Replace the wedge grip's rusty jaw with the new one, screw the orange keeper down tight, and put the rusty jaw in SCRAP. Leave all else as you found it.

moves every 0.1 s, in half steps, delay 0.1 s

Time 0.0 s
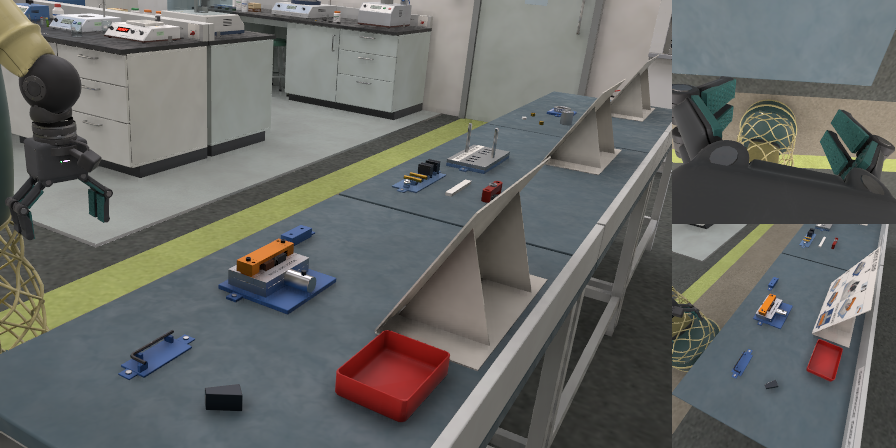C521 R396610505500600501431501428112e311469523

hold
B502500505
B506500517
B512500534
R504502502 B517501549
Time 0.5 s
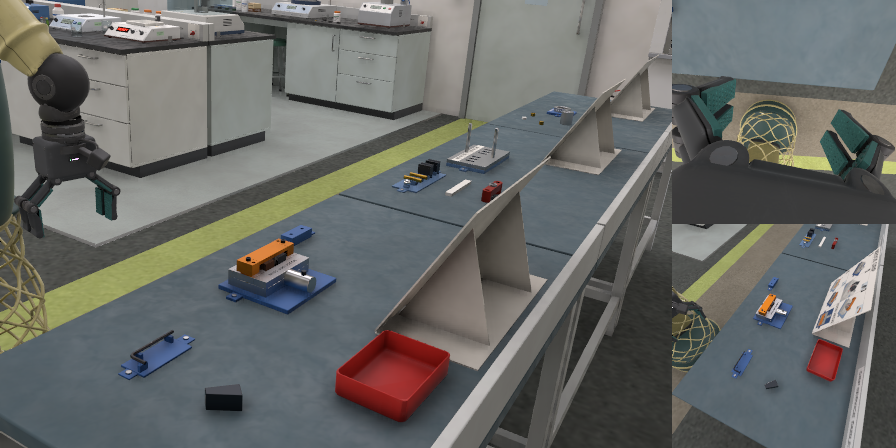C521 R403610510500600501434501425112e317469523

R506502503 B521501560
B523501564
B524501567
B523501564
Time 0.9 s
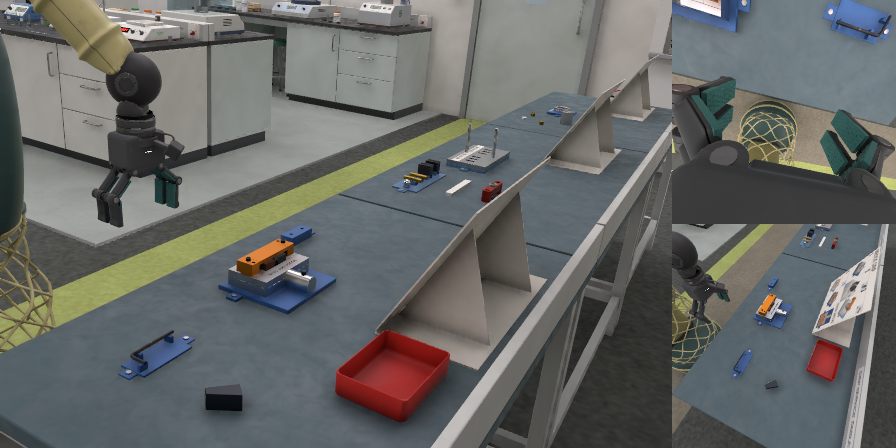C521 R428610530500600501450501413112e341469526

B521501557
B517501545
B511500530
hold
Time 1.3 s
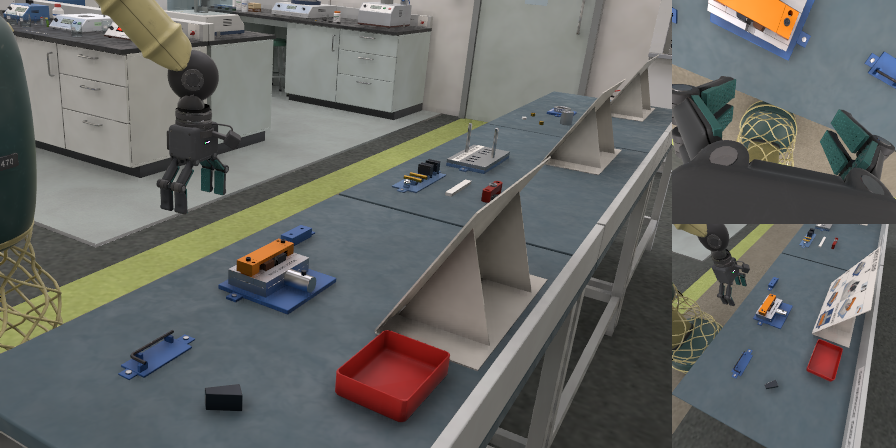C521 R443611547499600501462500407112e357469531

R496498498
hold
hold
R500500500
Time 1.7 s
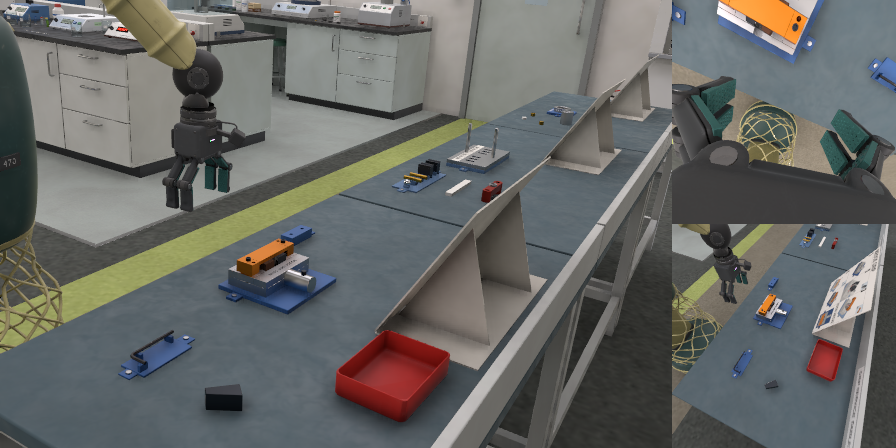C521 R443610547500600501463501407112e357469531

hold
hold
hold
hold
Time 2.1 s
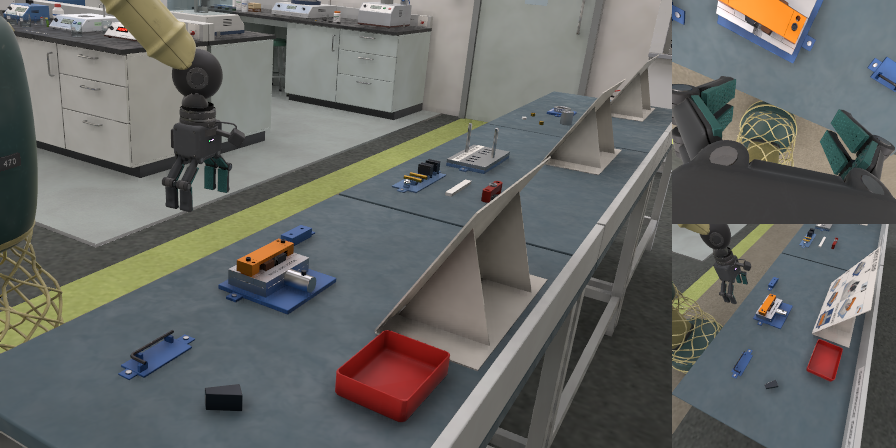C521 R443610547500600501463501407112e357469531

R508500499500520500460
R516498498500544500460
R524498498500568500460
R530500497500584498469
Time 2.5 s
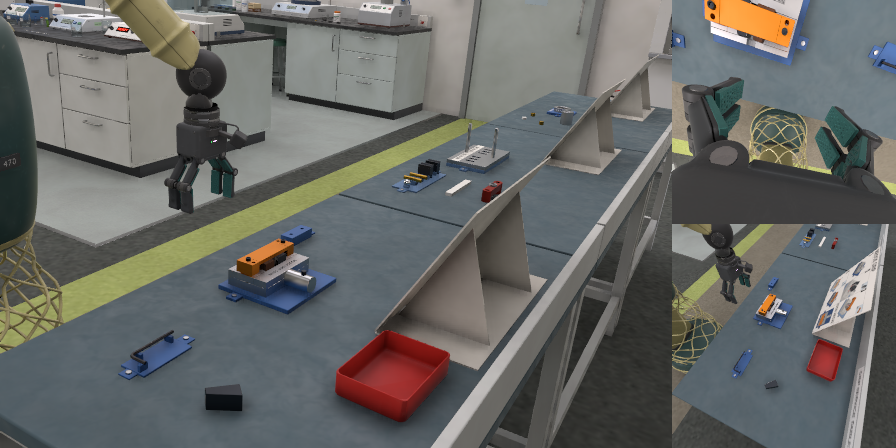C521 R446610546500600501443501418089e358469535

R533500495500588498500e517512572
R531500495500586500500e519514532
R531500495500584500500e518514500
R531500493500584500500e518512484
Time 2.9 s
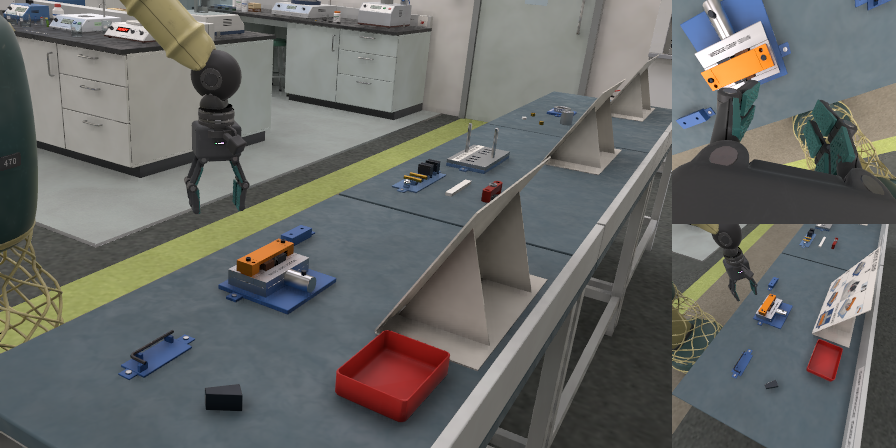C521 R453610545500600501402500479069e363472547

R531498495500586498500e518512486
R532498497498586498500e519512492
R533504495498586500500e521514486
R533508495500586500500e526518484
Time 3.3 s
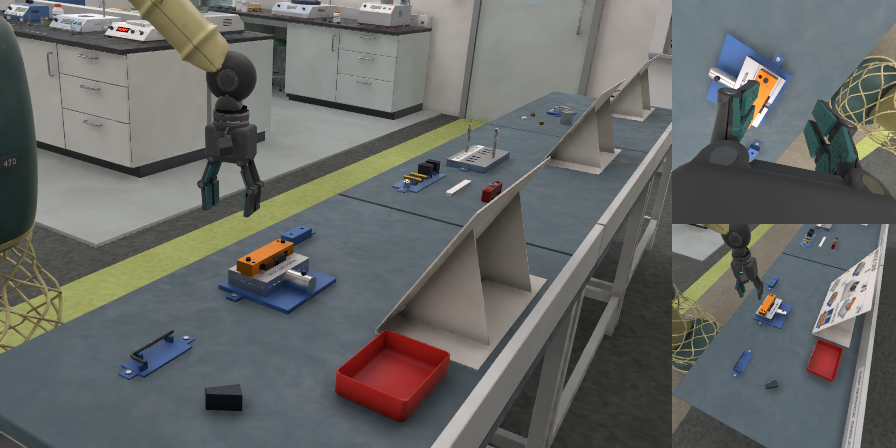C521 R460610544500600500409500542069e367475544

R531518495500584498500e527522489
R526532497500572498500e531526493
R520540498500554498500e533526489
R516534498500536500500e525520488
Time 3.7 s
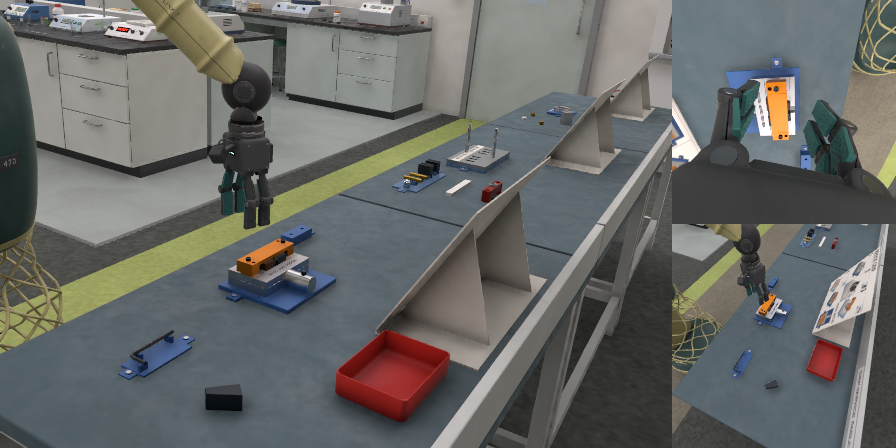C521 R466616543500600500441500581069e372479543

R508524497500520500500
R502510500500508498500
R500502502
hold
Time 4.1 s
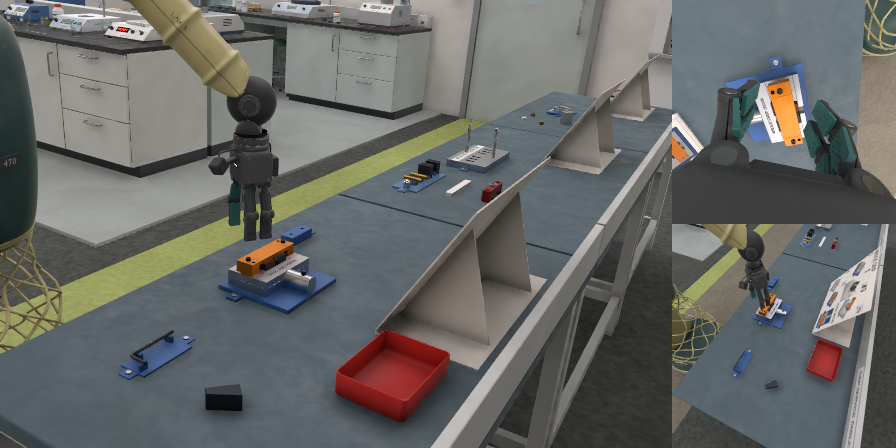C521 R467620543500600500452500588069e376482542

hold
hold
hold
hold
R493518491500500500460
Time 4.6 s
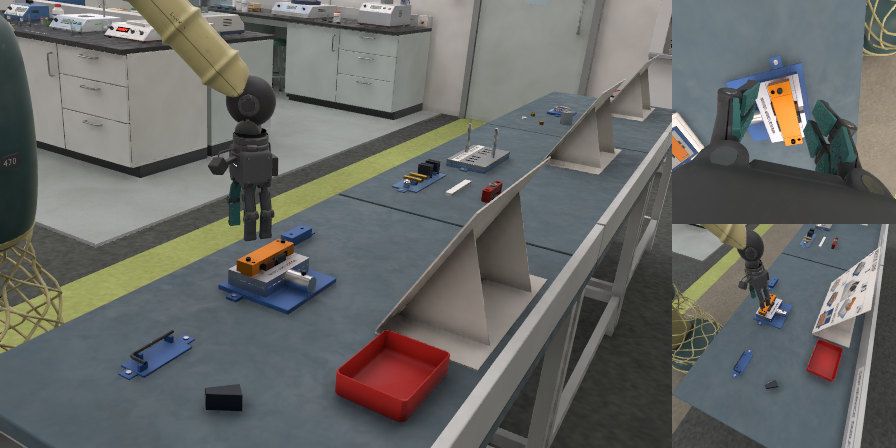C521 R467620543500600500452500588069e376482542

R488538483500498500460
R484546478500498500460
R486542481
R491534489500500500460
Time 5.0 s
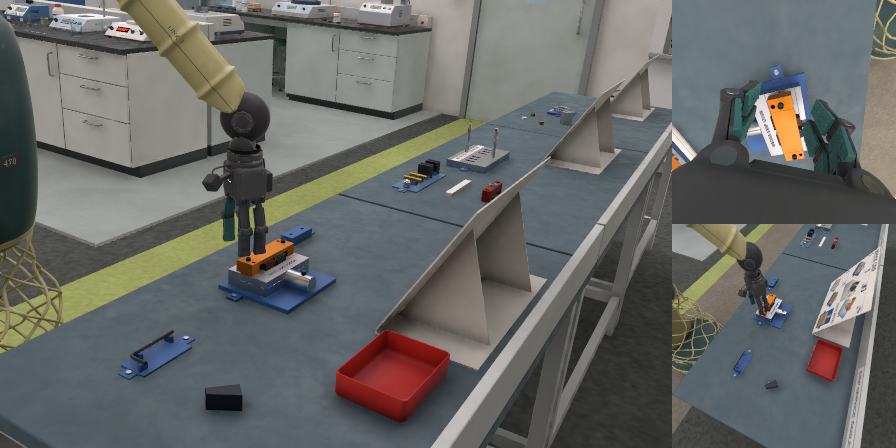C521 R465628539500600500451500587058e378484540

R496526498500500500470
R500518500e509508493
R500510500
hold
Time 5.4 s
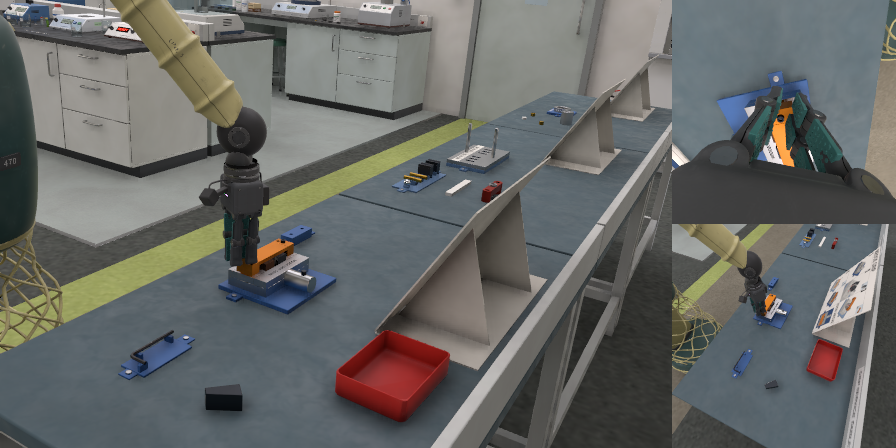C521 R464633539500600500451500587016e381487538

hold
hold
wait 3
R498502500500500500483
hold
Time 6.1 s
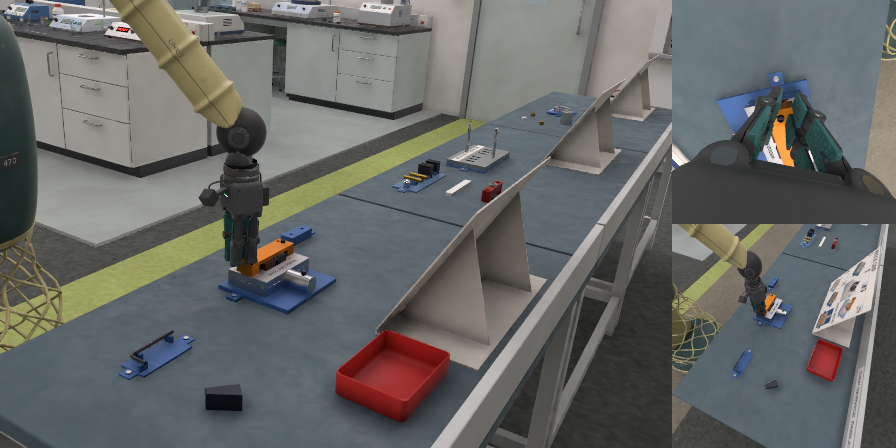C521 R464633539500600500451500587012e381487538

R500502500
hold
R500502500498492502500
R505502494498452502500
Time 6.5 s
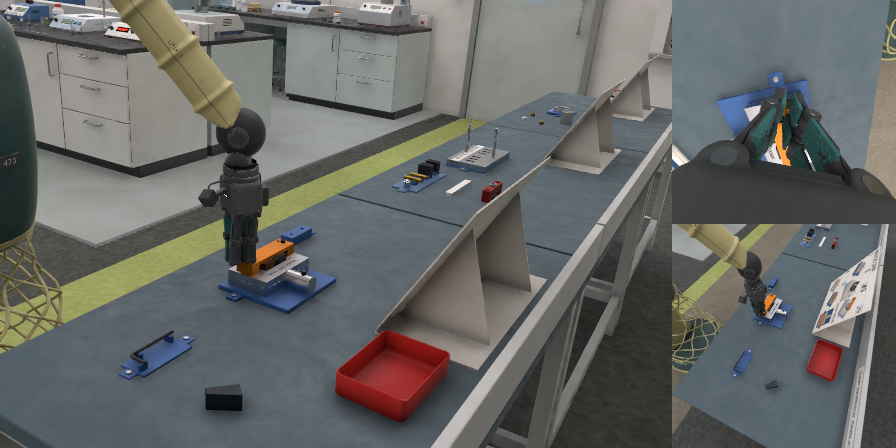C521 R464633538500600500449500586008e381487538

R507502493500412502500e503512426
R511502491500392500500e504516404
R513502493500386500500e505522404
R512502497500388502500e507528408
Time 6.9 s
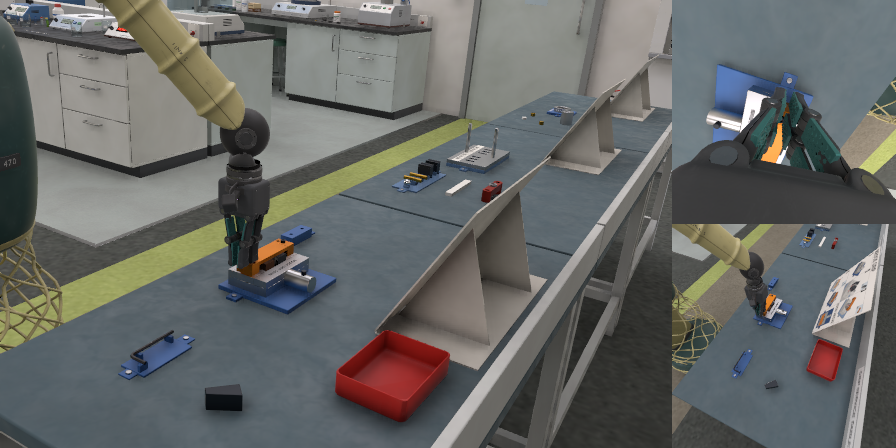C521 R466633537500600499408501539008e381489525

R514504501500390502500e506534414
R514504503502388502500e506538416
R511504507502388502500e508542420
R509504509500388500500e508544424
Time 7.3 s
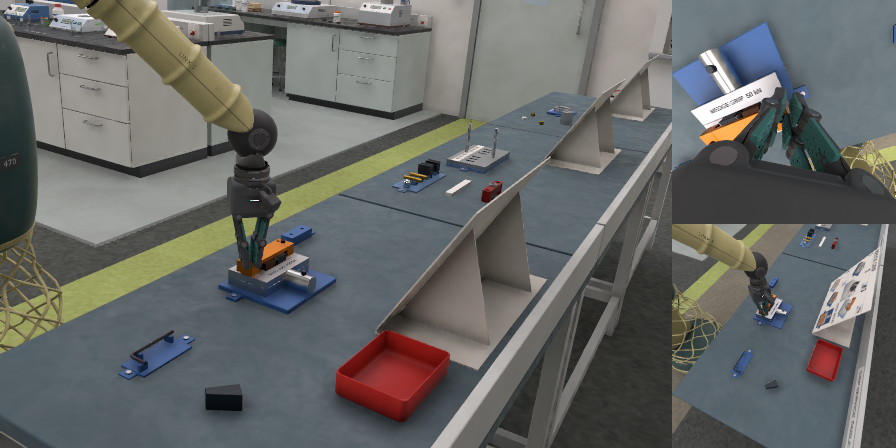C521 R469633537500600499409500458008e383495507

R507504513502386500500
R505504515502386502500
R503504514502388502500e508548440
R498506516502388502500e506550440
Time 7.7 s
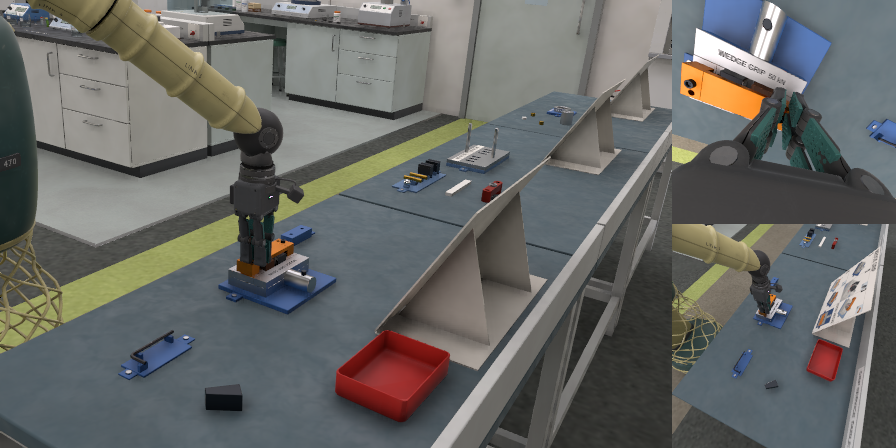C521 R471633539500600499472499404008e384504494

R494506516502388502500e505550446
R493506513502388502500e503548448
R489506513502388502500e503546452
R487506511502388502500e501544454
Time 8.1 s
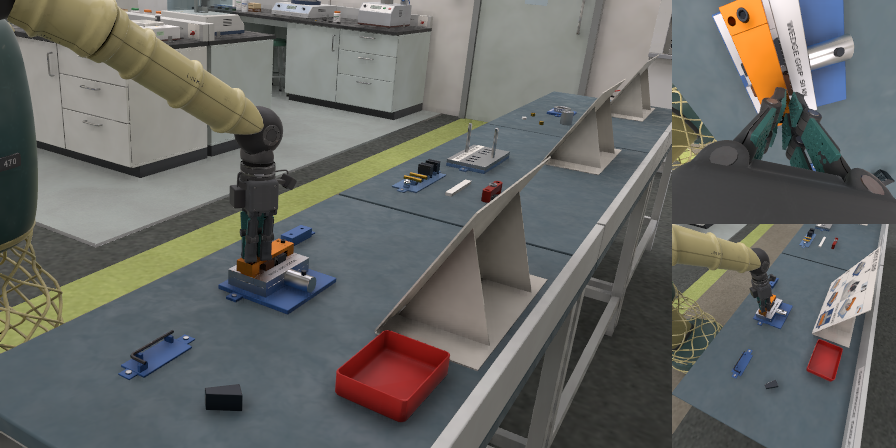C521 R470632543501600499561499421008e385516481

R485506509502388502500e500544458
R483506504500390504500e500544460
R484506502500388504500e498544460
R484506498502392504500e496542461
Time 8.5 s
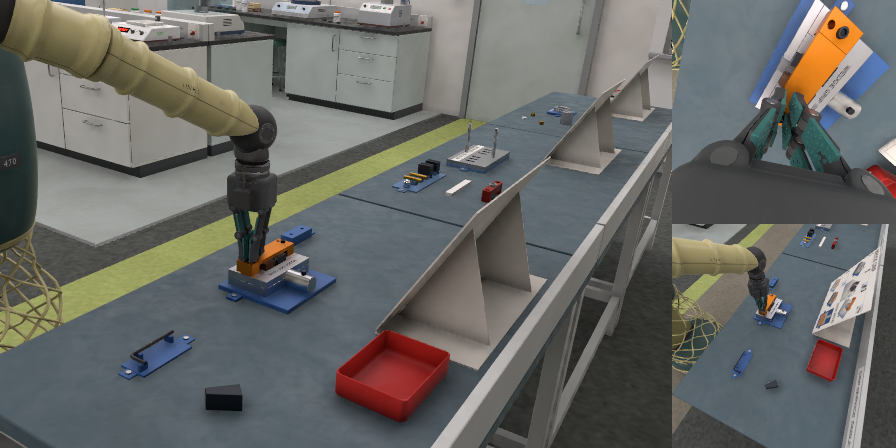C521 R468632544501600499599499483008e385522475

R484506496502392504500e496540463
R484506494500392502500e495538465
R487506493500396502500e495536469
R493506493500428504500e496526480
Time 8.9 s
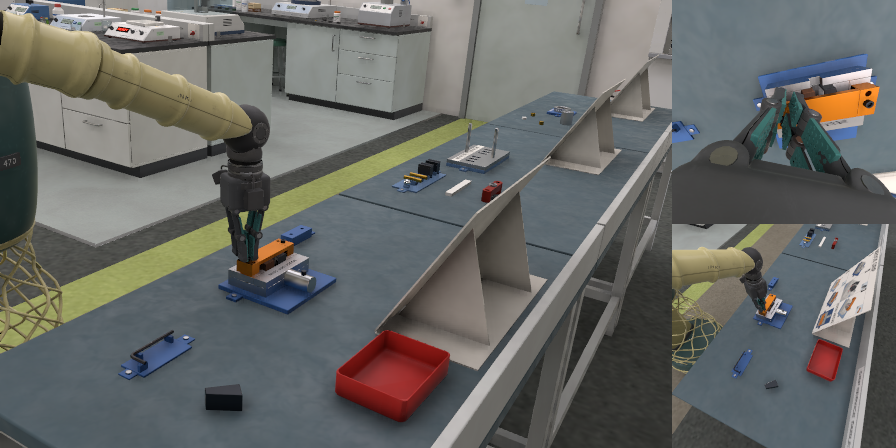C521 R465632543501600500574499567008e383531466

hold
R498506500500494502500
hold
R500506500502500502514
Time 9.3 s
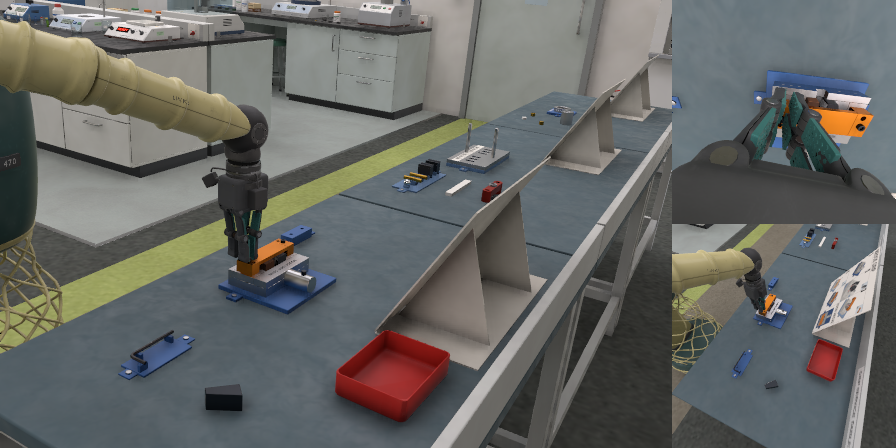C521 R464632543501600499565500576008e383532465

R502506502502514502509
R504504502500530500500
R506504505500558500500e505486515
R509504507500586500500
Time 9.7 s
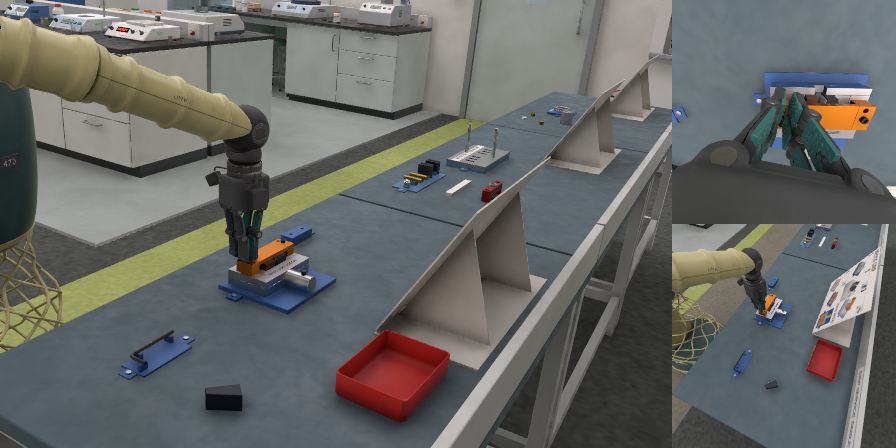C521 R465632543500600500581500558008e384530467

R512504505500602498500e507474529
R514504503500610498500e505474527
R516504498502612498500e505468531
R517504496500610500500e505464535
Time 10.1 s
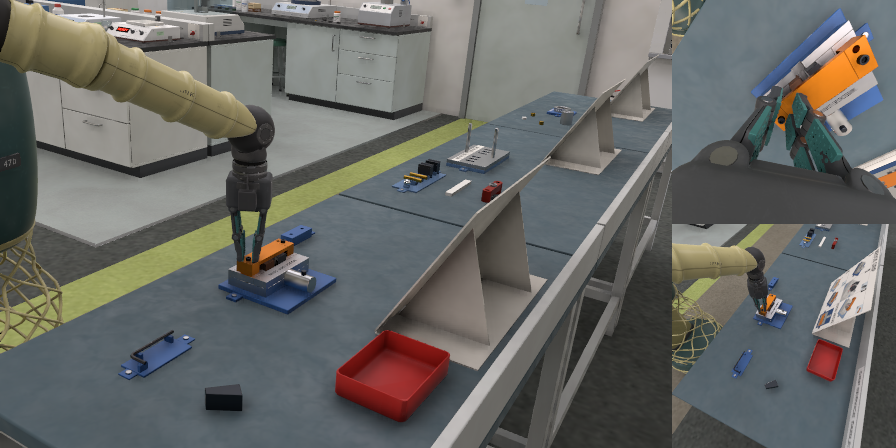C521 R468633544500600500598500482017e385523473

R513504495500610500500e504466537
R513504493500612498500e500462538
R513504487500614498500e500462540
R509504487500614500500e500460542
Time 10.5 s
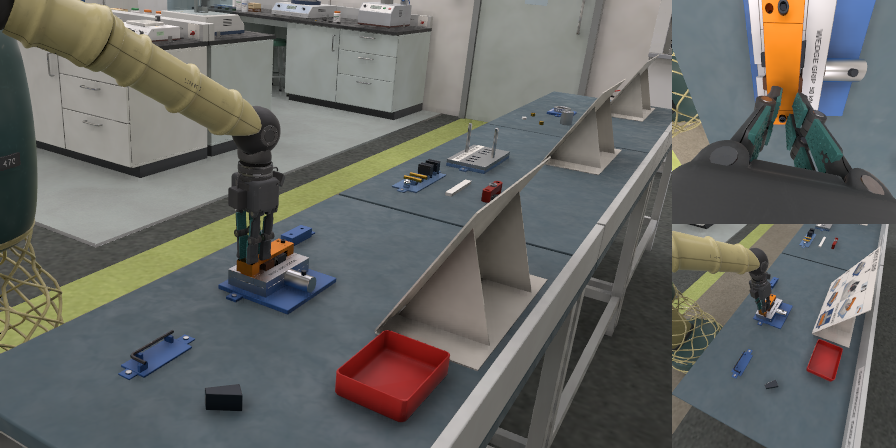C521 R470633542500600501551501414017e385515481

R505504486498616498500e498458544
R502504484498616498500e495456548
R500504484500616498500e495456552
R497504486500614500500e494456558
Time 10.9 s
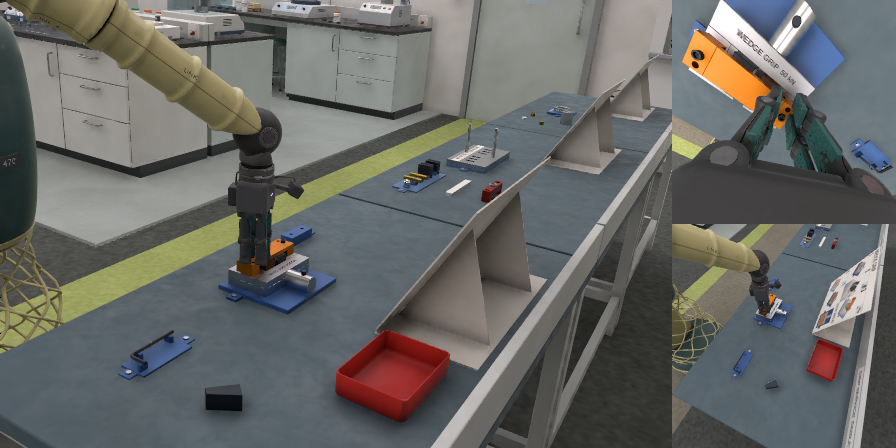C521 R470633539500600501467501406017e384506491

R495504487500614500500e494456562
R491504489498616498500e493454570
R487504491498614498500e495456574
R484504496500616500500e494460580
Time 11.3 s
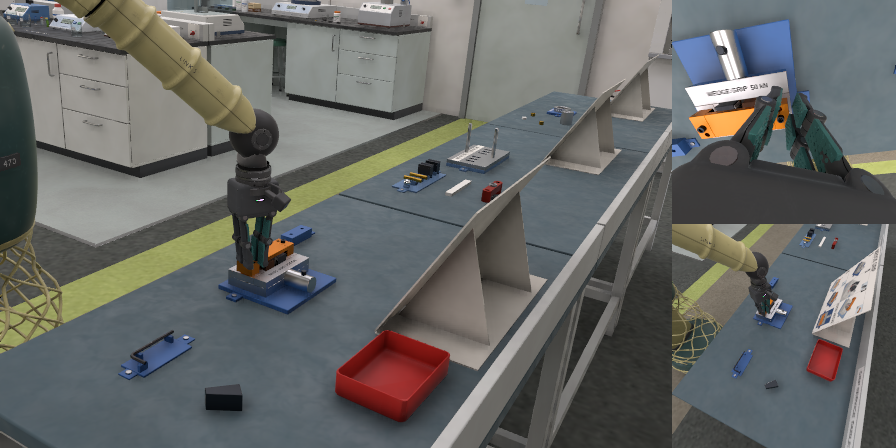C521 R469633537500600500406500465017e382496505

R486504501500614500500e495464586
R485504505498614500500e497468590
R487504509498614498500e497474594
R489504511500614498500
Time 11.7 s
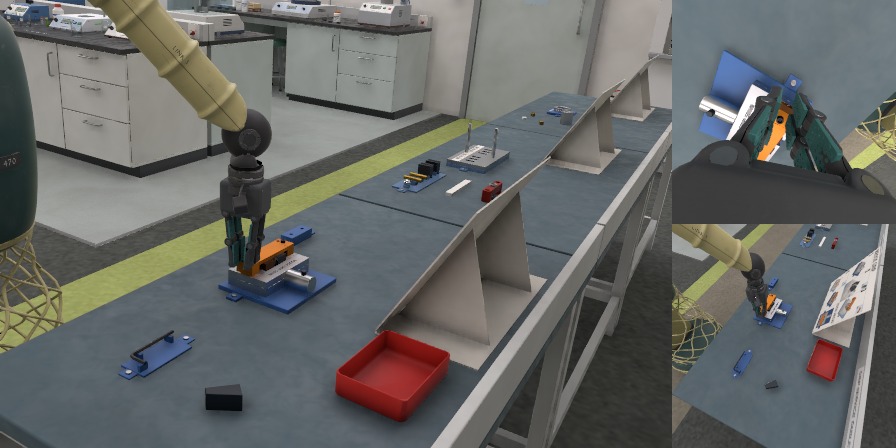C521 R465633537500600500413500549017e381489523

R491504511500608500500
R495504512498594500500e499492586
R497504510498566500483e502498560
R500504504500532500500
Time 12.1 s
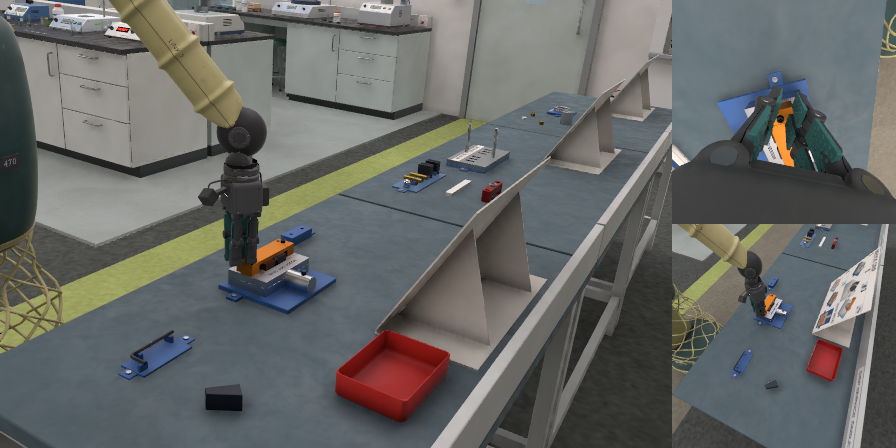C521 R464633539500600500459500591017e381487537

hold
R502504500500500500500
hold
hold
R502504498500476500500
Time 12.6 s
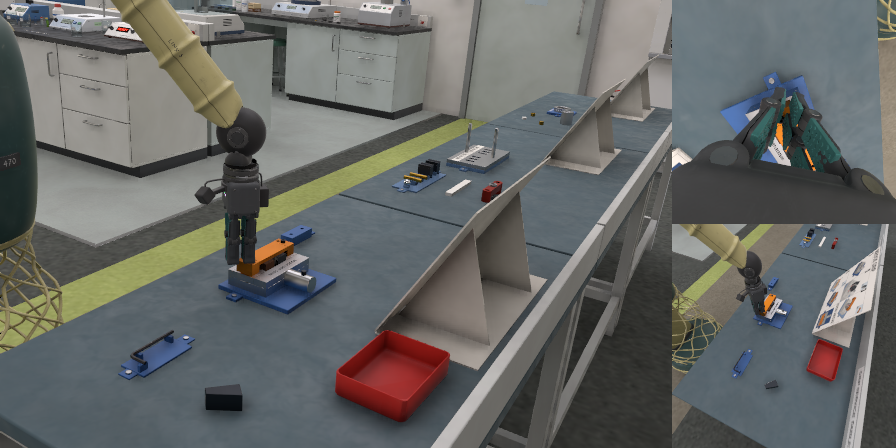C521 R464633539500600500468500595009e381487541

R505504492498430500500
R509504489498396500500e503510414
R511504491500384502500e504518398
R513504493500382502500e506524402
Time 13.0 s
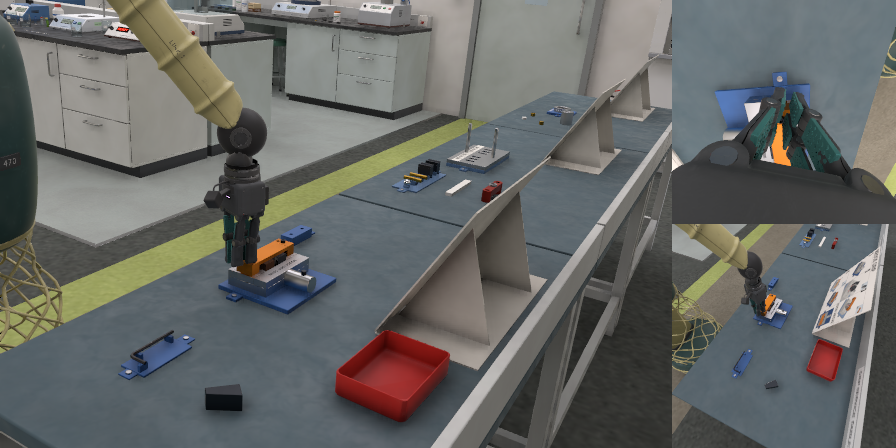C521 R464633538500600500431501572009e381488531

R514504497500382502500e507528406
R514504499500382500500e509534408
R514504503500382500500e507540412
R513504507500380502500e508546416
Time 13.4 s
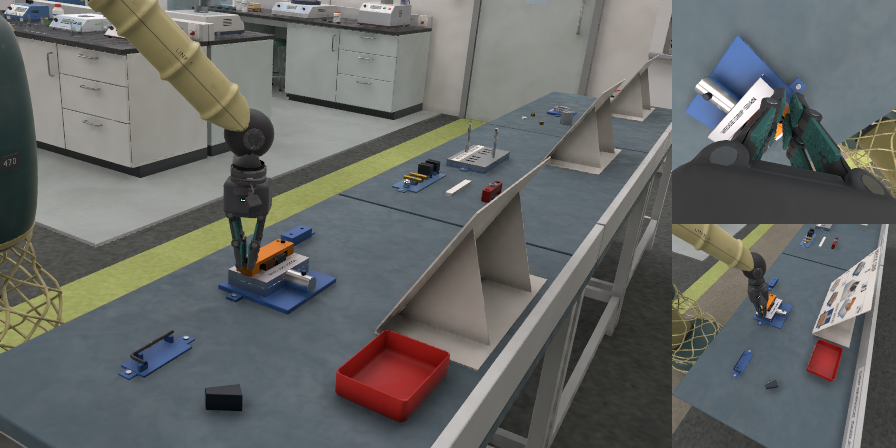C521 R468633537500600499401500483009e382495507

R511504509500380502500e510548421
R509504513502382502500e509548427
R507504515502382502500e507550432
R502504516502382502500e506552438
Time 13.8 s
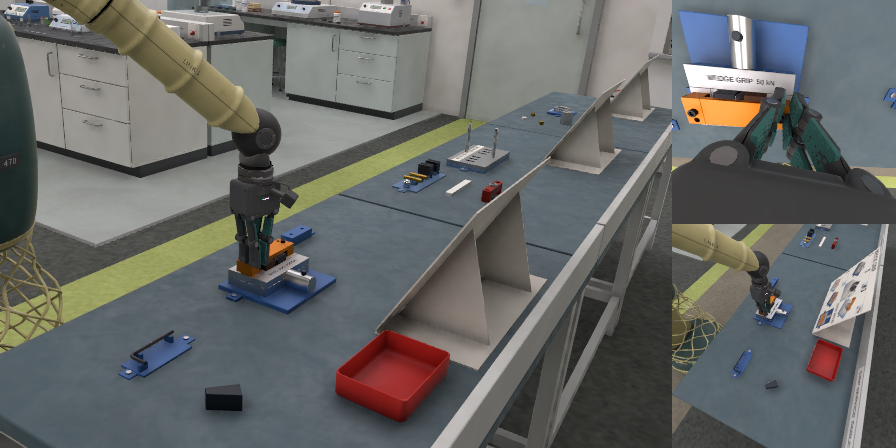C521 R471633538500600499441499419009e384502496

R500504516502382500500e506550442
R496502516502382500500e506550444
R492504515502384502500e503550448
R491502513502384502500e503548452
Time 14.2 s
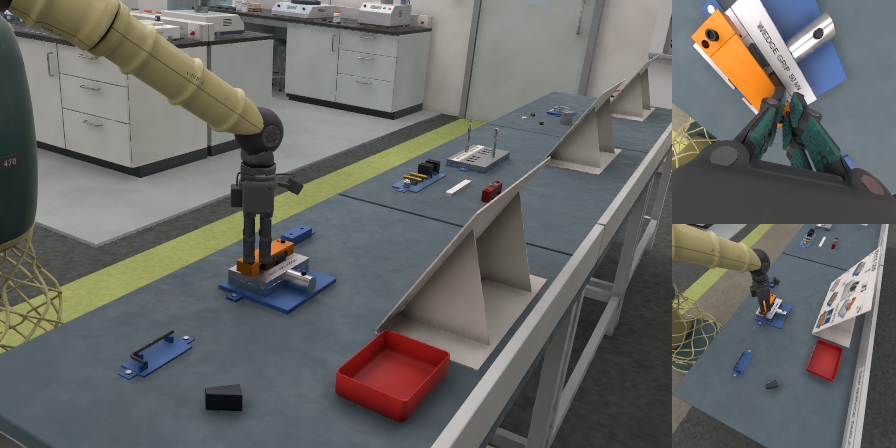C521 R471633542501600499535499406009e385514482

R489502511502386502500e501546454
R487502509502388502500e500544458
R485502507502388504500e498544460
R484502502502390504500e498542462
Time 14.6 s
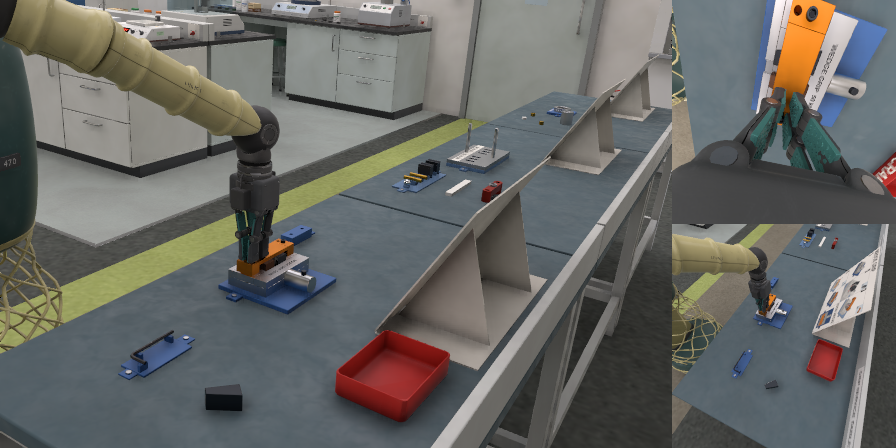C521 R469633544501600499589499455009e385521476

R484502500500390502500e496540461
R484502496500390502500e494540461
R486502495500390502500e493538465
R489502493502398504500e493534469
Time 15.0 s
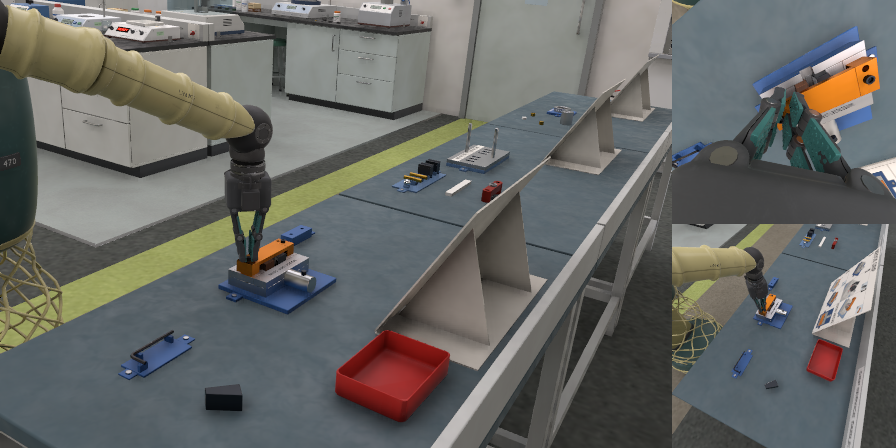C521 R466633544501600499590499544009e384530467

R492502495502434504500e496524480
R498502498500474502500
hold
hold
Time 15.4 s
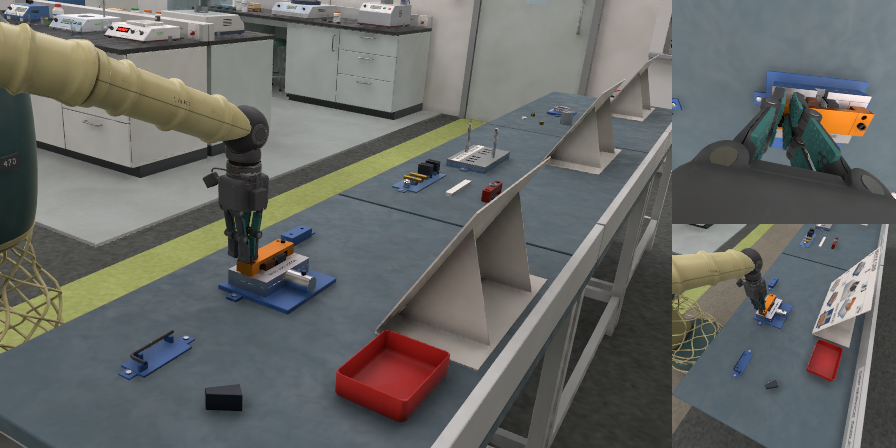C521 R464633543500600499566500575008e384532465

R502502502502514500514
R504504502502534500508
R508504505500564500500e505488515
R512504503500590498500e506478523
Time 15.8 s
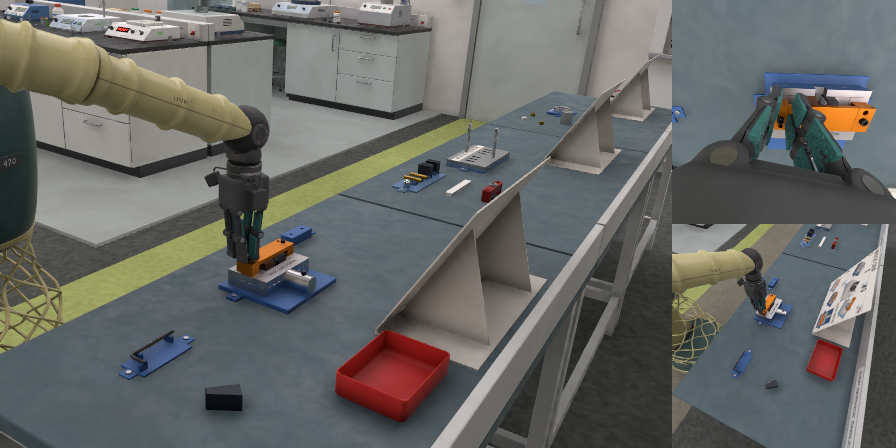C521 R465633544500600500579500562016e384530467

R516504502500604498500e505472527
R516504498500608500500e507472531
R517504496500608500500e505470531
R517504496500610498500e503468530
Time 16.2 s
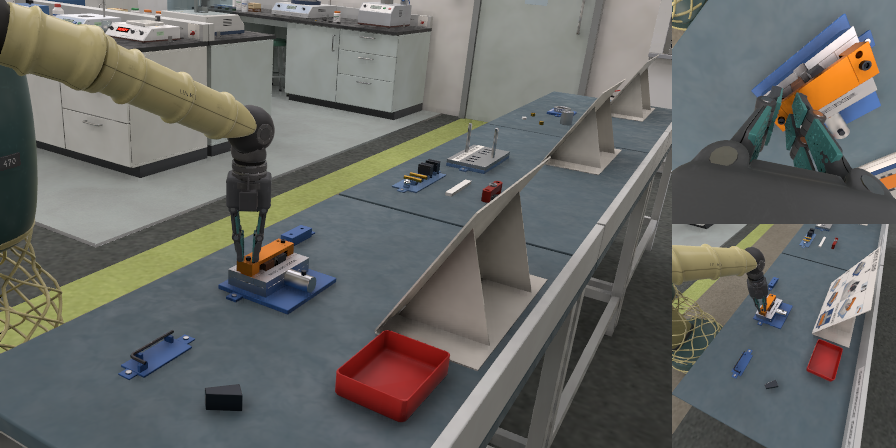C521 R467633544500600500599500489016e385524473

R515504493500612498500e503466534
R513504491500612498500e502464536
R511504487498616498500e500460538
R510504485498616500500e500460542
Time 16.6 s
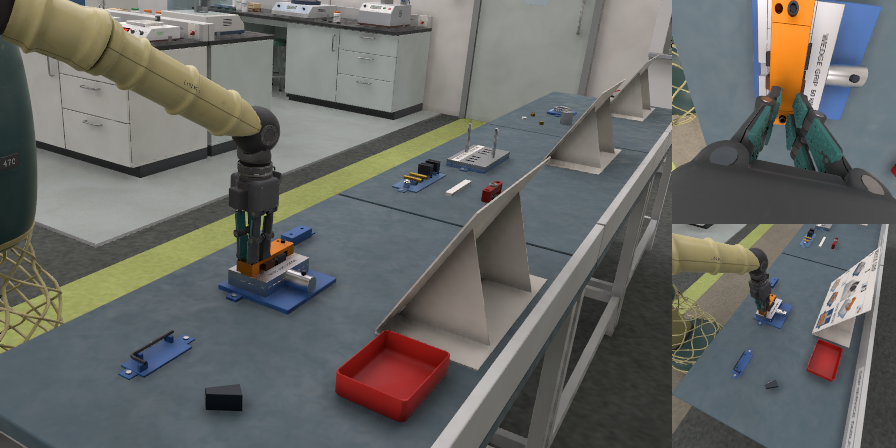C521 R470633543500600501566500425017e385518478

R506504484500616498500e498458544
R504504484500616498500e495456548
R500504484498614500500e497456554
R497504486498616498500e494454558
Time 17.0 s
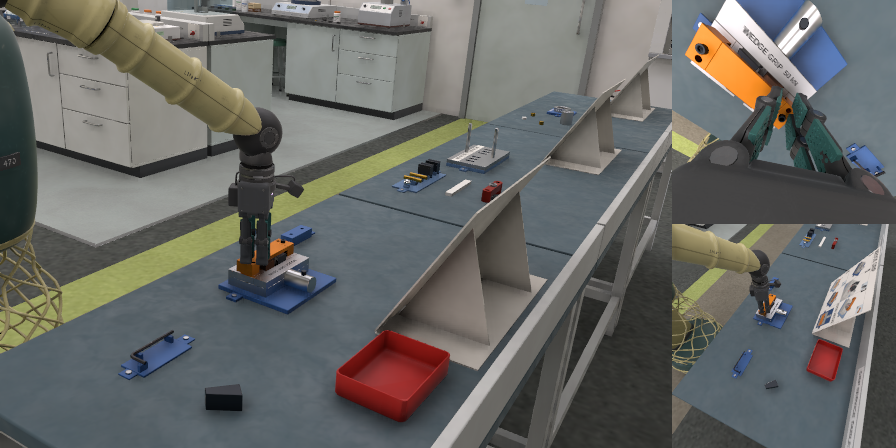C521 R471633540500600501473501404017e384506490

R491504485498616498500e492452561
R489504487498616500500e493454570
R489504491500614500500e494456576
R486504497500614498500e494458580
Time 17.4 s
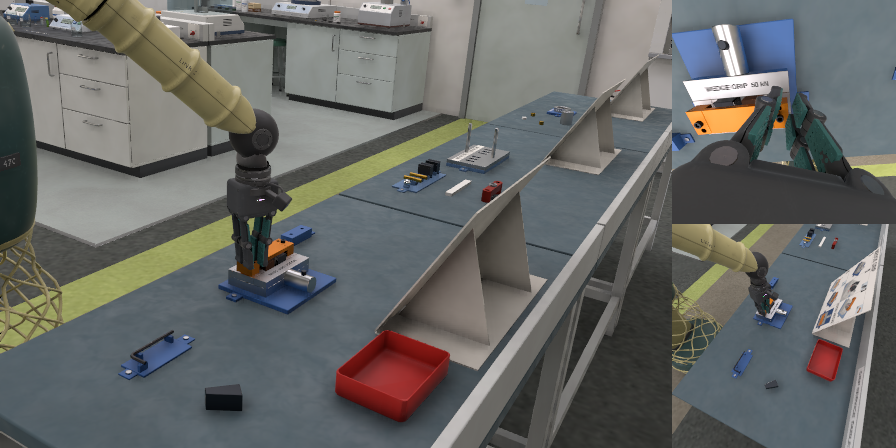C521 R469633537500600500414500449017e383499500

R486504499498616498500e495462588
R483504504498616500500e497468592
R487504509500614500500
R489504511500614500500
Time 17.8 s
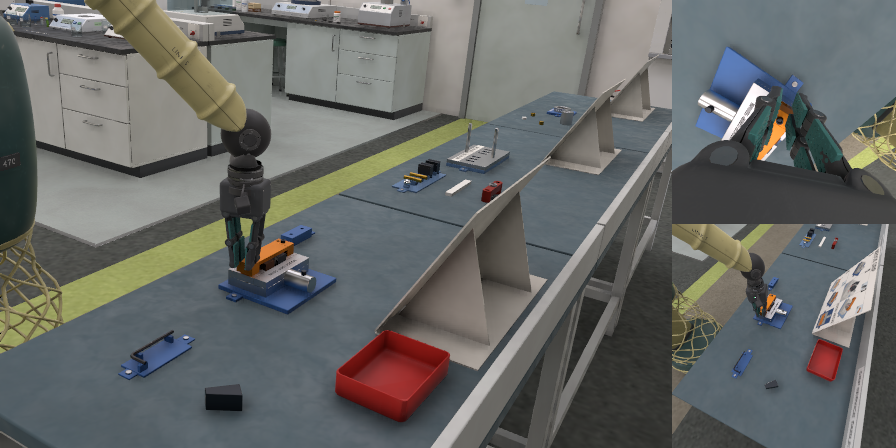C521 R466633536500600500406500533017e381491517

R491504511498606500500e498486596
R495504514498590500483e500492580
R499504508498560498500
R502504502500524500500
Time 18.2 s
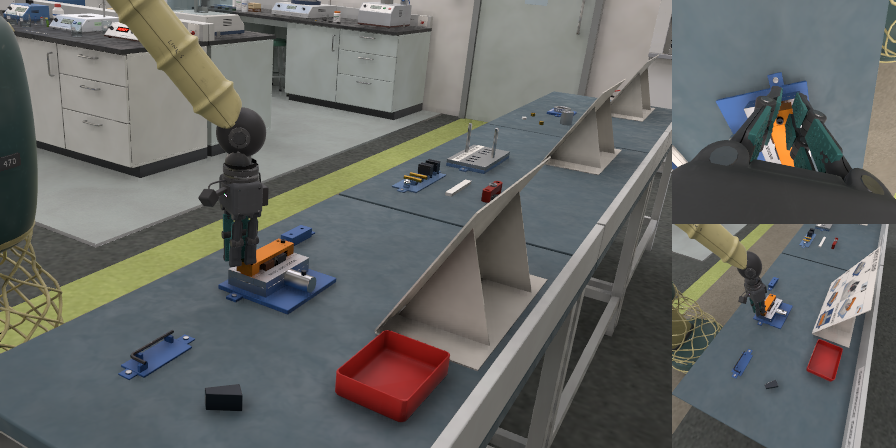C521 R463633539500600500462500592012e381487539

R500502500500506500500
hold
R502502496500468500500
R505502492500420502500e503508432
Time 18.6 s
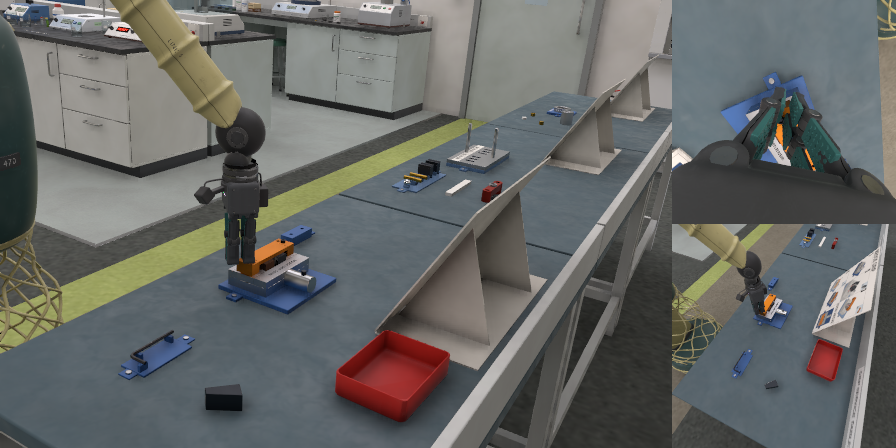C521 R463633539500600500468500595009e381487540

R509502489500390502500e503514408
R511504491500382502500e506520400
R513504493500382500500e506526402
R514504497500382500500e507532406
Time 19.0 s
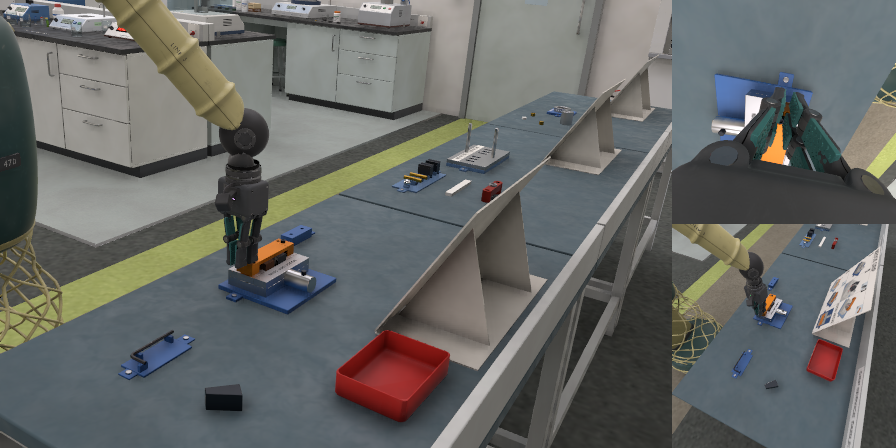C521 R466633537500600500409500542009e381490518

R514504501500382502500e507540408
R514504505500382502500e509544412
R513504507500382502500e508546418
R511504511502382500500e509548425
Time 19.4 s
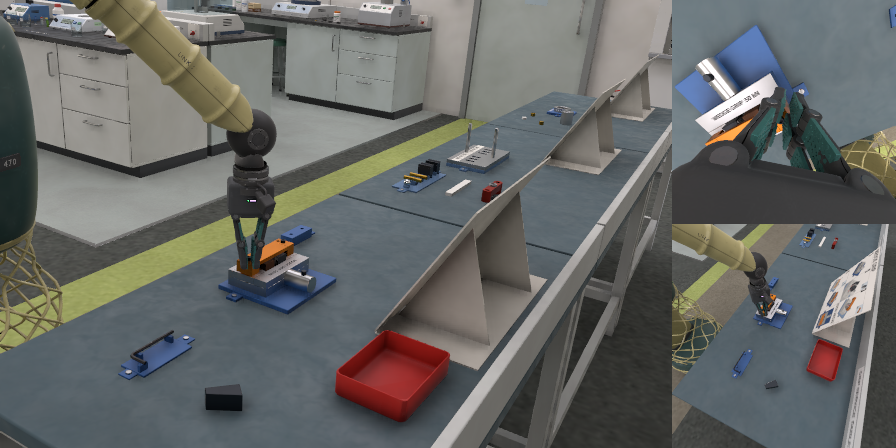C521 R469633537500600499409500458009e383499501

R509504513502380500500e507550428
R505504515502382502500e508552437
R502504516500382502500e508552440
R498504516502384502500e506550444
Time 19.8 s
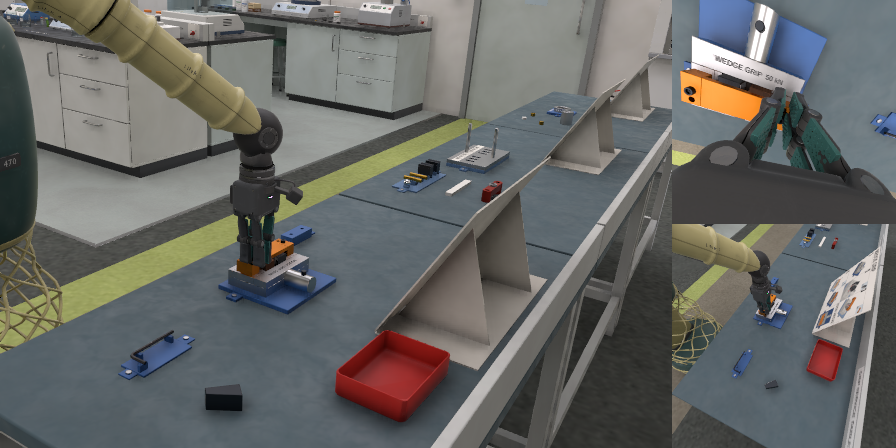C521 R471633539500600499474499403009e385509488

R494504516502382502500e505552446
R492504515502382502500e503550450
R489504513502384502500e501546454
R487504511502388502500e500544456
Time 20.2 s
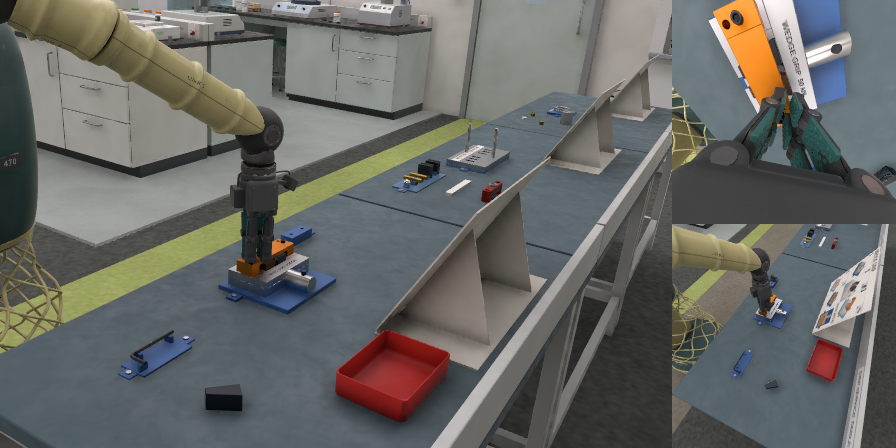C521 R471633542500600499549499413009e386516481

R485504507502388502500e498544458
R485504505502388502500e498544460
R484504500502390502500e496542461
R484504498502390504500e496540463
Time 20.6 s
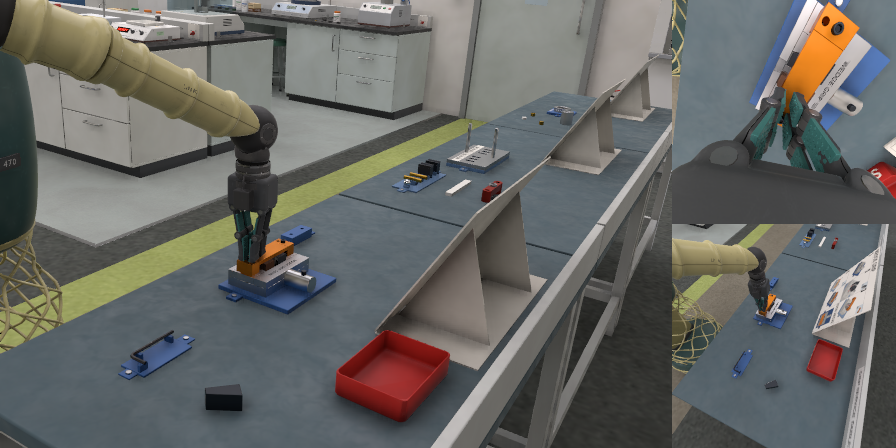C521 R468633544501600499599499488008e385525471

R486504497500392504500e495540465
R487504493500394502500e495540465
R491504491502402502500e493536467
R495504493502438502500e498524482
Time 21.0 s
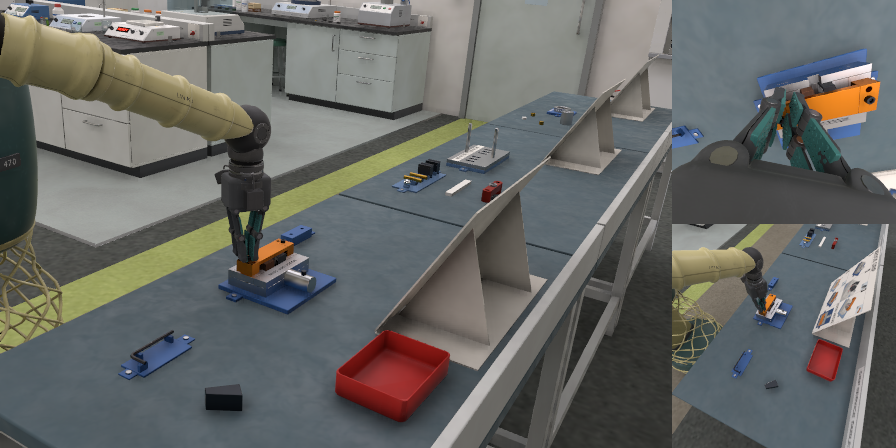C521 R465633544501600499584500555008e384531466

R498504498500476502500
hold
hold
R502504500502514500514
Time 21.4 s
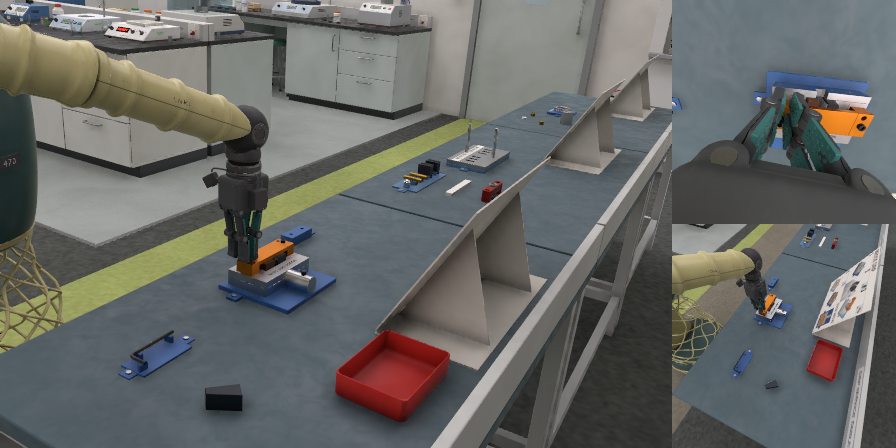C521 R464632543500600499566500575008e384533464

R504504502502534500508
R508504505500562500500e505488515
R514504505500590500500e508482523
R516504504500604498500e507474527
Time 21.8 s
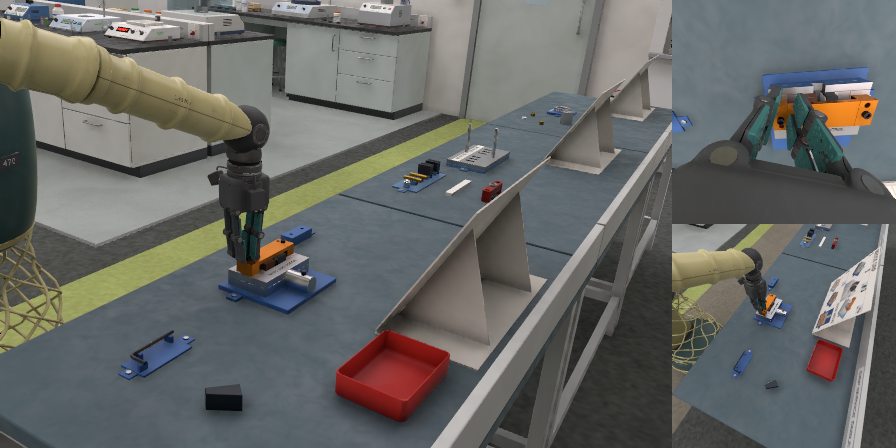C521 R465633544500600500583500555016e384531466

R516504498500608498500e505470529
R515504493500610498500e505470531
R515504495500610498500e505468533
R515504493500610500500e505466535
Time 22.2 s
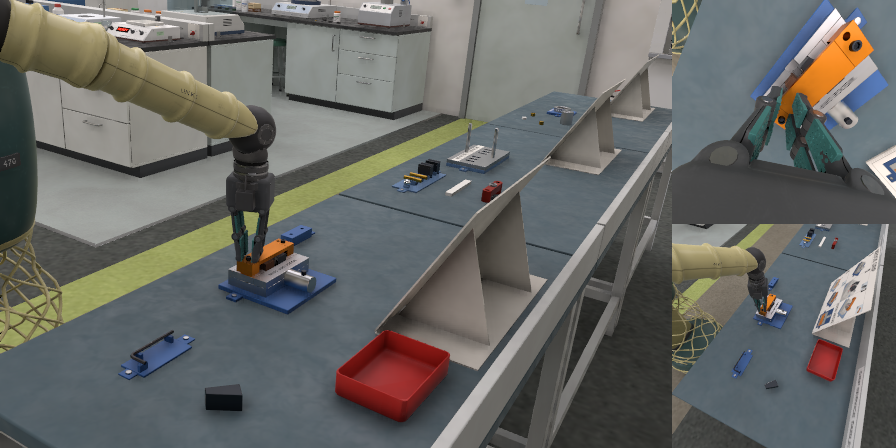C521 R468633544500600500595500468017e385523474

R515504491500610500500e502464536
R513504489498610498500e500464536
R508504485498614498500e498460540
R504504482498616498500e496458542
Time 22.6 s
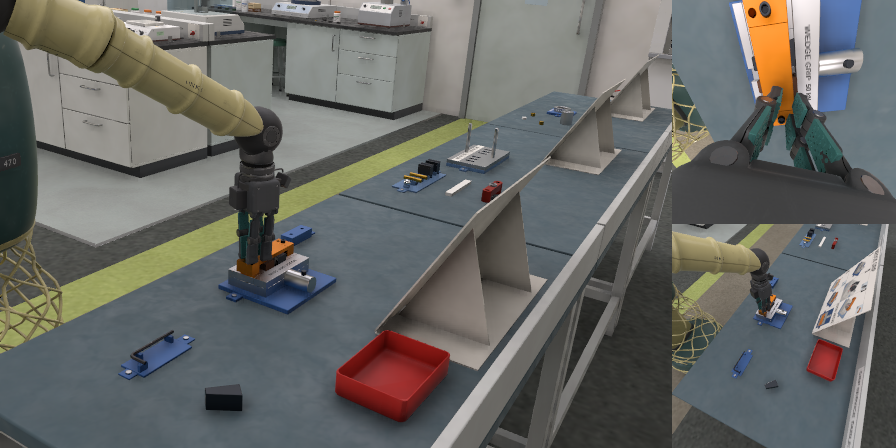C521 R470633542500600501540501408017e385515482

R504504484500616500500e495456546
R501504486500614498500e497454550
R498504484498616498500e495454554
R491504485498616500500e494454560
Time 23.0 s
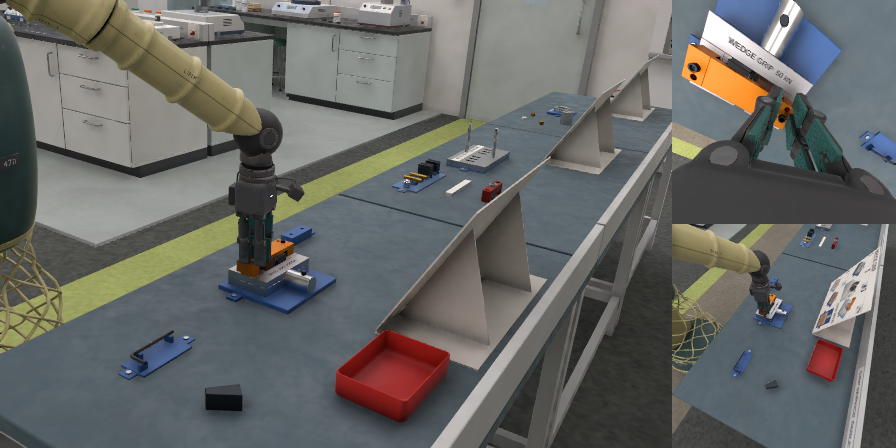C521 R470633539500600501455501411017e384505492

R491504489498616500500e493454568
R489504491498614498500e493454572
R487504493498616498500e494456580
R486504501500614500500e495460586
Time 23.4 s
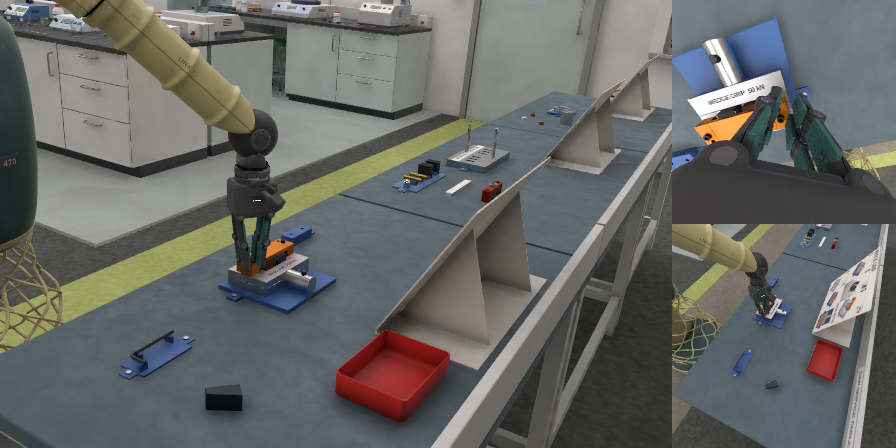C521 R468633537500600500406500467017e382497502

R485504507500614500500e497466590
R487504509498614500500e496470596
R487504509498614498500e496476598
R491504509498606498500e497484592
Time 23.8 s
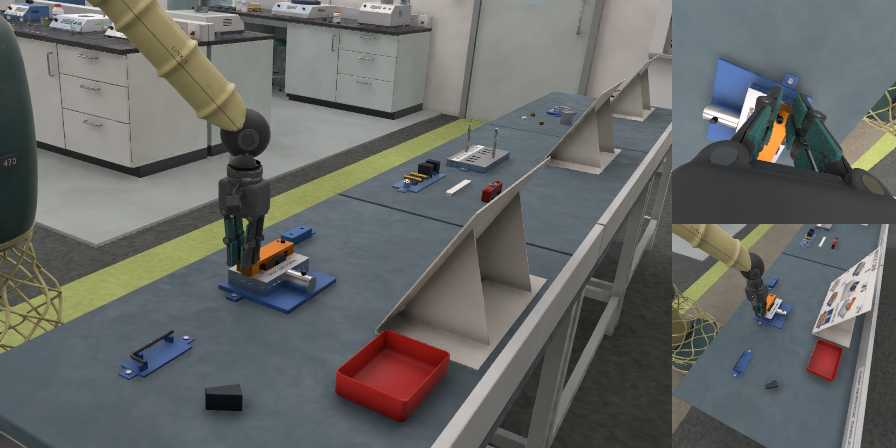C521 R465633537500600501420500560017e381488525

R495504512500592500500e500490582
R497504510500564500483e502496559
R500504504498528500500
hold
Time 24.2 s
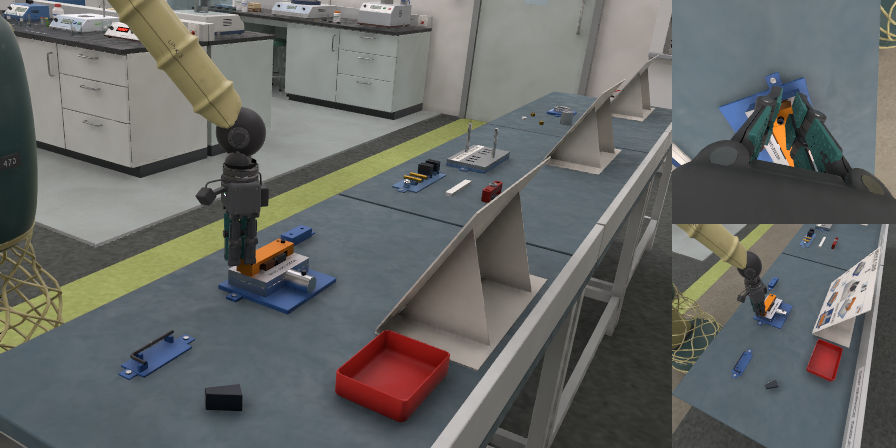C521 R463633539500600500467500594009e381487538

hold
R502504496500472500500
R505504492500426502500
R509504489500394502500e505516410
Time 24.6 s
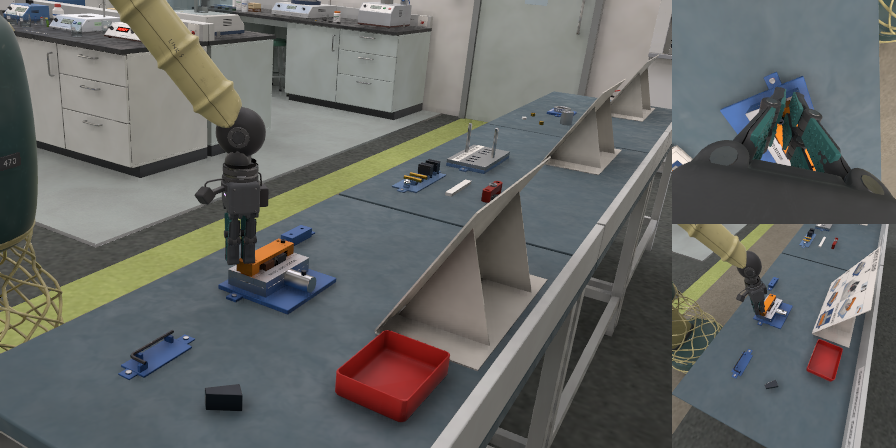C521 R464633539500600500461500592009e381487536

R511504491500384502500e504522400
R513504493500382502500e506528402
R514504497500382502500e507534406
R514504501500382500500e507540408
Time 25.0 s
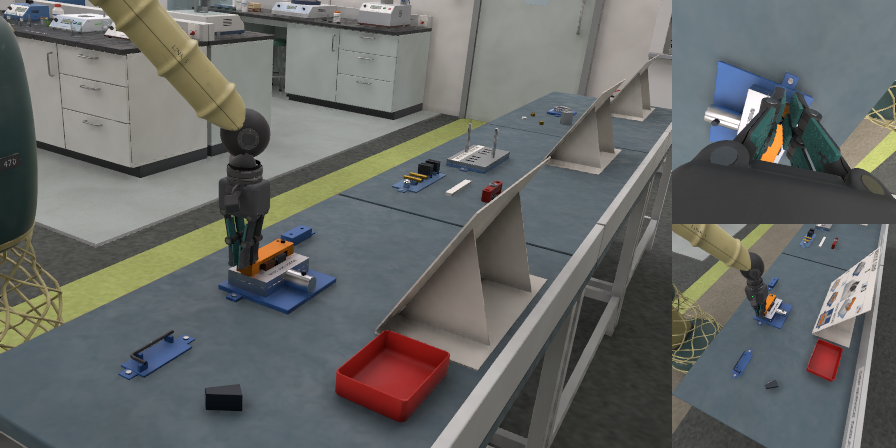C521 R466633537500600500403500523008e382493512

R514504503500382500500e508542414
R513504507500380502500e510548421
R511504511500382502500e509550427
R509504513502382502500e509552431
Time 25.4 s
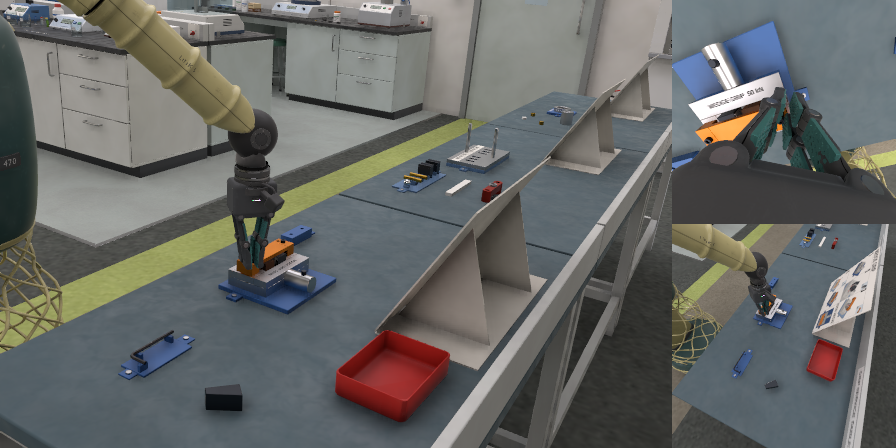C521 R469633537500600499413500450008e383499500

R505504515502382502500e508552437
R502504516502382502500e508552442
R498504516502382500500e505550446
R494504516502382502500e505550448
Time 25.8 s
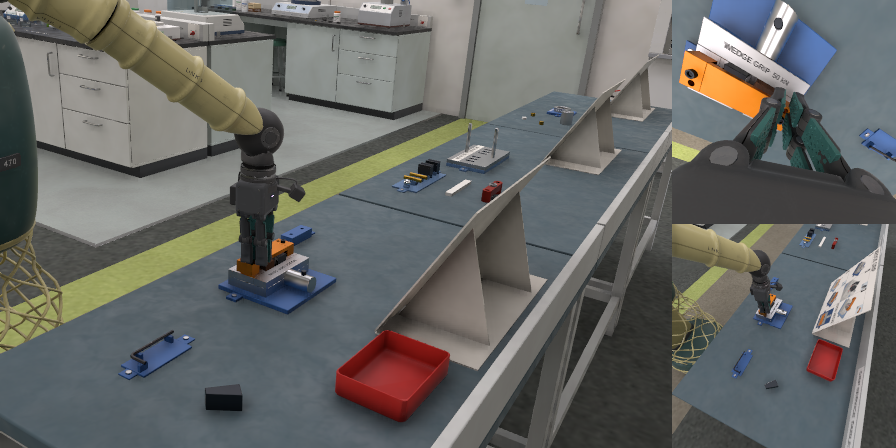C521 R471633540500600499494499400008e385512485

R492504515500384502500e505550452
R489504513502384502500e502546456
R487504511502386502500e500544458
R485504509502390502500e500544460
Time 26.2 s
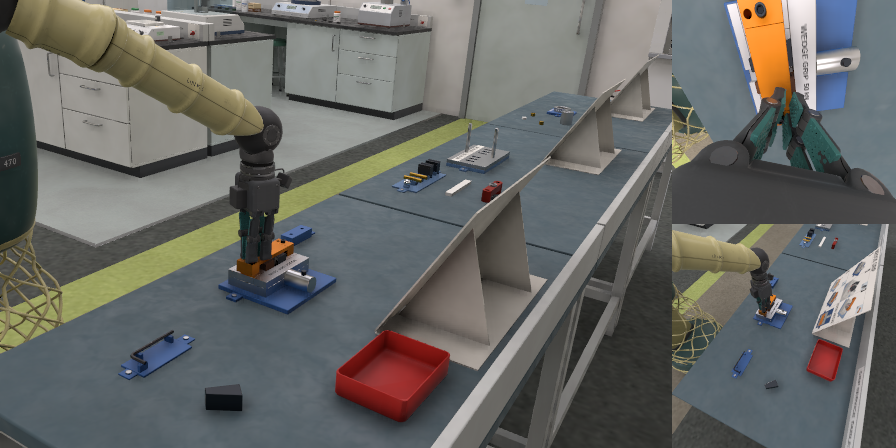C521 R470633543501600499572499431008e386520477

R483504504502388502500e498542462
R484504502500390504500e496542463
R484504498500392504500e496542463
R484504496502394504500e495538465
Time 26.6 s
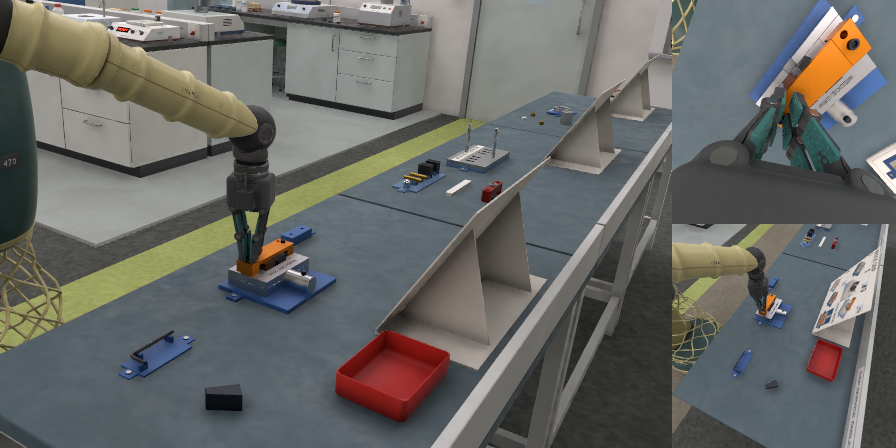C521 R467633544501600499600499497008e385526471

R487504493502394502500e493536467
R489504491500398502500e493536469
R493504493500432502500
hold
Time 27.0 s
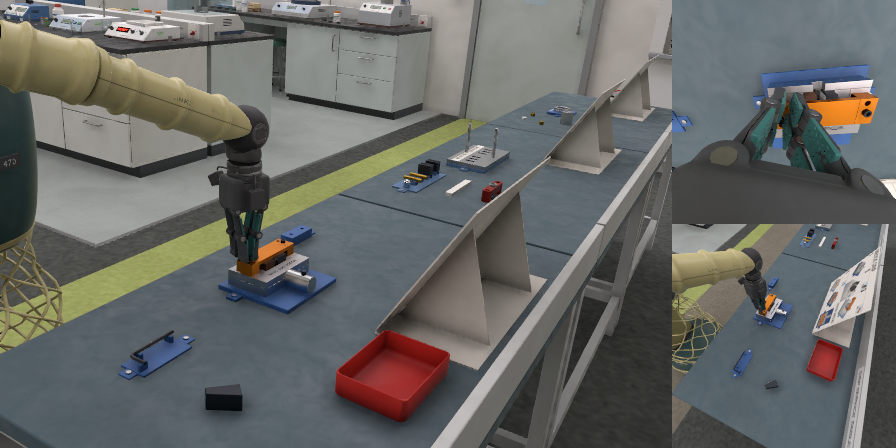C521 R464633543501600500569500572008e383534464

R500504500500494502500
hold
R500504500502500502514
R502506500502512500508
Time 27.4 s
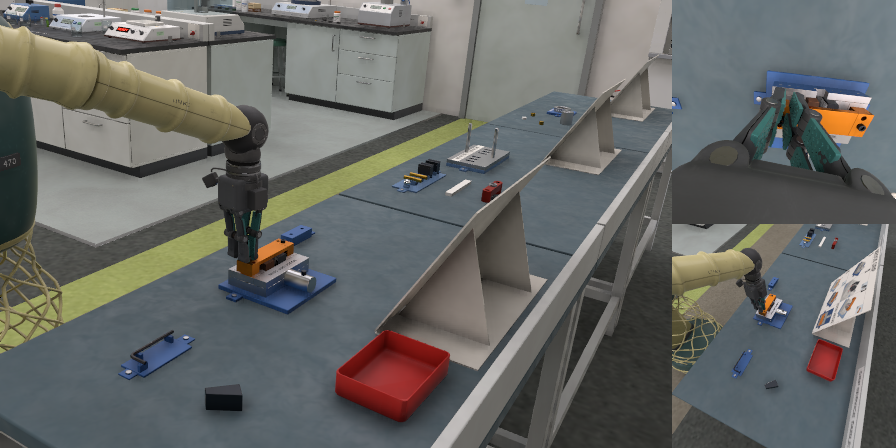C521 R464633543500600500566500575009e383534464

R504504502500530500500
R508506505500560500500e507488515
R512506505500588500500e506480521
R516506502500604498500e507476527
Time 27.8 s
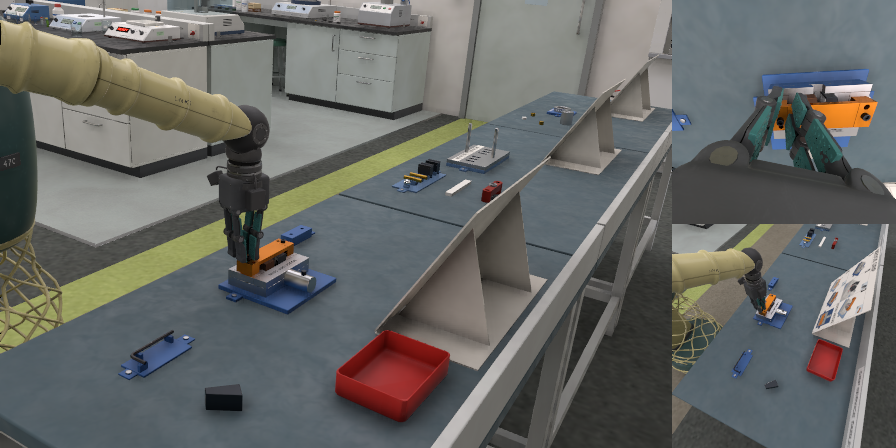C521 R465633544500600500587500549016e384530467

R516506498500608498500e505472529
R517506496500610500500e505470529
R517506494500610500500e505470531
R515506491498610498500e503466532
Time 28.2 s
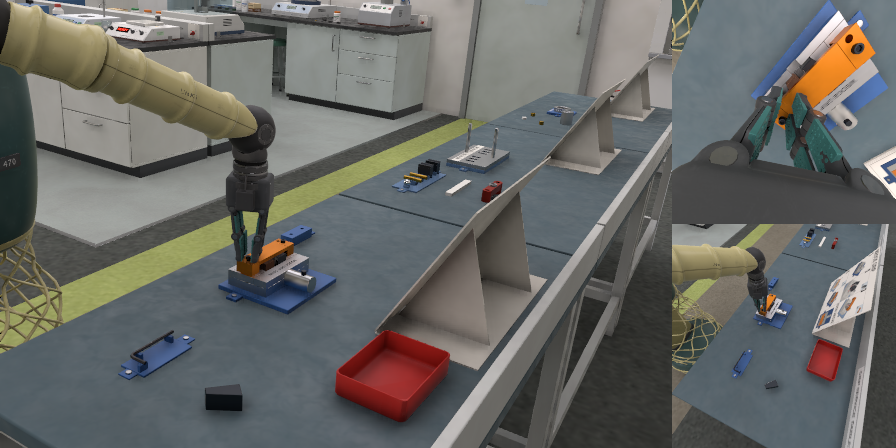C521 R468633544500600501595501470016e385524473

R513504489498610498500e501466532
R513506487498612498500e502464536
R512506485498614498500e498460538
R508504485498616498500e498456542
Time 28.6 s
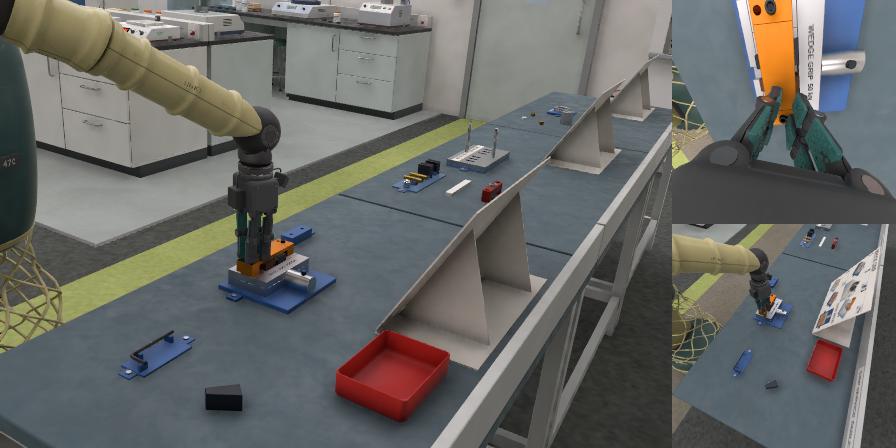C521 R470633542500600501542501409017e385516480

R506504484498616498500e497454546
R502504484500614498500e495454550
R498504484500616498500e493452554
R493504485498616498500e492450560
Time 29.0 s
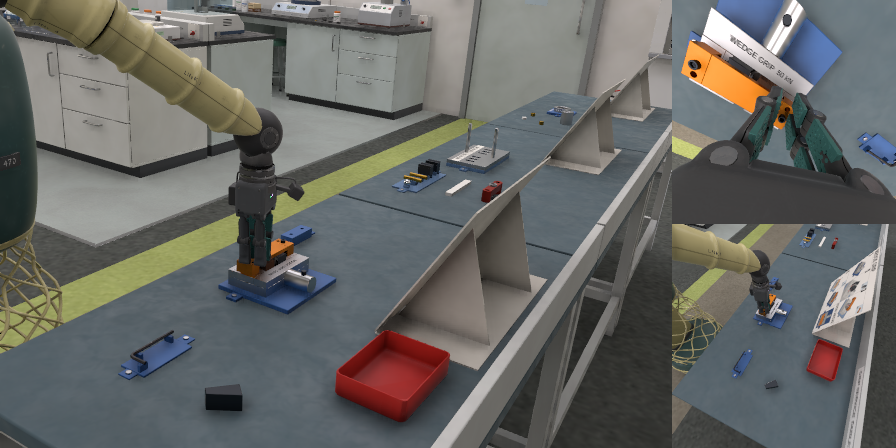C521 R470633540500600501468501405017e384509487

R491504487498614500500e494452564
R489504491498616500500e495454572
R486504497498616500500e494456578
R484504500498614498500e494458584
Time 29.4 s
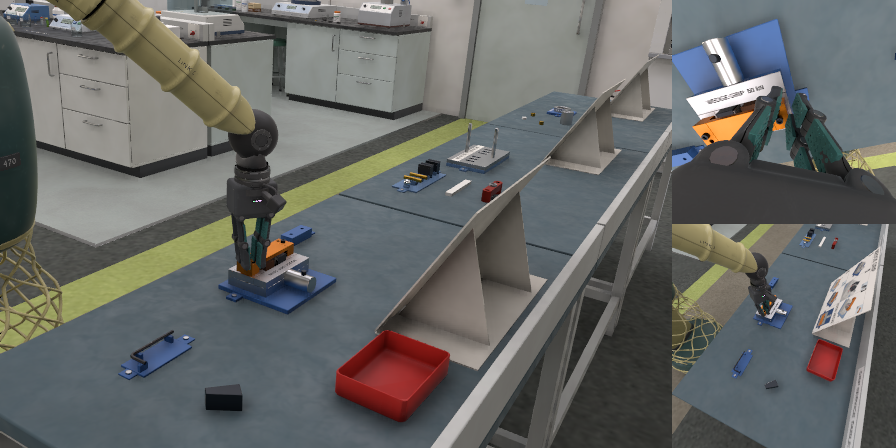C521 R468633537500600501403500476017e382496504

R484504502498612498500e493462588
R487504507500614500500e497468594
R489504511500614500500e498474598
R493504511498608498500e499480594
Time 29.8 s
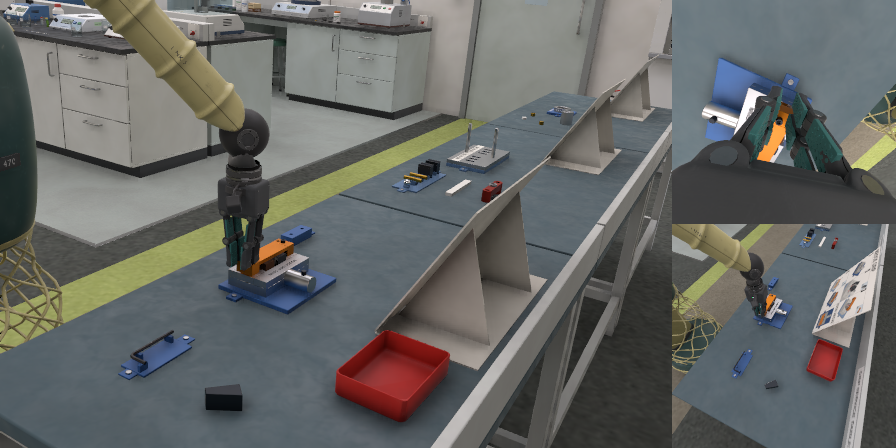C521 R465633537500600501419499558017e381489523

R493504511498594498500
R497504510500568500483
R502504504500532500500
R502502500
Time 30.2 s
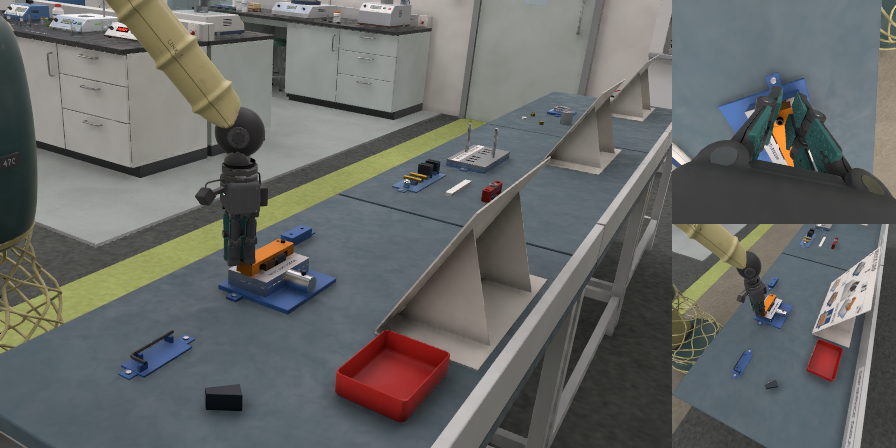C521 R463633539500600500467500594009e380487536

hold
R502502498498478500500
R505502492498432502500e504508442
R509502489500396502500e505516408
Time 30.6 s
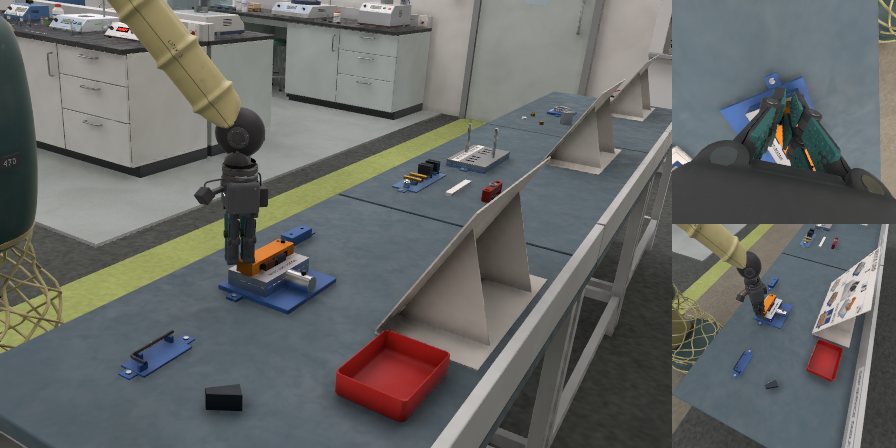C521 R464633539500600499456501590008e381487531

R511502489500382502500e504522398
R515504493500380500500
R514504497500380502500
R514504501500380502500e507542410
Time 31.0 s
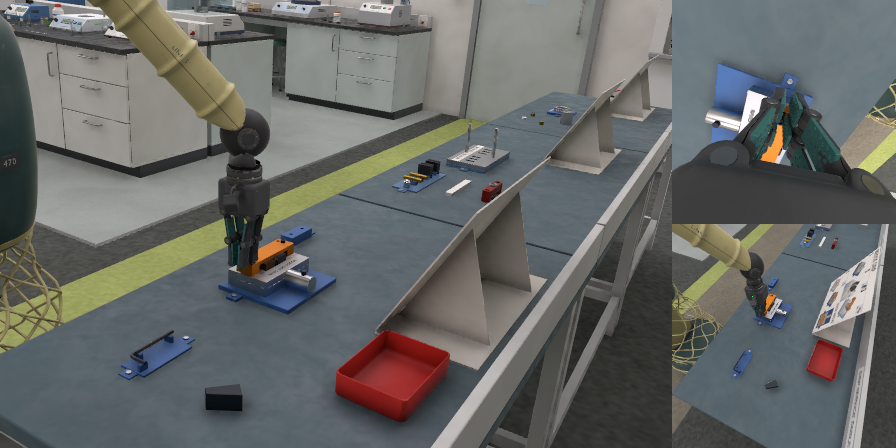C521 R466633536500600500403500525008e382493512

R514504505500382502500e507546410
R511504507502382500500e508548418
R511504511502382502500e509550427
R507504515500382502500e511554433
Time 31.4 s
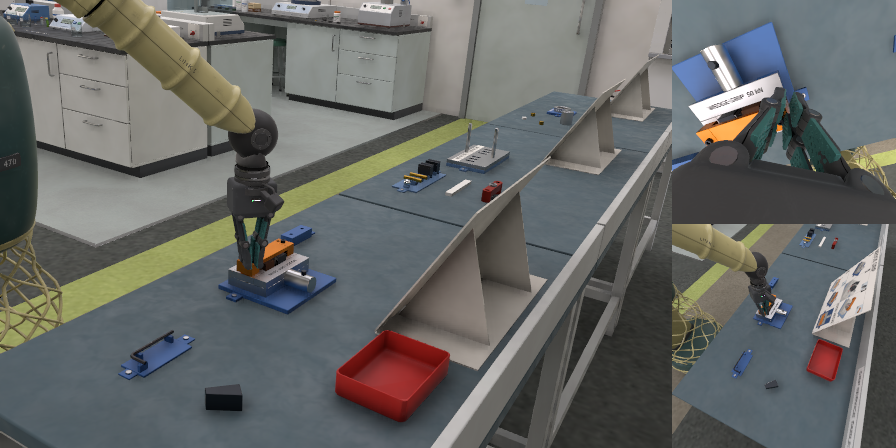C521 R470633537500600500418500442008e383502495

R504504517500382502500e508552439
R500504516502382502500e508552442
R496504516502384502500e505550446
R494504516502382502500e505550450
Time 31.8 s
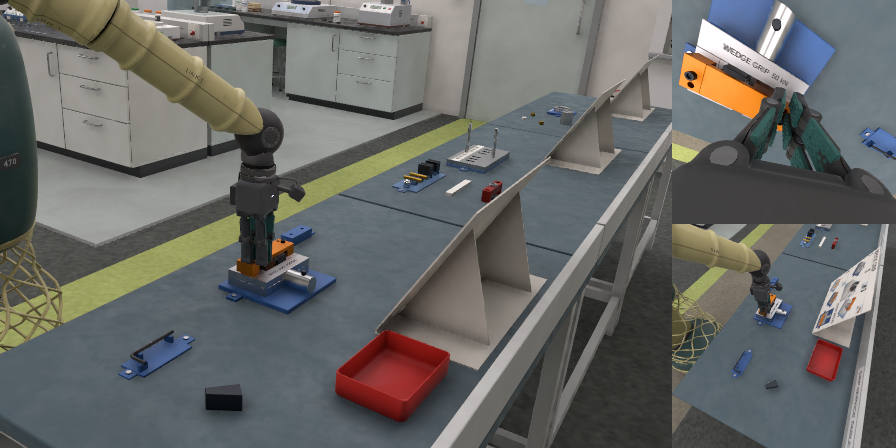C521 R471633540500600499481499402008e385510486

R490506515502382502500e505550454
R489506513502386502500e502548456
R485506511502388502500e500546458
R483506508500386504500e500546460
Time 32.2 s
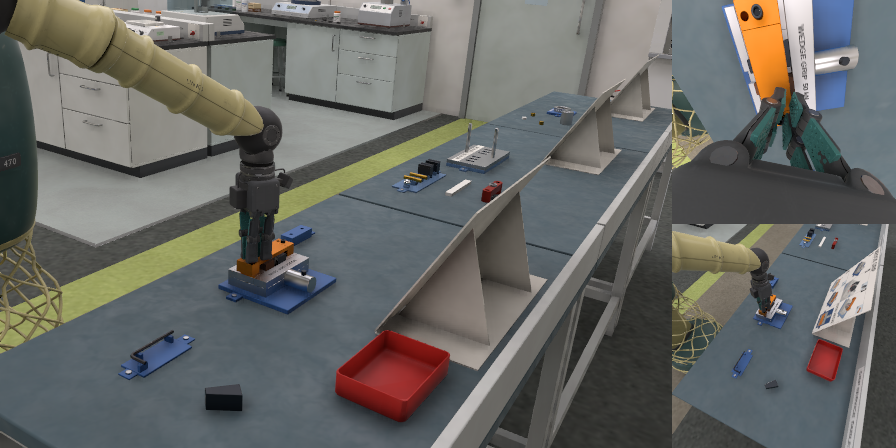C521 R470633543501600499570499429008e385521476

R483504504500388504500e498542462
R484502500502390504500e496540463
R484502498502392504500e494538463
R484500494500392502500e493536465
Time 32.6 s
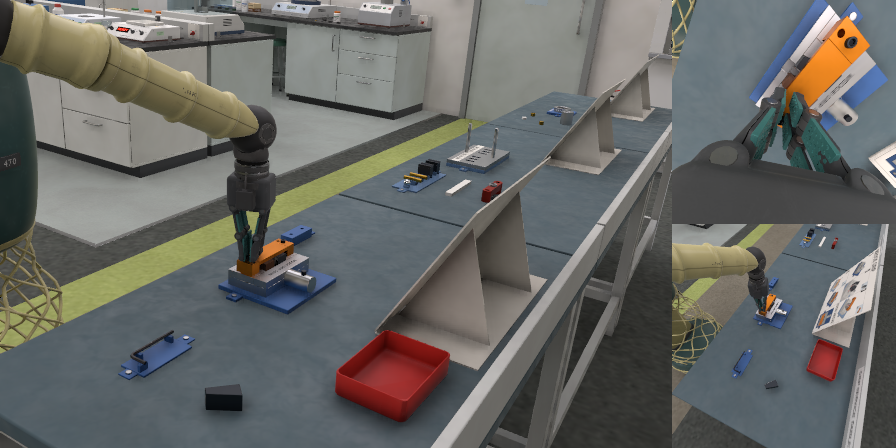C521 R468633544501600499600499494008e385527471

R485498492500392502500e491534467
R489498491500396502500e493532471
R493496493500430502500e494518481
R498498496500472500500e497508492
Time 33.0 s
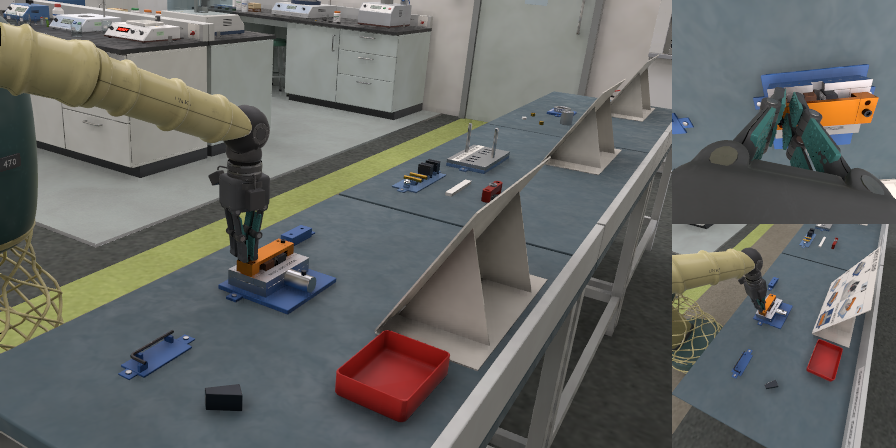C521 R464632543500600500570500571008e383534464

hold
R500498498500498500500
hold
R500498500
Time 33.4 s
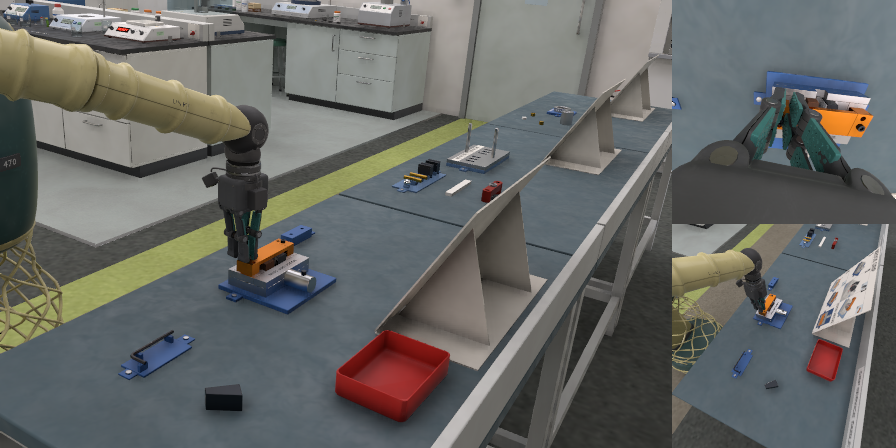C521 R464632543500600500565500576008e383535463

R500498500498500500514
R500498500500500500508
R500500500500500500500
hold
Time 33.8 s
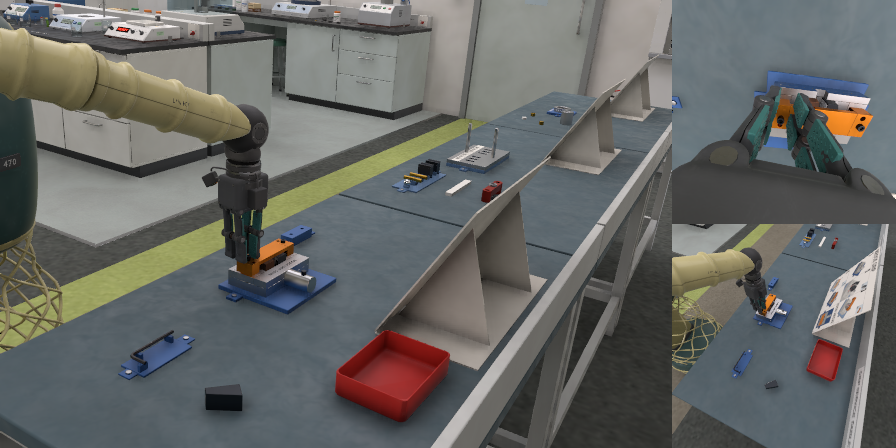C521 R464632543500600500565500576016e383534463

hold
hold
R502488502500506500500
R504478504500514500504
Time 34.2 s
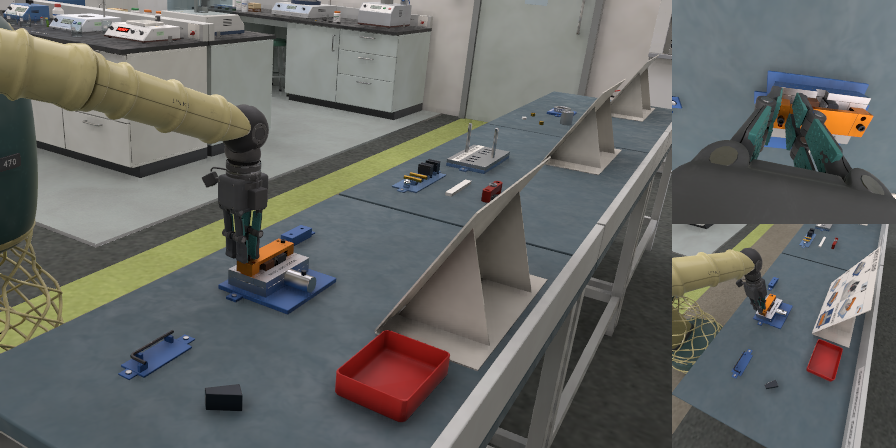C521 R464632543500600500566500575016e383534463

R509484511500536500500e505486513
R514496518500560500500e512486523
R520502522500582500500e517480536
R524500524500598498500e518474542
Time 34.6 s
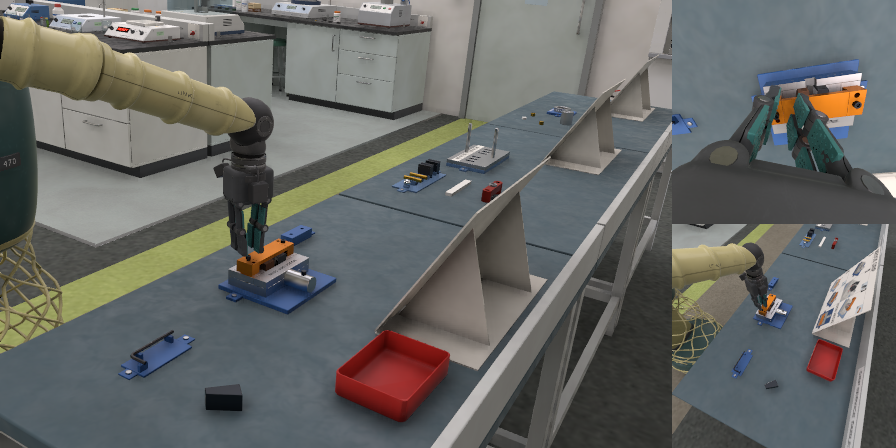C521 R467630546500600500591500541020e385530469

R524496526500604498500e518470546
R524498522500606498500e515468548
R526500519500608498500e515470550
R526498517500610498500e513468552
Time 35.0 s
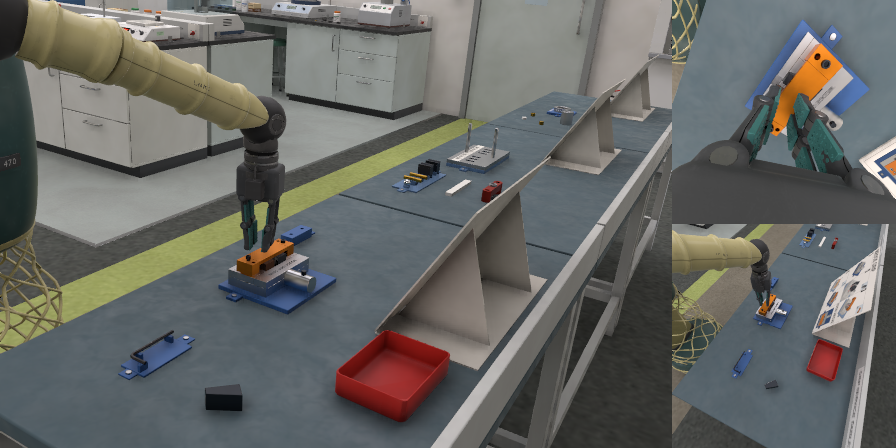C521 R473629551500600500593500462020e389524479

R523500516500608498500e511468551
R521498514500608498500e509466551
R519498512500608498500e507468551
R519498510500608498500e505466553
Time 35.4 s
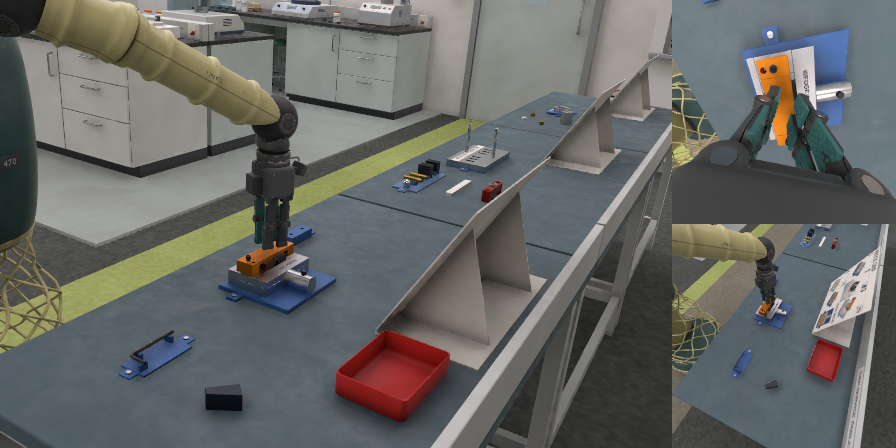C521 R478629554500600500535500406020e391517490

R515500510500610498500e504466557
R511498509500610498500e500462558
R507500509502608498500e500464560
R507498511502608498500e498464562
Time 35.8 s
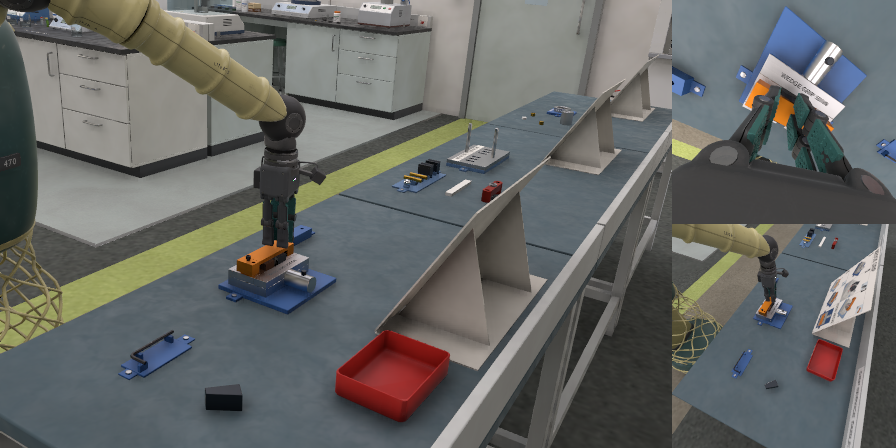C521 R480629556500600500455500411020e392509503

R505498513500608500500e497466568
R503498514500606500500e497468572
R503498514500596498500e495472568
R501500514500582498500e496478560
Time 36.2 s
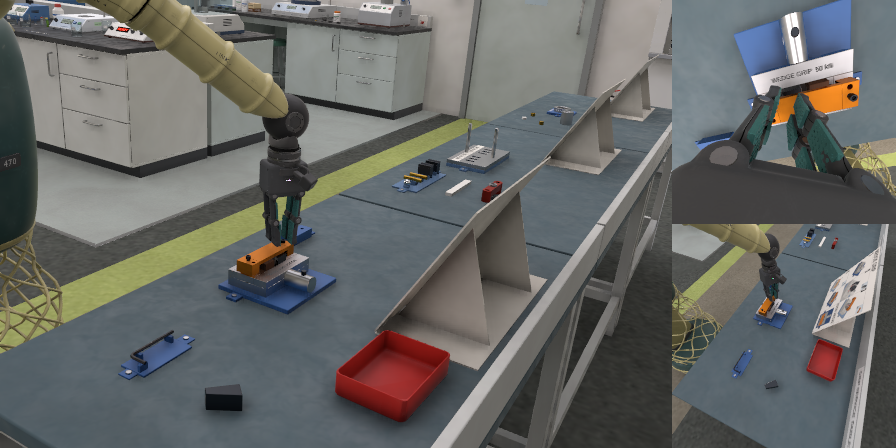C521 R481629559500600500405500469020e391502518

R499504510500560500500e500486544
R501508506500538500500e501494528
R502514502500518500500e505502515
R500520500500506500500e506508505
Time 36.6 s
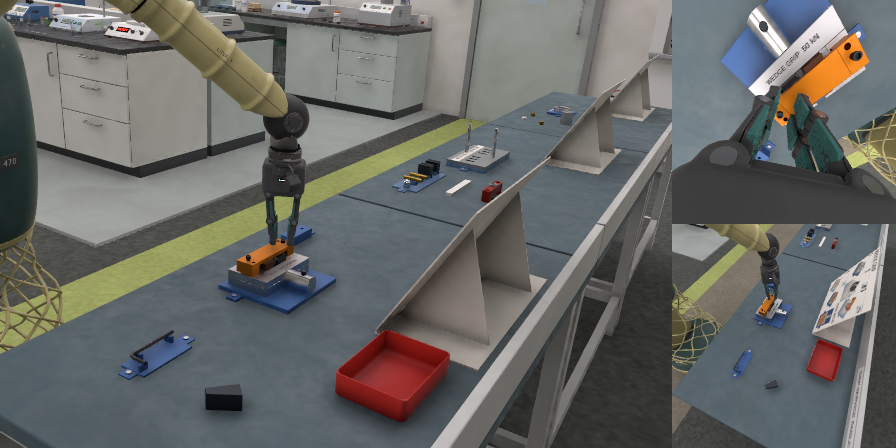C521 R482631561500600500400500501020e391501525

R498518500
R498514500
hold
R500512500
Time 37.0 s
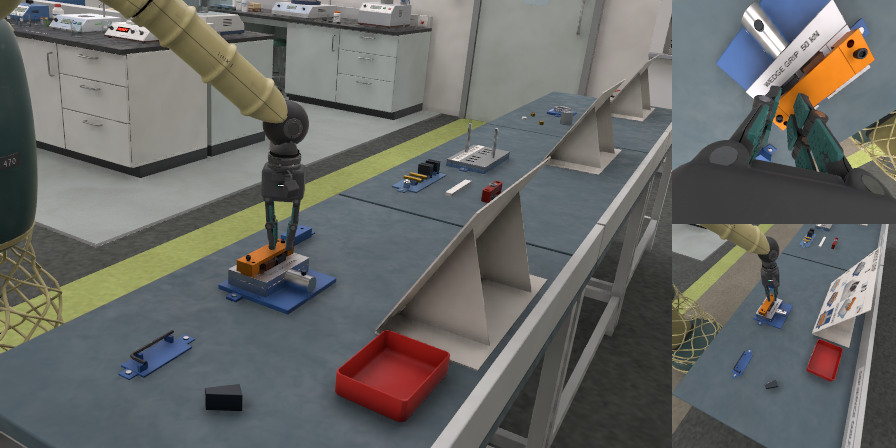C521 R481633560500600501400500502020e392502525

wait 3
R500508502498500500496
R500506502498500500490
R500506500498498500491
R498506500500498500489
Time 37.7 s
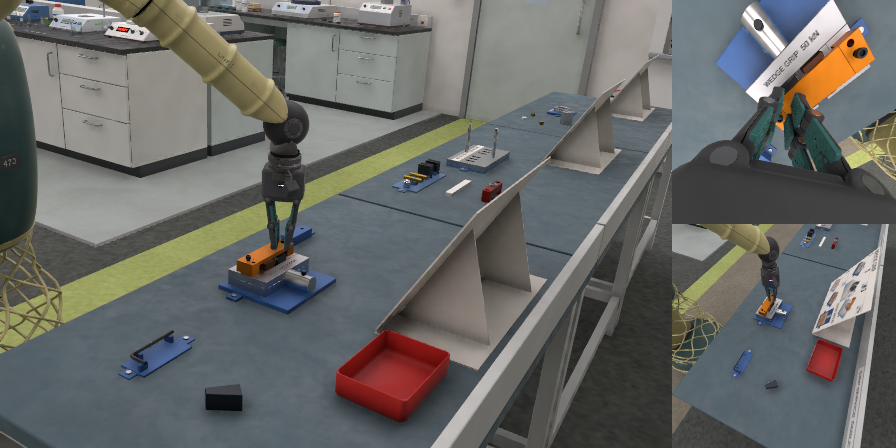C521 R482633561500600500400500502010e392502526

hold
hold
R498506500498500500500
R498504500498492500500
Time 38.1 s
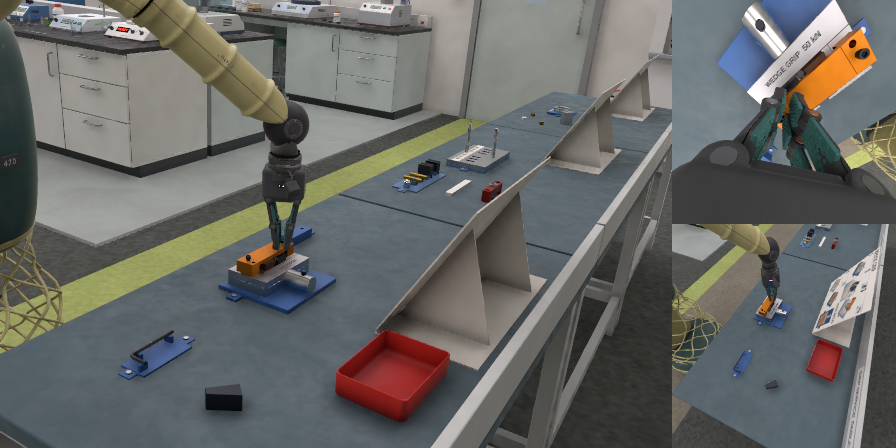C521 R482633561500600501400500502008e392502525

R504506502498452500500
R510506503498410502500e515534445
R510506505500392502500e519544434
R509506509500388502500e516546437
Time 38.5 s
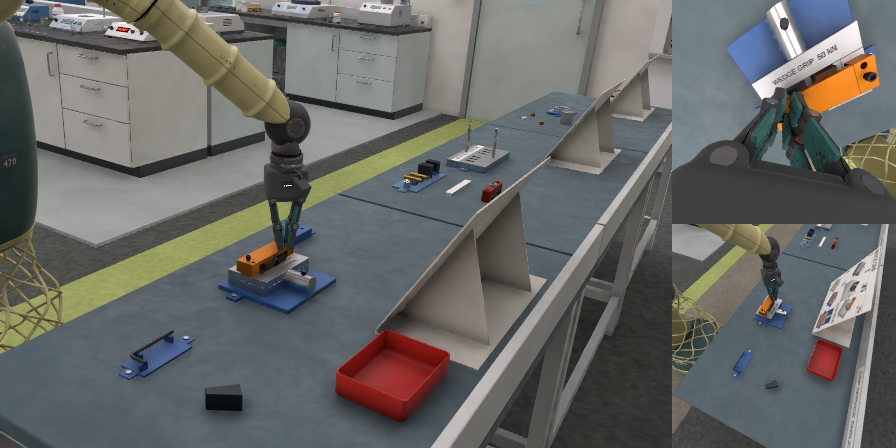C521 R483633561501600499405500468008e393505520

R507506511500386502500e516548443
R505506515500386502500e515548449
R501506514502386502500e513546453
R498506516502386502500e513546455
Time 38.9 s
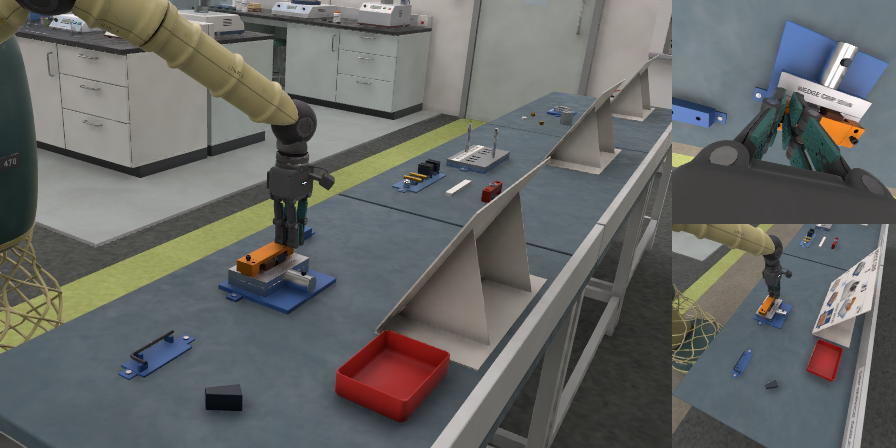C521 R485633563500600499471499404008e397516506

R494506516502388502500e512546457
R492506515502388502500e510544461
R489508513502388502500e508542463
R487508511500388502500e506542462
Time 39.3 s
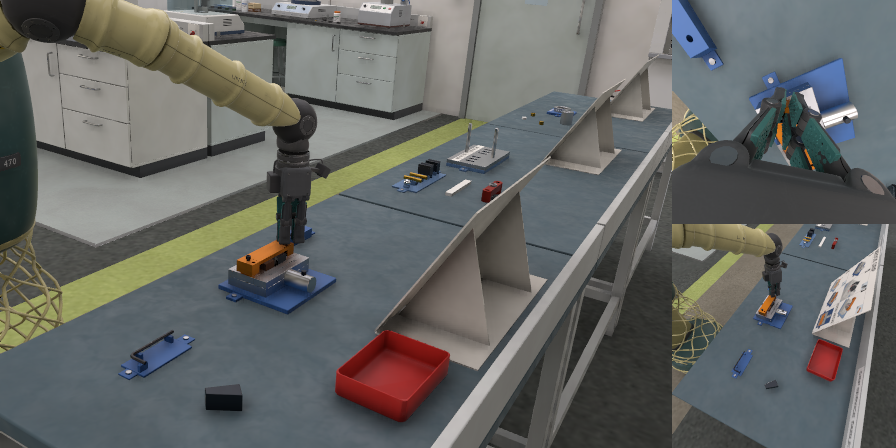C521 R485633566501600499552499415008e399524499

R485508509500388504500e506542464
R483508506502388504500e504540464
R481508504502388504500e502540464
R482508500502392504500e502540464
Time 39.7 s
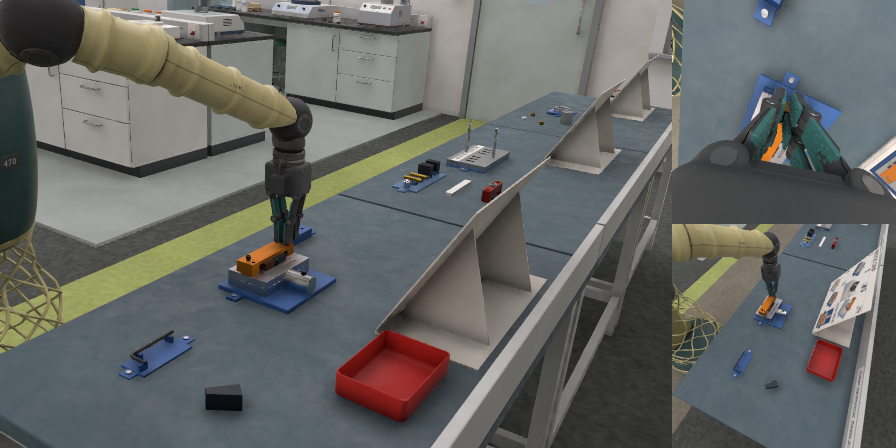C521 R482633568501600499598499482008e399531492

R484508498502394504500e499536466
R484508494500394504500e499536468
R485508492500392504500e499540468
R487508491500392504500e499538470
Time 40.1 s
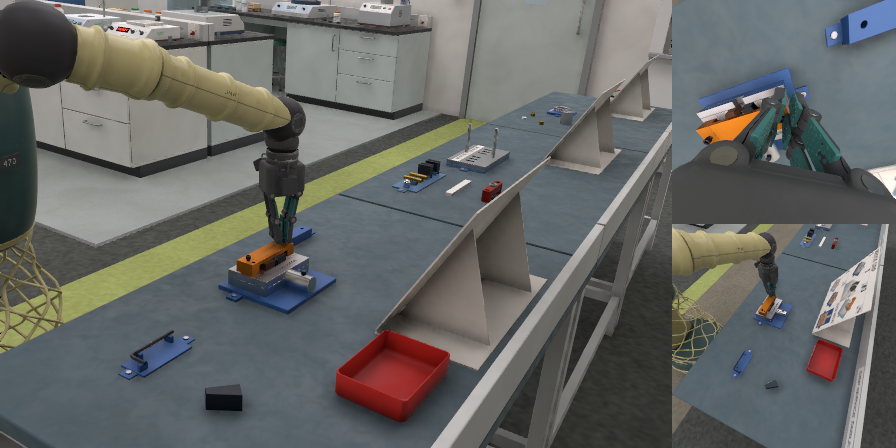C521 R480633568501600499587499549008e399536487

R489508489500394504500e499534474
R493508489500396504500e498532476
R495508487500396504500e500532480
R497508488500396504500e500532482
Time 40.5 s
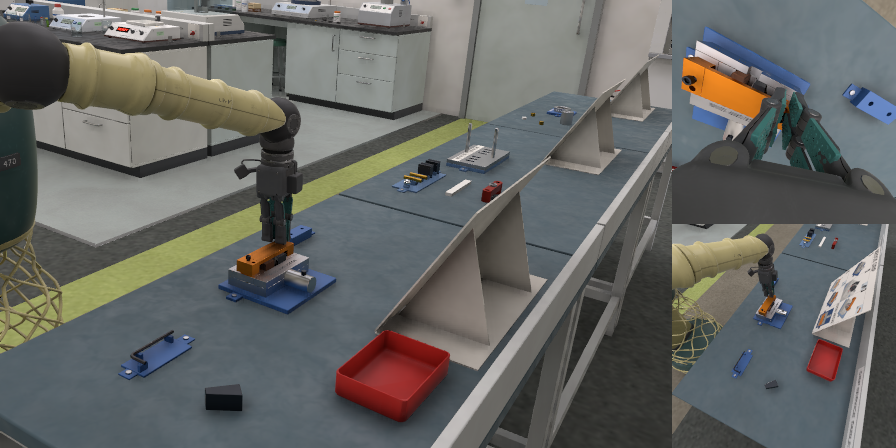C521 R478632565502600500517500599008e398543480

R499508490498412504500e499526486
R498508496498452504500
hold
R498508502500496502500
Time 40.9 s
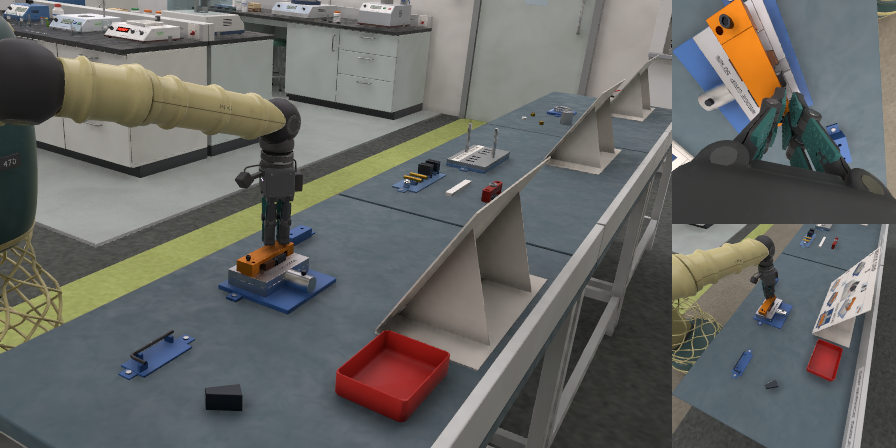C521 R478632563501600500468500595008e398546478

hold
hold
R500500500500500500500
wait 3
R500504502500514502515
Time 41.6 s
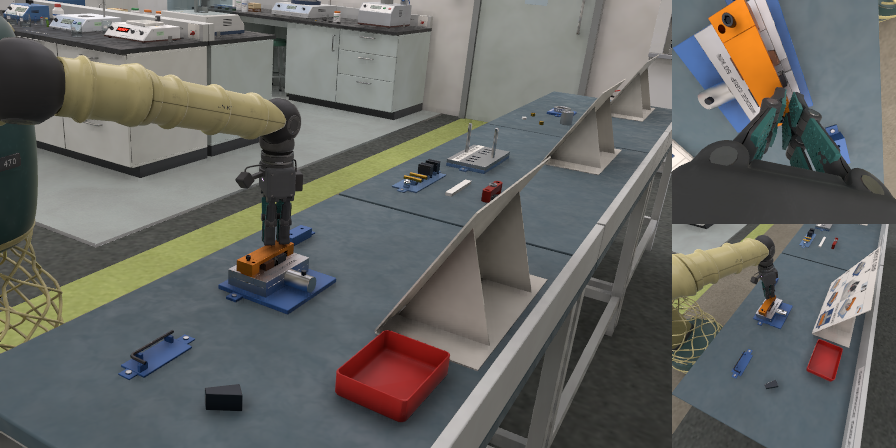C521 R478632563501600500467501595008e398546478

R500506504500534502509
R499508508500564500500e503492510
R499508512500588500500e503488512
R503508512500600500500e502478518
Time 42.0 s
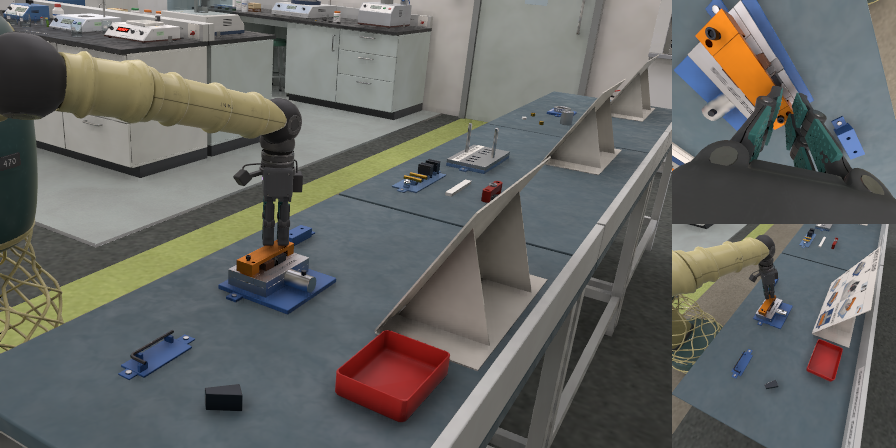C521 R478633564500600500502500600016e398544480

R507508511500604498500e504476522
R509508511500606498500e504476524
R509506509502606500500e505476527
R513508507500606500500e505476529
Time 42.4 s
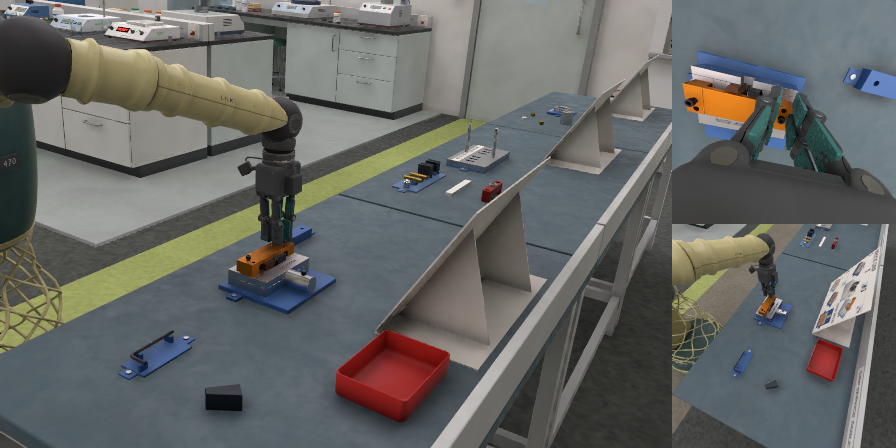C521 R479633567500600500564500577017e399539484

R513508507500608498500e505474531
R514508505500608498500e503472530
R514506503502610498500e503474530
R514508499500610498500e499472528
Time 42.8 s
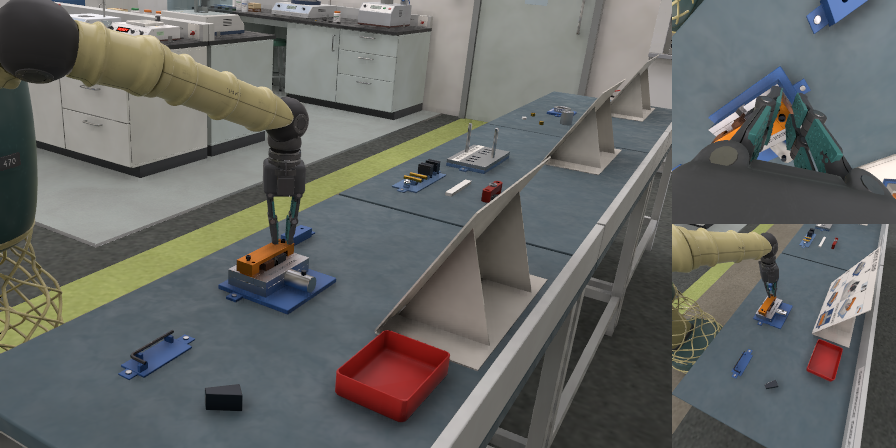C521 R481633567500600500600500505017e399533490

R514508497500608498500e499470530
R515508495500610498500e499470530
R513508491500612498500e497468530
R511508489500614496500e493464531
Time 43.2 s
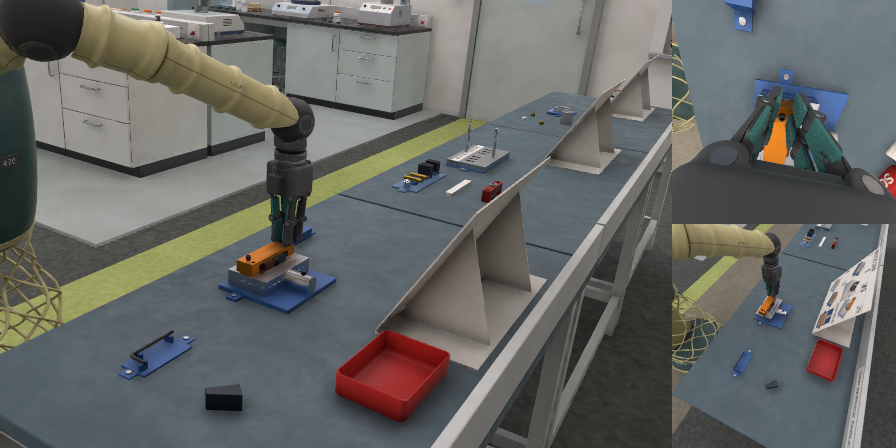C521 R484633567499600500564500423017e399524498

R507508487500616496500e491462533
R504508484500616498500e490460537
R502508484500616498500e490458541
R500508484498616498500e489458545
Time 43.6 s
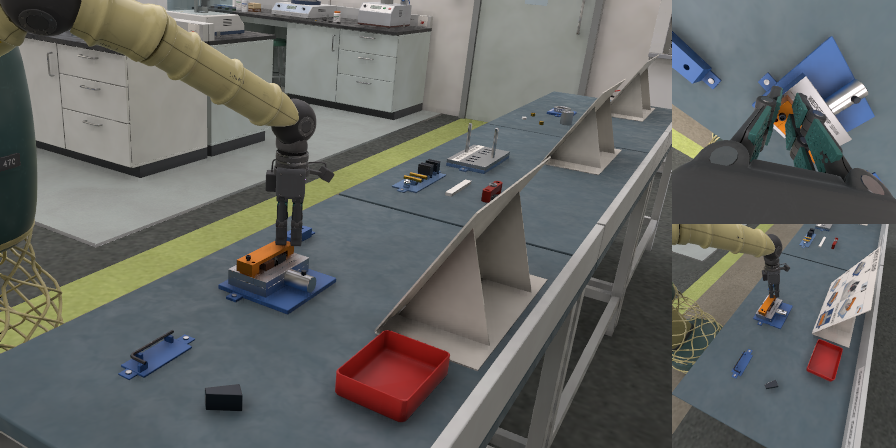C521 R485633564499600501482501402017e397516506

R495508485498614498500e489458549
R491506489498616498500e487454555
R487508493500616498500e486456561
R486508497500612498500e485458567
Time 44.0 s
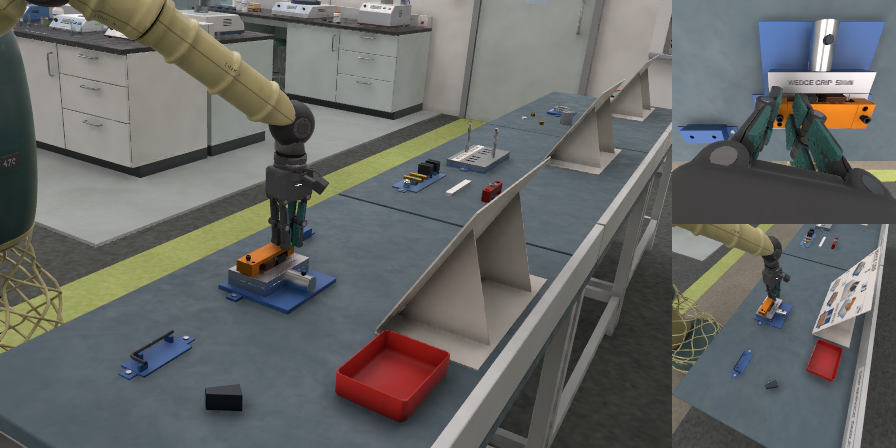C521 R484633561500600500419500441017e395509513

R488508501498598498500e488466565
R490506503498582500483
R494508503500548500500
hold
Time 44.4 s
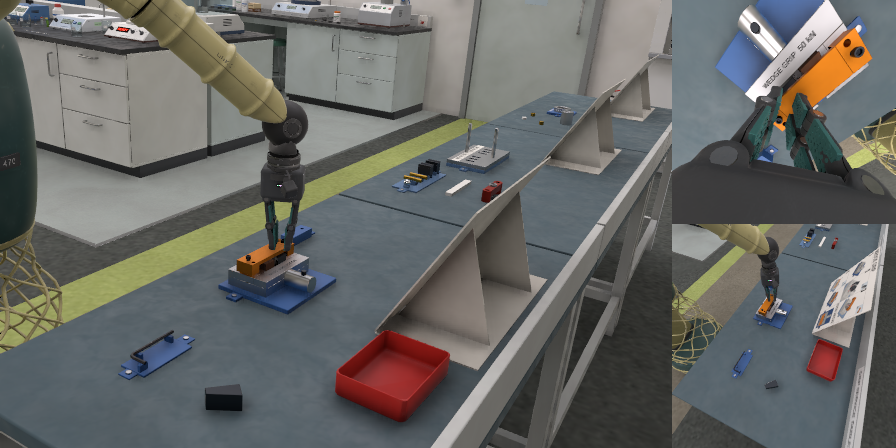C521 R481633560500600501401500516013e392501527

hold
R500506502498490500500
R504506502498450500500
R510506503498406500500e514532443
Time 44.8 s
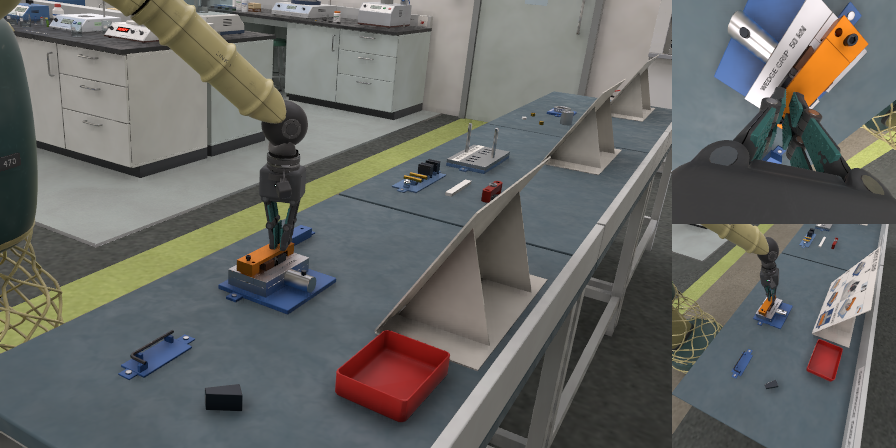C521 R481633560500600500401500513008e392501525

R512506505500386502500e517544429
R511506509500382502500e519548432
R509506513500382502500e518548439
R507506515500380502500e517548445
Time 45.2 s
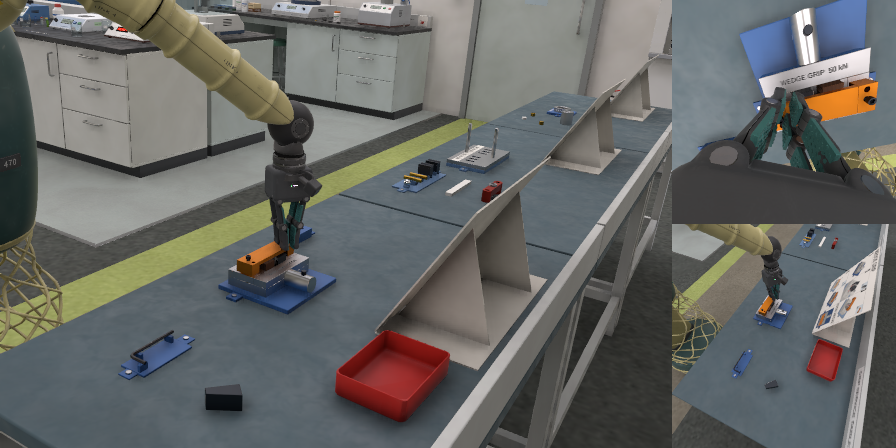C521 R484633561500600499423500436008e395510512

R502506516502382502500e515548449
R498506516502382502500e513548451
R494506516500380502500e511548455
R492506515500382502500e510546459
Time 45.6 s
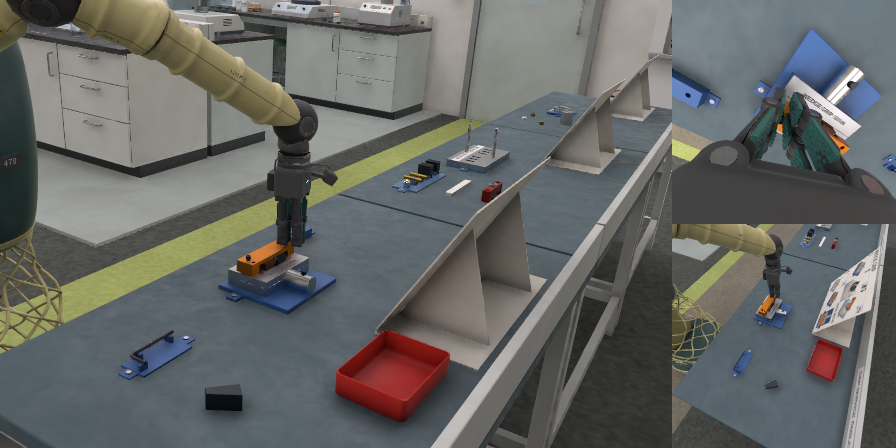C521 R486633564501600499500499400008e398519503

R489508513502384504500e508546461
R487506511502388504500e506544460
R485506509500388502500e506542462
R483506504500388502500e504538462
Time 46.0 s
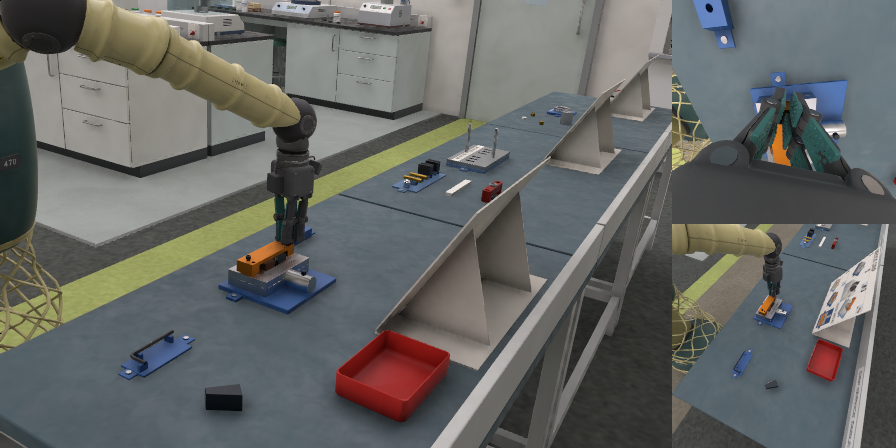C521 R484633567501600499576499435008e399528496

R484506502502388504500e502538464
R482506498500388504500e501538466
R484506494500390504500e500540464
R485506492500394504500e499536468
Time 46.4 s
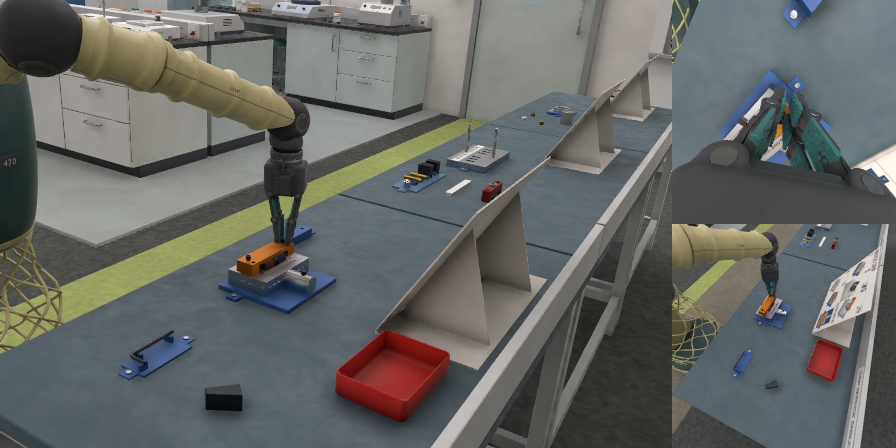C521 R482633568501600499600499502008e399533491

R487506491500394504500e497534468
R489506487500394504500e497536468
R491506485500394504500e497534470
R493506485500396504500e497532474
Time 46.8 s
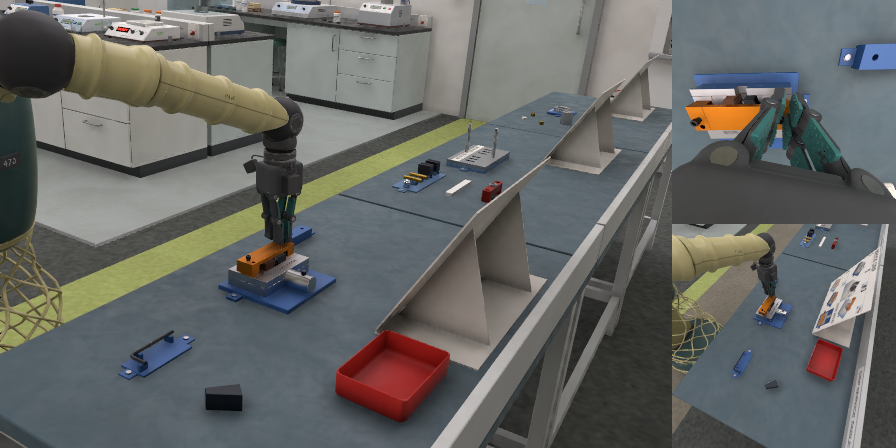C521 R479633567501600500561500579008e399540483

R497506486500398504500e498532478
R500506484500398504500e500534480
R502506484500398502500e500530482
R503506490500428502500e499520488
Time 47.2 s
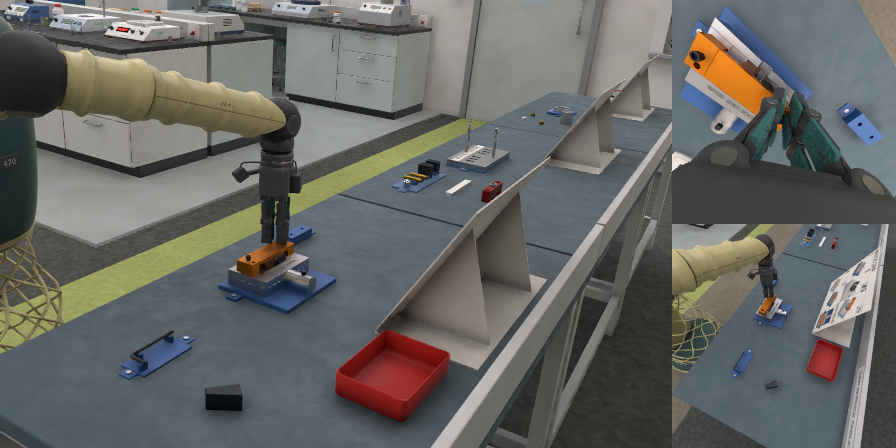C521 R478633564500600500490500599008e398546478

R502506496500468502500e502510498
hold
hold
R500508502500512500514
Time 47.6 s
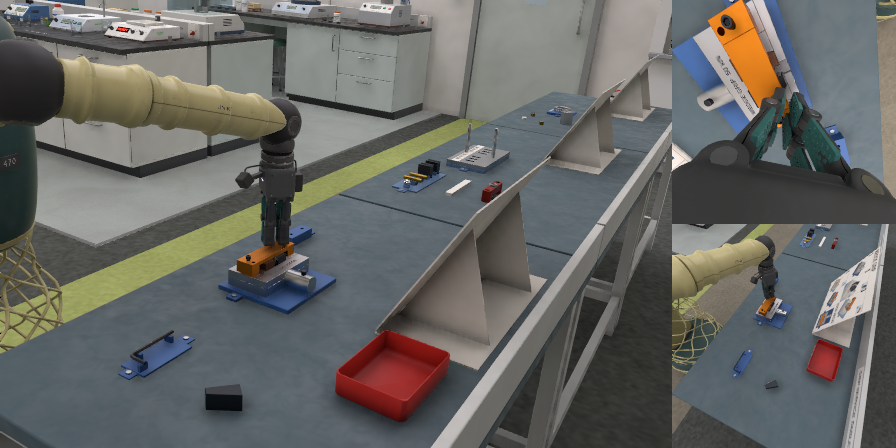C521 R478633563500600500468500595008e398547478

R498508504500532500508e502498504
R499508506500562500500e503494508
R501508510500588500500e505488515
R505508511500600500500e504480519
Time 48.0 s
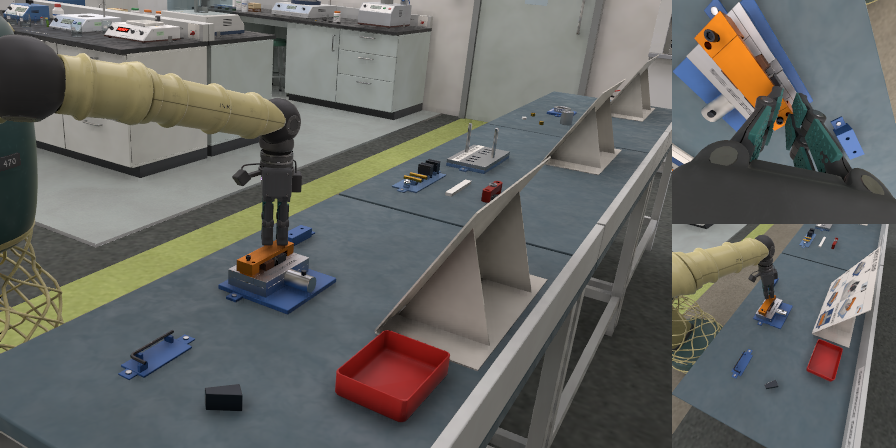C521 R477633564500600500502500600016e398544480

R507508511500602498500e504476522
R509508509500606498500e504476524
R511508507500604500500e506480525
R513508509500606500500e505478527
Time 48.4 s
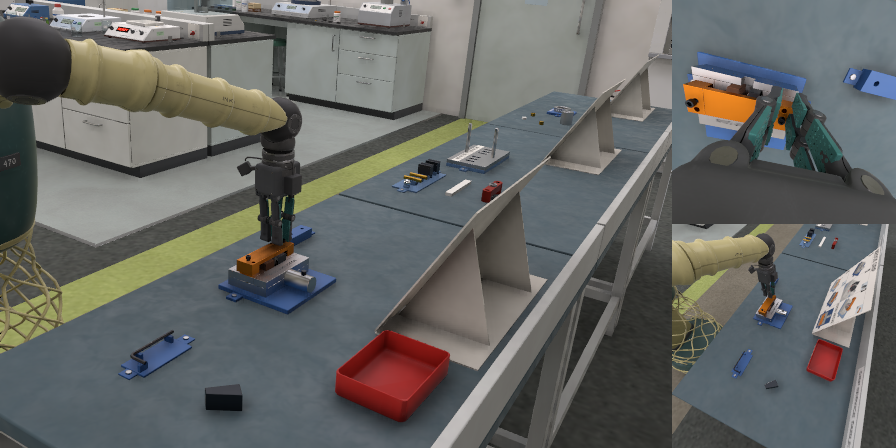C521 R478633567500600500572500570016e399538485

R514508505500606498500e504478524
R514508499500604498500e502476524
R516508498502608498500e501474526
R516508498502610498500e501474528
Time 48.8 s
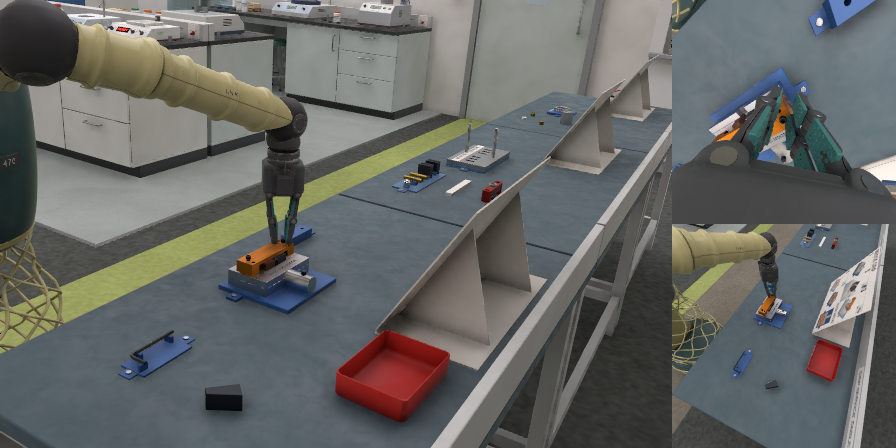C521 R481633568500600500600500508016e399534490

R516508498500608498500e499472528
R515508495500610498500e499470530
R515508493500610498500e497468530
R511508489500608496500e495468530
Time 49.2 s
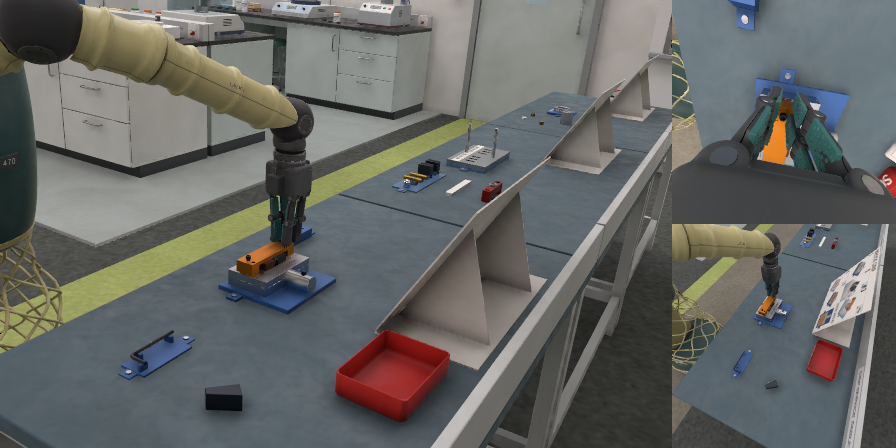C521 R484633566499600500565501424016e399525498

R510506485500610496500e493464529
R506508484500614498500e493462533
R504506484498614498500e492460537
R500506484498614498500e490458541
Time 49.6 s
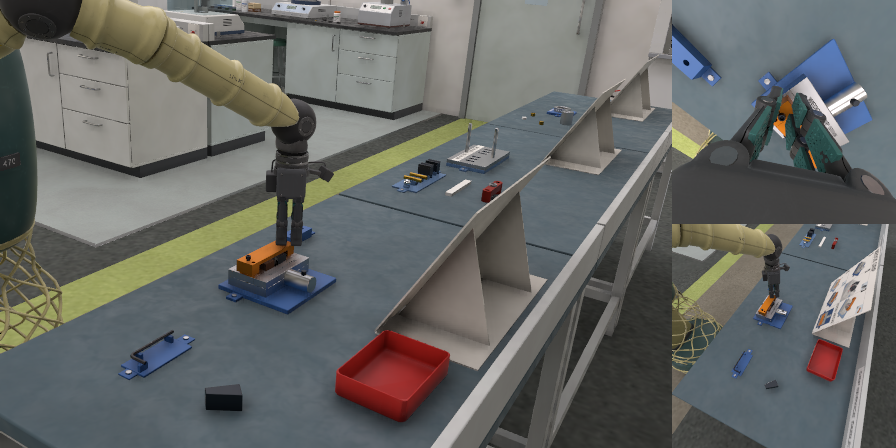C521 R484633564499600501486500401016e397517504

R497506486500616498500e487456547
R493506485498616498500e487456553
R489506491498616498500e486456559
R487506493498614498500e486456565
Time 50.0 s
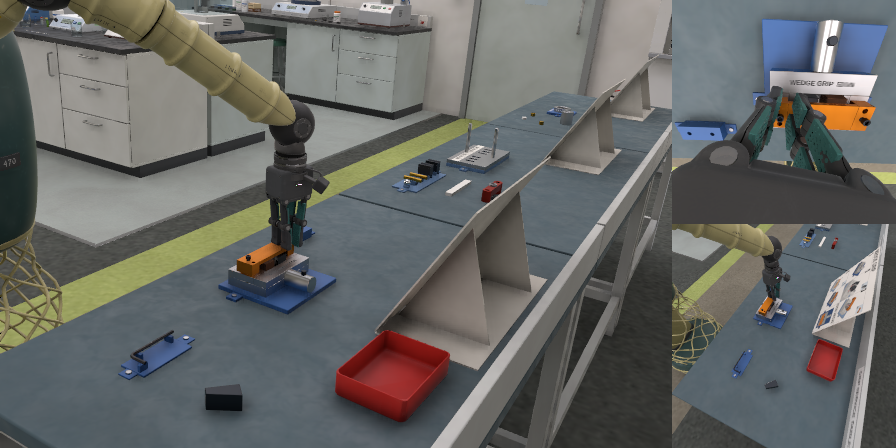C521 R483633561500600500415500447016e394507515

R488506499500602498500e488464561
R490506503500586498483
R494506503500554500500
R500506504498520500500
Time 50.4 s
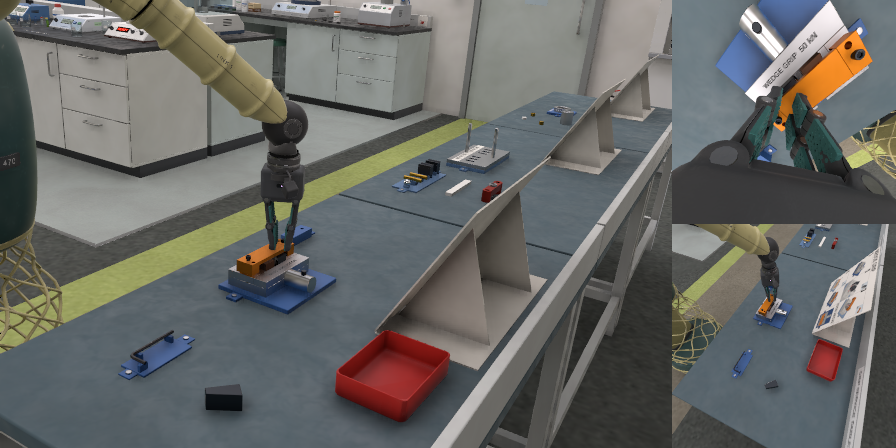C521 R481633560500600500401500515010e392501525

hold
R498506504500494500500
R504506502500458500500
R510506505498412502500e513532447
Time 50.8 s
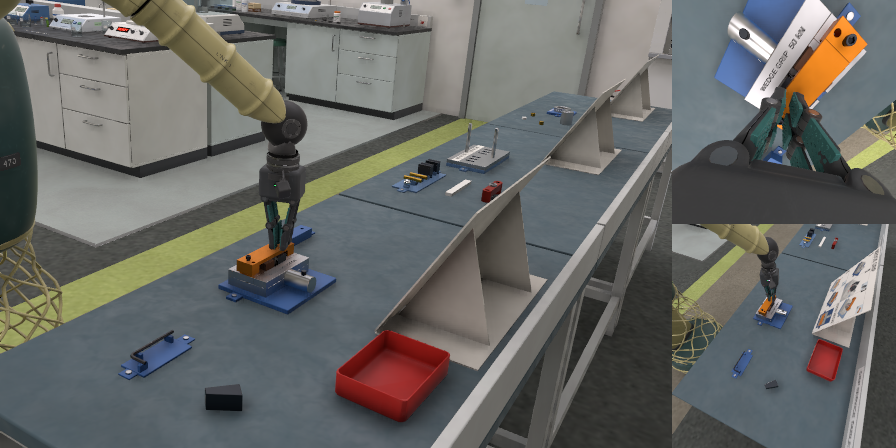C521 R481633560500600500402500519008e392501526

R511506507498388502500e517544433
R509506509500382502500e517546433
R507506513500382502500e518548439
R505506515500382502500e517550445
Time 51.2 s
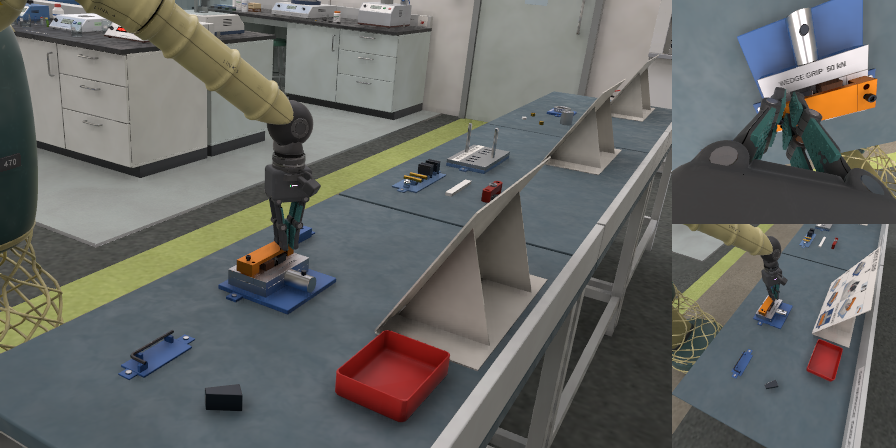C521 R484633561501600499421500439008e395510511

R500506516502382504500e515550449
R498506518502380504500e513550453
R494506518500382502500e512548457
R490506515500382502500e510548457
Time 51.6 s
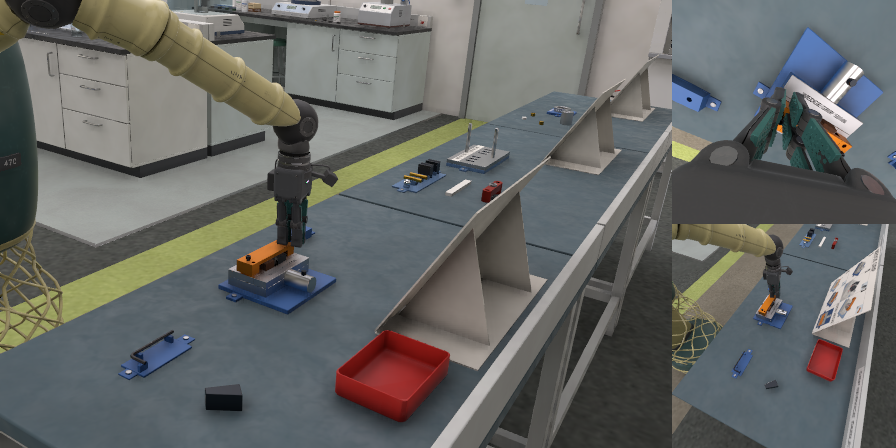C521 R486633564500600499485499401008e398518504

R487506513502384504500e508544461
R485506511502386504500e506542462
R483506508500388504500e506542464
R481506504500390504500e504540464
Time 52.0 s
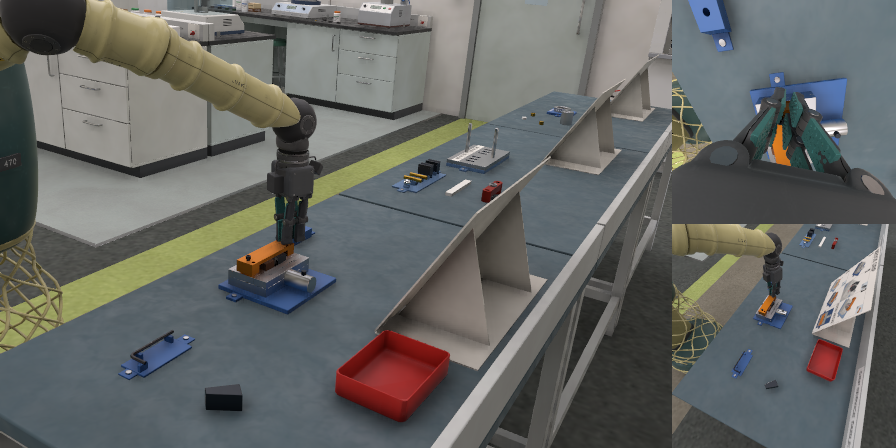C521 R485633567501600500566499425008e399526497

R482506500500390504500e502538464
R480506498500388504500e500538464
R482506494500390504500e499536466
R483506492500392504500e497534466
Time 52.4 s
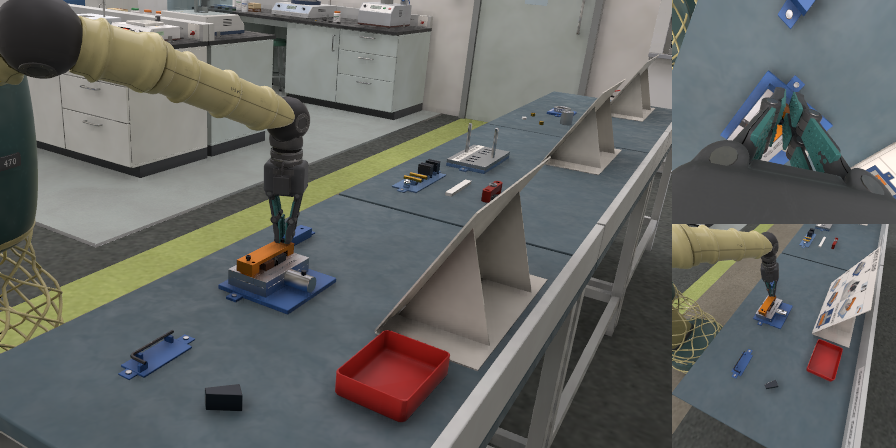C521 R481633569501600499600499508008e399534489

R485506488500394504500e497536466
R487506487500394504500e497534470
R489506485500394504500e497532472
R492506483498396504500e497532474
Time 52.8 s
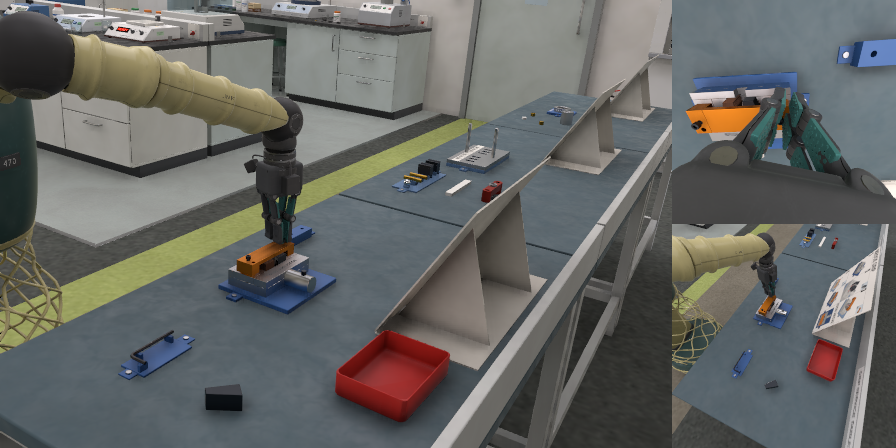C521 R478633567501600500564499577008e398540483

R496506483498398504500e496530476
R498506484500398504500e498532478
R502506484500398504500e500532482
R503506488498420502500e499522488
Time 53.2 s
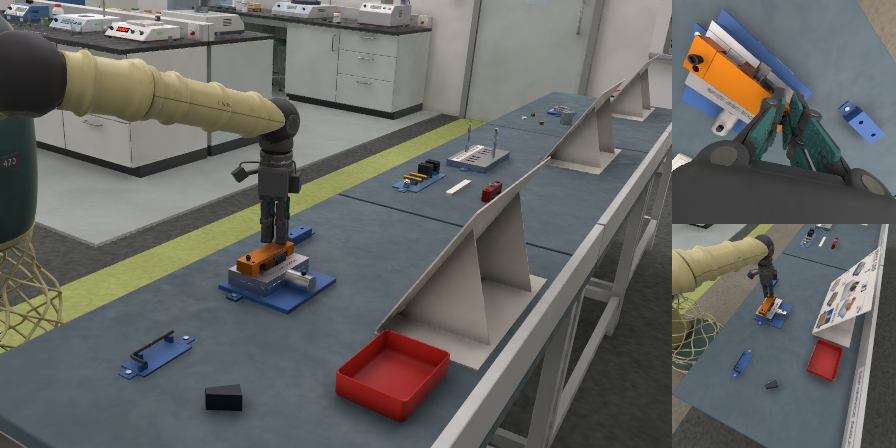C521 R478633564501600501493500600008e398546478

R503506494498460502500e501514494
hold
hold
hold
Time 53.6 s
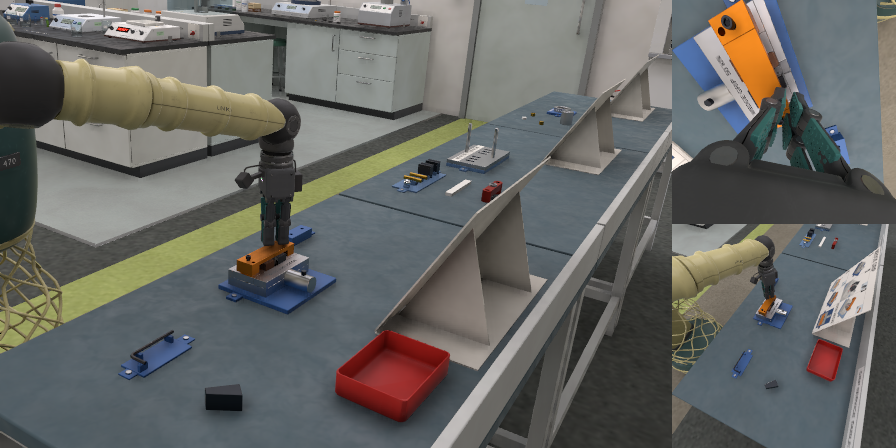C521 R478633563501600500468500595008e398547477

R500506500500514502514
R498508504500534500508
R499506508500562500500e501490508
R501508510500586500500e505490515
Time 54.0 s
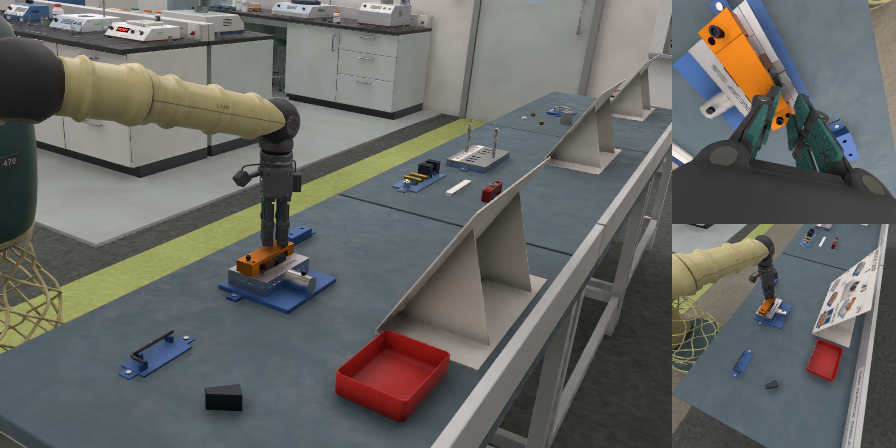C521 R477633564501600500486500599019e398546478

R503508510500598500500e502482516
R507508511500604498500e504478520
R511506509500606498500e504478522
R513506507500604500500e505478527
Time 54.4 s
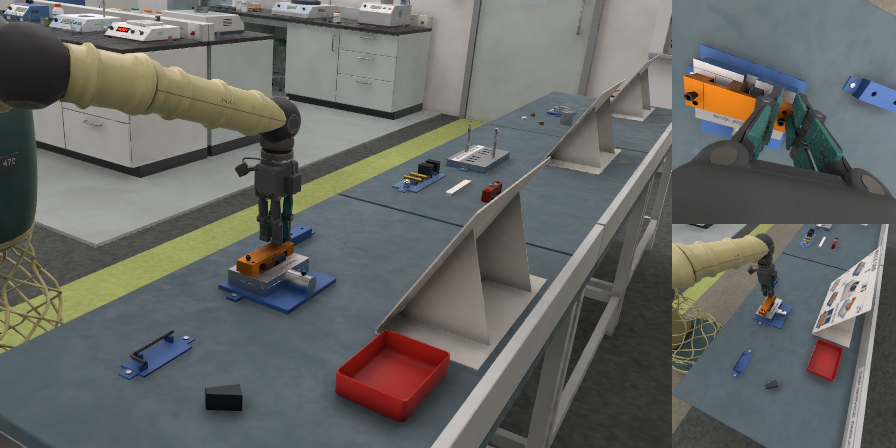C521 R478633567500600500565500576016e399540483

R513506507502604498500e506478525
R514506503500604498500e504476524
R514506501500606500500e503476526
R516506502500608498500e503476528
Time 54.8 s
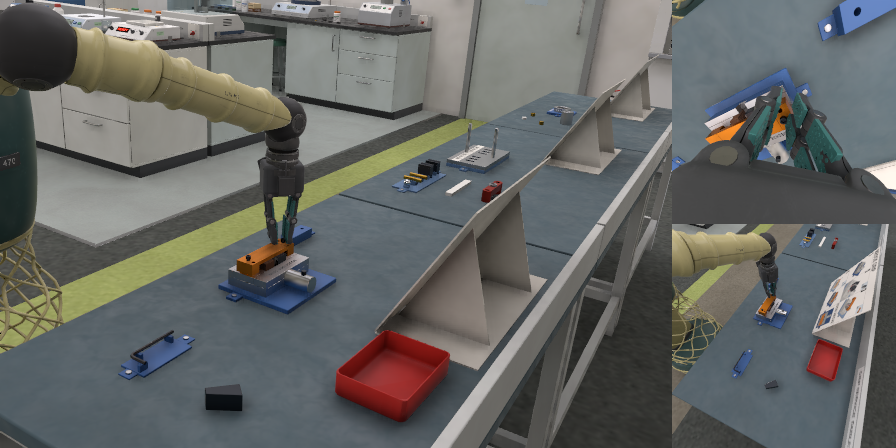C521 R480633568500600500598500518017e399536487

R516506498500610498500e499472526
R515506493502610498500e499472526
R515506493500610498500e497470526
R513506493500610498500e497470528
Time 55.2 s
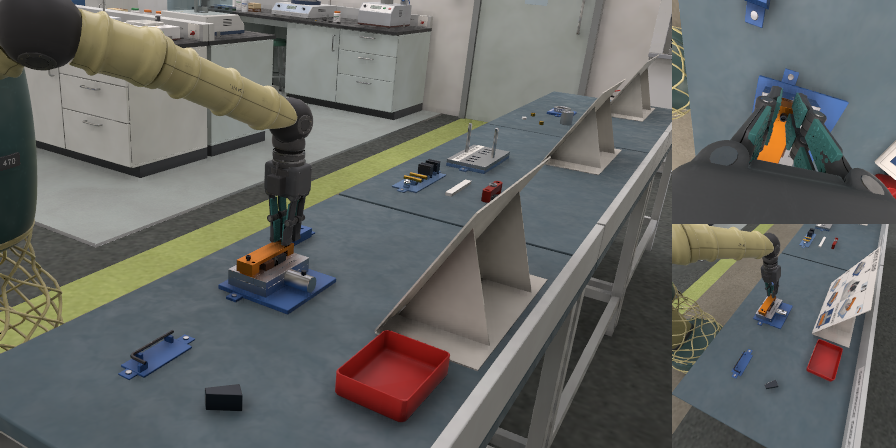C521 R483633567499600500579501439016e399530494

R511506491500608496500e495466530
R509506487500612496500e493464529
R506506482500616498500e493462533
R504506484500616498500e490458537
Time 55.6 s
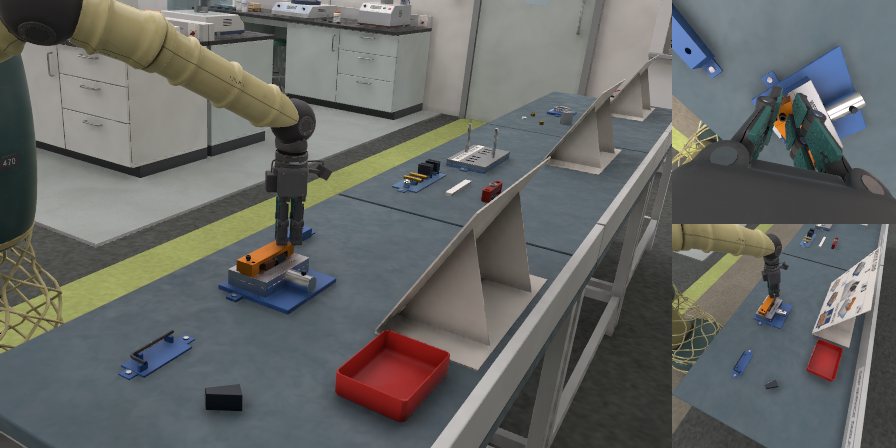C521 R484633564500600501497501400016e398520501

R499506486498616498500e490458539
R495506485498616498500e489456545
R493506487500616498500e487454551
R489506489498614498500e486454557
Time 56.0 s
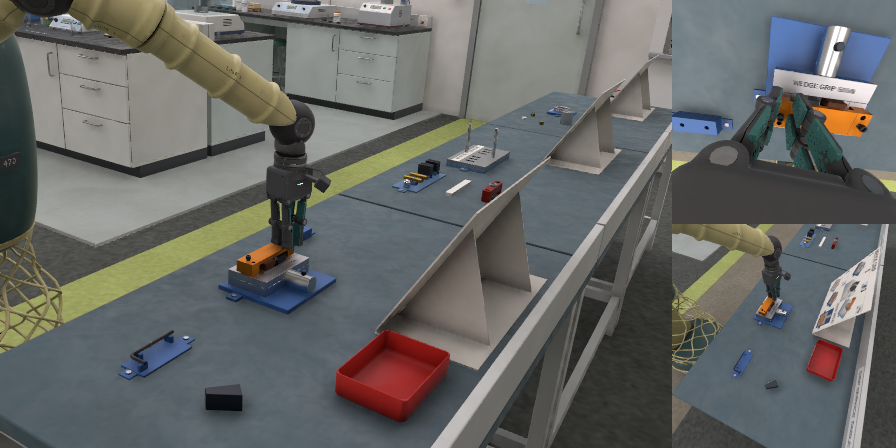C521 R484633561500600500421500438017e395510510

R486506497500614498500e486456563
R488506501500602498500e488462563
R490506503498586500483e490472557
R494506503498554500500e494484540
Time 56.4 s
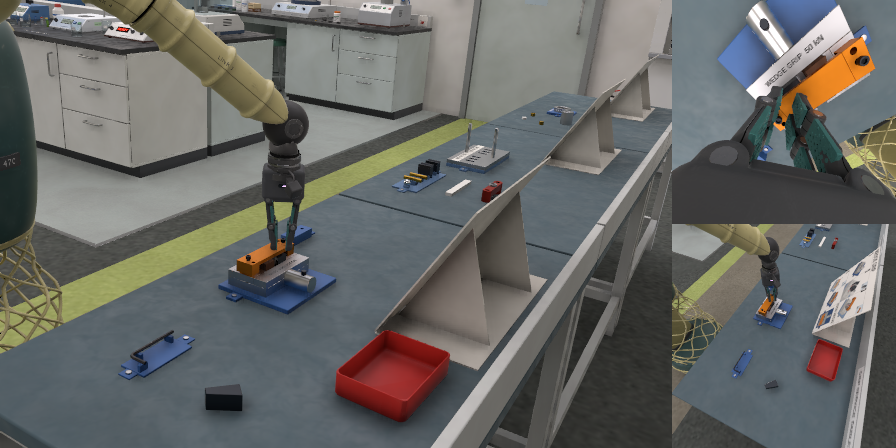C521 R481633560500600500401500510014e392502522

hold
hold
R498504502500496500500
R502504502500460500500
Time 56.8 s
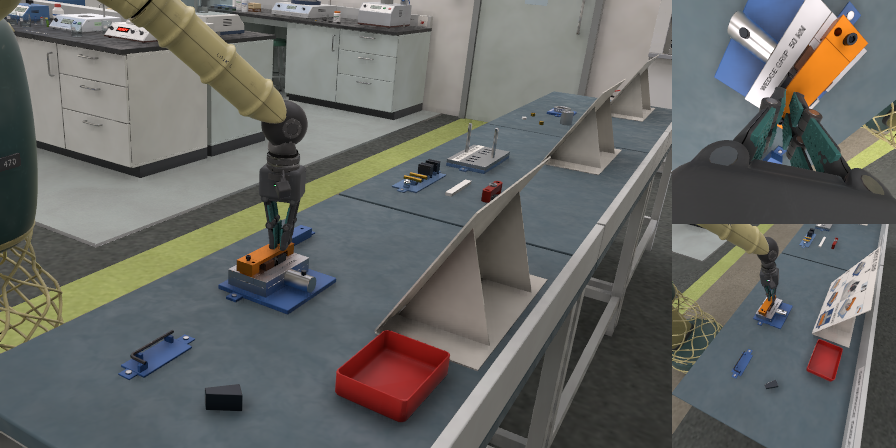C521 R481633560500600500402500519009e392501524

R508504503498412502500
R512504505498388502500e518542437
R509506509500382502500e519550432
R507506511500382502500e516550439
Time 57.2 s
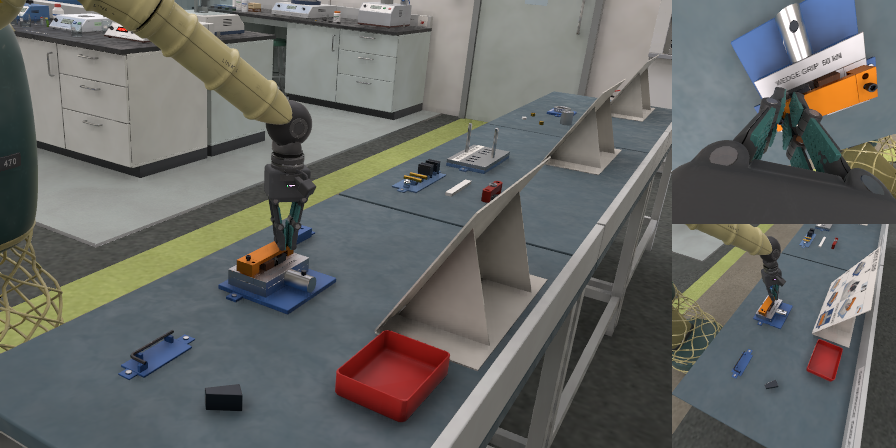C521 R484633561501600500414500448009e395509513

R505506515500380502500e515552445
R502506516500380502500e515552449
R498506516500382504500e514550455
R494506516500382504500e512548459
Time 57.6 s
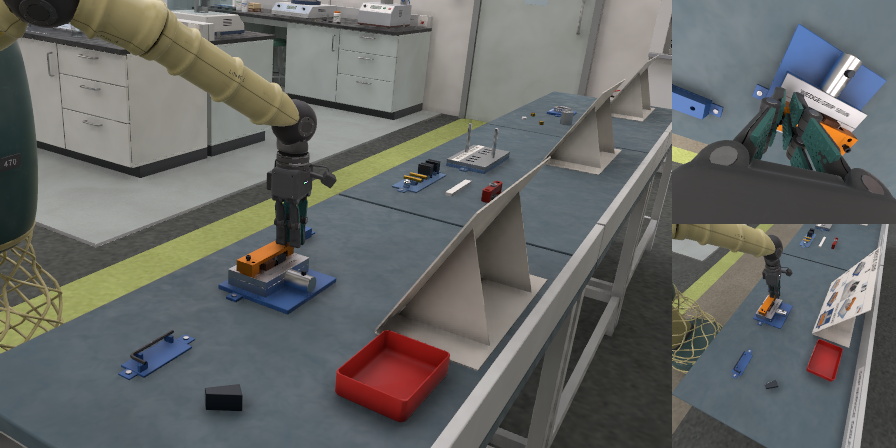C521 R486633564501600499485499401009e398519503

R490506515500380502500e510546461
R489506513502384502500e508542463
R485506511502386504500e508542465
R483506508500386504500e506542464
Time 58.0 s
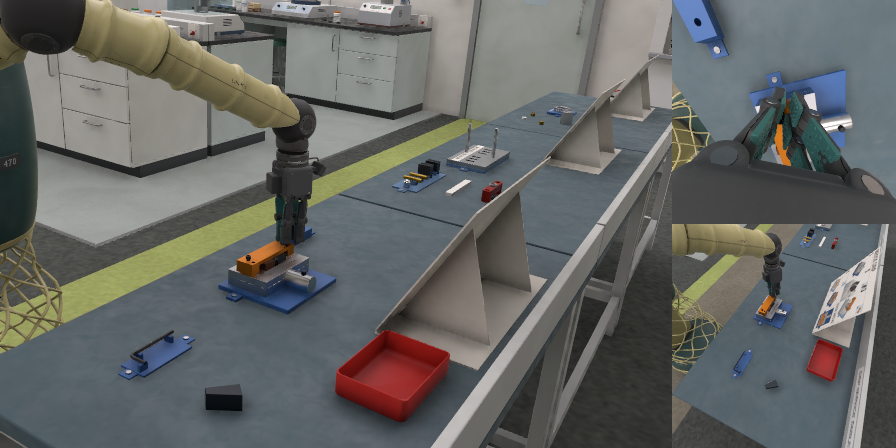C521 R485633567501600500565499424008e399527496

R483506506500388502500e503540466
R481506504500388504500e501538466
R480506500500388504500e501538468
R480506496500390504500e499536468
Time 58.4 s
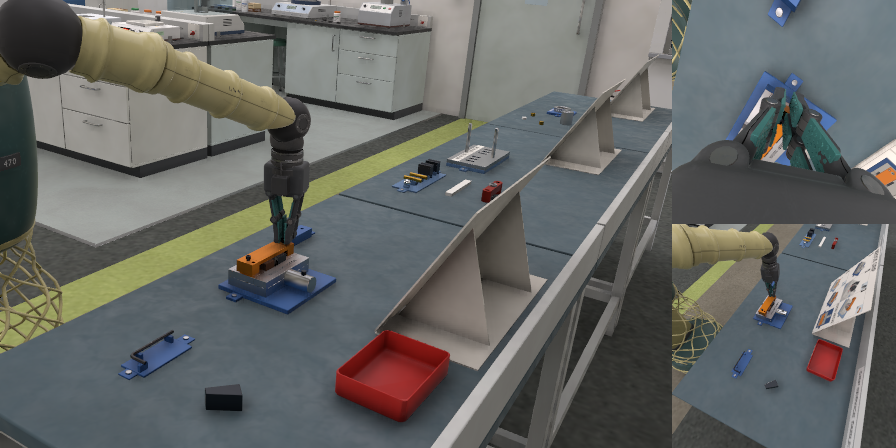C521 R482633568501600499600499498008e399534490

R482506494500392504500e499536468
R483506492500394504500e499534470
R485506488500394504500e497534470
R487506487500394504500e497534472
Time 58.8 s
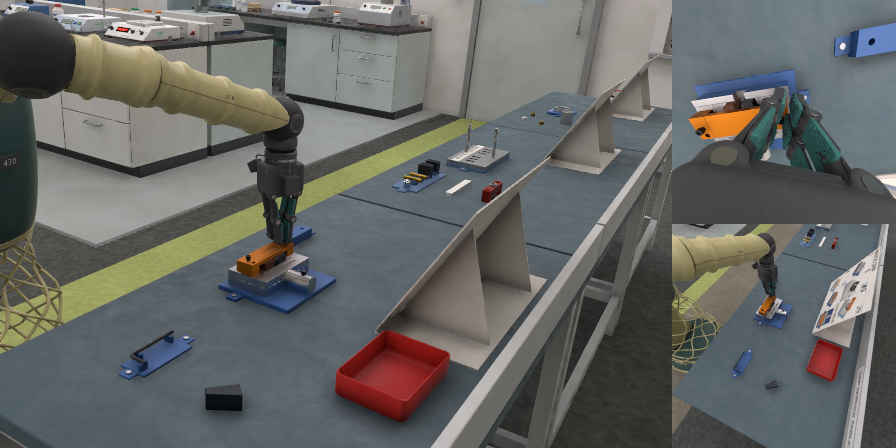C521 R479633567502600500578499562008e399538485

R489506485498394504500e497532474
R491506485498398504500e498532478
R493506485498398504500e498530480
R496506483500396504500e498530480
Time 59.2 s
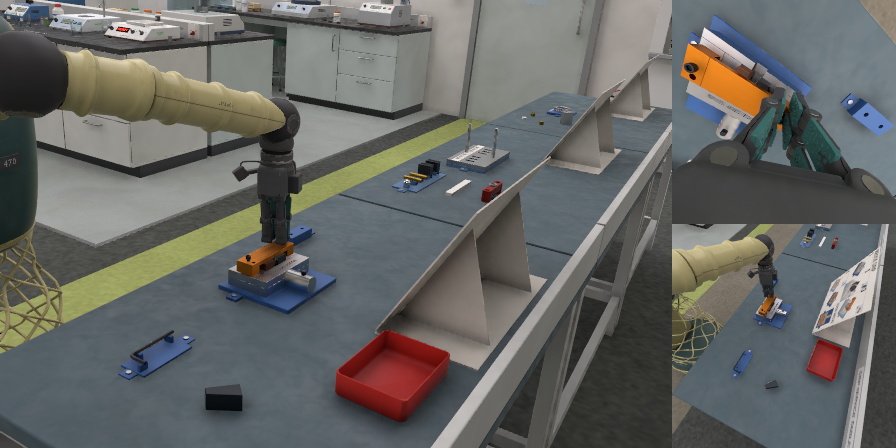C521 R478633565502600500512500599008e398544480

R497506488500420504500e499524486
R497506494498462504500e502514496
hold
R496506498500496504500
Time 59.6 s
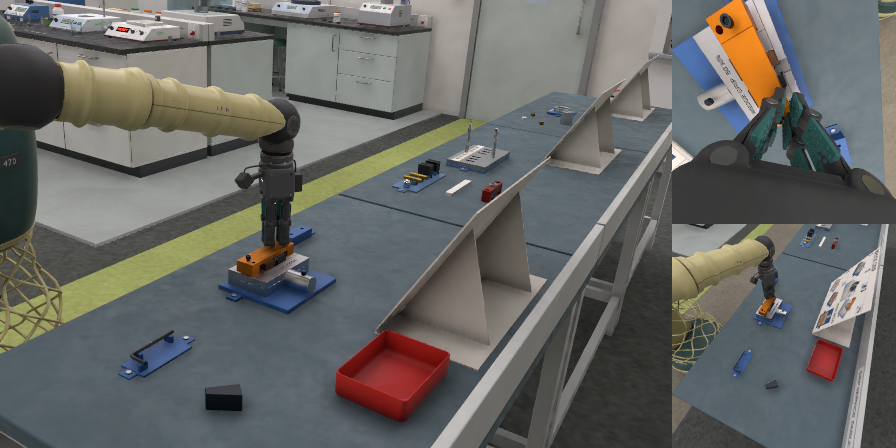C521 R478633563501600500468501595008e398548477

hold
R496506498500498502500
hold
hold
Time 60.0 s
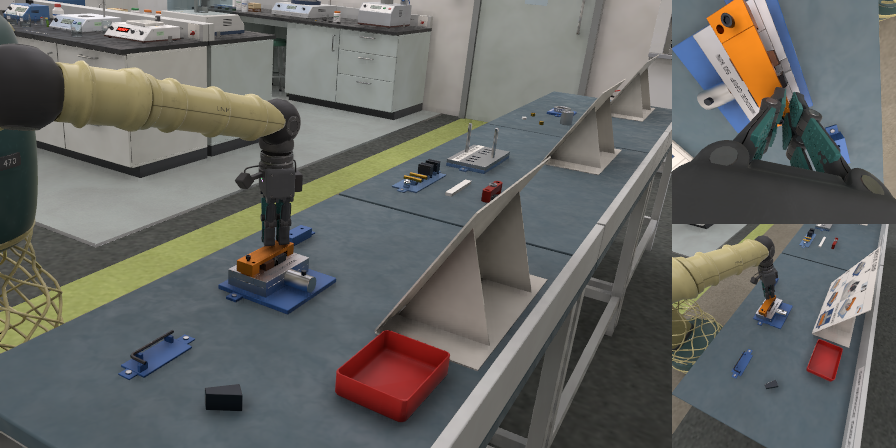C521 R478633563501600500468500595008e398548477

R498508500500514502514
R498508504500534502508
R497508506500562502500e503492510
R499508510500586500500e505488515
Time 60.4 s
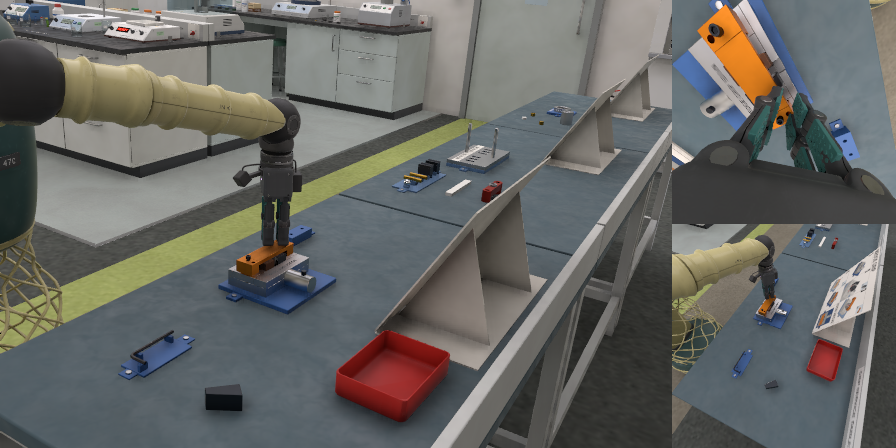C521 R478633564501600500485500599016e398547478

R505508511500600500500e504482519
R509508511500604500500e506480523
R511508509500606498500e504480520
R513508507500606498500e504478522
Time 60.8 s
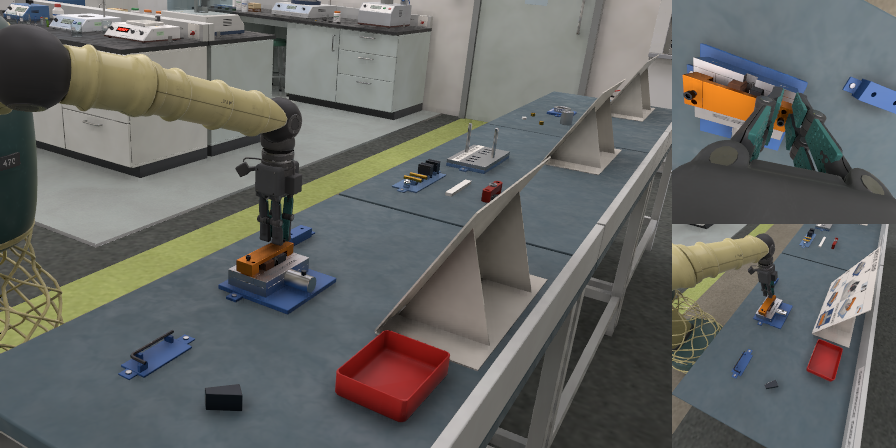C521 R478633566500600500556500583016e399542482

R511508507500606498500e504478524
R514508505500604498500e504478524
R516508504502606498500e504476524
R516506502502608498500e502474524
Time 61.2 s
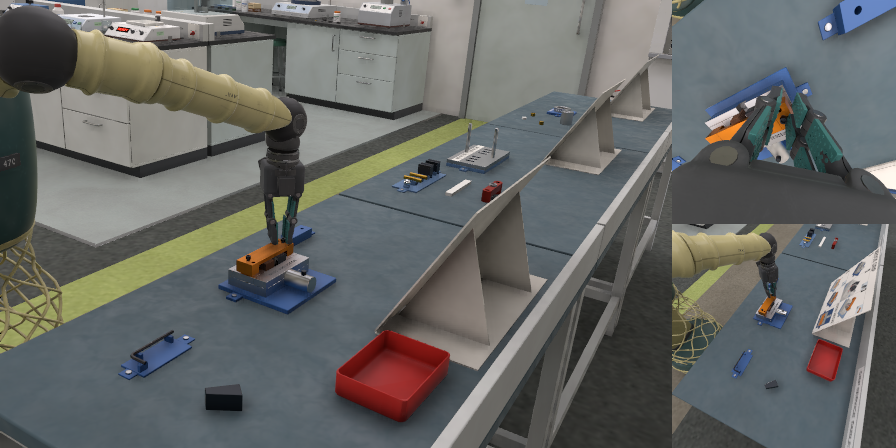C521 R481633568500600500600500507017e400535489

R516508500500608498500e501476526
R517506496500610498500e499474526
R515506493500610498500e497470526
R513506491500610496500e495468526
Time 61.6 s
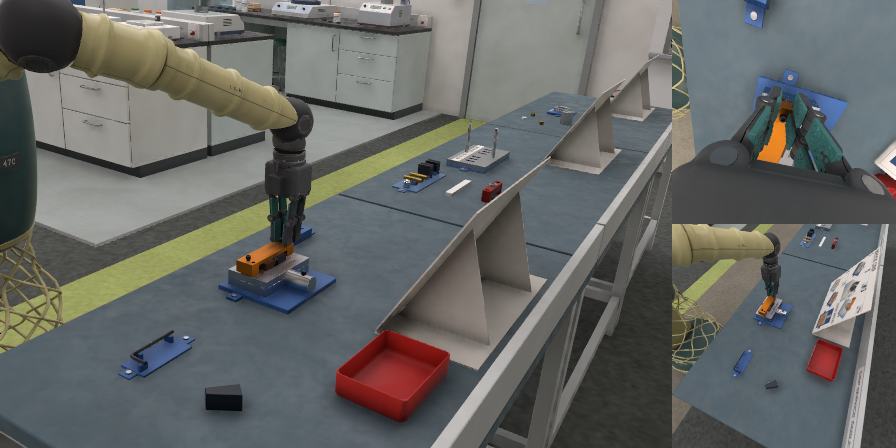C521 R483633567499600500573501432016e399529494

R511506489500612496500e495466528
R509506487500610498500e495464530
R508506485500612498500e493462531
R504506484500616498500e491460533
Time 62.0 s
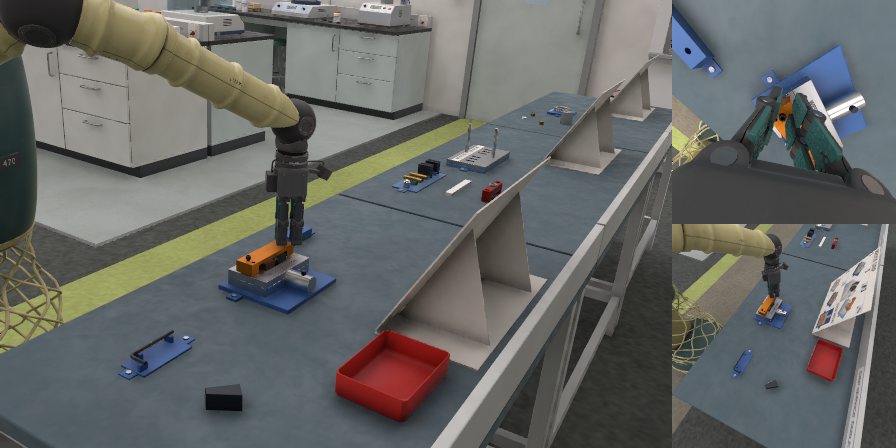C521 R485633565500600500508500400016e398523499

R500506484500616498500e490460537
R498506484498616498500e488456543
R491506489498614498500e487454549
R486506495500614498500e487452555
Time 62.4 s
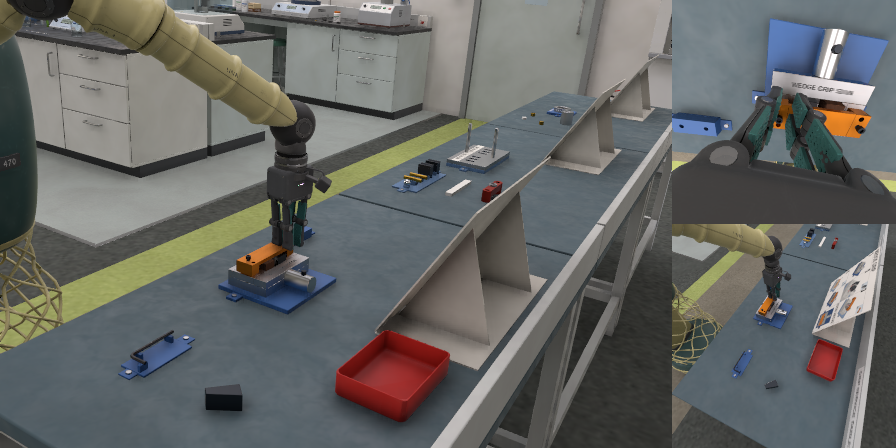C521 R484633561500600500421500438017e395511509

R484506498500612498500e486454561
R486504501500602498500e488462561
R490504503500586498483e489470555
R494504503498552500500e494482538
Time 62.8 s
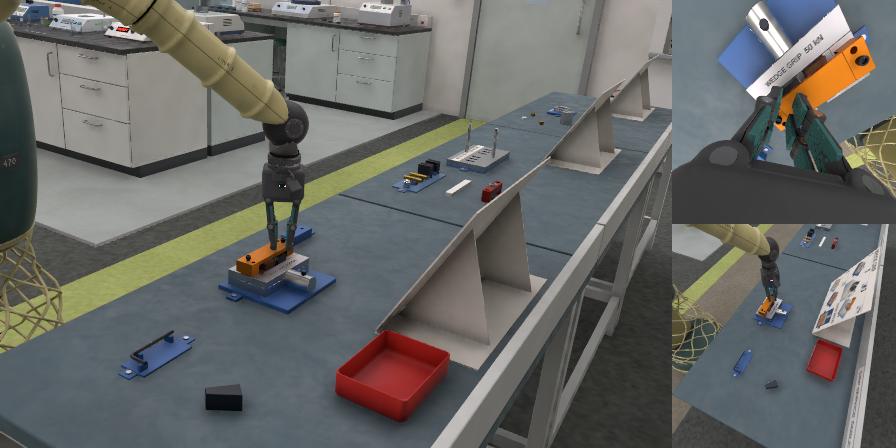C521 R481633560500600501401500510016e392503521

R500504502498520500500
hold
R498504502500496500500
R502504502500458500500
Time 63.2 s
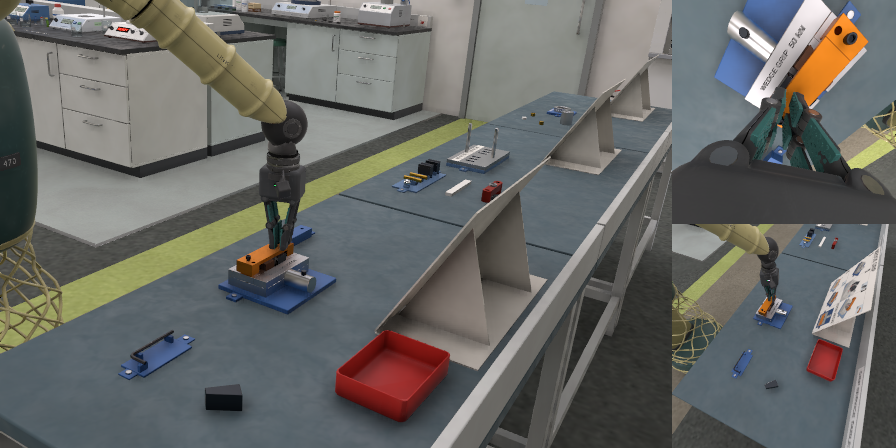C521 R481633560500600500402500519008e392502523

R508504503498412502500
R512504505498388502500e516544437
R509504509500382502500e517552431
R509504511500380502500e516552439
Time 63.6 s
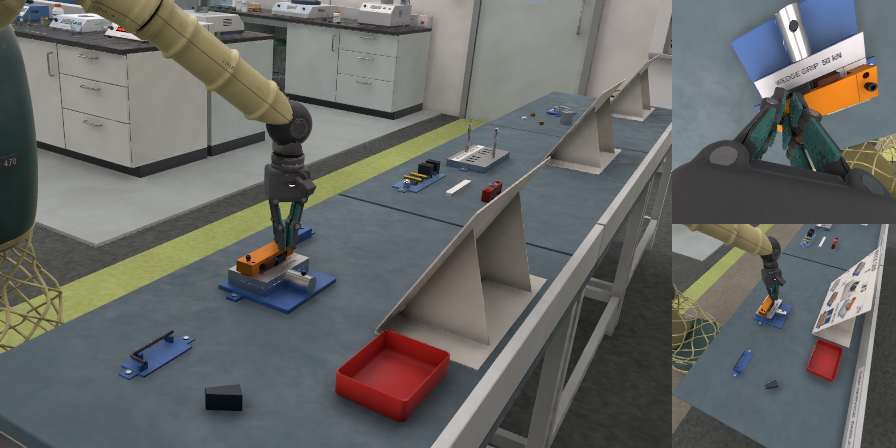C521 R484633561500600500414500448008e395510511

R505504513500380502500e515550447
R503504514500382502500e515548453
R498504516500382502500e512548457
R494506516500384502500e512548461
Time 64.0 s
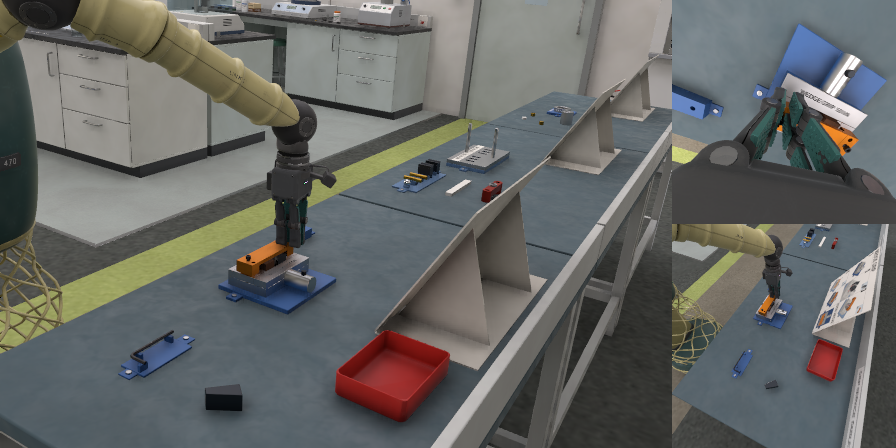C521 R486633563501600499474500403008e397517504

R492506515500386504500e510546465
R489506513500388504500e509544467
R487506511500388502500e505540466
R485504509502388502500e503538466
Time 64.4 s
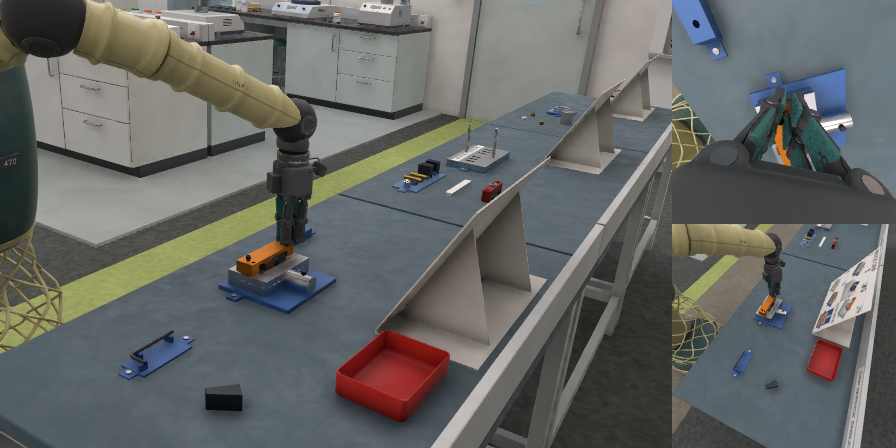C521 R485633567501600499564498423008e399528496

R483506506502388504500e503538468
R482506502500388504500e503538468
R482506500500390504500e501538466
R482506496500390504500e499536468
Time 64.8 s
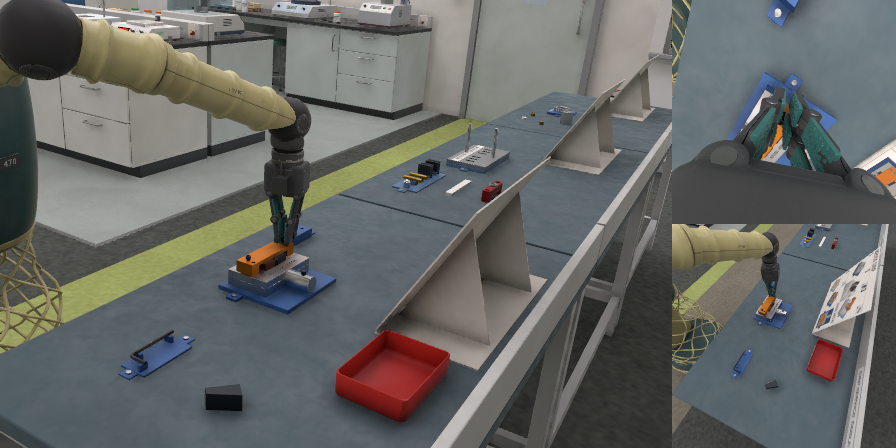C521 R482633568501600499600499495008e400534490

R482506494500392504500e497534468
R485504490500394504500e497536468
R487504489500394504500e497534470
R489502487500394504500e495530471
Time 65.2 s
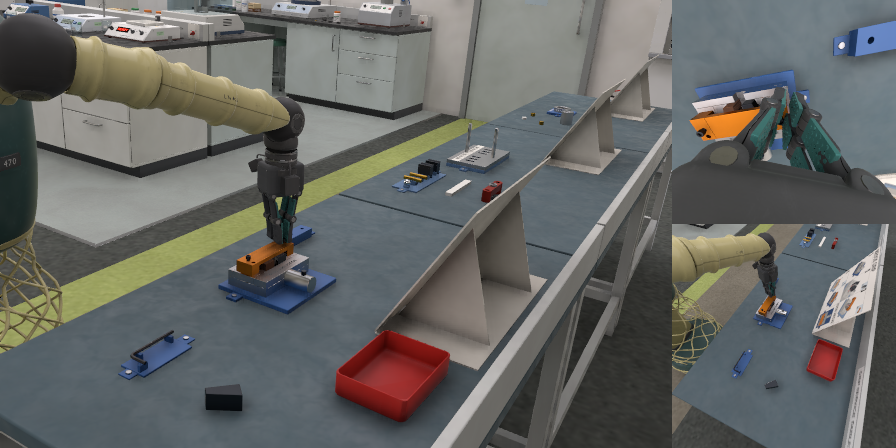C521 R479633567501600500573499569008e399541484

R491502485500396504500e495528473
R493500485500398504500e496526478
R496500483500398502500e496526478
R500498484498398502500e496526480
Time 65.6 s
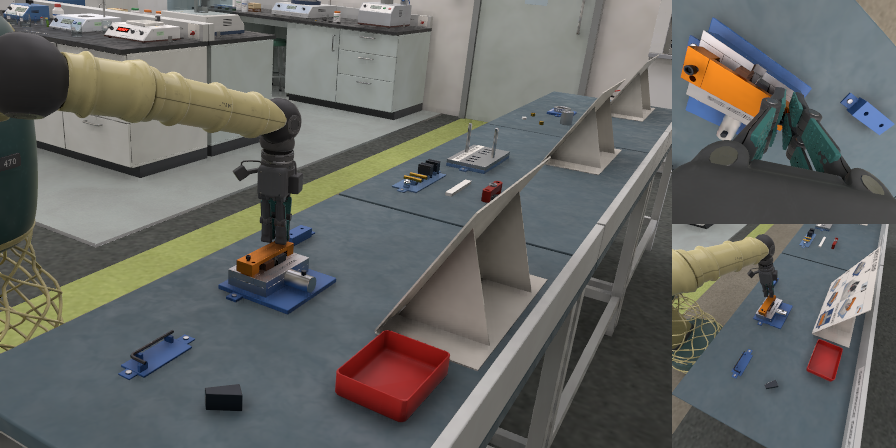C521 R478633564501600501505499600008e398546478

R501498488498416502500e499522488
R501498492498454502500
hold
hold
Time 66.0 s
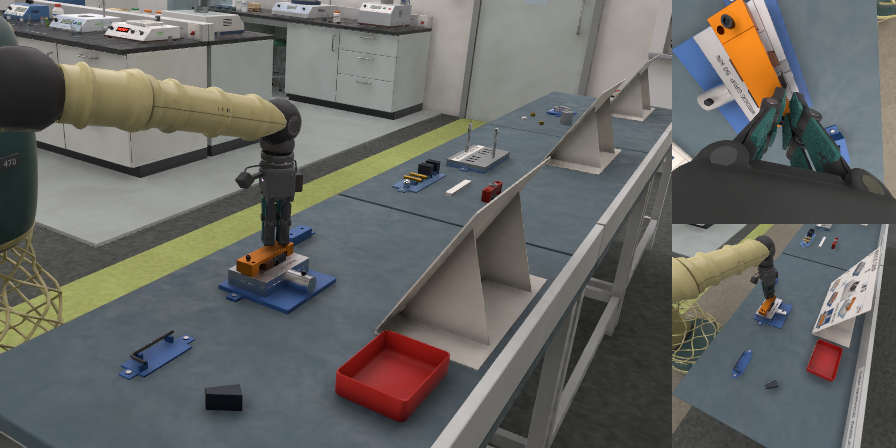C521 R478633563500600500468500595008e398548477

R500494500
R500492500
hold
hold
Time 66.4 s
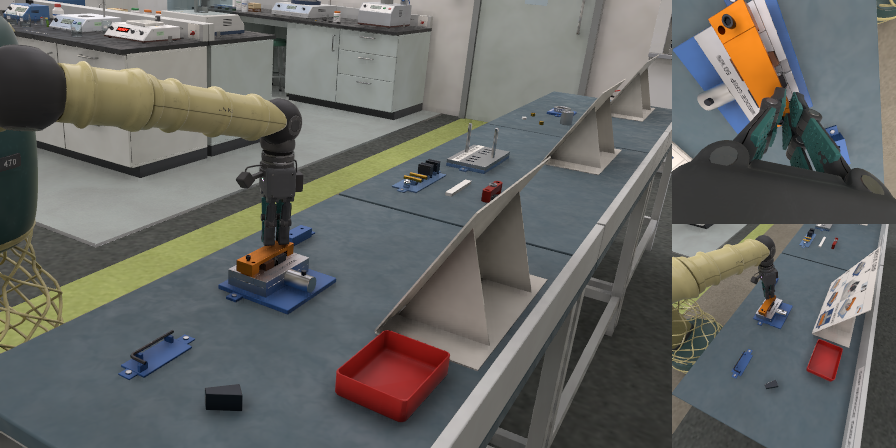C521 R478633563500600499468500595008e398548477

hold
R498492498500498500514
R498492498500498500509
hold
R502494498
hold
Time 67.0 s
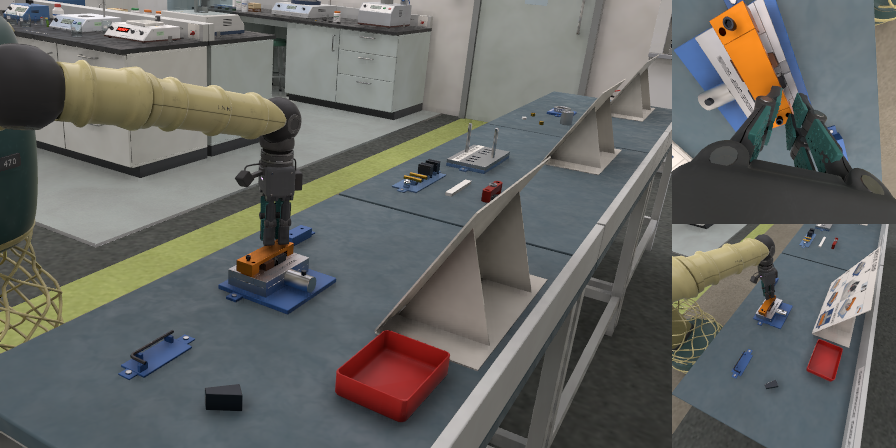C521 R478632563500600500467500594017e398548477

hold
hold
hold
hold
R500490500500508500500
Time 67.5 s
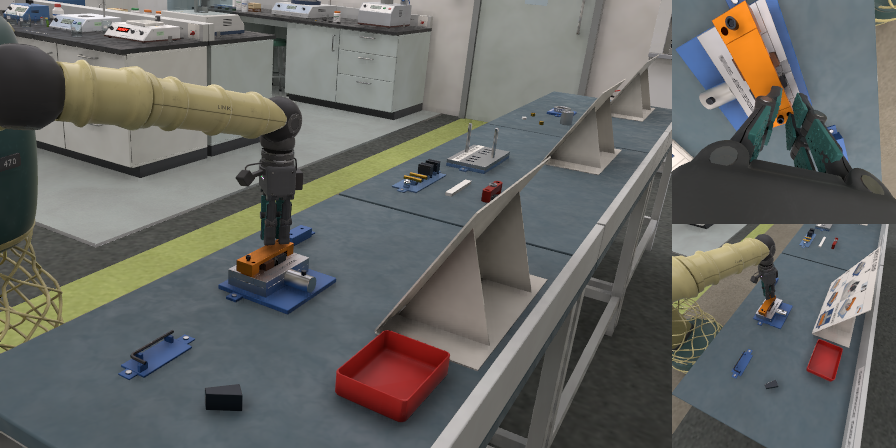C521 R478632563500600500467500594017e398548477

R498482498500520498539
R497484494500546498500e492484495
R495494489502570500500e492484495
R495500487502588500500e492480497
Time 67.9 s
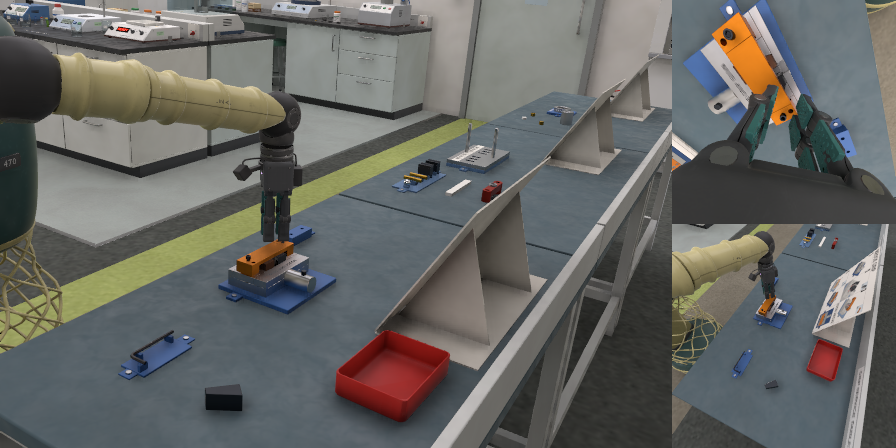C521 R477629562500600500492500600051e396544476

R495500485500598500500e490476497
R495500485500602498500e490474499
R493500485500602498500e490472501
R493500487500600500500e490470503
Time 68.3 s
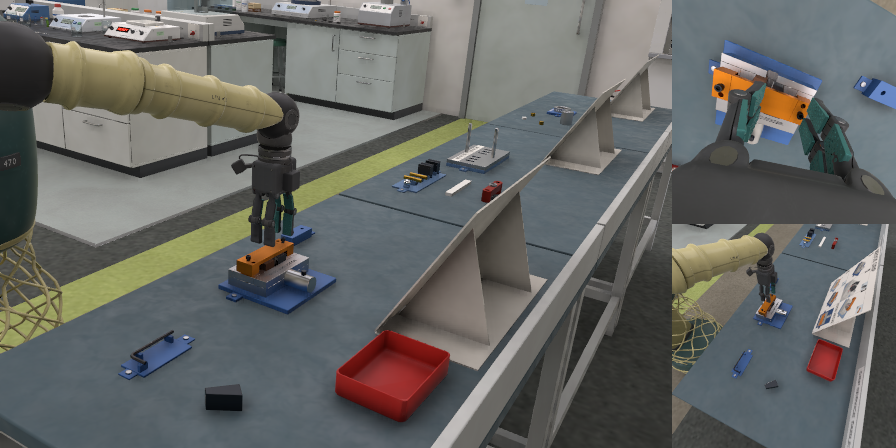C521 R476629558500600500561500579056e394539476

R495498485500602500500e491470505
R495498485500602500500e490470503
R495500485500600498500e489468505
R495500485500598498500e489468507
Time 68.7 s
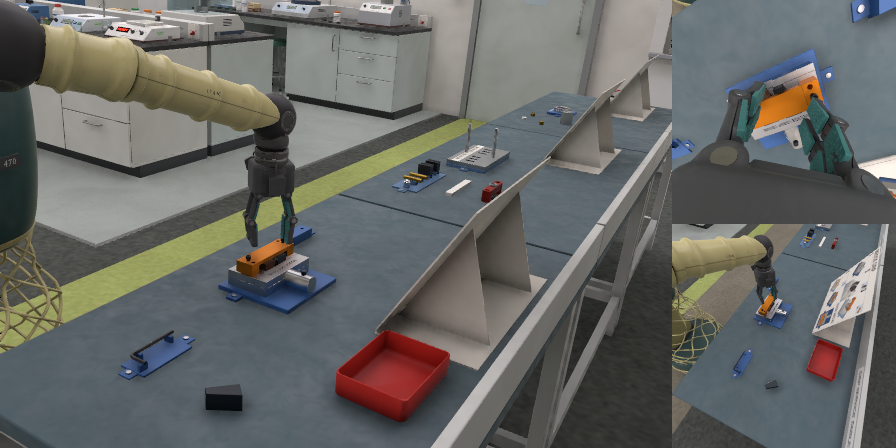C521 R475629556500600500597500524056e393534477

R495498487500590500500e491470509
R495504491500570500500e493478507
R497512494500548500500
R498524496500526500500
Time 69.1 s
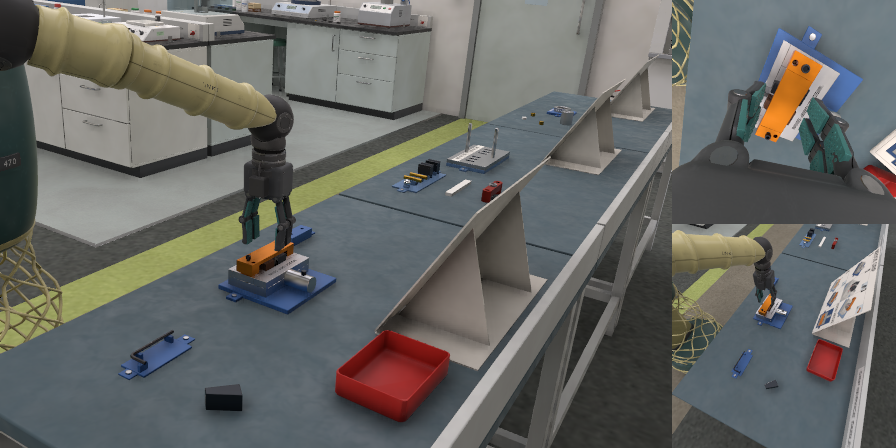C521 R474630553500600500590500456056e391527479

R500528498
R500520500
R500506500500500500460
R500500500500500500460
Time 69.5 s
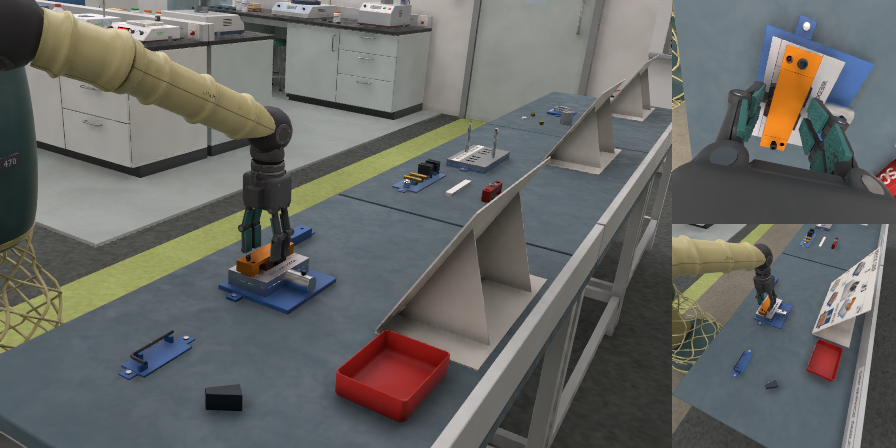C521 R474634552500600500586500449056e392528479

R500500500500500500460
R500500502500500500460
hold
hold
R500498502
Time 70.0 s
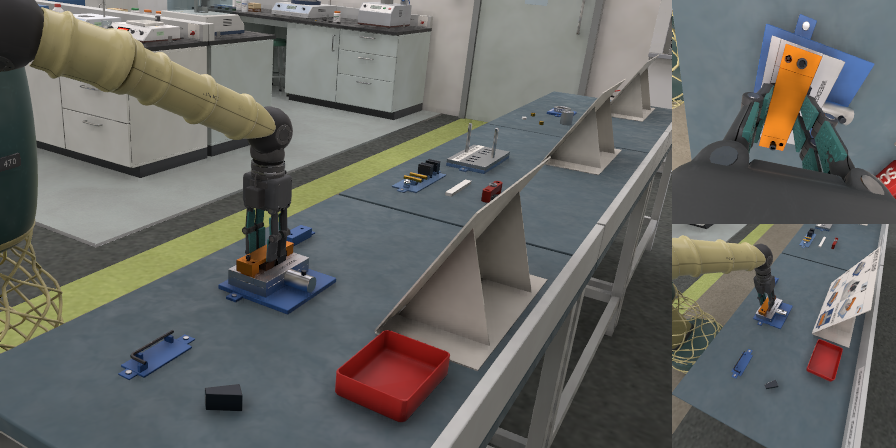C521 R474634552500600500586500449037e392528479

R500494502
R498492502
R498492500
hold
R500494502
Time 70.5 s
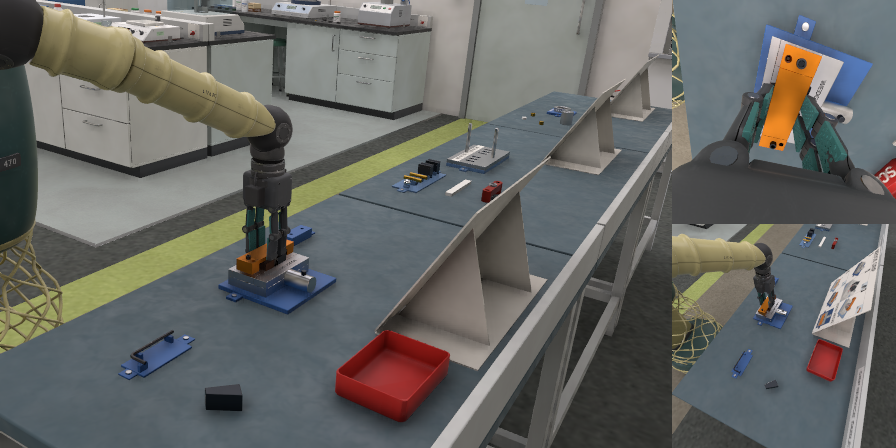C521 R474634552500600500586499449037e391528479

hold
hold
hold
R498494500
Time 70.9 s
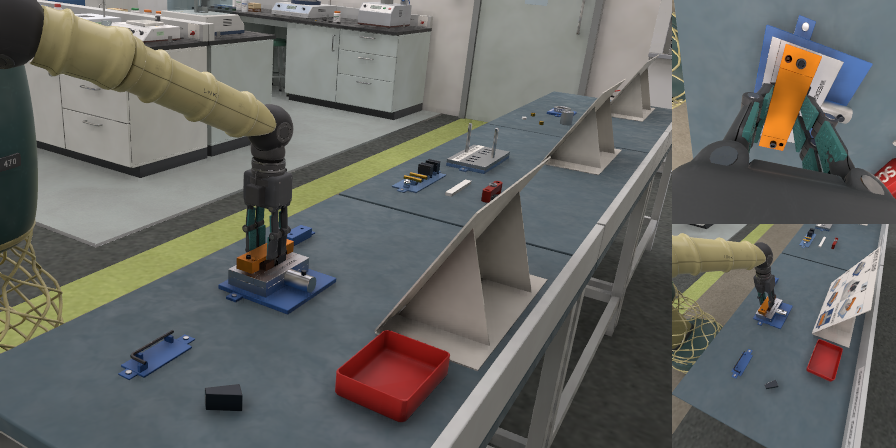C521 R474633552500600499586500449037e391527480

hold
hold
R498492502
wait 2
R498476502
R498460500e487488489
R499444492e480484480
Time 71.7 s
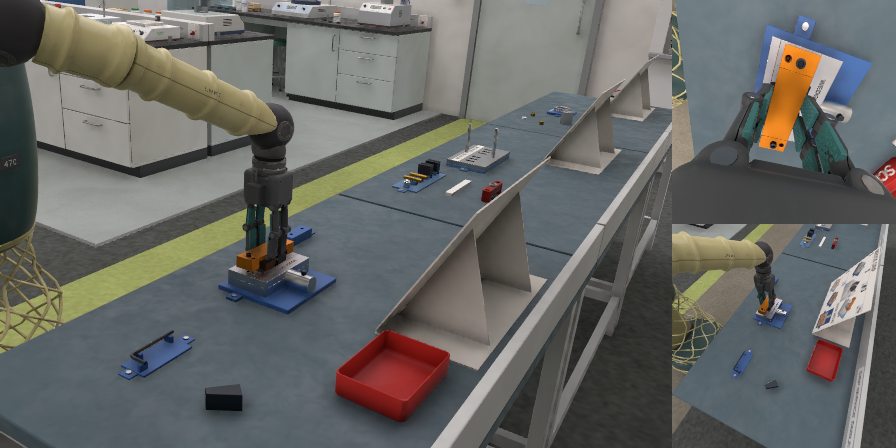C521 R474632552499600498586500448037e391527480

R498434476
R502444442
R503488414e467506448
R504504502500500500500e502500502
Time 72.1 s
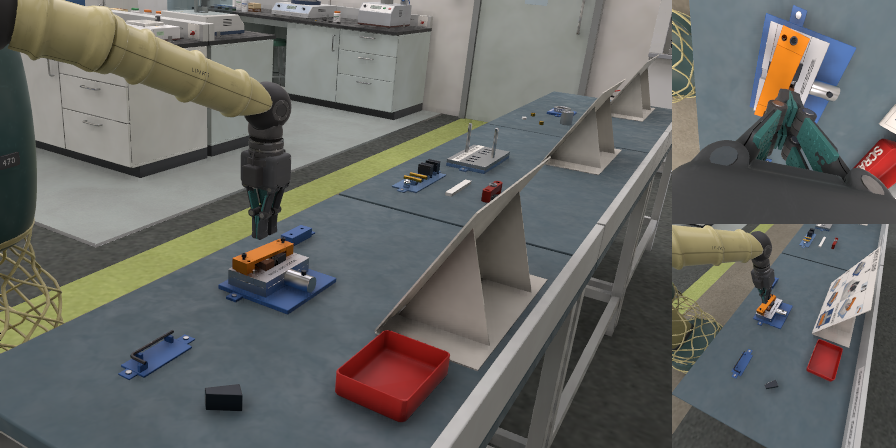C521 R475623541501600500586499449000e385524472

hold
hold
hold
hold
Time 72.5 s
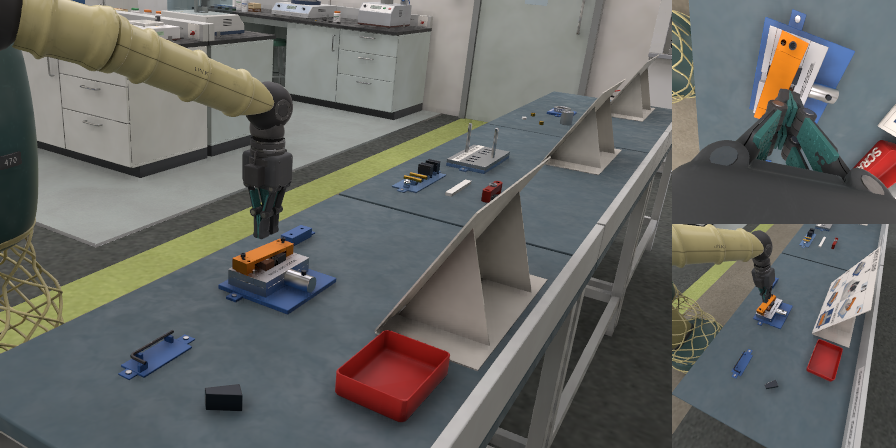C521 R475623547501600499586499449000e387523476

R507504513500516500521
R517504536500534500500
R525510549500550500500e529496553
R533514554502562500500e534498562
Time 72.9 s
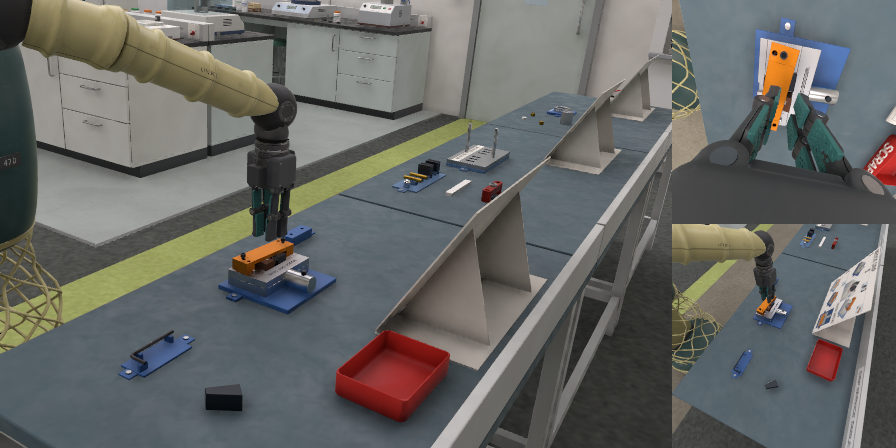C521 R477624552500600499576499435021e389522480

R533514555502564500500e534498566
R527510553500558500500e528498561
R520512540500544500500
R516514524500530498500
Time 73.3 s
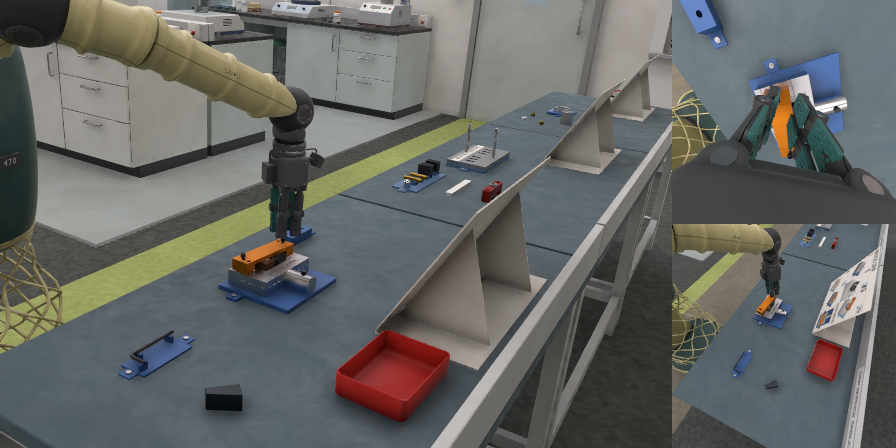C521 R484627563499600500539500408021e396522493

R507520511500516498500
R502522504
R500520500
R500514500
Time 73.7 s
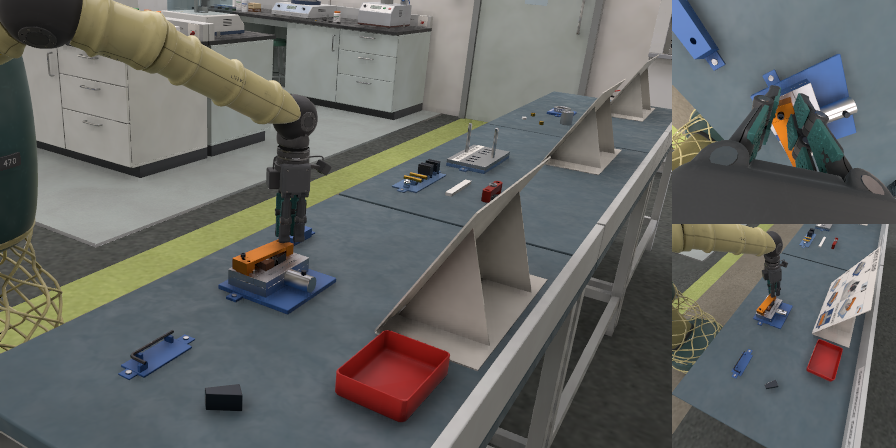C521 R485632565500600500530500404021e398523498

hold
R500502502500500500479
R500500500
hold
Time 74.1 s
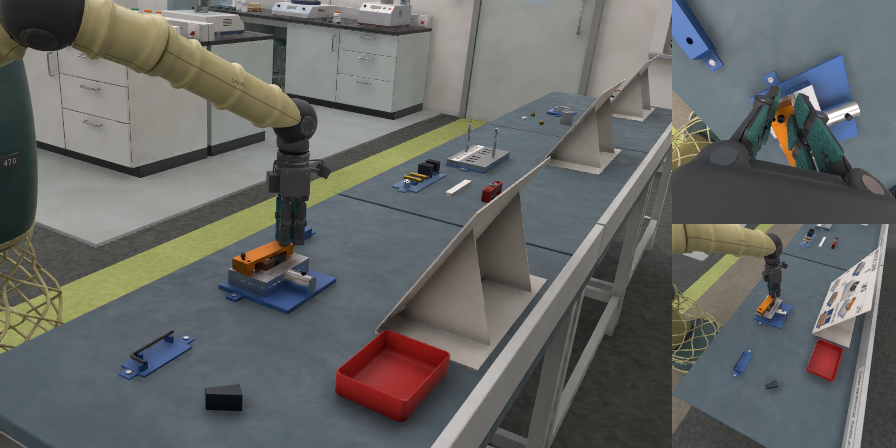C521 R485633565500600500530500404009e399524498

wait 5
R500498498
hold
hold
R498498504500454500500e502518482
R493496507500408500500
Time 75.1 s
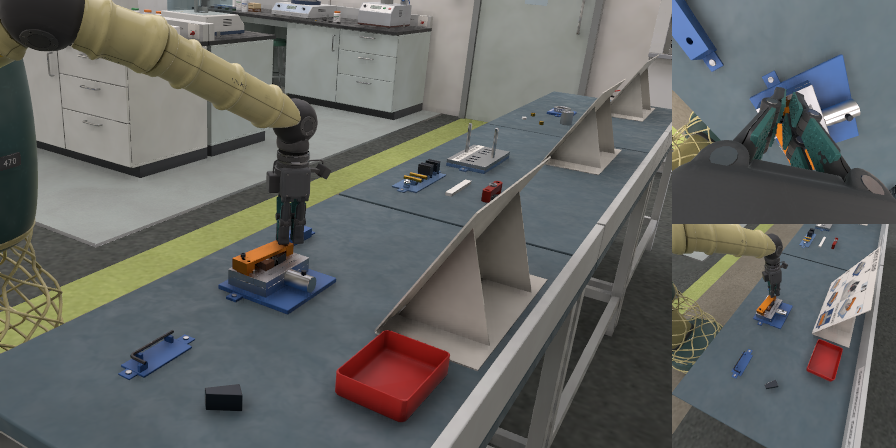C521 R485633565500600500534500406008e399525497

R491496509500392502500e503534470
R487498509500390502500e503536470
R485500507500390502500e501534470
R485498505500390500500e499528472
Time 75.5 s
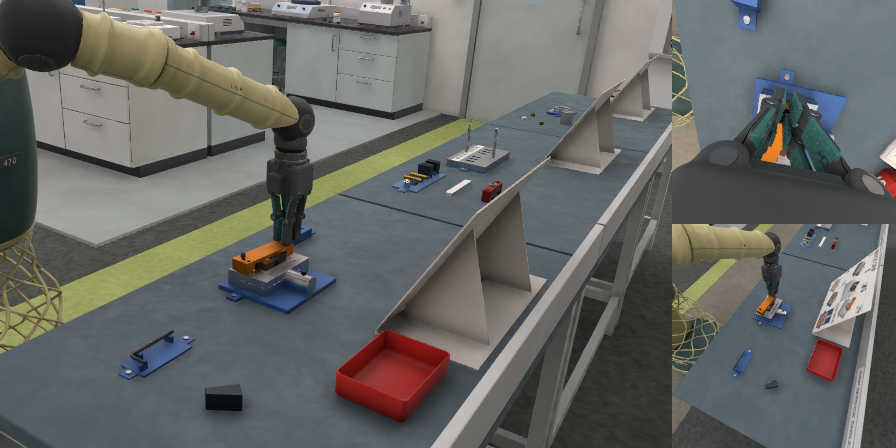C521 R483632567499600500587501451008e400531492

R486496503500392500500e499528474
R486496499500396502500e499528474
R488498497500398502500e499530474
R489498493500396500500e497526474
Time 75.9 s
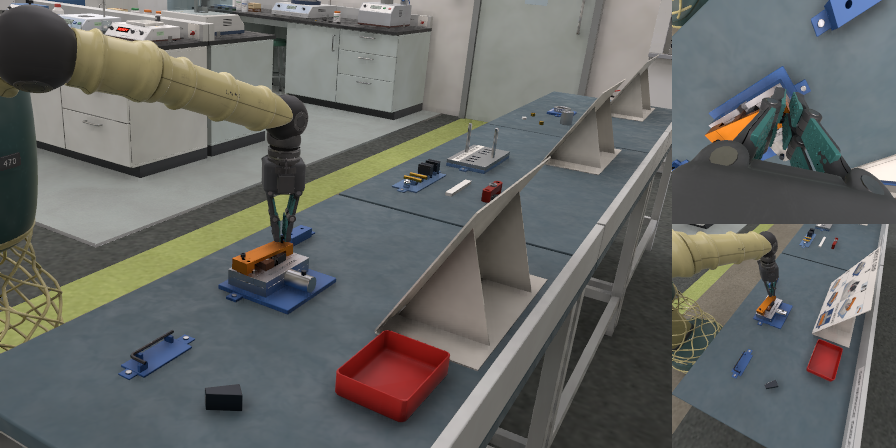C521 R480631567500600500592500539008e399539485

R489500491500394500500e496526476
R491498489500394502500e496524478
R495498489500406502500e498522482
R497498492500444502500e499514490
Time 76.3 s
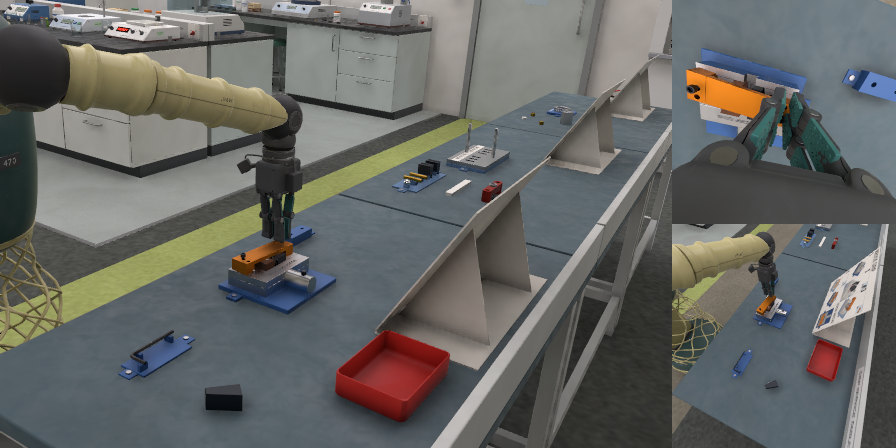C521 R478631565500600500537500593008e398544479

hold
R500500500
hold
hold
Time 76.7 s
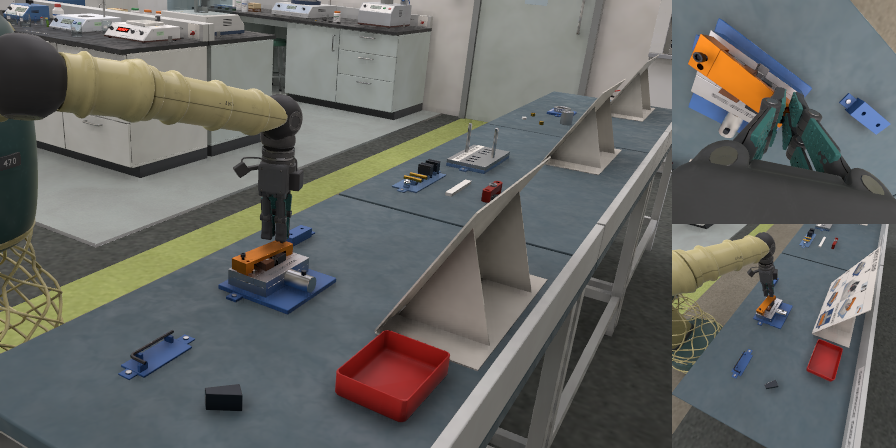C521 R478631564500600500522500598008e398545479

R500502500
R498506500
R498506500500500500500
R500504500500500500514
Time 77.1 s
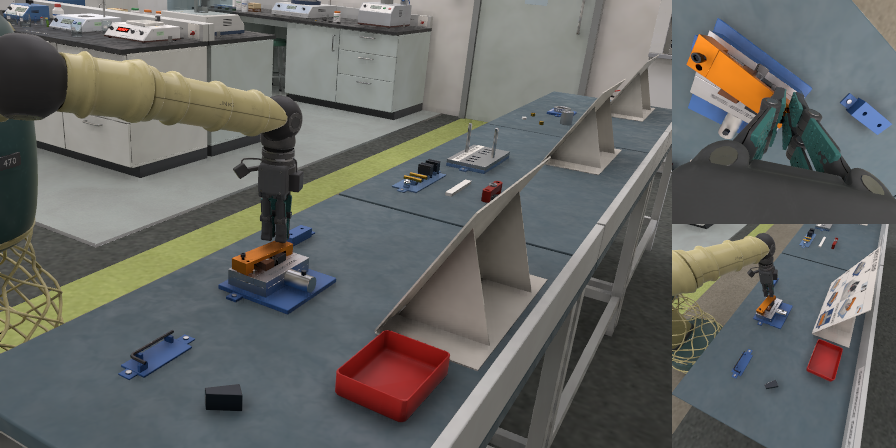C521 R478632564500600501522500598008e398545479

R500502500500500500509
hold
hold
hold
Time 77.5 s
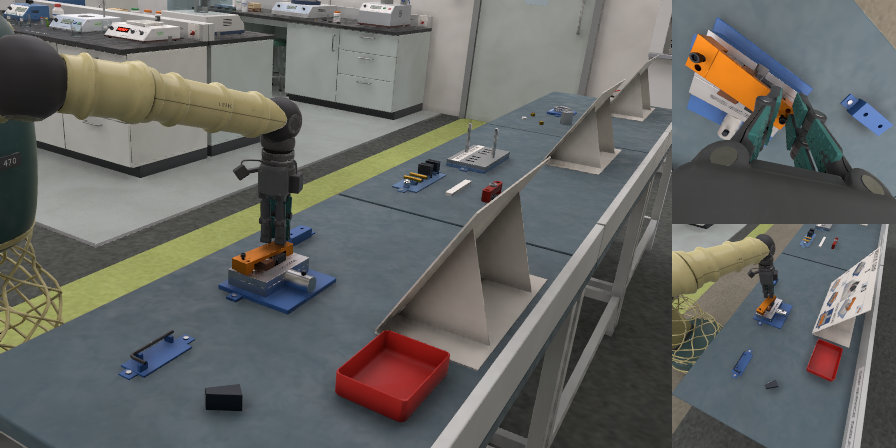C521 R478632564500600501522499598017e398545479

R500500500
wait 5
R500500502
hold
hold
R500498500
R498486500500504500500
R498476498500514500540
R497482494500538500500e492482497
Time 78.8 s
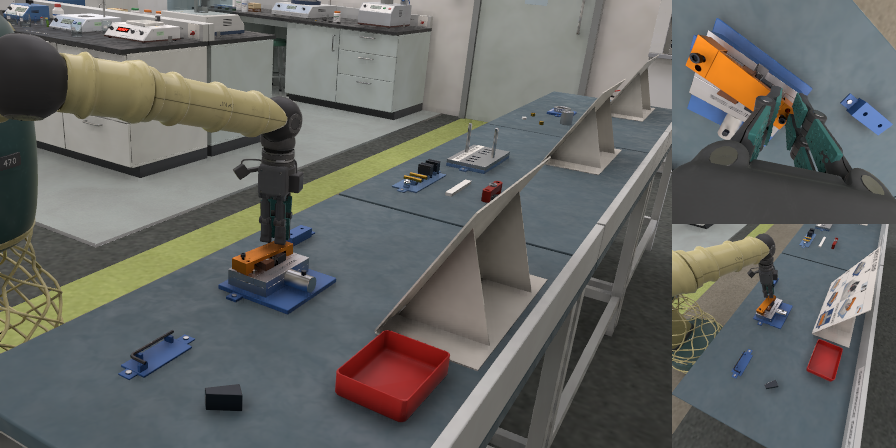C521 R478630564500600501525499597017e398543479

R495494487500562500500e492482497
R492500481500584500500e488476495
R490500479500596500500e486472495
R490498479500602500500e486470497
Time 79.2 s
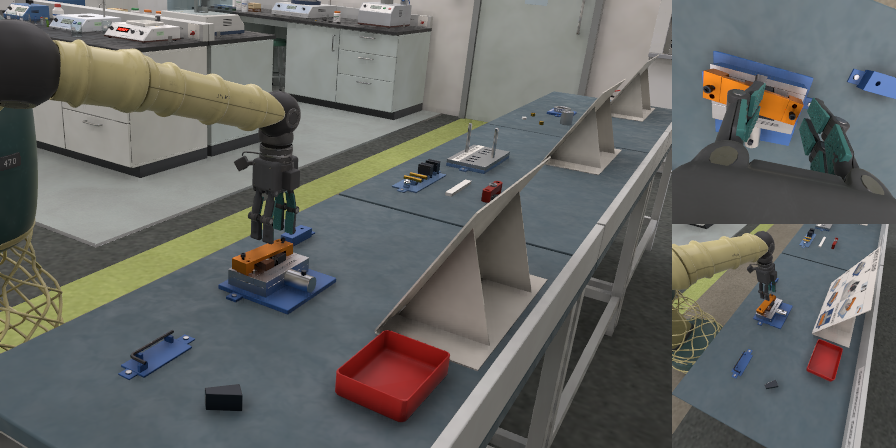C521 R477629562500600500562500578057e396540478

R490500479500604500500e486468499
R492498479500602500500e486466501
R492498479500600500500e486466501
R492498481498598500500e487466505
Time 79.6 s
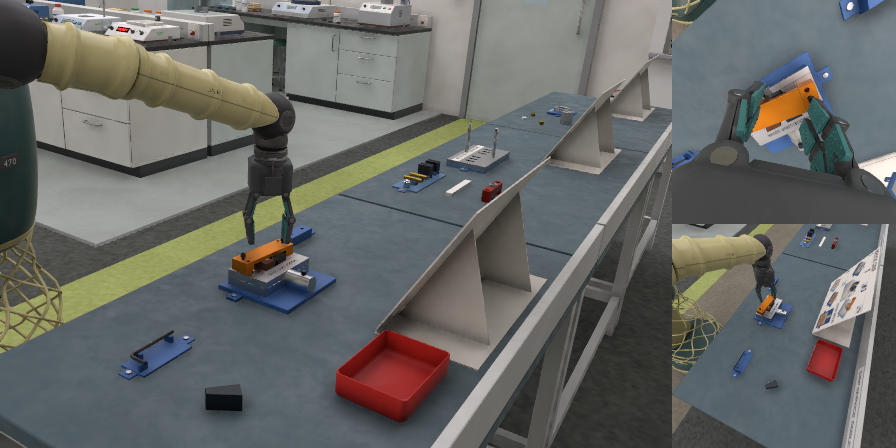C521 R475629557500600501599500512057e393533478

R492502483498590500500e487468505
R493506487500570500500e491478505
R495512489500546500500e496490502
R499524494500524500500
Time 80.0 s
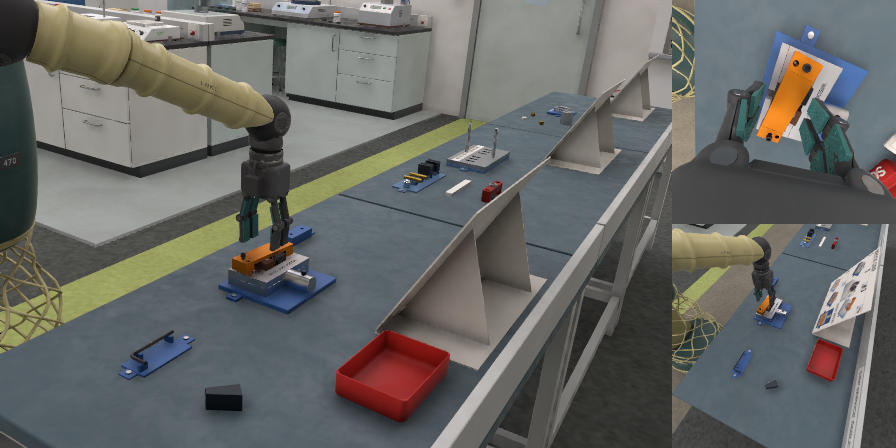C521 R473630553500600500584501446057e390526479

R500530498
R500522502
R500506500500498500460
R500500500500500500460
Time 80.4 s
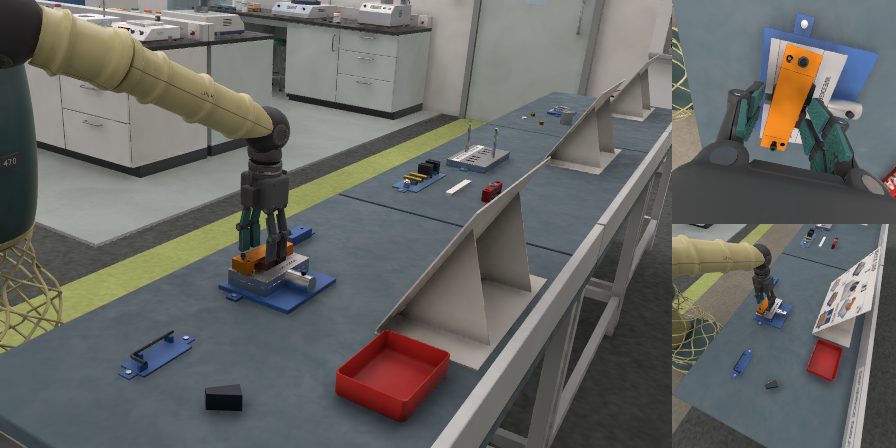C521 R473635553499600500580501440057e391528479

R500500500500500500460
R498500502500500500490
R498500502500500500490
R498500502500498500490
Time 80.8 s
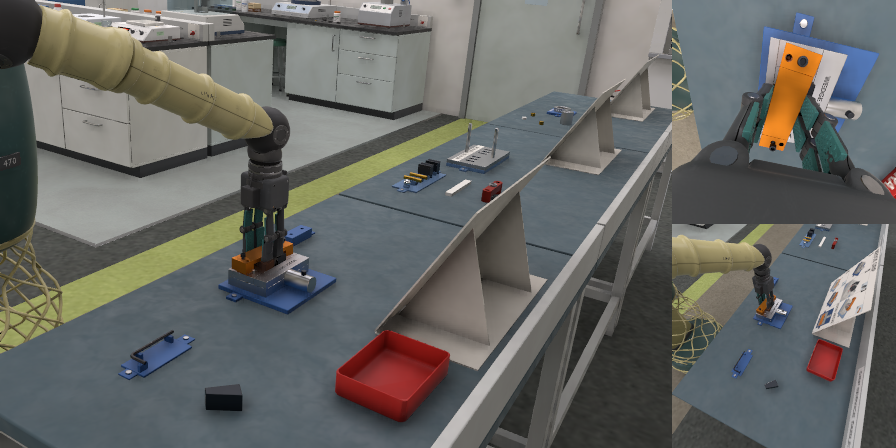C521 R473634553500600500580501440037e391527479

hold
hold
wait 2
R500484502
R500466500
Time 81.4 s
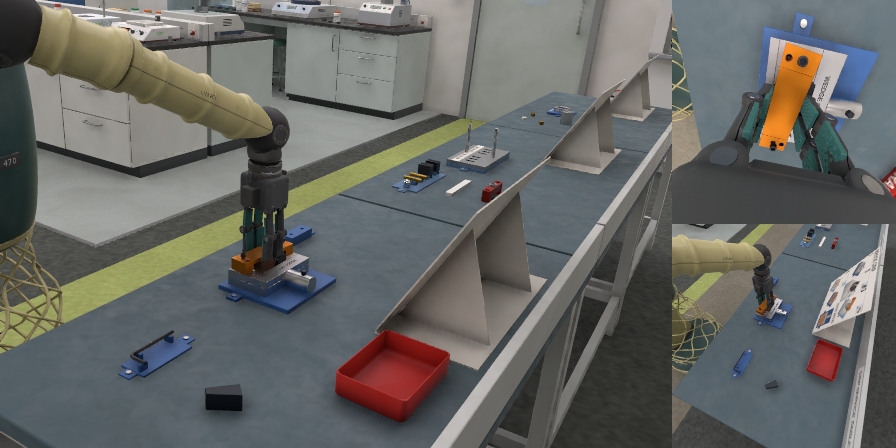C521 R473634553500600500580500440037e391527479

R498448496e485480492
R497436486e478478482
R501442452502498496500e468482463
R502454416500496498500e463490450
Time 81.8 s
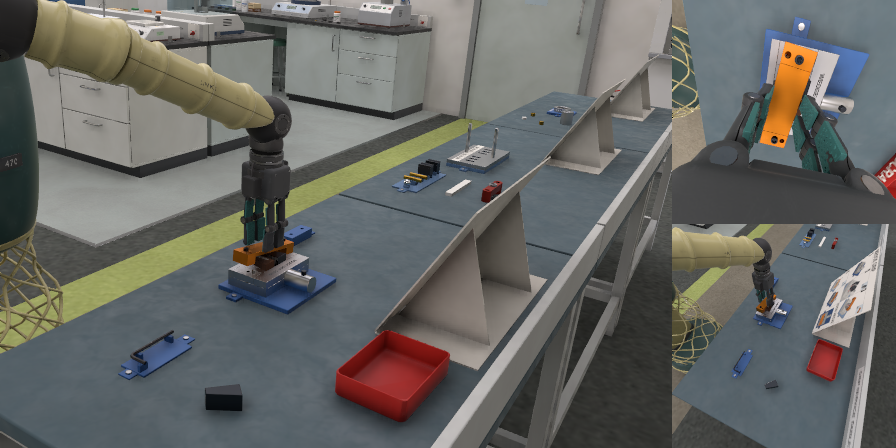C521 R473625548500600501581500441027e387523476

R506490396500494502472e466512442
R504504504500500500500e502500502
hold
hold
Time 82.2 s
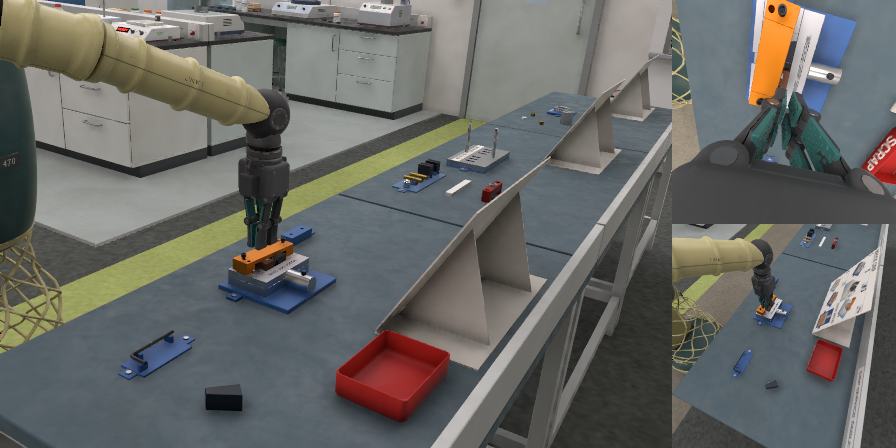C521 R473624544501600501582500442000e385523473

R500498500
R499502494
R500500502500500500540
R506502523500500500540
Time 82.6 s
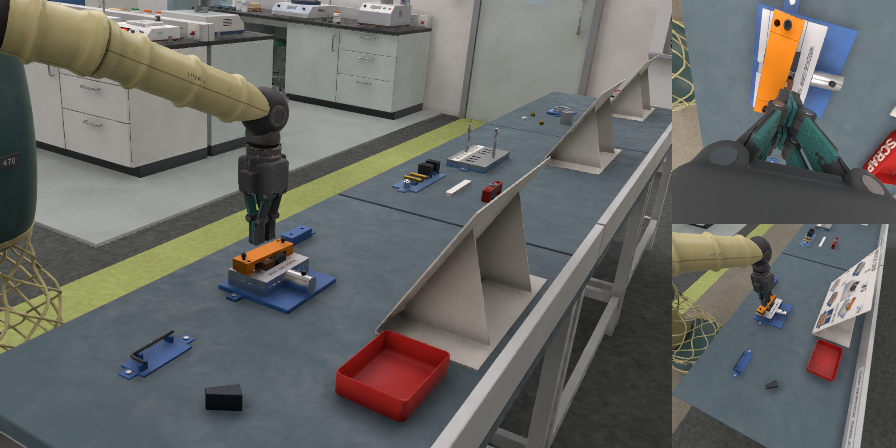C521 R473624544501600501581500442003e385523473

R512510539500500500540
R517518552500500502534
R518520562e536514546
R515522554498502500500e530518537
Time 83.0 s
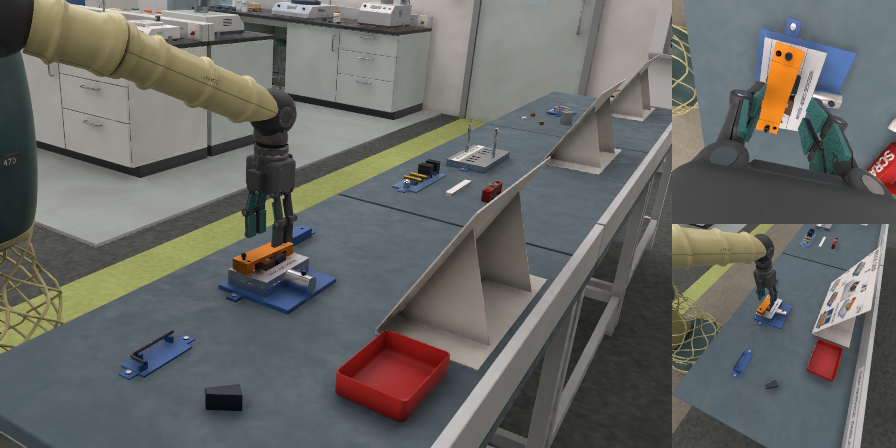C521 R476626552499600501581501442058e389524479

R512528541
R508530525
R503532510
R500524500
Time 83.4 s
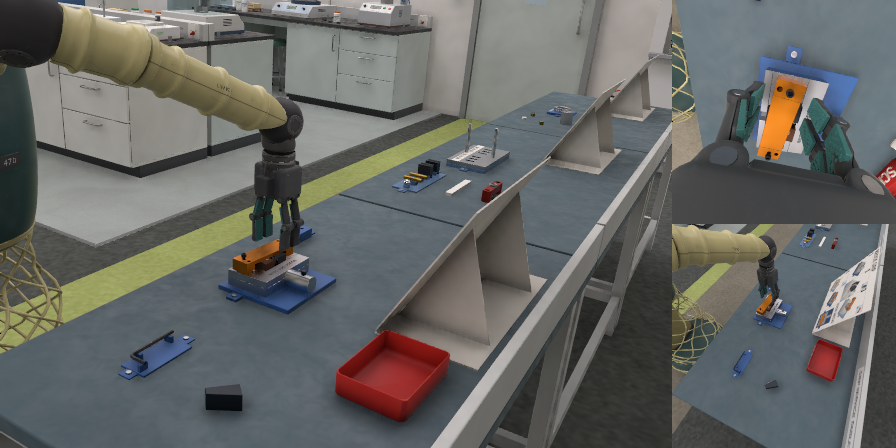C521 R479633560500600500581500441058e396529486

hold
hold
R500498502500500500460
R500498502500500500460
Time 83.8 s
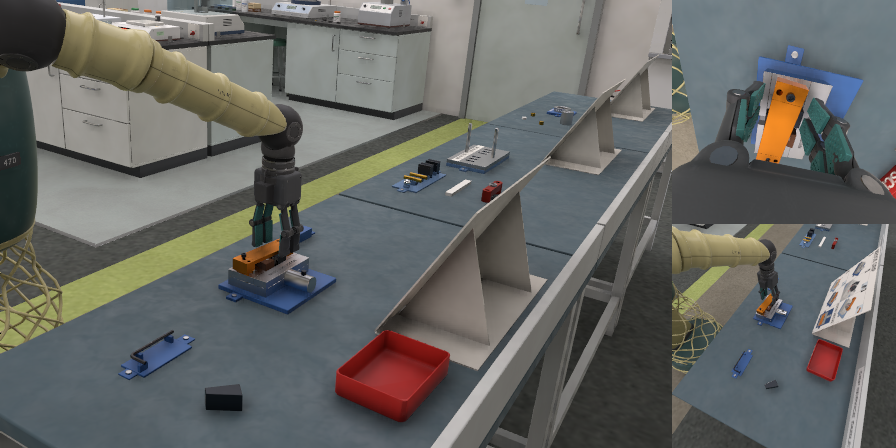C521 R478635560500600500581500441057e396529487

R500500500500500500460
R500498500500500500460
R498500502
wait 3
R498498502
R498496502
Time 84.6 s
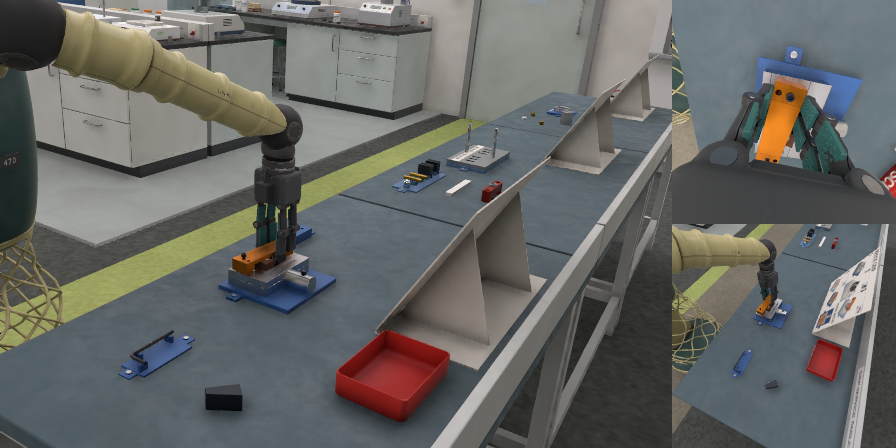C521 R479635560500600500581500441037e396529487

R498494502
R498492502
R500492502
R500492502
R498492502
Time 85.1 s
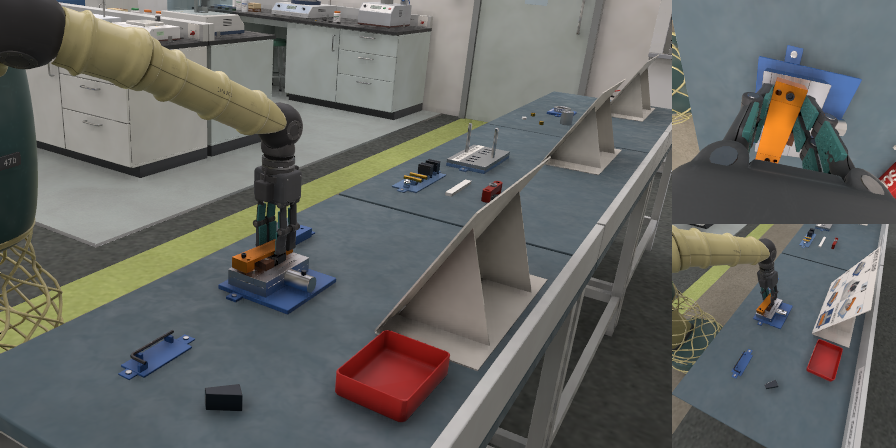C521 R479634560500600500581500441037e396528487

R498490502
R498488502
R498486502
R498482502
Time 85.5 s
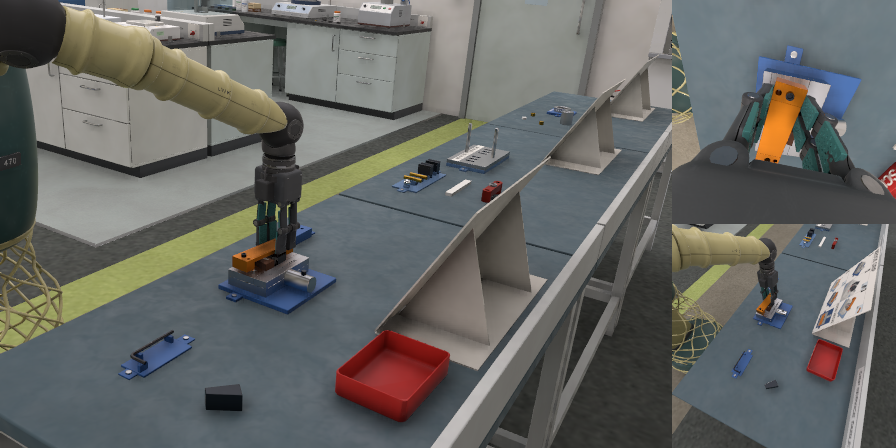C521 R479633560500600500581500441037e395527487

R498488500
R500494498
R500494500
hold
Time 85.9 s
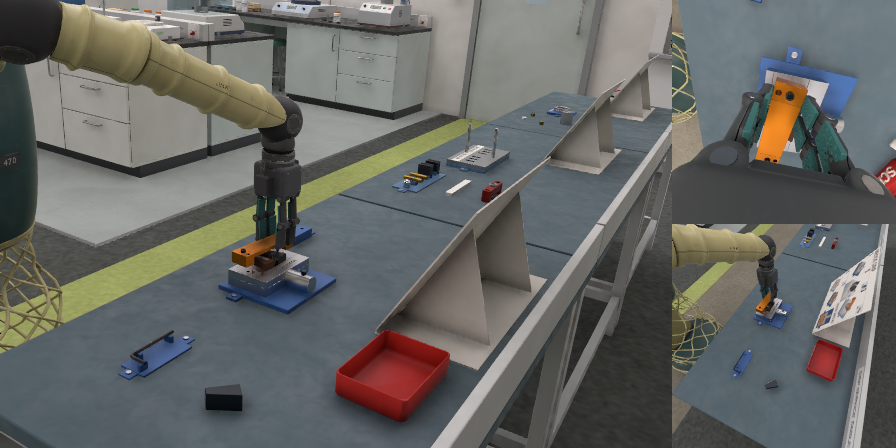C521 R478631560500600500581500441037e395527486

R500498500
hold
hold
hold
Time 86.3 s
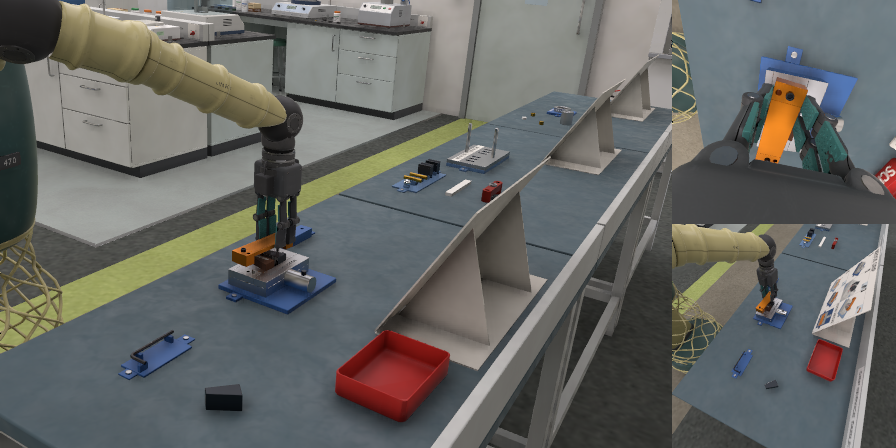C521 R478631560500600500581500441037e395527487

R500474498e495496493
R501456490500498500500
R501462466
R502480438500498500500
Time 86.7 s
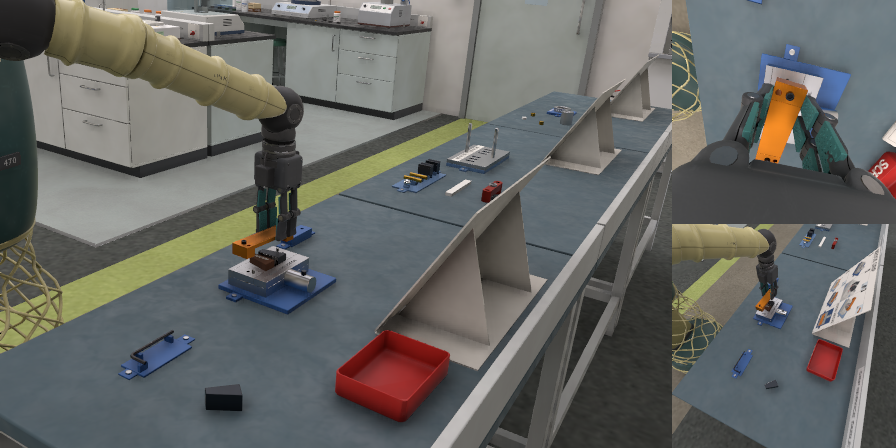C521 R479624557500600500581500442037e392525484

R505492408500496500500e471508443
R507496386500494502500e467518432
R508500374500494502500e461516432
R506498376500494500500e462514438
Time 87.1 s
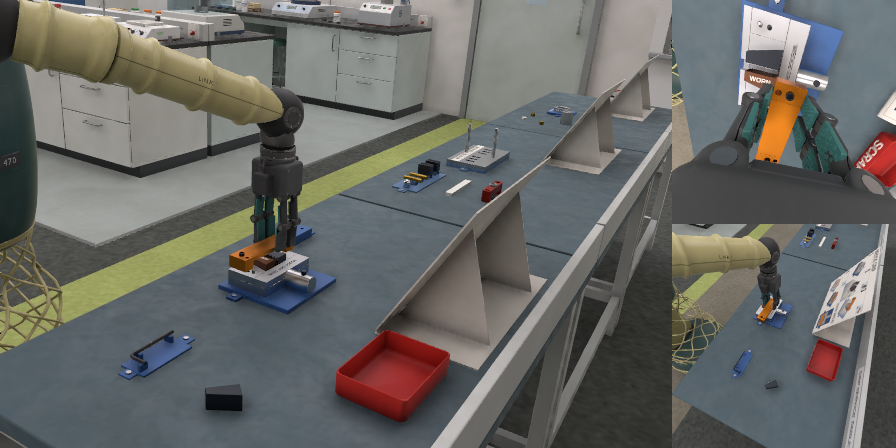C521 R480624537500600501583501445037e387526474

R505498384498494500500e463514444
R507500392498496500500e468514455
R506514414498498500500e479518466
R502530440498498500500
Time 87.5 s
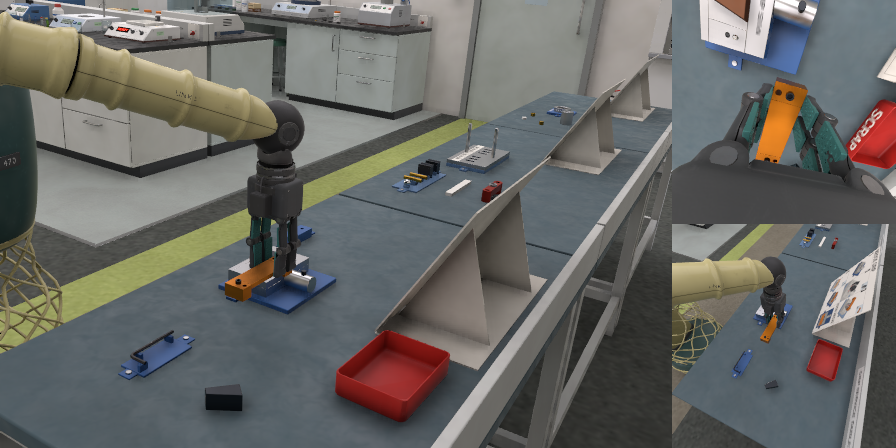C521 R481625510500600501585500448037e378531459

R501550470
R501562490
R502566500
R500560502e516534500
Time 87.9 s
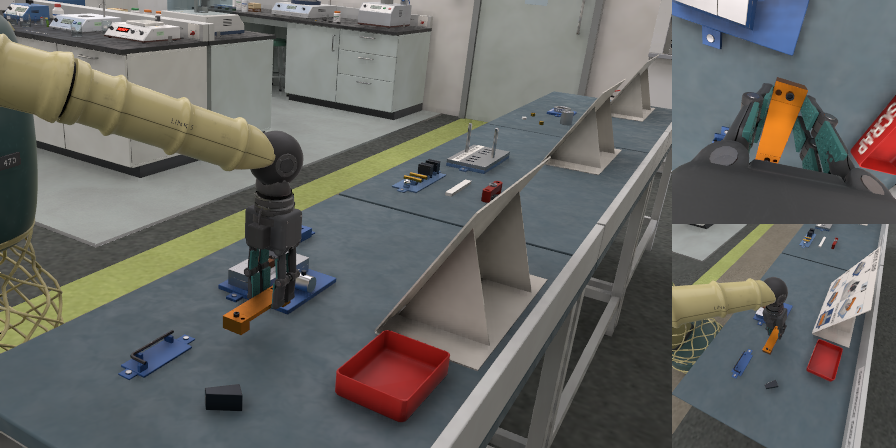C521 R482638506500600500586500448037e380537458

R500546502500500500500
R500530502
R500512502
R498504502500500500518
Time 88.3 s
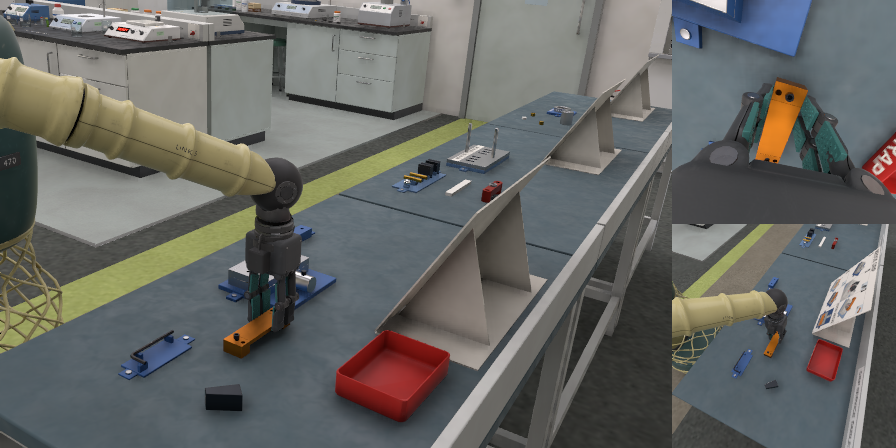C521 R482645506500600500586500448037e381541458

R500500502
hold
hold
hold
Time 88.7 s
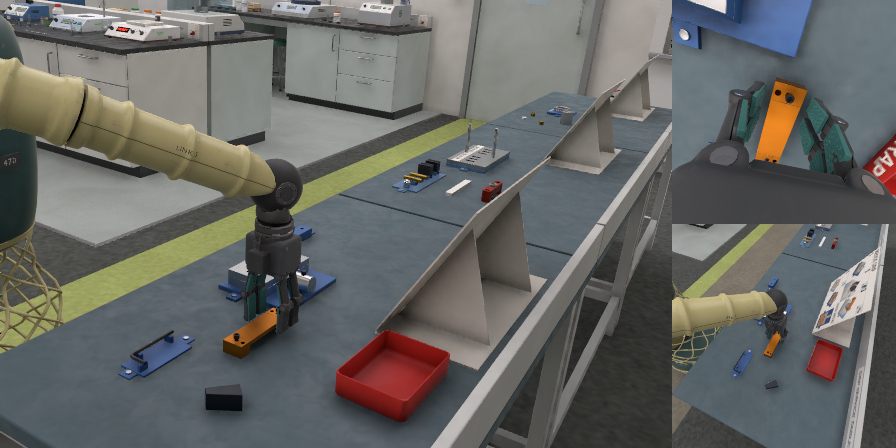C521 R482645506500600500586500448056e382541458

hold
R500472500
R498444502
R495432514e488466503
R491440529500500500512e491472505
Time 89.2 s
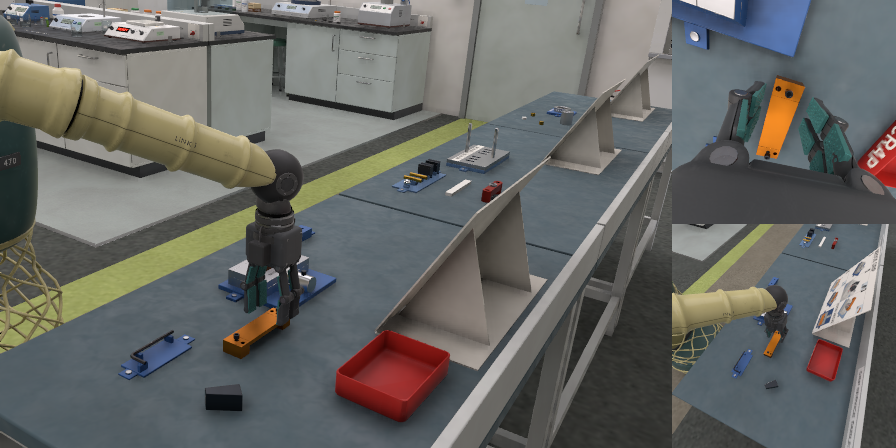C521 R481638506500600501586500448056e380536458

R486464557e502474516
R477486586e513476529
R471496608e520478538
R469498611e524478543
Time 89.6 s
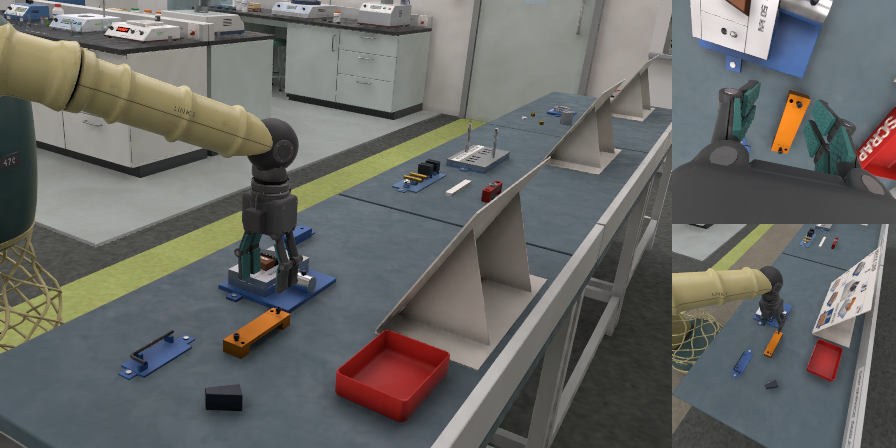C521 R478631518500600501586500448068e380532461

R470500604e524482541
R473504590e523488536
R481512568e521498530
R490522543
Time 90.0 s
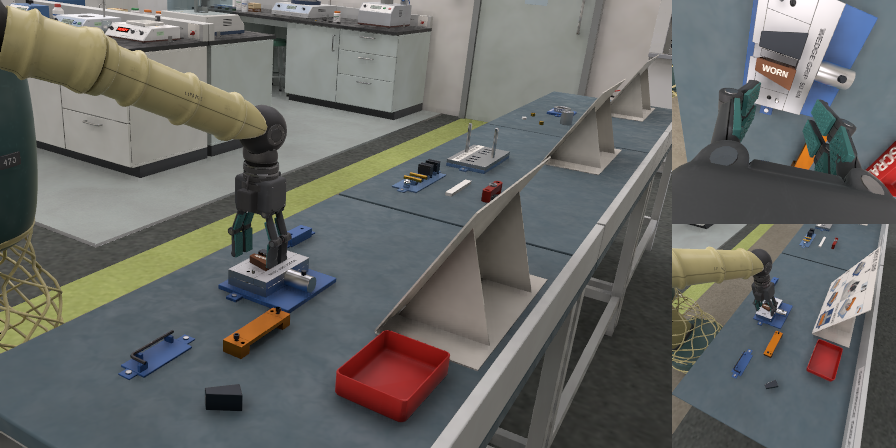C521 R471631542500600500586500448068e386527472

R496532518
R498534504
R500522500
R500506500500500500460
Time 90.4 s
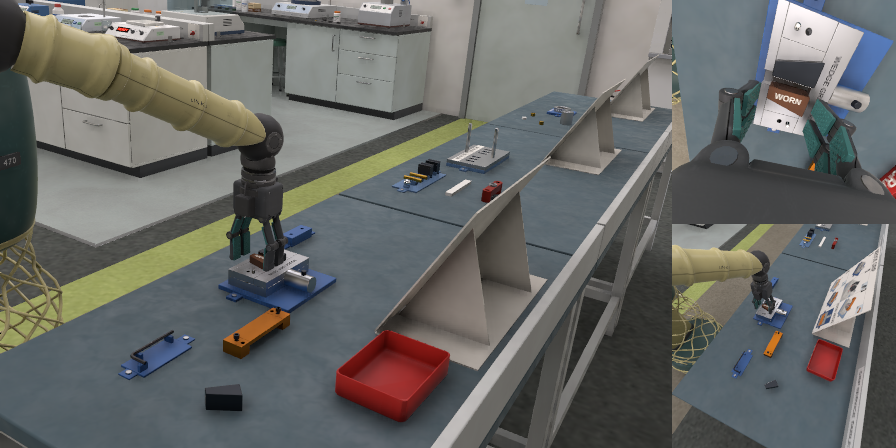C521 R470638546500600501586501448068e389530473

R500498500500500500460
R500498500500500500460
R500500500500500500460
R500500502500500500490
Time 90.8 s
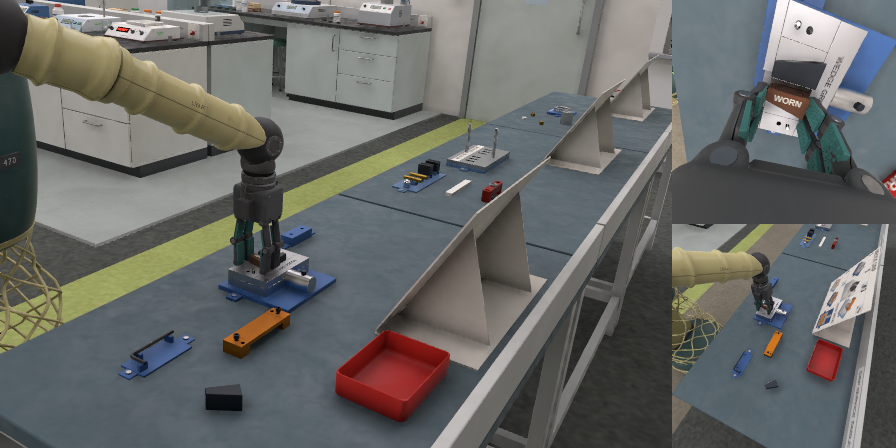C521 R471638546500600501586501448049e389530473

R500500502500500500490
R500500500500500500490
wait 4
R500486500
R500470500e492490497
R500450500e486482495
R500442498e484476496
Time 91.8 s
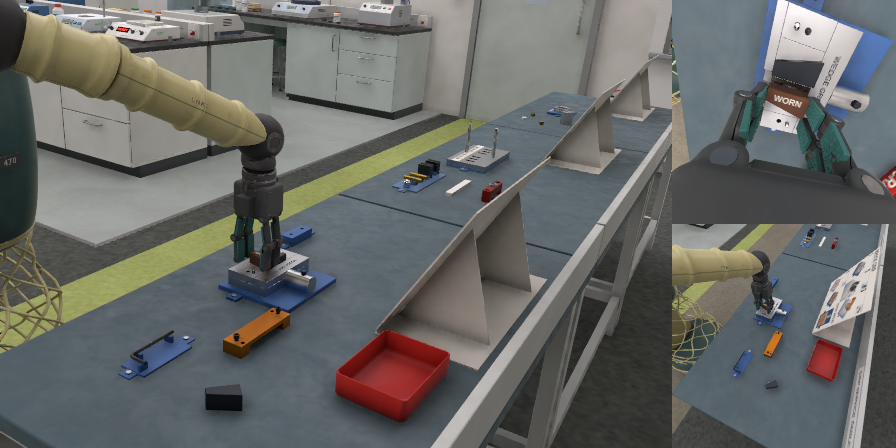C521 R471634546500600500586501448049e387527473

R509444489500506500500e486478497
R521454474500516500500
R537474451502530498500
R551492431504542498500e494510483
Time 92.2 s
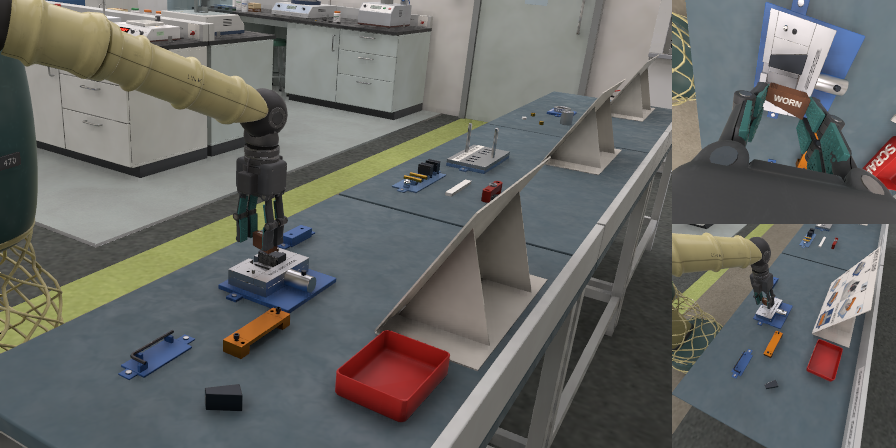C521 R473624543500600500583500444049e385524472

R563498416504548496500e498520482
R567500412504552496500e499518486
R569498410505554494500e503516492
R569496408503554494500e505516494
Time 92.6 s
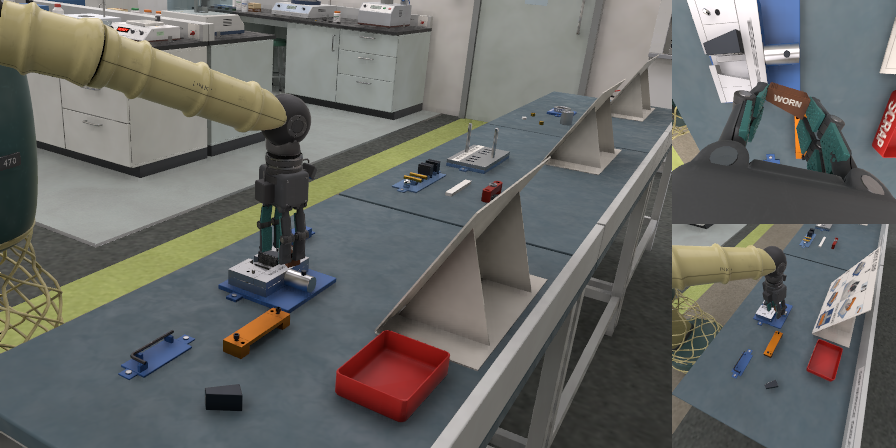C521 R486623526501600504558502418049e384527469

R569496408503556494500e510520499
R569498408501556492500e514520503
R569498408501554492500
R570496406501554492500
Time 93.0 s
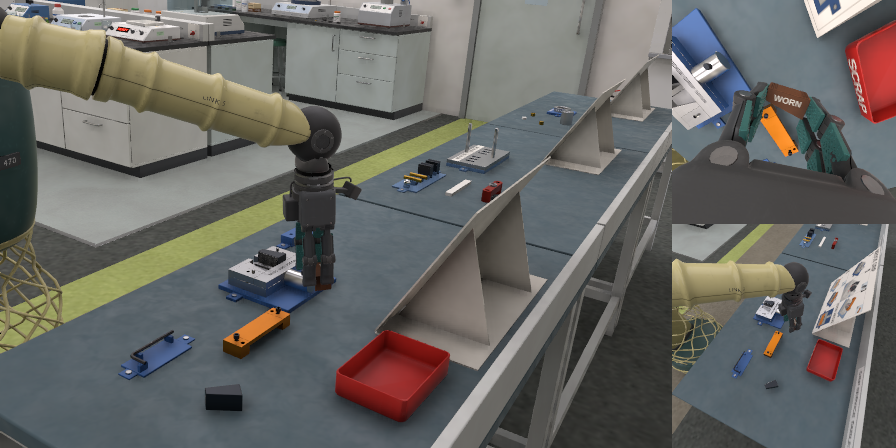C521 R503623503507600504515503401049e388533469

R571498409501556494500
R571498411499556494500e531536527
R567496416497552492500e534542525
R560498422497548492500
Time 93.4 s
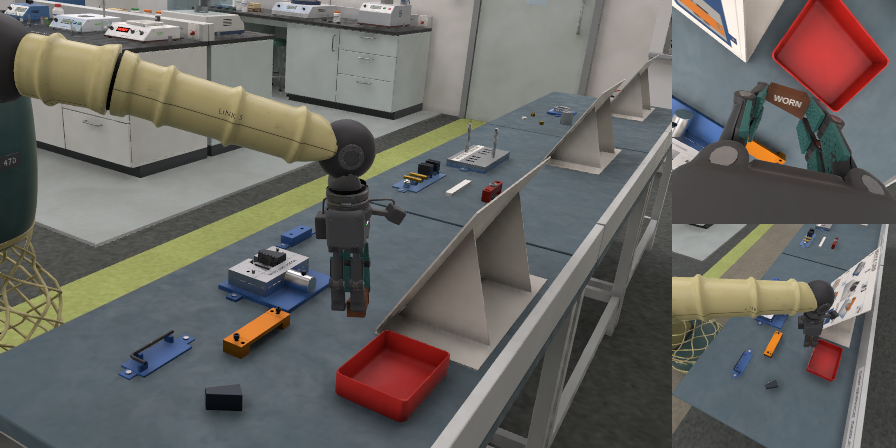C521 R518624482511599501473504404049e395542475

R549506436499538494500
R539516454498528496500
R522526476496518496500
R509530491
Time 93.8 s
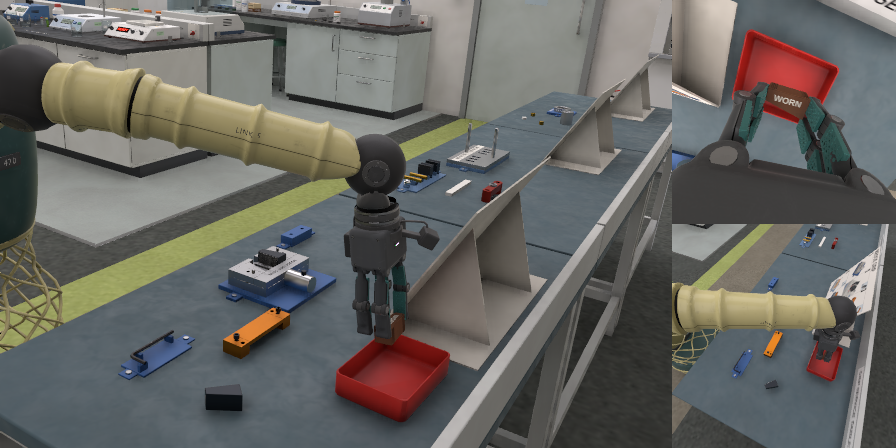C521 R528626469514599497449505414049e401551481

R502518500
R500506502500500500500
R500498502
hold
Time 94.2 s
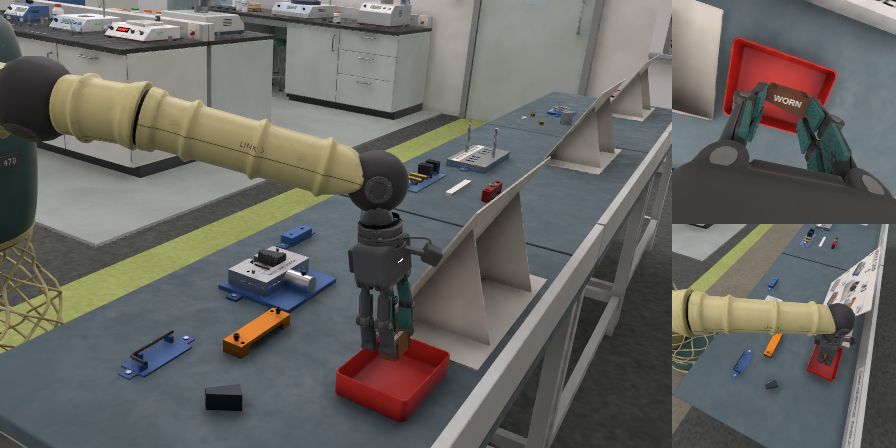C521 R528630469515599496448505415049e401552481

hold
hold
R504518500
R508536501500502500500
R508548501
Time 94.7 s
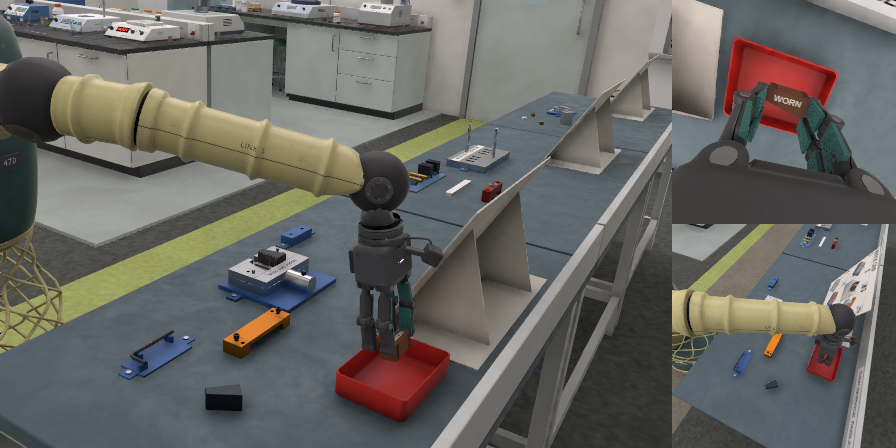C521 R529633469515599496448505415049e403556482

R502544498
R498534500
R500520500
R500514500
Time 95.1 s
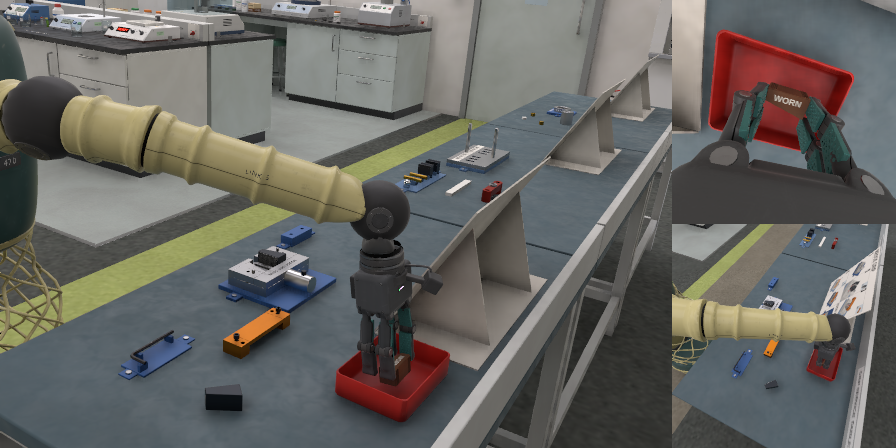C521 R529642469515599496447505415049e404560483

R500512502
hold
R500502500500500500516
hold
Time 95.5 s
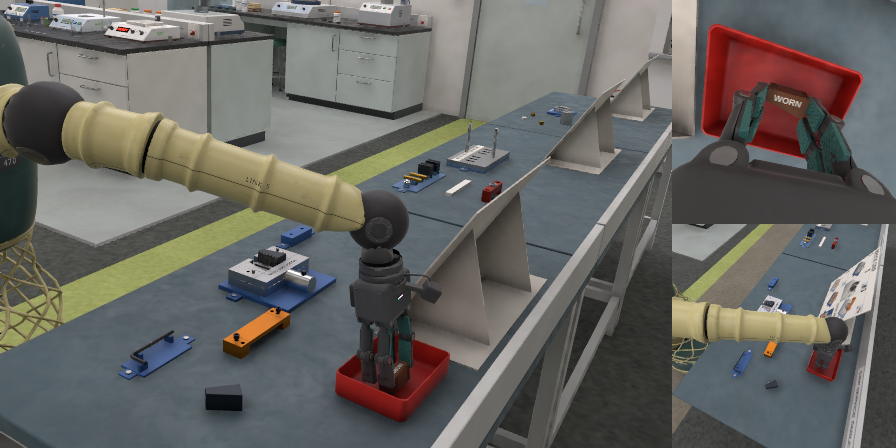C521 R529644469515599496447505415049e404561483

hold
hold
hold
hold
R498470502e495486493
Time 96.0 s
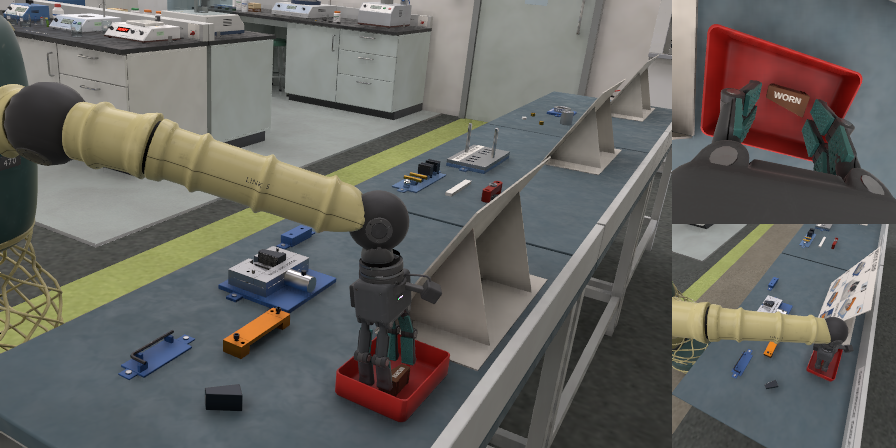C521 R529644469515599496447505415065e404561483

R498442500e491472493
R496424500500496500500e490462495
R490430499500490500526e487460489
R475452491500470502500
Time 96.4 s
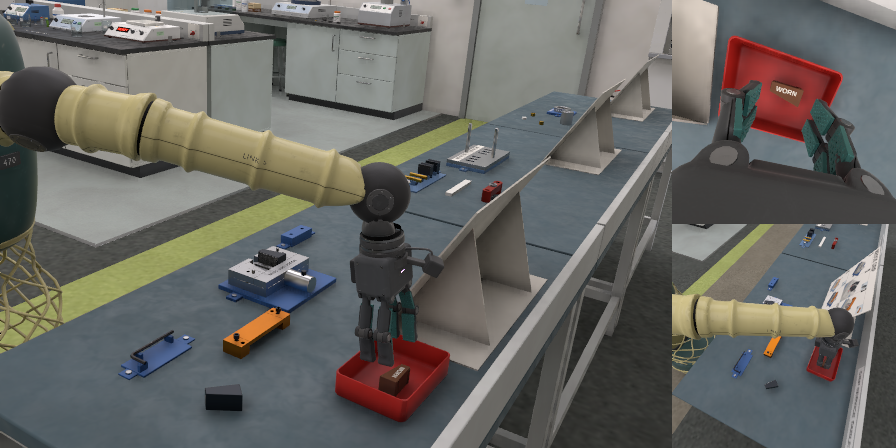C521 R529630469515599497450505413066e401553481

R453478485500446504500
R434494477501422506500
R420498474499404508500e440482418
R412500473499396508500e436490417
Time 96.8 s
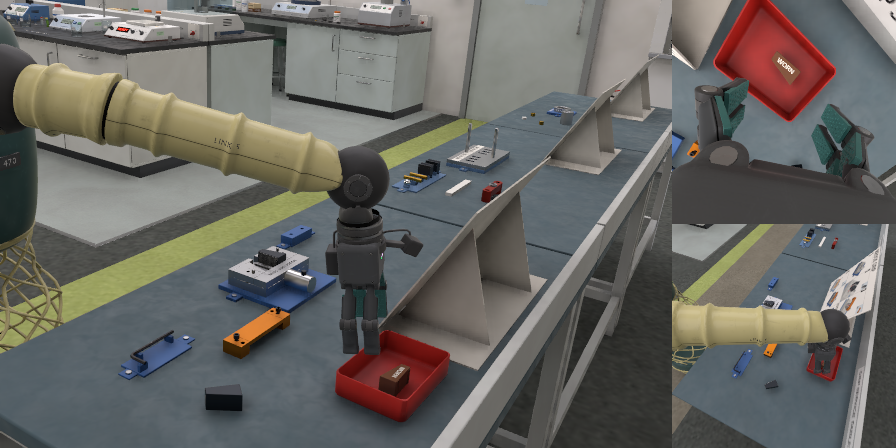C521 R515627464512599503502503400091e390547466

R410500473497394508500e437494423
R412500471495394508500e438498432
R412502471495394508500
R411502469495396506500
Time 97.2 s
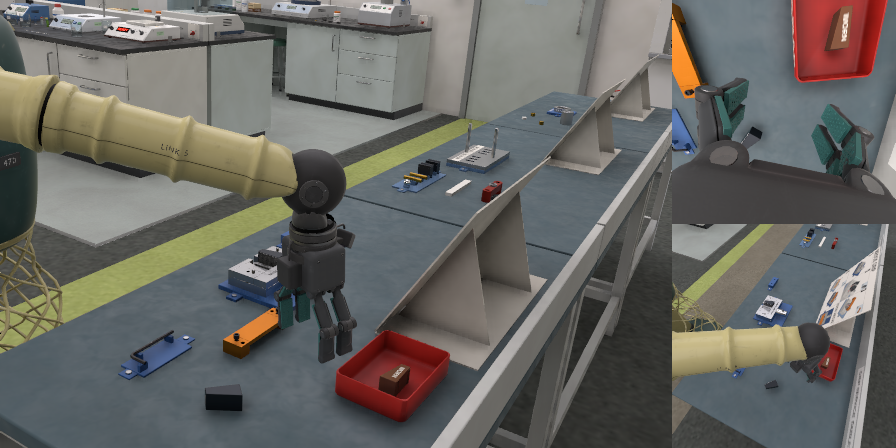C521 R496627458504600505573501432091e376545451

R411500469494394503500e431494441
R414498471494398503500e433498445
R424504476496408504500e438504452
R439516482496426502500
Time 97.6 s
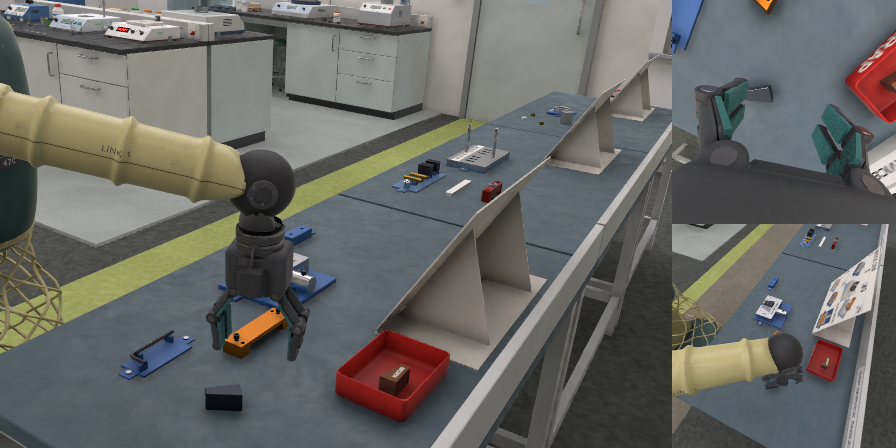C521 R478627452500600502600500501091e361544438

R457526488498446500500
R477534494498468500500
R490538497
R496524500500498502500
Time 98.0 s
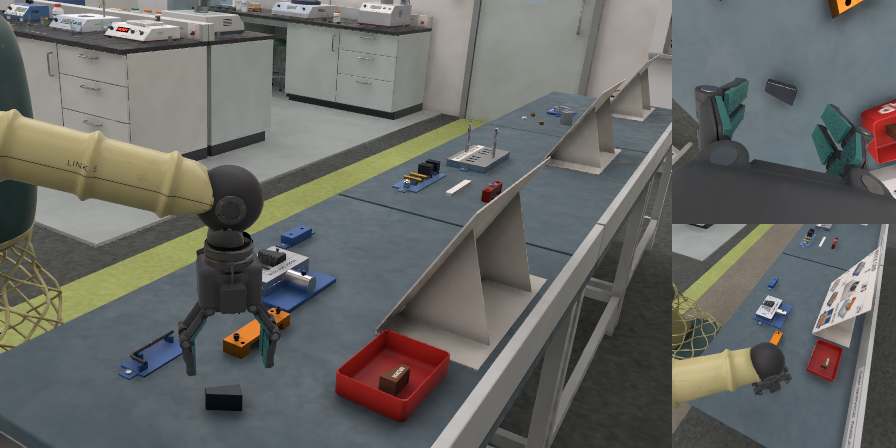C521 R472634450500600500596500528091e356546434

R498508500
hold
R500500502
hold
hold
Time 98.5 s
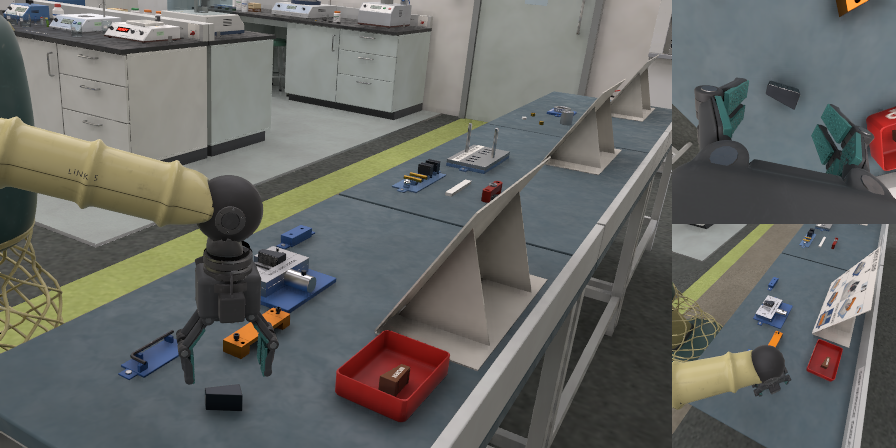C521 R472635450500600500596500528091e356546434

R500498502
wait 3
R498522496500500500476e499518494
R497544492
R497550492
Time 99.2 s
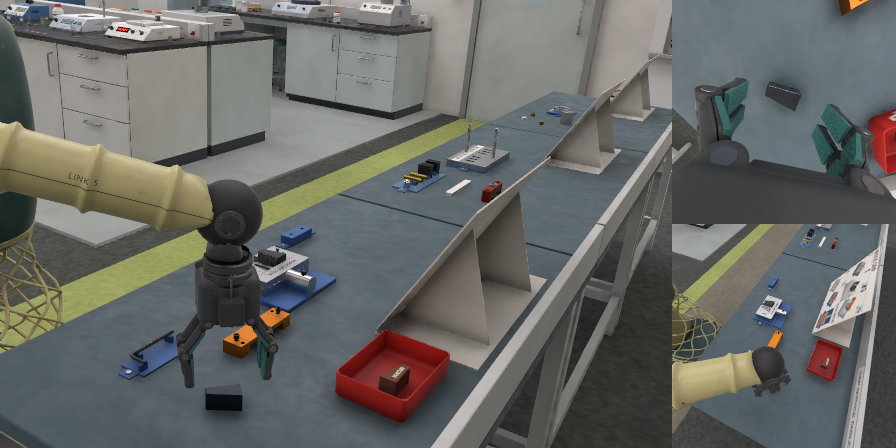C521 R471640449499600500596500528091e357549434

R498536496
R498518502
hold
hold
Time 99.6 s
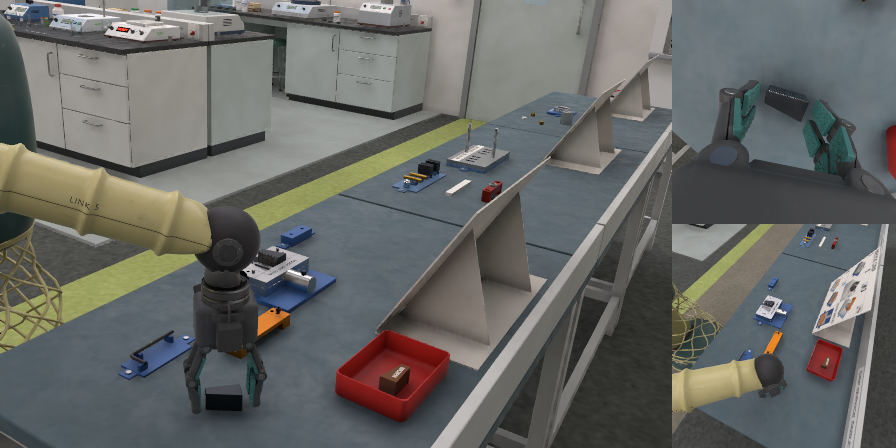C521 R471645449500600500596500528067e357551434

R500498500500502500460
R500498500500502500460
R500498500500500500460
R502500502500500498490
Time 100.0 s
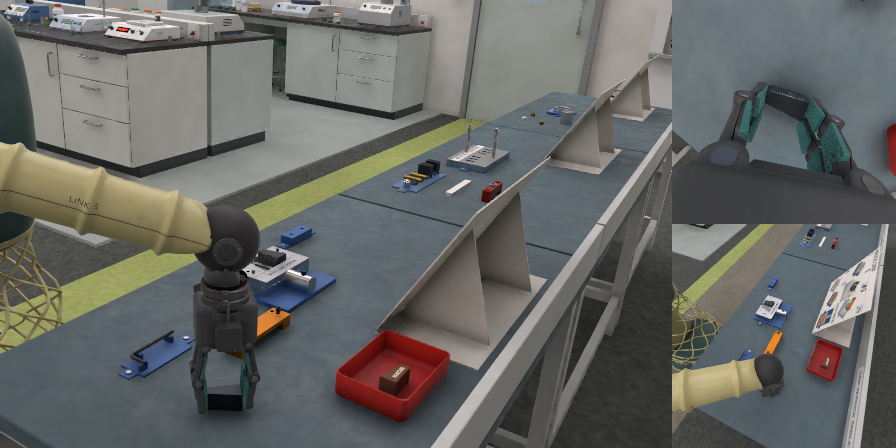C521 R471645448499600500596501527049e357551434

R500498502500500500490
R500500502500500500490
hold
hold
hold
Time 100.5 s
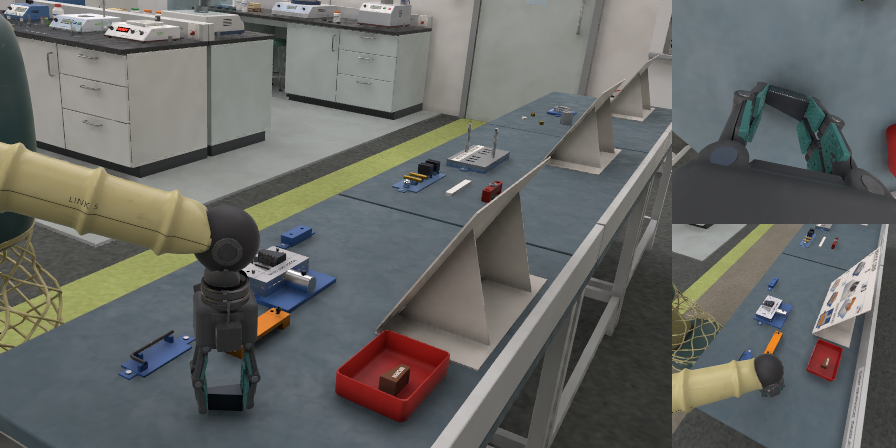C521 R471645448500600500596500527049e357551434

hold
R500484500
R500464500
R500436502e488478499
R500418504e488472501
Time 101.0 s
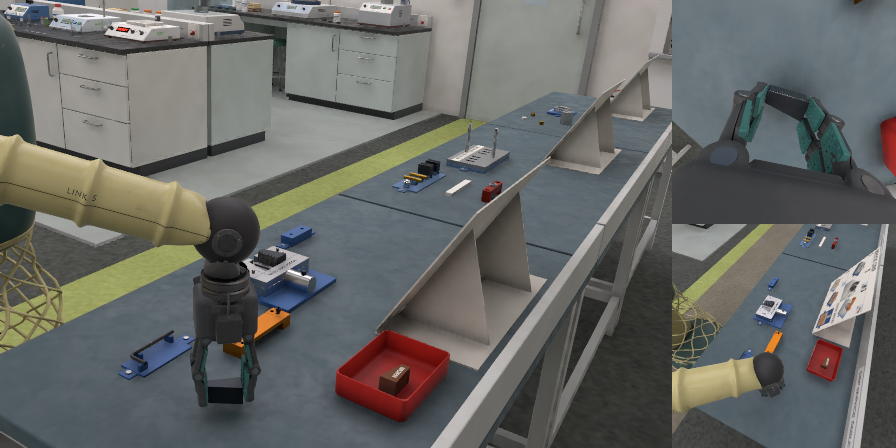C521 R471638448500600500596500527049e356548433

R499422506e490470503
R498438516500504500500
R500464542500510500500
R499486570500516502500
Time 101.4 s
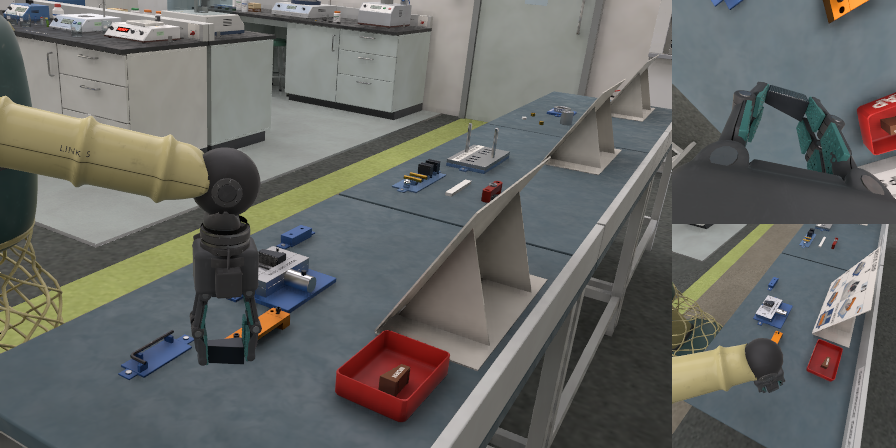C521 R471626451501600500597499525049e354543434

R501496595500522502500e522478522
R499496610500526500500e524480522
R499498616500528500500e527480527
R498498618500528500500e533476533
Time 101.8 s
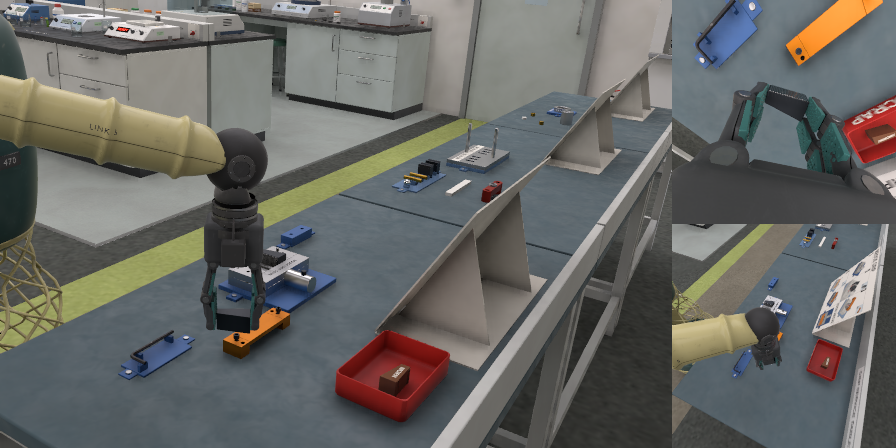C521 R471625475500600500600500505049e360537440

R500498621502528500500e534476538
R500496621502528500500e538476542
R500496619500528500500e542476546
R500498617500528500500e541476548
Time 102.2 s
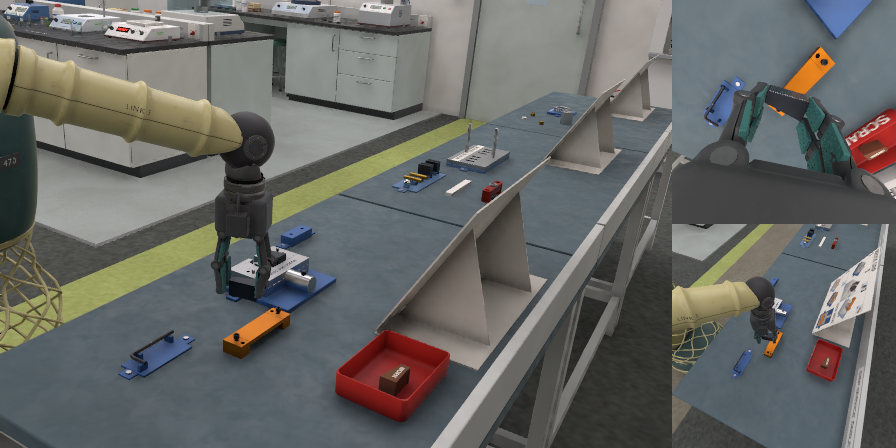C521 R471625501500600500599500483049e369531449

R499498616502528500500e543478553
R498498618502528500500e543478556
R500496619500528498500e544478561
R499498614500526498500e542480562
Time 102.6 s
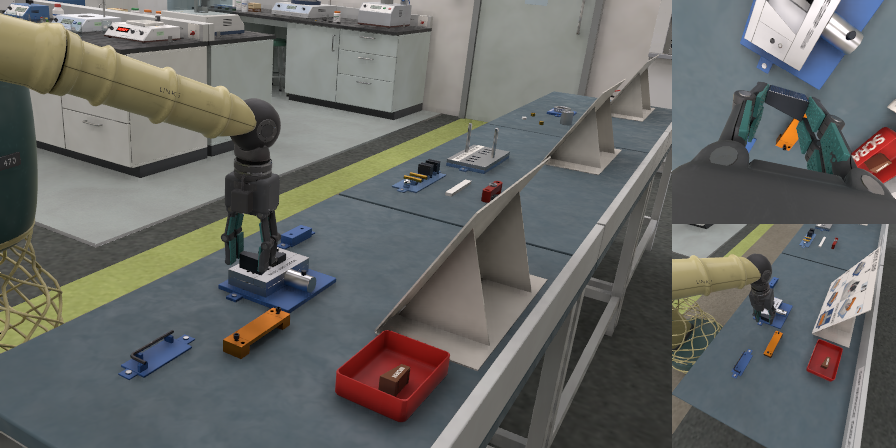C521 R471625527500600500593500463049e378526462

R498498600502522500500e536482558
R500502580502518500500e531490547
R501518550500512500500e525502531
R499534526500508500500
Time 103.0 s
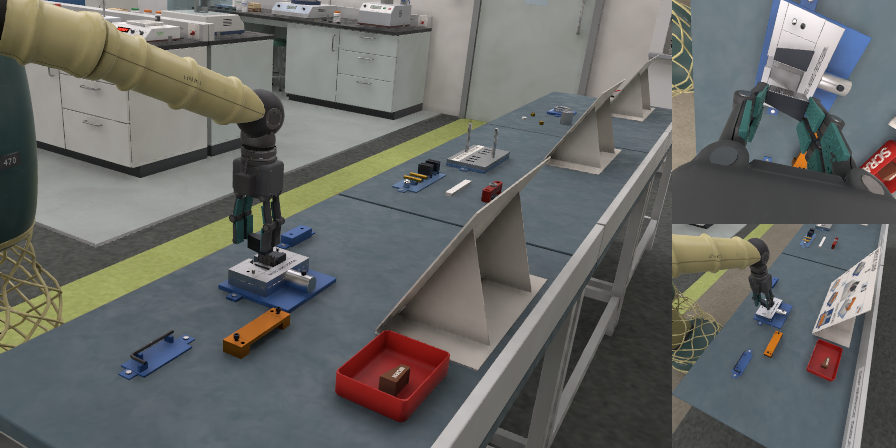C521 R471626545499600500587500450049e386524473

R501534510
R500526502
R498512500
R500502500
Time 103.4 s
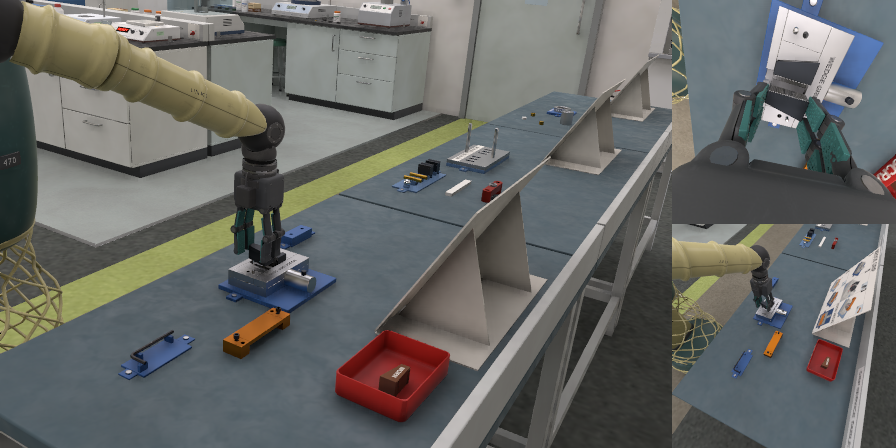C521 R471633546499600500586501449049e388526474

hold
hold
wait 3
R502504504
R503512506
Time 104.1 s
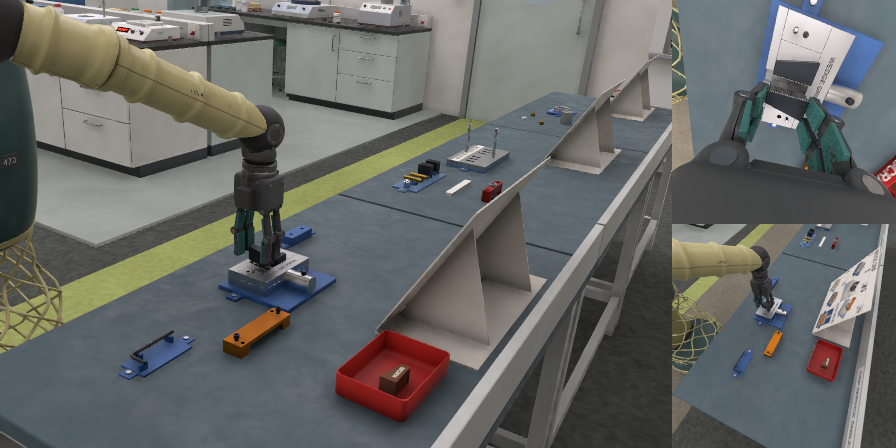C521 R471633546499600500586501449049e388527474

R502514504
R500512500
R498512500
R500512500
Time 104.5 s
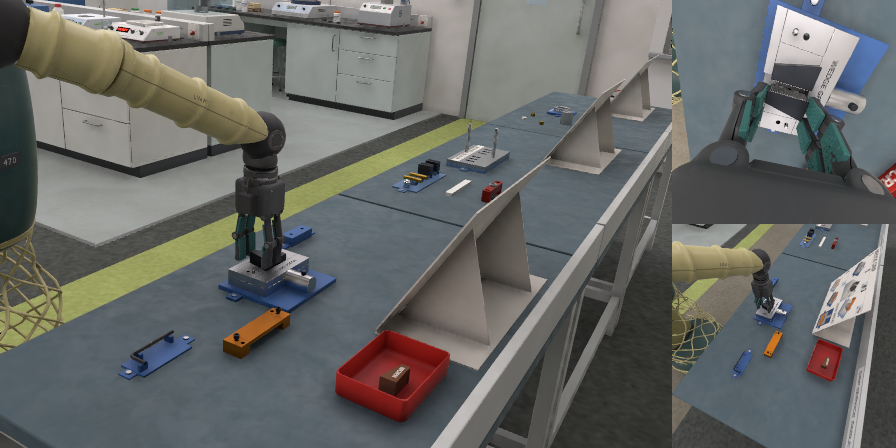C521 R471636547500600500586500449049e389528475

R500510500e501512494
R498506500e499510492
R498502498
hold
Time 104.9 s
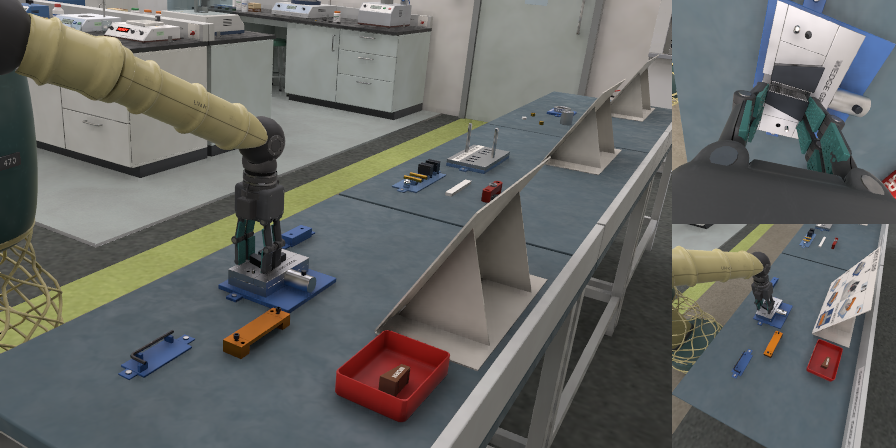C521 R471638547500600501586501449049e389530474

hold
hold
hold
R500498500500500500500
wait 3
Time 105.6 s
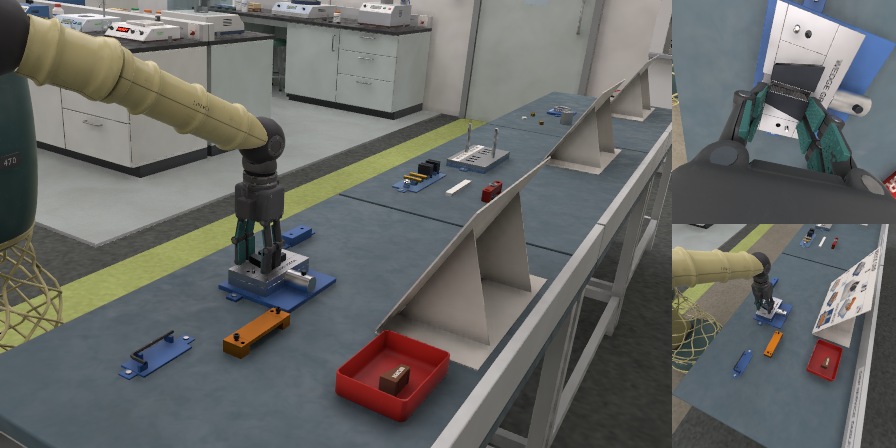C521 R471638547499600501586501449049e389530474

R500500500500500500515
R500500500500500500514
hold
hold
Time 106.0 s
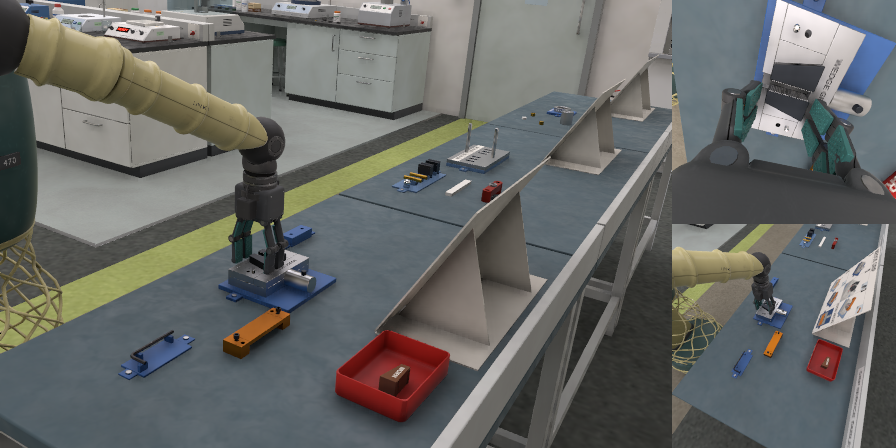C521 R471638546499600501586501448064e389530474

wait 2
R498478500
R498460498498500500512
R500462484
R504476464e482496476
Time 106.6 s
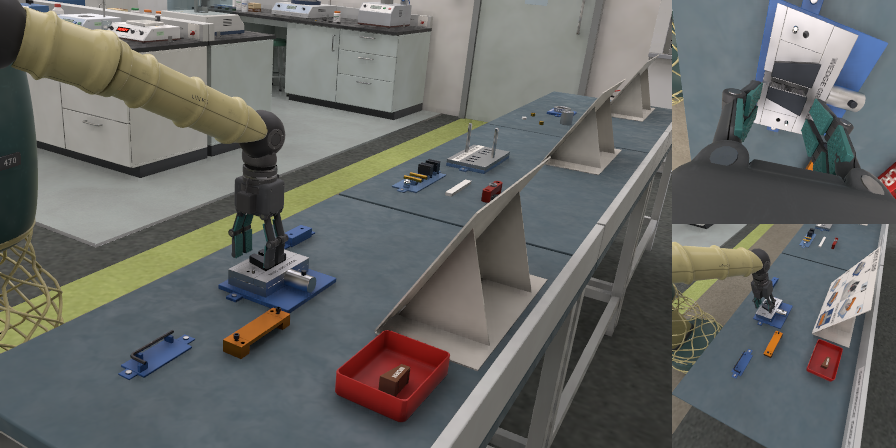C521 R471632546500600500586500449071e387526474

R511490433e476508459
R511498407e469514451
R512500395e465514448
R513498389e465514448
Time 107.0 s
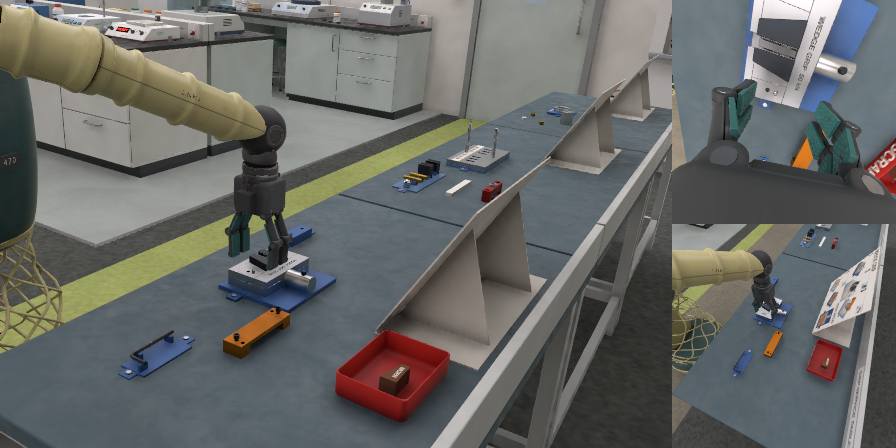C521 R473631532500600500586500448075e383528466

R513498387500500500500e465516450
R510502395e468518457
R511508413e477518468
R509516435
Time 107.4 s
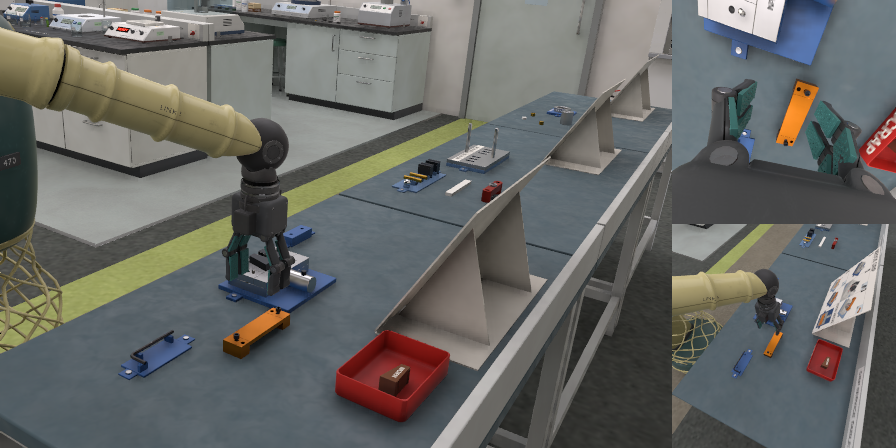C521 R475631508500600501586501449075e375531456

R506526462
R504530484
R500520496
hold
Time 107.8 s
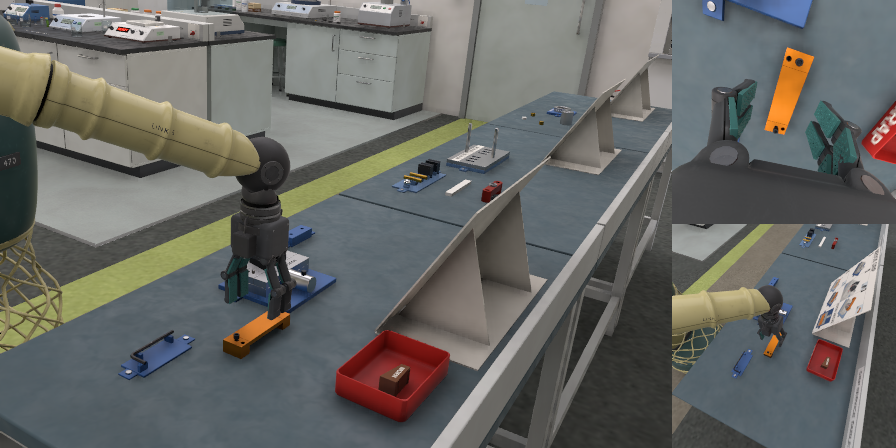C521 R477636498499600501586501449075e374535453

hold
hold
hold
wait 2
R502518502500500500480
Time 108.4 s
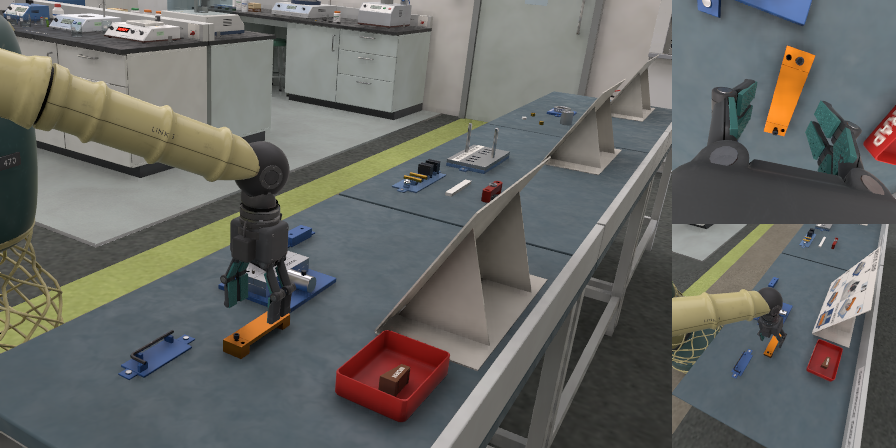C521 R476637498500600500586500449076e374535453

R504538502
R504542502e512526499
R504528502
R500514502
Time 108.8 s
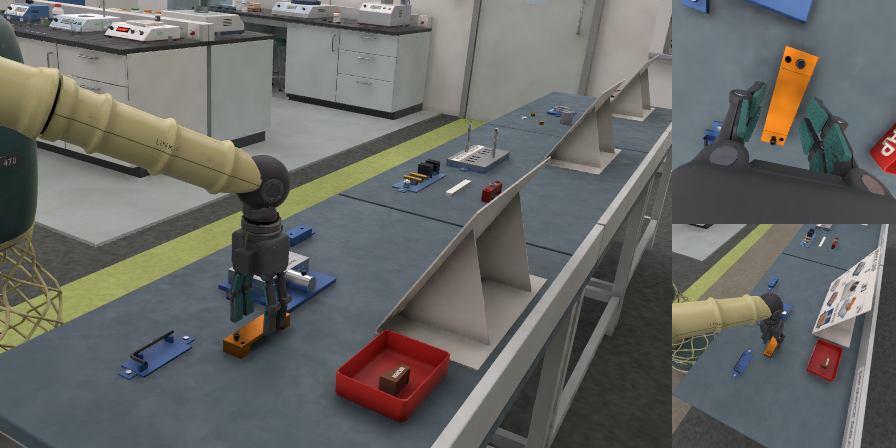C521 R477643499499600500586501449056e376538453

hold
hold
R500498500500500500460
R500498500500500500460
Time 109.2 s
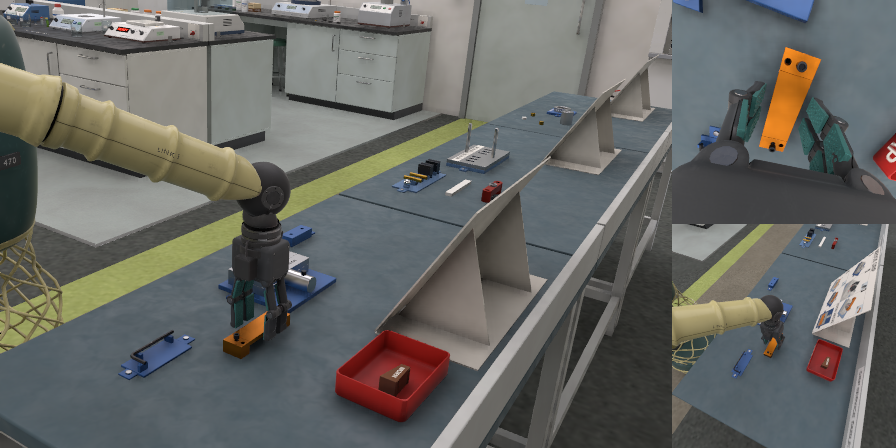C521 R477645499500600500586501449056e376540453

R500498500500500500460
R500500500500500500460
R500500500500500500490
R500500502500500500490
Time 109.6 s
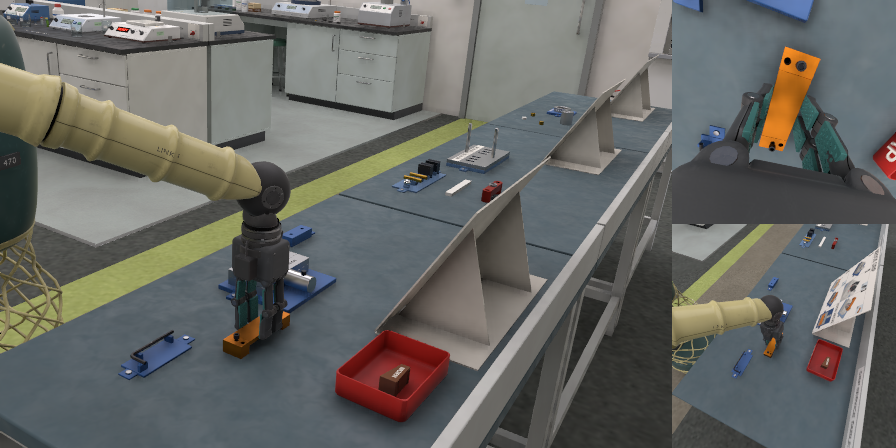C521 R477645499500600500586501449037e376540453

R500500502500500500490
hold
R500500500
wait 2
R500484500
R500464500
R500434502e484470498
R500414504e482464500
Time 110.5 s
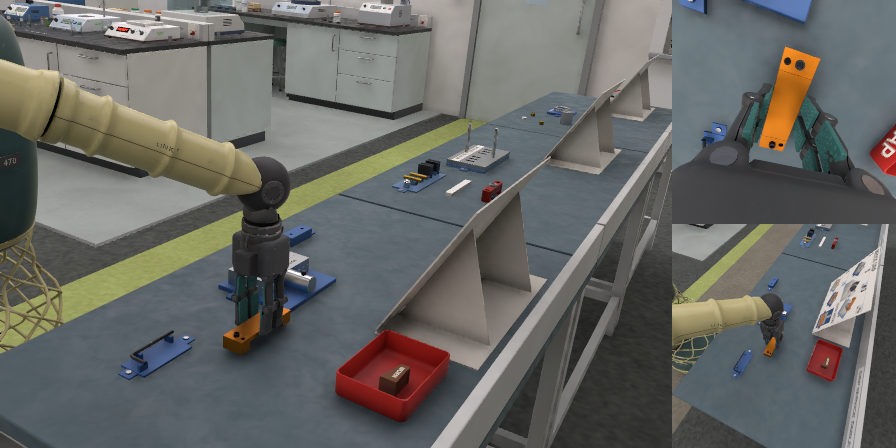C521 R477640499500600500586501449037e375536453

R501418514e487464507
R503438530e500470516
R510468563e521480532
R515488594e537486548
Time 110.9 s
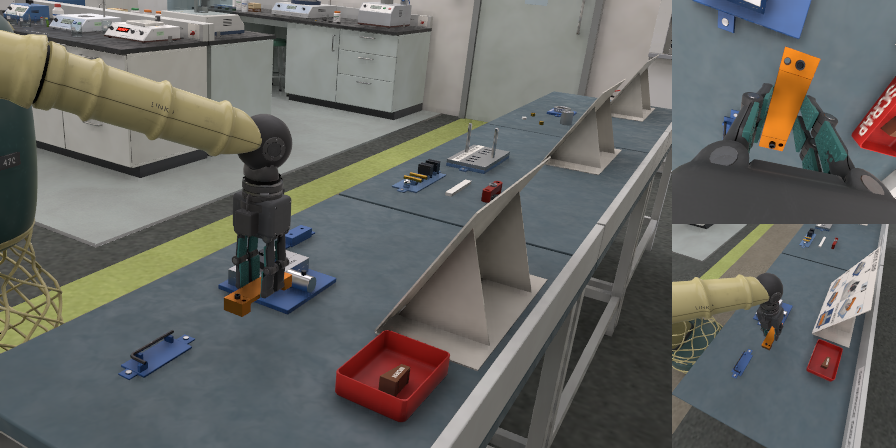C521 R478624503500600501586501448037e375529456

R515500610e547492557
R515500616e546492561
R513502610e544496559
R513502596e539498554
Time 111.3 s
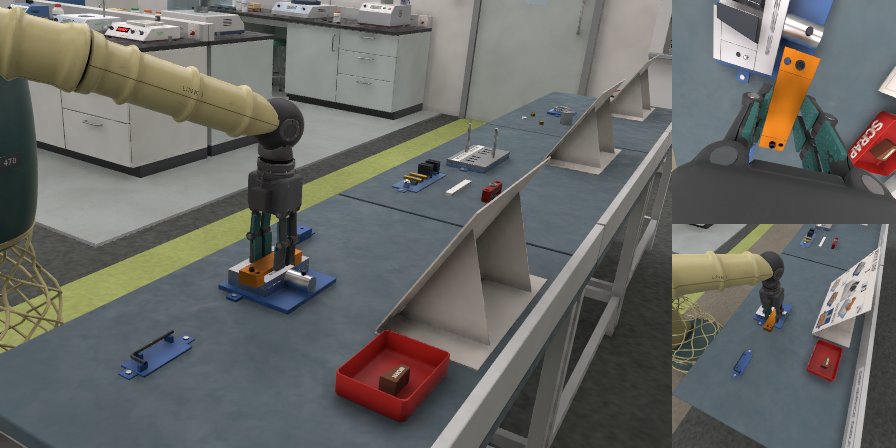C521 R481624527499600500586501449037e385528470

R509502573e530500541
R505502549e519500528
R502500524e509500513
hold
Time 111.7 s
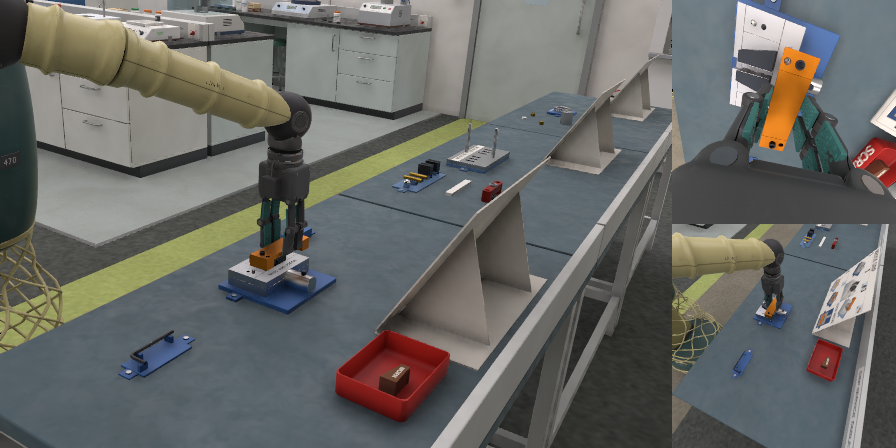C521 R483625541499600500586501449037e390528477

R500498500
hold
hold
hold
hold
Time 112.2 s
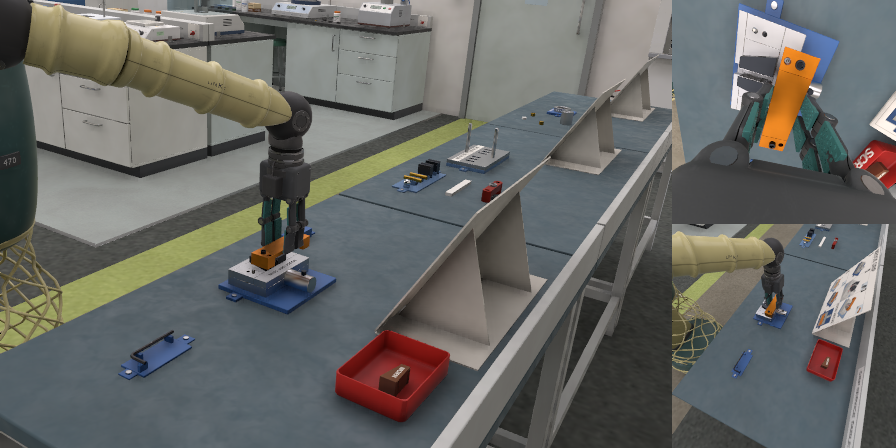C521 R483625542499600501586501449037e390528476

R486504517
R474510536
R467512545
R470512543e503494510
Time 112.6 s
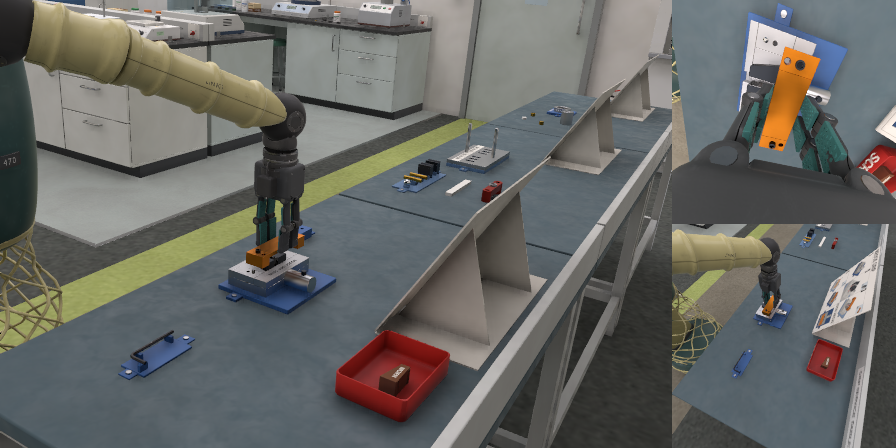C521 R479627547500600500586501449037e390527478

R477512532e503500506
R486512519500500500500e502502502
R493512509
R496512504
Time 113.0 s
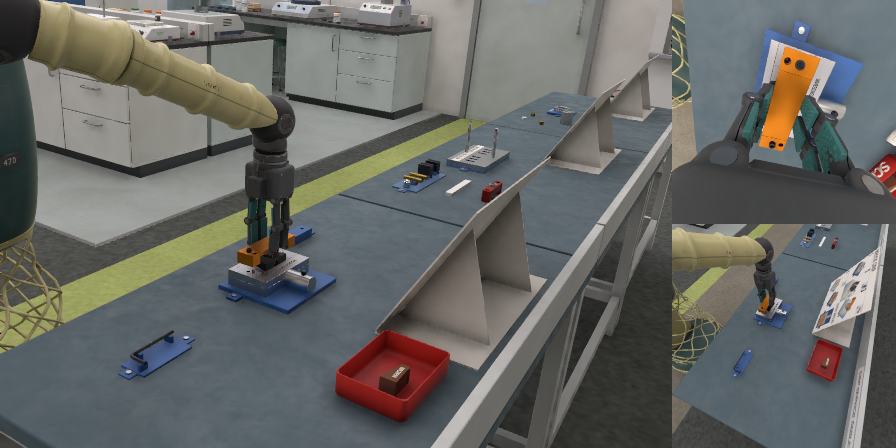C521 R475630553500600500586500449037e391526479

R498512502
R500512500
R500514500
R500514500
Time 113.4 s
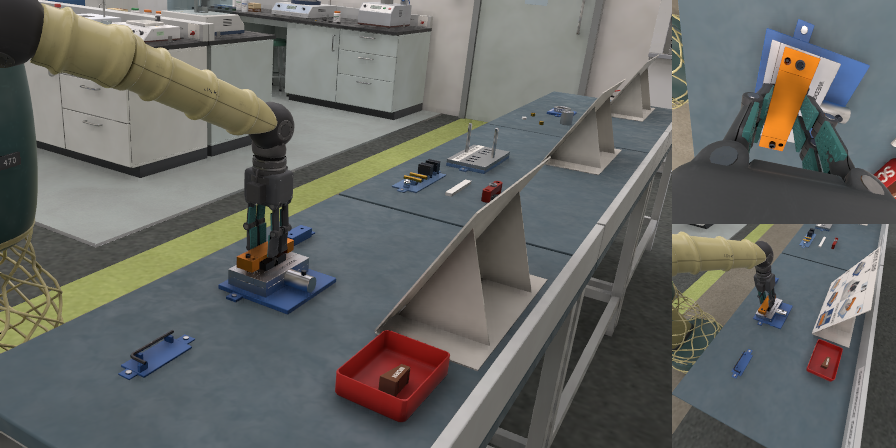C521 R475633553500600500586501449037e392527480

R500508502
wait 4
R500498500
hold
hold
hold
R500500502500500500515
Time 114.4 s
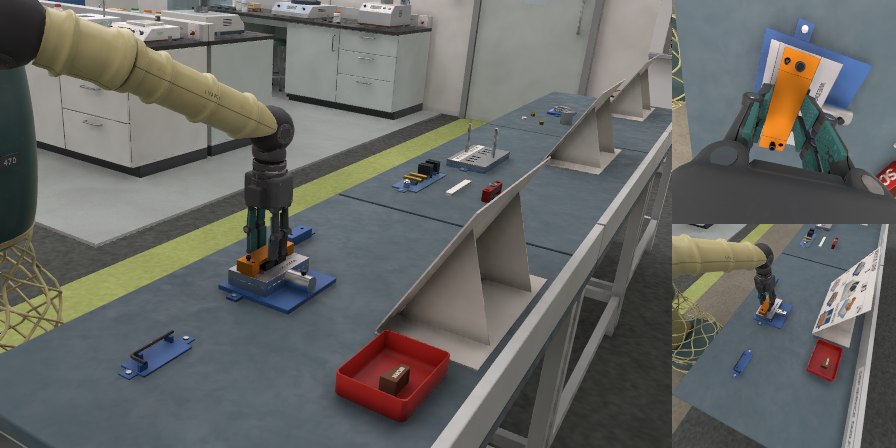C521 R475634553500600500586500449037e392528480

R500500502500500500514
hold
hold
hold
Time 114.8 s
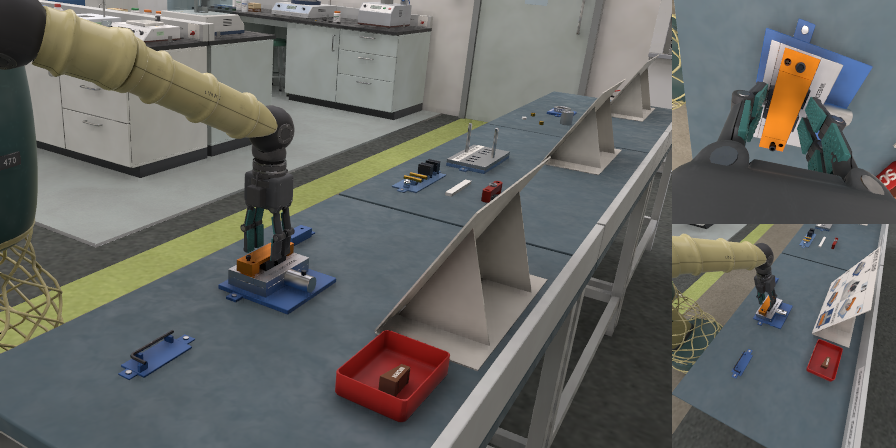C521 R475634553500600500586500449052e392528480

hold
R500484500
R500470500500498500469
R500470504500490500500
R499480508500476500500
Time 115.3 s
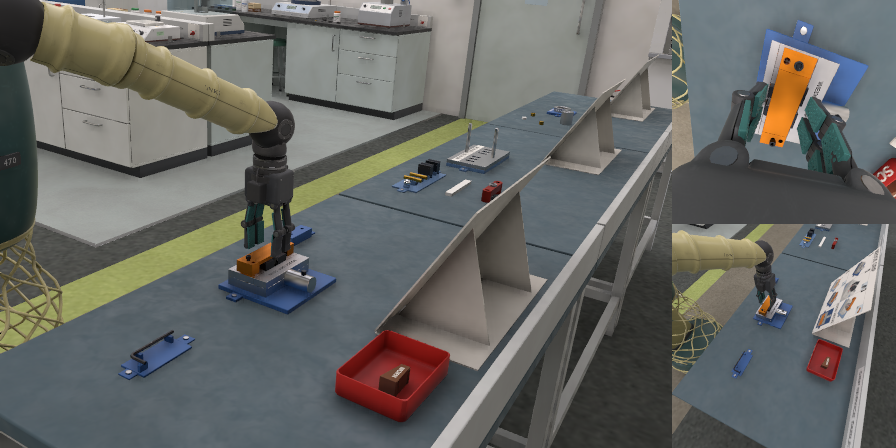C521 R475631553500600500586500449047e391526480

R501490512500452500500e505516492
R502496518500426500500e511532491
R504500524500408500500e514534497
R503502528500398500500e514534499
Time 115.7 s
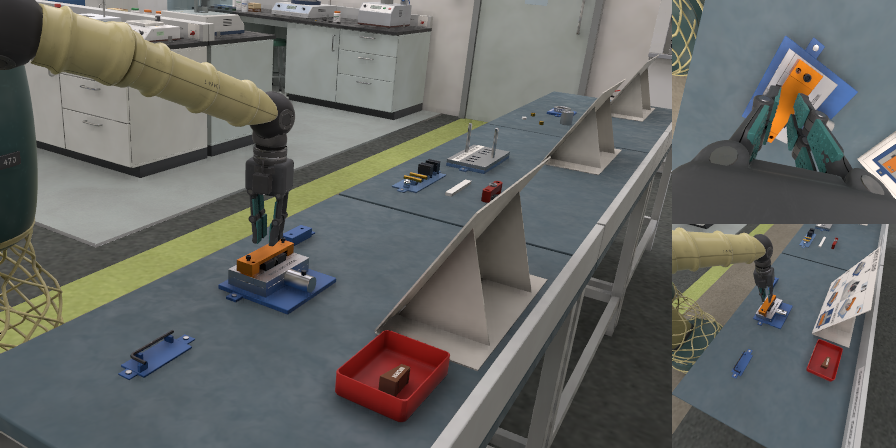C521 R475628556500600500600500491020e393530479

R503500526500392500500e516536500
R506500523500392502500e514534499
R508500521500394500500e514532501
R508502519500396500500e512532501
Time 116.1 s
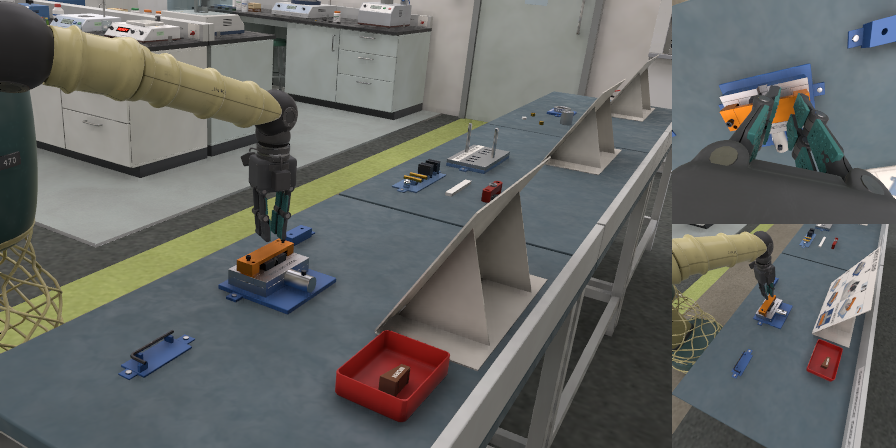C521 R476628562500600500575500566021e396538479

R507500515500408500500e510526501
R507500513500422500500e510526501
R503504508500444500500
R501512506500466500500
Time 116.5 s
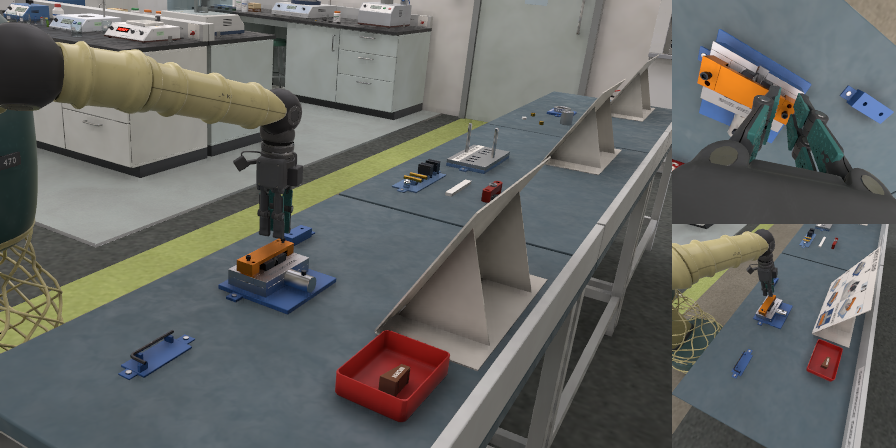C521 R478628565500600500520500598020e398543479

R502516504500484500500
R500518502
R500518500
R500514500500500500500
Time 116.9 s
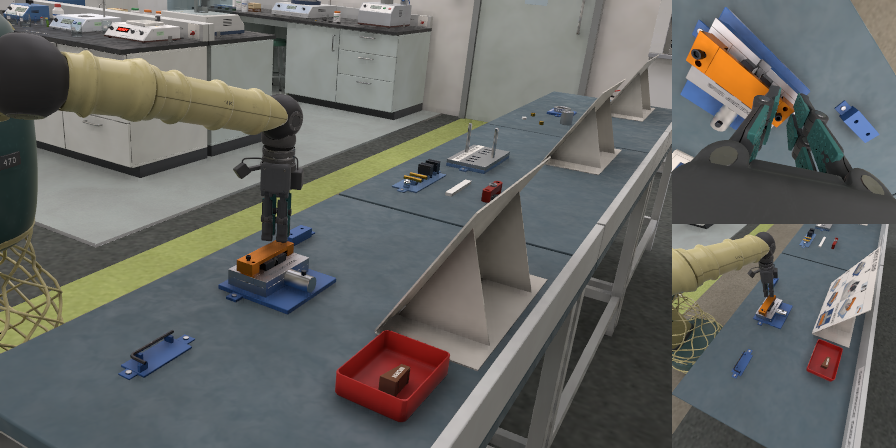C521 R478631565500600500509500600021e399545480

hold
hold
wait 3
R500502500500500500496
R500498500500500500490
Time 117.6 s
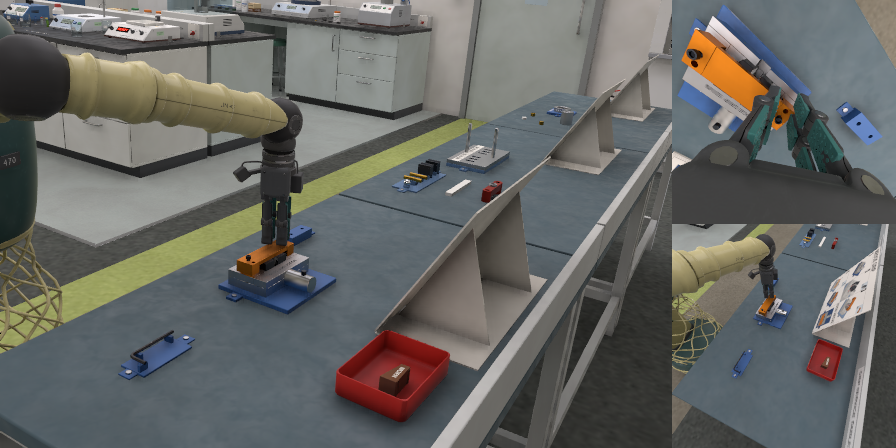C521 R478633565500600500509500600020e399545480

R500498500500500500490
R500498504500500500488
hold
hold
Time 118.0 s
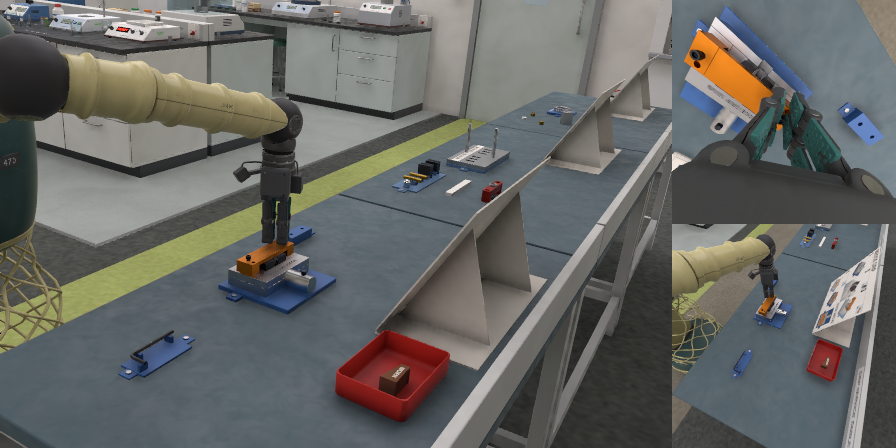C521 R478633565499600500509500600009e399545480

hold
R499498506502506500500
R501498510502542498500e501494506
R502498516500582498500e503486514
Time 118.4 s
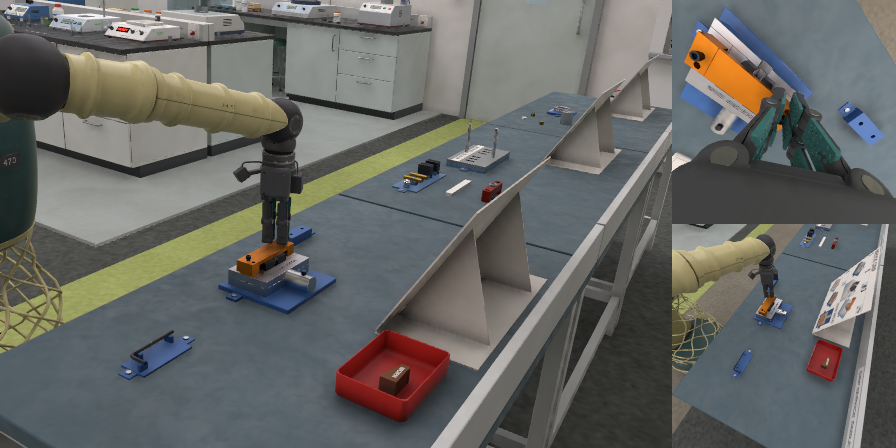C521 R478633565499600500515500599008e399544480

R506498517500600498500e504478520
R508496517502602498500e504474522
R511496515502604498500e504474524
R511496513500606498500e503472526
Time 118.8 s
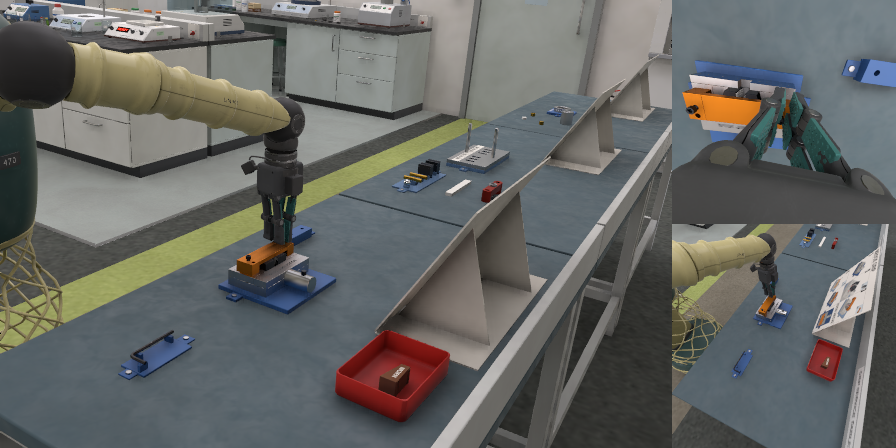C521 R479633567499600500572501570008e400541484

R513496509500608498500e501470526
R513496507500610498500e501468528
R514496505500608498500e499468528
R512496501500608498500e497466526
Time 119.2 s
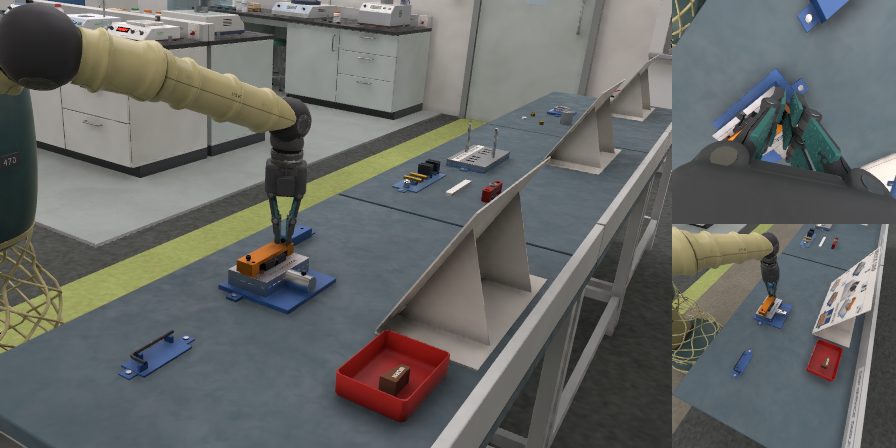C521 R482633568499600500599501487008e400533491

R510496499500610498500e497466528
R508496497498610498500e495464528
R507496495498610498500e495462530
R505496492500610498500
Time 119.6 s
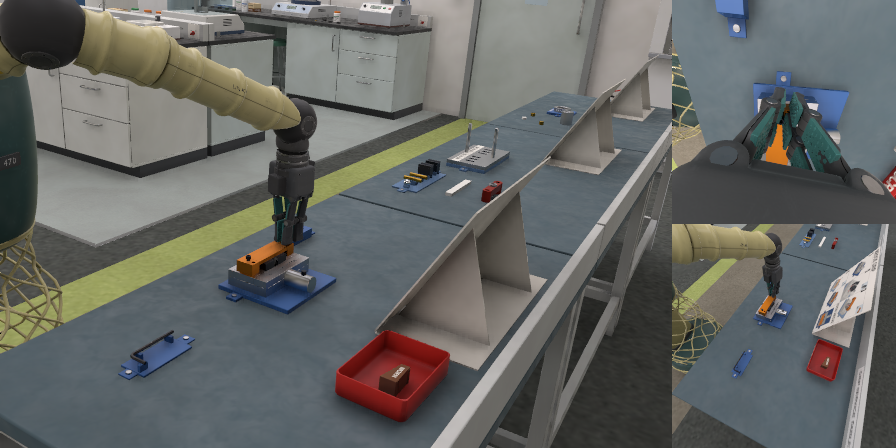C521 R485633567499600501566501425008e400529495

R501496492500610498500e491458531
R499496492500610500500e491462531
R497496492500610500500e490458537
R493496493498610500500e490456541
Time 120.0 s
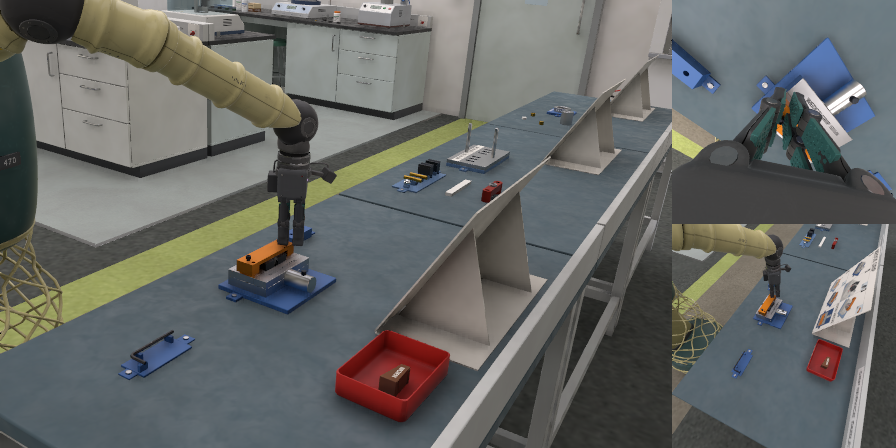C521 R486633564500600501480501402008e398518503

R490496495500610500500e488454543
R488496497500612500500e485452549
R486496499500612500500e487454553
R486496503500610500500e484454557
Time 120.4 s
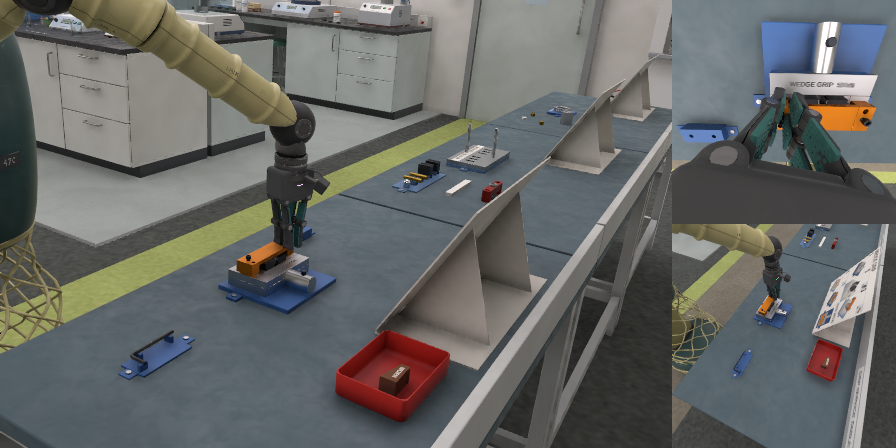C521 R484633561500600500415500448008e395509512

R483494504500608500500e484456563
R485494507500606500500e483460567
R489494509500574500500e489472549
R495494508500530500500
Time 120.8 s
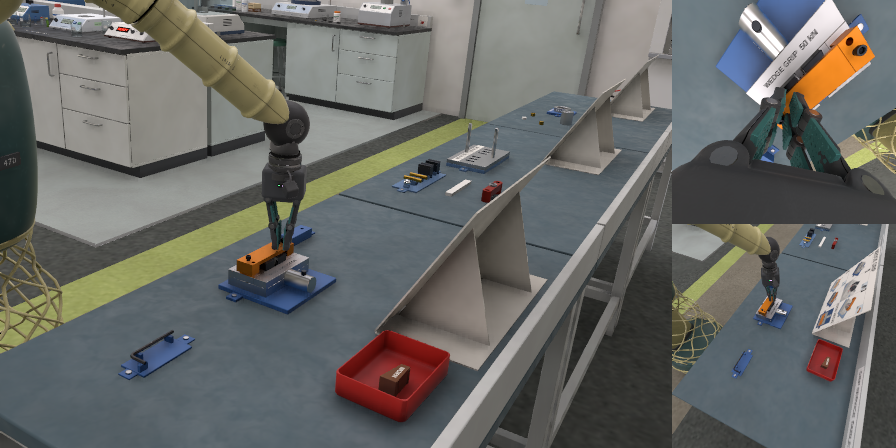C521 R481633561500600500402500522009e392501524

hold
hold
R502498502500486500514
R504500500502466500508
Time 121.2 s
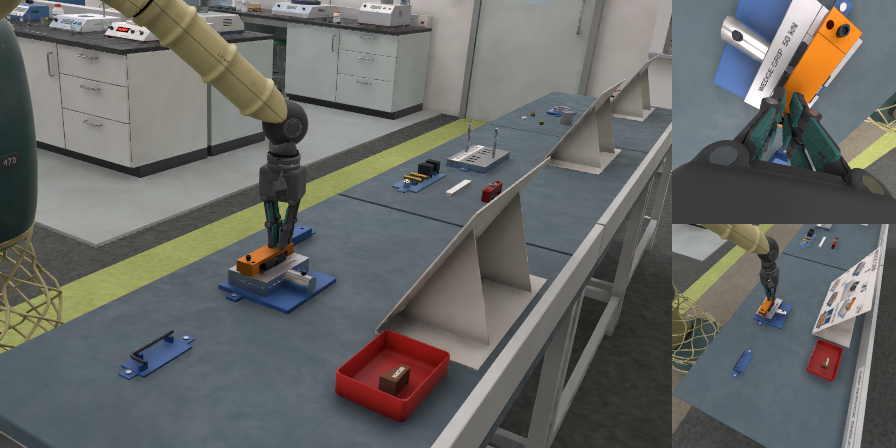C521 R481633561499600500404499528008e392501525

R508500499502430500500e509526451
R512502499500400500500e512538435
R514502503500388500500e514544437
R513502507500386500500e516546443
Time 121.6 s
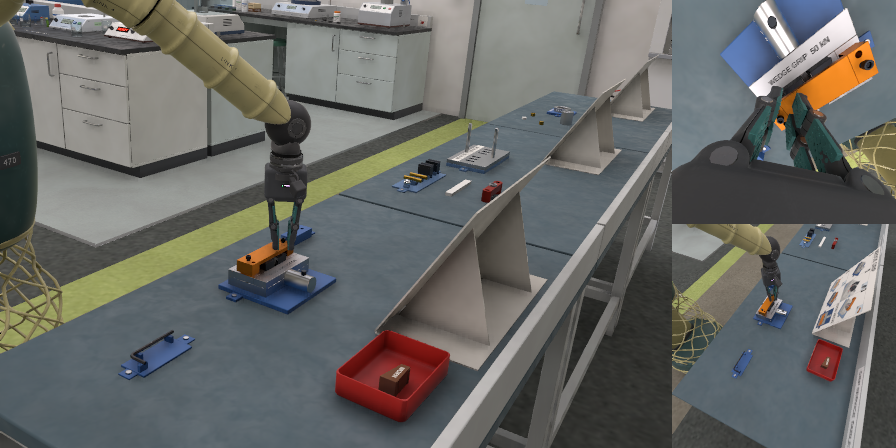C521 R483633561500600500405500469017e395509513

R513502509500386500500e515548449
R509502511500386500500e514548455
R507502515500386500500e512546461
R504500517500386500500e512544465
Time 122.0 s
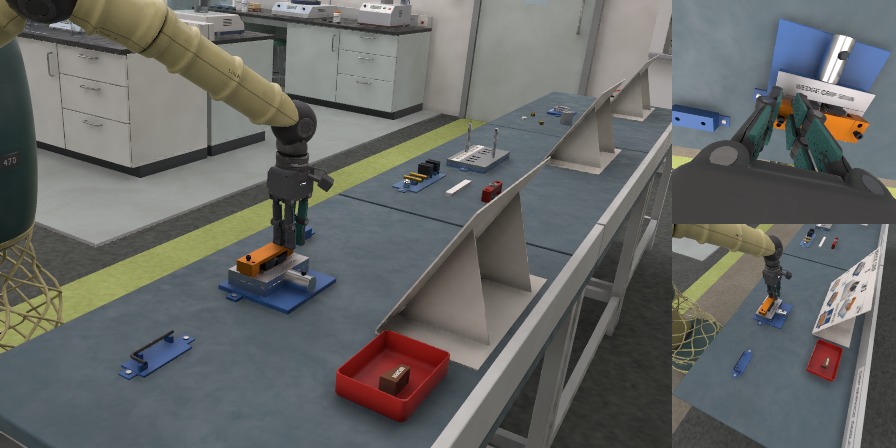C521 R485633563500600500463500407017e398519502

R500500516500386500500e511540469
R497500514500388500500e509538471
R493500513500390500500e507536473
R491500513500390500500e505534474
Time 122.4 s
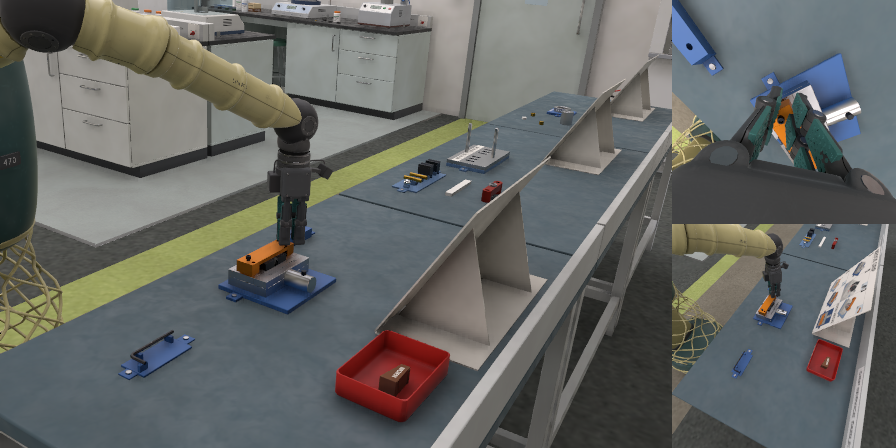C521 R485633566500600500545500411017e399527496

R491500511500390500500e505534474
R487500509500392500500e504532476
R485500507500392502500e502530476
R486500503500390502500e500530476
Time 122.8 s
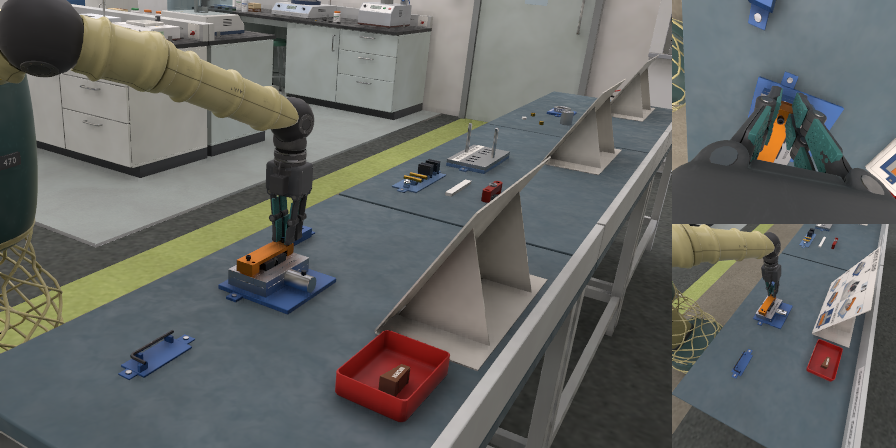C521 R483633568500600500596500473017e400534490

R488500501500392500500e499528474
R486500497500394500500e497528472
R486500495500396500500e497526474
R489502493500396502500e496528476
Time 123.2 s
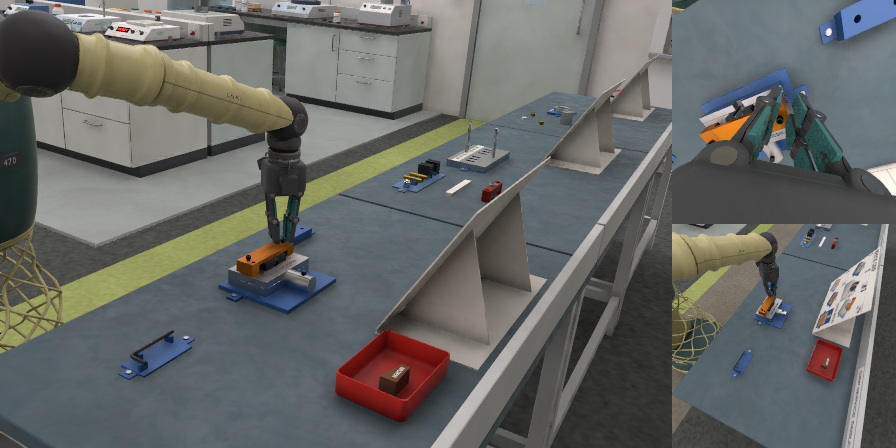C521 R480632568500600500586500552017e400540484

R493500491500396502500e496526478
R493500489500398500500e496524478
R495500489500400500500e496526478
R499500488500408500500e498522484
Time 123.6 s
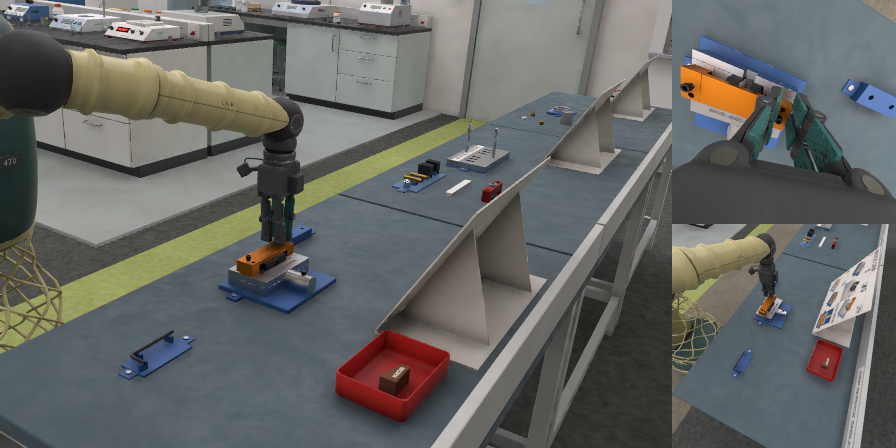C521 R478632566500600500534500594017e399544481

R501500490500420502483e497516488
R500500496500452500500e501512494
R500500500500482500500
hold
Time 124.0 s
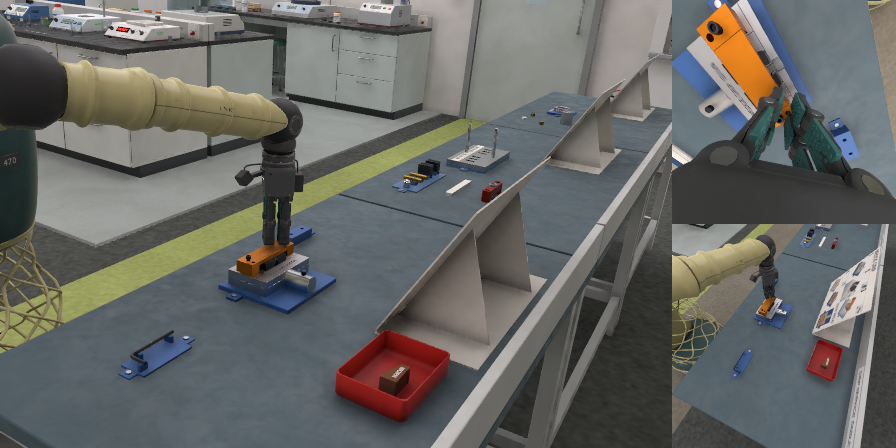C521 R478633563500600500477500597009e398548478

R497500506500506500500
R497500510500540500500
R499500514500578500500e503482514
R500500518500598500500e502480516
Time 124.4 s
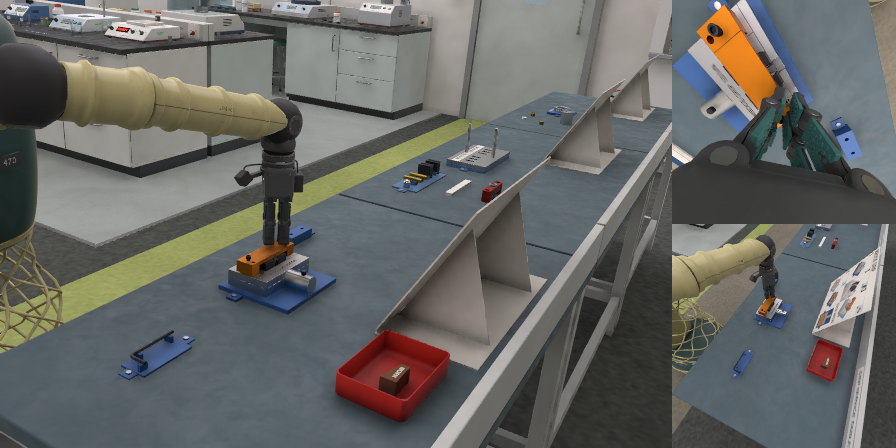C521 R478633564500600500496500600008e399546479

R502500518502604500500e504478520
R504500517502606498500e504476520
R507500515500606498500e504476522
R509500513500606498500e504476524
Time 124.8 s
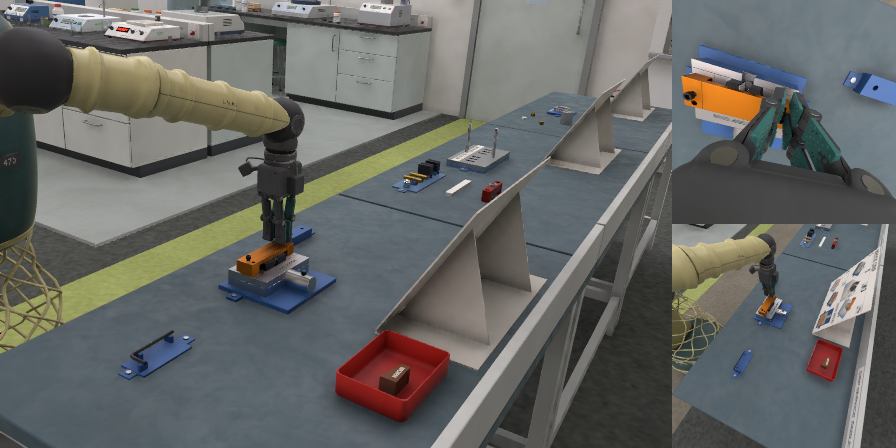C521 R479633567500600500567500574008e400541484

R511500511500606498500e503474526
R511500507502606498500e503472526
R514500505502608498500e501470526
R514500501500610498500e501472526
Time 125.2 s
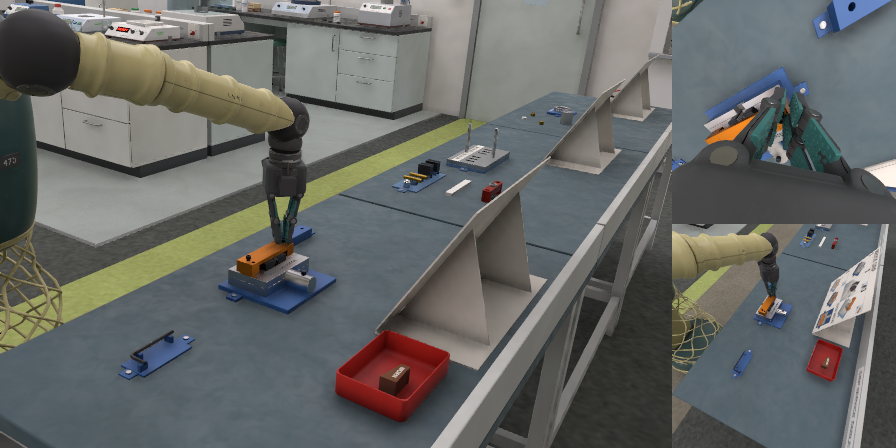C521 R482633568499600500600500504008e400535489

R512500499500612498500e499470526
R513500495500612498500e497466528
R509500493500610498500e497466528
R507500491498612500500e495464528
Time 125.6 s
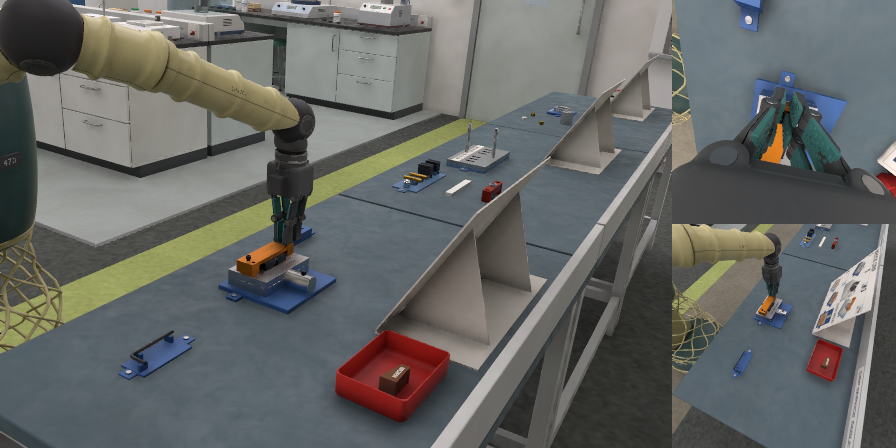C521 R484633567500600501570501429008e400529495

R505500488498610500500e495464530
R503500488498610498500e493460531
R499500488498610498500e491458531
R497500488500614500500e488456535
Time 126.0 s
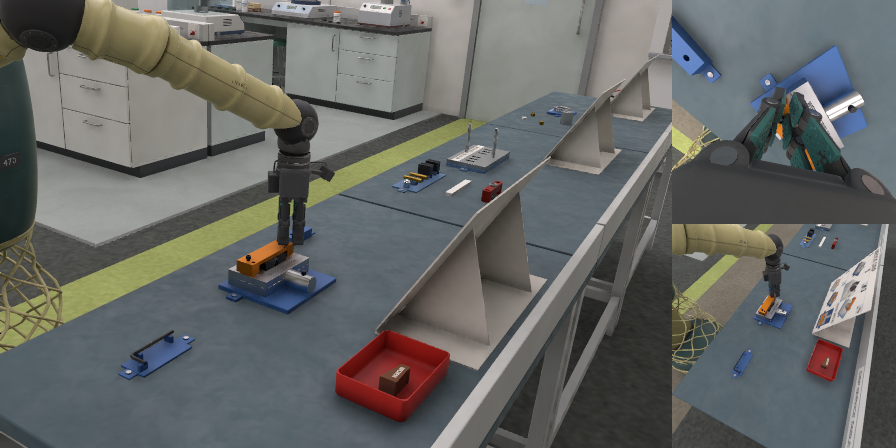C521 R485633564500600501504501400008e399523499

R493500487500614500500e488454541
R491500489498614500500e487452545
R489500491498616500500e487452551
R487500493498616500500e484452557
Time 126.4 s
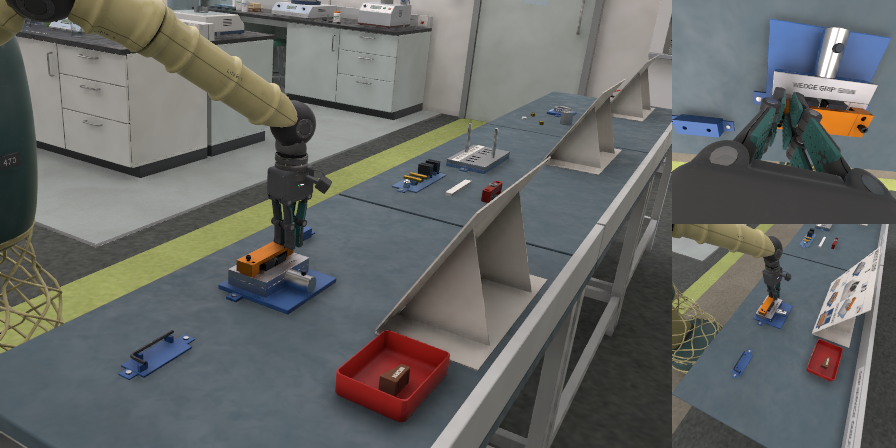C521 R484633561500600501420500440008e395511509

R484500496498616500500e484454563
R484500498498614500500e485456569
R488500501500584500500
R494500499500538500500
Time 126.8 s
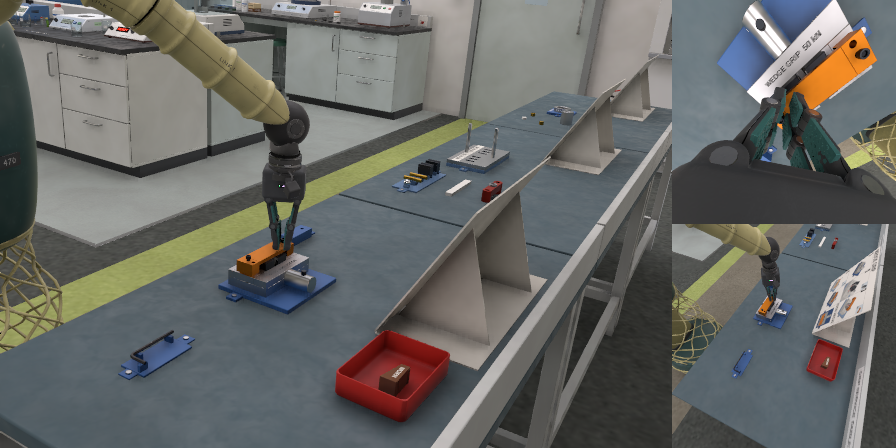C521 R481633561500600501402500520008e392502522

hold
hold
R502500498498484500515
R504500498498462500508
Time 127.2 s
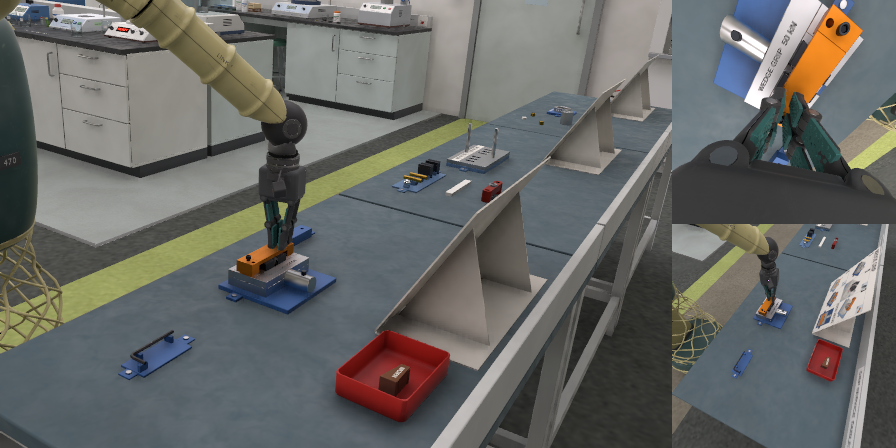C521 R481633561500600501404500528009e392502522

R508502499500428502500e511528455
R512504501500398502500e514542437
R516502502500386500500e516546437
R513502507500384500500e516548443
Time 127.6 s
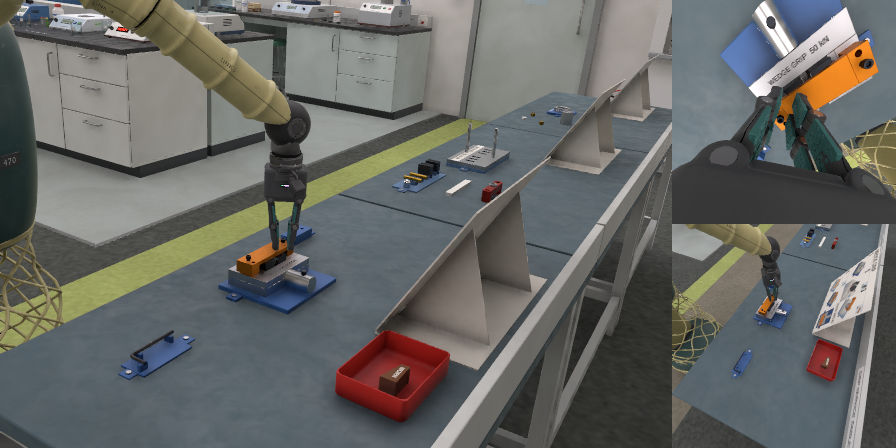C521 R483633561500600500405500469017e395509511

R511502511500386500500e517550451
R509502513500386500500e514548457
R507502513500386500500e514546463
R505502515500386500500e511544467
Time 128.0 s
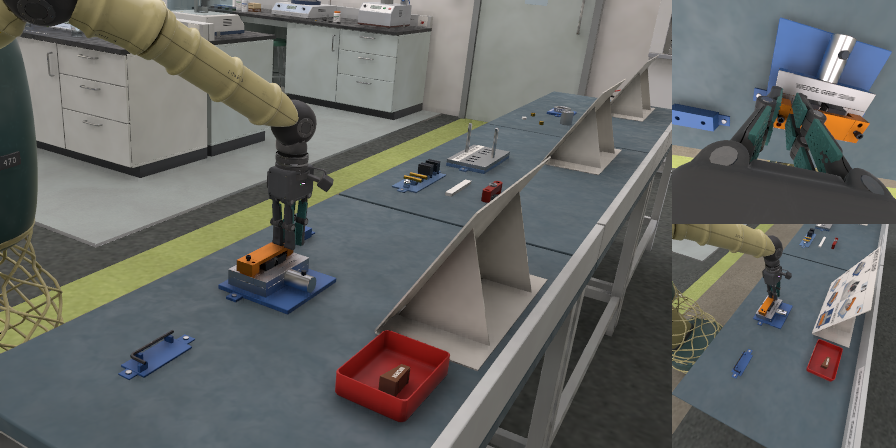C521 R485633563500600501463500407017e398520501

R500502516500388500500e511542471
R496502516500390500500e509538473
R495502514500392500500e507536475
R491502511500390500500e505534474
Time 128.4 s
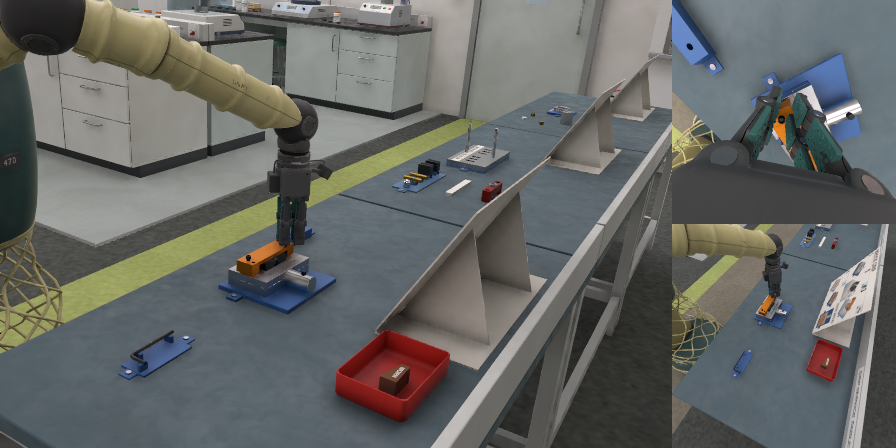C521 R485633566500600500545501411016e400528495

R489500511500390500500e504532476
R487500509500390500500e503532474
R487500505500392500500e501532472
R486500503500390500500e501530474
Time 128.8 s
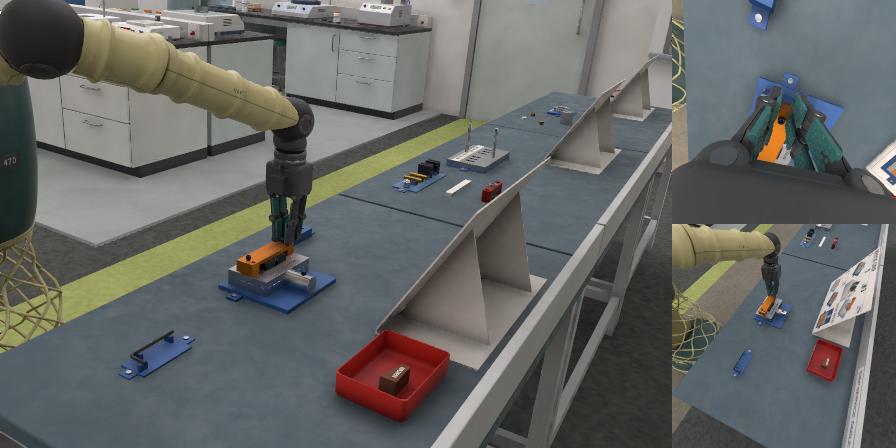C521 R483633568500600501593501463016e400533491

R486500501500392500500e498526476
R486500497500394500500e498526476
R488500495500396502500e498528478
R491500491500396502500e498528478
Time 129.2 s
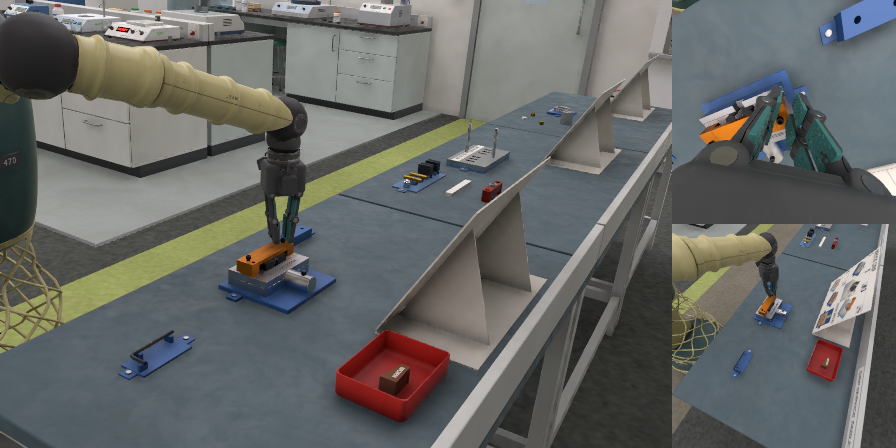C521 R480633568500600501590500543017e400539485

R491500491500398500500e496524478
R493500491500398500500e496524478
R495500489500400500500e498524482
R499500488500408500500e498522484
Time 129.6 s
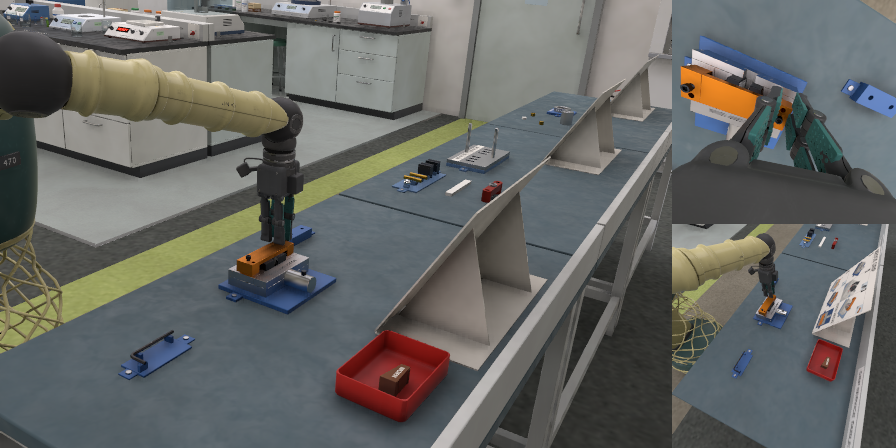C521 R478632566500600500524500597016e399546479

R501500490500422500483e497520486
R501500494500450500500
hold
hold
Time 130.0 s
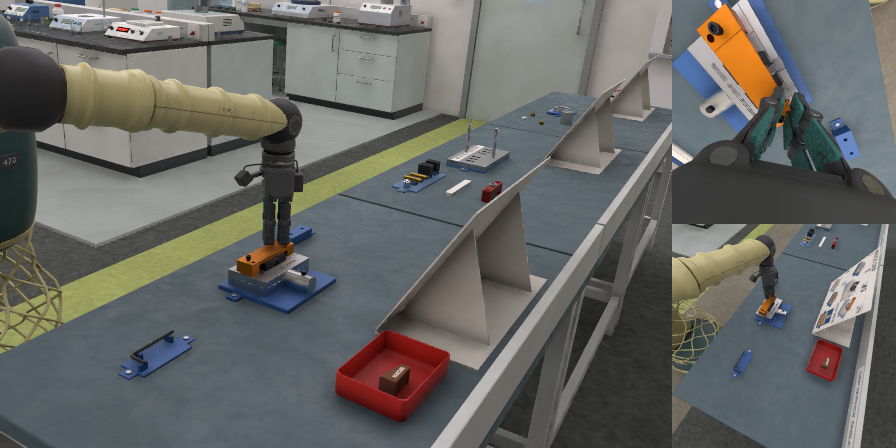C521 R478633563500600501478500598009e398549477

R497500506500504502500
R497500510500538500500
R499500514500578500500e503482514
R500500516500598500500e504484517
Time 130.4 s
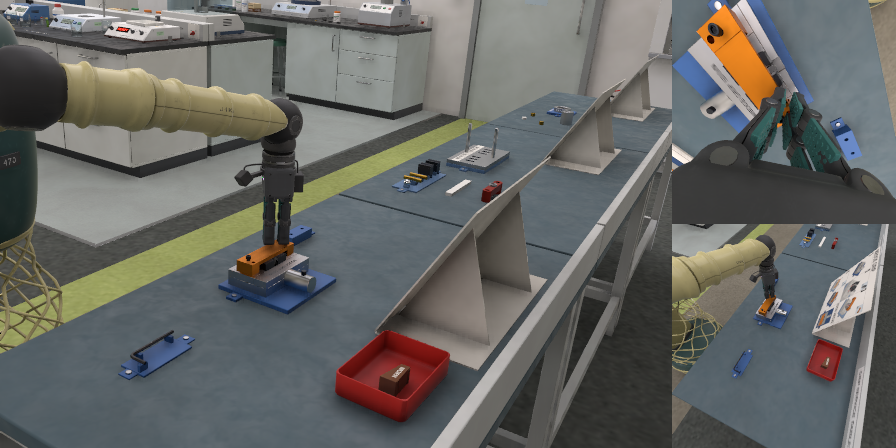C521 R478633564500600500488500599008e398547478

R502500516502604500500e504480519
R504500517502606498500e506478523
R507500515500606498500e504474524
R509500513500606498500e504474524
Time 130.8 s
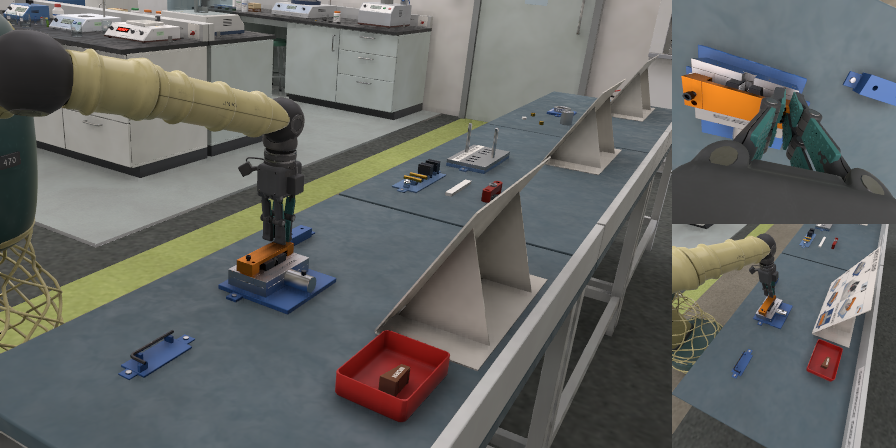C521 R479633567500600500567500574008e400542483

R511500511500606498500e504474524
R511500507502606498500e504474524
R514500505502610498500e501470526
R514500501500612498500e501470528
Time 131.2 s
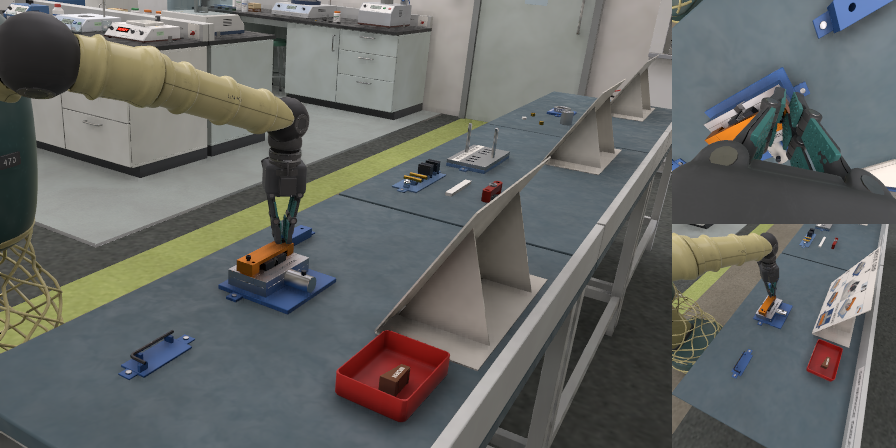C521 R481633568500600500599500514008e400538487

R512500499500612498500e499470526
R511500495500610498500e498468524
R509500493500610498500e497466526
R507502491498610500500e495464528
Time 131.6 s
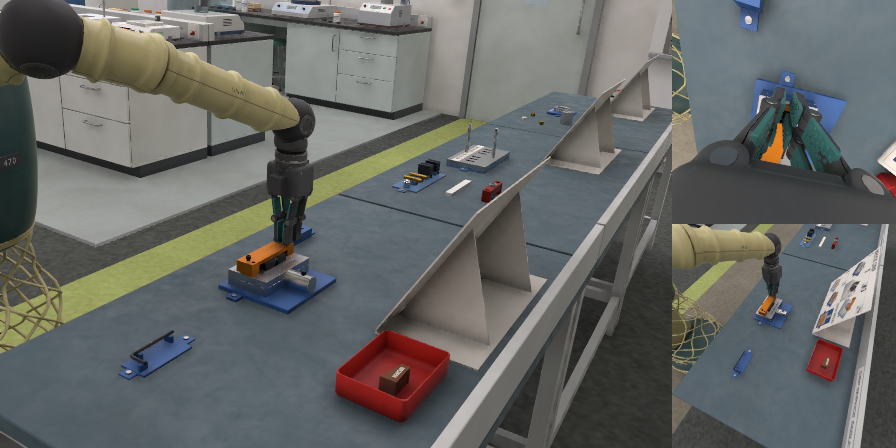C521 R484633567500600501577501436008e400531493

R505502488498612500500e495462530
R503502488498612500500e493462529
R499502488498612498500e491458531
R495502487498614498500e488454535
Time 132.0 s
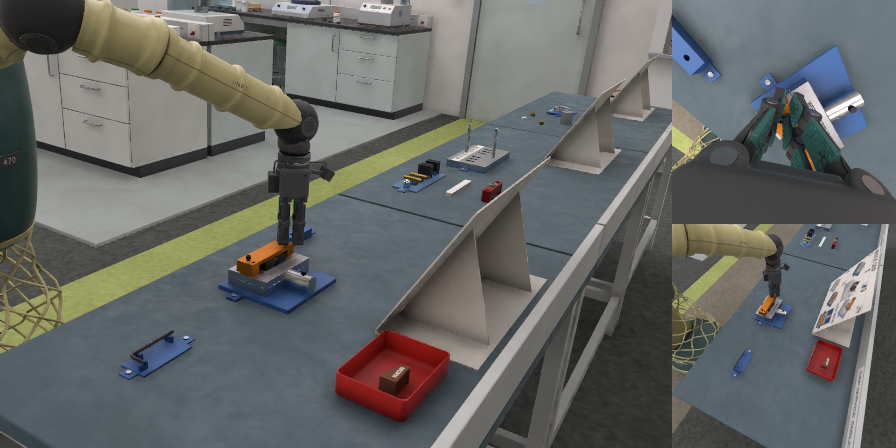C521 R485633564499600501494501400008e398522499

R493502487498614500500e488454539
R491502489500614500500e487454545
R489502491500616500500e487452551
R487502493498614500500e486452557
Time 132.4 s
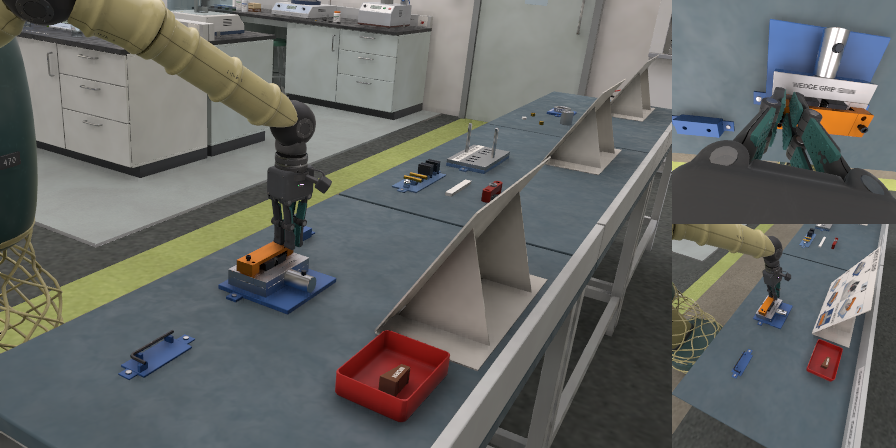C521 R484633561500600501419501441008e395511508

R484502496498614502500e486454561
R484502498498616500500e487456569
R488502501498584500500
R494502499500538500500
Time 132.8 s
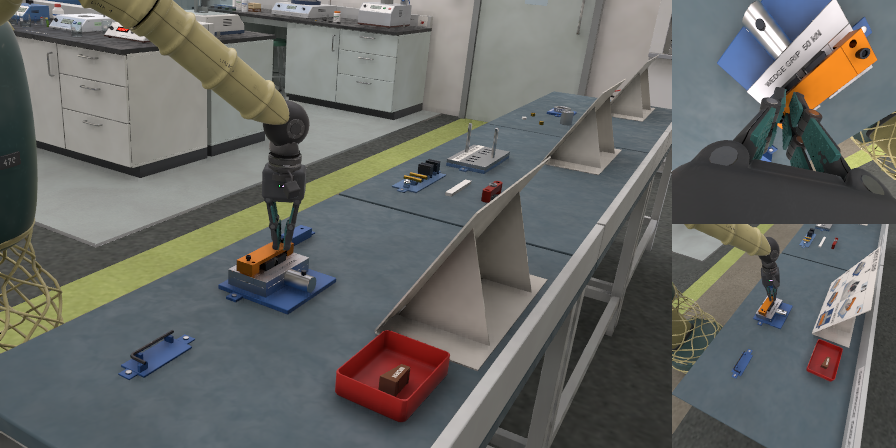C521 R481633561500600501401500512008e393504518

hold
hold
R502502498498484502515
R504502498498462502508
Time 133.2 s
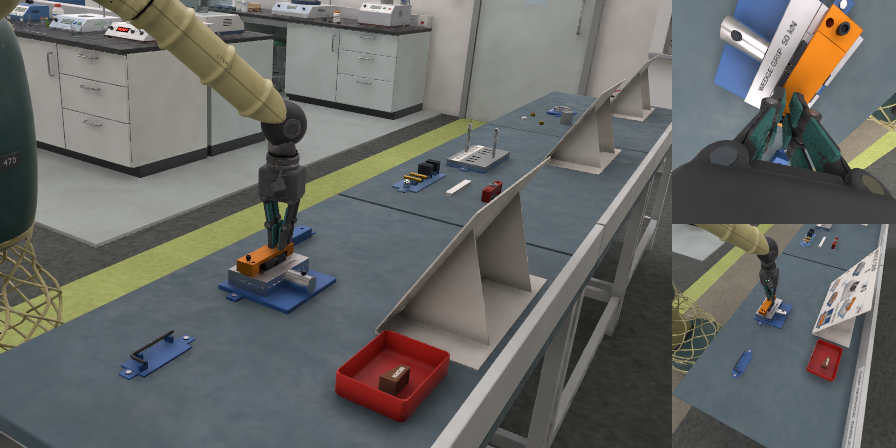C521 R481633561500600501404500529008e392502521

R508502499500428500500e511528455
R512504501500398500500e514542437
R514502503500386502500e516548441
R514502505500384502500e515550447
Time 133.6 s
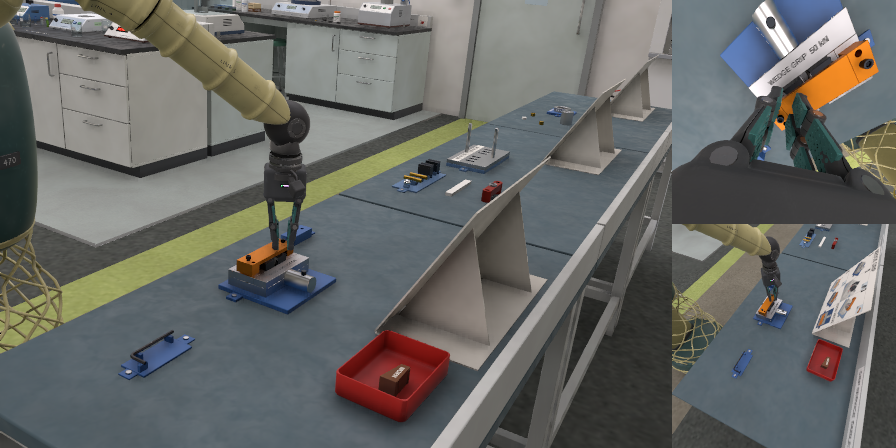C521 R483633561500600501405500470016e395510510

R513502509500382500500e515550451
R509502513500382500500e514548457
R507502515500384500500e514546463
R504502517500386500500e512546465
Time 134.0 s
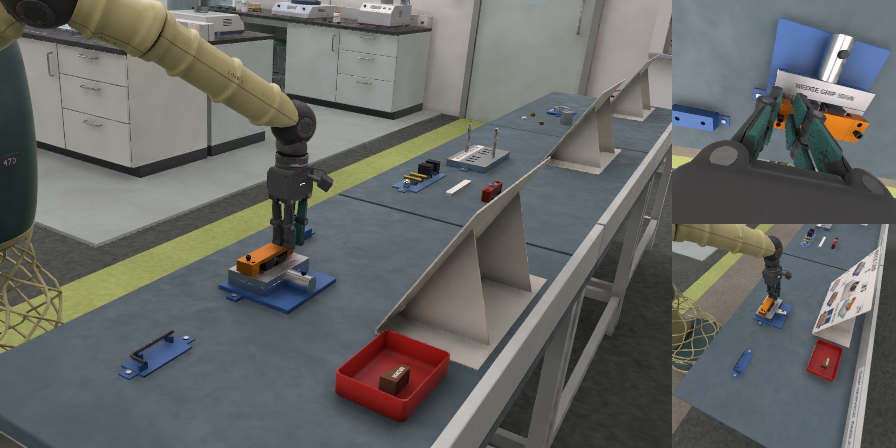C521 R485633563500600500453500412016e397518502

R501502514500388500500e511542471
R497502514500388500500e509538475
R495502514500390500500e506536477
R493502513500392500500e506534479
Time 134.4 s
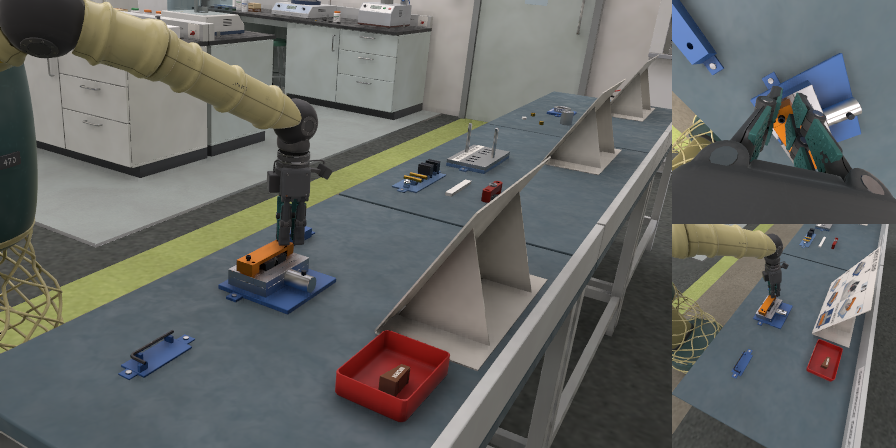C521 R485633566500600501536501407017e399527496

R489502511500392500500e504532476
R487502507500392500500e503532474
R485500505500390500500e501532474
R486500503500390500500e500530476
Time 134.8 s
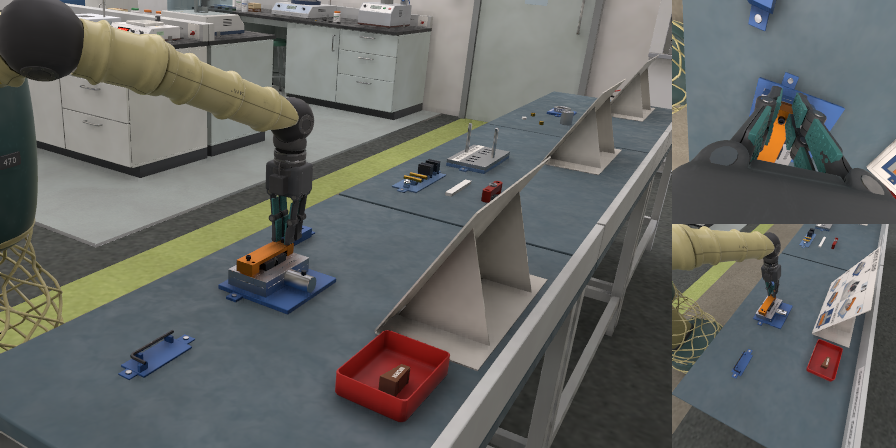C521 R483633568500600501596500473016e400536489

R488500499498392500500e500530476
R488500497500394500500e498526476
R486502495500394502500e498526478
R489500493500396502500e496526478
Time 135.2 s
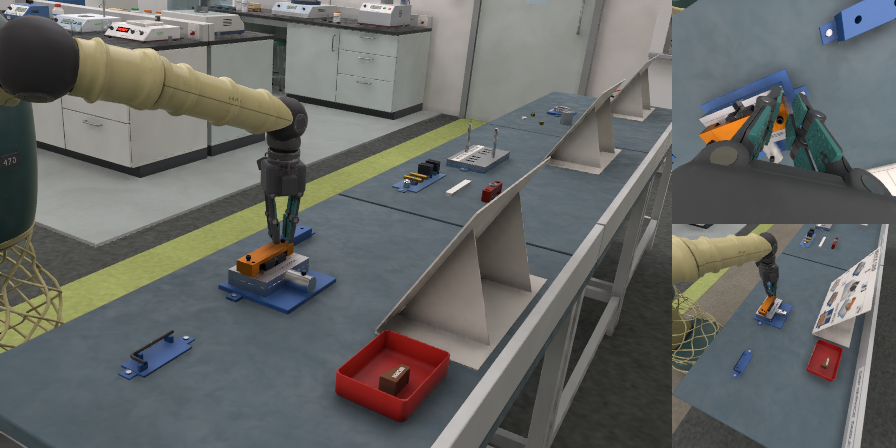C521 R480632568500600500586500552017e400541484

R491500491500396500500e496526478
R495500489500400500500e496522480
R497500488500402500500e498522482
R499500490500410502500e498522484
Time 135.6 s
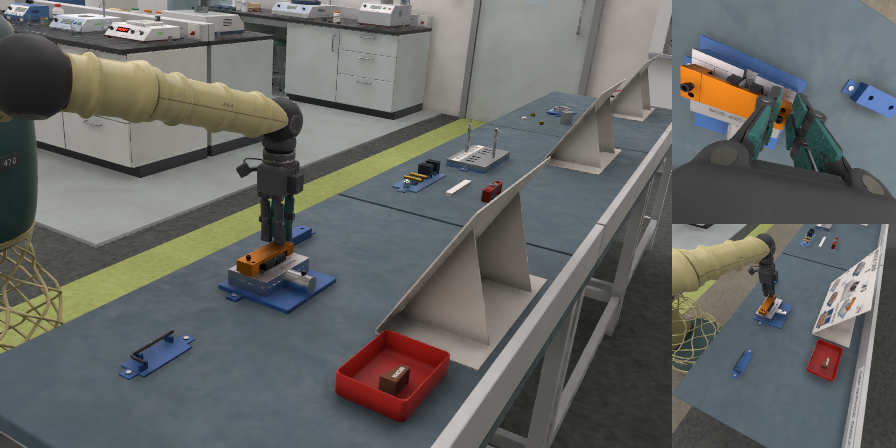C521 R478632566500600500533500594016e399545480

R499500490500420502483e499522488
R501500494500450500500
R500500498500482500500
hold
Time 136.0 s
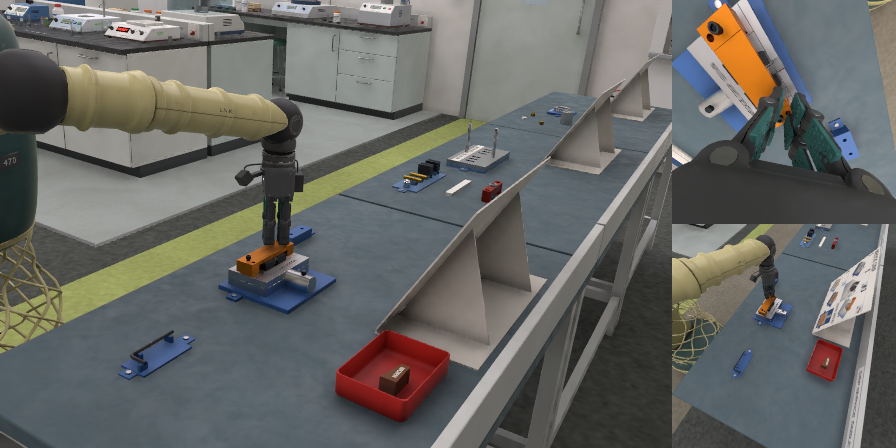C521 R478633563500600500477500597008e398550477

R499500506500506500500
R499500510500538500500
R499500514500578498500e503480514
R500500516500598498500e503480514
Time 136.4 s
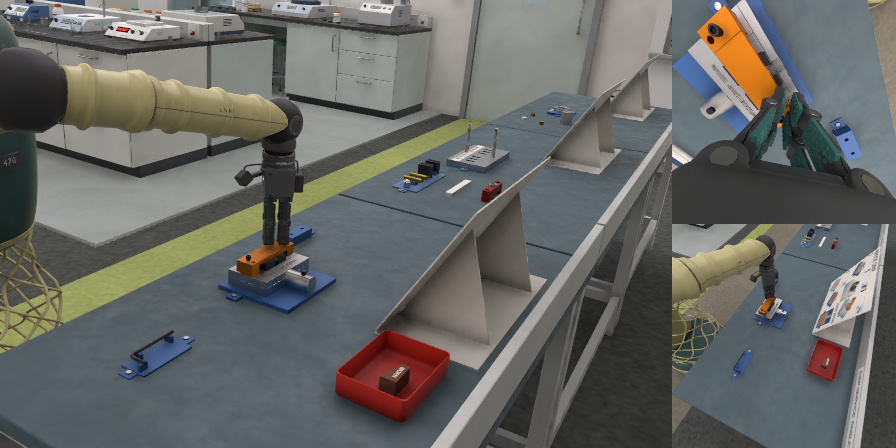C521 R478633564500600500496500600008e399547479

R502500516500600500500e504480519
R504500517502602500500e504478520
R507500515502604498500e504476522
R509500513500606498500e504476522
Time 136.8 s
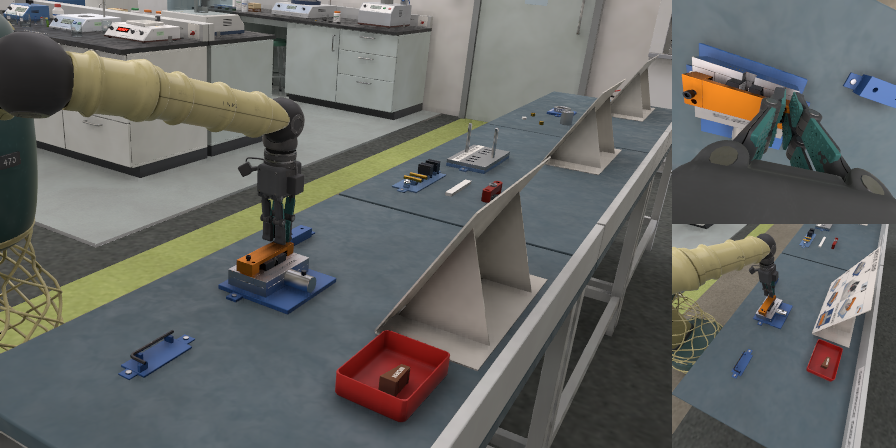C521 R479633567499600500566500575008e400542483

R511500511500606498500e504474524
R511500507500608498500e504474524
R514500505500610498500e502474524
R514500501500610498500e501470526
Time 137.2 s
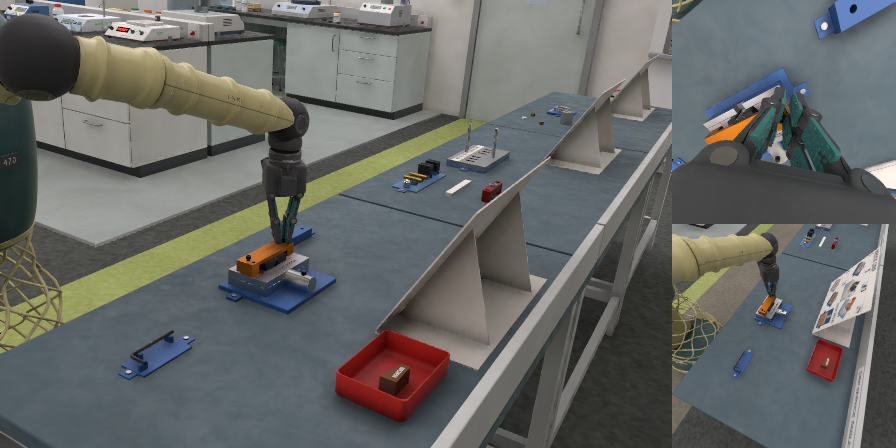C521 R481633568499600500599501516008e400538487

R512500499500612498500e499468526
R513500495500612498500e498468524
R511500493500610498500e496466524
R507500491498610498500e495464526
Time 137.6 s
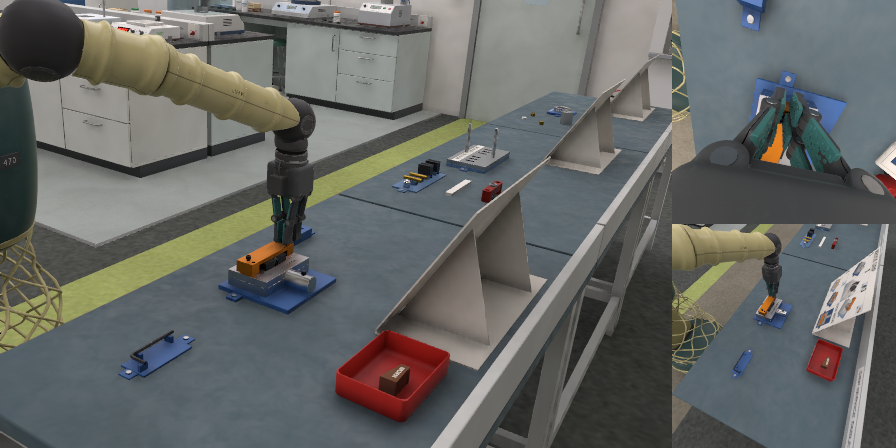C521 R484633567499600501578501438008e400532492

R505500488498610498500e493462525
R503500488498610500500e493462529
R499502488500612500500e491460529
R497502488498610500500e489456531
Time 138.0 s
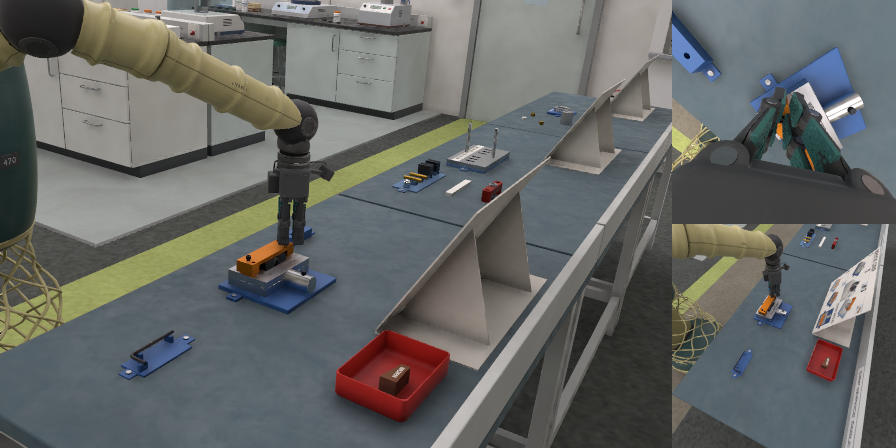C521 R486633565500600501507501400008e399525497

R493502487498610500500e488456535
R491502489498614500500e488454541
R489502491498614500500e487452547
R487502493498614500500e487450553
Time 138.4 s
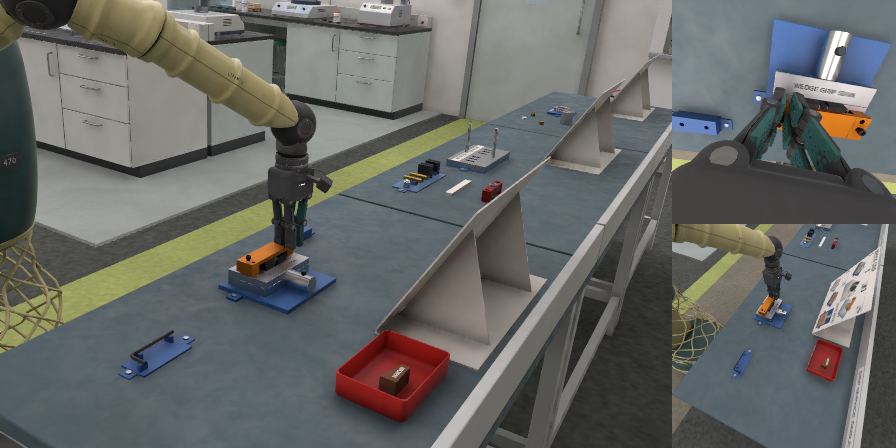C521 R484633561500600501422501437008e396513506

R484502496498616500500e484452559
R484502498498616500500e486454565
R488502501498594500500
R494502501498546500500
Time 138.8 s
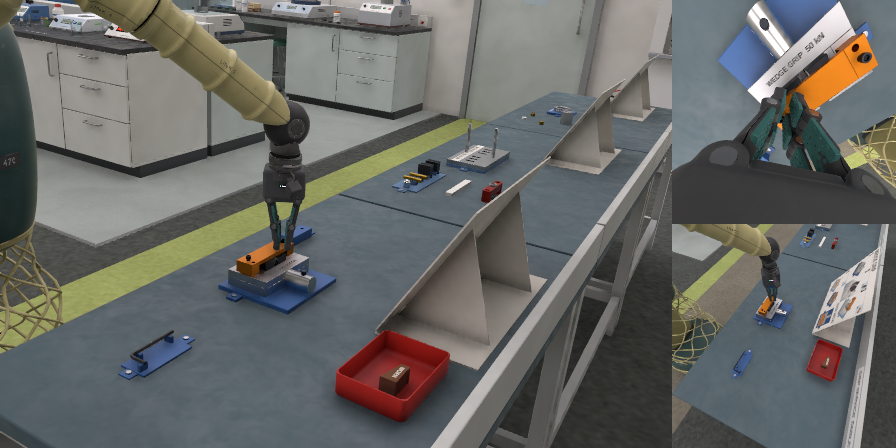C521 R481633561500600501401500517008e393504519

hold
hold
R502502498500484500514
R504502498500462500508
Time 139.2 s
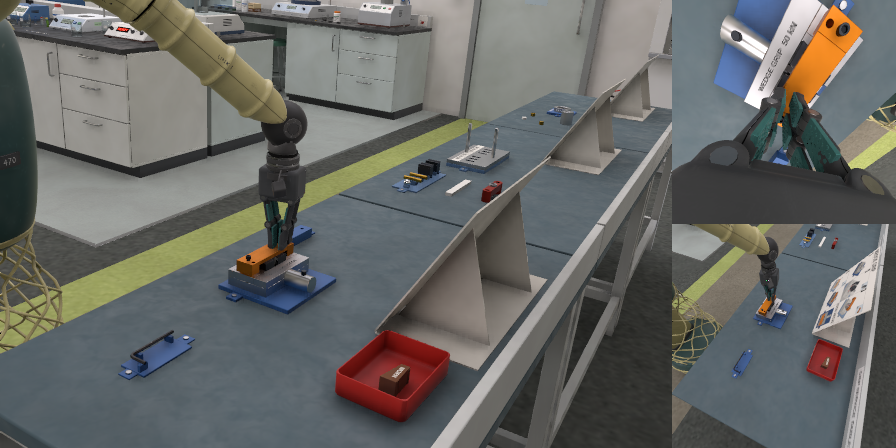C521 R481633561500600501404500528008e393503519

R508502499498430500500e510528459
R512502501498400500500e514542443
R514502503500384502500e516550441
R513502507500380502500e517552445
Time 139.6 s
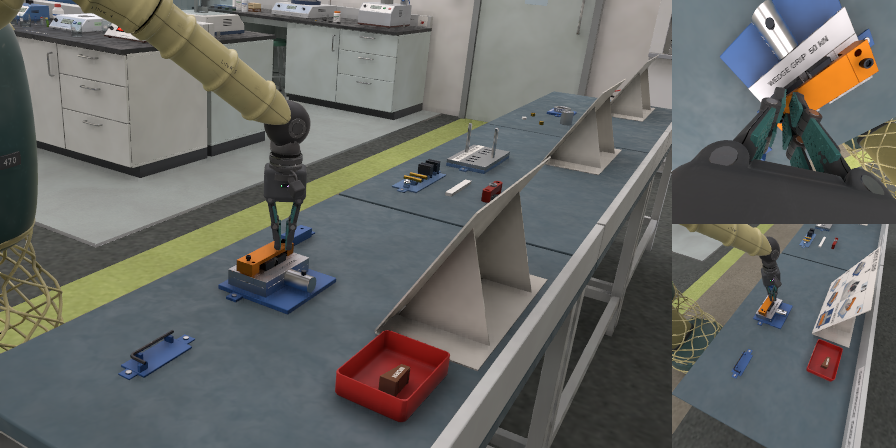C521 R483633561500600500405500470009e395511509

R511502511500382500500e515550453
R509502513500382500500e514550459
R507502515500386500500e514548465
R505502513500390500500e513544469
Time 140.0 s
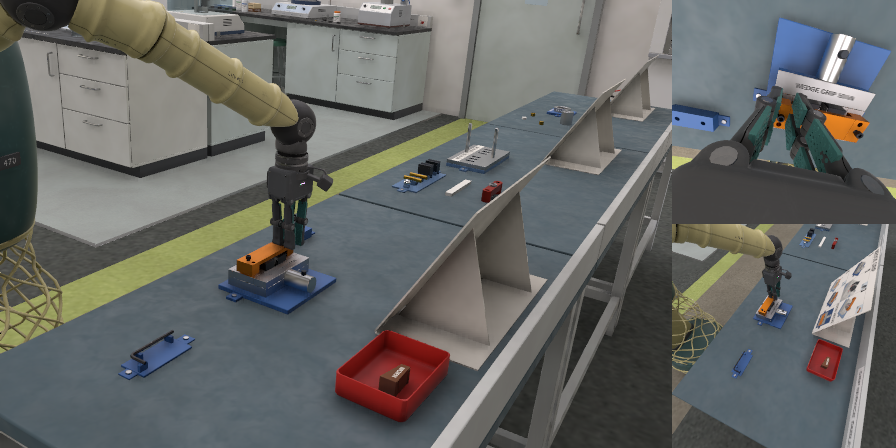C521 R485633563500600500462500407016e398521500

R501502514500390500500e511540473
R499502514500390500500e509538475
R495502514500390500500e508538477
R493502511500392500500e506536477
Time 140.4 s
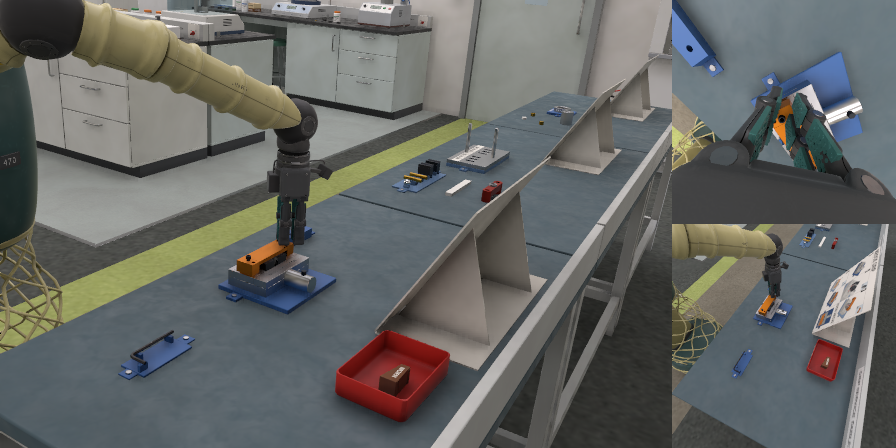C521 R485633566500600501534501406016e399527495

R489502511500390500500e504534476
R487502509500390500500e502532476
R485502505498390500500e502530478
R486502503500392500500e500526478
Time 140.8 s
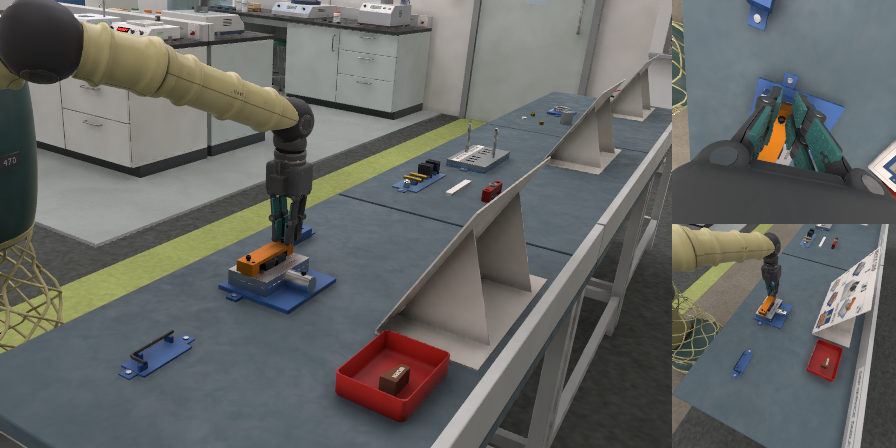C521 R483633568500600501596500472016e400536489

R488502499500394502500e498528476
R488502497500394500500e498530476
R486502495500394500500e496526476
R489502493500396502500e496524478
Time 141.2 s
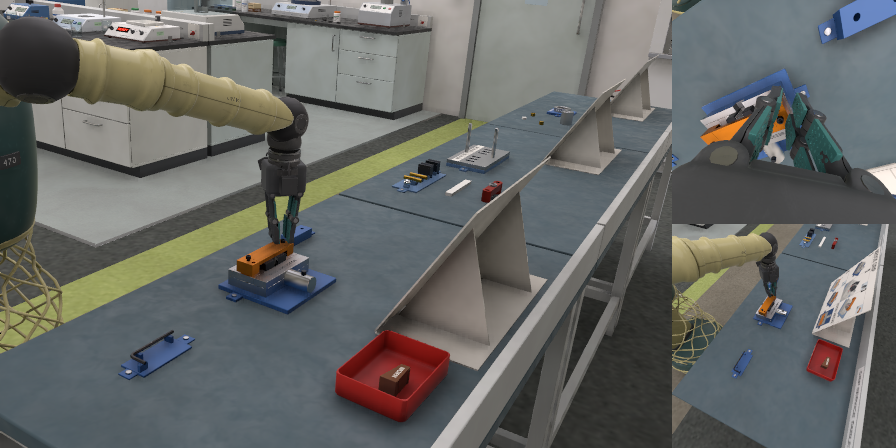C521 R480633568500600500591500541016e400541485

R493502489500396502500e496526478
R495502489500398500500e496526478
R495502487500400500500e496524480
R497502490500408502500e498522484
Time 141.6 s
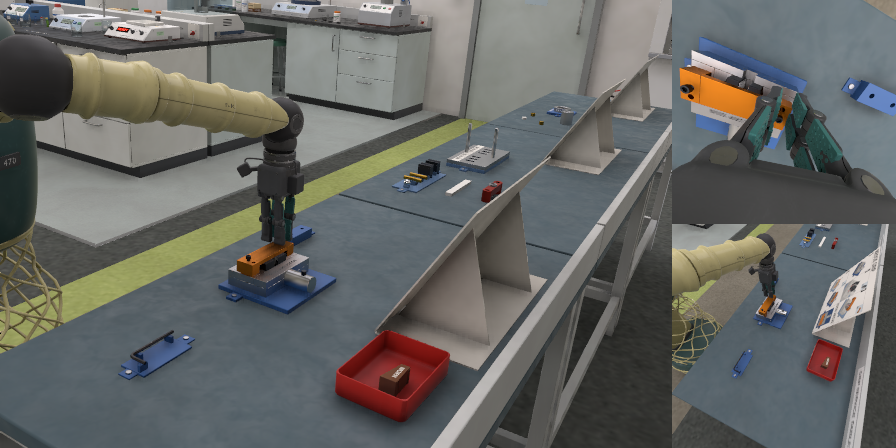C521 R478633566500600500526500597016e399547479

R501502490500420502483e499522488
R501502494500448500500
R500502498500480500500
hold
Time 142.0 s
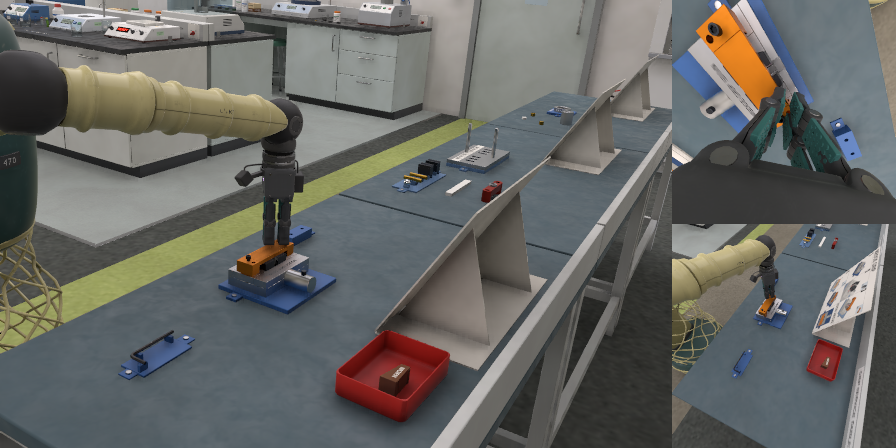C521 R478633563500600500479500598009e398550477

R499502506500504500500
R497502508500534500500
R499502514502574500500e503486512
R500502516500596500500e504484517
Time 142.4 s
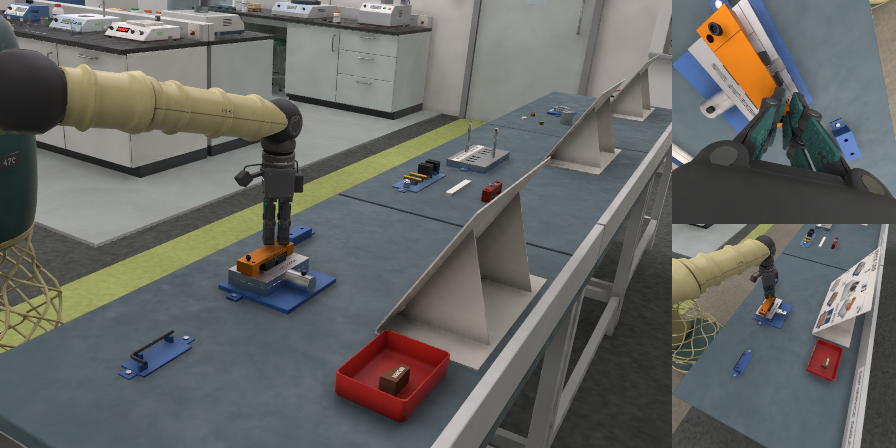C521 R478633564500600500486500599009e399549478

R502502516500602500500e506480521
R504502517500606498500e504476520
R507502515500604498500e504474522
R509502513500606498500e506476525
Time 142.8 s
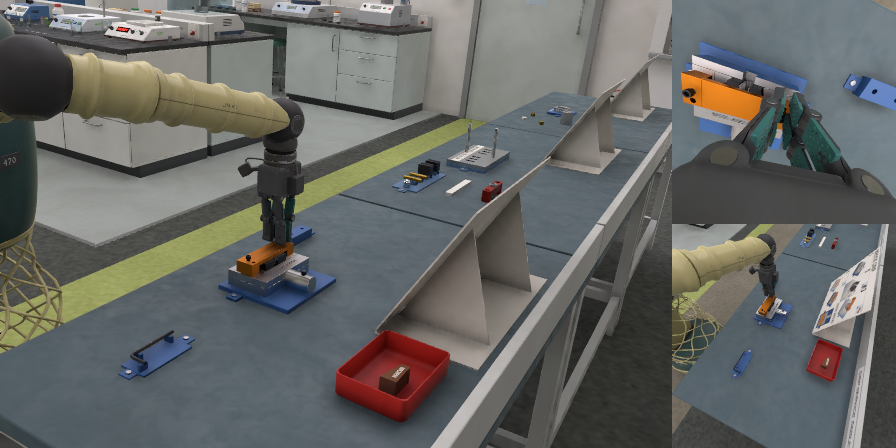C521 R479633566500600500557500582008e399545481

R511502511500608500500e504476524
R513502507500610500500e503474526
R514502505500610498500e502472524
R512502501500608498500e502472524
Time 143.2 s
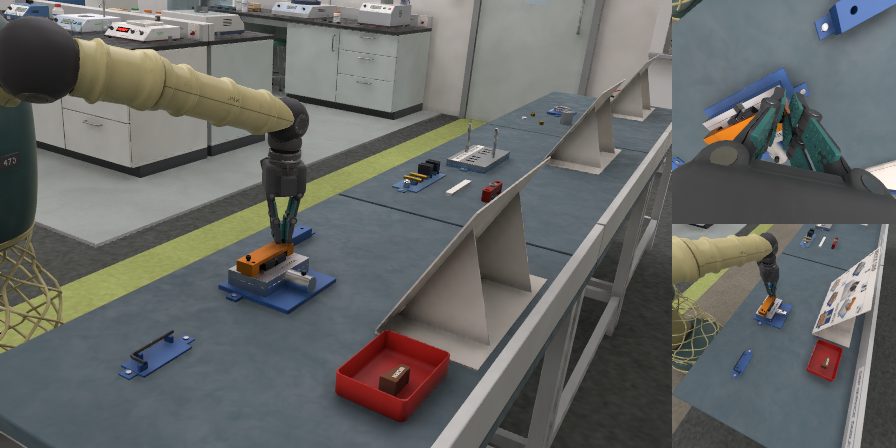C521 R482633568500600500600500507009e400538488

R512502497500610498500e500470524
R511502495500610498500e500470524
R509502493500610498500e498468524
R507502491500610500500e496466524
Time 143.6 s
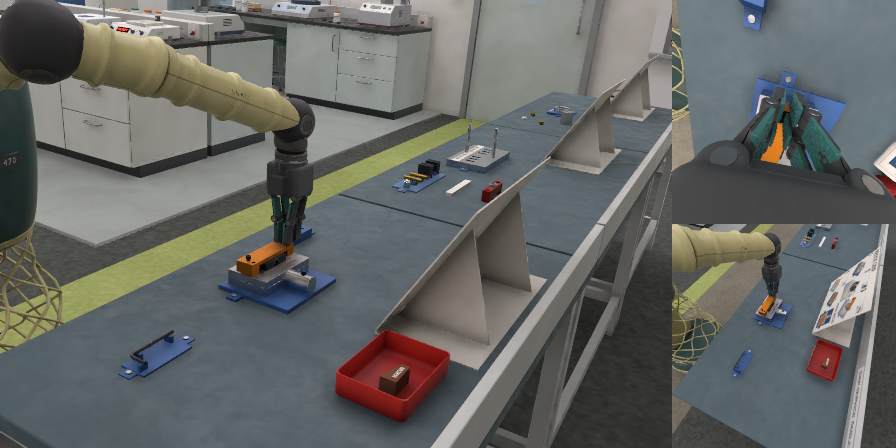C521 R484633567500600501580501439009e400533491

R505502488498612500500e495466526
R501502486498614500500e493462527
R499502486498614500500e491458529
R495502487498612500500e491456531
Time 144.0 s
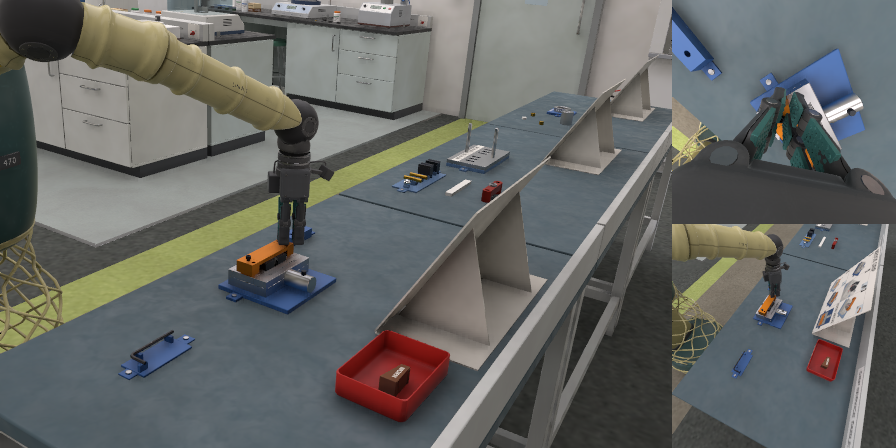C521 R486633564500600501498501400009e399524498

R495502491498580500500e492468523
R496502496498536500500
hold
hold
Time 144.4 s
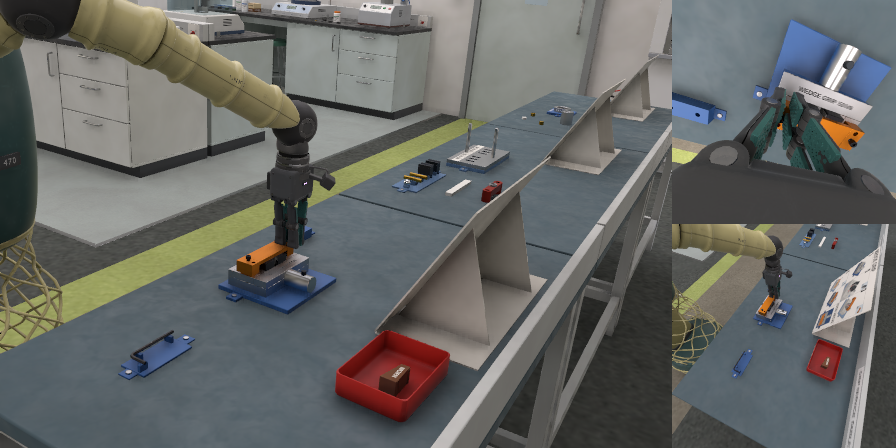C521 R485633562500600501453501412008e398520500

R498502498498516500500
R496502496500532500500
R500500500500496500500
hold
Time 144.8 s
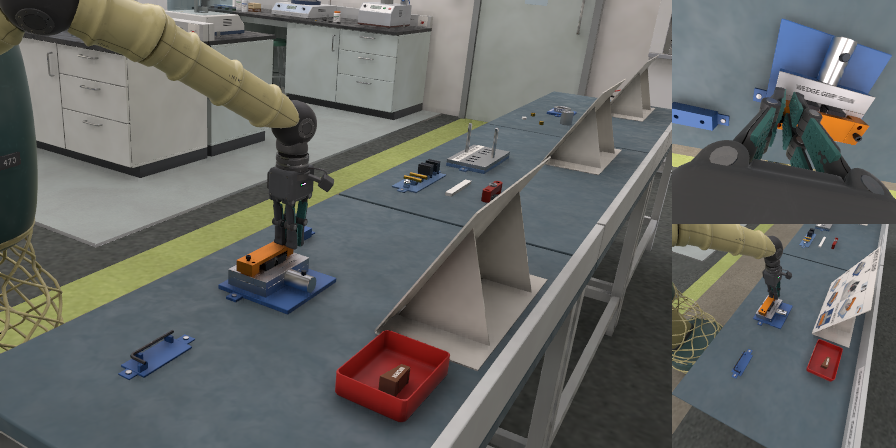C521 R485633562500600501443501418008e397519501

R500500502500490500500
hold
hold
R498500498498516500500e498496502
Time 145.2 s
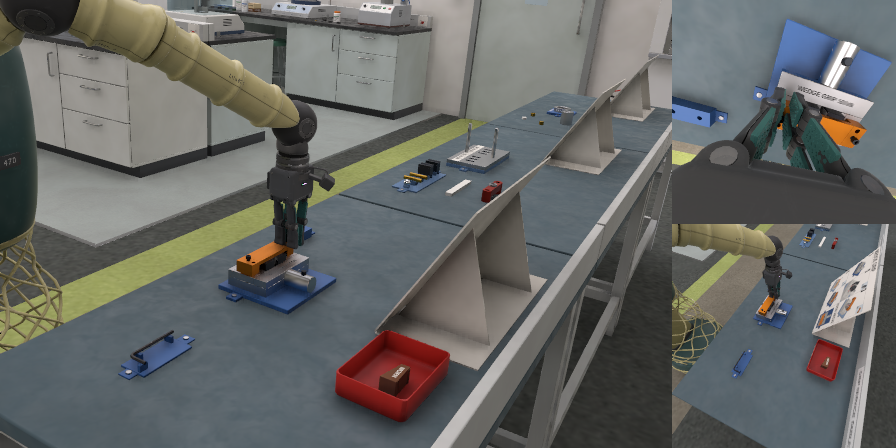C521 R485633562500600501450501413008e397519501

R498500496498532500500
R496500496498536498500
R496500496498536498500
R500500500500500500500
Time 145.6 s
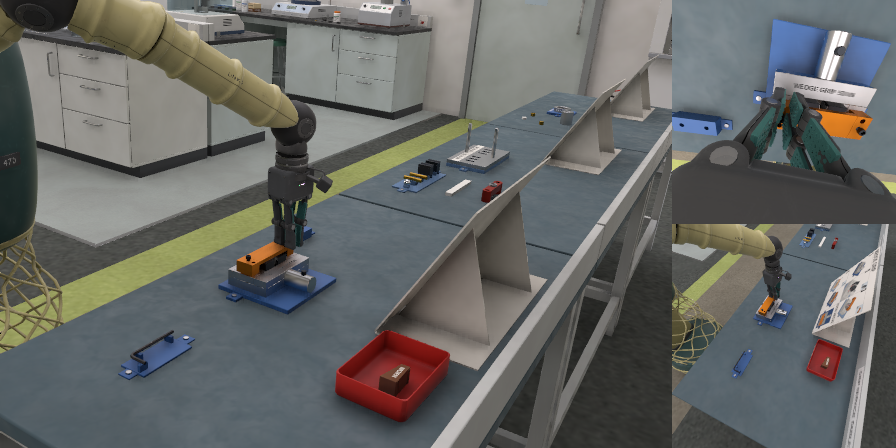C521 R485633562500600500433500425009e397516504

hold
hold
hold
hold
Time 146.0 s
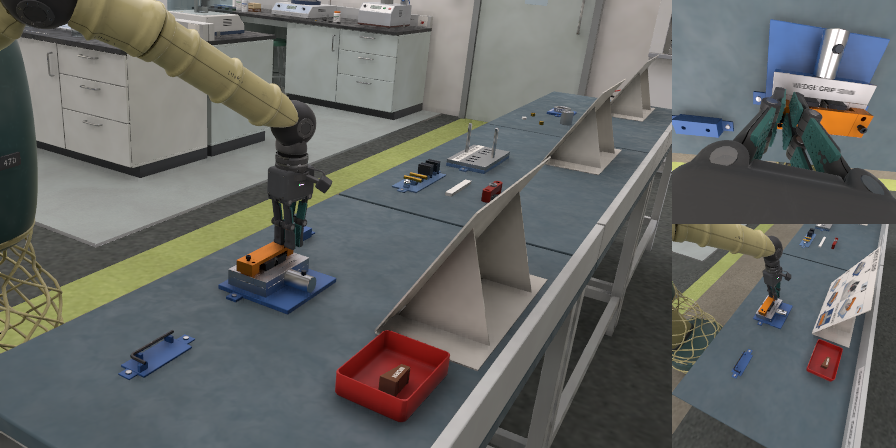C521 R485633562500600500436500424008e397517503

R500500500500502500500
R498500500500514500500
R498500498500528498500e497490508
R496500498498536498500
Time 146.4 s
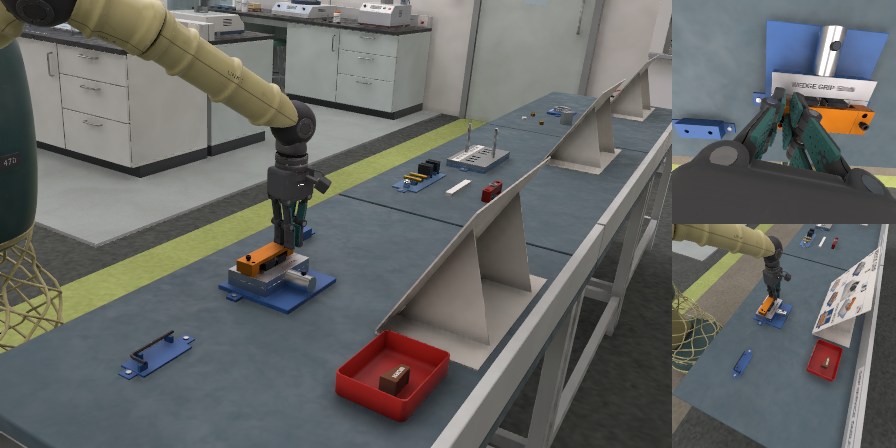C521 R484633562500600501430500429008e397516504

R496500496498536500500
R496500498500536500500e497488512
R496500498500536500500
R496500498500536500500
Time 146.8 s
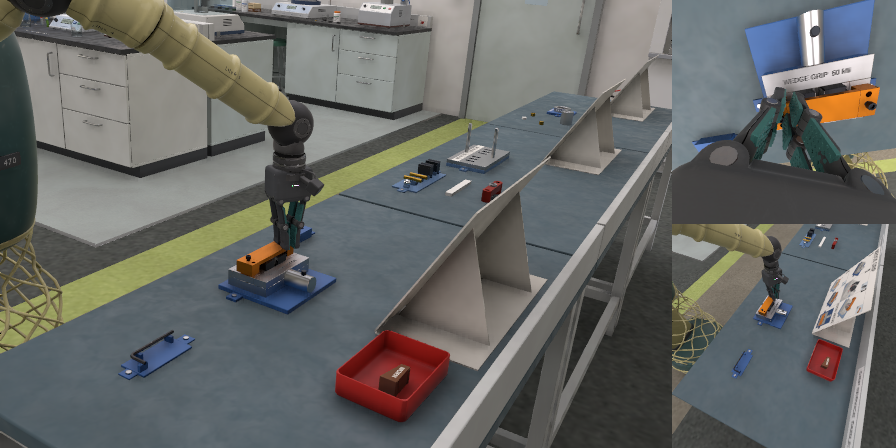C521 R484633561500600500413500451008e396513506

R496500498500534500500
R496500498500534500500
R496500498500536500500e496488516
R496500498500536500500
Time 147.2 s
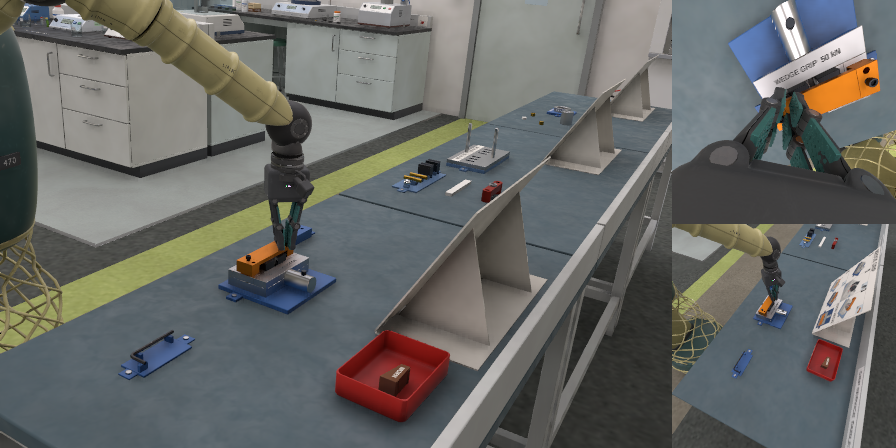C521 R483633561500600501403500475008e395510510

R496500498498536500500
R496500498498536500500e496486520
R496500500500536500500
R496500500500536500500
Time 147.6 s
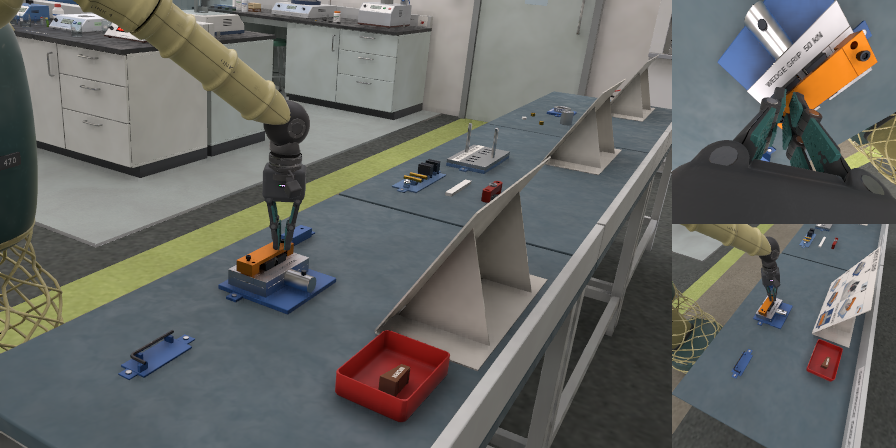C521 R482633561500600501400500506008e394506515

R496500500498536500500
R496500500498536500500
R496500500500534498500e496488518
R496500500500534498500
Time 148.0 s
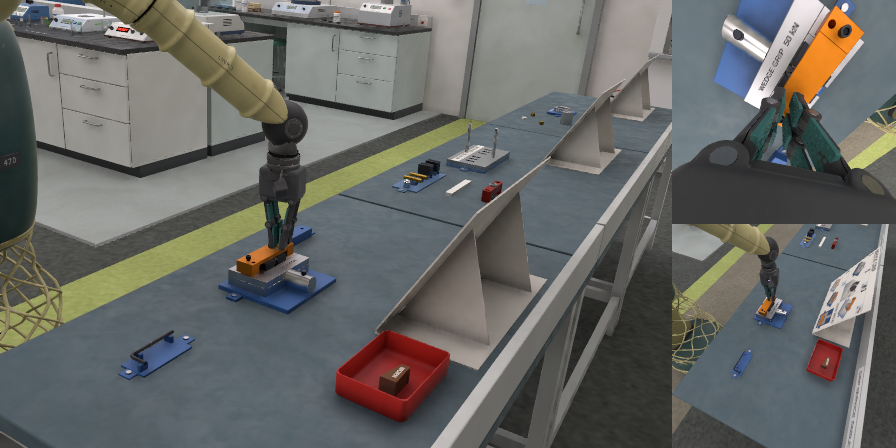C521 R481633561500600500405500530008e393504519

R496500500500534500500
R498500500498522500500
hold
hold
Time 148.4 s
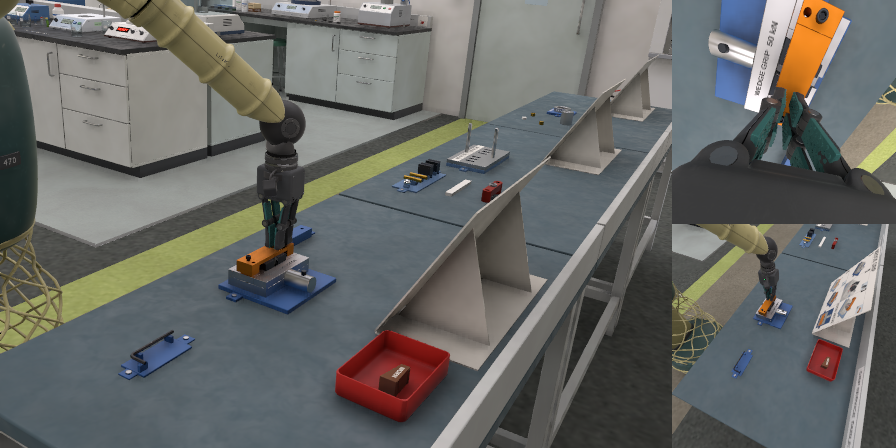C521 R480633561500600500412500548008e392501523

R502500496500484500514
R506500497500464500509e505514470
R508500497498432500500
R510500499498404502500e514538443
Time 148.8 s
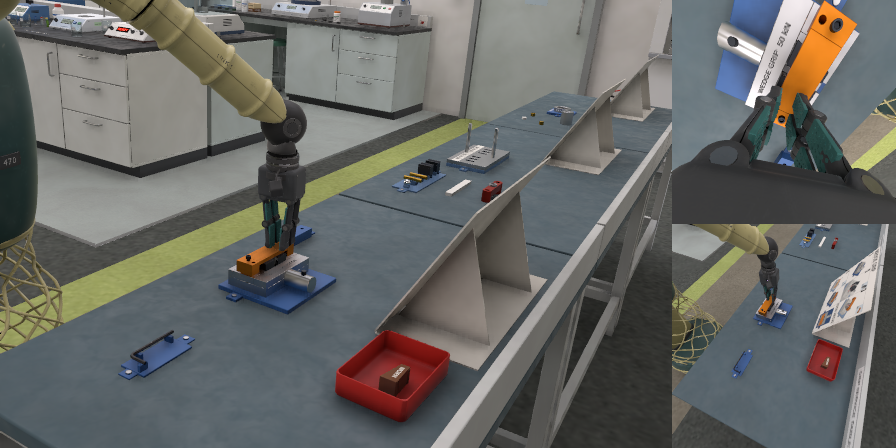C521 R481633560501600500402500521017e393504518

R514502501500392502500e514546437
R516502504500392502500e514548443
R511500507500392500500e515546451
R511502511500392500500e514544459
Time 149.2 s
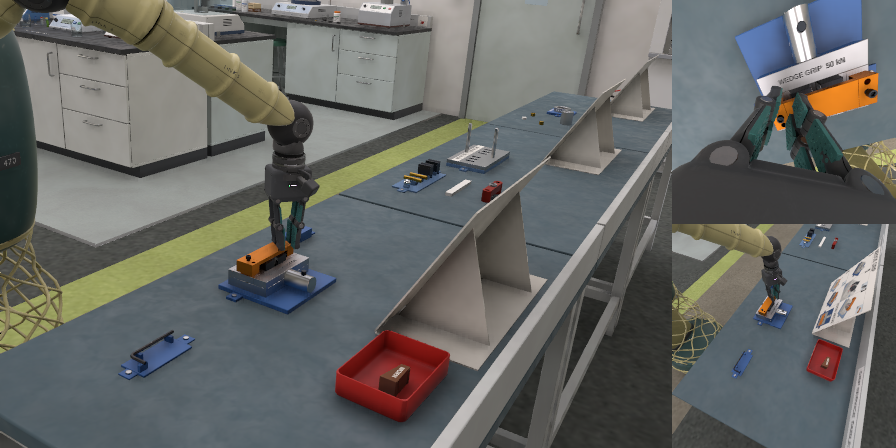C521 R484633561500600500413500451017e395511508

R509500511498392500500e514544465
R507500513498394500500e511542469
R505502513500406500500e509538473
R501502512500422502483e508530481
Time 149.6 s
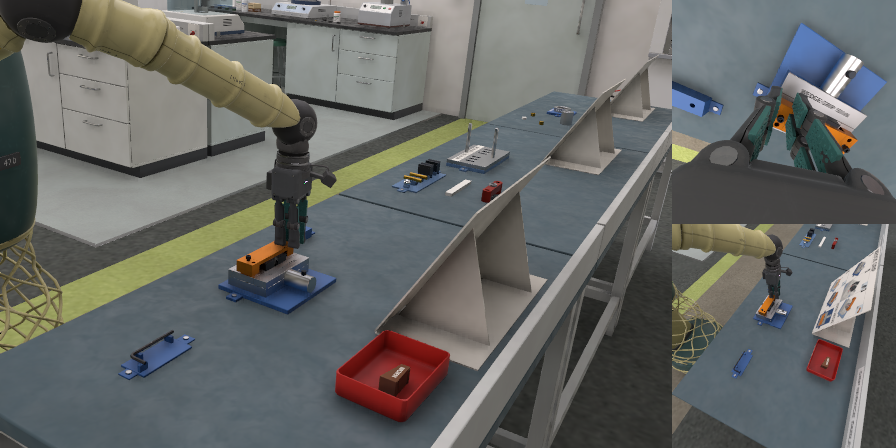C521 R486633564501600500482500402017e398523498

R499500506500454502500
hold
R500500500500498498500
hold
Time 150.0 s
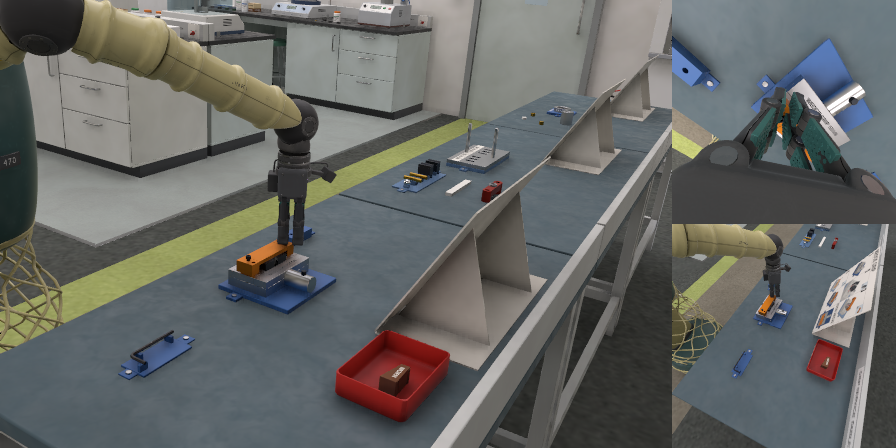C521 R486633564500600500503500400008e399525497

hold
R500500498500516500500
R500500496500532500500
R500500496500536500500
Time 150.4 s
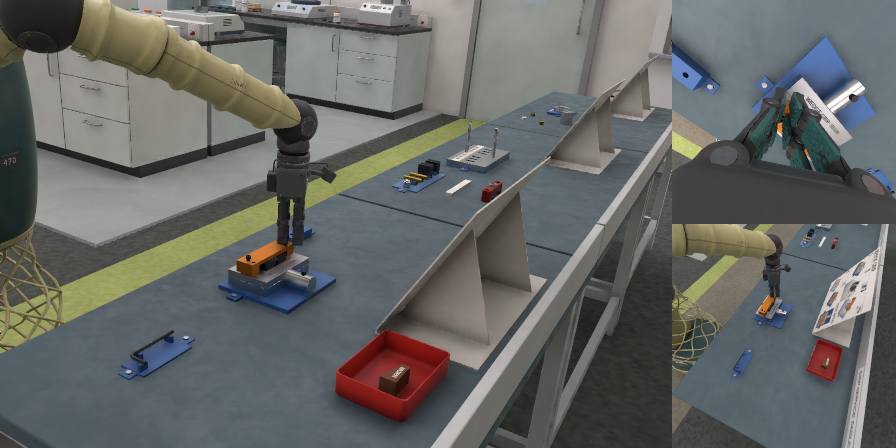C521 R486633564500600500491500400008e399524498

R500500496500536500500e497490508
R498500496500536500500
R498500496500538500500
R498500496498538500500
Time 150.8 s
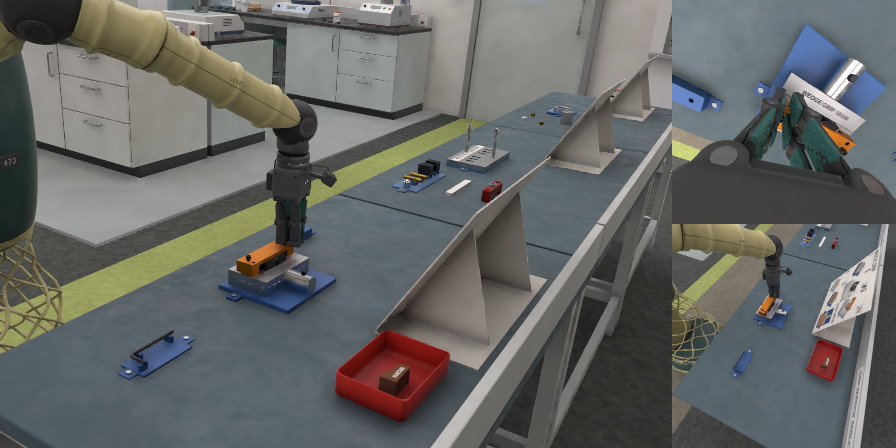C521 R485633563500600501464501407008e398521500

R498500496498536500500e497488510
R498500496500536500500
R498500496500536498500
R496500496500536498500
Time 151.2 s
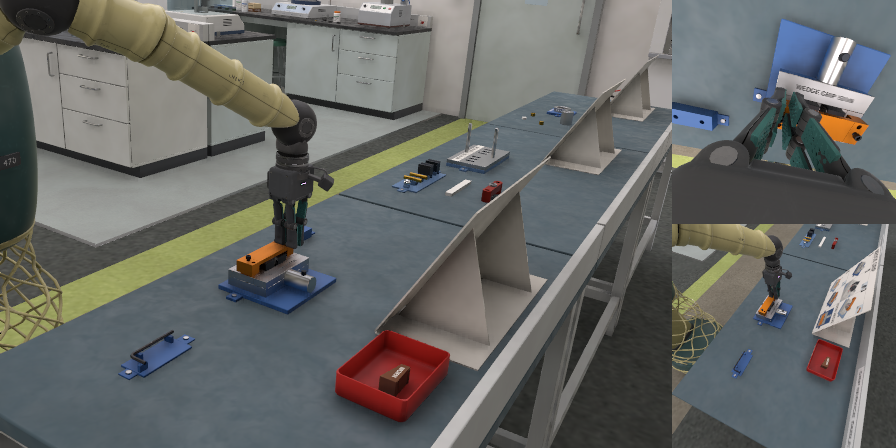C521 R485633562500600500440500420008e397518502

R496500496500536500500
R496500496500538500500e497488512
R496500496498538500500
R496500496498536500500
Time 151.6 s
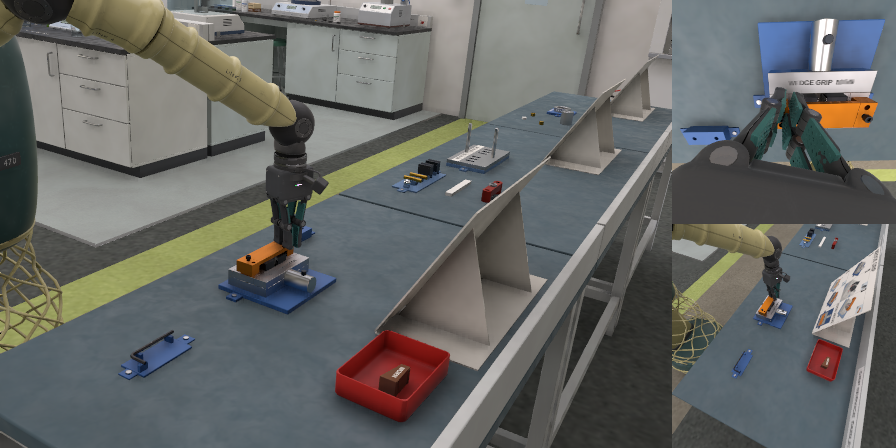C521 R484633561501600500420501440008e396514505

R496500496500534500500
R502500502500486500500e501506492
hold
hold
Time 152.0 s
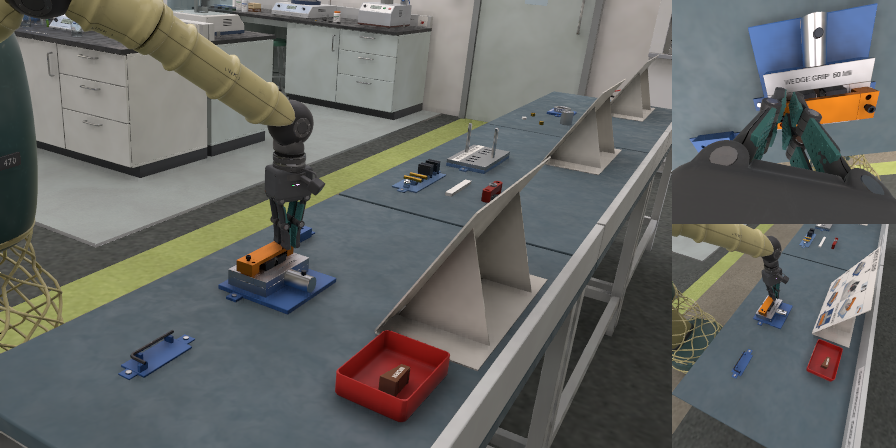C521 R484633561500600500419500441008e396514505

hold
hold
R500500500500500500514
R500500500500500500509
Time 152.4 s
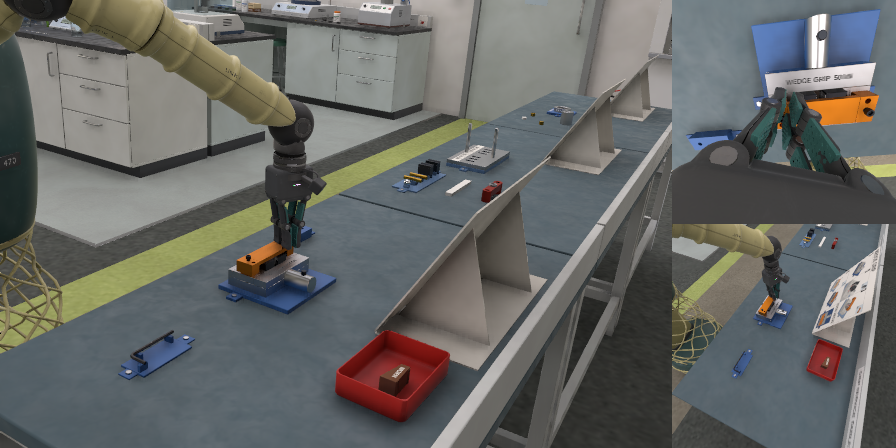C521 R484632561500600500419501441013e396514505

hold
hold
hold
hold
R500484500
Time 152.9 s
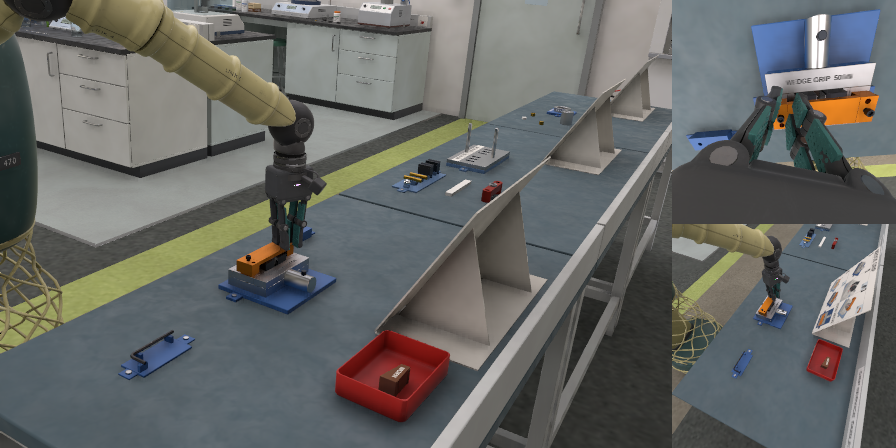C521 R484633561500600500420501441017e396514505

R498472500498494500504
R496476498498476500500
R496490496500456502500e499514474
R495498489500428502500e500526458
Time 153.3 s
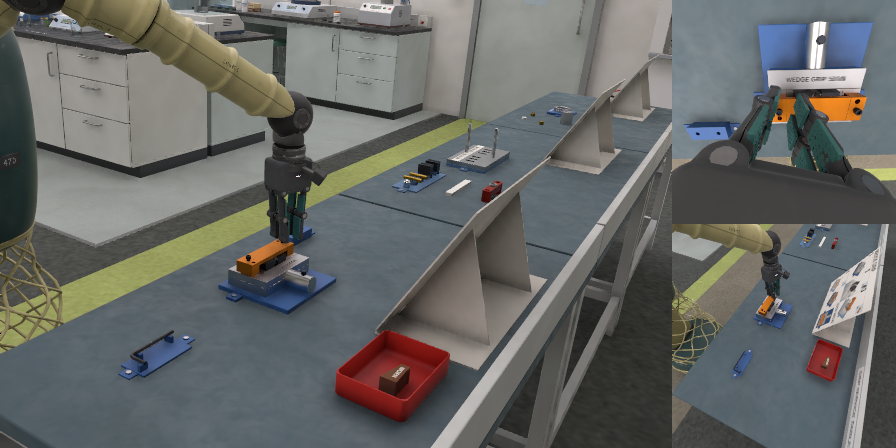C521 R483628561500600500431500427021e395513502

R493500487500406502500e499532448
R489500489500398500500e499534448
R487502487500394500500e495532449
R483502486500392502500e495534451
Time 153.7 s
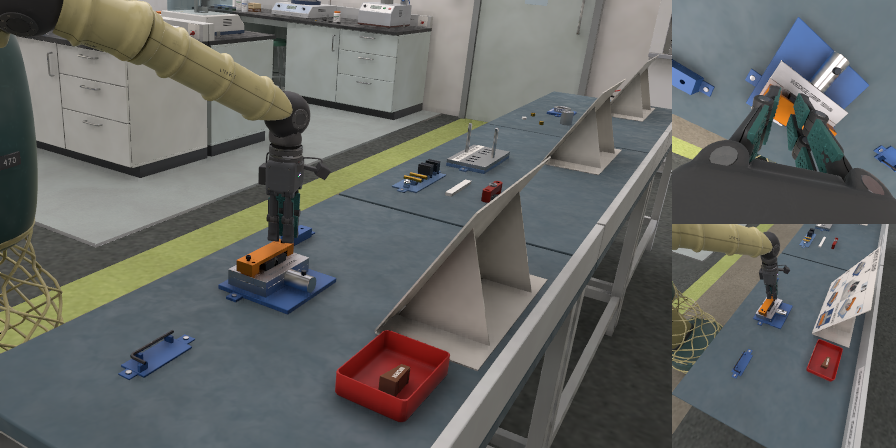C521 R481628558501600500500500400021e394520491

R481500488500394502500e495536451
R479500486498392502500e491530453
R477500484498392502500e490530455
R476500484500394502500e487528452
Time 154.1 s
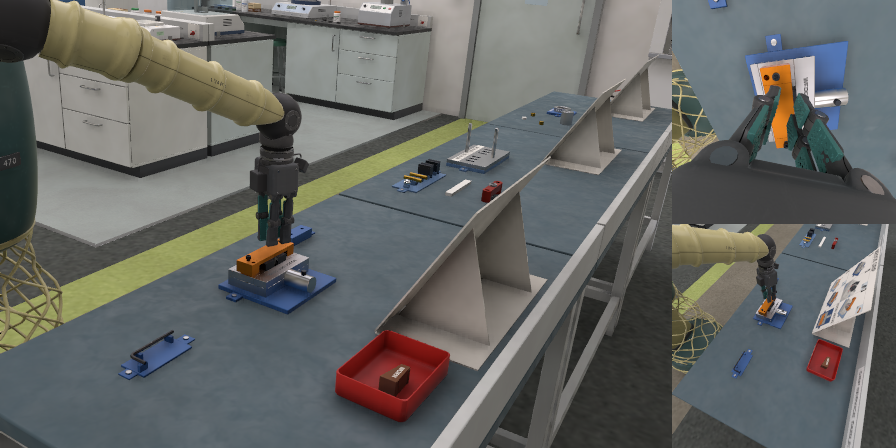C521 R477628555500600499573499432021e392527481

R472502481500394502500e485528452
R472500479500392502500e482528454
R472500479500392502500e480528454
R472500475500394502500e480526456
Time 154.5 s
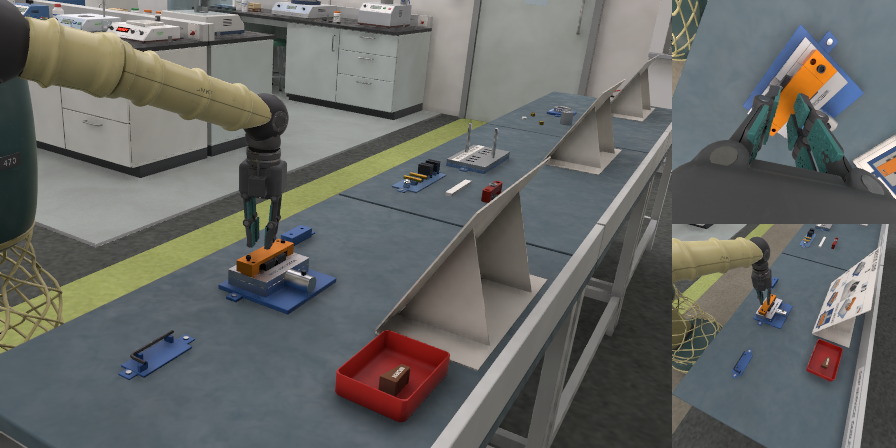C521 R472628551500600500600500496021e389532473

R475500471500398502500e478524456
R476500476500410502500e480520462
R480502478500426500500e483516470
R485504484500448500500e490516479
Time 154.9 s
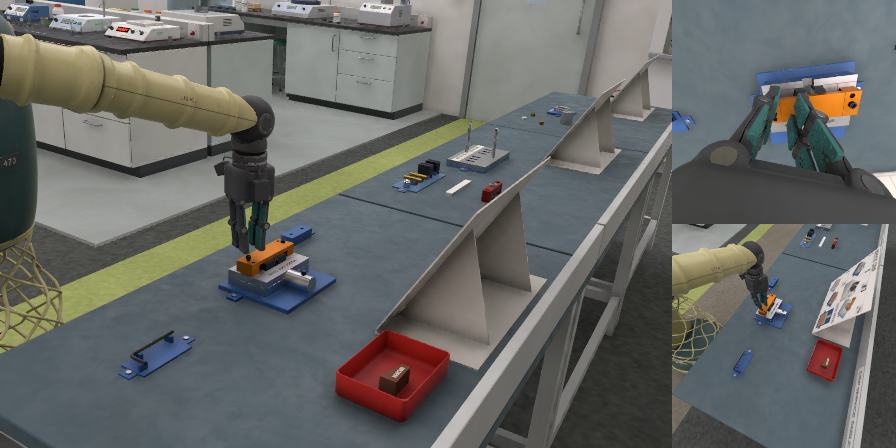C521 R466629544500600500574500567021e384538462

R493508491500466502500e495514487
R496516496500484502500e502512496
R498522500e502510498
R500518502e504508500
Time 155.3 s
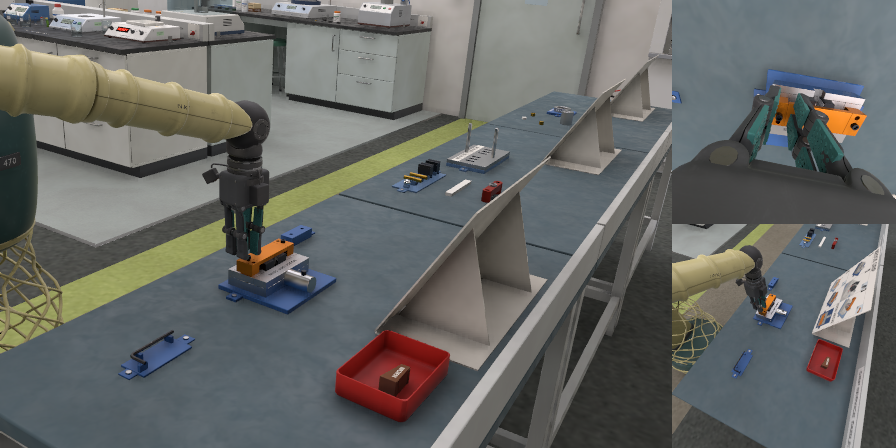C521 R465632543500600500562500578021e384541460

R500512500e502506500
R500506500e500500500
Re502504500
hold
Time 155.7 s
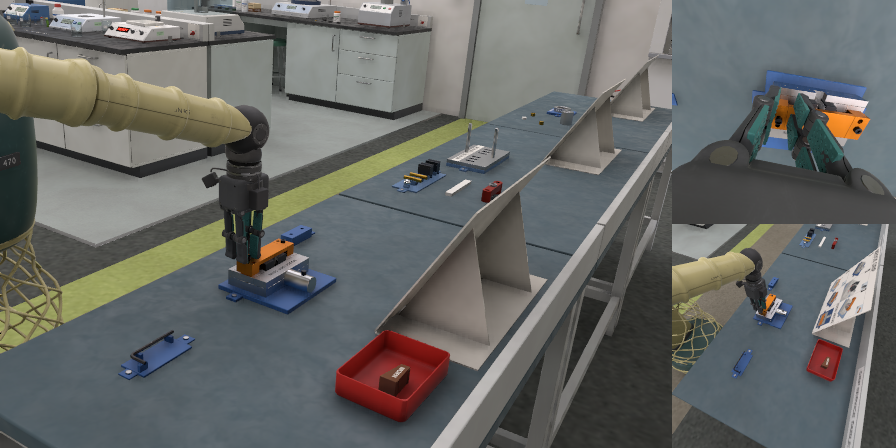C521 R464632543500600500562500578020e384541460

hold
hold
R500504500498500500496
R500500500498500500479
hold
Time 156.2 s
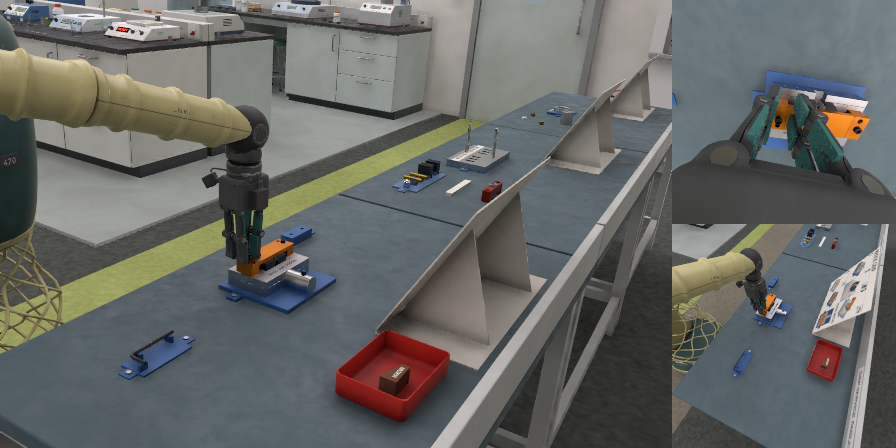C521 R464633543500600500562500578013e384541460

hold
hold
R504498504500508500500
R507498507500544498500e505492511
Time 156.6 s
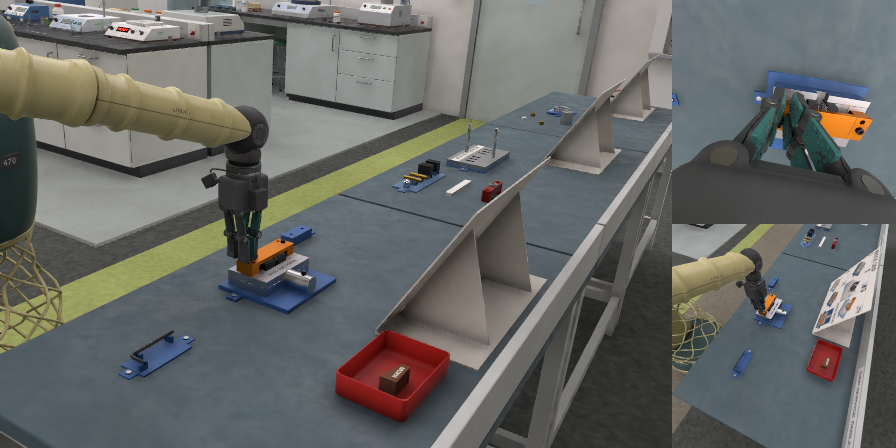C521 R464633543500600500562500578008e384541460

R511498509500582498500e506482517
R513498509500602498500e508474523
R515498508500604498500e506472523
R516498506498606498500e506470525
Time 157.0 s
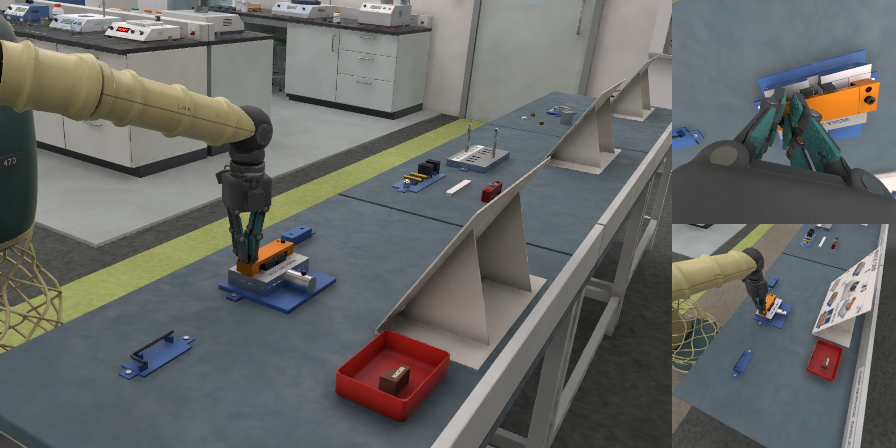C521 R466633544499600500593501537008e385538463

R514498501498606498500e504470522
R514498499498608498500e504468524
R512496497498608498500e502466524
R511496495498612498500e499462526
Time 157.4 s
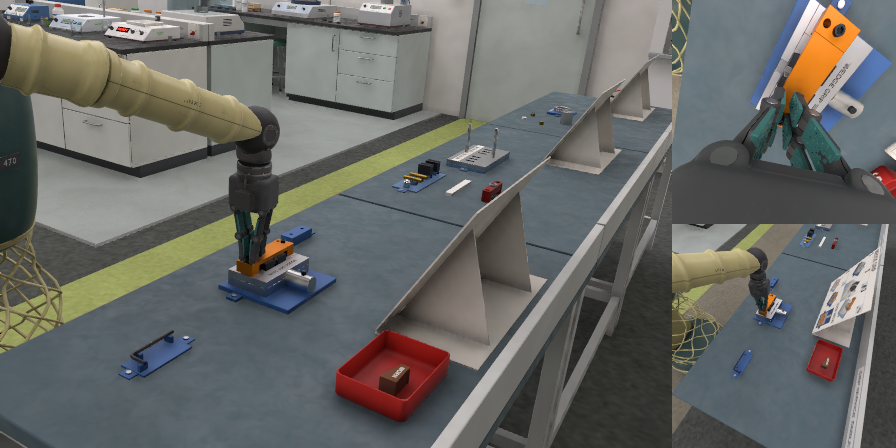C521 R469633544499600501587501451008e386531469

R507496493498610498500e498462524
R505496490498610498500e497460526
R501496490498610498500e495458528
R499496490500612498500e495456530
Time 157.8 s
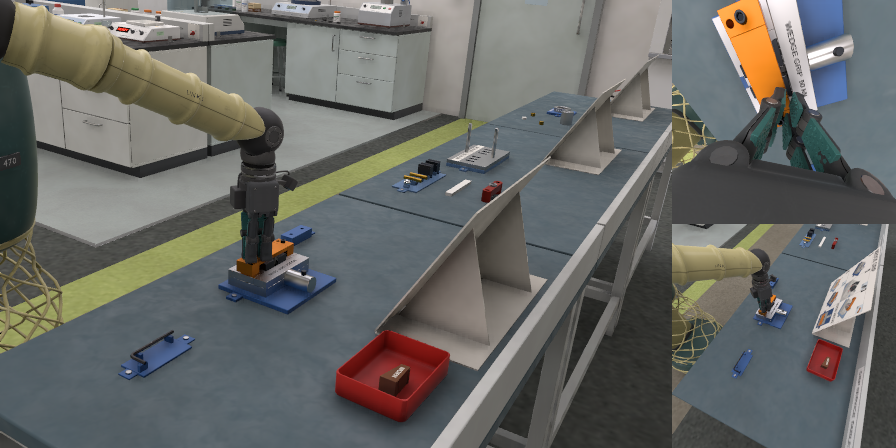C521 R471633542500600500532500405008e386525473

R495496491500612500500e493454531
R493496493498612500500e492452535
R490496495498610500500e492452537
R488496497500612500500e492450543
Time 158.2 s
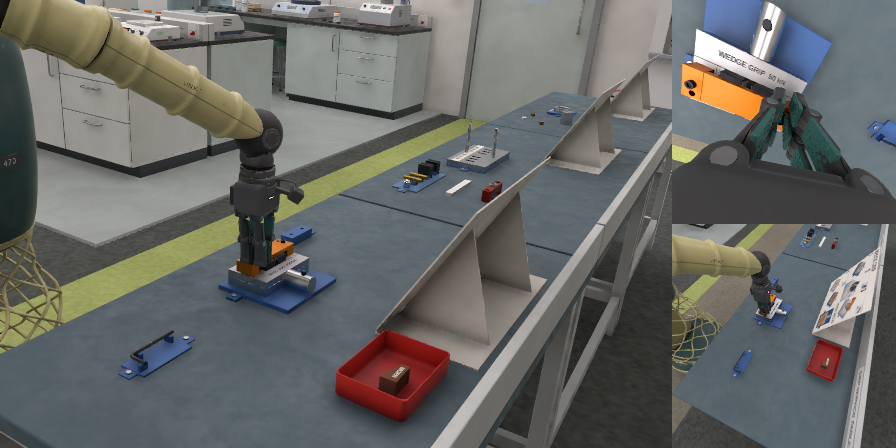C521 R471633538500600500443500418008e384514480

R486496499500612500500e491446549
R484496502500614500500e492446556
R483496506500616498500e492446561
R483496508500618498500e493446572
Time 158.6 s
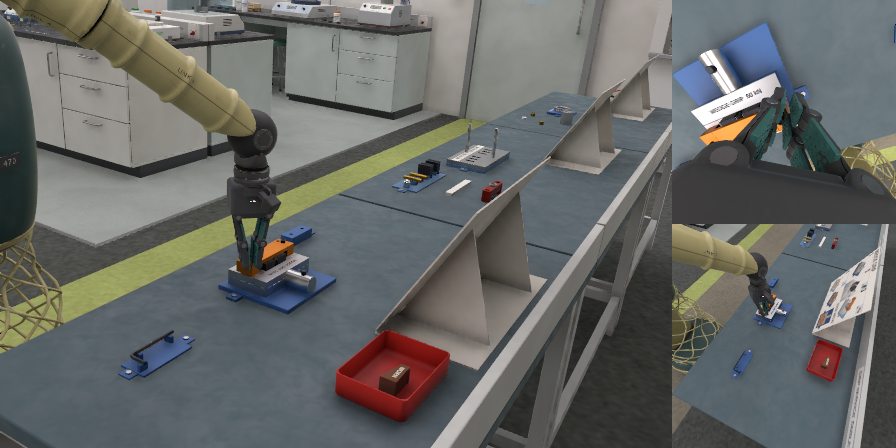C521 R468633536500600500402500478008e382505488

R485496513500616498500e492448578
R488496515500610498500e494454582
R493496513500572498500
R499496510500528498500
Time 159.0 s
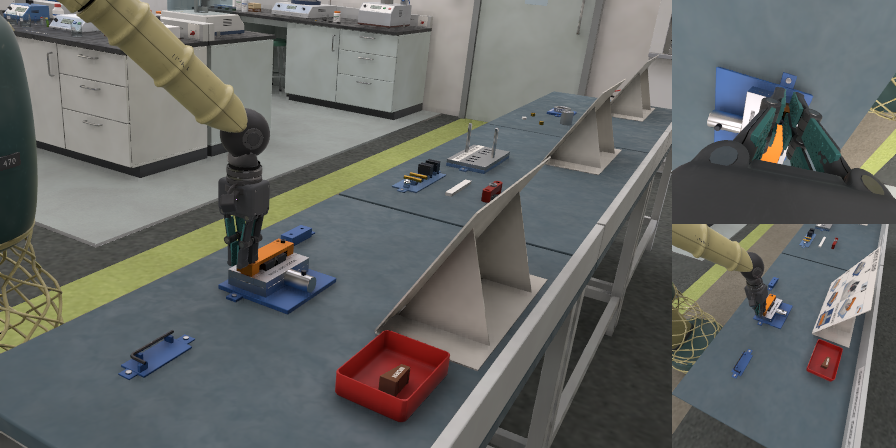C521 R465633537500600500424500565008e381494506

hold
hold
R502498502500484500514
R504502498500464500508
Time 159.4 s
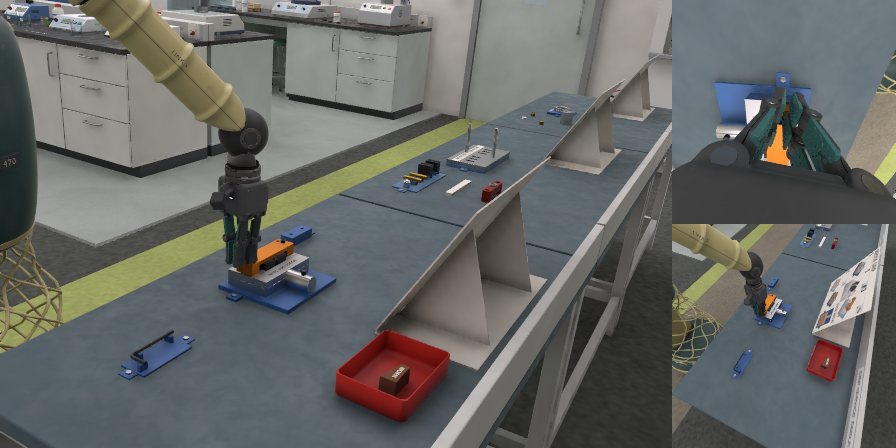C521 R465633538500600499427500568008e381494506

R508502497502430500500e504528442
R510502497500398500500e506544422
R515502495500386500500e506550424
R514504499500384502500e507554434
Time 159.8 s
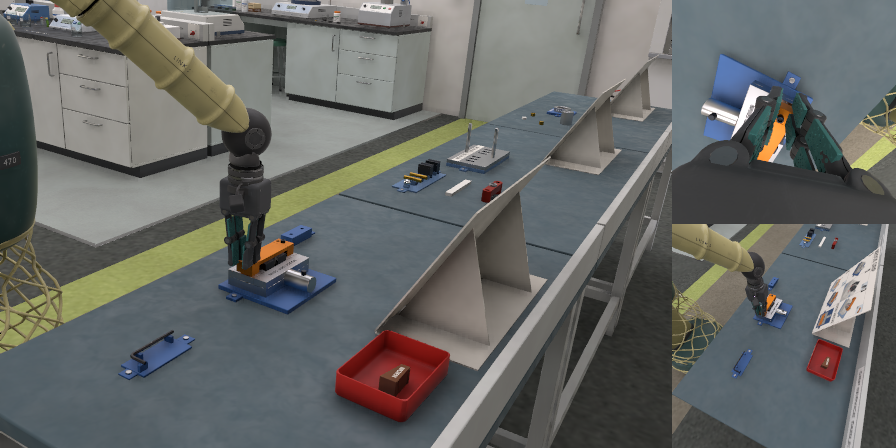C521 R466633537500600500403500526017e382499496

R516504504500382502500e510556441
R514502505500386500500e509552449
R511502511500388500500e510550457
R509502513498388502500e510550463
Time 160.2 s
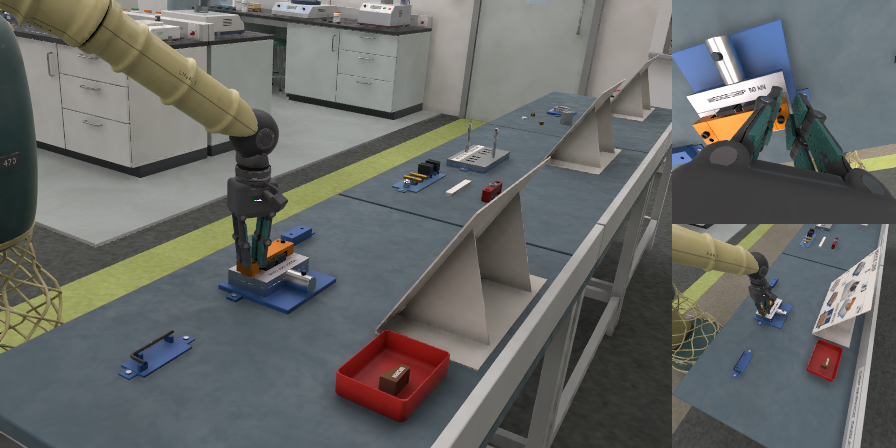C521 R470633537500600500424500435017e383513480

R507502515498390502500e509546469
R505502515500390500500e509544471
R501502514500390500500e507538475
R497502514500390502500e506538477
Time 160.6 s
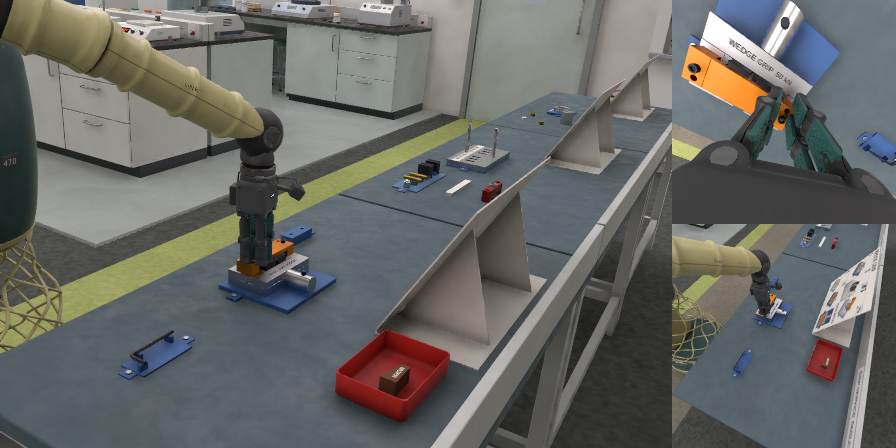C521 R471633540500600500487500401017e385521475

R494502516498390502500e506538479
R495502514500390500500e504534480
R491502511500392502500e502532480
R487502511500390502500e500532478
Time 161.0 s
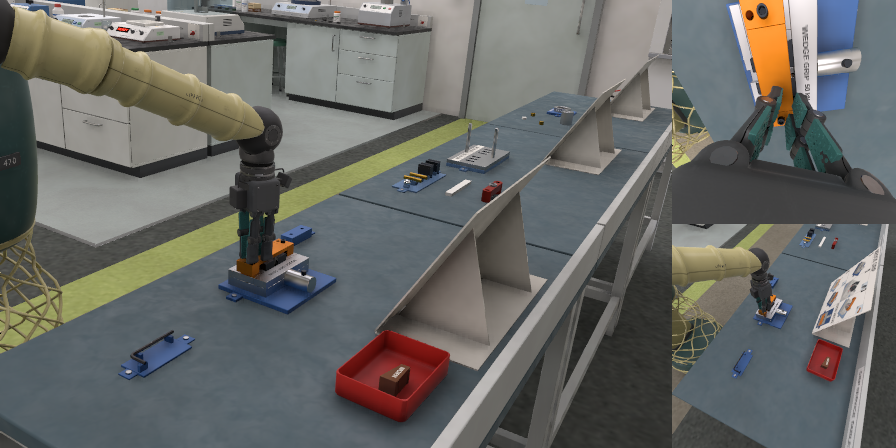C521 R470633543500600500572500431016e386530469

R487502507500392500500e498530478
R486502503500396500500e496528480
R486502501498396502500e496528480
R486500499498394502500e496526480
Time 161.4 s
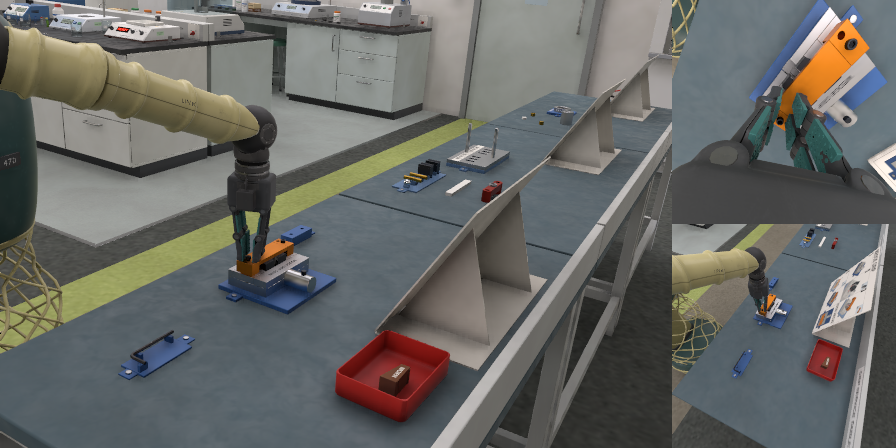C521 R468633544500600500600500495017e385535466

R488502497500394502500e494524479
R489500493500396502500e492528477
R491500491500398502500e492526479
R493500491500406500500e494520483
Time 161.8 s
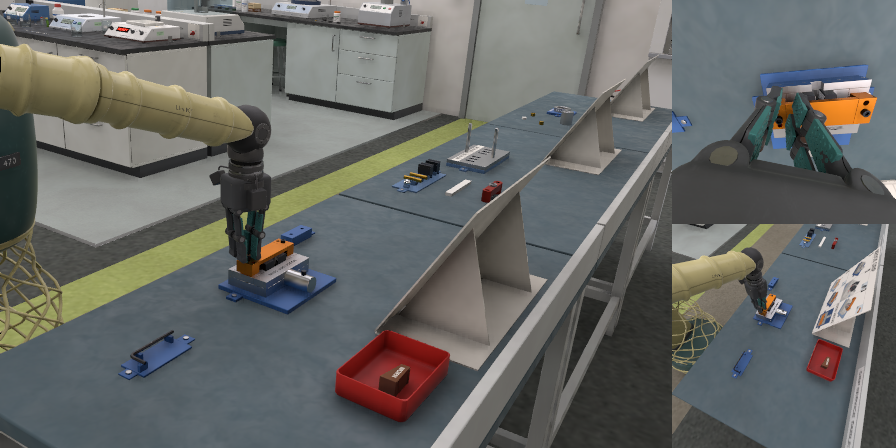C521 R465632543500600500567500574017e384542460

R495500491500418500483e493516485
R496500496500450500500e499510494
hold
R502500504
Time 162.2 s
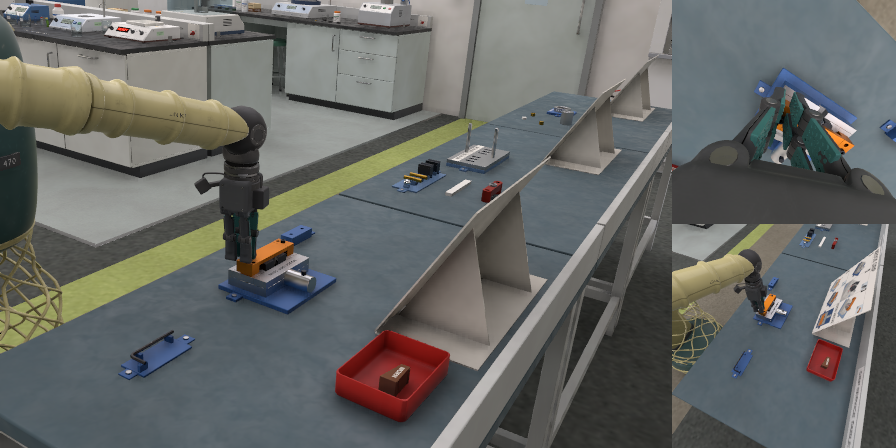C521 R464632541500600500523500597009e383544458

R501500506500506500500
R503500508500538500500
R505500513500576500500e507484515
R509500515500598498500e508484517
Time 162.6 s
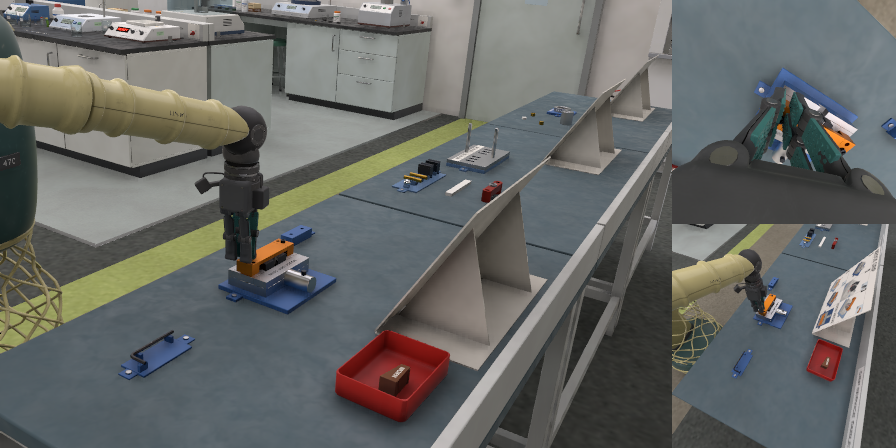C521 R464633542500600500534500594008e383543459

R511500513502604498500e508480519
R513500511502606498500e508476521
R513500509500608498500e506476521
R514500505500608496500e506476521
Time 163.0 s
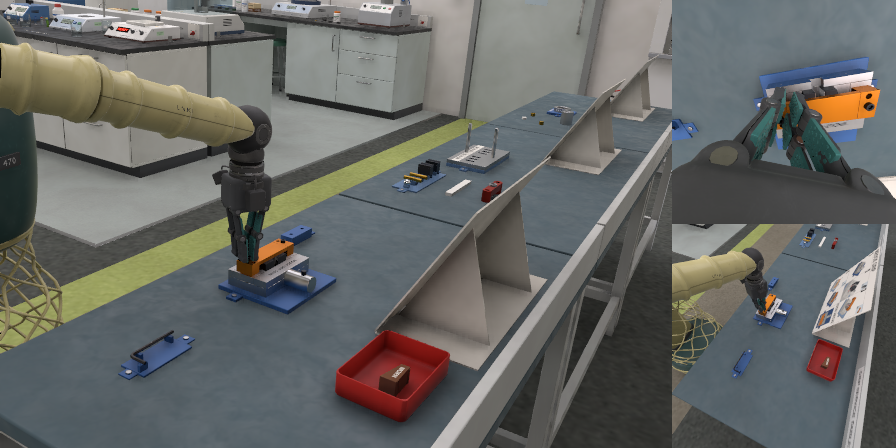C521 R466633544499600500593501536008e385538464

R514500503500606496500e504472520
R514500501500606498500e504470522
R512500497500606498500e502470522
R511500495500608498500e500468522
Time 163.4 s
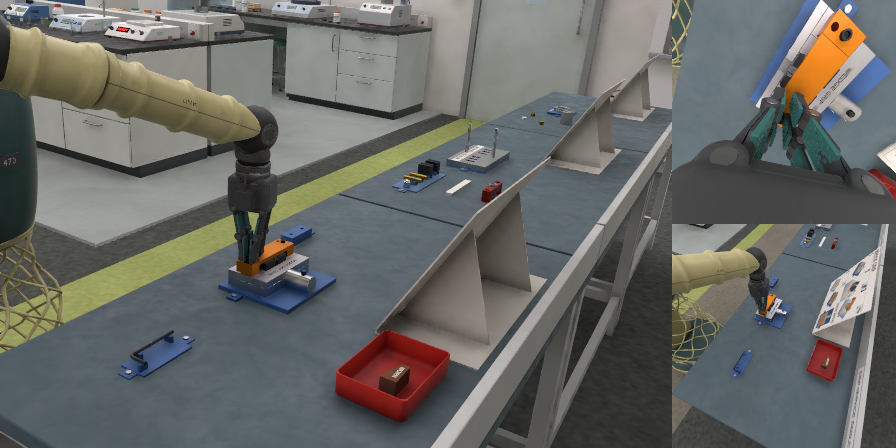C521 R469633544500600500591500458008e386532468

R509500493500610498500e500468522
R507502491500612498500e498466522
R503502488500610498500e498464524
R501502488500610498500e496462524
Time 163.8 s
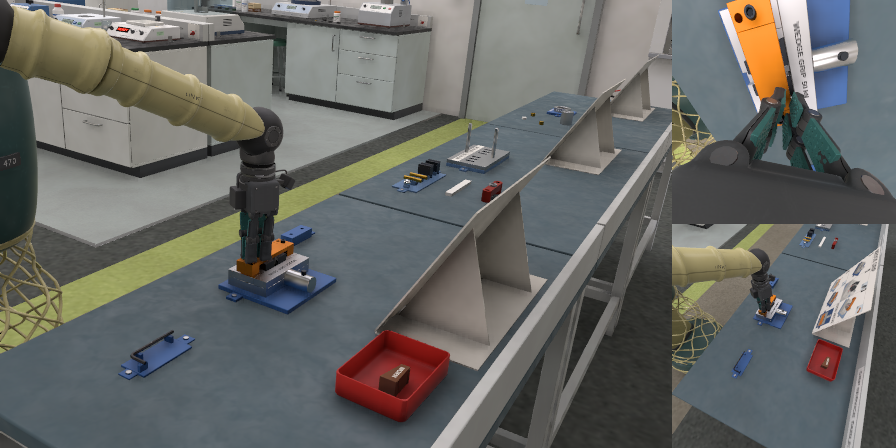C521 R471633541500600500529500404008e385524473

R497502488498608500500e495460526
R495502487500610500500e493456529
R491502489500610500500e493454533
R489502491498610500500e492454537
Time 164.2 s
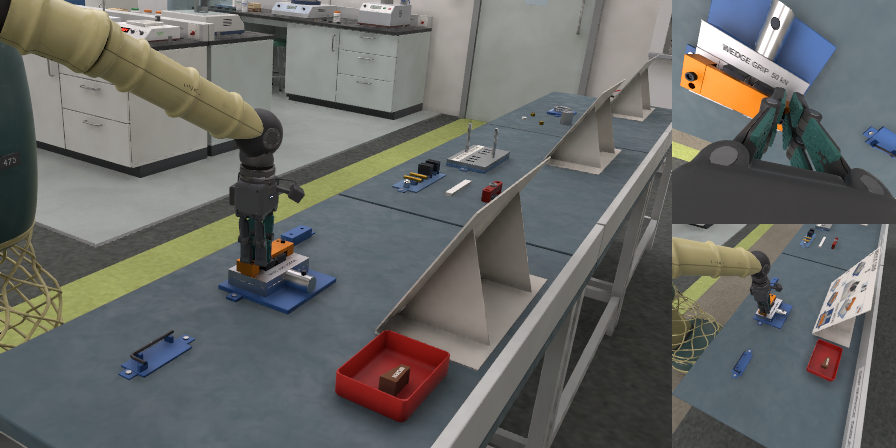C521 R471633538500600501450501414008e384516478

R487502493498612500500e492452541
R484502494500614500500e491448549
R484502498500616498500e492444560
R484502500498616500500e493446566
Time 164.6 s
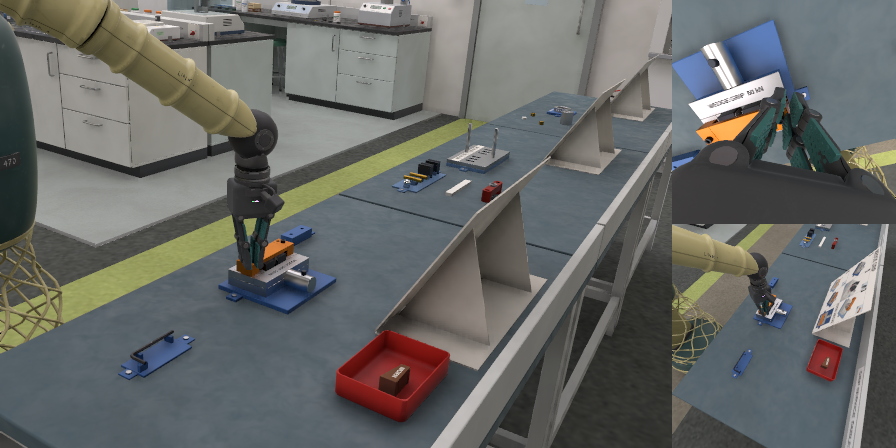C521 R468633537500600501402500481009e382505488

R483502504498616500500e497448574
R485502507498616500500e496448582
R489502507500588500500e497464566
R496502504498544500500e500484538
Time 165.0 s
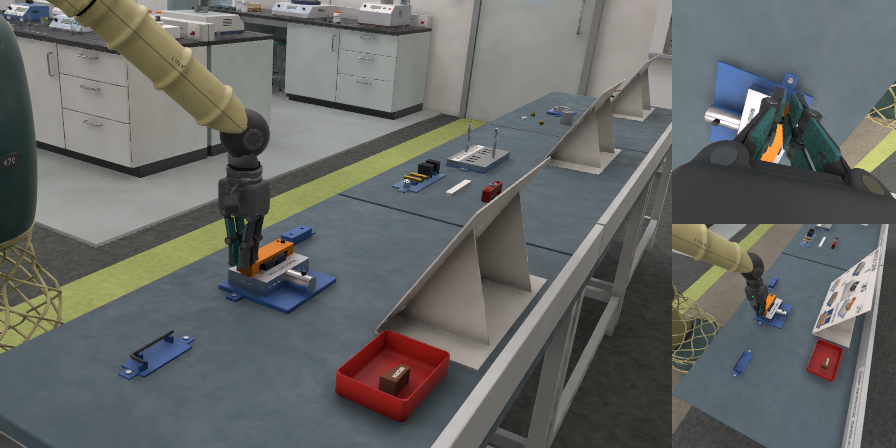C521 R465633537500600500421500561009e381495503

hold
R500502500
hold
R500502500500490500514e501498506
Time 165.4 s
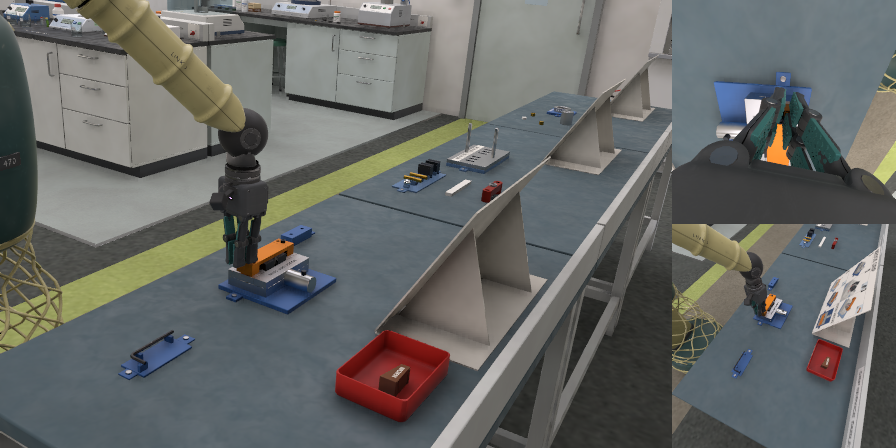C521 R465633538500600500428500569009e381495504

R502502498500476500508e503498510
R506502497498448500500
R508504497498412502500
R513504495498390502500e507544432
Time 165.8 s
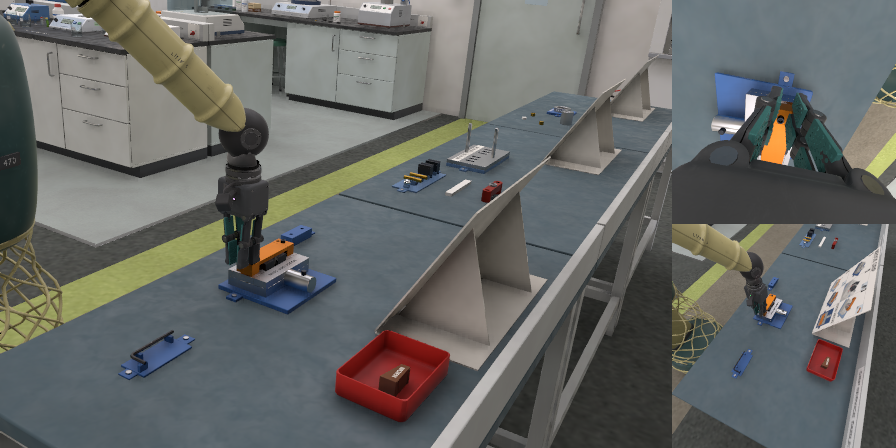C521 R465633537500600500411500546017e381497500

R515504495500384502500e507552426
R516504500500382500500e509554433
R516504504500382500500e510554441
R513504509498384500500e511554451
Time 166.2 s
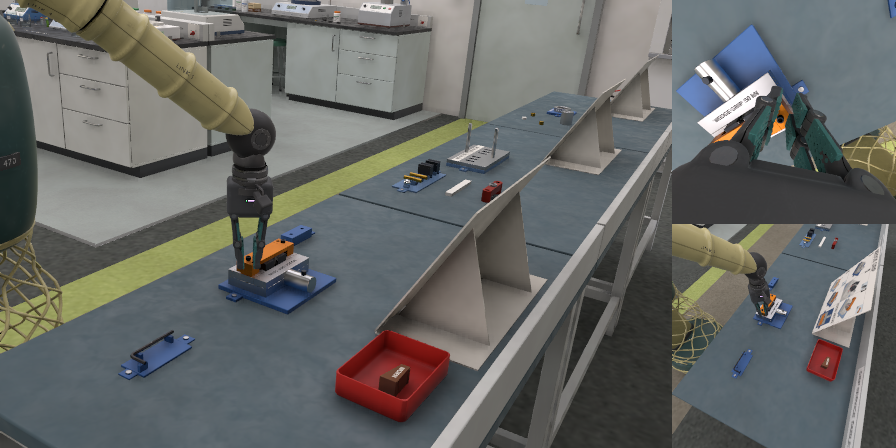C521 R469633537500600500407500462017e383508486

R513504509498384500500e510552457
R509504513498386502500e512550463
R505504515498388502500e509546467
R503504514500388502500e509544471
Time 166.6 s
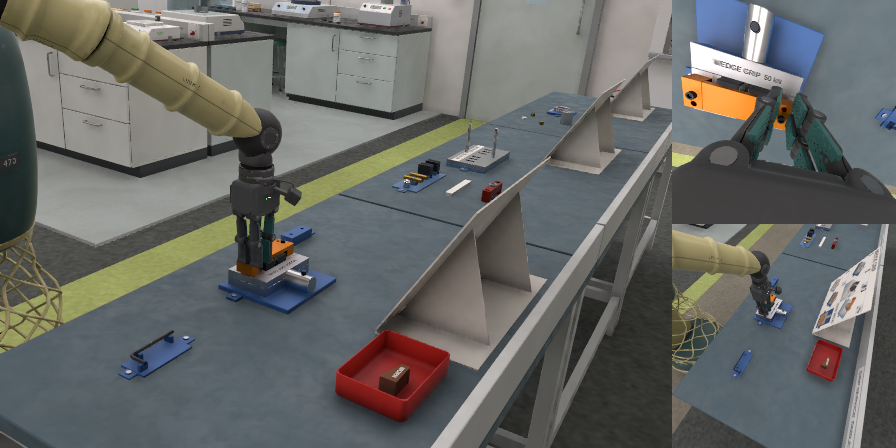C521 R471633539500600500468500405017e385518477

R499504514500390502500e507540475
R497502514500390500500e505538474
R493502513500388500500e503538474
R491502511498390500500e502534478
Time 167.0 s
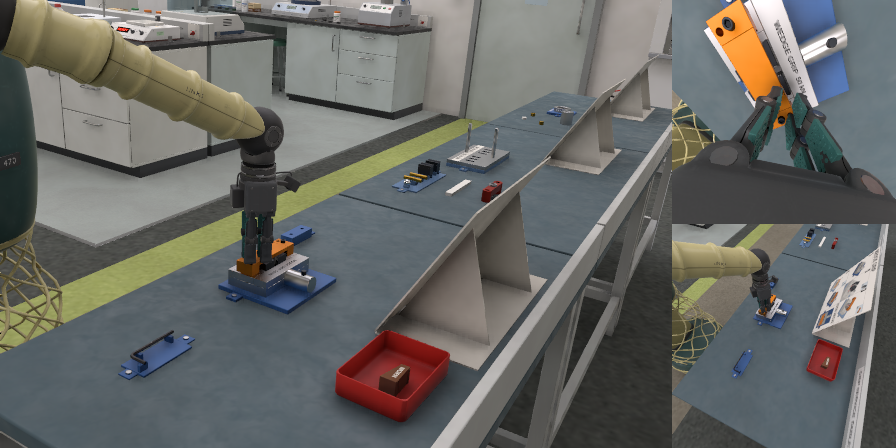C521 R471633542500600500540500408017e386525473

R489502509498392500500e500532478
R487502509500390502500e500532478
R487502505500394502500e498530478
R488502501500394502500e496530478
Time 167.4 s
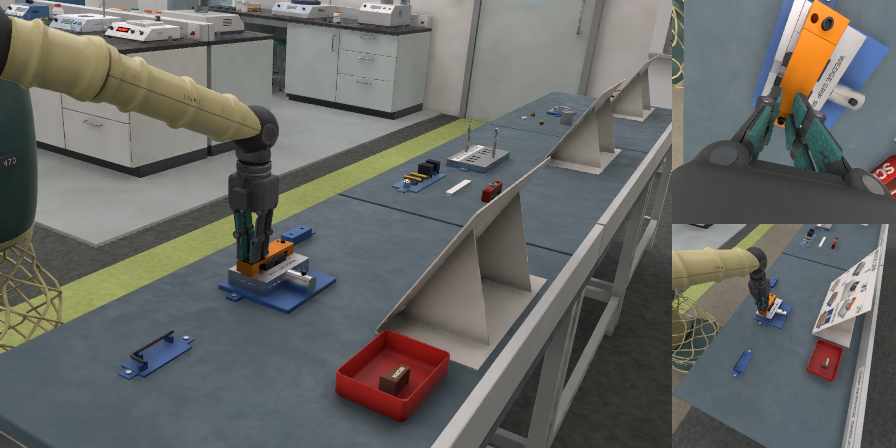C521 R468633545500600500597500478017e386533467

R486502499500394502500e496528480
R486502499498396502500e494526479
R488502495498396500500e494526479
R489502493500396502500e494526479
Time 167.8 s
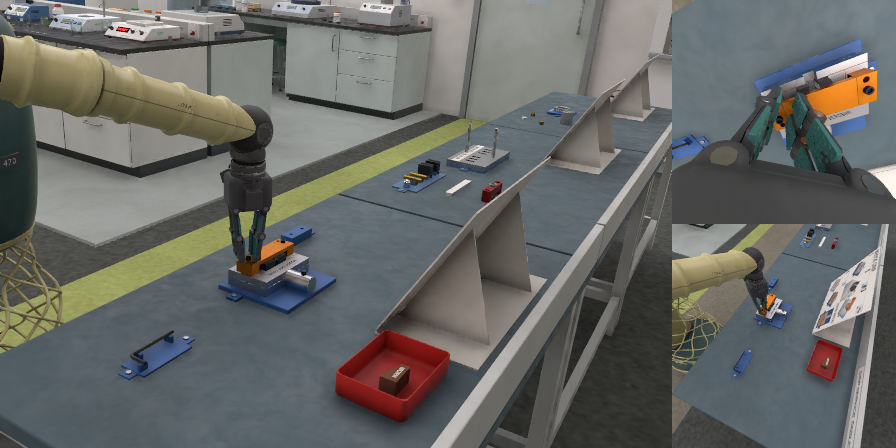C521 R465632544500600500584500554017e384539462

R491502491500402502500e494522481
R495502491500412502500e496522483
R497502494500438502483e497516490
R498502498500472500500
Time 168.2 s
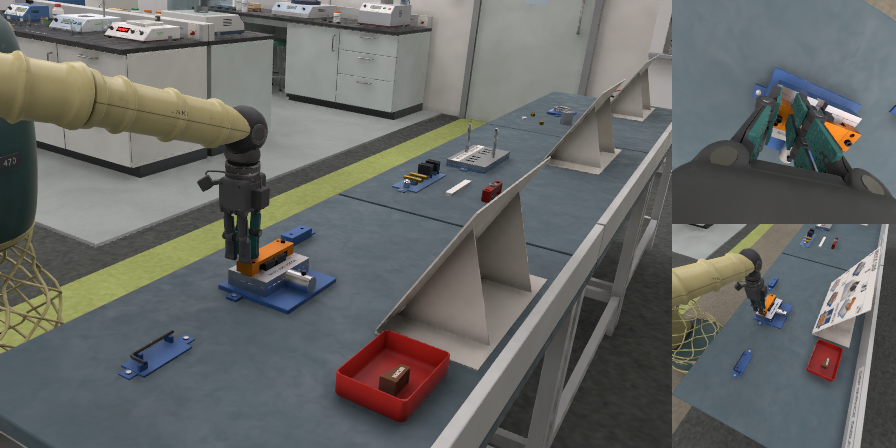C521 R464632542500600500535500593017e383543459

hold
hold
R501500508500522500500
R505500513500564500500e507488513
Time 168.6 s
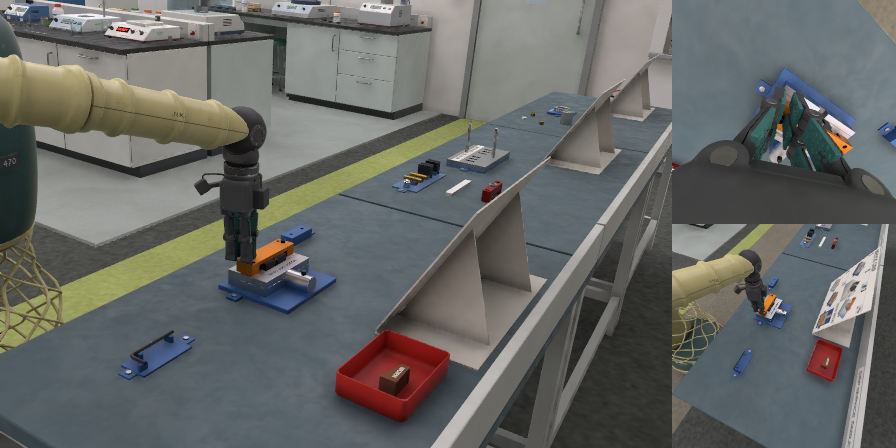C521 R464633541501600500526500597009e383543458

R507500515500592500500e508484517
R509500515500602498500e508480519
R511500513500606498500e508474523
R513502511500608498500e508470525
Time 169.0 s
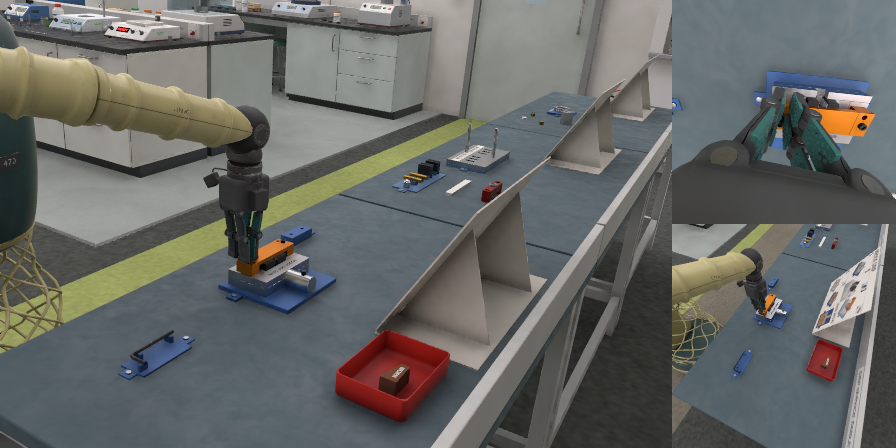C521 R465633543500600500574500568008e384540461

R513502507500606498500e508472525
R514502505500606498500e506472523
R514502501500608498500e506472525
R514502499500608498500e504470524
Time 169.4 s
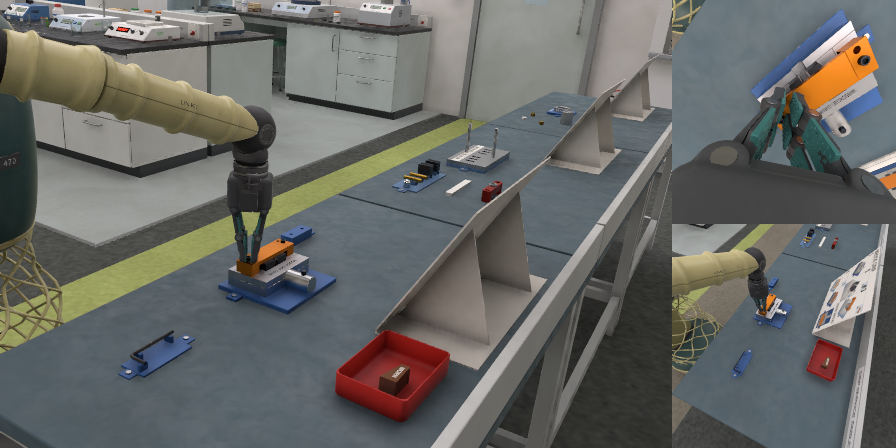C521 R468633544500600500600500495008e386534466

R512502497498610498500e502470522
R511502493498614498500e502466524
R509502491500614498500e500466524
R505502488500612498500e497462526
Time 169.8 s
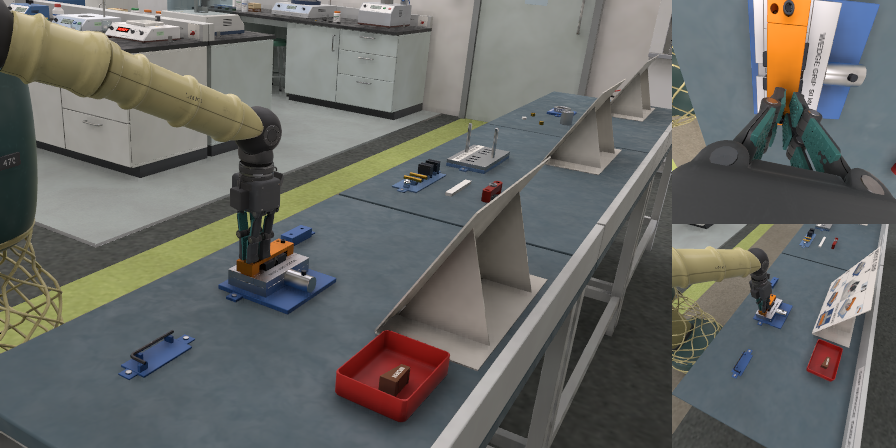C521 R471633542500600500556500417008e386526472

R503502488500610498500e495460528
R499502488500612498500e495460528
R497502488498612500500e495458532
R493502489498612500500e494454536
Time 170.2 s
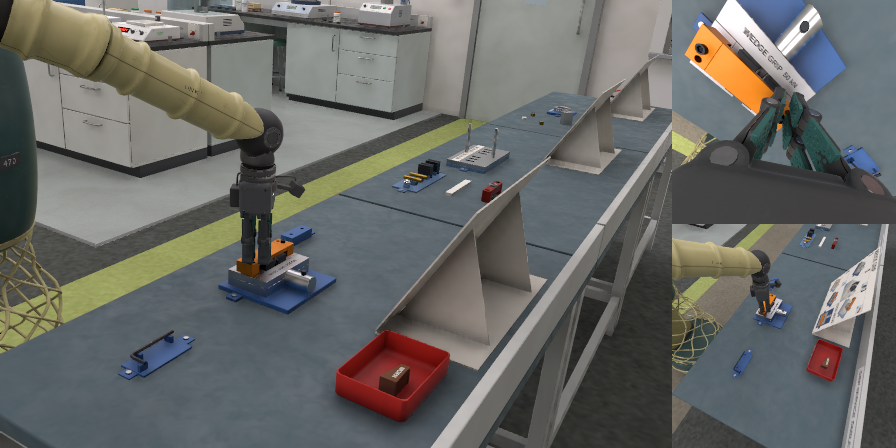C521 R471633540500600501487501401008e385520475

R491502489500616500500e492452539
R489502491500616500500e491448545
R486502495498616500500e493446554
R484502496498616500500e494446560
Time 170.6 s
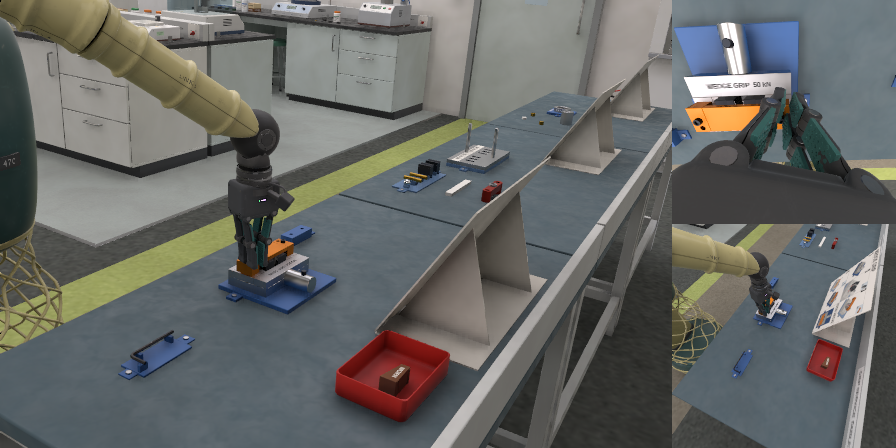C521 R469633537500600501417501444009e383510483

R484502500498616500500e493448566
R484504502500616500500e495450574
R485504507500616500500e496452582
R487504507500602500500e498462576
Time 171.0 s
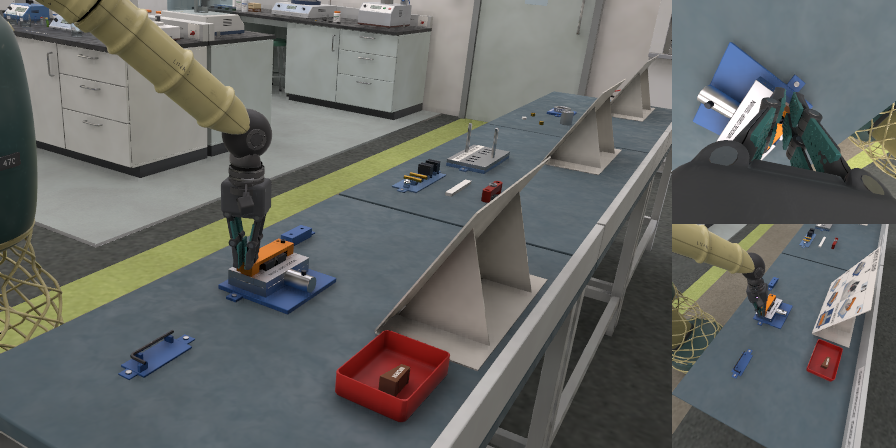C521 R466633537501600501408500538009e381496500

R493502505498560502500e501478548
hold
R500504500500502500500
hold
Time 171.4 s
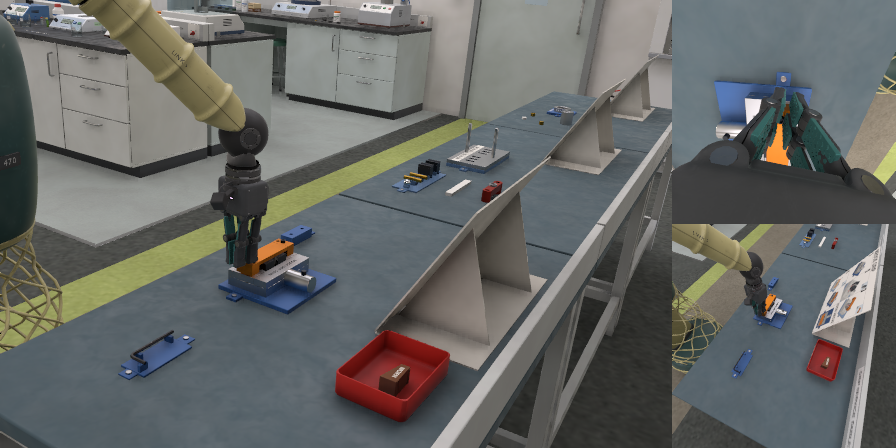C521 R465633538500600500427500569009e381494506

hold
R502504500500486500514
R504504498500464502508
R508502497498430502500e505528452
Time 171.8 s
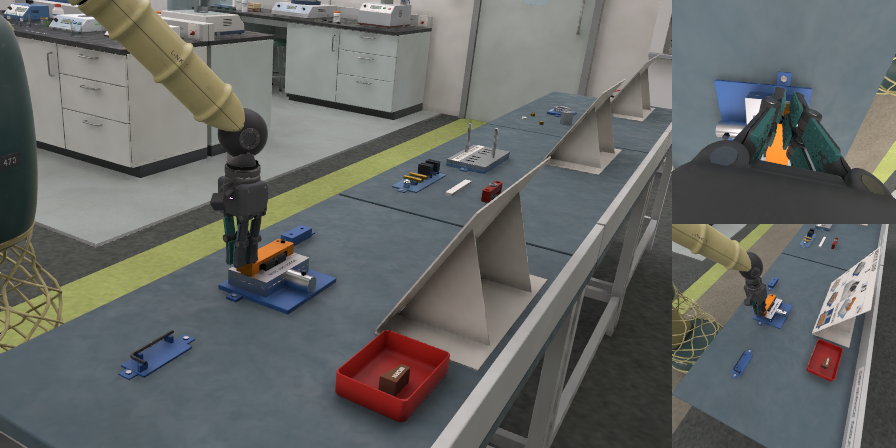C521 R465633538501600500422500563014e381495504

R513504495498400502500e505542432
R515504495500388502500e507550426
R514504497500384502500e507554430
R516504502500382500500e508554439
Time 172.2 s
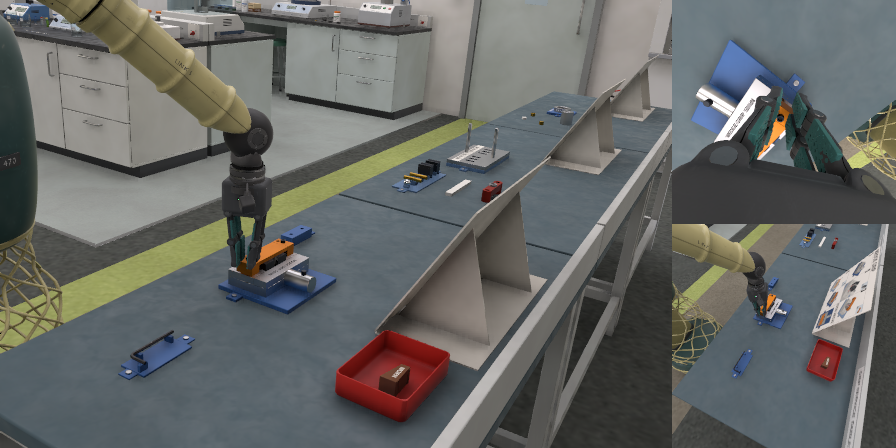C521 R467633537500600500400500506017e382502493

R513504507500384500500e511554449
R513504511498386500500e512552457
R511504511498390500500e512548465
R507504513500390502500e509546469
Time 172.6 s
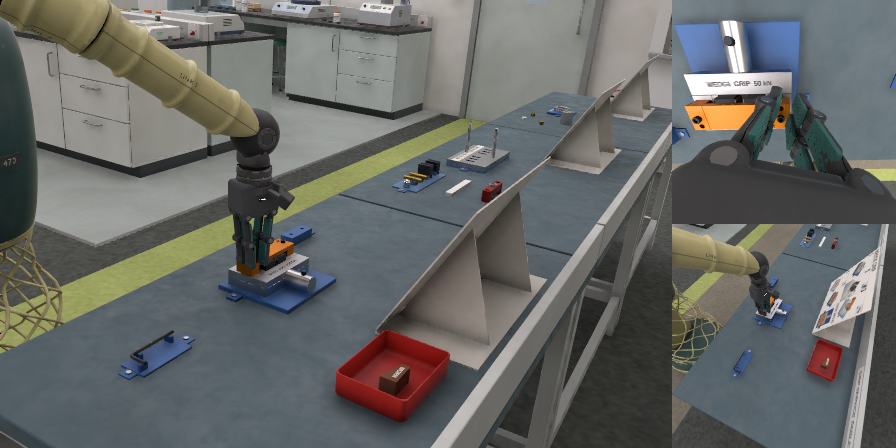C521 R470633538500600500432500427017e384513481

R505504515500390502500e511546473
R500504516498390500500e509542475
R496502516498390500500e506538477
R495504514498390502500e506538479
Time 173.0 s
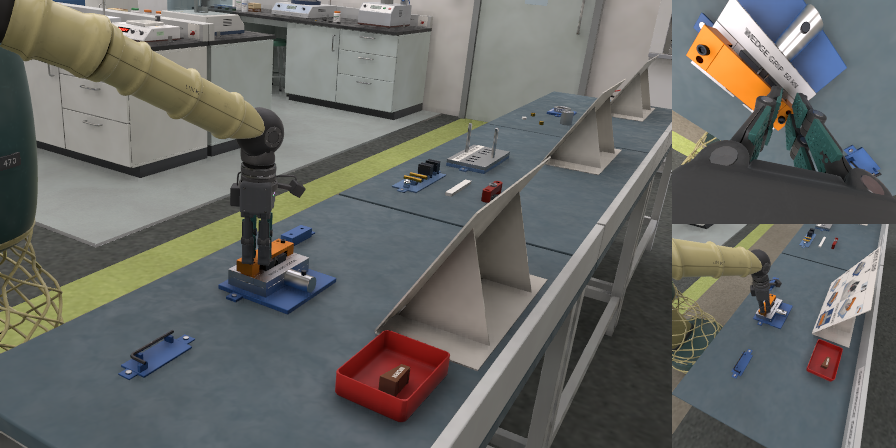C521 R471633541500600500508500400017e385522474

R493504511500390502500e504536478
R491502511500390502500e500534476
R489502509500392500500e500530480
R487502507500392500500e498528480
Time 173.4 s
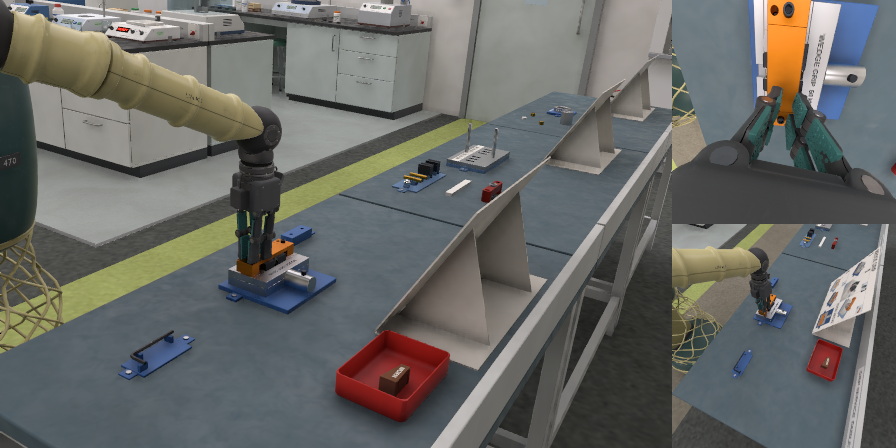C521 R469633544500600500585500447016e386532468

R486502503498394502500e498530480
R486502501498396502500e498530480
R486502499500396502500e496526480
R486502497500396502500e494524479
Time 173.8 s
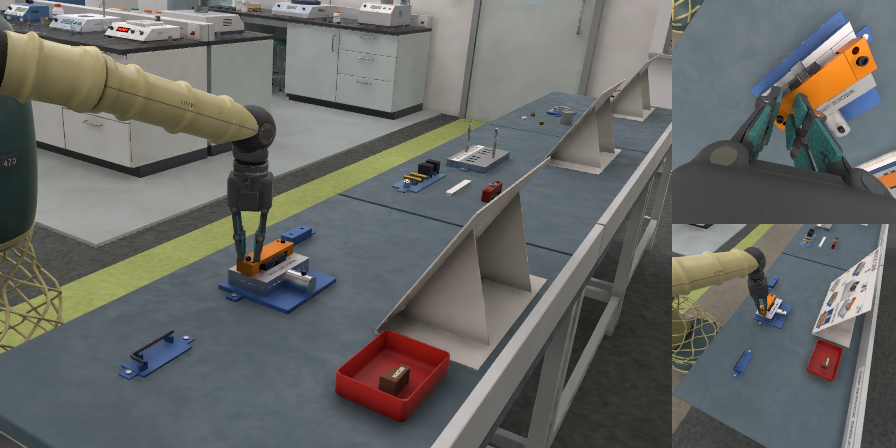C521 R467632544500600500597500525017e385538463

R488502495500396500500e494526479
R491502493500396500500e492524479
R493502491500406502500e494522483
R495502491498420502483e495520485
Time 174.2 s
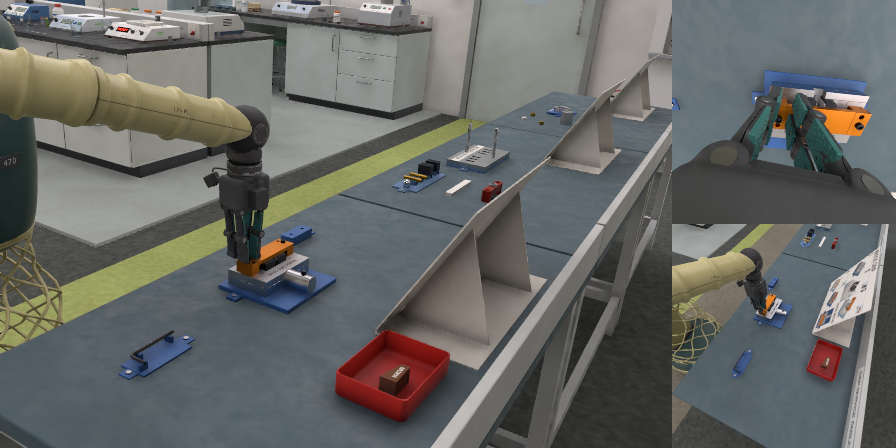C521 R465632543501600500559499581017e384542460

R496502496500450500500
R500502500500482500500
hold
R501500506500504500500
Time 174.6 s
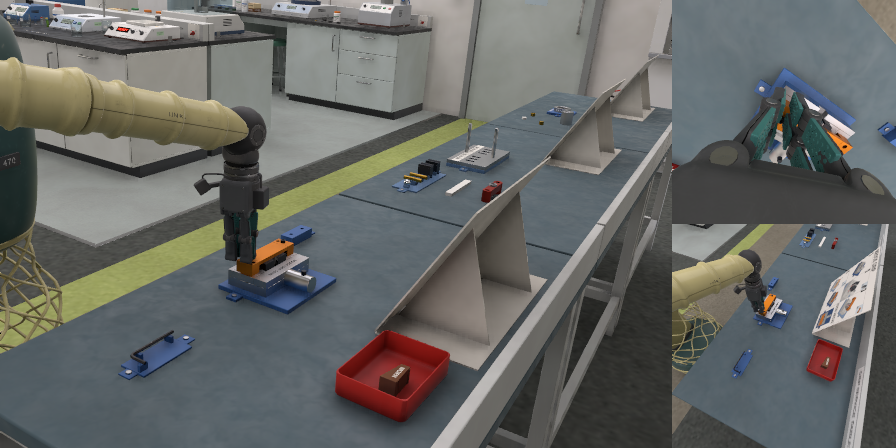C521 R464633541500600499523501597008e383544458

R503500508502538500500
R505500513502578500500e507484515
R509502515500598498500e508482519
R511502515500604498500e508478521
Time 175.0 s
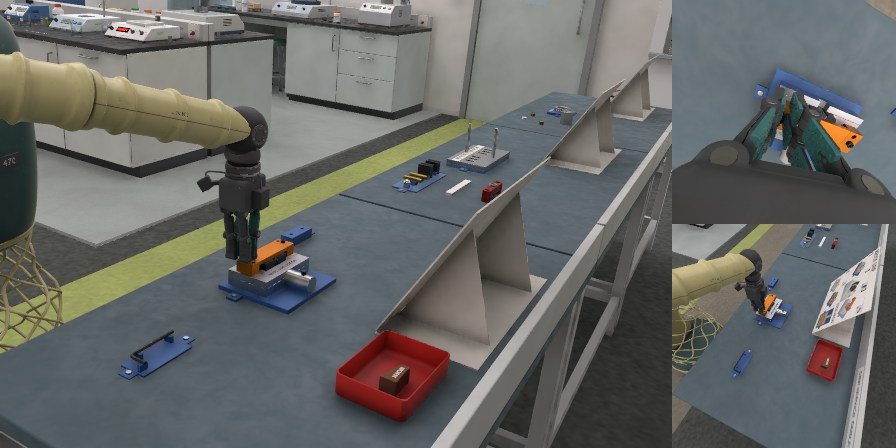C521 R464633542500600500558501582008e384541460

R513502513500608498500e508476521
R513502509500606498500e508474523
R514502505500606498500e508472525
R514502503498608498500e506472525
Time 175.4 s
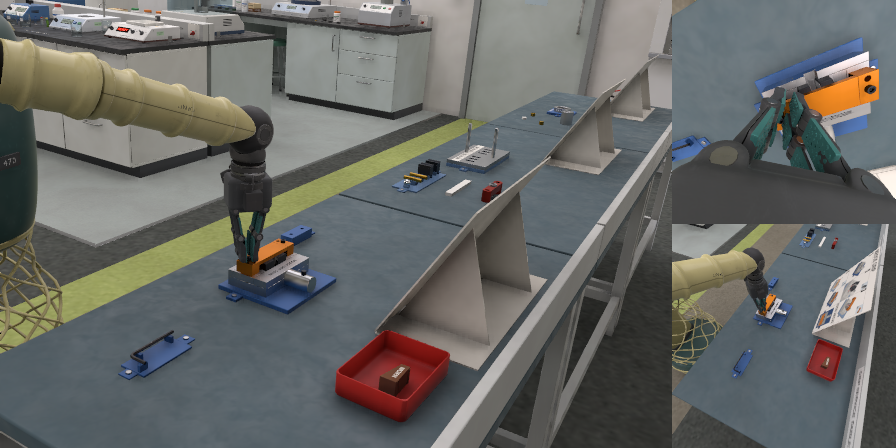C521 R467633544500600500598500517009e385536465

R514502501498608498500e506472525
R512502497498608498500e504468524
R513502495498612498500e504468524
R511502493498612498500e502466524
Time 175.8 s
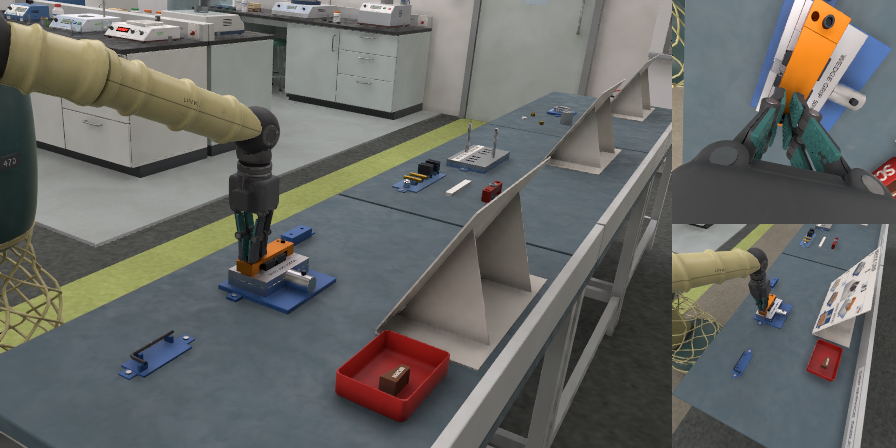C521 R470633543500600500581500441009e386530469

R507502491498612498500e499462526
R505502488500612498500e495460526
R501502488500612498500e495462526
R497502488500612498500e493460525
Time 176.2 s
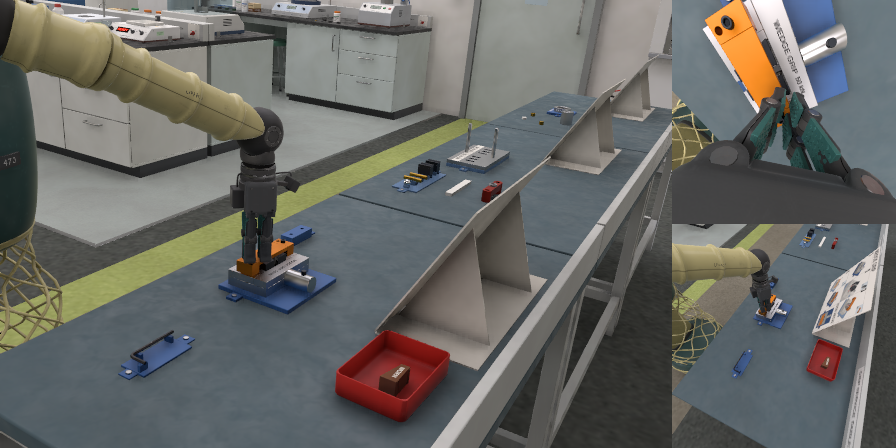C521 R471633541500600500510500401009e385523474

R495502489500612500500e493454531
R493502489500612500500e494454538
R489502491498612500500e494452540
R487502493498614500500e494450544
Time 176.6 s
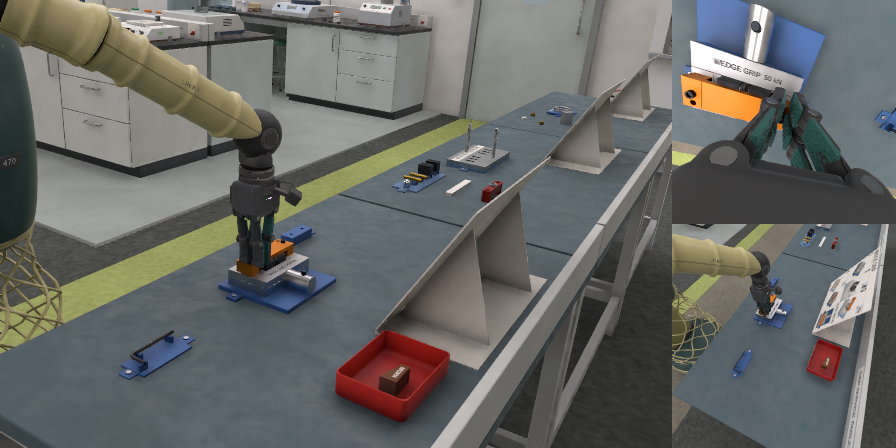C521 R470633538500600500433500425009e383513480

R486504497500616500500e493448552
R484504498500616498500e492446560
R484504502498618498500e493446568
R483504504498618500500e496448576
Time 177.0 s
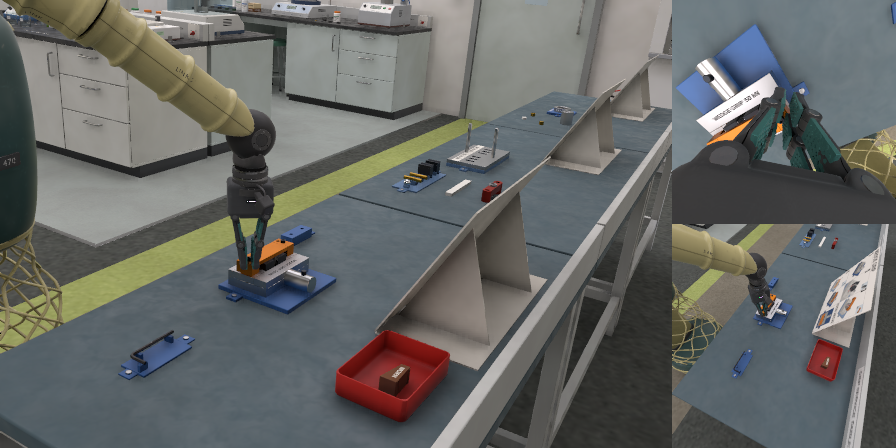C521 R468633537500600501400500491009e382505488

R485504509500618500500e498450584
R489504507498592500500e499464572
R495504506498544500500e500484538
hold
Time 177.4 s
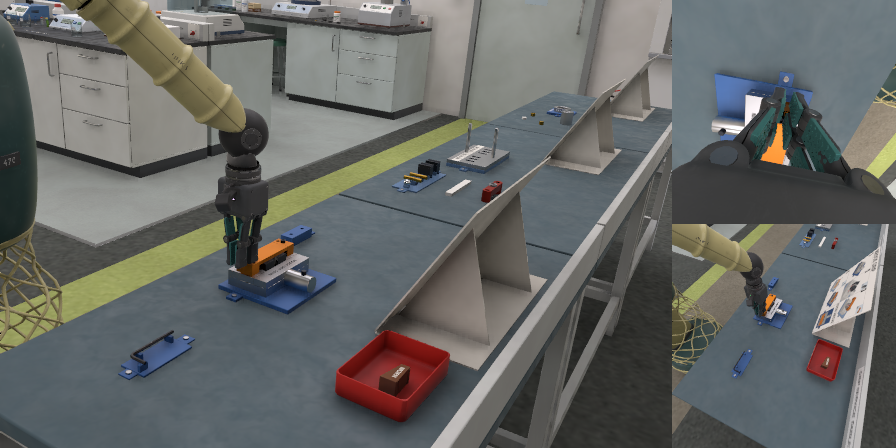C521 R465633538500600500426500567009e381495504

hold
hold
R502504500500486500514
R504504498500464500508
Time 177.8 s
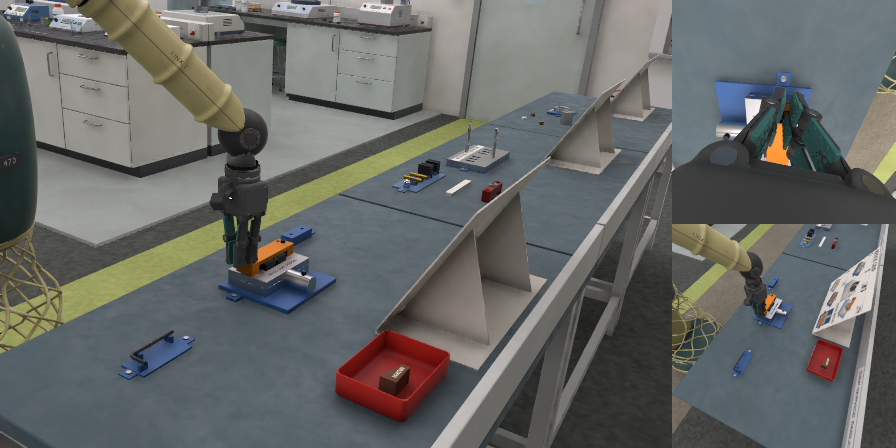C521 R465633538500600500427500569009e381494504

R508504497498430502500e505528454
R512504497498402502500e509544435
R517504496500388500500e507550430
R516504498500384500500e508552437
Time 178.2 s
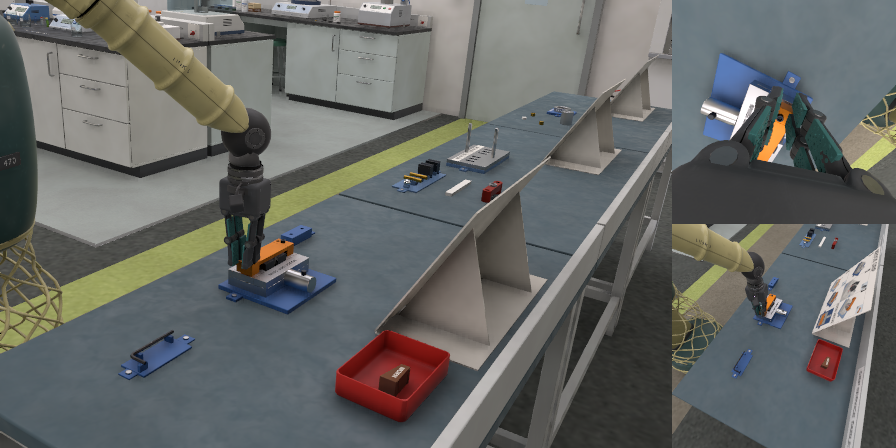C521 R466633537500600500404500526017e382500495

R514504501498384500500e510554445
R516504506498386500500e511552453
R513504509498388500500e512552459
R511504513498388500500e512550465
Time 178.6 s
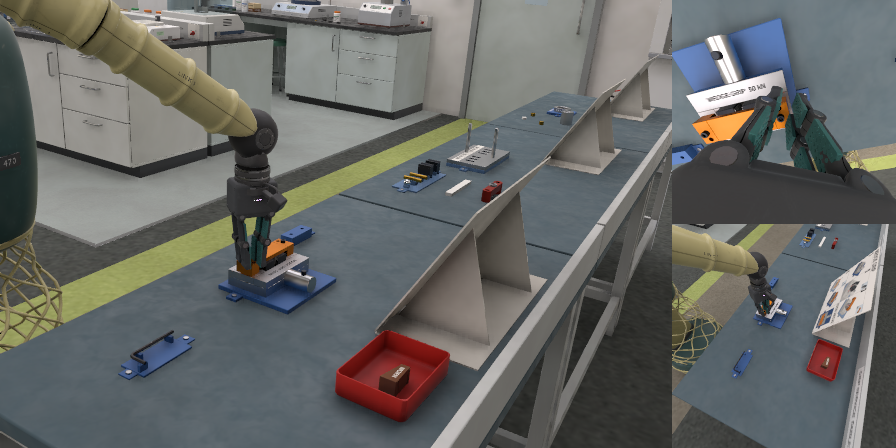C521 R470633538500600500424500435017e384514480

R507504515500388502500e511546471
R503504514500388502500e509544473
R501504514498390500500e509542475
R499504514498392500500e506538479
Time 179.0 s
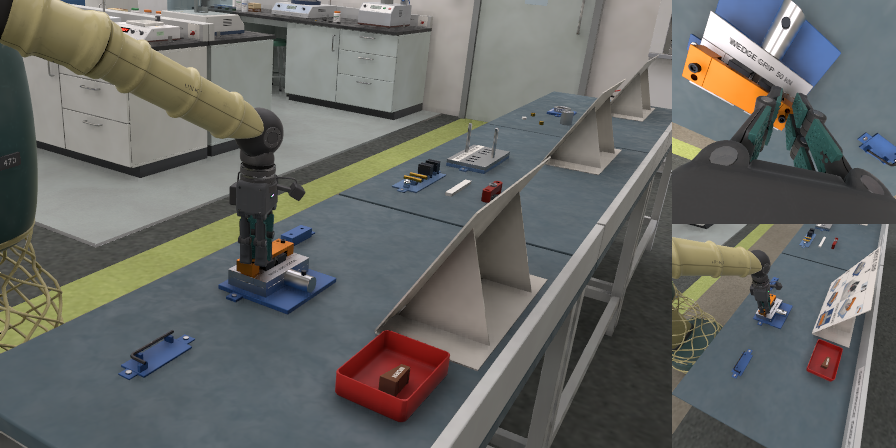C521 R471633540500600500488500401017e385521475

R497504514500390502500e506536480
R493504511500390502500e504536480
R491502511500390500500e502534478
R487502511498390500500e500532480
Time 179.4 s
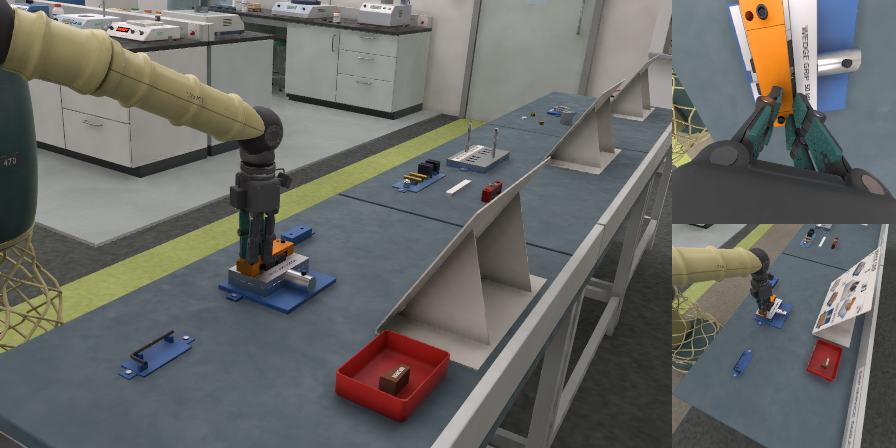C521 R470633543500600500565500424016e386529470

R487502507498392502500e498528480
R486502503498394502500e498528480
R486502501500394502500e496526480
R486502501500394502500e494526479
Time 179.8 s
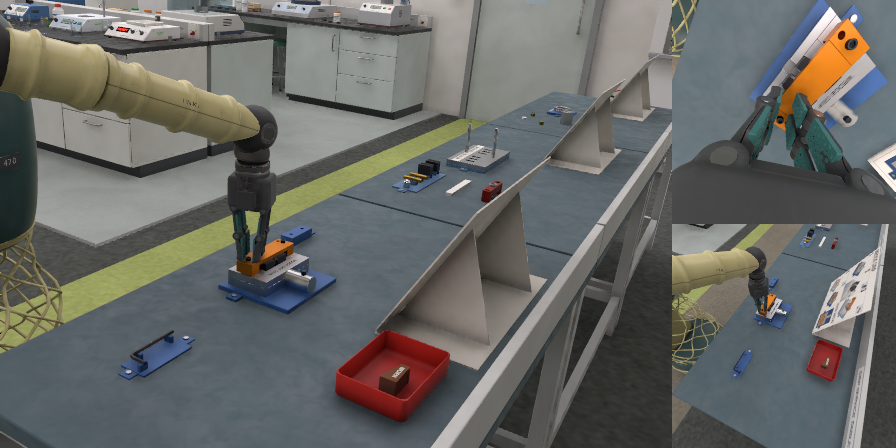C521 R467632544500600500600500505017e385537464

R488502497500396502500e494526479
R489502493500396502500e494526479
R491502491500398502500e494524481
R493502491500406502500e494522483
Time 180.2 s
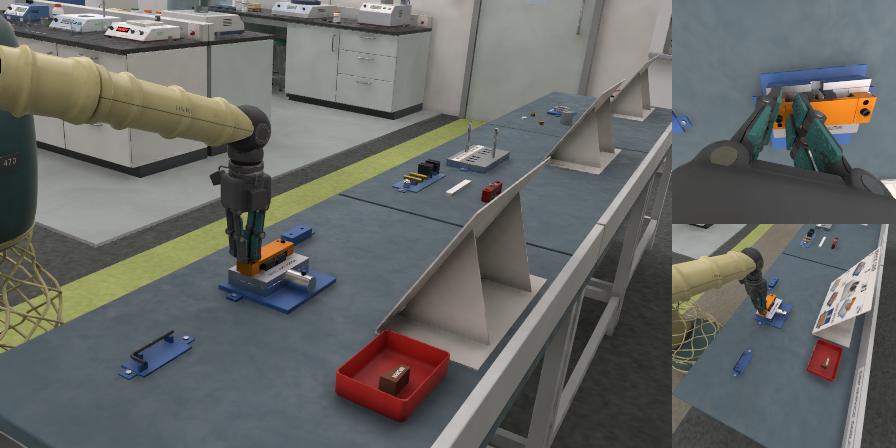C521 R465632543500600500567500575017e384542460

R495502491500418502483e495520485
R496502496500450500500e497510492
R498502500500482500500
hold
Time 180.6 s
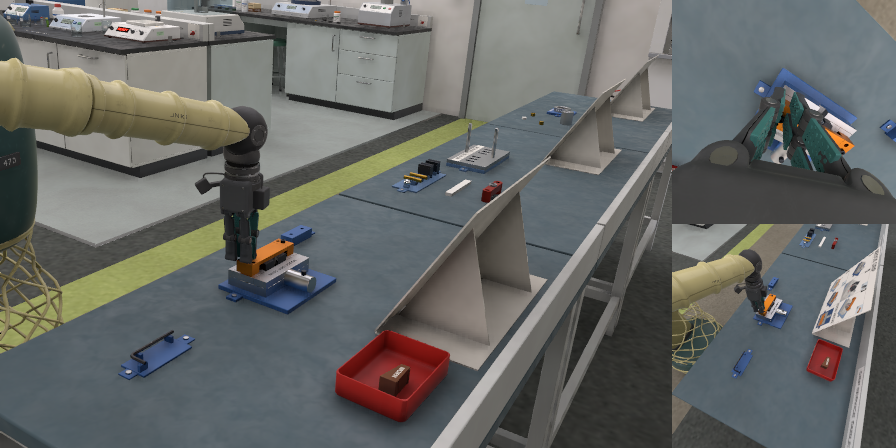C521 R464633541500600500525500597009e383545457

R501500506500506500500
R503500510500540500500e505494509
R505500515500578500500e509488515
R509500515500598498500e508480519
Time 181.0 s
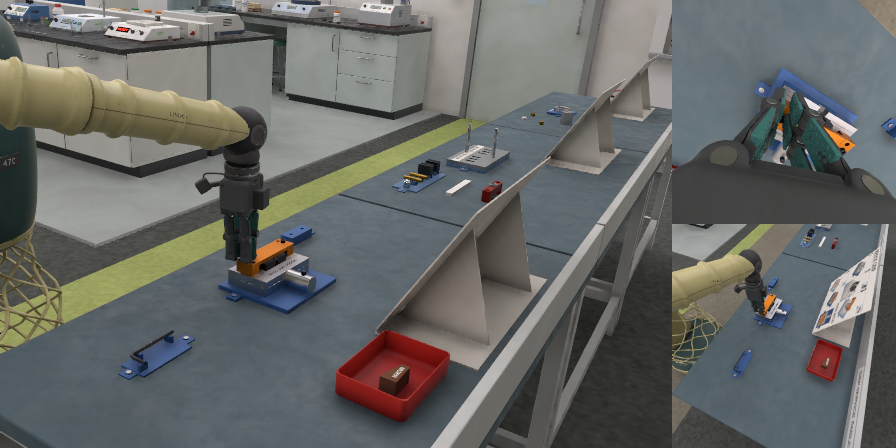C521 R464633542500600500542500591009e384543459

R511502515500604498500e508476521
R513502513500606498500e510476523
R513502509500608498500e508472523
R513502507498608498500e508472525
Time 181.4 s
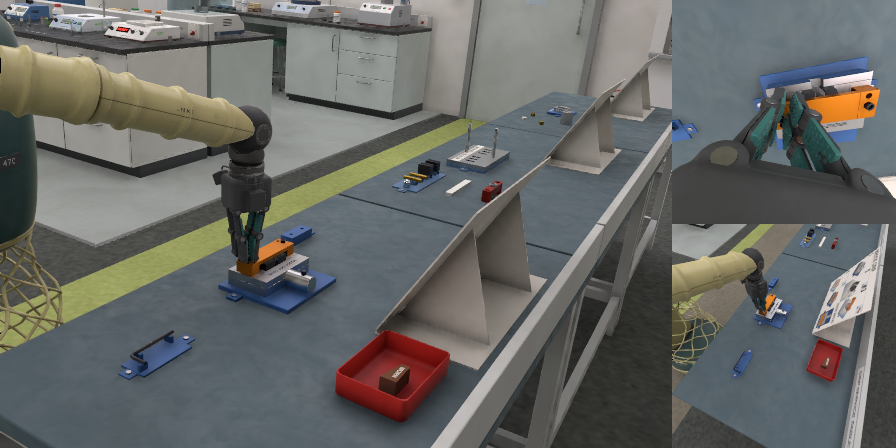C521 R466633544499600501593500536009e385538463

R514502503498608498500e508472525
R514502501498608498500e506472525
R512502499498606498500e504470524
R513502495498606498500e504468524
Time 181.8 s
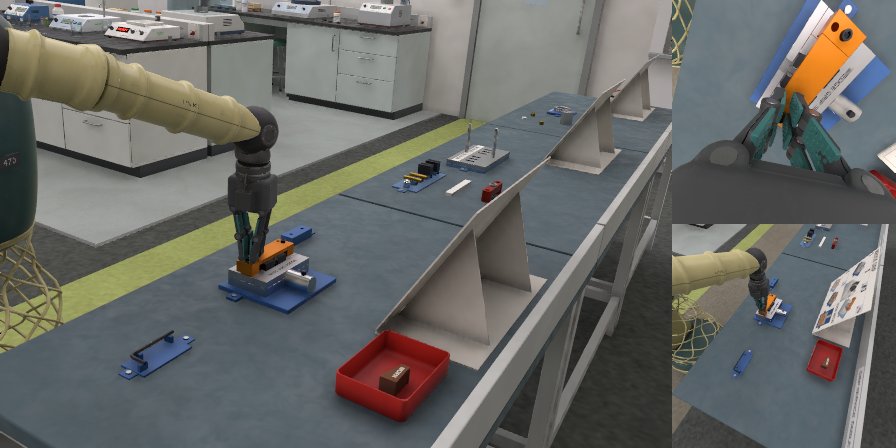C521 R469633544500600501591501458009e386533468

R511502493498608498500e502466524
R507502491498610498500e500464524
R505502490498608500500e497464526
R503502490500606500500e497462526
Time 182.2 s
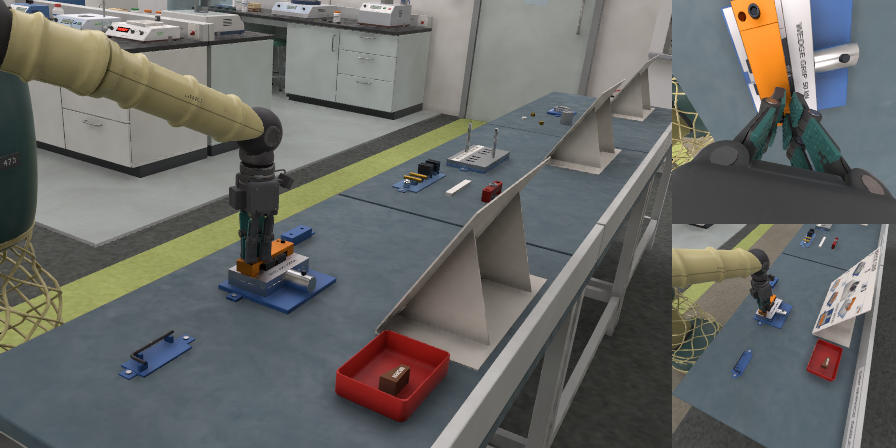C521 R471633542500600500533500406008e386526472

R499502488500608498500e496462524
R497502488498608498500e493460525
R493502489498608500500e493458529
R491504491500606500500e494454536
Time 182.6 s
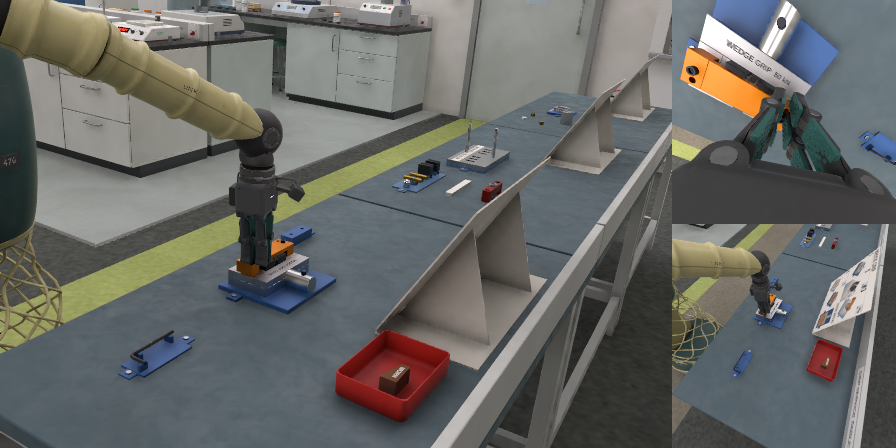C521 R471633539500600500456500410008e384517477

R491504493500602500500e494454538
R492504495498572500500e495470528
Re499488514
R498504502500508500500
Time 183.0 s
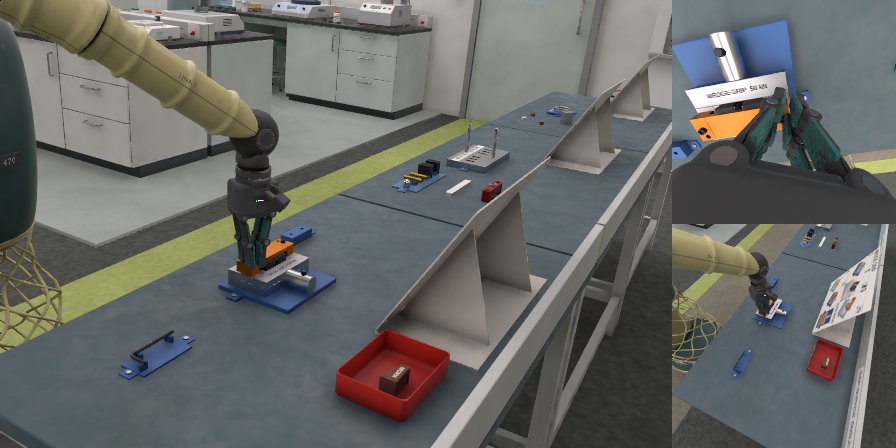C521 R469633537500600500413500451008e383511482

hold
hold
R498504500500512500500
R498502500500526500500
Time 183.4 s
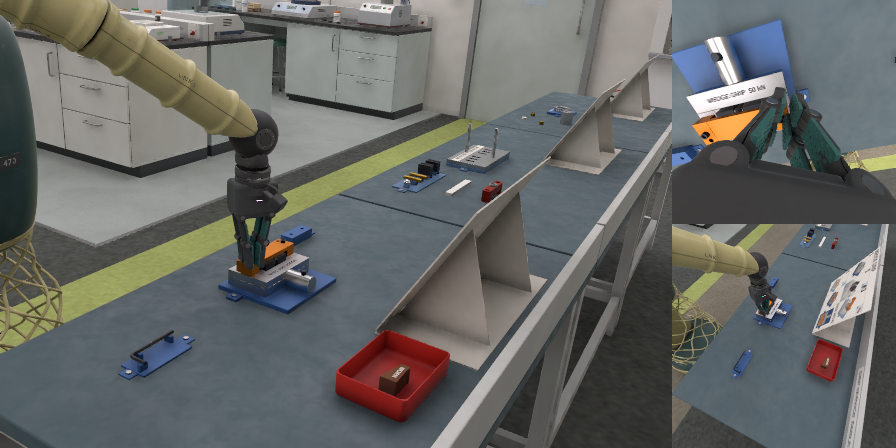C521 R469633537500600500412500453008e383511482

R496502498500534500500
R496502500498536500500e498486516
R496502500498536500500
R496502500500536500500
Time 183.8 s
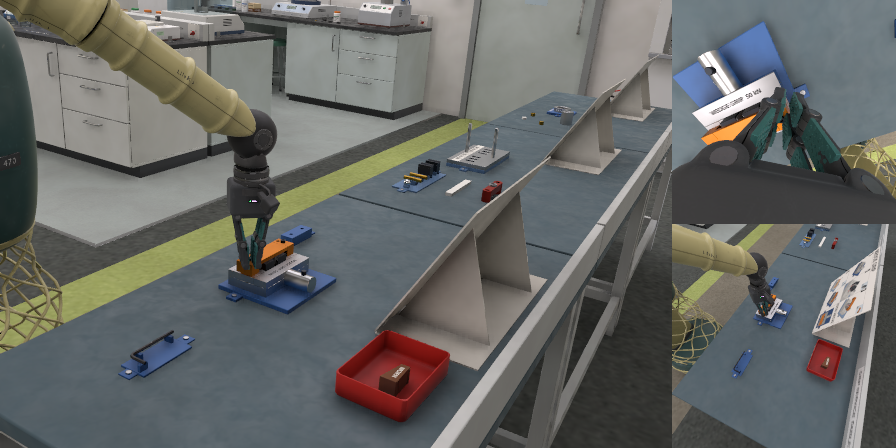C521 R468633537500600500404500473008e382508485

R502500500500486500500
hold
hold
hold
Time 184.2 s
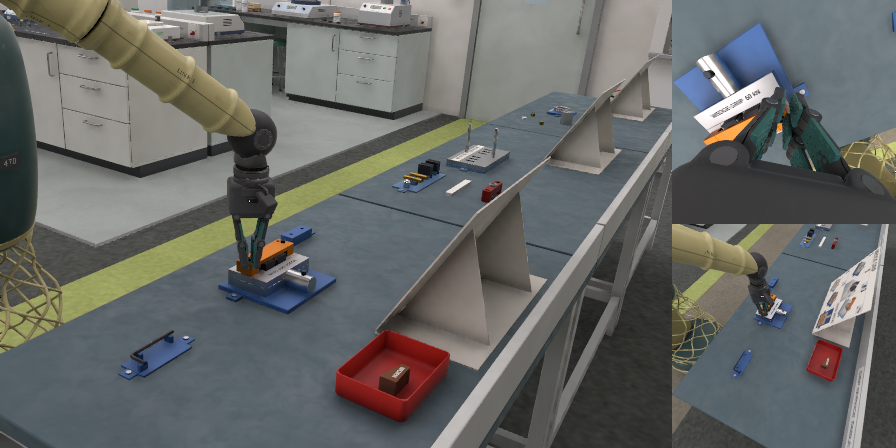C521 R468633537500600500403500474008e382507485

hold
R498500500500516500500e500496502
R496500500500530498500
R496500500500536498500
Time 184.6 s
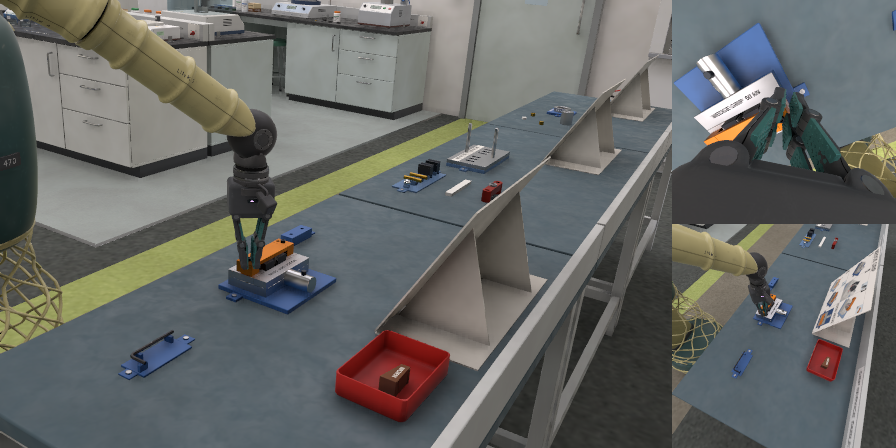C521 R468633537500600500402500479008e382507486

R496500500500536500500
R496500500500536500500e498486518
R496500500498534500500
R498500500498526500500
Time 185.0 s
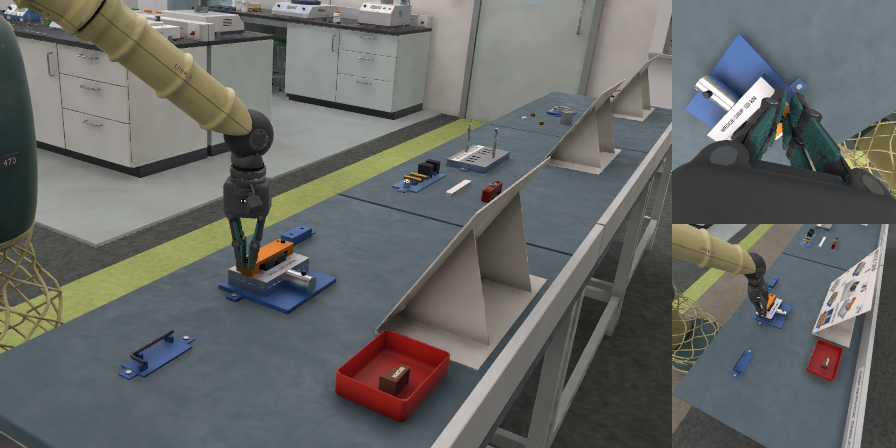C521 R467633537500600500400500509008e382503491

R498500500500518500500
R500500500500496500500
R502500500
hold
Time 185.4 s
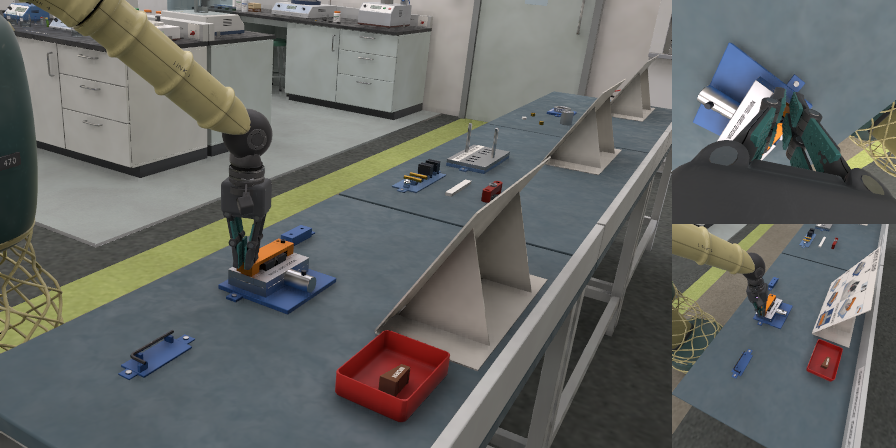C521 R467633537500600500401500514008e382502491

hold
hold
R500500500500500500515
R500500500500500500509
hold
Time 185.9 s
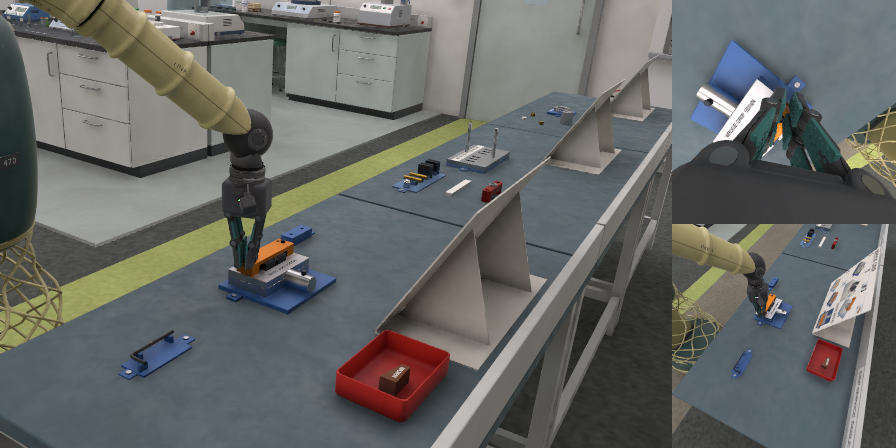C521 R467633537500600500401500514014e381502491

hold
hold
hold
R502500500500492500500
R502500500500486500483
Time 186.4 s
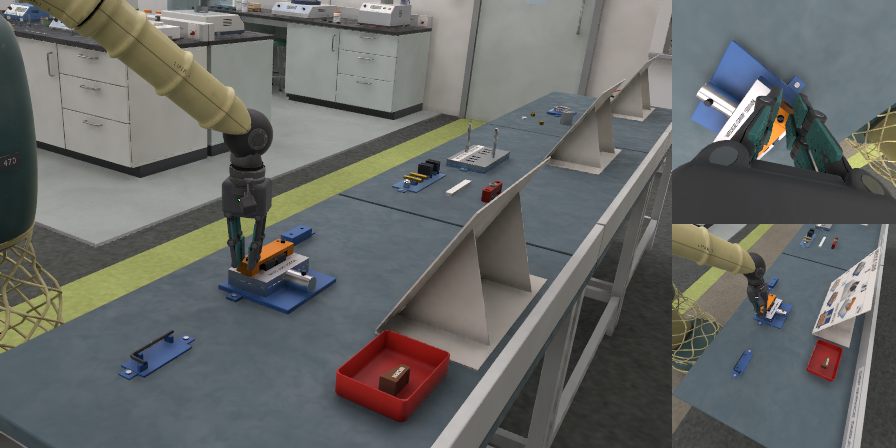C521 R467633537500600500401500514017e381502491

R502500500500490500500
hold
hold
hold
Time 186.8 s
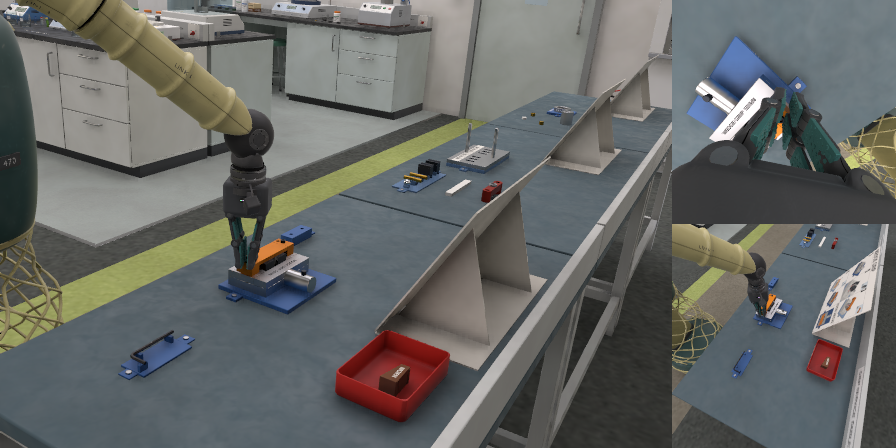C521 R467633537500600500400500507008e382503490

hold
R498500500500514500500e500496504
R496500502500528500500
R496500502500534500500
R496500502500532500500e498486520
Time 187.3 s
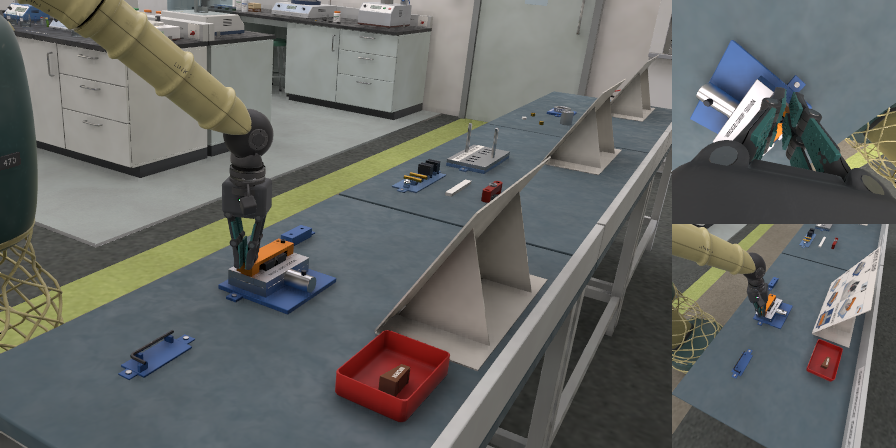C521 R467633537500600500402500520008e381501493

R500500500500498500500
R502500500
hold
hold
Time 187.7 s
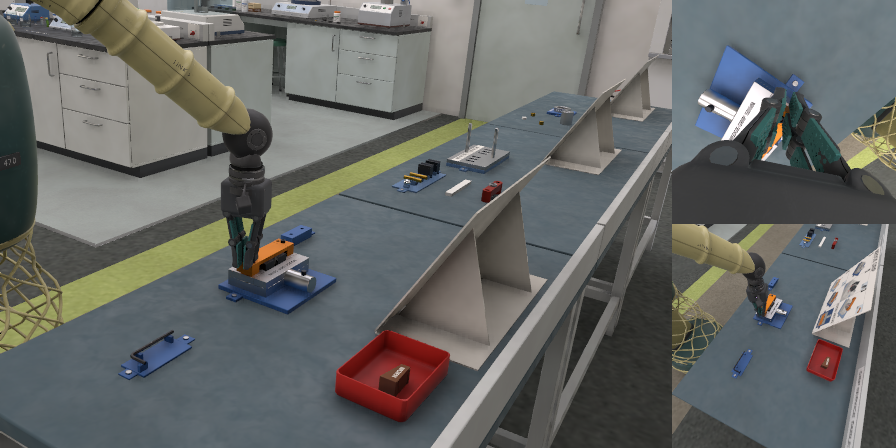C521 R466633537500600501402500522008e381501493

hold
R500500500500500500514
R500500500500500500509
hold
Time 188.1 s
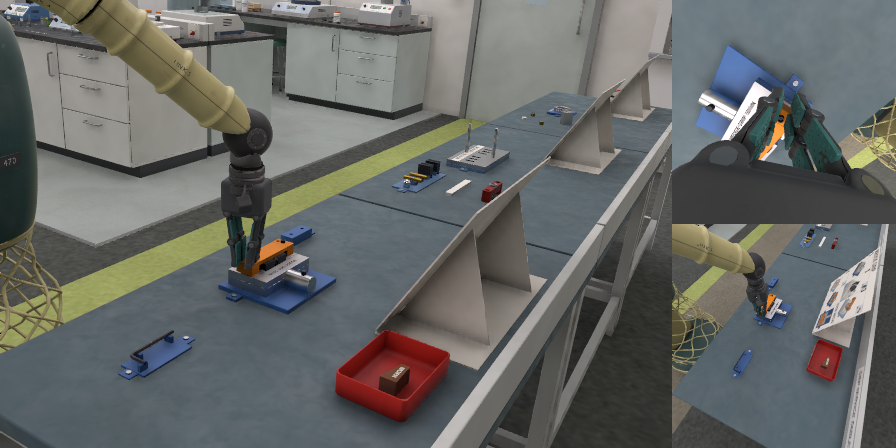C521 R466633537500600501402500522018e381501493

hold
hold
hold
R500478500500498500500
R498460500498494500528
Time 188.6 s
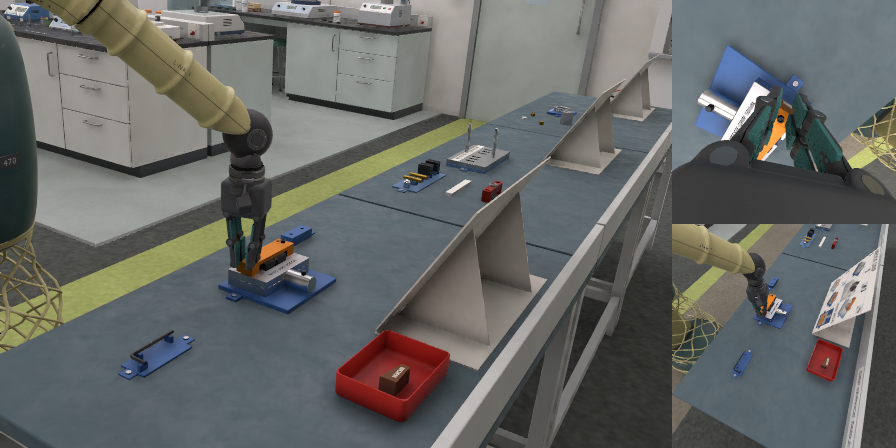C521 R466632537500600501402500522017e381501493

R491462491498482504500e482492480
R482478480499464506500
R474496463501440512500
R465502452498420516500e486532434
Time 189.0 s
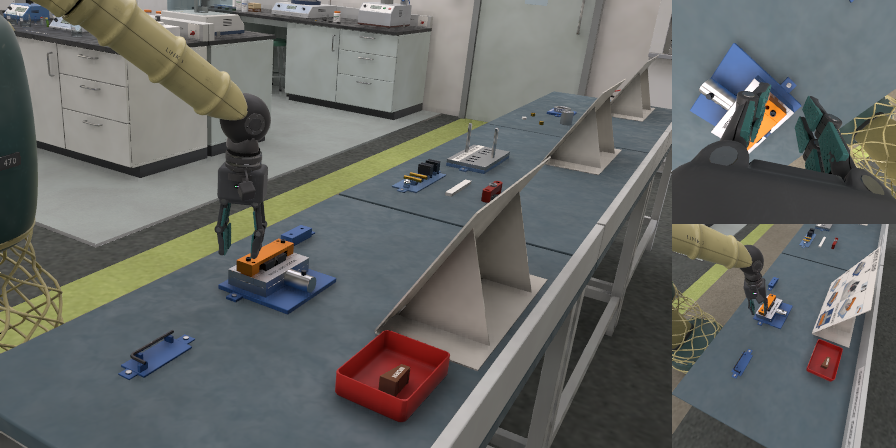C521 R463626532495600499400495494045e377501485

R459504446496410516500e484532434
R456506441492406515500e481522446
R456506441488402515500e480514458
R457504444487404513500e475506465
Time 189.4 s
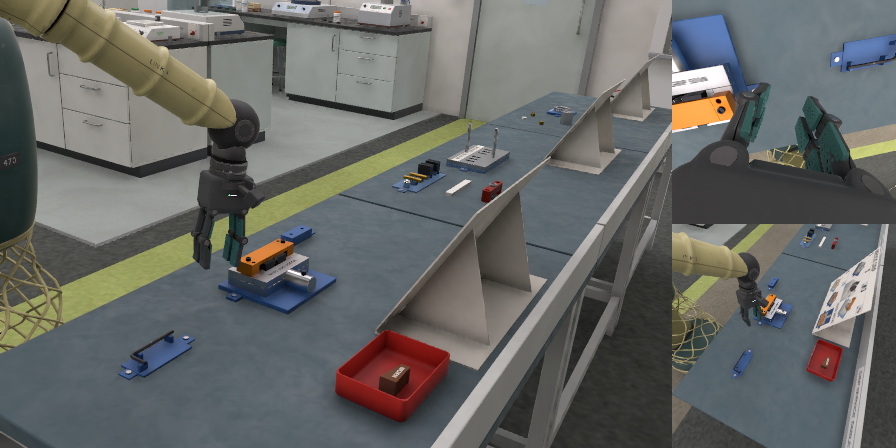C521 R454627519489599488430484431045e373506473

R457506444485404511500e469498467
R458504442483404508500e463492466
R458504442483402504500e453486463
R457504444484402502500e442486458
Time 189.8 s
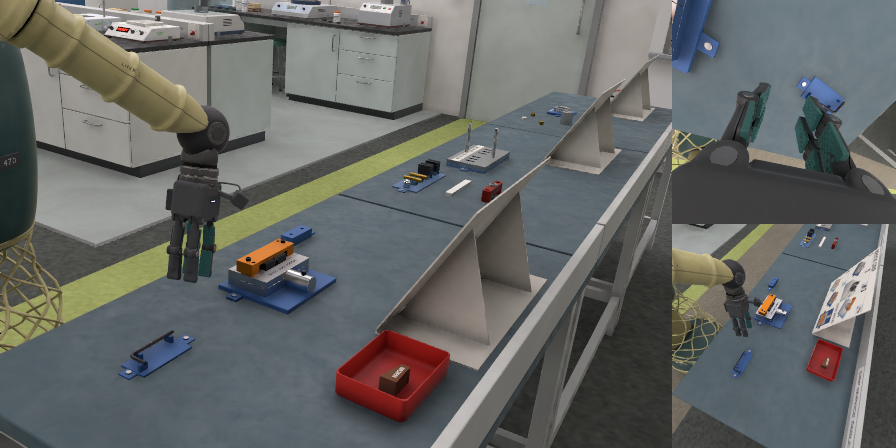C521 R446628508497596474486474405045e367506467

R457504444482404498500e432490451
R459504444482404496500e420494440
R463506448486410495500e412504435
R467510452489418493500e408514433
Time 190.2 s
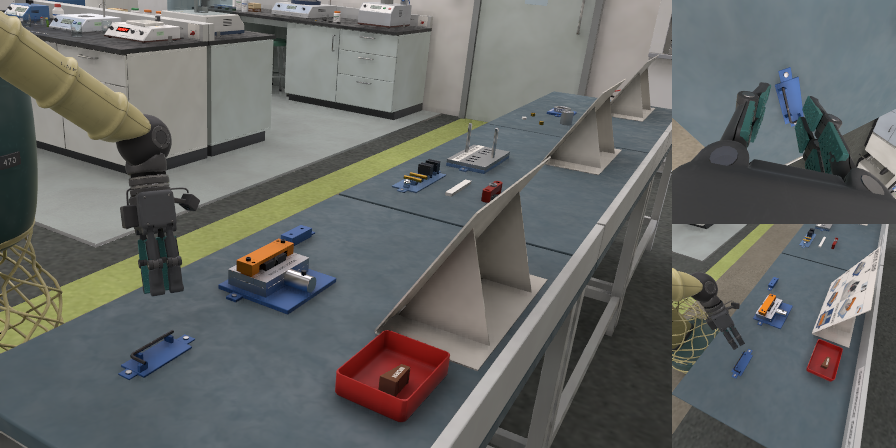C521 R436629494524592469558461428045e346504451

R480524462493438493500e435526443
R495538471494458495500e468532457
R506542480498478498500
R507536489
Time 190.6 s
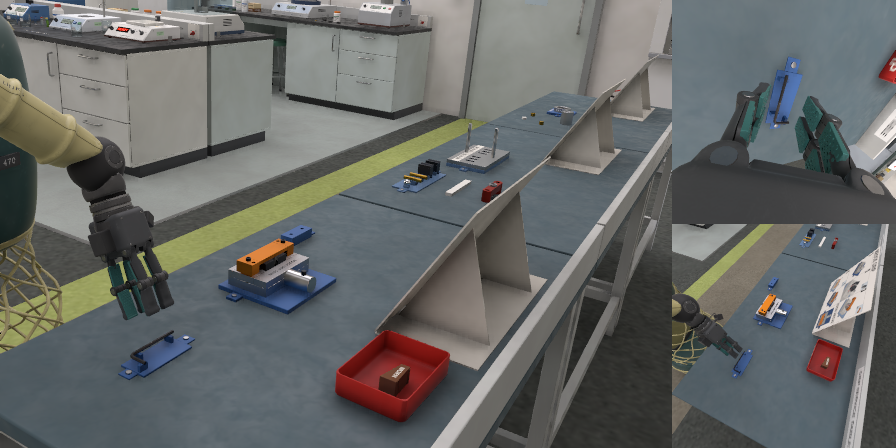C521 R433635488537590476576456453045e338508443

R504518496
R502506500
hold
hold
hold
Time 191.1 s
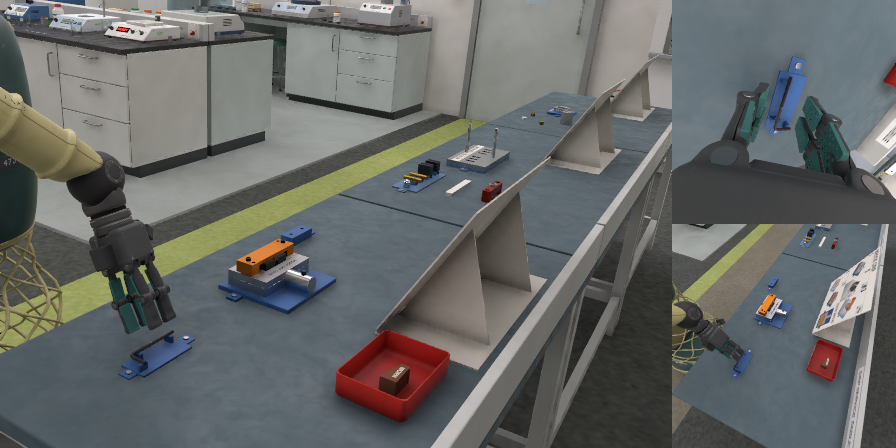C521 R434639487538590477577456454045e339511441

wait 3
R502512496498498500468
R507526493
R509528491500500498500
R507524493
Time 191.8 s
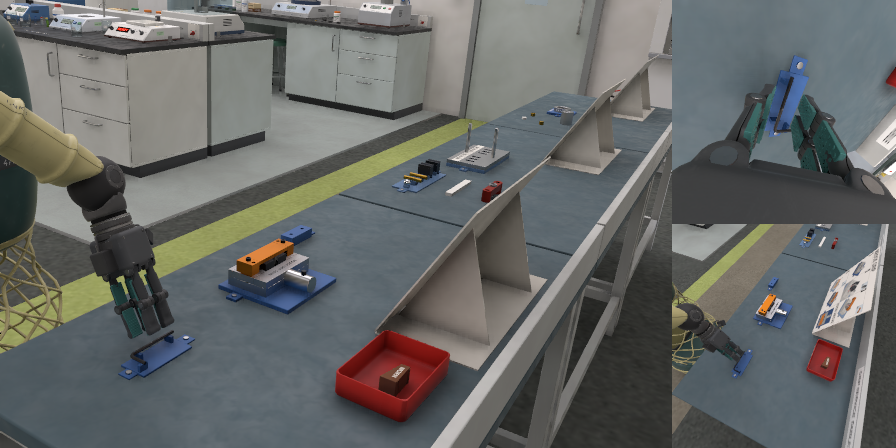C521 R435642486538589477577455455013e341514441

R505520494500500500500
R506516497
R506510499
hold
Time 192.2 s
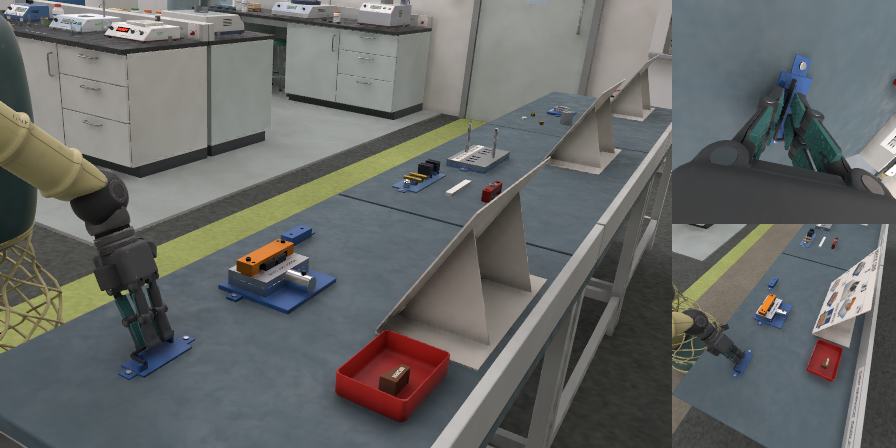C521 R437647485538589477577455454013e344516441

hold
R500500500500500500487
R500500500
R500500500
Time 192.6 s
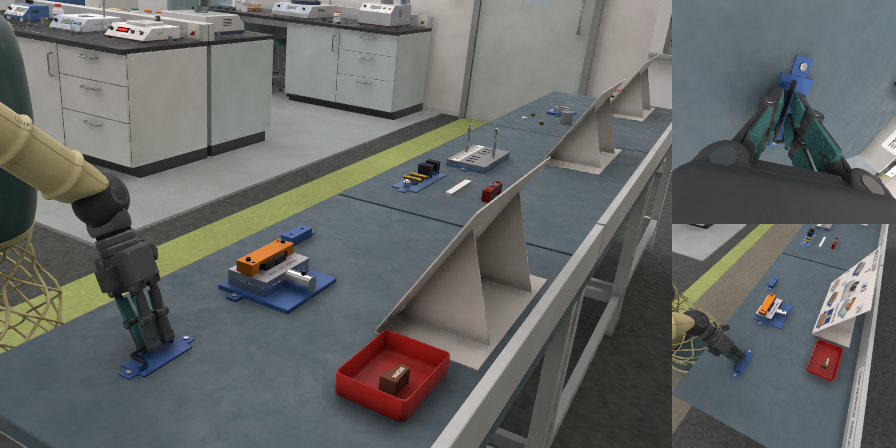C521 R437647485538589477577455454013e343516441

hold
hold
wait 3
R500484502e490494499
R500466502502500504500e482482502
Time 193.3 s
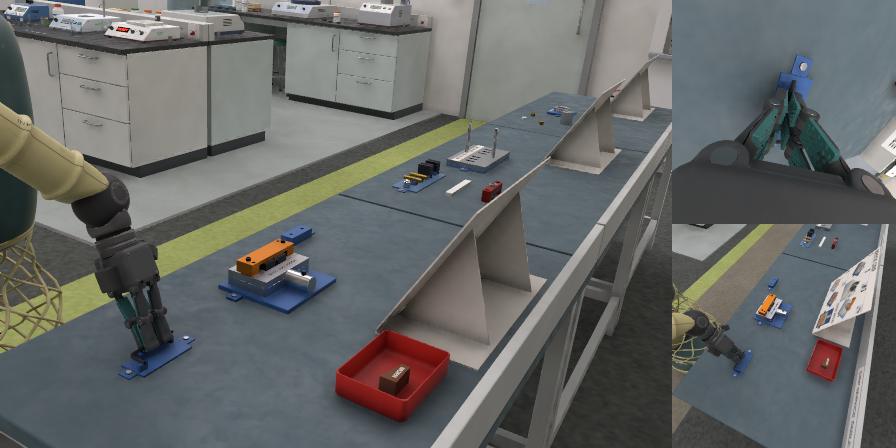C521 R437646485538589477577455454004e343515441

R500442502507500511500e475464510
R501426506510502517500e473456513
R512430521514506523500e496468520
R526446541517510530500e527486527
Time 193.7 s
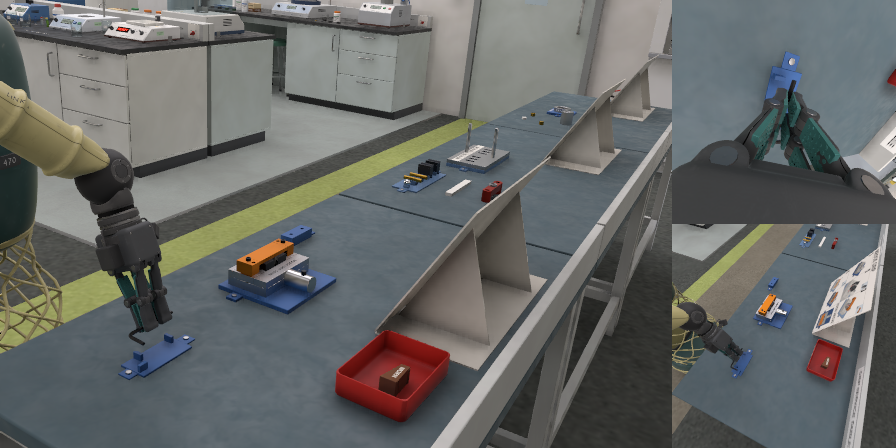C521 R437634486530594482580465451004e338508443

R548466567523518534500e567506535
R560480588526522537500e593526537
R565486597530524537500e601542538
R567488599535526536500e597554536
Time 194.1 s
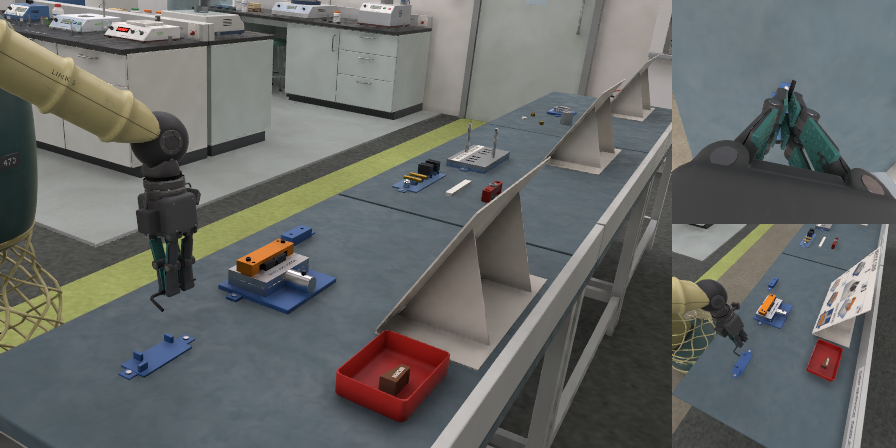C521 R446627498507600494579491439004e351510449

R567486599537526534500e593562533
R567486599537526534500e587568533
R569486599539526532500e583574532
R569488599541526528500e575578530
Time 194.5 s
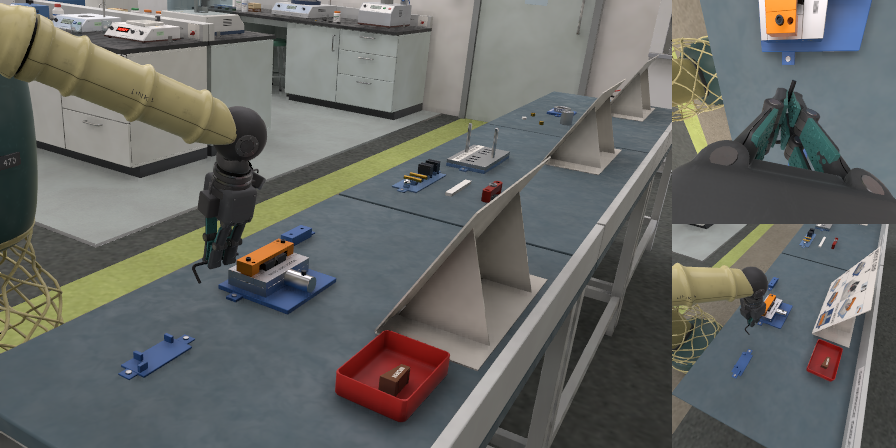C521 R462623522479595524560532427004e375526459

R567486599542526526500e567580529
R567486599542526524500e564586528
R569486599544526522500
R567488595546526521500
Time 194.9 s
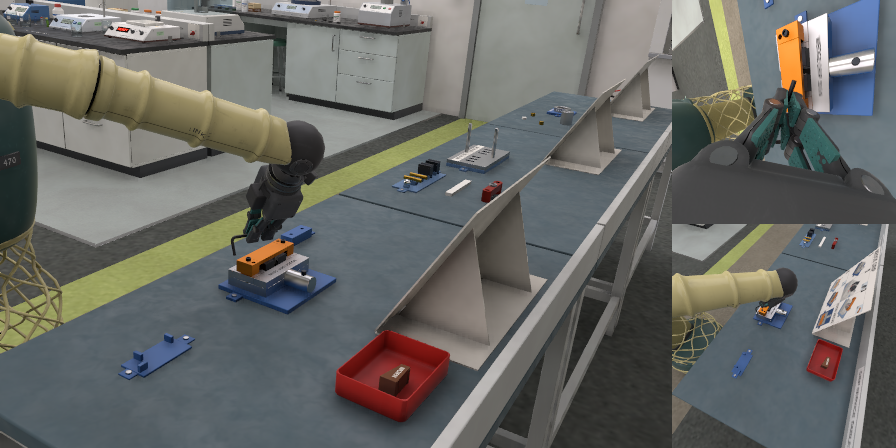C521 R475620540470580552540560431004e387539465

R562488589544524518500
R555490576537522514500
R542502558529518509500
R528516541520512506500e513558507
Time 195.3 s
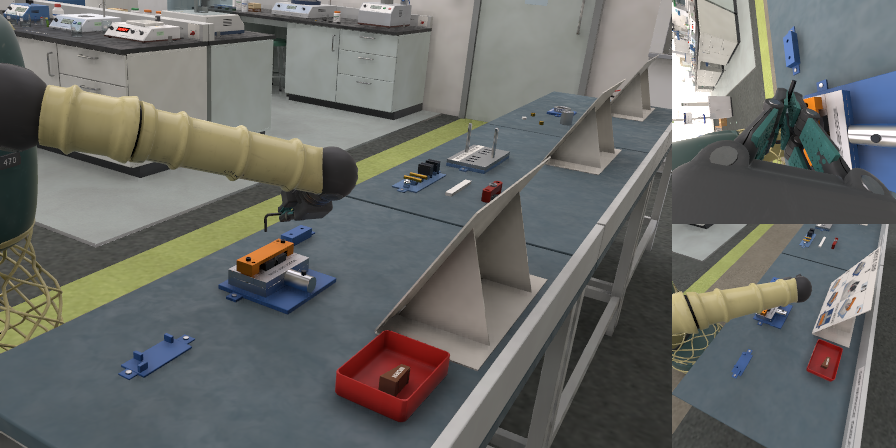C521 R488617559471556578520583447004e396555471

R514530521512508503500e508546501
R505534507e504532498
R500520502e500514498
R498506500
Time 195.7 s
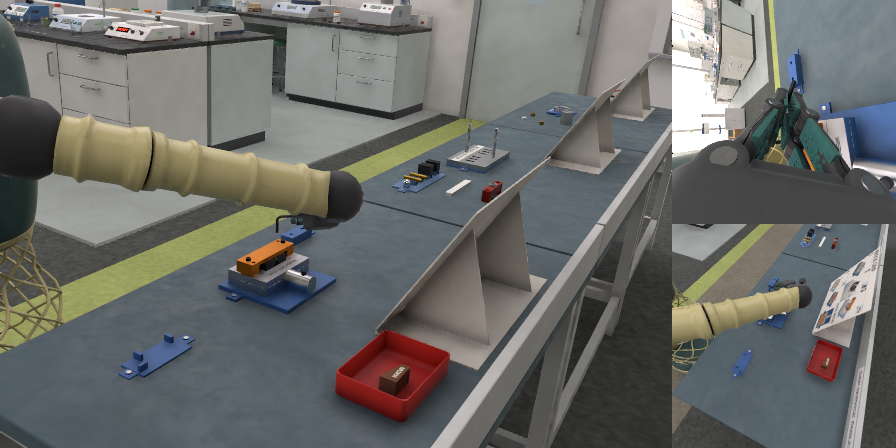C521 R492623565474547584514588455004e399565473

hold
hold
hold
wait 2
R508504501502500502500
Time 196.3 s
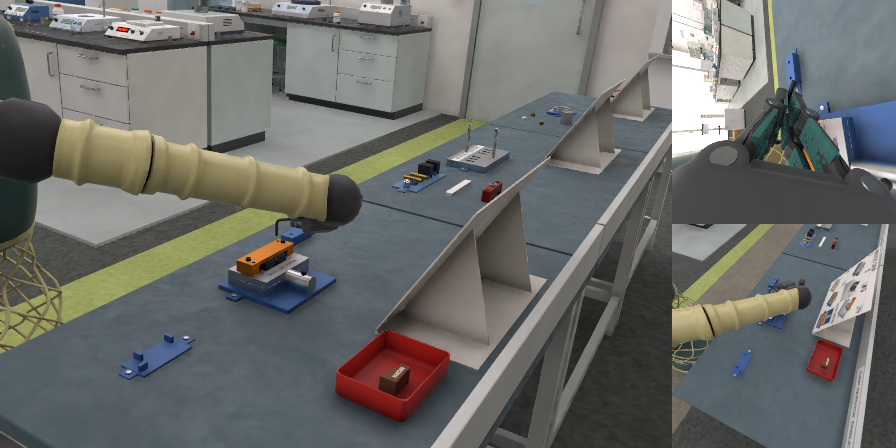C521 R492623565475547584514588455004e399565472

R516508500504500502500
R516510502506500503500
R514508501504500500500
R508506505
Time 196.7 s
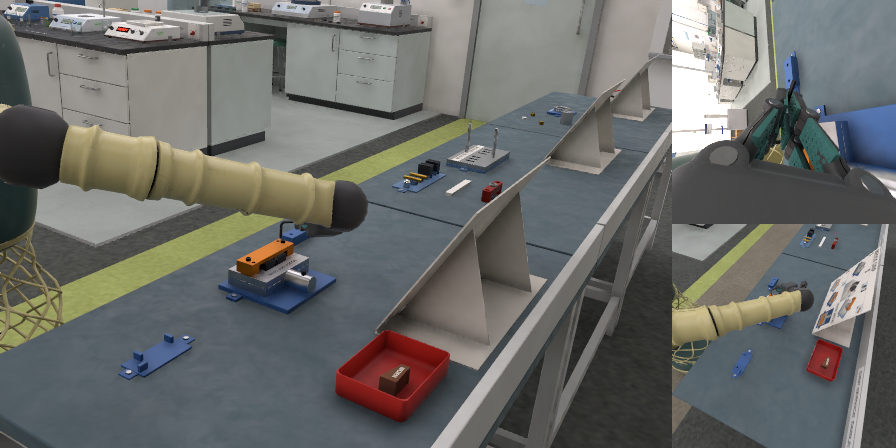C521 R495625564474545585513589457004e400568475

R501508506
R499508506
R500504504
R499504506
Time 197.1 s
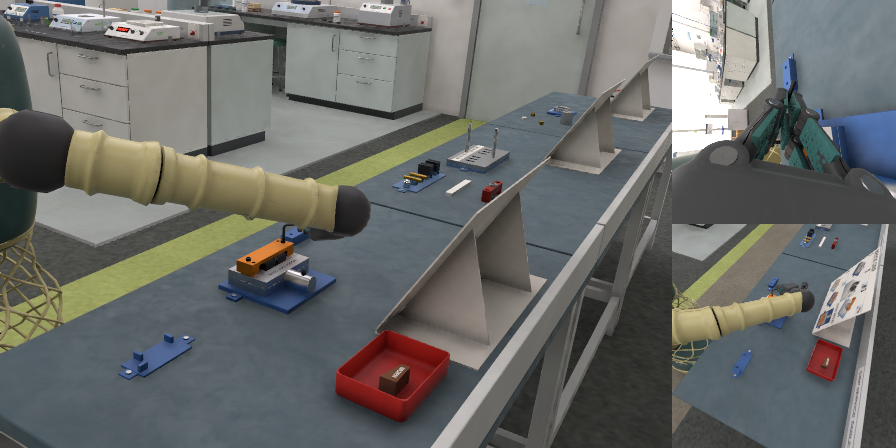C521 R496626565474544586513590457004e401570476

R499504508
R499506508
R499506506
R500508502502508498500
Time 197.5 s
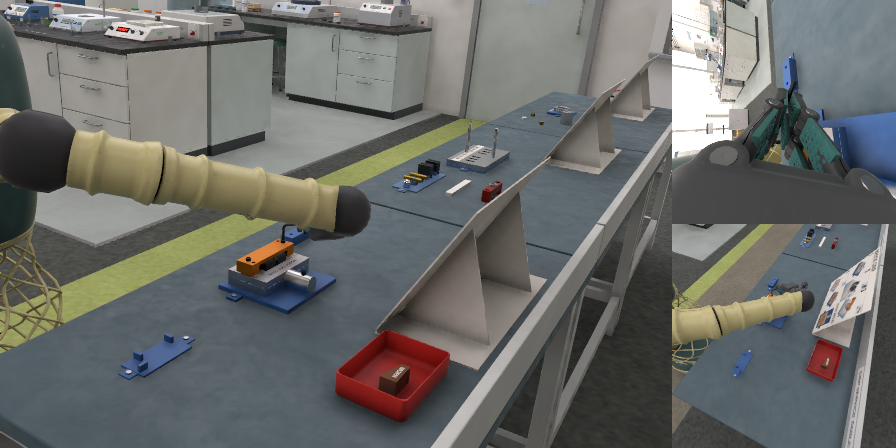C521 R495627566473544585512590457004e402570477

R501508494502516498500
R501506488500524496500
R501508486498528496500
R500506484498528498500
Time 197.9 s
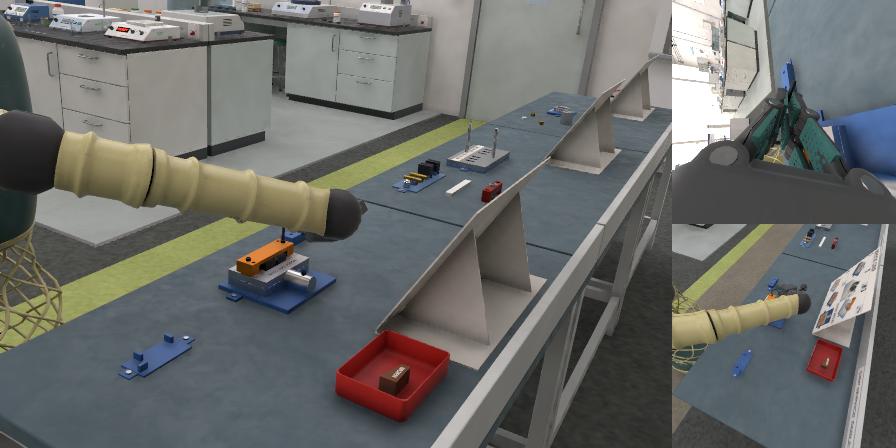C521 R495627565483544588507590457004e398569471

R500504484500530498500
R497504486500532498500
R496506483500532498500
R494506483498532500500
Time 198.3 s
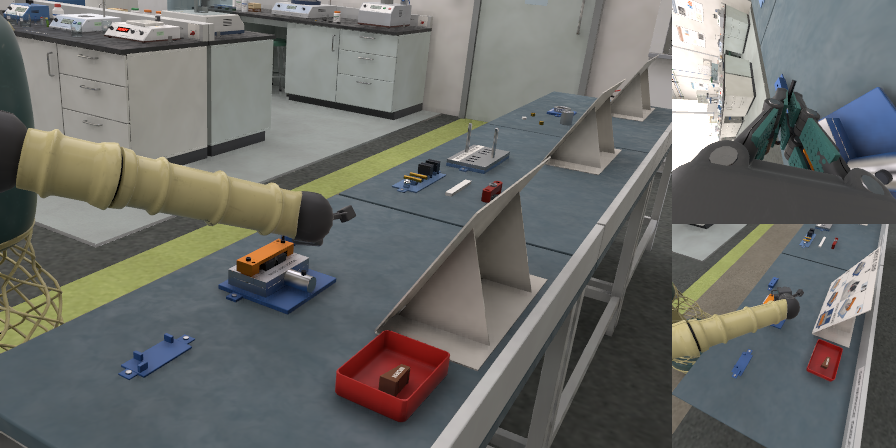C521 R495627561506544590497590457004e388564458

R494506483498532500500
R492506483498532500500
R490506483500532500500
R488506483498530502500
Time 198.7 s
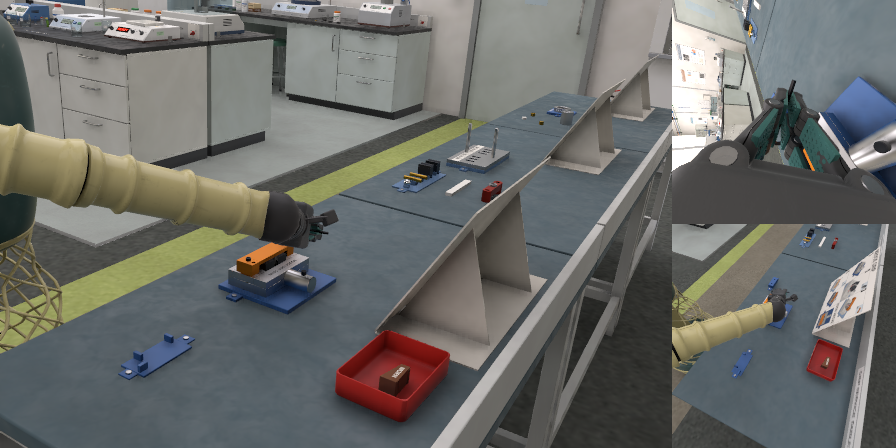C521 R494627558529543585487590459004e380561450

R487506485498528502500
R491506491498516502500
hold
R494506497500500502500
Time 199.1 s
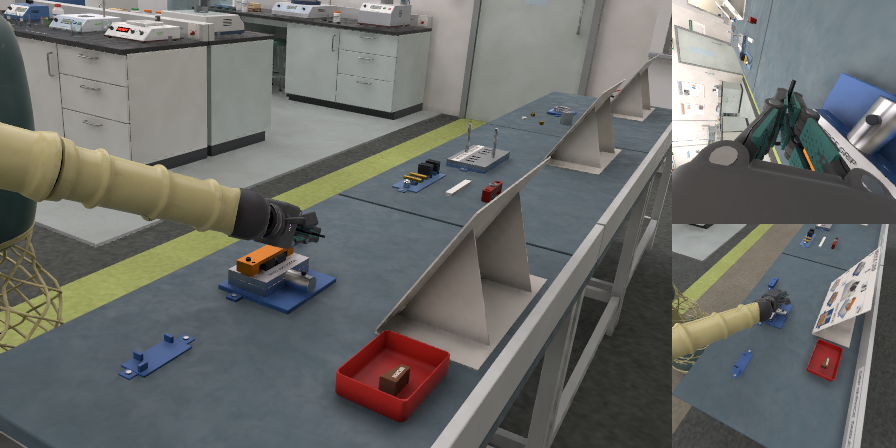C521 R493627556543543579480590461004e377557447

R494506497
hold
R494506497496500502500
R494504497489502507500
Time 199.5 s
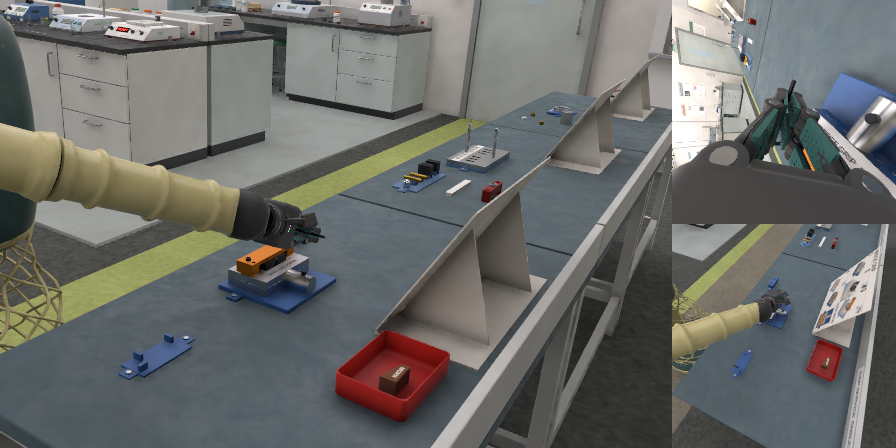C521 R493627556543543579480590462004e376557447

R494504497479502512500e514414540
R494504497468504517500e520376566
R492502497462508522500e523354593
R492502497459510526500e524346621
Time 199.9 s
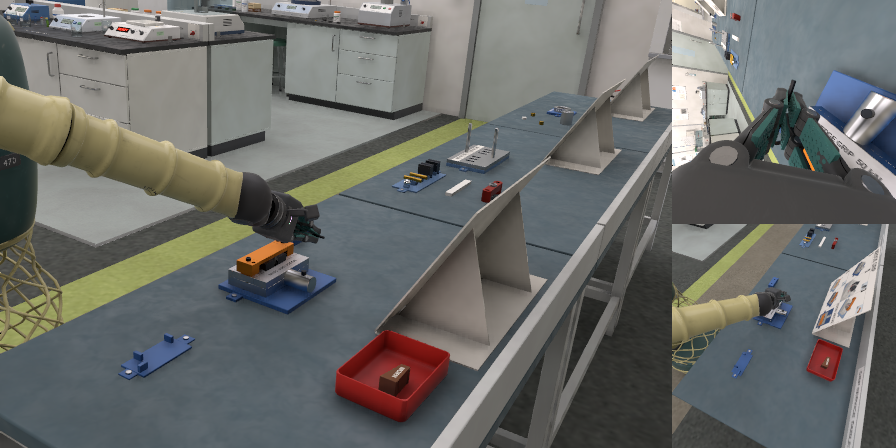C521 R493627556541556572473583451004e379541455

R492502497457510528500e527350649
R492502497457510530500
R492502497457512532500
R494502497459512532500
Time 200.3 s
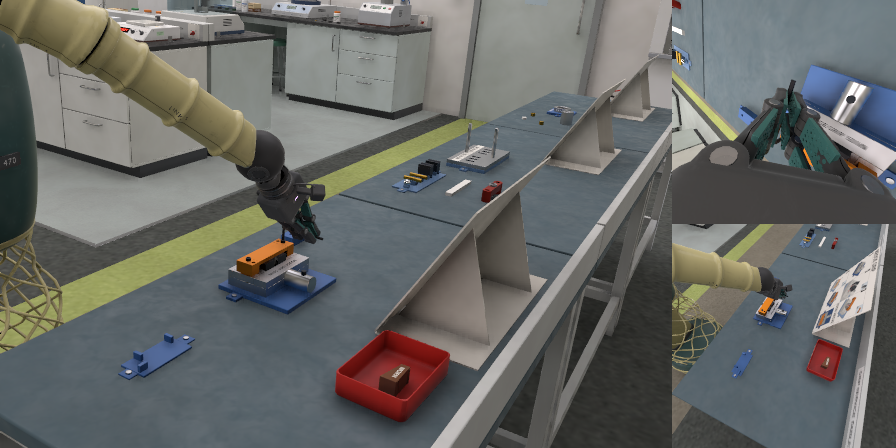C521 R493627556531584545454555430005e386506493

R494502497459510530500
R494502497459512530500e524474645
R494502497461512530500
R496502498467510527500
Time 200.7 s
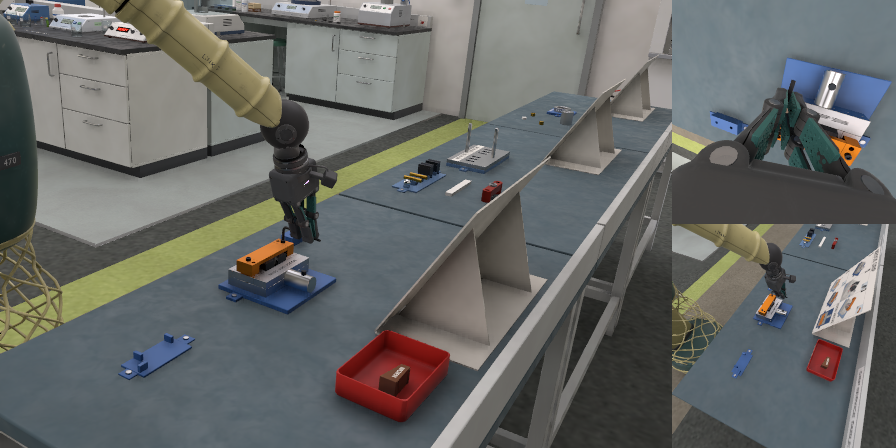C521 R492626555513598516441521422004e390499524

R494502497474510522500
R489502493485524513500
R481502486493542505500
R476504484498550502500e491488507
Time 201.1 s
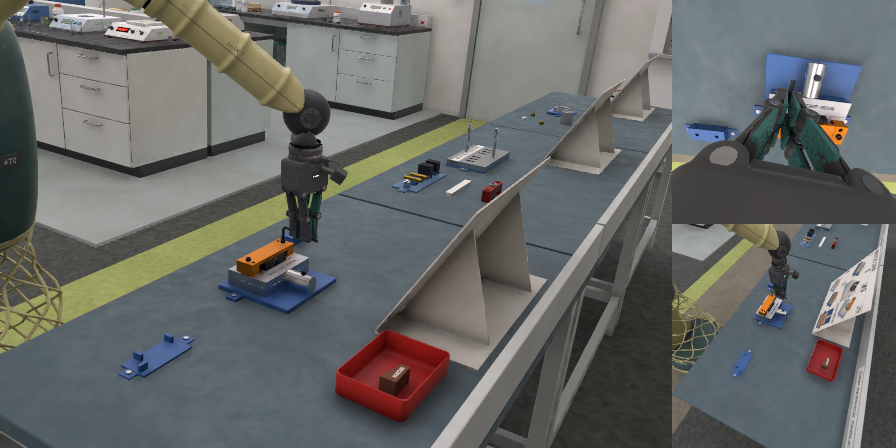C521 R491626555501600501429501430004e392499537

R473504485500550502500e490488495
R471504487500550504500e489486509
R471504491500548504500e491488511
R476504496500532504500e494494501
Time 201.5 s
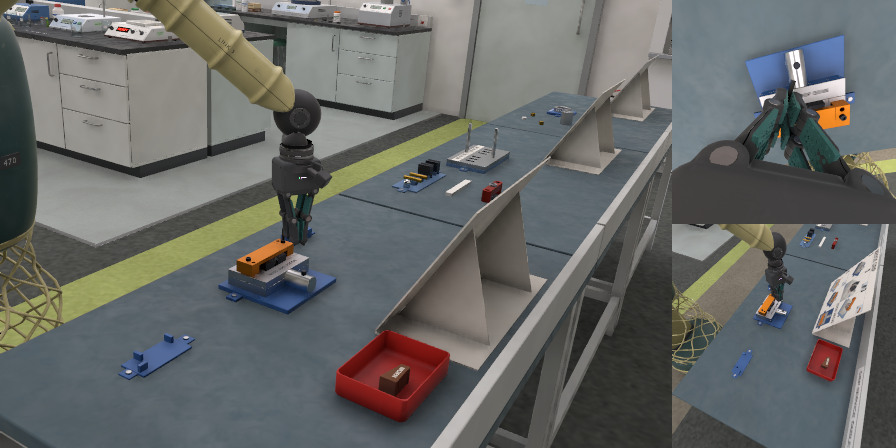C521 R488626552502600500410502455004e390497538

R486504499502514504500e500500498
hold
hold
R502502502502486504500
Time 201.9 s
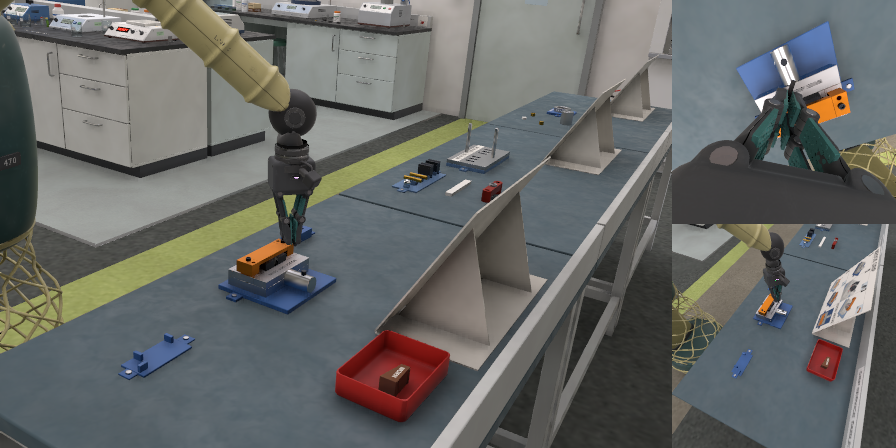C521 R486626551502600499405502468004e389495538

R514500505502472504500
R512498503502476502500
R506496501
R502492500
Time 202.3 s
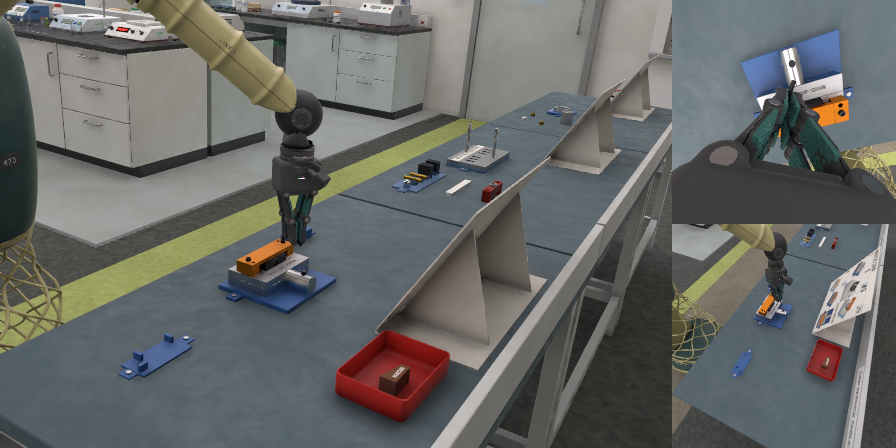C521 R488626552500600500411500455004e391498535

R500488500
R500490500
R500490502
hold
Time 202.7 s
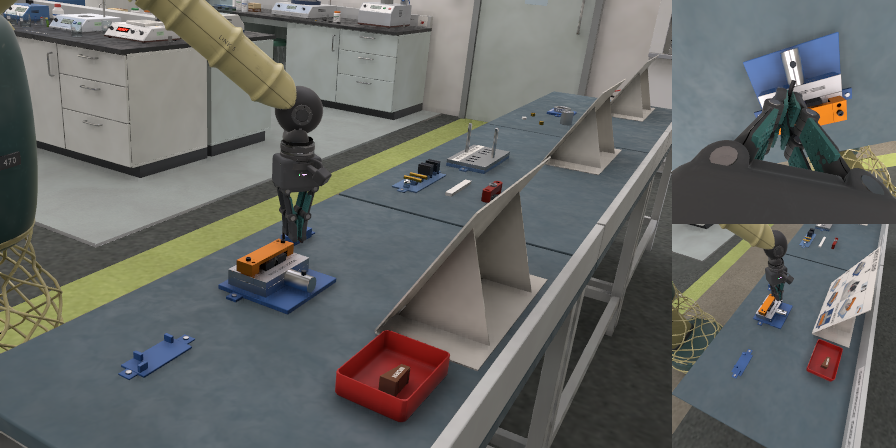C521 R488624552500600500411500455004e390497535

hold
R500500500
hold
R498498500500498500500
R496492500500488500500
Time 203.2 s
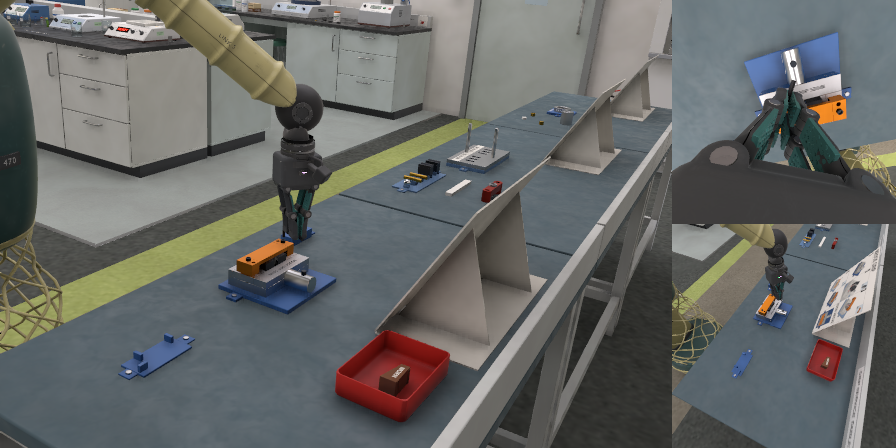C521 R488624552500600500411500455004e390497535

R492488499500474502500
R484490500498446502500
R478498500500420502500e492500441
R474500501500402502500e492504423
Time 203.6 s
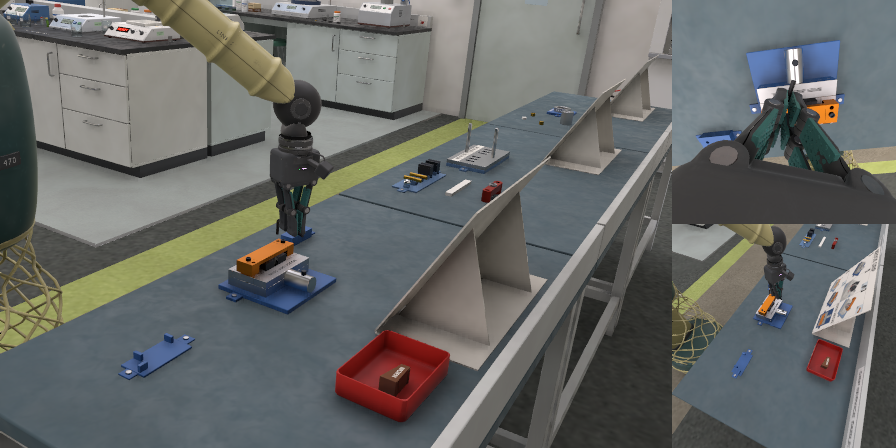C521 R485622552500600499429500430004e388496528

R472500499500392502500
R472500501500388502500
R470502503500390502500
R470500501500390502500e492520423
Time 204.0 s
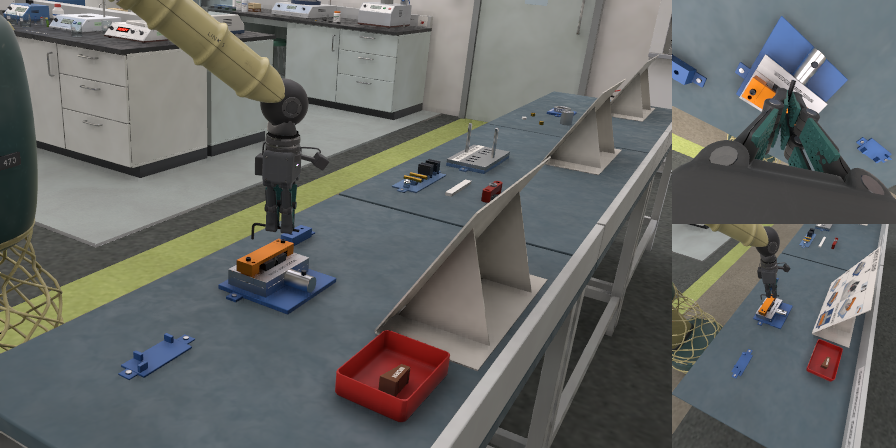C521 R480622552500600499492499400004e387497515

R470500499500390502500e494526421
R472502499500388502500e495528427
R472500501500388502500e495530431
R470500503500390502500e494532435
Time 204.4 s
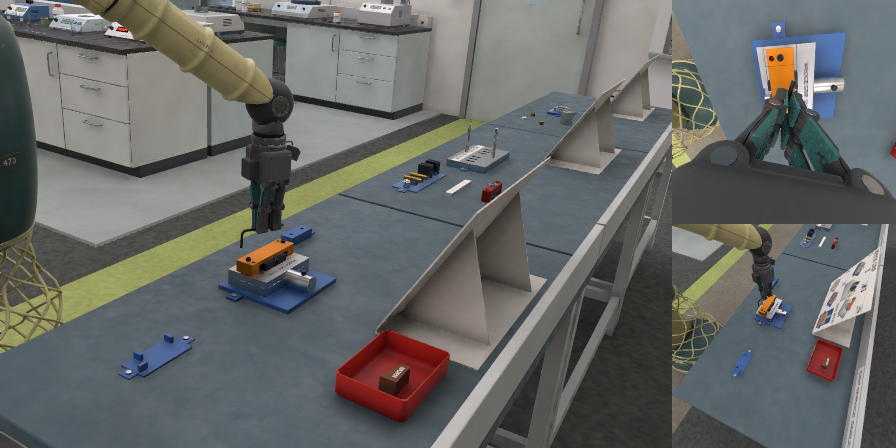C521 R474622552500600499570499428004e385502499

R470500501500388502500e494534439
R472502501500390502500e494534443
R472502503500390502500e495536445
R472500501500392502500e495536449
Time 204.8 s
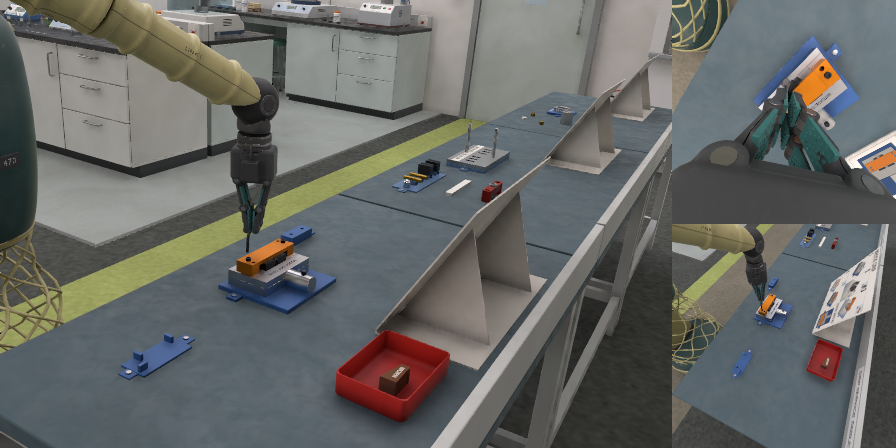C521 R466622553501600499599500515004e383510483

R472500501500396502500e494534455
R478500502500414502500e495528465
R482502500500432502500e497522474
R484504494500458502500e496514480
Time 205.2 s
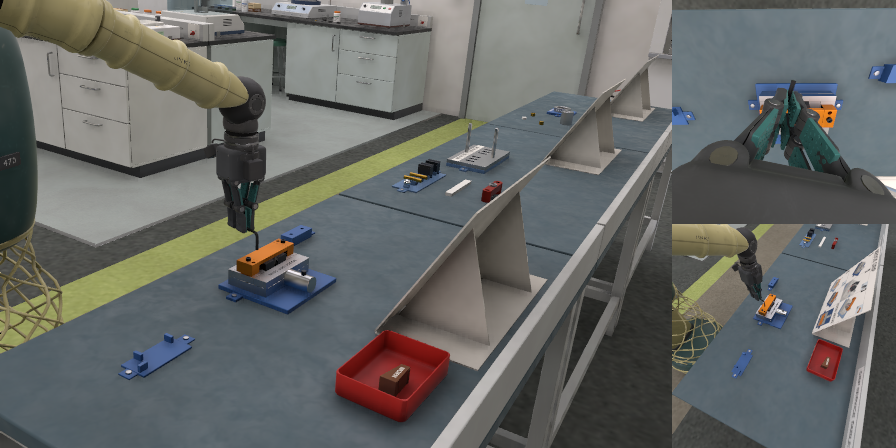C521 R461622553500600500565500576004e382517475

R487506491500480500500e494508483
R493504493
R498502498500498500500
hold
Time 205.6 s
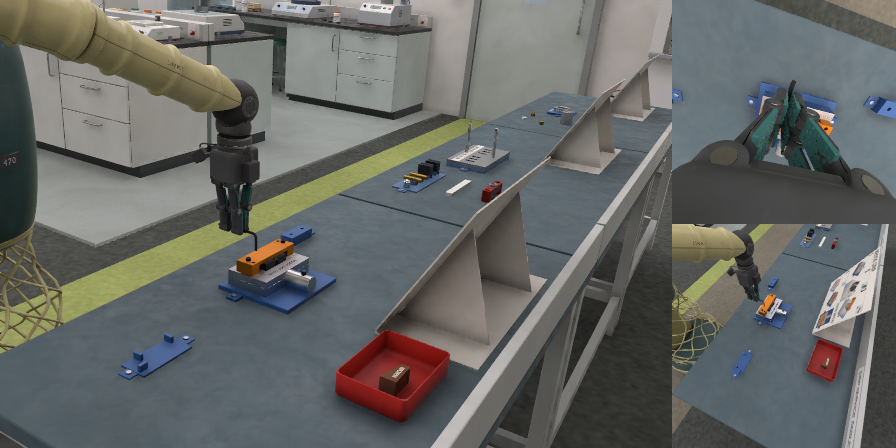C521 R459623551501600500553500585004e381518472

hold
hold
hold
hold
R493502493502500500500
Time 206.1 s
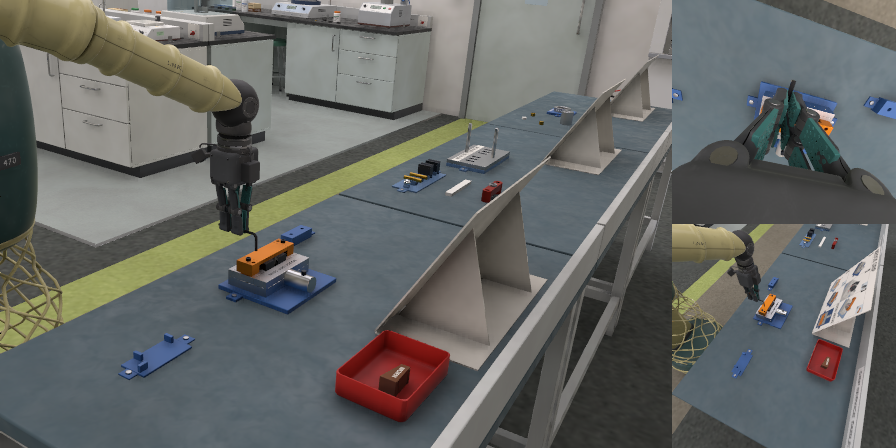C521 R459623551500600500553500585004e381518472

R485504484504500502500
R484506482504500502500
R487506485504500502500
R495506493
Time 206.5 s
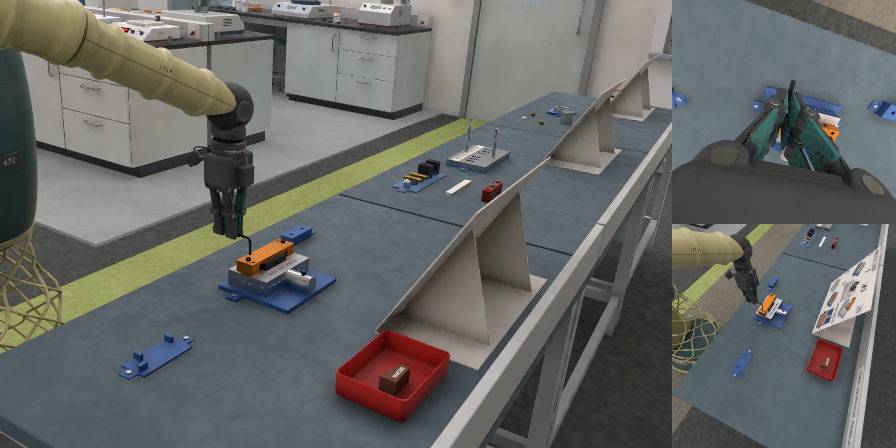C521 R456624548499600502553499585004e379518469

R498506498
R500506500500502500500
R502506502500504500500
R502508504500510500500
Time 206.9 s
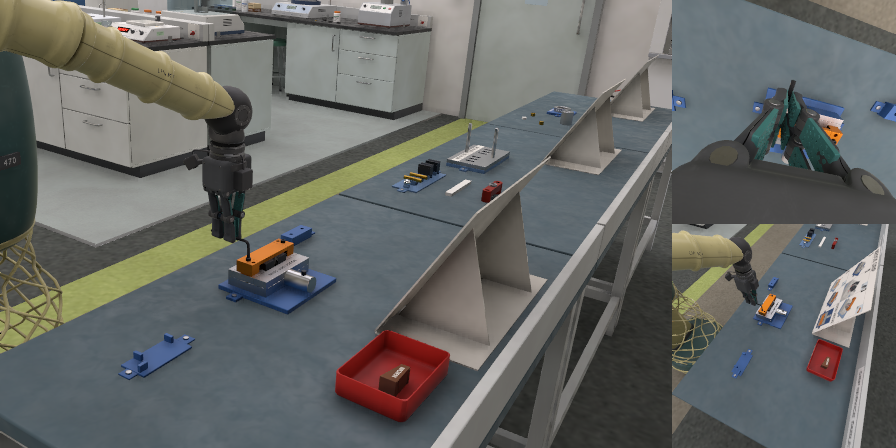C521 R456625548499600503554498584004e379519468

R503510506500516500500
R505508509502522502500e507502507
R507506509502526502500e509502509
R509506509502528502500e507498513
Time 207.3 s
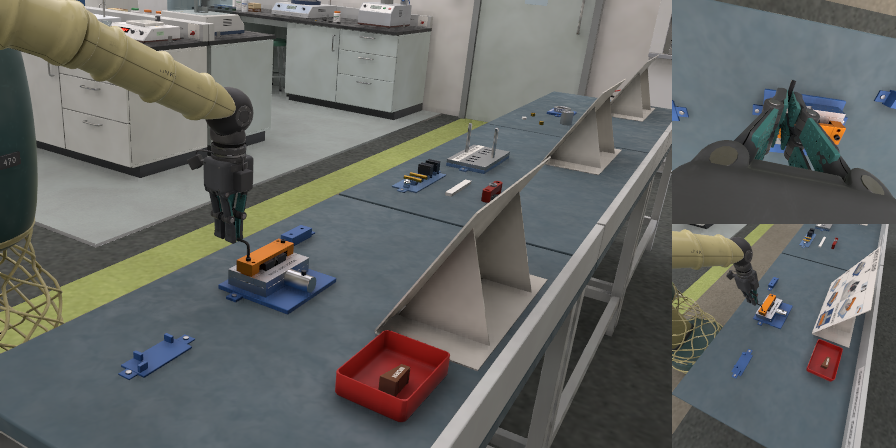C521 R457626549500600503566498575004e380518470

R509506509500530500500e507496515
R509506509500532500500e507494515
R513506509502536500500
R513506509500538500500
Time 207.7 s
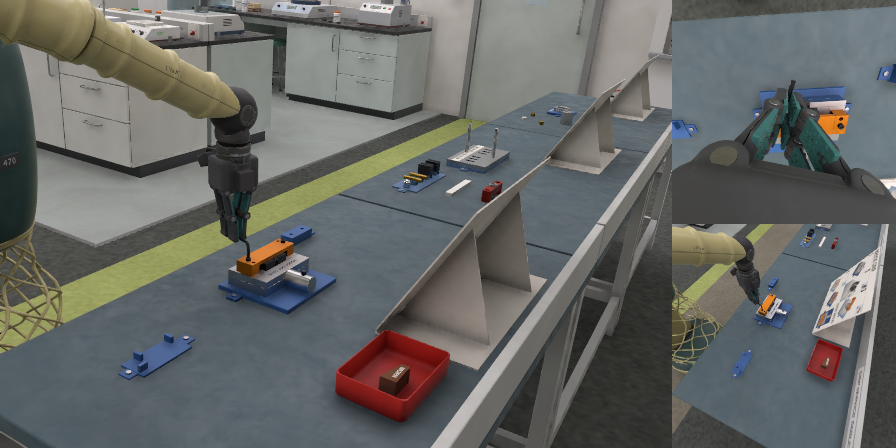C521 R459626551500600503582498558004e381516474

R515506510500538500500
R515506508500538500500
R516506506500540498500
R516506506500540498500e506492517
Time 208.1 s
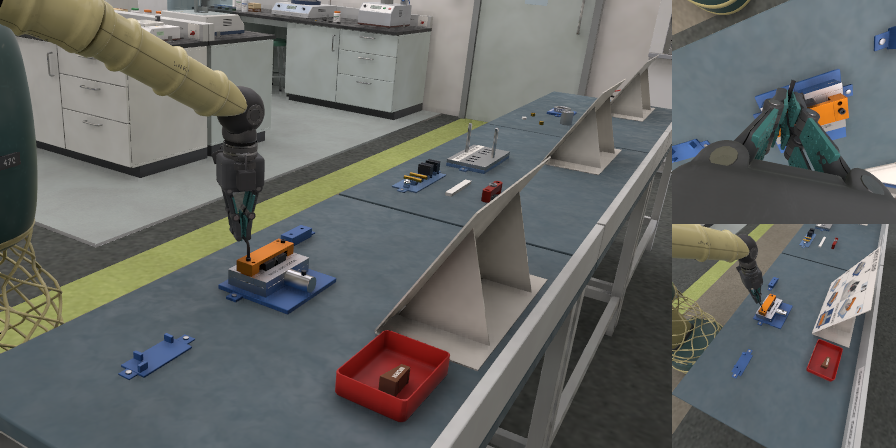C521 R462626553501600503594498534004e383513479

R516506504500536498500e506494517
R510506501500524500500
R504506500500512500500
hold
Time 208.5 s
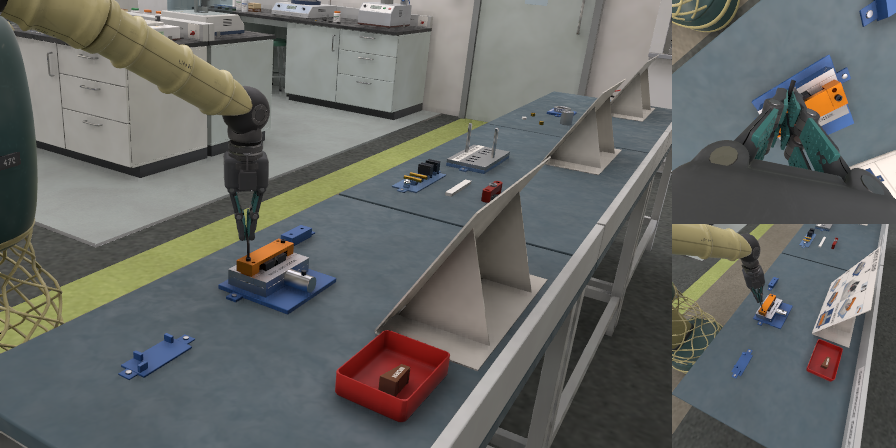C521 R465626554501600503598498519004e384512481

hold
R514506501500524500500
R526504501500546498500
R532506497500558498500
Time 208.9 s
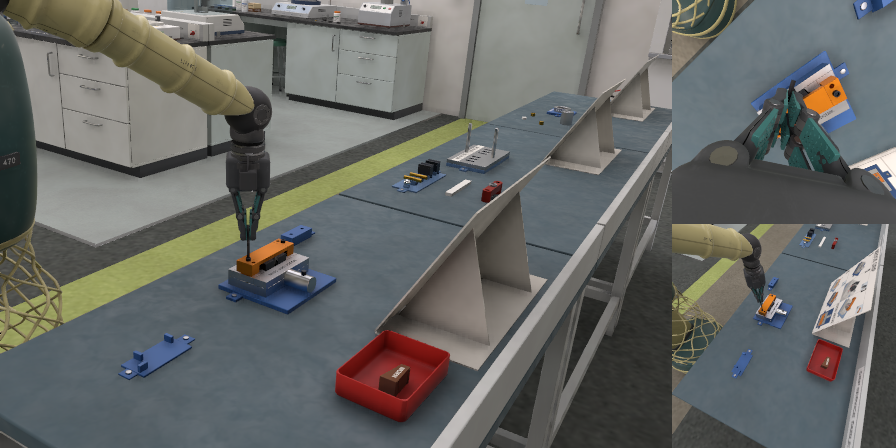C521 R466626554501600503600499509004e384512483

R535506493498562498500e511486535
R535506489498564498500e509484535
R534506485496566496500e506480539
R532506481496566496500
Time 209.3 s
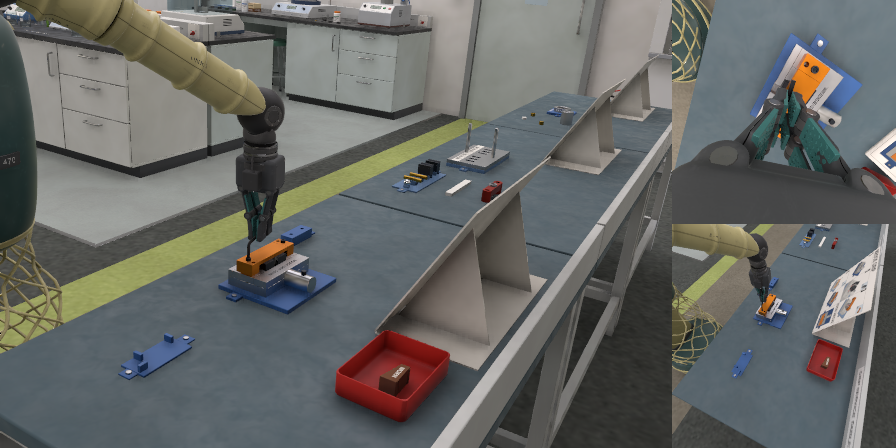C521 R472626553502600503594500465004e386509489

R530506477496566498500
R527506473496564498500
R525506468496566498500
R522506464494566499500e501482534
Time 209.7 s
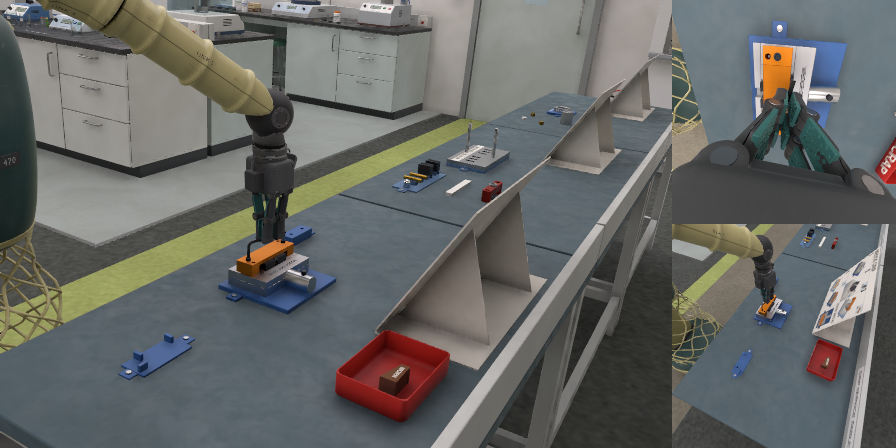C521 R477626550503600502568499427004e386506495

R518506462494566499500
R512504457496568500500
R509504455496568500500
R503504454494566501500
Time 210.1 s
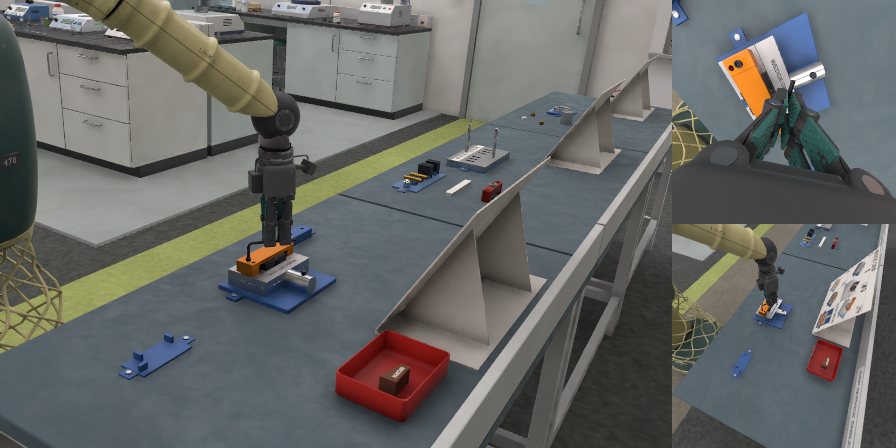C521 R480626544504600501528500404004e386502500

R497504453494562501500e495480532
R494504463494542501500
hold
hold
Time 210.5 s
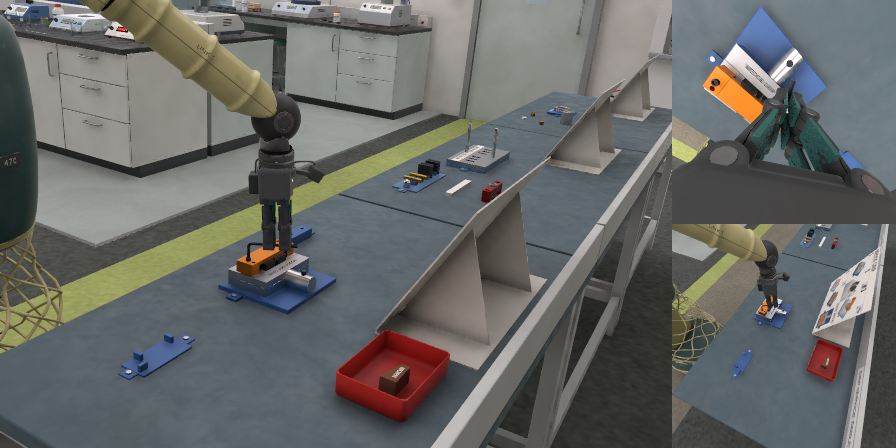C521 R481626540504600500495500400004e385499505

R494504479
R494504477496508504500
R493504473496518504500
R491504469496528504500
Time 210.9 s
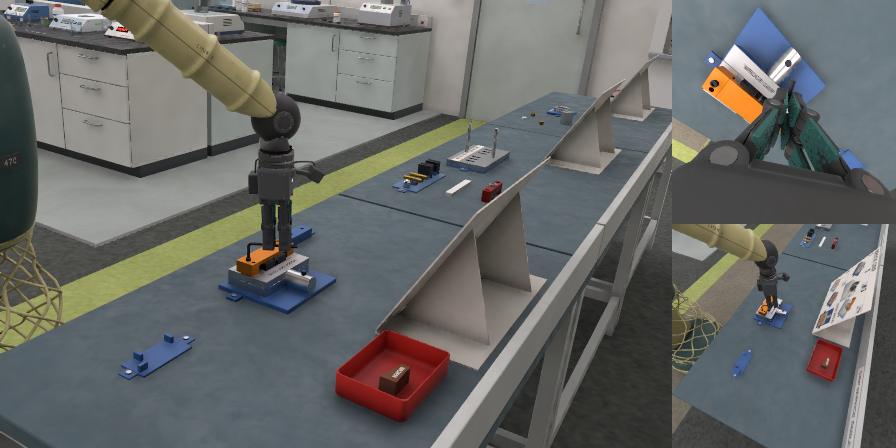C521 R481626539504600499491500400004e385499506

R487504465496534504500
R485504464496534504500
R483504464496534504500
R481504464494532503500
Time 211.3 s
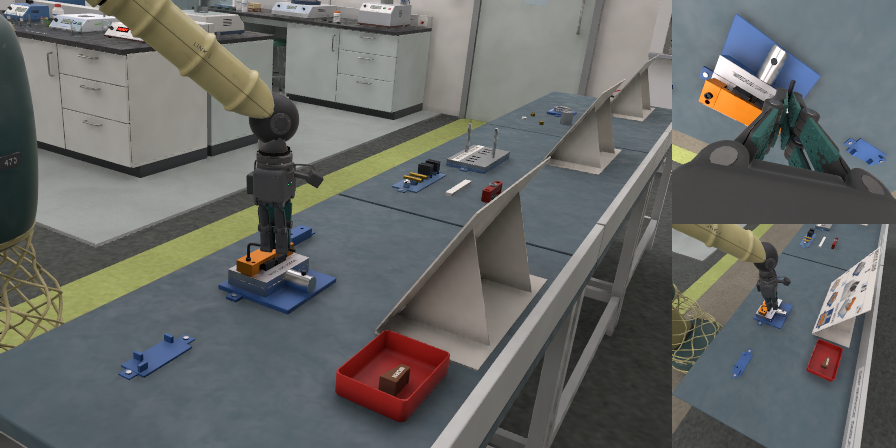C521 R480626537504600500472501404004e384497507

R477504466493532505500
R475504465493534505500e494488516
R473504465495534506500e495488514
R471504465495534506500e494486518
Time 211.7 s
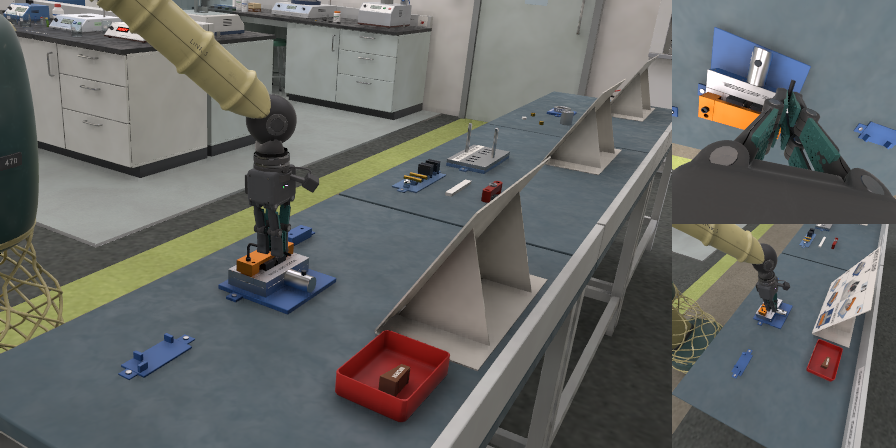C521 R479626533504600499448501414004e383494511

R469504467495532506500
R467504469495530508500
R463504470495532508500
R461504472495530508500
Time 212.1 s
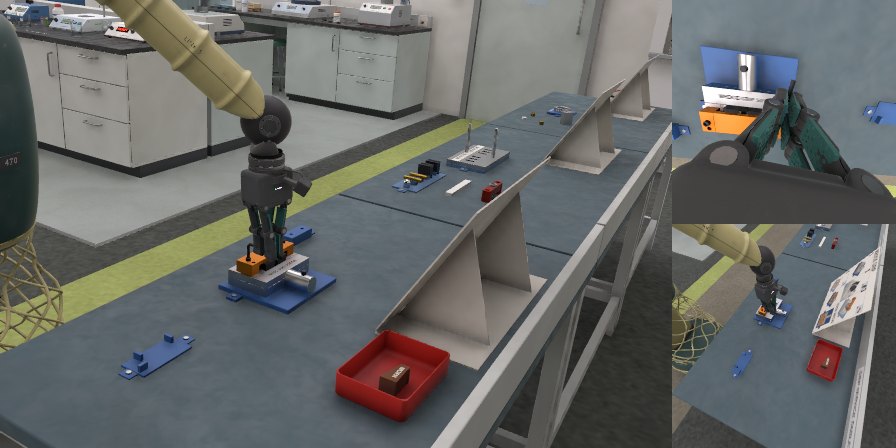C521 R477626531504600499430502428004e381491514

R462504474495522508500
R466504477495516510500
R466504479495512510500
R464504478495514510500
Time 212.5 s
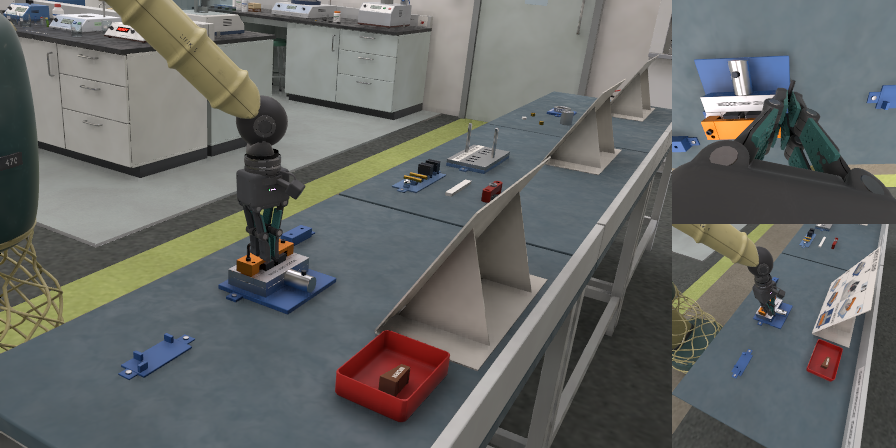C521 R476626530504600498423502436004e381490516

R464504478495516510500
R462504478495518510500
R494496497500500500500
hold
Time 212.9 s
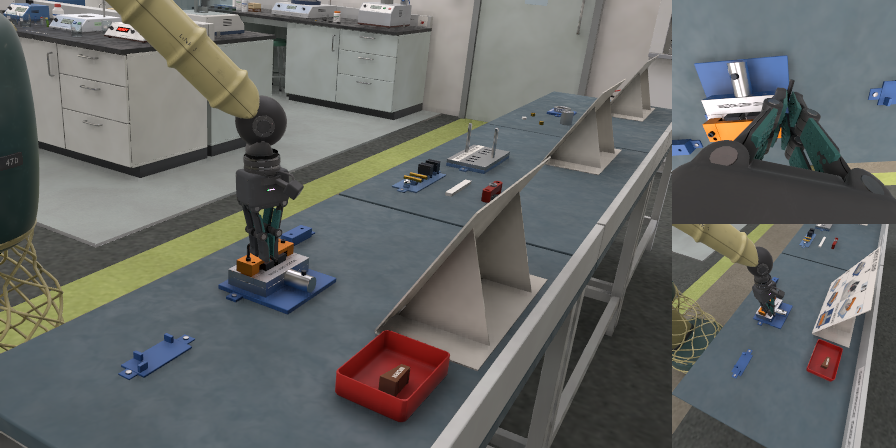C521 R476626530505600499423503437004e381490516

hold
R492494495
hold
R492494497
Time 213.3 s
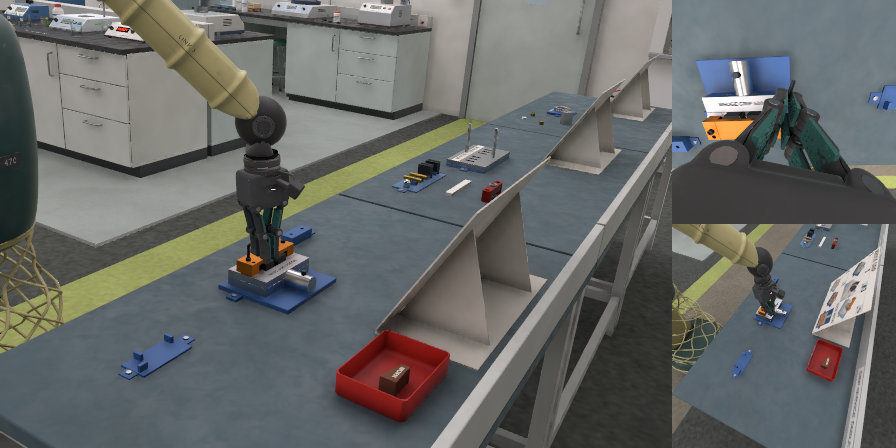C521 R476626530505600499423504436004e381490516

R498496502497494506500
R503496506493480509500
R505494507495478510500
R504494504
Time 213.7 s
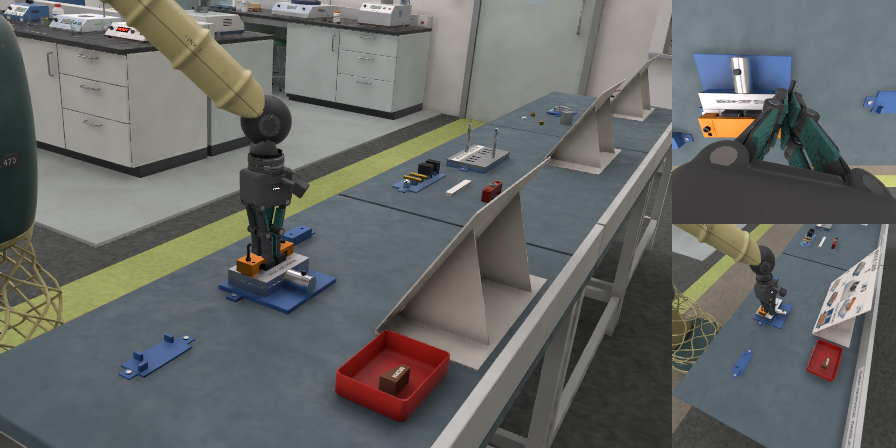C521 R477625531501600496431498428004e383492517

R500492502
R498490500500500500500
R500490500
R500490500
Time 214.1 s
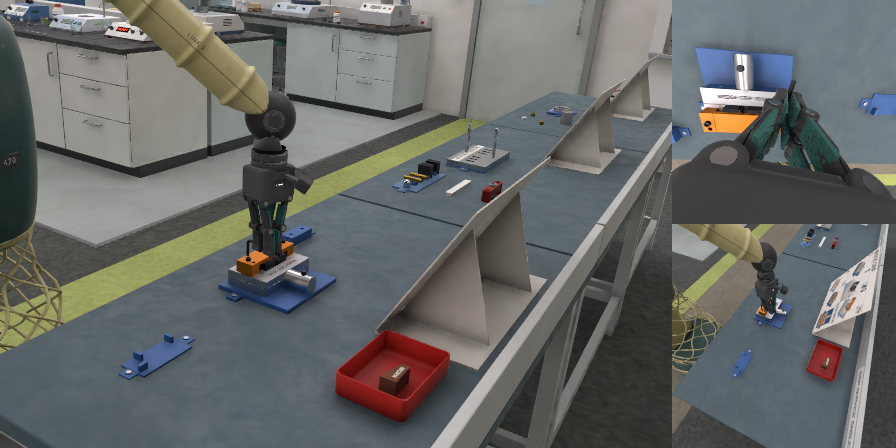C521 R477624531500600496431497427004e383492517

hold
hold
R500498500
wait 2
R500496504500490500500
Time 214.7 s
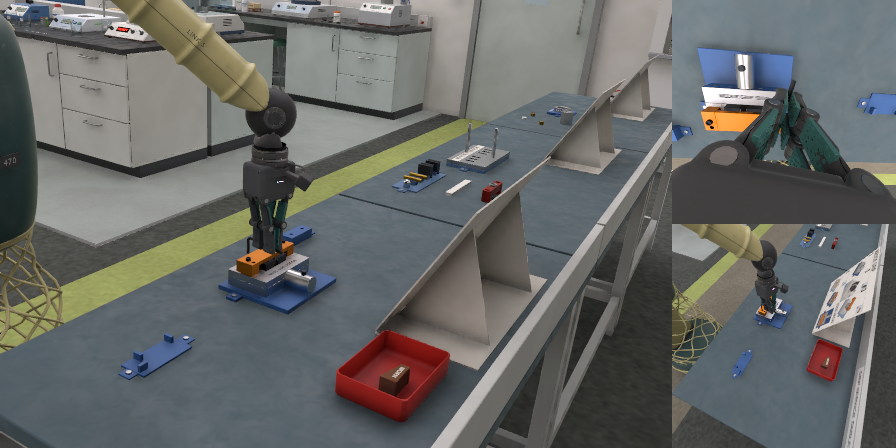C521 R477623531500600496432497427004e382491517

R503492510500474500500
R502492524500448500500e497506470
R496496538500420500500e498512458
R493500546500402500500e501518452
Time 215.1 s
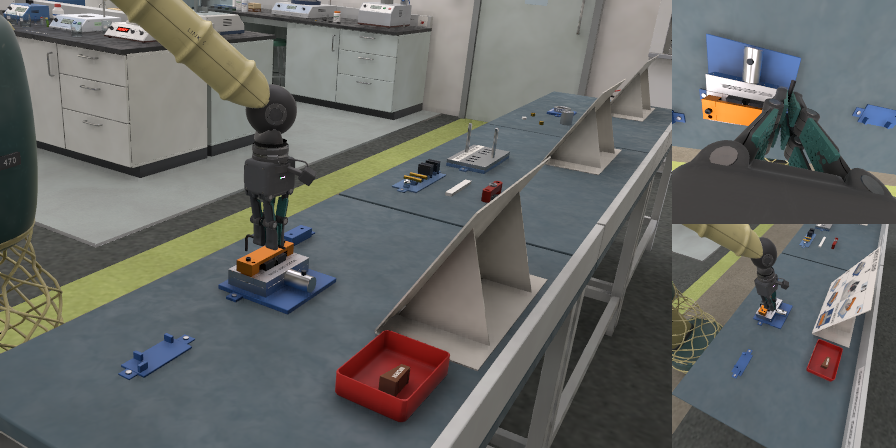C521 R477621535502600496456497410004e382492511

R493502552500392502500e505526448
R493502554500388502500e509532449
R493502554502388502500e511536449
R493500554502386502500e513540453
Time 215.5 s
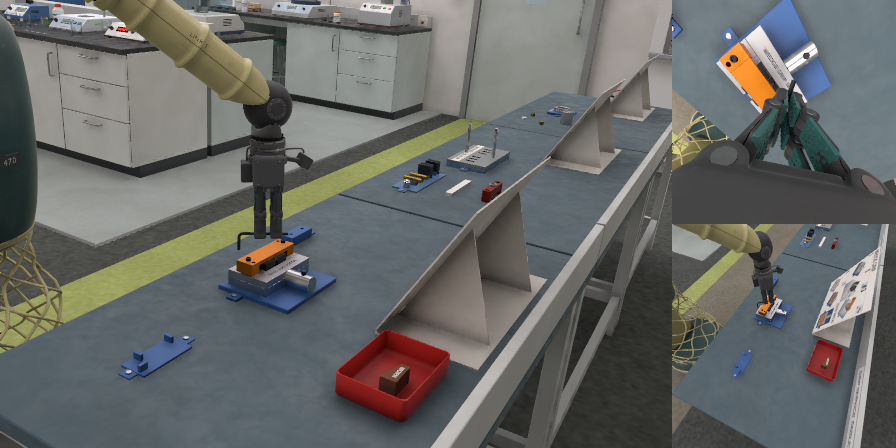C521 R476621546503600498536497407004e383499501

R493500552500386500500e516544457
R493502554500386500500e518546462
R493502554500388502500e521548470
R493502552500388502500e522548476
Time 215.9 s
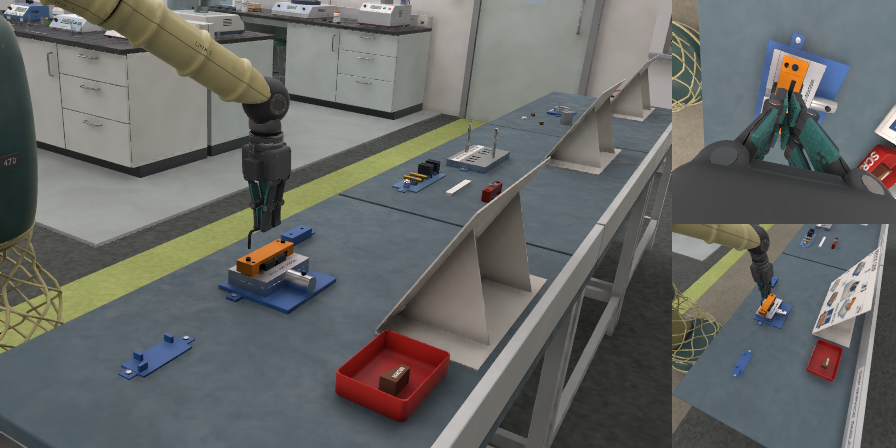C521 R474621556503600501590497457004e386506494

R493500550500390502500e522548480
R493500546500402500500e521544486
R494502540502420500500
R497504532502444500500
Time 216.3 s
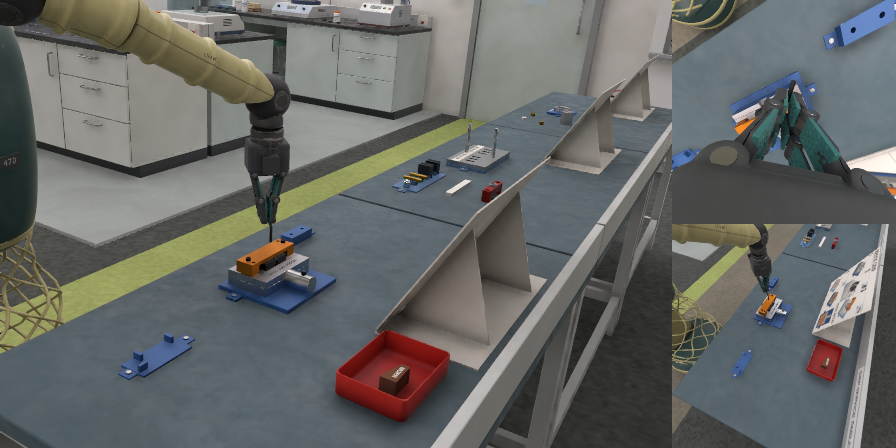C521 R473621567501600503594498535004e391516490

R500508524500468500500
R502506516500486500500
hold
R500500500500498500500
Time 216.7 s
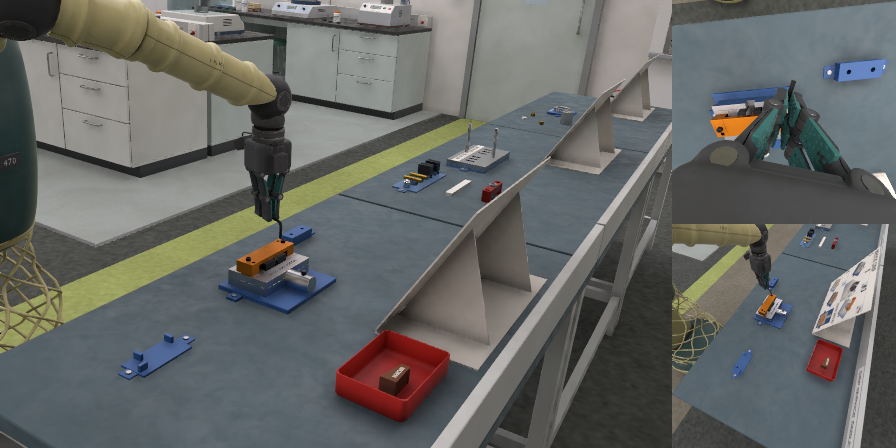C521 R473623572500600504580498561004e394520491

hold
hold
hold
hold
R501502510502500500500
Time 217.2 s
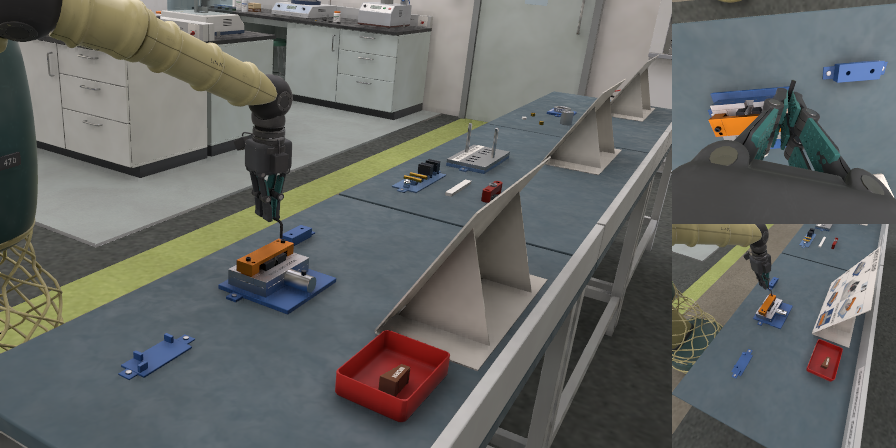C521 R473623572500600504579498561004e394520491

R504508519504500498500
R505510515
R502508504
R500506500500502500500
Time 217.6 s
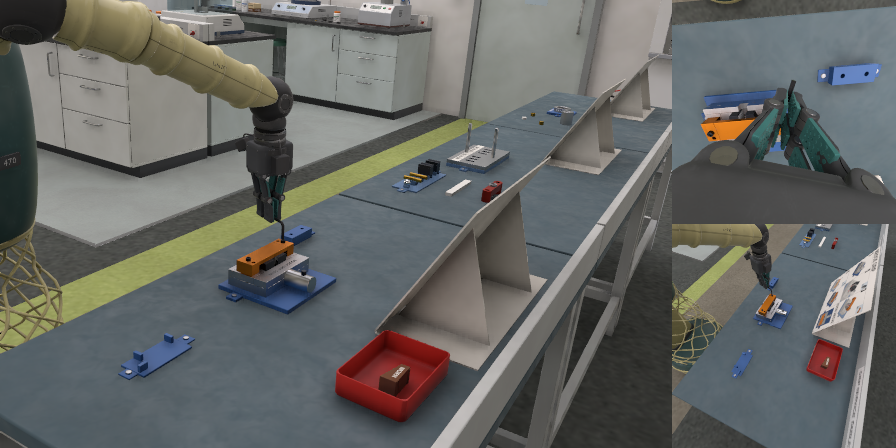C521 R473624575501600505579496561004e395521492

R502506500500506500500
R504508502500512500500
R506510505500518500500e505506507
R508510505500522502500
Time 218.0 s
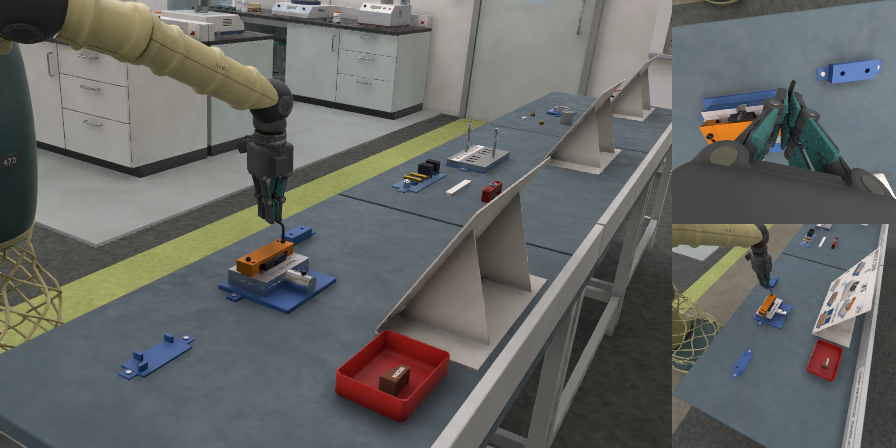C521 R474625575502600505583496556004e395521494

R510508505502526502500
R512504505502528500500
R510504503502528500500
R510504503502526500500
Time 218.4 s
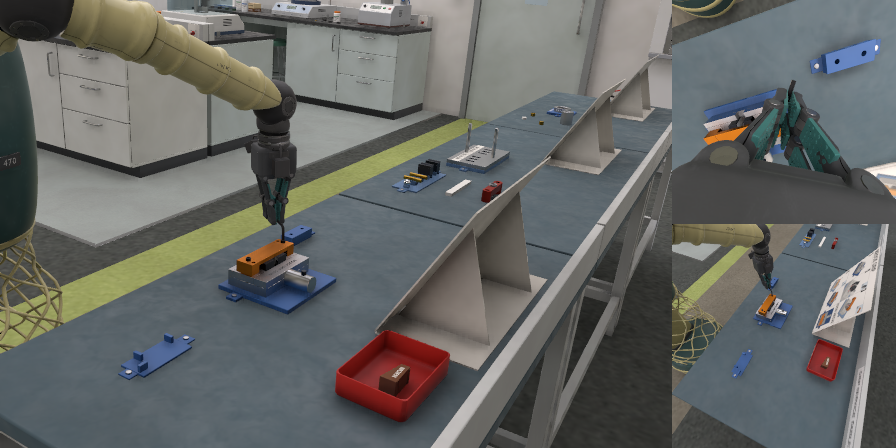C521 R476626576502600505591496542004e396520496

R512504503500526500500
R512504503500528500500
R512504501500530500500
R508504503
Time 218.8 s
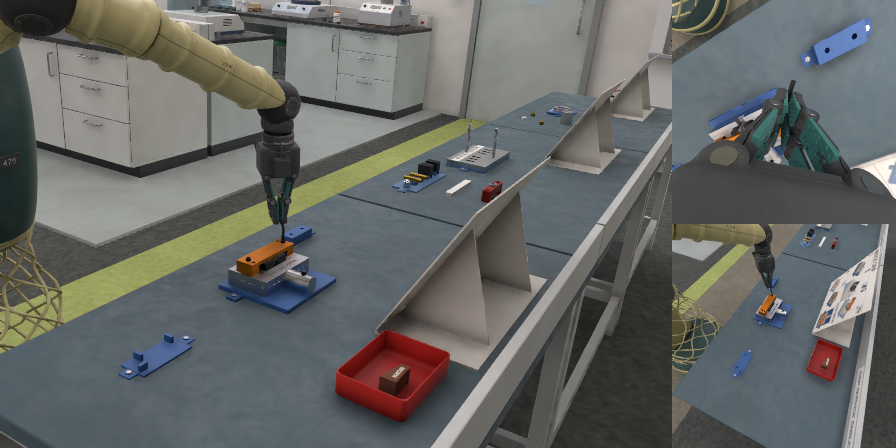C521 R478626577502600505597496524004e397518500

R504504500498512498500
Re502500502
hold
hold
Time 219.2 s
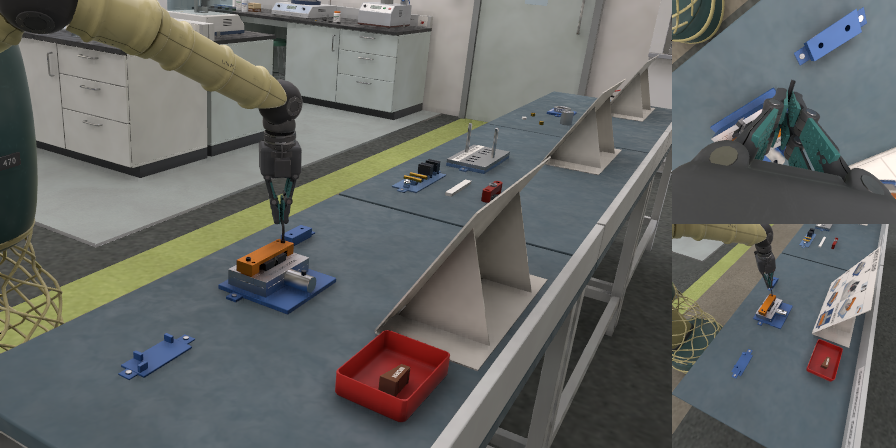C521 R479626577503600505598496519004e397519500

R514504501498518500500
R526504503498532500500
R532504501498544498500
R536504498498554496500
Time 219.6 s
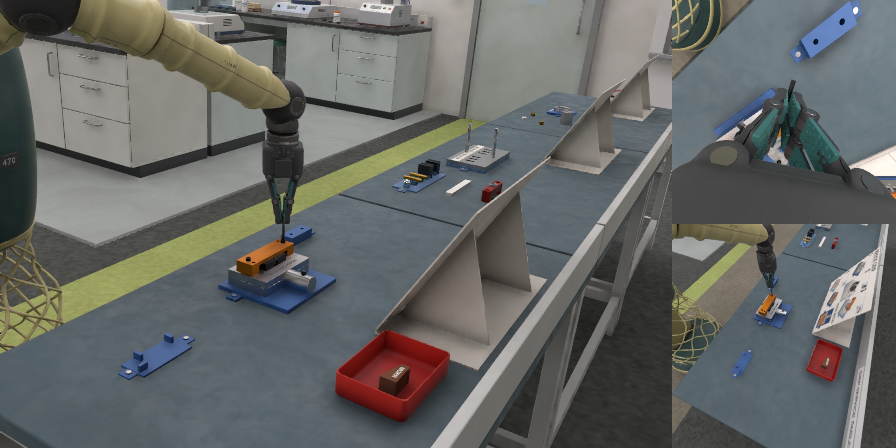C521 R481626578502600505600498509004e398519502

R537504492499558494500
R537504488497558494500e503486532
R536504483498560496500
R536504479498560496500
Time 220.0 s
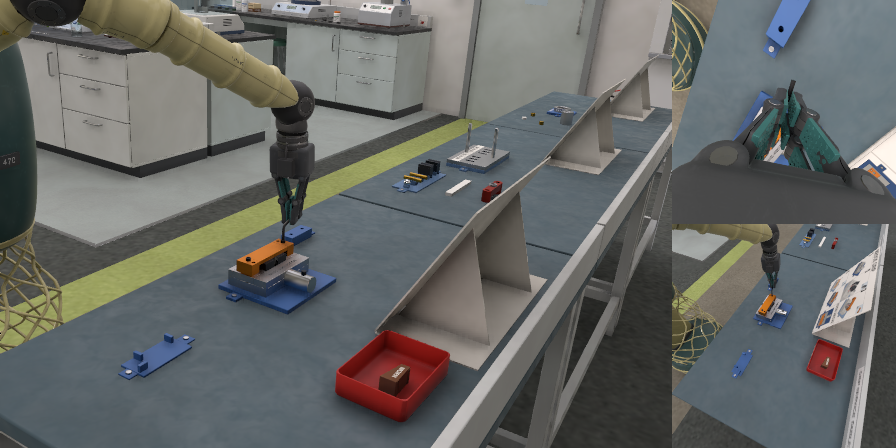C521 R486626577503600503595498470004e398516508

R533504473496560496500
R531504471496558496500
R523502474496538496500
hold
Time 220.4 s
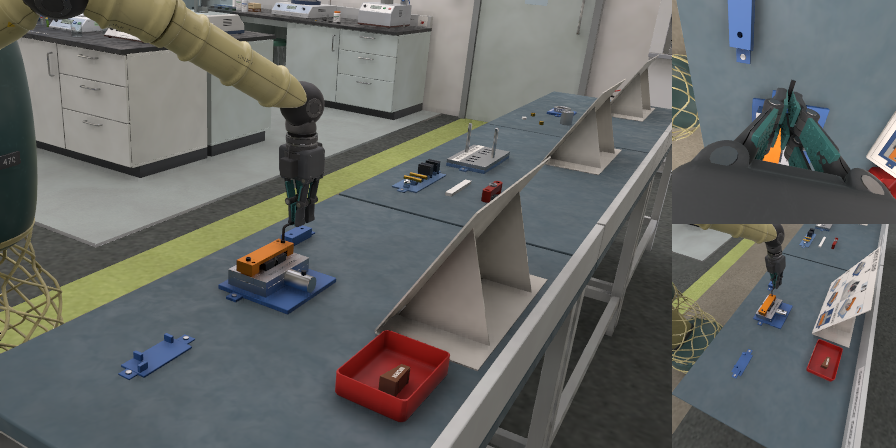C521 R491626574504600502573499432004e398514514

hold
hold
R514502479496520498500
R519502472496534498500
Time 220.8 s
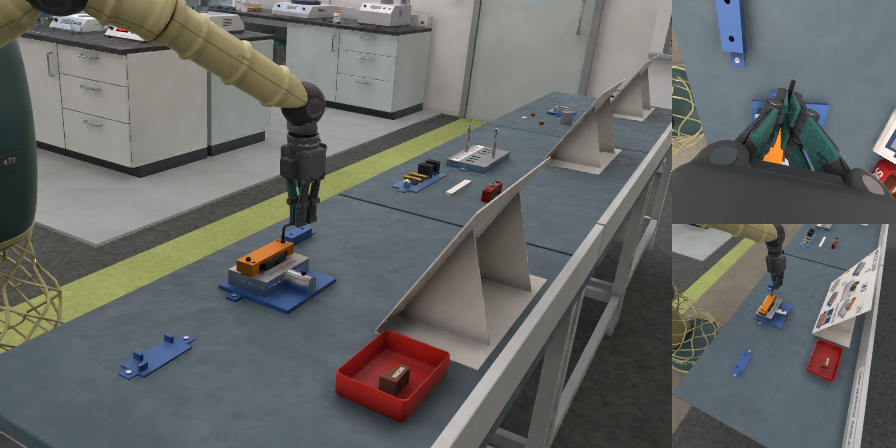C521 R491626574504600502571498430004e398513515

R517502468496538498500e499494512
R515502467496536498500
R514502465494536497500
R514502463494538497500
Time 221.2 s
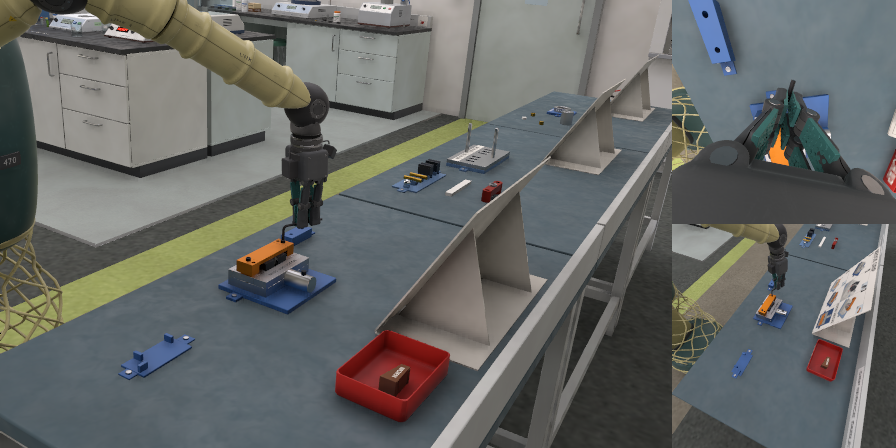C521 R493626571504600501552499415004e398512517

R512502461494538497500
R508502459494538499500
R506504458494538499500
R504504456494538499500
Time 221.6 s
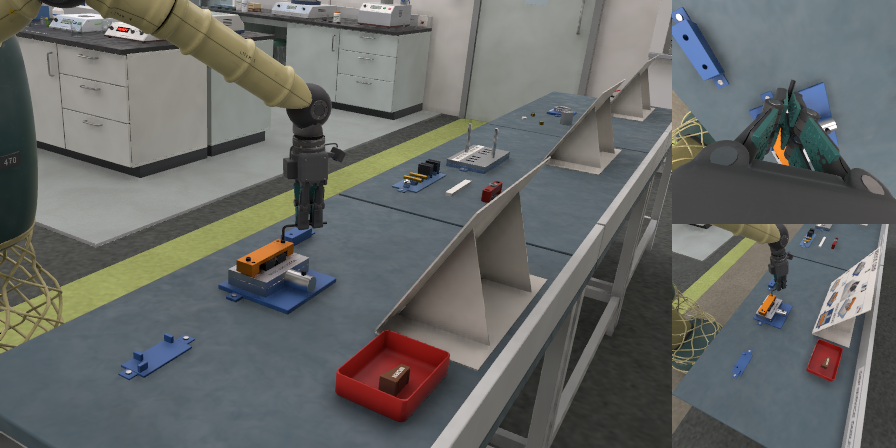C521 R495626568505600500530499405004e397510520

R502504456494538499500e495490512
R498504456494538501500e495488512
R496504455494538501500e495486514
R493504453492536501500e494486516
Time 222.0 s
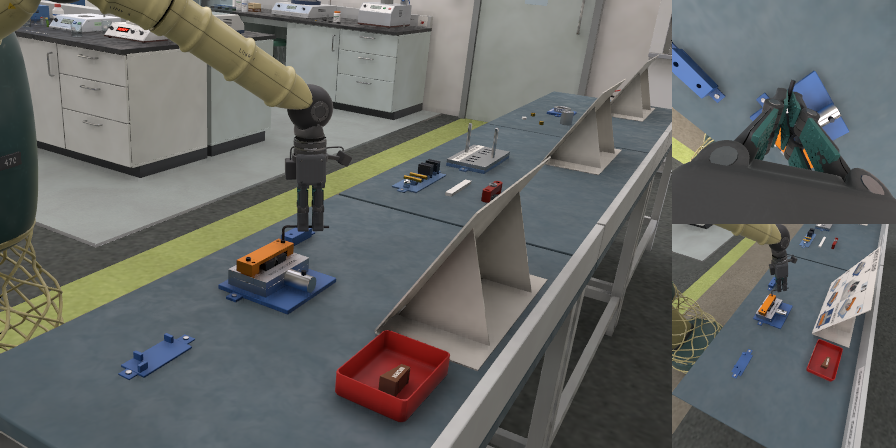C521 R495626565505600500505500400004e396508521

R491504453492536501500
R486504454492536501500
R486504458492528503500
R486504462492518503500
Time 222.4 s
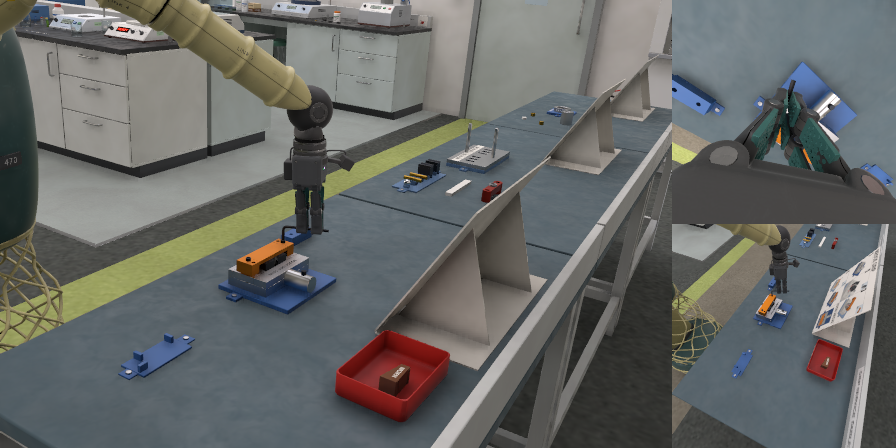C521 R495626562505600499481500402004e395506523

R485502464494514503500
R485502464494514503500
R483502464494516503500
R484502462492518503500
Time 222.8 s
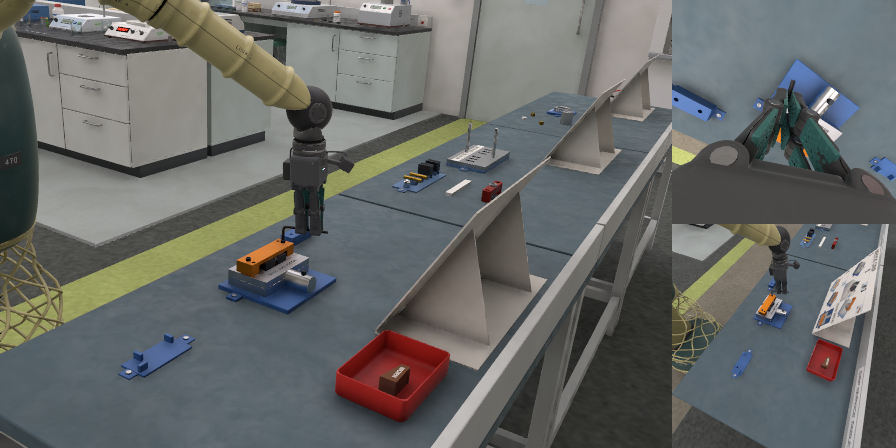C521 R495626561505600499476500403004e395505524

R496498496500500500500
hold
hold
R497496492
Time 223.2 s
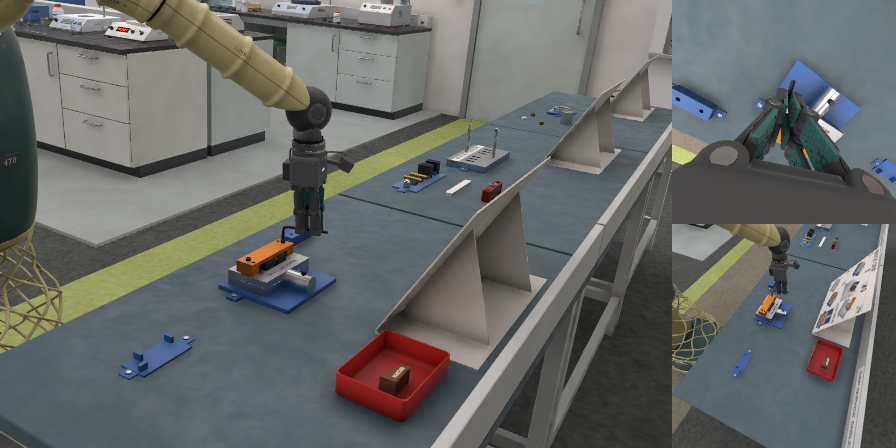C521 R495626561505600500477502403004e395506523

R497496494
hold
R498498500496494502500
R499498508492480503500
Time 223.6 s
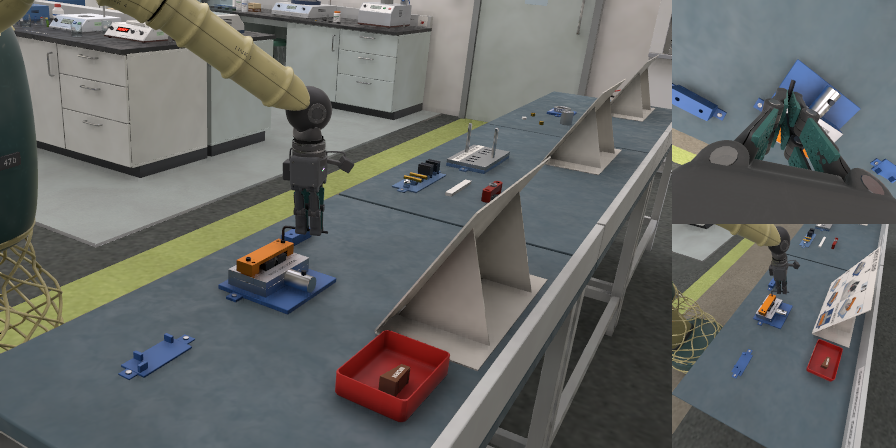C521 R495626561505600499478501402004e395506524

R501500510500478504500
R500502504514488501500
R498504498532496497500
R496504498547500495500
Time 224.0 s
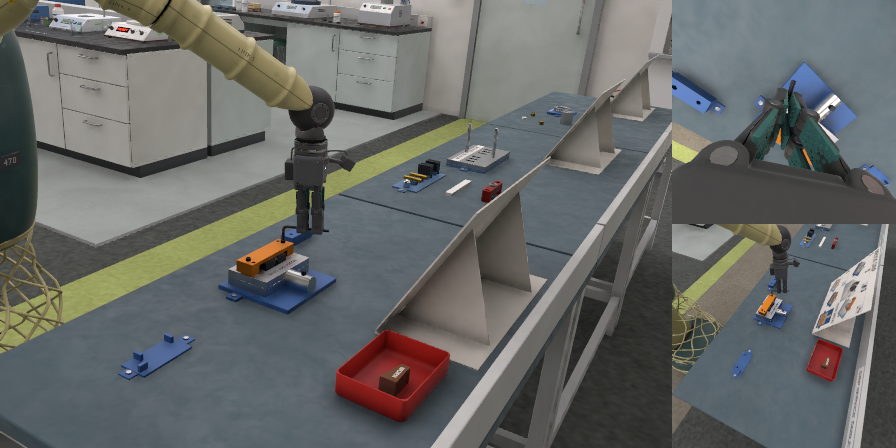C521 R495626563504600501489502401004e396508521

R498504500553500495500e489560350
R498506500557500496500
R498506500557500496500
R496506500557502494500
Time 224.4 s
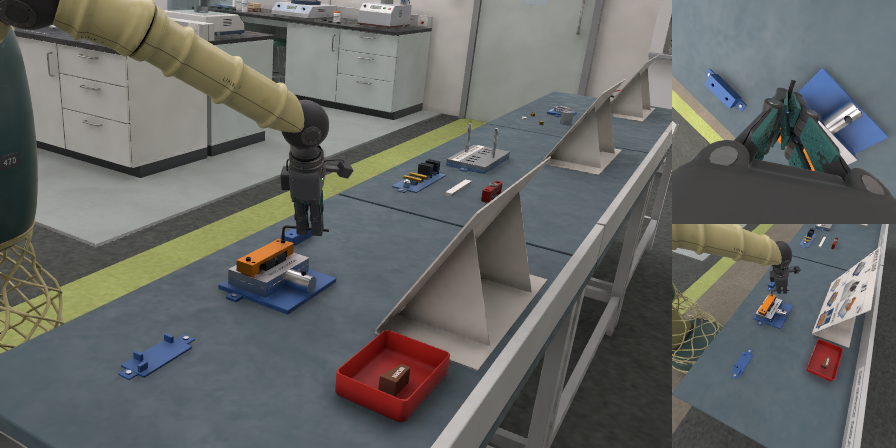C521 R495626562508591541491542410004e393524486

R496506500557502494500
R496506496557500496500
R496506498555498495500
R496506500555498493500
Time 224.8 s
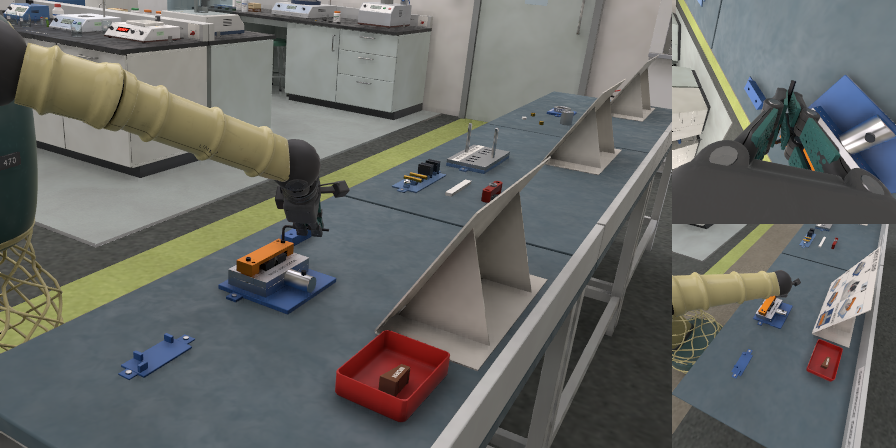C521 R495626561512570570492571430004e390542467

R496506500549500495500
R498506502541500496500
R497502506516500498500
R497500508484500500500
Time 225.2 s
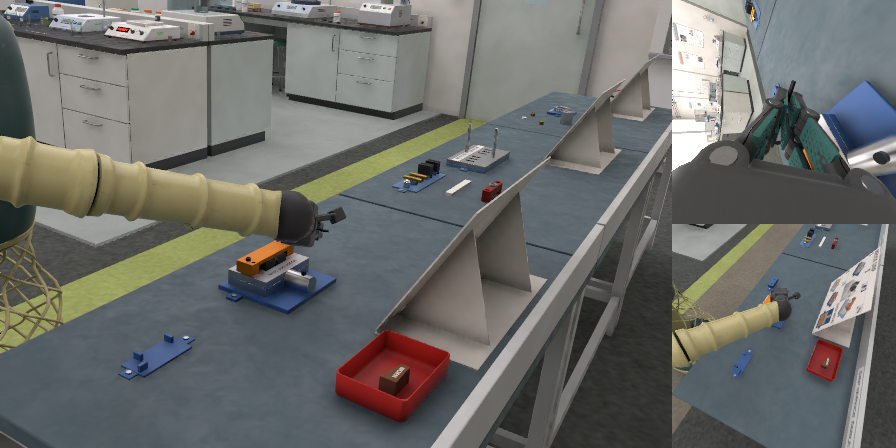C521 R495627560514539591495592461004e385571453

R497498508474500501500e512438521
hold
R498502500
R498502500500500502500
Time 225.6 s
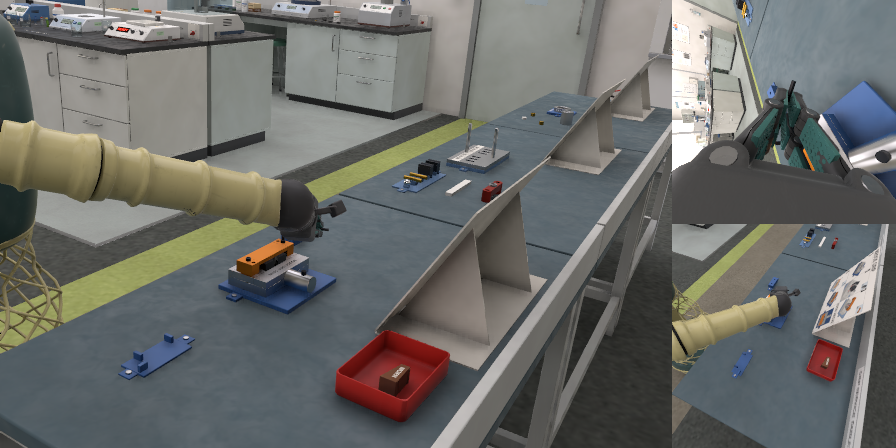C521 R495627561514550585495587450004e386563456

R498502504
R498500502
R498496498
R496492498
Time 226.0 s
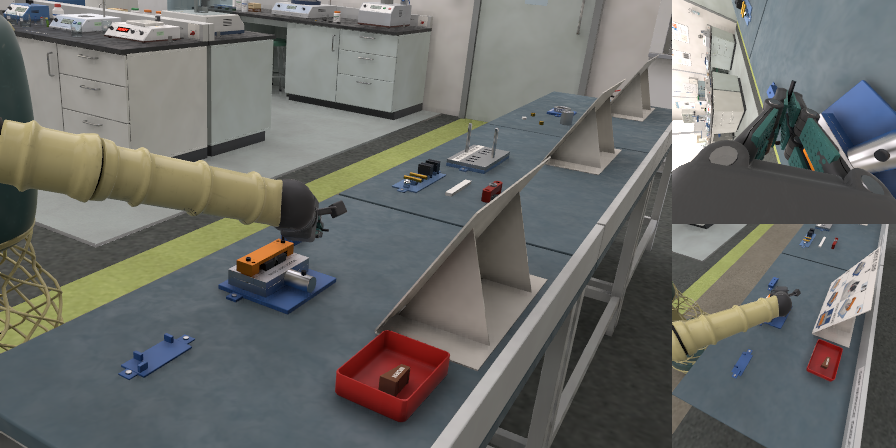C521 R495627560514550585494586450004e386562456

R498488498
R498488500
R500488500
R500492502
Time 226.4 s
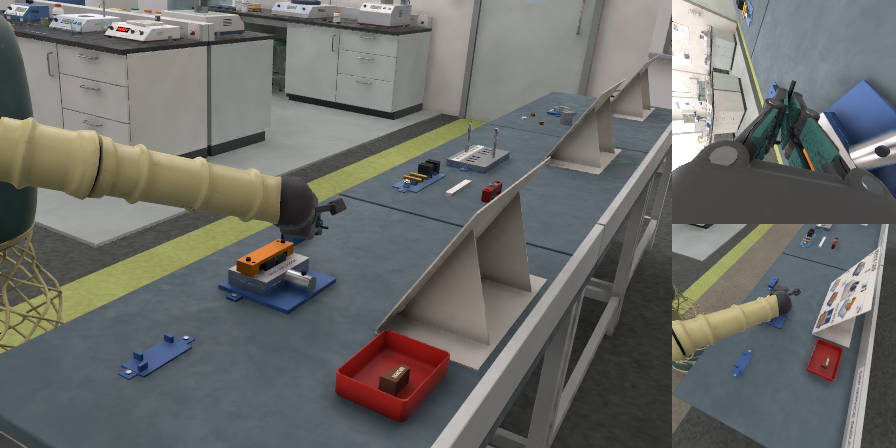C521 R495625560514550585494586450004e386561456

hold
hold
R500498500
R496484496498496500500
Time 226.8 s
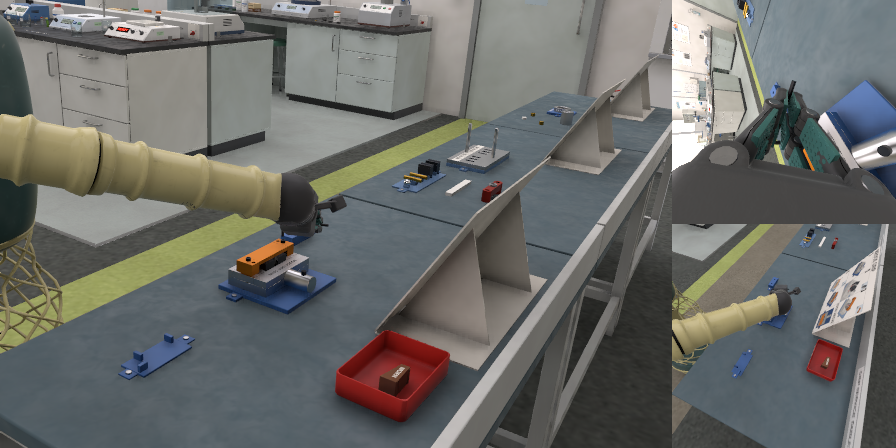C521 R495624560513550585494586450004e386560456

R491474489492490501500
R477482472480482502500
R459496450470474501500
R441504428458468500500
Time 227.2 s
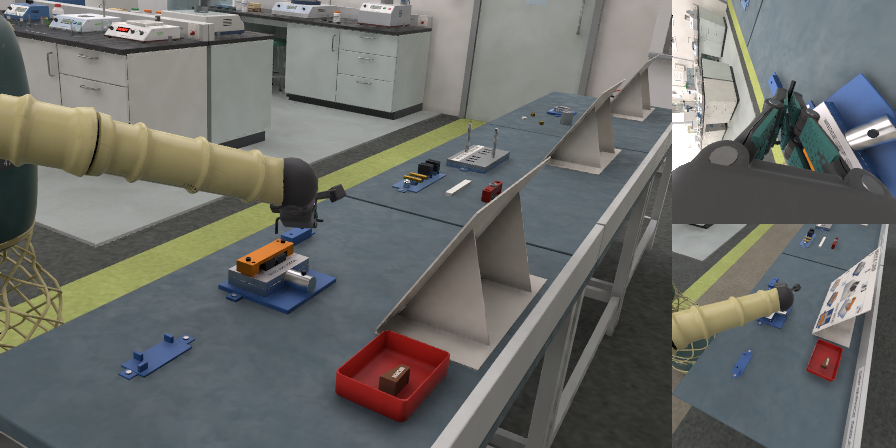C521 R490621554503561579501579439004e384551457

R428508412450462497500e477410510
R425506406444458492500e471410509
R425506404443458490500e467410511
R427508402445460487500e459408508
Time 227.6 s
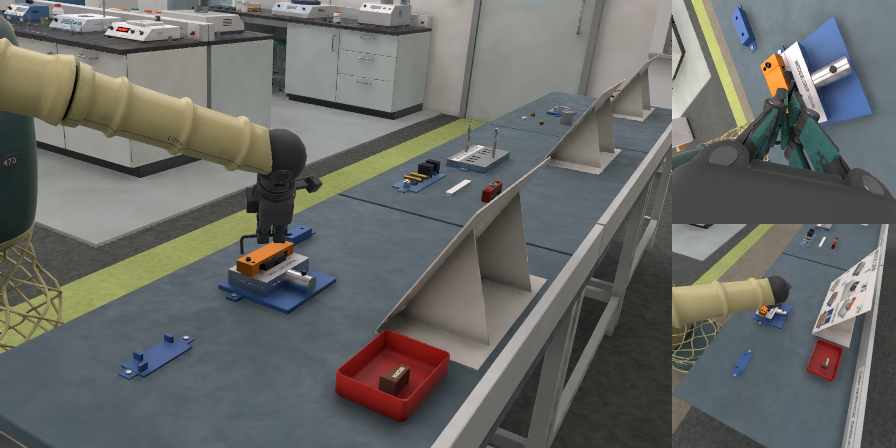C521 R476622537490583554523555420004e379537457

R427506402445460483500e451410505
R425506400446458479500e441412502
R425506402448458475500e432414499
R427504402453460471500e422418494
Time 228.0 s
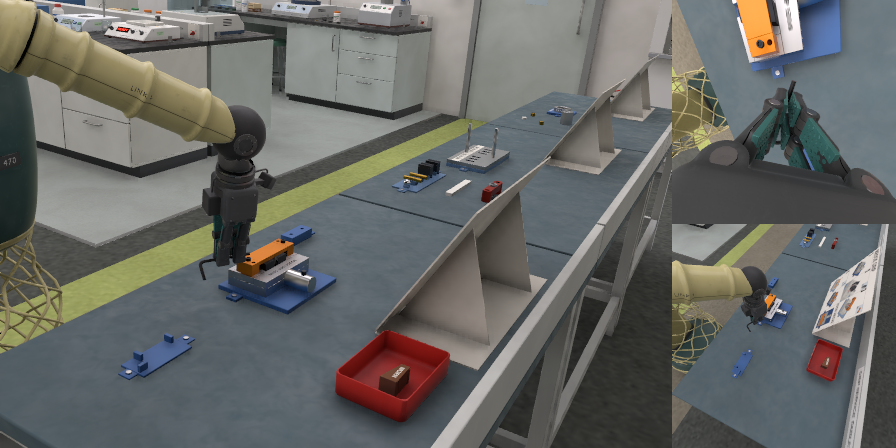C521 R460624516494599515553516417004e368518457

R429504405455460467500e416424494
R431504407459460466500e409432489
R432506411463464464500e409444487
R443516426471470467500e425464483
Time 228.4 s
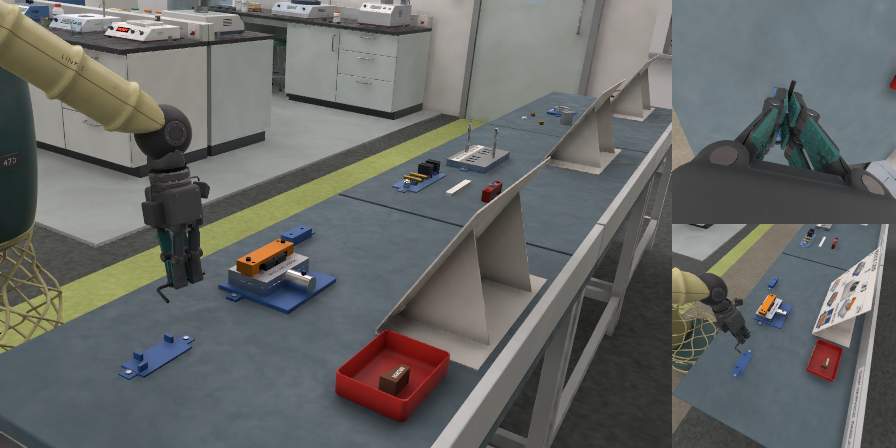C521 R445625495519597486574476437004e350502455

R455530447478476476500e452490479
R473552467485484484500e488514481
R487564485493492491500e516530483
R495558493
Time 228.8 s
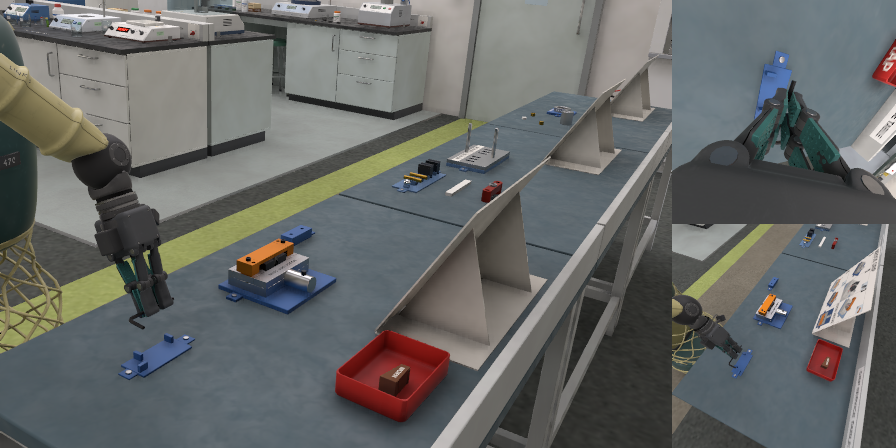C521 R437635485538590477577456454004e340501450

R498542498
R498522502
hold
hold
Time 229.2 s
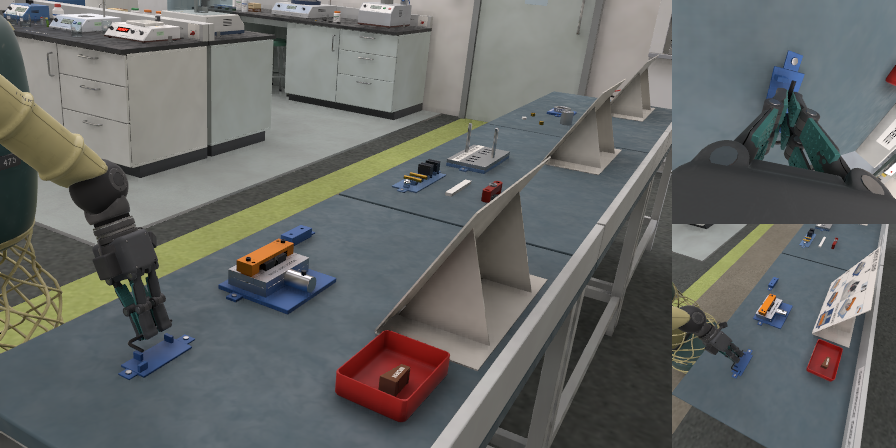C521 R436641484538589477577455454004e343505449

hold
R502500502
hold
hold
R500498500
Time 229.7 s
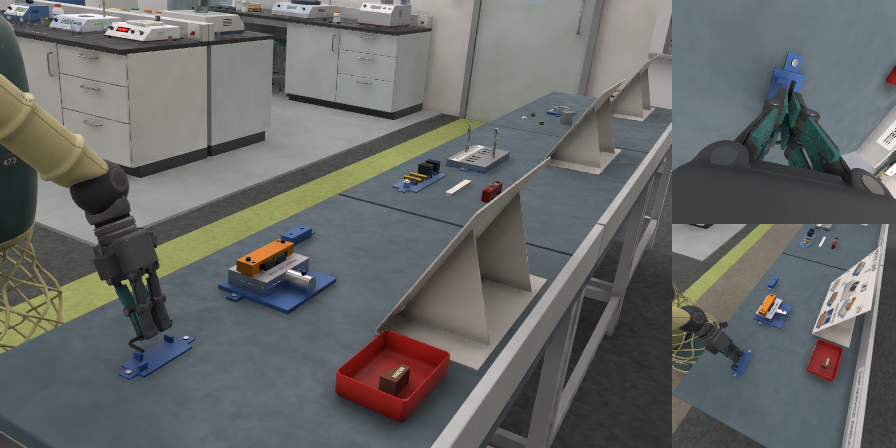C521 R436641485538590477577455454004e344505449

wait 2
R500514502500504500500
R502528504500506500500
R504528502
R502518502
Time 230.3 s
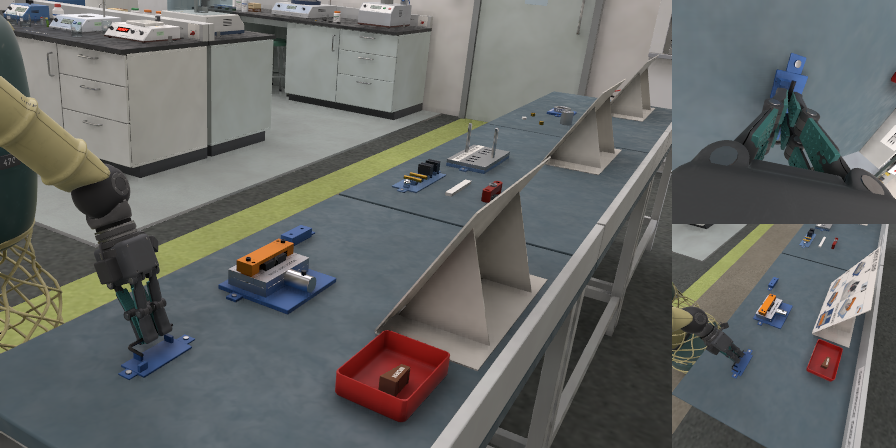C521 R436644485537590476576456452004e346506449

hold
hold
hold
R500500500500500500514
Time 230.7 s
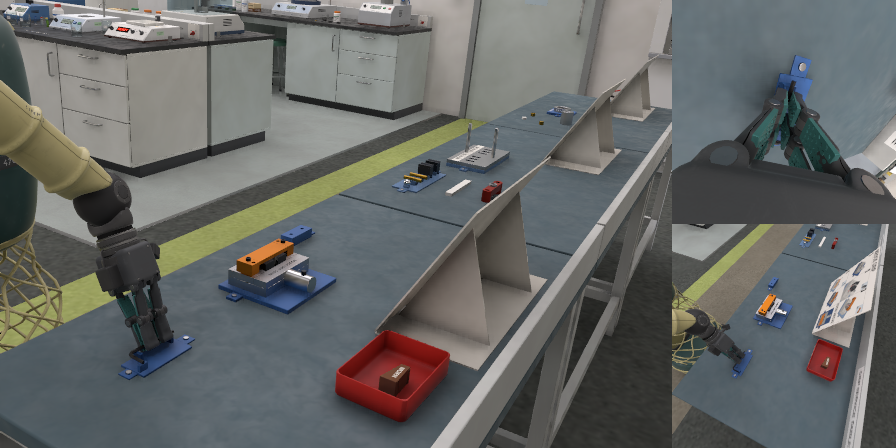C521 R437647485538590476576455452004e348508449

R500500500500500500506
hold
hold
R500498502
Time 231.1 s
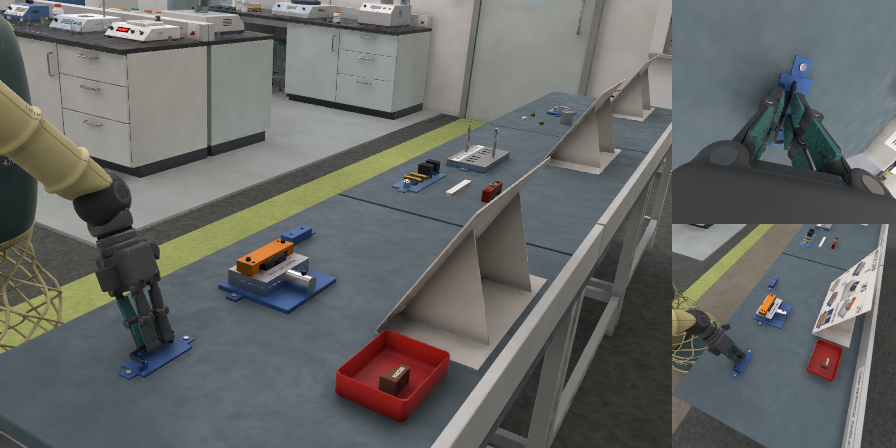C521 R437647485538590476576456452012e348508449

R496488504
R489474507500500500528e482486500
R485464509e474480499
R485458511500502502500e473474505
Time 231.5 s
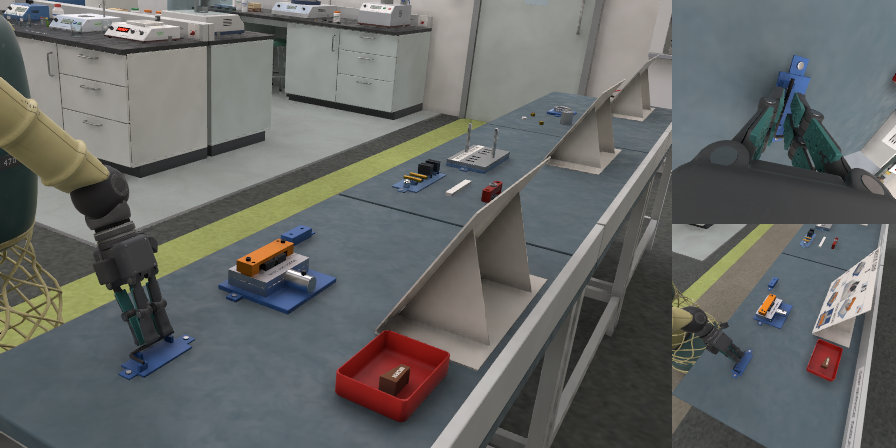C521 R435642486538590476576455452026e344505449

R487440511504512504500
R485424511507522509540
R485410509513538515540e466452523
R487408509518550520540e468466515
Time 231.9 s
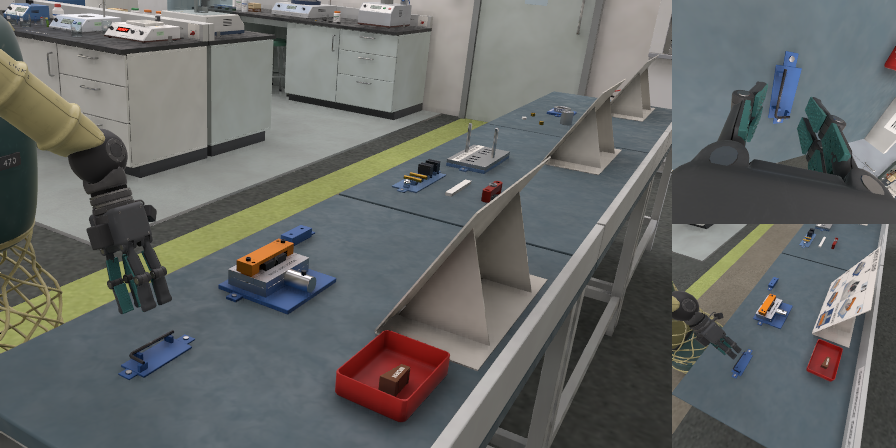C521 R431626488528593475569463438076e337496453

R489418507520548518536e471478505
R491430507519542516500e478488500
R493448505513532511500
R498466504509522507500
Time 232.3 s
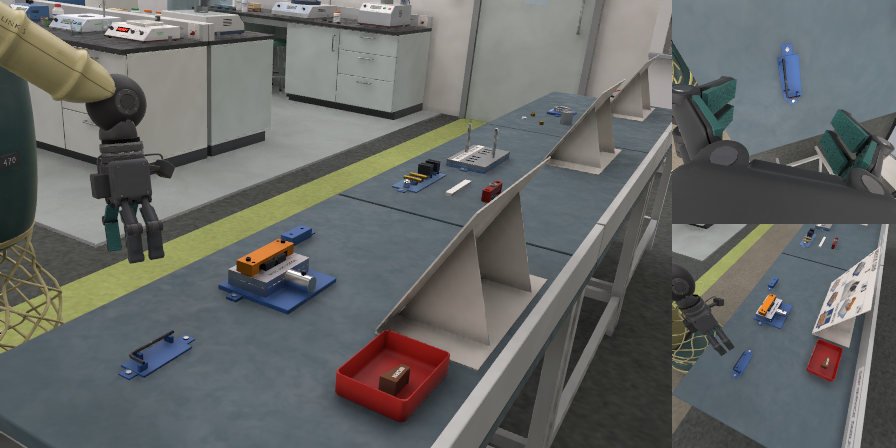C521 R430612489512598481551478417112e332492453

R500484502
hold
R500500500
hold
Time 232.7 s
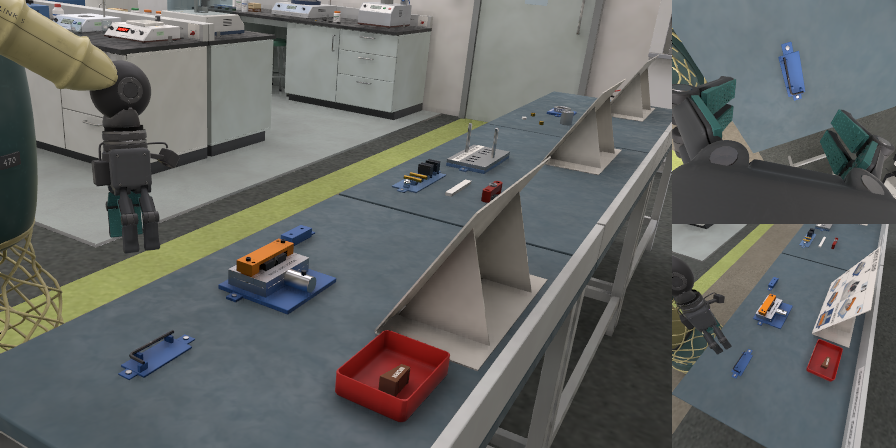C521 R429609489509598484546481413112e330492453

hold
hold
hold
hold
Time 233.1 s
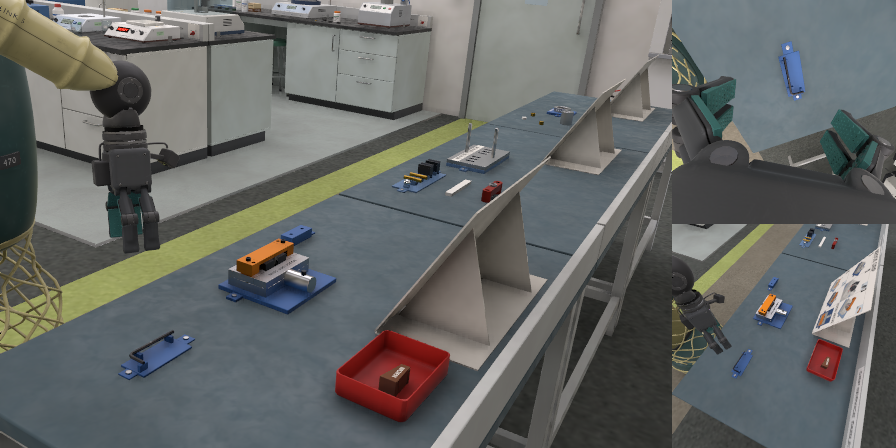C521 R429609489509598483546481413112e330491453

hold
hold
hold
hold
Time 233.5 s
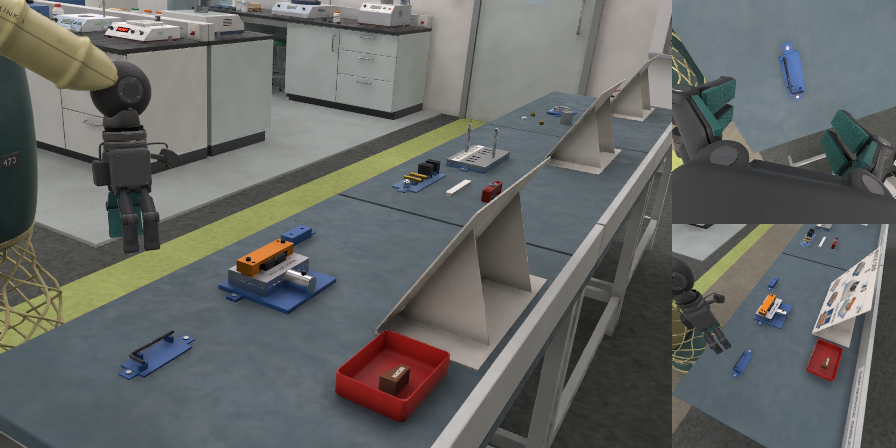C521 R429609489509598483546481413112e330491453

done
